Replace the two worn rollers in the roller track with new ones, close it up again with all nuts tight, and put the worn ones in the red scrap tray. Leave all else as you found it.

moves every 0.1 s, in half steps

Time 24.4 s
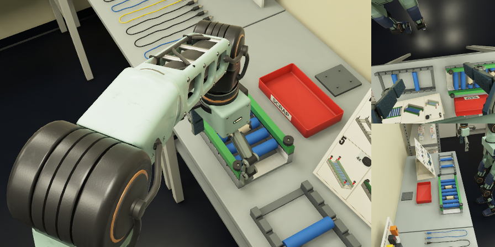C550 R506675377500600500441500581138e476574300

hold
B500501500
B501504499
B502508498
B502512497
B503515496
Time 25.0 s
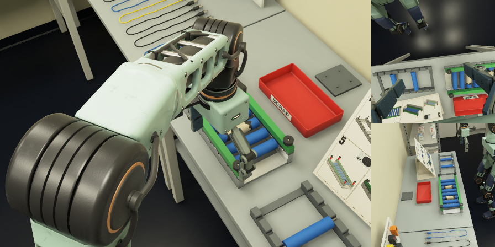C550 R505675380500600500441500581138e475574303

B503519495
B504523495
B505526494
B506529493
B506530493
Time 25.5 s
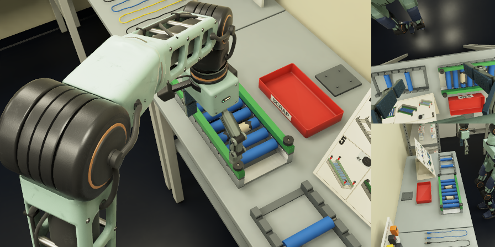C550 R502675391500600500443500582138e470574314

B506533492
B506534492
B507537491
B507537491
B507537491
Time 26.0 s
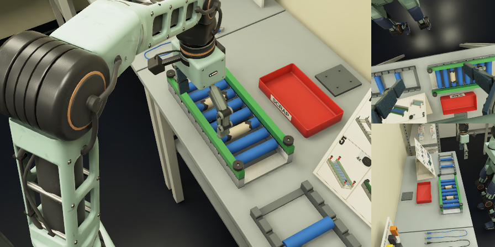C550 R497675407500600500446500584138e463574332

B507538491
B508538491
B508538491
B507536491
B506535492
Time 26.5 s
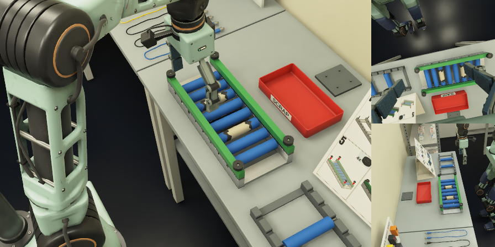C550 R493675423500600500449500586138e456574351

B506533492
B506531493
B506528493
B505525494
B504522495
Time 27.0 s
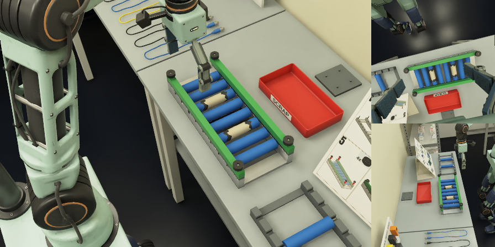C550 R490675439500600500451500587138e451574366

B503519495
B503516496
B502512497
B502508498
B501504499
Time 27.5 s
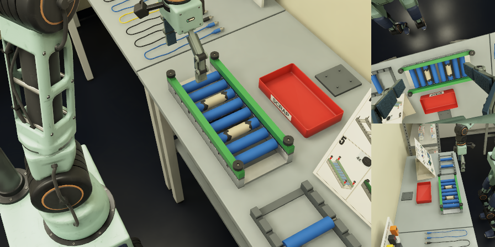C550 R488675445500600500452500588138e448574373

hold
hold
R499502504
R497506513500500500491
R491514523
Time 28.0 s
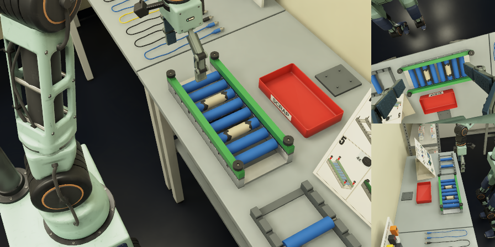C550 R488676447500600500452500588137e449575374

R488520532500500500480
R483528546
R480532557500500500485
R479532561
R478532559502500500483
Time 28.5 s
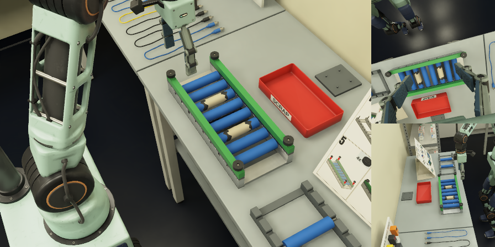C550 R483683460500600499452501588105e459579383

R478532557
R478530557502500500483
R478532557
R478534557500500500482
R479540555
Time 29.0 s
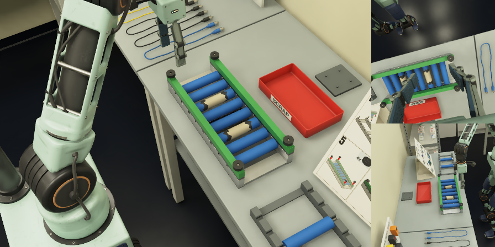C550 R477692476500600499453501588077e465587397

R479544549502500500482
R483552539
R488556532502500500487
R490550525
R492540518502500500497
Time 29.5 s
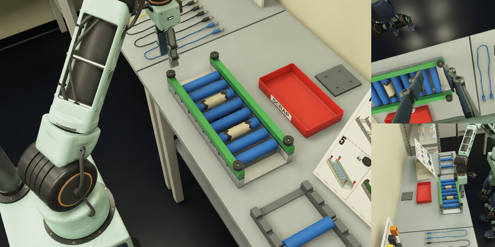C550 R473706486500600499453501588052e468595409

R495526512
R498516507e510510506
hold
R500502500
hold
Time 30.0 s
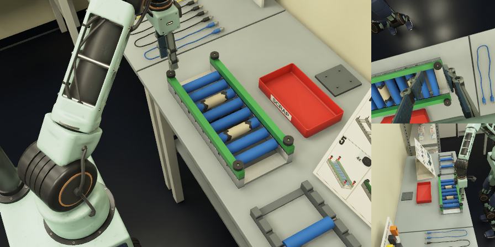C550 R472711488500600500453500588050e470598411

hold
R500504502500500500490
R501508504
R501516506
R500524508
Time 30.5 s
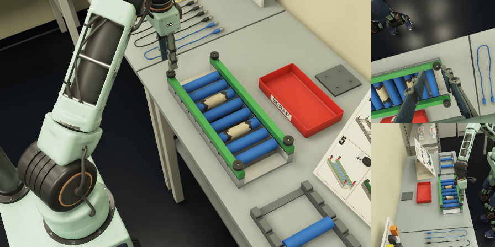C550 R472713489500600500453500588040e470599413

R499534511
R497540513
R499544511
R500542508
R501536504502502501500
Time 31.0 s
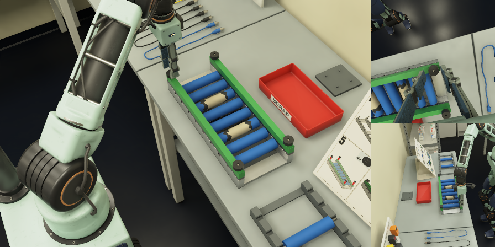C550 R472724492500600500453500588040e471605418

R498528500
R500520498500500500500
R500510500
R500504500
hold
hold
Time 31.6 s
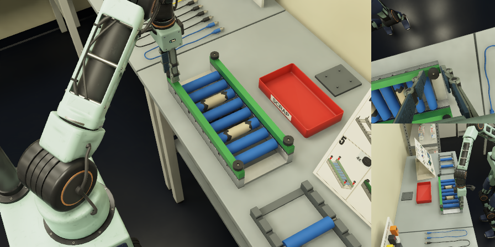C550 R472728491500600500453500588040e472607420

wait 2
R500500500500500500471
hold
R500500500500500500460
R500502502
hold
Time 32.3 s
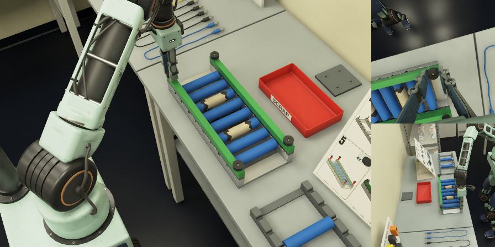C550 R472728492500600500453500588027e472607420

hold
hold
hold
hold
hold
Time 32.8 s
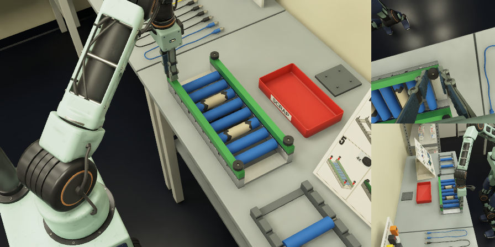C550 R472728492500600500453500588026e472607420

hold
hold
hold
hold
R500500500500498500500
R500500500500496500500
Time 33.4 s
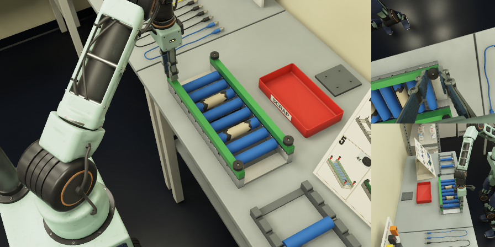C550 R472728492500600500453500588026e472607420

R500500500500494500500
R500500500500490500500
R500500500500492500500
R500500500500494500500
hold
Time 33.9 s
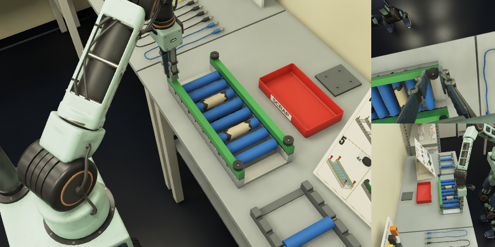C550 R472728492500600500448500585026e472607420

hold
hold
hold
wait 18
R500500500500492500500
R500500500500480500500
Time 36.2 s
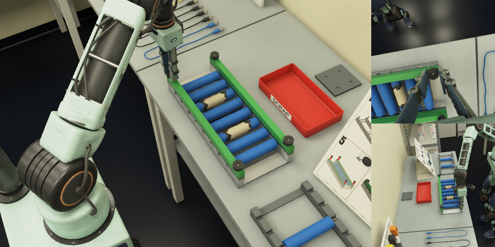C550 R472728492500600500444500583026e473607420

R500500500500472500500
R500500500500470500500
R500500500500470500500
R500500500500470500500
R500500500500468500500
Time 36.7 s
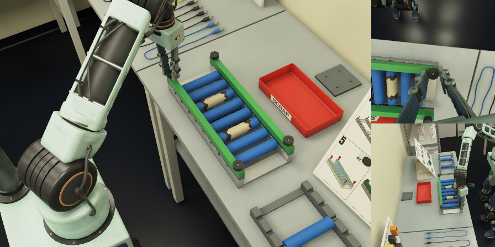C550 R472728492500600500423500563026e475608419

R500500500500470500500
R500500500500470500500
R500500500500470500500
R500500500500470500500
R500500500500470500500
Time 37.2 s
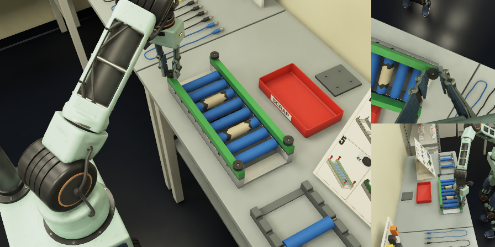C550 R472728492500600500408500538026e477609419

R500500500500470500500
R500500500500470500500
R500500500502470500500
R500500500502470500500
R500500500500470500500
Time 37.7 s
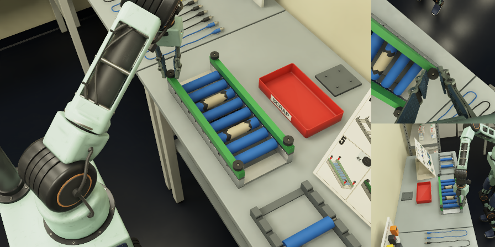C550 R472728492500600500401500511026e479610418

R500500500500468500500
R500500500500476500500
hold
R500500500500498500500
hold
hold
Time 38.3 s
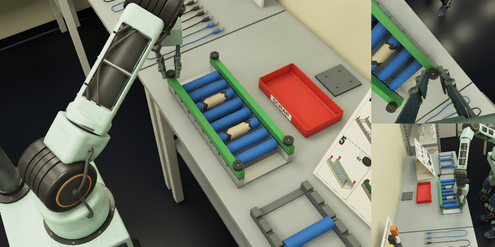C550 R472728492500600500400500497026e480611417

R500500500500482500500
R500500500500452500500
R500500500500434500500
R500500500500426500500
R500500500500426500500
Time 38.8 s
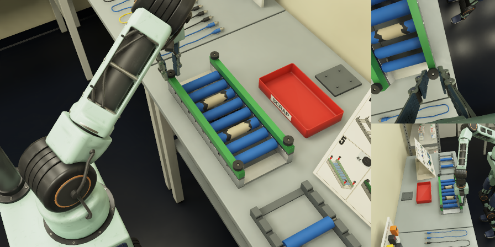C550 R472728492500600500415500448026e484613416

R500500500500426500500
R500500500500426500500
R500500500500426500500
R502500500500426500500
R502500500500426500500
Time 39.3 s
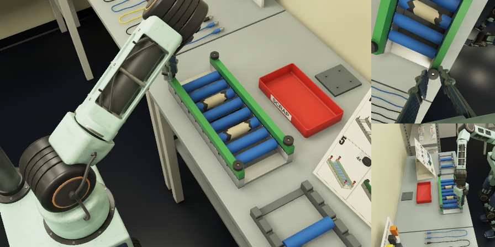C550 R472728492500600500469500405026e488617415

R500500500500426500500
R500500500500426500500
R500500500500426500500
R500500500500426500500
R502500500500426500500
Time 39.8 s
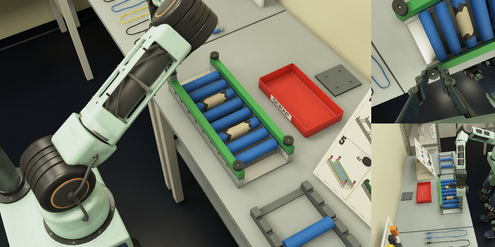C550 R472728492500600500538500408026e492622414

R502500500502428500500
R500500500502428500500
R500500500500424500500
R500500500500424500500
R502500500500426500500
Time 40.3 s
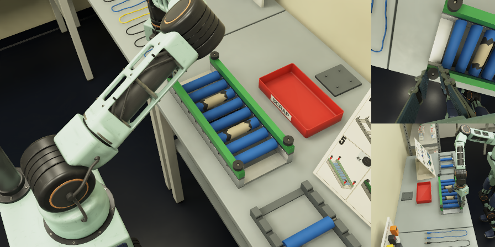C550 R472728492500600500586500449026e496626413

R502500500500428500500
R500500500500444500500
R500500500500472500500
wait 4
R500498500
hold
hold
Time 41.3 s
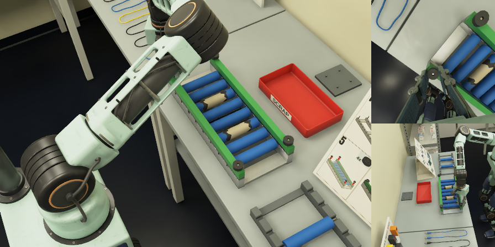C550 R472728492500600500599500486026e497628413

R500496500
hold
R500500500
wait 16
R500500500500500500515
hold
hold
hold
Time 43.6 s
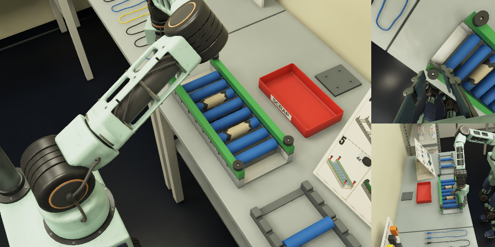C550 R472728491500600500599500486041e497628413

hold
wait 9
R500500500500512500500
R500500500500536500500
R500500500500554500500
R500500500500560500500
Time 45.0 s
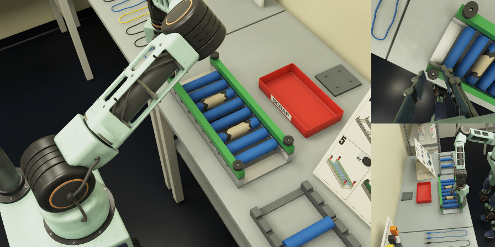C550 R472728492500600500593500463041e496626413

R498500500500560500500
R500500500500560500500
R500500500500560500500
R500500500500560500500
R500500500500562500500
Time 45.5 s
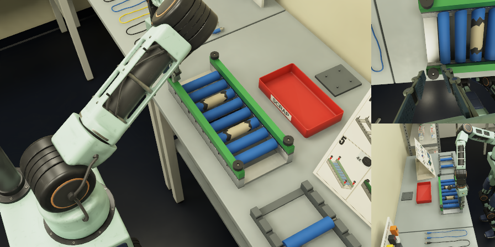C550 R471728492500600500557500418041e492621414

R500500500500562500500
R502498500500560500500
R500500500500560500500
R500500500500562500500
R500500500500562500500
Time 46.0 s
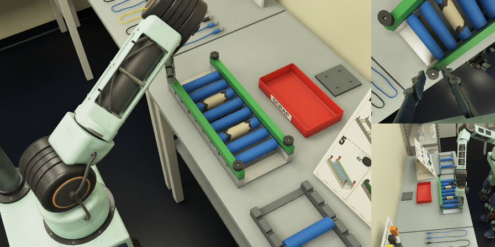C550 R472728492500600500503500400041e487617415

R498500500500560500500
R500500500500560500500
R500500500500560500500
R500498500500560500500
R500498500500562500500
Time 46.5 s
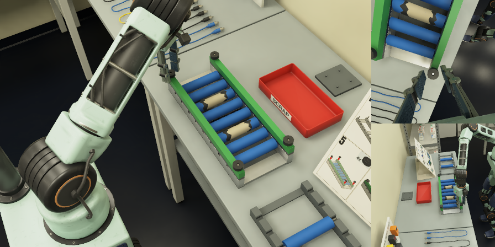C550 R472728492500600500447500415041e482613417

R500500500500560500500
R502500500500560500500
R500500498500562500500
R500500500500560500500
R500500500500560500500
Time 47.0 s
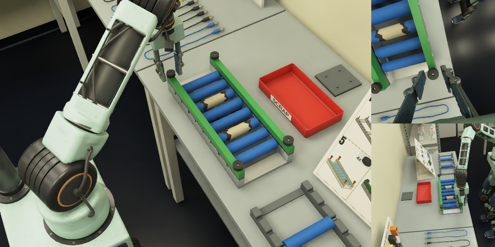C550 R472728492500600500409500458041e477609418

R500500500500560500500
R500500500500560500500
R500500500500560500500
R500500500500548500500
R500500500500524500500
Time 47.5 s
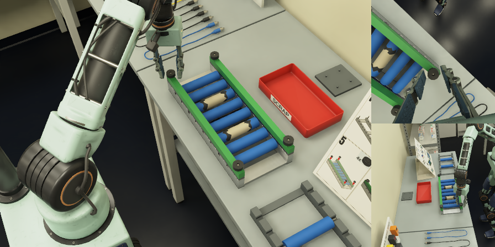C550 R472728492500600500400500508041e472607420

hold
hold
R500500500500500500500
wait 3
R502500500500500500460
hold
hold
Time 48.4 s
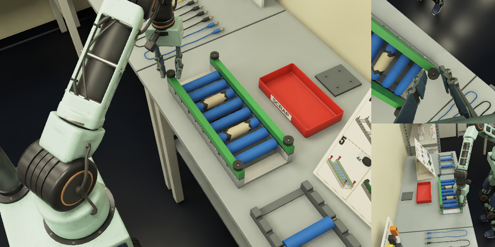C550 R472728492500600500401500514035e472607420

hold
hold
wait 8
R500500502
hold
hold
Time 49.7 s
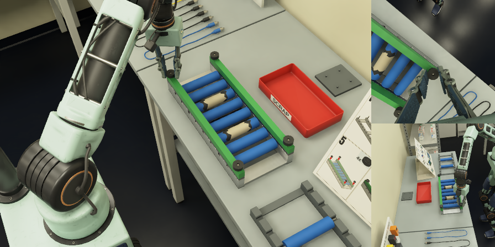C550 R472728492500600500401500514026e472607420

hold
R500500500
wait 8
R500500500500484500500
R500500500500454500500
R500500500500430500500
R500500500500422500500
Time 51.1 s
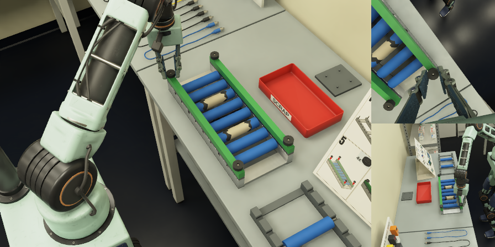C550 R472728492500600500400500491026e474608419

R500500500500422500500
R500500500500422500500
R500500500500422500500
R500500500500420500500
R500500500500420500500
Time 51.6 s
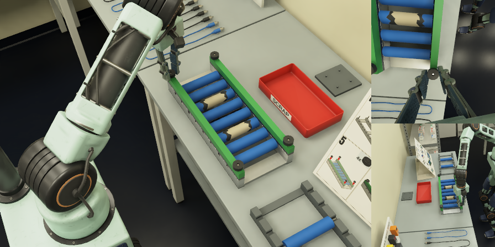C550 R472728492500600500433500426026e480611417

R500500500500420500500
R500500500500422500500
R500500500500424500500
R500500500500422500500
R500500500500422500500
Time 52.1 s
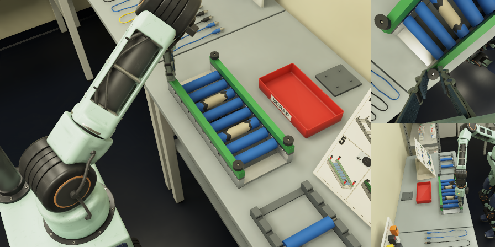C550 R472728492500600500509500400026e486615416

R500500500500422500500
R500500500500422500500
R500500500500422500500
R500500500500422500500
R500500500500422500500
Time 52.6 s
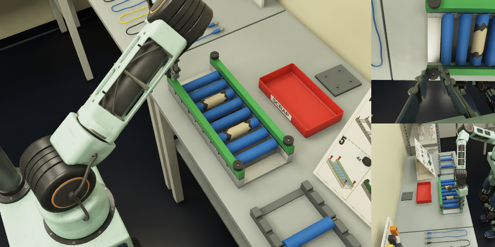C550 R472728492500600500575500433026e491620415

R500500500500422500500
R500500500500420500500
R500500500500436500500
R500500500500468500500
hold
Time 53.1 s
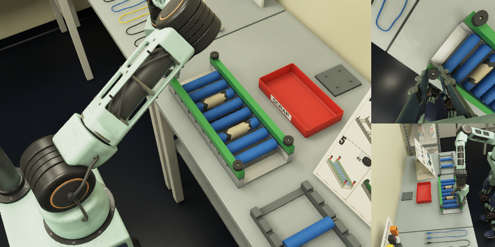C550 R472728492500600500599500486026e494623414

hold
hold
hold
R500498500
hold
R500496500
hold
R500500500
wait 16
R500500500500500500515
hold
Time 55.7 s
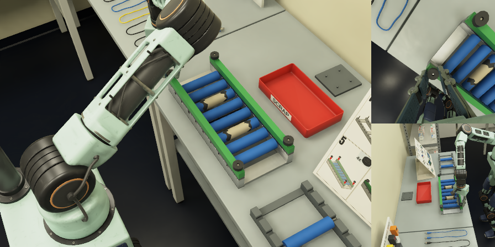C550 R472728492500600500599500486029e494623414

hold
hold
hold
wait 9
R500500500500510500500
R500500500500534500500
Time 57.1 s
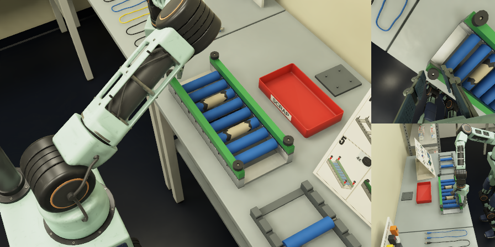C550 R472728492500600500599500483041e494623414

R500500500500552500500
R498500500500558500500
R500500500500562500500
R500498500500562500500
R500498500500560500500
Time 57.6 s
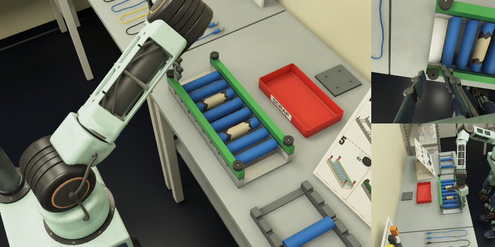C550 R472728492500600500575500434041e490619415

R500500500500560500500
R500500500500560500500
R500500500500560500500
R500500500500562500500
R500500500500562500500
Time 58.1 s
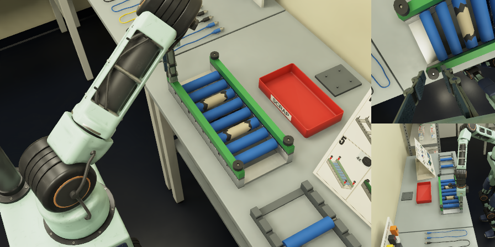C550 R471728492500600500533500406041e485615416

R500500500500562500500
R500500500500560500500
R500500498500560500500
R500500500500560500500
R500498500500560500500
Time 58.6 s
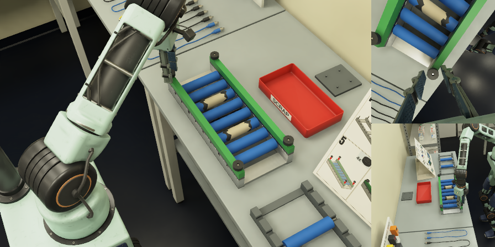C550 R472728492500600500470500405041e480611417

R500500500500560500500
R500500500500562500500
R500500500500560500500
R500500500500562500500
R500500500500560500500
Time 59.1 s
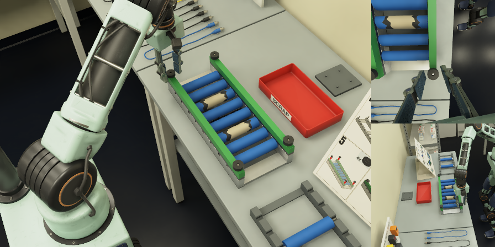C550 R472728492500600500422500437041e475608419

R500500500500560500500
R500500500500560500500
R500500500500560500500
R500500500500560500500
R500500500500560500500
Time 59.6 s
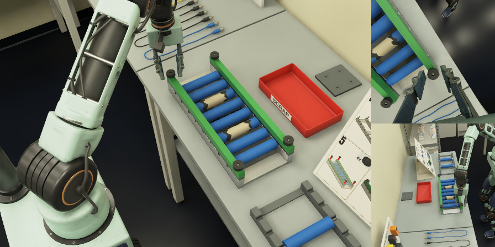C550 R472728492500600500401500490041e470606420

R500500500500552500500
R500500500500528500500
hold
hold
hold
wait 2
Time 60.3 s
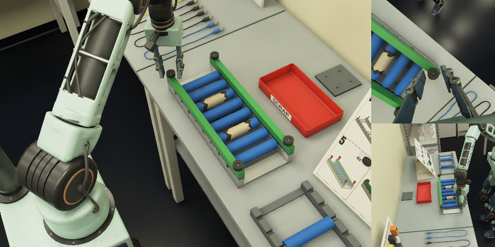C550 R472728492500600500401500514041e467605421

hold
R500500500500500500460
hold
hold
hold
hold
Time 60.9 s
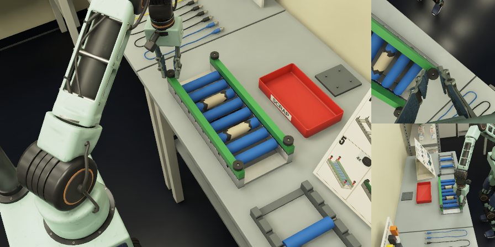C550 R472728492500600500401500514027e467605421

hold
hold
hold
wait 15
R500500500500488500500
R500500500500458500500
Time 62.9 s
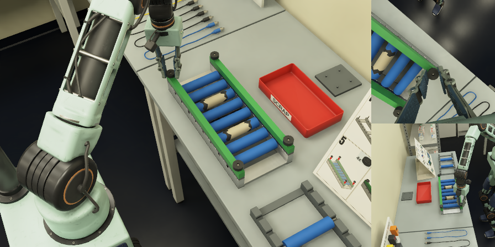C550 R472728492500600500401500510026e468605421

R500500500500432500500
R500500500500422500500
R500500500500422500500
R500500500500422500500
R500500500500420500500
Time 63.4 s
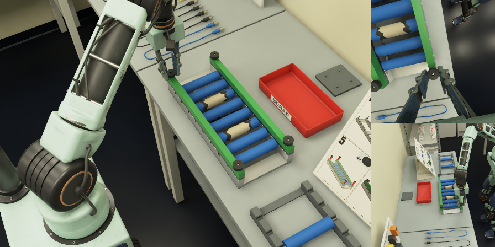C550 R472728492500600500418500443026e474608419

R500500500500422500500
R500500500500422500500
R500500500500420500500
R500500500500422500500
R500500500500422500500
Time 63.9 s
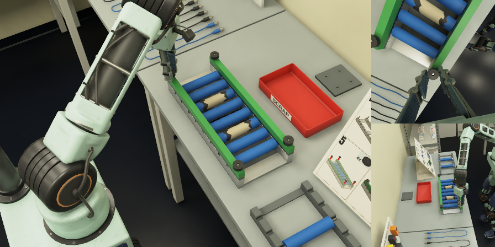C550 R472728492500600500478500402026e480611417

R500500500500422500500
R500500500500422500500
R500500500500422500500
R500500500500422500500
R500500500500420500500
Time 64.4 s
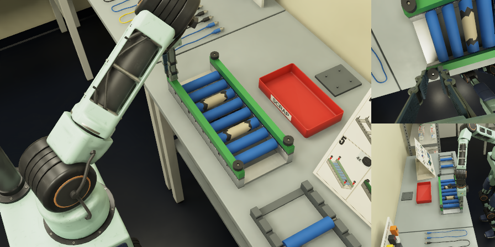C550 R472728492500600500550500413026e486615416

R500500500500420500500
R500500500500422500500
R500500500500422500500
R500500500500422500500
R500500500500434500500
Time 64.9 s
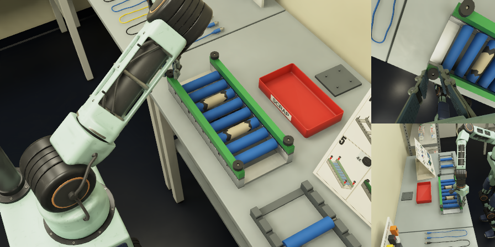C550 R472728492500600500596500470026e490620415

R500500500500464500500
R500500500500490500500
hold
hold
hold
hold
R500498500
hold
R500496500
hold
R500500500
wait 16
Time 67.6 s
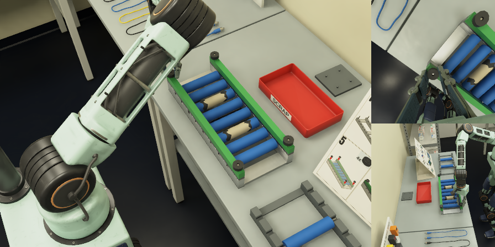C550 R472728492500600500599500486026e491621414

R500500500500500500515
hold
hold
hold
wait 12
R500498500
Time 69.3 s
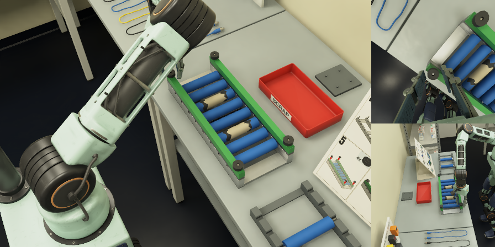C550 R472728492500600500599500486041e491621414

hold
hold
hold
hold
R500500500500514500500
R500500500500538500500
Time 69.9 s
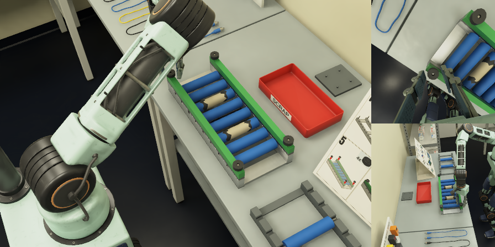C550 R472727492500600500598500478041e491620414

R500500500500554500500
R498500500500562500500
R500500500500562500500
R500500500500560500500
R500500500500560500500
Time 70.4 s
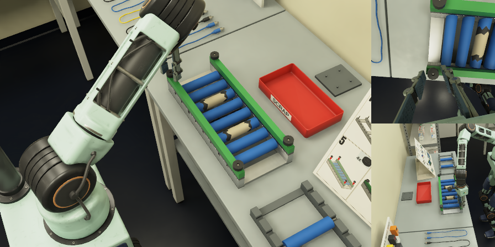C550 R472728492500600500570500428041e487616416

R500500500500560500500
R500500500500560500500
R498500500500560500500
R500498500500560500500
R500500498500560500500
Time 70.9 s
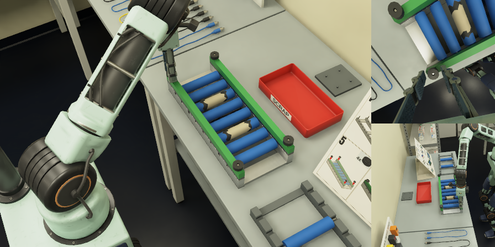C550 R471727492500600500519500402041e482612417

R500500500500560500500
R500500500500560500500
R500500500500562500500
R500500500500562500500
R500498500500560500500
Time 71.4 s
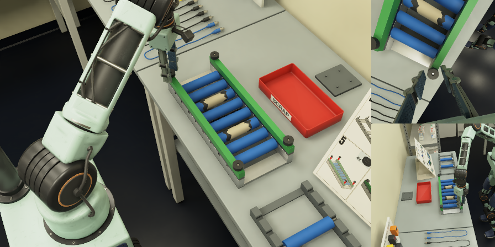C550 R471727492500600501462501407041e477609418

R502500500500560500500
R500500500500560500500
R500500500500562500500
R500500500500562500500
R500500500500560500500
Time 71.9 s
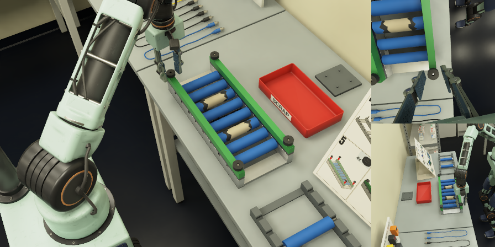C550 R472727492500600501417500444041e472606420

R498500500500560500500
R500500500500560500500
R500500500500560500500
R500500500500560500500
R500500500500560500500
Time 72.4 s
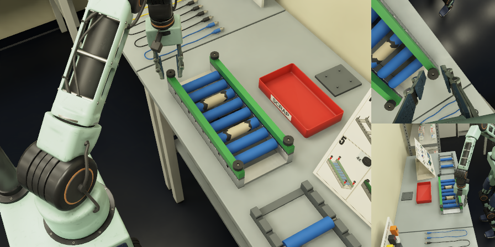C550 R472727492500600500400500498041e466605421

R500498500500546500500
R500498500500522500500
R500500500500506500500
hold
hold
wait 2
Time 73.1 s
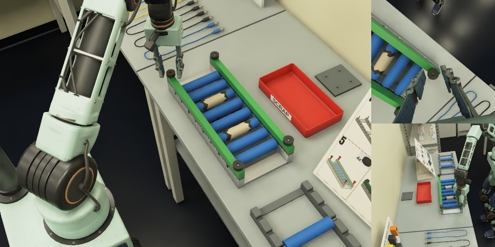C550 R472727492500600500401500514041e464604422

hold
R500500500500500500460
hold
hold
hold
hold
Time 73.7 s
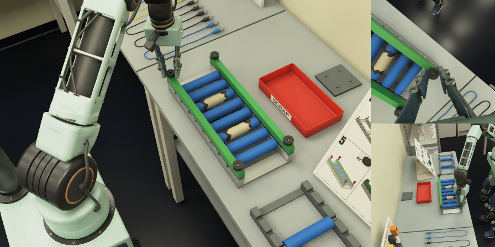C550 R472727492500600500401500514027e464604422

hold
hold
hold
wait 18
R500500500500482500500
R500500500500450500500
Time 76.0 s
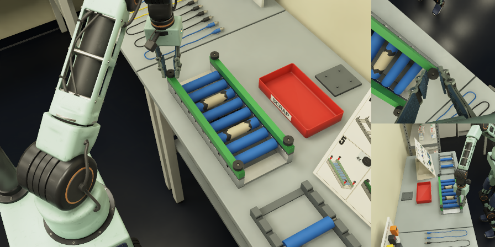C550 R472727492500600500400500509026e465604422

R500500500500428500500
R500500500500422500500
R500500500500422500500
R500500500500422500500
R500500500500420500500
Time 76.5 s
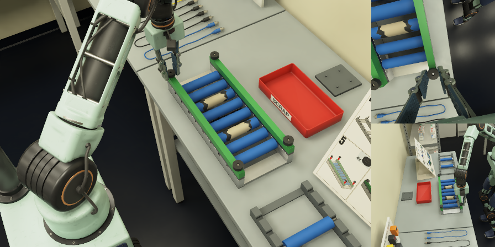C550 R472727492500600500415500447026e471606420

R500500500500422500500
R500500500500422500500
R500500500500422500500
R500500500500422500500
R500500500500422500500
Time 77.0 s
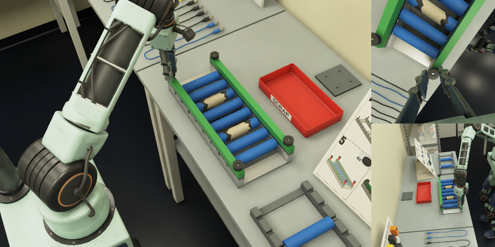C550 R472727492500600500481500402026e478609418

R500500500500422500500
R500500500500422500500
R500500500500422500500
R500500500500422500500
R500500500500422500500
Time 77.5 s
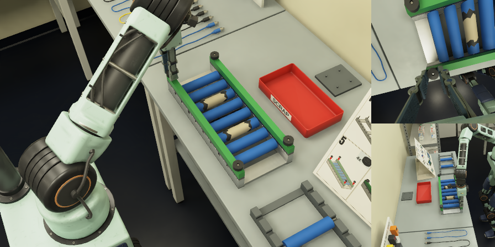C550 R472727492500600500553500415026e484613416

R500500500500422500500
R500500500500422500500
R500500500500422500500
R500500500500420500500
R500500500500438500500
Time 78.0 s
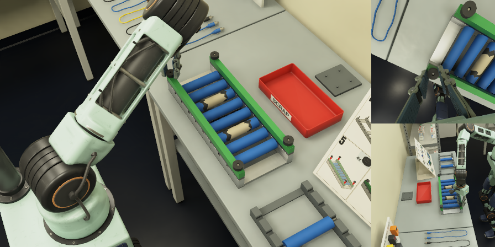C550 R472727492500600500596500474026e489618415

R500500500500472500500
R500500500500494500500
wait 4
R500498500
hold
R502496500
hold
R500500500
hold
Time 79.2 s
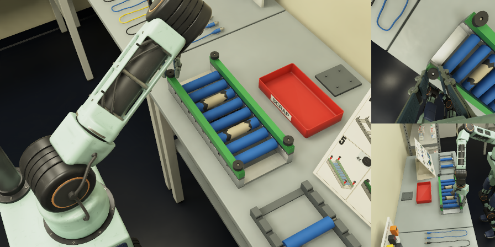C550 R472727492500600500599500486026e490619415

hold
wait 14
R500500500500500500515
hold
hold
hold
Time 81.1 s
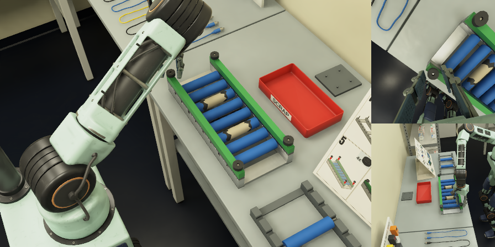C550 R472727492500600500599500486041e490619415

hold
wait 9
R500500500500510500500
R500500500500534500500
R500500500500552500500
R500500500500560500500
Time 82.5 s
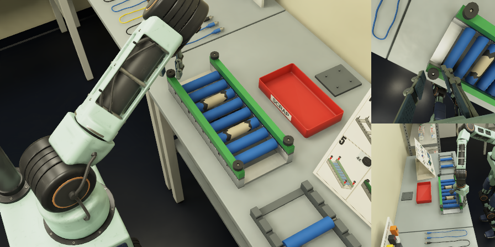C550 R472727492500600500593500464041e488617415

R500500500500560500500
R498500500500562500500
R498500500500562500500
R500500500500560500500
R502498500500560500500
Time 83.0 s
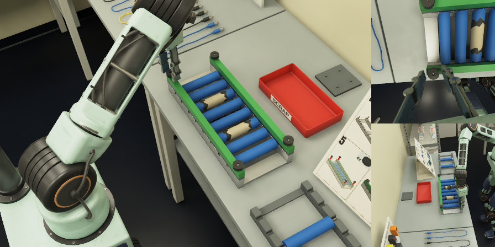C550 R471727492500600500558501419041e483613416

R502500500500562500500
R498500500500560500500
R500500500500560500500
R500500500500560500500
R500500500500562500500
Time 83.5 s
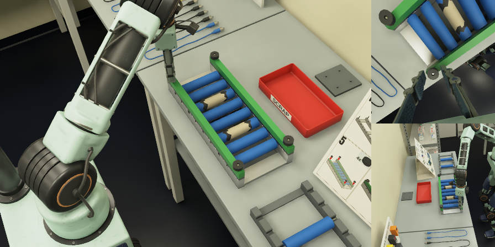C550 R472727492500600501510501400041e478610418

R498500500500560500500
R500500500500560500500
R500500500500560500500
R500498500500560500500
R500500500500560500500
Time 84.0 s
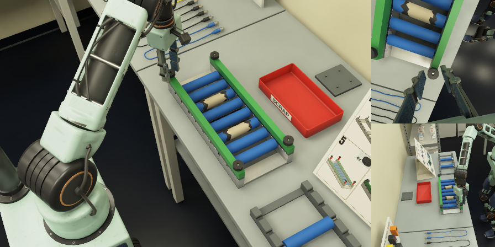C550 R471727492500600501448501414041e473607419

R502500500500560500500
R500500500500560500500
R500500500500560500500
R500500500500560500500
R500500500500560500500
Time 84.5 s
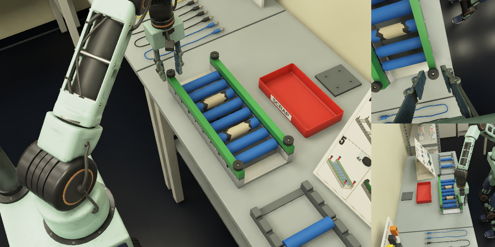C550 R472727492500600501412501452041e468605421

R500500500500562500500
R500500500500560500500
R500498500500560500500
R500500500500550500500
R500500500500526500500
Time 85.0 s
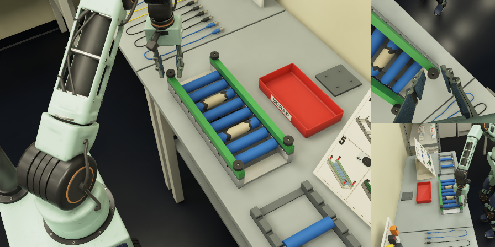C550 R472727492501600500401501511041e462603422

R500500500500506500500
hold
hold
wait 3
R500500500500500500460
hold
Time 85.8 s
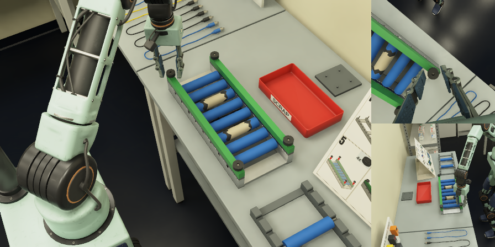C550 R472727492501600500401501514040e462603422

hold
hold
hold
hold
hold
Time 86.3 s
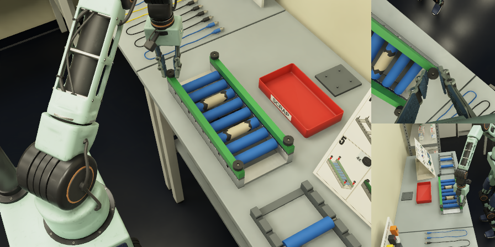C550 R472727492501600501401500514026e462603422

hold
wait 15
R500500500500488500500
R500500500500458500500
R500500500500432500500
R500500500500422500500
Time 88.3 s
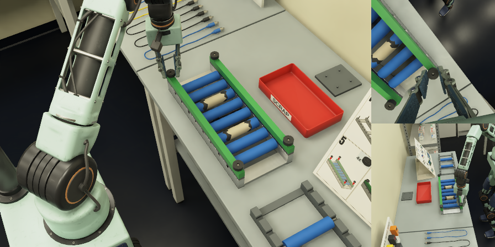C550 R472727492500600501400500493026e465604422

R500500500500420500500
R500500500500422500500
R500500500500420500500
R500500500500422500500
R500500500500422500500
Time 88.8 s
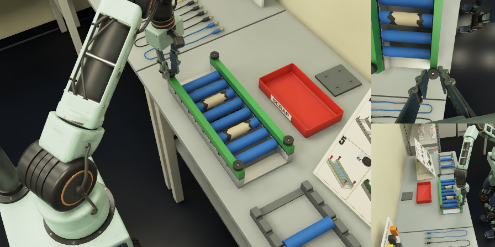C550 R472727492500600501438500421026e472606420

R500500500500422500500
R500500500500420500500
R500500500500422500500
R500500500500422500500
R500500500500420500500
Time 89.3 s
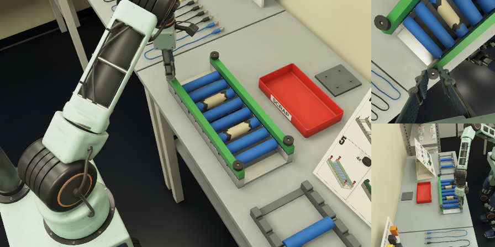C550 R471727492500600500508500400026e478610418

R502500500500422500500
R502500500500424500500
R500500500500422500500
R500500500500422500500
R500500500500422500500
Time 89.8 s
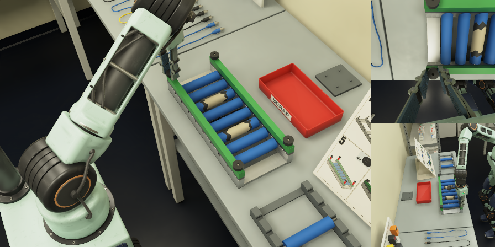C550 R472727492500600500573500432026e484614416

R502500500500422500500
R502500500500422500500
R500500500502434500500
R500500500500466500500
R500500500500490500500
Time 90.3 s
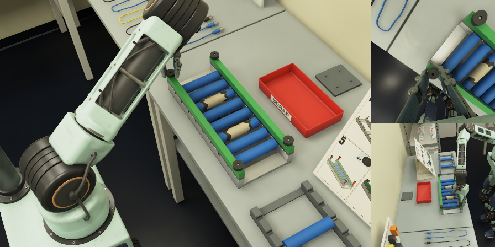C550 R472727491500600500599500485026e488617415

hold
hold
hold
R500498500
hold
hold
R500496500
hold
R500500500
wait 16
R500500500500500500515
hold
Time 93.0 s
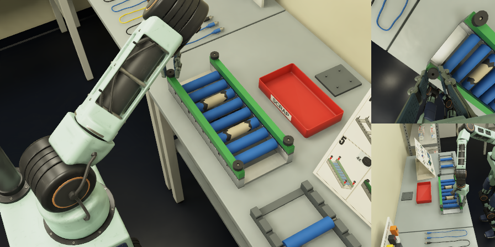C550 R472727491500600500599500486028e488617415

hold
hold
hold
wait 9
R500500500500510500500
R500500500500534500500
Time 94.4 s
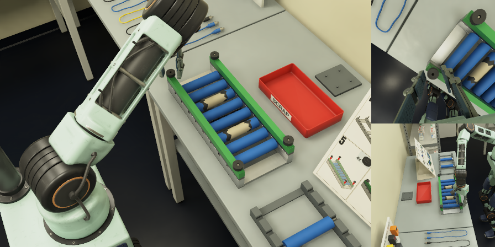C550 R472727491500600500598500479041e488617415

R500500500500552500500
R498500500500560500500
R498500500500562500500
R500500500500562500500
R500498500500560500500
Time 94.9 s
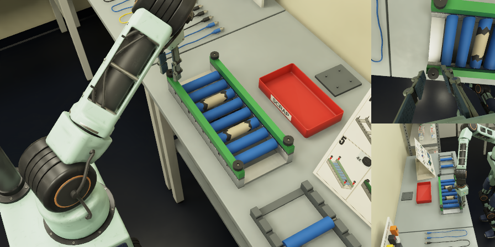C550 R471727492499600500571501430041e484613416

R500498500500560500500
R500500500500560500500
R500500502500560500500
R500500500500560500500
R500500500500562500500
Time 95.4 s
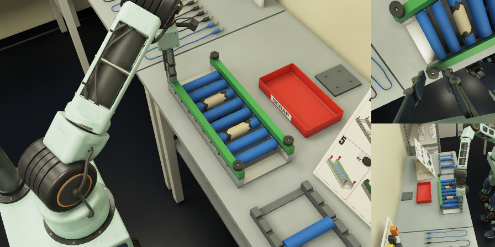C550 R471727492500600500521501402041e479610417

R502500500500560500500
R500500500500560500500
R500500500500560500500
R500500500500560500500
R500500500500560500500
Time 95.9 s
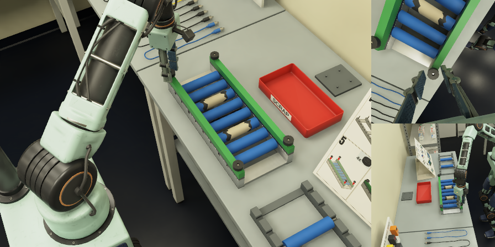C550 R472727492500600501463501407041e474607419

R500500500500560500500
R500500500500560500500
R500500500500562500500
R500500500500560500500
R500500498500560500500
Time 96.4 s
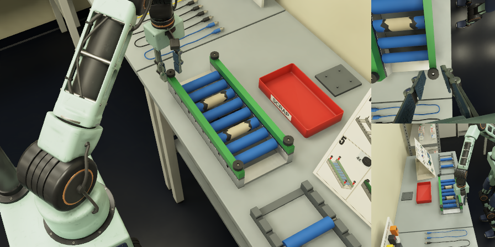C550 R472727492500600501418501442041e468605420

R500500498500560500500
R500498500500560500500
R500500500500560500500
R500500500500562500500
R500500500500560500500
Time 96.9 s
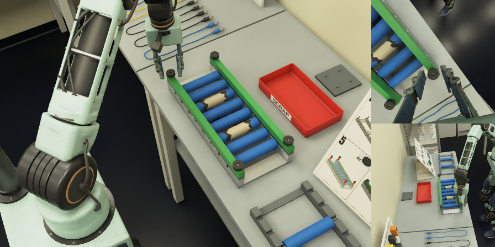C550 R472727492501600501400501497041e463603422

R500500502500550500500
R500500500500528500500
hold
R500500500
hold
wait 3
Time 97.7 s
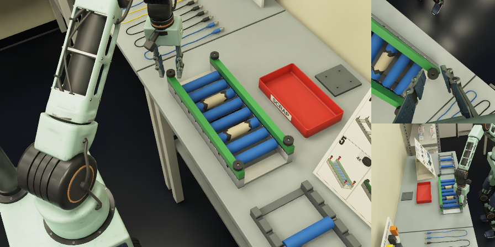C550 R472727492501600501401501514041e461603423

R500500500500500500460
hold
hold
hold
hold
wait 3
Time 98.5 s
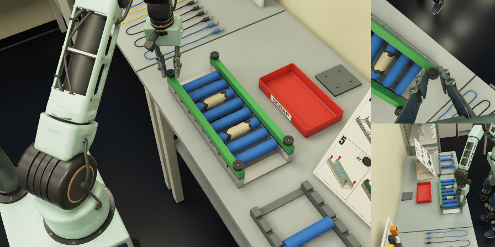C550 R472727492501600501401501514027e461603423

hold
hold
hold
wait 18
R500500500500488500500
R500500500500456500500
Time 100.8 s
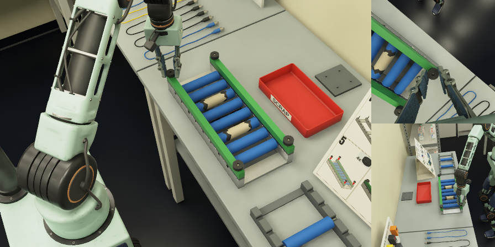C550 R472727492501600501401501511026e461603423

R500500500500432500500
R500500500500422500500
R500500500500420500500
R500500500500420500500
R500500500500422500500
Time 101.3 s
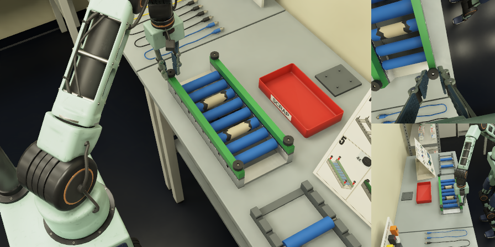C550 R472727492500600501417501444026e468605421

R500500500500422500500
R500500500500422500500
R500500500500420500500
R500500500500422500500
R500500500500422500500
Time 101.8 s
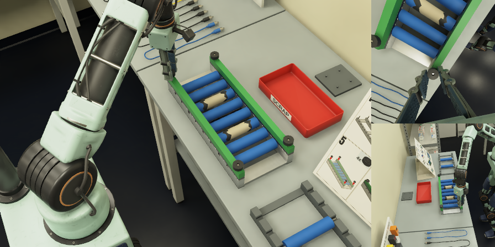C550 R472727492500600501471501404026e474607419

R500500500500422500500
R500500500500422500500
R500500500500422500500
R500500500500422500500
R500500500500422500500
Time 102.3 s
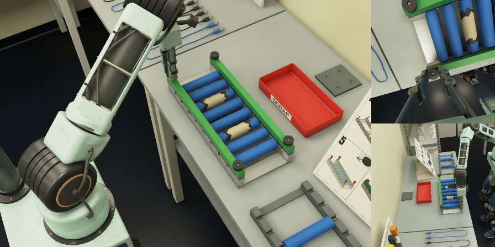C550 R472727492499600500550501413026e481611417

R500500500500422500500
R500500500500422500500
R500500500500422500500
R500500500500420500500
R500500500500434500500
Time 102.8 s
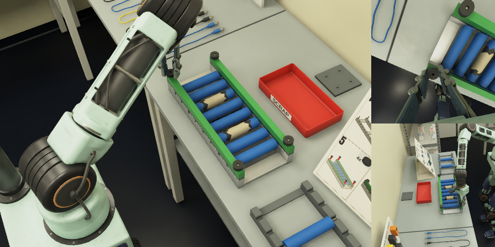C550 R472727492499600500596500471026e487616416

R500500500500466500500
hold
hold
hold
hold
R500498500
hold
R500496500
hold
R500500500
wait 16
R500500500500500500515
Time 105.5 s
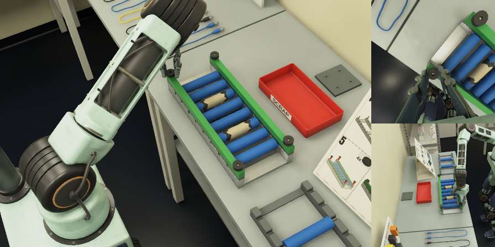C550 R472727492499600500599501485026e488617415

hold
hold
hold
hold
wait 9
R500500500500500500460
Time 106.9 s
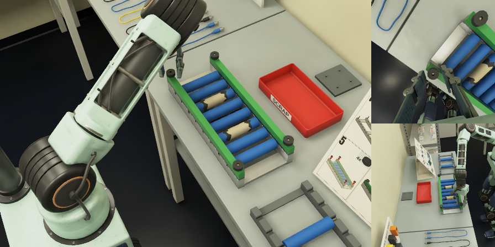C550 R472727492499600500599501485041e488617415

hold
hold
hold
hold
hold
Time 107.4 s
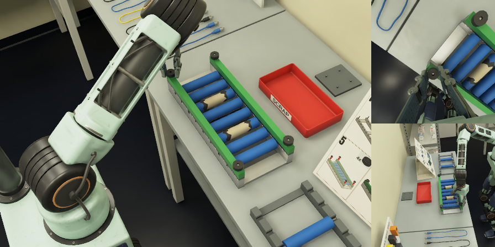C550 R472727492499600500599500485026e488617415

hold
hold
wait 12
R500500500500500500515
hold
hold
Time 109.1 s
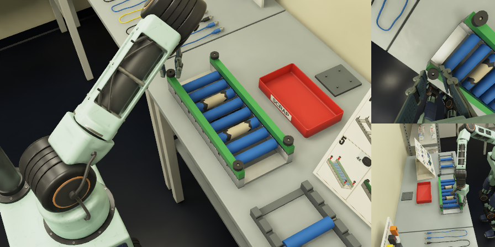C550 R472727492499600500599500486040e488617415

hold
hold
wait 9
R500500500500510500500
R500500500500534500500
R500500500500552500500
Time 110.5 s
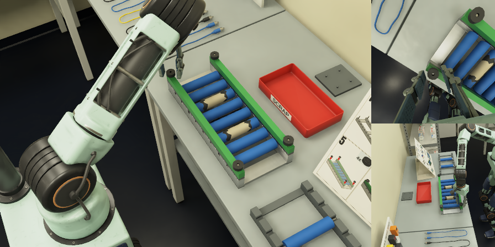C550 R472727492499600500598501479041e487616416

R500500500500560500500
R500500500500562500500
R498500500500560500500
R500500500500560500500
R502500500498560499500
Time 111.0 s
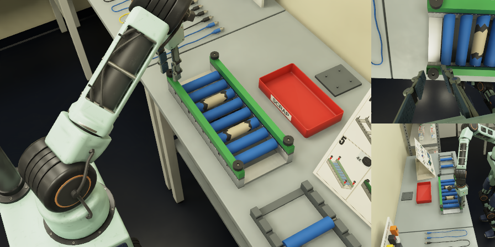C550 R472727492499600500567501426041e482612417

R500498500498560499500
R498498500500562500500
R500500500500560500500
R502500500500560500500
R500500502500560500500
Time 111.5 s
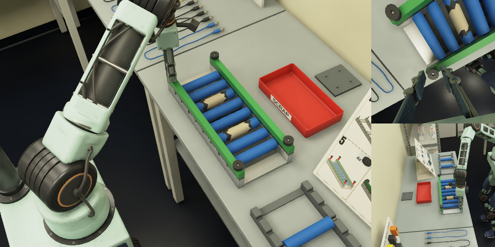C550 R472727492499600499521500402041e477609418

R500500500500562500500
R500500500500562498500
R500500498500560498500
R500500500500560500500
R500500500500560500500
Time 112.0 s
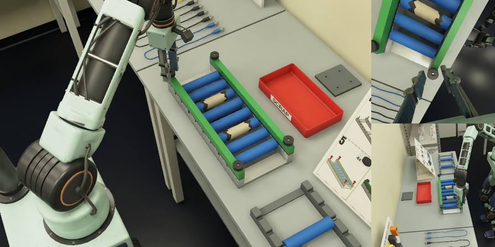C550 R472727492500600500458500409041e472607420

R500500500500560500500
R500500500500560500500
R500500500500562500500
R500500500498560500500
R500500500498560500500
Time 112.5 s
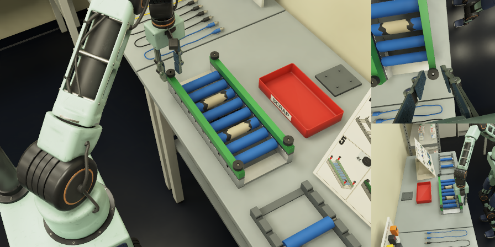C550 R472727492499600500415499447041e467605421

R500500500500560500500
R500500500500560498500
R500500500500560498500
R500500502500560500500
R500500500500552500500
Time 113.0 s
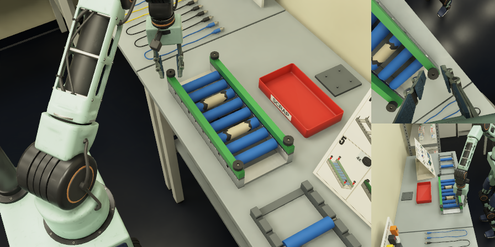C550 R472727492500600500400500502041e461604423

R500500500500528500500
hold
hold
hold
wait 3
R500500500500500500460
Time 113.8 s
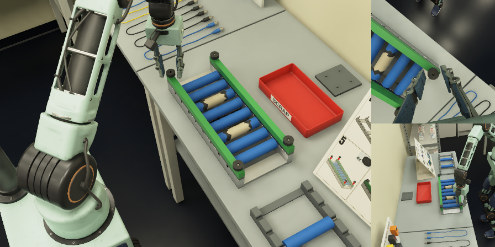C550 R472727492499600500401500515041e460603423

hold
hold
hold
hold
hold
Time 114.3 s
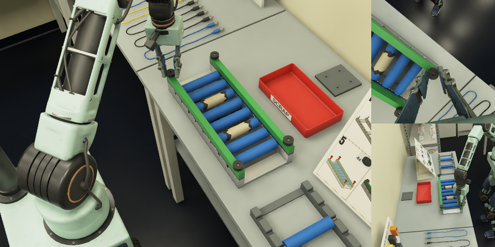C550 R472727492499600500401500515026e460603423

hold
hold
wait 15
R500500500500494500500
R500500500500482500500
R500500500500474500500
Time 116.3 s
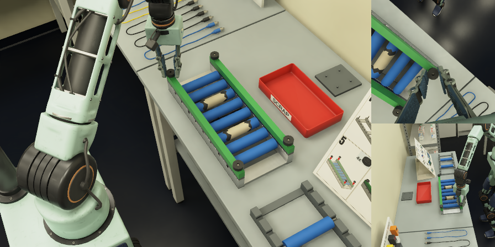C550 R472727492500600500400500508026e461604423

R500500500500470500500
R500500500500468500500
R500500500500470500500
R500500500500470500500
R500500500500470500500
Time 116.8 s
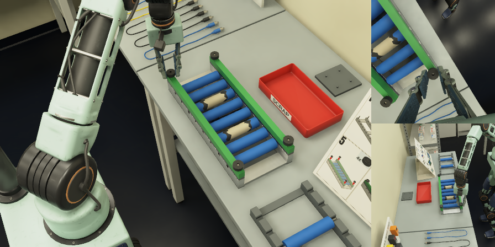C550 R472727492500600499402500480026e463604423

R500500500500470500500
R500500500500470500500
R500500500500470500500
R500500500500468500500
R500500500500470502500
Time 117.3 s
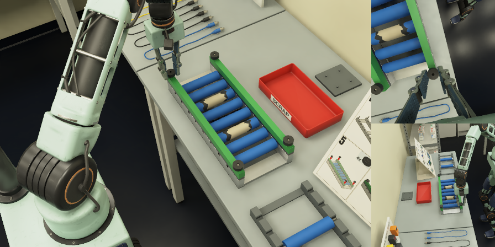C550 R472727492500600499412500453026e466605422

R500500500500470502500
R500500500500470500500
R500500500500470500500
R500500500500470500500
R500500500500470500500
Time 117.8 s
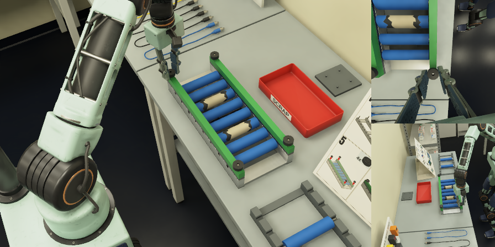C550 R472727492500600499429500429026e468606421

R500500500500474500500
hold
hold
R500500500500498500500
R500500500500474502500
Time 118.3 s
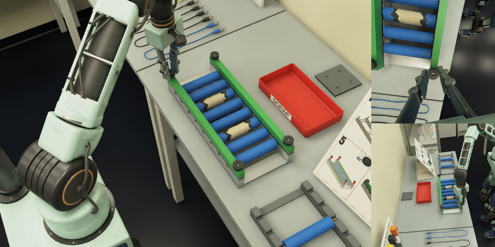C550 R472727492500600499438500421026e469606421

R500500500500446502500
R500500498500430500500
R500500498500428500500
R500500500500426502500
R500500500500426502500
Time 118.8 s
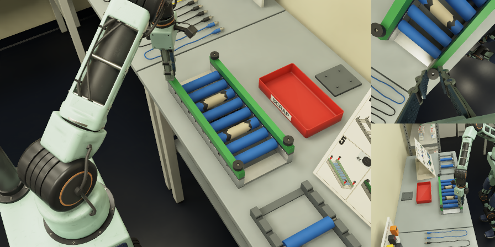C550 R472727492500600500495500400026e475608419

R500500500500428500500
R500500498500426502500
R500500498500426502500
R500500498500428500500
R500498500500428502500
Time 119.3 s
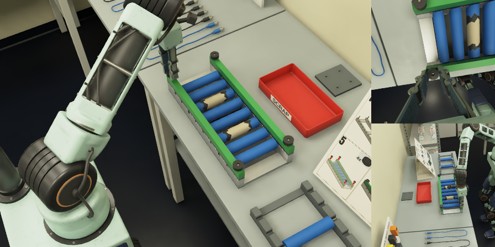C550 R472727492500600499561500420026e481611417

R500498500500426502500
R500498500500428502500
R500498500500428502500
R500498500500428502500
R500498500500452502500
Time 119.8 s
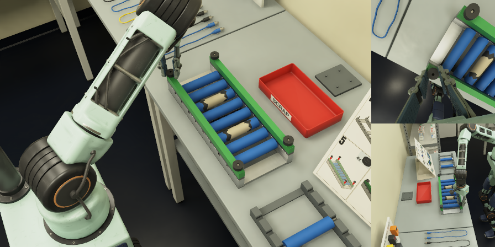C550 R472727492500600499598500478026e486616416

hold
hold
R500500500500500500500
hold
R500498500
hold
hold
R500496500
hold
R500500500
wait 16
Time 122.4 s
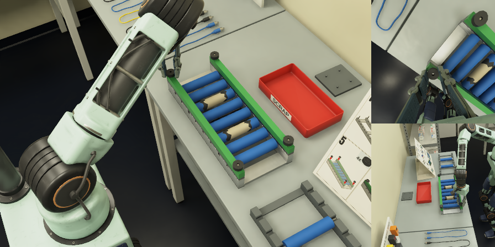C550 R472727492500600499599500486026e486616416

R500500500500500500515
hold
hold
hold
hold
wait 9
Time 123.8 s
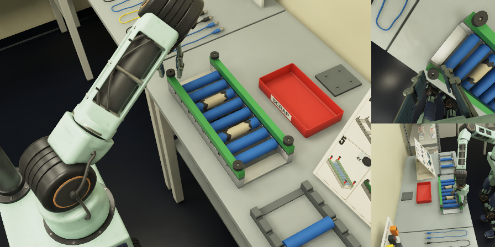C550 R472727492500600499599500486041e487616416

R500500500500508500500
R500500500500530500500
R500500500500552500500
R500500500500560500500
R498500500500562500500
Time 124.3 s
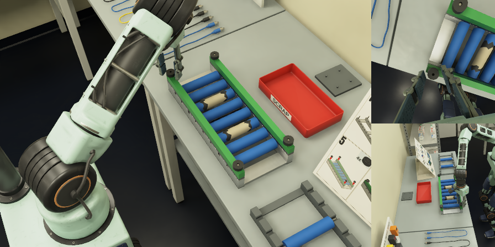C550 R472727492500600499586500449041e484614417

R500500500500562498500
R500500500500560500500
R500500500500560500500
R502500500498560500500
R500500502500562500500
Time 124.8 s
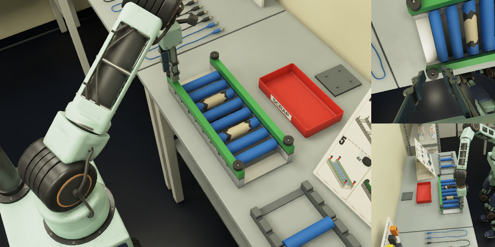C550 R472727492499600499544499410041e479611418

R500500502500560500500
R498498500500560500500
R500498500500560498500
R500500498498562499500
R500502498498562500500
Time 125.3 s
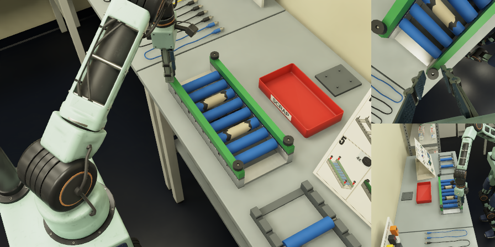C550 R471727492499600499487498401041e474608419

R500500500500560500500
R500500500500560500500
R500500500500560500500
R500500500500560500500
R500500500500560498500
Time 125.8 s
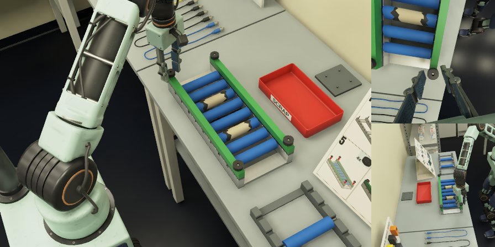C550 R472727492499600499435499424041e470606421

R500500500500560498500
R498500500500560500500
R500500500500562500500
R500500500500560500500
R500500500500558500500
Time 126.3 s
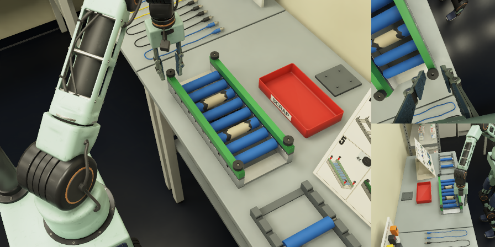C550 R472727492499600500405499467041e464604422

R500498500500560500500
R500500500500562500500
R500500500498552500500
R500500500498528500500
hold
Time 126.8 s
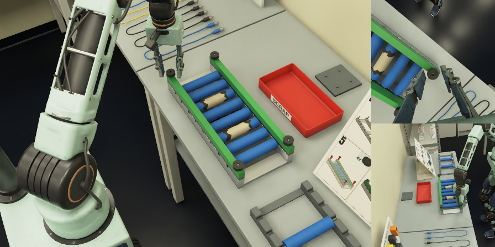C550 R472727492499600500401499514041e460603423

hold
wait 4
R500500500500500500460
hold
hold
hold
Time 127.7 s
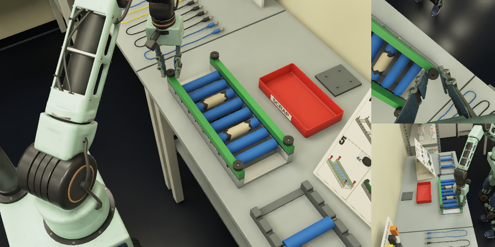C550 R472727492499600500401499514027e460603423

hold
hold
hold
hold
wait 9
R500500500
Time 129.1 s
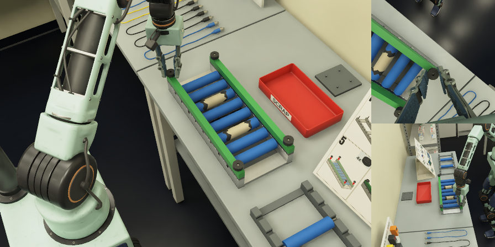C550 R472727492499600500401499514026e460603423

hold
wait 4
R500500500500490500500
R500500500500460500500
R500500500500434500500
R500500500500424500500
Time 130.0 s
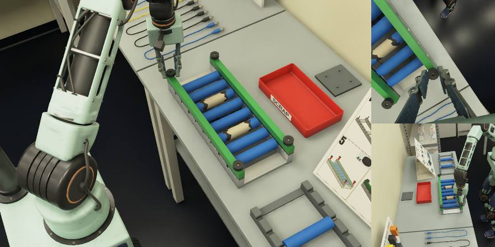C550 R472727492499600499402499479026e462604423

R500500500500422502500
R500500500500422502500
R500500500502420501500
R500500500500422502500
R500500502500422502500
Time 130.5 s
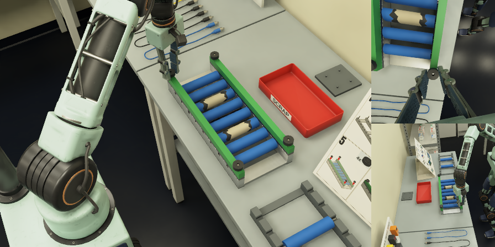C550 R472727492499600499442499418026e469606421

R500500500500422502500
R500500500500420502500
R500500500500422502500
R500500500500424502500
R500500500500422502500
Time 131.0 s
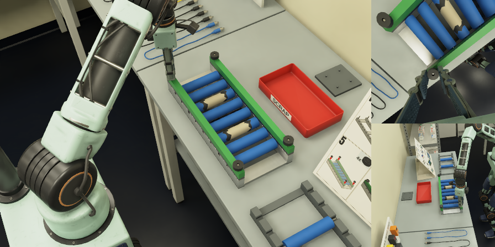C550 R472727492500600499513499401026e475609419

R500500500500422502500
R500500500500422502500
R500500500500420502500
R500500500500422502500
R500500500500422500500
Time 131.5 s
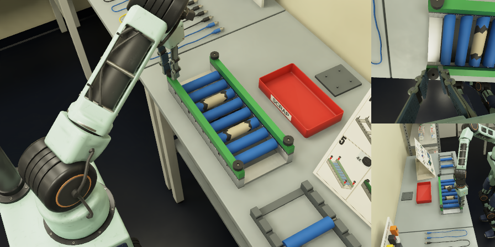C550 R472727492500600499577499436026e482613417

R498500500502422500500
R500500500500422500500
R500500500500432502500
R500500500500462502500
R500500500500488500500
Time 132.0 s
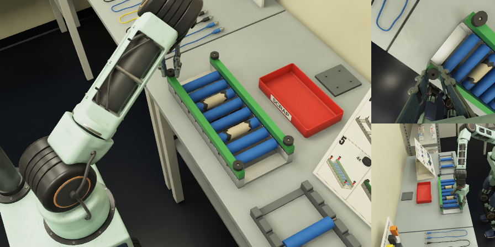C550 R472727492500600499599500485026e486616416

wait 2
R500500500500500500500
hold
R500498500
hold
R500498500
R500498500
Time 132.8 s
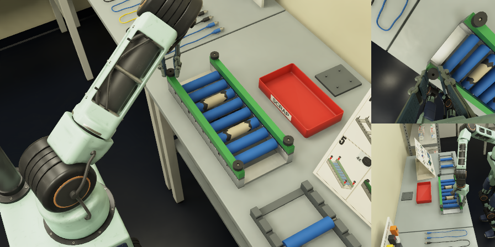C550 R472727492500600499599500486026e486616416

R500496500
hold
hold
R500498500
hold
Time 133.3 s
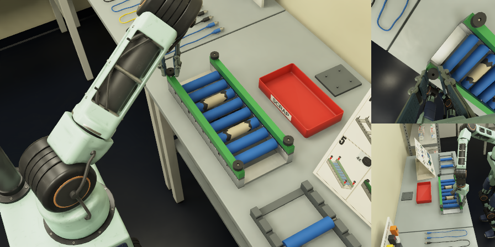C550 R472726492500600499599500486026e486615416

R500498500
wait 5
R500498500
R500496500
R500490500
R500484500
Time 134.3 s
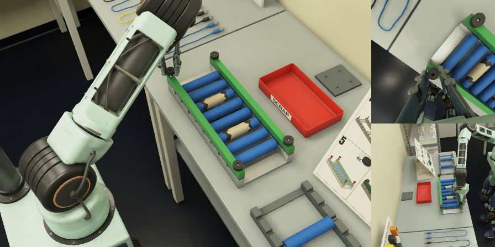C550 R472725492500600499599500486026e486615415

R500478500
R498474500500502500500
R499474504500510500500
R499478511500522500500
R498484517500530500500
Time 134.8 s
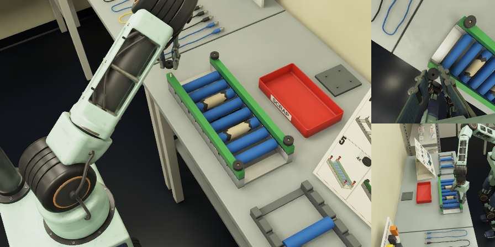C550 R471718493500600499597500478026e484612414

R498490523500534500500
R496496526500536500500
R496500526500536500500
R496500526500536500500
R494500526500536500500
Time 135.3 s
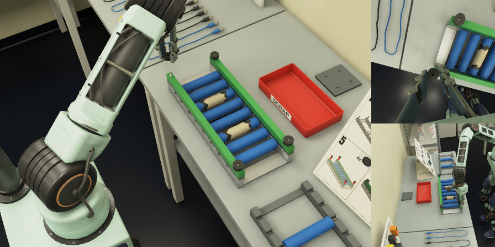C550 R471717500499600499584500446026e480613420

R494500526502536500500
R495500528501536498500
R494500526500538500500
R494500526500536500500
R494504526502536500500
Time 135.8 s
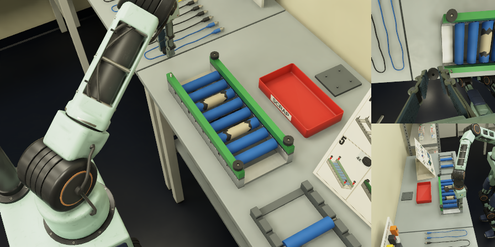C550 R469717507499600499561500421026e475616425

R496508524502536500500
R497514519500536500500
R498520515500536500500
R498526509500538500500
R499526502502538500500
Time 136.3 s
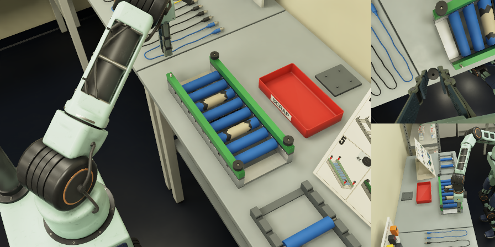C550 R468721512499600499530500404026e472620430

R498526500502536500500
R500524500500536500500
R500526500500536500500
R500528500500538500500
R500528500500538500500
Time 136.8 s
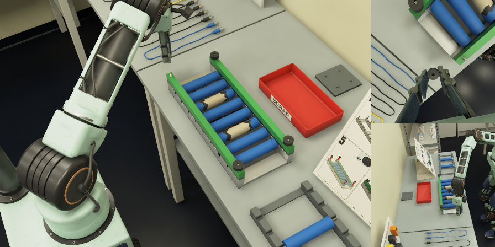C550 R468728512499600500498500400026e470622432

R500526500500536500500
R500526500500536500500
R500526500500534500500
R502526500500522500500
R500526500500510500500
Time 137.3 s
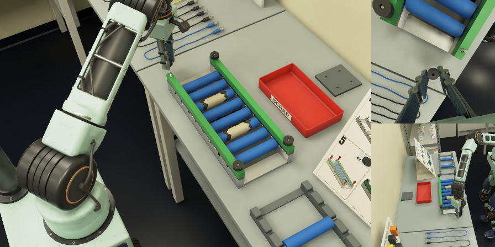C550 R468736512499600500465500406026e469624434

R500526498500504500500
R500524500
R502522500
R500518500
R500512500
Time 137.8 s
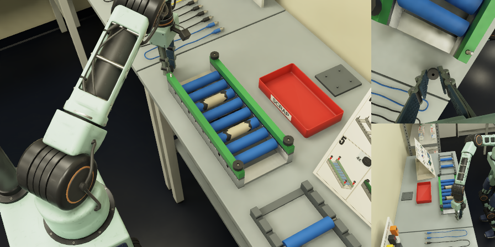C550 R468742512499600500463500407026e469628436

R500506500
R500502500
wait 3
R498500500
hold
hold
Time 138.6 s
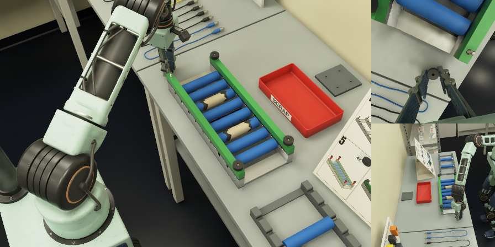C550 R468743512499600500463500407026e469628436

R500502500
R500506500
R500506500
R500506500
R500506500
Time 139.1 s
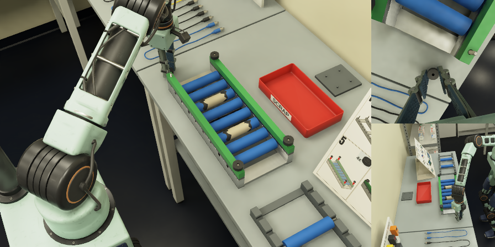C550 R468745512499600500463500407026e469629436

R500506502
R500506500
R500506498
R500500500
hold
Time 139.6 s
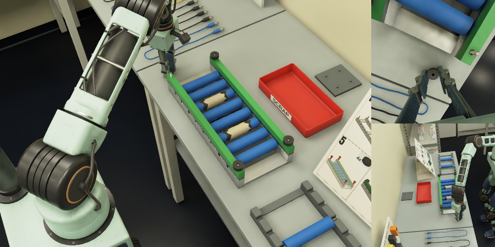C550 R468745512499600500463500407026e469630437

R500500500
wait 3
R500500500500500500504
hold
R500500498500500500514
hold
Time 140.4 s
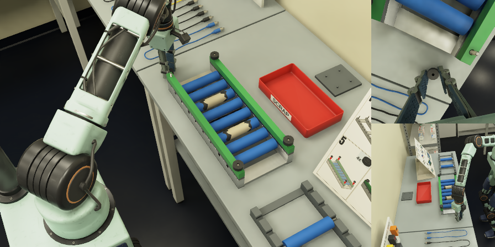C550 R468745512499600500463500407032e469629437

hold
hold
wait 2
R500496500
R500492502
R502484501
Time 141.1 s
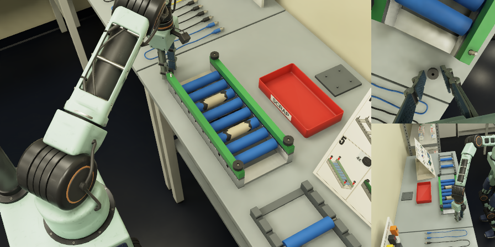C550 R468745512499600500463500407040e469629436

R502476501500502500500
R500466500500508500500
R498458500500514500500
R500456500500524500500
R500456498500532500500
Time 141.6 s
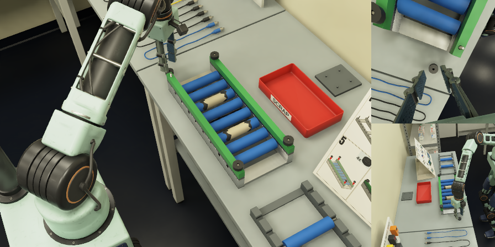C550 R468735512499600501453500412040e467623434

R500458498500534500500
R500456500500536500500
R500456502498536500500
R502456501498536500500
R511458501500536500500
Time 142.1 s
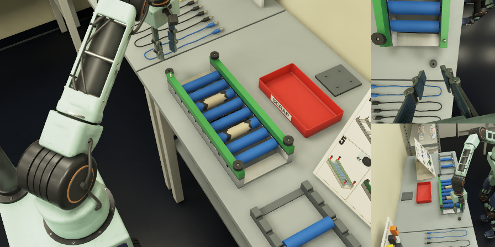C550 R468723512499600500426500433040e464616432

R520462499500536500500
R530470496500534500500
R538482496500536500500
R541490498500536500500
R543496497500534500500
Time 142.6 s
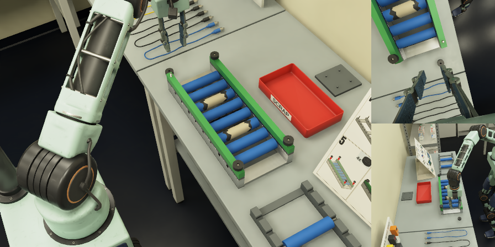C550 R477716511500600501408500462040e465614430

R543498497500534500500
R545498497500536500500
R545500497500536500500
R545502499500536500500
R545500499500536500500
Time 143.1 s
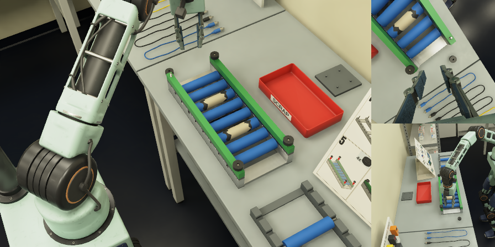C550 R489716510500600501400500494040e468616430

R545498497500536500500
R547500496500536500500
R547504496500534500500
R545506499500526500500
R539508500500518500500
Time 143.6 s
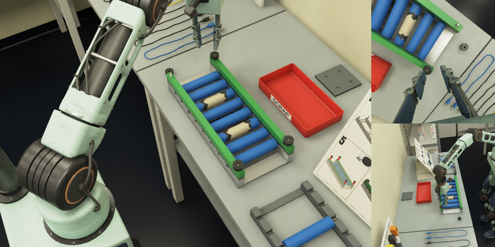C550 R501716510500600501403499526040e471620430

R527516499
R513522501
R504518501
R502512501
hold
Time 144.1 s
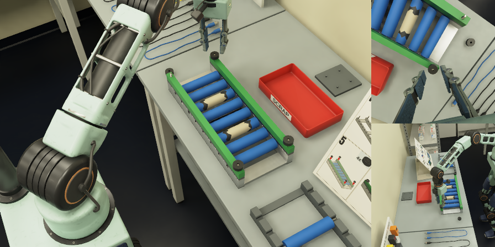C550 R505720510500600501404499529040e473624432

hold
hold
R498504499
R498508499
R500514498
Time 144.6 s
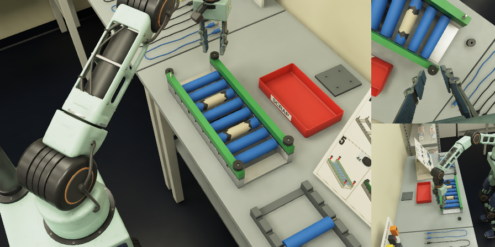C550 R505722510500600501404500529040e473624432

R500520498500502500500
R500524500
R500524500
R500518500498500499500
R500510500
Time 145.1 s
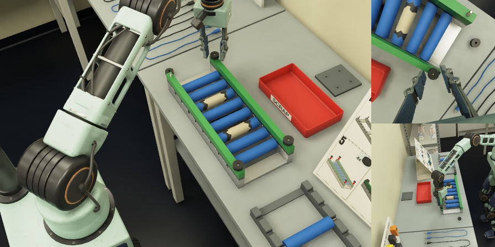C550 R505727509500600500405500530040e474627433

R498504500500500500500
hold
hold
hold
R502500501
hold
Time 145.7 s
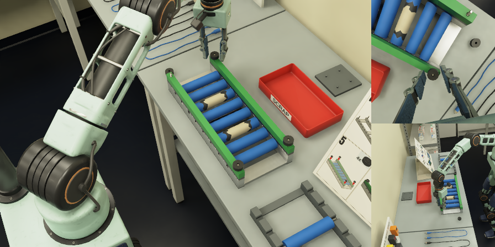C550 R505728509500600500405500530040e474627433

R502500501
R500500502
hold
hold
hold
R500500500500500500460
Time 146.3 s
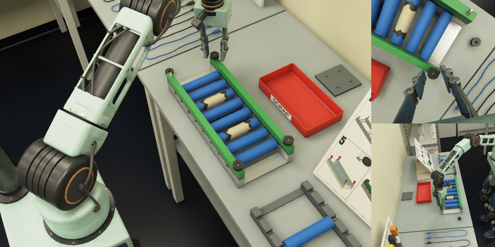C550 R505728510500600500405500530040e474628433

hold
hold
hold
hold
hold
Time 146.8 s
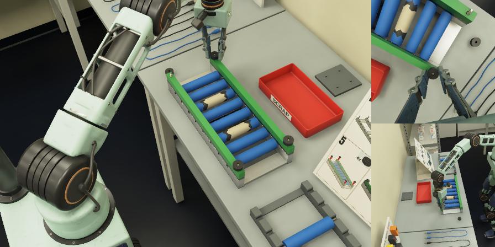C550 R505728510500600500405500530027e474628433

hold
hold
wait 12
R500500500500492500500
R500500500500480500500
R500500500500472500500
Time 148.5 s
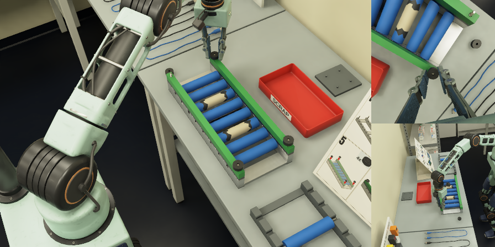C550 R505728510500600500403500524026e474628433

R500500500500470500500
R502500500500470500500
R502500500500468500500
R502500500500468500500
R500500500500470500500
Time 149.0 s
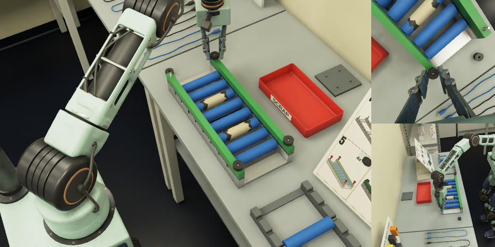C550 R505728510500600500400500495026e475628432

R500500500500470500500
R502500500500470500500
R502500500500470500500
R502500500500470500500
R500500500500468500500
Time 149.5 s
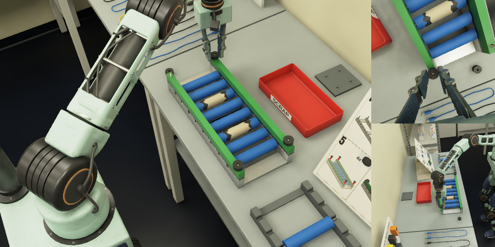C550 R505728510500600500406500466026e477629432

R500500500500470500500
R500500500500470500500
R500500500500470500500
R502500500500470500500
R500500500500470500500
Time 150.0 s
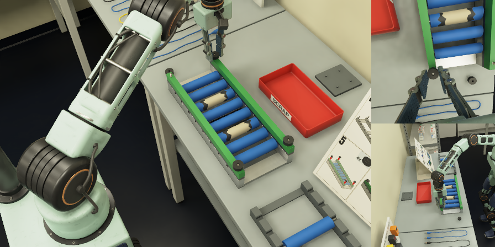C550 R505728510500600500419500441026e478629431

R500500500500476500500
hold
hold
R500500500500494500500
R500500500500468500500
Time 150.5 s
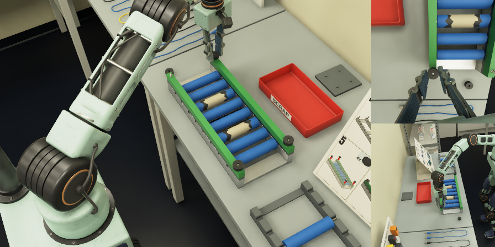C550 R505728510500600500428500431026e479629431

R500500500500440500500
R500500500500426500500
R500500500500424500500
R500500500500424500500
R500500500500422500500
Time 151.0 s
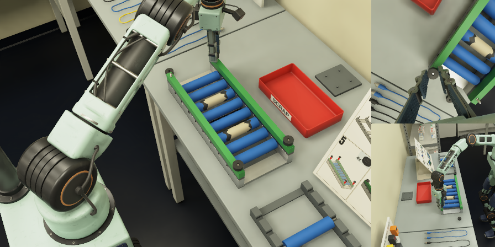C550 R505728510500600500485500401026e481630429

R500500500500424500500
R500500500500424500500
R500500500500424500500
R502500500500422500500
R502500500500424500500
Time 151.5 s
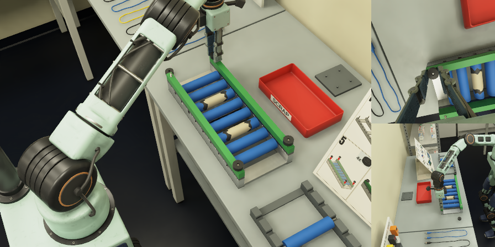C550 R505728509500600500555500416026e484632428

R500500500500430500500
R500500500500456500500
hold
R500500500500498500500
hold
hold
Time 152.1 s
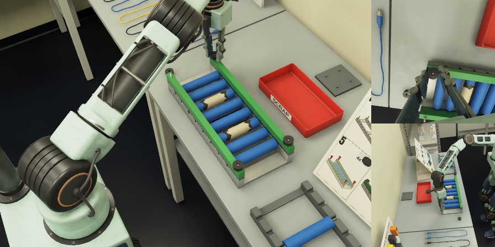C550 R505728509500600500579500439026e486633427

hold
R500498500
hold
hold
R500496500
hold
R500500500
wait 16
R500500500500500500515
hold
hold
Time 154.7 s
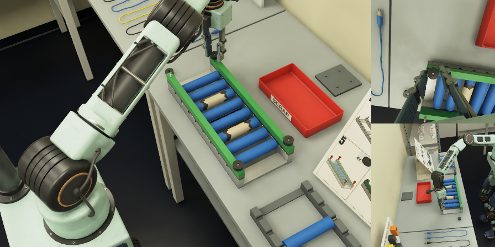C550 R505728509500600500579500439038e486633427

hold
hold
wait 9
R500500500500506500500
R500500500500528500500
R500500500500550500500
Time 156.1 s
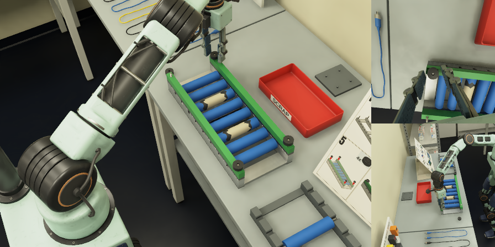C550 R505728509500600500574500432042e485632427

R500500500500560500500
R500500500500562500500
R500500500500560500500
R500500500500562500500
R500500500500560500500
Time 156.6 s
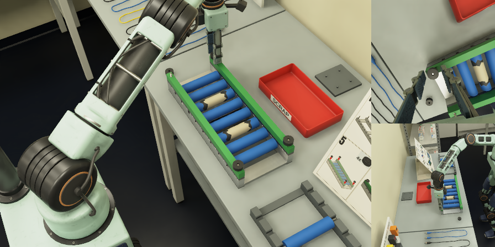C550 R505728509500600500530500405042e483631428

R500500502500560500500
R500500502500560500500
R500500500500562500500
R500500498500560500500
R498500499500560500500
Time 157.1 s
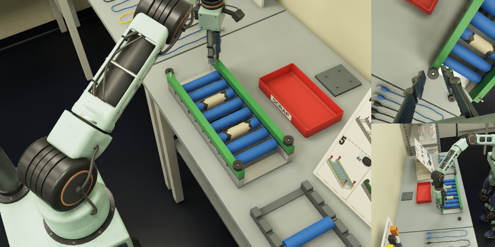C550 R505728510500600501467501406042e480629430

R500500500500560500500
R502500501500562500500
R500498502500560500500
R500498500500562500500
R500500500500562500500
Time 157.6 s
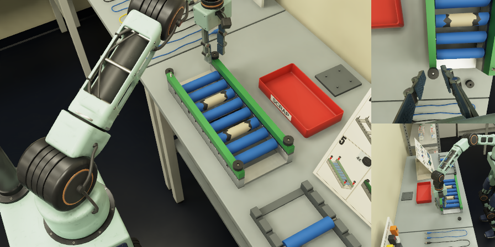C550 R505727510500600500420501440042e477628431

R500502500500560500500
R500500500500560500500
R500500498500560500500
R500500498500560500500
R500500500500562500500
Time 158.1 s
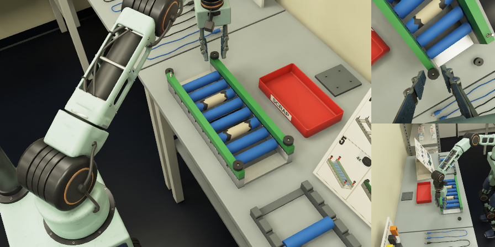C550 R505728510501600500400501493042e474627432

R500500500500560500500
R500500500500560500500
R500500500500560500500
R500500500500562500500
R502500500500556500500
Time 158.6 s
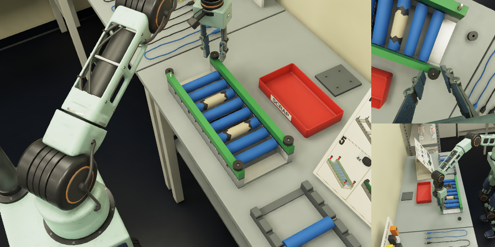C550 R505728509501600500413501549042e471627434

R500500502500532500500
hold
hold
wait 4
R500500500500500500460
R500500500500500500460
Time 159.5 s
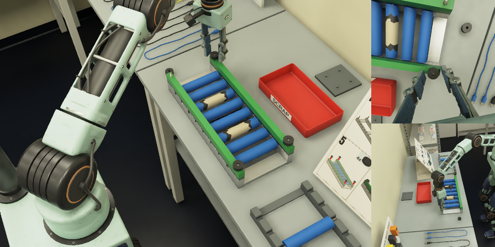C550 R505728510501600500421501561042e471627435

R500500500500500500460
R500500500500500500464
hold
hold
hold
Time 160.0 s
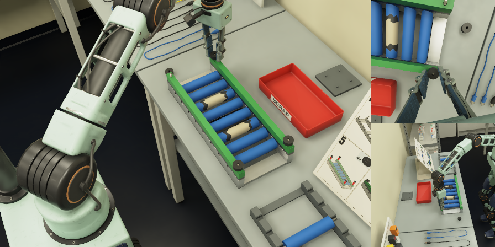C550 R505728510501600500421501561026e471627435

hold
hold
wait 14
R500500500500492500500
R500500500500464500500
R500500500500436500500
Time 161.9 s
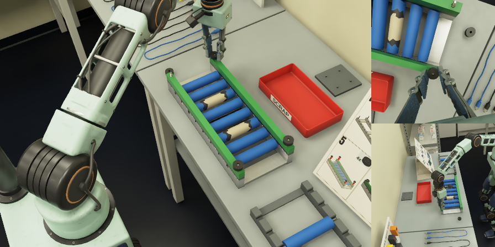C550 R505728510501600500411501545026e471627434

R500500500500422500500
R500500498500420500500
R500500498500420500500
R500500498500422500500
R500500500500422500500
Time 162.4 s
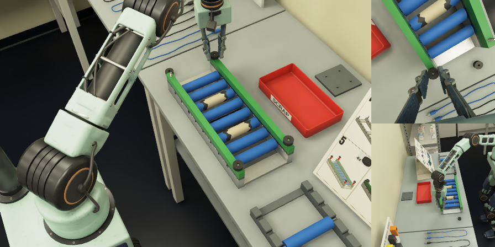C550 R505728510500600500402501479026e475627432

R500500500500422500500
R500500500500422500500
R500500500500422500500
R500500500500422500500
R500500500500422500500
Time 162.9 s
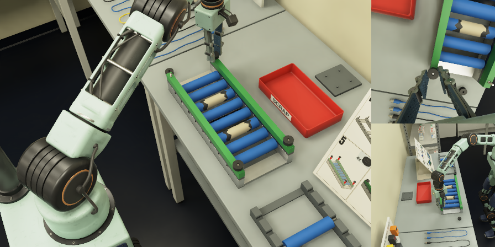C550 R505728510500600501448500414026e479629431

R500500500500422500500
R500500500500422500500
R500500500500422500500
R500500500500420500500
R500500500500422500500
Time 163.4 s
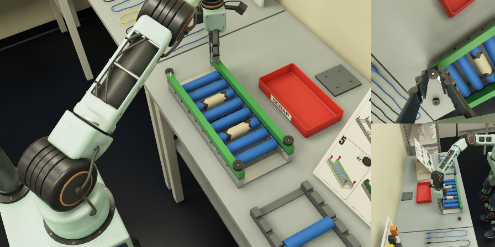C550 R505727510500600500521501402026e482630429

R500500500500422500500
R500500500500422500500
R500500500500420500500
R500500500500428500500
R500500500500456500500
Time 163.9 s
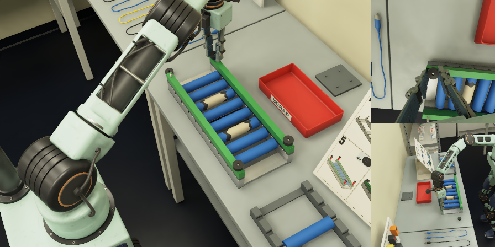C550 R505727509500600500578501438026e485632428

hold
hold
R500500500500500500500
hold
R500498500
hold
R500496500
hold
R500500500
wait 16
R500500500500500500515
hold
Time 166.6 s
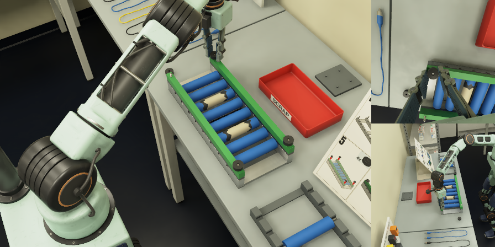C550 R505728509500600500580501440028e485633428

hold
hold
hold
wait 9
R500500500500514500500
R500500500500538500500
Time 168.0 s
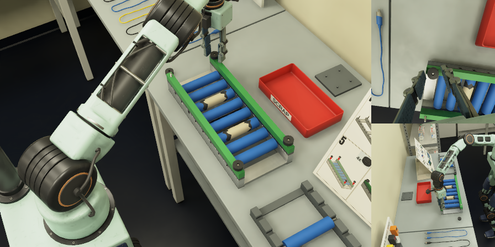C550 R505728509500600500577500436041e485632428

R500500500500556500500
R500500500500562500500
R500500500500560500500
R500500500500560500500
R500500502500560500500
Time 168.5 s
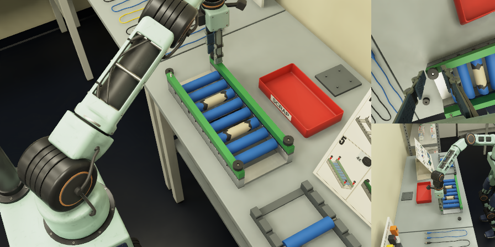C550 R505728509500600501532501405041e483631429

R500500502500562500500
R500500500500562500500
R500500500500560500500
R500500500500560500500
R500500500500560500500
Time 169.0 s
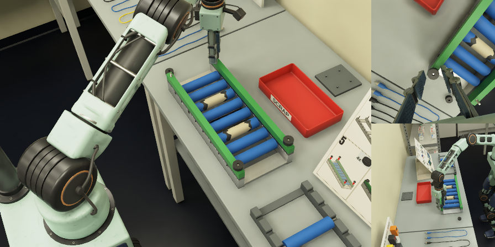C550 R505728510500600501474501403041e480629430

R500500500500560500500
R500498500500560500500
R500498500500562500500
R500500500500562500500
R500500500500562500500
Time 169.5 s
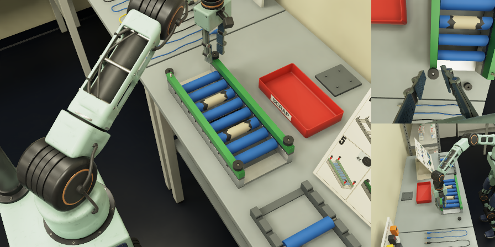C550 R505727510500600501425501433041e477628431

R500500500500560500500
R500500500500560500500
R500500500500562500500
R500500500500562500500
R500500500500560500500
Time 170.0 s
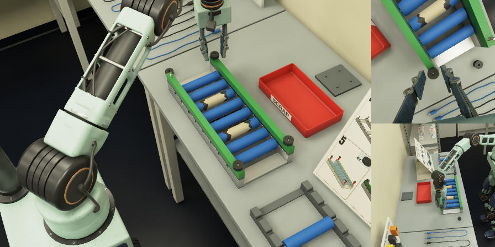C550 R505727510501600501401501486041e474627433

R500500500500560500500
R500500500500560500500
R500500500500560500500
R502500500500562500500
R500500500500560500500
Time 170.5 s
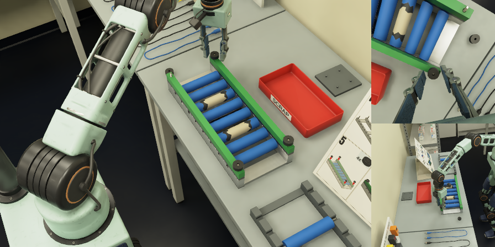C550 R506727510501600500409501542041e471627434

R500500500500546500500
R500500500500522500500
hold
hold
hold
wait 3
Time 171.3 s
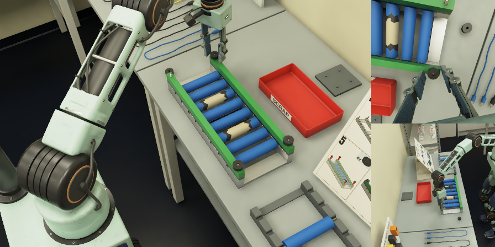C550 R505728510501600500420501560041e470627435

R500500500500500500460
hold
hold
hold
hold
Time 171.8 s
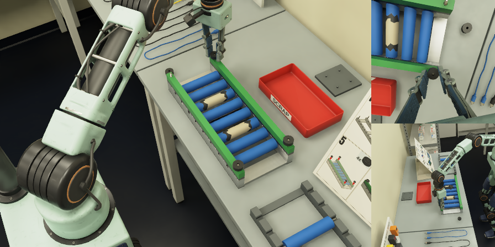C550 R505728510501600500420501560027e470627435

hold
hold
hold
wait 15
R500500500500482500500
R500500500500450500500
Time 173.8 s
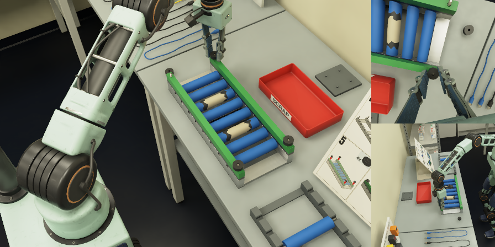C550 R505728510501600500414501552026e470627435

R500500500500428500500
R500500500500422500500
R500500500500422500500
R500500500500422500500
R500500500500422500500
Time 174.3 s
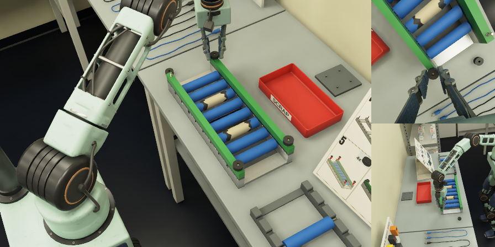C550 R505727510500600500402501481026e474627433

R500500500500422500500
R500500500500420500500
R500500500500422500500
R500500500500420500500
R500500500500420500500
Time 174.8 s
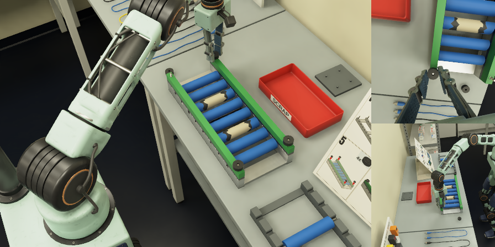C550 R505727510500600501442501419026e478628431

R500500500500422500500
R500500500500422500500
R500500500500422500500
R502500500500420500500
R502500500500422500500
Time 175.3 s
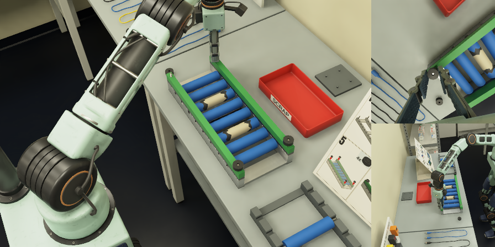C550 R505727510500600501512501401026e481630429

R500500500500422500500
R500500500500420500500
R500500500500422500500
R500500500500420500500
R502500500500440500500
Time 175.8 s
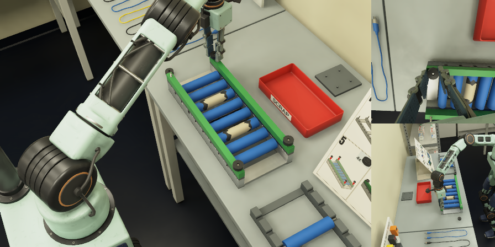C550 R505727509499600500575501434026e484632428

R500500500500472500500
hold
hold
hold
hold
R500498500
hold
hold
R500496500
hold
R500500500
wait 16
R500500500500500500515
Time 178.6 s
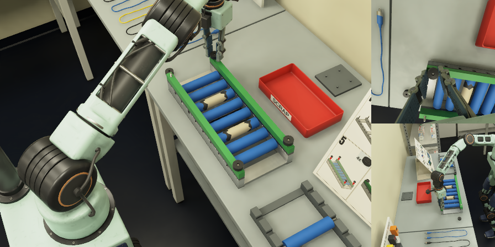C550 R505727509499600500580501440026e485632428

hold
hold
hold
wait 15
R500498500
hold
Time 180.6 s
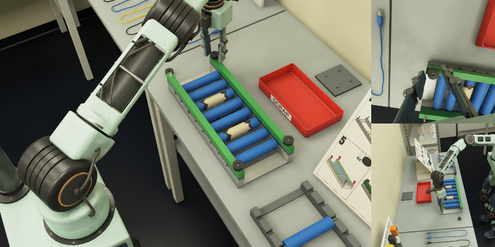C550 R505727509499600500580501440041e485632428

hold
hold
R500500500500514500500
R500500500500538500500
R500500500500556500500
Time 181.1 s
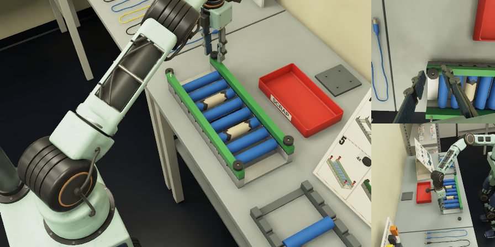C550 R505727509500600500567501426041e484632428

R500502500500562500500
R500500500500560500500
R498500500500560500500
R500500500500560500500
R500500500500562500500
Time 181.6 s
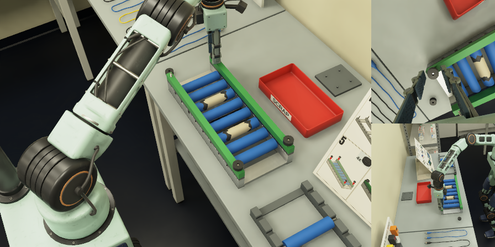C550 R505727510500600501515501401041e482630429

R502498500500562500500
R500500500500560500500
R500500500500560500500
R500500500500560500500
R502500500500560500500
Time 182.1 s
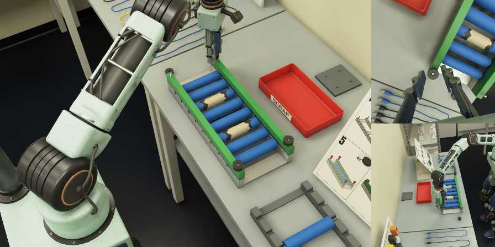C550 R505727510500600501458501409041e479628430

R500500502500560500500
R499500502500562500500
R500500500500560500500
R500500500500560500500
R500500500500560500500
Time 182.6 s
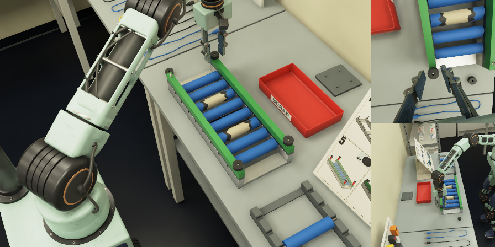C550 R505727510500600501415501447041e476628432

R500500500500560500500
R500500498500562500500
R498500500500562500500
R500500500500560500500
R500500500500560500500
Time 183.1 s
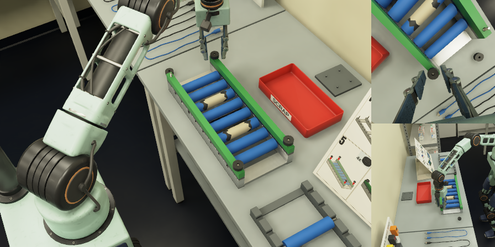C550 R505727510501600500400501503041e473627433

R500498500500560500500
R500498500500560500500
R502500500500562500500
R500500500500560500500
R500500500500546500500
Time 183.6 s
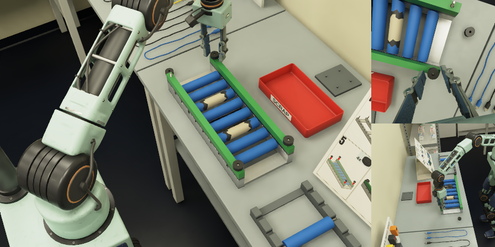C550 R505727510501600500417501556041e470627435

R500500500500522500500
hold
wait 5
R500500500500500500460
hold
hold
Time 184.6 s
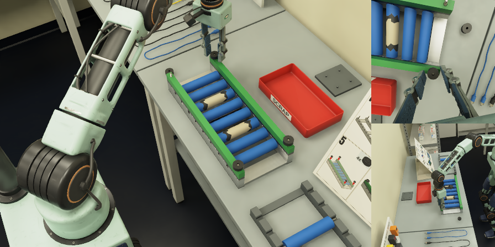C550 R505727510501600500420501560036e470627435

hold
hold
hold
hold
hold
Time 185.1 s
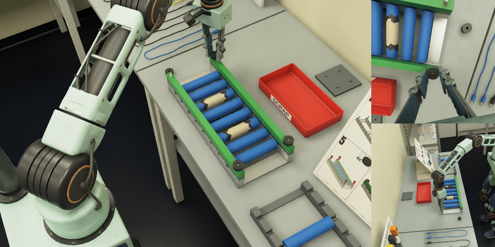C550 R505727510501600500420501560026e470627435

hold
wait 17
R500500500500482500500
R500500500500450500500
R500500500500430500500
R500500500500422500500
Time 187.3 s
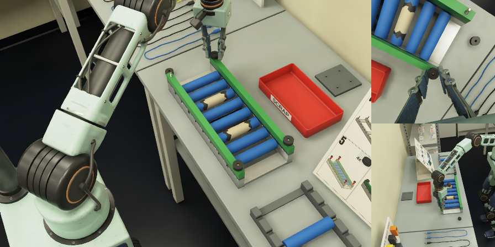C550 R505727510501600500403501525026e471627434

R500500500500420500500
R500500500500422500500
R500500500500422500500
R500500500500420500500
R500500500500422500500
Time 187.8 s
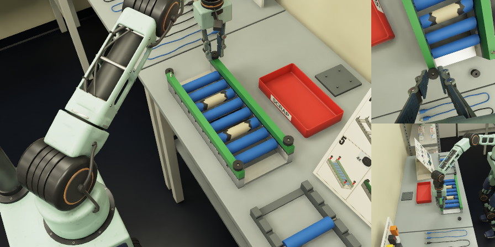C550 R505727510500600501412501452026e475627432

R500500500500422500500
R500500500500422500500
R500500500500420500500
R500500500500420500500
R500500500500422500500
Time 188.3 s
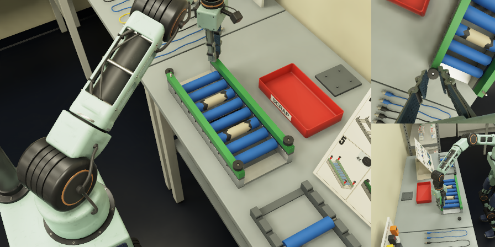C550 R505727510500600501468501405026e479628430

R500500500500420500500
R500500500500420500500
R500500500500420500500
R500500500500422500500
R500500500500424500500
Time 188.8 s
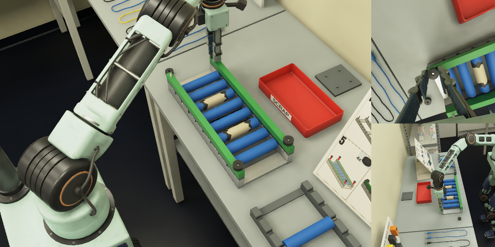C550 R505727510500600501534501406026e482630429

R500500500500422500500
R500500500500422500500
R500500500500440500500
R500500500500470500500
hold
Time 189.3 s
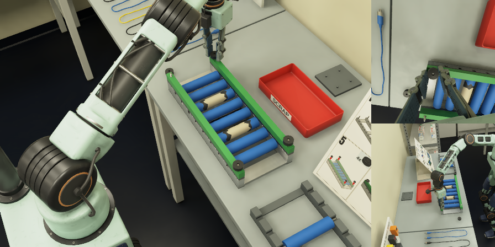C550 R505727509499600500580501440026e484632428

hold
hold
hold
R500498500
hold
hold
R500496500
hold
R500500500
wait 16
R500500500500500500515
hold
hold
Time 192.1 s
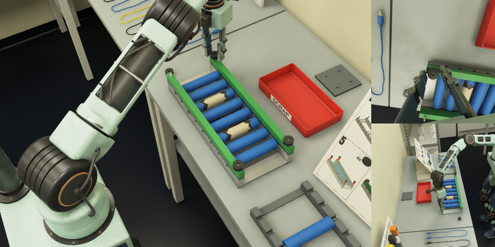C550 R505727509499600500580501440040e484632428

hold
hold
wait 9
R500500500500506500500
R500500500500528500500
R500500500500550500500
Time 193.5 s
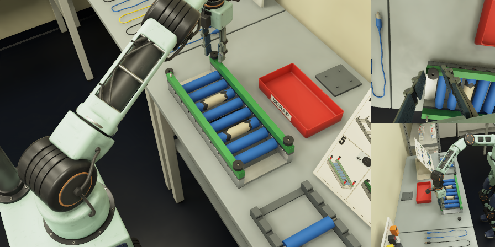C550 R505727509499600500574501433042e484632428

R500500500500560500500
R500500500500562500500
R500500500500562500500
R498498500500560500500
R498498500500560500500
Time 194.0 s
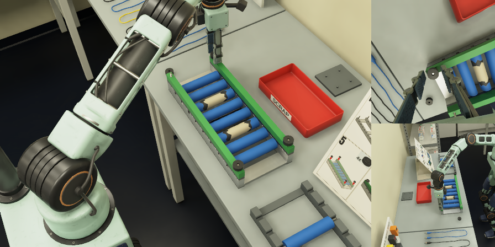C550 R505727510500600501525501403042e482630429

R500500500500560500500
R502502500500562500500
R500500500500560500500
R500498500500560500500
R502500500500562500500
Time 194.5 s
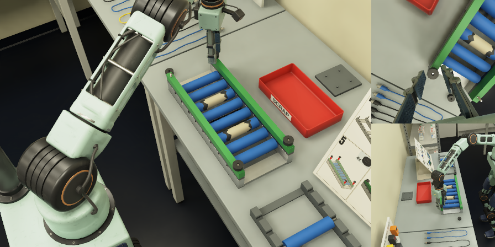C550 R505727510500600501468501405042e479628430

R500500502500560500500
R499500502500560500500
R500500500500560500500
R501500498500560500500
R500500500500562500500
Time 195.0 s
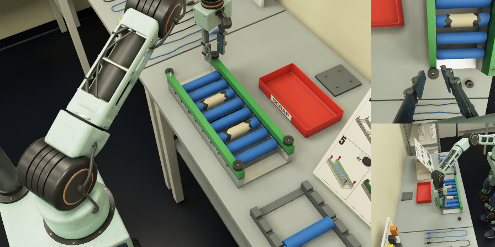C550 R505727510500600501425501434042e476627431

R500500500500562500500
R500500500500560500500
R500500500500560500500
R500500500500560500500
R500500500500560500500
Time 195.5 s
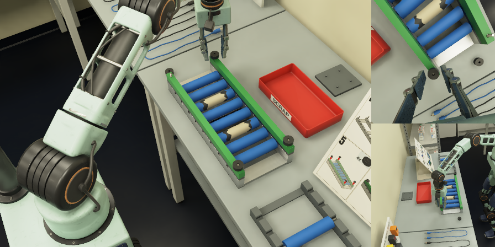C550 R505727510501600500400501492042e473627433

R498500500500562500500
R500498500500562500500
R502498500500560500500
R500500500500560500500
R500502500500554500500
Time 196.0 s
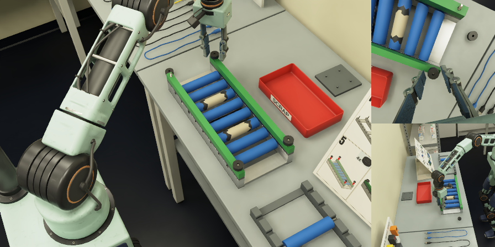C550 R505727510501600500413501549042e470626435

R500500500500532500500
R500500500
hold
hold
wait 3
R500500500500500500460
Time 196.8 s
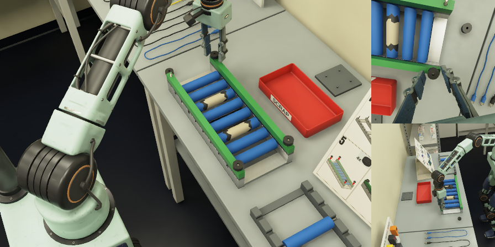C550 R505727510501600500420501560042e469627435

R500500500500500500460
R500500500500500500460
hold
hold
hold
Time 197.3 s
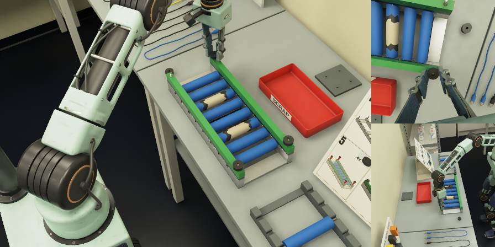C550 R505727510501600500420501560027e469627435

hold
hold
hold
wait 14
R500500500500492500500
R500500500500464500500
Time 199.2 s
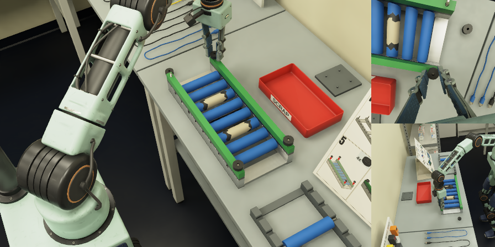C550 R505727510501600500417501556026e469627435

R500500500500436500500
R500500500500422500500
R500500500500422500500
R500500500500420500500
R500500500500422500500
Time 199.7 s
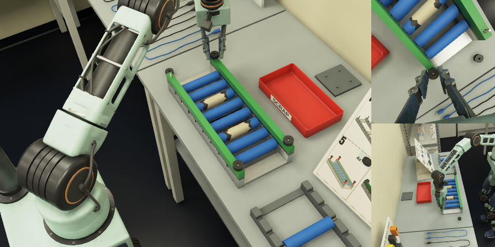C550 R505727510501600501401501486026e473627433

R500500500500420500500
R500500500500422500500
R500500500500420500500
R500500500500420500500
R500500500500422500500
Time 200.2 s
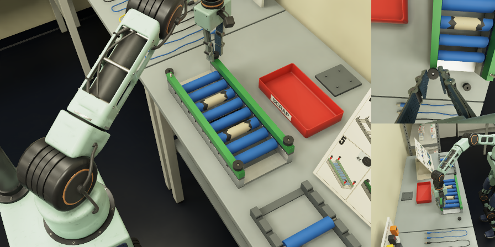C550 R505727510500600501437501423026e477628431

R500500500500422500500
R500500500500420500500
R500500500500422500500
R500500500500422500500
R500500500500422500500
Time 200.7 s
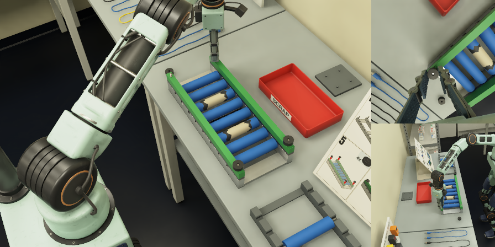C550 R505727510500600501506501400026e480629430

R500500500500422500500
R500500500500422500500
R500500500500422500500
R500500500500420500500
R500500500500428500500
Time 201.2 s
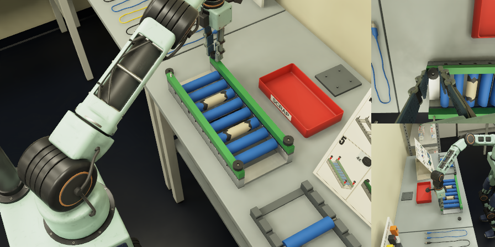C550 R505727509499600500572501431026e483631428

R500500500500458500500
R500500500500486500500
hold
hold
hold
hold
R500498500
hold
R500496500
hold
R500500500
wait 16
R500500500500500500515
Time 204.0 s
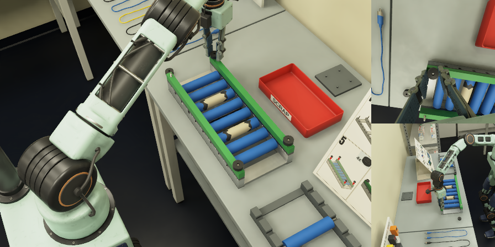C550 R505727509499600500580501440026e484632428

hold
hold
hold
hold
hold
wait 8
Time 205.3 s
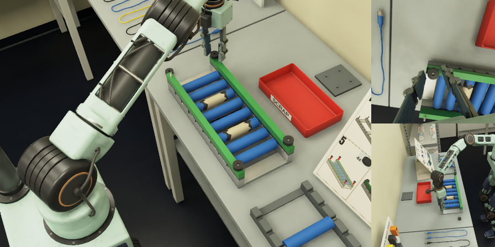C550 R505727509499600500580501440041e484632428

R500500500500510500500
R500500500500534500500
R500500500500552500500
R500500500500560500500
R500500500500562500500
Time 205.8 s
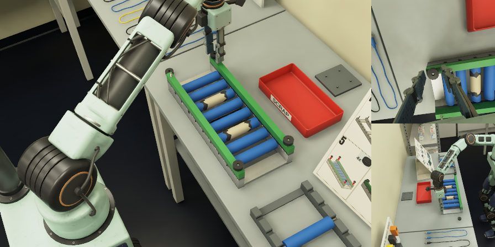C550 R505727509499600500550501413041e483631429

R500500500500562500500
R498500500500560500500
R500500500500560500500
R500500500500560500500
R500500500500562500500
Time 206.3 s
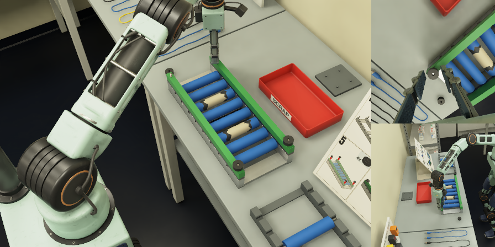C550 R505727510500600501500501400041e480629430

R500500500500562500500
R500498500500560500500
R500498500500560500500
R500500500500560500500
R500500500500562500500
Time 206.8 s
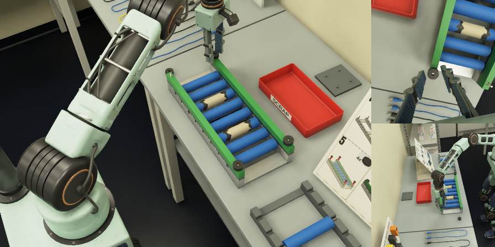C550 R505727510500600501440501420041e478628431

R500500500500562500500
R500500500500560500500
R502500500500560500500
R502500500500560500500
R500500500500562500500
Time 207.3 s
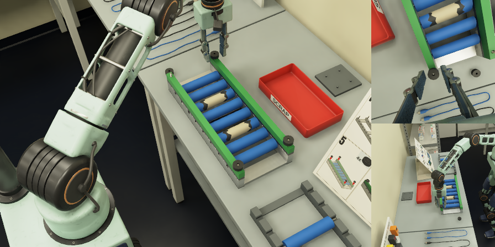C550 R505727510501600501406501466041e475627432

R498500500500562500500
R500500500500562500500
R500500500500560500500
R500500502500560500500
R500500502500560500500
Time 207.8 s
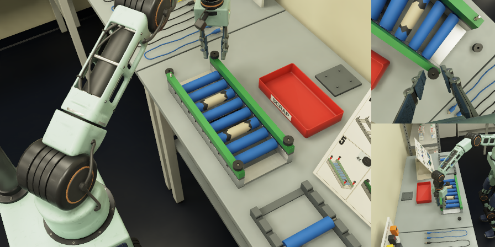C550 R505727510501600500402501517041e471626434

R500500500500562500500
R500500500500560500500
R500500500500550500500
R498500500500528500500
hold
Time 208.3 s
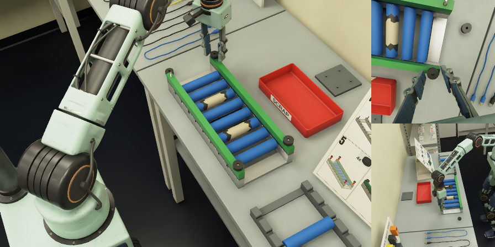C550 R505727510501600500420501561041e469627435

R500500498
hold
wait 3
R502500500500500500460
hold
R500500500
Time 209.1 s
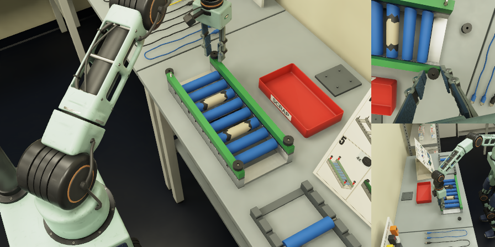C550 R505727509501600500420501560034e469626435

hold
hold
hold
hold
hold
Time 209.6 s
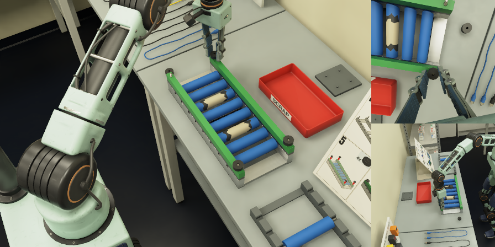C550 R505727510501600500420501560026e469626435

hold
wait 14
R500500500500488500500
R500500500500456500500
R500500500500430500500
R500500500500424500500
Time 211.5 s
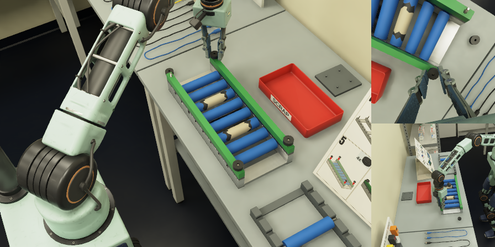C550 R505727510501600500406501535026e471626434

R500500500500422500500
R500500500500422500500
R500500500500422500500
R500500500500422500500
R500500500500422500500
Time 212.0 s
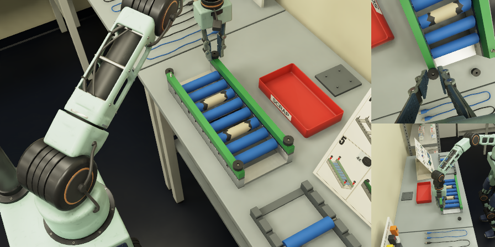C550 R505727510500600501408501462026e475627432

R500500500500422500500
R500500500500422500500
R500500500500422500500
R500500500500422500500
R500500500500422500500
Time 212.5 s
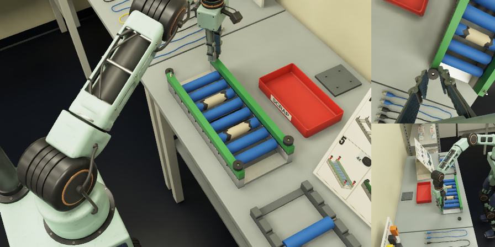C550 R505727510500600501466501406026e478628430

R500500500500422500500
R500500500500422500500
R500500500500422500500
R500500500500422500500
R500500500500422500500
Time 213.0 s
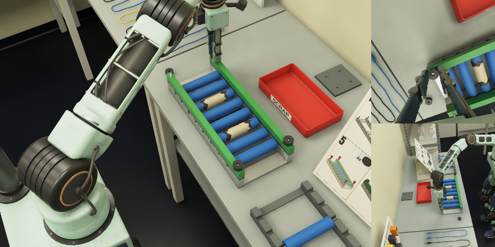C550 R505727510499600500539501408026e482630429

R500500500500422500500
R500500500500422500500
R500500500500436500500
R500500500500464500500
hold
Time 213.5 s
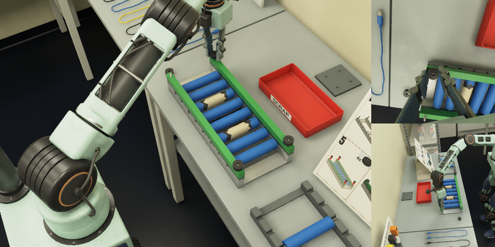C550 R505727509499600500580501439026e484632428

hold
R500500500500500500500
hold
hold
R500498500
hold
R500496500
hold
R500500500
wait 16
R500500500500500500515
hold
hold
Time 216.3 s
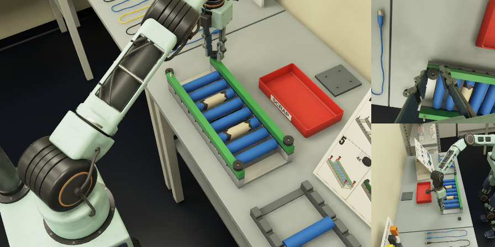C550 R505727509499600500580501440036e484632428

hold
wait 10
R500500500500500500460
hold
hold
hold
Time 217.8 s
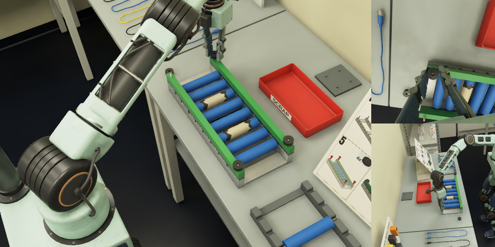C550 R505727509499600500580501440027e484632428

hold
hold
hold
hold
hold
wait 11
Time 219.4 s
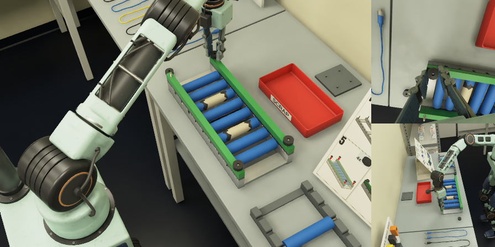C550 R505727509499600500580501440026e484632428

R500500500500500500515
hold
hold
hold
hold
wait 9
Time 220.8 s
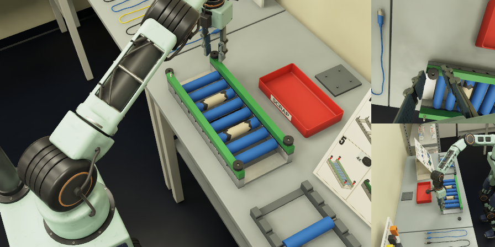C550 R505727509499600500580501440041e484632428

R500500500500508500500
R500500500500530500500
R500500500500552500500
R500500500500560500500
R500500500500562500500
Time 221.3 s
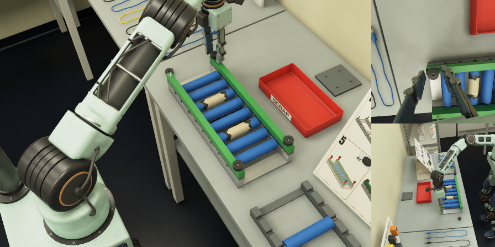C550 R505727510499600500556501417041e483631429

R500500500498562500500
R498500500498562500500
R500500500500560500500
R500498500500560500500
R500498500500562500500
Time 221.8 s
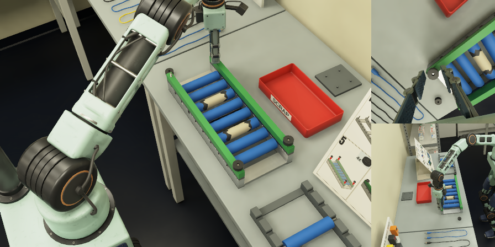C550 R505727510499600500507500400041e480630430

R500500500500560500500
R500500500498560500500
R500500498498560500500
R500502500500560498500
R502500500500562498500
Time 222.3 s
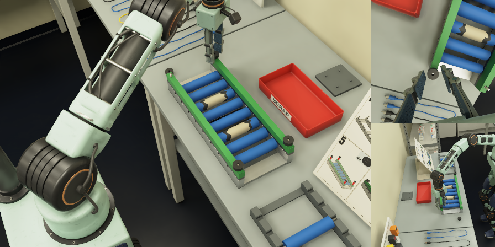C550 R505727510500600500446500416041e478629431

R500500500500560500500
R500500500500560500500
R500500500500560500500
R498500500500562500500
R500500498498562500500
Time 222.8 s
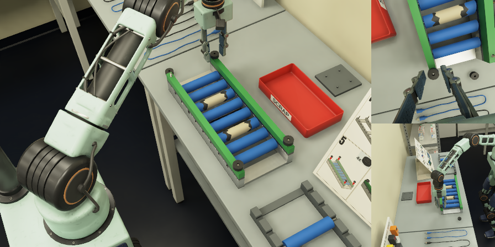C550 R505727510500600500409500459041e475628432

R500500500498560500500
R500500500500560500500
R500500500500560500500
R500500500500560500500
R500500500500560500500
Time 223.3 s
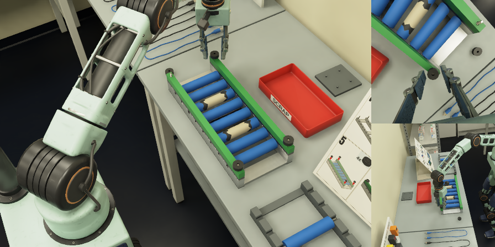C550 R505727510499600500401499516041e472627434

R500500500500562500500
R500500500500560500500
R500500500500552500500
R500500500500530500500
R500500500500508500500
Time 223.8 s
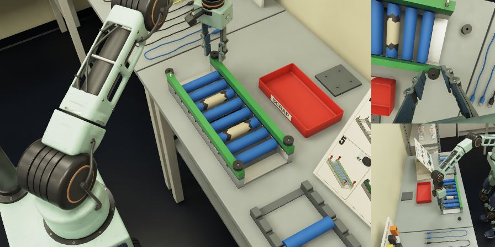C550 R505727509499600500420499560041e470627435

hold
hold
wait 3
R500500500500500500460
hold
hold
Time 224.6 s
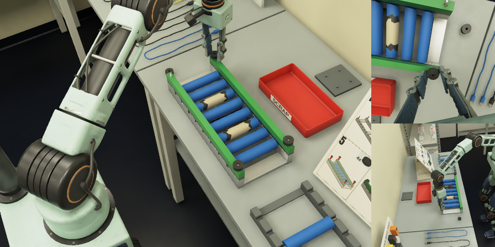C550 R505727510499600500420499560028e470627435

hold
hold
hold
hold
hold
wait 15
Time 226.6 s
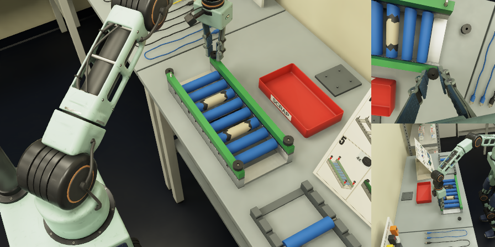C550 R505727510499600500420499560026e470627435

R500500500500496500500
R500500500500484500500
R500500500500474500500
R500500500500470500500
R500500500500470500500
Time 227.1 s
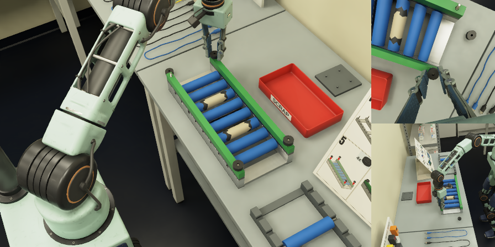C550 R505727510499600500410499543026e471627435

R500500500500470500500
R500500500500470500500
R500500500500468500500
R500500500500470500500
R500500500500470500500
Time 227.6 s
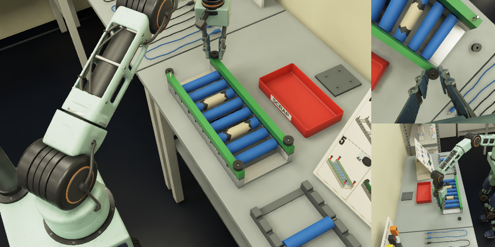C550 R505727510499600500401499516026e472627434

R500500500500470500500
R500500500500470500500
R500500500500470500500
R500500500500470500500
R500500500500470500500
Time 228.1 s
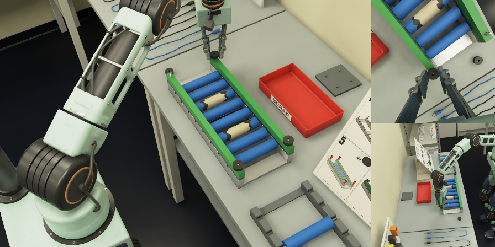C550 R505727510499600500401499487026e473628433

R500500500500470500500
R500500500500470500500
R500500500500468500500
R500500500500472500500
hold
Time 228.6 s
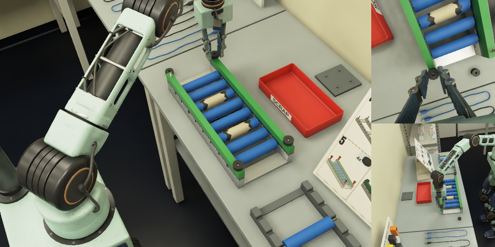C550 R505727510500600500408499461026e475628433

R500500500500496500500
hold
hold
R500500500500492500500
R500500500500464500500
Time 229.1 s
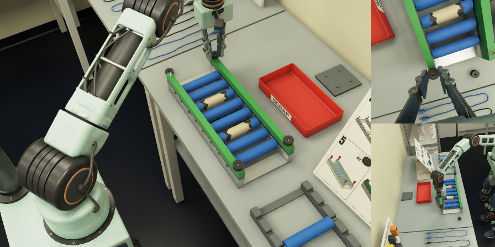C550 R505727510500600500411499455026e475628433

R500500500500438500500
R500500500502428501500
R500500500502428501500
R500500500500426500500
R500500500500426500500
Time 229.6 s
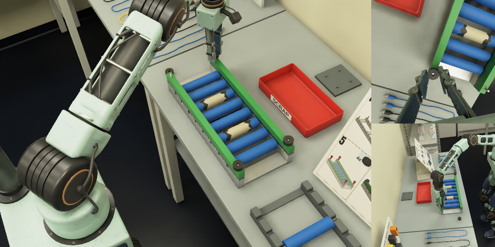C550 R505727510499600500459499409026e478629431

R500500500500428500500
R500500500500426500500
R500500500502428501500
R500500500502426501500
R500500500500426500500
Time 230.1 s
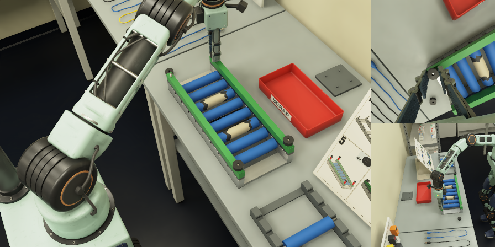C550 R505727510499600500527500404026e481630430

R498500500500426500500
R500500500502426501500
R500500500500428502500
R500500500500436500500
R500500500502464500500
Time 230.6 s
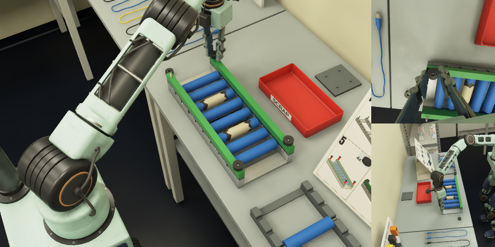C550 R505727509500600500579500439026e483632429

hold
hold
R500500500500500500500
hold
R500498500
hold
hold
R500496500
hold
R500500500
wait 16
R500500500500500500515
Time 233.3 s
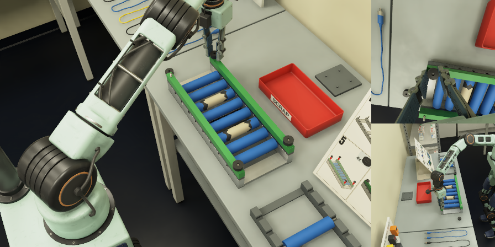C550 R505727509500600500580500440026e484632428

hold
hold
hold
hold
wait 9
R500500500500506500500
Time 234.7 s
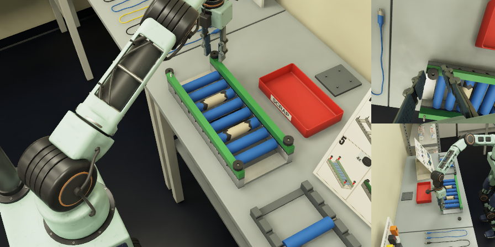C550 R505727509500600500580500440041e484632428

R500500500500528500500
R500500500500550500500
R500500500500560500500
R500500500500562500500
R500500500498562500500
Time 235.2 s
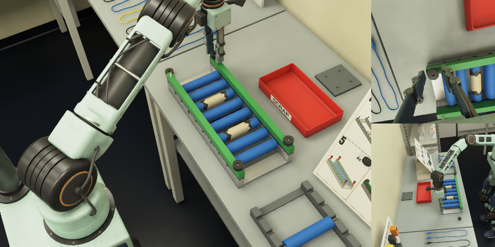C550 R505727510500600500548500412041e482631429

R500500500498560500500
R498500500500560500500
R498498500500562500500
R500498500500560500500
R500500500500560500500
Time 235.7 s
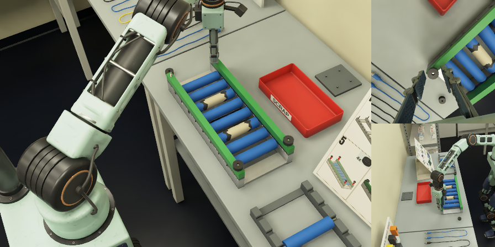C550 R505727510499600500491500400041e480630430

R500500500500560500500
R500500500498560499500
R500500500498560500500
R500500500500560500500
R501500498500560500500
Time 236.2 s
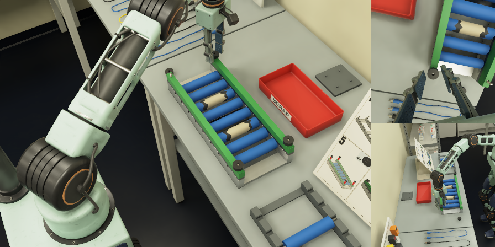C550 R505727510499600500438499422041e477629432

R500500498500560500500
R500500500500562500500
R500500500500562500500
R500500500498560500500
R500500502498560500500
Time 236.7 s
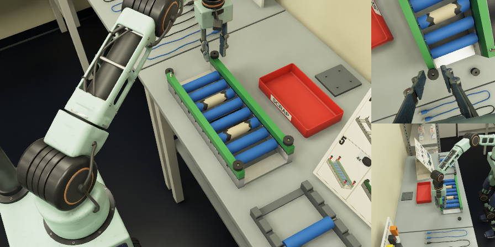C550 R505727509499600500405499468041e474628433

R500502502500562500500
R500500500500562500500
R500500500500560500500
R500500500500560500500
R500500500498560500500
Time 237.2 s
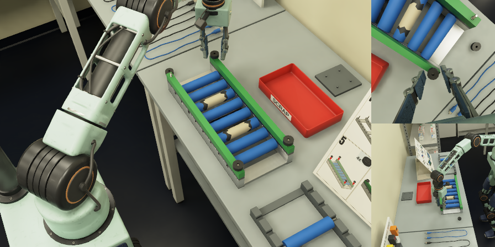C550 R505727510499600500403499526041e472627434

R500500500498560500500
R500500500500554498500
R500500500500532500500
R500500500500510500500
hold
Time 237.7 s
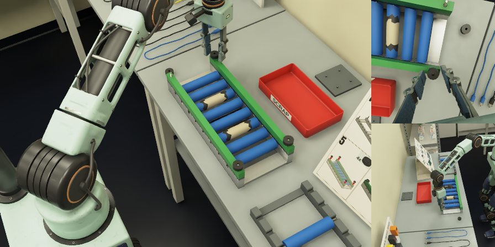C550 R506727510499600500420499560041e470628435

hold
hold
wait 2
R498500500500500500460
hold
hold
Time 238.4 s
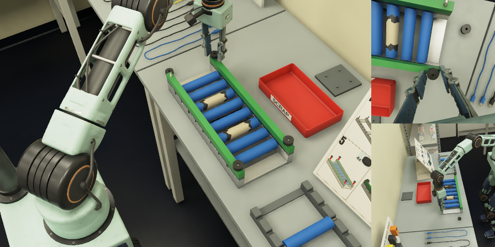C550 R505727510499600500420499560031e470627435

hold
hold
R500498500
hold
hold
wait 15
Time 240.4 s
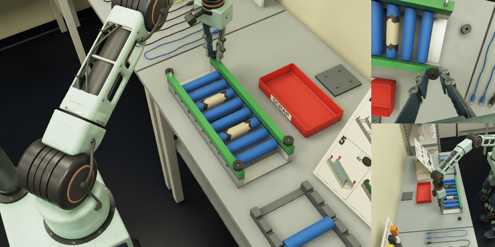C550 R505727510499600500420499560026e470627435

R500498500500492500500
R500498500500464500500
R500498500500434500500
R500498500500422502500
R500498500500420502500
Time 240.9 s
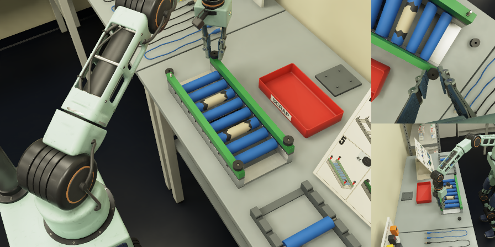C550 R505727510499600499402499522026e472628434

R500498500502422500500
R500498500502422501500
R500498500500422502500
R500498500500422502500
R500498500500422502500
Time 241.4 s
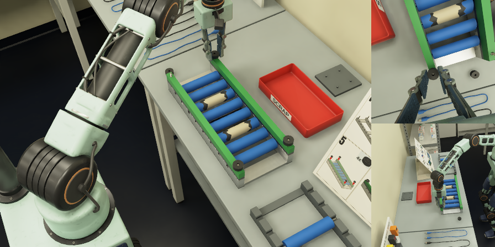C550 R505727510500600500413499451026e475628433

R500498500500420502500
R500498500500420502500
R500498498500422502500
R500498498500422500500
R500498498500422500500
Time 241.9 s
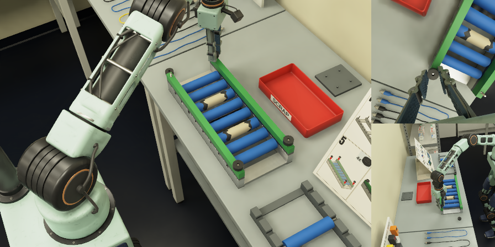C550 R505727510500600499470499405026e478629431

R500498498500422502500
R500498498500422502500
R500498498500422500500
R500498500500420500500
R500498500500422502500
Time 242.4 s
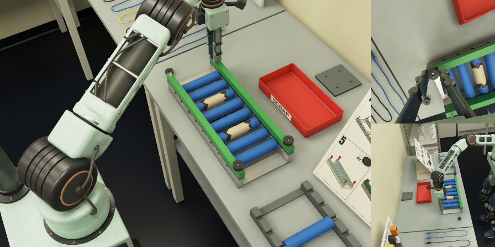C550 R505727510500600499543499410026e481631430

R500498500500420502500
R500498498500430502500
R500498498502458501500
hold
hold
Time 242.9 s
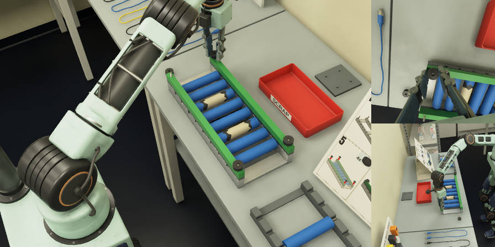C550 R505727509500600500581500441026e484631428

R500500500500500500500
R500498500
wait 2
R500496498
hold
R500500500
hold
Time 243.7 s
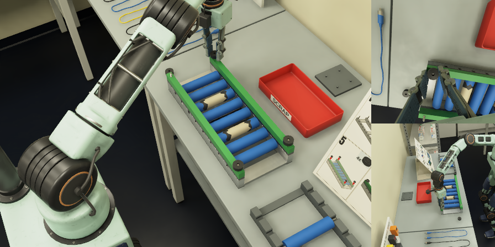C550 R505727509500600500581500441026e484632428

hold
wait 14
R500500500500500500515
hold
hold
hold
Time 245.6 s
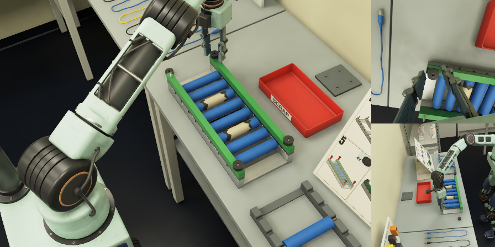C550 R505727509500600500581500441041e483632428

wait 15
R500498500
hold
hold
hold
R500500500500514500500
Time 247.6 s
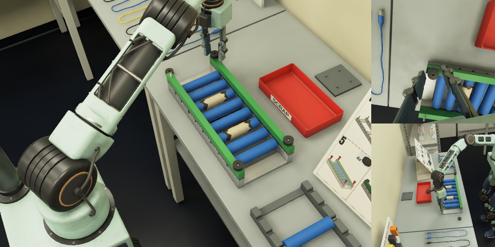C550 R505727509500600500581500441041e483631428

R500500500500538500500
R500500500500556500500
R500500500500560500500
R500500500500562500500
R500500500500562500500
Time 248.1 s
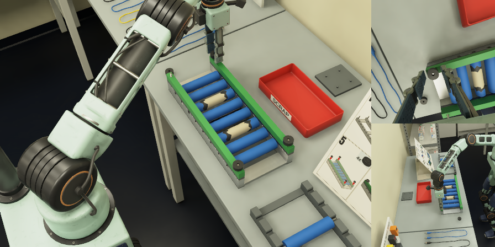C550 R505727510500600500543500410041e482630429

R500500500498560500500
R500500500498560500500
R498500500500560500500
R500500500500560500500
R500500500500560500500
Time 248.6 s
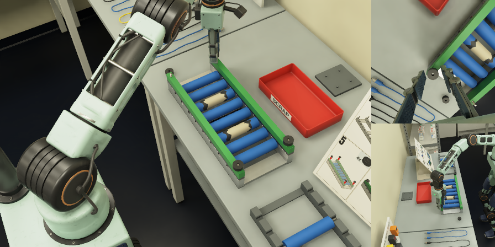C550 R505727510499600499481499402041e479630431

R499500502500560500500
R500500502498560500500
R502500500498562500500
R500502500500562500500
R500500500500560498500
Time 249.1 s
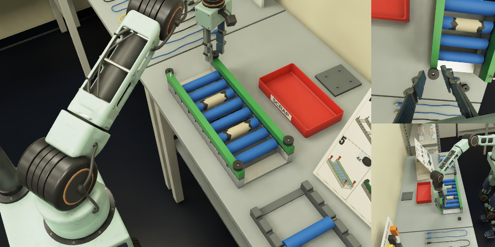C550 R505727510499600499430499428041e477629432

R500498498500560498500
R500498498500560500500
R500500500500560500500
R500500500498560500500
R498500500498560500500
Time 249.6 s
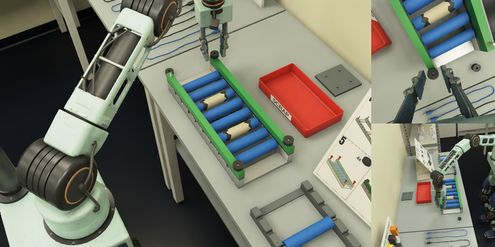C550 R505727510499600499402499478041e474628433

R500500500500562500500
R500500500500560500500
R500500500500560500500
R500500500500560500500
R500500500500560500500
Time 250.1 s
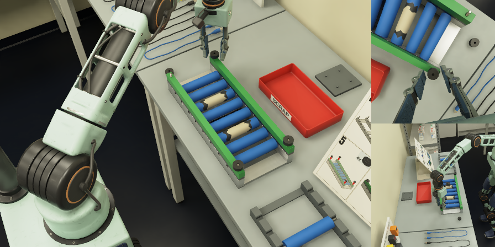C550 R505727510498600500407499536041e472628434

R500500500500560500500
R500500500500546500500
R500500500500522500500
hold
hold
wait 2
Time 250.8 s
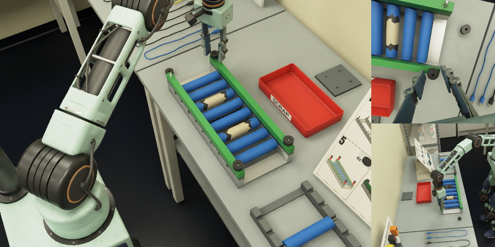C550 R505727510498600500420499559041e470627435

hold
hold
R500500500500500500460
hold
hold
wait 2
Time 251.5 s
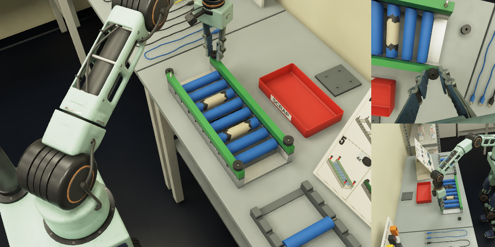C550 R505727510499600500420499559027e470627435

hold
hold
hold
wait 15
R500500502500482500500
R500500502500450500500
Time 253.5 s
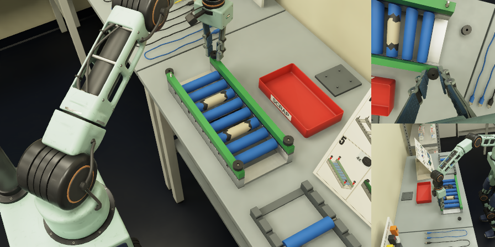C550 R505727510499600500419499558026e470627435

R500500500500428500500
R502500500500422500500
R502500500500420500500
R502500500500422500500
R502500500500422500500
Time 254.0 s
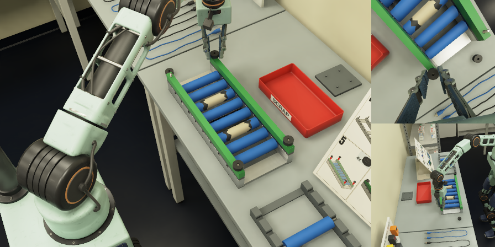C550 R505727510499600499401499486026e474629434

R500500500502422501500
R500500500502422501500
R500500500500422500500
R500500500500420500500
R500500500500422500500
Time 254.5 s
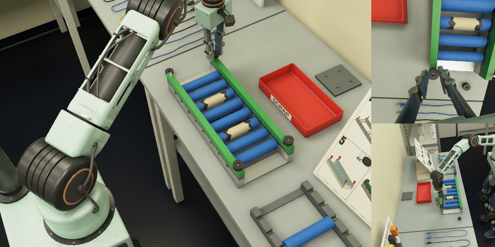C550 R505727510499600499437499423026e477629432

R500500500502422500500
R500500500502422500500
R500500500500422500500
R500500500500420500500
R500500500500422500500
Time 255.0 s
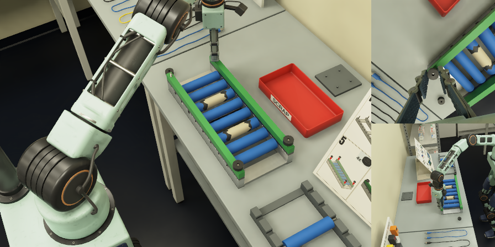C550 R505727510500600499499499400026e480630430

R500500500500424500500
R500500500500422500500
R500500500500420500500
R500500500502422501500
R500500500502440501500
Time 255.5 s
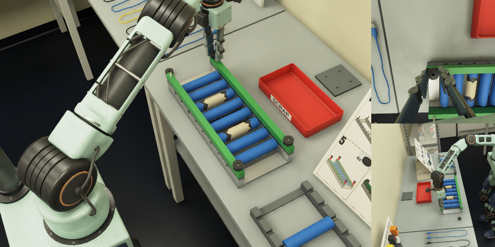C550 R505727510500600500572500431026e483631429

R500500500500470500500
hold
hold
hold
R500500500500500500500
R500498500
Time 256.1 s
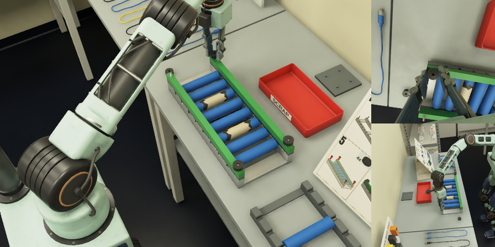C550 R505727510500600500581500441026e483632428

hold
R498496500
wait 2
R500498500
hold
R500496500
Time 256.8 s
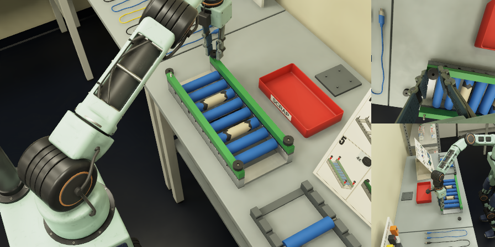C550 R505726510500600500581500441026e483631428

hold
hold
hold
R500498500
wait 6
R500498502
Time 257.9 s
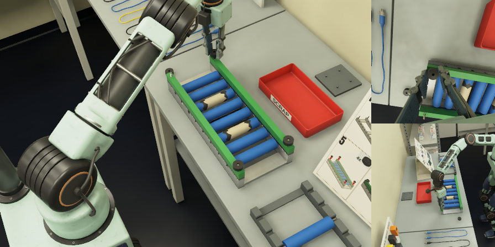C550 R505725510500600500581500441026e483631428

R500494502
R500486500
R498478500
R496472501500504500500
R493470504500510500500
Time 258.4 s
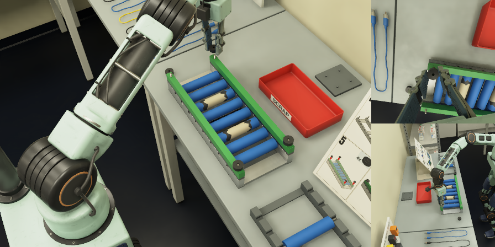C550 R505720510500600500579500439026e482629428

R482476509500522500500
R472484511500532500500
R467492515500538500500
R465498515500538500500
R465500517500538500500
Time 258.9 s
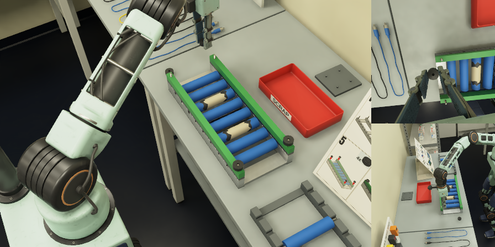C550 R496717514500600500556500417026e478627430

R467500515500536500500
R465500515500536500500
R463502516500538500500
R467510515500538500500
R472518511500538500500
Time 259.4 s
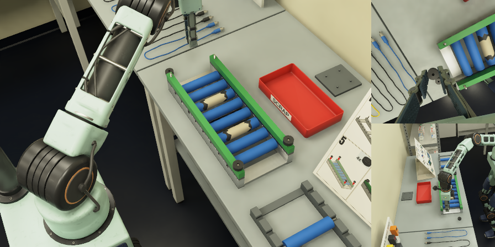C550 R487719518500600500523500403026e472627434

R485528506500536500500
R492534502500536502500
R499538502500538502500
R501538504502538500500
R500538500501538498500
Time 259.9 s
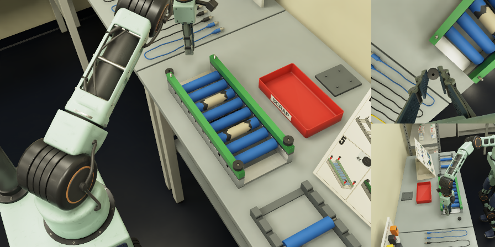C550 R486728519500600500488500401026e470631437

R500538498500536500500
R502538500500536500500
R502538501500532500500
R500538500500520500500
R499536502
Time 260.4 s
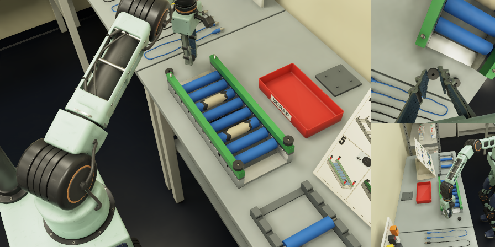C550 R486738519500600500463500407026e469635439

R499530502
R500524500
R500516500
R500512500
hold
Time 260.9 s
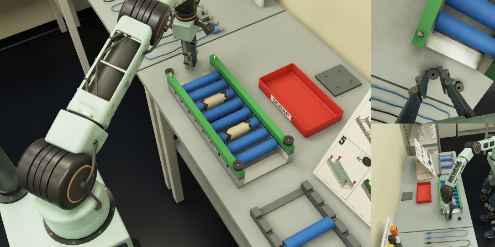C550 R486744519500600500463500407026e469639440

hold
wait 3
R500502500
hold
R500504500
R500506500
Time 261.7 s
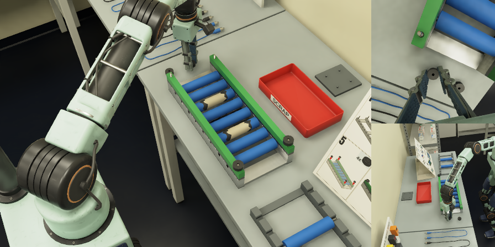C550 R486744519500600500463500407026e469639440

R500506500
R500506500
R502506500
R500500500
hold
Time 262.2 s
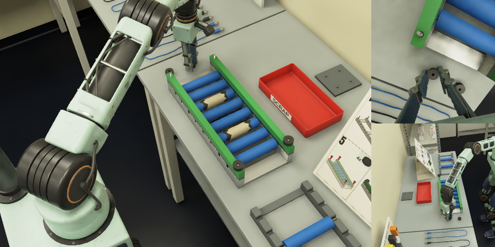C550 R486745519500600500463500407026e469640440

hold
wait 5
R502500500500500500514
hold
R500500500
hold
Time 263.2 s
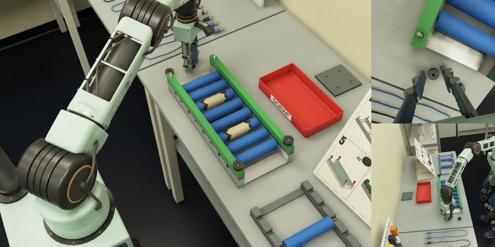C550 R486745519500600500463500407040e469640440

hold
hold
R500494500
R500488500
R500476498
R500464498
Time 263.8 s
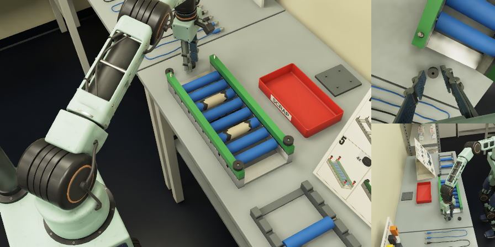C550 R486744519500600500463500407040e469638440

R502448500
R502440500500502500500
R500438498500510500500
R498438500500520500500
R502438500498528500500
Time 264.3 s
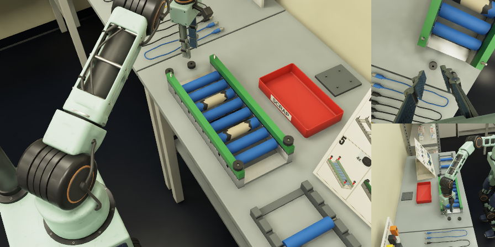C550 R486727519500600501455501411040e468629437

R505438495498534500500
R515444480500536500500
R524456463500536500500
R532474455500536500500
R537490449498536500500
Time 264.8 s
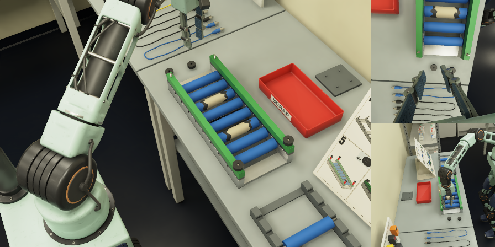C550 R491714512501600501428501430040e468618430

R538496447498536500500
R538498447500536500500
R536500447500536500500
R537502445500536500500
R536502447500538500500
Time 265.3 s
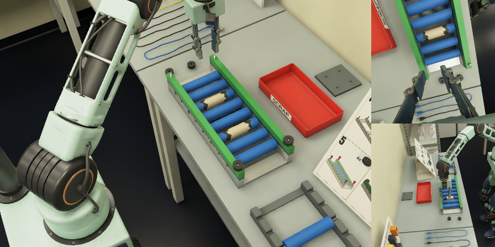C550 R501714497501600501409501459040e471608422

R536500447498538500500
R534498448499536502500
R536500445500534500500
R537500445500536500500
R536500447498536500500
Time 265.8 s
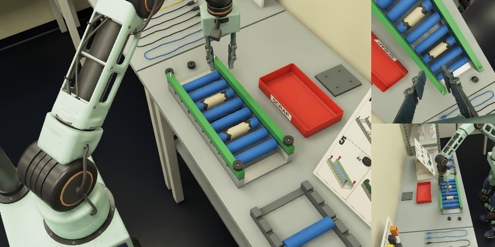C550 R510714484500600500401501489040e473602414

R538500449498536500500
R538498449500536500500
R536496447500538500500
R536496447500536500500
R537500449498536500500
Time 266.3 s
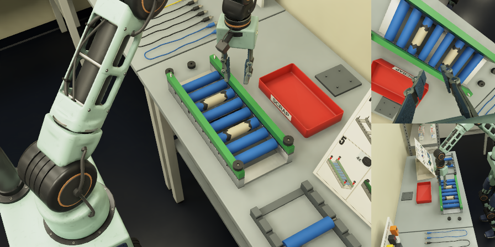C550 R521713468500600500404500527040e474598408

R536502447498536500500
R536502447500536500500
R536500447500536500500
R537498445500536500500
R536500445500536500500
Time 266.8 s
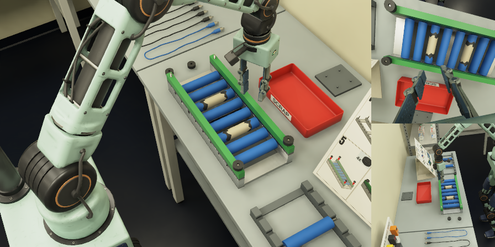C550 R531713453500600500419500559040e476596403

R537500445498536500500
R538500447498536500500
R539502444500538500500
R537500445500536500500
R536500445500536498500
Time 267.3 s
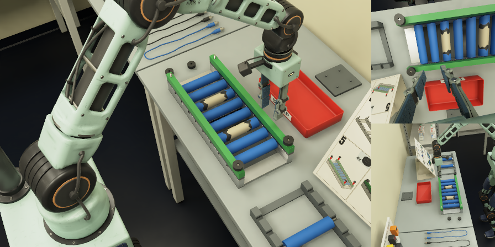C550 R540713440500600500441500581040e479595398

R535502450500534498500
R535508450500524500500
R535516452500512500500
R526536464
R515550480498502500500
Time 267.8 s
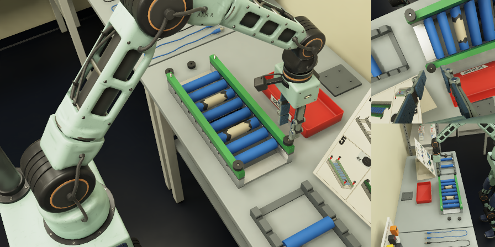C550 R550717425500600500461500592040e484597395

R506550492
R503542497
R498528499
R498516500
R498508500
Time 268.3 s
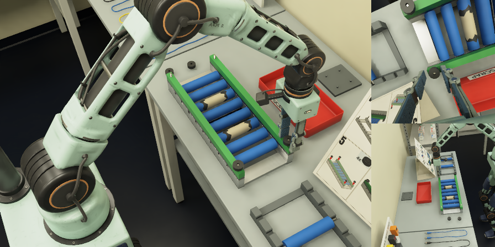C550 R551727424500600499461500592040e488602397

hold
hold
hold
R500500502
R501500504
R501500504502500500500
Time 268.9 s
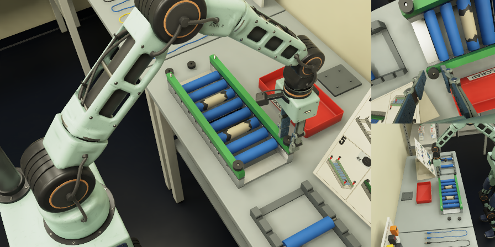C550 R551728425500600500461500592040e488602397

hold
R500500500
hold
hold
R498500500
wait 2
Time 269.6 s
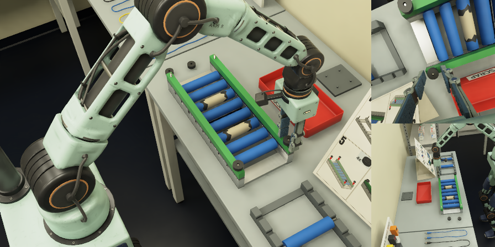C550 R550728425500600500461500592040e488602397

hold
R500502500
hold
hold
hold
hold
R502500500
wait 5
R500498500500500500460
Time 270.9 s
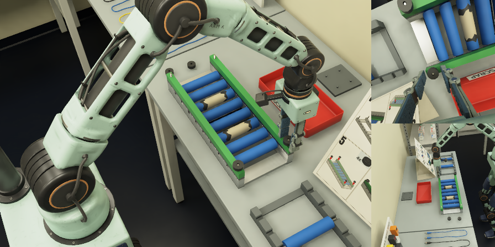C550 R551728425500600500461500592040e488602397

hold
R500500500
hold
hold
hold
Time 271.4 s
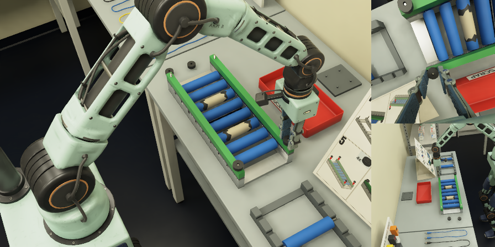C550 R551728425500600500461500592027e488602397

hold
hold
hold
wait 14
R500500500500492500500
R500500500500480500500
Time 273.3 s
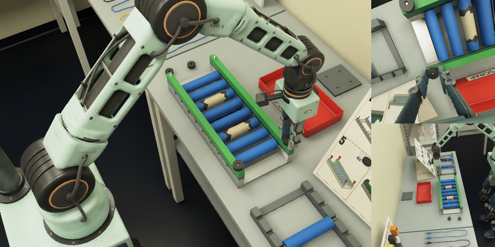C550 R551728425500600500457500590026e488602397

R500500500500472500500
R500500500500468500500
R500500500500468500500
R500500500500470500500
R500500500500470500500
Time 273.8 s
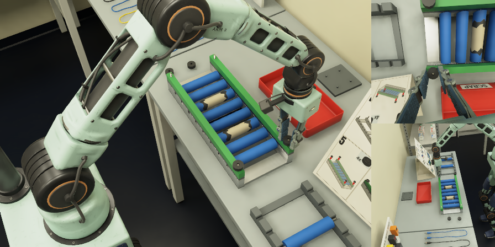C550 R551728425500600500433500575026e490602395

R500500500500470500500
R500500500500468500500
R500500500500470500500
R500500500500470500500
R500500500500470500500
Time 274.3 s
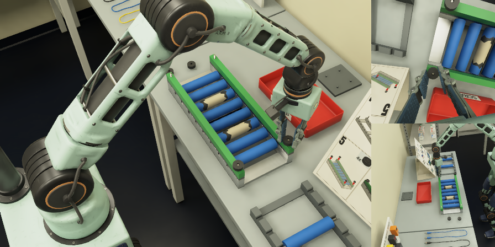C550 R551728425500600500415500552026e491602392

R500500500500470500500
R500500500500470500500
R500500500500470498500
R500500500500470498500
R502500500500470500500
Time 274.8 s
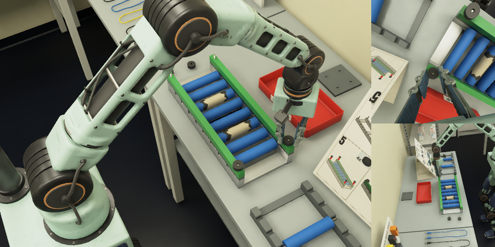C550 R551728425500600500403500526026e492602390

R502500500500470500500
R502500500500476498500
hold
hold
R502500500500494498500
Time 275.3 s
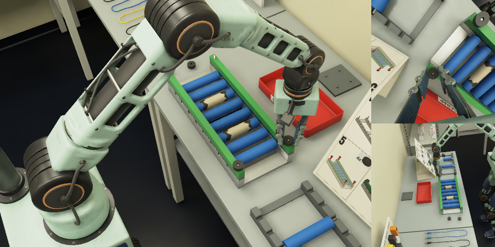C550 R550728425500600500401500512026e493602388

R500500500500470498500
R500500500500444500500
R500500500500432500500
R500500498500428498500
R500500498500428500500
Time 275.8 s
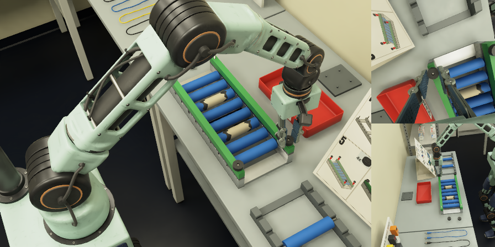C550 R550727425500600500410500457026e495603384

R500500498500430500500
R500500498502430500500
R500500498500430500500
R500500500500428500500
R500500500500430500500
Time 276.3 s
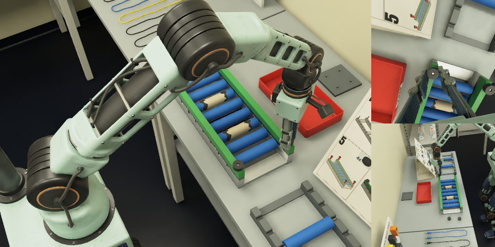C550 R550727425500600500456500410026e498604379

R500500500500428500500
R500500500500428500500
R500500500500430500500
R500500500500430500500
R500500500500428500500
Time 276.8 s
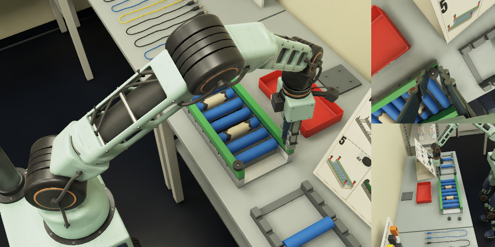C550 R550727425500600500522500403026e501606373

R500500500500428500500
R500500500500428500500
R500500500500436500500
R500500500500458500500
hold
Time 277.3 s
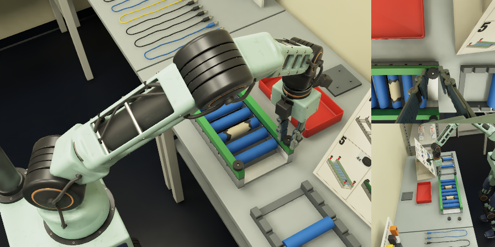C550 R550727425500600500568500427026e504609368

hold
R500500500500500500500
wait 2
R500498500e504504491
Re505506488
hold
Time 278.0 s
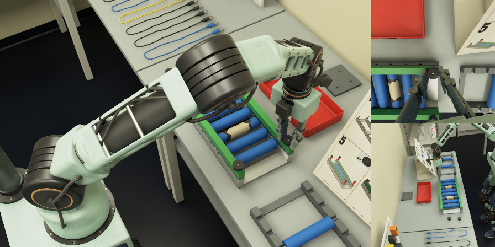C550 R550727425500600500569500427026e505610366

R500496500
Re502502493
R500500500e500500500
hold
hold
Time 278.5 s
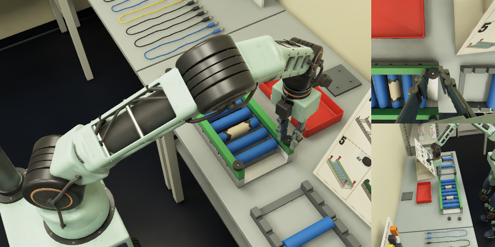C550 R550727425500600500568500427026e505610366

hold
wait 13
R500500500500500500515
hold
hold
hold
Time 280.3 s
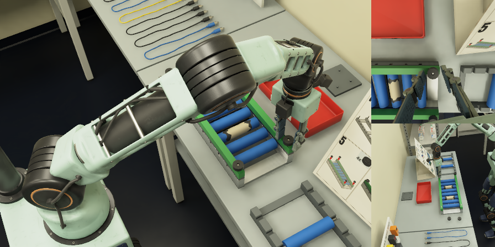C550 R550727425500600500568500427042e505610366

hold
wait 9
R500500500500510500500
R500500500500534500500
R500500500500552500500
R500500500500560500500
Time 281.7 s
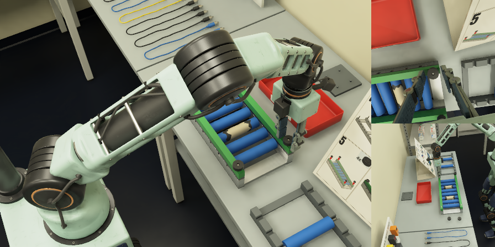C550 R550727425500600500551500414042e504609368

R500500500500562500500
R500500502500560500500
R500500500500560500500
R502500500500562500500
R500500500500560500500
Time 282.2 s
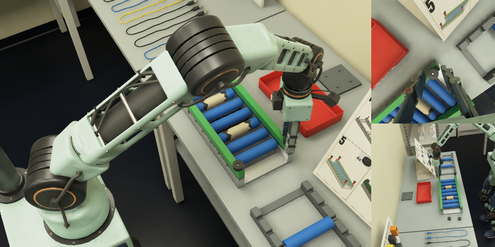C550 R550728425500600500494500400042e501606373

R500500500500560500500
R500500500500560500500
R502500500500562500500
R500500500500560500500
R500498500500560500500
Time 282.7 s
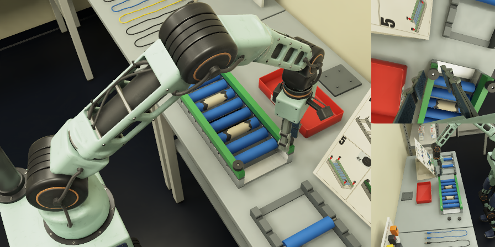C550 R550728425500600500440501420042e499604378

R500498500500560500500
R500500500500562500500
R498502500500560500500
R498500500500560500500
R500500500500560500500
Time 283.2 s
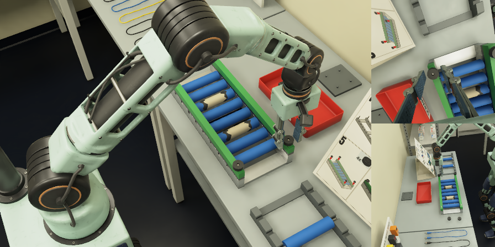C550 R550727425501600500406501465042e496602382

R500500500500560500500
R500500500500560500500
R500500500500562500500
R500500500500560500500
R502500500500560500500
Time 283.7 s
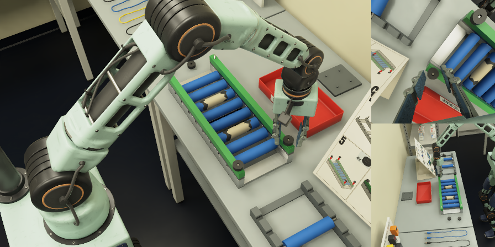C550 R550727425501600500403501523042e493602387

R500500500500560500500
R500500500500560502500
R500500500500560502500
R500500500500550500500
R500500500500528500500
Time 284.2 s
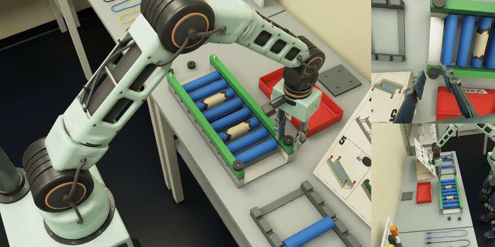C550 R551727425500600500429500570042e491602392

hold
R500500498
hold
hold
hold
hold
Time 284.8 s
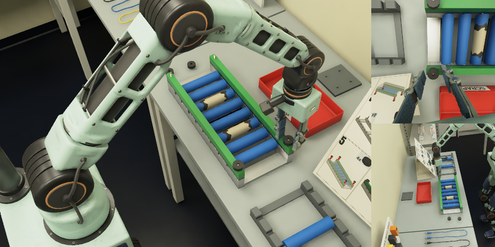C550 R550727425500600500431500573042e491601392

R500500500498500500460
R500500500498500500460
R500502500500500500460
hold
R500500500
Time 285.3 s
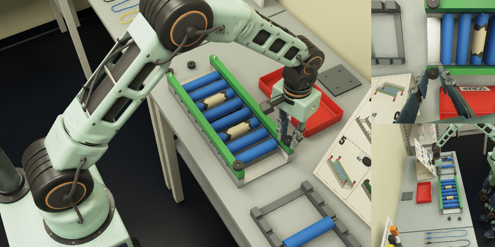C550 R550727425500600500432500573027e491602392

hold
hold
hold
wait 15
R500500500500488500500
R500500500500458500500
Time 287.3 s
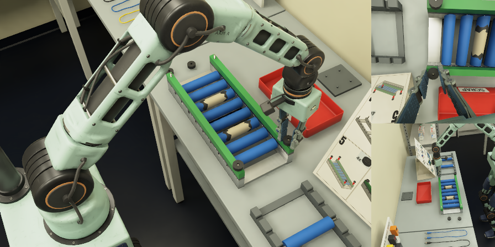C550 R550727425500600500429500571026e491602392

R500500500500432500500
R500500500500420500500
R500500500500420500500
R500500500500422500500
R500500500500422500500
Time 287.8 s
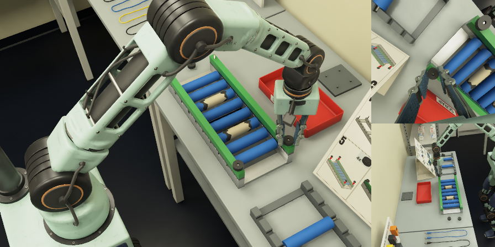C550 R550727425500600500400500500026e494602386

R500500500500422500500
R500500500500420500500
R500500500502422500500
R500500500502422500500
R500500500500422500500
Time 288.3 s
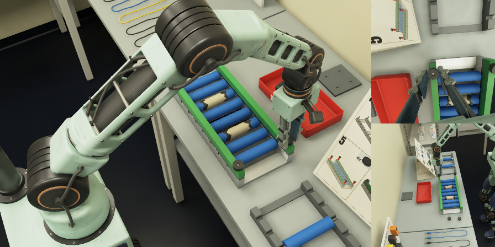C550 R550727425500600500427500432026e497603380

R500500500500422500500
R500500500500424500500
R500500500500422500500
R500500500500422500500
R500500500500422500500
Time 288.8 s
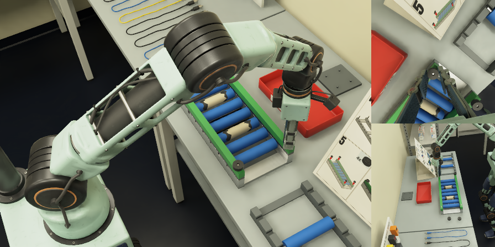C550 R550727425501600500493500400026e501606374

R500500500500422500500
R500500500500422500500
R500500500500422500500
R500500500500422500500
R500500500500434500500
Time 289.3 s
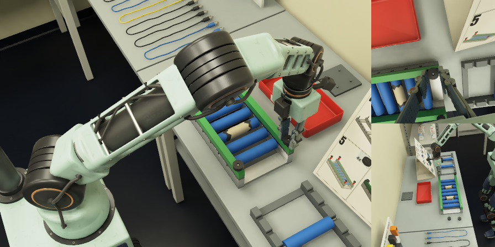C550 R550727425500600500561500421026e504609367

R500500500500464500500
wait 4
R500498500
hold
R500496500
hold
R500500500
hold
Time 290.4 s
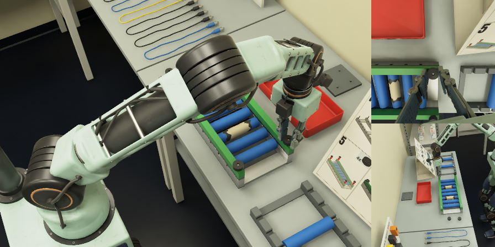C550 R550727425500600500568500427026e505610366

hold
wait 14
R500500500500500500515
hold
hold
hold
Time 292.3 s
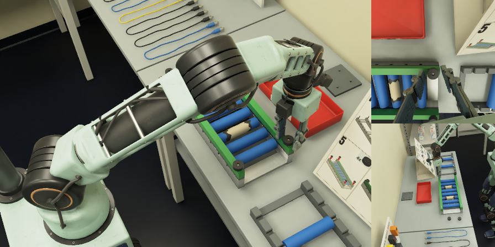C550 R550727425500600500568500427042e505610366

hold
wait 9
R500500500500512500500
R500500500500536500500
R500500500500554500500
R500500498500560500500
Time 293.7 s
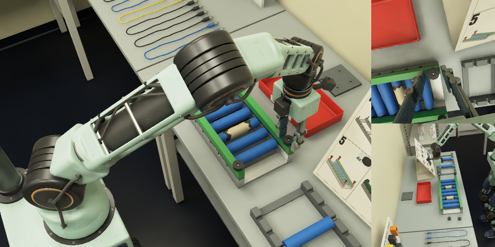C550 R550727425500600501554500416042e504609368

R498500500500562500500
R500500502500562500500
R500500500500560500500
R500500498500560500500
R500500500500562500500
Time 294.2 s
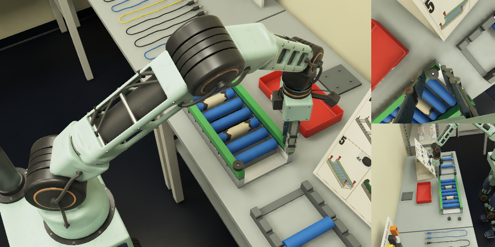C550 R550727425500600500493500400042e501606373

R500500500500560500500
R500500500500558500500
R500500498500560500500
R500500500500560500500
R500500500500562500500
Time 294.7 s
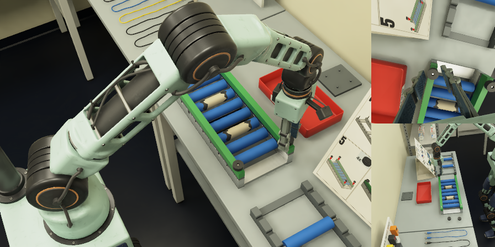C550 R550727425501600500445501417042e498604378

R500498500500562500500
R500500500500560500500
R500500500500560500500
R500500502500560500500
R500500500500562500500
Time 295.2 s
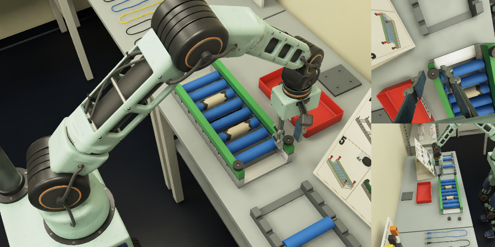C550 R550727425501600500406501467042e496602383

R500500500500560500500
R500500500500560500500
R500500500500560500500
R500500500500560500500
R500500500500562500500
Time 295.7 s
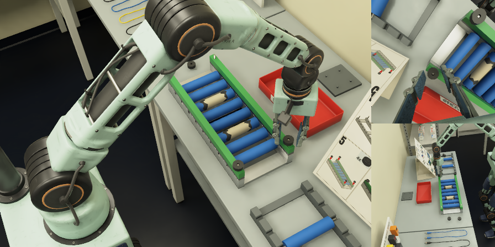C550 R550727425501600500403501524042e493602387

R500500500500560500500
R500500500500560500500
R500500500500560500500
R500500500500550500500
R500500500500524500500
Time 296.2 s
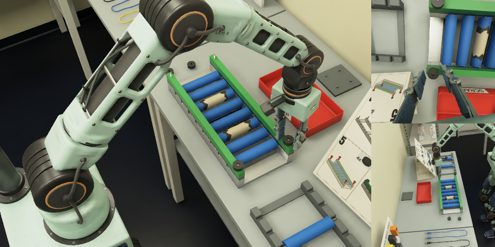C550 R551727425501600500427501569042e491601392

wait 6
R500500500500500500460
R500500500500500500460
R500500500500500500460
hold
hold
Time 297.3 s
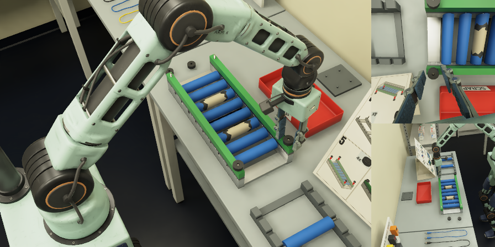C550 R551727425501600500431501573040e490601392

R500500500500500502460
hold
hold
hold
hold
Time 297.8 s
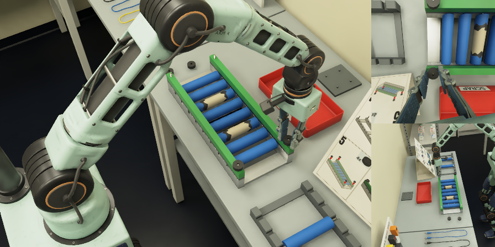C550 R551727425500600500431500573026e491602392

hold
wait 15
R500500500500486500500
R500500500500454500500
R500500500500430500500
R500500500500422498500
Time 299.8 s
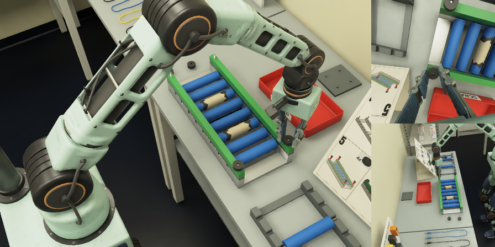C550 R550727425500600500413500549026e492602390

R500500500500422498500
R500500500500422500500
R500500500500420500500
R500500500500422500500
R500500500500422500500
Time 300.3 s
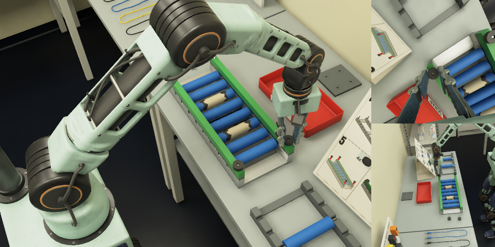C550 R550727425500600500403500476026e496603383

R500500500500424500500
R500500500500422500500
R500500500502422500500
R500500500502420500500
R500500500500422500500
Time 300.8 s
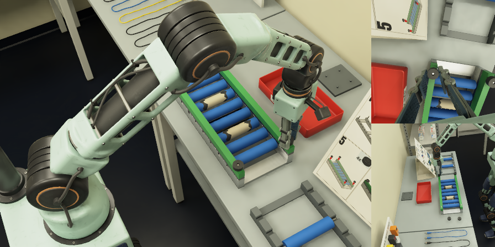C550 R550727425500600500445500416026e499604377

R500500500500422500500
R500500500500422500500
R500500500500420500500
R500500500500420500500
R500500500500422500500
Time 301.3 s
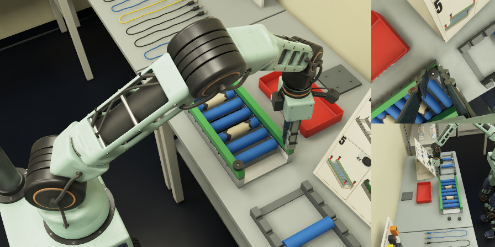C550 R550727425501600500517500401026e502607371

R500500500500424500500
R500500500500420500500
R500500500500436500500
R500500500500468500500
hold
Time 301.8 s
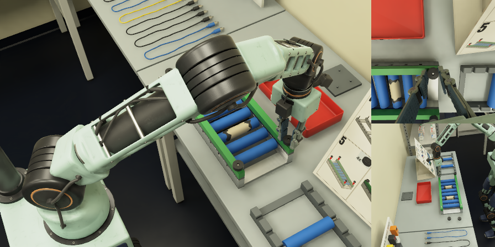C550 R550727425500600500568500427026e505610366

hold
R500500500500500500500
hold
R500498500
hold
R500496500
R500500500
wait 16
R500500500500500500515
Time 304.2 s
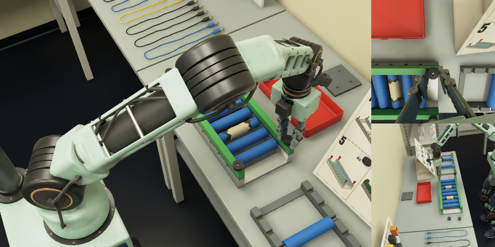C550 R550727425501600500568500427026e505610366

hold
hold
hold
hold
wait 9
R500500500500506500500
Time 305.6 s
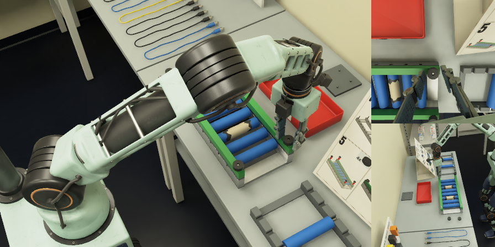C550 R550727425501600500568500427042e505610366

R500500500500528500500
R500500500500550500500
R500500500500560500500
R500500500500560500500
R500500500500560500500
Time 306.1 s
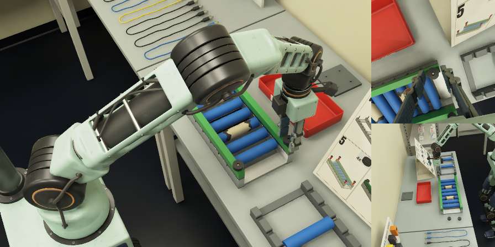C550 R550727425501600500537500407042e503607370

R500500500500562500500
R500500500500560500500
R500500500500562500500
R502498500500560500500
R502498500500560500500
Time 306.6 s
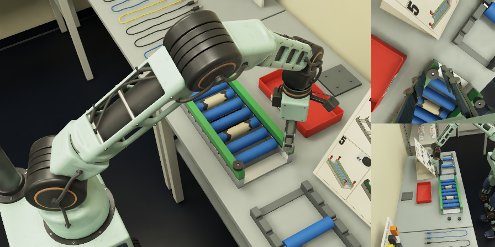C550 R550727425500600500473500404042e500605375

R500500500500560500500
R498502500500560500500
R500500500500560500500
R500500500500560500500
R500500500500560500500
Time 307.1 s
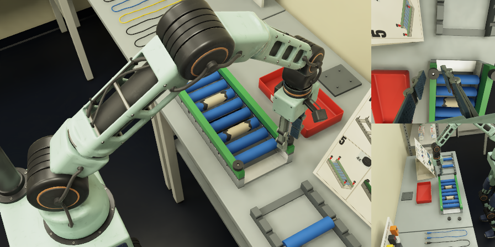C550 R550727425500600500429500430042e498604379

R498500500500560500500
R500500500500560500500
R500500500500560500500
R500500500500560500500
R500500500500560500500
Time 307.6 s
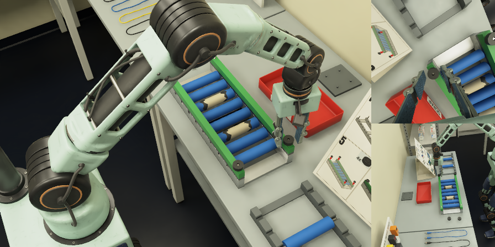C550 R550727425500600500401500487042e495602384

R500500500500560500500
R500500500500560500500
R500500500500560500500
R498500500500560500500
R500500500500560500500
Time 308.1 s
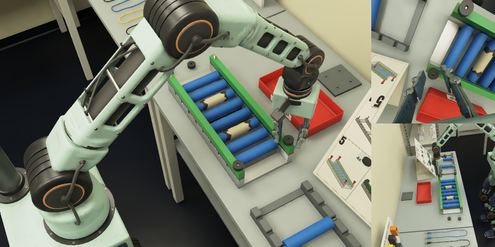C550 R550727425500600500410500543042e492602389

R500500500500560500500
R500500500500556500500
R500500500500532502500
R500500500500510502500
hold
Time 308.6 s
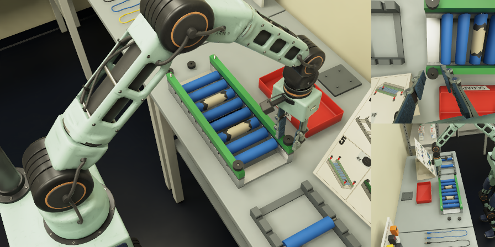C550 R550727425499600500432499573042e491602392

hold
hold
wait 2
R500500500500500500460
R500500500500500500460
R500500500500500500460
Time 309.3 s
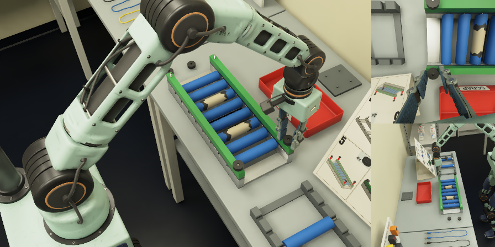C550 R550727425499600500432499573027e491602392

hold
hold
hold
hold
hold
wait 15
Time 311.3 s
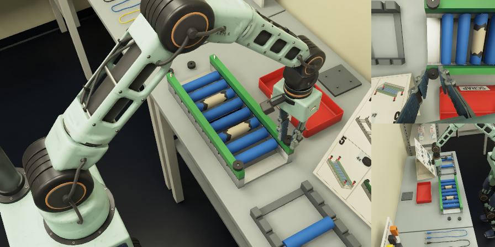C550 R550727425499600500432499573026e491602392

R500500500500492500500
R500500500500464500500
R500500500500436500500
R500500500500424498500
R500500500500422498500
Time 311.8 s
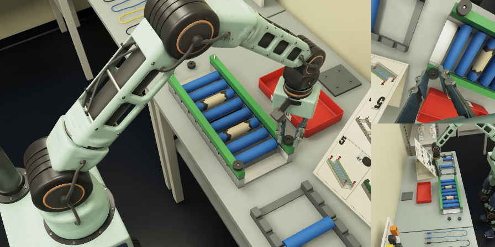C550 R550727425500600500405500532026e493602388

R500500500500422500500
R500500500500422500500
R500500500500422500500
R500500500500422500500
R500500500500420500500
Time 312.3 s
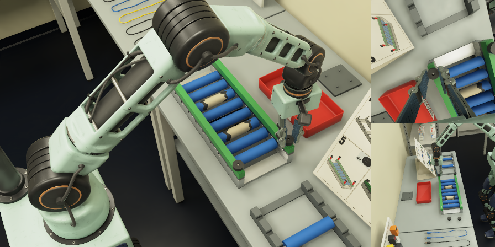C550 R550727425500600499406500467026e496603383

R500500500500422500500
R500500500500422500500
R500500500500420500500
R500500500500422500500
R500500500500422500500
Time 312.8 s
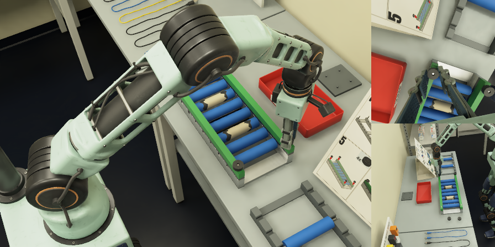C550 R550727425501600499460500408026e499605377

R500500500500422500500
R500500500500422500500
R500500500500422500500
R500500500500422500500
R500500500500420500500
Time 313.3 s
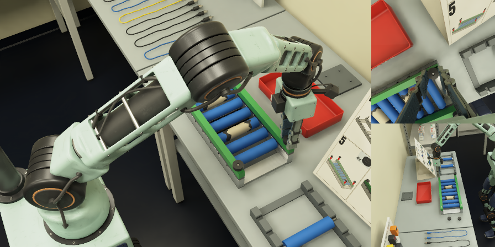C550 R550727425501600500534500406026e502607370

R500500500500422500500
R500500500500430500500
R500500500500458500500
R500500500500486500500
hold
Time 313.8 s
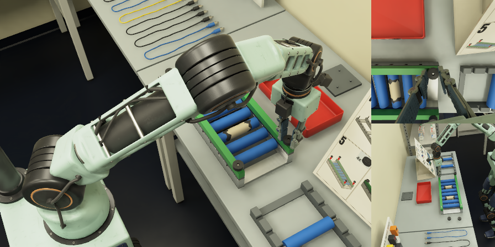C550 R550727425501600500568500427026e505610366

hold
hold
hold
R500498500
hold
R500496500
hold
R500500500
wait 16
R500500500500500500515
hold
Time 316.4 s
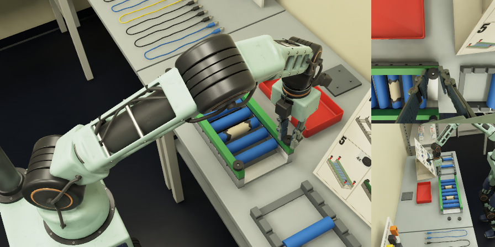C550 R550727425501600500568499427026e505609366

hold
hold
hold
hold
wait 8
R500500500500512500500
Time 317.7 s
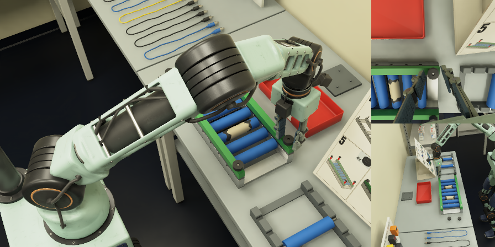C550 R550727425501600500567500426042e505609366

R500500500500536500500
R500500500500554500500
R500500500500560500500
R500500500500562500500
R500500500500562500500
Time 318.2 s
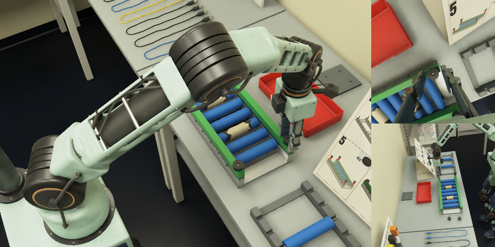C550 R550727425501600500528500404042e502607370

R500500500500560500500
R500500500500560500500
R500498500500560500500
R502498500500562500500
R500500500500562500500
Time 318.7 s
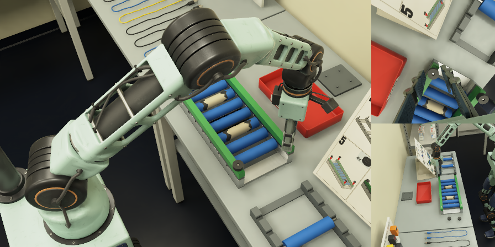C550 R550727425501600500464500407042e500605375

R500502500500560500500
R500500500500560500500
R500500500500560500500
R500500500500560500500
R500500500500560500500
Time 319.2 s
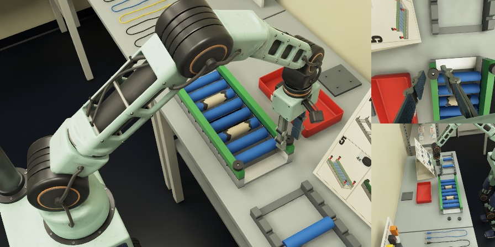C550 R550727425500600500419500441042e497603380

R500500500500560500500
R498500500500560500500
R500500498500562500500
R500500500500560500500
R500500500500560500500
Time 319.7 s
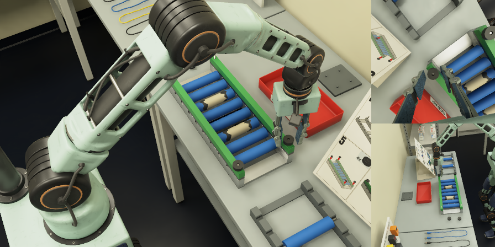C550 R550727425500600500401500490042e495602384

R500500500500560500500
R500500500500560500500
R500500500500560500500
R500500500500562500500
R500500500500560502500
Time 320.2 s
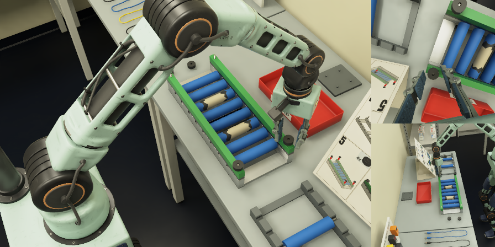C550 R550727425500600500414500551042e492602389

R500500500500560502500
R500500500500548500500
R500500500500526500500
hold
hold
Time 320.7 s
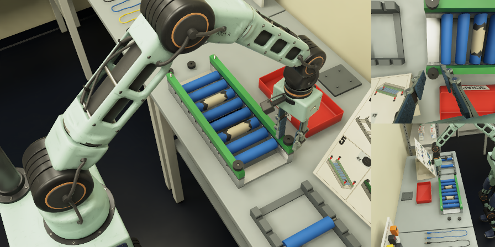C550 R551727425499600500432499573042e491602391

hold
R498500500
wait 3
R500500500500500500460
R500500500500500500460
R500500500500500500460
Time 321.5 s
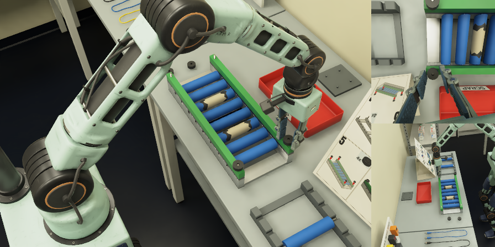C550 R550727425499600500432499573029e491602391

R500500500500500500465
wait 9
R500500500
hold
hold
hold
hold
hold
hold
hold
hold
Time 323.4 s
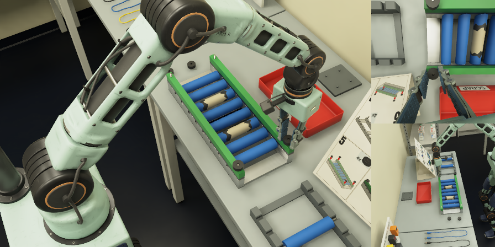C550 R550727425499600500432499573026e491602391

hold
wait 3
R500500500500484500500
R500500500500454500500
R500500500500430500500
R500500500500422500500
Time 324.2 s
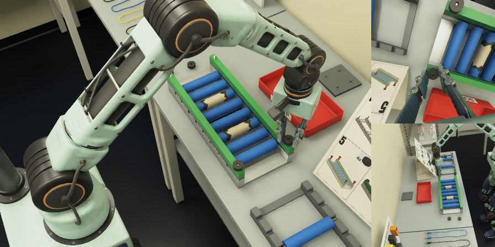C550 R550727425499600500409499542026e493602389

R500500500500422498500
R500500500500424498500
R500500500500422500500
R500500500500422500500
R500500500500422500500
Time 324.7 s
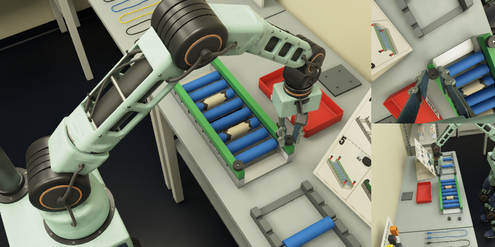C550 R550727425500600499405499470026e496603383

R500500500500422500500
R500500500500422500500
R500500500500422500500
R500500500500422500500
R500500500500420500500
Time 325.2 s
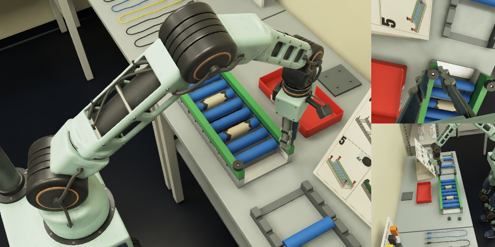C550 R550727425501600499450499413026e499604378

R500500500500422500500
R500500500500420500500
R500500500500422500500
R500500500500422500500
R500500500500422500500
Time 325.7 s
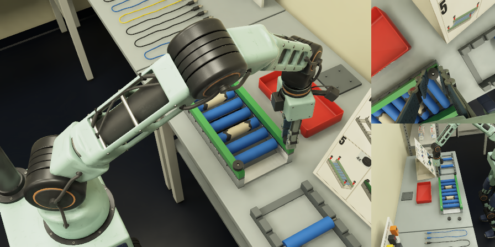C550 R550727425501600500523499403026e502607371

R500500500500420500500
R500500500500422500500
R500500500500436500500
R500500500500466500500
hold
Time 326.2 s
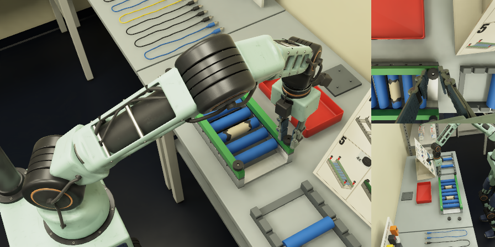C550 R550727425501600500569499427026e504609366

hold
R500500500500500500500
hold
R500498500
hold
hold
hold
R500500500
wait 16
R500500500500500500515
hold
hold
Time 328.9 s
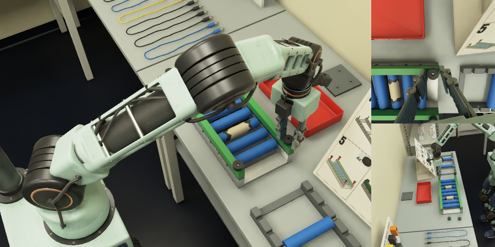C550 R550727425501600500568499427039e504609366

hold
hold
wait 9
R500500500500512500500
R500500500500536500500
R500500500500554500500
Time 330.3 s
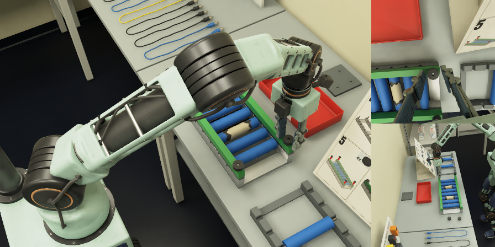C550 R550727425501600500559499419041e504609367

R500500500500562500500
R500500500500562500500
R500500500500560500500
R500500500500560500500
R500500500500560500500
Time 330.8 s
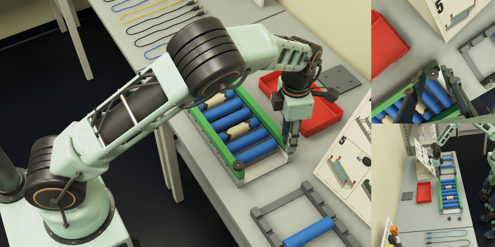C550 R550727425501600500505500400041e501606372

R500498500500560500500
R502498500500562500500
R500500500500562500500
R500502500500562500500
R500500500500560500500
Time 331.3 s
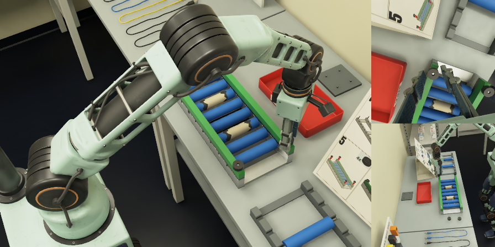C550 R550727425501600499449500414041e499604377

R500498500500560500500
R500500500500562500500
R500500500500560500500
R500500500500560500500
R498500500500560500500
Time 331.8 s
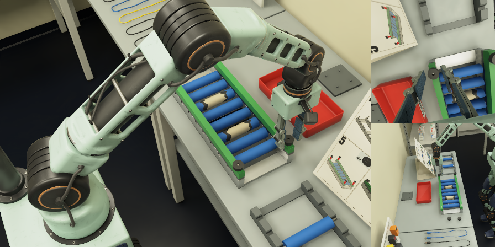C550 R550727425500600499410500456041e496603382

R500500500500560500500
R500500500500560500500
R500500500498560500500
R500500500498560500500
R500500500500560500500
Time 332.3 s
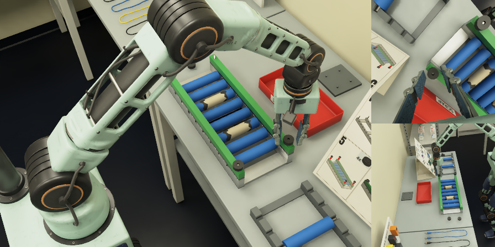C550 R550727425500600499401500513041e494602387

R500500498502560500500
R498500499500562500500
R500500500500560500500
R500500502500560500500
R500500500500550500500
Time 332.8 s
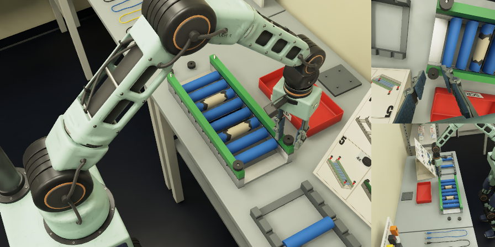C550 R550727425499600500424500565041e492602391

R500500500500526500500
hold
hold
hold
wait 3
R500500500500500500460
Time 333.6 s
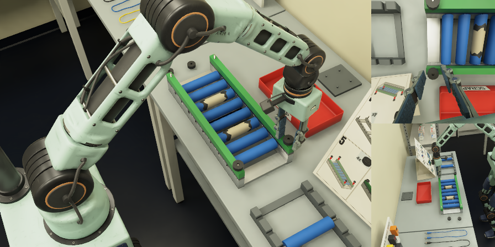C550 R550727425499600500432500573041e491602392

hold
hold
hold
hold
hold
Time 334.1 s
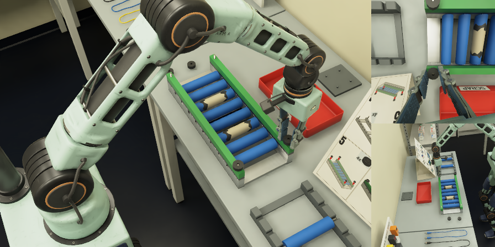C550 R550727425499600500432500573027e491602392

hold
hold
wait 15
R500500500500484500500
R500500500500454500500
R500500500500430500500
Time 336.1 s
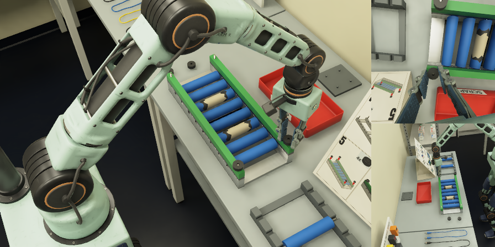C550 R550727425499600500421500561026e492602390

R500500500500422500500
R500500500500422500500
R500500500500422500500
R500500500500422500500
R500500500500422500500
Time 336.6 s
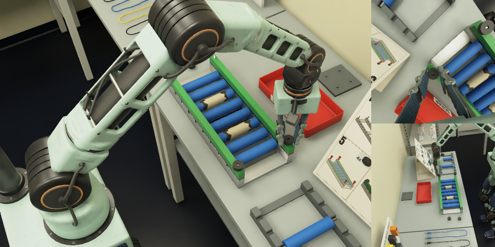C550 R550727425500600499400500492026e495602385

R500500500500420500500
R500500500500422500500
R500500500500422500500
R500500500500422500500
R500500500500422500500
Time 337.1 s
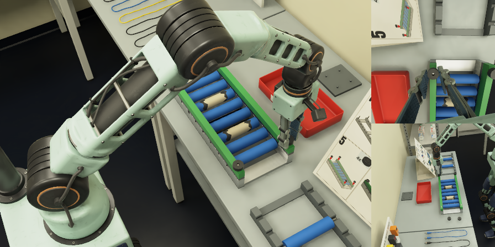C550 R550727425500600499433499426026e498604379

R500500500500422500500
R500500500500422500500
R500500500500422500500
R500500500500422500500
R500500500500422500500
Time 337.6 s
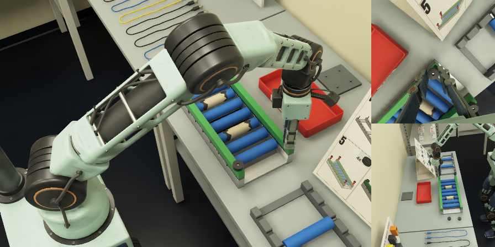C550 R550727425501600499494499400026e501606372

R500500500500422500500
R500500500500422500500
R500500500500420500500
R500500500500436500500
R500500500500468500500
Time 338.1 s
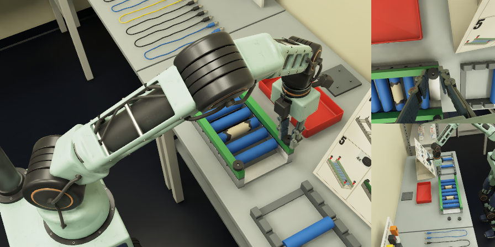C550 R550727425501600500565499424026e504609366

hold
hold
R500500500500500500500
hold
hold
R500498500
hold
R500496500
hold
R500500500
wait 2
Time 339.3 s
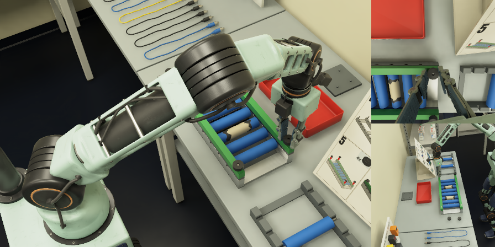C550 R550727425501600500568499427026e504609366

hold
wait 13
R500500500500500500515
hold
hold
hold
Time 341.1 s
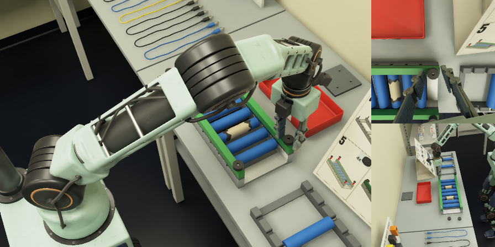C550 R550727425501600500568499427042e504609366

hold
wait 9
R500500500500500500460
R500500500500500500460
R500500500500500500460
hold
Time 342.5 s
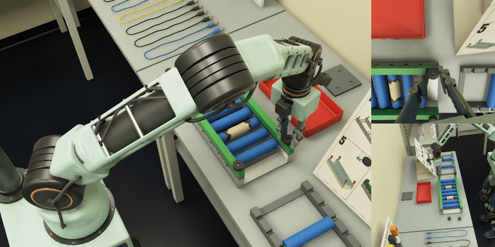C550 R550727425501600500568499427027e504609366

hold
hold
hold
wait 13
R500500500500500500515
hold
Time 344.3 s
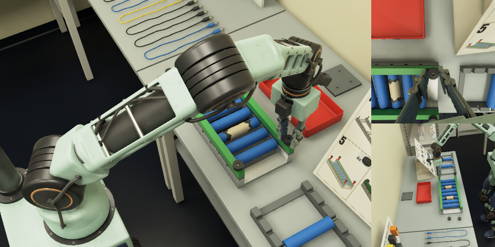C550 R550727425501600500568499427027e504609366

hold
hold
hold
hold
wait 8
R500500500500510500500
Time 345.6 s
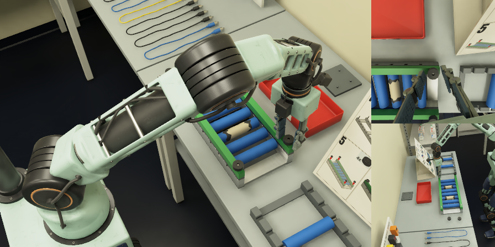C550 R550727425501600500568499426042e504609366

R500500500500534500500
R500500500500552500500
R500500500500560500500
R500500500502562500500
R500500500502562500500
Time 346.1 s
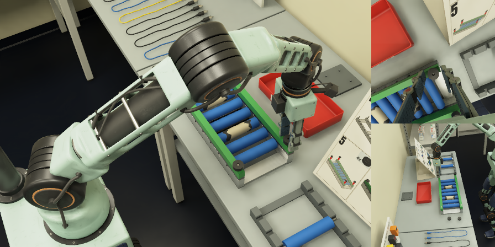C550 R550727425501600500523500403042e502607370

R500500500500560500500
R500500500500560500500
R500498500500560500500
R500498500500560500500
R500500502500560500500
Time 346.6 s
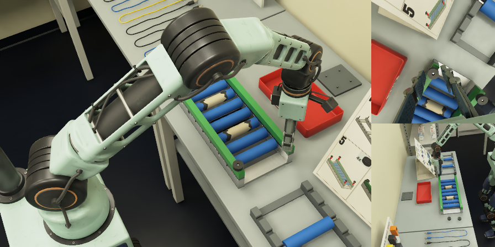C550 R550727425501600500466500406042e500605375

R500502500502562500500
R500500500502562500500
R501498498500560500500
R500500500500560500500
R500502500500560500500
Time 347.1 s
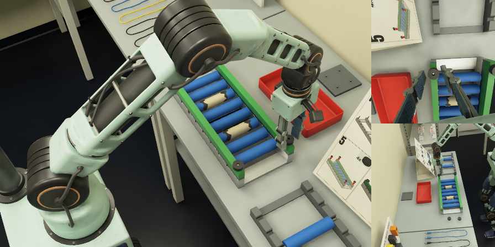C550 R550727425501600500420501440042e497603379

R500500500500560500500
R500498500500560500500
R500500500502560500500
R500500502502562500500
R500500500500562500500
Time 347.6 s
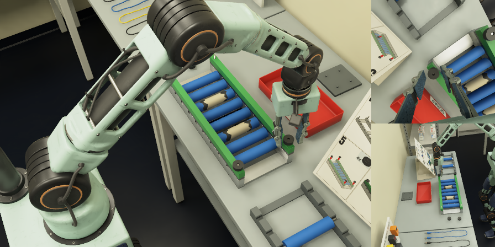C550 R551727425502600500400502494041e494602384

R498500500500560500500
R498500500500560500500
R500500500500562502500
R500500500502560500500
R500500498500558500500
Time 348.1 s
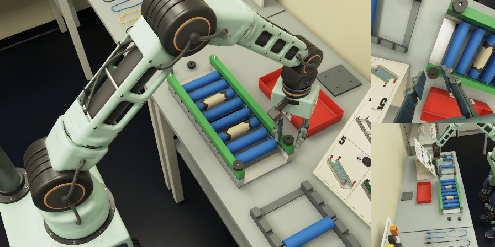C550 R550727425501600500413501550042e492601389

R500500498500560500500
R500500500500552500500
R500500500500528500500
hold
hold
hold
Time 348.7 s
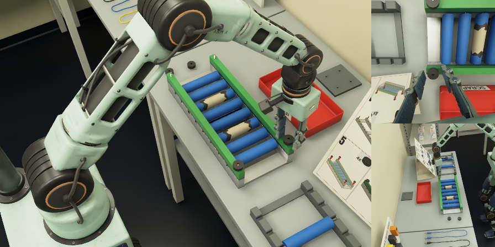C550 R550727425501600500432501573042e490601392

hold
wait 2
R500500500500500500460
R500500500500500500460
R500500500500500500461
hold
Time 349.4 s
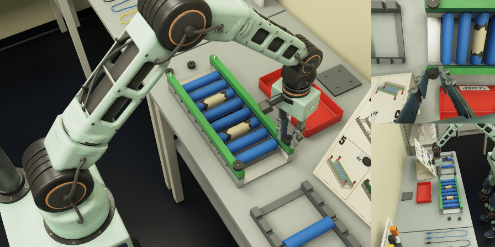C550 R550727425501600500431501573027e490601392

hold
hold
hold
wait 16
R500500500500496500500
R500500500500484500500
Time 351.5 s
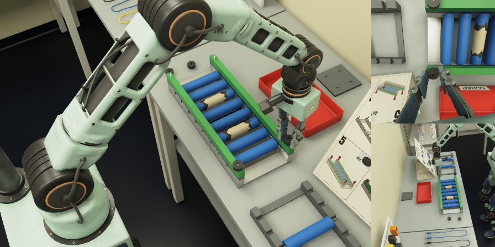C550 R550727425501600500431501572026e490601392

R500500500500474500500
R500500500500468500500
R500500500500468500500
R500500500500470500500
R500500500500470500500
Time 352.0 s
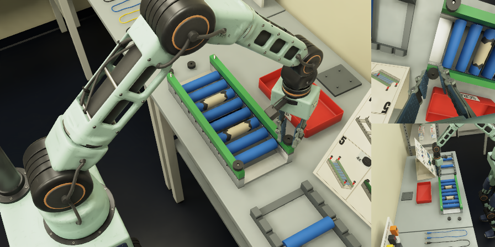C550 R550727425501600500414501551026e491601389

R500500500500470500500
R500500500500470500500
R500500500500470500500
R500500500500470500500
R500500500500468500500
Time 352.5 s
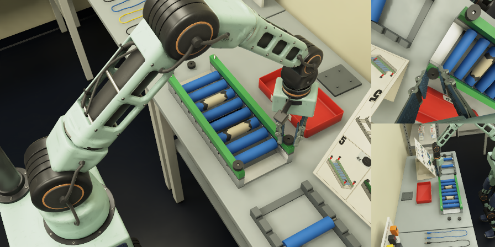C550 R550727425501600500403501524026e493601387

R500500500498470500500
R500500500498470500500
R500500500500470500500
R500500500500470500500
R500500500500470500500
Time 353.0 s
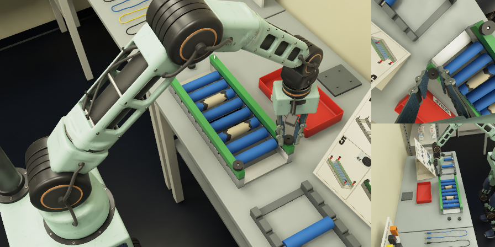C550 R550727425501600500400501495026e494602385

R500500500500470500500
R500500500500474500500
R500500500500486500500
hold
hold
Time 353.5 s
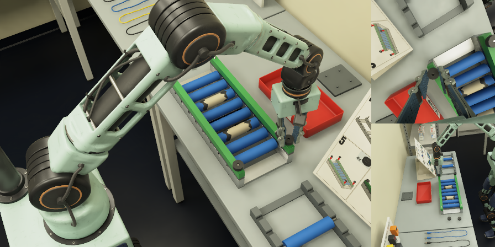C550 R550727425501600500403501477026e495602383

R500500500500488500500
R500500500500460500500
R500500500498438500500
R500500500498428500500
R500500500500426500500
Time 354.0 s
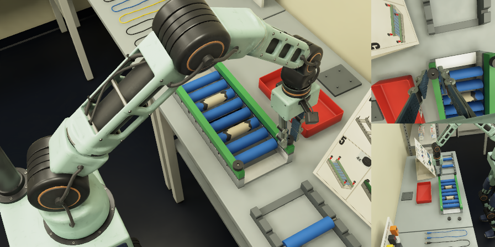C550 R550727425501600500420501440026e497603380

R500500500500426500500
R500500500498426500500
R500500500498428500500
R500500500498428500500
R500500500498426500500
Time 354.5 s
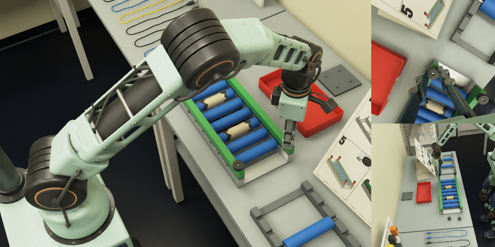C550 R550727425501600500477501403026e500605374

R500500500498426500500
R500500500498428500500
R500500500498426500500
R500500500498426499500
R500500500498428499500
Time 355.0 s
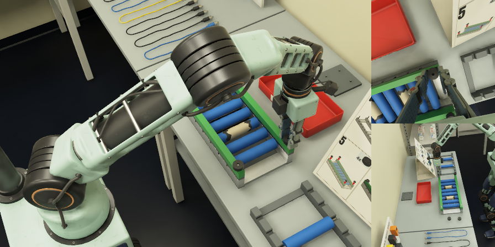C550 R550727425501600501546500411026e503608368

R500500500498440499500
R500500500498468499500
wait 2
R500500500500500500500
hold
R500498500
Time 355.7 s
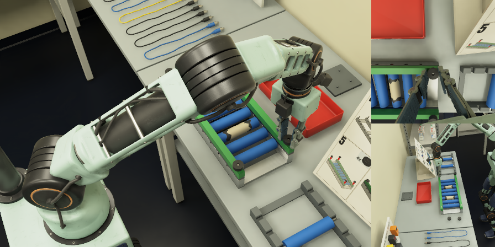C550 R550727425501600500569500427026e505609366

hold
hold
R500496500
R500500500
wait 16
R500500500500500500515
hold
hold
hold
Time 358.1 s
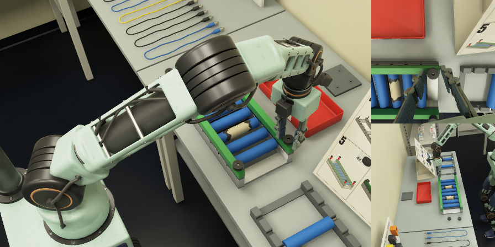C550 R550727425501600501568500427042e505609366

hold
hold
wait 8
R500500500500514500500
R500500500500538500500
R500500500500556500500
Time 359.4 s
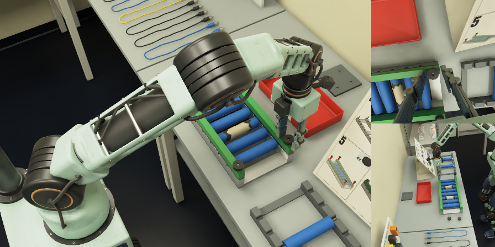C550 R550727425501600501553500415041e504609367

R500500500500560500500
R500500500502560500500
R500500502502562500500
R498500500500560500500
R498500500500560500500
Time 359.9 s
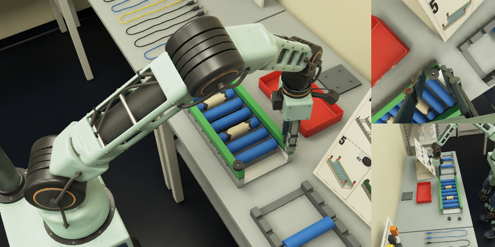C550 R550727425501600501498501400042e501606372

R500498500500562500500
R500500500500560500500
R500500500500560500500
R500500500502560500500
R500500500502560500500
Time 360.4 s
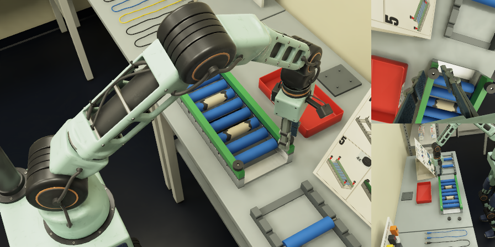C550 R550727425502600501443502418041e498603376

R500500498500560500500
R500500500500560500500
R500500500500560500500
R500500500500562500500
R500500500502560500500
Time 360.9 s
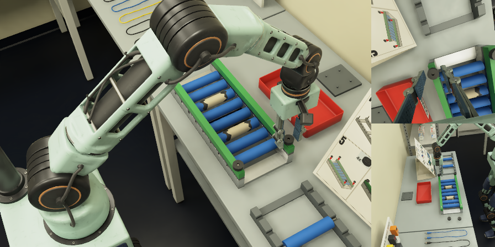C550 R550727425502600500410502457041e495602382

R500500500502560500500
R500500500500560502500
R500500500500560500500
R500500500500560500500
R500500500500560500500
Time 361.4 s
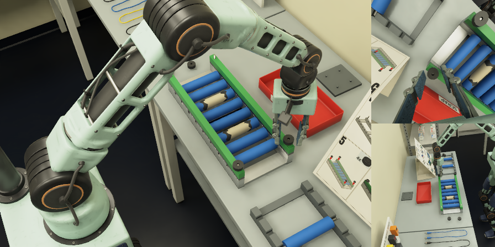C550 R550727425502600500402502520041e493601386

R502500500500560500500
R500500500500560500500
R500498502502560500500
R500500500502562500500
R500500500500548500500
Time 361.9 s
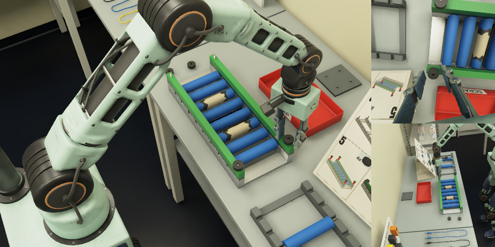C550 R551727425502600500428502570041e490601391

R498500500500522500500
R500500500
hold
hold
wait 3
R500500500500500500460
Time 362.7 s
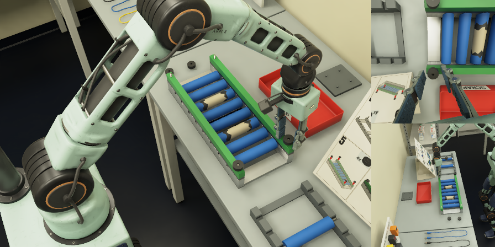C550 R551727425502600500432502573042e490601392

R500500500500500500460
R500500500500500500461
hold
hold
hold
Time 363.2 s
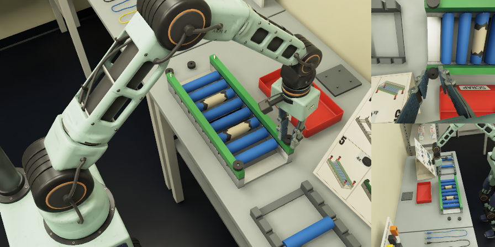C550 R551727425502600500432502573026e490601392

hold
hold
hold
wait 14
R500500500500482500500
R500500500498450500500
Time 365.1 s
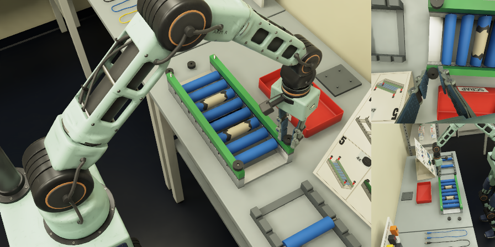C550 R551727425502600500428502569026e490601392

R500500500498428500500
R500500498498422500500
R500500498500422500500
R500500498500420500500
R500500500498420500500
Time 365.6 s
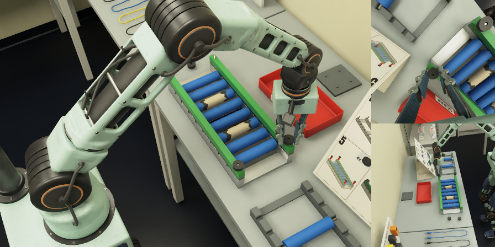C550 R550727425502600500400502497026e493601385

R500500500498422500500
R500500498500422500500
R500500498500422500500
R500500498498422499500
R500500500498420499500
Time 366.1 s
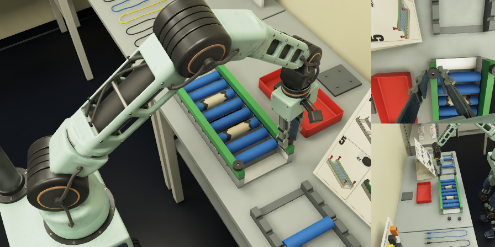C550 R550727425502600500429502430026e497602379

R500500500498420500500
R500500500500422500500
R500500500498422500500
R500500500498422500500
R500500500498422500500
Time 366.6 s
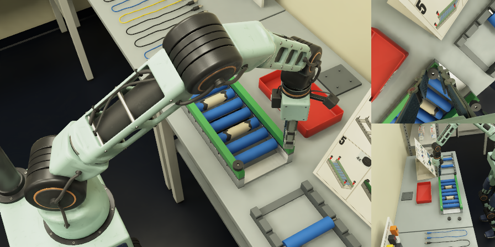C550 R550727425501600501495501400026e500605372

R500500500498422500500
R500500500498422500500
R500500500498420500500
R500500500498422500500
R500500500498440499500
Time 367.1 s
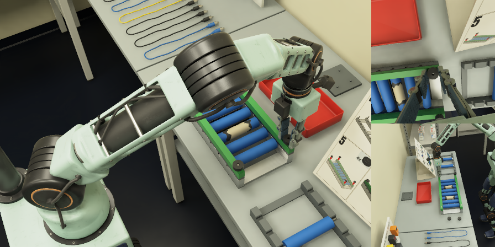C550 R550727425501600500563500422026e504609366

R500500500500472500500
hold
R500500500500500500500
hold
R500500500500500500500
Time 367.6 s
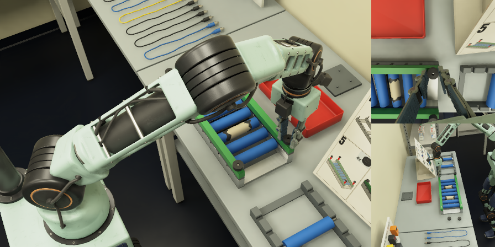C550 R550727425501600500569500427026e505609366

hold
R500498500
hold
R500498500
R500498500
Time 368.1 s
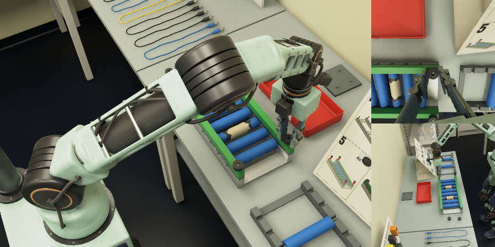C550 R550726425500600501569500427026e505609365

hold
R500498500
R500498500
R500498500
R500498500
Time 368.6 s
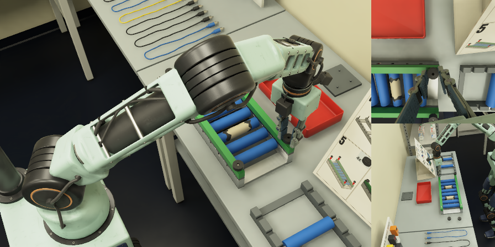C550 R550726425500600501569500427026e504609365

R500498500
R500498500
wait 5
R500498500
R500494500
R500490500
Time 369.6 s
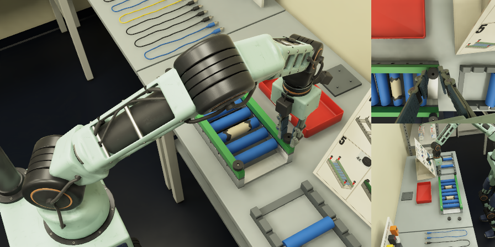C550 R550725425500600501569500427026e504609365

R498484500
R498478500
R498474499500502500500
R499476494500512500500
R497480488500522500500
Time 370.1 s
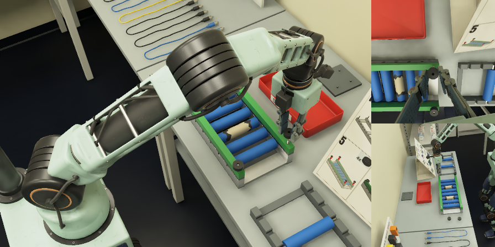C550 R550720425501600501567500426026e502605364

R496484483500530502500
R493488479500534502500
R494496477500536500500
R494500475498538500500
R493500473498538500500
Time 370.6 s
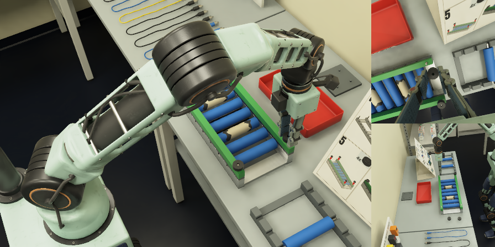C550 R548717419501600501542500409026e497601363

R495498472500538500500
R493500473500536500500
R494502475500536500500
R494502475500538500500
R494500475500536500500
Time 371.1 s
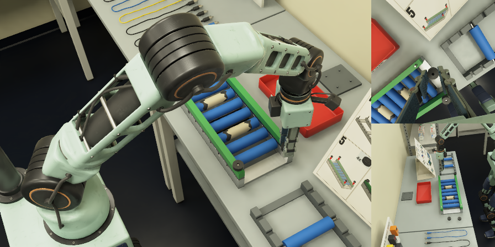C550 R546717411501600501504501400026e493596362

R493504473500536500500
R494508477500538502500
R495516481499538502500
R497520488498536500500
R499524494500536500500
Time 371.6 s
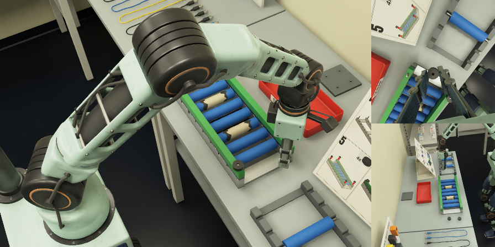C550 R545720406500600500469500405026e492595363

R501526496500536500500
R500526500500538500500
R500524500500538498500
R500526500500536498500
R500526498500536500500
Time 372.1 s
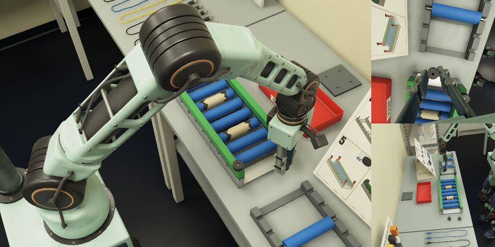C550 R545727405501600500437500422026e493597367

R500526500500538500500
R500526500500538500500
R500526500500536500500
R500528500500534500500
R500526500500524500500
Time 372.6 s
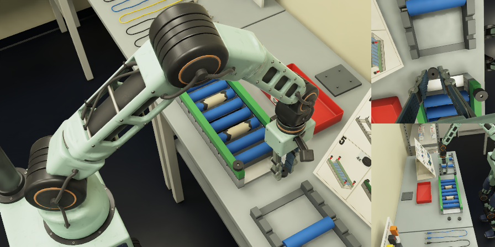C550 R545735405500600500414500449026e496600371

R500524498500510500500
R500524498
R500526498
R500522500
R500518500
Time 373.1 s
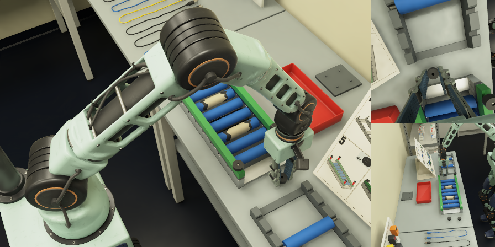C550 R545741405500600500412500453026e499604373

R500512500500502500500
R500506500
R500502500
hold
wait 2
R500502502
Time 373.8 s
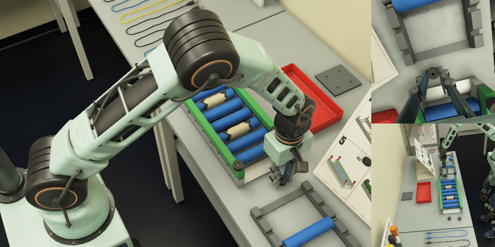C550 R545743405500600500412500453026e500605374

hold
R500502500
R500504500
R500506500
R500506502
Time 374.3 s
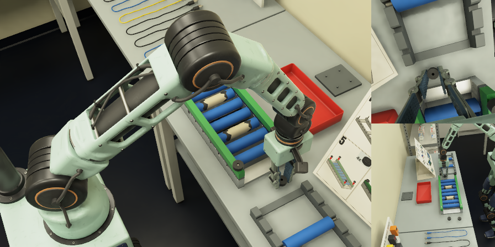C550 R545744405500600500412500453026e500605374

R500506500
R500506500
R500506500
R500500500
hold
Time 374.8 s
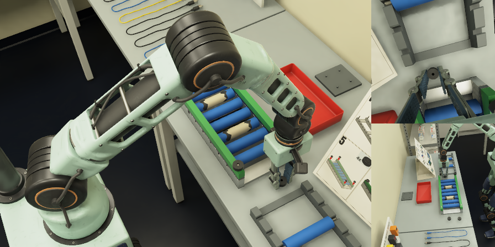C550 R545745405500600500412500453026e501606374

hold
hold
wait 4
R498500500500500500515
R498500500500500500513
R500500500
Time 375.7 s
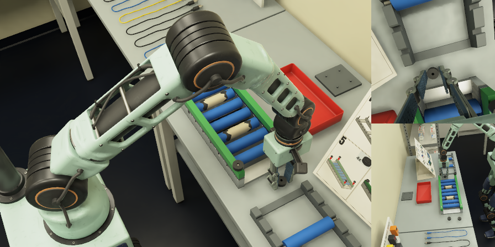C550 R545745405500600500412500453033e501606374

hold
hold
hold
R500498500
R500494500
R500486500
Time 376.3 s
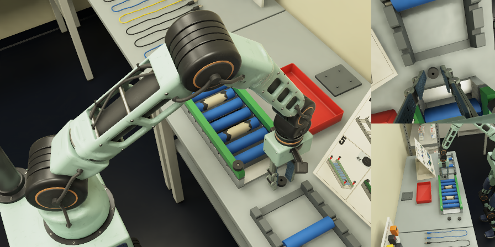C550 R545744405500600500412500453039e500605374

R499480502
R499472502
R500468500
R500468498
R501468498
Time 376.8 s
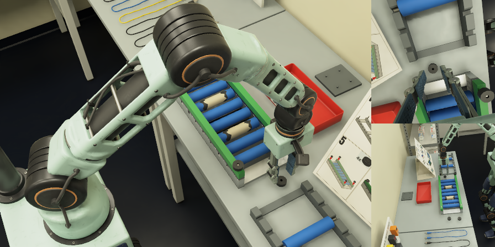C550 R545737405500600500412500453039e497601372

R500468498
R500466502
R500468500500506500500
R502468500500514500500
R500468500500524500500
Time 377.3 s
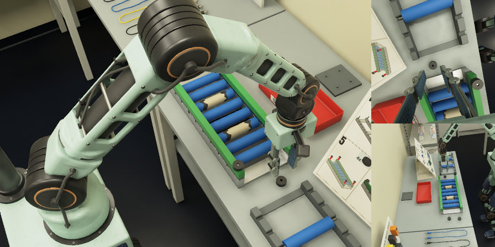C550 R545727405500600500408500460039e492596371

R500468502500532500500
R499468502500536500500
R496468501500538500500
R492470500500536500500
R485472500500536500500
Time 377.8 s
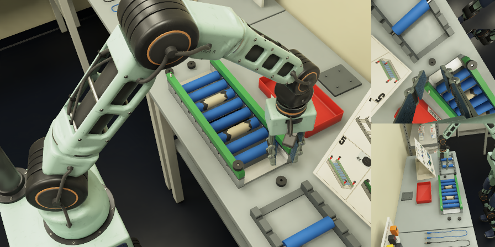C550 R543718406501600500400501493039e486591372

R477478500500538502500
R472484503500538502500
R470492504498536500500
R469496502498536500500
R467500500500536500500
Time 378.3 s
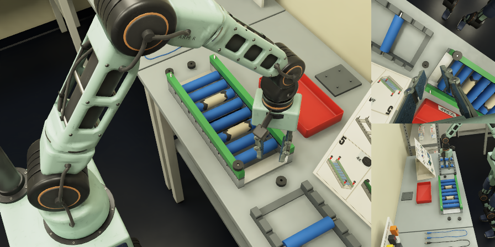C550 R536715406500600500404501529039e479587375

R467502500500536500500
R468500502500536500500
R468500502500538502500
R467502500500536500500
R466502503500536500500
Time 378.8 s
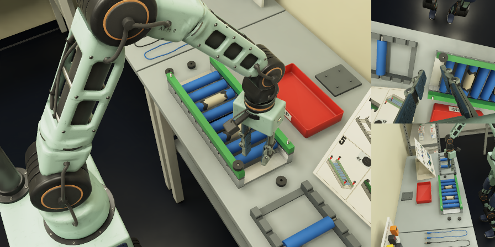C550 R526716406501600500420501560039e473583377

R468502502500536500500
R469504502500538500500
R469510502500536502500
R471514501500536502500
R480520501500532500500
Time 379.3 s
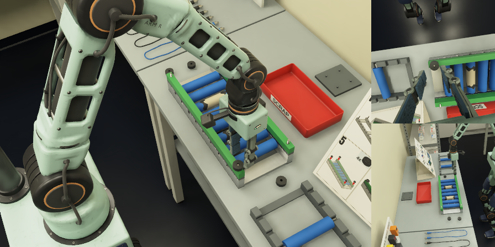C550 R518718407500600500445500584039e468582379

R485528500500526500500
R492532500500514500500
R496532499
R498526500
R502520500
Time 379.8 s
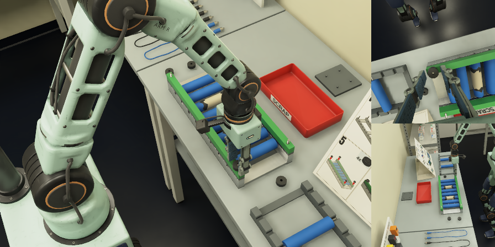C550 R517726407500600500453500588039e472584382

R502512500
R502506500500500500500
R500502500
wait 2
R500500500500500500460
hold
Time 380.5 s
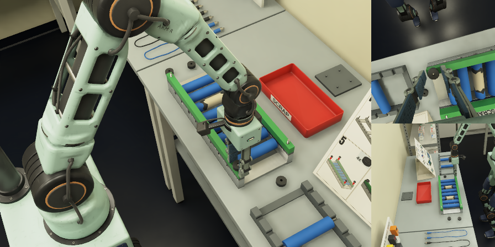C550 R517727407500600500453500588039e473585383

hold
hold
hold
hold
hold
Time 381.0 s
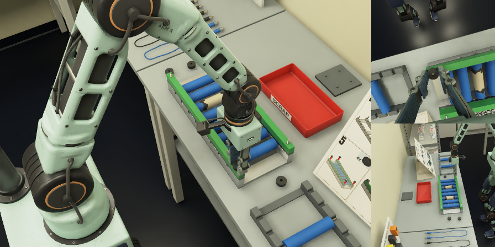C550 R517727407500600500453500588027e473585383

hold
hold
hold
hold
hold
R500500500
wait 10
R500500500500494500500
R500500500500480500500
R500500500500472500500
R500500500500470500500
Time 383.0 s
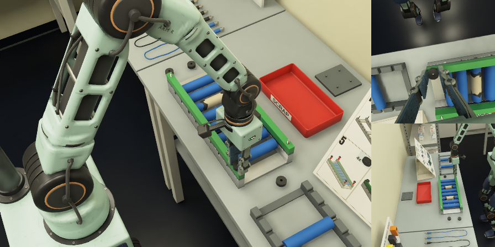C550 R517727407500600500443500582026e473585382

R500500500500468500500
R500500500500468500500
R500500500500470500500
R500500500500470500500
R500500500500468500500
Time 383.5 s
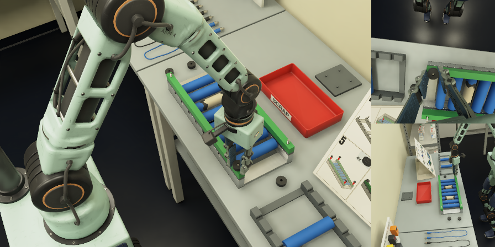C550 R517727407500600500423500564026e475585380

R500500500500468500500
R500500500500470500500
R500500500500470500500
R500500500500470500500
R500500500500470500500
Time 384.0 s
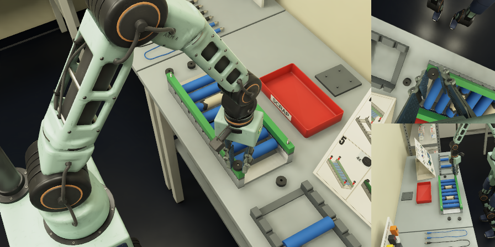C550 R517727407500600500407500536026e476585378

R500500500500470500500
R500500500500470500500
R500500500500470500500
R500500500500470500500
R500500500500476500500
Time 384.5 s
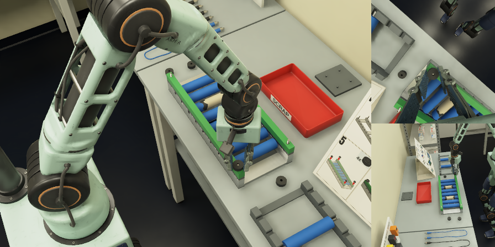C550 R517727407500600500400500508026e477586375

hold
R500500500500498500500
hold
hold
R500500500500482500500
R500500500500452500500
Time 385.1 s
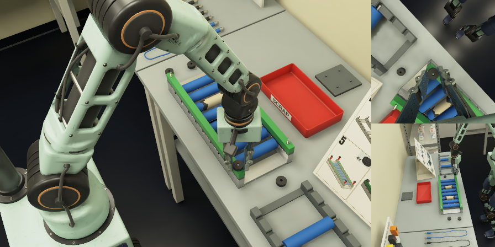C550 R517727407500600500400500498026e477586375

R500500500500430500500
R500500500498424500500
R500500500498424500500
R500500500500424502500
R500500500500422502500
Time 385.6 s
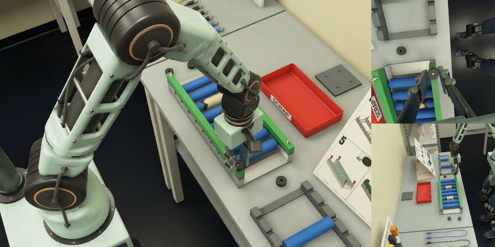C550 R517727407501600500424500435026e480587369

R500500500500422502500
R500500500500424500500
R500500500500424500500
R498500500500424500500
R498500500498424500500
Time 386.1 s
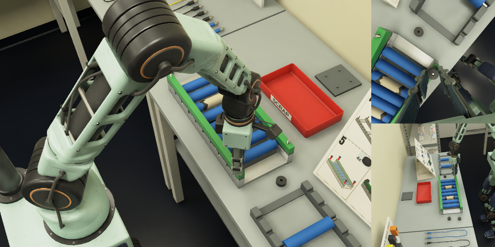C550 R517727407500600500488500401026e484589363

R498500500498424500500
R500500500498424500500
R500500500499424502500
R500500500499424502500
R500500500500424500500
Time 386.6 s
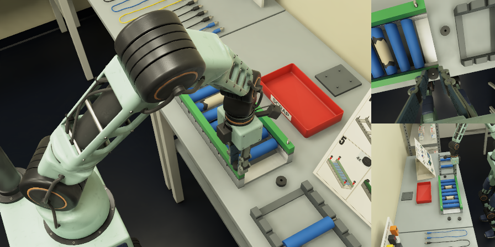C550 R517727407500600500556500417026e488592356

R500500500500422500500
R500500500500440500500
R500500500500472500500
R500500500500494500500
hold
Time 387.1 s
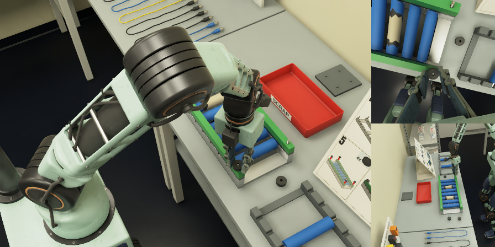C550 R517727407500600500585500447026e490594352

hold
hold
R500498500
Re504504491
R500500500e500500500
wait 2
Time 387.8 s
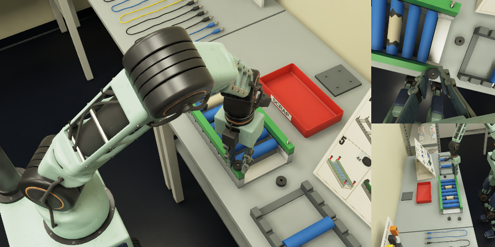C550 R517727407500600499585500447026e490594352

hold
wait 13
R500500500500500500515
hold
hold
hold
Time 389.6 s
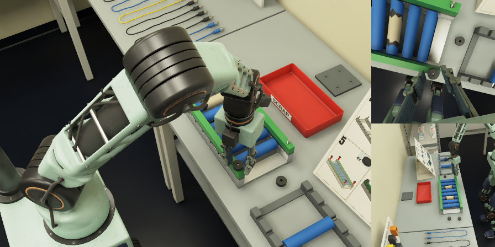C550 R517727407500600499585500447042e490594352

hold
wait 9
R500500500500510500500
R500500500500534500500
R500500500500552500500
R500500500500560500500
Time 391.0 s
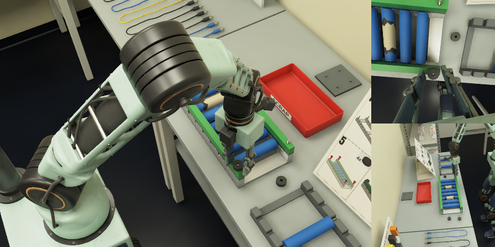C550 R517727407500600500571500429042e489593355

R500500500500560500500
R500500500500560500500
R498500500500560500500
R500498500500562500500
R500500500500560500500
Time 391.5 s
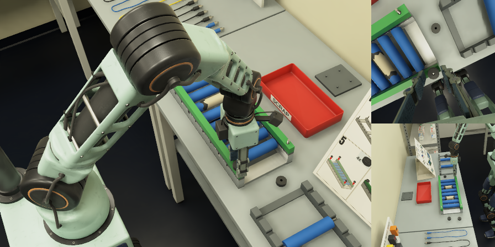C550 R517727407500600500520500402042e486590360

R500500500500560500500
R498500500500560500500
R500500500500560498500
R500500498498560500500
R500500498500560500500
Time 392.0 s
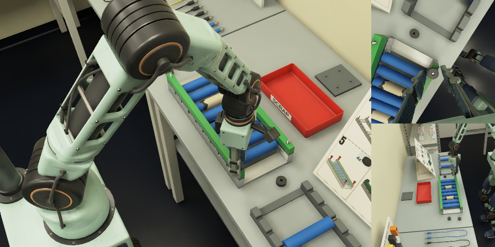C550 R516727407500600500463500407042e483588365

R500500500500560500500
R500500500500560500500
R500500500500560500500
R500500500500560500500
R500498500500560500500
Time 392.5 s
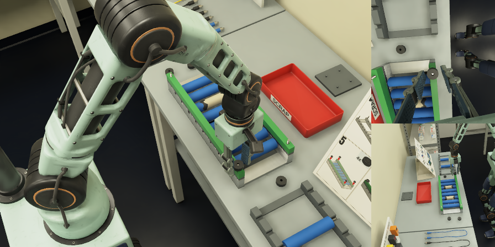C550 R517727407500600500422500438042e480587370

R502500500500562500500
R500500500500560500500
R500500502500558500500
R500500500498560500500
R502500500498560500500
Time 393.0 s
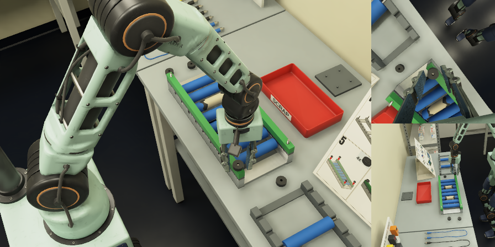C550 R517727407500600500400500497042e478586374

R500500500500560500500
R500500500500562498500
R498500500500562500500
R498500500500550500500
R502500500500526500500
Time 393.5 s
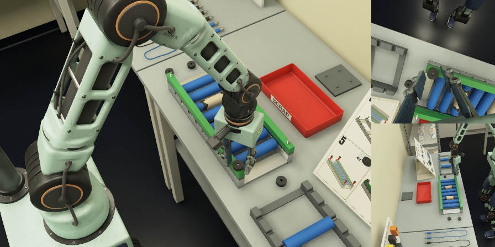C550 R517727407500600500414500550042e475585379

R500500500
R500500500500500500500
R500500500
hold
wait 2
R500500500500500500460
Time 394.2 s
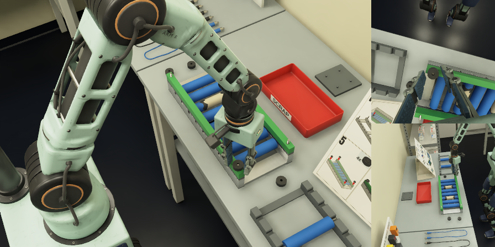C550 R517727407500600500415500553042e475585379

R500500500500500500460
R500500500500500500460
R500500500500500500466
hold
hold
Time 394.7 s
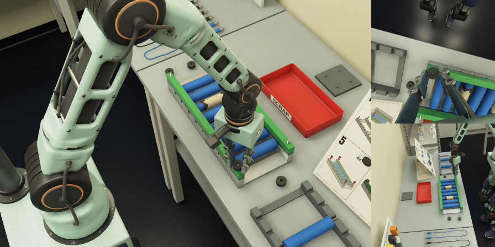C550 R517727407500600500415500553027e475585379

hold
hold
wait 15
R500500500500488500500
R500500500500458500500
R500500500500432500500
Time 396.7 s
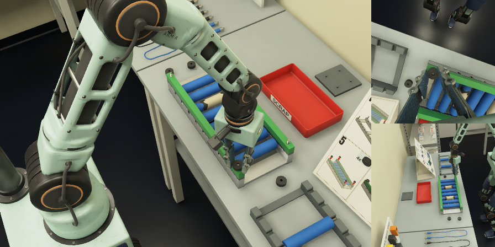C550 R517727407500600500408500540026e476585378

R500500500500422500500
R500500500500420500500
R500500500500420500500
R500500500500422500500
R500500500500422500500
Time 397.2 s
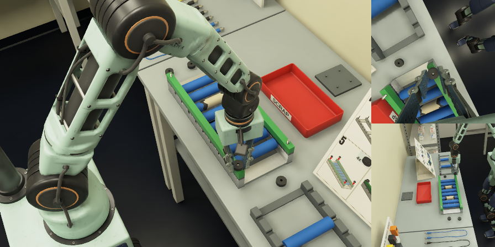C550 R517727407500600500405500467026e479586372

R500500500500422500500
R500500500500420500500
R500500500500422500500
R500500500500422500500
R500500500500422502500
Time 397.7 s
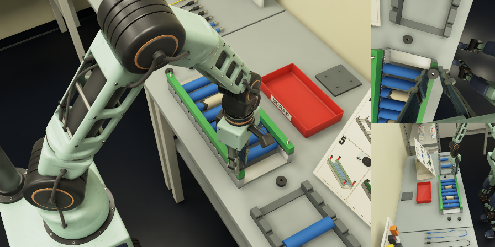C550 R517727407500600500453500412026e482588366

R500500500500422502500
R500500500500424500500
R500500500500422500500
R500500500500422500500
R500500500500422500500
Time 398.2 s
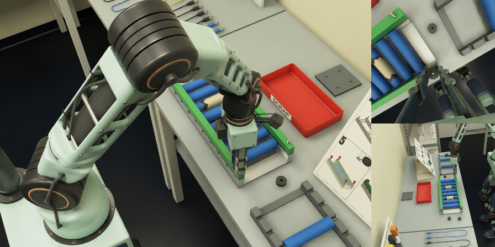C550 R517727407500600500525500403026e486590360

R500500500500422500500
R500500500500422500500
R500500500498422500500
R500500500500436500500
R500500500500464500500
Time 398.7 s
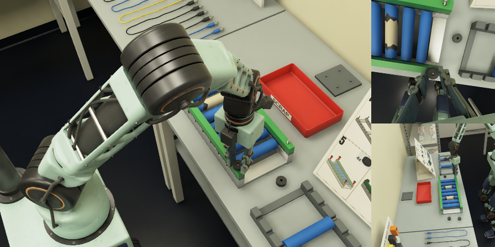C550 R517727407500600500582500443026e490594353

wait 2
R500500500500500500500
hold
R500498500
Re504504491
R500500500e500500500
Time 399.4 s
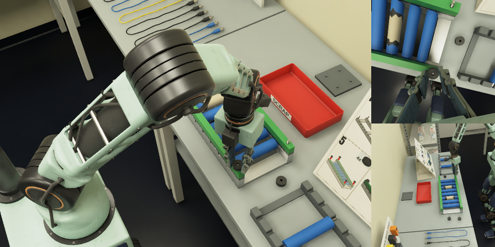C550 R517727407500600500585500447026e490594352

hold
hold
hold
hold
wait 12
R500500500500500500515
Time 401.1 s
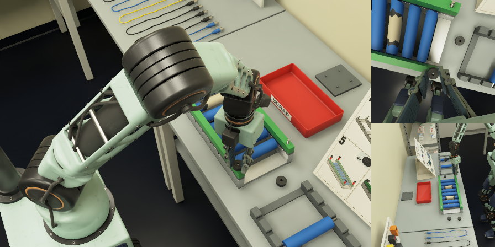C550 R517727407500600500585500447026e490594352

hold
hold
hold
hold
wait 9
R500500500500512500500
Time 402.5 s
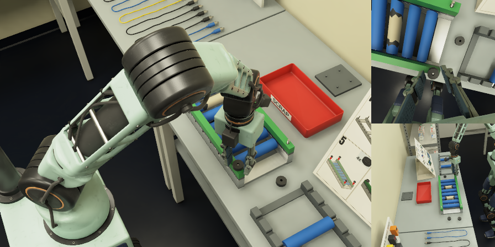C550 R517727407500600500585500447042e490594352

R500500500500536500500
R500500500500554500500
R500500500500560500500
R500500500500562500500
R500500500500560500500
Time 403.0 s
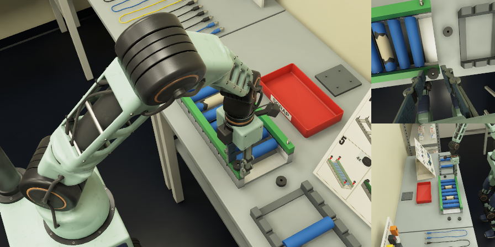C550 R517727407500600500552500414042e487592357

R500500500500560500500
R500498502500562500500
R500500502500560500500
R500500500500560500500
R500500498500560500500
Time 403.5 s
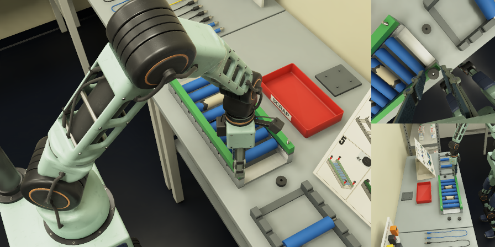C550 R517727407500600500496500400042e484589362

R500500498500560500500
R498500500498560500500
R500500500498560499500
R500500500500562498500
R500500500500560500500
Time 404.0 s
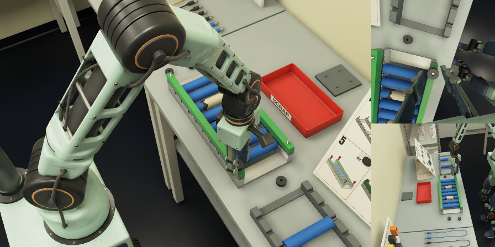C550 R517727407500600500442500419042e481587367

R500498500500560500500
R500500500500560500500
R500500500500562500500
R502500500500560500500
R502500501500560500500
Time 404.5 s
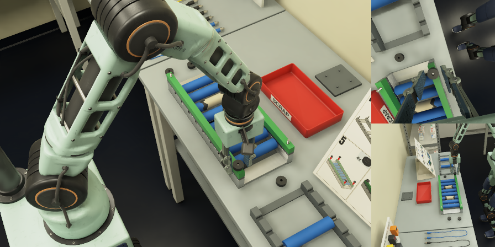C550 R517727407500600500407500464042e479586372

R500500502500560500500
R500500500500560500500
R500500498500560500500
R500500498500560500500
R498500500500560500500
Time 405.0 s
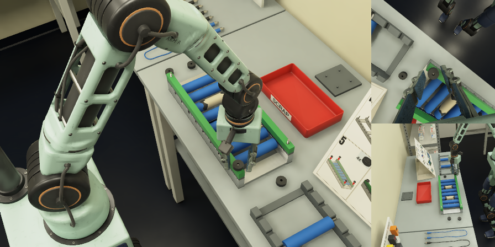C550 R517727407500600500402500522042e476585376

R498500500500560500500
R500500500500548500500
R500500500500524500500
hold
hold
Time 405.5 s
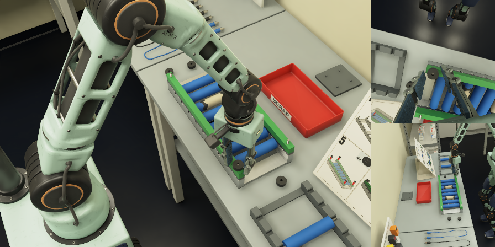C550 R517727407500600500415500553042e475585379

R502500500
hold
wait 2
R500500500500500500460
R500500500500500500460
R500500500500500500460
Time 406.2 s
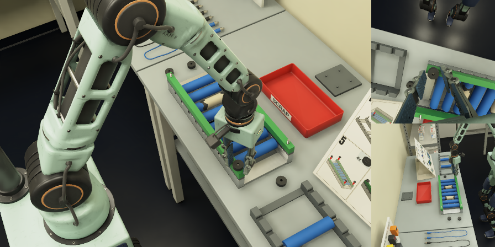C550 R517727407500600500415500553033e475585379

hold
hold
hold
hold
hold
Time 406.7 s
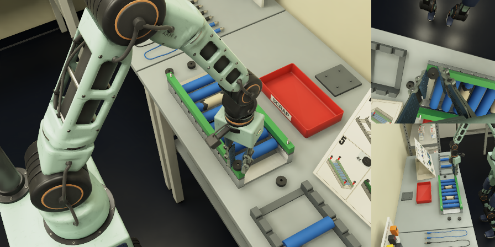C550 R517727407500600500415500553026e475585379

hold
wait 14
R500500500500486500500
R500500500500454500500
R500500500500430500500
R500500500500422500500
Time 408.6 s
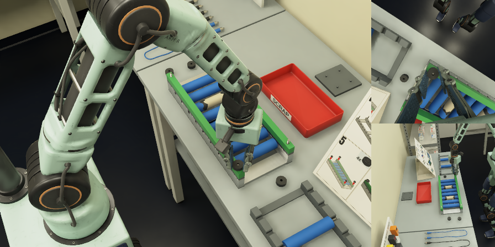C550 R517727407500600500402500518026e476585376

R500500500500420500500
R500500500500422500500
R500500500500420500500
R500500500500422500500
R500500500500424500500
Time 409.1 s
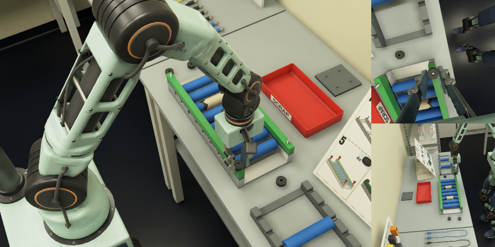C550 R517727407500600500416500446026e479586371

R500500500500422500500
R500500500500422500500
R500500500500420500500
R500500500500422500500
R500500500500422500500
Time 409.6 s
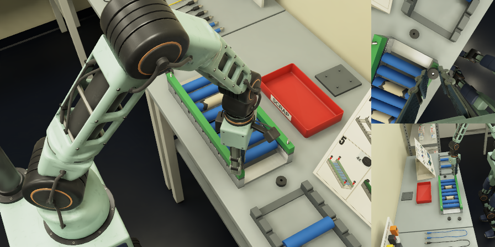C550 R517727407500600500475500403026e483588365

R500500500500422500500
R500500500500422500500
R500500500500422500500
R500500500500420500500
R500500500500420500500
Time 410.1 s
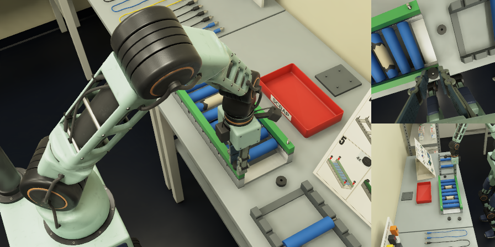C550 R517727407500600500541500409026e486591358

R500500500500422500500
R500500500498422500500
R500500500498438500500
R500500500500468500500
hold
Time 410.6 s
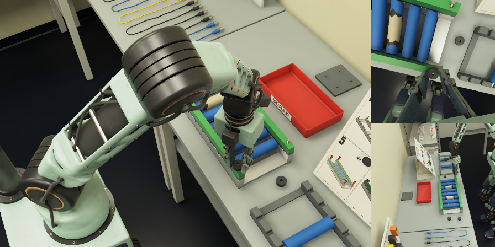C550 R517727407500600500585500447026e490594352

hold
R500500500500500500500
hold
R500498500e502504493
Re503504489
R502496500
R500500500
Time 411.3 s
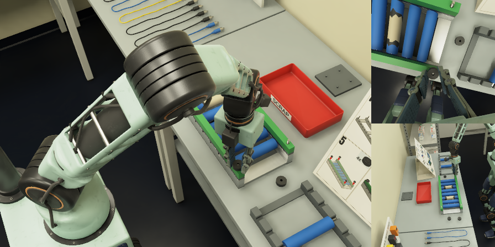C550 R517727407500600500585500447026e490595351

hold
hold
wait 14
R500500500500500500515
hold
hold
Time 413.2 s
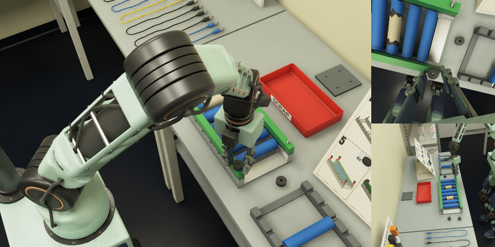C550 R517727407500600500585500447041e490595351

hold
hold
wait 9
R500500500500512500500
R500500500500536500500
R500500500500554500500
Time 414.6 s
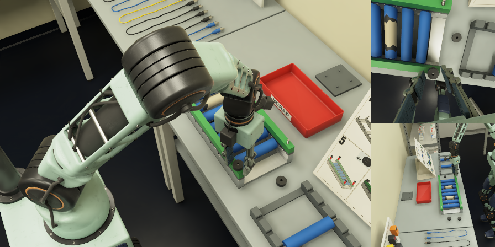C550 R517727407500600500574500433042e490594352

R500500500500562500500
R500500500500560500500
R500500502500560500500
R500500502500560500500
R500500500500562500500
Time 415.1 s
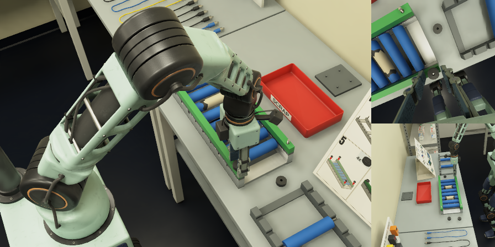C550 R517727407500600500525500403042e487591358

R500500498500560498500
R500500498500560500500
R500498500500560500500
R500500502500560500500
R500500500500562500500
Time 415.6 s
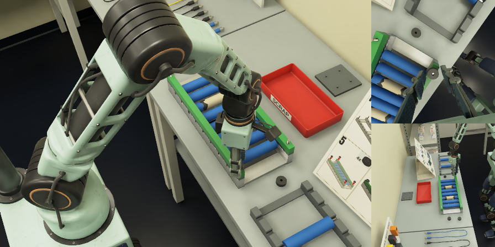C550 R517727407500600500468500405042e483589363

R500500500500560500500
R500500500500560500500
R500500500498560500500
R500500500498562500500
R500500500500560500500
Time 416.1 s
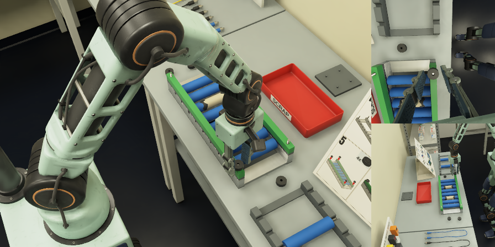C550 R517727407500600500421500439042e481587368

R500500500500560500500
R500500500500560500500
R500500500500560498500
R500500500500560498500
R500500500500562500500
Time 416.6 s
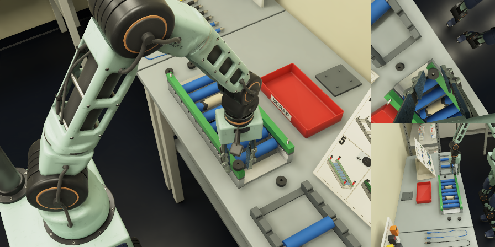C550 R517727407500600500400500493042e478586373

R500500500500560500500
R500498500500560500500
R500498500500560500500
R500500500500560500500
R500502500500548500500
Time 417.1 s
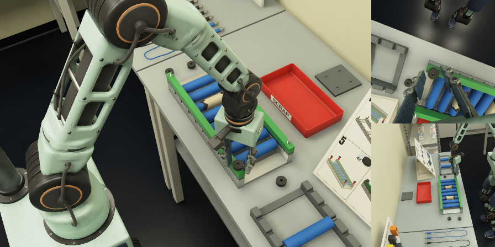C550 R517727407500600500412500548042e476585377

R500500500500522500500
R500500500500506500500
hold
hold
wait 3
R500500500500500500460
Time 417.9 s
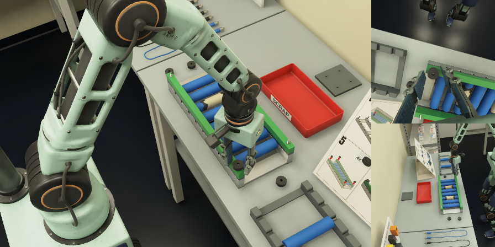C550 R517727407500600500415500553042e475585378

R500500500500500500460
R500500500500500500461
hold
hold
hold
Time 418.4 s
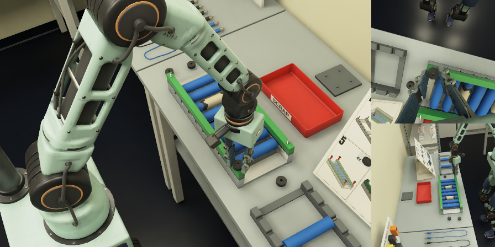C550 R517727407500600500415500553027e475585378

hold
hold
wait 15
R500500500500484500500
R500500500500454500500
R500500500500430500500
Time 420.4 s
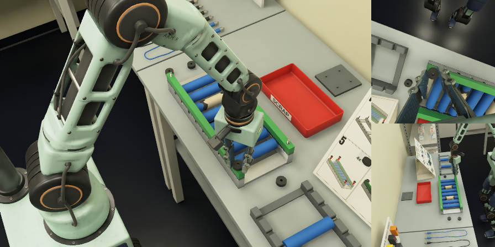C550 R517727407500600500410500544026e476585377

R500500500500422500500
R500500500500422500500
R500500500500422500500
R500500500500422500500
R500500500500420500500
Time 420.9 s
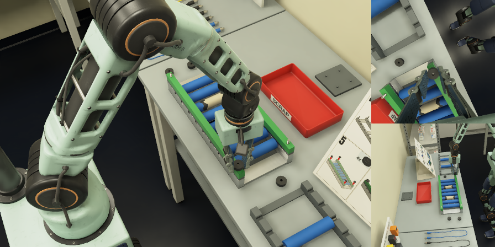C550 R517727407500600500404500473026e479586371

R500500500500422500500
R500500500500422500500
R500500500500422500500
R500500500500422500500
R500500500500422500500
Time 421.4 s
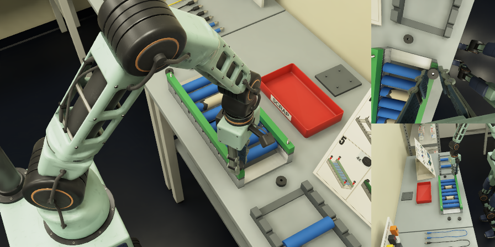C550 R517727407500600500455500411026e482588365

R500500500498422500500
R500500500498420500500
R500500500499420502500
R500500500499422502500
R500500500500424500500
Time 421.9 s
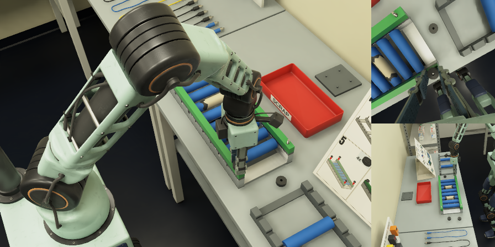C550 R517727407500600500528500404026e486591358

R500500500500422500500
R500500500500422500500
R500500500500422500500
R500500500500438500500
R500500500500468500500
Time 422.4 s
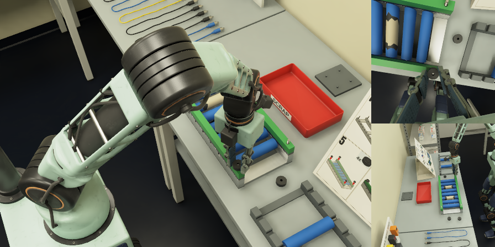C550 R517727407500600500583500444026e490594352

hold
hold
R500500500500500500500
hold
R500498500e502504493
Re504506491
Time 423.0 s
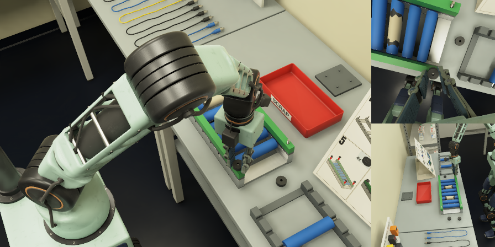C550 R517727407500600500585500447026e490595351

R500500500
hold
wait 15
R500500500500500500515
hold
hold
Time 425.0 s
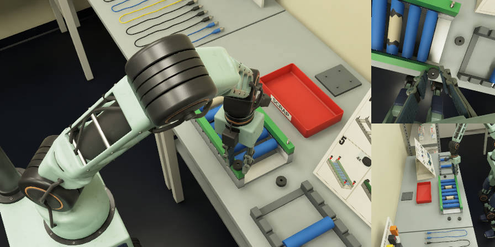C550 R517727407500600500585500447037e491595350

hold
hold
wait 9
R500500500500506500500
R500500500500528500500
R500500500500550500500
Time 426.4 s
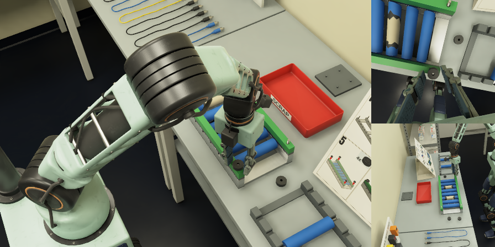C550 R517727407500600500582500443042e490595351

R500500500500560500500
R500500500500562500500
R500500500500560500500
R500498500500560500500
R500500500500560500500
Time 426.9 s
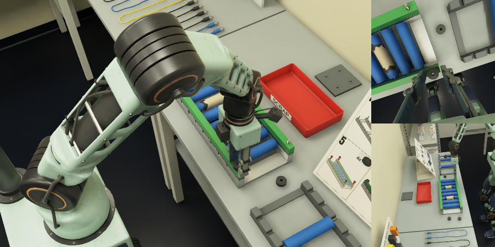C550 R517727407500600500534500406042e487591357

R500500500500560500500
R500500500500560500500
R500500500500560500500
R500500500500560500500
R500500500498560500500
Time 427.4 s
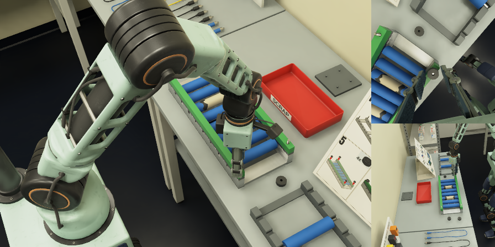C550 R517727407500600500476500403042e484589362

R500500500498560500500
R500500500500562498500
R500500498500560498500
R500500500500560500500
R500500502500560500500
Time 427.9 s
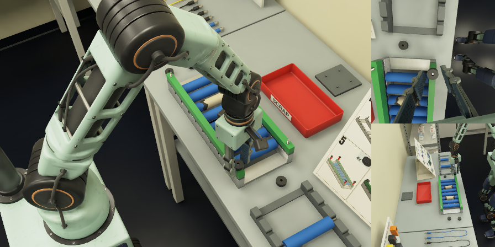C550 R517727407500600500427500432042e481587367

R500498500500560500500
R500498500500560500500
R500500500500560500500
R500502500500560500500
R500500500500560500500
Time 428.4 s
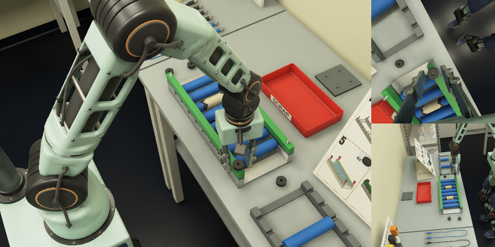C550 R517727407500600500401500483042e478586372

R500500500500562500500
R500500500500562500500
R500500500500560500500
R500500500500558500500
R500500500500554500500
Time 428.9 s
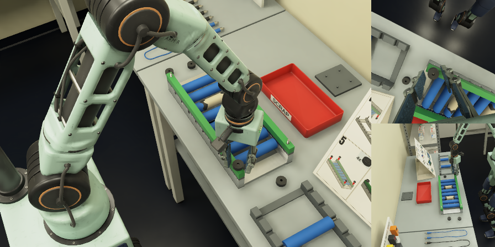C550 R517727407500600500408500540042e476585376

R500500500500532500500
hold
hold
hold
hold
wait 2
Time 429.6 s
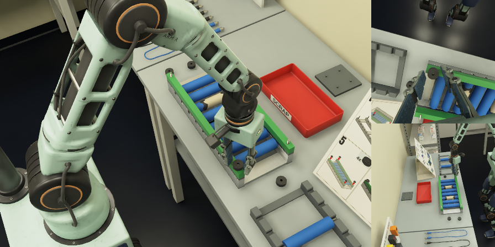C550 R517727407500600500415500553042e475585377

R500500500500500500460
R500500500500500500460
R500500500500500500460
hold
hold
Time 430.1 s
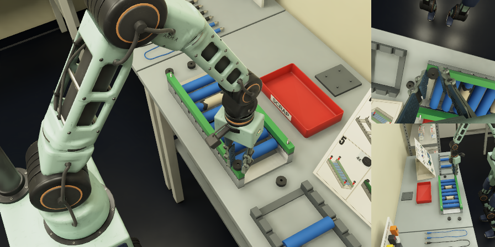C550 R517727407500600500415500553027e475585377

hold
hold
hold
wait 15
R500500500500492500500
R500500500500464500500
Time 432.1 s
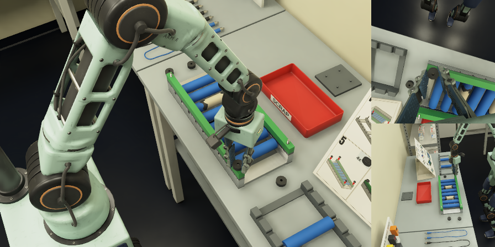C550 R517727407500600500412500547026e476585377

R500500500500436500500
R500500500500424500500
R500500500500420500500
R500500500500422500500
R500500500500422500500
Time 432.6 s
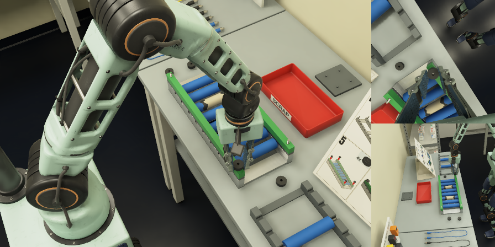C550 R517727407500600500403500477026e478586372

R500500500500422500500
R500500498500422500500
R500500498500422500500
R500500500500422500500
R500500500500422500500
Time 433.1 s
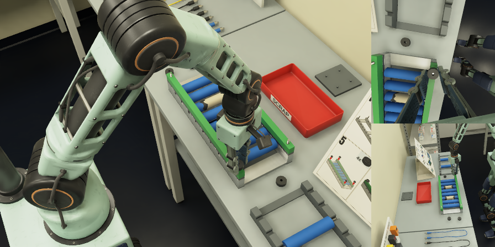C550 R517727407500600500444500417026e482588366

R500500500500422500500
R500500498500422500500
R500500498500422500500
R500500498500422500500
R500500500500420500500
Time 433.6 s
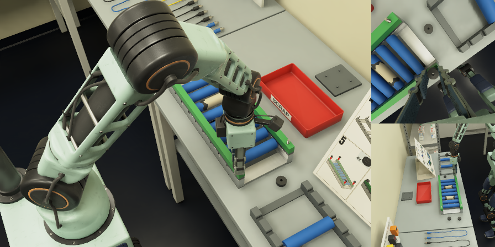C550 R517727407500600500515500401026e485590360

R500500500500420500500
R500500500500422500500
R500500500500422500500
R500500500500422500500
R500500500500430500500
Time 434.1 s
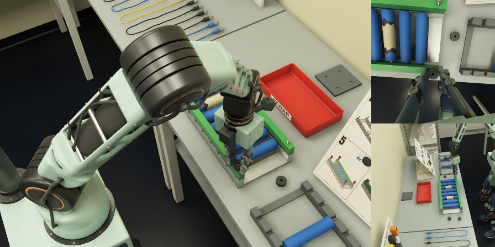C550 R517727407500600500578500438026e489594352

R500500500500458500500
hold
hold
R500500500500500500500
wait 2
R500498500e504504491
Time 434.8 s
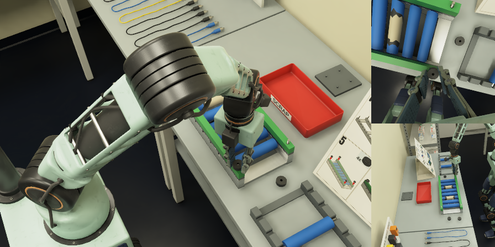C550 R517727407500600500585500448026e490595351

Re505508488
R500500500e499498502
hold
hold
hold
hold
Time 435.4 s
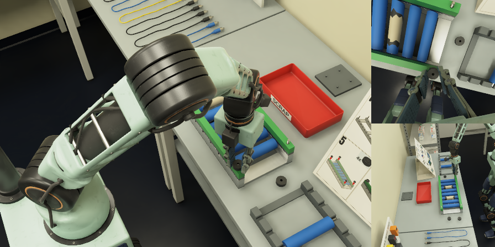C550 R517727407500600500585500448026e491595350

hold
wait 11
R500500500500500500515
hold
hold
hold
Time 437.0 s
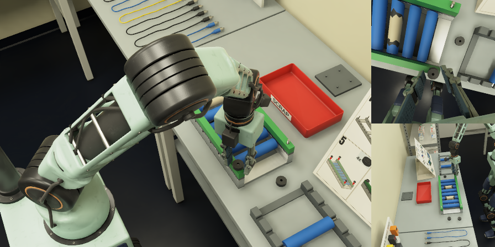C550 R517727407500600500585500447042e491595350

hold
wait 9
R500500500500510500500
R500500500500534500500
R500500500500552500500
R500500500500560500500
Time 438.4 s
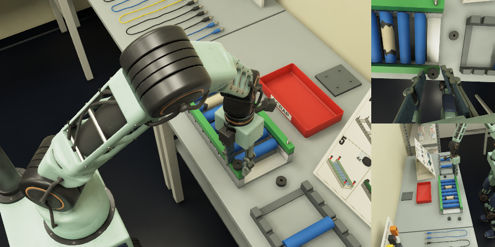C550 R517727407500600500571500430042e489594352

R500500500500562500500
R500500500500562500500
R500500500500560500500
R500500500500560500500
R500498500500560500500
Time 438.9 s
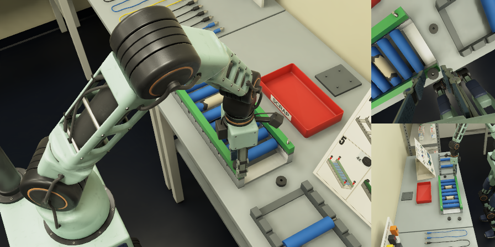C550 R517727407500600500515500401042e486591358

R500500500500560500500
R500500500500560500500
R500500500500562500500
R500500502500562500500
R500500500498560500500
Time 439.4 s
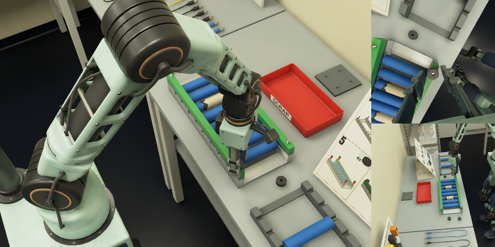C550 R517727407500600500458500409042e483588363

R500500500498560500500
R500500500500560498500
R500500500500560498500
R500498500500560500500
R500498500500560500500
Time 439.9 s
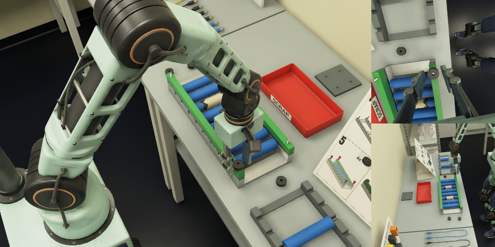C550 R517727407500600500415500447042e480587369

R500500500500560500500
R498502500500560500500
R500500500500560500500
R500500500500560500500
R500500500500560500500
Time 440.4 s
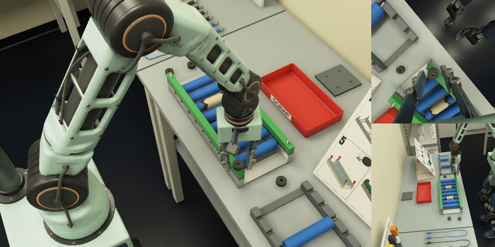C550 R517727407500600500400500502042e478586373

R500500500500562500500
R500500500500562500500
R500500500500560500500
R500500500500550500500
R500500500500526500500
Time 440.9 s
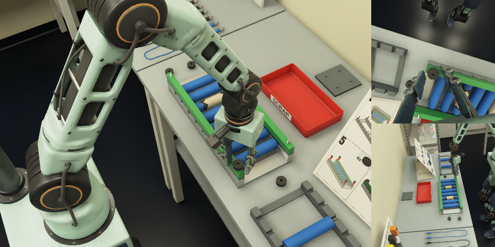C550 R517727407500600500414500552042e476585377

hold
hold
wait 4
R500500500500500500460
R500500500500500500460
R500500500500500500460
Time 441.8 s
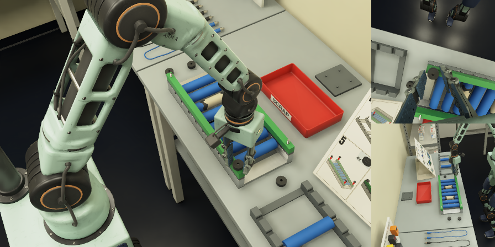C550 R517727407500600500415500552032e475585377

hold
hold
hold
hold
hold
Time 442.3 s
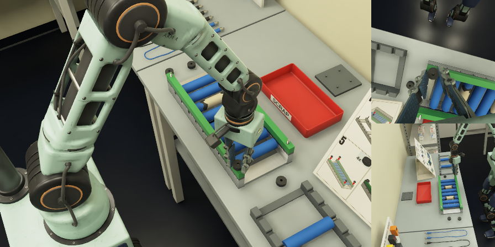C550 R517727407500600500415500552026e475585377

hold
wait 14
R500500500500488500500
R500500500500458500500
R500500500500432500500
R500500500500422500500
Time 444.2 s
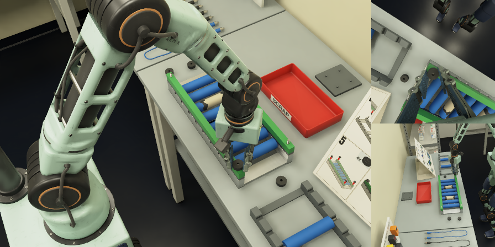C550 R517727407500600500402500518026e476586375

R500500500500422500500
R500500500500422500500
R500500500500422500500
R500500500500422500500
R500500500500422500500
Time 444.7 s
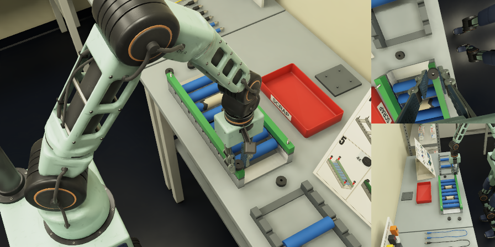C550 R517727407500600500415500447026e479587370

R500500500500422500500
R500500500500422500500
R500500500500420500500
R500500500500420500500
R500500500500422500500
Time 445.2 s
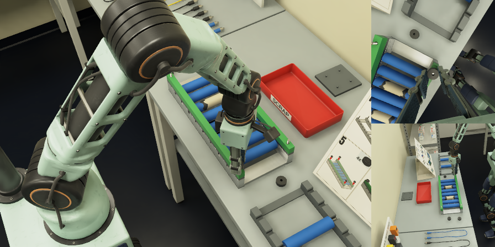C550 R517727407500600500474500403026e483588364

R500500500500424500500
R500500500500422500500
R500500500500422500500
R500500500500422500500
R500500500500422500500
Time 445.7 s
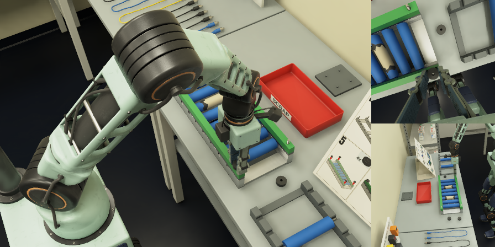C550 R517727407500600500546500411026e487591357

R500500500500422500500
R500500500500420500500
R500500500500434500500
R500500500500464500500
hold
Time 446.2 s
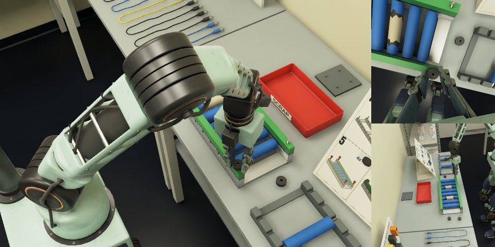C550 R517727407500600500585500448026e490595351

hold
R500500500500500500500
hold
Re502504493
R500498500
Re504504491
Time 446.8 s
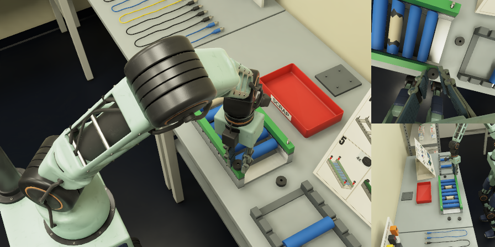C550 R517727407500600500585500448026e490595350

R500500500e500500500
hold
hold
hold
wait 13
R500500500500500500515
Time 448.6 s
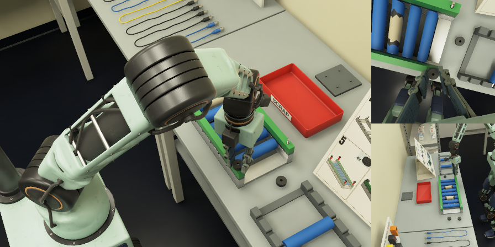C550 R517727407500600500585500448026e491595350

hold
hold
hold
hold
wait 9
R500500500500500500460
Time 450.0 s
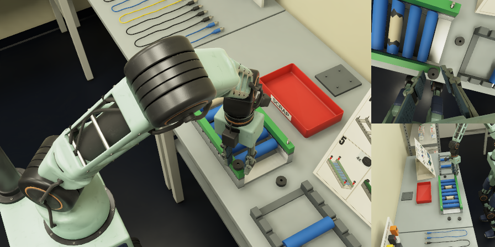C550 R517727407500600500585500448042e491595350

R500500500500500500460
R500500500500500500460
hold
hold
hold
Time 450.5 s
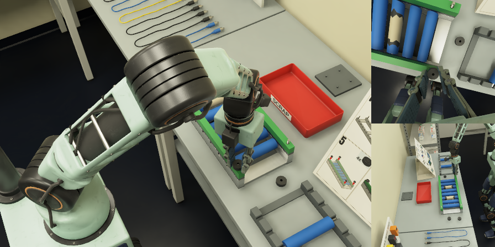C550 R517727407500600500585500448026e491595350

hold
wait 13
R500500500500500500515
hold
hold
hold
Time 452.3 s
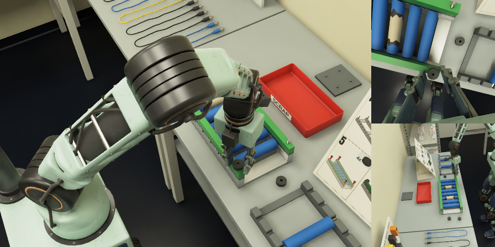C550 R517727407500600500585500448042e491595350

hold
hold
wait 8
R500500500500514500500
R500500500500538500500
R500500500500556500500
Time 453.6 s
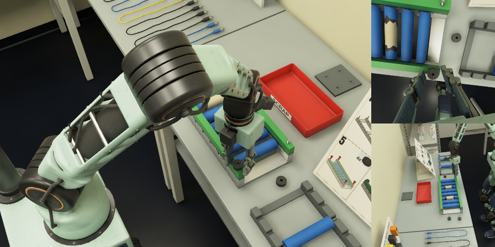C550 R517727407500600500574500432041e490594351

R500500500500560500500
R500500500500562500500
R500500500500560500500
R500500500500560500500
R500500500500560500500
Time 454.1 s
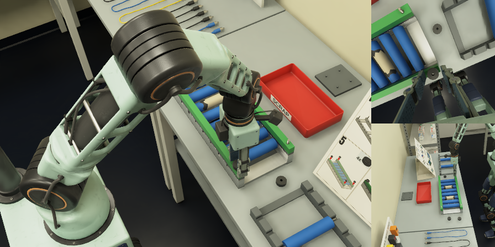C550 R517727407500600500524500403041e487591357

R500498500500562500500
R498500500500560500500
R500500500500560500500
R500500500500560500500
R500500500500560500500
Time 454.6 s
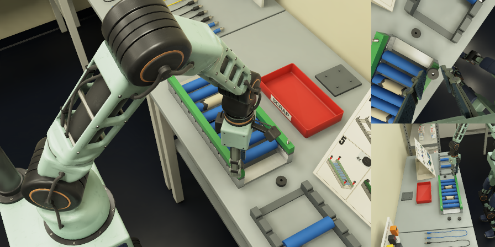C550 R517727407500600500467501406041e483589362

R500500500500560500500
R500500500500560500500
R500500502500560500500
R500500500500562500500
R500498500500560500500
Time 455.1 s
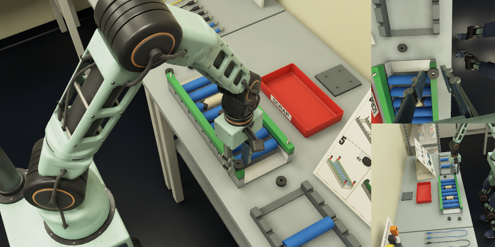C550 R517727407501600500420501440041e480587367

R500500500500560500500
R500500500500560500500
R500500500500560500500
R500500500500560500500
R502500500500560500500
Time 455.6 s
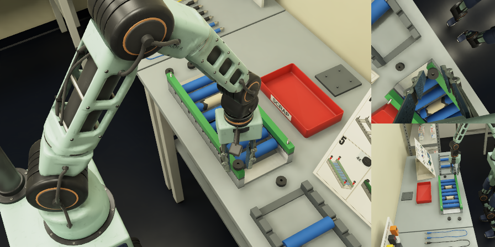C550 R517727407501600500401501487041e478586372

R502500500500560502500
R500500500500560502500
R498500500500560500500
R498500500500560500500
R500500498500546500500
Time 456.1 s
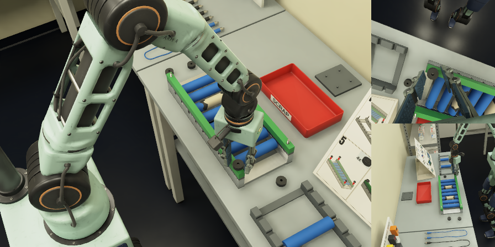C550 R517727407500600500412500548041e476585376

R501500498500522500500
R500500500
hold
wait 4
R500500500500500500460
hold
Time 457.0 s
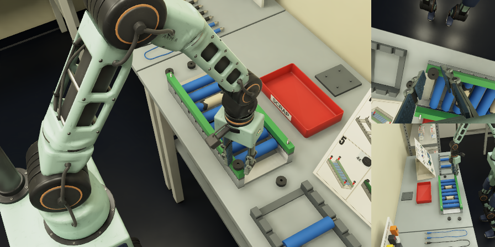C550 R517727407500600500415500552041e475585377

hold
hold
hold
hold
hold
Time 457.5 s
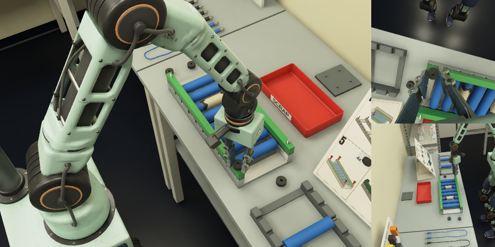C550 R517727407500600500415500553026e475585377

hold
hold
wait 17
R500500500500492500500
R500500500500480500500
R500500500500472500500
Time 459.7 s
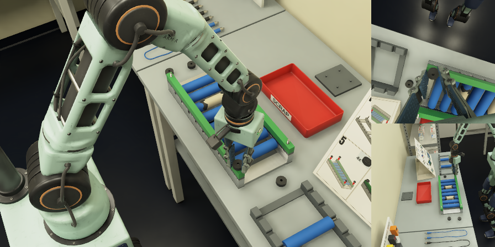C550 R517727407500600500411500546026e476585376

R500500500500470500500
R500500500500470500500
R500500500500470500500
R500500500500470500500
R500500500500470500500
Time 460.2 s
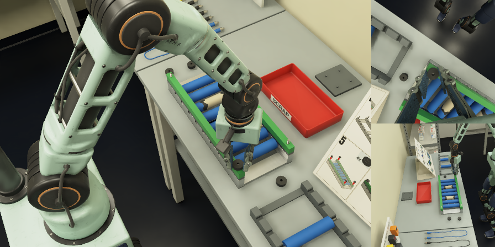C550 R517727407500600500402500520026e477586374

R500500500500468500500
R500500500500470500500
R500500500500470500500
R500500500500470500500
R500500500500470498500
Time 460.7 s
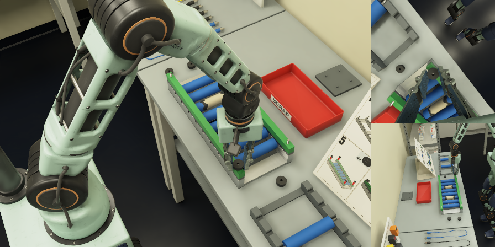C550 R517727407500600500400500490026e478586372

R500500500500470498500
R500500500500470500500
R500500500500470500500
R500500500500470500500
R500500500500470500500
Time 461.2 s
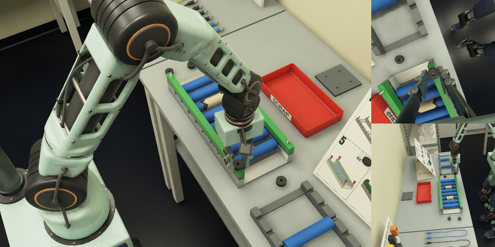C550 R517727407500600500407500462026e479587370

R500500500500476500500
hold
hold
R500500500500494500500
R500500500500468500500
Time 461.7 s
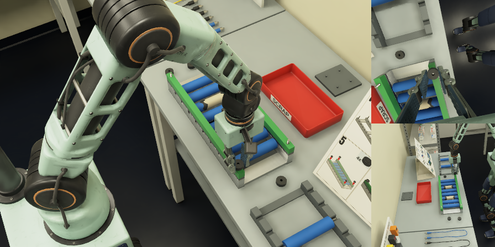C550 R517727407500600500412500452026e480587369

R500500500500442500500
R500500500500430500500
R500500500500426500500
R500500500500426500500
R500500500500428500500
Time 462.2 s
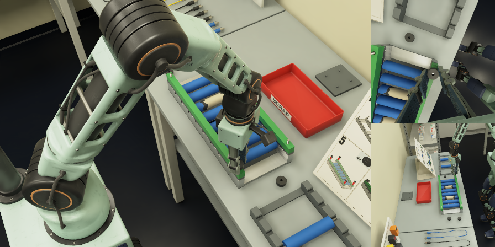C550 R517727407500600500459500409026e483588364

R500500500500428500500
R500500500500428500500
R500500500502428500500
R500500500502428500500
R500500500500426500500
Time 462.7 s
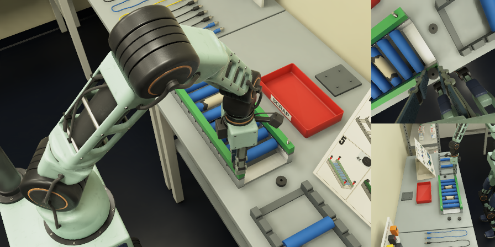C550 R517727407500600500527500404026e486591358

R500500500500426500500
R500500500500426500500
R500500500500428500500
R500500500500432500500
R500500500500458500500
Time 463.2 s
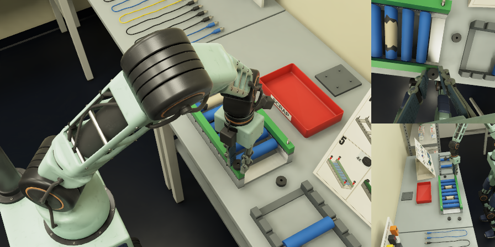C550 R517727407500600500581500442026e490595351

R500500500500484500500
hold
hold
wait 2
R500498500e502504493
Re503506489
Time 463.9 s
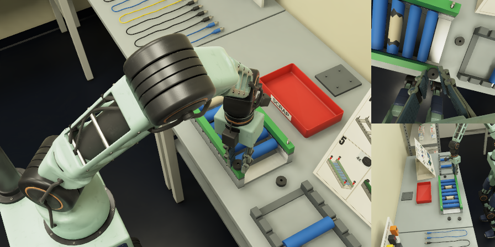C550 R517727407500600500585500448026e490595350

R500500500
hold
hold
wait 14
R500500500500500500515
hold
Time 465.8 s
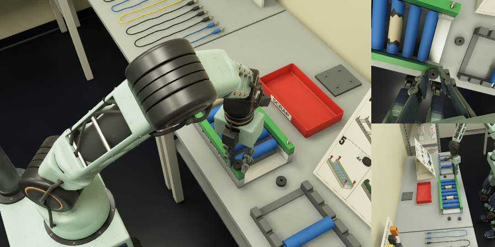C550 R517727407500600500585500448029e491596349

hold
hold
hold
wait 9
R500500500500506500500
R500500500500528500500
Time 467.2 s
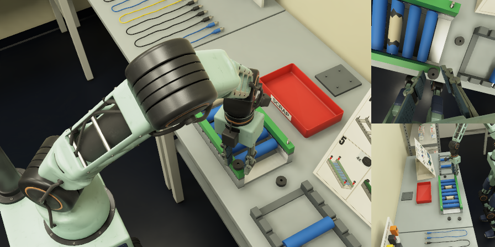C550 R517727407500600500584500446041e491596349

R500500500500550500500
R500500500500560500500
R500500500500562500500
R500500500500562500500
R500498500500560500500
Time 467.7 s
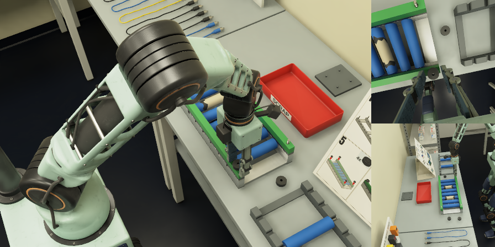C550 R517727407500600500545500410041e488593355

R500500502500560500500
R500500502500560500500
R500500500500560500500
R500500498500562500500
R500500500500562500500
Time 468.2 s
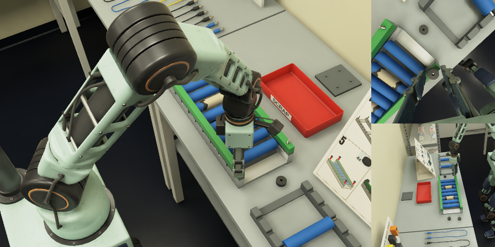C550 R517727407500600500488500401041e485590360

R500500500500560500500
R500500500500558500500
R500498500500560500500
R500498500500560500500
R500500500500560500500
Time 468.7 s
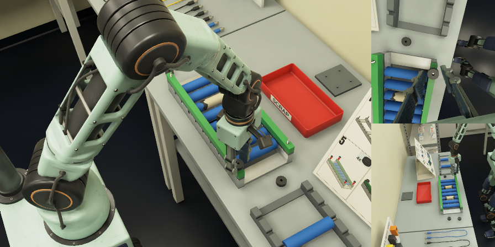C550 R517727407500600501436500423041e481588365

R500500500500560500500
R500500500500562500500
R500500500500560500500
R500500500500560500500
R500500500500560500500
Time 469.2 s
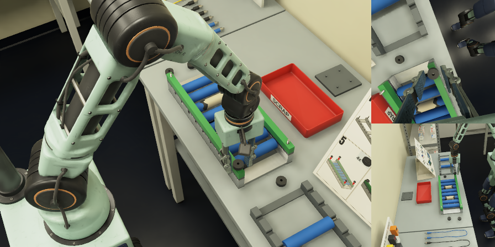C550 R517727407500600501404501471041e479586370

R500500500500560500500
R500500500500562500500
R500500500500560500500
R500500500500560502500
R500500500500560502500
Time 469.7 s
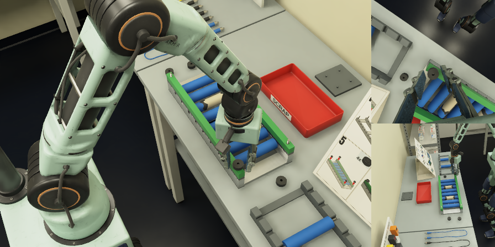C550 R517727407500600501404500529041e476586374

R500500500500554500500
R500500500500532500500
hold
hold
hold
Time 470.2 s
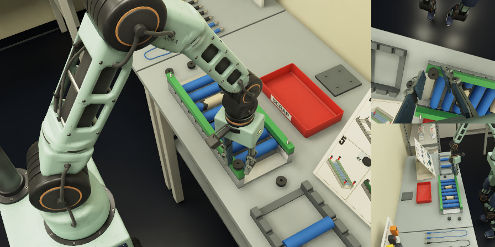C550 R517727407500600501415500553041e475585376

hold
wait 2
R498500500500500500460
hold
R500500500
hold
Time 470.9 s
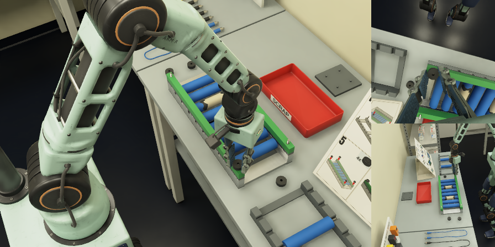C550 R517727407500600501415500552027e475585376

hold
hold
hold
hold
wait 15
R500500500500492500500
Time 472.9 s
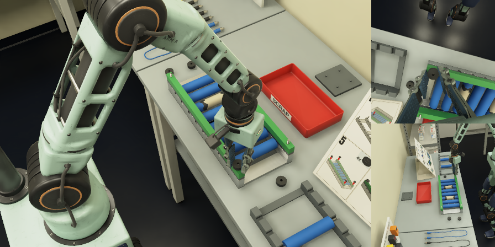C550 R517727407500600501414500552026e475585376

R500500500500464500500
R500500500500436500500
R500500500500422498500
R500500500500420498500
R500500502500422500500
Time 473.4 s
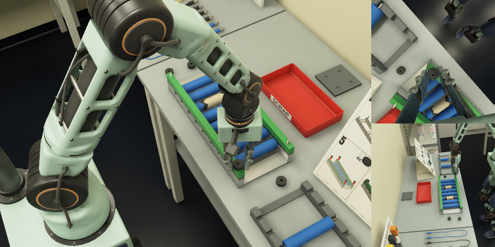C550 R517727407500600501400500492026e478586372

R500500502500422500500
R500500500500422498500
R500500500500422500500
R500500500500422500500
R500500500500422500500
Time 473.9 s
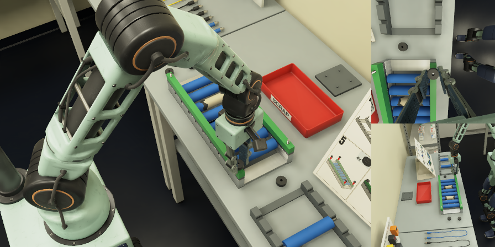C550 R517727407500600500427500431026e481588367

R500500500500420500500
R500500500500422500500
R500500500500422500500
R500500500500422500500
R500500500500422500500
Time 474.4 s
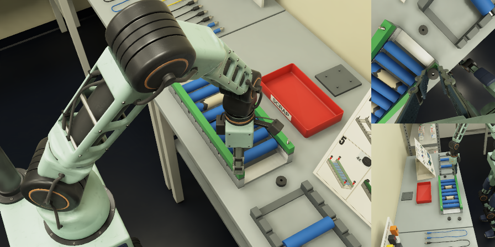C550 R517727407500600500501500400026e485590360

R500500500500422500500
R500500500500420500500
R500500500500422500500
R500500500500422500500
R500500500500422500500
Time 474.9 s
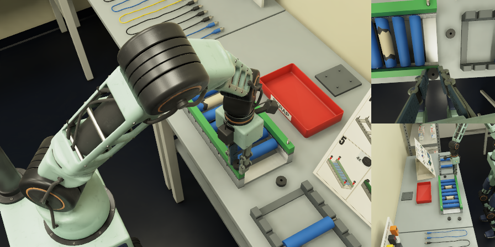C550 R517727407500600500569500427026e488593353

R500500500500430500500
R500500500500458500500
hold
R500500500500498500500
hold
hold
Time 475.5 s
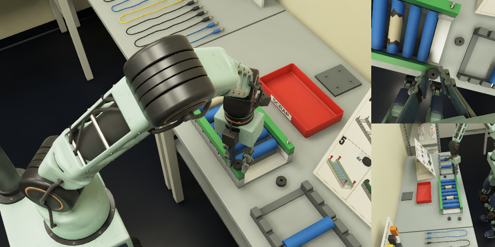C550 R517727407500600500585500448026e490595350

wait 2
Re502504493
R500498500
Re506506490
R500498500
R500498500e504506491
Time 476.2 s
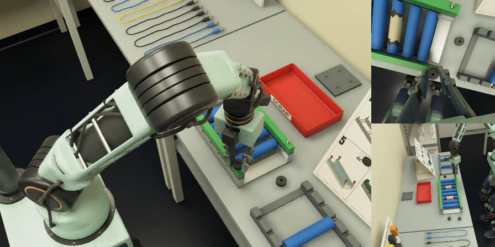C550 R517726407500600500585500448026e491596348

hold
R500498500
R500496500
hold
R500498498
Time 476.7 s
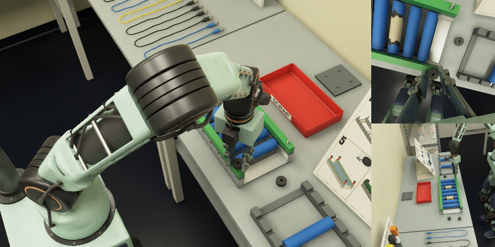C550 R517726407500600500585500448026e491597347

hold
R500498500
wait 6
R500498500
R500496500
R500492500
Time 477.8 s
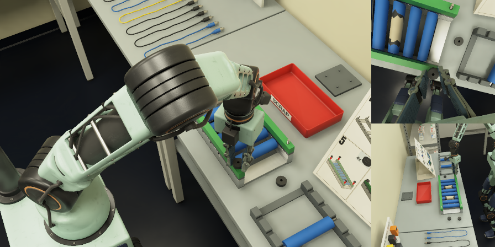C550 R517725407500600500585500448026e491596347

R500490500e501504487
R500486500e503506481
R502482500e499502482
R502480500500504500500e493496489
R501482498500512500500
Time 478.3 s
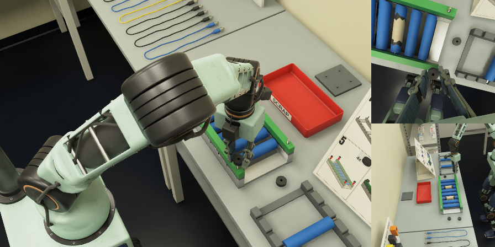C550 R517721407500600500585500448026e490596343

R505482495500522500500
R508486492500532500500
R511490487500536500500
R513494486500536500500
R513498486500536500500
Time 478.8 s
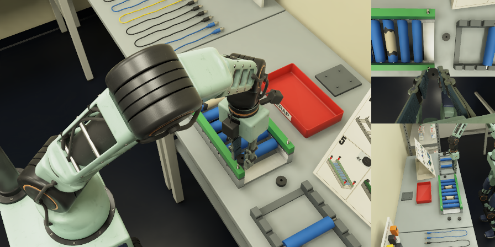C550 R519717404500600500566500425026e486593344

R515500486500536500500
R515498486500536500500
R513500484500536500500
R513500484500536500500
R514500484500536500500
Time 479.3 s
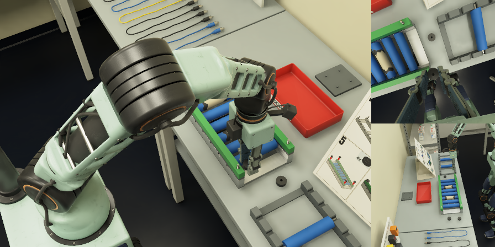C550 R523717400500600500536500407026e484591345

R515504486500536500500
R513508486500536500500
R512510489500536498500e498496515
R510514489500536498500e499496519
R506516492500536500500
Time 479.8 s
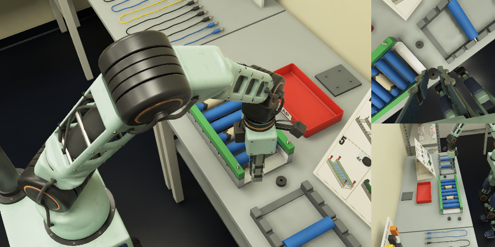C550 R526720396500600500502500400026e484591347

R503518495500536500500
R501520498500536500500
R500520500500536500500
R500520500500536500500
R500520500500538500500
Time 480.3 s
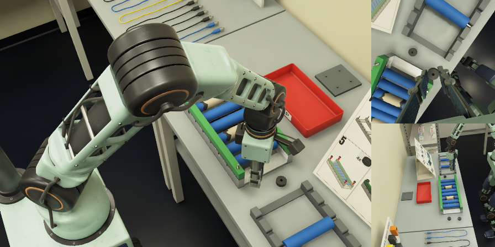C550 R527725396500600500468500405026e486591351

R498520500500538500500
R500518500500536500500
R500518500500536500500
R500518500500536500500
R500520500500536500500
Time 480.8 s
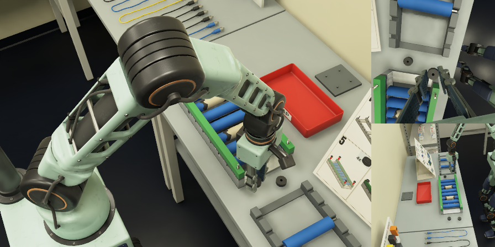C550 R527730396500600500437500422026e488593356

R500520500500536498500
R500520500500536500500
R500520500500536500500
R502520500500532500500
R500520500500524500500
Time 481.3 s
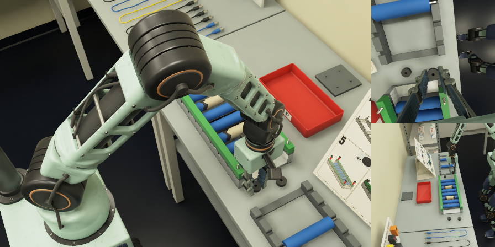C550 R527736396500600500415500447026e490594361

R500520500500514500500
R500520500
R502520500
R500518500
R498516500
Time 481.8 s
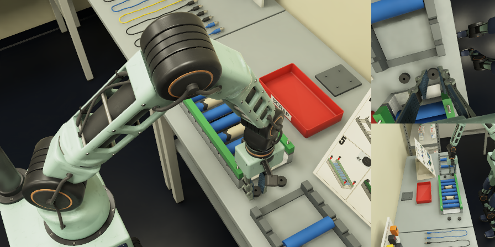C550 R527742396500600500412500453026e494597363

R498514500
R500510500
hold
hold
R500500500
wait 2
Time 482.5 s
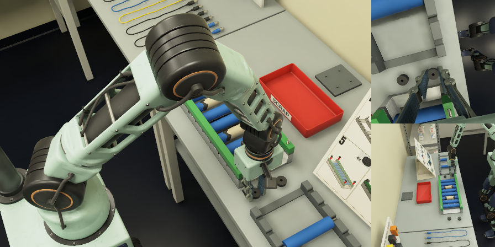C550 R527744396500600500412500453026e495599364

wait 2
R500502500
hold
R500504500
R500504500
R500504500
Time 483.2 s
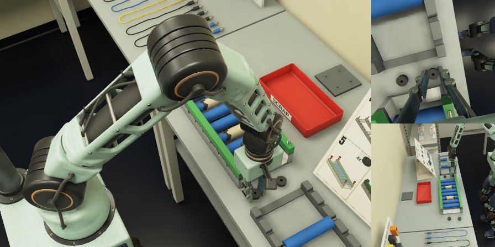C550 R527745396500600500412500453026e495599364

R500504500
R500506502
R500506502
R500500500
hold
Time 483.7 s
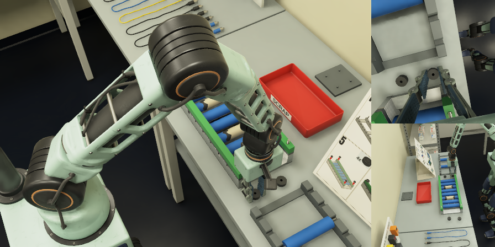C550 R527745396500600500412500453026e496599364

hold
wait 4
R498500500
R498500500500500500514
hold
hold
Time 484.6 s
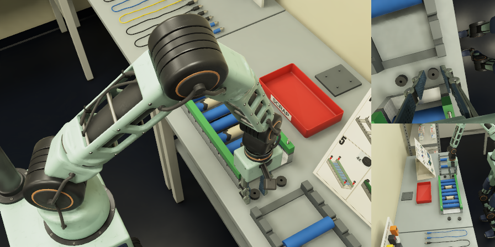C550 R527745396500600500412500453040e496599364

hold
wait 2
R500492500
R502484500
R502468500
R500452502
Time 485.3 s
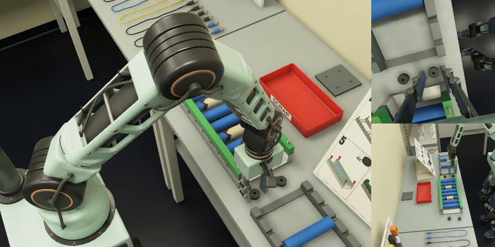C550 R527741396500600500412500453040e493597363

R500436500
R500422500
R497414503
R491420513
R478440537
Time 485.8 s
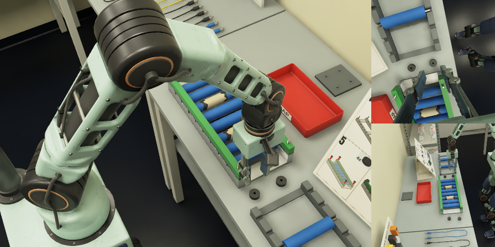C550 R526721397501600500412501453040e480587359

R467462556500500500497
R458484569
R453494574500500502496
R453500574
R452500572
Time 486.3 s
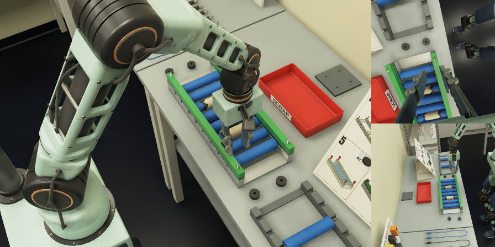C550 R515715415500600500412500453036e475584367

R452500572500500500500
R453500574500500500496
R454502572
R456504571
R455506574
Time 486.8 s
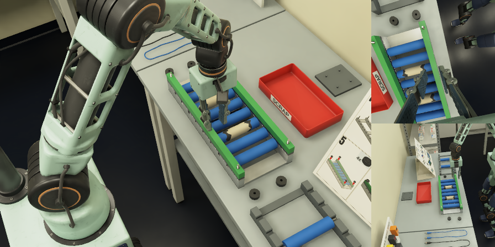C550 R503716435500600500412500453032e474585378

R453512574
R462532559
R474552542
R488558519
R496554507
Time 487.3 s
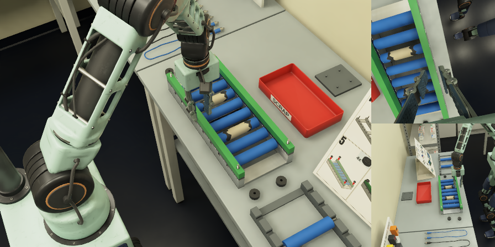C550 R494726449500600499412500453032e479592391

R500538500
R500520500
R500508500
hold
hold
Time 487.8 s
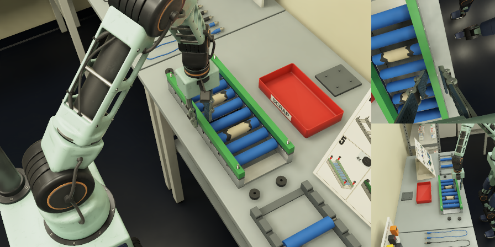C550 R494732449500600500412500453032e481595394

R500500500
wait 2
R502500501500500500495
hold
R500498502
hold
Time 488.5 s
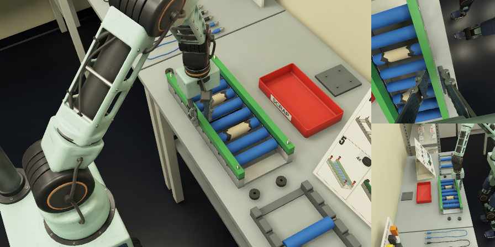C550 R494731449500600500412500453027e481595394

R500500502500500500481
R502500501
hold
hold
R500498500500500500491
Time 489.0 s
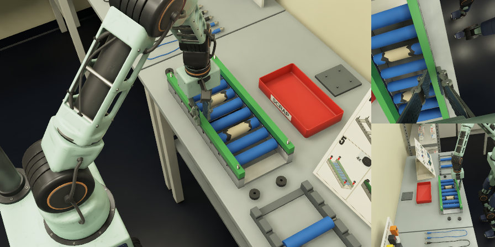C550 R494731450500600500412500453017e481595394

R500498502500500500491
hold
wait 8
R502498500
R502496500
R500492500
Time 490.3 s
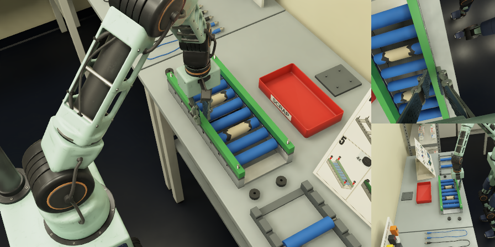C550 R494731450500600500412500453017e481595394

R500490500
R500488500
R500488500
R500490500
R500490500
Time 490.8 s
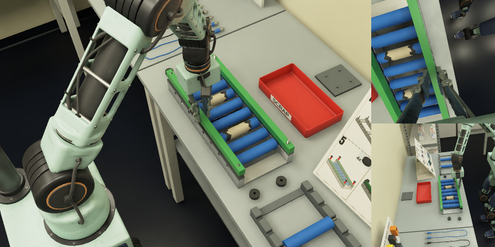C550 R494728450500600500412500453017e480593392

R500490500
R500488500
R500488500
R500488500
R500488502
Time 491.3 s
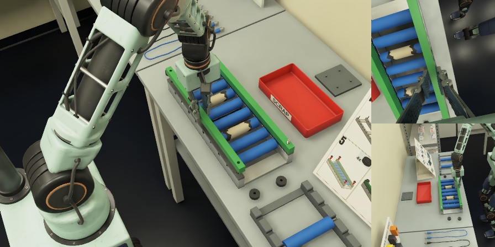C550 R494725450500600500412500453017e479592391

R500488502
R502488500
R502486500
R502486500
R500488502
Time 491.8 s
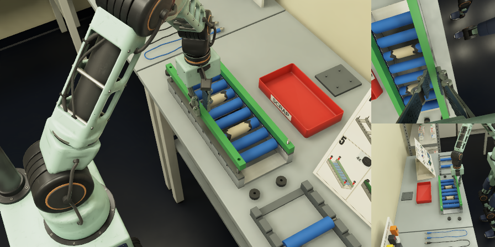C550 R495722450500600500412500453017e478591389

R498490500
R498490500
R500492500
R500494500
R500496500
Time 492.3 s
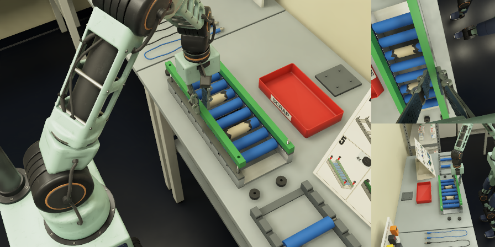C550 R495720450500600500412500453017e477590388

hold
hold
R497498497
R492498494
R485500491
R481500488
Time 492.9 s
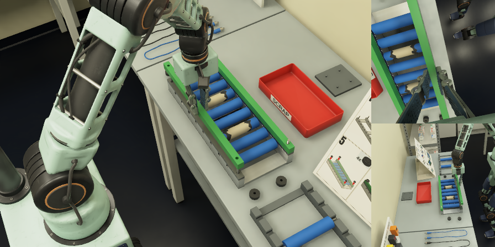C550 R493720449500600500412500453017e475589388

R471500483
R463500478
R466510480
R473522484
R485534491
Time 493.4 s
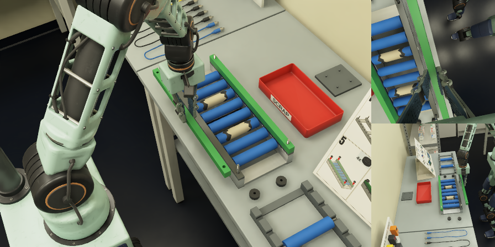C550 R485722444500600500412500453017e472586387

R494542500
R498544500e525524525
R500542502
R500544500
R500544498
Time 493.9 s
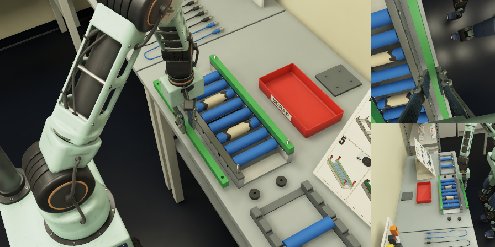C550 R484734444500600500412500453017e477592394

R500536498
R500526500
R500516500
R500508500
hold
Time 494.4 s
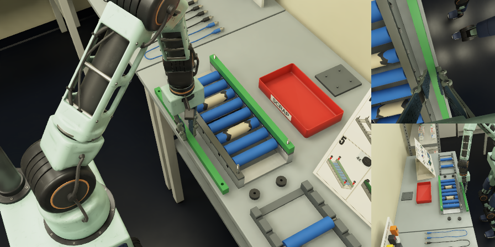C550 R484741444500600500412500453017e479596399

R500500500
R500500500
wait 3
R500500500
R500502500
R500502500
R500502500
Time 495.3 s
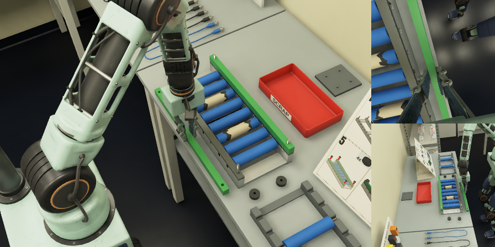C550 R484742444500600500412500453017e479596399

R500504498
R500504500
R500504500
R500504500
R500506500
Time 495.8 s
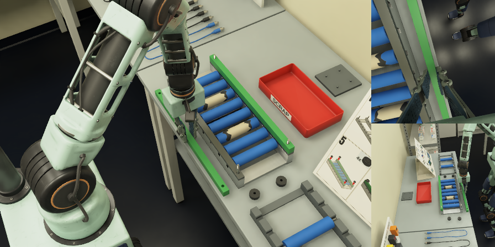C550 R484743444500600500412500453017e480597400

R500506500
R500500500
hold
hold
hold
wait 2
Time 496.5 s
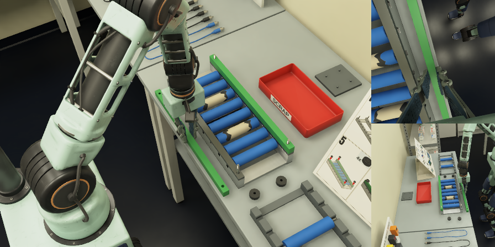C550 R484743444500600500412500453017e480597400

R500500500500500500505
hold
R500500500500502500514
R500500500500502500508
hold
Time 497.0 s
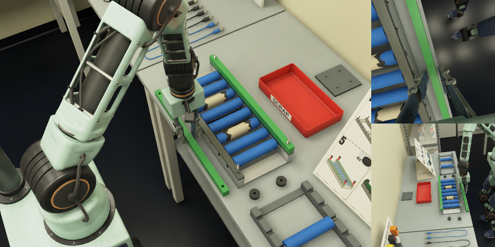C550 R484743444500600500411500454031e480597400

hold
hold
hold
R500496500
R500492502
R500482502
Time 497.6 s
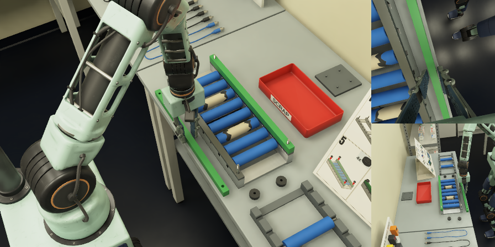C550 R484743444500600500411500454025e479597400

R500472500
R500462498
R501456498
R505454503
R510458506500500500505
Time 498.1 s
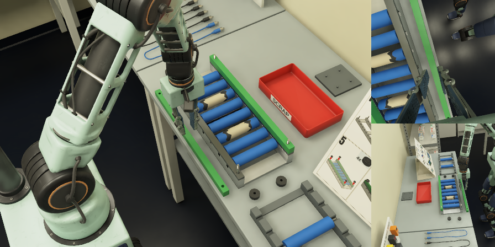C550 R485732444500600500411500453025e476591393

R522472513
R534486520
R539500523500500500497
R537508522500500500500
R522518515
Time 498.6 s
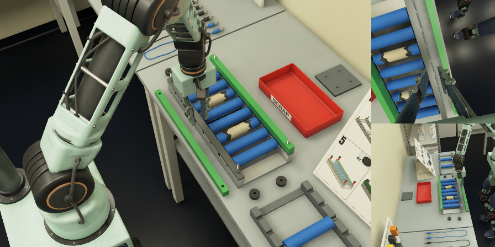C550 R493729449500600500412500453027e479593392

R512524505
R502520501
R500512500
R500506500
hold
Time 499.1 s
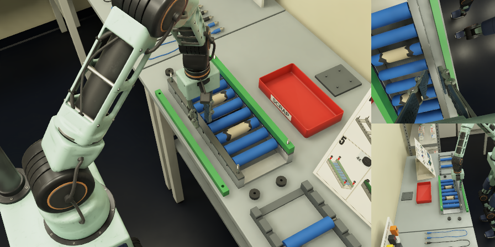C550 R494733449500600500411500453027e482596395

hold
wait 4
R502502500
R502504500
hold
R500502502
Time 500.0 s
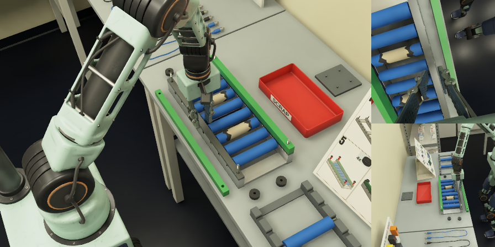C550 R494734449500600500411500454027e482596395

R500502502
R500504500
R498504499
R498504499
R500504500
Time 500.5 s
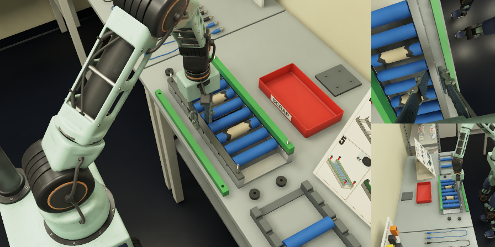C550 R494735450501600500411501453027e482596395

R500500500
hold
hold
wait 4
R500500500500500500496
hold
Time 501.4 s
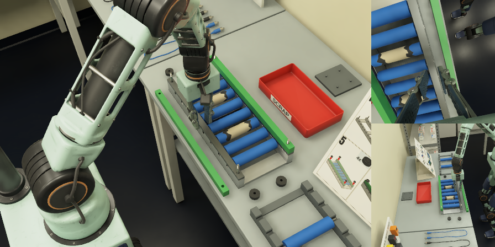C550 R494735450500600500411500454025e482596395

hold
hold
R500502500
R500504500
hold
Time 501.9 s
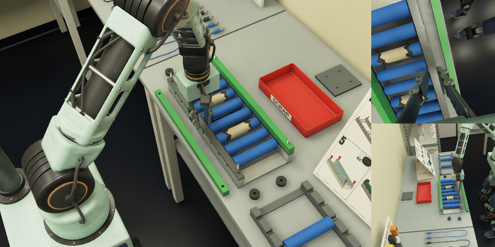C550 R494735450501600500411501453023e482596396

hold
R502504500
hold
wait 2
R500504498498500500477
hold
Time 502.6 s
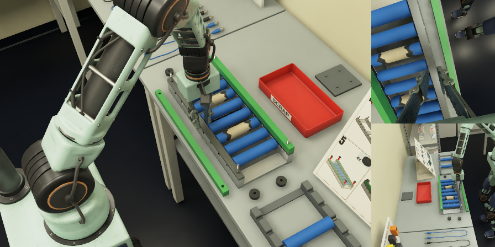C550 R494735450501600500412501453023e482597396

hold
R500502498500500502500
hold
hold
hold
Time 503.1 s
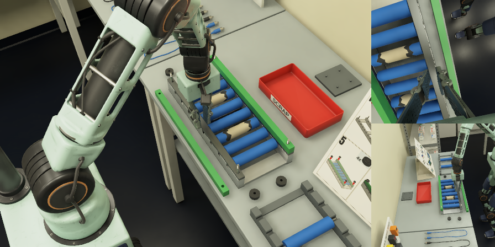C550 R494735450500600500412500453017e482597396

R500502500500500500500
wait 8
R500500500
R500496498
R500492498
R500490500
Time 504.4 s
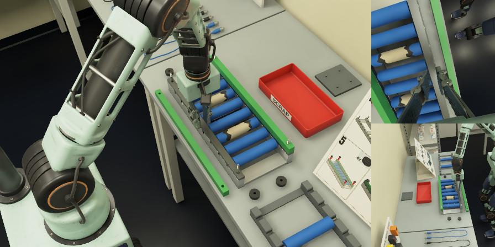C550 R494734449500600500412500453017e482596395

R502488500
R502488500
R502488500
R500490500
R500488498
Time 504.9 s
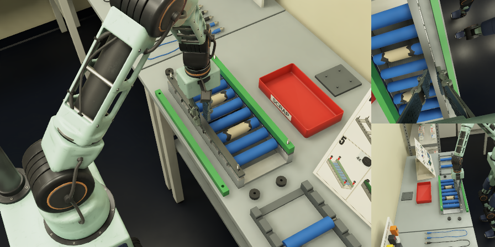C550 R494732449500600500412500453017e481595394

R500488498
R502488500
R500488500
R500488498
R500490498
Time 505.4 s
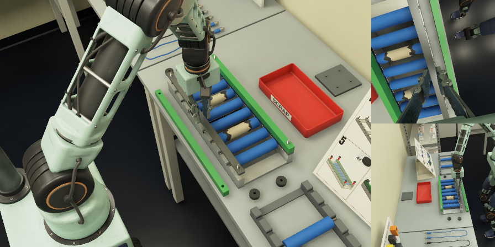C550 R494729449500600500412500453017e480593392

R500490498
R500488500
R500488500
R500488500
R500490500
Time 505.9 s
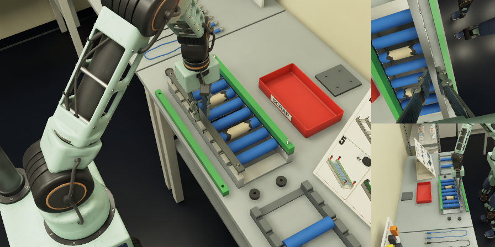C550 R494726449500600500412500453017e479592391

R500490500
R500490500
R500488498
R500488500
R500490502
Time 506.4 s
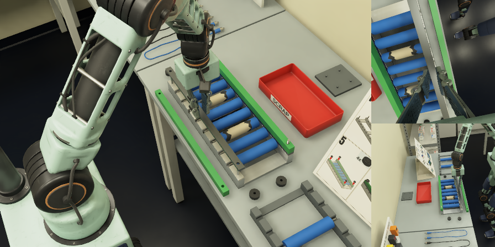C550 R494723449500600500412500453017e478591389

R500492502
hold
R500496500
R500498500
hold
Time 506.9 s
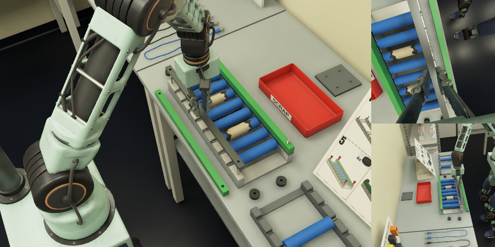C550 R494722449500600500412500453017e477590389

hold
R497500497
R492500494
R485500491
R479500489
R471500485
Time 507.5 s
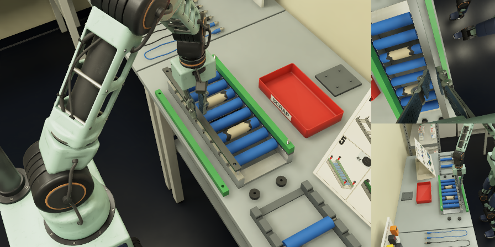C550 R491722448500600500412500453017e476589388

R466500482
R468508481
R476518486
R486530493
R496540499
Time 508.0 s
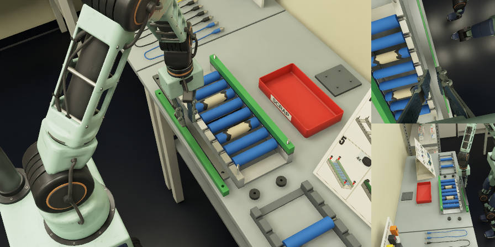C550 R484726444500600500412500453017e473588389

R500544498
R500540500
R498534499
R500528498
R500518500
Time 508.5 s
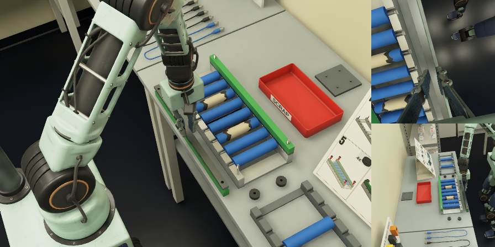C550 R484736444500600500412500453017e477593396

R500508500
R500502500
hold
hold
R500500500
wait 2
R500502500
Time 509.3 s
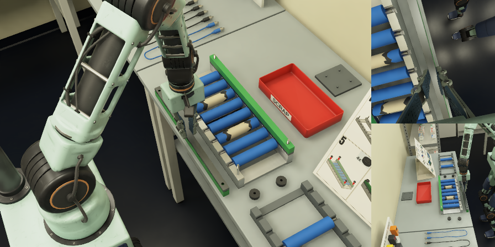C550 R484738444500600500412500453017e478594397

R498504500
R498504500
R500504500
R500504500
R500504500
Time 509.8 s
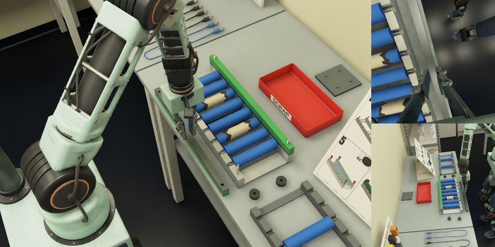C550 R484740444500600500412500453017e478595398

R500506500
R500500500
hold
hold
hold
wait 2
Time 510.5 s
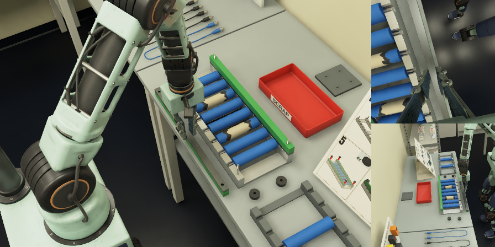C550 R484740444500600500412500453017e478595398

R500500500500500500505
hold
R500500500500500500514
R500500500500500500508
hold
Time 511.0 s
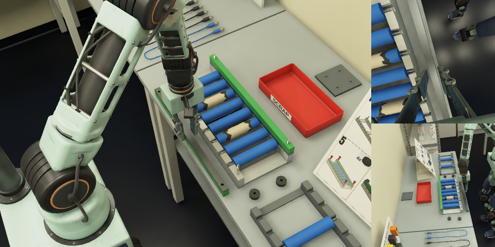C550 R484740444500600500412500453025e478595398

hold
hold
hold
R500492500
R501484498
R501470498
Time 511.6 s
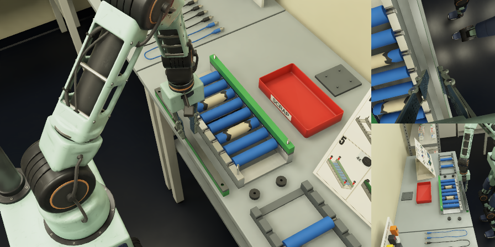C550 R484737443501600500412500453025e477594397

R500458500
R503444503
R510436508
R529448517
R550470526499500502505
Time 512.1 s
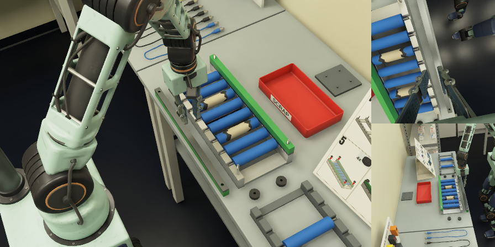C550 R488723446501600500412501453026e473588388

R565488535
R567498536500500500500
R567498536
R569498536
R567500534
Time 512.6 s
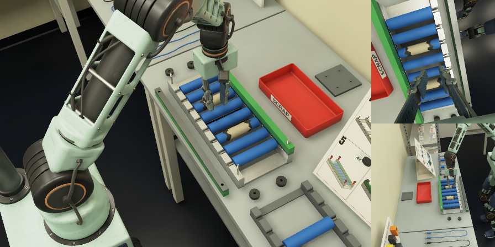C550 R507722456500600500412500453030e483595391

R565500537
R566500539502500500503
R568502538
R565512535
R554522532500500498496
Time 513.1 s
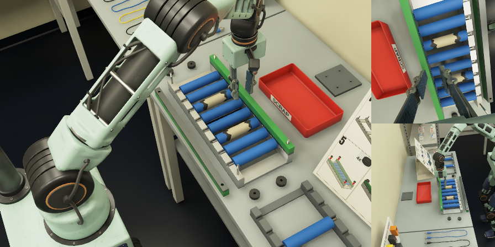C550 R525723466499600500412499453033e492606397

R534534520
R514538507
R502530501
R498520500
hold
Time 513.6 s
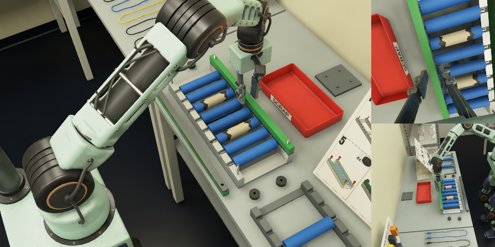C550 R528731467500600500412500453030e496613401

R500502500
hold
hold
R500500500500500500485
hold
hold
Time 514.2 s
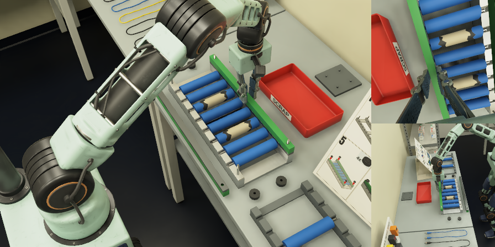C550 R528731467500600500412500453018e496613401

hold
R500500500500500500491
R500500500500500500491
R500500500500500500491
hold
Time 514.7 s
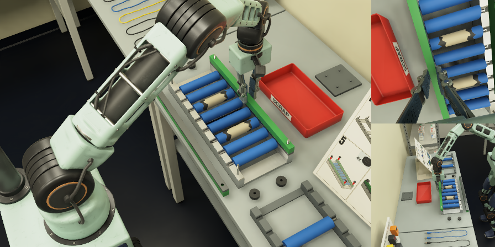C550 R528731467500600500412500453017e496613401

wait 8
R500498498
R500496500
R500492500
R500488502
R500486502
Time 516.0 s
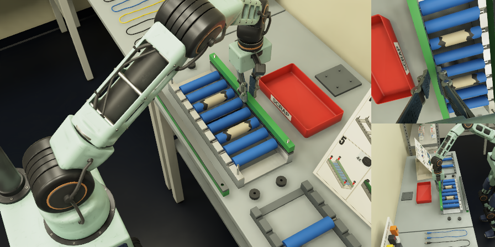C550 R528730467500600500412500453017e495612401

R500488500
R500488498
R500488498
R500486500
R500488500
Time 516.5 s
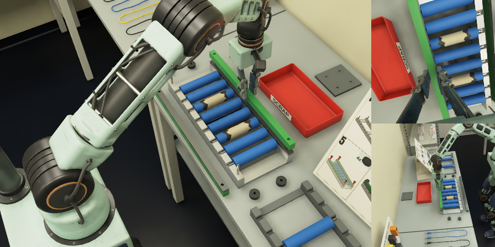C550 R528726467500600500412500453017e494611400

R500488500
R500488500
R500488500
R498490500
R500488500
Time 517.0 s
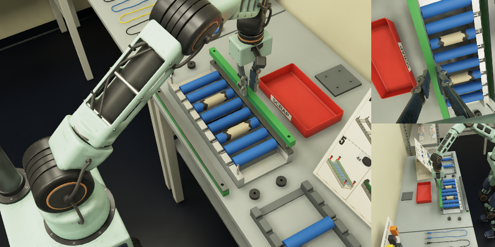C550 R528723467500600500412500453017e494609399

R500488500
R502488500
R500488500
R500488500
R500490498
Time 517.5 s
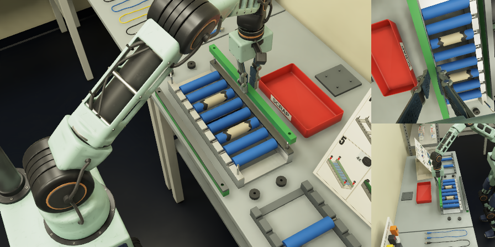C550 R528720467500600500412500453017e493608398

R500494498
R498496500
hold
R500498500
hold
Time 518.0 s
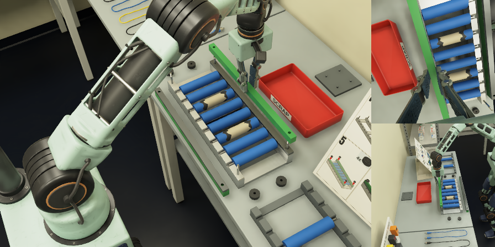C550 R528719467500600500412500453017e493608398

hold
hold
R504498501
R509498504
R515500509
R521500511
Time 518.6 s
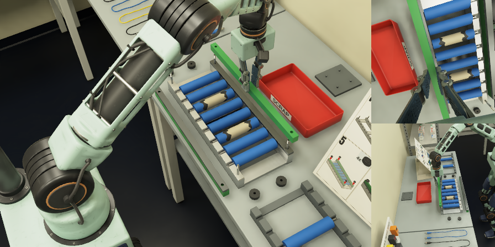C550 R529719468500600500412500453017e493609399

R529498517
R534500520
R534510520
R528522513
R517534508
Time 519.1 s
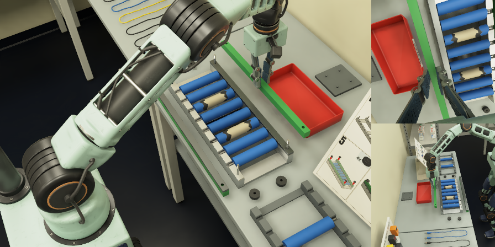C550 R538722472499600499412499453017e497617403

R505540503
R500544502
R500544500
R500544500e513524501
R500542500
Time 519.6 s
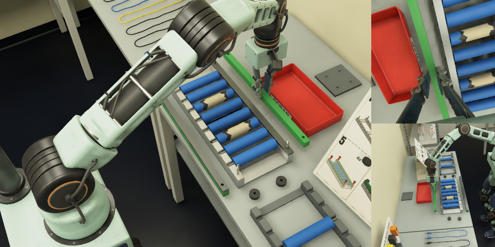C550 R539733473500600500412500453017e500624405

R500536500
R500526500
R500518498
R500510498
R500504500
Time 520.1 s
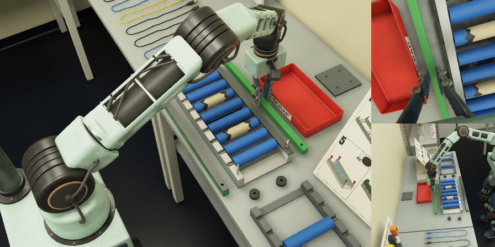C550 R539741473500600500412500453017e501627406

hold
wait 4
R500500500
R500502500
R500504500
R500504500
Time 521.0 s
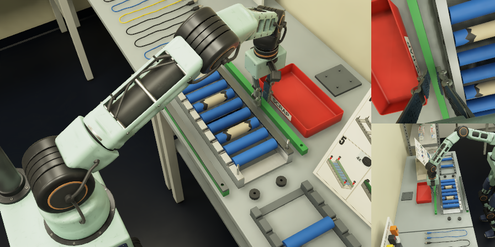C550 R539742473500600500412500453017e501628406

R500504500
R500504500
R500504500
R500504500
R500504500
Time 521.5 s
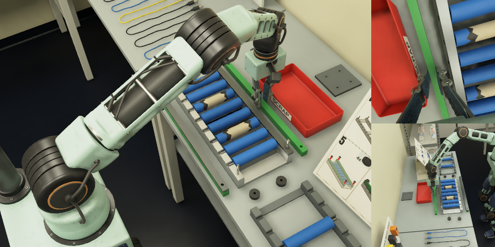C550 R539743473500600500412500453017e502629407

R500506498
R500500500
hold
hold
hold
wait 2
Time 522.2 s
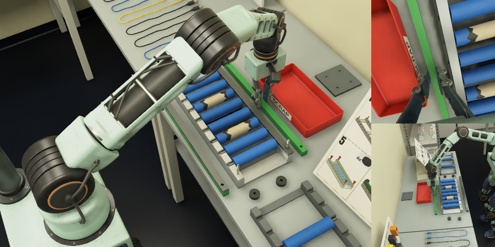C550 R539743473500600500412500453017e502629407

R500500500500500500505
hold
R500500500500500500514
R500500500500500500507
hold
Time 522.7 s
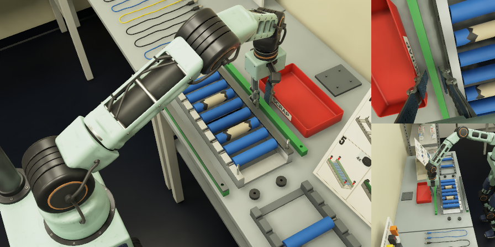C550 R539743473500600500412500453027e502629407

hold
hold
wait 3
R500496500
R500490500
R498482500
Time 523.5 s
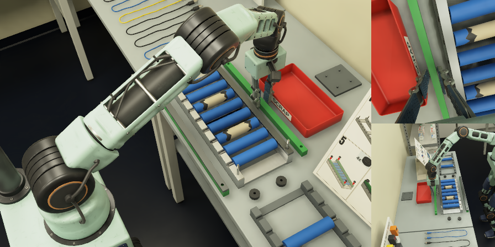C550 R539741473500600500412500453024e501628407

R498474499
R498464499
R498456500
R496454499
R490460494500500500500
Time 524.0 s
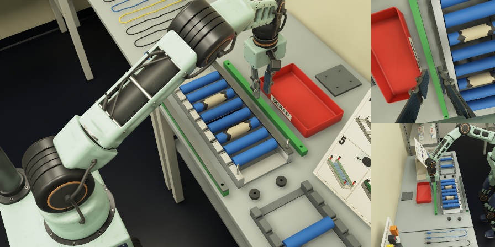C550 R538731473500600500412500453024e499622404

R478474487
R466490482
R459502477
R461508477
R475516484
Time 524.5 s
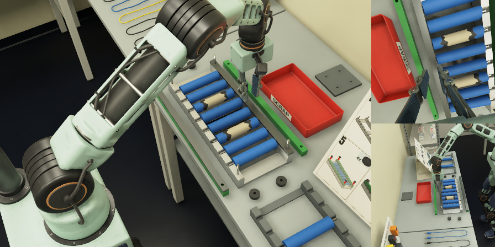C550 R528730467501600500412501453024e496613401

R490522494
R498520499
R498512500
R500504500
R500502500
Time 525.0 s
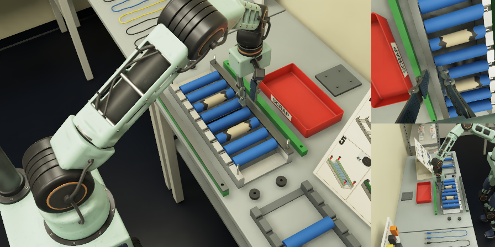C550 R528733467500600500412500453024e496614401

hold
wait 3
R500502500
R500504502
R499506502
R499506502
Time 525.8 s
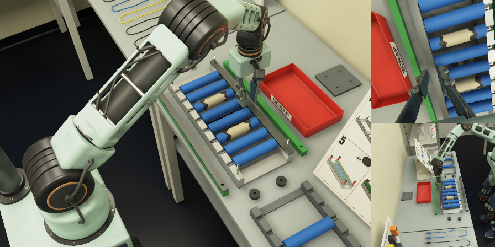C550 R528734467500600500412500453024e496615401

R498506500
R500506500
hold
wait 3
R500502500500500500488
hold
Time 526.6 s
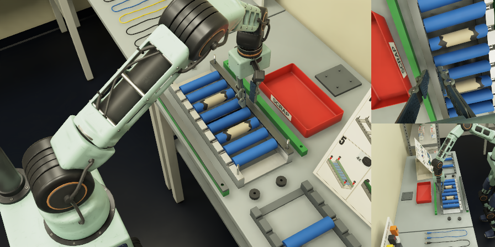C550 R527735467500600500412500453024e497615402

hold
hold
hold
R500502500500500500494
R500502500500500500490
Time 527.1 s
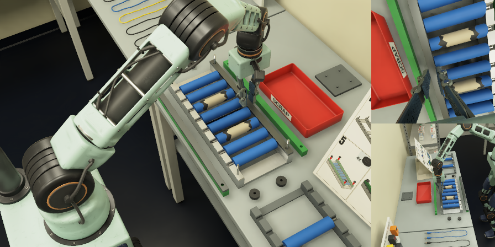C550 R528735467500600500412500453017e497615402

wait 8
R500500500
R500498502
R500496502
R500492500
R500488500
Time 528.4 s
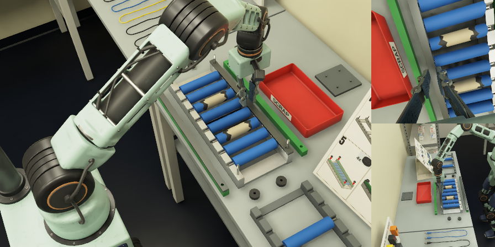C550 R528734467500600500412500453017e496615402

R500488500
R500488500
R500486500
R500486500
R500488500
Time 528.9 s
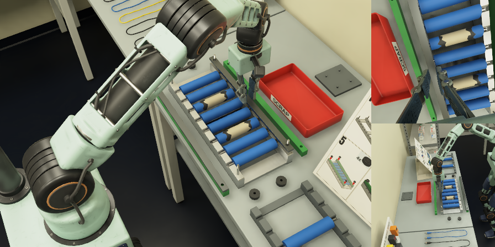C550 R527731468500600500412500453017e496613401

R500490500
R500490500
R498490500
R498488500
R500488498
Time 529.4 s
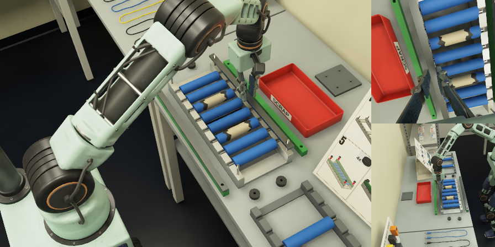C550 R527729468500600500412500453017e495612400

R500488498
R500488498
R500488500
R500488500
R500488500
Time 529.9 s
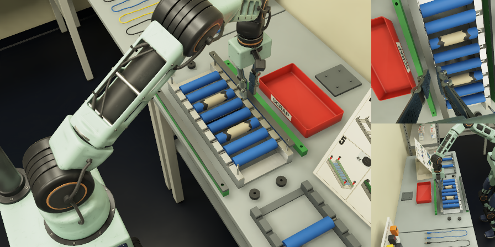C550 R527726467500600500412500453017e494610399

R499488502
R499488502
R500488500
R502488500
R500490500
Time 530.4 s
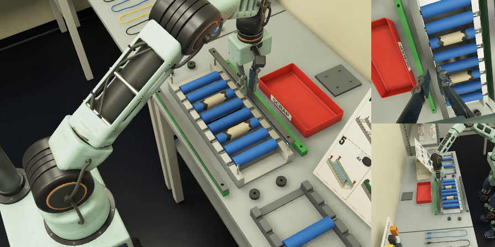C550 R527723467500600500412500453017e493609399

R500492500
R500496498
hold
hold
hold
R502498501
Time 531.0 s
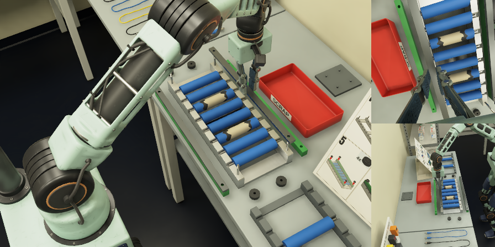C550 R527722467500600500412500453017e493609399

R507498504
R515500509
R521500511
R531500515
R536502520
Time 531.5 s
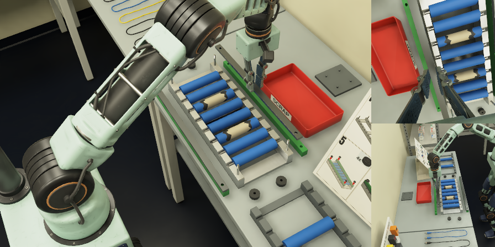C550 R533722470500600500412500453017e495613401

R534510520
R529518515
R517530508
R505540503
R500544500
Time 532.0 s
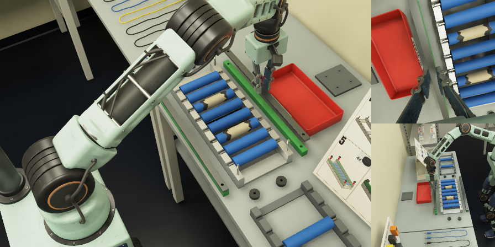C550 R538728473500600500412500453017e498621405

R500542500
R500532502
R500524502
R500516502
R500510500
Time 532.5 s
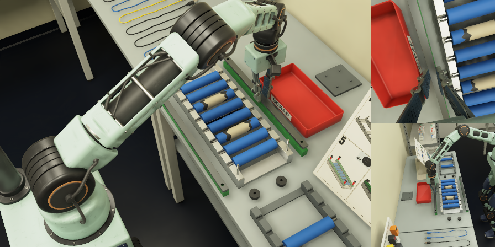C550 R538737474500600500412500453017e500625407

hold
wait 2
R502500500
R501500498
R500500498
R500500500
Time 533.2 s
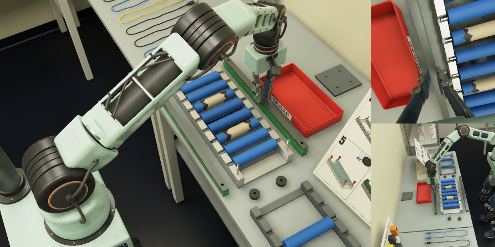C550 R539738473500600500412500453017e500625406

R500502500
R500504500
R500504500
R500506500
R500506500
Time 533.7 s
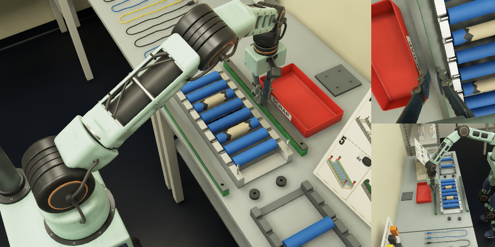C550 R539739473500600500412500453017e500626407

R498504500
R498504500
hold
R500500500
hold
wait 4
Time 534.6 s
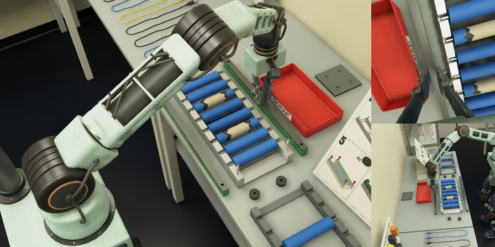C550 R539739473500600500412500453017e500626407

R498500500500500500505
hold
R500500500500500500515
R500500500500500500508
hold
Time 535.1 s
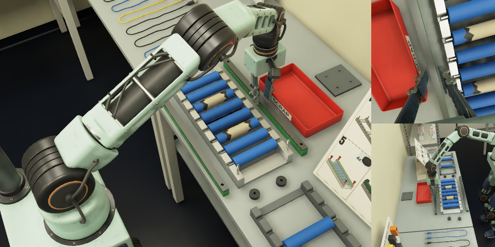C550 R538740473500600500412500453026e500626407

hold
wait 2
R500494500
R500486500
R500476500
R498466499500500500508
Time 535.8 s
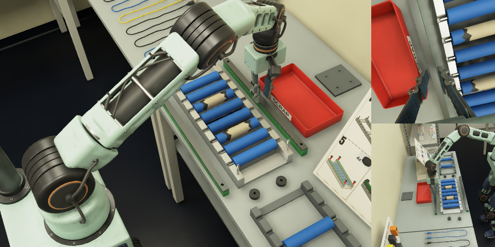C550 R538736473500600500412500453025e500625406

R491454498
R479446499500500500534
R459460500
R442482498500500500540
R434496500500500500536
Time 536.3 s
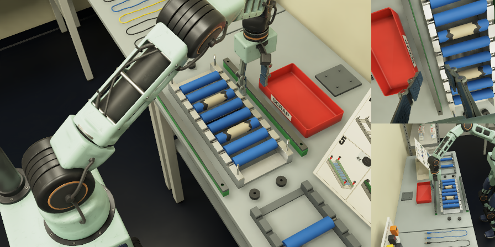C550 R530726473501600500412501453065e495614404

R434498500500500502540
R432498499499498502535
R434498499498498500540
R432502499500500500531
R435508498
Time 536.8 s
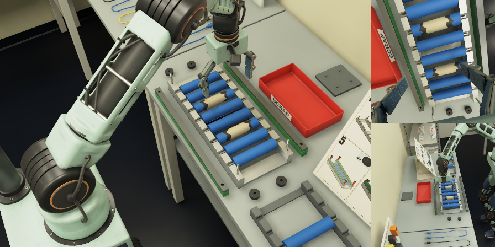C550 R512726473501600500412501453135e487606404

R448524497
R464540497
R479546499
R492542500
R500530502
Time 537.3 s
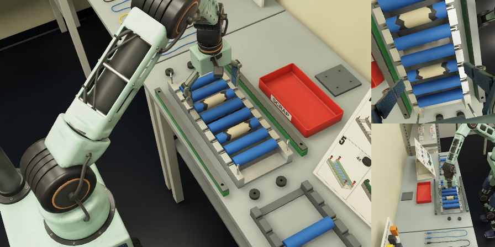C550 R503736473500600500412500453138e486608408

R502518501
hold
hold
hold
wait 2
R500504502
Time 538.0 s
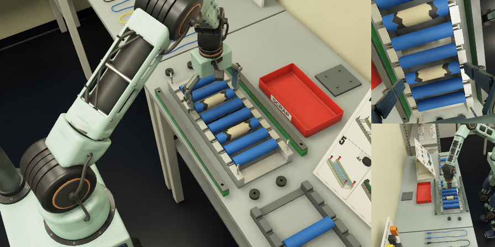C550 R503738473500600500412500453138e487609409

R502508501
R502510501
R502508500
hold
hold
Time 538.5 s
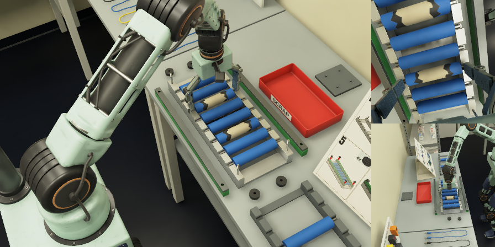C550 R503740473500600500412500453138e487611410

hold
R500500500500500500480
hold
hold
hold
hold
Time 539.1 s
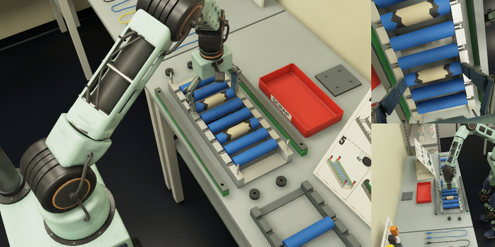C550 R503740473500600500412500453129e487611409

hold
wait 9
R500498500
R500496500
R500494500
R500490500
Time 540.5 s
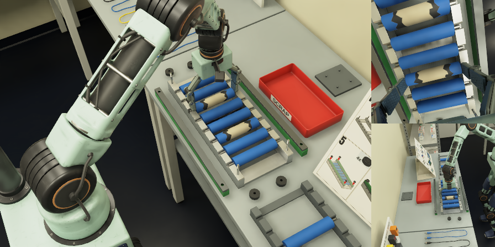C550 R503739473500600500412500453129e487610409

R500488500
R500488500
R500488500
R500486502
R500488502
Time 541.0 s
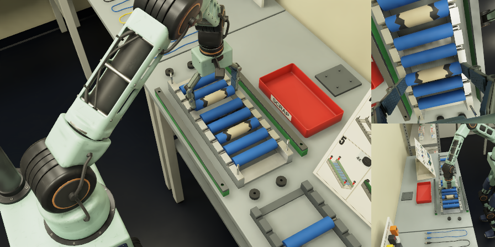C550 R503736473500600500412500453129e486609408

R500490500
R500490500
R500488500
R500490500
R498492500
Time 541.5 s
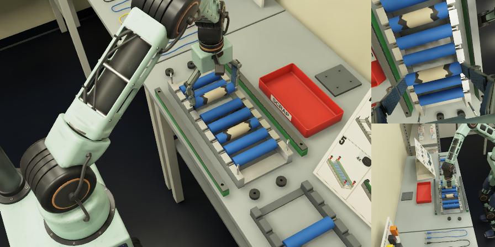C550 R503733473500600500412500453129e486607407

R500494500
R500496500
hold
R500498500
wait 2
R500496500
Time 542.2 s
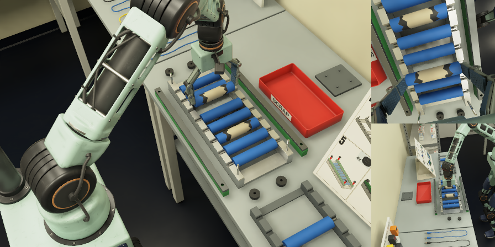C550 R503732473500600500412500453129e485607407

R500490500
R502482500
R504476499500502500500
R516478500500508500500
R531484500498516500500
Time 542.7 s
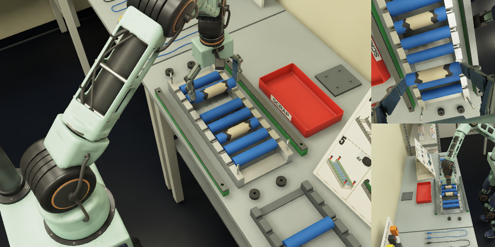C550 R505728473501600500411501455129e485605405

R542492502498524500500
R546498501500530500500
R545500499502534500500
R543498499502536500500
R543496499500536500500
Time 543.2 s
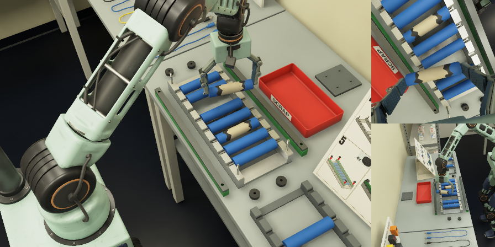C550 R517727473500600500402500482129e487608406

R544496501500536498500
R544500501500534498500
R542502502500534500500
R542500502502534500500
R544498501501536498500
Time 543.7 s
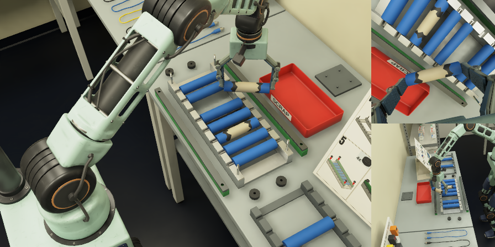C550 R529727473500600500401500516129e490612408

R544496501500536498500
R541498500500534500500
R543500499500534500500
R545500497500534500500
R543500499500534500500
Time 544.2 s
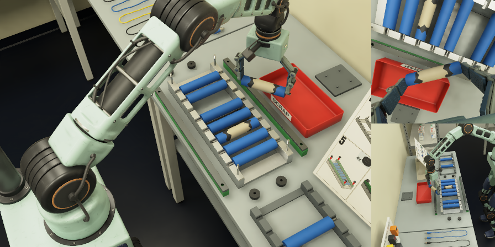C550 R540726473500600500412500548129e493618410

R544500501501534498500
R542500502501536498500
R542500502500536500500
R544500501500534500500
R544500501500534500500
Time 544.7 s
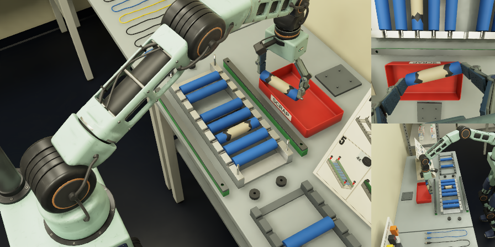C550 R552727473500600500433500574129e496626413

R544498501500534498500
R544500501500532498500
R543508499502522500500
R539514500502510500500
R531524500
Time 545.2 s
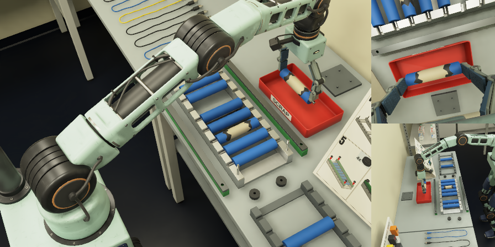C550 R564728473500600500452500588129e500640415

R519536501
R508540500
R502538501
R499532502
R498528500500502500500
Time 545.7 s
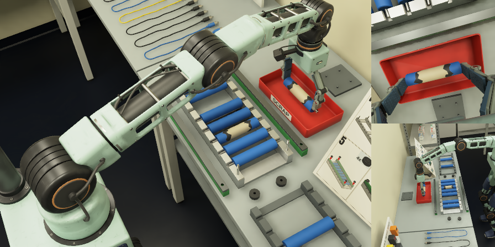C550 R566738473500600500452500588129e502649416

R500518498
R500510500
hold
hold
hold
hold
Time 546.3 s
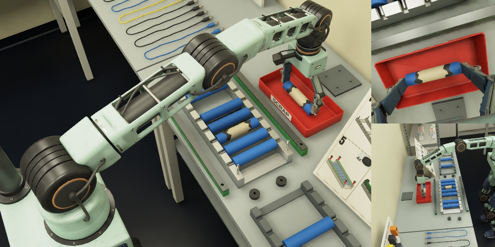C550 R566741473500600500453500588129e502651417

hold
R500500500
R500502500
R500504498
R500504500
R500504500
R498506500
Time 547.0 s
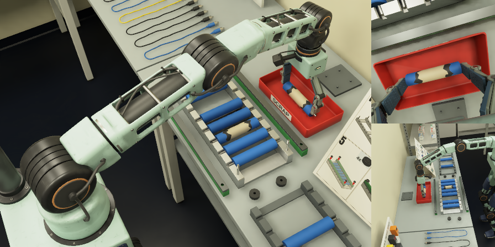C550 R566742473500600500453500588129e502651417

R500508500
R500506500
R500506500
R500500500
hold
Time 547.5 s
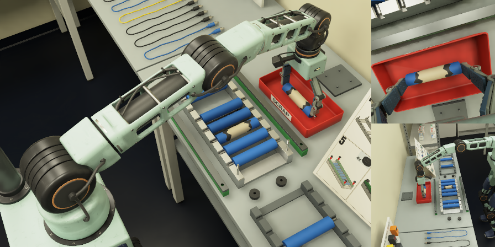C550 R566743473500600500453500588129e502652417

hold
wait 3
R500500500500500500515
hold
hold
hold
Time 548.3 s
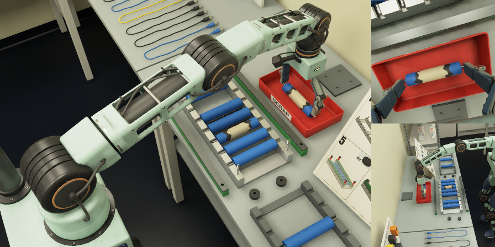C550 R566743473500600500453500588138e502652417

hold
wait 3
R500496500
R500492500
R500484500
R500476500
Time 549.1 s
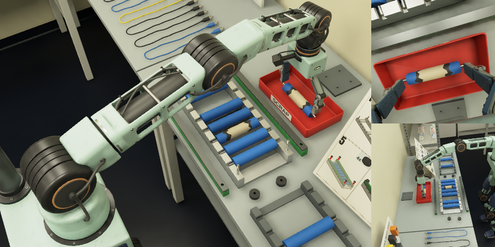C550 R566741473500600500453500588138e502651417

R500468500
R498462499500498500500
R493458496500492500500
R485462491500486500500
R478472487500478500500
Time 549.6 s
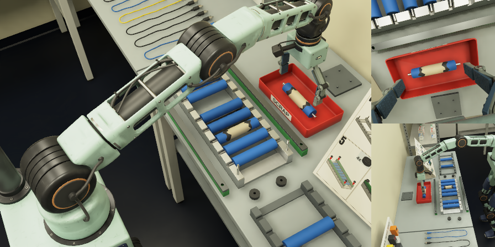C550 R565732472501600500448500585138e501641415

R470482481499470502500
R465490478499466502500
R463496476500464500500
R462500475500464500500
R463500476500464500500
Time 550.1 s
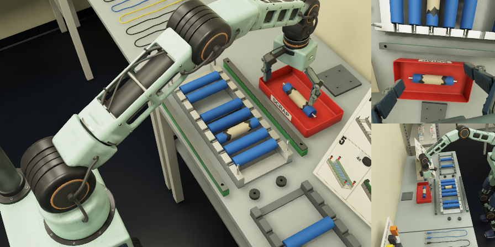C550 R556729467501600500426500567138e498624409

R465500476500466500500
R465500476499466502500
R465500476499466502500
R465500476500466500500
R465500476500466500500
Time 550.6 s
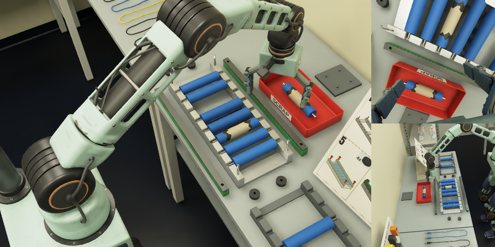C550 R545729460501600500407500536138e495614403

R465500478498466500500
R463502478499466502500
R463500478500464502500
R463500478500466500500
R463500478500466500500
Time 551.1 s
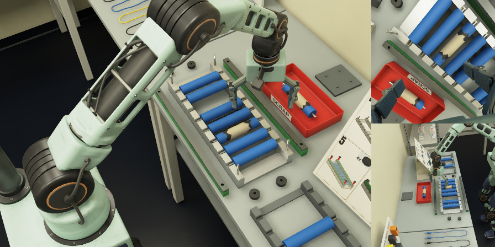C550 R536729454501600500400501503138e493607397

R463498478499466502500
R463498476498466500500
R465500476500466500500
R463502476500466502500
R465504476499466502500
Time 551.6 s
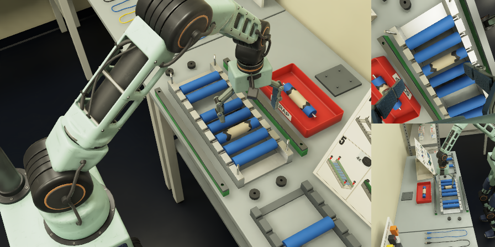C550 R526729448501600500404501474138e490601391

R463508478498466500500
R471518485500476500500
R479530489500488500500
R490534494
R498526499
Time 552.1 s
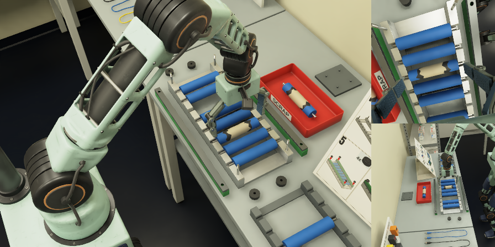C550 R519735444501600500412501453138e490601391

R501518498
R501510498
R500506500
hold
hold
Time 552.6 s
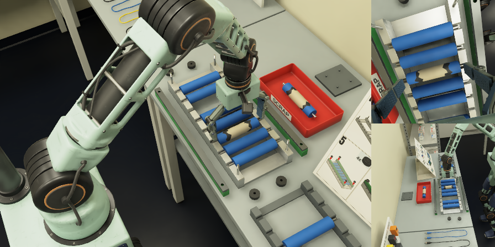C550 R519738444500600500412500453138e491602392

R500498500
hold
hold
R500502500
hold
R500504500
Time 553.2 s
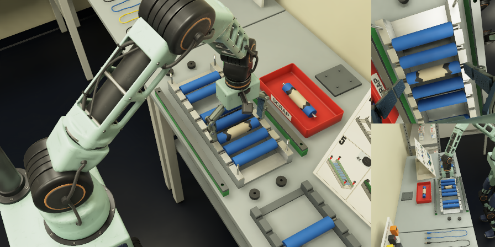C550 R519738444500600500412500453138e491602392

R500506500
R500508500500498500500
R498508500
R498506500
hold
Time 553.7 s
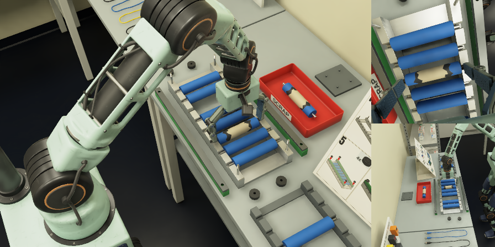C550 R519740444501600500412500453138e492603393

hold
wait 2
R500500500500500502480
hold
R502500500500500500500
hold
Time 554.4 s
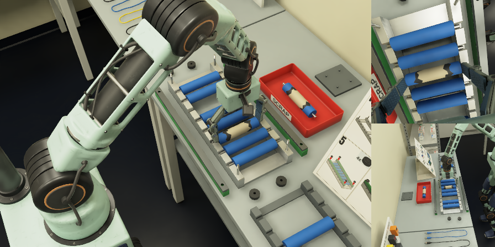C550 R519740444500600500412500453130e492604392

hold
hold
R500502500
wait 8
R500500500
R502498500
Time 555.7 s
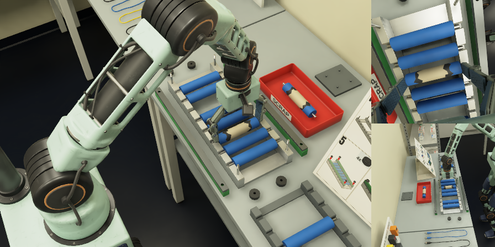C550 R519740444500600500412500453129e492604392

R502496500
R502492500
R500488500
R500488500
R500488500
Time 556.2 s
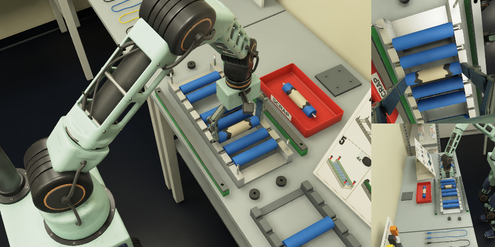C550 R519737444500600500412500453129e491602391

R500486500
R498486499
R498490500
R500492500
R500492502
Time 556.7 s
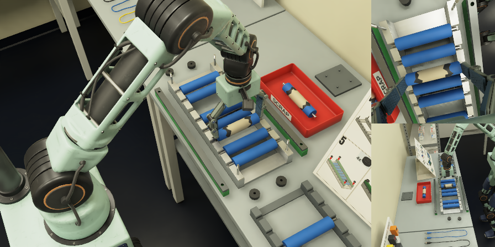C550 R519735444500600500412500453129e490601390

R500494500
hold
hold
hold
R500496500
R500492500
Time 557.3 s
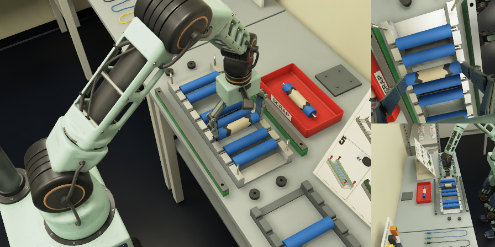C550 R519734444500600500412500453129e490600390

R500486500
R500480500
R503474503
R510472508500504500500
R520478513500516500500
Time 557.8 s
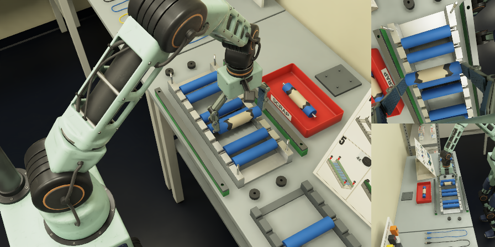C550 R520728445500600500411500454129e488598389

R527488518500530500500
R528496520500536500500
R530498519500536500500
R532500519500536500500
R532500521501534498500
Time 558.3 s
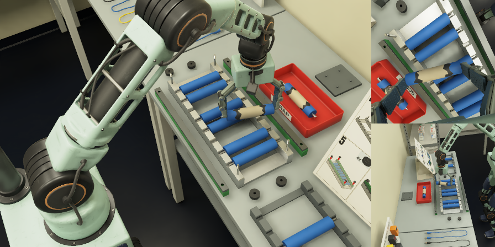C550 R528727450499600500401499484129e490602393

R530500521501536498500
R528498520500536500500
R529500517500534500500
R529500517500534500500
R529500517500536498500
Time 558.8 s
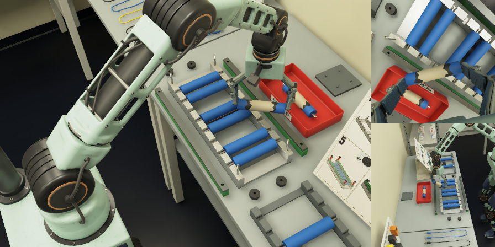C550 R537727455500600500402500521129e491606398

R530500519500536498500
R530498519502536500500
R532498519502534500500
R530498519502536500500
R530500519500536498500
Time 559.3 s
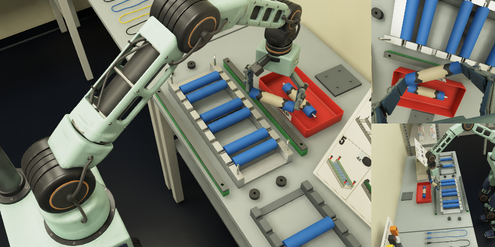C550 R544727460500600500413500550129e493612403

R530500519500536498500
R530500521500534500500
R528498522500534500500
R528500520500536500500
R528502520501536498500
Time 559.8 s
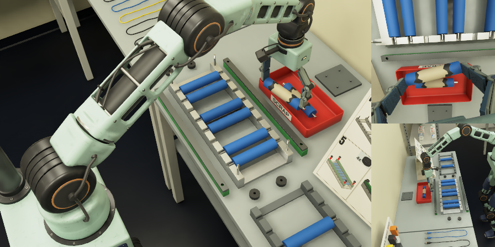C550 R553727466500600500438500579129e495621409

R530504519501534498500
R527510518500526500500
R520520513500516500500
R510524508
R502520501
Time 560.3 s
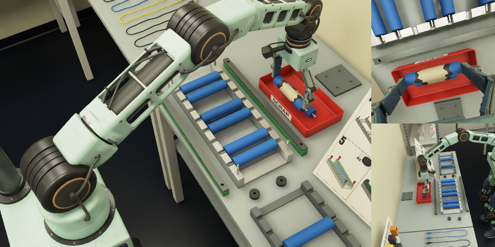C550 R558731469500600500453500588129e497630414

R502514500
R502508500
hold
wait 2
R498500500
R498502499
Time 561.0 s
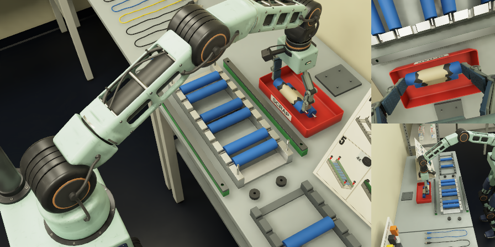C550 R558733469500600500452500588129e498631414

R500504498
R502504500
R500506500
R500510500
R500510500
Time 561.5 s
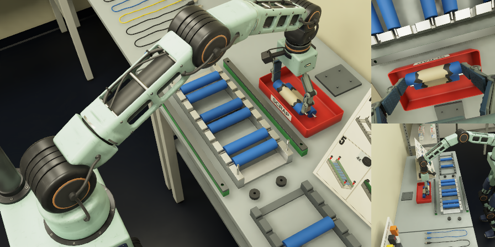C550 R558735469500600500452500588129e498632414

R500510500
R500510500
R500510500
R500510500
R500510500
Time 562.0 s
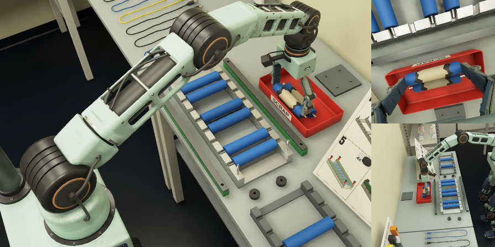C550 R558738469500600500452500588129e498633414

R500510500
R502510500
R502510500
R500510500
R500510502
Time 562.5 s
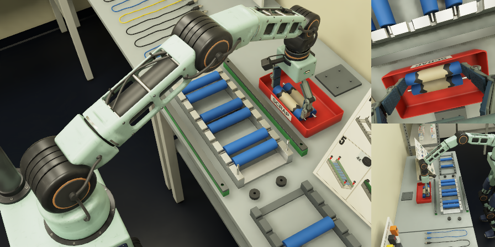C550 R559741469500600500452500588129e499635415

R500510500
R500510500
R500510498
R500508500
R500500500
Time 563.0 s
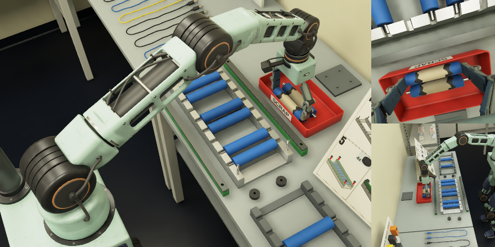C550 R559743469500600500452500588129e499637415

hold
hold
hold
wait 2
R500500500500500500515
hold
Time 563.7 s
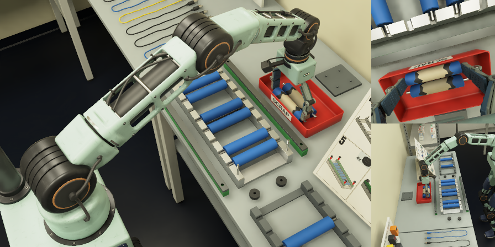C550 R559743469500600500452500588134e499637415

hold
hold
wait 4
R500494500
R500484500
R502468501
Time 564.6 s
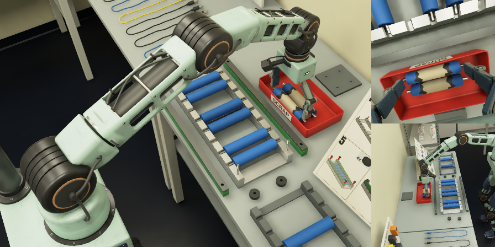C550 R559742469500600500452500588138e499636415

R502452500
R501432496500496500500
R495422487500488500500
R483434465498478500500
R473454443499468502500
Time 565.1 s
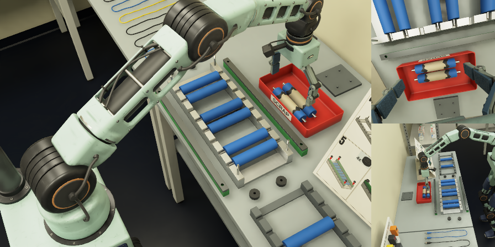C550 R557725466501600500444500583138e496623410

R467478428500464502500
R464494423500462500500
R461500421498462500500
R459498422499462502500
R463498421499464502500
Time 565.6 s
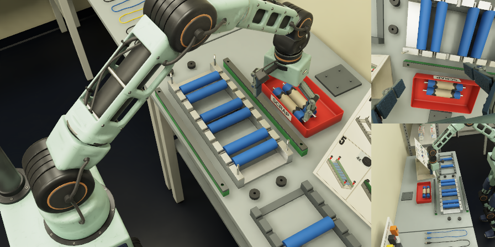C550 R548722447501600500421500561138e491605395

R465498420498464500500
R469498419498464500500
R473498420499464502500
R487500417499462502500
R501500417500464502500
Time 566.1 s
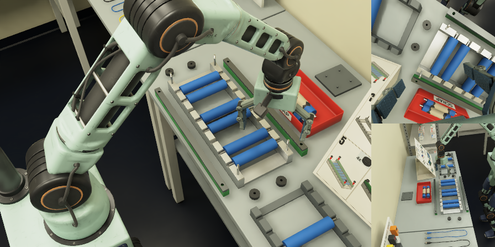C550 R540722425501600500405501530138e487595381

R517502415500464500500
R525504413498462500500
R528506414499464502500
R528508416499464502500
R526508417500464500500
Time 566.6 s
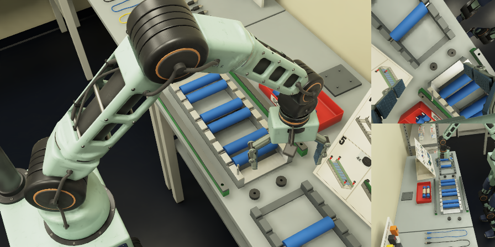C550 R545723402500600500400500495138e489594367

R526506417500462498500
R526504417500464500500
R526506417500464500500
R527508419500470500500
R524514424500476500500
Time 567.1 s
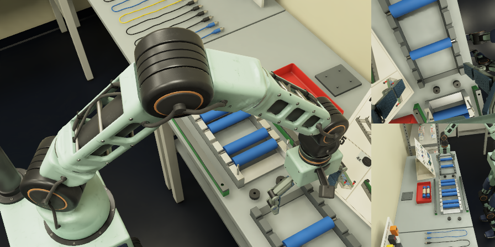C550 R552725377500600501409500459138e492596352

R519536437498486500500
R517556454
R509562477
R503552495
R500536498
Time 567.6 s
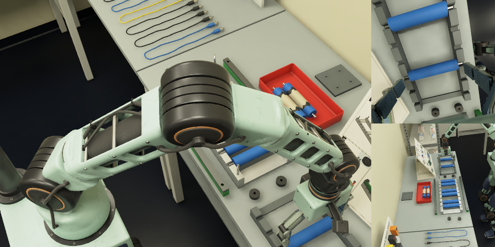C550 R556738367499600500412499453138e499604347

R500520498
R500508500
hold
hold
R500500498
hold
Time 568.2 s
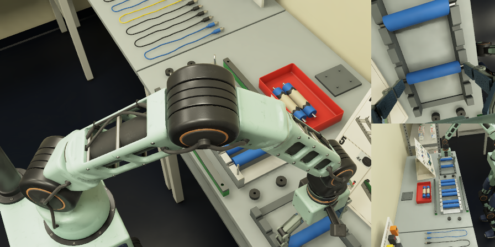C550 R556741367500600500412500453138e500606347

hold
R500504500
R498506500
R498506500
R500506500
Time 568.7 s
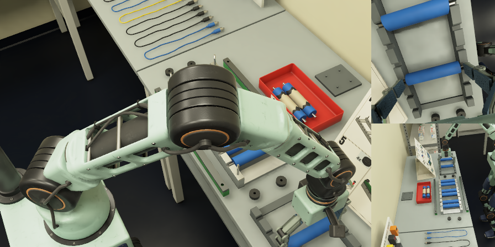C550 R555742367500600500412500453138e500606347

hold
hold
R500500500
hold
hold
R500500500500500500480
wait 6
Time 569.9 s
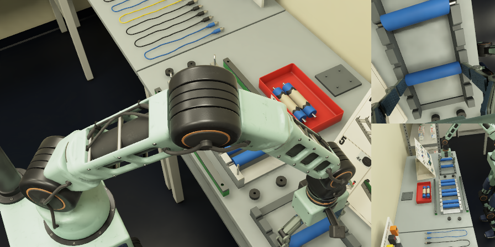C550 R556742367500600500412500453130e501606348

hold
hold
hold
hold
hold
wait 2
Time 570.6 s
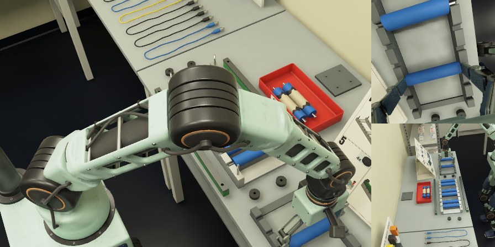C550 R555742366500600500412500453129e500606347

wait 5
R500500500
R500498500
R500494500
R500490500
R500488500
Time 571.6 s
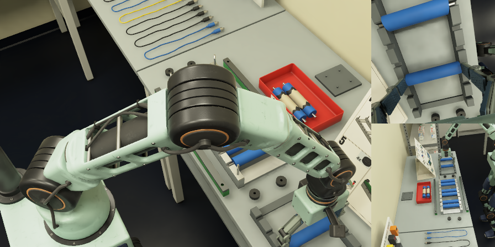C550 R555741366500600500412500453129e500606347

R500488500
R500486500
R500486500
R500490500
R500494500
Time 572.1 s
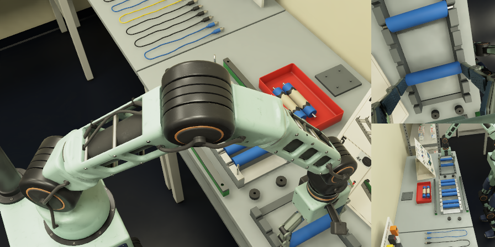C550 R555738366500600500412500453129e498604347

R500496500
hold
hold
hold
R500492500
R500484500
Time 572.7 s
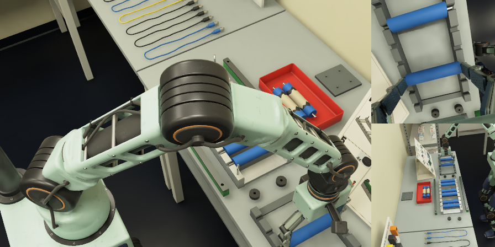C550 R556736366500600500412500453129e498603347

R500470500
R500456502
R497440505
R493434512
R482442534
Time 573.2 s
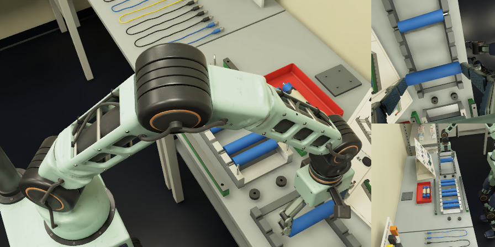C550 R554722369500600500412500453129e491597348

R473460555
R470478568500500500500
R467490573
R465496571
R464500569
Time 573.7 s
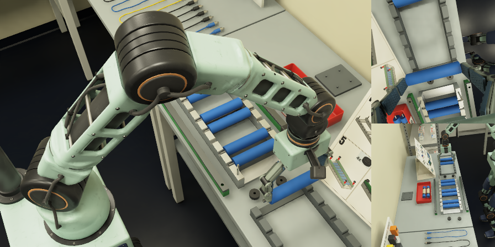C550 R546718385500600500411500454129e486591356

R464500569
R464498569
R464498569
R464500569
R465500571
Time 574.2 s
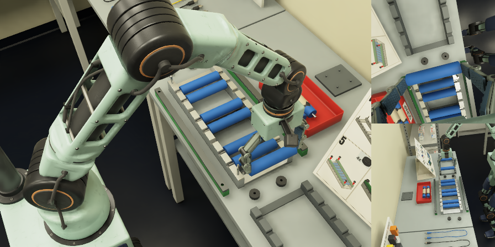C550 R536718406500600500411500454129e484590365

R467500571
R467498573
R466498575
R465500573
R467502571
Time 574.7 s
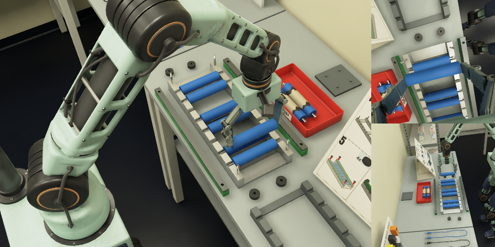C550 R526718426500600500411500454129e483590375

R464500569
R462498570e499508529
R462498570
R464500569
R465502571
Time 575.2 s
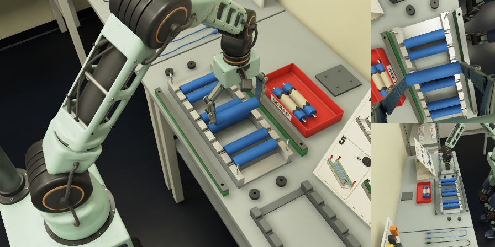C550 R517718446500600500411500454129e483593385

R464502569502498500500
R465500571
R463500572
R465504571
R468510568
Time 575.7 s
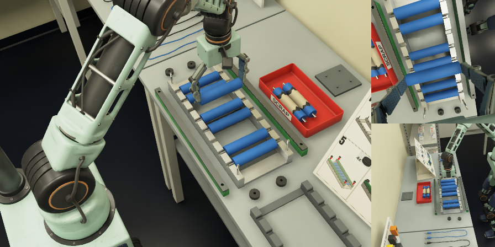C550 R507719465500600500412500453129e482597397

R473528556
R479546540
R489552521
R497546505
R500534498
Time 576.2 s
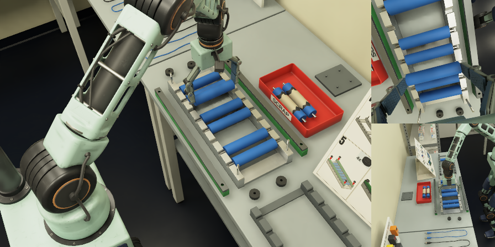C550 R503731472500600500412500453129e483605407

R501520498
R500508500
hold
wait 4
R500500500
R500502500
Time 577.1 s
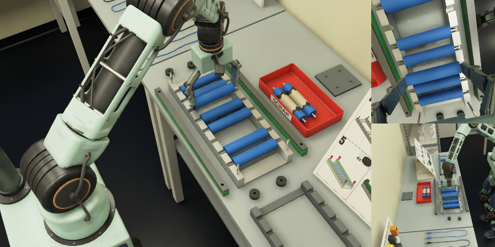C550 R503733472500600501412501453129e484606408

R500504500
R500506502
R500508502
R500510502
R500510502
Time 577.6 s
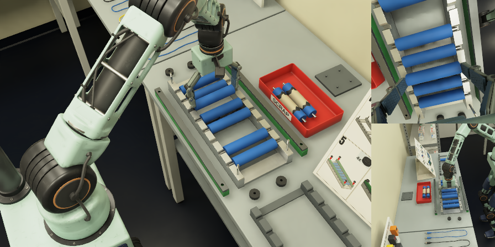C550 R503735473500600500412500453129e485607409

R500510500
R500510500
R498510500
R499510502
R500510500
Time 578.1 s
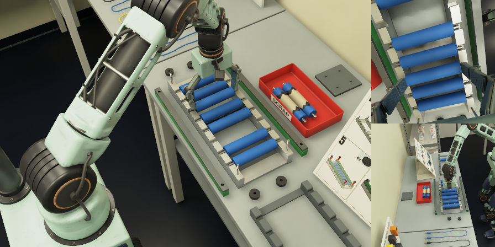C550 R503738473500600500412500453129e485609410

R500510500
R500510500
R500500500
R500498500
hold
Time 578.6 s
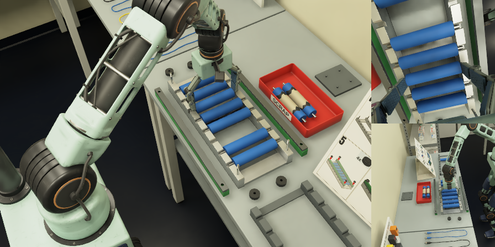C550 R503739473500600500412500453129e485610410

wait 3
R500500500500500500515
hold
R502500501
hold
R500500500
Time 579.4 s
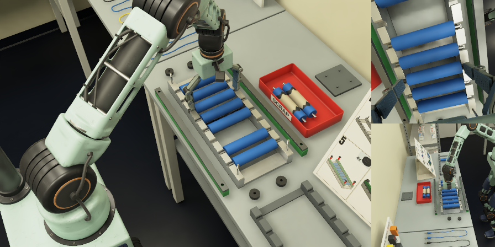C550 R503739473500600500412500453138e485610410

hold
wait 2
R500492500
R500482500
R501466498
R503452495
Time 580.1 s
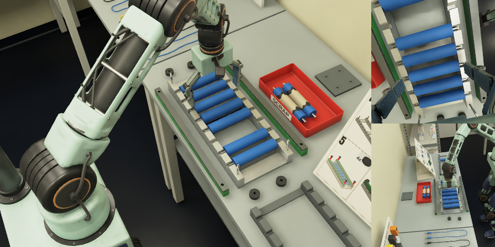C550 R504734473500600501412501453138e484608409

R511442479
R520440458498500500500
R532462438
R541484427
R542498421
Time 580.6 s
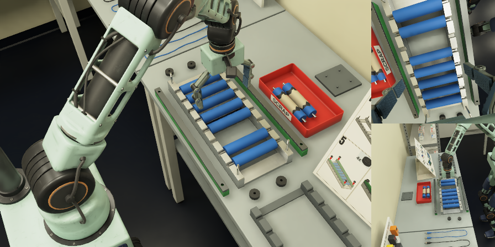C550 R511724458500600500412500453138e483599397

R541500417
R539502418
R543502417
R541502417
R539500420
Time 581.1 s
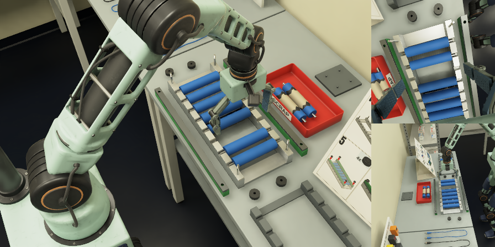C550 R522724435500600500412500453138e485594383

R541500419
R543500419
R545500416
R543500419
R543498419
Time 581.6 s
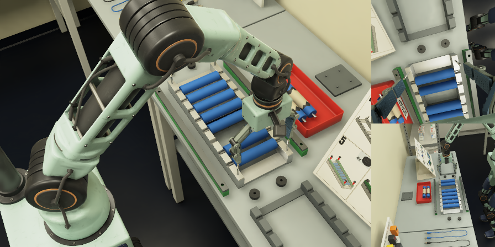C550 R534724413500600500412500453138e487593371

R543498419
R543498419500502500500
R543500417
R542500415
R543498417
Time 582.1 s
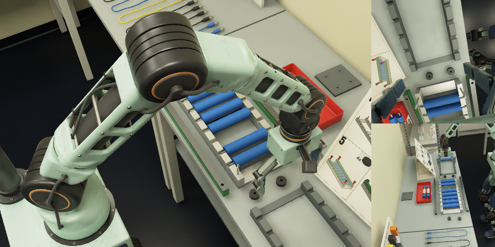C550 R545723390500600501412500453138e489594359

R541498419
R539500420
R541500419
R543500419498500499500
R541500417
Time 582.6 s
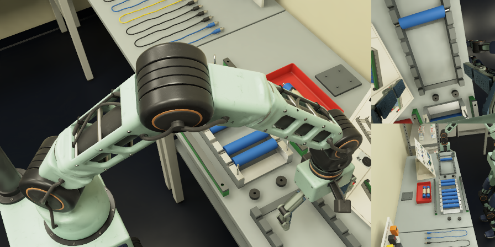C550 R556723368500600500412500453138e492597348

R540500415
R539500420
R539502420
R540506422
R540512422
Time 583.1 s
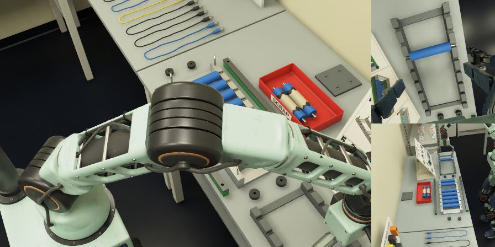C550 R567724346500600500412500453138e495603338

R533534434
R525556452
R514562476
R504554493
R498538500
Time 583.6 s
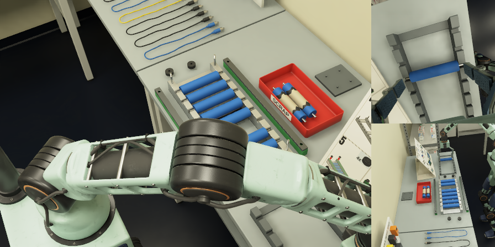C550 R572738337500600500412500453138e502614332

R498524500
hold
R499504502500502500500
hold
R500500500
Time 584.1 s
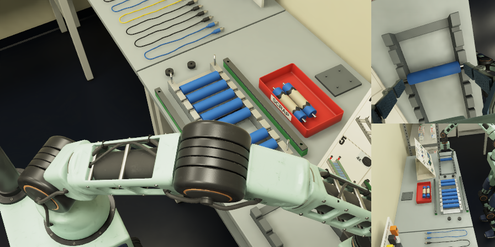C550 R571740337500600500411500454138e503615332

hold
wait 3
R500502502
R500504502
R500506500
R498506500
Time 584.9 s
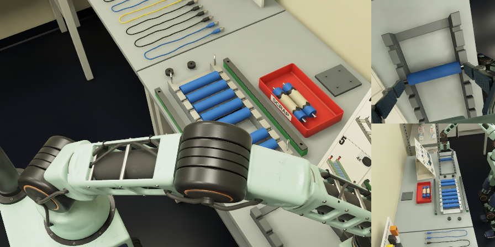C550 R572740337500600500411500454138e503616332

R498506500
R499508502
R499508502500498500500
R499506502
R500504500
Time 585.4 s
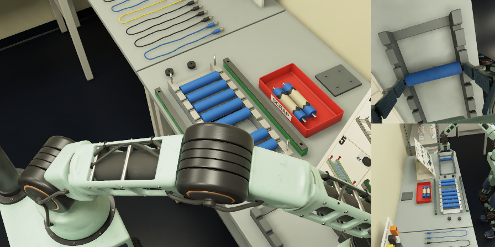C550 R571742337500600500412500453138e503617333

R500504500
hold
hold
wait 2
R500500500500500500480
hold
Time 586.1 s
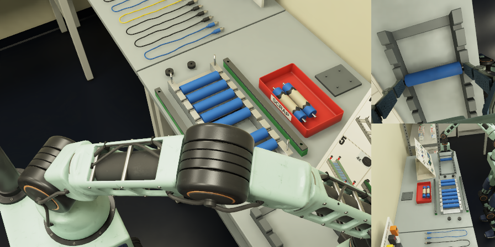C550 R571743337500600500412500453136e504617332

hold
hold
R500502500
hold
hold
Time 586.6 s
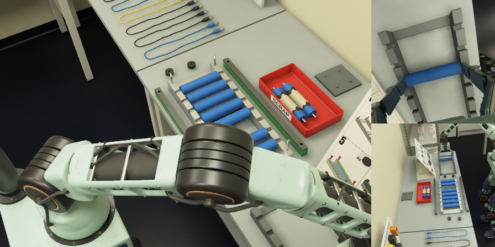C550 R571742338500600500412500453129e503617332

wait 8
R500500500
R500498500
R500496500
R500492500
R502488500
R500486500
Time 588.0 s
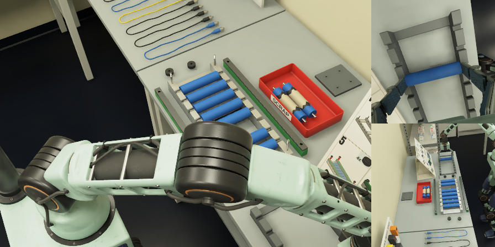C550 R571741337500600500412500453129e503616333

R500488500
R498490500
R498490500
R500492500
R500494500
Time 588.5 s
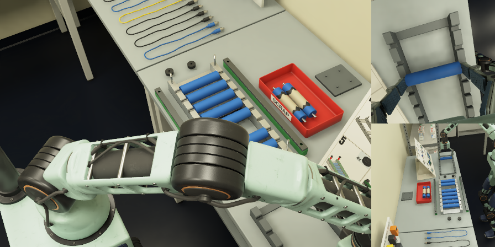C550 R571738338500600500412500453129e502614333

hold
hold
hold
R500492498
R500484498
R500470500
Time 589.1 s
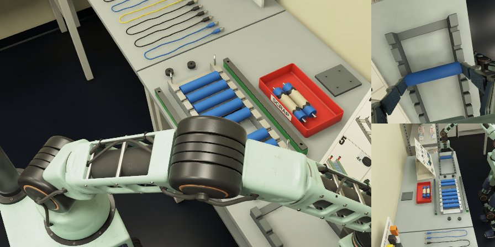C550 R571736337500600500412500453129e501613333

R498456500
R497438505
R495430512
R486440533
R475458554
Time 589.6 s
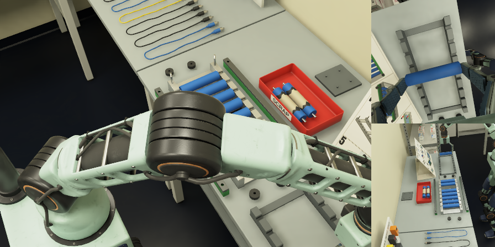C550 R569720342500600500412500453129e495604335

R467478566e479470524
R462488570
R462496570
R467498571
R467500573
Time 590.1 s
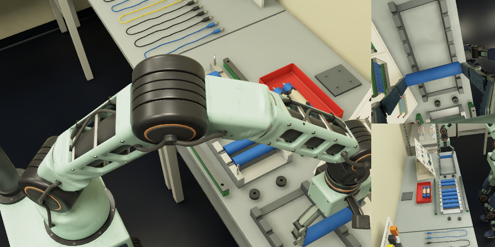C550 R559718361500600499412500453129e490597343

R468502574
R466502575
R467500571
R465498571
R463498572
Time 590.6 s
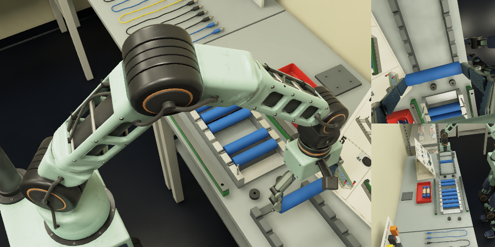C550 R551719379500600499411500453129e488593353

R461498572
R462496570
R462498570
R463500572
R465502571
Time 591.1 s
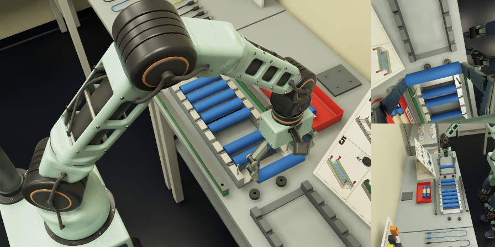C550 R541718399500600499412500453129e485591362

R465502571
R465500571
R464498569
R466498569
R465498571
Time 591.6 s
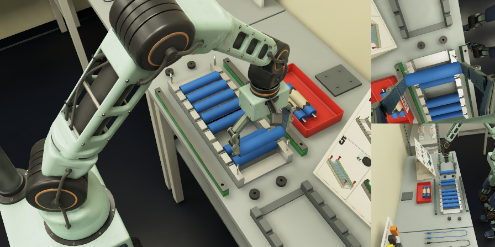C550 R530718420500600499412500453129e484591372

R465500573
R467502571
R465504571
R466510567
R471530557502498500500
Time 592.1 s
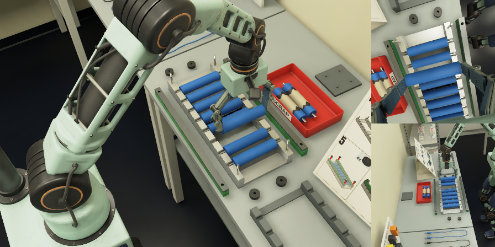C550 R521720440500600499412500453129e484593383

R480548542
R489554521
R498546507
R500532500
R500518500
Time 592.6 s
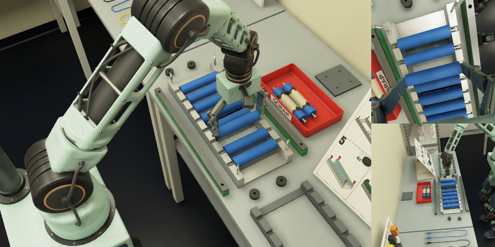C550 R519733444500600500412500453129e489599390

R498506500
hold
hold
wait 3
R502500500
R500502500
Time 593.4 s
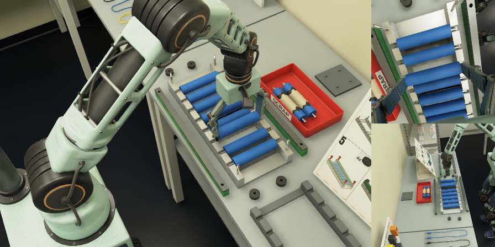C550 R519733444500600500412500453129e489600390

R500504500
R500506500
R500508500
R500508500
R500510500
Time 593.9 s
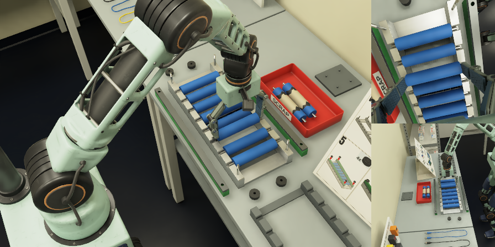C550 R519735444500600500412500453129e490601391

R502510500
R502510500
R500510500
R500510500
R500508502
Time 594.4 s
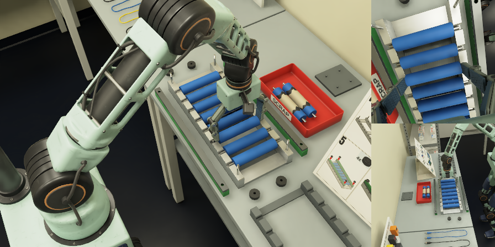C550 R519738444500600500412500453129e491603392

R500508502
R499508502
R498508500
R500508500
R500508500
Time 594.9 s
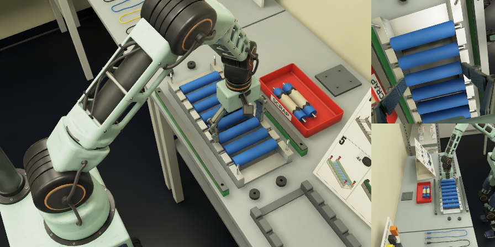C550 R519740444500600500412500453129e492604393

R500500500
hold
hold
hold
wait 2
R500500500500500500515
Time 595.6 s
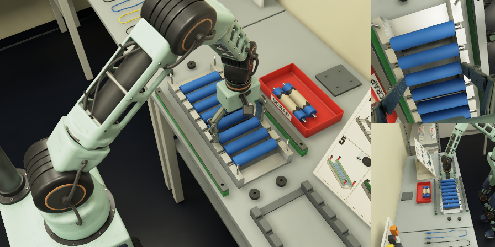C550 R519740444500600500412500453129e492604393

hold
hold
hold
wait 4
R500494500
R500488500
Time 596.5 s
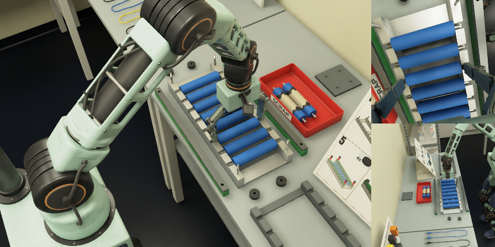C550 R519739444500600500412500453138e491603393

R500476498
R500466500500500500485
R500454502
R503448505500500500460
R514456521500500500465
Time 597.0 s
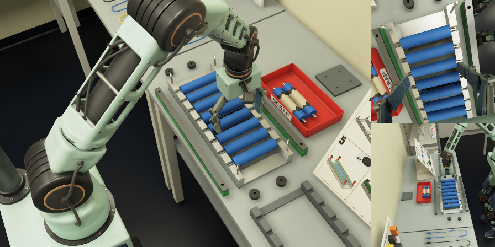C550 R520728445501600500412501453111e488598389

R525468539498502500460
R529488548498500500462
R534496551500500500460
R534500551500500500463
R534502551500500500467
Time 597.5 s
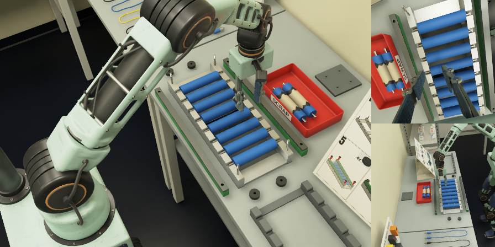C550 R528725458500600499412499453038e491604395

R534502553
R536502551
R533504549
R531510548
R522528538
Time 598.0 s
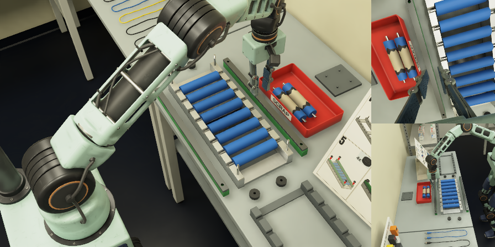C550 R537727472500600499412499453027e496616404

R516546523
R507550511
R503542503
R502528500
R501516498
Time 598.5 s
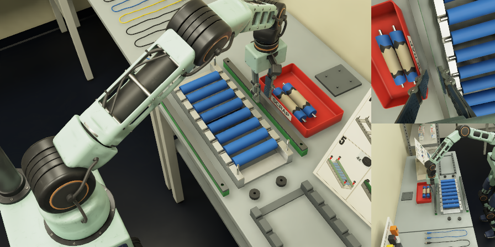C550 R539737474500600499412499453027e498625409

hold
R500502500
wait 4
R500502498
R500504498
R500506498
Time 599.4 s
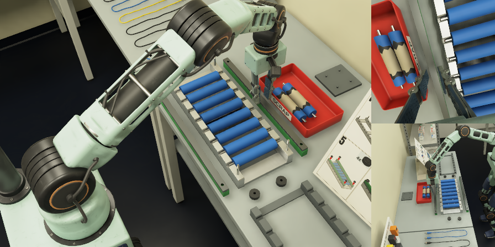C550 R539738473500600499412500453027e498625409

R498508499
R498508499
hold
R500502500
hold
hold
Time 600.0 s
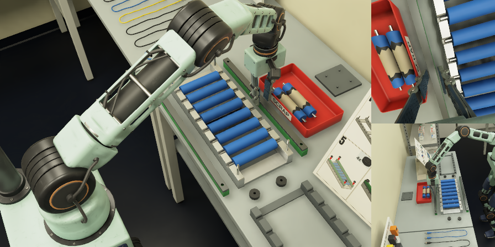C550 R538740473500600499412500453027e498626409

hold
R500500500502500500487
hold
R500500500500500500500
hold
hold
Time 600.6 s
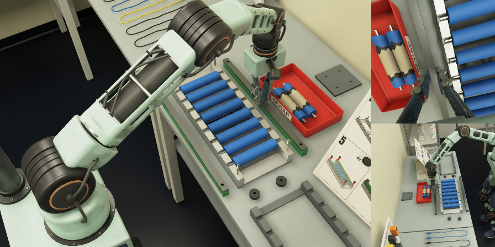C550 R538740473500600500412500453018e499625408

hold
R500500500500500500491
R500500500500500500491
R500500500500500500491
hold
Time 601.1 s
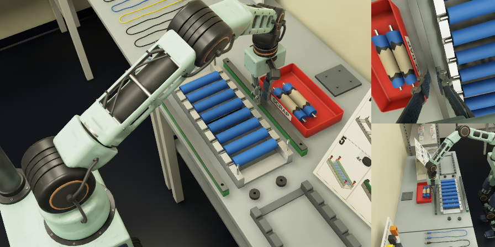C550 R538740473500600500412500453017e499625408

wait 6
R500498500
R500492500
R500484500
R498476500
R500468500
R502460500
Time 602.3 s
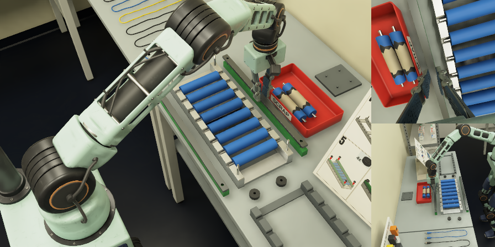C550 R538735473500600500412500453017e498623407

R500458500
R500458500
R500460500
R498460500
R491464496
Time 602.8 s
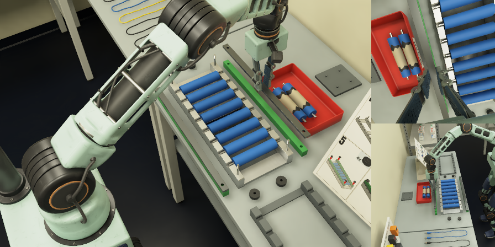C550 R538724473500600500412500453017e495617405

R483472490
R476484486
R469494483
R466500482
R468502481
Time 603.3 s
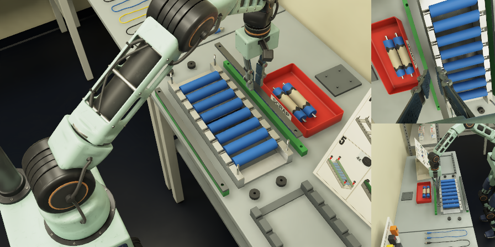C550 R531720469501600500412501453017e492610402

R476506486
R485510491
R495510495
R500508498
hold
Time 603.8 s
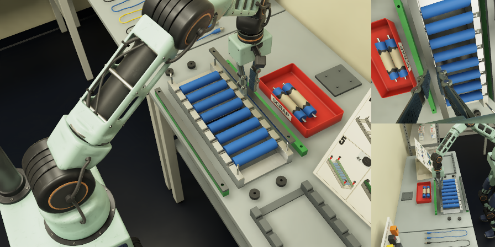C550 R528723467500600500412500453017e491608401

hold
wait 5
R500500500
R498502500
hold
R499502502
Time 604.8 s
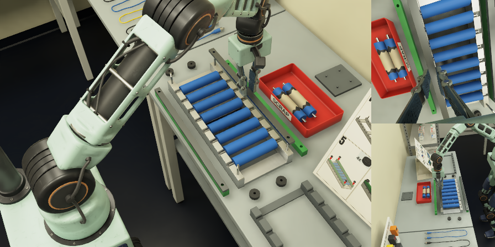C550 R527723467500600500412500453017e491608401

R500504502
R500504500
R500504500
hold
R500502500
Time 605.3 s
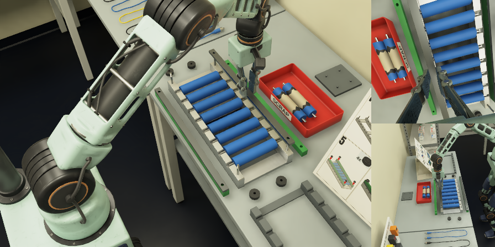C550 R527725467500600500412500453017e491609401

R500498500
R500498500
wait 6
R500498498
hold
R500500498
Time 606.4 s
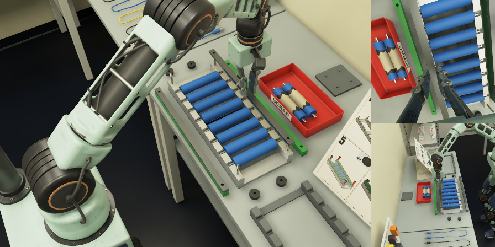C550 R527724467500600500412500453017e491609401

R500502500
R500504500
hold
R498504499
hold
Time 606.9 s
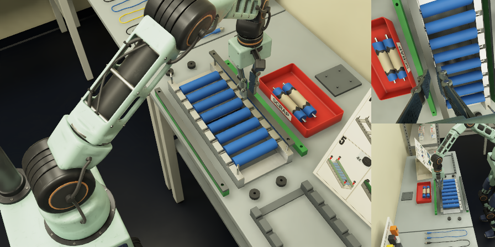C550 R528725467500600500412501453017e491609401

R498504499
hold
R498504499
hold
R498502499
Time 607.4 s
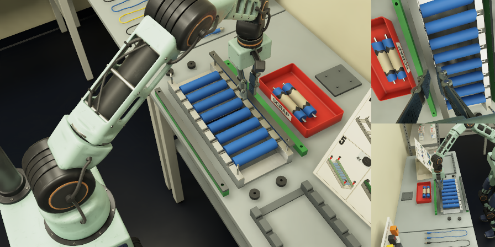C550 R528726467500600500412501453017e491609402

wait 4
R500500498
R500502498
R498504499
R498504500
R498506500
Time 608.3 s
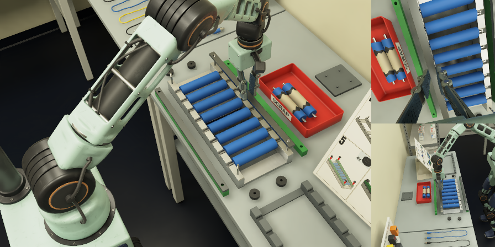C550 R528727467500600500412500453017e492610402

R496508501
R498510499
R500498500
hold
hold
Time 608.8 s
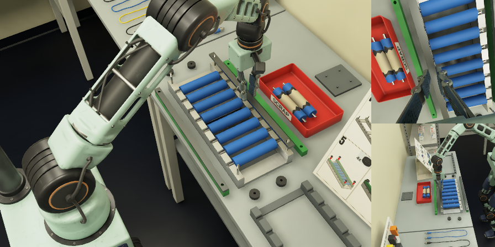C550 R528728467500600500412500453017e492610402

hold
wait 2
R498500499
hold
R498502500
R498504500
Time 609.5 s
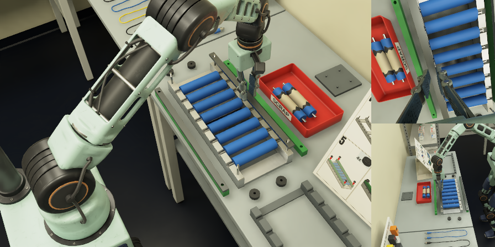C550 R528728467500600500412500453017e492610402

R498508500
R500512500
R500500500
hold
hold
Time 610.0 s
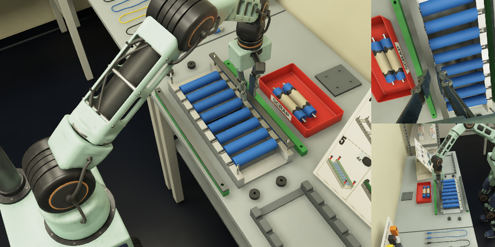C550 R528728467500600500412500453017e492610402

hold
hold
hold
hold
hold
R500498500
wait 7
R500500500
R500502500
R500504500
R500508500
R500512500
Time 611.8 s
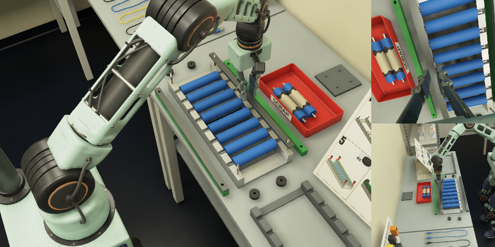C550 R527728467500600500412500453017e492610402

R500500500
hold
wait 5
R500500498
hold
R500502500
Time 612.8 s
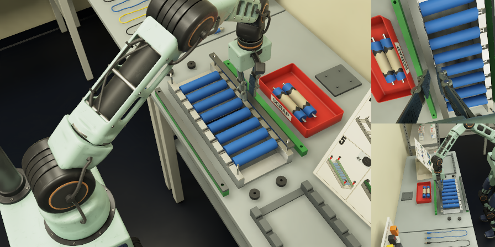C550 R528728467500600500412500453017e492610402

R500502500
R500502500
R500502500
R500502500
R500502500
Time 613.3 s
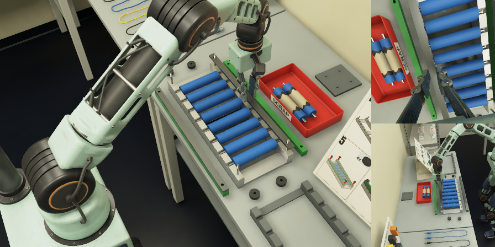C550 R528729467500600500412500453017e492611403

R500502500
R500502500
R500502500
hold
hold
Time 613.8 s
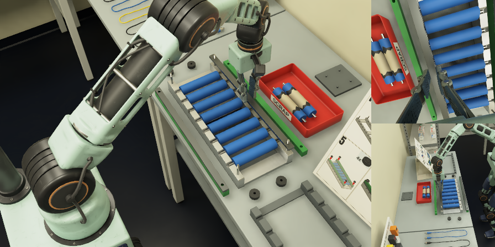C550 R528730467500600500412500453017e492611403

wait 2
R500500500
R500502500
R500504500
R500506500
R500508500
R500508500
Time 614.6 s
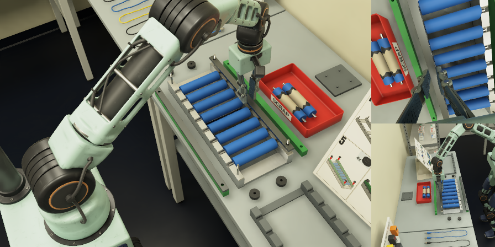C550 R528731467500600500412500453017e493612403

R498508500
R498508500
R500508500
R500508498
R501508498
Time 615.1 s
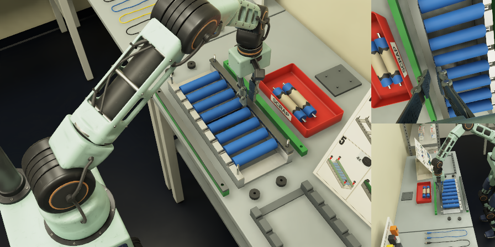C550 R528734467500600500412500453017e493613404

R500508498
R500506500
R500504500
hold
R500506500
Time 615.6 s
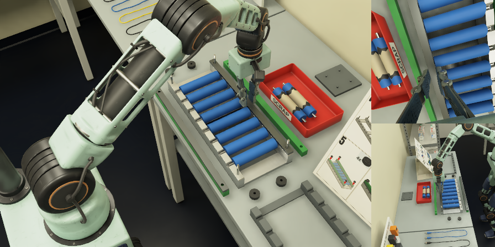C550 R528735467500600500412500453017e494614404

hold
R500500500
hold
hold
hold
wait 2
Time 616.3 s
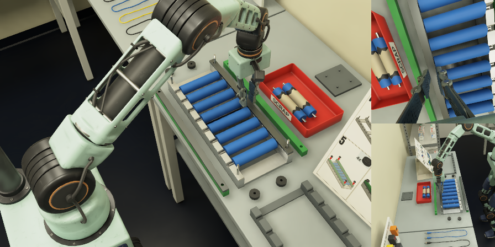C550 R528735467500600500412500453017e494614404

R501500498500500500506
hold
R501500498500500500514
R500502498500500500509
hold
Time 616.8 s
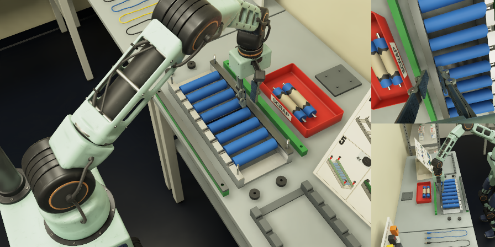C550 R528735467500600500412500453030e494614404

hold
hold
hold
R500496498
R500488498
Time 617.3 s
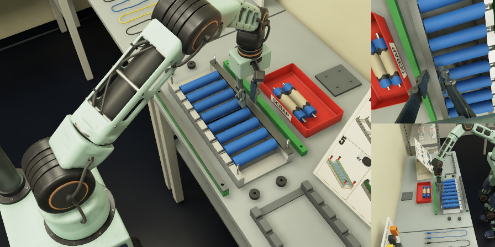C550 R528734467500600500412500453026e494613404

R496474499
R488464495
R471468483
R449478472
R438490466
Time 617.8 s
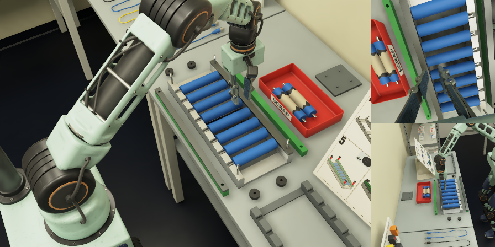C550 R521727463500600500412500453027e489605400

R433496466
R433500464
R433500466
R433500466
R433498464
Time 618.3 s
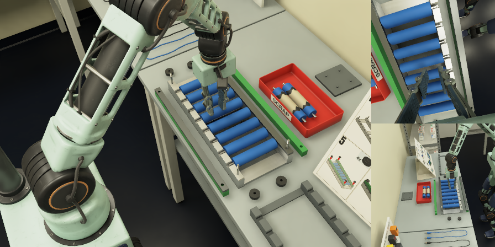C550 R503727454501600500412501453027e479595395

R435498463
R435502463
R437512465
R442522467
R462534479
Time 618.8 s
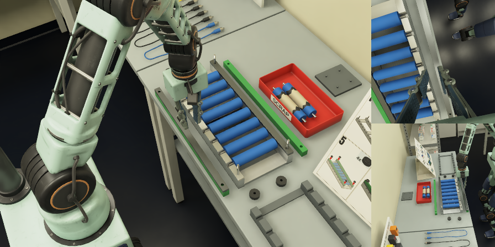C550 R487728445501600500412501453027e471589393

R485540491
R500532498
R500518500
R500508500
hold
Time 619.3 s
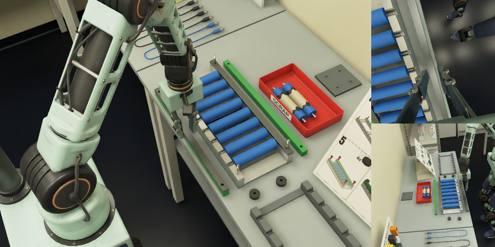C550 R483736443500600500412500453027e473592397

hold
hold
hold
R502504501
R505508503
R505510503
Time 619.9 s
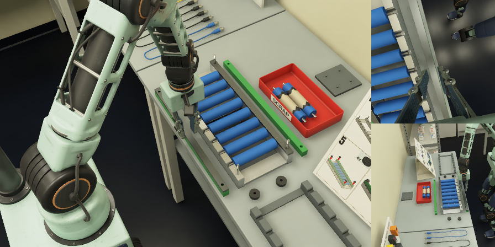C550 R484737443500600500412500453027e473592398

R502510501
R500512500
R500512502
R502508501
hold
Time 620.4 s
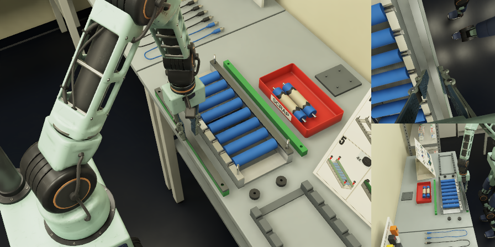C550 R485740444500600500412500453027e475594400

hold
R498500500500500500487
hold
hold
hold
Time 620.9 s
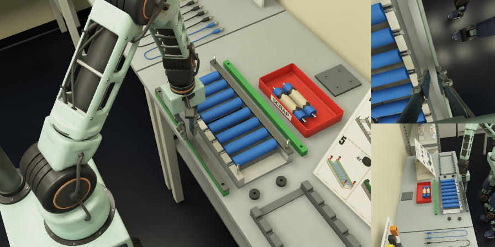C550 R484740444500600500412500453018e475594400

R500500500500500500491
R500500500500500500491
R500500500500500500491
hold
hold
R500496500
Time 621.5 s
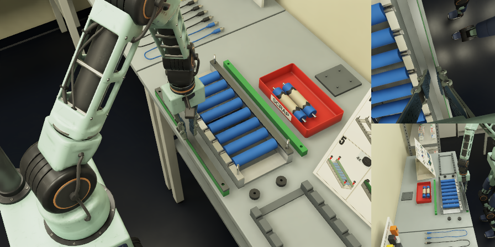C550 R484740444500600500412500453017e475594400

R502490500
R502478500
R500468500
R500456502
R501448504
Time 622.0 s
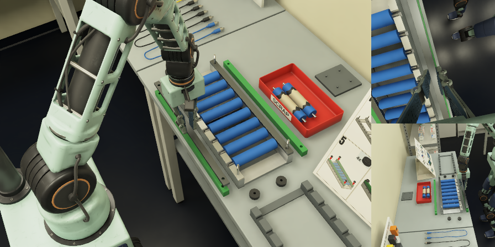C550 R485731444500600500412500453017e472590396

R505444503
R512450505
R526468514
R538484521
R538494521
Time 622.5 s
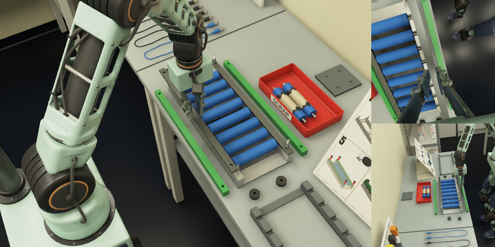C550 R491722447500600500412500453017e471587390

R529500517
R518504512
R508506506
hold
R500500500
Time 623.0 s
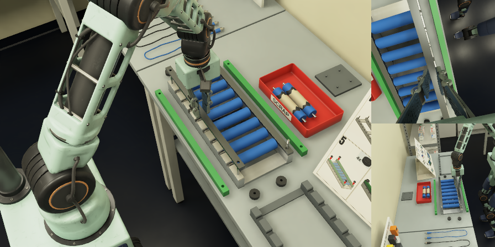C550 R494723449500600500412500453017e474590392

hold
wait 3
R500500502
R500502502
R500504500
R500506498
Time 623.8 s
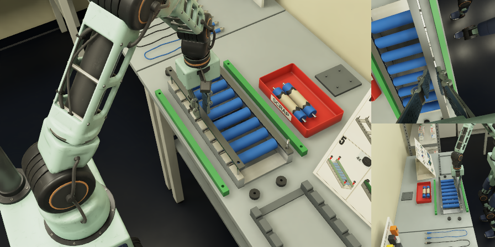C550 R494724450500600500412500453017e474590392

R500508498
R500510500
R500510500
R500510500
R500510500
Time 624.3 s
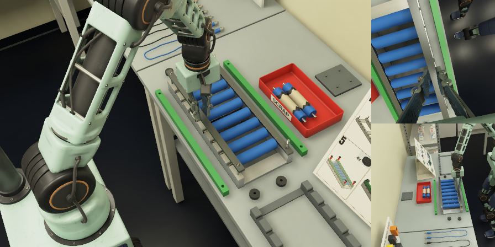C550 R494727449500600500412500453017e475591394

R500510500
R500508500
R500508500
R500510500
R500510498
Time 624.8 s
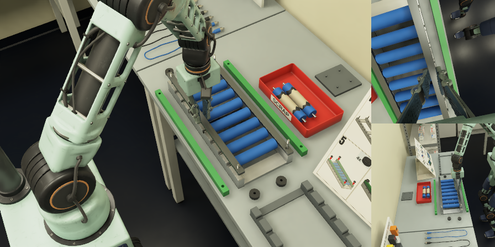C550 R494730449500600500412500453017e476593395

R500510498
R500510500
R500510500
R500508500
R500508500
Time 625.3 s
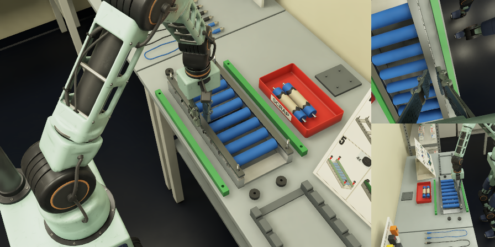C550 R494733449500600500412500453017e477594397

R500510500
R500510500
R500508500
R500506500
R500504500
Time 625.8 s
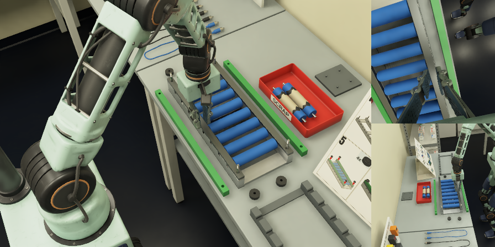C550 R494735450500600500412500453017e478595398

R500504500
hold
R500500500
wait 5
R500500500500500500505
R501500498
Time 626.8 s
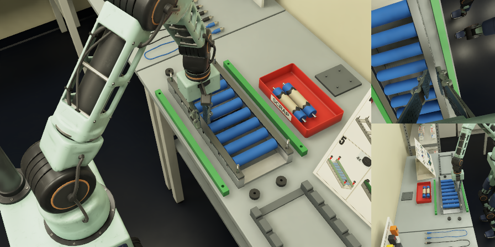C550 R494735450500600500412500453017e478595398

R501500498500500500515
R501500498498500500508
R502502500
R500502502500500500500
hold
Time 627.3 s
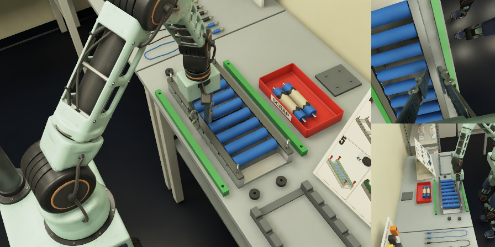C550 R494735449500600500412500453025e478595398

hold
R502498500
R502494500
R500484500
R496478499
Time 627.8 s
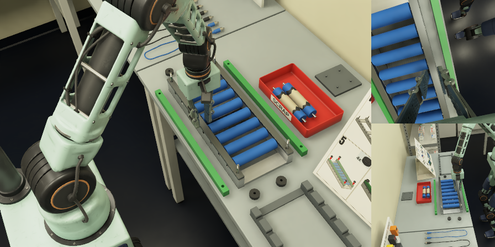C550 R494733449500600500412500453025e478594397

R483482490
R468490481
R462496479
R464502480
R471516485
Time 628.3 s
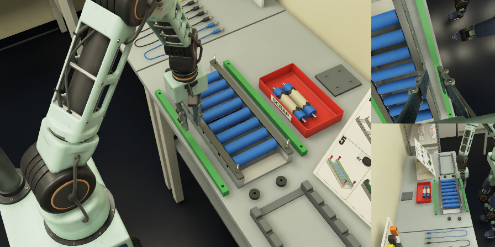C550 R486731445500600500412500453025e472590395

R481530488
R490532494
R498528499
R500520500
R500510502
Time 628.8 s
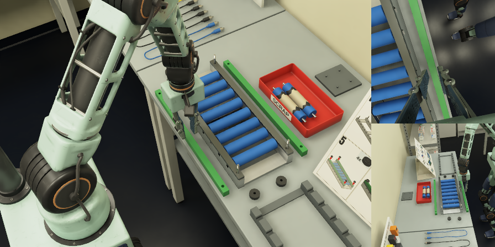C550 R484738444500600500412500453025e474593399

R500504500
hold
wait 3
R500502500
R500506500
R500510502
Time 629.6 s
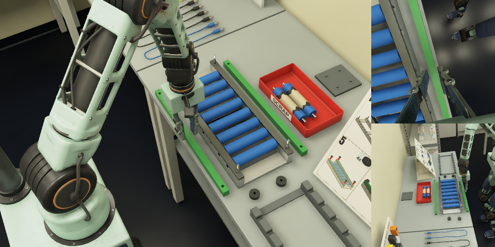C550 R484739444500600500412500453025e474594400

R502512501
R500512500
R500512500
R500510500
R500508500
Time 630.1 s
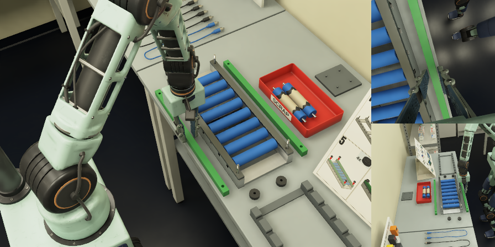C550 R484742444500600500412500453025e475596402

R500506500
hold
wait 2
R500500500500500500487
hold
hold
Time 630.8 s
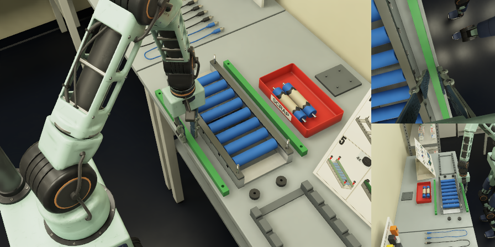C550 R484743444500600500412500453019e475596402

hold
hold
hold
R500500500500500500491
R500500500500500500491
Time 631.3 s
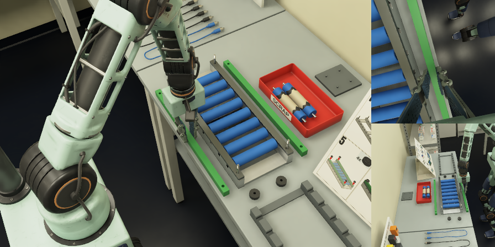C550 R484743444500600500412500453017e475596402

R500500500500500500491
hold
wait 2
R500496500
R500490500
R500480500
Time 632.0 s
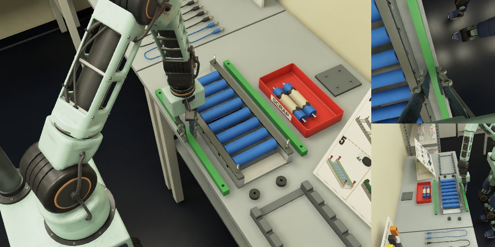C550 R484743444500600500412500453017e475595402

R500468500
R498456499
R498448499
R500446498
R501446498
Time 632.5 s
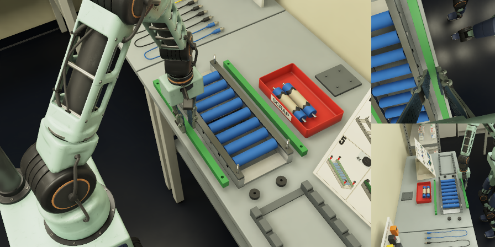C550 R484730444500600500412500453017e471589394

R507448502
R513450509
R527468516
R538486521
R538498521
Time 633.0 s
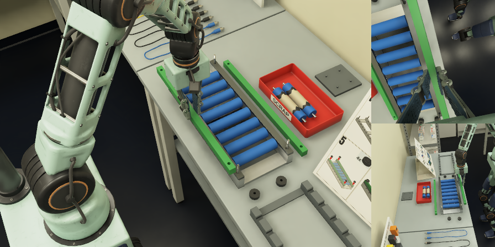C550 R489720446500600499412500453017e470586389

R532502519
R519504512
R509506504
R502504501
hold
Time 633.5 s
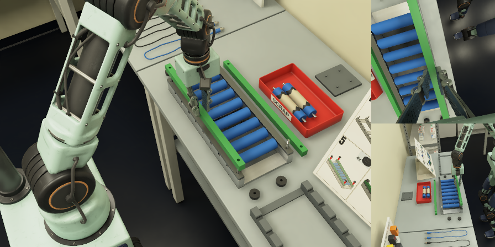C550 R494721449500600500412500453017e473589391

hold
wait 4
R500500502
R500502502
R500506500
R500510500
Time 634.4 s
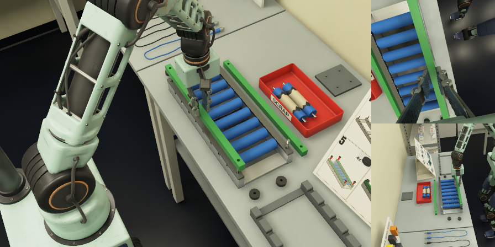C550 R494722449500600500412500453017e473589392

R500510500
R500508500
R500508500
R500510500
R500512500
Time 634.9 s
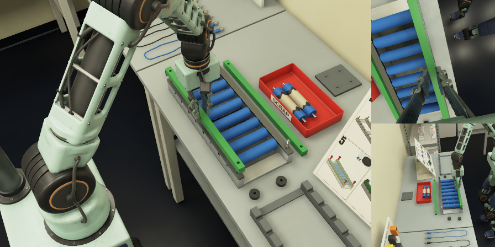C550 R494725450500600500412500453017e474590393

R500512500
R500510500
R499510502
R499510502
R500510502
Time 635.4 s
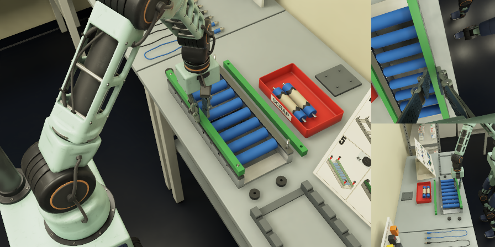C550 R494729450500600500412500453017e476592395

R500510500
R500512500
R500510500
R502508500
R501504498
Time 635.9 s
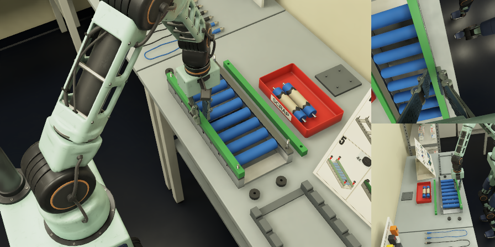C550 R494731450500600500412500453017e477593396

R501504498
hold
R500500500
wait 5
R502500500500500500505
hold
R500500498500500500515
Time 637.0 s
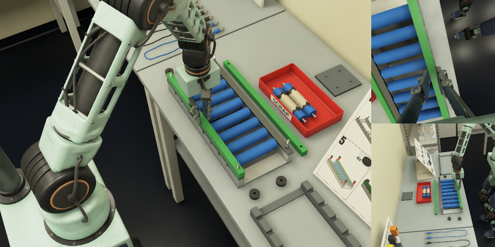C550 R494731450500600500412500453017e477593396

R500500500500500500508
R500500500
hold
hold
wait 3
R500494500
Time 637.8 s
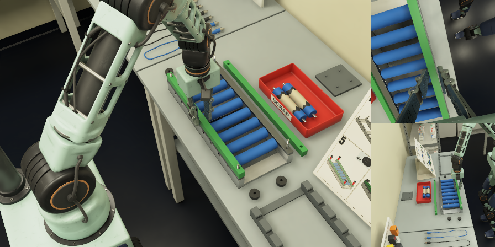C550 R494731450500600500412500453025e477593396

R500488500
R500476500
R505468503
R523472511
R543482522
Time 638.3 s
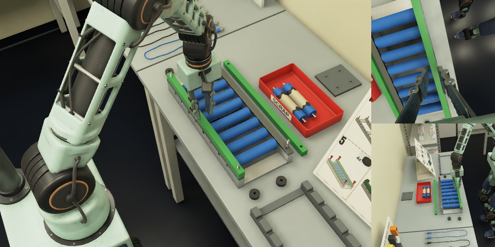C550 R495725450500600500412500453025e475591394

R555492527
R555498529
R555500529
R555502529
R557504529
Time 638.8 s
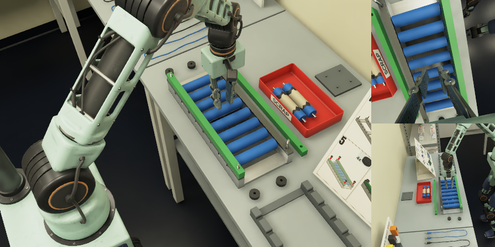C550 R511724458500600499412499453025e483598397

R559504528
R557504531
R556502531
R556502531
R557502529
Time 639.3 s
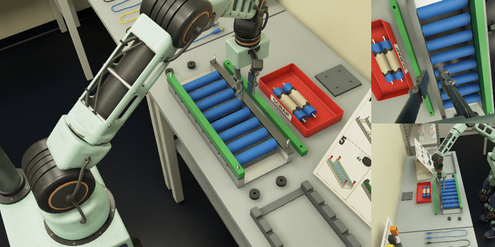C550 R527724466499600499412499453025e491608402

R559506528
R555512527
R536532520
R519550512
R507552504
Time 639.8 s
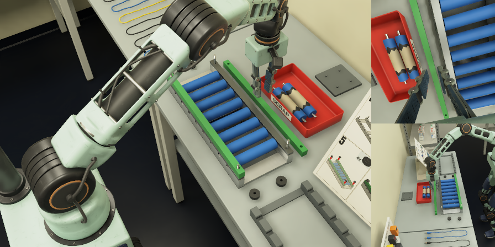C550 R539731472499600499412499453025e497621407

R502540501
R500528500
R498518500502500500500
hold
hold
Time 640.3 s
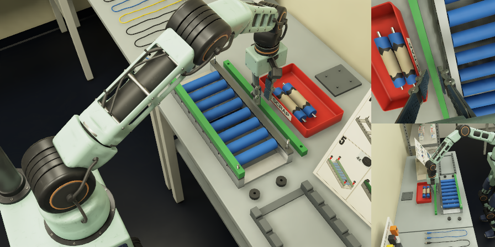C550 R539738472500600500412500453025e498624408

hold
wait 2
R500502500
R500504500
R500508500
R500510500
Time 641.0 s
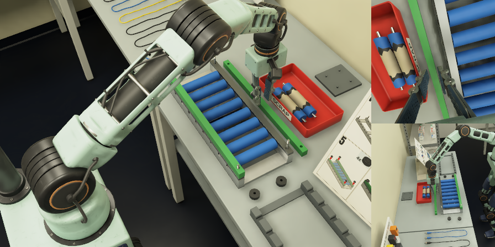C550 R539739472500600500412500453025e498624408

R500512500
R500512500
R499512502
R498510500
R500508500
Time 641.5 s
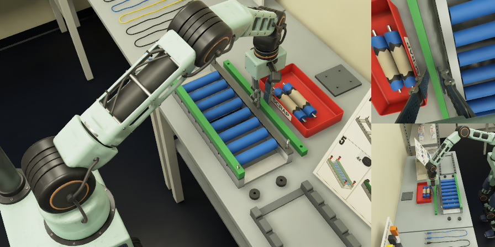C550 R539742473500600500412500453025e499626409

hold
R500502500
hold
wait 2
R500500500500500500488
hold
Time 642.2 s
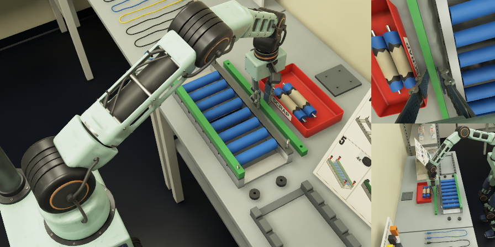C550 R539743472500600500412500453025e499626409

hold
hold
hold
R500500500500500500495
R500500500500500500490
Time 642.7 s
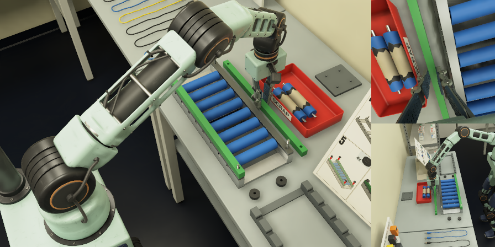C550 R539743472500600500412500453017e499627409

hold
hold
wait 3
R500496500
R500488500
R500476502
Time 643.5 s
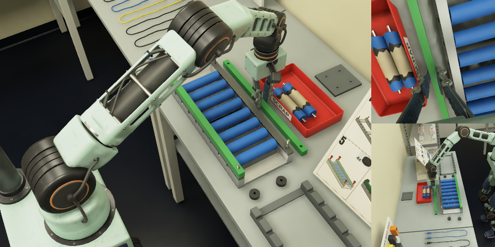C550 R539742472500600500412500453017e498626409

R500466502
R500454500
R500444500
R500442500
R498444500
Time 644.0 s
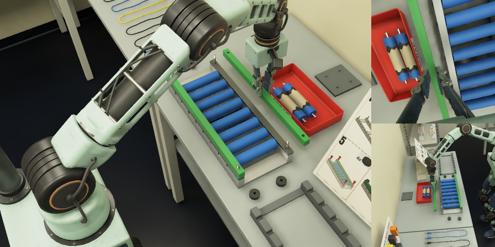C550 R539729473500600500412500453017e496619407

R493448496
R485452489
R471468483
R457486478
R458496480
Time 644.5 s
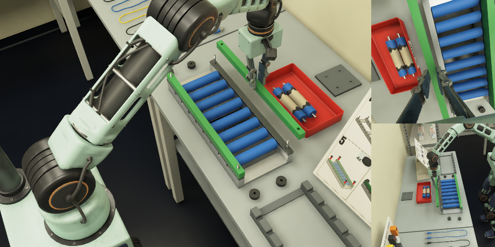C550 R533719469500600500412500453017e491609402

R469500483
R483506490
R493506496
R498504499
hold
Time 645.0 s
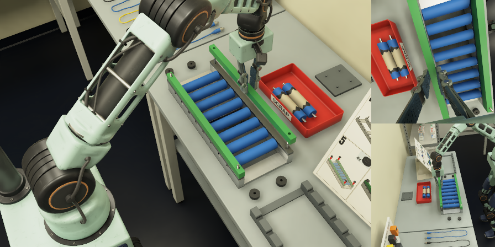C550 R528720467500600500412500453017e490607401

R500500500
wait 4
R500500502
R500502502
R500504500
R500506500
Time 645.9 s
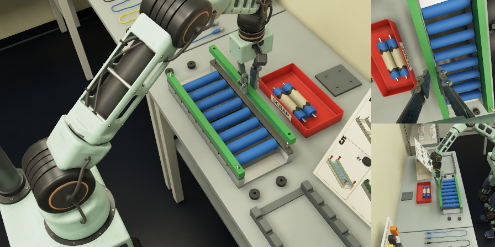C550 R528721467500600500412500453017e490607401

R500510500
R500510502
R500508500
R500508500
R500510500
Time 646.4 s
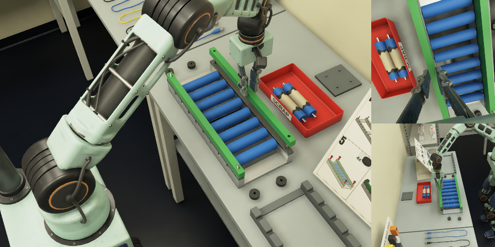C550 R528724467500600500412500453017e491608402

R500510500
R500508500
R500508500
R500512500
R500500500
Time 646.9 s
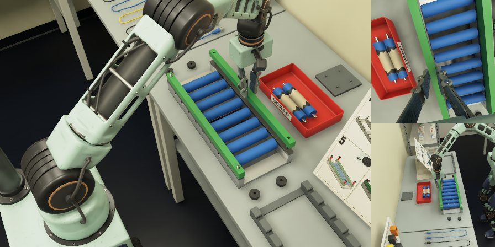C550 R528725467500600500412500453017e491609402

hold
hold
hold
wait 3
R500500498
R500502498
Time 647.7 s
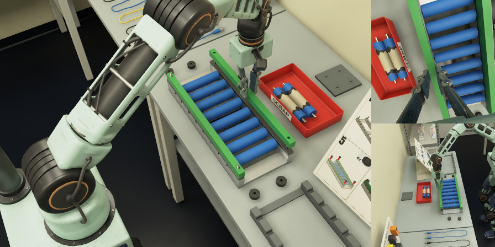C550 R528725467500600500412500453017e491609402

R500502498
hold
R500500500
R500502500
R500504500
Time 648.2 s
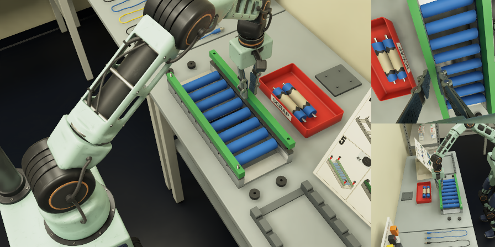C550 R528726467500600500412500453017e491609402

hold
R500502500
R500502500
R500504500
hold
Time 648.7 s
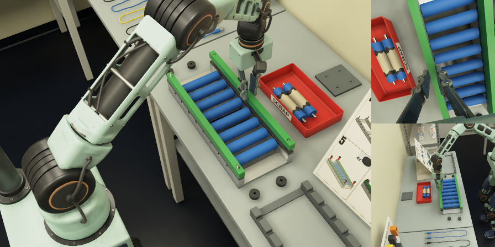C550 R528727467500600500412500453017e491610402

R500502500
R500502500
R500504500
hold
R500502500
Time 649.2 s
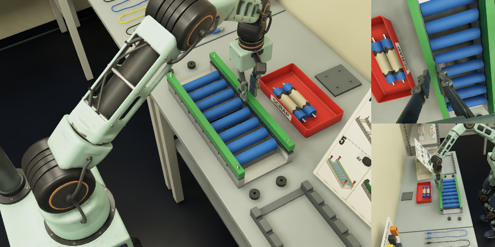C550 R528728467500600500412500453017e492610403

R500502500
R500504500
hold
R500502498
R498504499
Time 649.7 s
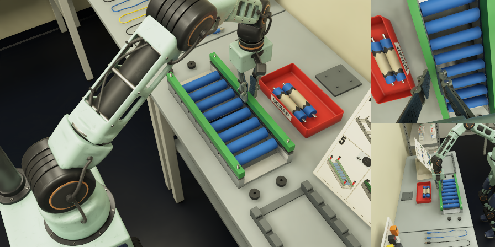C550 R528729467500600500412500453017e492611403

R500504500
hold
R500502500
R500504500
R500504500
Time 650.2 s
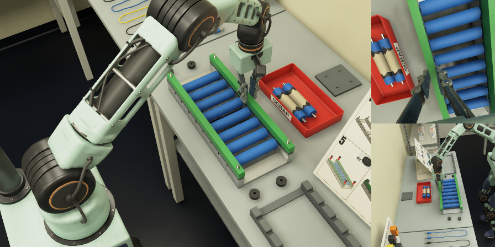C550 R528730467500600500412500453017e492611403

R500502500
R500502500
R500502500
R500504500
hold
R500502500
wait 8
R500500500
hold
hold
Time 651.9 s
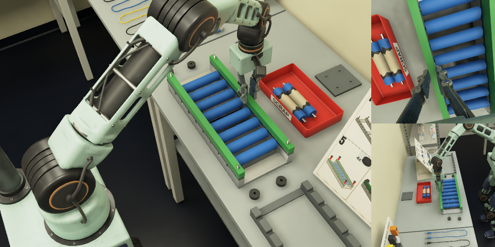C550 R528731467500600500412500453017e492611403

hold
R500500500500500500506
hold
R500500500500500500515
R500500500500500500511
hold
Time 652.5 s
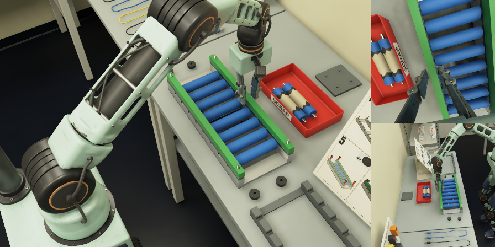C550 R528731467500600500412500453029e492611403

hold
hold
hold
R500496500
R500488502
R499472502
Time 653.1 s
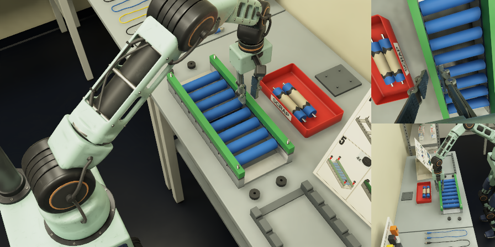C550 R528730467500600500412500453028e492611403

R493462506500500500504
R479464524500498500500
R464474546500496500500
R453488560500496500500
R450496562500494500500
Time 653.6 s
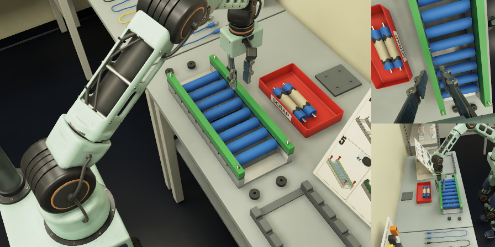C550 R521722476500600500413500451032e488609406

R450498562500494500500
R451498560500494500504
R451500560500494500500
R451502560500494500505
R453502560500494500500
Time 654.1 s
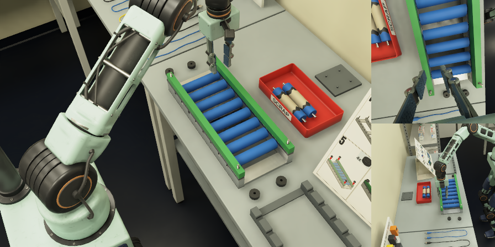C550 R508721493500600500416500446038e482614417

R453500558502494500500
R451500560502494500500
R448500561500494500500
R448502561500494500500
R451504560502494500504
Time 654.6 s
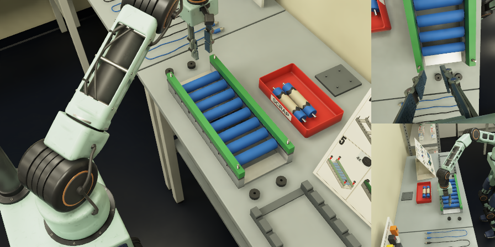C550 R494722509500600499419500441038e475622429

R455516557502494500500
R462534547
R476556529500498500500
R490568509502498500504
R498566500502498500497
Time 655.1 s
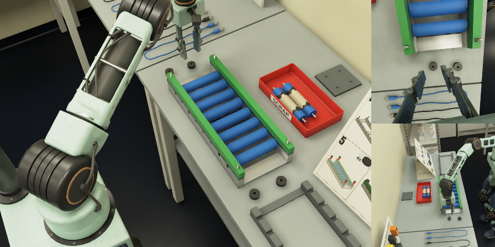C550 R486733519500600500421500439043e470634437

R500552500
R498532500
R498520500
hold
R500502500
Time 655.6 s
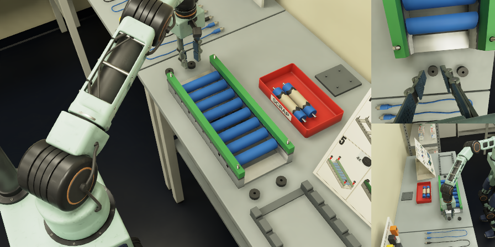C550 R486741519500600500421500438040e471638439

hold
hold
R500502500
hold
R500506500
R500510498
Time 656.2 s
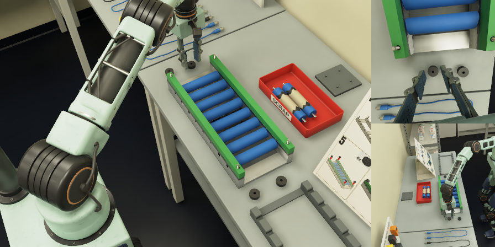C550 R486742519500600500421500438040e471639439

R500512498
R500512500
R500512502
R500510502
R500506500
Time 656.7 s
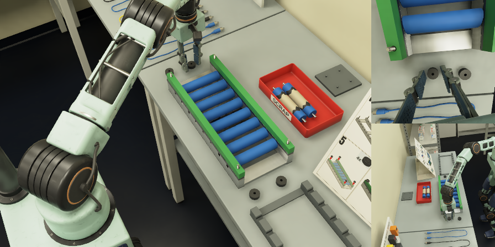C550 R486745519500600500421500438040e471641439

R500502500
hold
hold
R500500500500500500480
hold
hold
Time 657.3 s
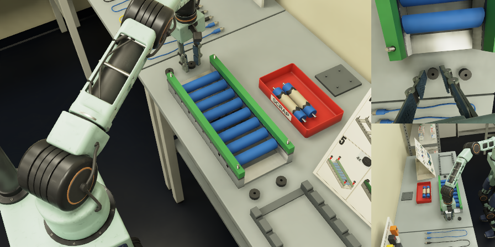C550 R486745519500600500421500438032e471641439

hold
hold
hold
R500500500500500500490
R500500500500500500490
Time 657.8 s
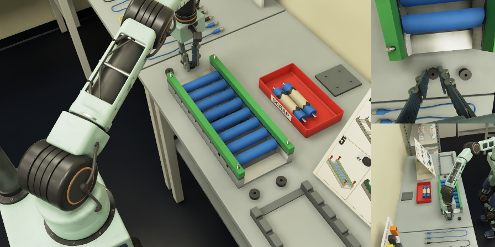C550 R486745519500600500421500438025e471641439

R500500500500500500490
hold
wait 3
R500494500
R500486500
R500474500
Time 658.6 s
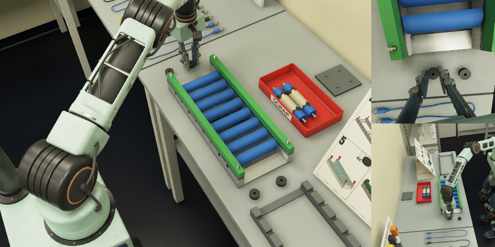C550 R486744519500600500421501438025e471640439

R500464500
R500450500
R498438500
R500430500
R503430497
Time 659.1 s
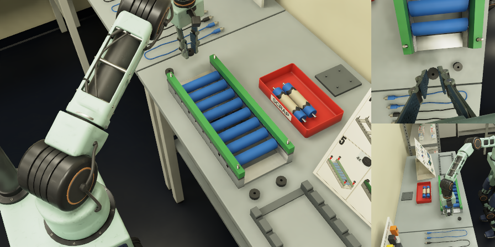C550 R486730519501600501421501438025e470632437

R509434496
R516442492
R533464483
R550486477
R559498472
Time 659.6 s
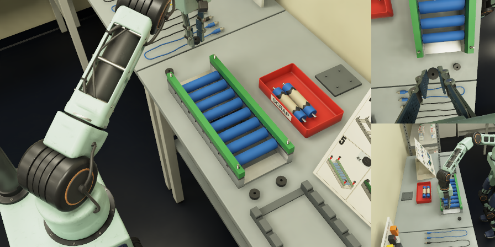C550 R493717516500600500421501438025e472626432

R561500472
R552502476
R539504482
R524508488
R509510494
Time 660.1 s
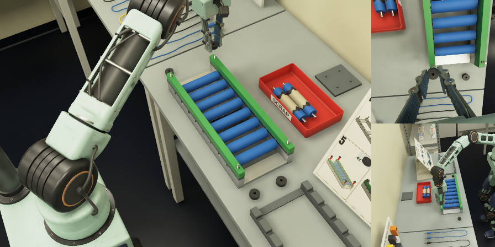C550 R505718510500600500421500438025e478626429

hold
R500504500
hold
R500500500
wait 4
R500502500
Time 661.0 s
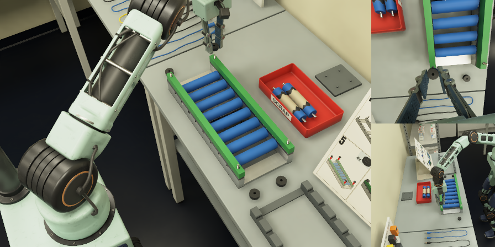C550 R505719510500600500421500438025e478626429

R500504500
R500506500
R500508500
R500510500
R500510500
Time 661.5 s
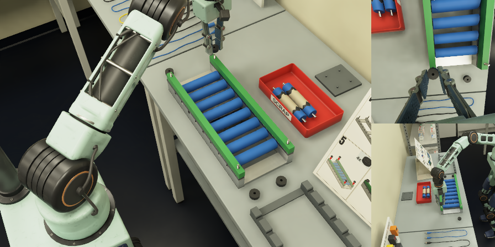C550 R505721510500600500421500438025e479626429

R500510502
R500510502
R500510500
R500510500
R500510500
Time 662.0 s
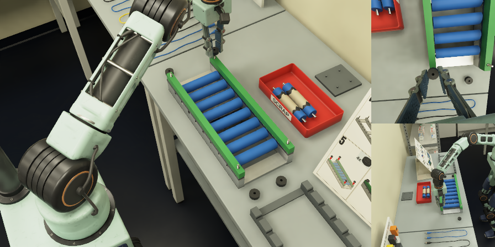C550 R505724510500600500421500438025e479628430

R500510500
R500510500
R500510500
R500510500
R500508500
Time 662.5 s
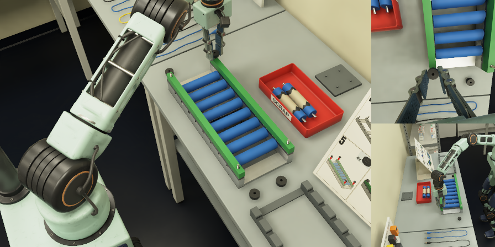C550 R505726510500600500421500438025e479629430

R500506500
R500500500
hold
hold
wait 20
R500500500500508500500
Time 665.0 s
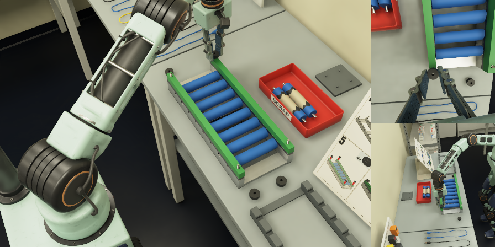C550 R505727510500600500421500439025e479629430

R500500500500520500500
R500500500500528500500
R500500500500530500500
R500500500500532500500
R500500500500532500500
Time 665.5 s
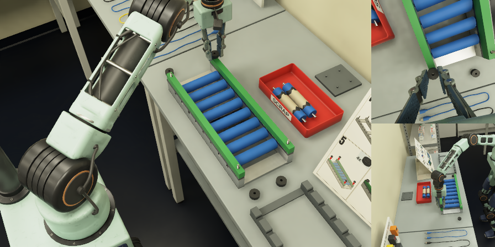C550 R505727510500600500407500462025e478629431

R500500500500530500500
R500500500500530500500
R500500500500530500500
R500500500500530500500
R500500500500530500500
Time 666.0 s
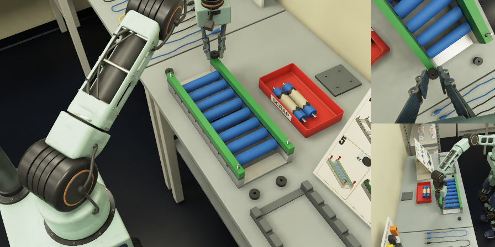C550 R505727510500600500400500490025e477629431

R500500498500530500500
R500500498500530500500
R500500498500530500500
R500500500500530500500
R500500500500530500500
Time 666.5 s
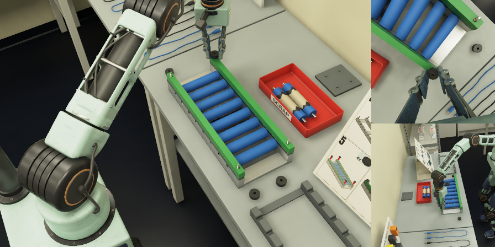C550 R505727510500600500402500519025e475628432

R500500500500530500500
R498500500500530500500
R500500500500524500500
R500500500500512500500
hold
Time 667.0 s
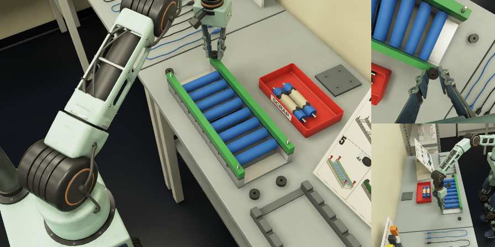C550 R505727510500600500407500538025e474628433

hold
R500500500500516500500
R500500500500546500500
R500500500500568500500
R500500500500574500500
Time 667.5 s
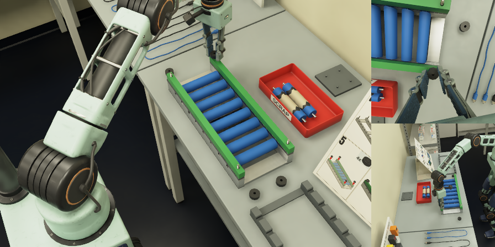C550 R505727510500600500428500569025e472628433

R500500500500574500500
R500500500500574500500
R500500500500572500500
R500500500500574500500
R498500500500574500500
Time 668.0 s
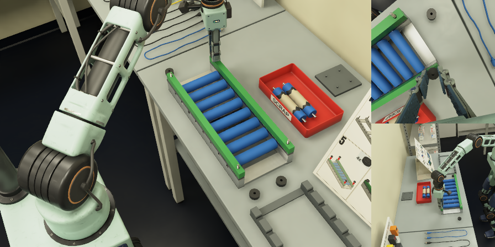C550 R506727510500600500490500599025e469627435

R498500500500574500500
R498500500502574500500
R500500498502574500500
R500500500500574500500
R498500500500576500500
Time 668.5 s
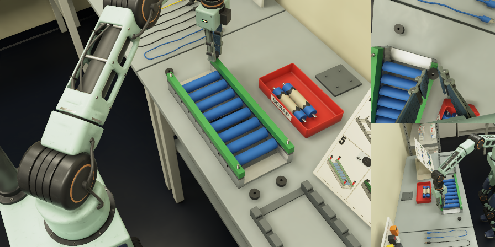C550 R505727509500600500557500582025e466627437

R498500500500574500500
R498500500500574500500
R498500500500574500500
R498500500500574500500
R498500500500574500500
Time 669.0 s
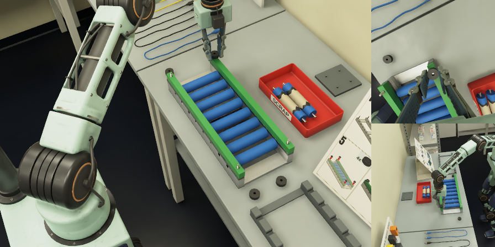C550 R505727509500600500596500526025e462628439

R498500500500574500500
R500500500500574500500
R500500500500558500500
R500500500500528500500
hold
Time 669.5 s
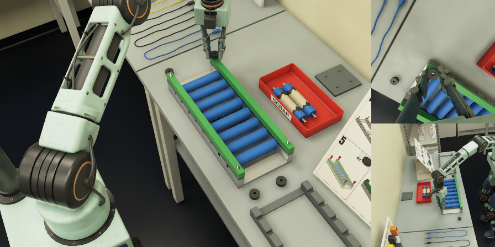C550 R505727509500600500598500479025e459629440

hold
R500500500500500500515
hold
hold
hold
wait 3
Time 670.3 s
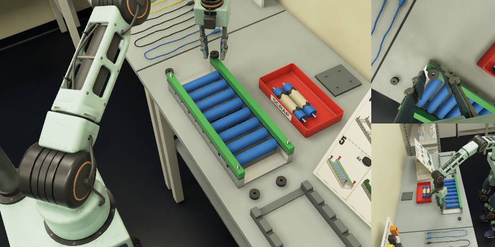C550 R505727509500600500598500479040e459629440

hold
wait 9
R500500500500486500500
R500500500500462500500
R500500500500444500500
R500500500500438500500
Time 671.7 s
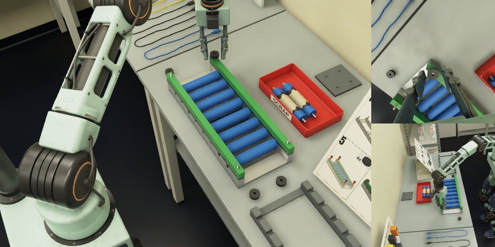C550 R505727509500600500600500504040e460628439

R500500500500438500500
R500500502500440500500
R500500500500440500500
R500500500500438500500
R500500500500440500500
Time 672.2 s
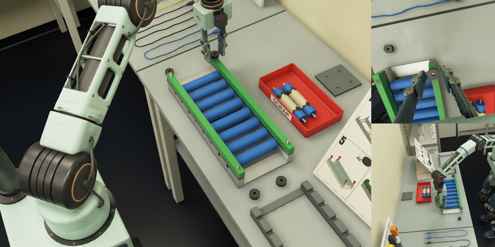C550 R505727509500600500581500559040e463628438

R500500500500440500500
R500500500500440500500
R500498500500440500500
R500498500500438500500
R500500500500440500500
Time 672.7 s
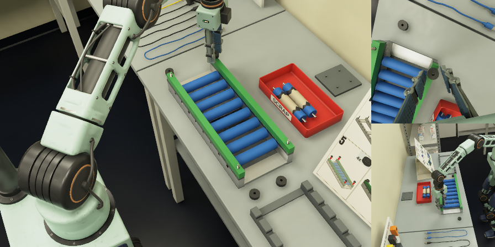C550 R505727509500600500535500594040e466627436

R498500500500440500500
R500500500500440500500
R502500500500440500500
R500502500500440500500
R500500500500440500500
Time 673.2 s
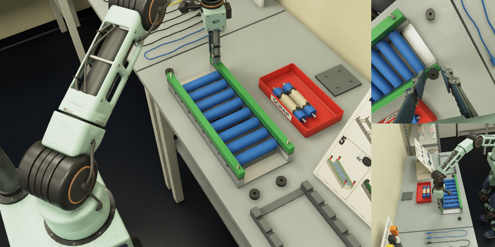C550 R505727509500600500479500598040e469627435

R500500500500440500500
R500500500500438500500
R500500500500438500500
R502500500500440500500
R500500502500440500500
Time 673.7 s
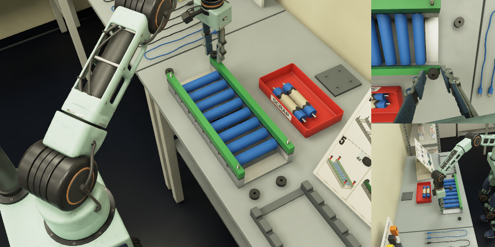C550 R505727509500600501429500570040e472627433

R500500502500438500500
R500500500500440498500
R500500498500440498500
R498500499500452500500
R500500500500478500500
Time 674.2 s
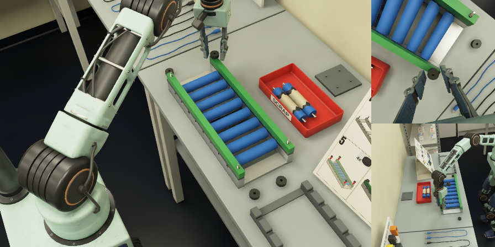C550 R505727510501600501403501523040e474627432

hold
hold
hold
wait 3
R500500500500500500460
hold
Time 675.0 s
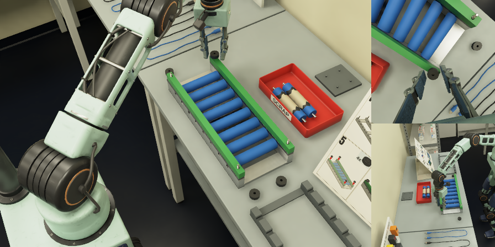C550 R505727510501600501402501521039e474627432

hold
hold
hold
hold
hold
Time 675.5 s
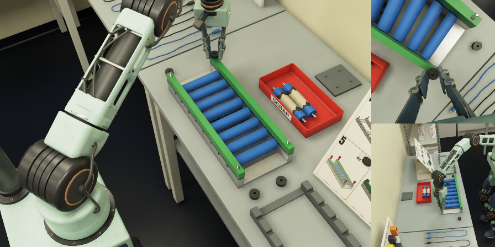C550 R505727510501600501402501521025e474627432

hold
hold
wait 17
R500500500500518500500
R500500500500550500500
R500500500500572500500
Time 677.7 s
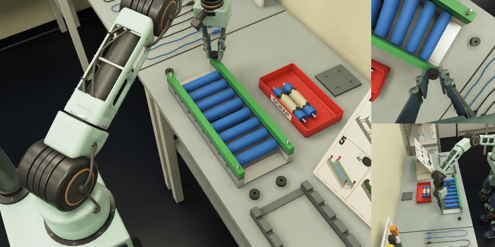C550 R505727510501600501407500537024e474627433

R500500500500578500500
R500500500500578500500
R500500500500578500500
R500500500500578500500
R500500500500578502500
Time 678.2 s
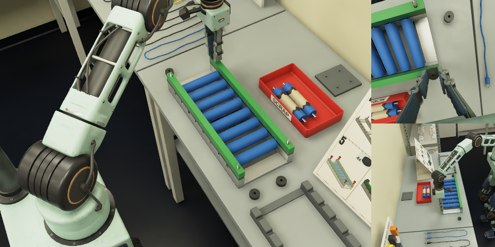C550 R505727510501600500458500591024e470627435

R500500500500578500500
R500500500500578500500
R500500500500578500500
R500500500500578500500
R500500500500578500500
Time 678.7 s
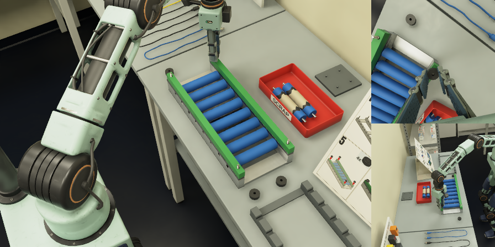C550 R505727509500600500530500595024e466627437

R500500500500578500500
R500500500500578500500
R500500500500580500500
R500500500500578500500
R500500500500578500500
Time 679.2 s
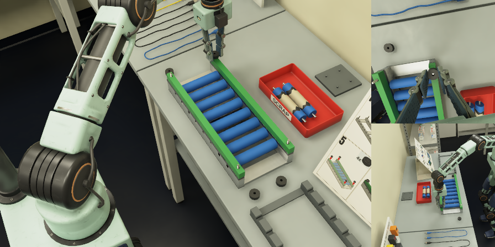C550 R505727509500600500587500549024e462628439

R500500500500578500500
R500500500500578500500
R500500500500580500500
R500500500500562500500
R500500500500528500500
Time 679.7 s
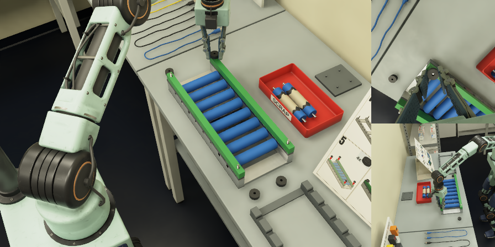C550 R505727509500600500598500482024e459629440

hold
hold
R500500500500500500515
hold
hold
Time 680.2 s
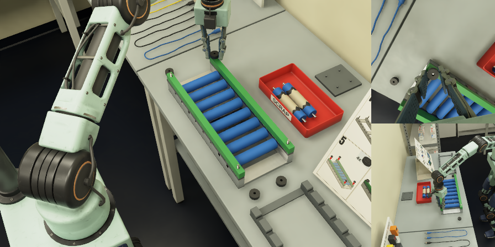C550 R505727509500600500598500479028e459629440

hold
hold
hold
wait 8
R500500500500486500500
R500500500500462500500
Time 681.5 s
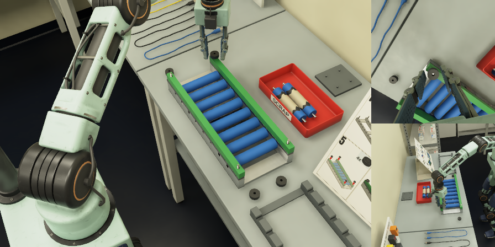C550 R505727509500600500599500488040e459629440

R500500500500444500500
R502500500500440500500
R500500500500438500500
R500500500500440500500
R500500500500440500500
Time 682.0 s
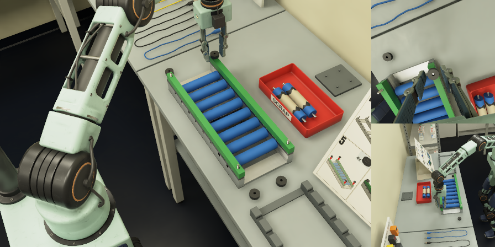C550 R505727509500600500590500544040e462628439

R500500500500440500500
R500500500500440500500
R500500500500438500500
R500500500500440500500
R500500500500440500500
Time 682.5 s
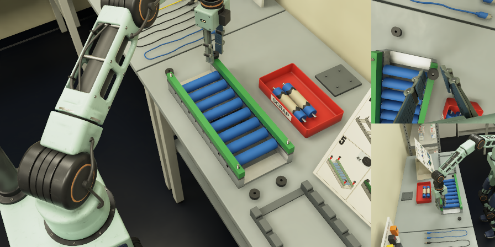C550 R505727509501600500551500586040e464628437

R500500500500438500500
R500500500500440500500
R500500500500440500500
R500500500500440500500
R502500500500440500500
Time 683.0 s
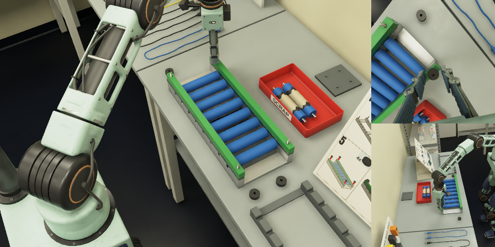C550 R505727509501600500496500600040e467627436

R502500500500440500500
R500500500500440500500
R500500500500440500500
R500500500500438500500
R500500500500438500500
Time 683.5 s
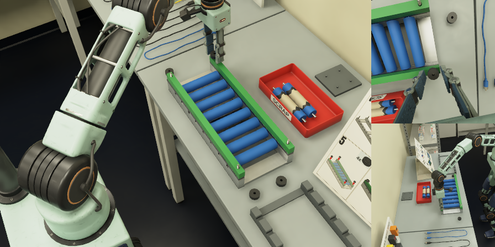C550 R505727510501600501441500581040e470627434

R500500500500440500500
R500500500500440500500
R498500500500440500500
R500500500500440500500
R500500500500440500500
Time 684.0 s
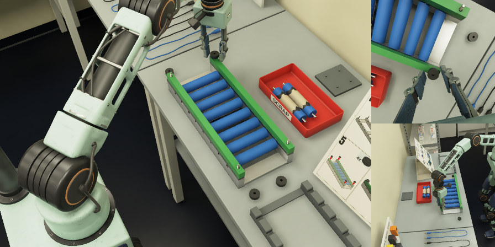C550 R505727510500600501409500541040e473627433

R500500500500452498500
hold
R500500500500496500500
hold
hold
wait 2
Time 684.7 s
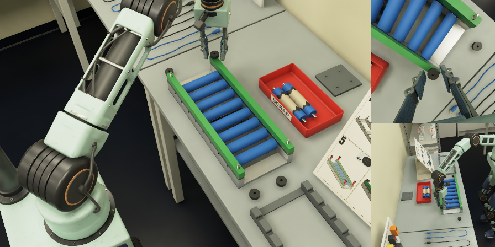C550 R505727510501600501402500521040e474627432

hold
R500500500500500500460
hold
hold
hold
hold
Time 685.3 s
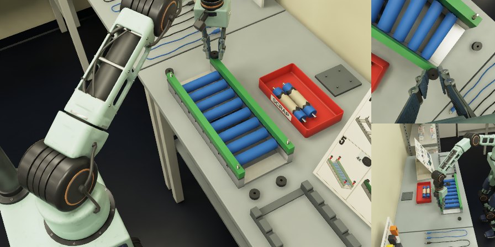C550 R505727510501600501402500521025e474627432

hold
hold
hold
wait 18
R500500500500518500500
R500500500500550500500
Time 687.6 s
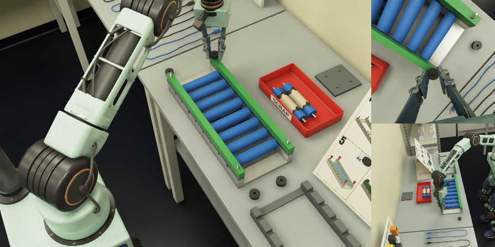C550 R505727510501600501403500526024e474627432

R500500500500570500500
R500500500500576500500
R500500500500578500500
R500500500500580500500
R500500500500578500500
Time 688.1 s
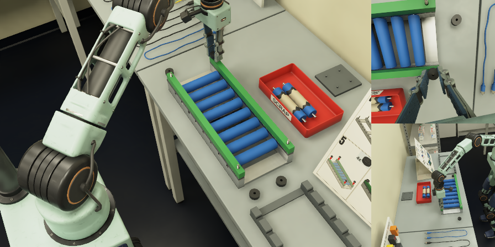C550 R505728510501600500444500583024e470627434

R500500500500578500500
R500500500500580500500
R500500500500580500500
R500500500500578500500
R500500500500578500500
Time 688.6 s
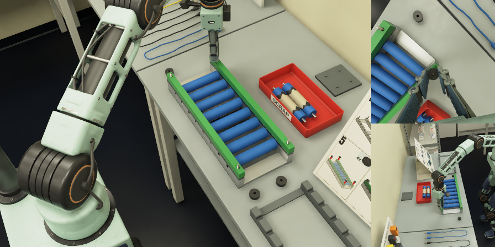C550 R505728509501600500516500599024e466628437

R500500500500578500500
R500500500500578500500
R500500500500578500500
R500500500500578500500
R500500500500578500500
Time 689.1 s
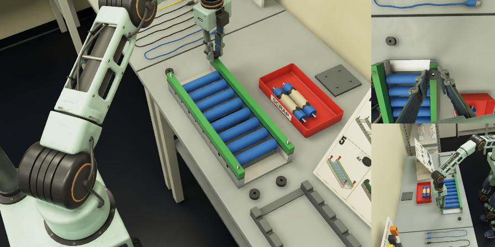C550 R505728509500600499579500562024e463628439

R500500500500578500500
R500500500500578500500
R502500500500578500500
R502500500500578500500
R500500500500560500500
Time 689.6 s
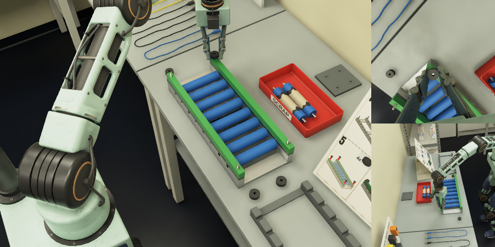C550 R505728509500600499600500492024e459630440

R500500500500528500500
hold
hold
R500500500500500500515
hold
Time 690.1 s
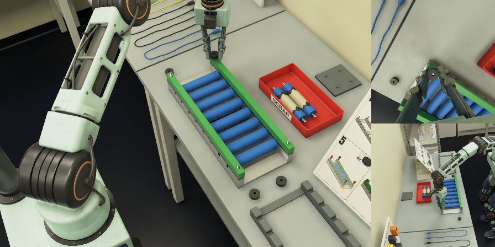C550 R505728509500600499598500479025e459630441

hold
hold
hold
hold
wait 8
R500500500500486500500
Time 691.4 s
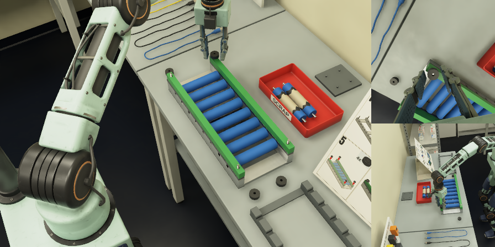C550 R505728509500600499598500481040e459630441

R500500500500462500500
R500500500500444500500
R500500500500438500500
R500500500500440500500
R500500500500440500500
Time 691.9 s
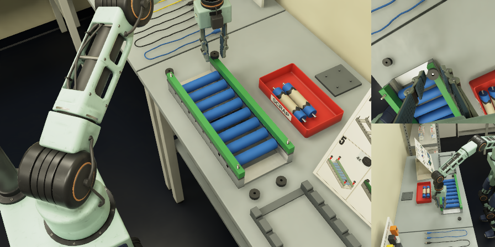C550 R505728509500600499595500532040e461629440

R500500500500438500500
R502500500500440500500
R501500498500440500500
R500500500500440500500
R500500500500440500500
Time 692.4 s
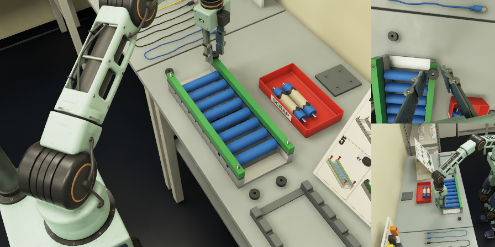C550 R505728509501600500561500579040e463628438

R500500500500438500500
R500500500500440500500
R500500500500440500500
R502500500500440500500
R500500500500440500500
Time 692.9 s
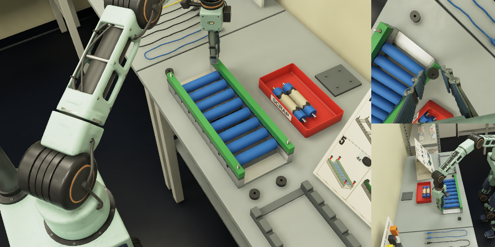C550 R506728509501600500507500600040e466627436

R498498500500440500500
R500500500500440500500
R500500500500440500500
R498502500500438500500
R500500500500440500500
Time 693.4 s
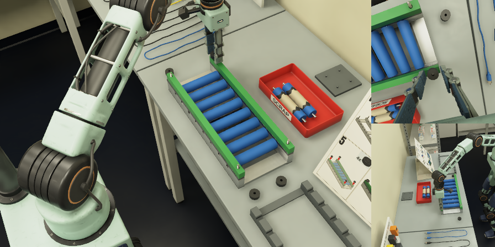C550 R505728510501600501452500587040e469626435

R500500500498438500500
R500500500498438500500
R500500500500440500500
R500500500502440500500
R500500500500440500500
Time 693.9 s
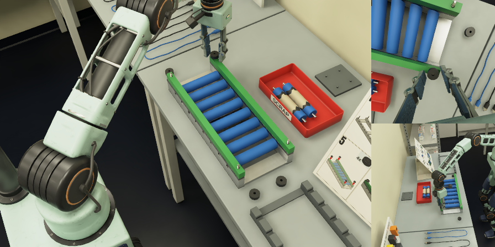C550 R505728510501600501411500547040e472627433

R500500500500438498500
R500500500500452500500
R500498500500478500500
hold
hold
hold
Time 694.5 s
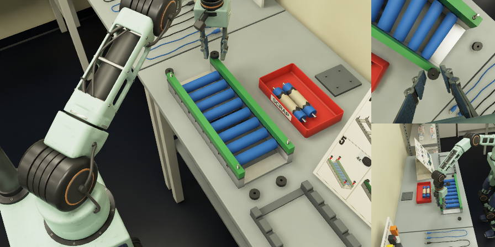C550 R505728510501600501402501520040e474627432

hold
hold
hold
R500500500500500500460
hold
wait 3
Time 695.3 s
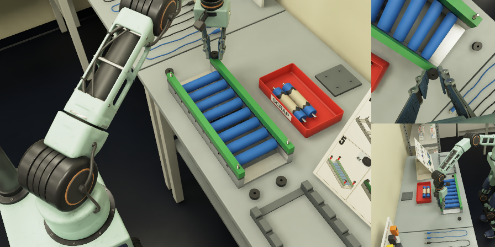C550 R505728510501600501402501521025e474627432

hold
hold
hold
hold
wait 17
R500500500500518500500
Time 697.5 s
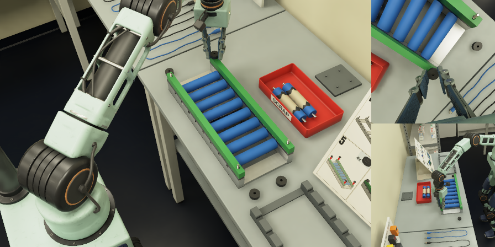C550 R505728510501600501402500521024e474627432

R500500500500550500500
R500500500500572500500
R500500500500578500500
R500500500500578500500
R500500500500578500500
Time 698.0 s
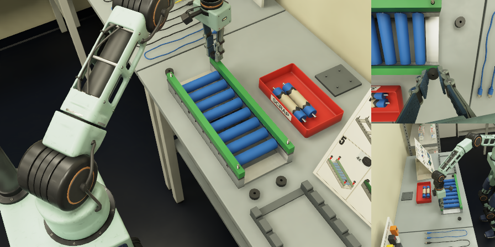C550 R505728510501600500438500578024e470627434

R500500500500580500500
R500500500500578500500
R500500500500578500500
R500500500500578500500
R500500500502580500500
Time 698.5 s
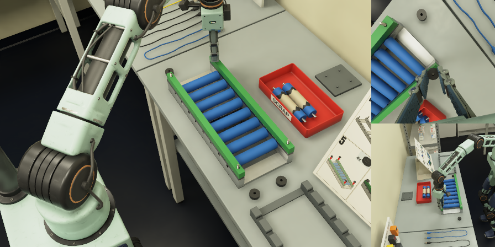C550 R505728509501600500501500600024e466627436

R500500500502578500500
R500500500500578500500
R500500500500578500500
R500500500502578500500
R500500500502578500500
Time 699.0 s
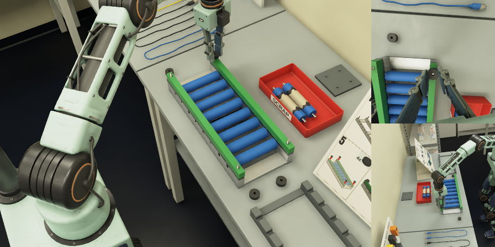C550 R505728509500600499574500568024e463628438

R500500500500578500500
R500500500500578500500
R500500500500578500500
R500500500500580500500
R500500500500578500500
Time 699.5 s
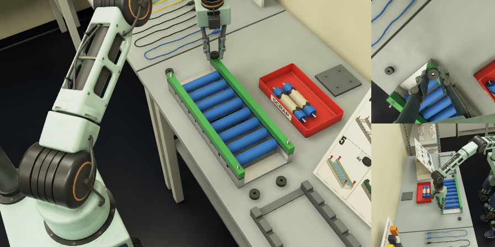C550 R505728509500600499600500500024e460630440

R500500500500560500500
R500500500500530500500
hold
hold
R500500500500500500515
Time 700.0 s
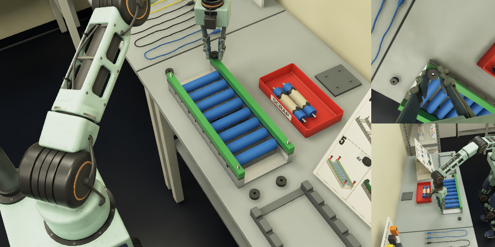C550 R505728509500600499598500479024e459630441

hold
hold
hold
hold
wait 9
R500500500500486500500
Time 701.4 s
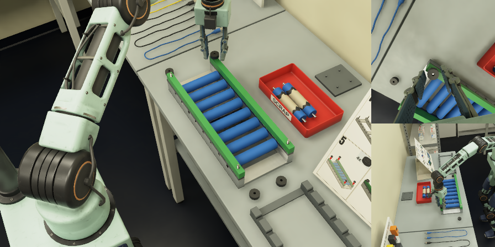C550 R505728509500600499598500479040e459630441

R500500500500462500500
R500500500500444500500
R500500500500440500500
R502500500500438500500
R500500500500438500500
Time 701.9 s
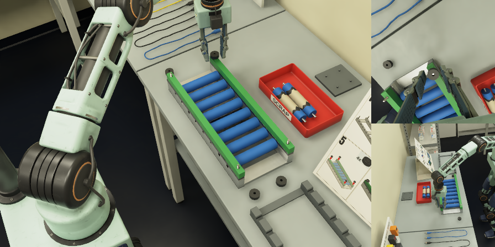C550 R505728509500600499596500527040e461629440

R500498500500440500500
R500498500500442500500
R502500500500440500500
R500502500500440500500
R500502500500438500500
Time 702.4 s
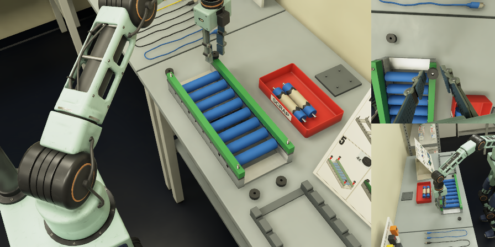C550 R506728509501600499570500572040e463628438

R500500498500440500500
R500500498500440500500
R500500500500440500500
R500500502500438500500
R500498502500440500500
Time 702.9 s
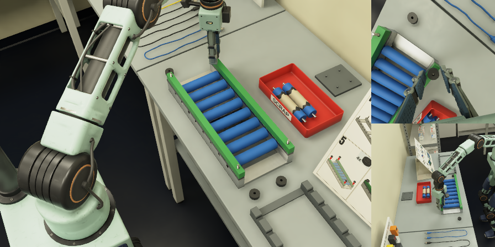C550 R505728509501600500513500599040e466627437

R500498500500440500500
R500500500500440500500
R500500500500438500500
R498500500500438500500
R500500500500440500500
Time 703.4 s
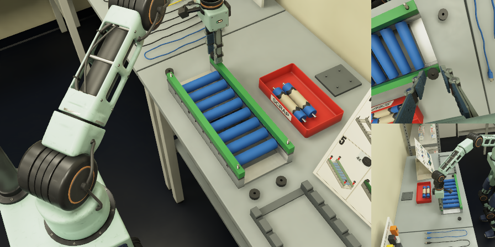C550 R505728510501600501456500590040e469626435

R500502500500440500500
R500502500500440500500
R500500498500438498500
R500500498500440500500
R498500500498440500500
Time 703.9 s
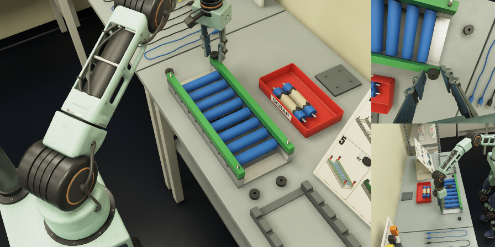C550 R505728510501600501417500556040e472626433

R500500502498440500500
R500500500500452500500
R502500500502478500500
hold
R500500500
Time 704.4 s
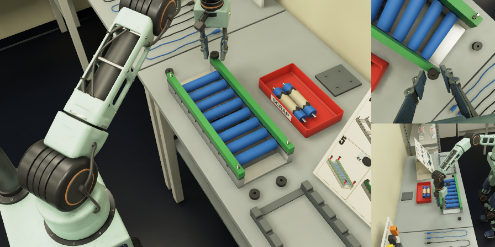C550 R505728510501600502402500521040e474627432

hold
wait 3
R500500500500500500460
hold
hold
hold
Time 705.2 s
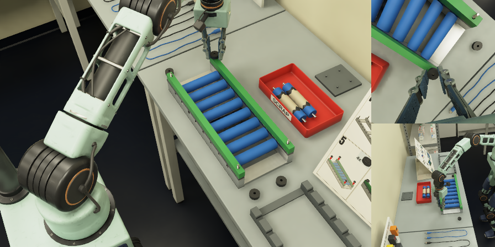C550 R505728510501600502402501521025e474627432

hold
hold
hold
hold
hold
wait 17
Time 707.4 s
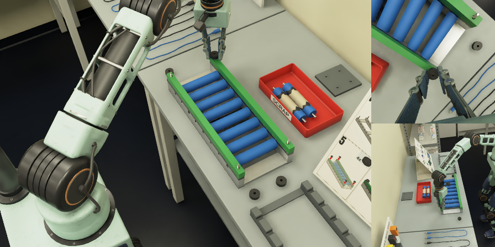C550 R505728510501600502402500521024e474627432

R500500500500518500500
R500500500500550500500
R500500500500572500500
R500500500500578500500
R500500500500578500500
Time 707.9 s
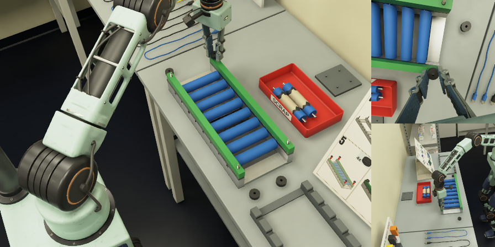C550 R505728510501600501427500568024e471626434

R500500500500580500500
R500500500500580500500
R500500500500578500500
R500500500500578500500
R500500500500580500500
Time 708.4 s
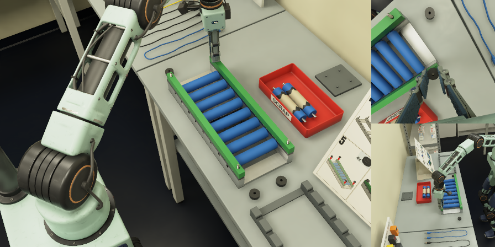C550 R505728509502600500493500600024e467627436

R500500500500580502500
R500500500500578502500
R500500500500578500500
R500500500500576500500
R500500500500578500500
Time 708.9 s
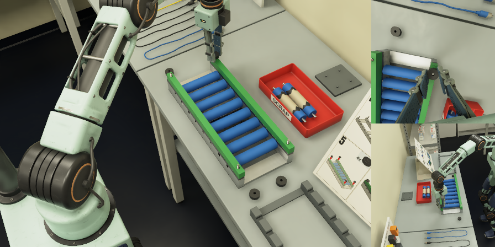C550 R505728509501600499563500578024e463628438

R500500500500578500500
R500500500500580500500
R500500500500580500500
R500500500500578500500
R500500500500578500500
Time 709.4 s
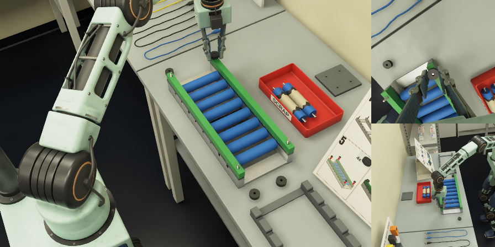C550 R505728509500600499599500514024e460630440

R500500500500578500500
R500500500500560500500
R500500500500528500500
hold
hold
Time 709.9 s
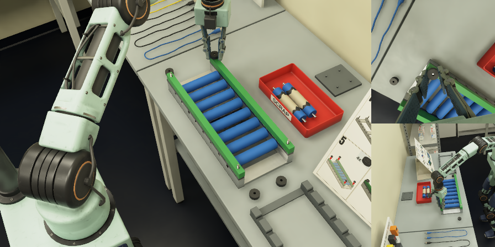C550 R505728509500600499598500479024e459631441

R500500500500500500515
hold
hold
hold
hold
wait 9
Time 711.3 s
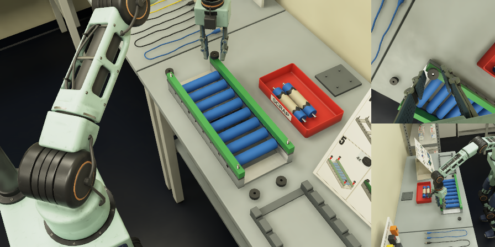C550 R505728509500600499598500479040e459631441

R500500500500486500500
R500500500500462500500
R500500500500444500500
R500500500500438500500
R502500500500438500500
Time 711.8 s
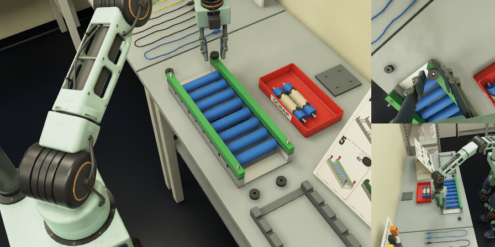C550 R505728509500600499599500516040e460630440

R502498500500440500500
R500498500500440500500
R500500500500440500500
R500500500500438500500
R500500500500438500500
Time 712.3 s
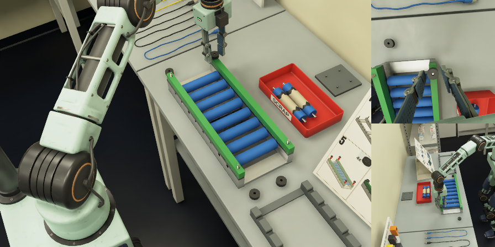C550 R505728509501600499574500568040e462629439

R500500500500440500500
R500502500500440500500
R500500500500438500500
R500500500500440500500
R498500500500440500500
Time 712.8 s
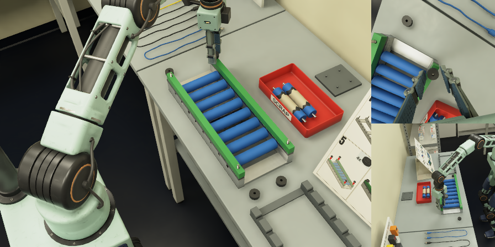C550 R505728509501600500524500597040e465627437

R500500500500440500500
R502498500500440500500
R500500500500440500500
R500500500500440500500
R500500500500440500500
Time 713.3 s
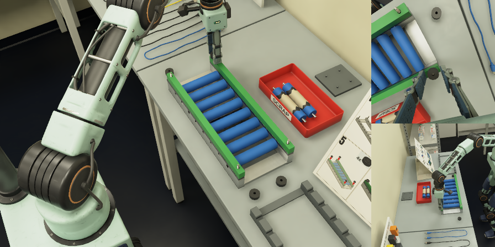C550 R505728510502600501468500595040e468626435

R500500500500438500500
R500500500500440500500
R500500500500440500500
R500500500500438500500
R500502498500438500500
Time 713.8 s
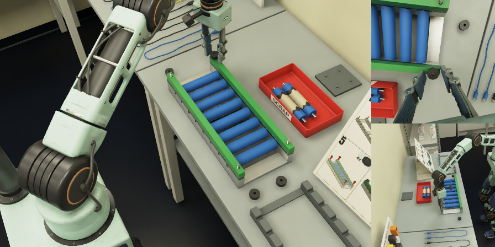C550 R505728510501600502421500561040e471626433

R498502499500440498500
R500500500500440498500
R500498502500454500500
R500500500500478500500
hold
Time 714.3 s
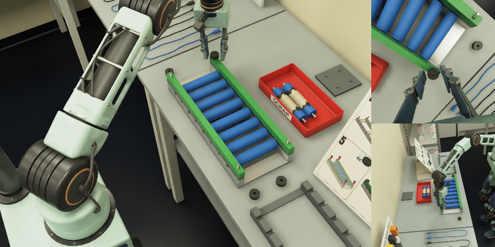C550 R505728510501600502402501521040e474626432

hold
R500500502
hold
hold
hold
R500500500500500500460
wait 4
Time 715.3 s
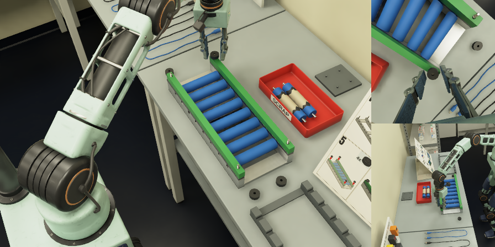C550 R505728510501600502402501521040e473626432

hold
hold
hold
hold
hold
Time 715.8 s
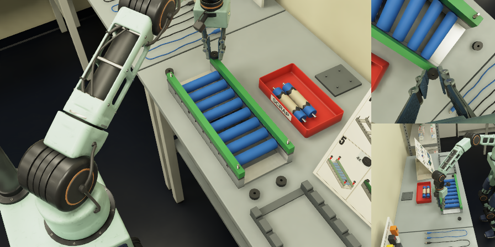C550 R505728510501600502402501521025e473626432

hold
hold
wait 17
R500500500500518502500
R500500500500550502500
R500500500500572502500
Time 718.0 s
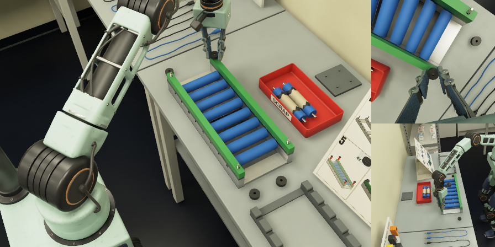C550 R505728510502600502407501537024e472626433

R500500500500578502500
R500500500500578502500
R500500500500578502500
R500500500500578502500
R500500500500580500500
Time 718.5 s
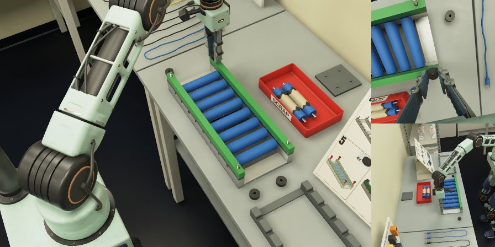C550 R505728510502600500456501590024e468627435

R500500500500580500500
R500500500502578500500
R500500500502578500500
R500500500502578500500
R500500500502578500500
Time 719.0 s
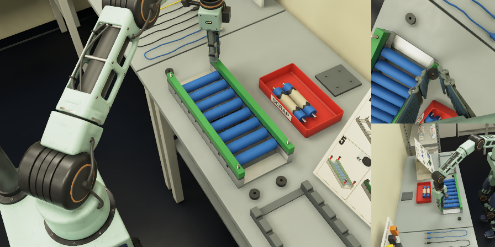C550 R505728509501600499530500595024e465628438

R500500500502578500500
R500500500502578500500
R500500500502580500500
R500500500500578500500
R500500500500578500500
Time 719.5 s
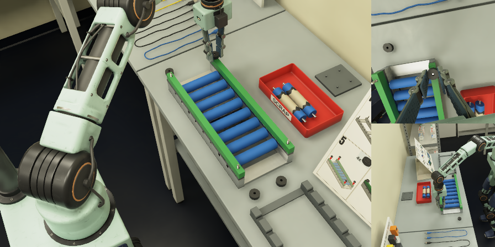C550 R505728509500600499587500549024e461630440

R500500500500578500500
R500500500500578500500
R500500500500578500500
R500500500500560500500
R500500500500528500500
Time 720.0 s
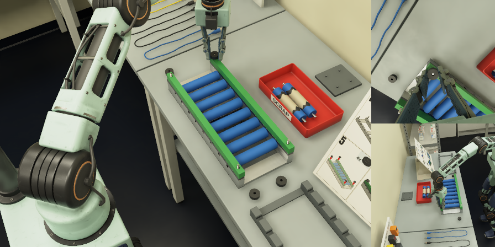C550 R505728509499600499598500482024e459631441

hold
hold
R500500500500500500515
hold
hold
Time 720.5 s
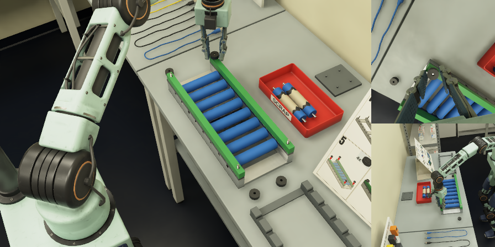C550 R505728509499600499598500479038e459631441

hold
hold
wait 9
R500500500500500500460
hold
hold
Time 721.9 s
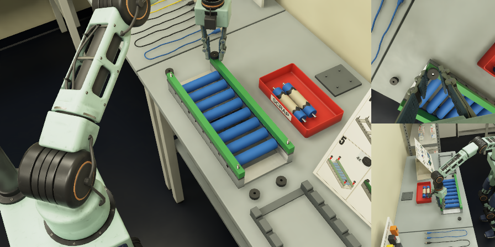C550 R505728509499600499598500479025e459631441

hold
hold
hold
hold
hold
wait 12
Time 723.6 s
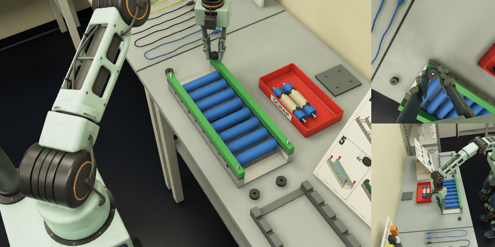C550 R505728509499600499598500479024e459631441

R500500500500500500514
hold
hold
hold
hold
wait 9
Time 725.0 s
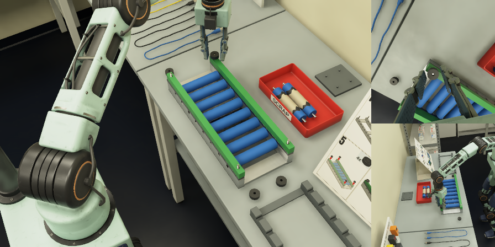C550 R505728509499600499598500479039e459631441

R500500500500486500500
R500500500500462500500
R500500500500444500500
R502500500500440500500
R500500500500440502500
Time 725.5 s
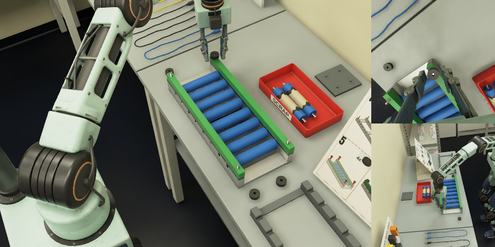C550 R505728509500600498598501521039e460630440

R500500500500438502500
R500500500500440500500
R500498500500440500500
R502498500500438502500
R502500500500440502500
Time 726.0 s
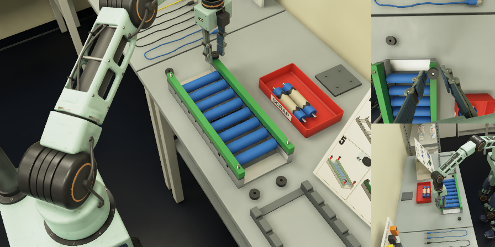C550 R506728509499600499570501572039e463630439

R500500500500440500500
R498500500500440500500
R500500500500440500500
R500500500500440502500
R500500500499438502500
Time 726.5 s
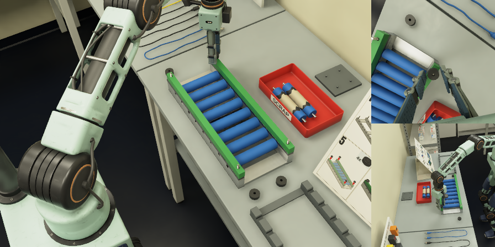C550 R505728509500600499519501598039e466629437

R500500500500440500500
R498502500500440500500
R498500500500438500500
R502500500500440502500
R502500500500440502500
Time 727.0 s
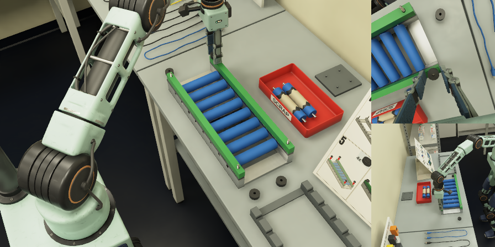C550 R505728509500600499462501593039e468629436

R500500500500440500500
R498500500500440500500
R500500500500440500500
R500500500500438502500
R500500500500438502500
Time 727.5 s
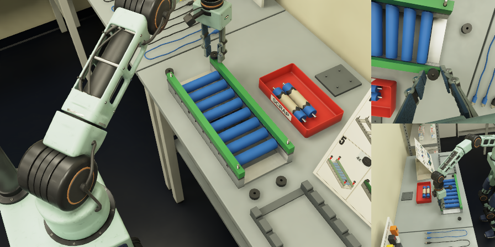C550 R505728510500600499417501556039e471628435

R502500500500440500500
R500500500500440500500
R500500500500454500500
R502500500500478500500
R500500500
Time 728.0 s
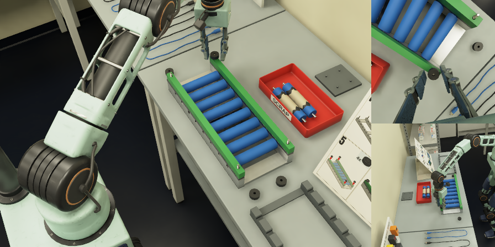C550 R506728510501600499402501521039e473629433

hold
hold
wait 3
R500500500500500500461
hold
hold
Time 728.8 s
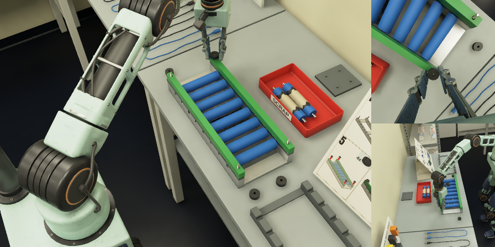C550 R505728510500600499402501521025e473628434

hold
hold
hold
hold
hold
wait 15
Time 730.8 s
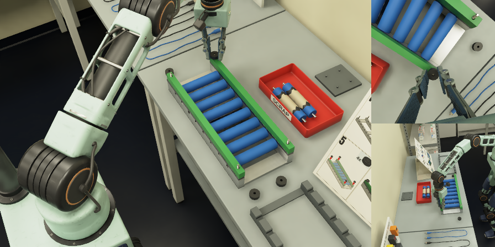C550 R505728510500600499402501521024e473628433

R500500500500506500500
R500500500500518500500
R500500500500528500500
R500500500500532500500
R500500500500530500500
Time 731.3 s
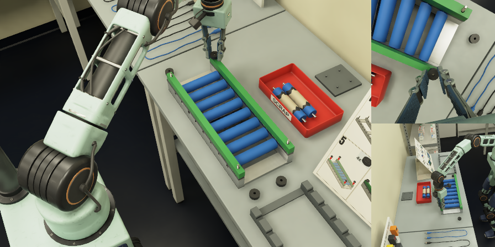C550 R505728510500600499409501541024e472628434

R500500500500530500500
R500500500500530500500
R500500500500530500500
R500500500500532500500
R500500500500530500500
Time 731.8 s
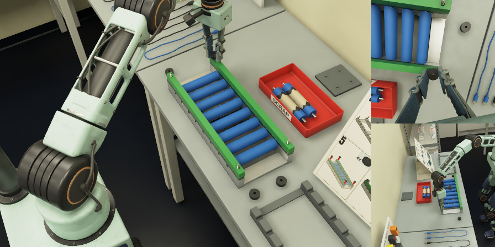C550 R505728510500600499425501566024e471628435

R500500500500530498500
R500500500500532498500
R502500500498530499500
R502500500498530499500
R502500500500530498500
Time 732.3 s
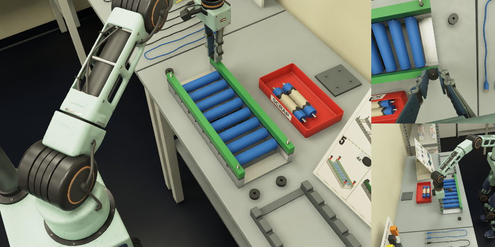C550 R505728510500600499447501585024e470629435

R500500500500530498500
R500500500498530499500
R500500500498530499500
R500500498498524499500
hold
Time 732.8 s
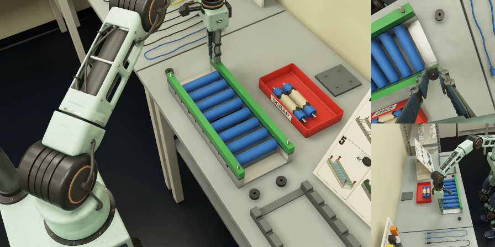C550 R505728510500600499469501595024e468628436

hold
R500500498498506499500
R500500500498532499500
R500500500498558499500
R500500500498570499500
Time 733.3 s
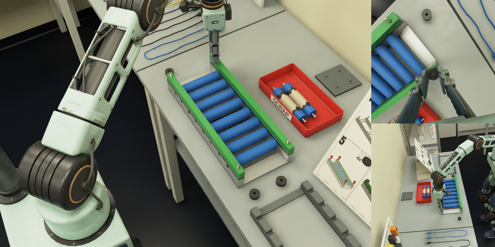C550 R505728510499600499499501600024e467629437

R500500498498574499500
R500500498498574499500
R500500498498572499500
R500500500498574499500
R500500500498574499500
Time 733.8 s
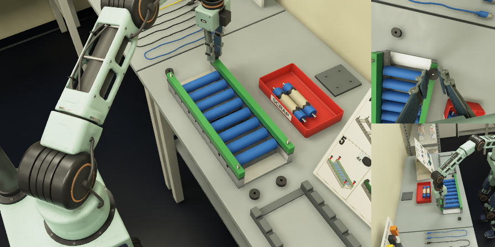C550 R505728510499600499564501577024e464629438

R500500498498574499500
R500500498498572499500
R500500498498574499500
R500500498498572499500
R500500500498572499500
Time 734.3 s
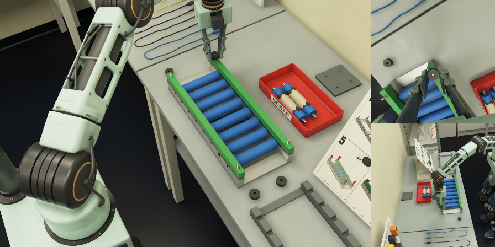C550 R505728510499600499598501518024e461630440

R500500500498574499500
R500500500498568499500
R500500500498544499500
hold
hold
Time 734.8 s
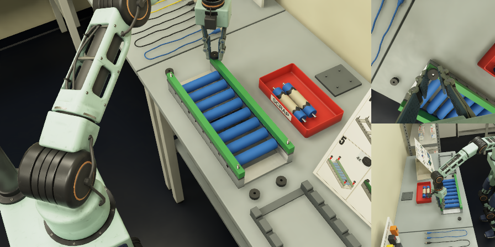C550 R505728510499600499598501479024e459631441

hold
R500500500500500500515
R500500500500500500514
hold
hold
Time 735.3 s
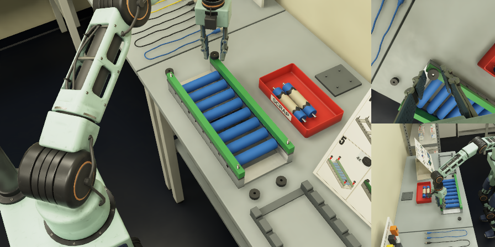C550 R505728510499600499598501479039e459631441

hold
hold
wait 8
R500500500500486500500
R500500500500462500500
R500500500500444500500
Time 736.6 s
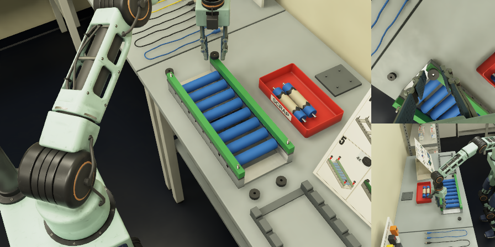C550 R505728510499600499600501498039e460631441

R502500500500440502500
R500500500500440502500
R500500500500440500500
R500500500500440500500
R502500500500438502500
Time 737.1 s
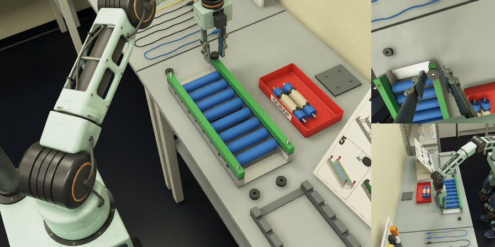C550 R505728509499600498585501553039e462630440

R502500500500438502500
R500498500500440500500
R500498500500440500500
R502500500500440500500
R502500500500438502500
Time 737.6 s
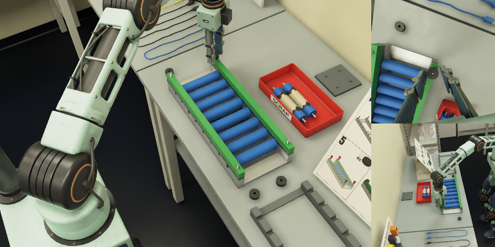C550 R506728509500600498542502591039e465630438

R498500500500440502500
R498500499500440500500
R500500498500440500500
R500500500500440502500
R500500500500438502500
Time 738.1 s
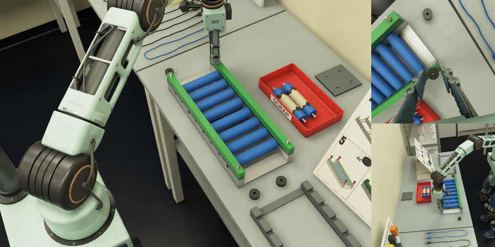C550 R506728509500600499485501599039e467629437

R500502500498440500500
R500500500500440500500
R498500500500440500500
R500498500500440500500
R500502500500440502500
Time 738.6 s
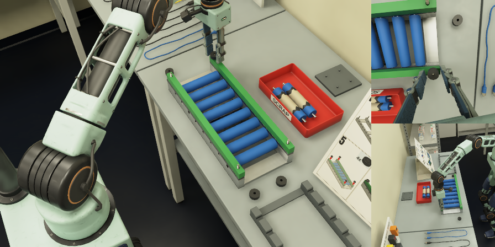C550 R505728510501600498433502574039e469629436

R500502500500440502500
R500500500500438500500
R500500500500440500500
R500500500500440500500
R500500500500452500500
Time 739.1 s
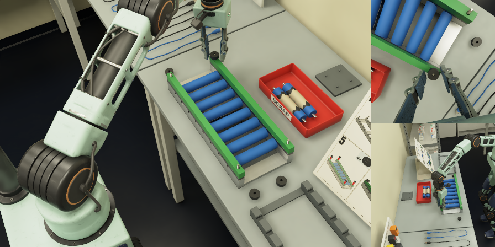C550 R505728510501600499404501526039e472629434

hold
hold
R500500500500500500500
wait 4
R500500500500500500461
hold
hold
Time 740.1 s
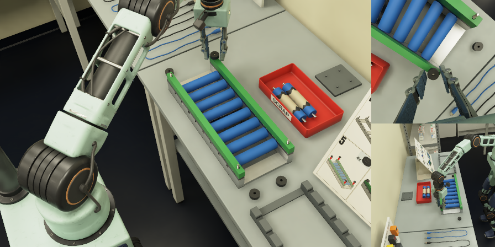C550 R505728510501600499402501521032e473629434

hold
hold
hold
hold
hold
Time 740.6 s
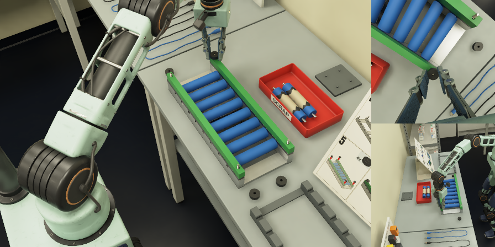C550 R505728510501600499402501521024e473629434

hold
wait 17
R500500500500518500500
R500500500500550500500
R500500500500572500500
R500500500500578500500
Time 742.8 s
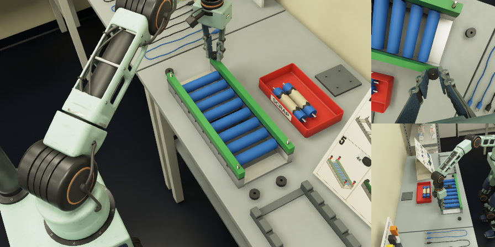C550 R505728510500600499418501558024e471629435

R500500500500578498500
R500500500500578498500
R500500500500578498500
R500500500500580498500
R500500500498578499500
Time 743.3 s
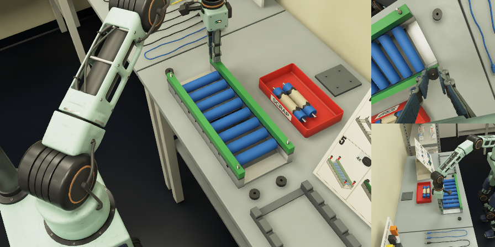C550 R505728510499600499479501598024e468629436

R500500500498576499500
R500500500498578499500
R500500500498580499500
R500500500498578499500
R500500498498578499500
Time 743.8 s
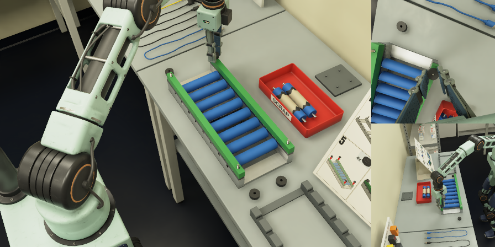C550 R505728509499600499551501586024e465629438

R500500498498580499500
R500500498498578499500
R500500498498578499500
R500500498498580499500
R500500498498580499500
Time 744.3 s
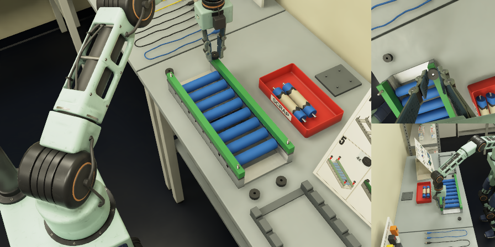C550 R505728509499600500596501529024e462630439

R500500498498580499500
R500500498498580499500
R500500498498564499500
R500500498498534500500
hold
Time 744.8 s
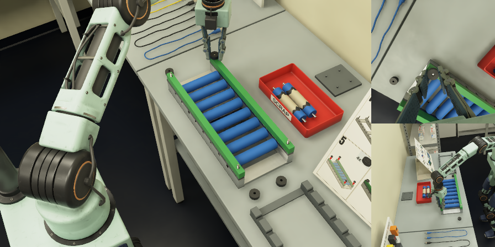C550 R505728509499600499598501480024e459631441

hold
R500500500500500500514
hold
hold
hold
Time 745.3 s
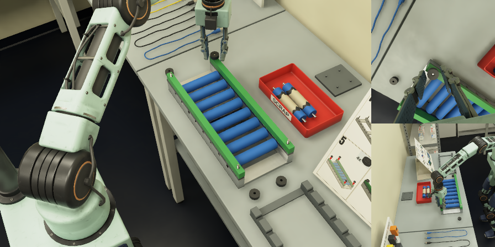C550 R505728509499600499598501480039e459631441

hold
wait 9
R500500500500486500500
R500500500500462500500
R500500500500444500500
R500500500500438502500
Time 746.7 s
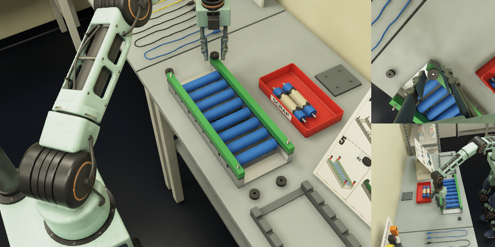C550 R505728509499600499600501505039e460631440

R500500500500440502500
R502500500500440500500
R500498500500440500500
R500498500500440502500
R500500500500438502500
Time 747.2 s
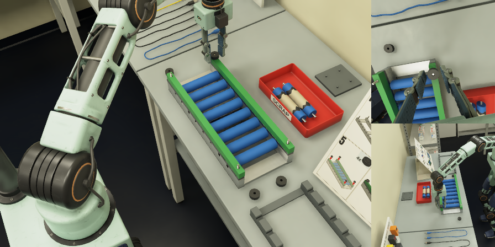C550 R505728509499600499581502559039e463630439

R500500500500440500500
R500500500500438500500
R500500500500438500500
R502500500500440502500
R500500500500440502500
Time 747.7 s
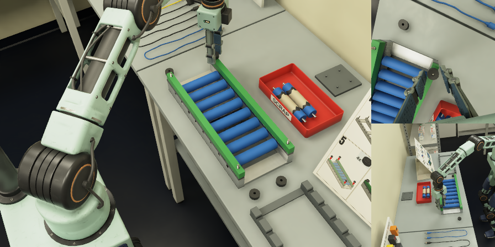C550 R505728509499600498535502594039e465630438

R500500498500440500500
R500500500500440500500
R500500500500440500500
R500500500499438502500
R500500500499440502500
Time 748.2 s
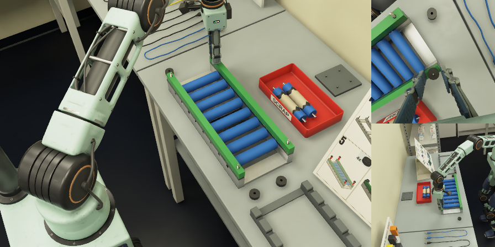C550 R505728509500600498477502597039e468630437

R500502500500440500500
R498500500502440500500
R500498500500440500500
R500500500499438502500
R500502500500440502500
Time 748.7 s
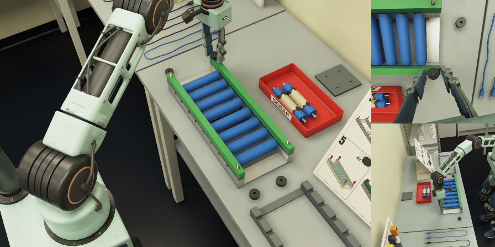C550 R505728510501600498432502573039e470630436

R500500500500440500500
R500498500500440500500
R500500500500440502500
R500502500500452502500
R500500500500478500500
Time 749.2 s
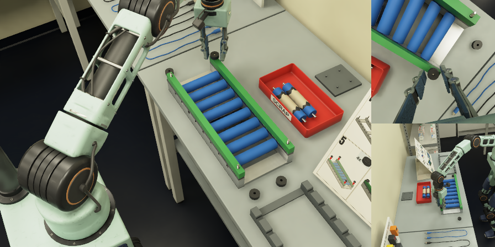C550 R505728510500600498402501522039e473629434

hold
hold
hold
R498500500
hold
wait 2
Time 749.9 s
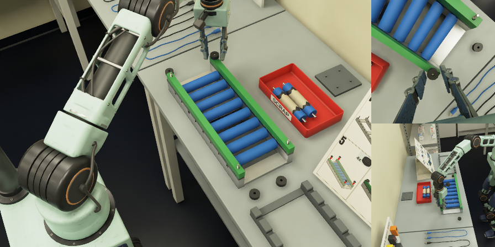C550 R505728510501600498402501520039e473629434

R500500500500500500461
hold
hold
hold
hold
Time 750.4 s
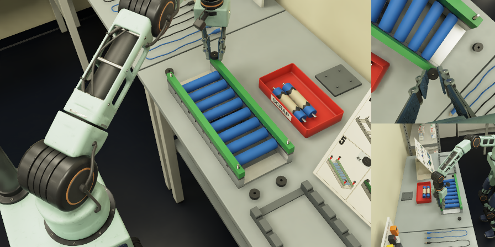C550 R505728510501600498402501520025e473629434

hold
hold
hold
hold
hold
hold
R500500500
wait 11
R500500500500518500500
R500500500500550500500
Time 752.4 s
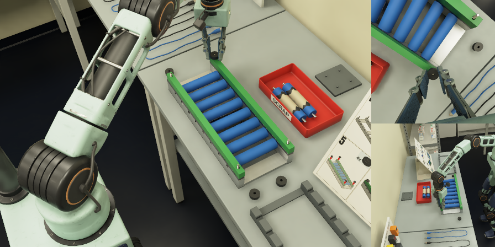C550 R505728510501600498403501523024e473629434

R500500500500576498500
R500500500500572498500
R500500500500476500500
hold
hold
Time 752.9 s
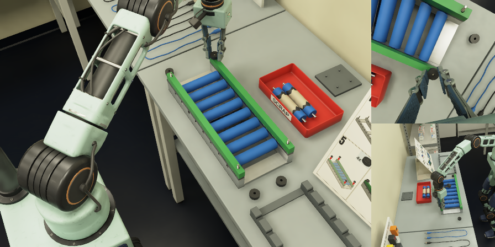C550 R505728510500600498407501538025e472629435

hold
hold
R500500500500500500514
hold
hold
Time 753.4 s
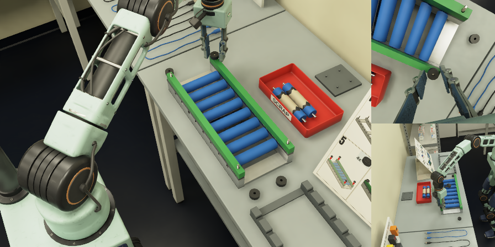C550 R505728510500600498408501538039e472629434

hold
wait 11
R500500500500498500500
hold
R500500500500498500500
hold
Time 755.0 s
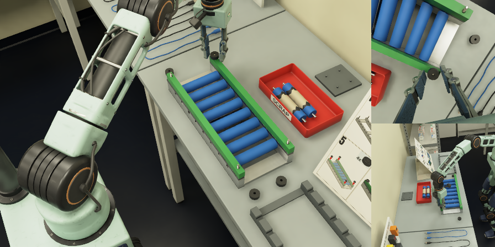C550 R505728510500600498407501537039e472629434

hold
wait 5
R500500500500500500461
hold
hold
hold
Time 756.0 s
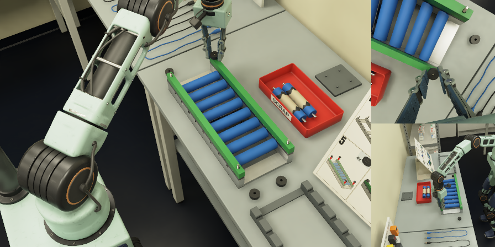C550 R505728510500600498407501537025e472629434

hold
hold
hold
hold
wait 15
R500500500500502500500
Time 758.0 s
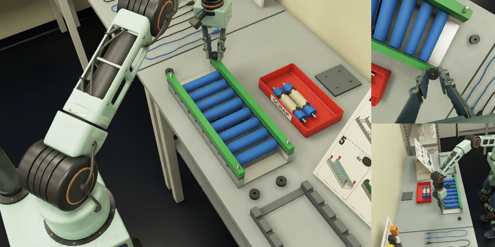C550 R505728510500600498407501537024e472629434

R500500500500510500500
R500500500500520500500
R500500500500524500500
R500500500500526500500
R500500500500498500500
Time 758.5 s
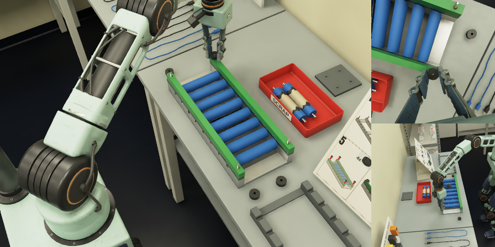C550 R505728510500600498412501548025e472629435

hold
hold
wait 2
R500500500500500500515
R500500500500500500514
hold
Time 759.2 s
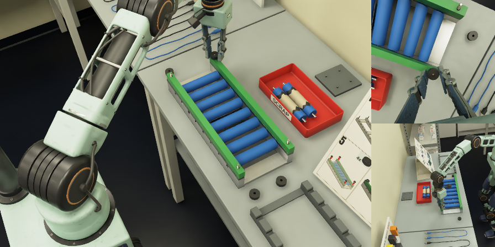C550 R505728510500600498410500545034e472629435

hold
hold
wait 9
R500496500500500500504
R500490500
R500480500
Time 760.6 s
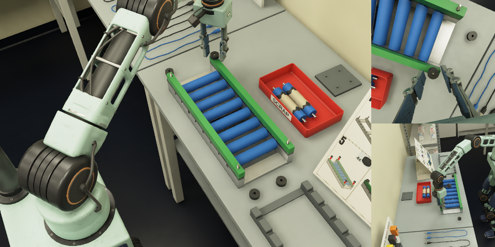C550 R505727510500600498410501545043e472629434

R498474500500498500497
R486470502500492500500
R474470503500486500500
R461480502500476500500
R453492502500468500500
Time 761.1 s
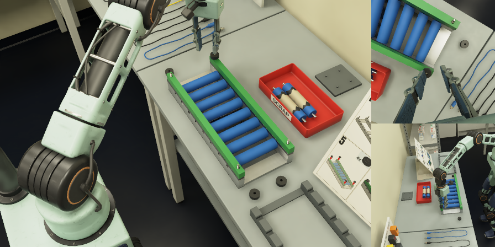C550 R499720510500600499405500531040e469623433

R452498500500464500500
R453498502500462500500
R451498502500462500500
R451500502500464500500
R451500502500462502500
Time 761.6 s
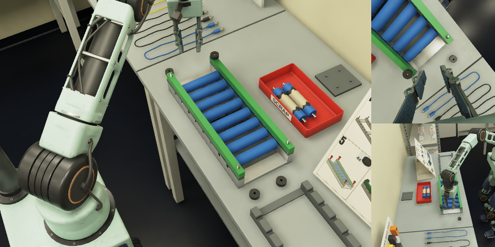C550 R487720511501600499400501500040e465618432

R453500502500462502500
R451500502500462500500
R449502501500464500500
R449504503500464500500
R455506503500464500500
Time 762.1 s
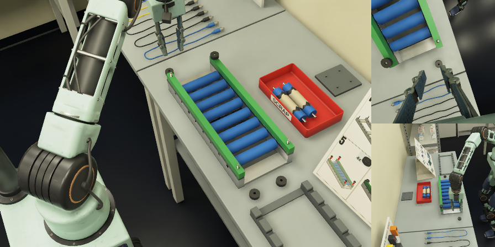C550 R472720511501600500408501461040e461615432

R466520503500464502500
R478536502500464502500
R492546500500470500500
R498548499500480500500
R500548498500490500500
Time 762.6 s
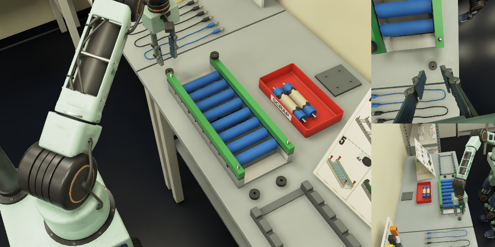C550 R468729512501600500421500439040e462619434

R501548498
R502540500
R500532500
R500520500
R500512500
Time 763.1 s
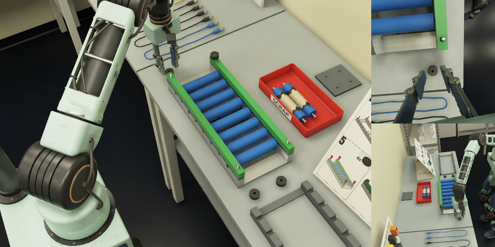C550 R468740511500600500421500438040e462624436

R500506500
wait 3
R500500500
R500504500
R500506500
R500508502
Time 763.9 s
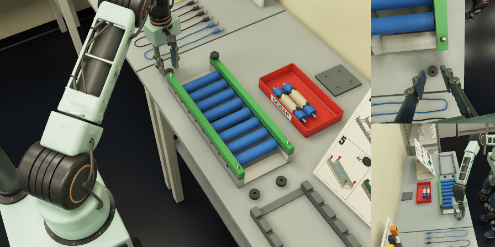C550 R468741511500600500421500438040e462625437

R500510502
R500512500
R500512500
R499512502
R499510502
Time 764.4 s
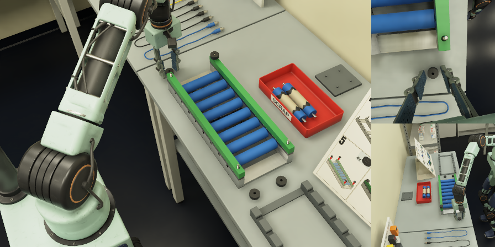C550 R468744512500600500421500438040e463627438

R500508500
hold
hold
hold
R500500500500500500480
hold
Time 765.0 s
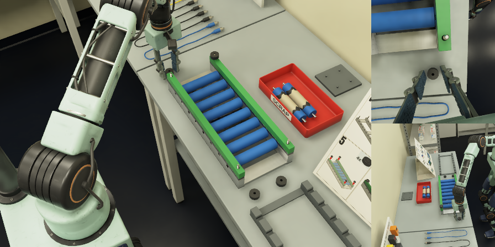C550 R468745512501600500421500438037e463627438

hold
hold
hold
R500500500500500500493
R500500500500500500490
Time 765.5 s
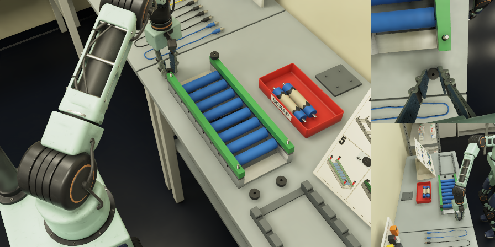C550 R468745512501600500421500438026e463627438

hold
hold
hold
R500494500
R500486500
R500474500
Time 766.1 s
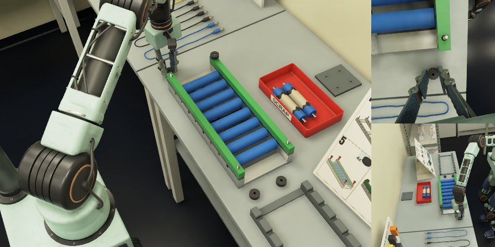C550 R468744512501600500421500438025e463627438

R502462500
R500450500
R500440500
R500436500
R500436500
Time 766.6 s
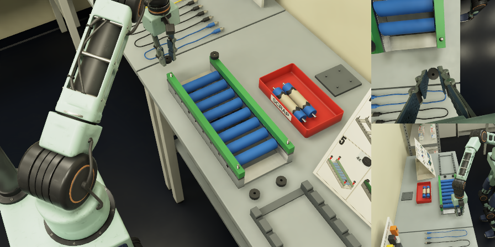C550 R468730512501600500421501438025e462619434

R501436496
R500440485
R506460466
R511480448
R515494438
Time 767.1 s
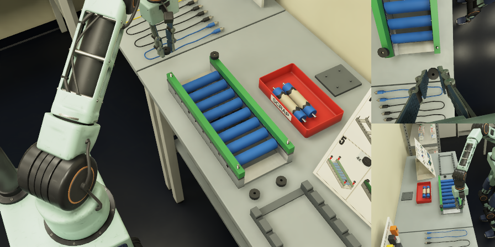C550 R469717505501600500421501438025e462608426

R513500439
R509502448
R508502461
R508504475
R503508489
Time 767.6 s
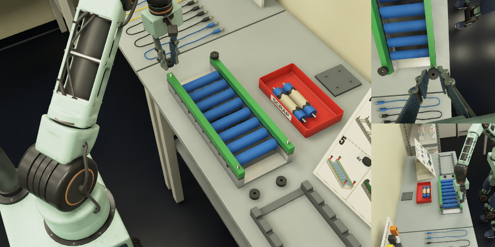C550 R472718492500600500421500438025e463601418

hold
hold
hold
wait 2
R500502500
R500504500
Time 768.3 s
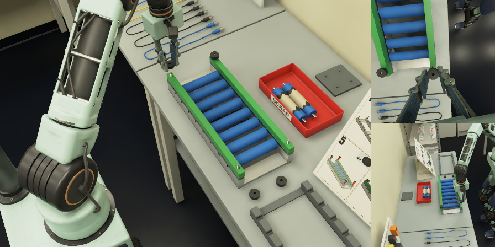C550 R472719492501600500421500438025e463601418

R500506498
R500508498
R500510498
R500510498
R500510498
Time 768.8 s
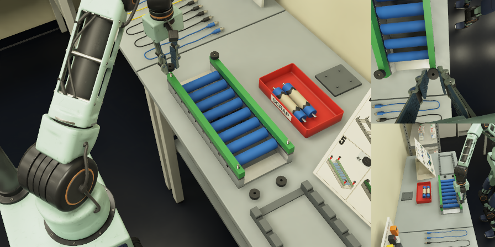C550 R472721491501600500421500438025e464602419

R500510500
R500512500
R500512500
R500512500
R500510502
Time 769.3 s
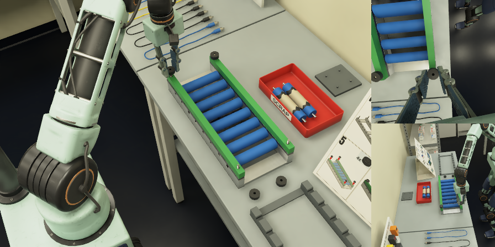C550 R472724491500600500421500438025e464603420

R499510502
R500510500
R500512500
R500510500
R500508500
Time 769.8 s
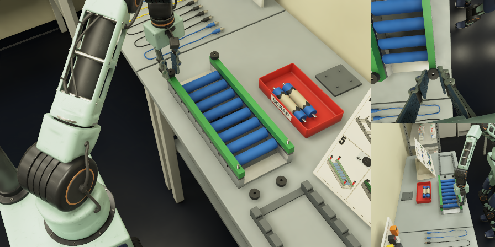C550 R472727492500600500421500438025e465604421

R500500500
hold
hold
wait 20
R500500500500504500500
R500500500500516500500
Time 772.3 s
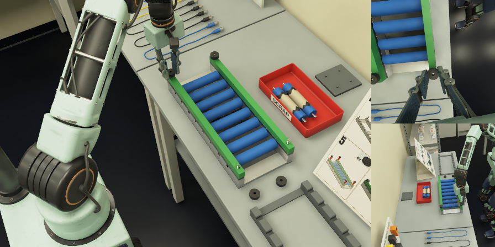C550 R472727492500600500420500440025e465605421

R500500500500526500500
R500500500500530500500
R500500500500532500500
R500500500500530500500
R500500500500530500500
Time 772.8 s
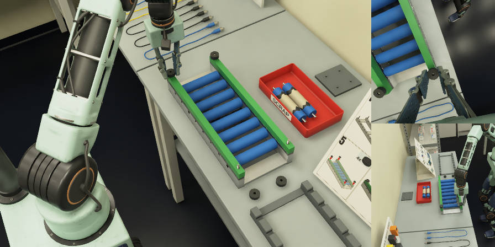C550 R472727492500600500406500465025e462604422

R500500500500530500500
R500500500500532500500
R500500500500532500500
R500500500500530500500
R500500500500530500500
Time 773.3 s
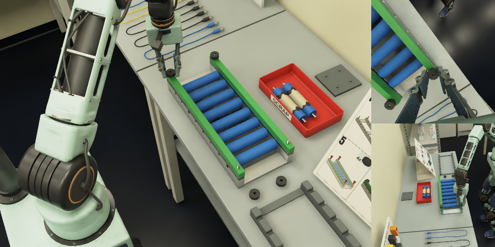C550 R472727492500600500400500494025e460604423

R500500500500530500500
R500500500500530500500
R500500500500530500500
R500500500500532500500
R500500500500530500500
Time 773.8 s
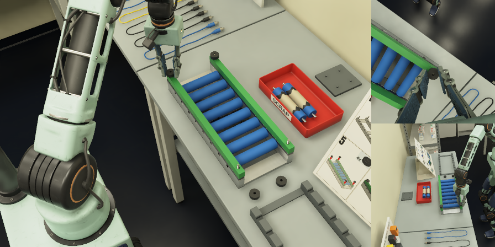C550 R472727492500600500403500523025e457603424

R500500500500530500500
R500500500500526500500
R500500500500514498500
hold
R500500500500500500500
hold
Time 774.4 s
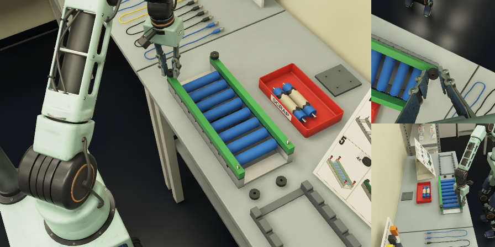C550 R472727492500600500407500537025e455603424

R500500500500510500500
R500500500500540500500
R500500500500564500500
R500500500500572500500
R500500500500572500500
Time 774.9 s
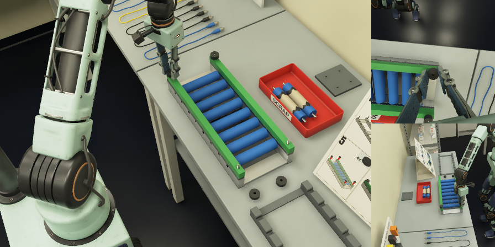C550 R472727492500600500429500571025e452603425

R500500500500572500500
R500500500500572498500
R500500500500572498500
R500500500500572500500
R500500500500572500500
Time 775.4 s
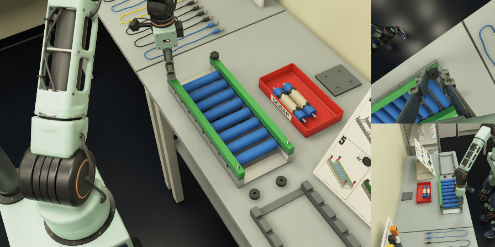C550 R472727492500600500491500600025e446603427

R500500500500572498500
R500500500500572498500
R500500500500572500500
R500500500500572500500
R500500500500572500500
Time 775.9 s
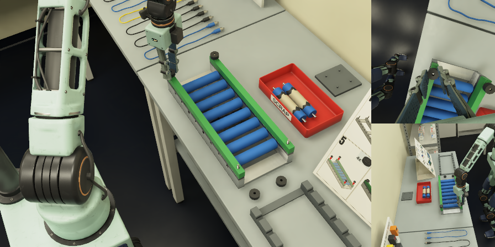C550 R472727492500600500556500583025e440604429

R500500500500572500500
R500500500500574498500
R500500500500572498500
R500500500500570500500
R502500500500572500500
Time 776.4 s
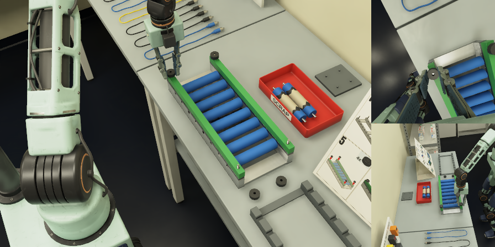C550 R472727492500600500596501528025e434606431

R500500500500572498500
R500500500500574498500
R500500500500574500500
R500500500500572498500
R500500500500560498500
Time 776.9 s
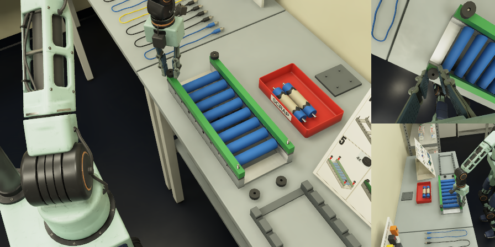C550 R472727492500600500592500460025e428609433

R500500500500532500500
hold
hold
R500500500500500500515
hold
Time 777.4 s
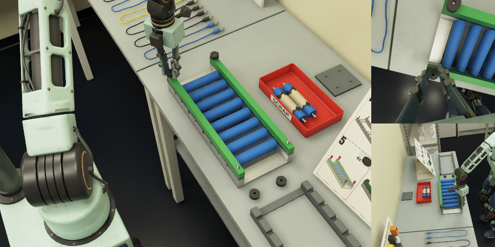C550 R472727492500600500585500447025e427609433

hold
hold
hold
hold
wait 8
R500500500500490500500
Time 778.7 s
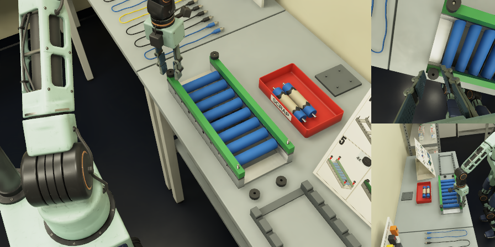C550 R472727492500600500586500448040e427609433

R500500500500466500500
R500500500500448500500
R500500500500440500500
R500500500500440500500
R500500500500440500500
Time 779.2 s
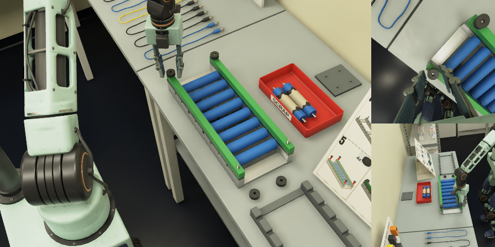C550 R472727492500600500600500490040e431607432

R500500500500438500500
R501500498500438500500
R500500498500440500500
R500500500500440500500
R500500502500440500500
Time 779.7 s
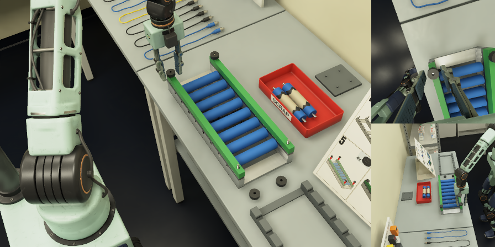C550 R472727491500600500585500552040e436605430

R500498500500438500500
R500498500498440500500
R500500500499440502500
R500502500500440502500
R500500500500438500500
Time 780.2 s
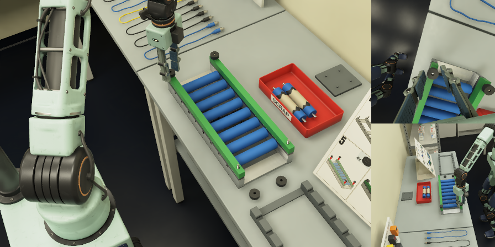C550 R472727492500600499543501590040e441604429

R500500500500438500500
R500500500500440500500
R500500500500440500500
R500500500500440500500
R500500500500440500500
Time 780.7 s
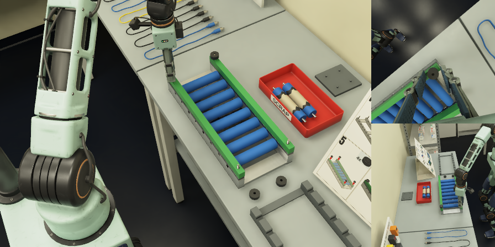C550 R472727492501600499486501599040e446603427

R500500500500438500500
R500500500500440500500
R500500500500438500500
R500500500500440500500
R500500500498440500500
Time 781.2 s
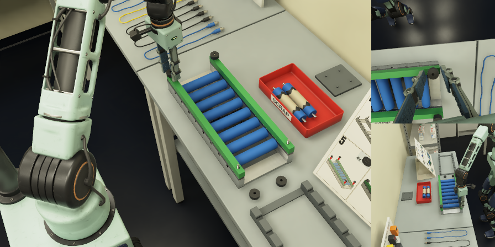C550 R472727492501600500434501575040e451603425

R500500500498438500500
R500500500500450502500
R500500500500474502500
R500500500500492500500
hold
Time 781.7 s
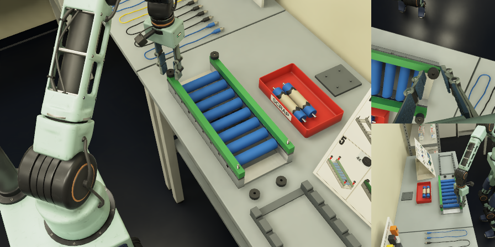C550 R472727492501600500415501552040e455603425

hold
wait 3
R500500500500500500460
hold
hold
hold
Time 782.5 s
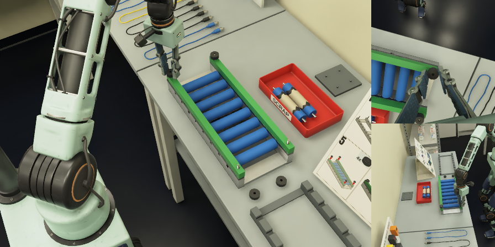C550 R472727492501600500415501552026e454603425

hold
hold
hold
hold
hold
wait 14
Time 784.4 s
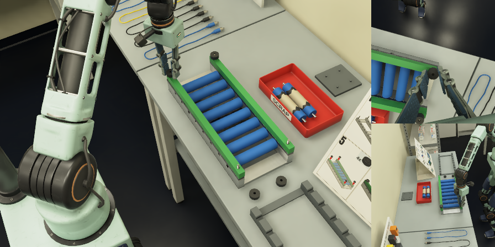C550 R472727492501600500415501552025e454603425

R500500500500514500500
R500500500500544500500
R500500500500568500500
R500500500500576500500
R500500500500578500500
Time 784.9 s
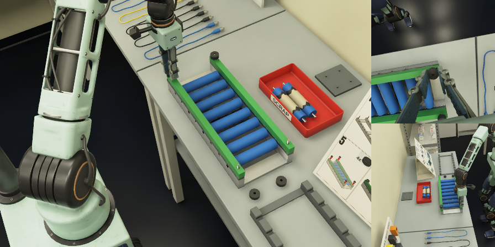C550 R472727492500600499452501588025e451603426

R500500500500578500500
R500500500500578500500
R500500500500580500500
R500500498500578498500
R500500498500576498500
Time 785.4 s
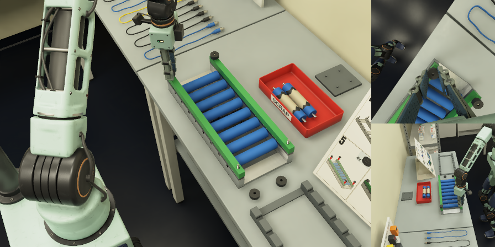C550 R472727492500600499524501597025e444604428

R500500498500576500500
R500500500500580500500
R500500500500578498500
R500500500500578498500
R500500500500578500500
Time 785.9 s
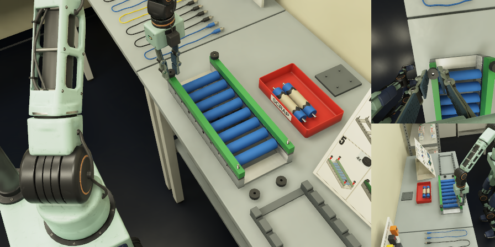C550 R472727491499600500584501555025e438605430

R500500498500578500500
R500500500500580498500
R500500500500578500500
R500500500500578500500
R500500500500578498500
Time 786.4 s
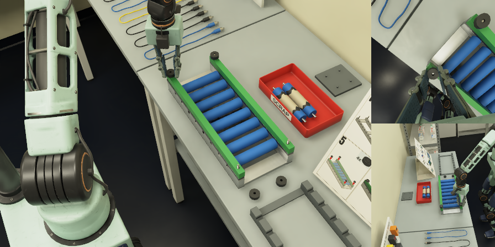C550 R472727491499600500599501483025e431607432

R500500500500578500500
R500500500500568500500
R500500500500536498500
hold
hold
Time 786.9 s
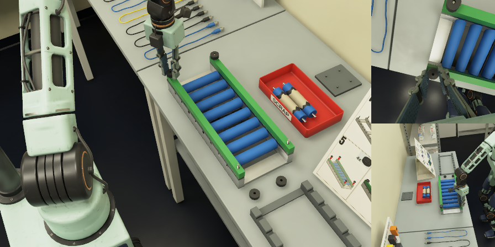C550 R472727491500600500585500447025e427609433

R500500500500500500515
hold
hold
hold
hold
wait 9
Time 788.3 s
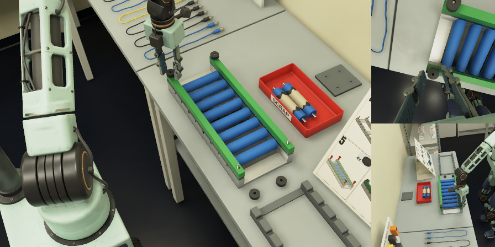C550 R472727491500600500585500447040e427609433

R500500500500490500500
R500500500500466500500
R500500500500446500500
R500500500500440500500
R500500500500440500500
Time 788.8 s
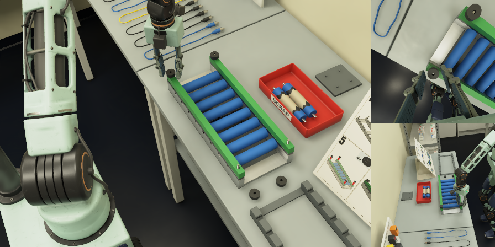C550 R472727491500600500598500479040e430607432

R500500502500440500500
R500500502500440500500
R500500500500440500500
R500500498500440500500
R500500498500440500500
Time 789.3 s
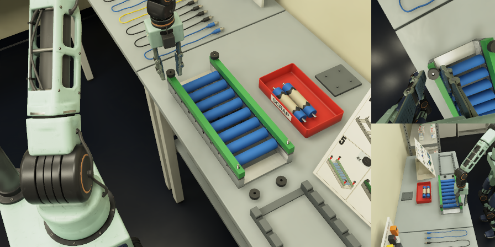C550 R472727491500600500593500536040e435606431

R500500500500440500500
R500500500500440502500
R500500500500440502500
R502500500500438500500
R500500500500438500500
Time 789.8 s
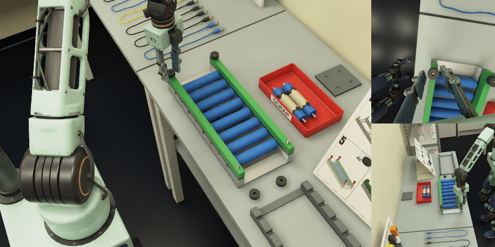C550 R472727491500600500557500582040e441604429

R500500502500440500500
R500500502500440500500
R500500500500440500500
R500498500500442500500
R500500500500438500500
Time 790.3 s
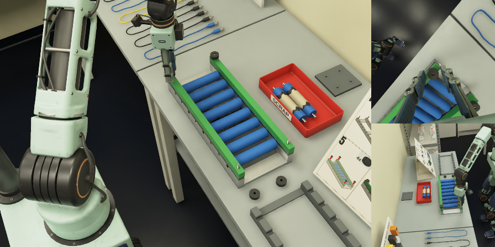C550 R472727492500600499504501600040e446603427

R500500500500438500500
R500500498500440500500
R500500500500440500500
R500500500498440500500
R500500500498440500500
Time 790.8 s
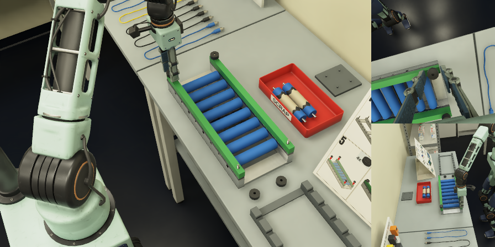C550 R472727492500600499448501586040e451603426

R502500500500438500500
R500500500500440500500
R500500500500450500500
R500500500500474500500
R500500498
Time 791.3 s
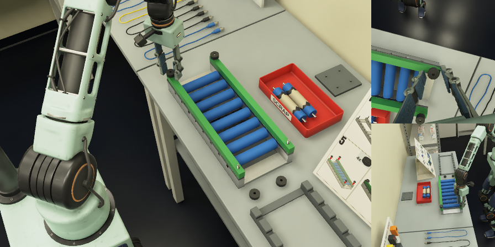C550 R472727492501600499415501553040e455603425

R500500498500500500500
R500500500
hold
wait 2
R500500500500500500460
hold
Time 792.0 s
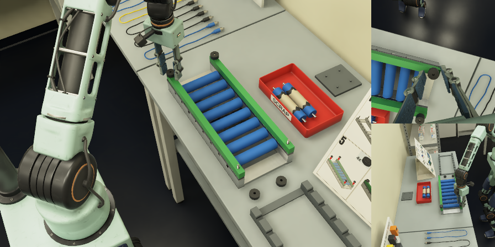C550 R472727492501600499415501553037e455603424

hold
hold
hold
hold
hold
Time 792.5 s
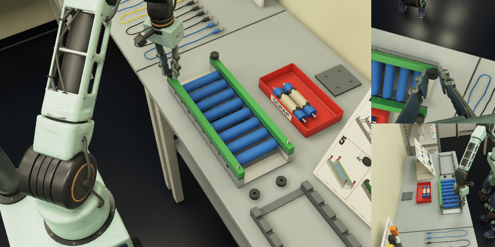C550 R472727492501600499415501553025e455603425

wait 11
R500500500
hold
hold
hold
hold
hold
hold
hold
R500500500500512500500
R500500500500542500500
R500500500500568500500
R500500500500578500500
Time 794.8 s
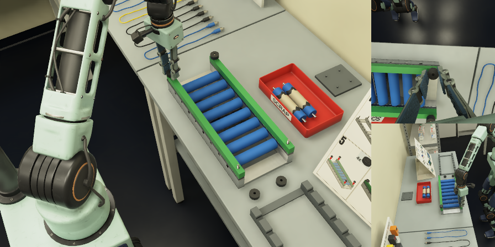C550 R472727492501600499434501575025e452603425

R500500500500578500500
R500500500500578500500
R500500500500578500500
R500500500500578500500
R500500500500578500500
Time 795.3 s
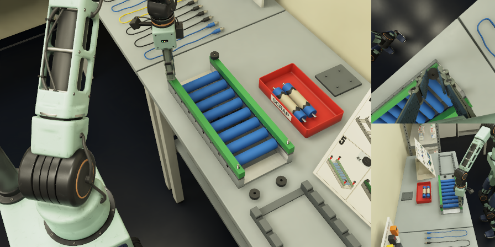C550 R472727492500600499502501600025e446604427

R500500500500578500500
R500500500500578500500
R500500500500578500500
R500500500500578498500
R500500500500580498500
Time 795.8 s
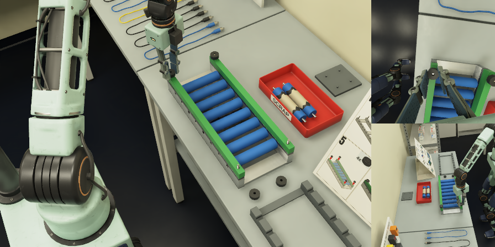C550 R472727492499600499569501572025e440605429

R500500500500580500500
R500500500500578498500
R500500500500576498500
R500500500500578500500
R500500500500578498500
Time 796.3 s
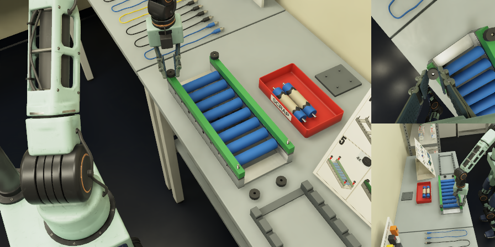C550 R472727492499600500600501505025e434606431

R500500500500578498500
R500500500500580498500
R500500500500566498500
R500500500500534498500
R500500500500510498500
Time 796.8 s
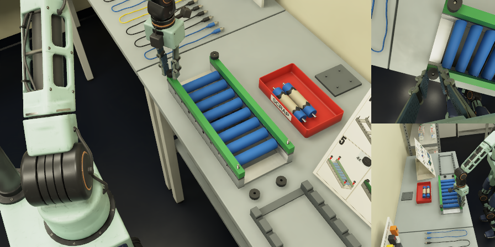C550 R472727492499600501585501448025e428608433

hold
hold
R500500500500500500515
hold
hold
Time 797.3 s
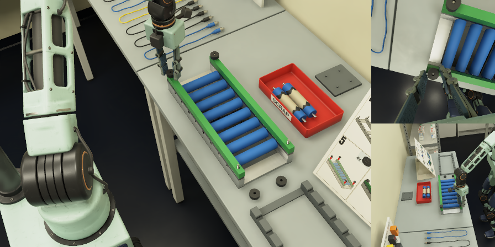C550 R472727492499600501585501447039e428608433

hold
hold
hold
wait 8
R500500500500490500500
R500500500500466500500
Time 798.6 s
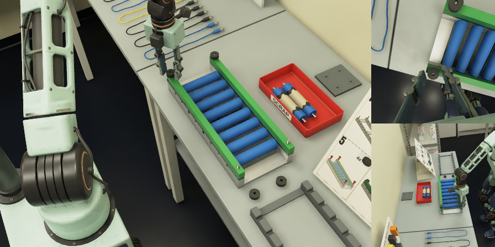C550 R471727492499600500588501453040e428608433

R500500500500448500500
R500500500500440500500
R500500500500438500500
R500500500500438500500
R502500500500440500500
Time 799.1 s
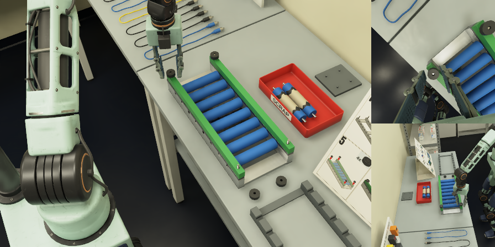C550 R472727492499600500600501508040e433606431

R502500500500440500500
R500500500500440500500
R500500500500440500500
R500498500500440500500
R500498500500440500500
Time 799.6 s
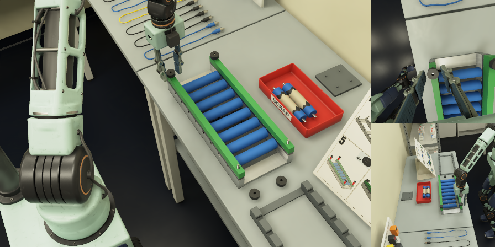C550 R472727492500600500579500562040e438605430

R498500500500440502500
R500502500499440502500
R500500500498442500500
R500500500500440500500
R500500500500438500500
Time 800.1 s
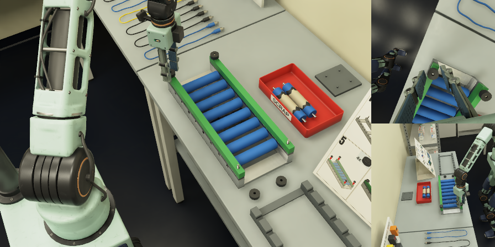C550 R472727492500600499532501595040e443604428

R502500500500440500500
R500500500500440500500
R500500498500440500500
R500500500500440500500
R500500500500440500500
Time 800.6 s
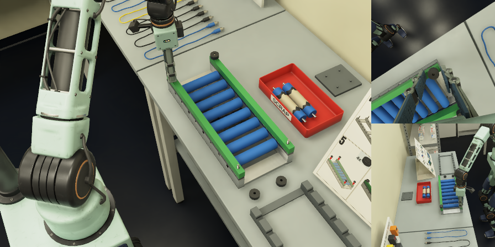C550 R472727492501600499475501597040e448604427

R500500500500438500500
R500500500500440500500
R500500500500440502500
R500500500500440500500
R500500500500440500500
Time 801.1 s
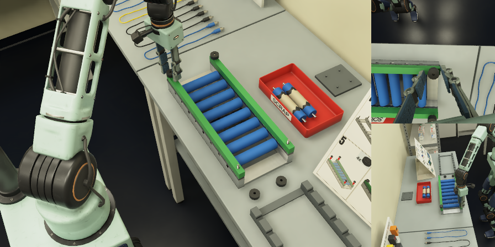C550 R472727492501600499426501567040e453603425

R498500500498450500500
R500500500498474500500
R500500500500492500500
hold
hold
hold
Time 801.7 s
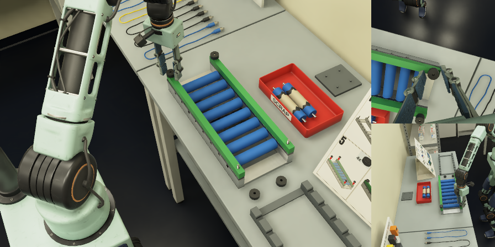C550 R472727492501600499415501553040e455603425

hold
hold
R500500500500500500460
hold
hold
hold
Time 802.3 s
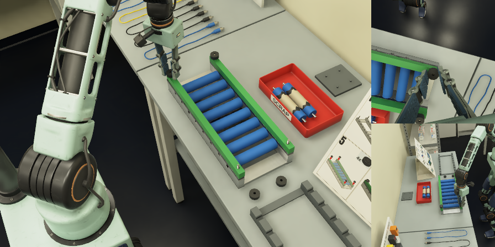C550 R472727492501600499415501553025e455603425

hold
hold
hold
hold
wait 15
R500500500500512500500
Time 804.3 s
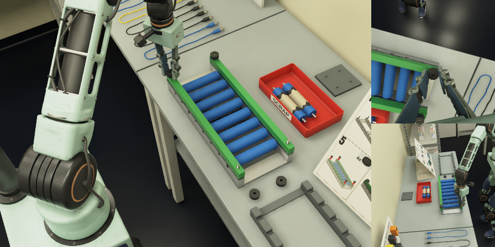C550 R472727492501600499416501554025e455603425

R500500500500544500500
R500500500500568500500
R500500500500578500500
R500500500500578500500
R500500500500578500500
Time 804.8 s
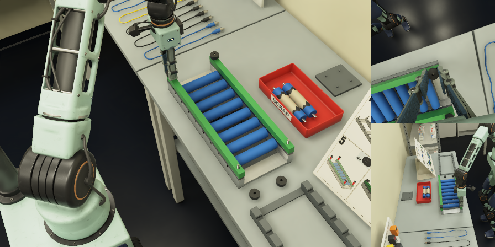C550 R472727492500600499466501594025e450604426

R500500500500580500500
R500500500500578500500
R500500500500578498500
R500500500500578498500
R500500500500578500500
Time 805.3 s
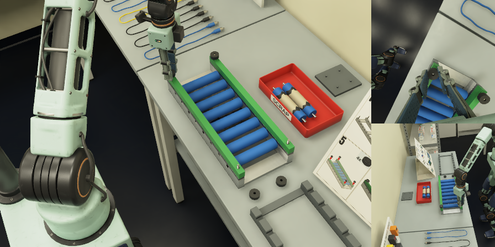C550 R472727492499600499539501592025e444604428

R500500500500578500500
R500500500500578498500
R500500500500580498500
R500500500500578500500
R500500500500578500500
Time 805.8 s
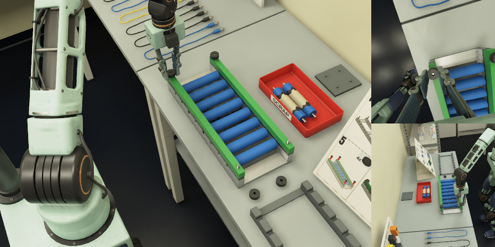C550 R472727492499600500591501540024e438605430

R500500500500578498500
R500500500500576498500
R500500500500578500500
R500500500500578500500
R500500500500578498500
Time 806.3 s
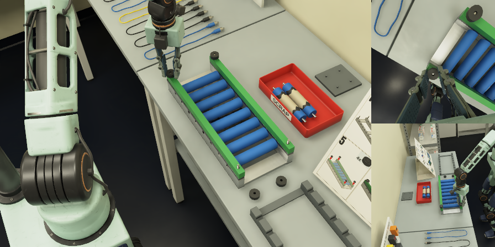C550 R472727492499600501595501468024e431607432

R500500500500566500500
R500500500500536500500
hold
hold
R500500500500500500515
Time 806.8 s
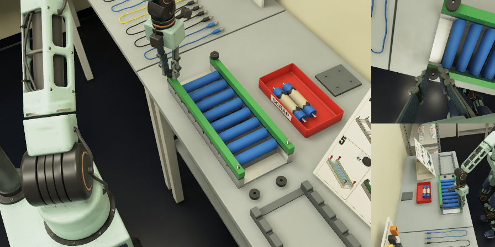C550 R472727492499600501585501447024e429608433

hold
hold
hold
hold
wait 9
R500500500500490500500
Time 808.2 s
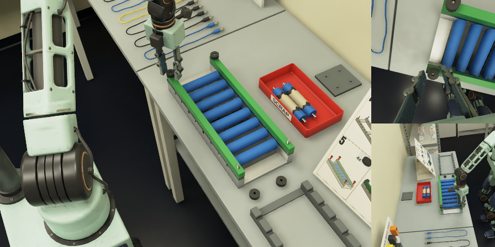C550 R472727492499600501585501447040e429608433

R500500500500466500500
R500500500500448500500
R500500500500440500500
R500500500500438500500
R500498500500438500500
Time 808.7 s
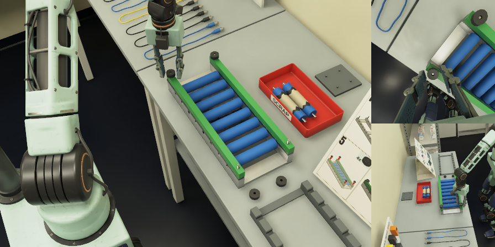C550 R472727492499600500599501490040e433607432

R500500500500440500500
R500500500500440500500
R500500500500440500500
R500500500500440500500
R500500500500440502500
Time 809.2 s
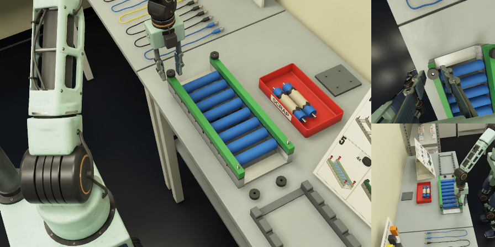C550 R472727492499600500589501546040e438605430

R500500500500440502500
R500500500500440500500
R498500500500440500500
R500500498500440500500
R500500498500438500500
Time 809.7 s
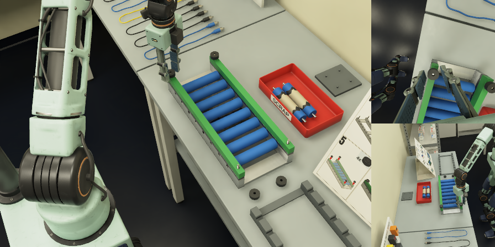C550 R472727492499600499549501587040e443604429

R500500500498438500500
R500500502500440500500
R500500500500440500500
R500500498500440500500
R500500500500438500500
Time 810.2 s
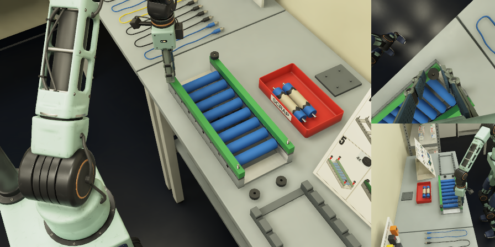C550 R472727492500600499499501600040e447604427

R500500500500440500500
R500500500500440500500
R500500500500440500500
R500500502500440500500
R500500502500440500500
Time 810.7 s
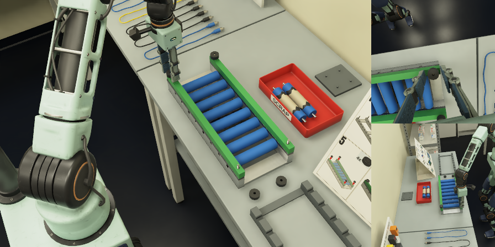C550 R472727492501600499439501579040e452603426

R500500500498440500500
R500500498498450500500
R500500500500472500500
hold
R500500500
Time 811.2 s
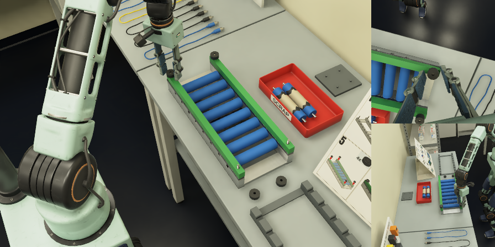C550 R472727492501600499415502553040e455604425

R502500500
hold
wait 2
R500500500500500500460
hold
hold
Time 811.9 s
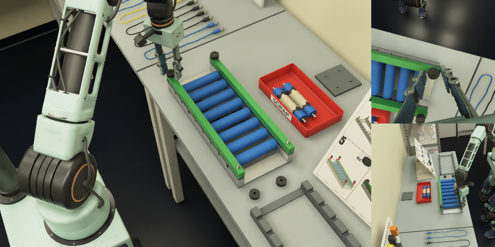C550 R472727492501600499415502553034e455604425

hold
hold
hold
hold
hold
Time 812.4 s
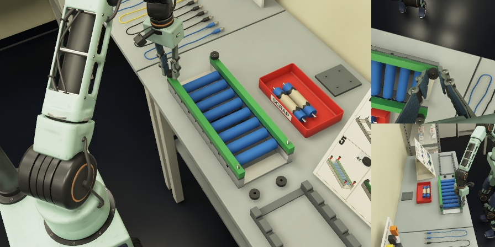C550 R472727492501600499415502553024e455604425

hold
hold
hold
hold
hold
R500500500
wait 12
R500500500500512500500
R500500500500542500500
R500500500500568500500
R500500500500578500500
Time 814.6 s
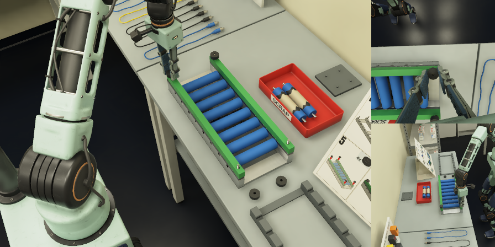C550 R472727492501600498434502575024e453604426

R500500500500580500500
R500500500500580500500
R500500500500578500500
R500500500500576500500
R500500500500578500500
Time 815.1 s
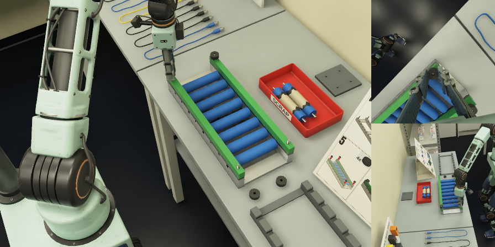C550 R472727492499600498510502599024e447604428

R500500500500580500500
R500500500500578500500
R500500500500578500500
R500500500500578500500
R500500500500578500500
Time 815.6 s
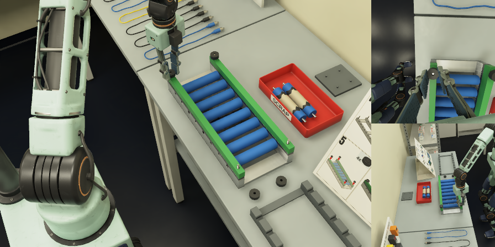C550 R472727491498600499575502566024e441605429

R500500500500578498500
R500500500500580498500
R500500500500578500500
R500500500500578500500
R500500500500578498500
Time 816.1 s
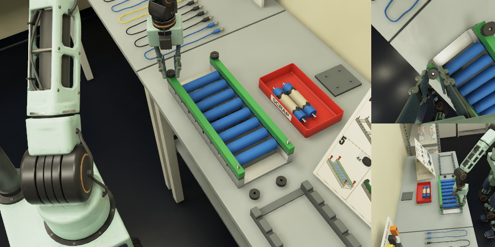C550 R472728491498600501600502497024e435606431

R500500500500578498500
R500500500500578500500
R500500500500566500500
R500500500500534498500
hold
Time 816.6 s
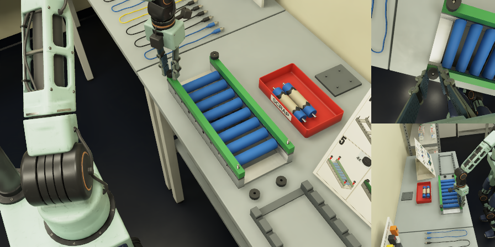C550 R472728491499600501585501447024e429608433

R500500500500502500500
hold
hold
R500500500500500500515
hold
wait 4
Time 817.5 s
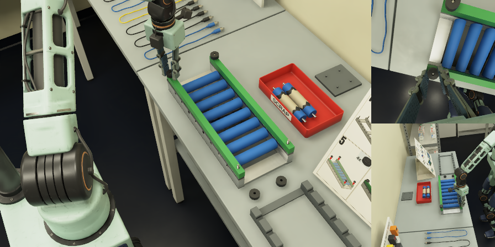C550 R472728491499600501584502446026e429608433

hold
hold
hold
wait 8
R500500500500490500500
R500500500500466500500
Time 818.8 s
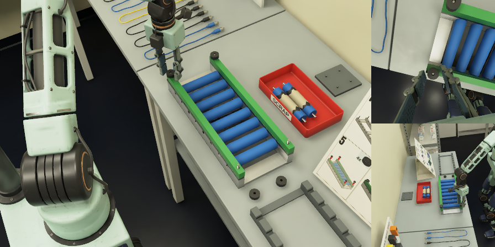C550 R472728491499600501585502447040e429608432

R500500500500448500500
R500500500500440500500
R499500502500438500500
R500498502500438500500
R500498500500440500500
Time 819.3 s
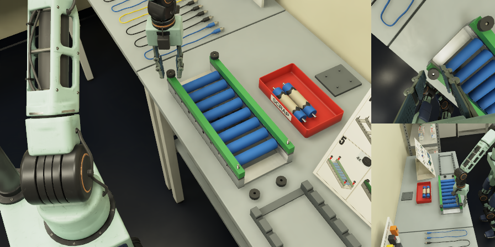C550 R472728492499600500600501501040e434606431

R500500500500440500500
R500502500500438500500
R500500500500438502500
R500498500500442502500
R500500500500440500500
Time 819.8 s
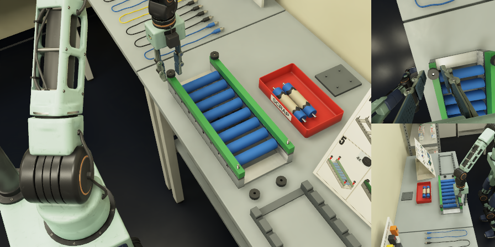C550 R472727492498600500583502556040e440605430

R500500500500440500500
R500500500500440500500
R500500498500440500500
R500500498500438500500
R500500500500440500500
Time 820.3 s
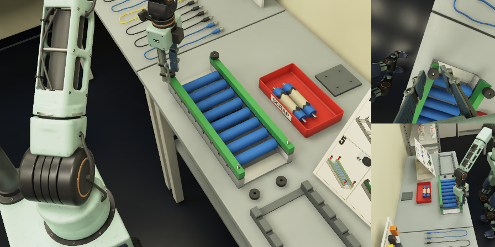C550 R472727491499600499539501592040e444604428

R502500500500440500500
R500500500498440500500
R500500500498438500500
R500500502500438500500
R500500500500440500500
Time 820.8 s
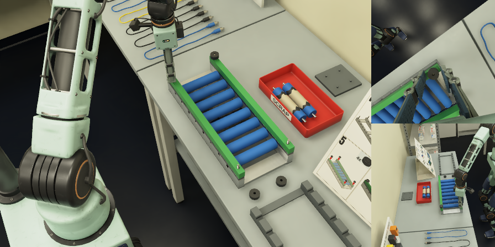C550 R472727492500600498481502598040e449604427

R500500500500442500500
R500500500500440500500
R500500500500440500500
R500500500500440500500
R500500500500438500500
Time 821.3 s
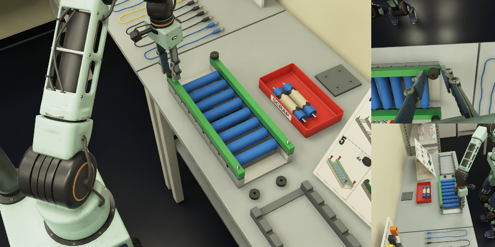C550 R472728492501600498431502572040e453604426

R498500500500448502500
R500500500500474502500
hold
hold
hold
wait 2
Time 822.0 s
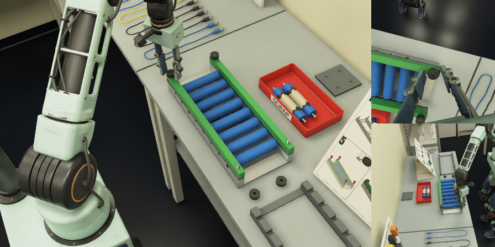C550 R472728492501600499416501554040e455604425

hold
R500500500500500500460
hold
hold
hold
hold
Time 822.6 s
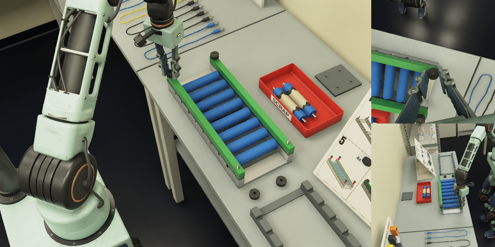C550 R472728492501600499416501554025e455604425

hold
hold
hold
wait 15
R500500500500512500500
R500500500500542500500
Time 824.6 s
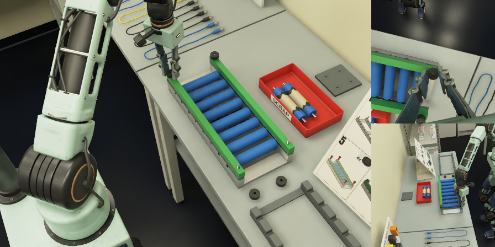C550 R472728492501600499418501557024e455604425

R500500500500568500500
R500500500500578500500
R500500500500580500500
R500500500500580500500
R500500500500578500500
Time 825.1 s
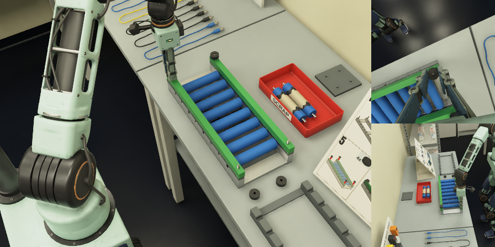C550 R472728492500600498467501595024e449604427

R500500500500576500500
R500500500500578500500
R500500500500578500500
R500500500500578500500
R500500500500578500500
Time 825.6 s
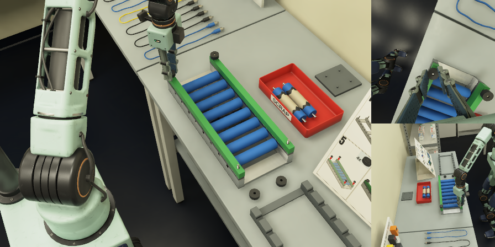C550 R472728492499600499546501589024e444604429

R500500500500578500500
R500500500498580500500
R500500500498578500500
R500500500500578500500
R500500500500578500500
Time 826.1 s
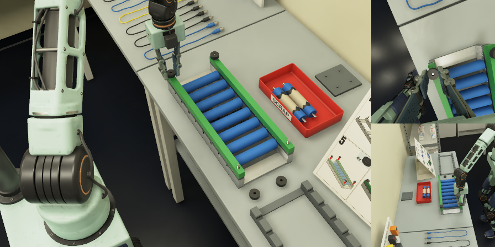C550 R472728492498600500594501534024e437605430

R500500500500580500500
R500500500500578500500
R500500500500578500500
R500500500500578500500
R500500500500564500500
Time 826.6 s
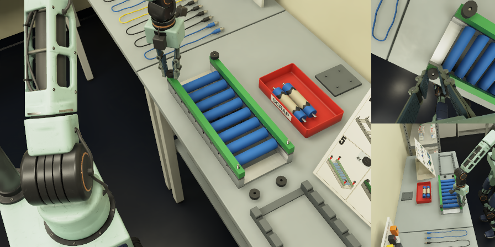C550 R472728492499600501592502460024e431607432

R500500500500534500500
R500500500500510500500
hold
hold
R500500500500500500515
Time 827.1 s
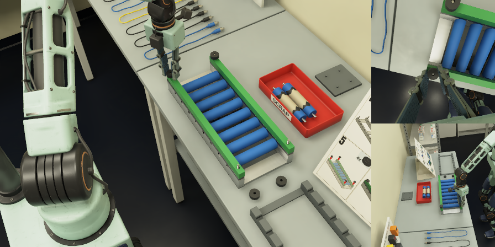C550 R472728492499600502584501446024e429608433

hold
hold
hold
hold
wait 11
R500500500498500499500e489508505
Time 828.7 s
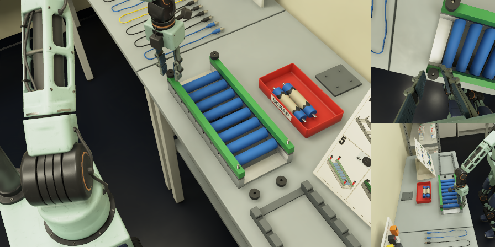C550 R472728492499600501584501446040e429608433

Re483510506
hold
hold
hold
R500500500500486500500
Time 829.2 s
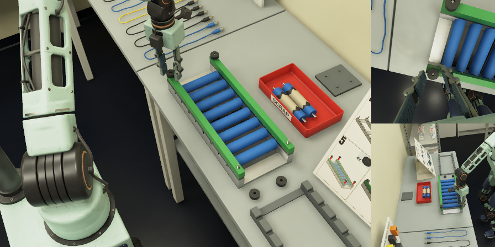C550 R472728492500600500585500447040e427609433

R500500500500462500500
R500500500500444500500
R500500500500438500500
R500500500500440500500
R500500500500440500500
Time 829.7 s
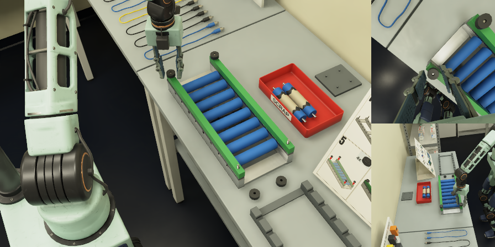C550 R472728491500600500600500492040e431607432

R500500500500440500500
R500500502500440500500
R500500502500440500500
R500500500500438500500
R500500498500440500500
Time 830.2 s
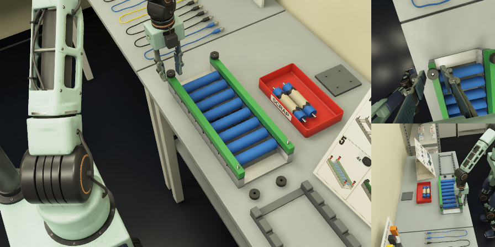C550 R472728492500600500585500553040e436606430

R500500498500440500500
R500498500500440500500
R500500500500440500500
R500500500500438500500
R500500500500440500500
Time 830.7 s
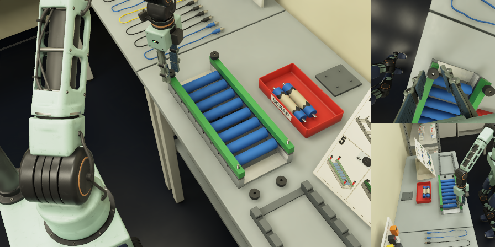C550 R472728492500600500542500591040e441604429

R498500500500440500500
R500500500500440500500
R500500500498440500500
R500500500498440500500
R500500500500440500500
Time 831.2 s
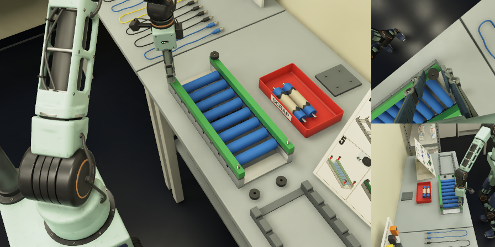C550 R472728492500600499485501599040e446604427

R500500500500438502500
R500500500500440502500
R500500502500440500500
R500500500500440500500
R500500500500440500500
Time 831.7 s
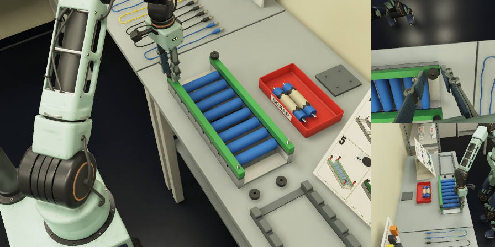C550 R472728492500600500433500575040e452603426

R502500500500440500500
R500500500500454500500
R500500500500478500500
hold
hold
R500500498
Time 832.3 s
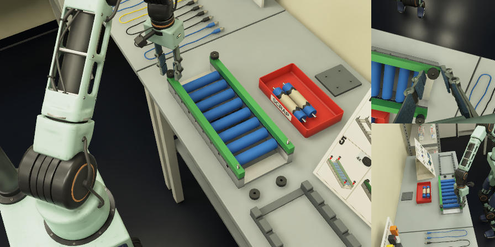C550 R472728492500600500416500554040e455603425

hold
hold
hold
R500500500500500500460
hold
hold
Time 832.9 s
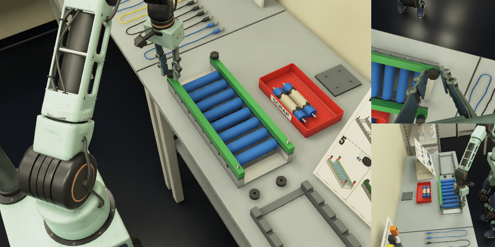C550 R472728492500600500416500554026e455603425

hold
hold
hold
hold
hold
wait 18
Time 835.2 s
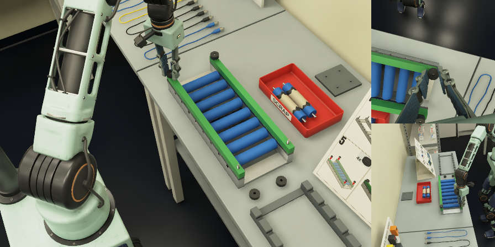C550 R472728492500600500416500554024e455603425

R500500500500518500500
R500500500500550500500
R500500500500570500500
R500500500500578500500
R500500500500578500500
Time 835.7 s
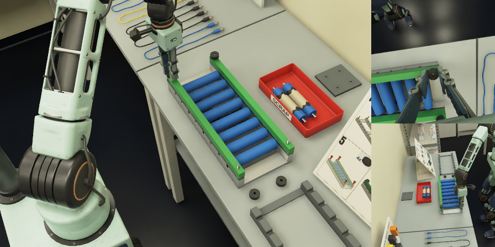C550 R472728492500600500449500586024e451603426

R500500500500578500500
R500500500500578500500
R500500500500578500500
R500500500500580500500
R500500500500578500500
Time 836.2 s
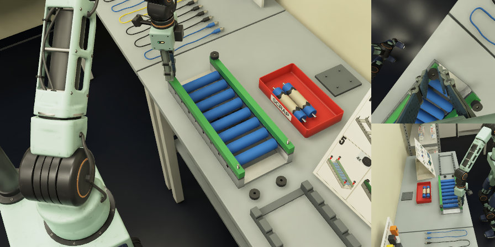C550 R472728492500600500522500598024e444604428

R500500500500578500500
R500500500500578500500
R500500500500578500500
R500500500500578498500
R500500500500580498500
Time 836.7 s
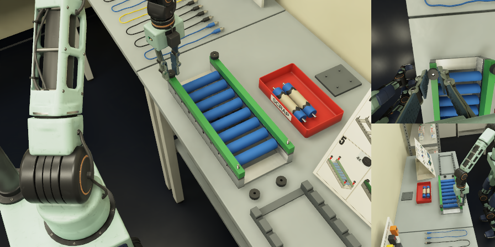C550 R472728492500600500582500557024e438605430

R500500500500578500500
R502500500500578500500
R500500500500578498500
R500500500500578498500
R500500500500576500500
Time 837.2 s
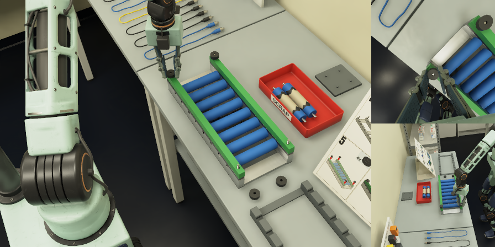C550 R472728492500600500599500486024e431608432

R502500500500578500500
R500500500500560498500
R500500500500530498500
hold
hold
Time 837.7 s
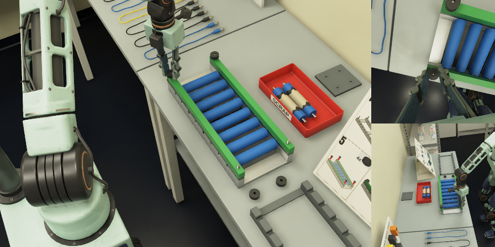C550 R472728492500600500584500446024e427609433

R500500500500500500515
hold
hold
hold
hold
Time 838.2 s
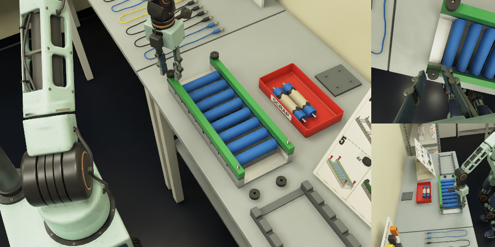C550 R472728492500600500584500446040e427609433

hold
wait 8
R500500500500500500460
hold
hold
hold
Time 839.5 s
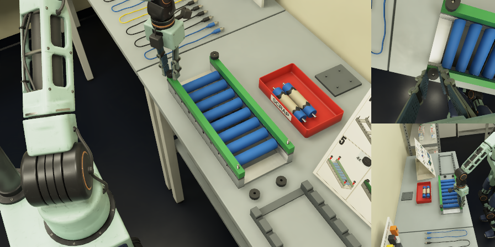C550 R472728492500600500584500446025e427609433

hold
hold
hold
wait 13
R500500500500500500514
hold
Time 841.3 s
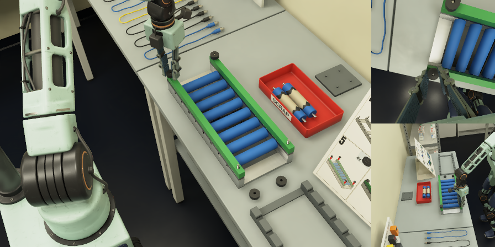C550 R472728492500600500584500446026e427609433

hold
hold
hold
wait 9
R500500500500486500500
R500500500500462500500
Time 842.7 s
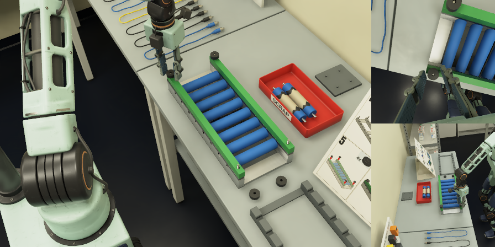C550 R472728492500600500586500450039e428609433

R500500500500444500500
R500500500500440500500
R500500500500440500500
R500500500500440500500
R500500500500438500500
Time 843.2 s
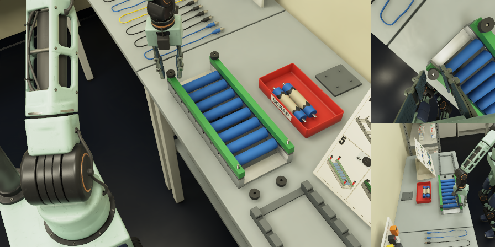C550 R472728492500600500600500503039e433607432

R500500500500440500500
R500500500500440500500
R500500500500440500500
R500500500500440500500
R500500500500440500500
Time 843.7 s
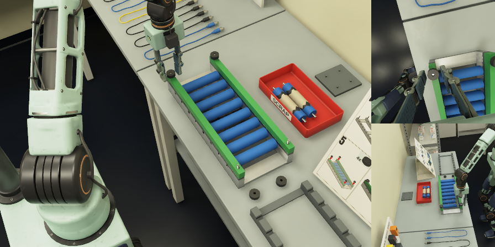C550 R472728492500600500582500557039e438605430

R500500500500438502500
R502500500498440500500
R502500500500440500500
R500500500500440500500
R500500500500440500500
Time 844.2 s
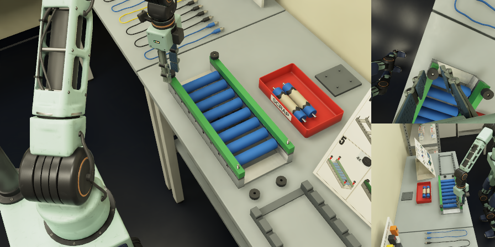C550 R472728492500600500537500593039e443604429

R499500502500440500500
R500500500500440500500
R500498498500440500500
R500500498498440500500
R500500500498438500500
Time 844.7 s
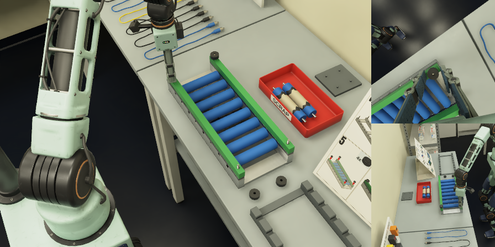C550 R472728492500600499480501598039e448604427

R500500500500440502500
R502500500500440502500
R500500500500438500500
R500500500500438500500
R500500500500440500500
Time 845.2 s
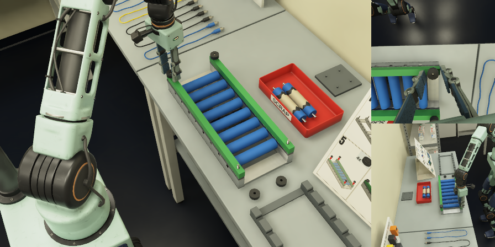C550 R472728492500600499429501571039e453604425

R500500500500454500500
R500500500500478500500
R498500499
hold
R500500500
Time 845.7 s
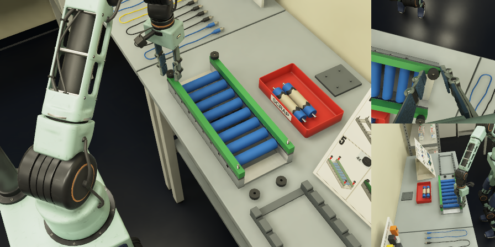C550 R472728492500600500416501554039e455604425

hold
hold
hold
R500500500500500500461
hold
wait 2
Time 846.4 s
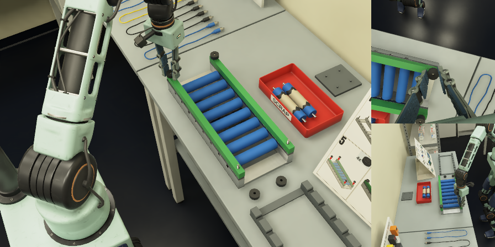C550 R472728492500600500416501554025e455604425

hold
hold
hold
hold
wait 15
R500500500500506500500
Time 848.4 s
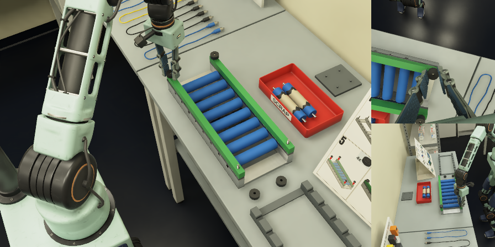C550 R472728492500600500416500555024e455604425

R500500500500520500500
R500500500500528500500
R500500500500530500500
R500500500500530500500
R500500500500530500500
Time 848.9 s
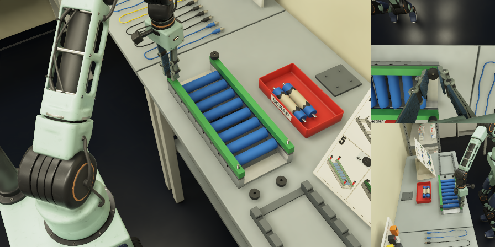C550 R472728492500600500433500575024e453604425

R500500500500532500500
R500500500500530500500
R500500500500530500500
R500500500500530500500
R500500500500530500500
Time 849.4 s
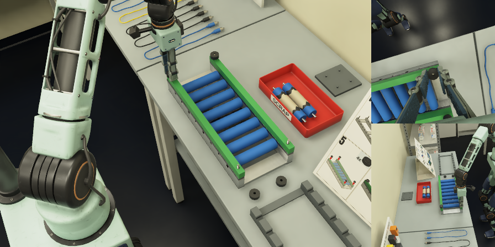C550 R472728492500600500458500591024e451604426

R500500502500530500500
R500500502500530500500
R500500502500532500500
R500500500500530500500
R500500500500530500500
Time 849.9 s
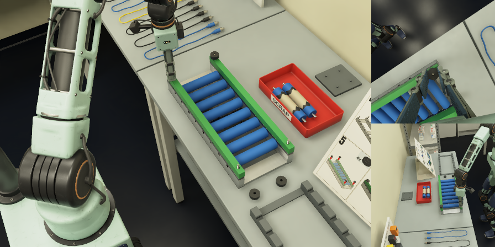C550 R472728492500600500485500599024e448604427

R500500500500530500500
R500500500500530500500
R500500500500524500500
hold
hold
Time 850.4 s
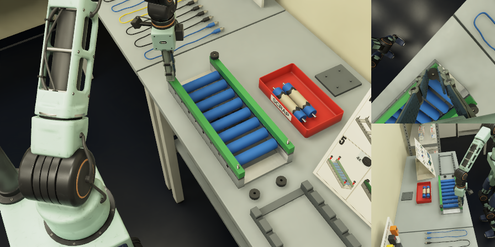C550 R472728492500600500505500600024e446604428

R500500500500506500500
R500500500500532500500
R500500500500558500500
R500500500500570500500
R500500500500574500500
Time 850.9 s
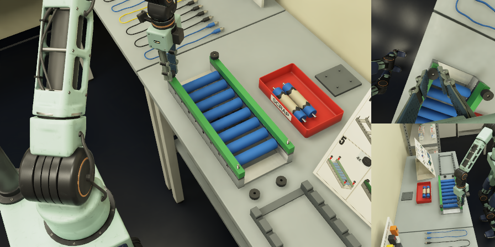C550 R472728492500600500547500588024e443604429

R500500500500574500500
R500500500500572500500
R500500500500574500500
R500500500500574500500
R500500500500574500500
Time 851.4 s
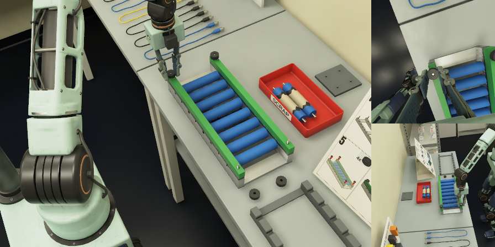C550 R472728492500600500592500538024e437605430

R500500500500574500500
R500500500500574500500
R500500500500572500500
R500500500500556500500
R500500500500538500500
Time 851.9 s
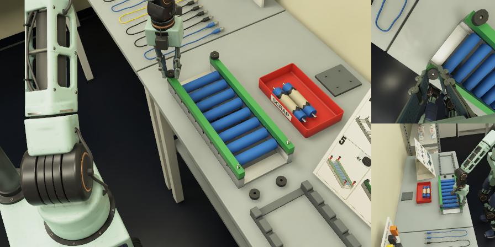C550 R472728492500600500598500482024e431607432

R500500500500530500500
R500500500500530500500
R500500500500494500500
R500500500500484500500
hold
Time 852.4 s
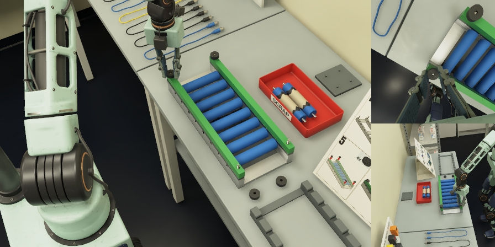C550 R472728492500600501597500475024e431608432

hold
hold
R500500500500500500515
R500500500500500500514
hold
hold
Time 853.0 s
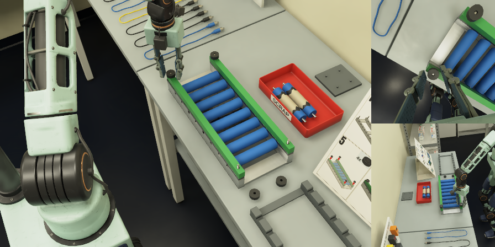C550 R472728492500600500597500475039e431608432

hold
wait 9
R500500500500494500500
R500500500500472500500
R500500500500450500500
R500500500500440500500
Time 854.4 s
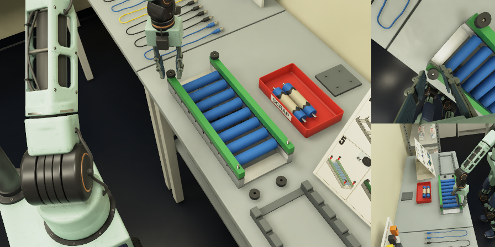C550 R472728491500600500600500495039e432607432

R500500500500438500500
R502500500500440500500
R500500500500440500500
R500500500500438500500
R498500500500440500500
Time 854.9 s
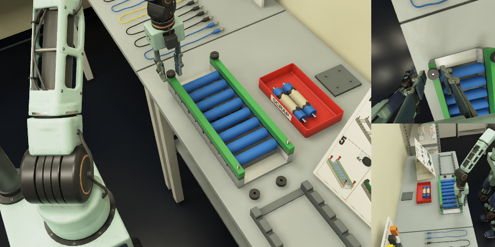C550 R472728491500600500586500552039e438605430

R500498502500446502500
R500498502500468500500
R500500500500490500500
hold
hold
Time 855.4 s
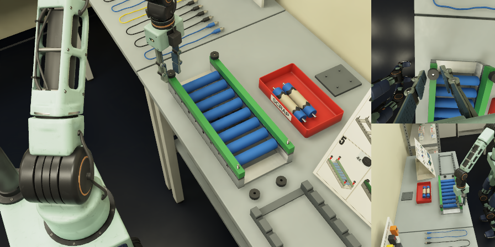C550 R472728492499600500569500572039e440605429

hold
hold
hold
R500500500500500500461
hold
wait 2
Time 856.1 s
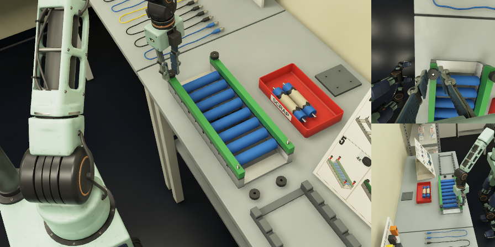C550 R472728492499600500570500572027e440605429

hold
hold
hold
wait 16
R500500500500502500500
R502500500500510500500
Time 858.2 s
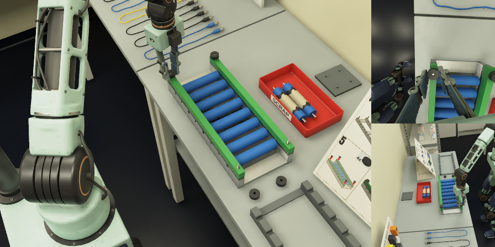C550 R472728492499600500570500572026e440605429

R502500500500520500500
R500500500500524500500
R500500500500522500500
R500500500500522500500
R500500500500522500500
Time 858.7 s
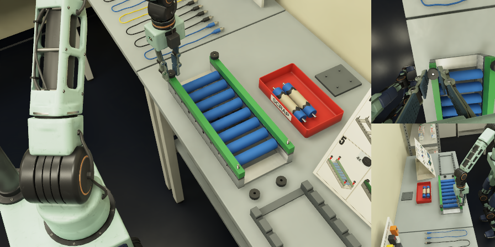C550 R472728491499600500582501557025e439605430

R500500500500520500500
R500500500500522500500
R500500500500524500500
R500500500500526500500
R500500500500496500500
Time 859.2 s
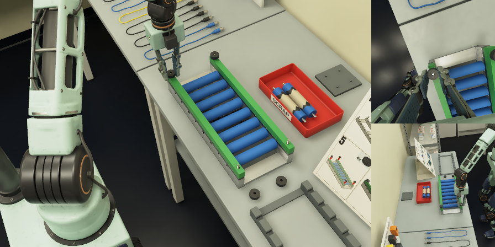C550 R472728492499600501591500541025e437605430

hold
hold
hold
hold
R500500500500498500515
R500500500500498500514
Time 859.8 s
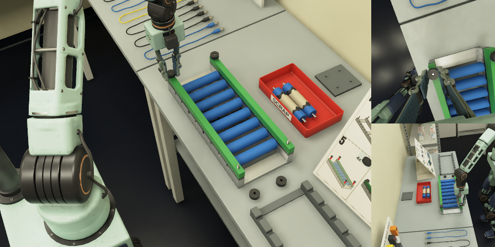C550 R472728492499600500589500545026e437605430

hold
hold
hold
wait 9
R500496500500500500504
R500490500
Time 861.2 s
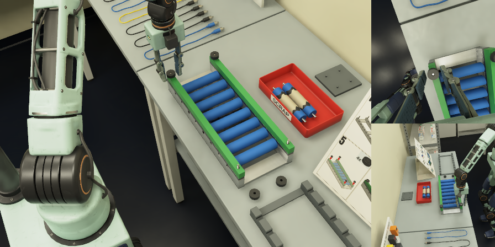C550 R472728492499600500589500546039e437605430

R500482500
R500476498500500500497
R504470491500498500500
R510470483500492500500
R516478475500482500500
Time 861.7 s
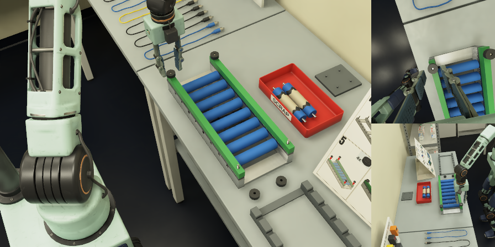C550 R473721490500600501588500548040e437601426

R520492466500470500500
R523498461500464500500
R523500461498462500500
R523502461498462500500
R522502463500464500500
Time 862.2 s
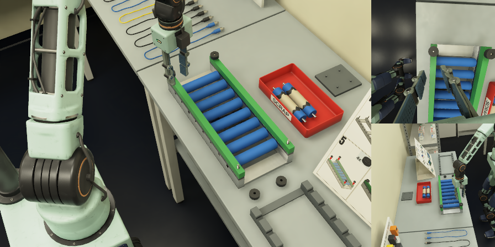C550 R478720481499600500570500572040e443596420

R524500463500464500500
R524500463500462500500
R523500461500464500500
R521500462500464500500
R521498462500464500500
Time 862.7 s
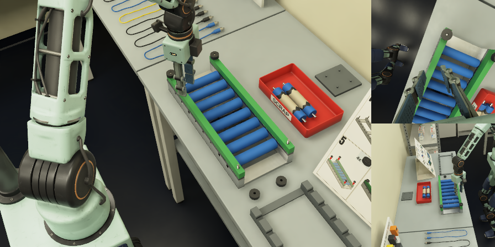C550 R485720469499600501538500593040e448592414

R521498462498464500500
R523498461498464500500
R523500461500462500500
R523500459500462500500
R523500459500464500500
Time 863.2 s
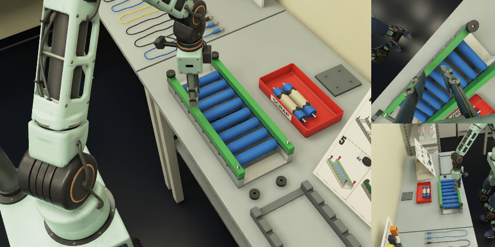C550 R491720459499600500503500600040e454589407

R523500461500464498500
R523500461500464500500
R523500461500464500500
R524500459500462500500
R523500461500462500500
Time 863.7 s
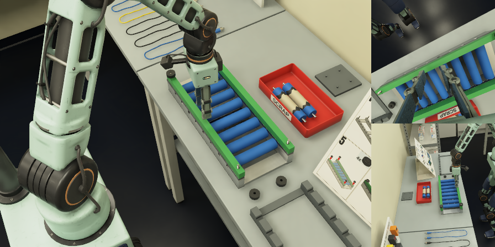C550 R497720448499600501468499595040e458586401

R521500462498464500500
R523500461498464500500
R523500459500464500500
R521500460500464498500
R521500462500464498500
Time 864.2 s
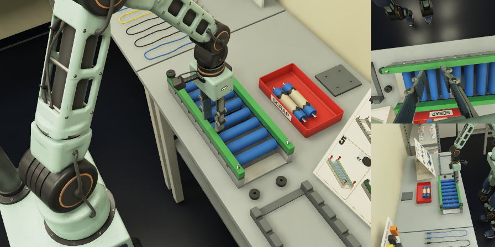C550 R503720437500600500438500578040e462585394

R522500463500462500500
R525500462500462500500
R525500462500464500500
R523500461500464500500
R521502462500464500500
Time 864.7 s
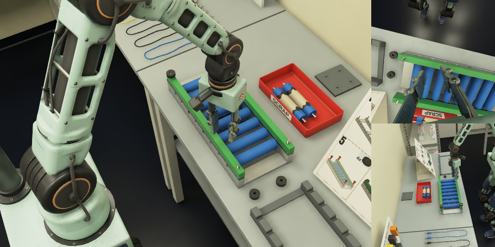C550 R509720427500600500415500552040e466584388

R523502461498464500500
R524502463498464500500
R524500463500462500500
R523500461500462500500
R523500461500464498500
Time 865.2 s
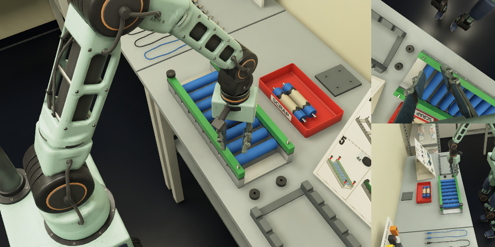C550 R516720416500600500402500518040e470584381

R523500461500464498500
R523500461500464500500
R523498459500464500500
R521498462500464500500
R521498462500464500500
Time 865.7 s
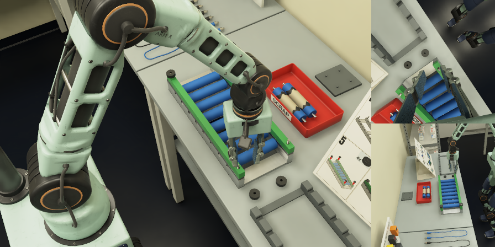C550 R522720405500600500401500484040e472584375

R521502462500464500500
R520508464500464500500
R519516468500468500500
R512530481500480500500
R504542491
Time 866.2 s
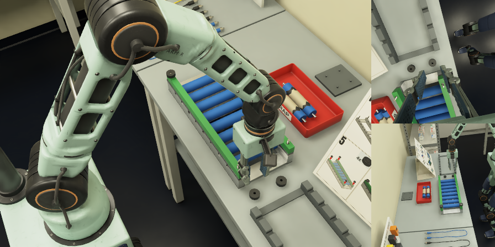C550 R526724396500600501410500456040e477586369

R501544498
R502544500
R502544500500500498500
R500544500
R500536500
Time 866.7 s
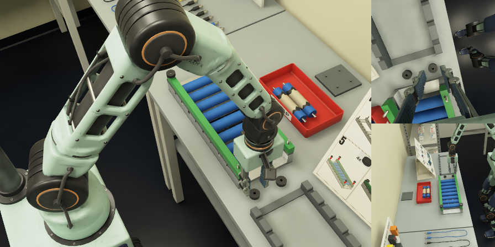C550 R527736396500600500410500456040e486592372

R500528498
R500518500
R500510500
R500504500
hold
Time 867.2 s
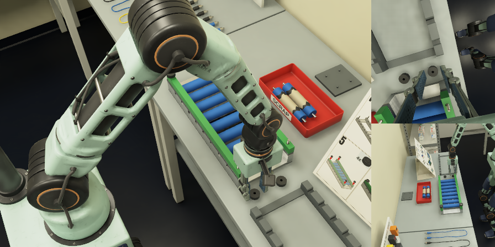C550 R527741396500600500410500456040e489594374

hold
hold
R500502500
R502504500
R502508500
R500510500
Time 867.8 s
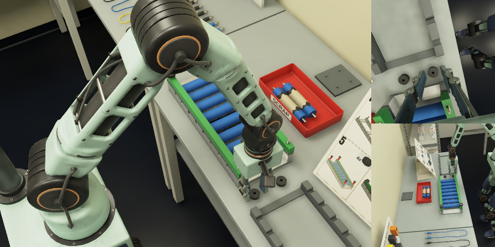C550 R527742396500600500410500456040e489595374

R500512502
R500512502
R500512502
R499508502
R500506502
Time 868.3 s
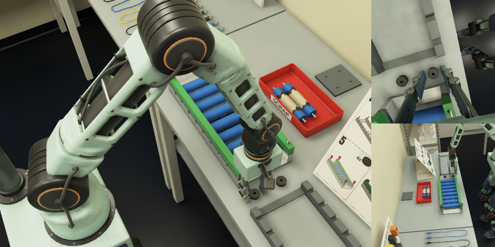C550 R527745396500600500410500456040e491597375

hold
hold
R500500500500500500480
hold
hold
hold
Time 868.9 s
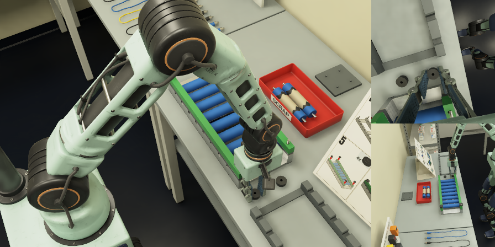C550 R527745396500600500410500456027e492597375

hold
hold
R500500500500500500490
hold
hold
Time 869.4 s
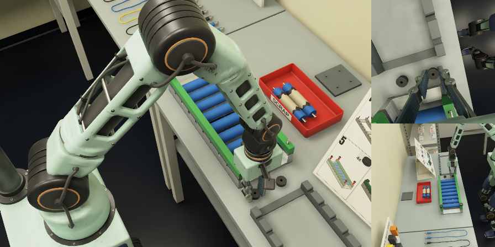C550 R527745396500600500410500456026e492597375

hold
R500494500
R500486500
R498476500
R498464499
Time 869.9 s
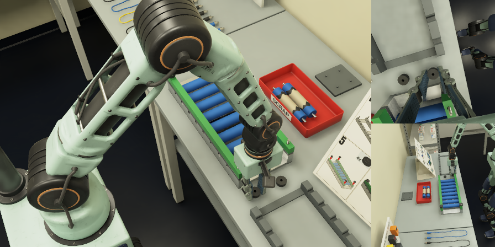C550 R527743396500600500410500456026e490595374

R500448498500494500500
R498436500500488500500
R496434501500488502500
R499434502500488502500
R496436507500486500500
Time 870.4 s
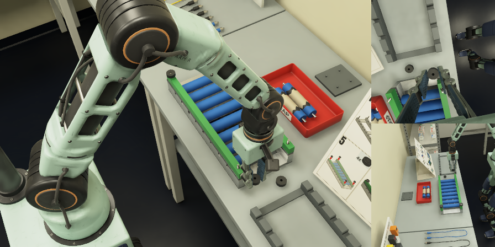C550 R526725396500600501415501448026e479587369

R487444514498486500500
R472462528498486500500
R461484541500488502500
R461496543500492502500
R472502534
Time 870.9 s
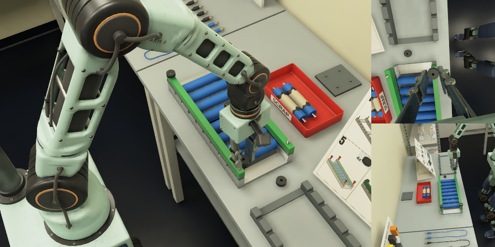C550 R519717405500600500421500438026e470582370

R485506520
R492510508
hold
hold
hold
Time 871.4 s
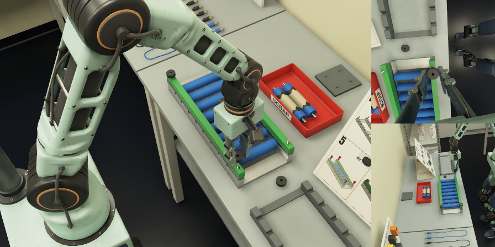C550 R516718407500600500421500438026e471582371

hold
R502502500
R502504500
R500506500
R500508500
R500510498
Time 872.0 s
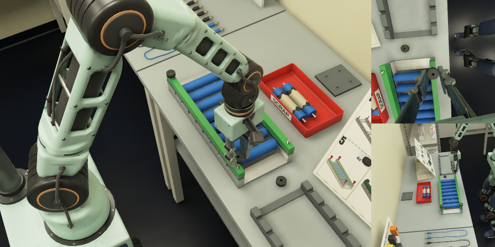C550 R517720407500600500421500438026e472583372

R501510498
R502510500
R502510500
R500510500
R500510500
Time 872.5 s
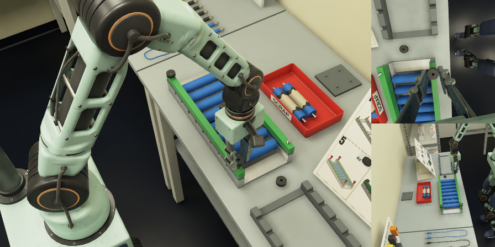C550 R517723407500600500421500438026e474584372

R500512500
R500512500
R500510500
R500510500
R500498500
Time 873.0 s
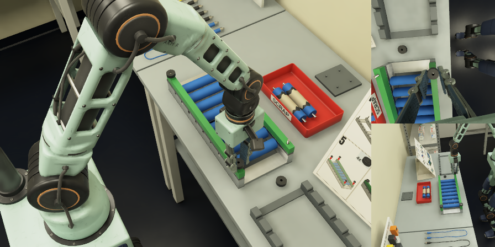C550 R517725407500600500421500438026e476585373

hold
hold
hold
hold
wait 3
R500502500
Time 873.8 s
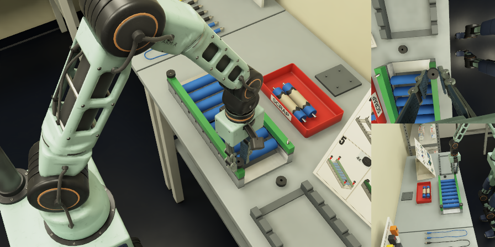C550 R517724407500600500421500438026e475585373

hold
R500502502
R500502502
R500502500
R500502500
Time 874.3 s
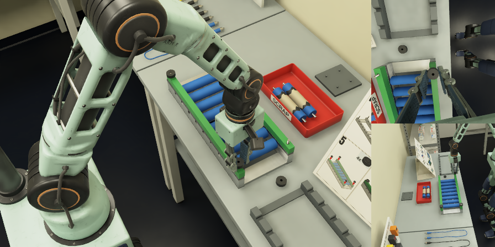C550 R517725407500600500421500438026e476585373

R500502500
R500502500
R500502500
R500502500
R500502500
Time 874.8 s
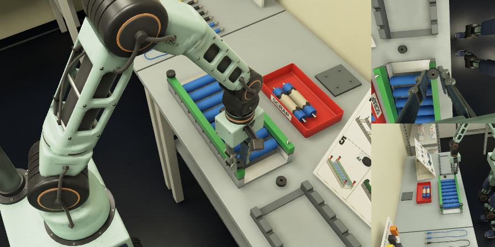C550 R517725407500600500421500438026e476586373

R500504500
hold
R500502500
R500502500
hold
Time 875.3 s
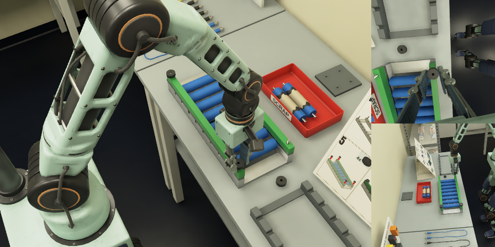C550 R517726407500600500421500438026e476586374

R500502500
R500502500
R500502500
hold
R500502502
hold
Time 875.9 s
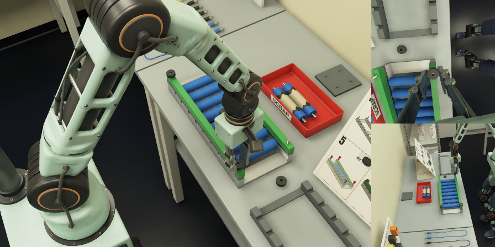C550 R517727407500600500421500438026e477586374

R502504501
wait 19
R500504502500504500500
R500504502500516500500
R500504502500528500500
R502504501500532500500
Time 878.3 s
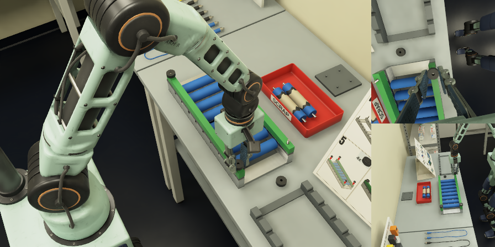C550 R517727407500600500417500445026e476586374

R502504501500530500500
R502504501500530500500
R502504501500532500500
R502504501500532500500
R502504501500532500500
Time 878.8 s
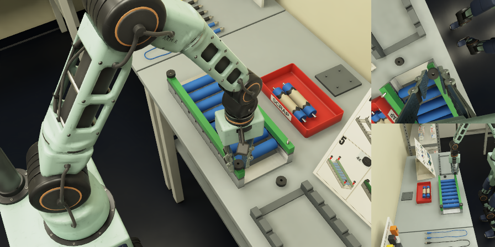C550 R517727407500600500403500474026e475586376

R502504501500532500500
R502504501500532500500
R502504501500532500500
R502504501500530500500
R502504501500530500500
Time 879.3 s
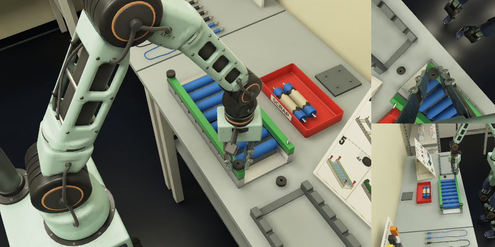C550 R517727407500600500400500502026e474586379

R502504501500532500500
R502504501500532500500
R502504501500532500500
R502504501500532500500
R502504501500526500500
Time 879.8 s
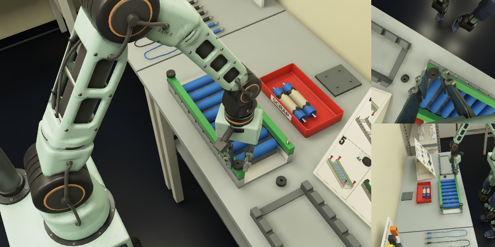C550 R517727407500600500405500531026e473585381

R502504501500516500500
hold
hold
R502504501500512500500
R502504500500542500500
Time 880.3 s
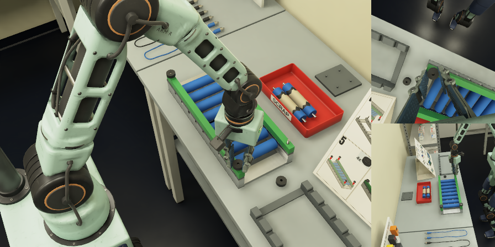C550 R517727407500600500409500540026e473585381

R502504500500566500500
R502504501500576500500
R502504501500580500500
R502504501500578500500
R502504501500578500500
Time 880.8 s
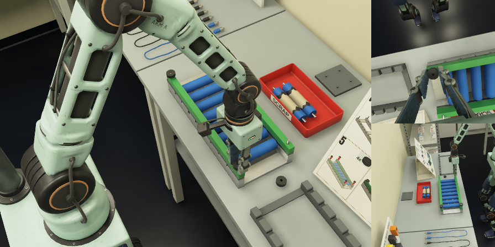C550 R517727407500600500454500589026e470585386

R502504501500578500500
R502504501500578500500
R500504502500578500500
R500504502500576500500
R502504501500576500500
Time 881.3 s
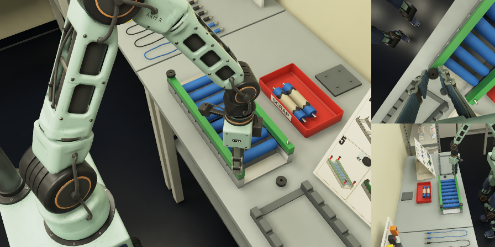C550 R517727407500600500524500597026e467586391

R502504501500580500500
R502504501500578500500
R500504502500578500500
R500504502500578500500
R500504502500578500500
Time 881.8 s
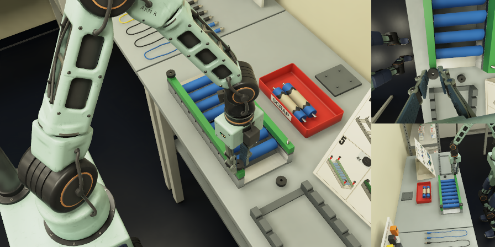C550 R517727407500600500583500556026e465587397

R500504502500578500500
R500504502500578500500
R500504502500578500500
R500504502500580500500
R500504502500578500500
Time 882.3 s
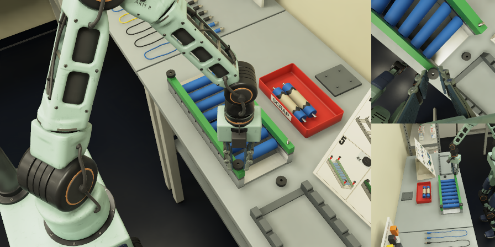C550 R517727407500600500599500486026e461589403

R500504502500578500500
R502504501500578500500
R502504501500578500500
R500502502500578500500
R500502502500576500500
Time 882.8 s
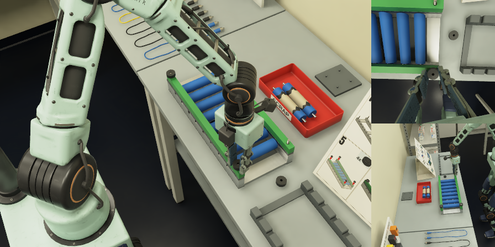C550 R517727407500600500565500424026e458592409

R500504502500578500500
R502504501500578500500
R502504501500578500500
R502504501500566500500
R502504501500536500500
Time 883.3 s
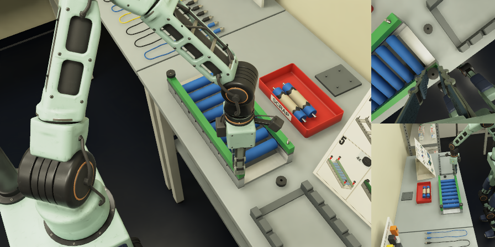C550 R517727407500600500502500400026e455596417

hold
R502504501500502500500
hold
hold
R500500500500500500515
hold
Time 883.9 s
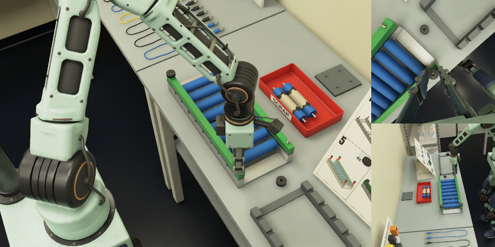C550 R517727407500600500497500400027e454596417

hold
R500500500
hold
hold
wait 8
R500500500500490500500
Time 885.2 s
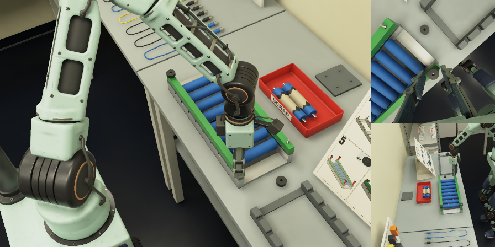C550 R517727407500600500498500400041e454596417

R500500500500466500500
R500500500500446500500
R502500500500442500500
R500500500500440500500
R500500500500438500500
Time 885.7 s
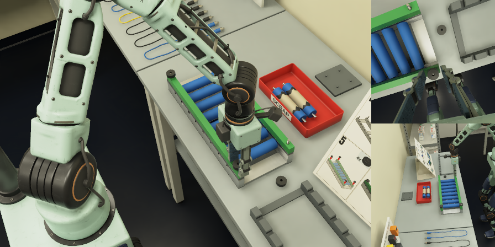C550 R517727407500600500547500412041e457593413

R500500500500438500500
R500500500500440500500
R500498500500440500500
R500500498500440500500
R500500500500440500500
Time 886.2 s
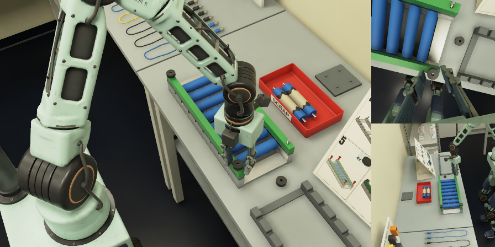C550 R517727407500600500588500452041e459590407

R500500500500440500500
R500500500500440500500
R500500500500440500500
R500500500500438500500
R500500500500440500500
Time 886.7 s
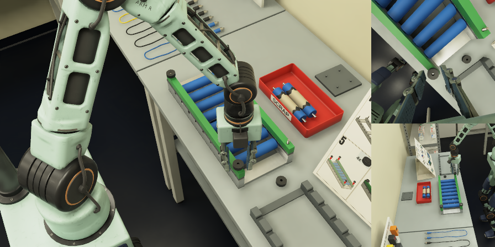C550 R517727407500600500600500503041e462588401

R500500500500440500500
R500498500500440502500
R500500500500440502500
R500500500500440500500
R498500500500440500500
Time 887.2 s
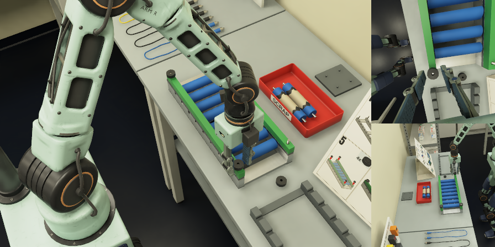C550 R517727407500600500579500562041e465587396

R498500500500440500500
R502500500500438500500
R502500500500440500500
R500500500500442500500
R500500500500440500500
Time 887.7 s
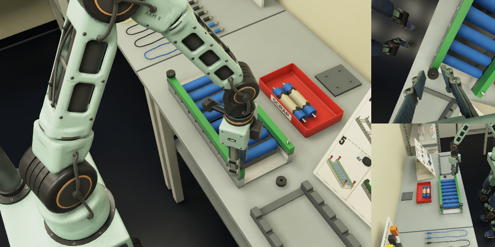C550 R517727407500600500532500595041e467586392

R500500500500440500500
R500500500500448500500
R500500500500474500500
hold
hold
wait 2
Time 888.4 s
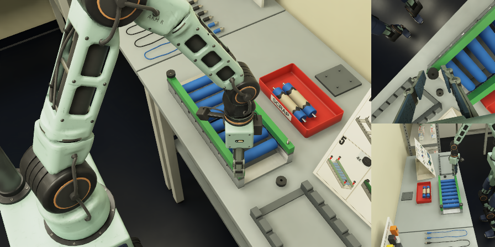C550 R517727407501600500503500600041e468586389

hold
hold
R498500500500500500460
R498500500500500500460
R500500500500500500460
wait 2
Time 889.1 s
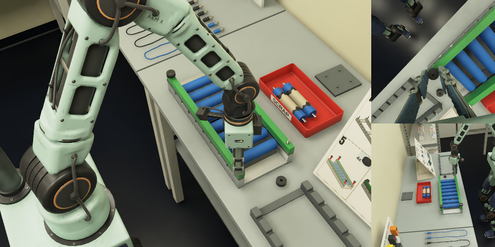C550 R517727407500600500503500600027e468586389

hold
hold
hold
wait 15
R500500500500512500500
R500500500500542500500
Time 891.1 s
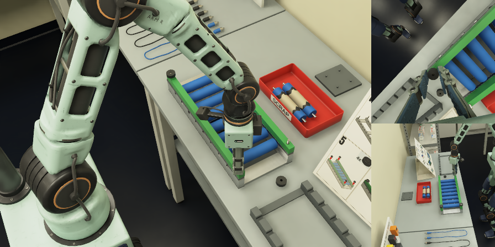C550 R517727407500600500507500600026e468586389

R500500500500568500500
R500500500500578500500
R500500500500578500500
R500500500500578500500
R500500500500578500500
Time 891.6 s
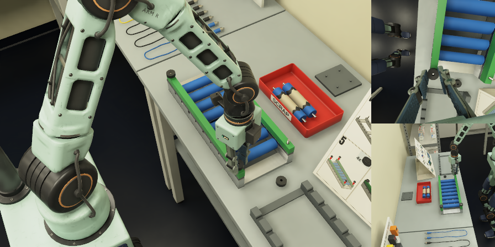C550 R517727407500600500570500572026e465587395

R500500500500578500500
R500500500500578500500
R500500500500578500500
R500500500500578500500
R500500500500578500500
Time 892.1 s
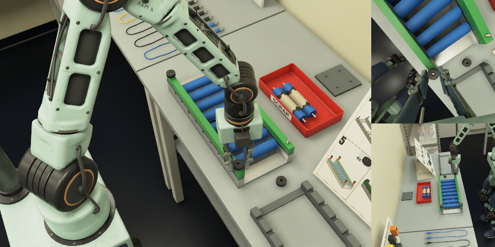C550 R517727407500600500600500505026e462588401

R500500500500578500500
R500500500500576500500
R500500500500578500500
R500498500500578500500
R500498500500580500500
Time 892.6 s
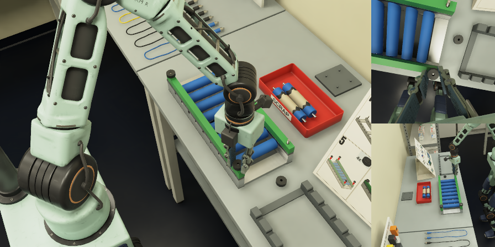C550 R517727407500600500582500442026e459591407

R500498500500580500500
R500498500500578500500
R500498500500578500500
R500498500500578500500
R500498500500566500500
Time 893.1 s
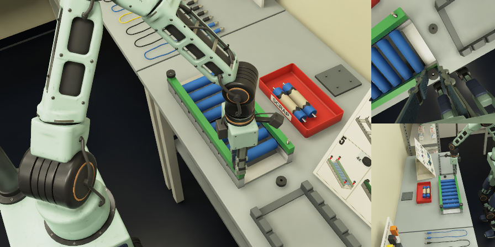C550 R517727407500600500512500401026e455595415

R500498500500534500500
hold
hold
R500500500500500500515
hold
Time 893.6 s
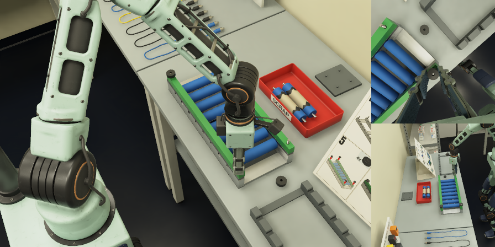C550 R517727407500600500497500400026e455596417

hold
hold
hold
hold
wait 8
R500500500500490500500
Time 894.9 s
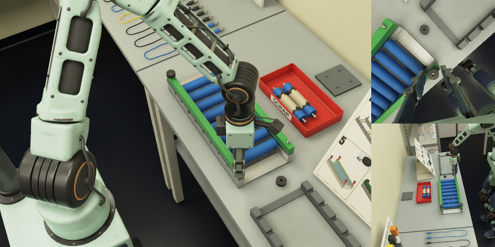C550 R517727407500600500497500400041e455596417

R500500500500466500500
R500500500500446500500
R498500500500440500500
R500500500500440500500
R500498500500440500500
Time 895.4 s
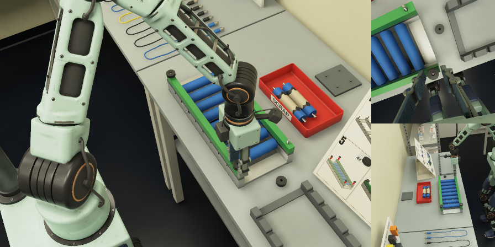C550 R517727407500600500541500409041e457593412

R500500500500440500500
R498500500500438500500
R500500500500438500500
R500500500500440500500
R500500500500440500500
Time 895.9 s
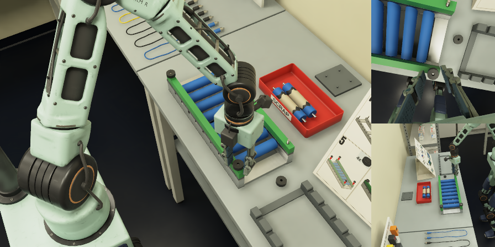C550 R517727407500600500585500447041e460590406

R500500500500440500500
R500500498500440500500
R500498500500440500500
R500498500500440500500
R500500500500440500500
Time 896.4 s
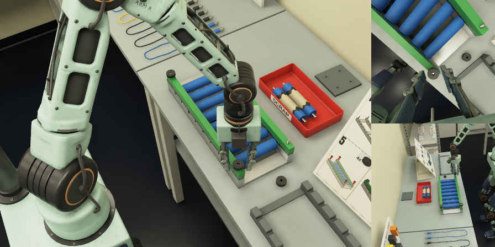C550 R517727407501600500600499503041e462588401

R500500500500440502500
R500500500500440502500
R500500500500440500500
R500500500500438500500
R500500500500438500500
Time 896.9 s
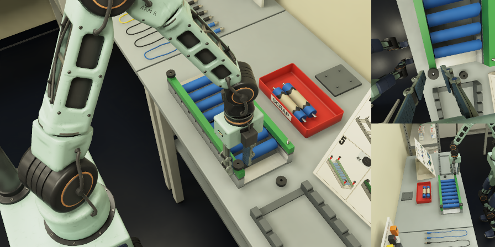C550 R517727407500600500582500557041e465587396

R500500502500440500500
R500500500500440500500
R500500500500440500500
R500500500500440500500
R500500500500440500500
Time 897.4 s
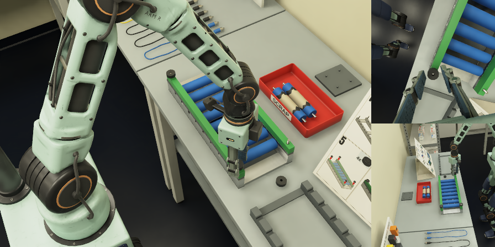C550 R517727407501600500538500593041e467586391

R500500500500438500500
R500500500500450500500
R500500500500472500500
hold
hold
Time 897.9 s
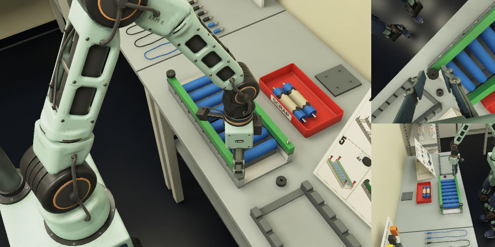C550 R517727407501600500503500600041e469586389

hold
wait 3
R500500500500500500460
hold
hold
hold
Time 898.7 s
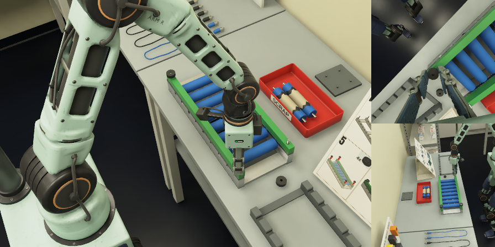C550 R517727407501600500503500600027e469586389

hold
hold
hold
hold
hold
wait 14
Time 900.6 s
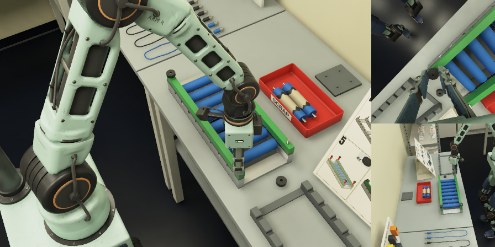C550 R517727407501600500503500600026e469586389

R500500500500512500500
R500500500500544500500
R500500500500568500500
R500500500500578500500
R500500500500578500500
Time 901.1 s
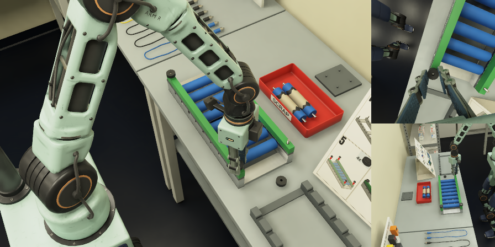C550 R517727407500600500552500585026e467586392

R500500500500578500500
R500500500500578500500
R500500500500578500500
R500500500500578500500
R500500500500580500500
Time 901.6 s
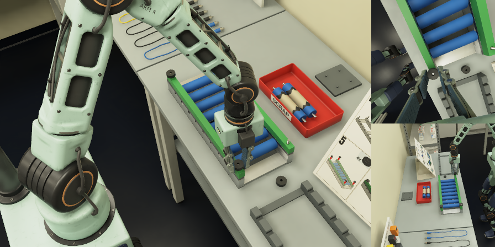C550 R517727407500600500596500527026e464587398

R500500500500578500500
R500500500500578500500
R500500500500578500500
R500500500500578500500
R500500500500578500500
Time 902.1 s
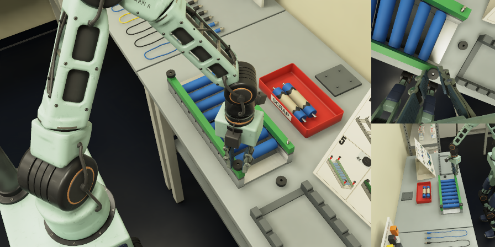C550 R517727407500600500589500455026e461590404

R500500500500578500500
R500500500500580500500
R500498500500578500500
R500498500500576500500
R500498500500578500500
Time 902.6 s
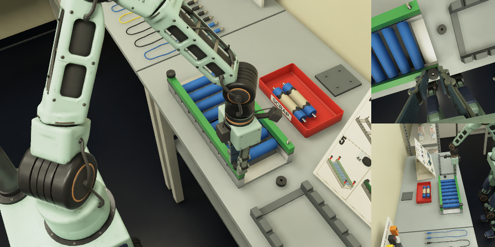C550 R517727407500600500535500406026e457593411

R500498500500578500500
R500498500500566500500
R500498500500536500500
hold
hold
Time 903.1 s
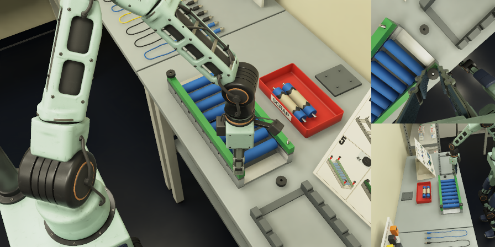C550 R517727407500600500496500400026e455595416

R500500500500500500515
hold
hold
hold
hold
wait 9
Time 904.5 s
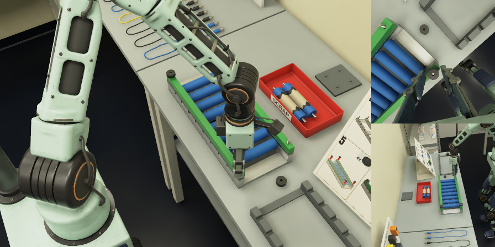C550 R517727407500600500496500400041e455595416

R500500500500490500500
R500500500500466500500
R500500500500448500500
R500500498500440500500
R500500500500438500500
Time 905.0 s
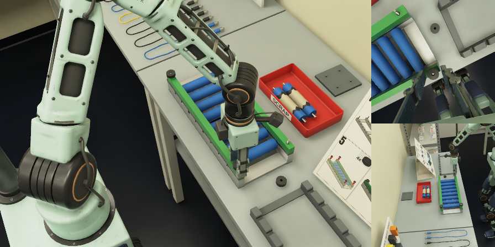C550 R517727407500600500530500405041e457593412

R500500500500438500500
R500500500500440500500
R500498500500440500500
R500498500500440500500
R500500500500438500500
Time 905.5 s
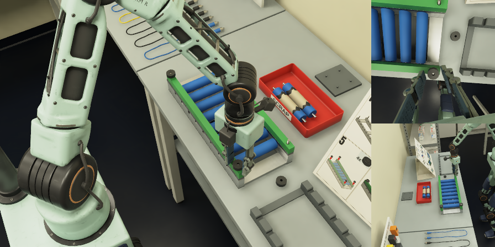C550 R517727407500600500578500437041e460591407

R500500500500440500500
R500500500500440500500
R500500500500440500500
R500500498500440500500
R500500498500438500500
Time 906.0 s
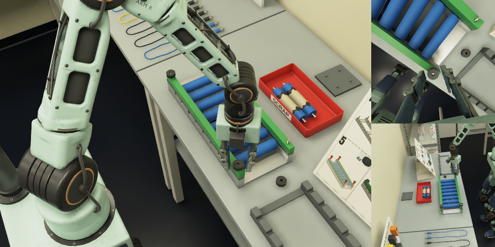C550 R517727407500600499599500490041e462589402

R500500500500438500500
R500500502500440500500
R500500502500440500500
R500500500500440502500
R500500500500440502500
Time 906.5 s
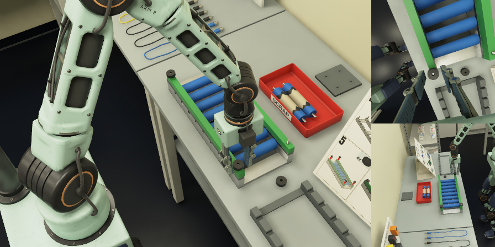C550 R517727407500600499589500546041e465587397

R500500500500440500500
R500500500500438500500
R500500500500440500500
R500500500500440500500
R500500500500440500500
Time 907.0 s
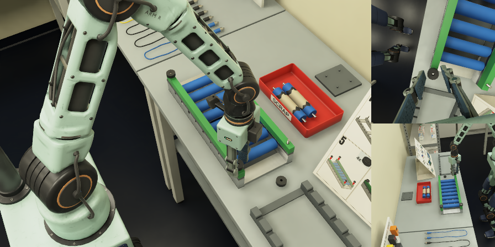C550 R517727407500600499548500588041e467586392

R500500500500440500500
R500500500500440500500
R500500500500450500500
R500500500500474500500
hold
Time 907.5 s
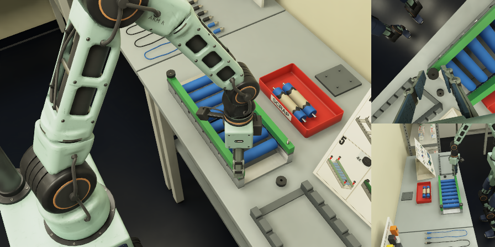C550 R517727407501600499503501600041e469586389

hold
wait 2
R502500500
hold
hold
R500500500500500500460
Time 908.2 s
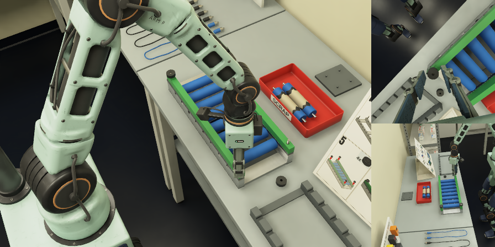C550 R517727407501600499504500600041e469586389

hold
hold
hold
hold
hold
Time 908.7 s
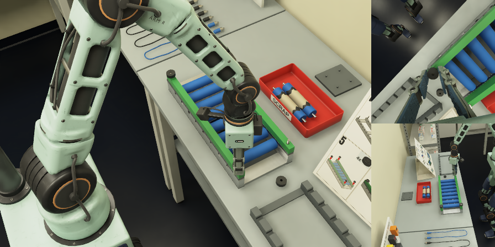C550 R517727407501600500504500600026e469586389

hold
hold
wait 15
R500500500500512500500
R500500500500542500500
R500500500500568500500
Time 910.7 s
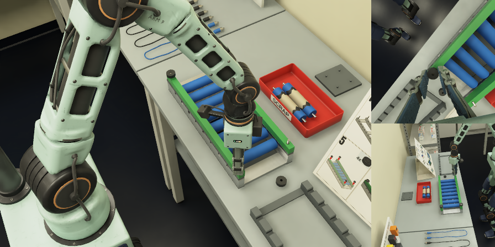C550 R517727407501600499518500598026e468586390

R500500500500578500500
R500500500500578500500
R500500500500578500500
R500498500500578500500
R500498500500580500500
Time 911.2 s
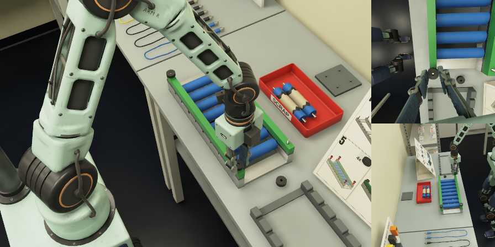C550 R517727407500600499575500566026e466587395

R498498500500578500500
R498498500500578500500
R498498500500578500500
R498498500500580500500
R500498500500578500500
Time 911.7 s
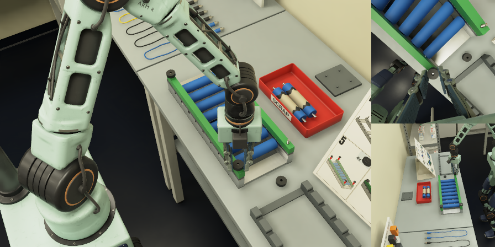C550 R517727407500600500600500497026e463589401

R498498500500578500500
R500498500500578500500
R500498500500580500500
R500498500500580500500
R500498500500576500500
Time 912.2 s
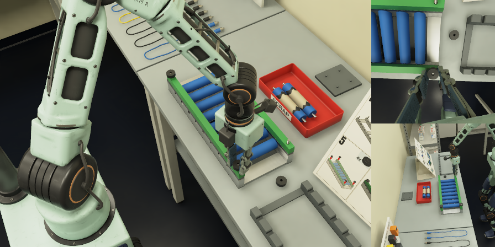C550 R517727407500600500566500425026e459591408

R500498500500578500500
R500498500500578500500
R500498500500578500500
R500498500500568500500
R500498500500534500500
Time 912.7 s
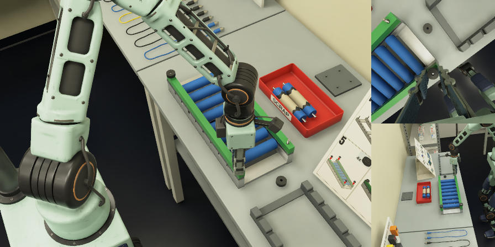C550 R516728407500600500501500400026e456595415

hold
hold
R500500500500500500515
hold
hold
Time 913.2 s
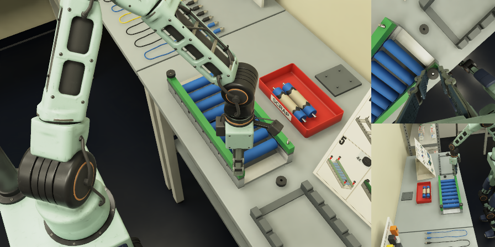C550 R517728407500600500496500400032e455595416

hold
hold
hold
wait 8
R500500500500490500500
R500500500500466500500
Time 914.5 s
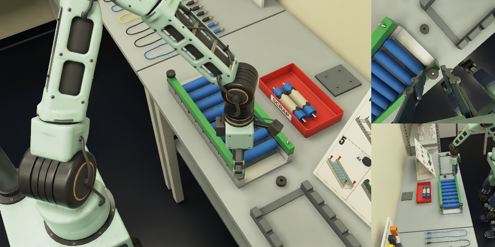C550 R516728407500600500499500400041e456595415

R500500500500448500500
R502500500500440500500
R502500500500438500500
R502500500500438500500
R500500500500440500500
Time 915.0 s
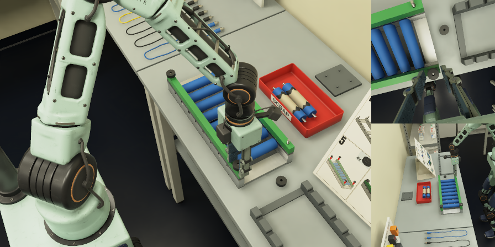C550 R517728407500600500552500415041e459592410

R500498500500440500500
R500498498500440500500
R500500498500440500500
R498500500500440500500
R498500500500440500500
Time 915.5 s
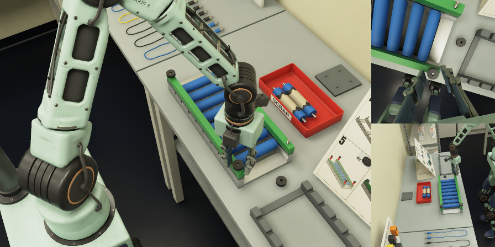C550 R517727407500600500590500457041e461590404

R500500502500440500500
R502500501500440500500
R500500500500440500500
R500500498500440500500
R500500500500440500500
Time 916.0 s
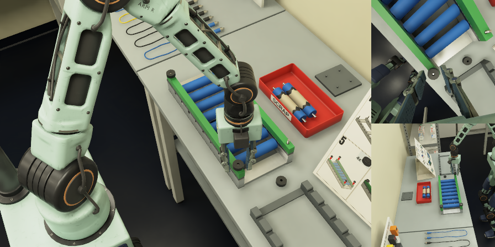C550 R517728407500600499599500513041e463588399

R500500500500440502500
R500500500500440502500
R502500500500440500500
R500500500500440500500
R500500500500440500500
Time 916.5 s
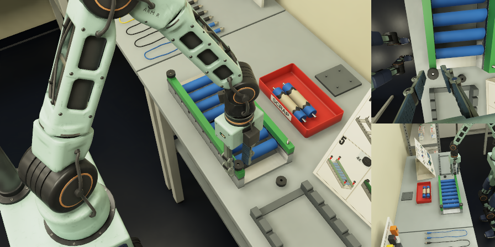C550 R517728407500600499575501566041e466587395

R500500500500440500500
R500500500500440500500
R500500500500440500500
R500500500500440500500
R500500500500440500500
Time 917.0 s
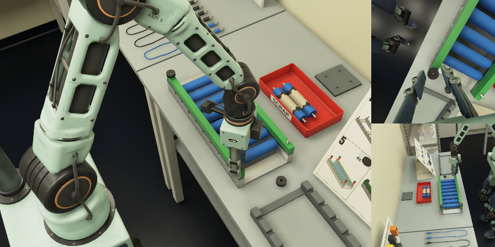C550 R517728407501600499527501596041e468586390

R500500500500448500500
R500500500500472500500
hold
hold
hold
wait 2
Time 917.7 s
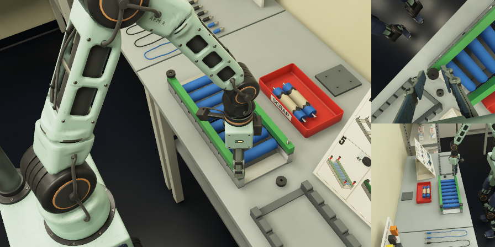C550 R517728407501600499504501600041e469586388

hold
R500500500500500500460
hold
hold
hold
hold
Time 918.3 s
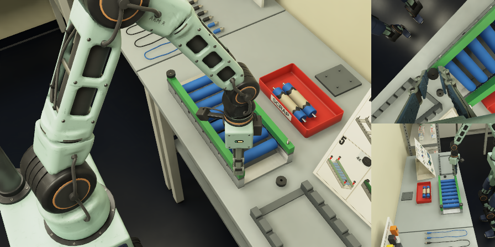C550 R517728407501600499504501600027e469586388

hold
hold
hold
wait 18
R500500500500512500500
R500500500500544500500
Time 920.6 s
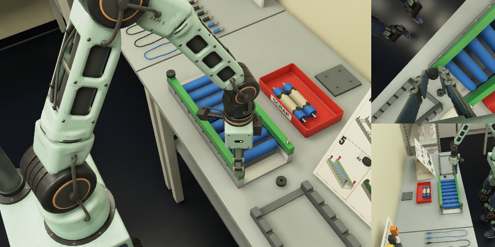C550 R517728407501600499507500600026e469586389

R500500500500570500500
R500500500500576500500
R500500500500578500500
R500500500500578500500
R500500500500578500500
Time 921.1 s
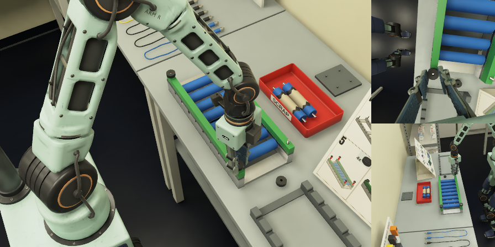C550 R517728407500600499570501571026e466587394

R500500500500578500500
R500500500500578500500
R500498500500580500500
R500498500500578500500
R500498500500578500500
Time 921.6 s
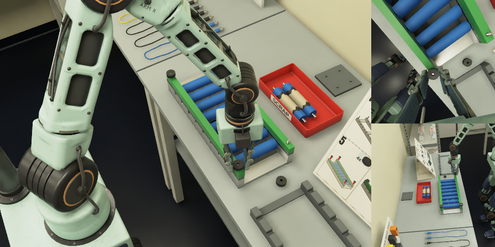C550 R517728407500600499600501504026e463588400

R500498500500578500500
R500498500500580500500
R500498500500578500500
R500498500500578500500
R500498500500578500500
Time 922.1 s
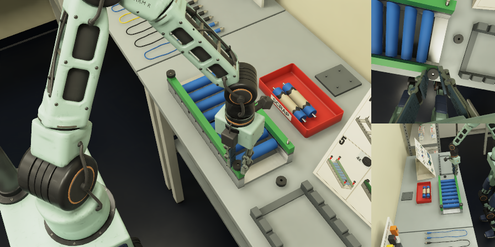C550 R517728407499600500576501435026e460591406

R500498500500578500500
R500498500500578500500
R500498500500578500500
R500498500500580500500
R500498500500566500500
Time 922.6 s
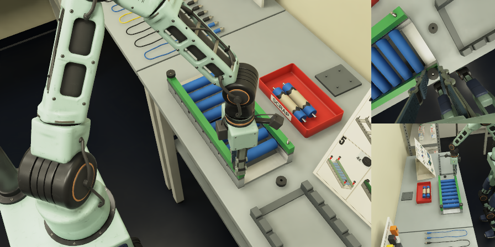C550 R517728407500600501512501401026e457594414

R500498500500534500500
R500498500500510500500
hold
hold
R500500500500500500515
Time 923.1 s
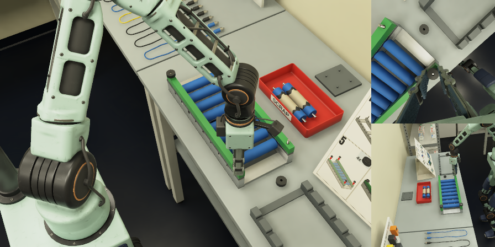C550 R517728407500600501496501400026e456595415

hold
hold
hold
hold
hold
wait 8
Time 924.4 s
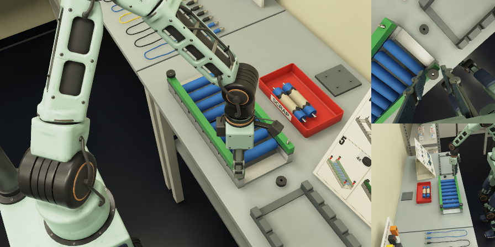C550 R517728407500600501496501400041e456595415

R500500500500490500500
R500500500500466500500
R500500500500446500500
R500500500500440500500
R500500500500438500500
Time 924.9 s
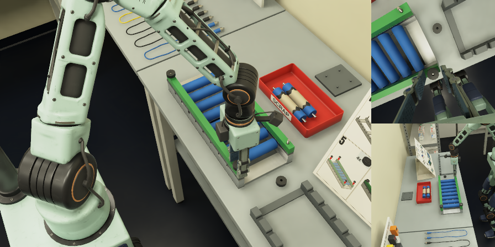C550 R517728407499600500536500407041e458593412

R500500500500440500500
R500500500500440500500
R500498500500440500500
R500500500500440500500
R500500500500440500500
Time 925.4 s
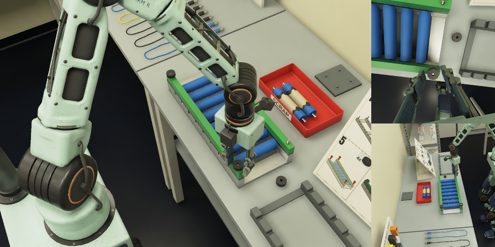C550 R517728407499600500581500442041e460591406

R500500500500440500500
R500500500500440500500
R500500500500438500500
R500500500500438500500
R500500500500440500500
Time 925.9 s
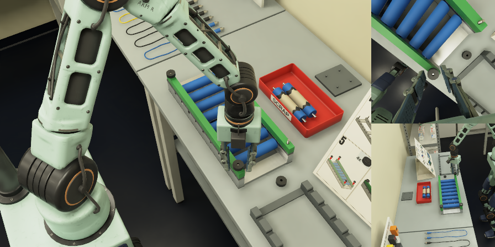C550 R517728407500600499600500496041e463589401

R500500500500440500500
R500500500500440502500
R500500498500440502500
R500498498500440500500
R498498500500440500500
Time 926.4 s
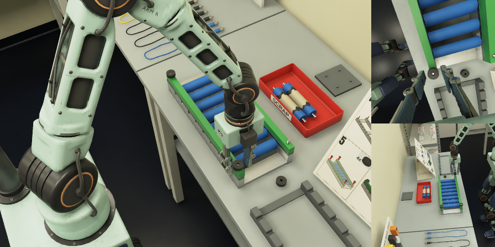C550 R517728407500600499586501551041e465587396

R500500500500440500500
R502502501500440500500
R500500502500440500500
R500498500500438500500
R500500500500440500500
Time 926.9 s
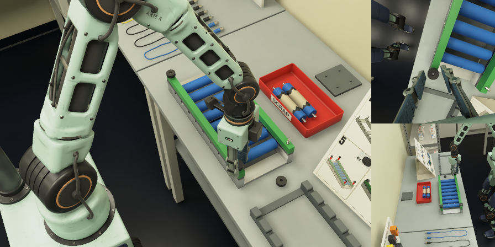C550 R517728407500600499548501588041e467586392

R500500500500440500500
R500500500500440500500
R500500500500450500500
R500500500500474500500
hold
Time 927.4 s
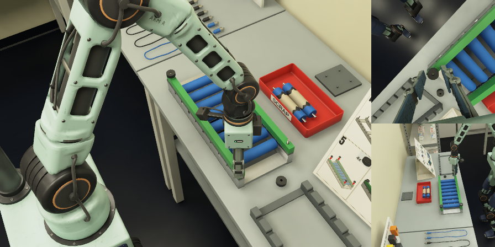C550 R517728407501600499504501600041e469586389

hold
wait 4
R500500500500500500460
hold
hold
hold
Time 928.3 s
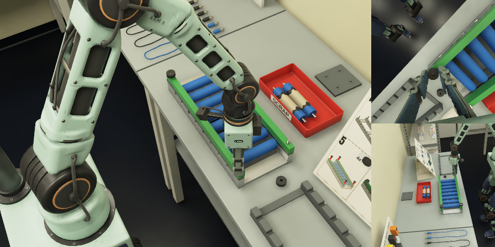C550 R517728407501600499504501600027e469586389

hold
hold
hold
hold
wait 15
R500500500500512500500
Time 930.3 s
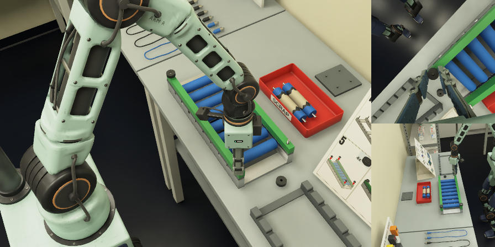C550 R517728407501600499504501600026e469586388

R500500500500542500500
R500500500500568500500
R500500500500578500500
R500500500500578500500
R500500500500578500500
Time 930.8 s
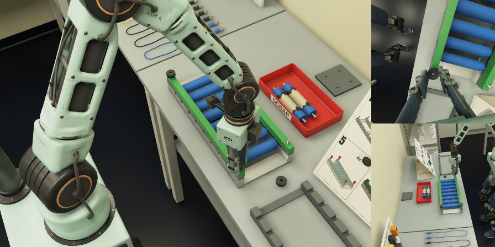C550 R517728407500600499559501581026e467587393

R500500500500578500500
R500500500500578500500
R500500500500580500500
R500500500500580500500
R500500500500578500500
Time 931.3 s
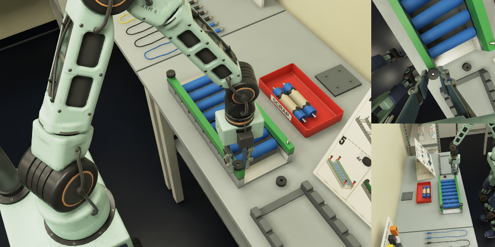C550 R517728407499600499598501519026e464588399

R500500500500578500500
R500500500500578500500
R500500500500578500500
R500500500500578500500
R500500500500578500500
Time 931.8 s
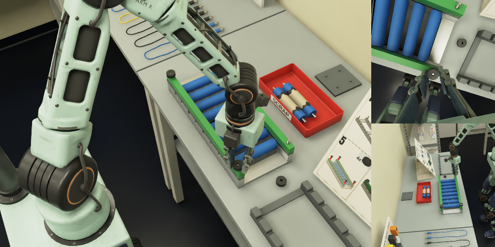C550 R517728407499600500585501447026e461590405

R500500500500578500500
R500500500500578500500
R500500500500578500500
R500500500500578500500
R500500500500578500500
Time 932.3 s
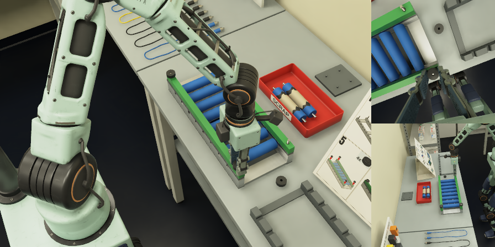C550 R517728407499600501526501404026e458593412

R500500500500566500500
R500500500500536500500
hold
hold
R500500500500500500515
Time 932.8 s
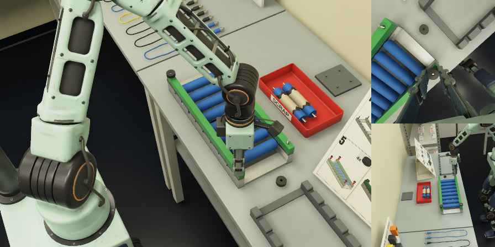C550 R517728407500600501495501400026e456595415

hold
hold
hold
hold
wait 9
R500500500500490500500
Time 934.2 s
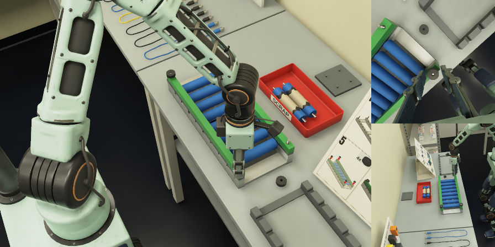C550 R517728407500600501495501400041e456595415

R500500500500466500500
R500500500500448500500
R500500500500440500500
R500500500500438500500
R500500500500438500500
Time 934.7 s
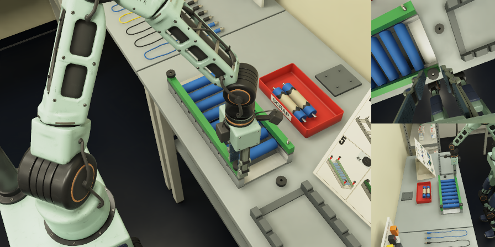C550 R517728407499600500541501409041e458593410

R500500500500440500500
R500500500500440500500
R500500500500440500500
R500500500500440500500
R500498500500438500500
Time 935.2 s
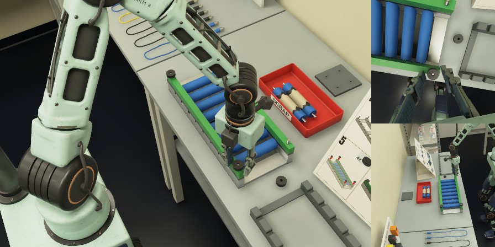C550 R517728407499600500584500446041e461590405

R500500500500440500500
R500500500500440500500
R500500500500440500500
R498500499500440500500
R498500499500440502500
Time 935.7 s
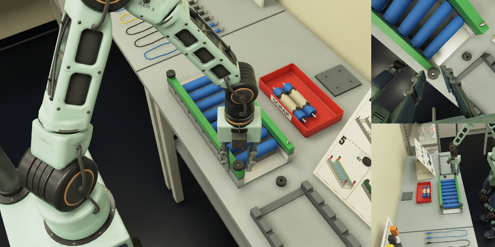C550 R517728407500600499600500501041e463588400

R500500500500440502500
R502500501500440500500
R500500502500438500500
R500500500500438500500
R500500500500440500500
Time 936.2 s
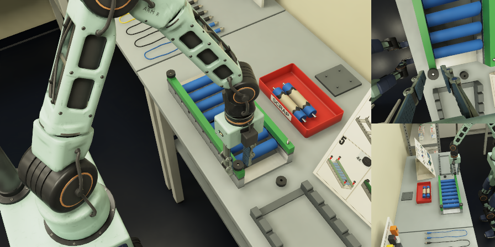C550 R517728407500600499586501551041e466587396

R500500500500440500500
R500500500500440500500
R500500498500440500500
R500498500500440500500
R500498500500440500500
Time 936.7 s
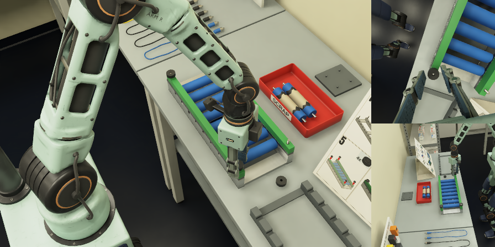C550 R517728407501600499539501592041e468586391

R502500500500440500500
R502502500500448502500
R500500502500474502500
R500500500500494500500
R498500500
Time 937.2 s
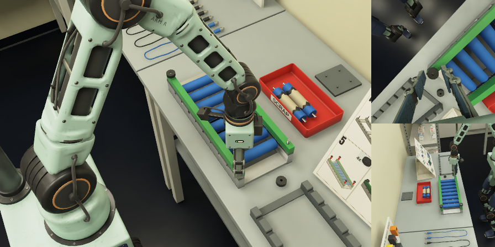C550 R517728407500600499504501600041e470586388

hold
hold
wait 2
R500500500500500500460
hold
hold
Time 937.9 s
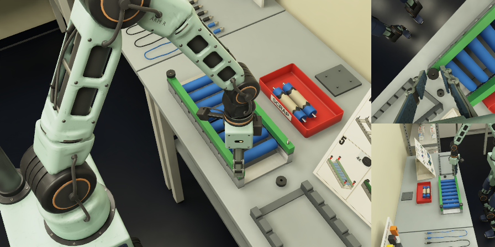C550 R517728407500600499505501600037e469586388

hold
hold
hold
hold
hold
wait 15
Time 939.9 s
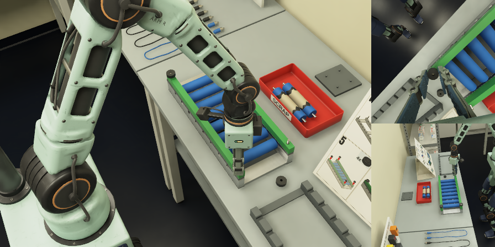C550 R517728407500600499505501600026e469586388

R500500500500512500500
R500500500500542500500
R500500500500568500500
R500500500500578500500
R500500500500578500500
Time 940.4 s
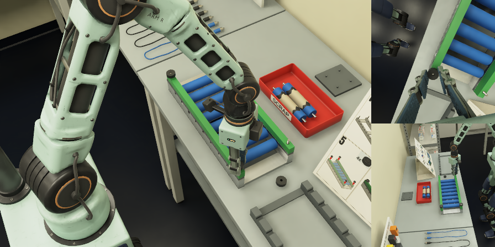C550 R517728407500600499540501592026e468586392

R500500500500578500500
R500500500500578500500
R500500500500578500500
R500500500500578500500
R500500500500578500500
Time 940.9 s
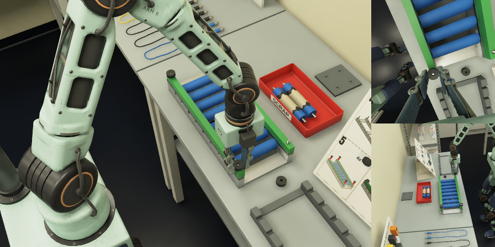C550 R517728407499600499595501532026e465588397

R500500500500576500500
R500500500500578500500
R500500500500580500500
R500500500500578500500
R500500500500580500500
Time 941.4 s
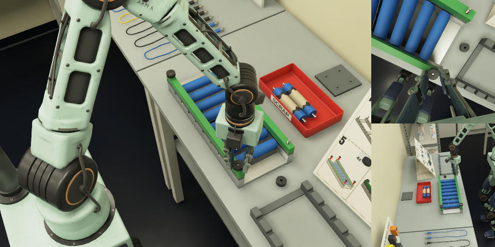C550 R517728407499600500592501460026e462590403

R500500500500580500500
R500500500500578500500
R500500500500576500500
R500500500500576500500
R500500500500578500500
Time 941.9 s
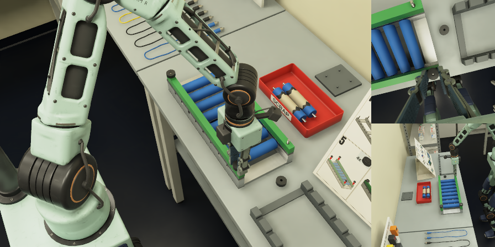C550 R517728407500600501540501408026e459592410

R500500500500578500500
R500498500500564500500
R500498500500534500500
hold
hold
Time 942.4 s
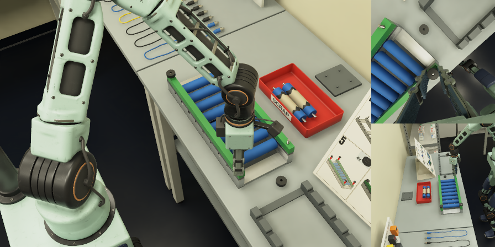C550 R517728407500600501495501400026e456595415

R500498500500500500515
hold
hold
hold
hold
hold
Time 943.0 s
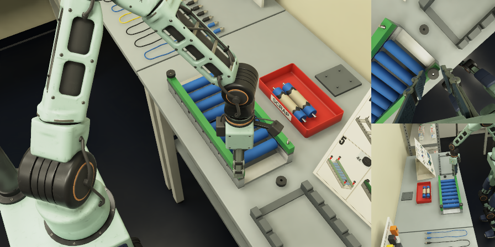C550 R517728407500600501496501400041e456595415

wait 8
R500500500500500500460
hold
hold
hold
hold
hold
hold
hold
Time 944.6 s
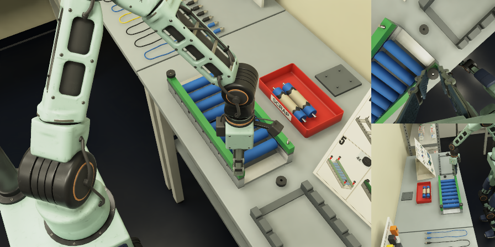C550 R517728407500600501496501400027e456595415

hold
hold
hold
hold
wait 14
R500500500500500500515
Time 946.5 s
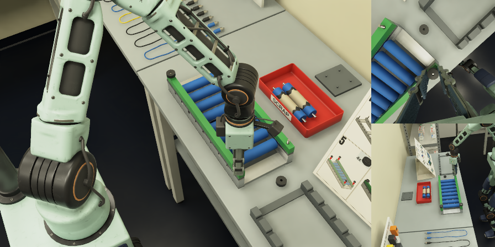C550 R517728407500600501495501400026e456595415

hold
hold
hold
hold
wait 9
R500500500500490500500
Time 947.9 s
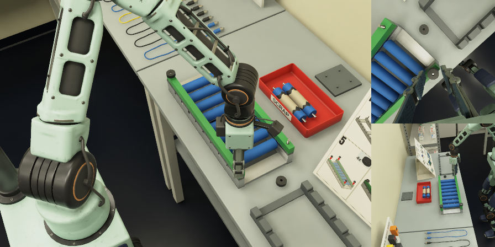C550 R517728407500600501496501400041e456595415

R500500500500466500500
R500500500500446500500
R500500500500440500500
R500500500500440500500
R500500500502440500500
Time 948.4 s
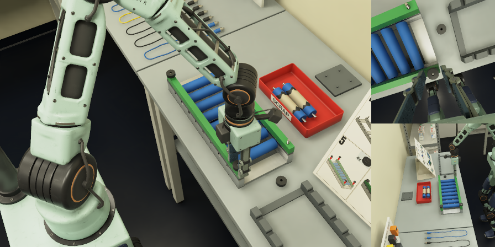C550 R517728407500600500540500408041e458592410

R500500500502440500500
R500498500500440500500
R500500500500440500500
R500500502500440500500
R500500500500440500500
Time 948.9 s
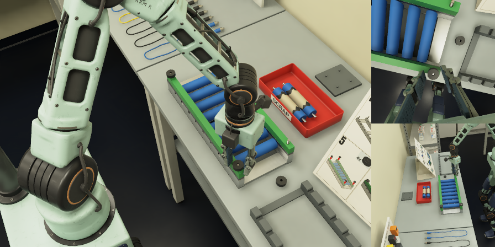C550 R517728407499600501587501451041e461590404

R500500500502440500500
R500500500502438500500
R500500500500440500500
R500500500500440500500
R500500500500440500500
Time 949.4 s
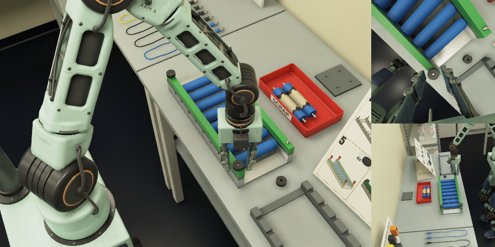C550 R517728407499600501600501507041e464588399

R500498498500440500500
R500498500502440500500
R500500500502440500500
R500502500500440500500
R500500500500440500500
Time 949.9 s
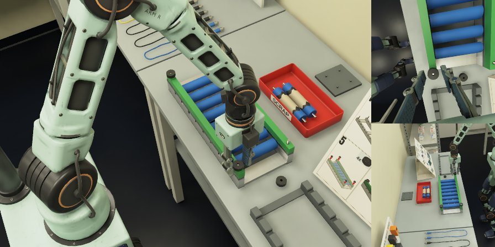C550 R517728407499600501580500560041e467587394

R500500500500440500500
R500500500500440500500
R500500502502440500500
R500500500502440500500
R500500498500440500500
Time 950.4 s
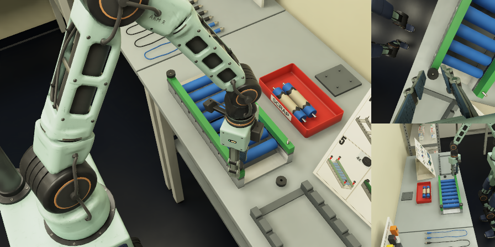C550 R517728407499600501533499594041e469586390

R500500500500440500500
R500500500500450500500
R500500498500474500500
hold
R500500500500500500500
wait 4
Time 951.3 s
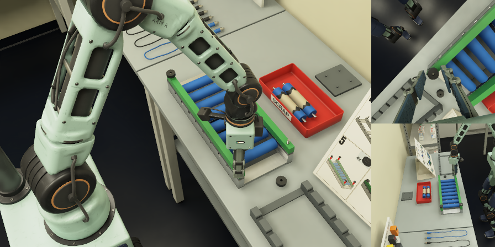C550 R517728407499600500504500600041e470586387

R498500500500500500460
hold
R500500500
hold
hold
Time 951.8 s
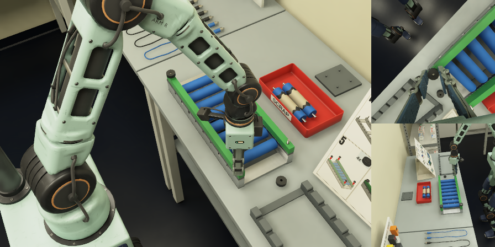C550 R517728407499600500504500600027e470586388

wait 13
R500500500
hold
hold
hold
hold
hold
hold
hold
R500500500500506500500
R500500500500518500500
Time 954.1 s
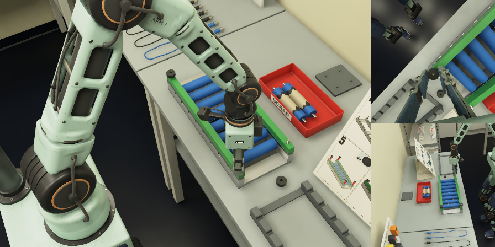C550 R517728407499600500506500600026e470586388

R500500500500526500500
R500500500500528500500
R500500500500530500500
R500500500500532500500
R500500500500532500500
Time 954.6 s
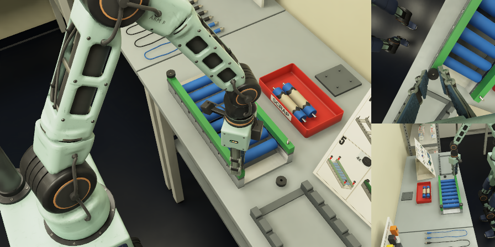C550 R517728407499600501533500594026e469586390

R500500500500530500500
R500500500500530500500
R500500500500530500500
R500500500500530500500
R500500500500530500500
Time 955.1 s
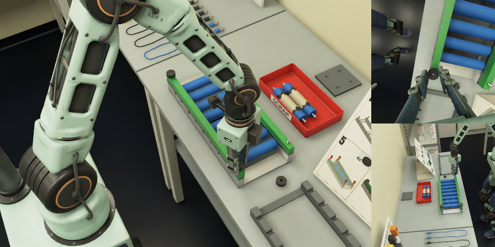C550 R517728407499600501558500581026e468586392

R500500500500530500500
R500500500500530500500
R500500500500530500500
R500500500500532500500
R500500500500532500500
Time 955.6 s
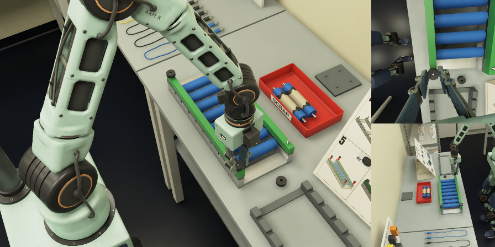C550 R517728407500600501579500561026e467587394

R500500500500530500500
R500500500500526500500
hold
hold
R500500500500504500500
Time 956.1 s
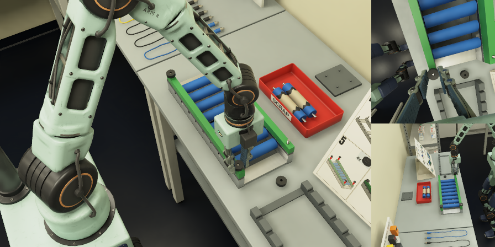C550 R517728407500600501589500547026e466587395

R500500500498526500500
R500500500499554502500
R500500500500570502500
R500500500500574500500
R500500500498576500500
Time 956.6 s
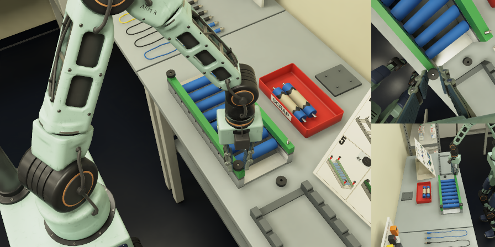C550 R517728407500600501600500500026e464588399

R500498500498574500500
R500498500500574500500
R500498500500576500500
R500498500500576500500
R500498500500576500500
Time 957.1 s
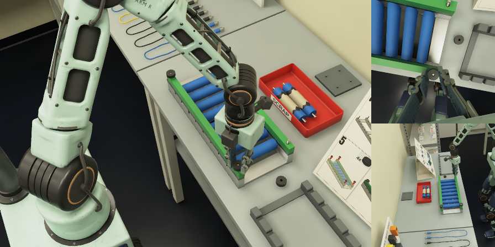C550 R517728407500600501577501437024e461590405

R500498500500576500500
R500498500500578502500
R500498500500562502500
R500500502500472498500
R500500500500450498500
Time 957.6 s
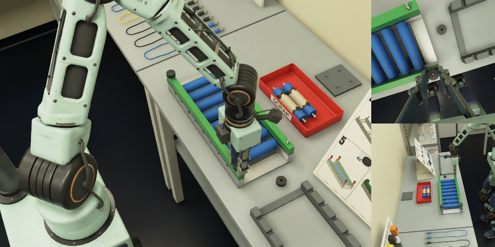C550 R517728407500600501550500414026e459592409

hold
hold
hold
R500500500500500500517
hold
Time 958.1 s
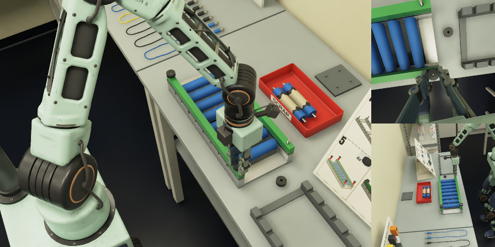C550 R517728407501600501556500417025e459591408

hold
hold
hold
hold
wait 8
R500500500500486500500
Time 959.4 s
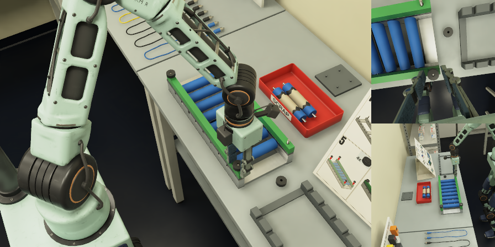C550 R517728407500600501557500418042e459591408

R500500500500462500500
R500500500500444500500
R500500500500438500500
R500500500502438500500
R500500498502440500500
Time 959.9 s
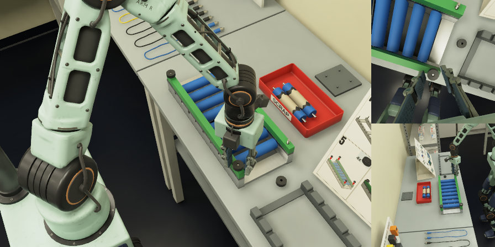C550 R517728407500600501591500459042e462590403

R500498498500440500500
R500498500500440500500
R500500502500440500500
R500500500500454500500
R500500500500478500500
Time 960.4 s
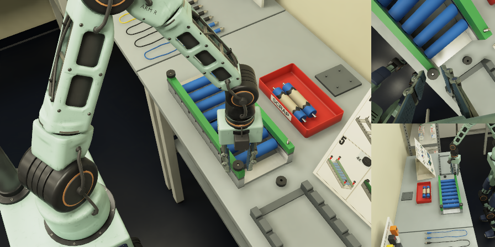C550 R517728407500600501600500507042e464588399

R498500500
hold
hold
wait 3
R500500500500500500460
R500500500500500500460
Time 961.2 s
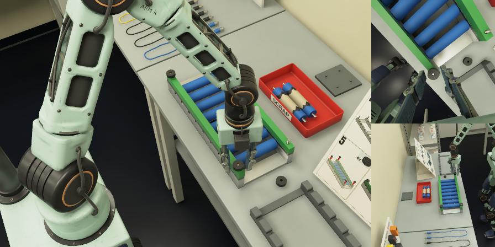C550 R517728407500600501600500507037e465588398

R500500500500500500460
hold
hold
hold
hold
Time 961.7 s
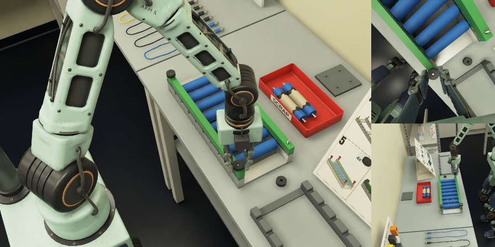C550 R517728407500600501600500507026e465588398

hold
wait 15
R500500500500504500500
R500500500500514500500
R500500500500522500500
R500500500500522500500
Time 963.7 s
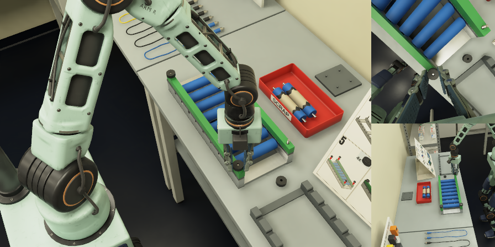C550 R517728407500600501600500497025e464588399

R500500500500522500500
R500500500500522500500
R500500500500520500500
R500500500500522500500
R500500500500524500500
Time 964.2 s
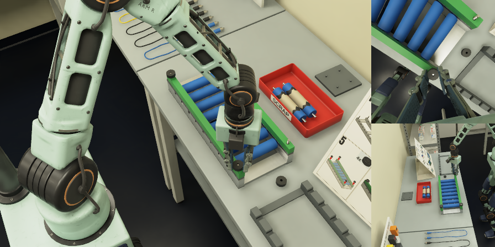C550 R517728407500600501598500481025e463588401

R500500500500524500500
R500500500500496500500
hold
hold
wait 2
R500500500500500500517
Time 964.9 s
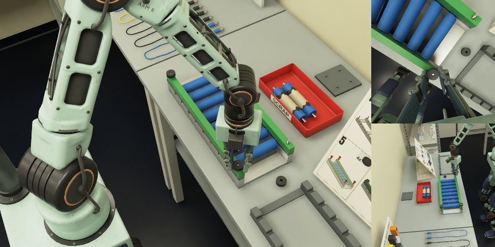C550 R517728407500600501598500478025e463589401

hold
hold
hold
hold
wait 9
R500496500500500500503
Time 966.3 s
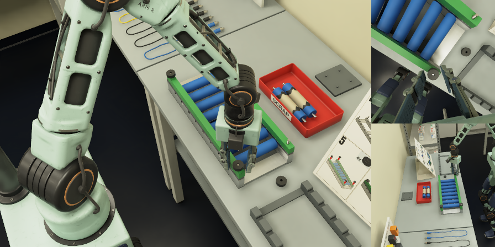C550 R517728407500600501598500478042e463589401

R502490500500500500503
R502482500500500500503
R504474499500498500495
R512468499500496500500
R526466497500494500500
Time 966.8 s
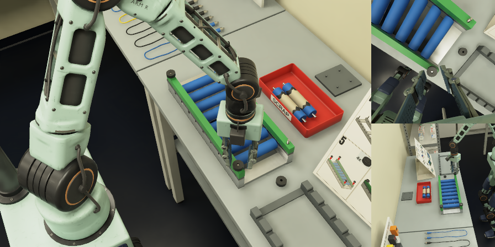C550 R518722407500600501598500480040e460586399

R538478496500482500500
R547492496498470500500
R551500497498464500500
R549500498500464500500
R550500495500464500500
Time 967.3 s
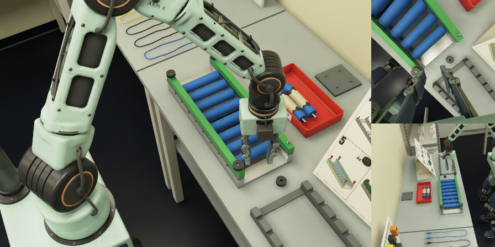C550 R530719406500600501600500506040e467589398

R550500493500464500500
R551502497500464498500
R549508498500464498500
R539522498500464498500
R529536499500468500500
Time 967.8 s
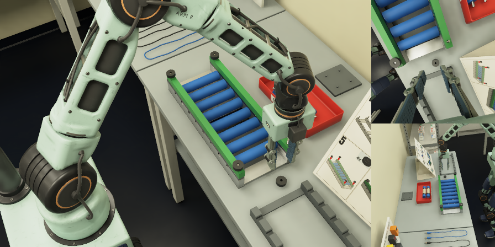C550 R543722405500600500592500540040e477594398

R512544499500482500500
R502548500
R498550500
R500548500
R500540502
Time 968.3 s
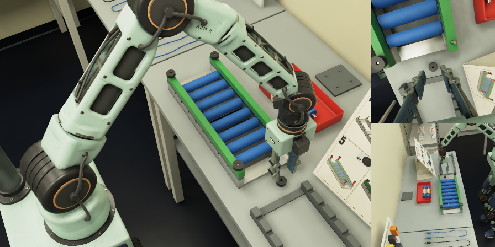C550 R545735405499600500588501547040e485601400

R498532500
R500524498
R502514500
hold
R500502500
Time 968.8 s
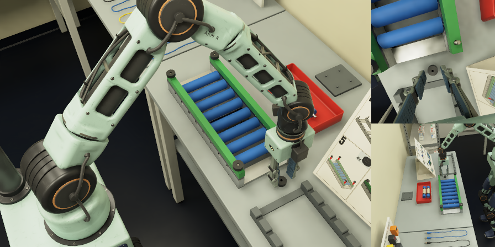C550 R545740405500600500588500547040e487604400

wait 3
R498500500
R498502500
R500506500
R500510500
R500510500
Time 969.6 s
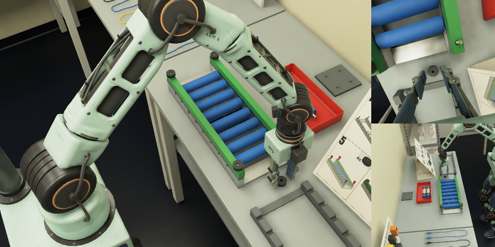C550 R545742405500600500588500547040e488605401

R499510502
R500510502
R500512500
R500510500
hold
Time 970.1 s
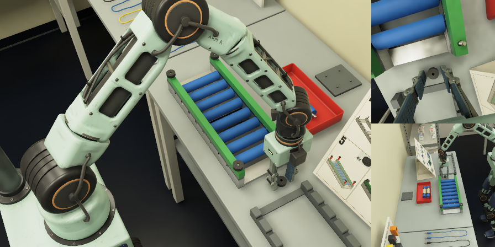C550 R545745405500600500588500547040e489607401

R500502500
hold
hold
hold
R500500500500500500480
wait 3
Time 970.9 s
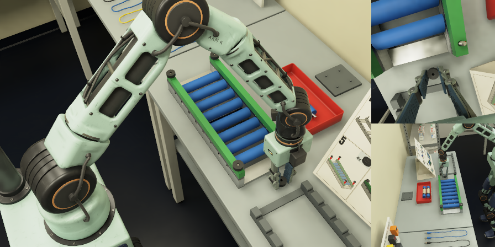C550 R545745405500600500588500547027e490607401

hold
hold
R500500500500500500490
hold
hold
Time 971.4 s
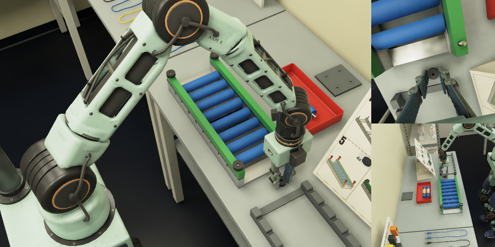C550 R545745405500600500588500547026e490607401

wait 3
R500498500
R500494500
R500490500
R498486500
R500480498
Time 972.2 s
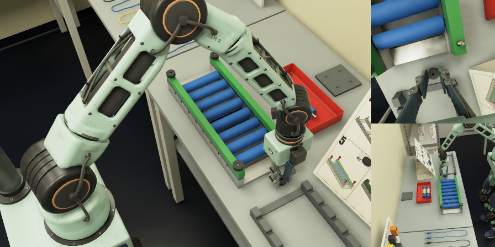C550 R545743405500600500588500547026e489606401

R500476500
R500474500500496500500
R500474500500490500500
R502474500500480500500
R502474500500472500500
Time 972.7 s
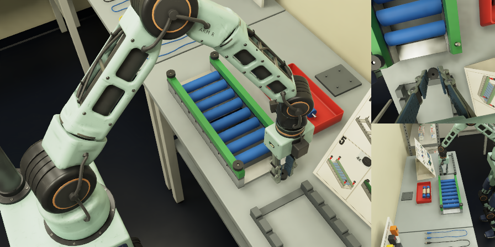C550 R545736405500600500584500554026e485601399

R500474500500470500500
R498474500500470500500
R498474500500470502500
R500474500500468502500
R500474500500468500500
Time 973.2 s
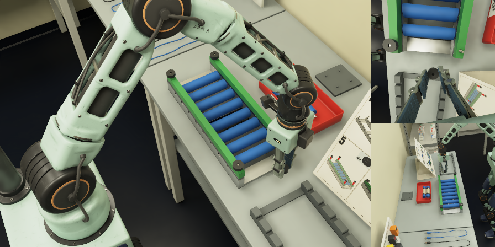C550 R545729405500600500564500577026e483597395

R500474500500470500500
R500474500500470500500
R500474500500468500500
R500476500500468500500
R501476504500470500500
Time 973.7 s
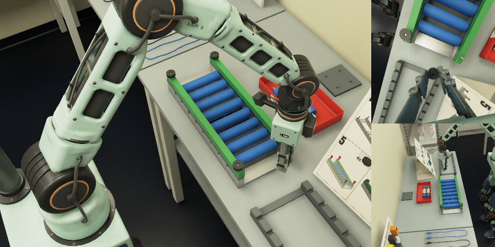C550 R545722405500600500539500592026e480593390

R502476510500470500500
R503480512500470500500
R504486517500468500500
R506492523500468500500
R508496525500470500500
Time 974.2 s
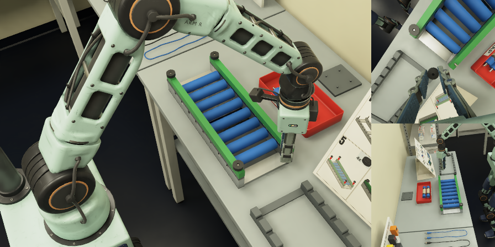C550 R546717408500600500513500599026e480592389

R508498525500468500500
R506500525500468500500
R505502526500470500500
R506502525500470500500
R506500525500470500500
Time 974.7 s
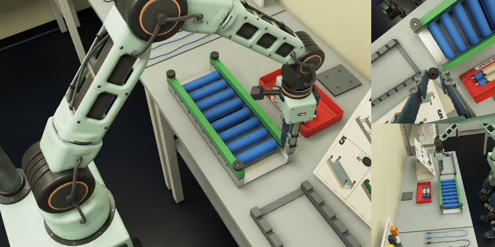C550 R547717415500600500483500599026e482594390

R506500525500478500500
R505502526500486500500
R507502527
R506500525
R507502521
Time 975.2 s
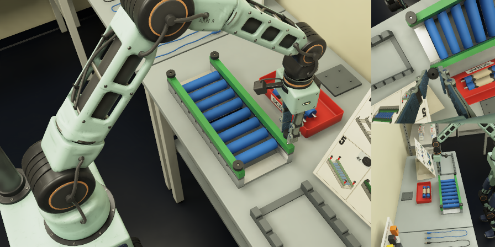C550 R550717423500600500469500595026e484597393

R503506514
R502506508502500500500
hold
R500502500
hold
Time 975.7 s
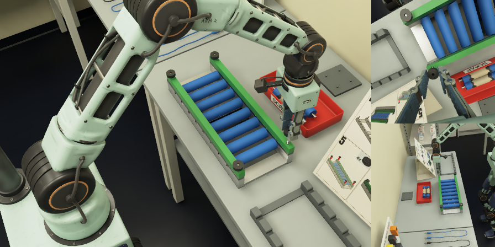C550 R550718425500600500469500595026e485598393

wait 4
R500502498
R500504498
R502508500
R502510501
R500510500
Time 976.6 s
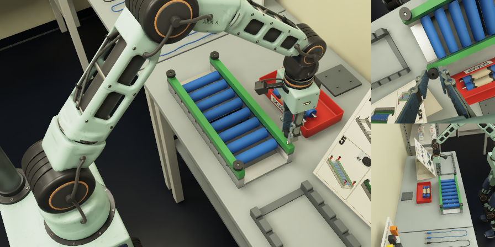C550 R550720425500600500469500595026e486599394

R500510498
R500510498
R500510500
R500510502
R500510500
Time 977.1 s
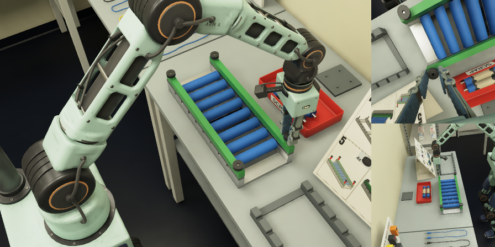C550 R550723425500600500469500595026e487600394

R500510500
R500510500
R500512500
R500512500
R500510500
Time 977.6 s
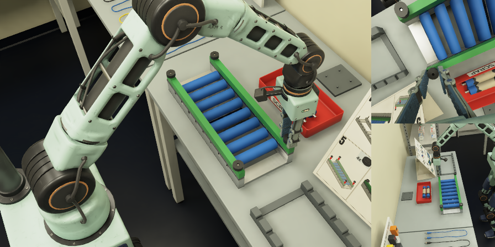C550 R550726425500600500469500595026e488601395

R500506500
R500506500
R500500500
hold
hold
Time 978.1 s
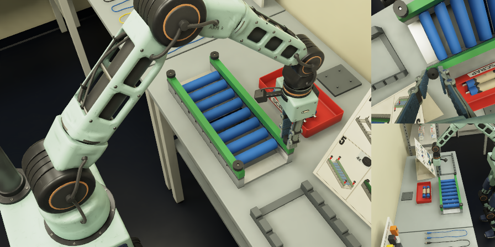C550 R550726425500600500469500595026e488602395

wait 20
R500500500500504500500
R500500500500514500500
R500500500500526500500
R500500500500530500500
R500500500500530500500
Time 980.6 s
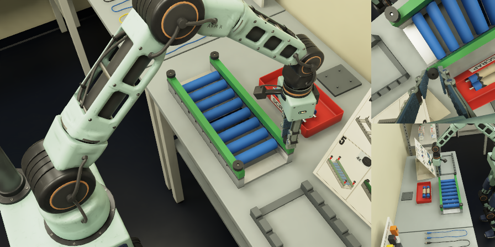C550 R550726425500600500484500599026e487602396

R500500500500532500500
R500500500500532500500
R500500500500530500500
R500500500500530500500
R500500500500530500500
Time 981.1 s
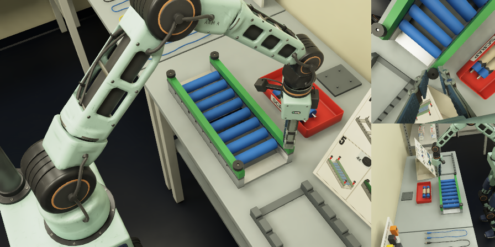C550 R550726425500600500514500599026e486602399

R500500500500530502500
R500500500500530500500
R500500500500530500500
R500500500500530500500
R500500500500530500500
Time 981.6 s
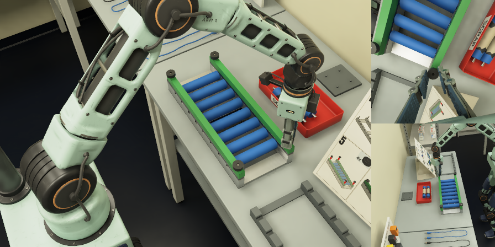C550 R550727425500600500539500592026e485603401

R500500500500530500500
R500500500500532500500
R500500500500532500500
R500500500500526500500
R500500500500514500500
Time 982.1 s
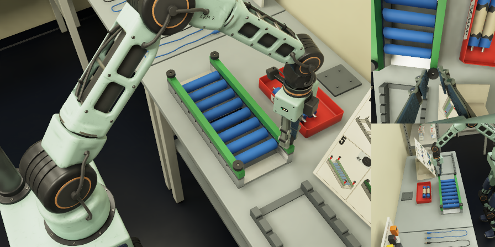C550 R550727425500600500565500576026e484603404

hold
hold
R500500500500508500500
R500500500500536500500
R500500500500562500500
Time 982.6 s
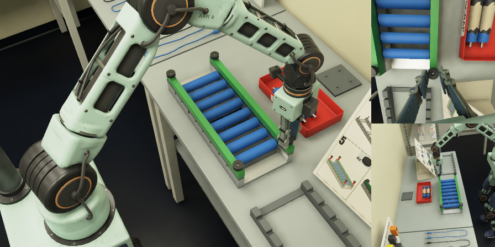C550 R550727425500600500575500566026e483603405

R500500500500572500500
R500500500500574500500
R500500500500572500500
R500500500500572500500
R502500500500572500500
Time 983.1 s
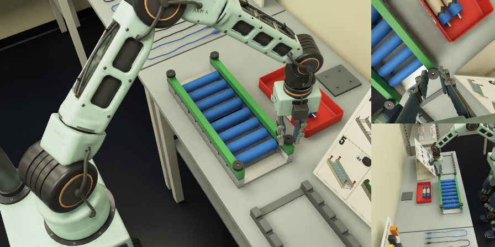C550 R550727425500600501600500502026e480605410

R502500500500572500500
R500500500500574500500
R500500500500574500500
R500500500498572500500
R500500500498572500500
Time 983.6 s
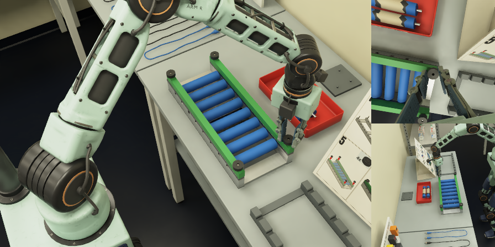C550 R550727425500600500578500437026e477608416

R500500500500572500500
R500500500500572500500
R500500500500564500500
R500500500500536500500
hold
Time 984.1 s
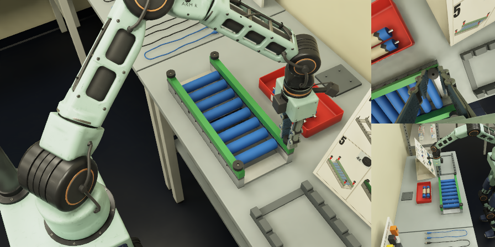C550 R550727425500600500532500405026e475611421

hold
R500500500500500500515
hold
hold
hold
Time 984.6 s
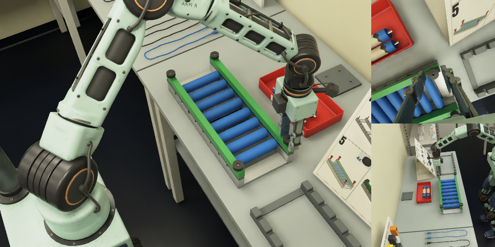C550 R550727425500600500531500405041e475611421

hold
hold
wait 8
R500500500500492500500
R500500500500470500500
R500500500500448500500
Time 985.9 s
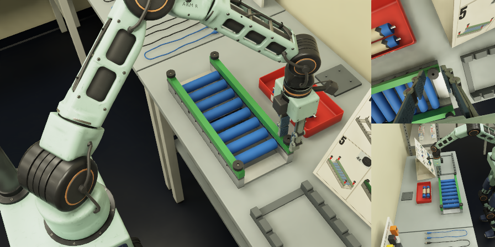C550 R550727425500600500545500411041e476611420

R500500500500440500500
R500500500500440500500
R500500500500440500500
R500498500500438500500
R500500500500440500500
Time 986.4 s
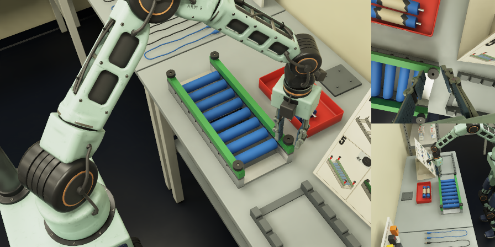C550 R550727425500600500587500451041e478608415

R500500500500440500500
R500500500500440500500
R500500500500438500500
R500500500500438500500
R500500500500438502500
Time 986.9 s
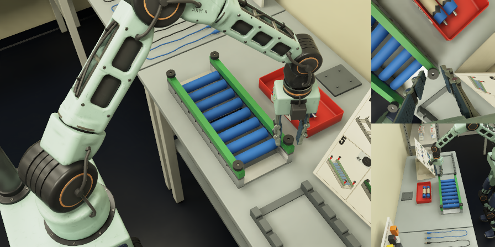C550 R550727425500600500600500507041e480605410

R500500498500440502500
R500500498502440500500
R500500500502440500500
R498500500500440500500
R500500502500440500500
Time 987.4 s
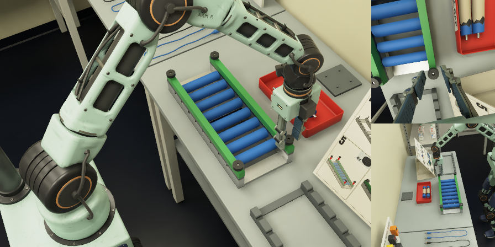C550 R550727425500600500583500555041e483604405

R500500500500438500500
R502498500500440500500
R500500500500440500500
R500500502500440500500
R500500500500438500500
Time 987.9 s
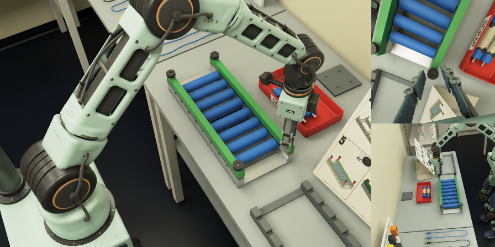C550 R551727425500600500534500594041e486603401

R500500500500438500500
R498500499500438500500
R500500498500440500500
R500500500500440500500
R500500500500446500500
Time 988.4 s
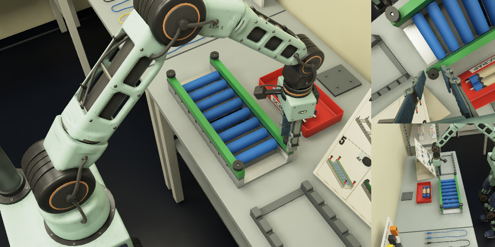C550 R550727425500600500477500597041e488602396

R500500500500472500500
hold
R502500500500500500500
R502500500
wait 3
R500500500500500500460
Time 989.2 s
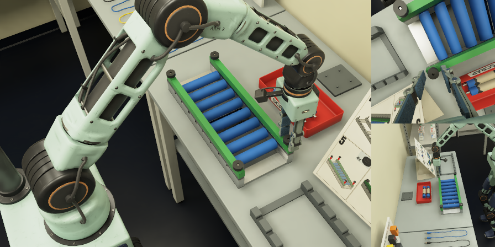C550 R551727425500600500469500595041e489602395

R500500500500500500460
R500500500500500500460
hold
hold
hold
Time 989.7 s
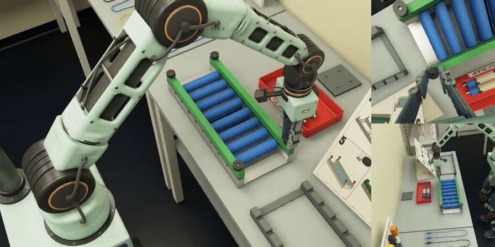C550 R551727425500600500469500595026e489602395

hold
hold
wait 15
R500500500500510500500
R500500500500540500500
R500500500500566500500
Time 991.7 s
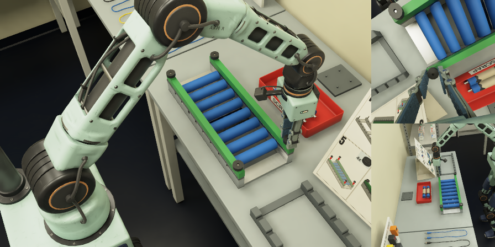C550 R551727425500600500482500598026e488602396

R500500500500578500500
R500500500500578500500
R500500500500578500500
R500500500500578500500
R500500500500578500500
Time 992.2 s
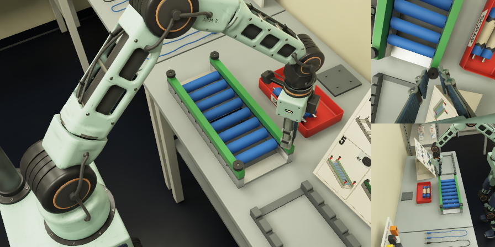C550 R550727425500600500553500585026e485603402

R500500500500578500500
R500500500500578500500
R500500500500578500500
R500500500500578500500
R500500500500578500500
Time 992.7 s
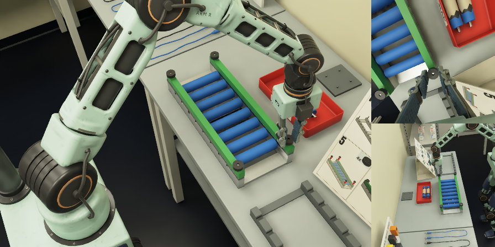C550 R550727425499600500597501526026e482605408

R500500500500578500500
R500500500500578500500
R500500500500578500500
R500500500500580500500
R500500500500578500500
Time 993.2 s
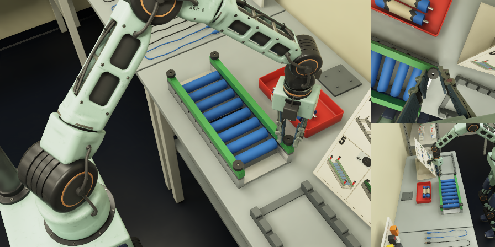C550 R550727425500600501588501453026e479607414

R500500500498578500500
R500500500498578500500
R500500500500578500500
R500500500500568500500
R500500500500538500500
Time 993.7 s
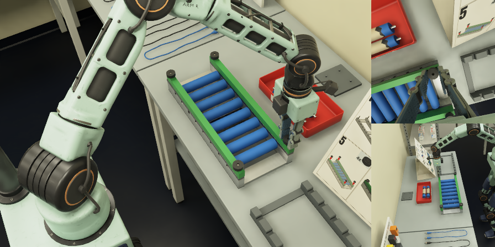C550 R550727425500600500536500407026e476610420

R500500500500512500500
hold
hold
R500500500500500500515
hold
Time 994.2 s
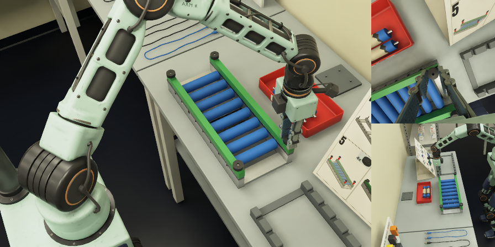C550 R550727425500600500531500405029e475611420

hold
hold
hold
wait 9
R500500500500492500500
R500500500500470500500
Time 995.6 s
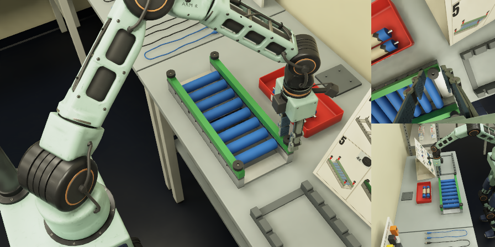C550 R550727425500600500533500406041e475611420

R500500500500448500500
R500500500500440500500
R500500500500440500500
R502500500500440500500
R500500500500440500500
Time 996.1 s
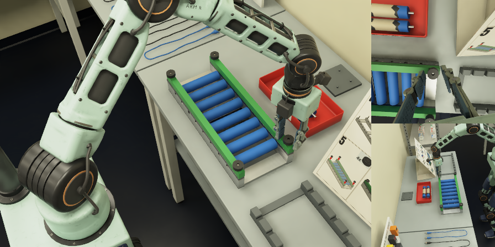C550 R550727425500600500577500436041e478608416

R500500500500440500500
R500500500500438500500
R502498500500438500500
R500500500500440500500
R498500500500440500500
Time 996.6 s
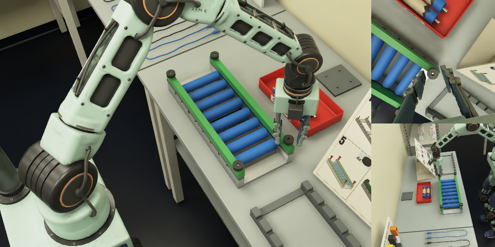C550 R550727425500600500599500489041e480606411

R498500500500440500500
R502500500502440500500
R500500500500440502500
R500500498500440502500
R500500500500440500500
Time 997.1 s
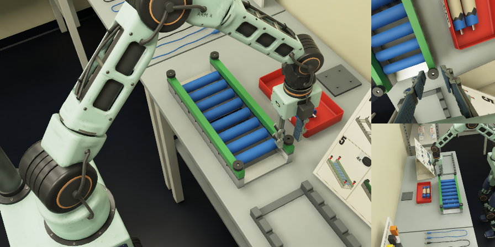C550 R550727425499600500589500545041e483604406

R500500500500440500500
R500500500500438500500
R502500500500438500500
R500500498500440500500
R500500498500442500500
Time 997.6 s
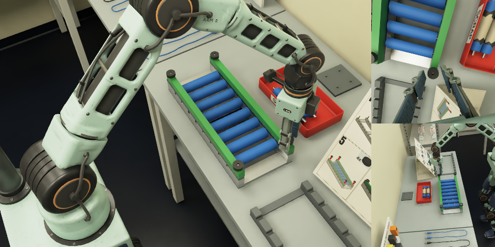C550 R551727424500600500549500587041e485603401

R498500500500440500500
R500500502500438500500
R500500500500440500500
R500500500500440500500
R498500500500442502500
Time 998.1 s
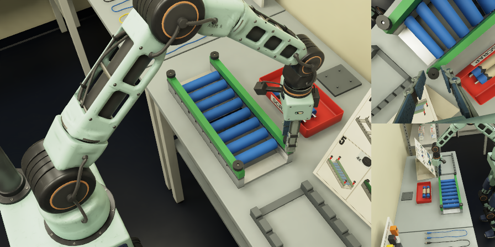C550 R550727424500600499493501600041e488602396

R498500500500448502500
R500500500500470500500
hold
R500500500
hold
hold
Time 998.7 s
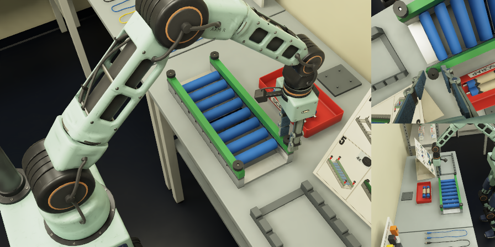C550 R550727425500600500469500595041e489602394

hold
hold
R500500500500500500460
hold
hold
hold
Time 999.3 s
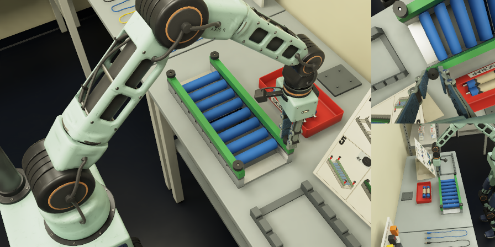C550 R550727425500600500469500595027e489602394

hold
hold
hold
hold
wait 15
R500500500500510500500
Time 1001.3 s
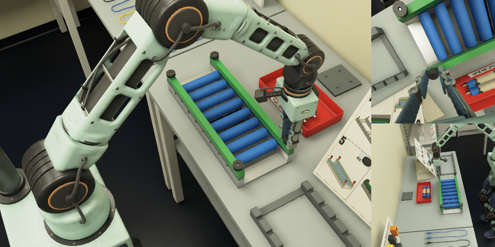C550 R550727425500600500470500595026e489602394

R500500500500540500500
R500500500500566500500
R500500500500576500500
R500500500500578500500
R502500500500578500500
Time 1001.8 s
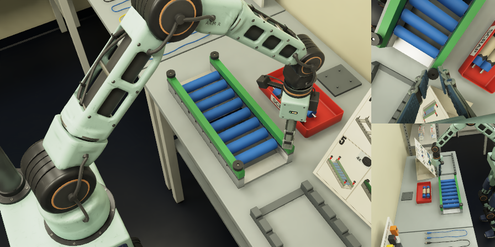C550 R550727425499600500533500594026e487602399

R500500500500580500500
R500500500500578500500
R500500500500578500500
R500500500500578500500
R500500500500578500500
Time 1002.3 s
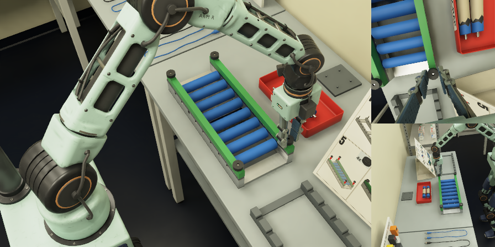C550 R550727425499600501589500546026e484604405

R500500500500578498500
R500500500500578500500
R500500500500580500500
R500500500498578500500
R500500500498578500500
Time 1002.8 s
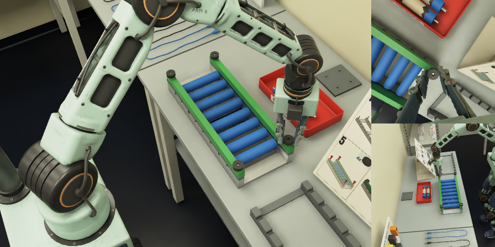C550 R550727425500600501596500474026e480606411

R500500500500576500500
R500500500500578500500
R500500500498578500500
R500500500498578500500
R500500500500578500500
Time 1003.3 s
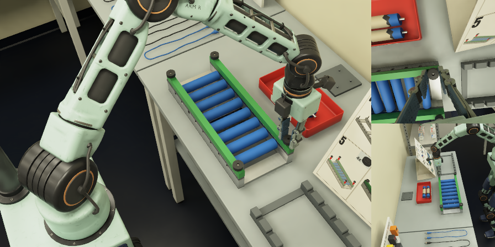C550 R550727425500600501553500415026e477609417

R500500500500568500500
R500500500500538500500
hold
R500500500500502500500
hold
hold
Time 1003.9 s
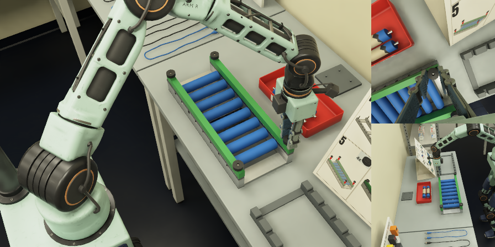C550 R550727425500600501531500405026e476611420

R500500500500500500515
hold
hold
hold
hold
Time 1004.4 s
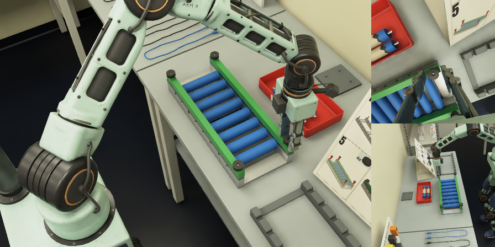C550 R550727425500600501531500405041e476611420

hold
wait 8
R500500500500492500500
R500500500500470500500
R500500500500448500500
R500500500500440500500
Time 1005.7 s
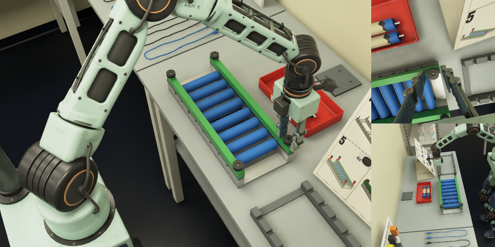C550 R550727425500600501555500417041e477609418

R500500500500438500500
R500500500500440500500
R500500500500440500500
R500500500500438500500
R500500500500438500500
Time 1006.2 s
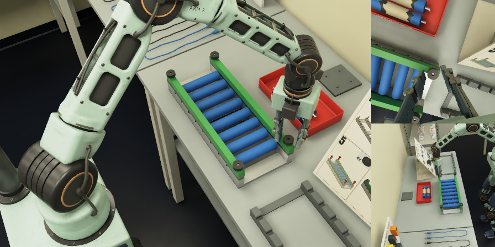C550 R550727425500600500592500461041e479607413

R498500500500440500500
R498500499500440500500
R500500498500438500500
R502500500502438500500
R500498502502440500500
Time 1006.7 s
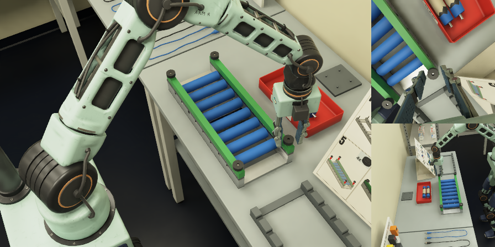C550 R550727425500600501599500513041e482605408

R500500500500442500500
R500500500500440500500
R500500500500440500500
R500500500500438500500
R500500500500440500500
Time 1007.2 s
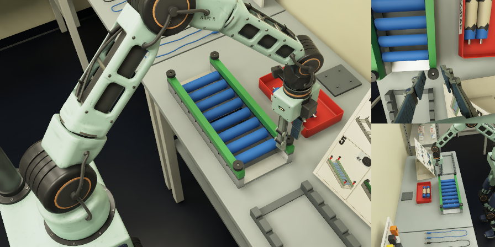C550 R550727425500600501576500565041e484603403

R500500500500440500500
R498500500500438500500
R500500500500438500500
R500500498500440500500
R500500500500440500500
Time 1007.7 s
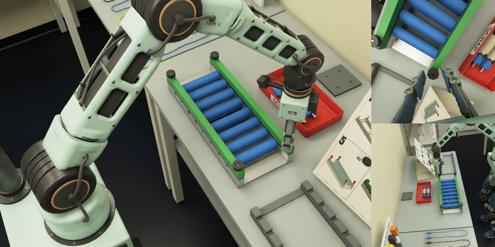C550 R550727424500600500523500597041e487602399

R500500500500440500500
R502500500500440500500
R502500500500438500500
R500500500500448500500
R498500500500470500500
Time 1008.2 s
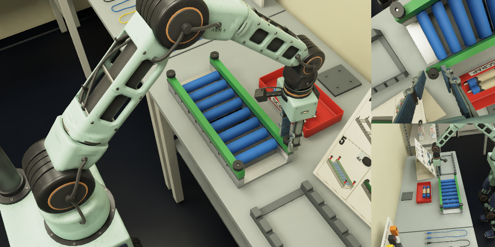C550 R550727425500600500471500596041e489602394

hold
hold
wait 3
R500500502
hold
R500500500
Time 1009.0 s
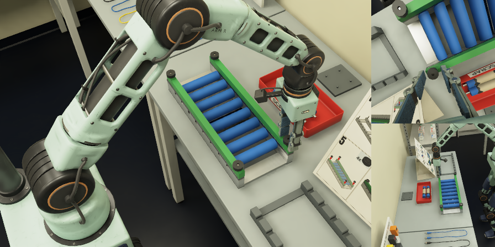C550 R550727425500600500469500595041e489602394

hold
R500500500500500500460
hold
hold
R500500500
hold
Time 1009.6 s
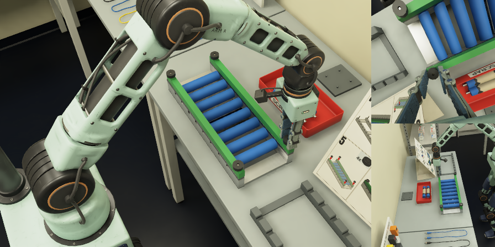C550 R550727425500600500469500595027e489602394

hold
hold
hold
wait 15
R500500500500510500500
R500500500500540500500
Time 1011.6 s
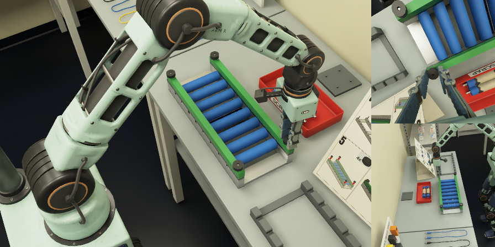C550 R550727425500600500472500596026e489602394

R500500500500566500500
R500500500500576500500
R500500500500578500500
R500500500500580500500
R500500500500578500500
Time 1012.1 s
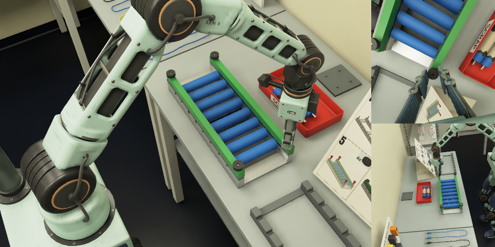C550 R550727425500600500540500592026e486603400

R500500500500580502500
R500500500500578502500
R500500500500578500500
R500500500498578500500
R500500500498578500500
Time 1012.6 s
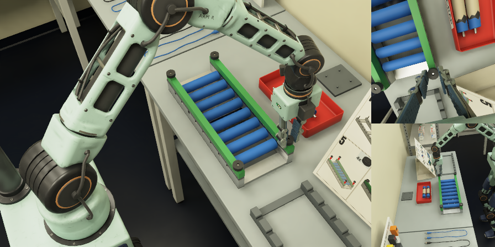C550 R550727425499600501592500540026e483604406

R500500500498578500500
R500500500498578500500
R500500500498580500500
R500500500500580500500
R500500500500578500500
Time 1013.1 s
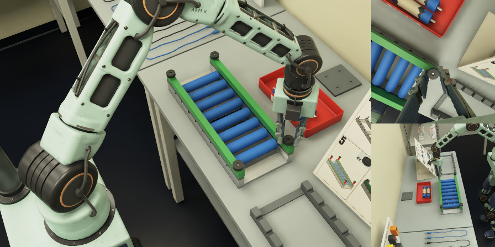C550 R550727425500600501594500467026e480606412

R500500500500578500500
R500500500500578500500
R500500500500578500500
R500500500500578502500
R500500500500568502500
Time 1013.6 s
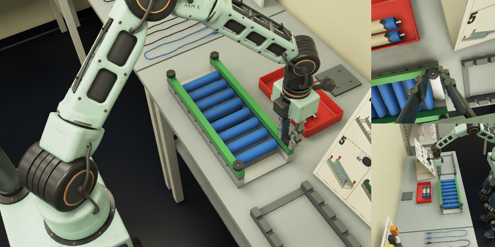C550 R550727425501600501546500411026e476609418

R500500500500538500500
hold
hold
R500500500500500500515
hold
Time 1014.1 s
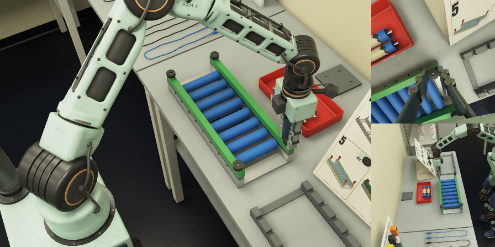C550 R550727425501600501530500405026e476610420

hold
hold
hold
hold
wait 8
R500500500500492500500
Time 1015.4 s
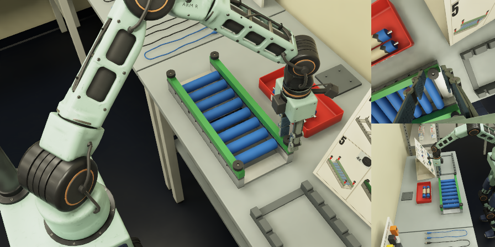C550 R550727425501600501531500405041e476610420

R500500500500470500500
R500500500500448500500
R500500500500440500500
R500500500500440500500
R500500500500440500500
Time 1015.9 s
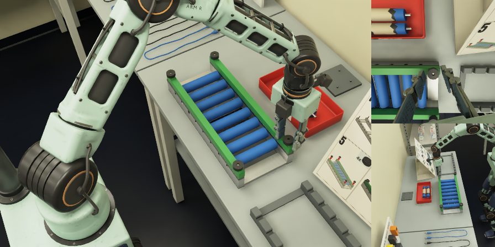C550 R550727425500600501572500431041e478608416

R500500500500438500500
R500500500500438500500
R500498500500440500500
R500498500500438500500
R500500500500440500500
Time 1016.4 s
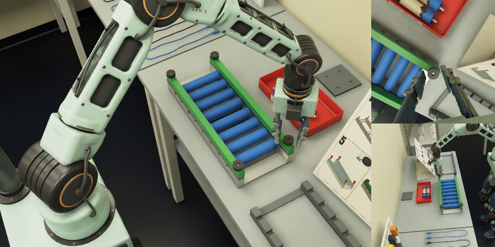C550 R550727425500600501599500483041e480606411

R500502500502440500500
R500500500500440500500
R500498500500440500500
R500500502500438502500
R500500500500438502500
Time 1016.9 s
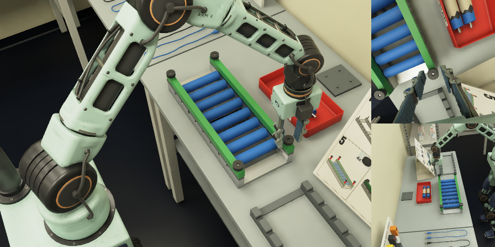C550 R550727425499600501592501540041e483604406

R500500500500438500500
R500500500500440500500
R500500498500440500500
R500500498500440500500
R498500500500440500500
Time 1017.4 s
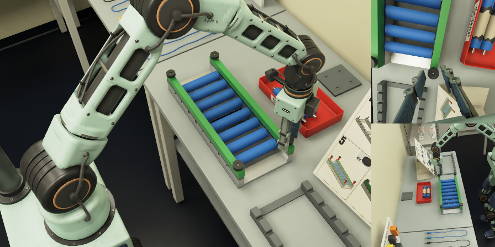C550 R550727424499600500560501580041e486603401

R498500500500440500500
R500500500500440500500
R500500498500438500500
R501500498500440500500
R500500500500440502500
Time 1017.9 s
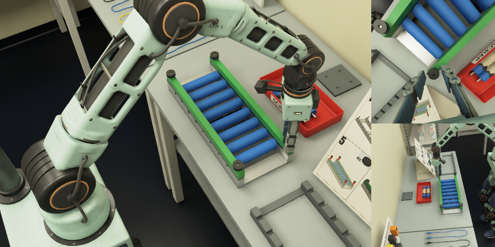C550 R550727424499600500500500600041e488602397

R500500502500440502500
R500502500500446500500
R500500500500470500500
hold
hold
hold
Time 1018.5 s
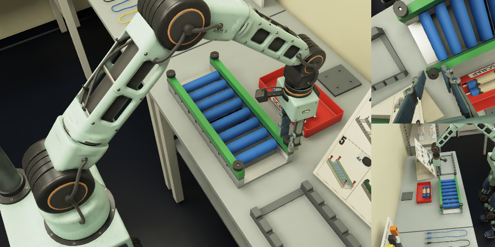C550 R550727425499600499469500595041e490602394

hold
hold
hold
R500500500500500500460
hold
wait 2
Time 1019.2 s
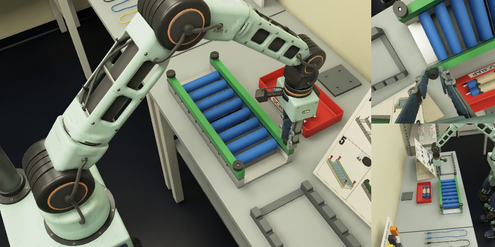C550 R550727425499600499469500595027e490602394

hold
hold
hold
hold
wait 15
R500500500500510500500
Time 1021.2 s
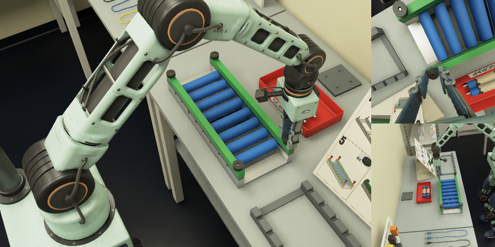C550 R550727425499600499470500595026e490602394

R500500500500540500500
R500500500500568500500
R500500500500578500500
R500500500500578500500
R500500500500578500500
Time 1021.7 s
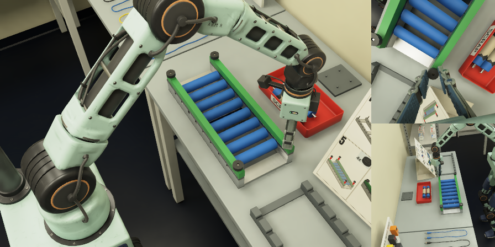C550 R550727425498600500533500594026e487603398

R500500500500578500500
R500500500500580500500
R500500500500578498500
R500500500500580498500
R500500500500578500500
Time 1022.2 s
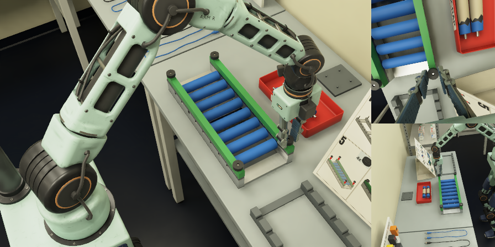C550 R550727425499600501589500546026e484604404

R500500500500576500500
R500500500500578500500
R500500500500578500500
R500500500498578500500
R500500500498578500500
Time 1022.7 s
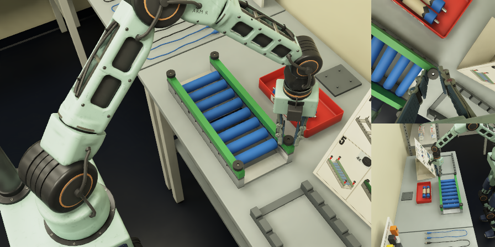C550 R550727425500600501596500473026e481605410

R500500500498580500500
R500500500500578500500
R500500500500578500500
R500500500500578500500
R500500500500578500500
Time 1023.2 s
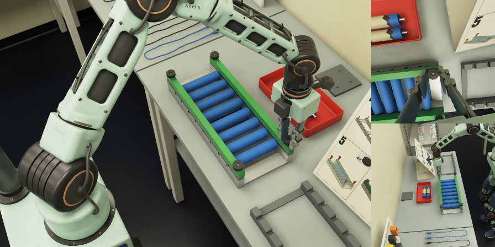C550 R550727425501600501553500415026e477608417

R500500500500568500500
R500500500500540502500
hold
hold
R500500500500500500515
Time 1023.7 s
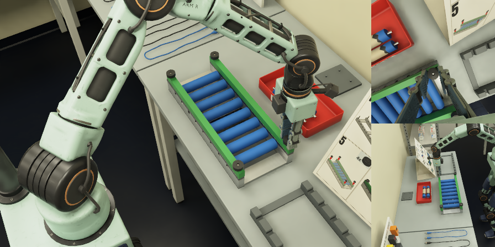C550 R550727425501600500530500405026e476610419

hold
hold
hold
hold
hold
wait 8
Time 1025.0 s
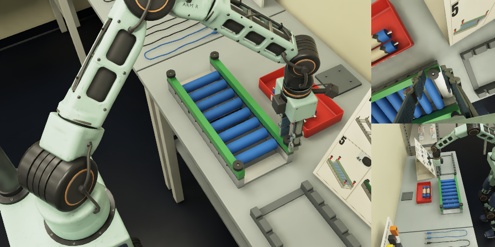C550 R550727425501600500530500405041e476610419

R500500500500492500500
R500500500500470500500
R500500500500448500500
R500500500500440500500
R500500500500440500500
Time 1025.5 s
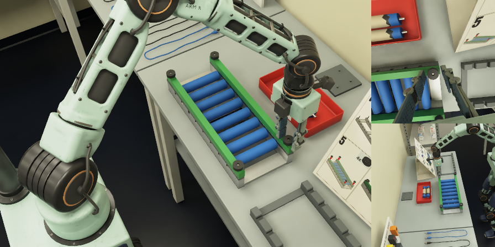C550 R550727425500600501564500423041e477609417

R500500500500440500500
R500500500500438500500
R500500500500438500500
R500498500500440500500
R500498500500440500500
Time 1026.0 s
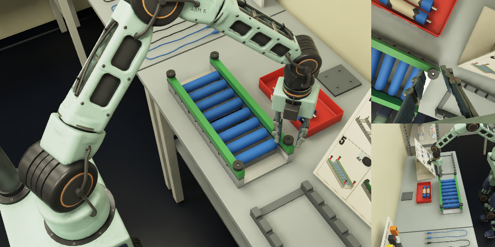C550 R550727425500600501596500471041e480606412

R500500500500438500500
R500500500502440500500
R500500500502440500500
R500500498500440500500
R500500500498438500500
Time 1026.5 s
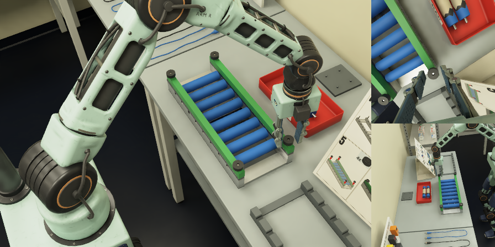C550 R550727425500600501596500529041e482604407

R500500500500440500500
R500500500500440502500
R500500500500440502500
R500500500500438500500
R500500500500438500500
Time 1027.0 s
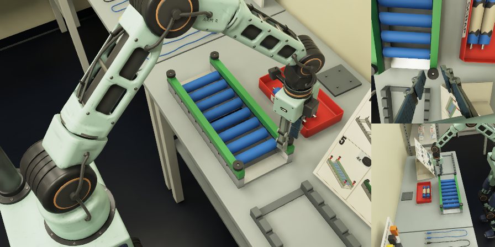C550 R550727425499600500564500577041e485603402

R500500500500440500500
R500500500500440500500
R498500500500440500500
R498500499500440500500
R500500500500440500500
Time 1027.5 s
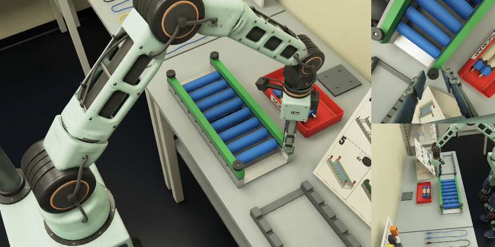C550 R550727425499600500512500599041e487602397

R500500500500440500500
R500500500500440500500
R500500500500448502500
R502500500500470502500
hold
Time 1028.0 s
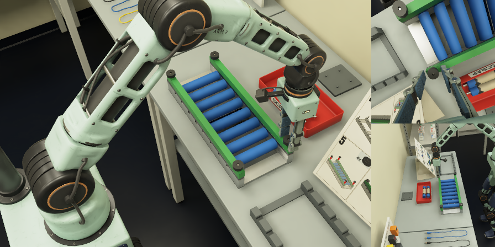C550 R551727425499600500469500595041e490602394

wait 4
R498500500
hold
hold
R500500500500500500460
hold
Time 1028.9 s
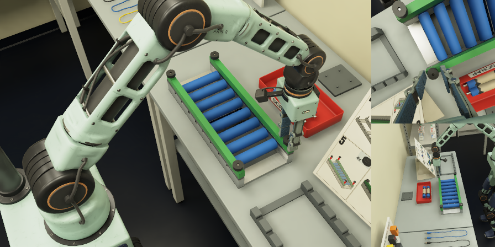C550 R550727425499600500470500595034e490602394

hold
hold
hold
hold
hold
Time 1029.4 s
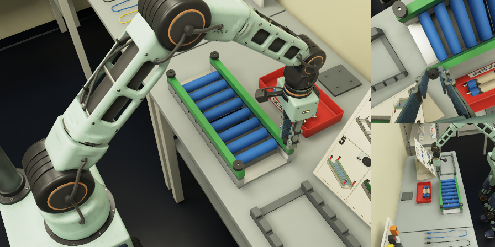C550 R550727425499600500470500595026e490602394

hold
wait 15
R500500500500510500500
R500500500500540500500
R500500500500566500500
R500500500500578500500
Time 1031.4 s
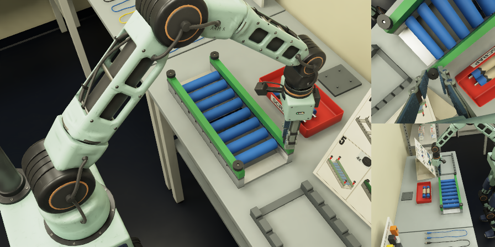C550 R550727425499600500504500600026e489602396

R500500500500580500500
R500500500500580500500
R500500500500578500500
R500500500500578500500
R500500500500578500500
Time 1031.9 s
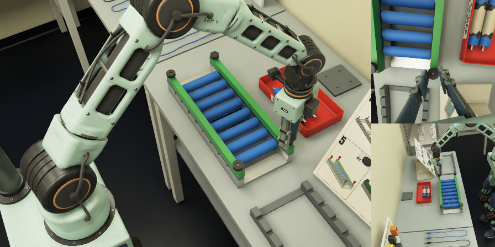C550 R550727425499600501566500575026e486603401

R500500500500578498500
R500500500500578500500
R500500500500576500500
R500500500498578500500
R500500500498580500500
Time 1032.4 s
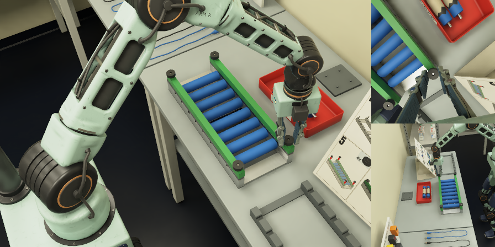C550 R550727425500600502600500503026e482604407

R500500500498578500500
R500500500498578500500
R500500500498578500500
R500500500500578500500
R500500500500578500500
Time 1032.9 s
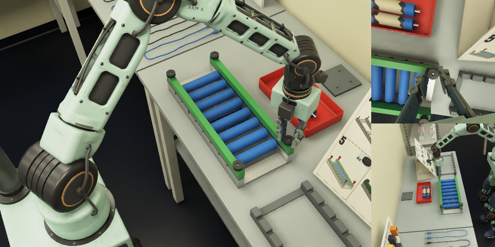C550 R550727425501600501575500434026e478607414

R500500500500580500500
R500500500500578500500
R500500500500570500500
R500500500500538502500
hold
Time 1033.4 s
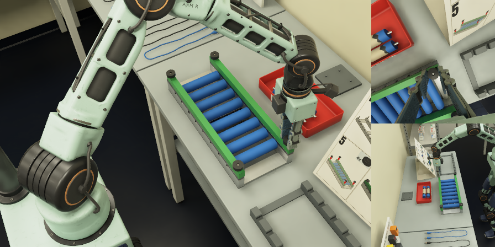C550 R550727425501600500530500405026e476610419

hold
R500500500500500500515
hold
hold
hold
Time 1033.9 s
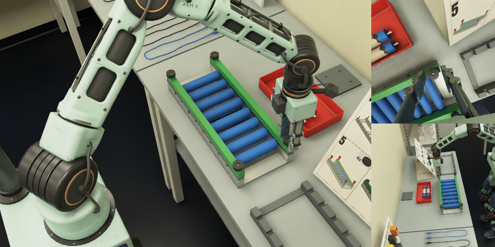C550 R550727425501600500530500405041e476610419

hold
hold
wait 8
R500500500500492500500
R500500500500470500500
R500500500500448500500
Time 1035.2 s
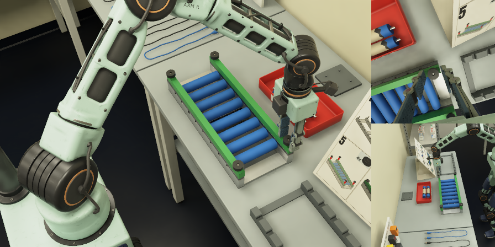C550 R550727425501600500544500410041e476610419

R500500500500440500500
R500500500500440500500
R500500500500438500500
R500500498500440500500
R500500500500440500500
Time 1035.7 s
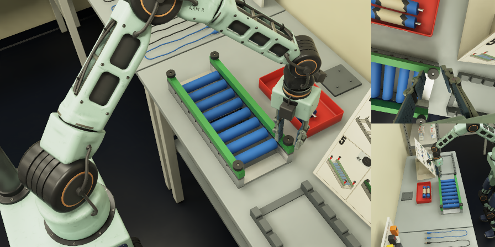C550 R550727425500600500586500450041e479607414

R500498500500440500500
R500498500502440500500
R500500500500440500500
R500500500500440500500
R499500502500440500500
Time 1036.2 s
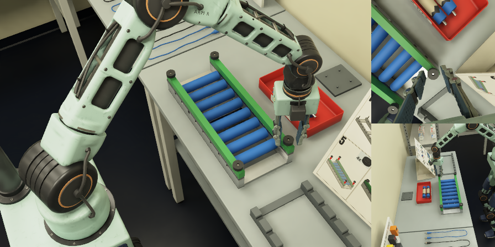C550 R550727425500600501600500505041e481605409

R500500498500438500500
R500500498500438502500
R500500500500440502500
R500500502500440500500
R500500502500440500500
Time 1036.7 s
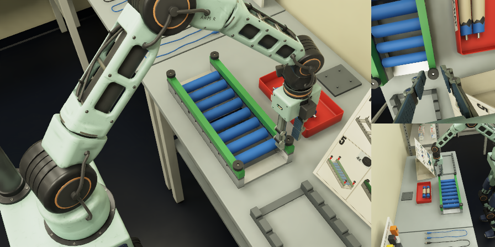C550 R550727425499600501584500555041e484603404

R500500500500440500500
R500500500502440500500
R500500498502440500500
R500500498500440500500
R500500500500440500500
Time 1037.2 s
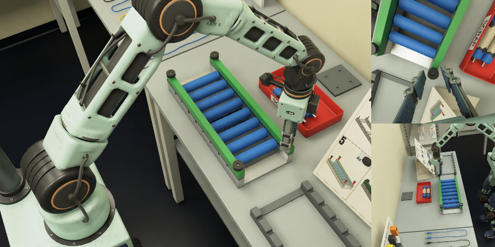C550 R550727425499600501535500594041e487602399

R500500500500440500500
R500500500500438500500
R500500500500440500500
R500500500500440500500
R500500500500448500500
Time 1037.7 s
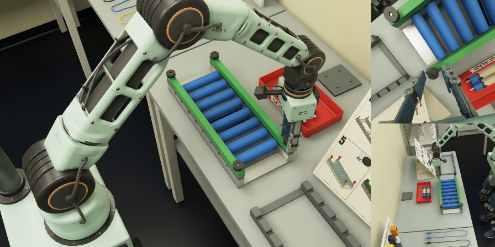C550 R550727425499600500478500598041e489602394

R500500500500472500500
hold
hold
R500500500500500500500
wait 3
R500500500500500500460
hold
hold
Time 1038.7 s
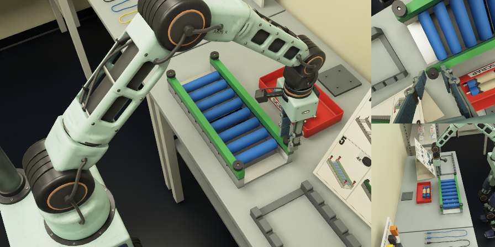C550 R550727425499600500470500595035e490602393

hold
hold
hold
hold
hold
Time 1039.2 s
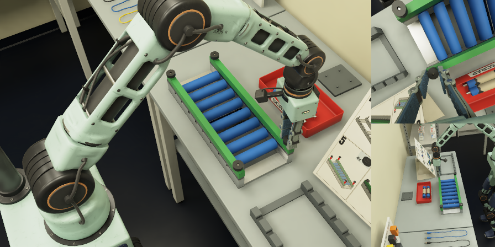C550 R550727425499600500470500595026e490602393

hold
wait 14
R500500500500510500500
R500500500500540500500
R500500500500568500500
R500500500500576500500
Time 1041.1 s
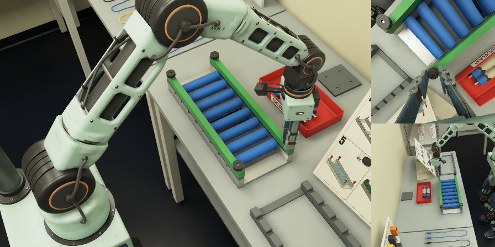C550 R550727425499600500505500600026e489602395

R500500500500578500500
R500500500500578500500
R500500500500580500500
R500500500500580500500
R500500500500578500500
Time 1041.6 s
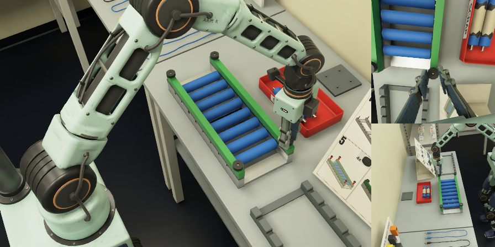C550 R550727425499600501572500570026e485603401

R500500500500578500500
R500500500500576500500
R500500500500578500500
R500500500500580500500
R500500500500580500500
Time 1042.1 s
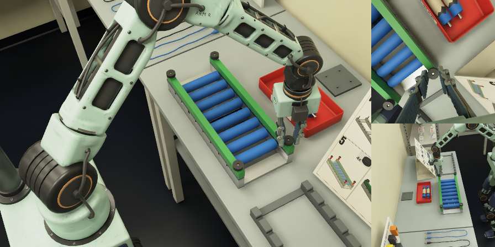C550 R550727425500600501599500510026e482604407

R500500500500578500500
R500500500500578500500
R500500500498578500500
R500500500498578500500
R500500500500578500500
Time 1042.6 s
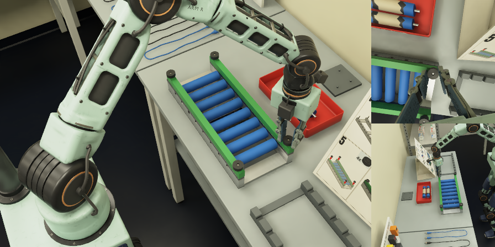C550 R550727425501600501575500434026e478607414

R500500500500580500500
R500500500500578500500
R500500500500568500500
R500500500500540500500
hold
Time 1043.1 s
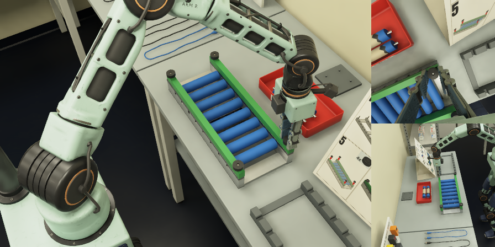C550 R550727425501600500530500404026e475610419

hold
R500500500500500502515
hold
hold
hold
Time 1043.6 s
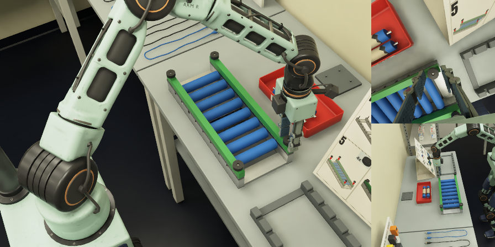C550 R550727425500600500529500404041e476610419

hold
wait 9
R500500500500500500460
hold
hold
hold
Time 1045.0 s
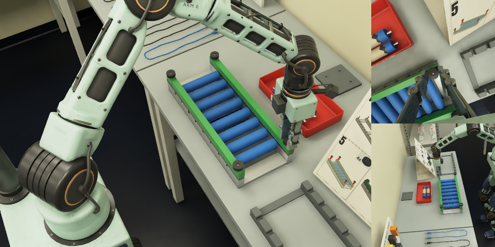C550 R550727425500600500530500404027e476610419

hold
hold
hold
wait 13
R500500500500500500515
hold
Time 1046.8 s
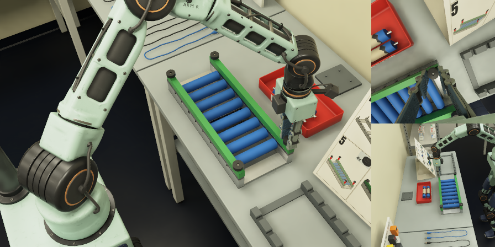C550 R550727425500600500529500404027e476610419

hold
hold
hold
hold
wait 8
R500500500500492500500
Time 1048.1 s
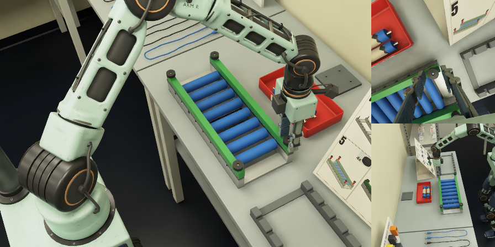C550 R550727425500600500529500404041e476610419

R500500500500470500500
R500500500500448500500
R500500500500440500500
R500500500500438500500
R500500500500440500500
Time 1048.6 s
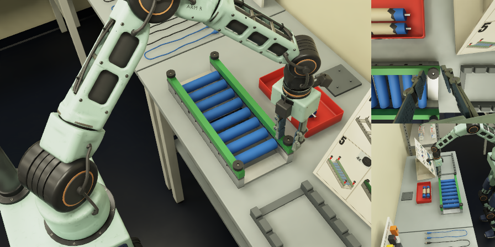C550 R550727425500600500572500431041e478608416

R502500500500440500500
R500500500500440500500
R500498500500438500500
R500498500500440498500
R502500500500440498500
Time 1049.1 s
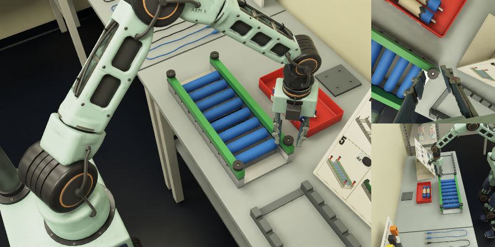C550 R550727425501600500598499482041e480605411

R500502500498440500500
R500500500498438500500
R498498500500440500500
R500500498500440500500
R500500498500440500500
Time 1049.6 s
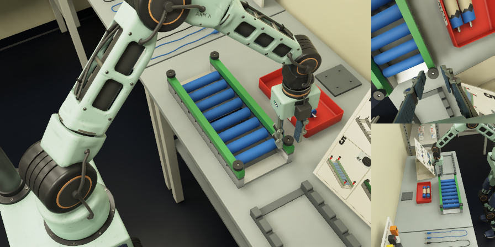C550 R550727424501600500592499539041e482604406

R500500500500440500500
R500500500500438500500
R500500500500440500500
R500500500500440500500
R498500500498440500500
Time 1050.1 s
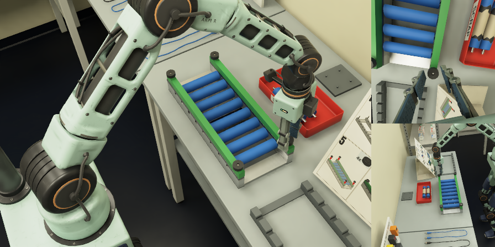C550 R550727424501600500556499583041e485602401

R498500500498440500500
R500500500500440500500
R500500500500438500500
R500500500500440500500
R500500500500440500500
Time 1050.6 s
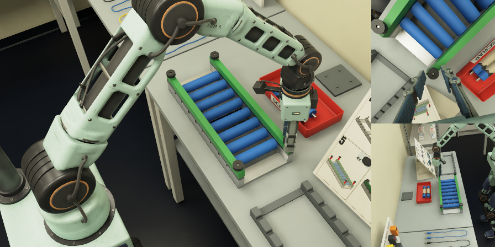C550 R550727425502600500506500600041e487602396

R502500500500440500500
R502500500500448500500
R500500500500472500500
hold
hold
R500500500500500500500
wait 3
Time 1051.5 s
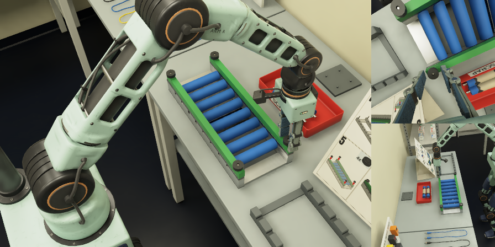C550 R550727425501600500470500596041e489601393

R500500500500500500460
hold
hold
hold
hold
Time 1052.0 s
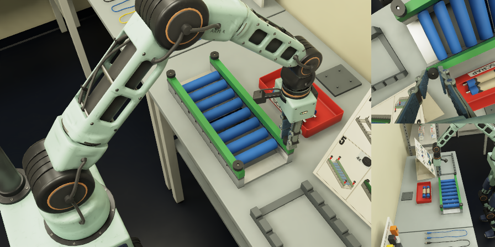C550 R550727425501600500470500595027e489601393

hold
hold
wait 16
R500500500500504500500
R500500500500516500500
R500500500500526500500
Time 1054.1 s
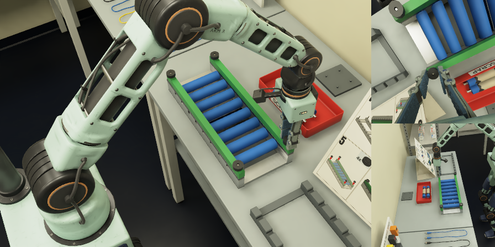C550 R550727425501600500475500597026e489601393

R500500500500530500500
R500500500500530500500
R500500500500530502500
R500500500500532502500
R500500500500530500500
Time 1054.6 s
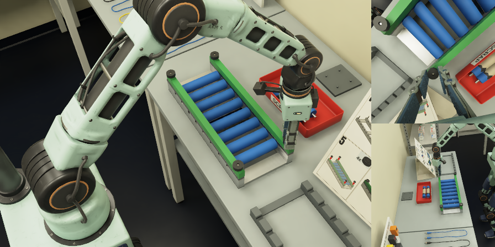C550 R550727425501600500504500600026e488602396

R500500500500530500500
R500500500502530500500
R500500500502530500500
R500500500500530500500
R500500500500530500500
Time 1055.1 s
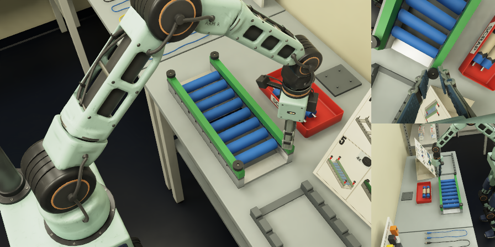C550 R550727425501600500532500595026e486602399

R500500500500530500500
R500500500502530500500
R500500500502530500500
R500500500500532500500
R500500500500532500500
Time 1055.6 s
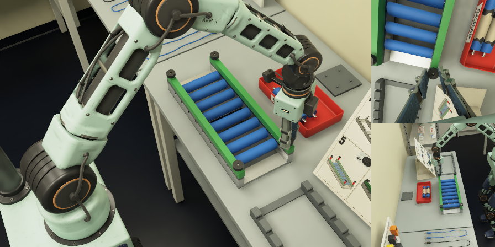C550 R550727425501600500558500581026e485603401

R500500500502526500500
R500500500502514500500
hold
hold
R500500500500508500500
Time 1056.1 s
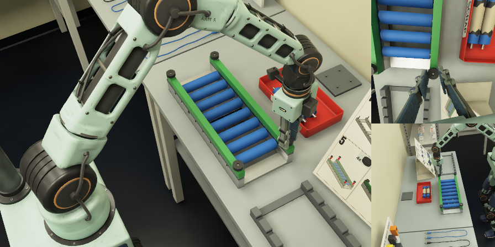C550 R550727425501600500568500573026e485603402

R500500500500536500500
R500500500502562500500
R500500500502572500500
R500500500500572500500
R500500500500572500500
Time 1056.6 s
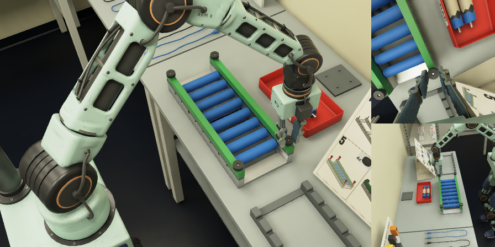C550 R550727425500600500596500528026e482604407

R500500500500572500500
R500500500500574500500
R500500500500574500500
R500500500500574500500
R500500500500574500500
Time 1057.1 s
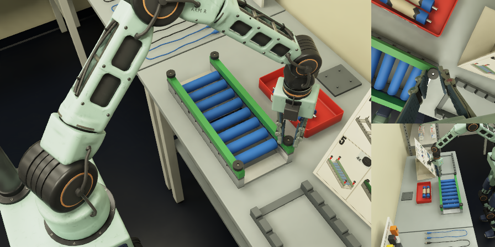C550 R550727425500600500591500460026e479606412

R500500500500572500500
R500500500500572500500
R500500500500572500500
R500500500500572500500
R500500500500564500500
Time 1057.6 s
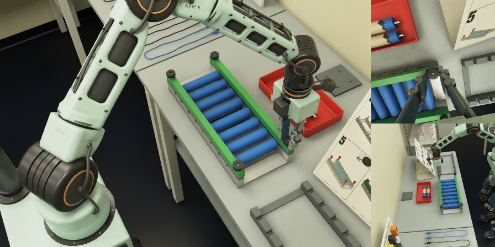C550 R550727425500600500544500410026e477610418

R500500500500536500500
hold
hold
R500500500500500500515
hold
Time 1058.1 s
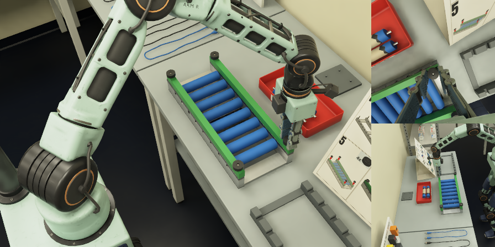C550 R550727425500600500529500404029e476610419

hold
hold
hold
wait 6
R500500500500492500500
R500500500500470500500
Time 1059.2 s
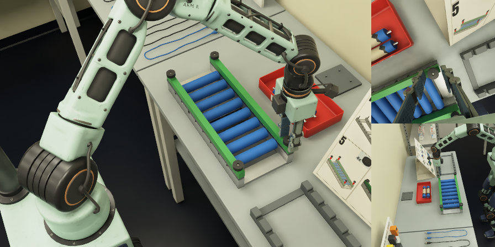C550 R550727425500600500532500405041e476610419

R500500500500448500500
R500500500500440500500
R500500500500440500500
R500500500500438500500
R500500498500440500500
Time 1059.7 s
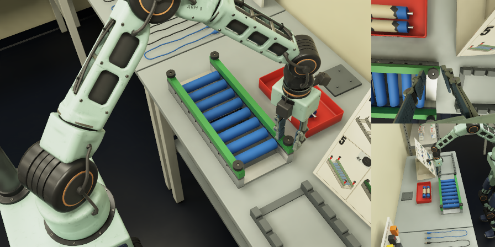C550 R550727425501600500576500435041e478608415

R500500500500438500500
R500498500500440498500
R500498500500440498500
R500500500498440500500
R500502500498440500500
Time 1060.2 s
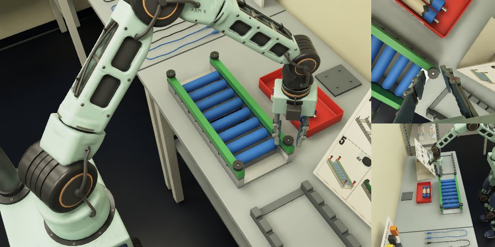C550 R550727425501600500599499488041e480605410

R502500500500440500500
R500498500500440500500
R500500500500440500500
R498502500500438500500
R500500500500440500500
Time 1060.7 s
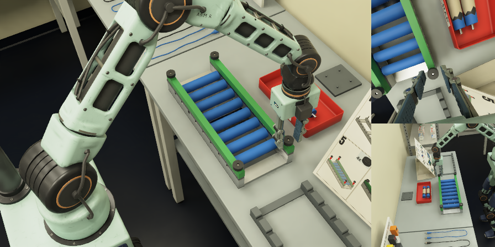C550 R550727425501600500592499539041e483603405

R500498500500440500500
R500500500500438500500
R500500498500440500500
R500500498498440500500
R500500500498438500500
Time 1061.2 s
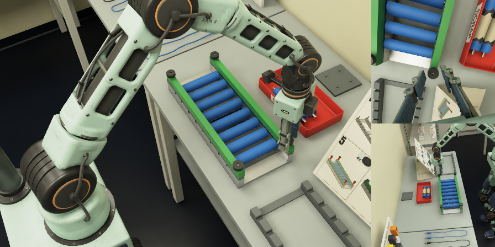C550 R550727424502600500550499586041e485602400

R500500502500440500500
R500500500500440500500
R500500500500438500500
R500500500500440500500
R500500500500440500500
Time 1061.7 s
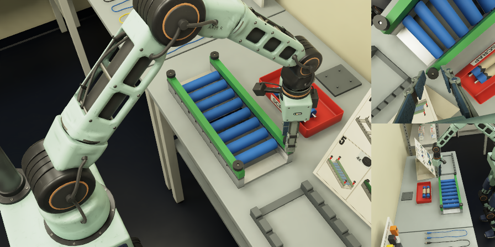C550 R550727425501600500494500600041e488601395

R500500500500448500500
R502500500500470500500
hold
hold
hold
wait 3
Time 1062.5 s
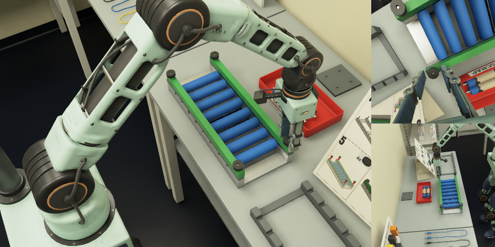C550 R551727425501600501470500596041e489602393

R498500500500500500460
hold
hold
hold
hold
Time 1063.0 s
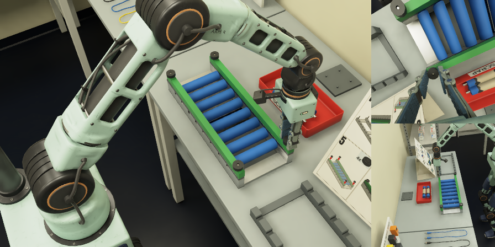C550 R550727425501600501470500596026e489601393

hold
hold
hold
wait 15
R500500502500510500500
R500500500500540500500
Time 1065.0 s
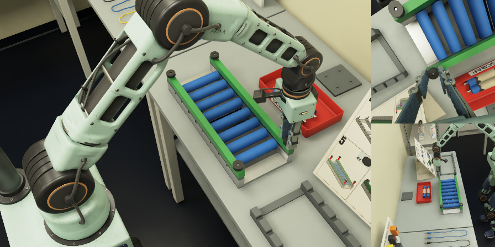C550 R550727425501600501477500597026e489601393

R500500500500566500500
R500500500500578500500
R500500502500578500500
R500500502500578500500
R500500500502580500500
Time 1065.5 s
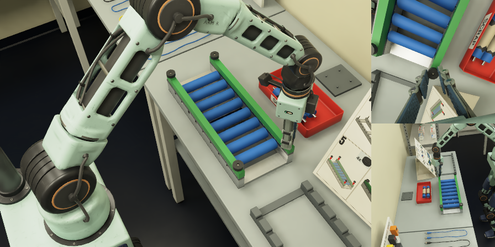C550 R550727425501600500541500591025e486602399

R500500500502580500500
R500500500500582500500
R500500502500574500500
R500500502502556500500
R500500500502538500500
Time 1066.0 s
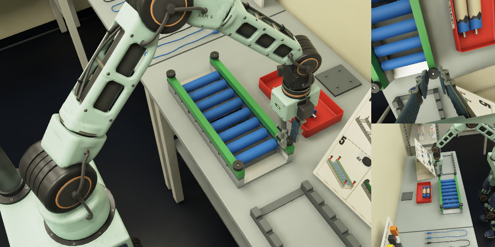C550 R550727425501600500589499546025e483603405

R500500500500490500500
hold
hold
hold
hold
R500500500500500500516
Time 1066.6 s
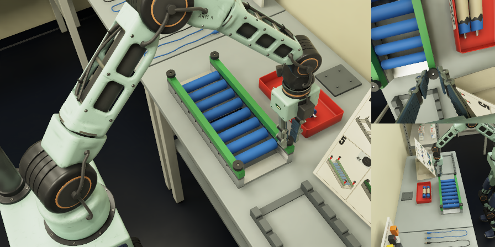C550 R550727425501600500586499551025e483603405

hold
hold
hold
hold
hold
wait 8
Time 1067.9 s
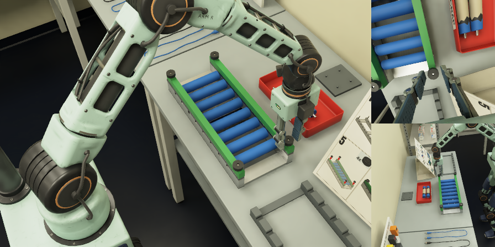C550 R550727425501600500586499551041e483603405

R500500500500492500500
R500500500500470500500
R500500500500448500500
R501500498500440500500
R500500500500440500500
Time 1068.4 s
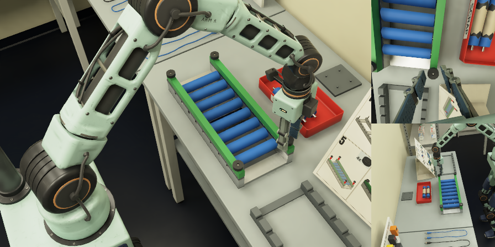C550 R550727425501600500560499580041e485603402

R500500500500440500500
R500500500500440500500
R500500498500438500500
R500500498498440500500
R500500500500448500500
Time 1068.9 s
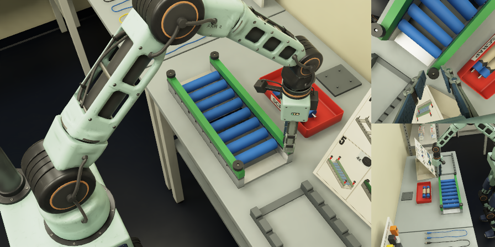C550 R550727425501600500507500600041e487602397

R500500502500470500500
hold
R500500500
hold
R500500498500500500500
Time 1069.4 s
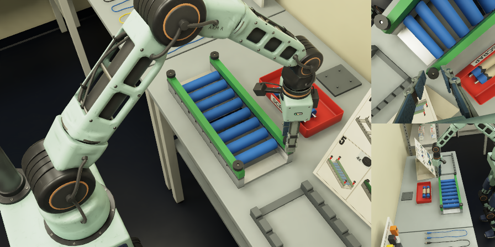C550 R550727424501600500499500600041e488602396

R500500500
hold
hold
R500500500500500500460
hold
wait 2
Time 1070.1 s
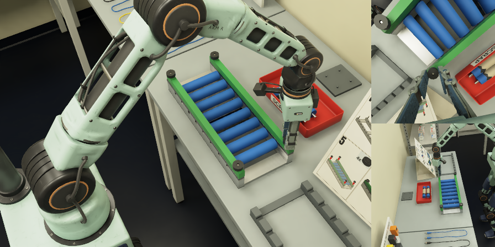C550 R550727425501600500499500600027e488602396

hold
hold
hold
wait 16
R500500500500502500500
R500500500500510500500
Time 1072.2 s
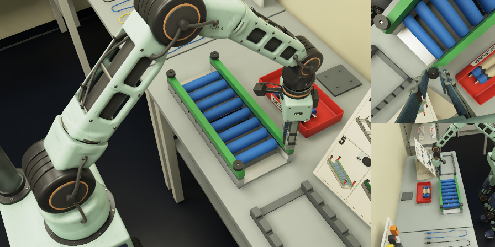C550 R550727425501600500499500600026e488602396

R500500500500520500500
R500500498500524500500
R500500498500524500500
R500500500500522500500
R500500500500522500500
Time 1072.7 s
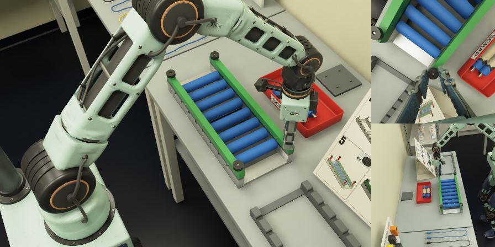C550 R550727425501600500519500598025e487602397

R500500500500520500500
R500500500500520500500
R500500500500524500500
R500500500500526500500
R500500500500496500500
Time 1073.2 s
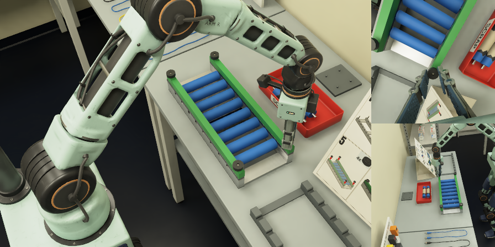C550 R550727425501600500535500594025e486602399

hold
hold
hold
hold
R500500500500496500516
hold
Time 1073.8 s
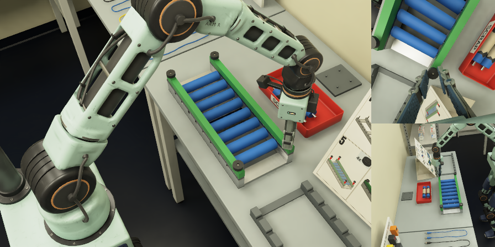C550 R550727425501600500530500595027e487602398

hold
hold
hold
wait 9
R500494500
R500486500
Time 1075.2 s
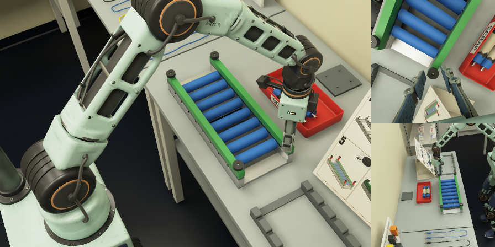C550 R550727425501600500530500596041e487602398

R500470500
R500456500
R494440500
R487432497500500500510
R469436493
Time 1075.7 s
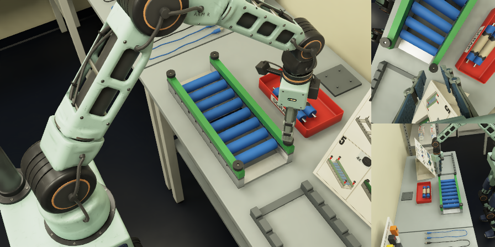C550 R549714424501600500530499596043e481595395

R452446490500500500518
R441456488
R437464487499500502512
R436468485
R434470486499500502512
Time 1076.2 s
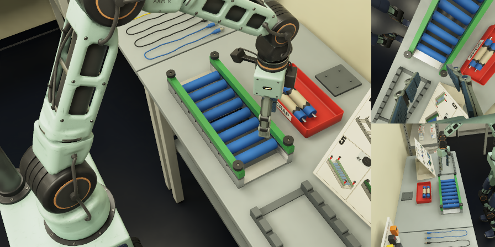C550 R534702421501600500529499596070e466584388

R432470486
R435470490500500500504
R446474491
R456480491
R471488493
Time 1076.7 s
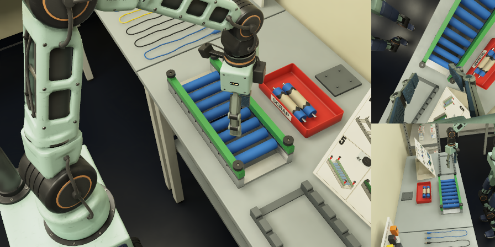C550 R518694418502600501530499595080e453577379

R485494498499500502500
R494496500
R498498500
hold
hold
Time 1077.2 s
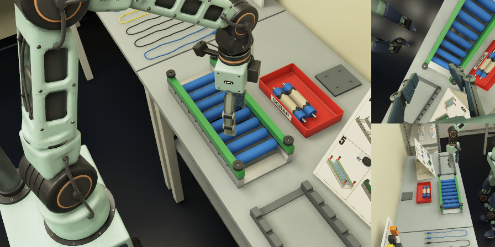C550 R515693418501600500530500595080e451577378

hold
hold
hold
hold
hold
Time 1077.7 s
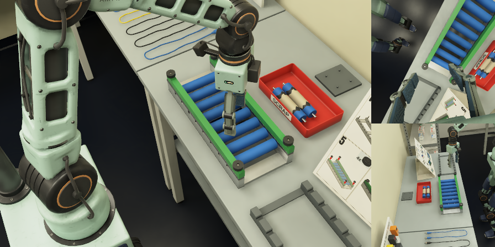C550 R515693418501600500530500595080e451577378

done
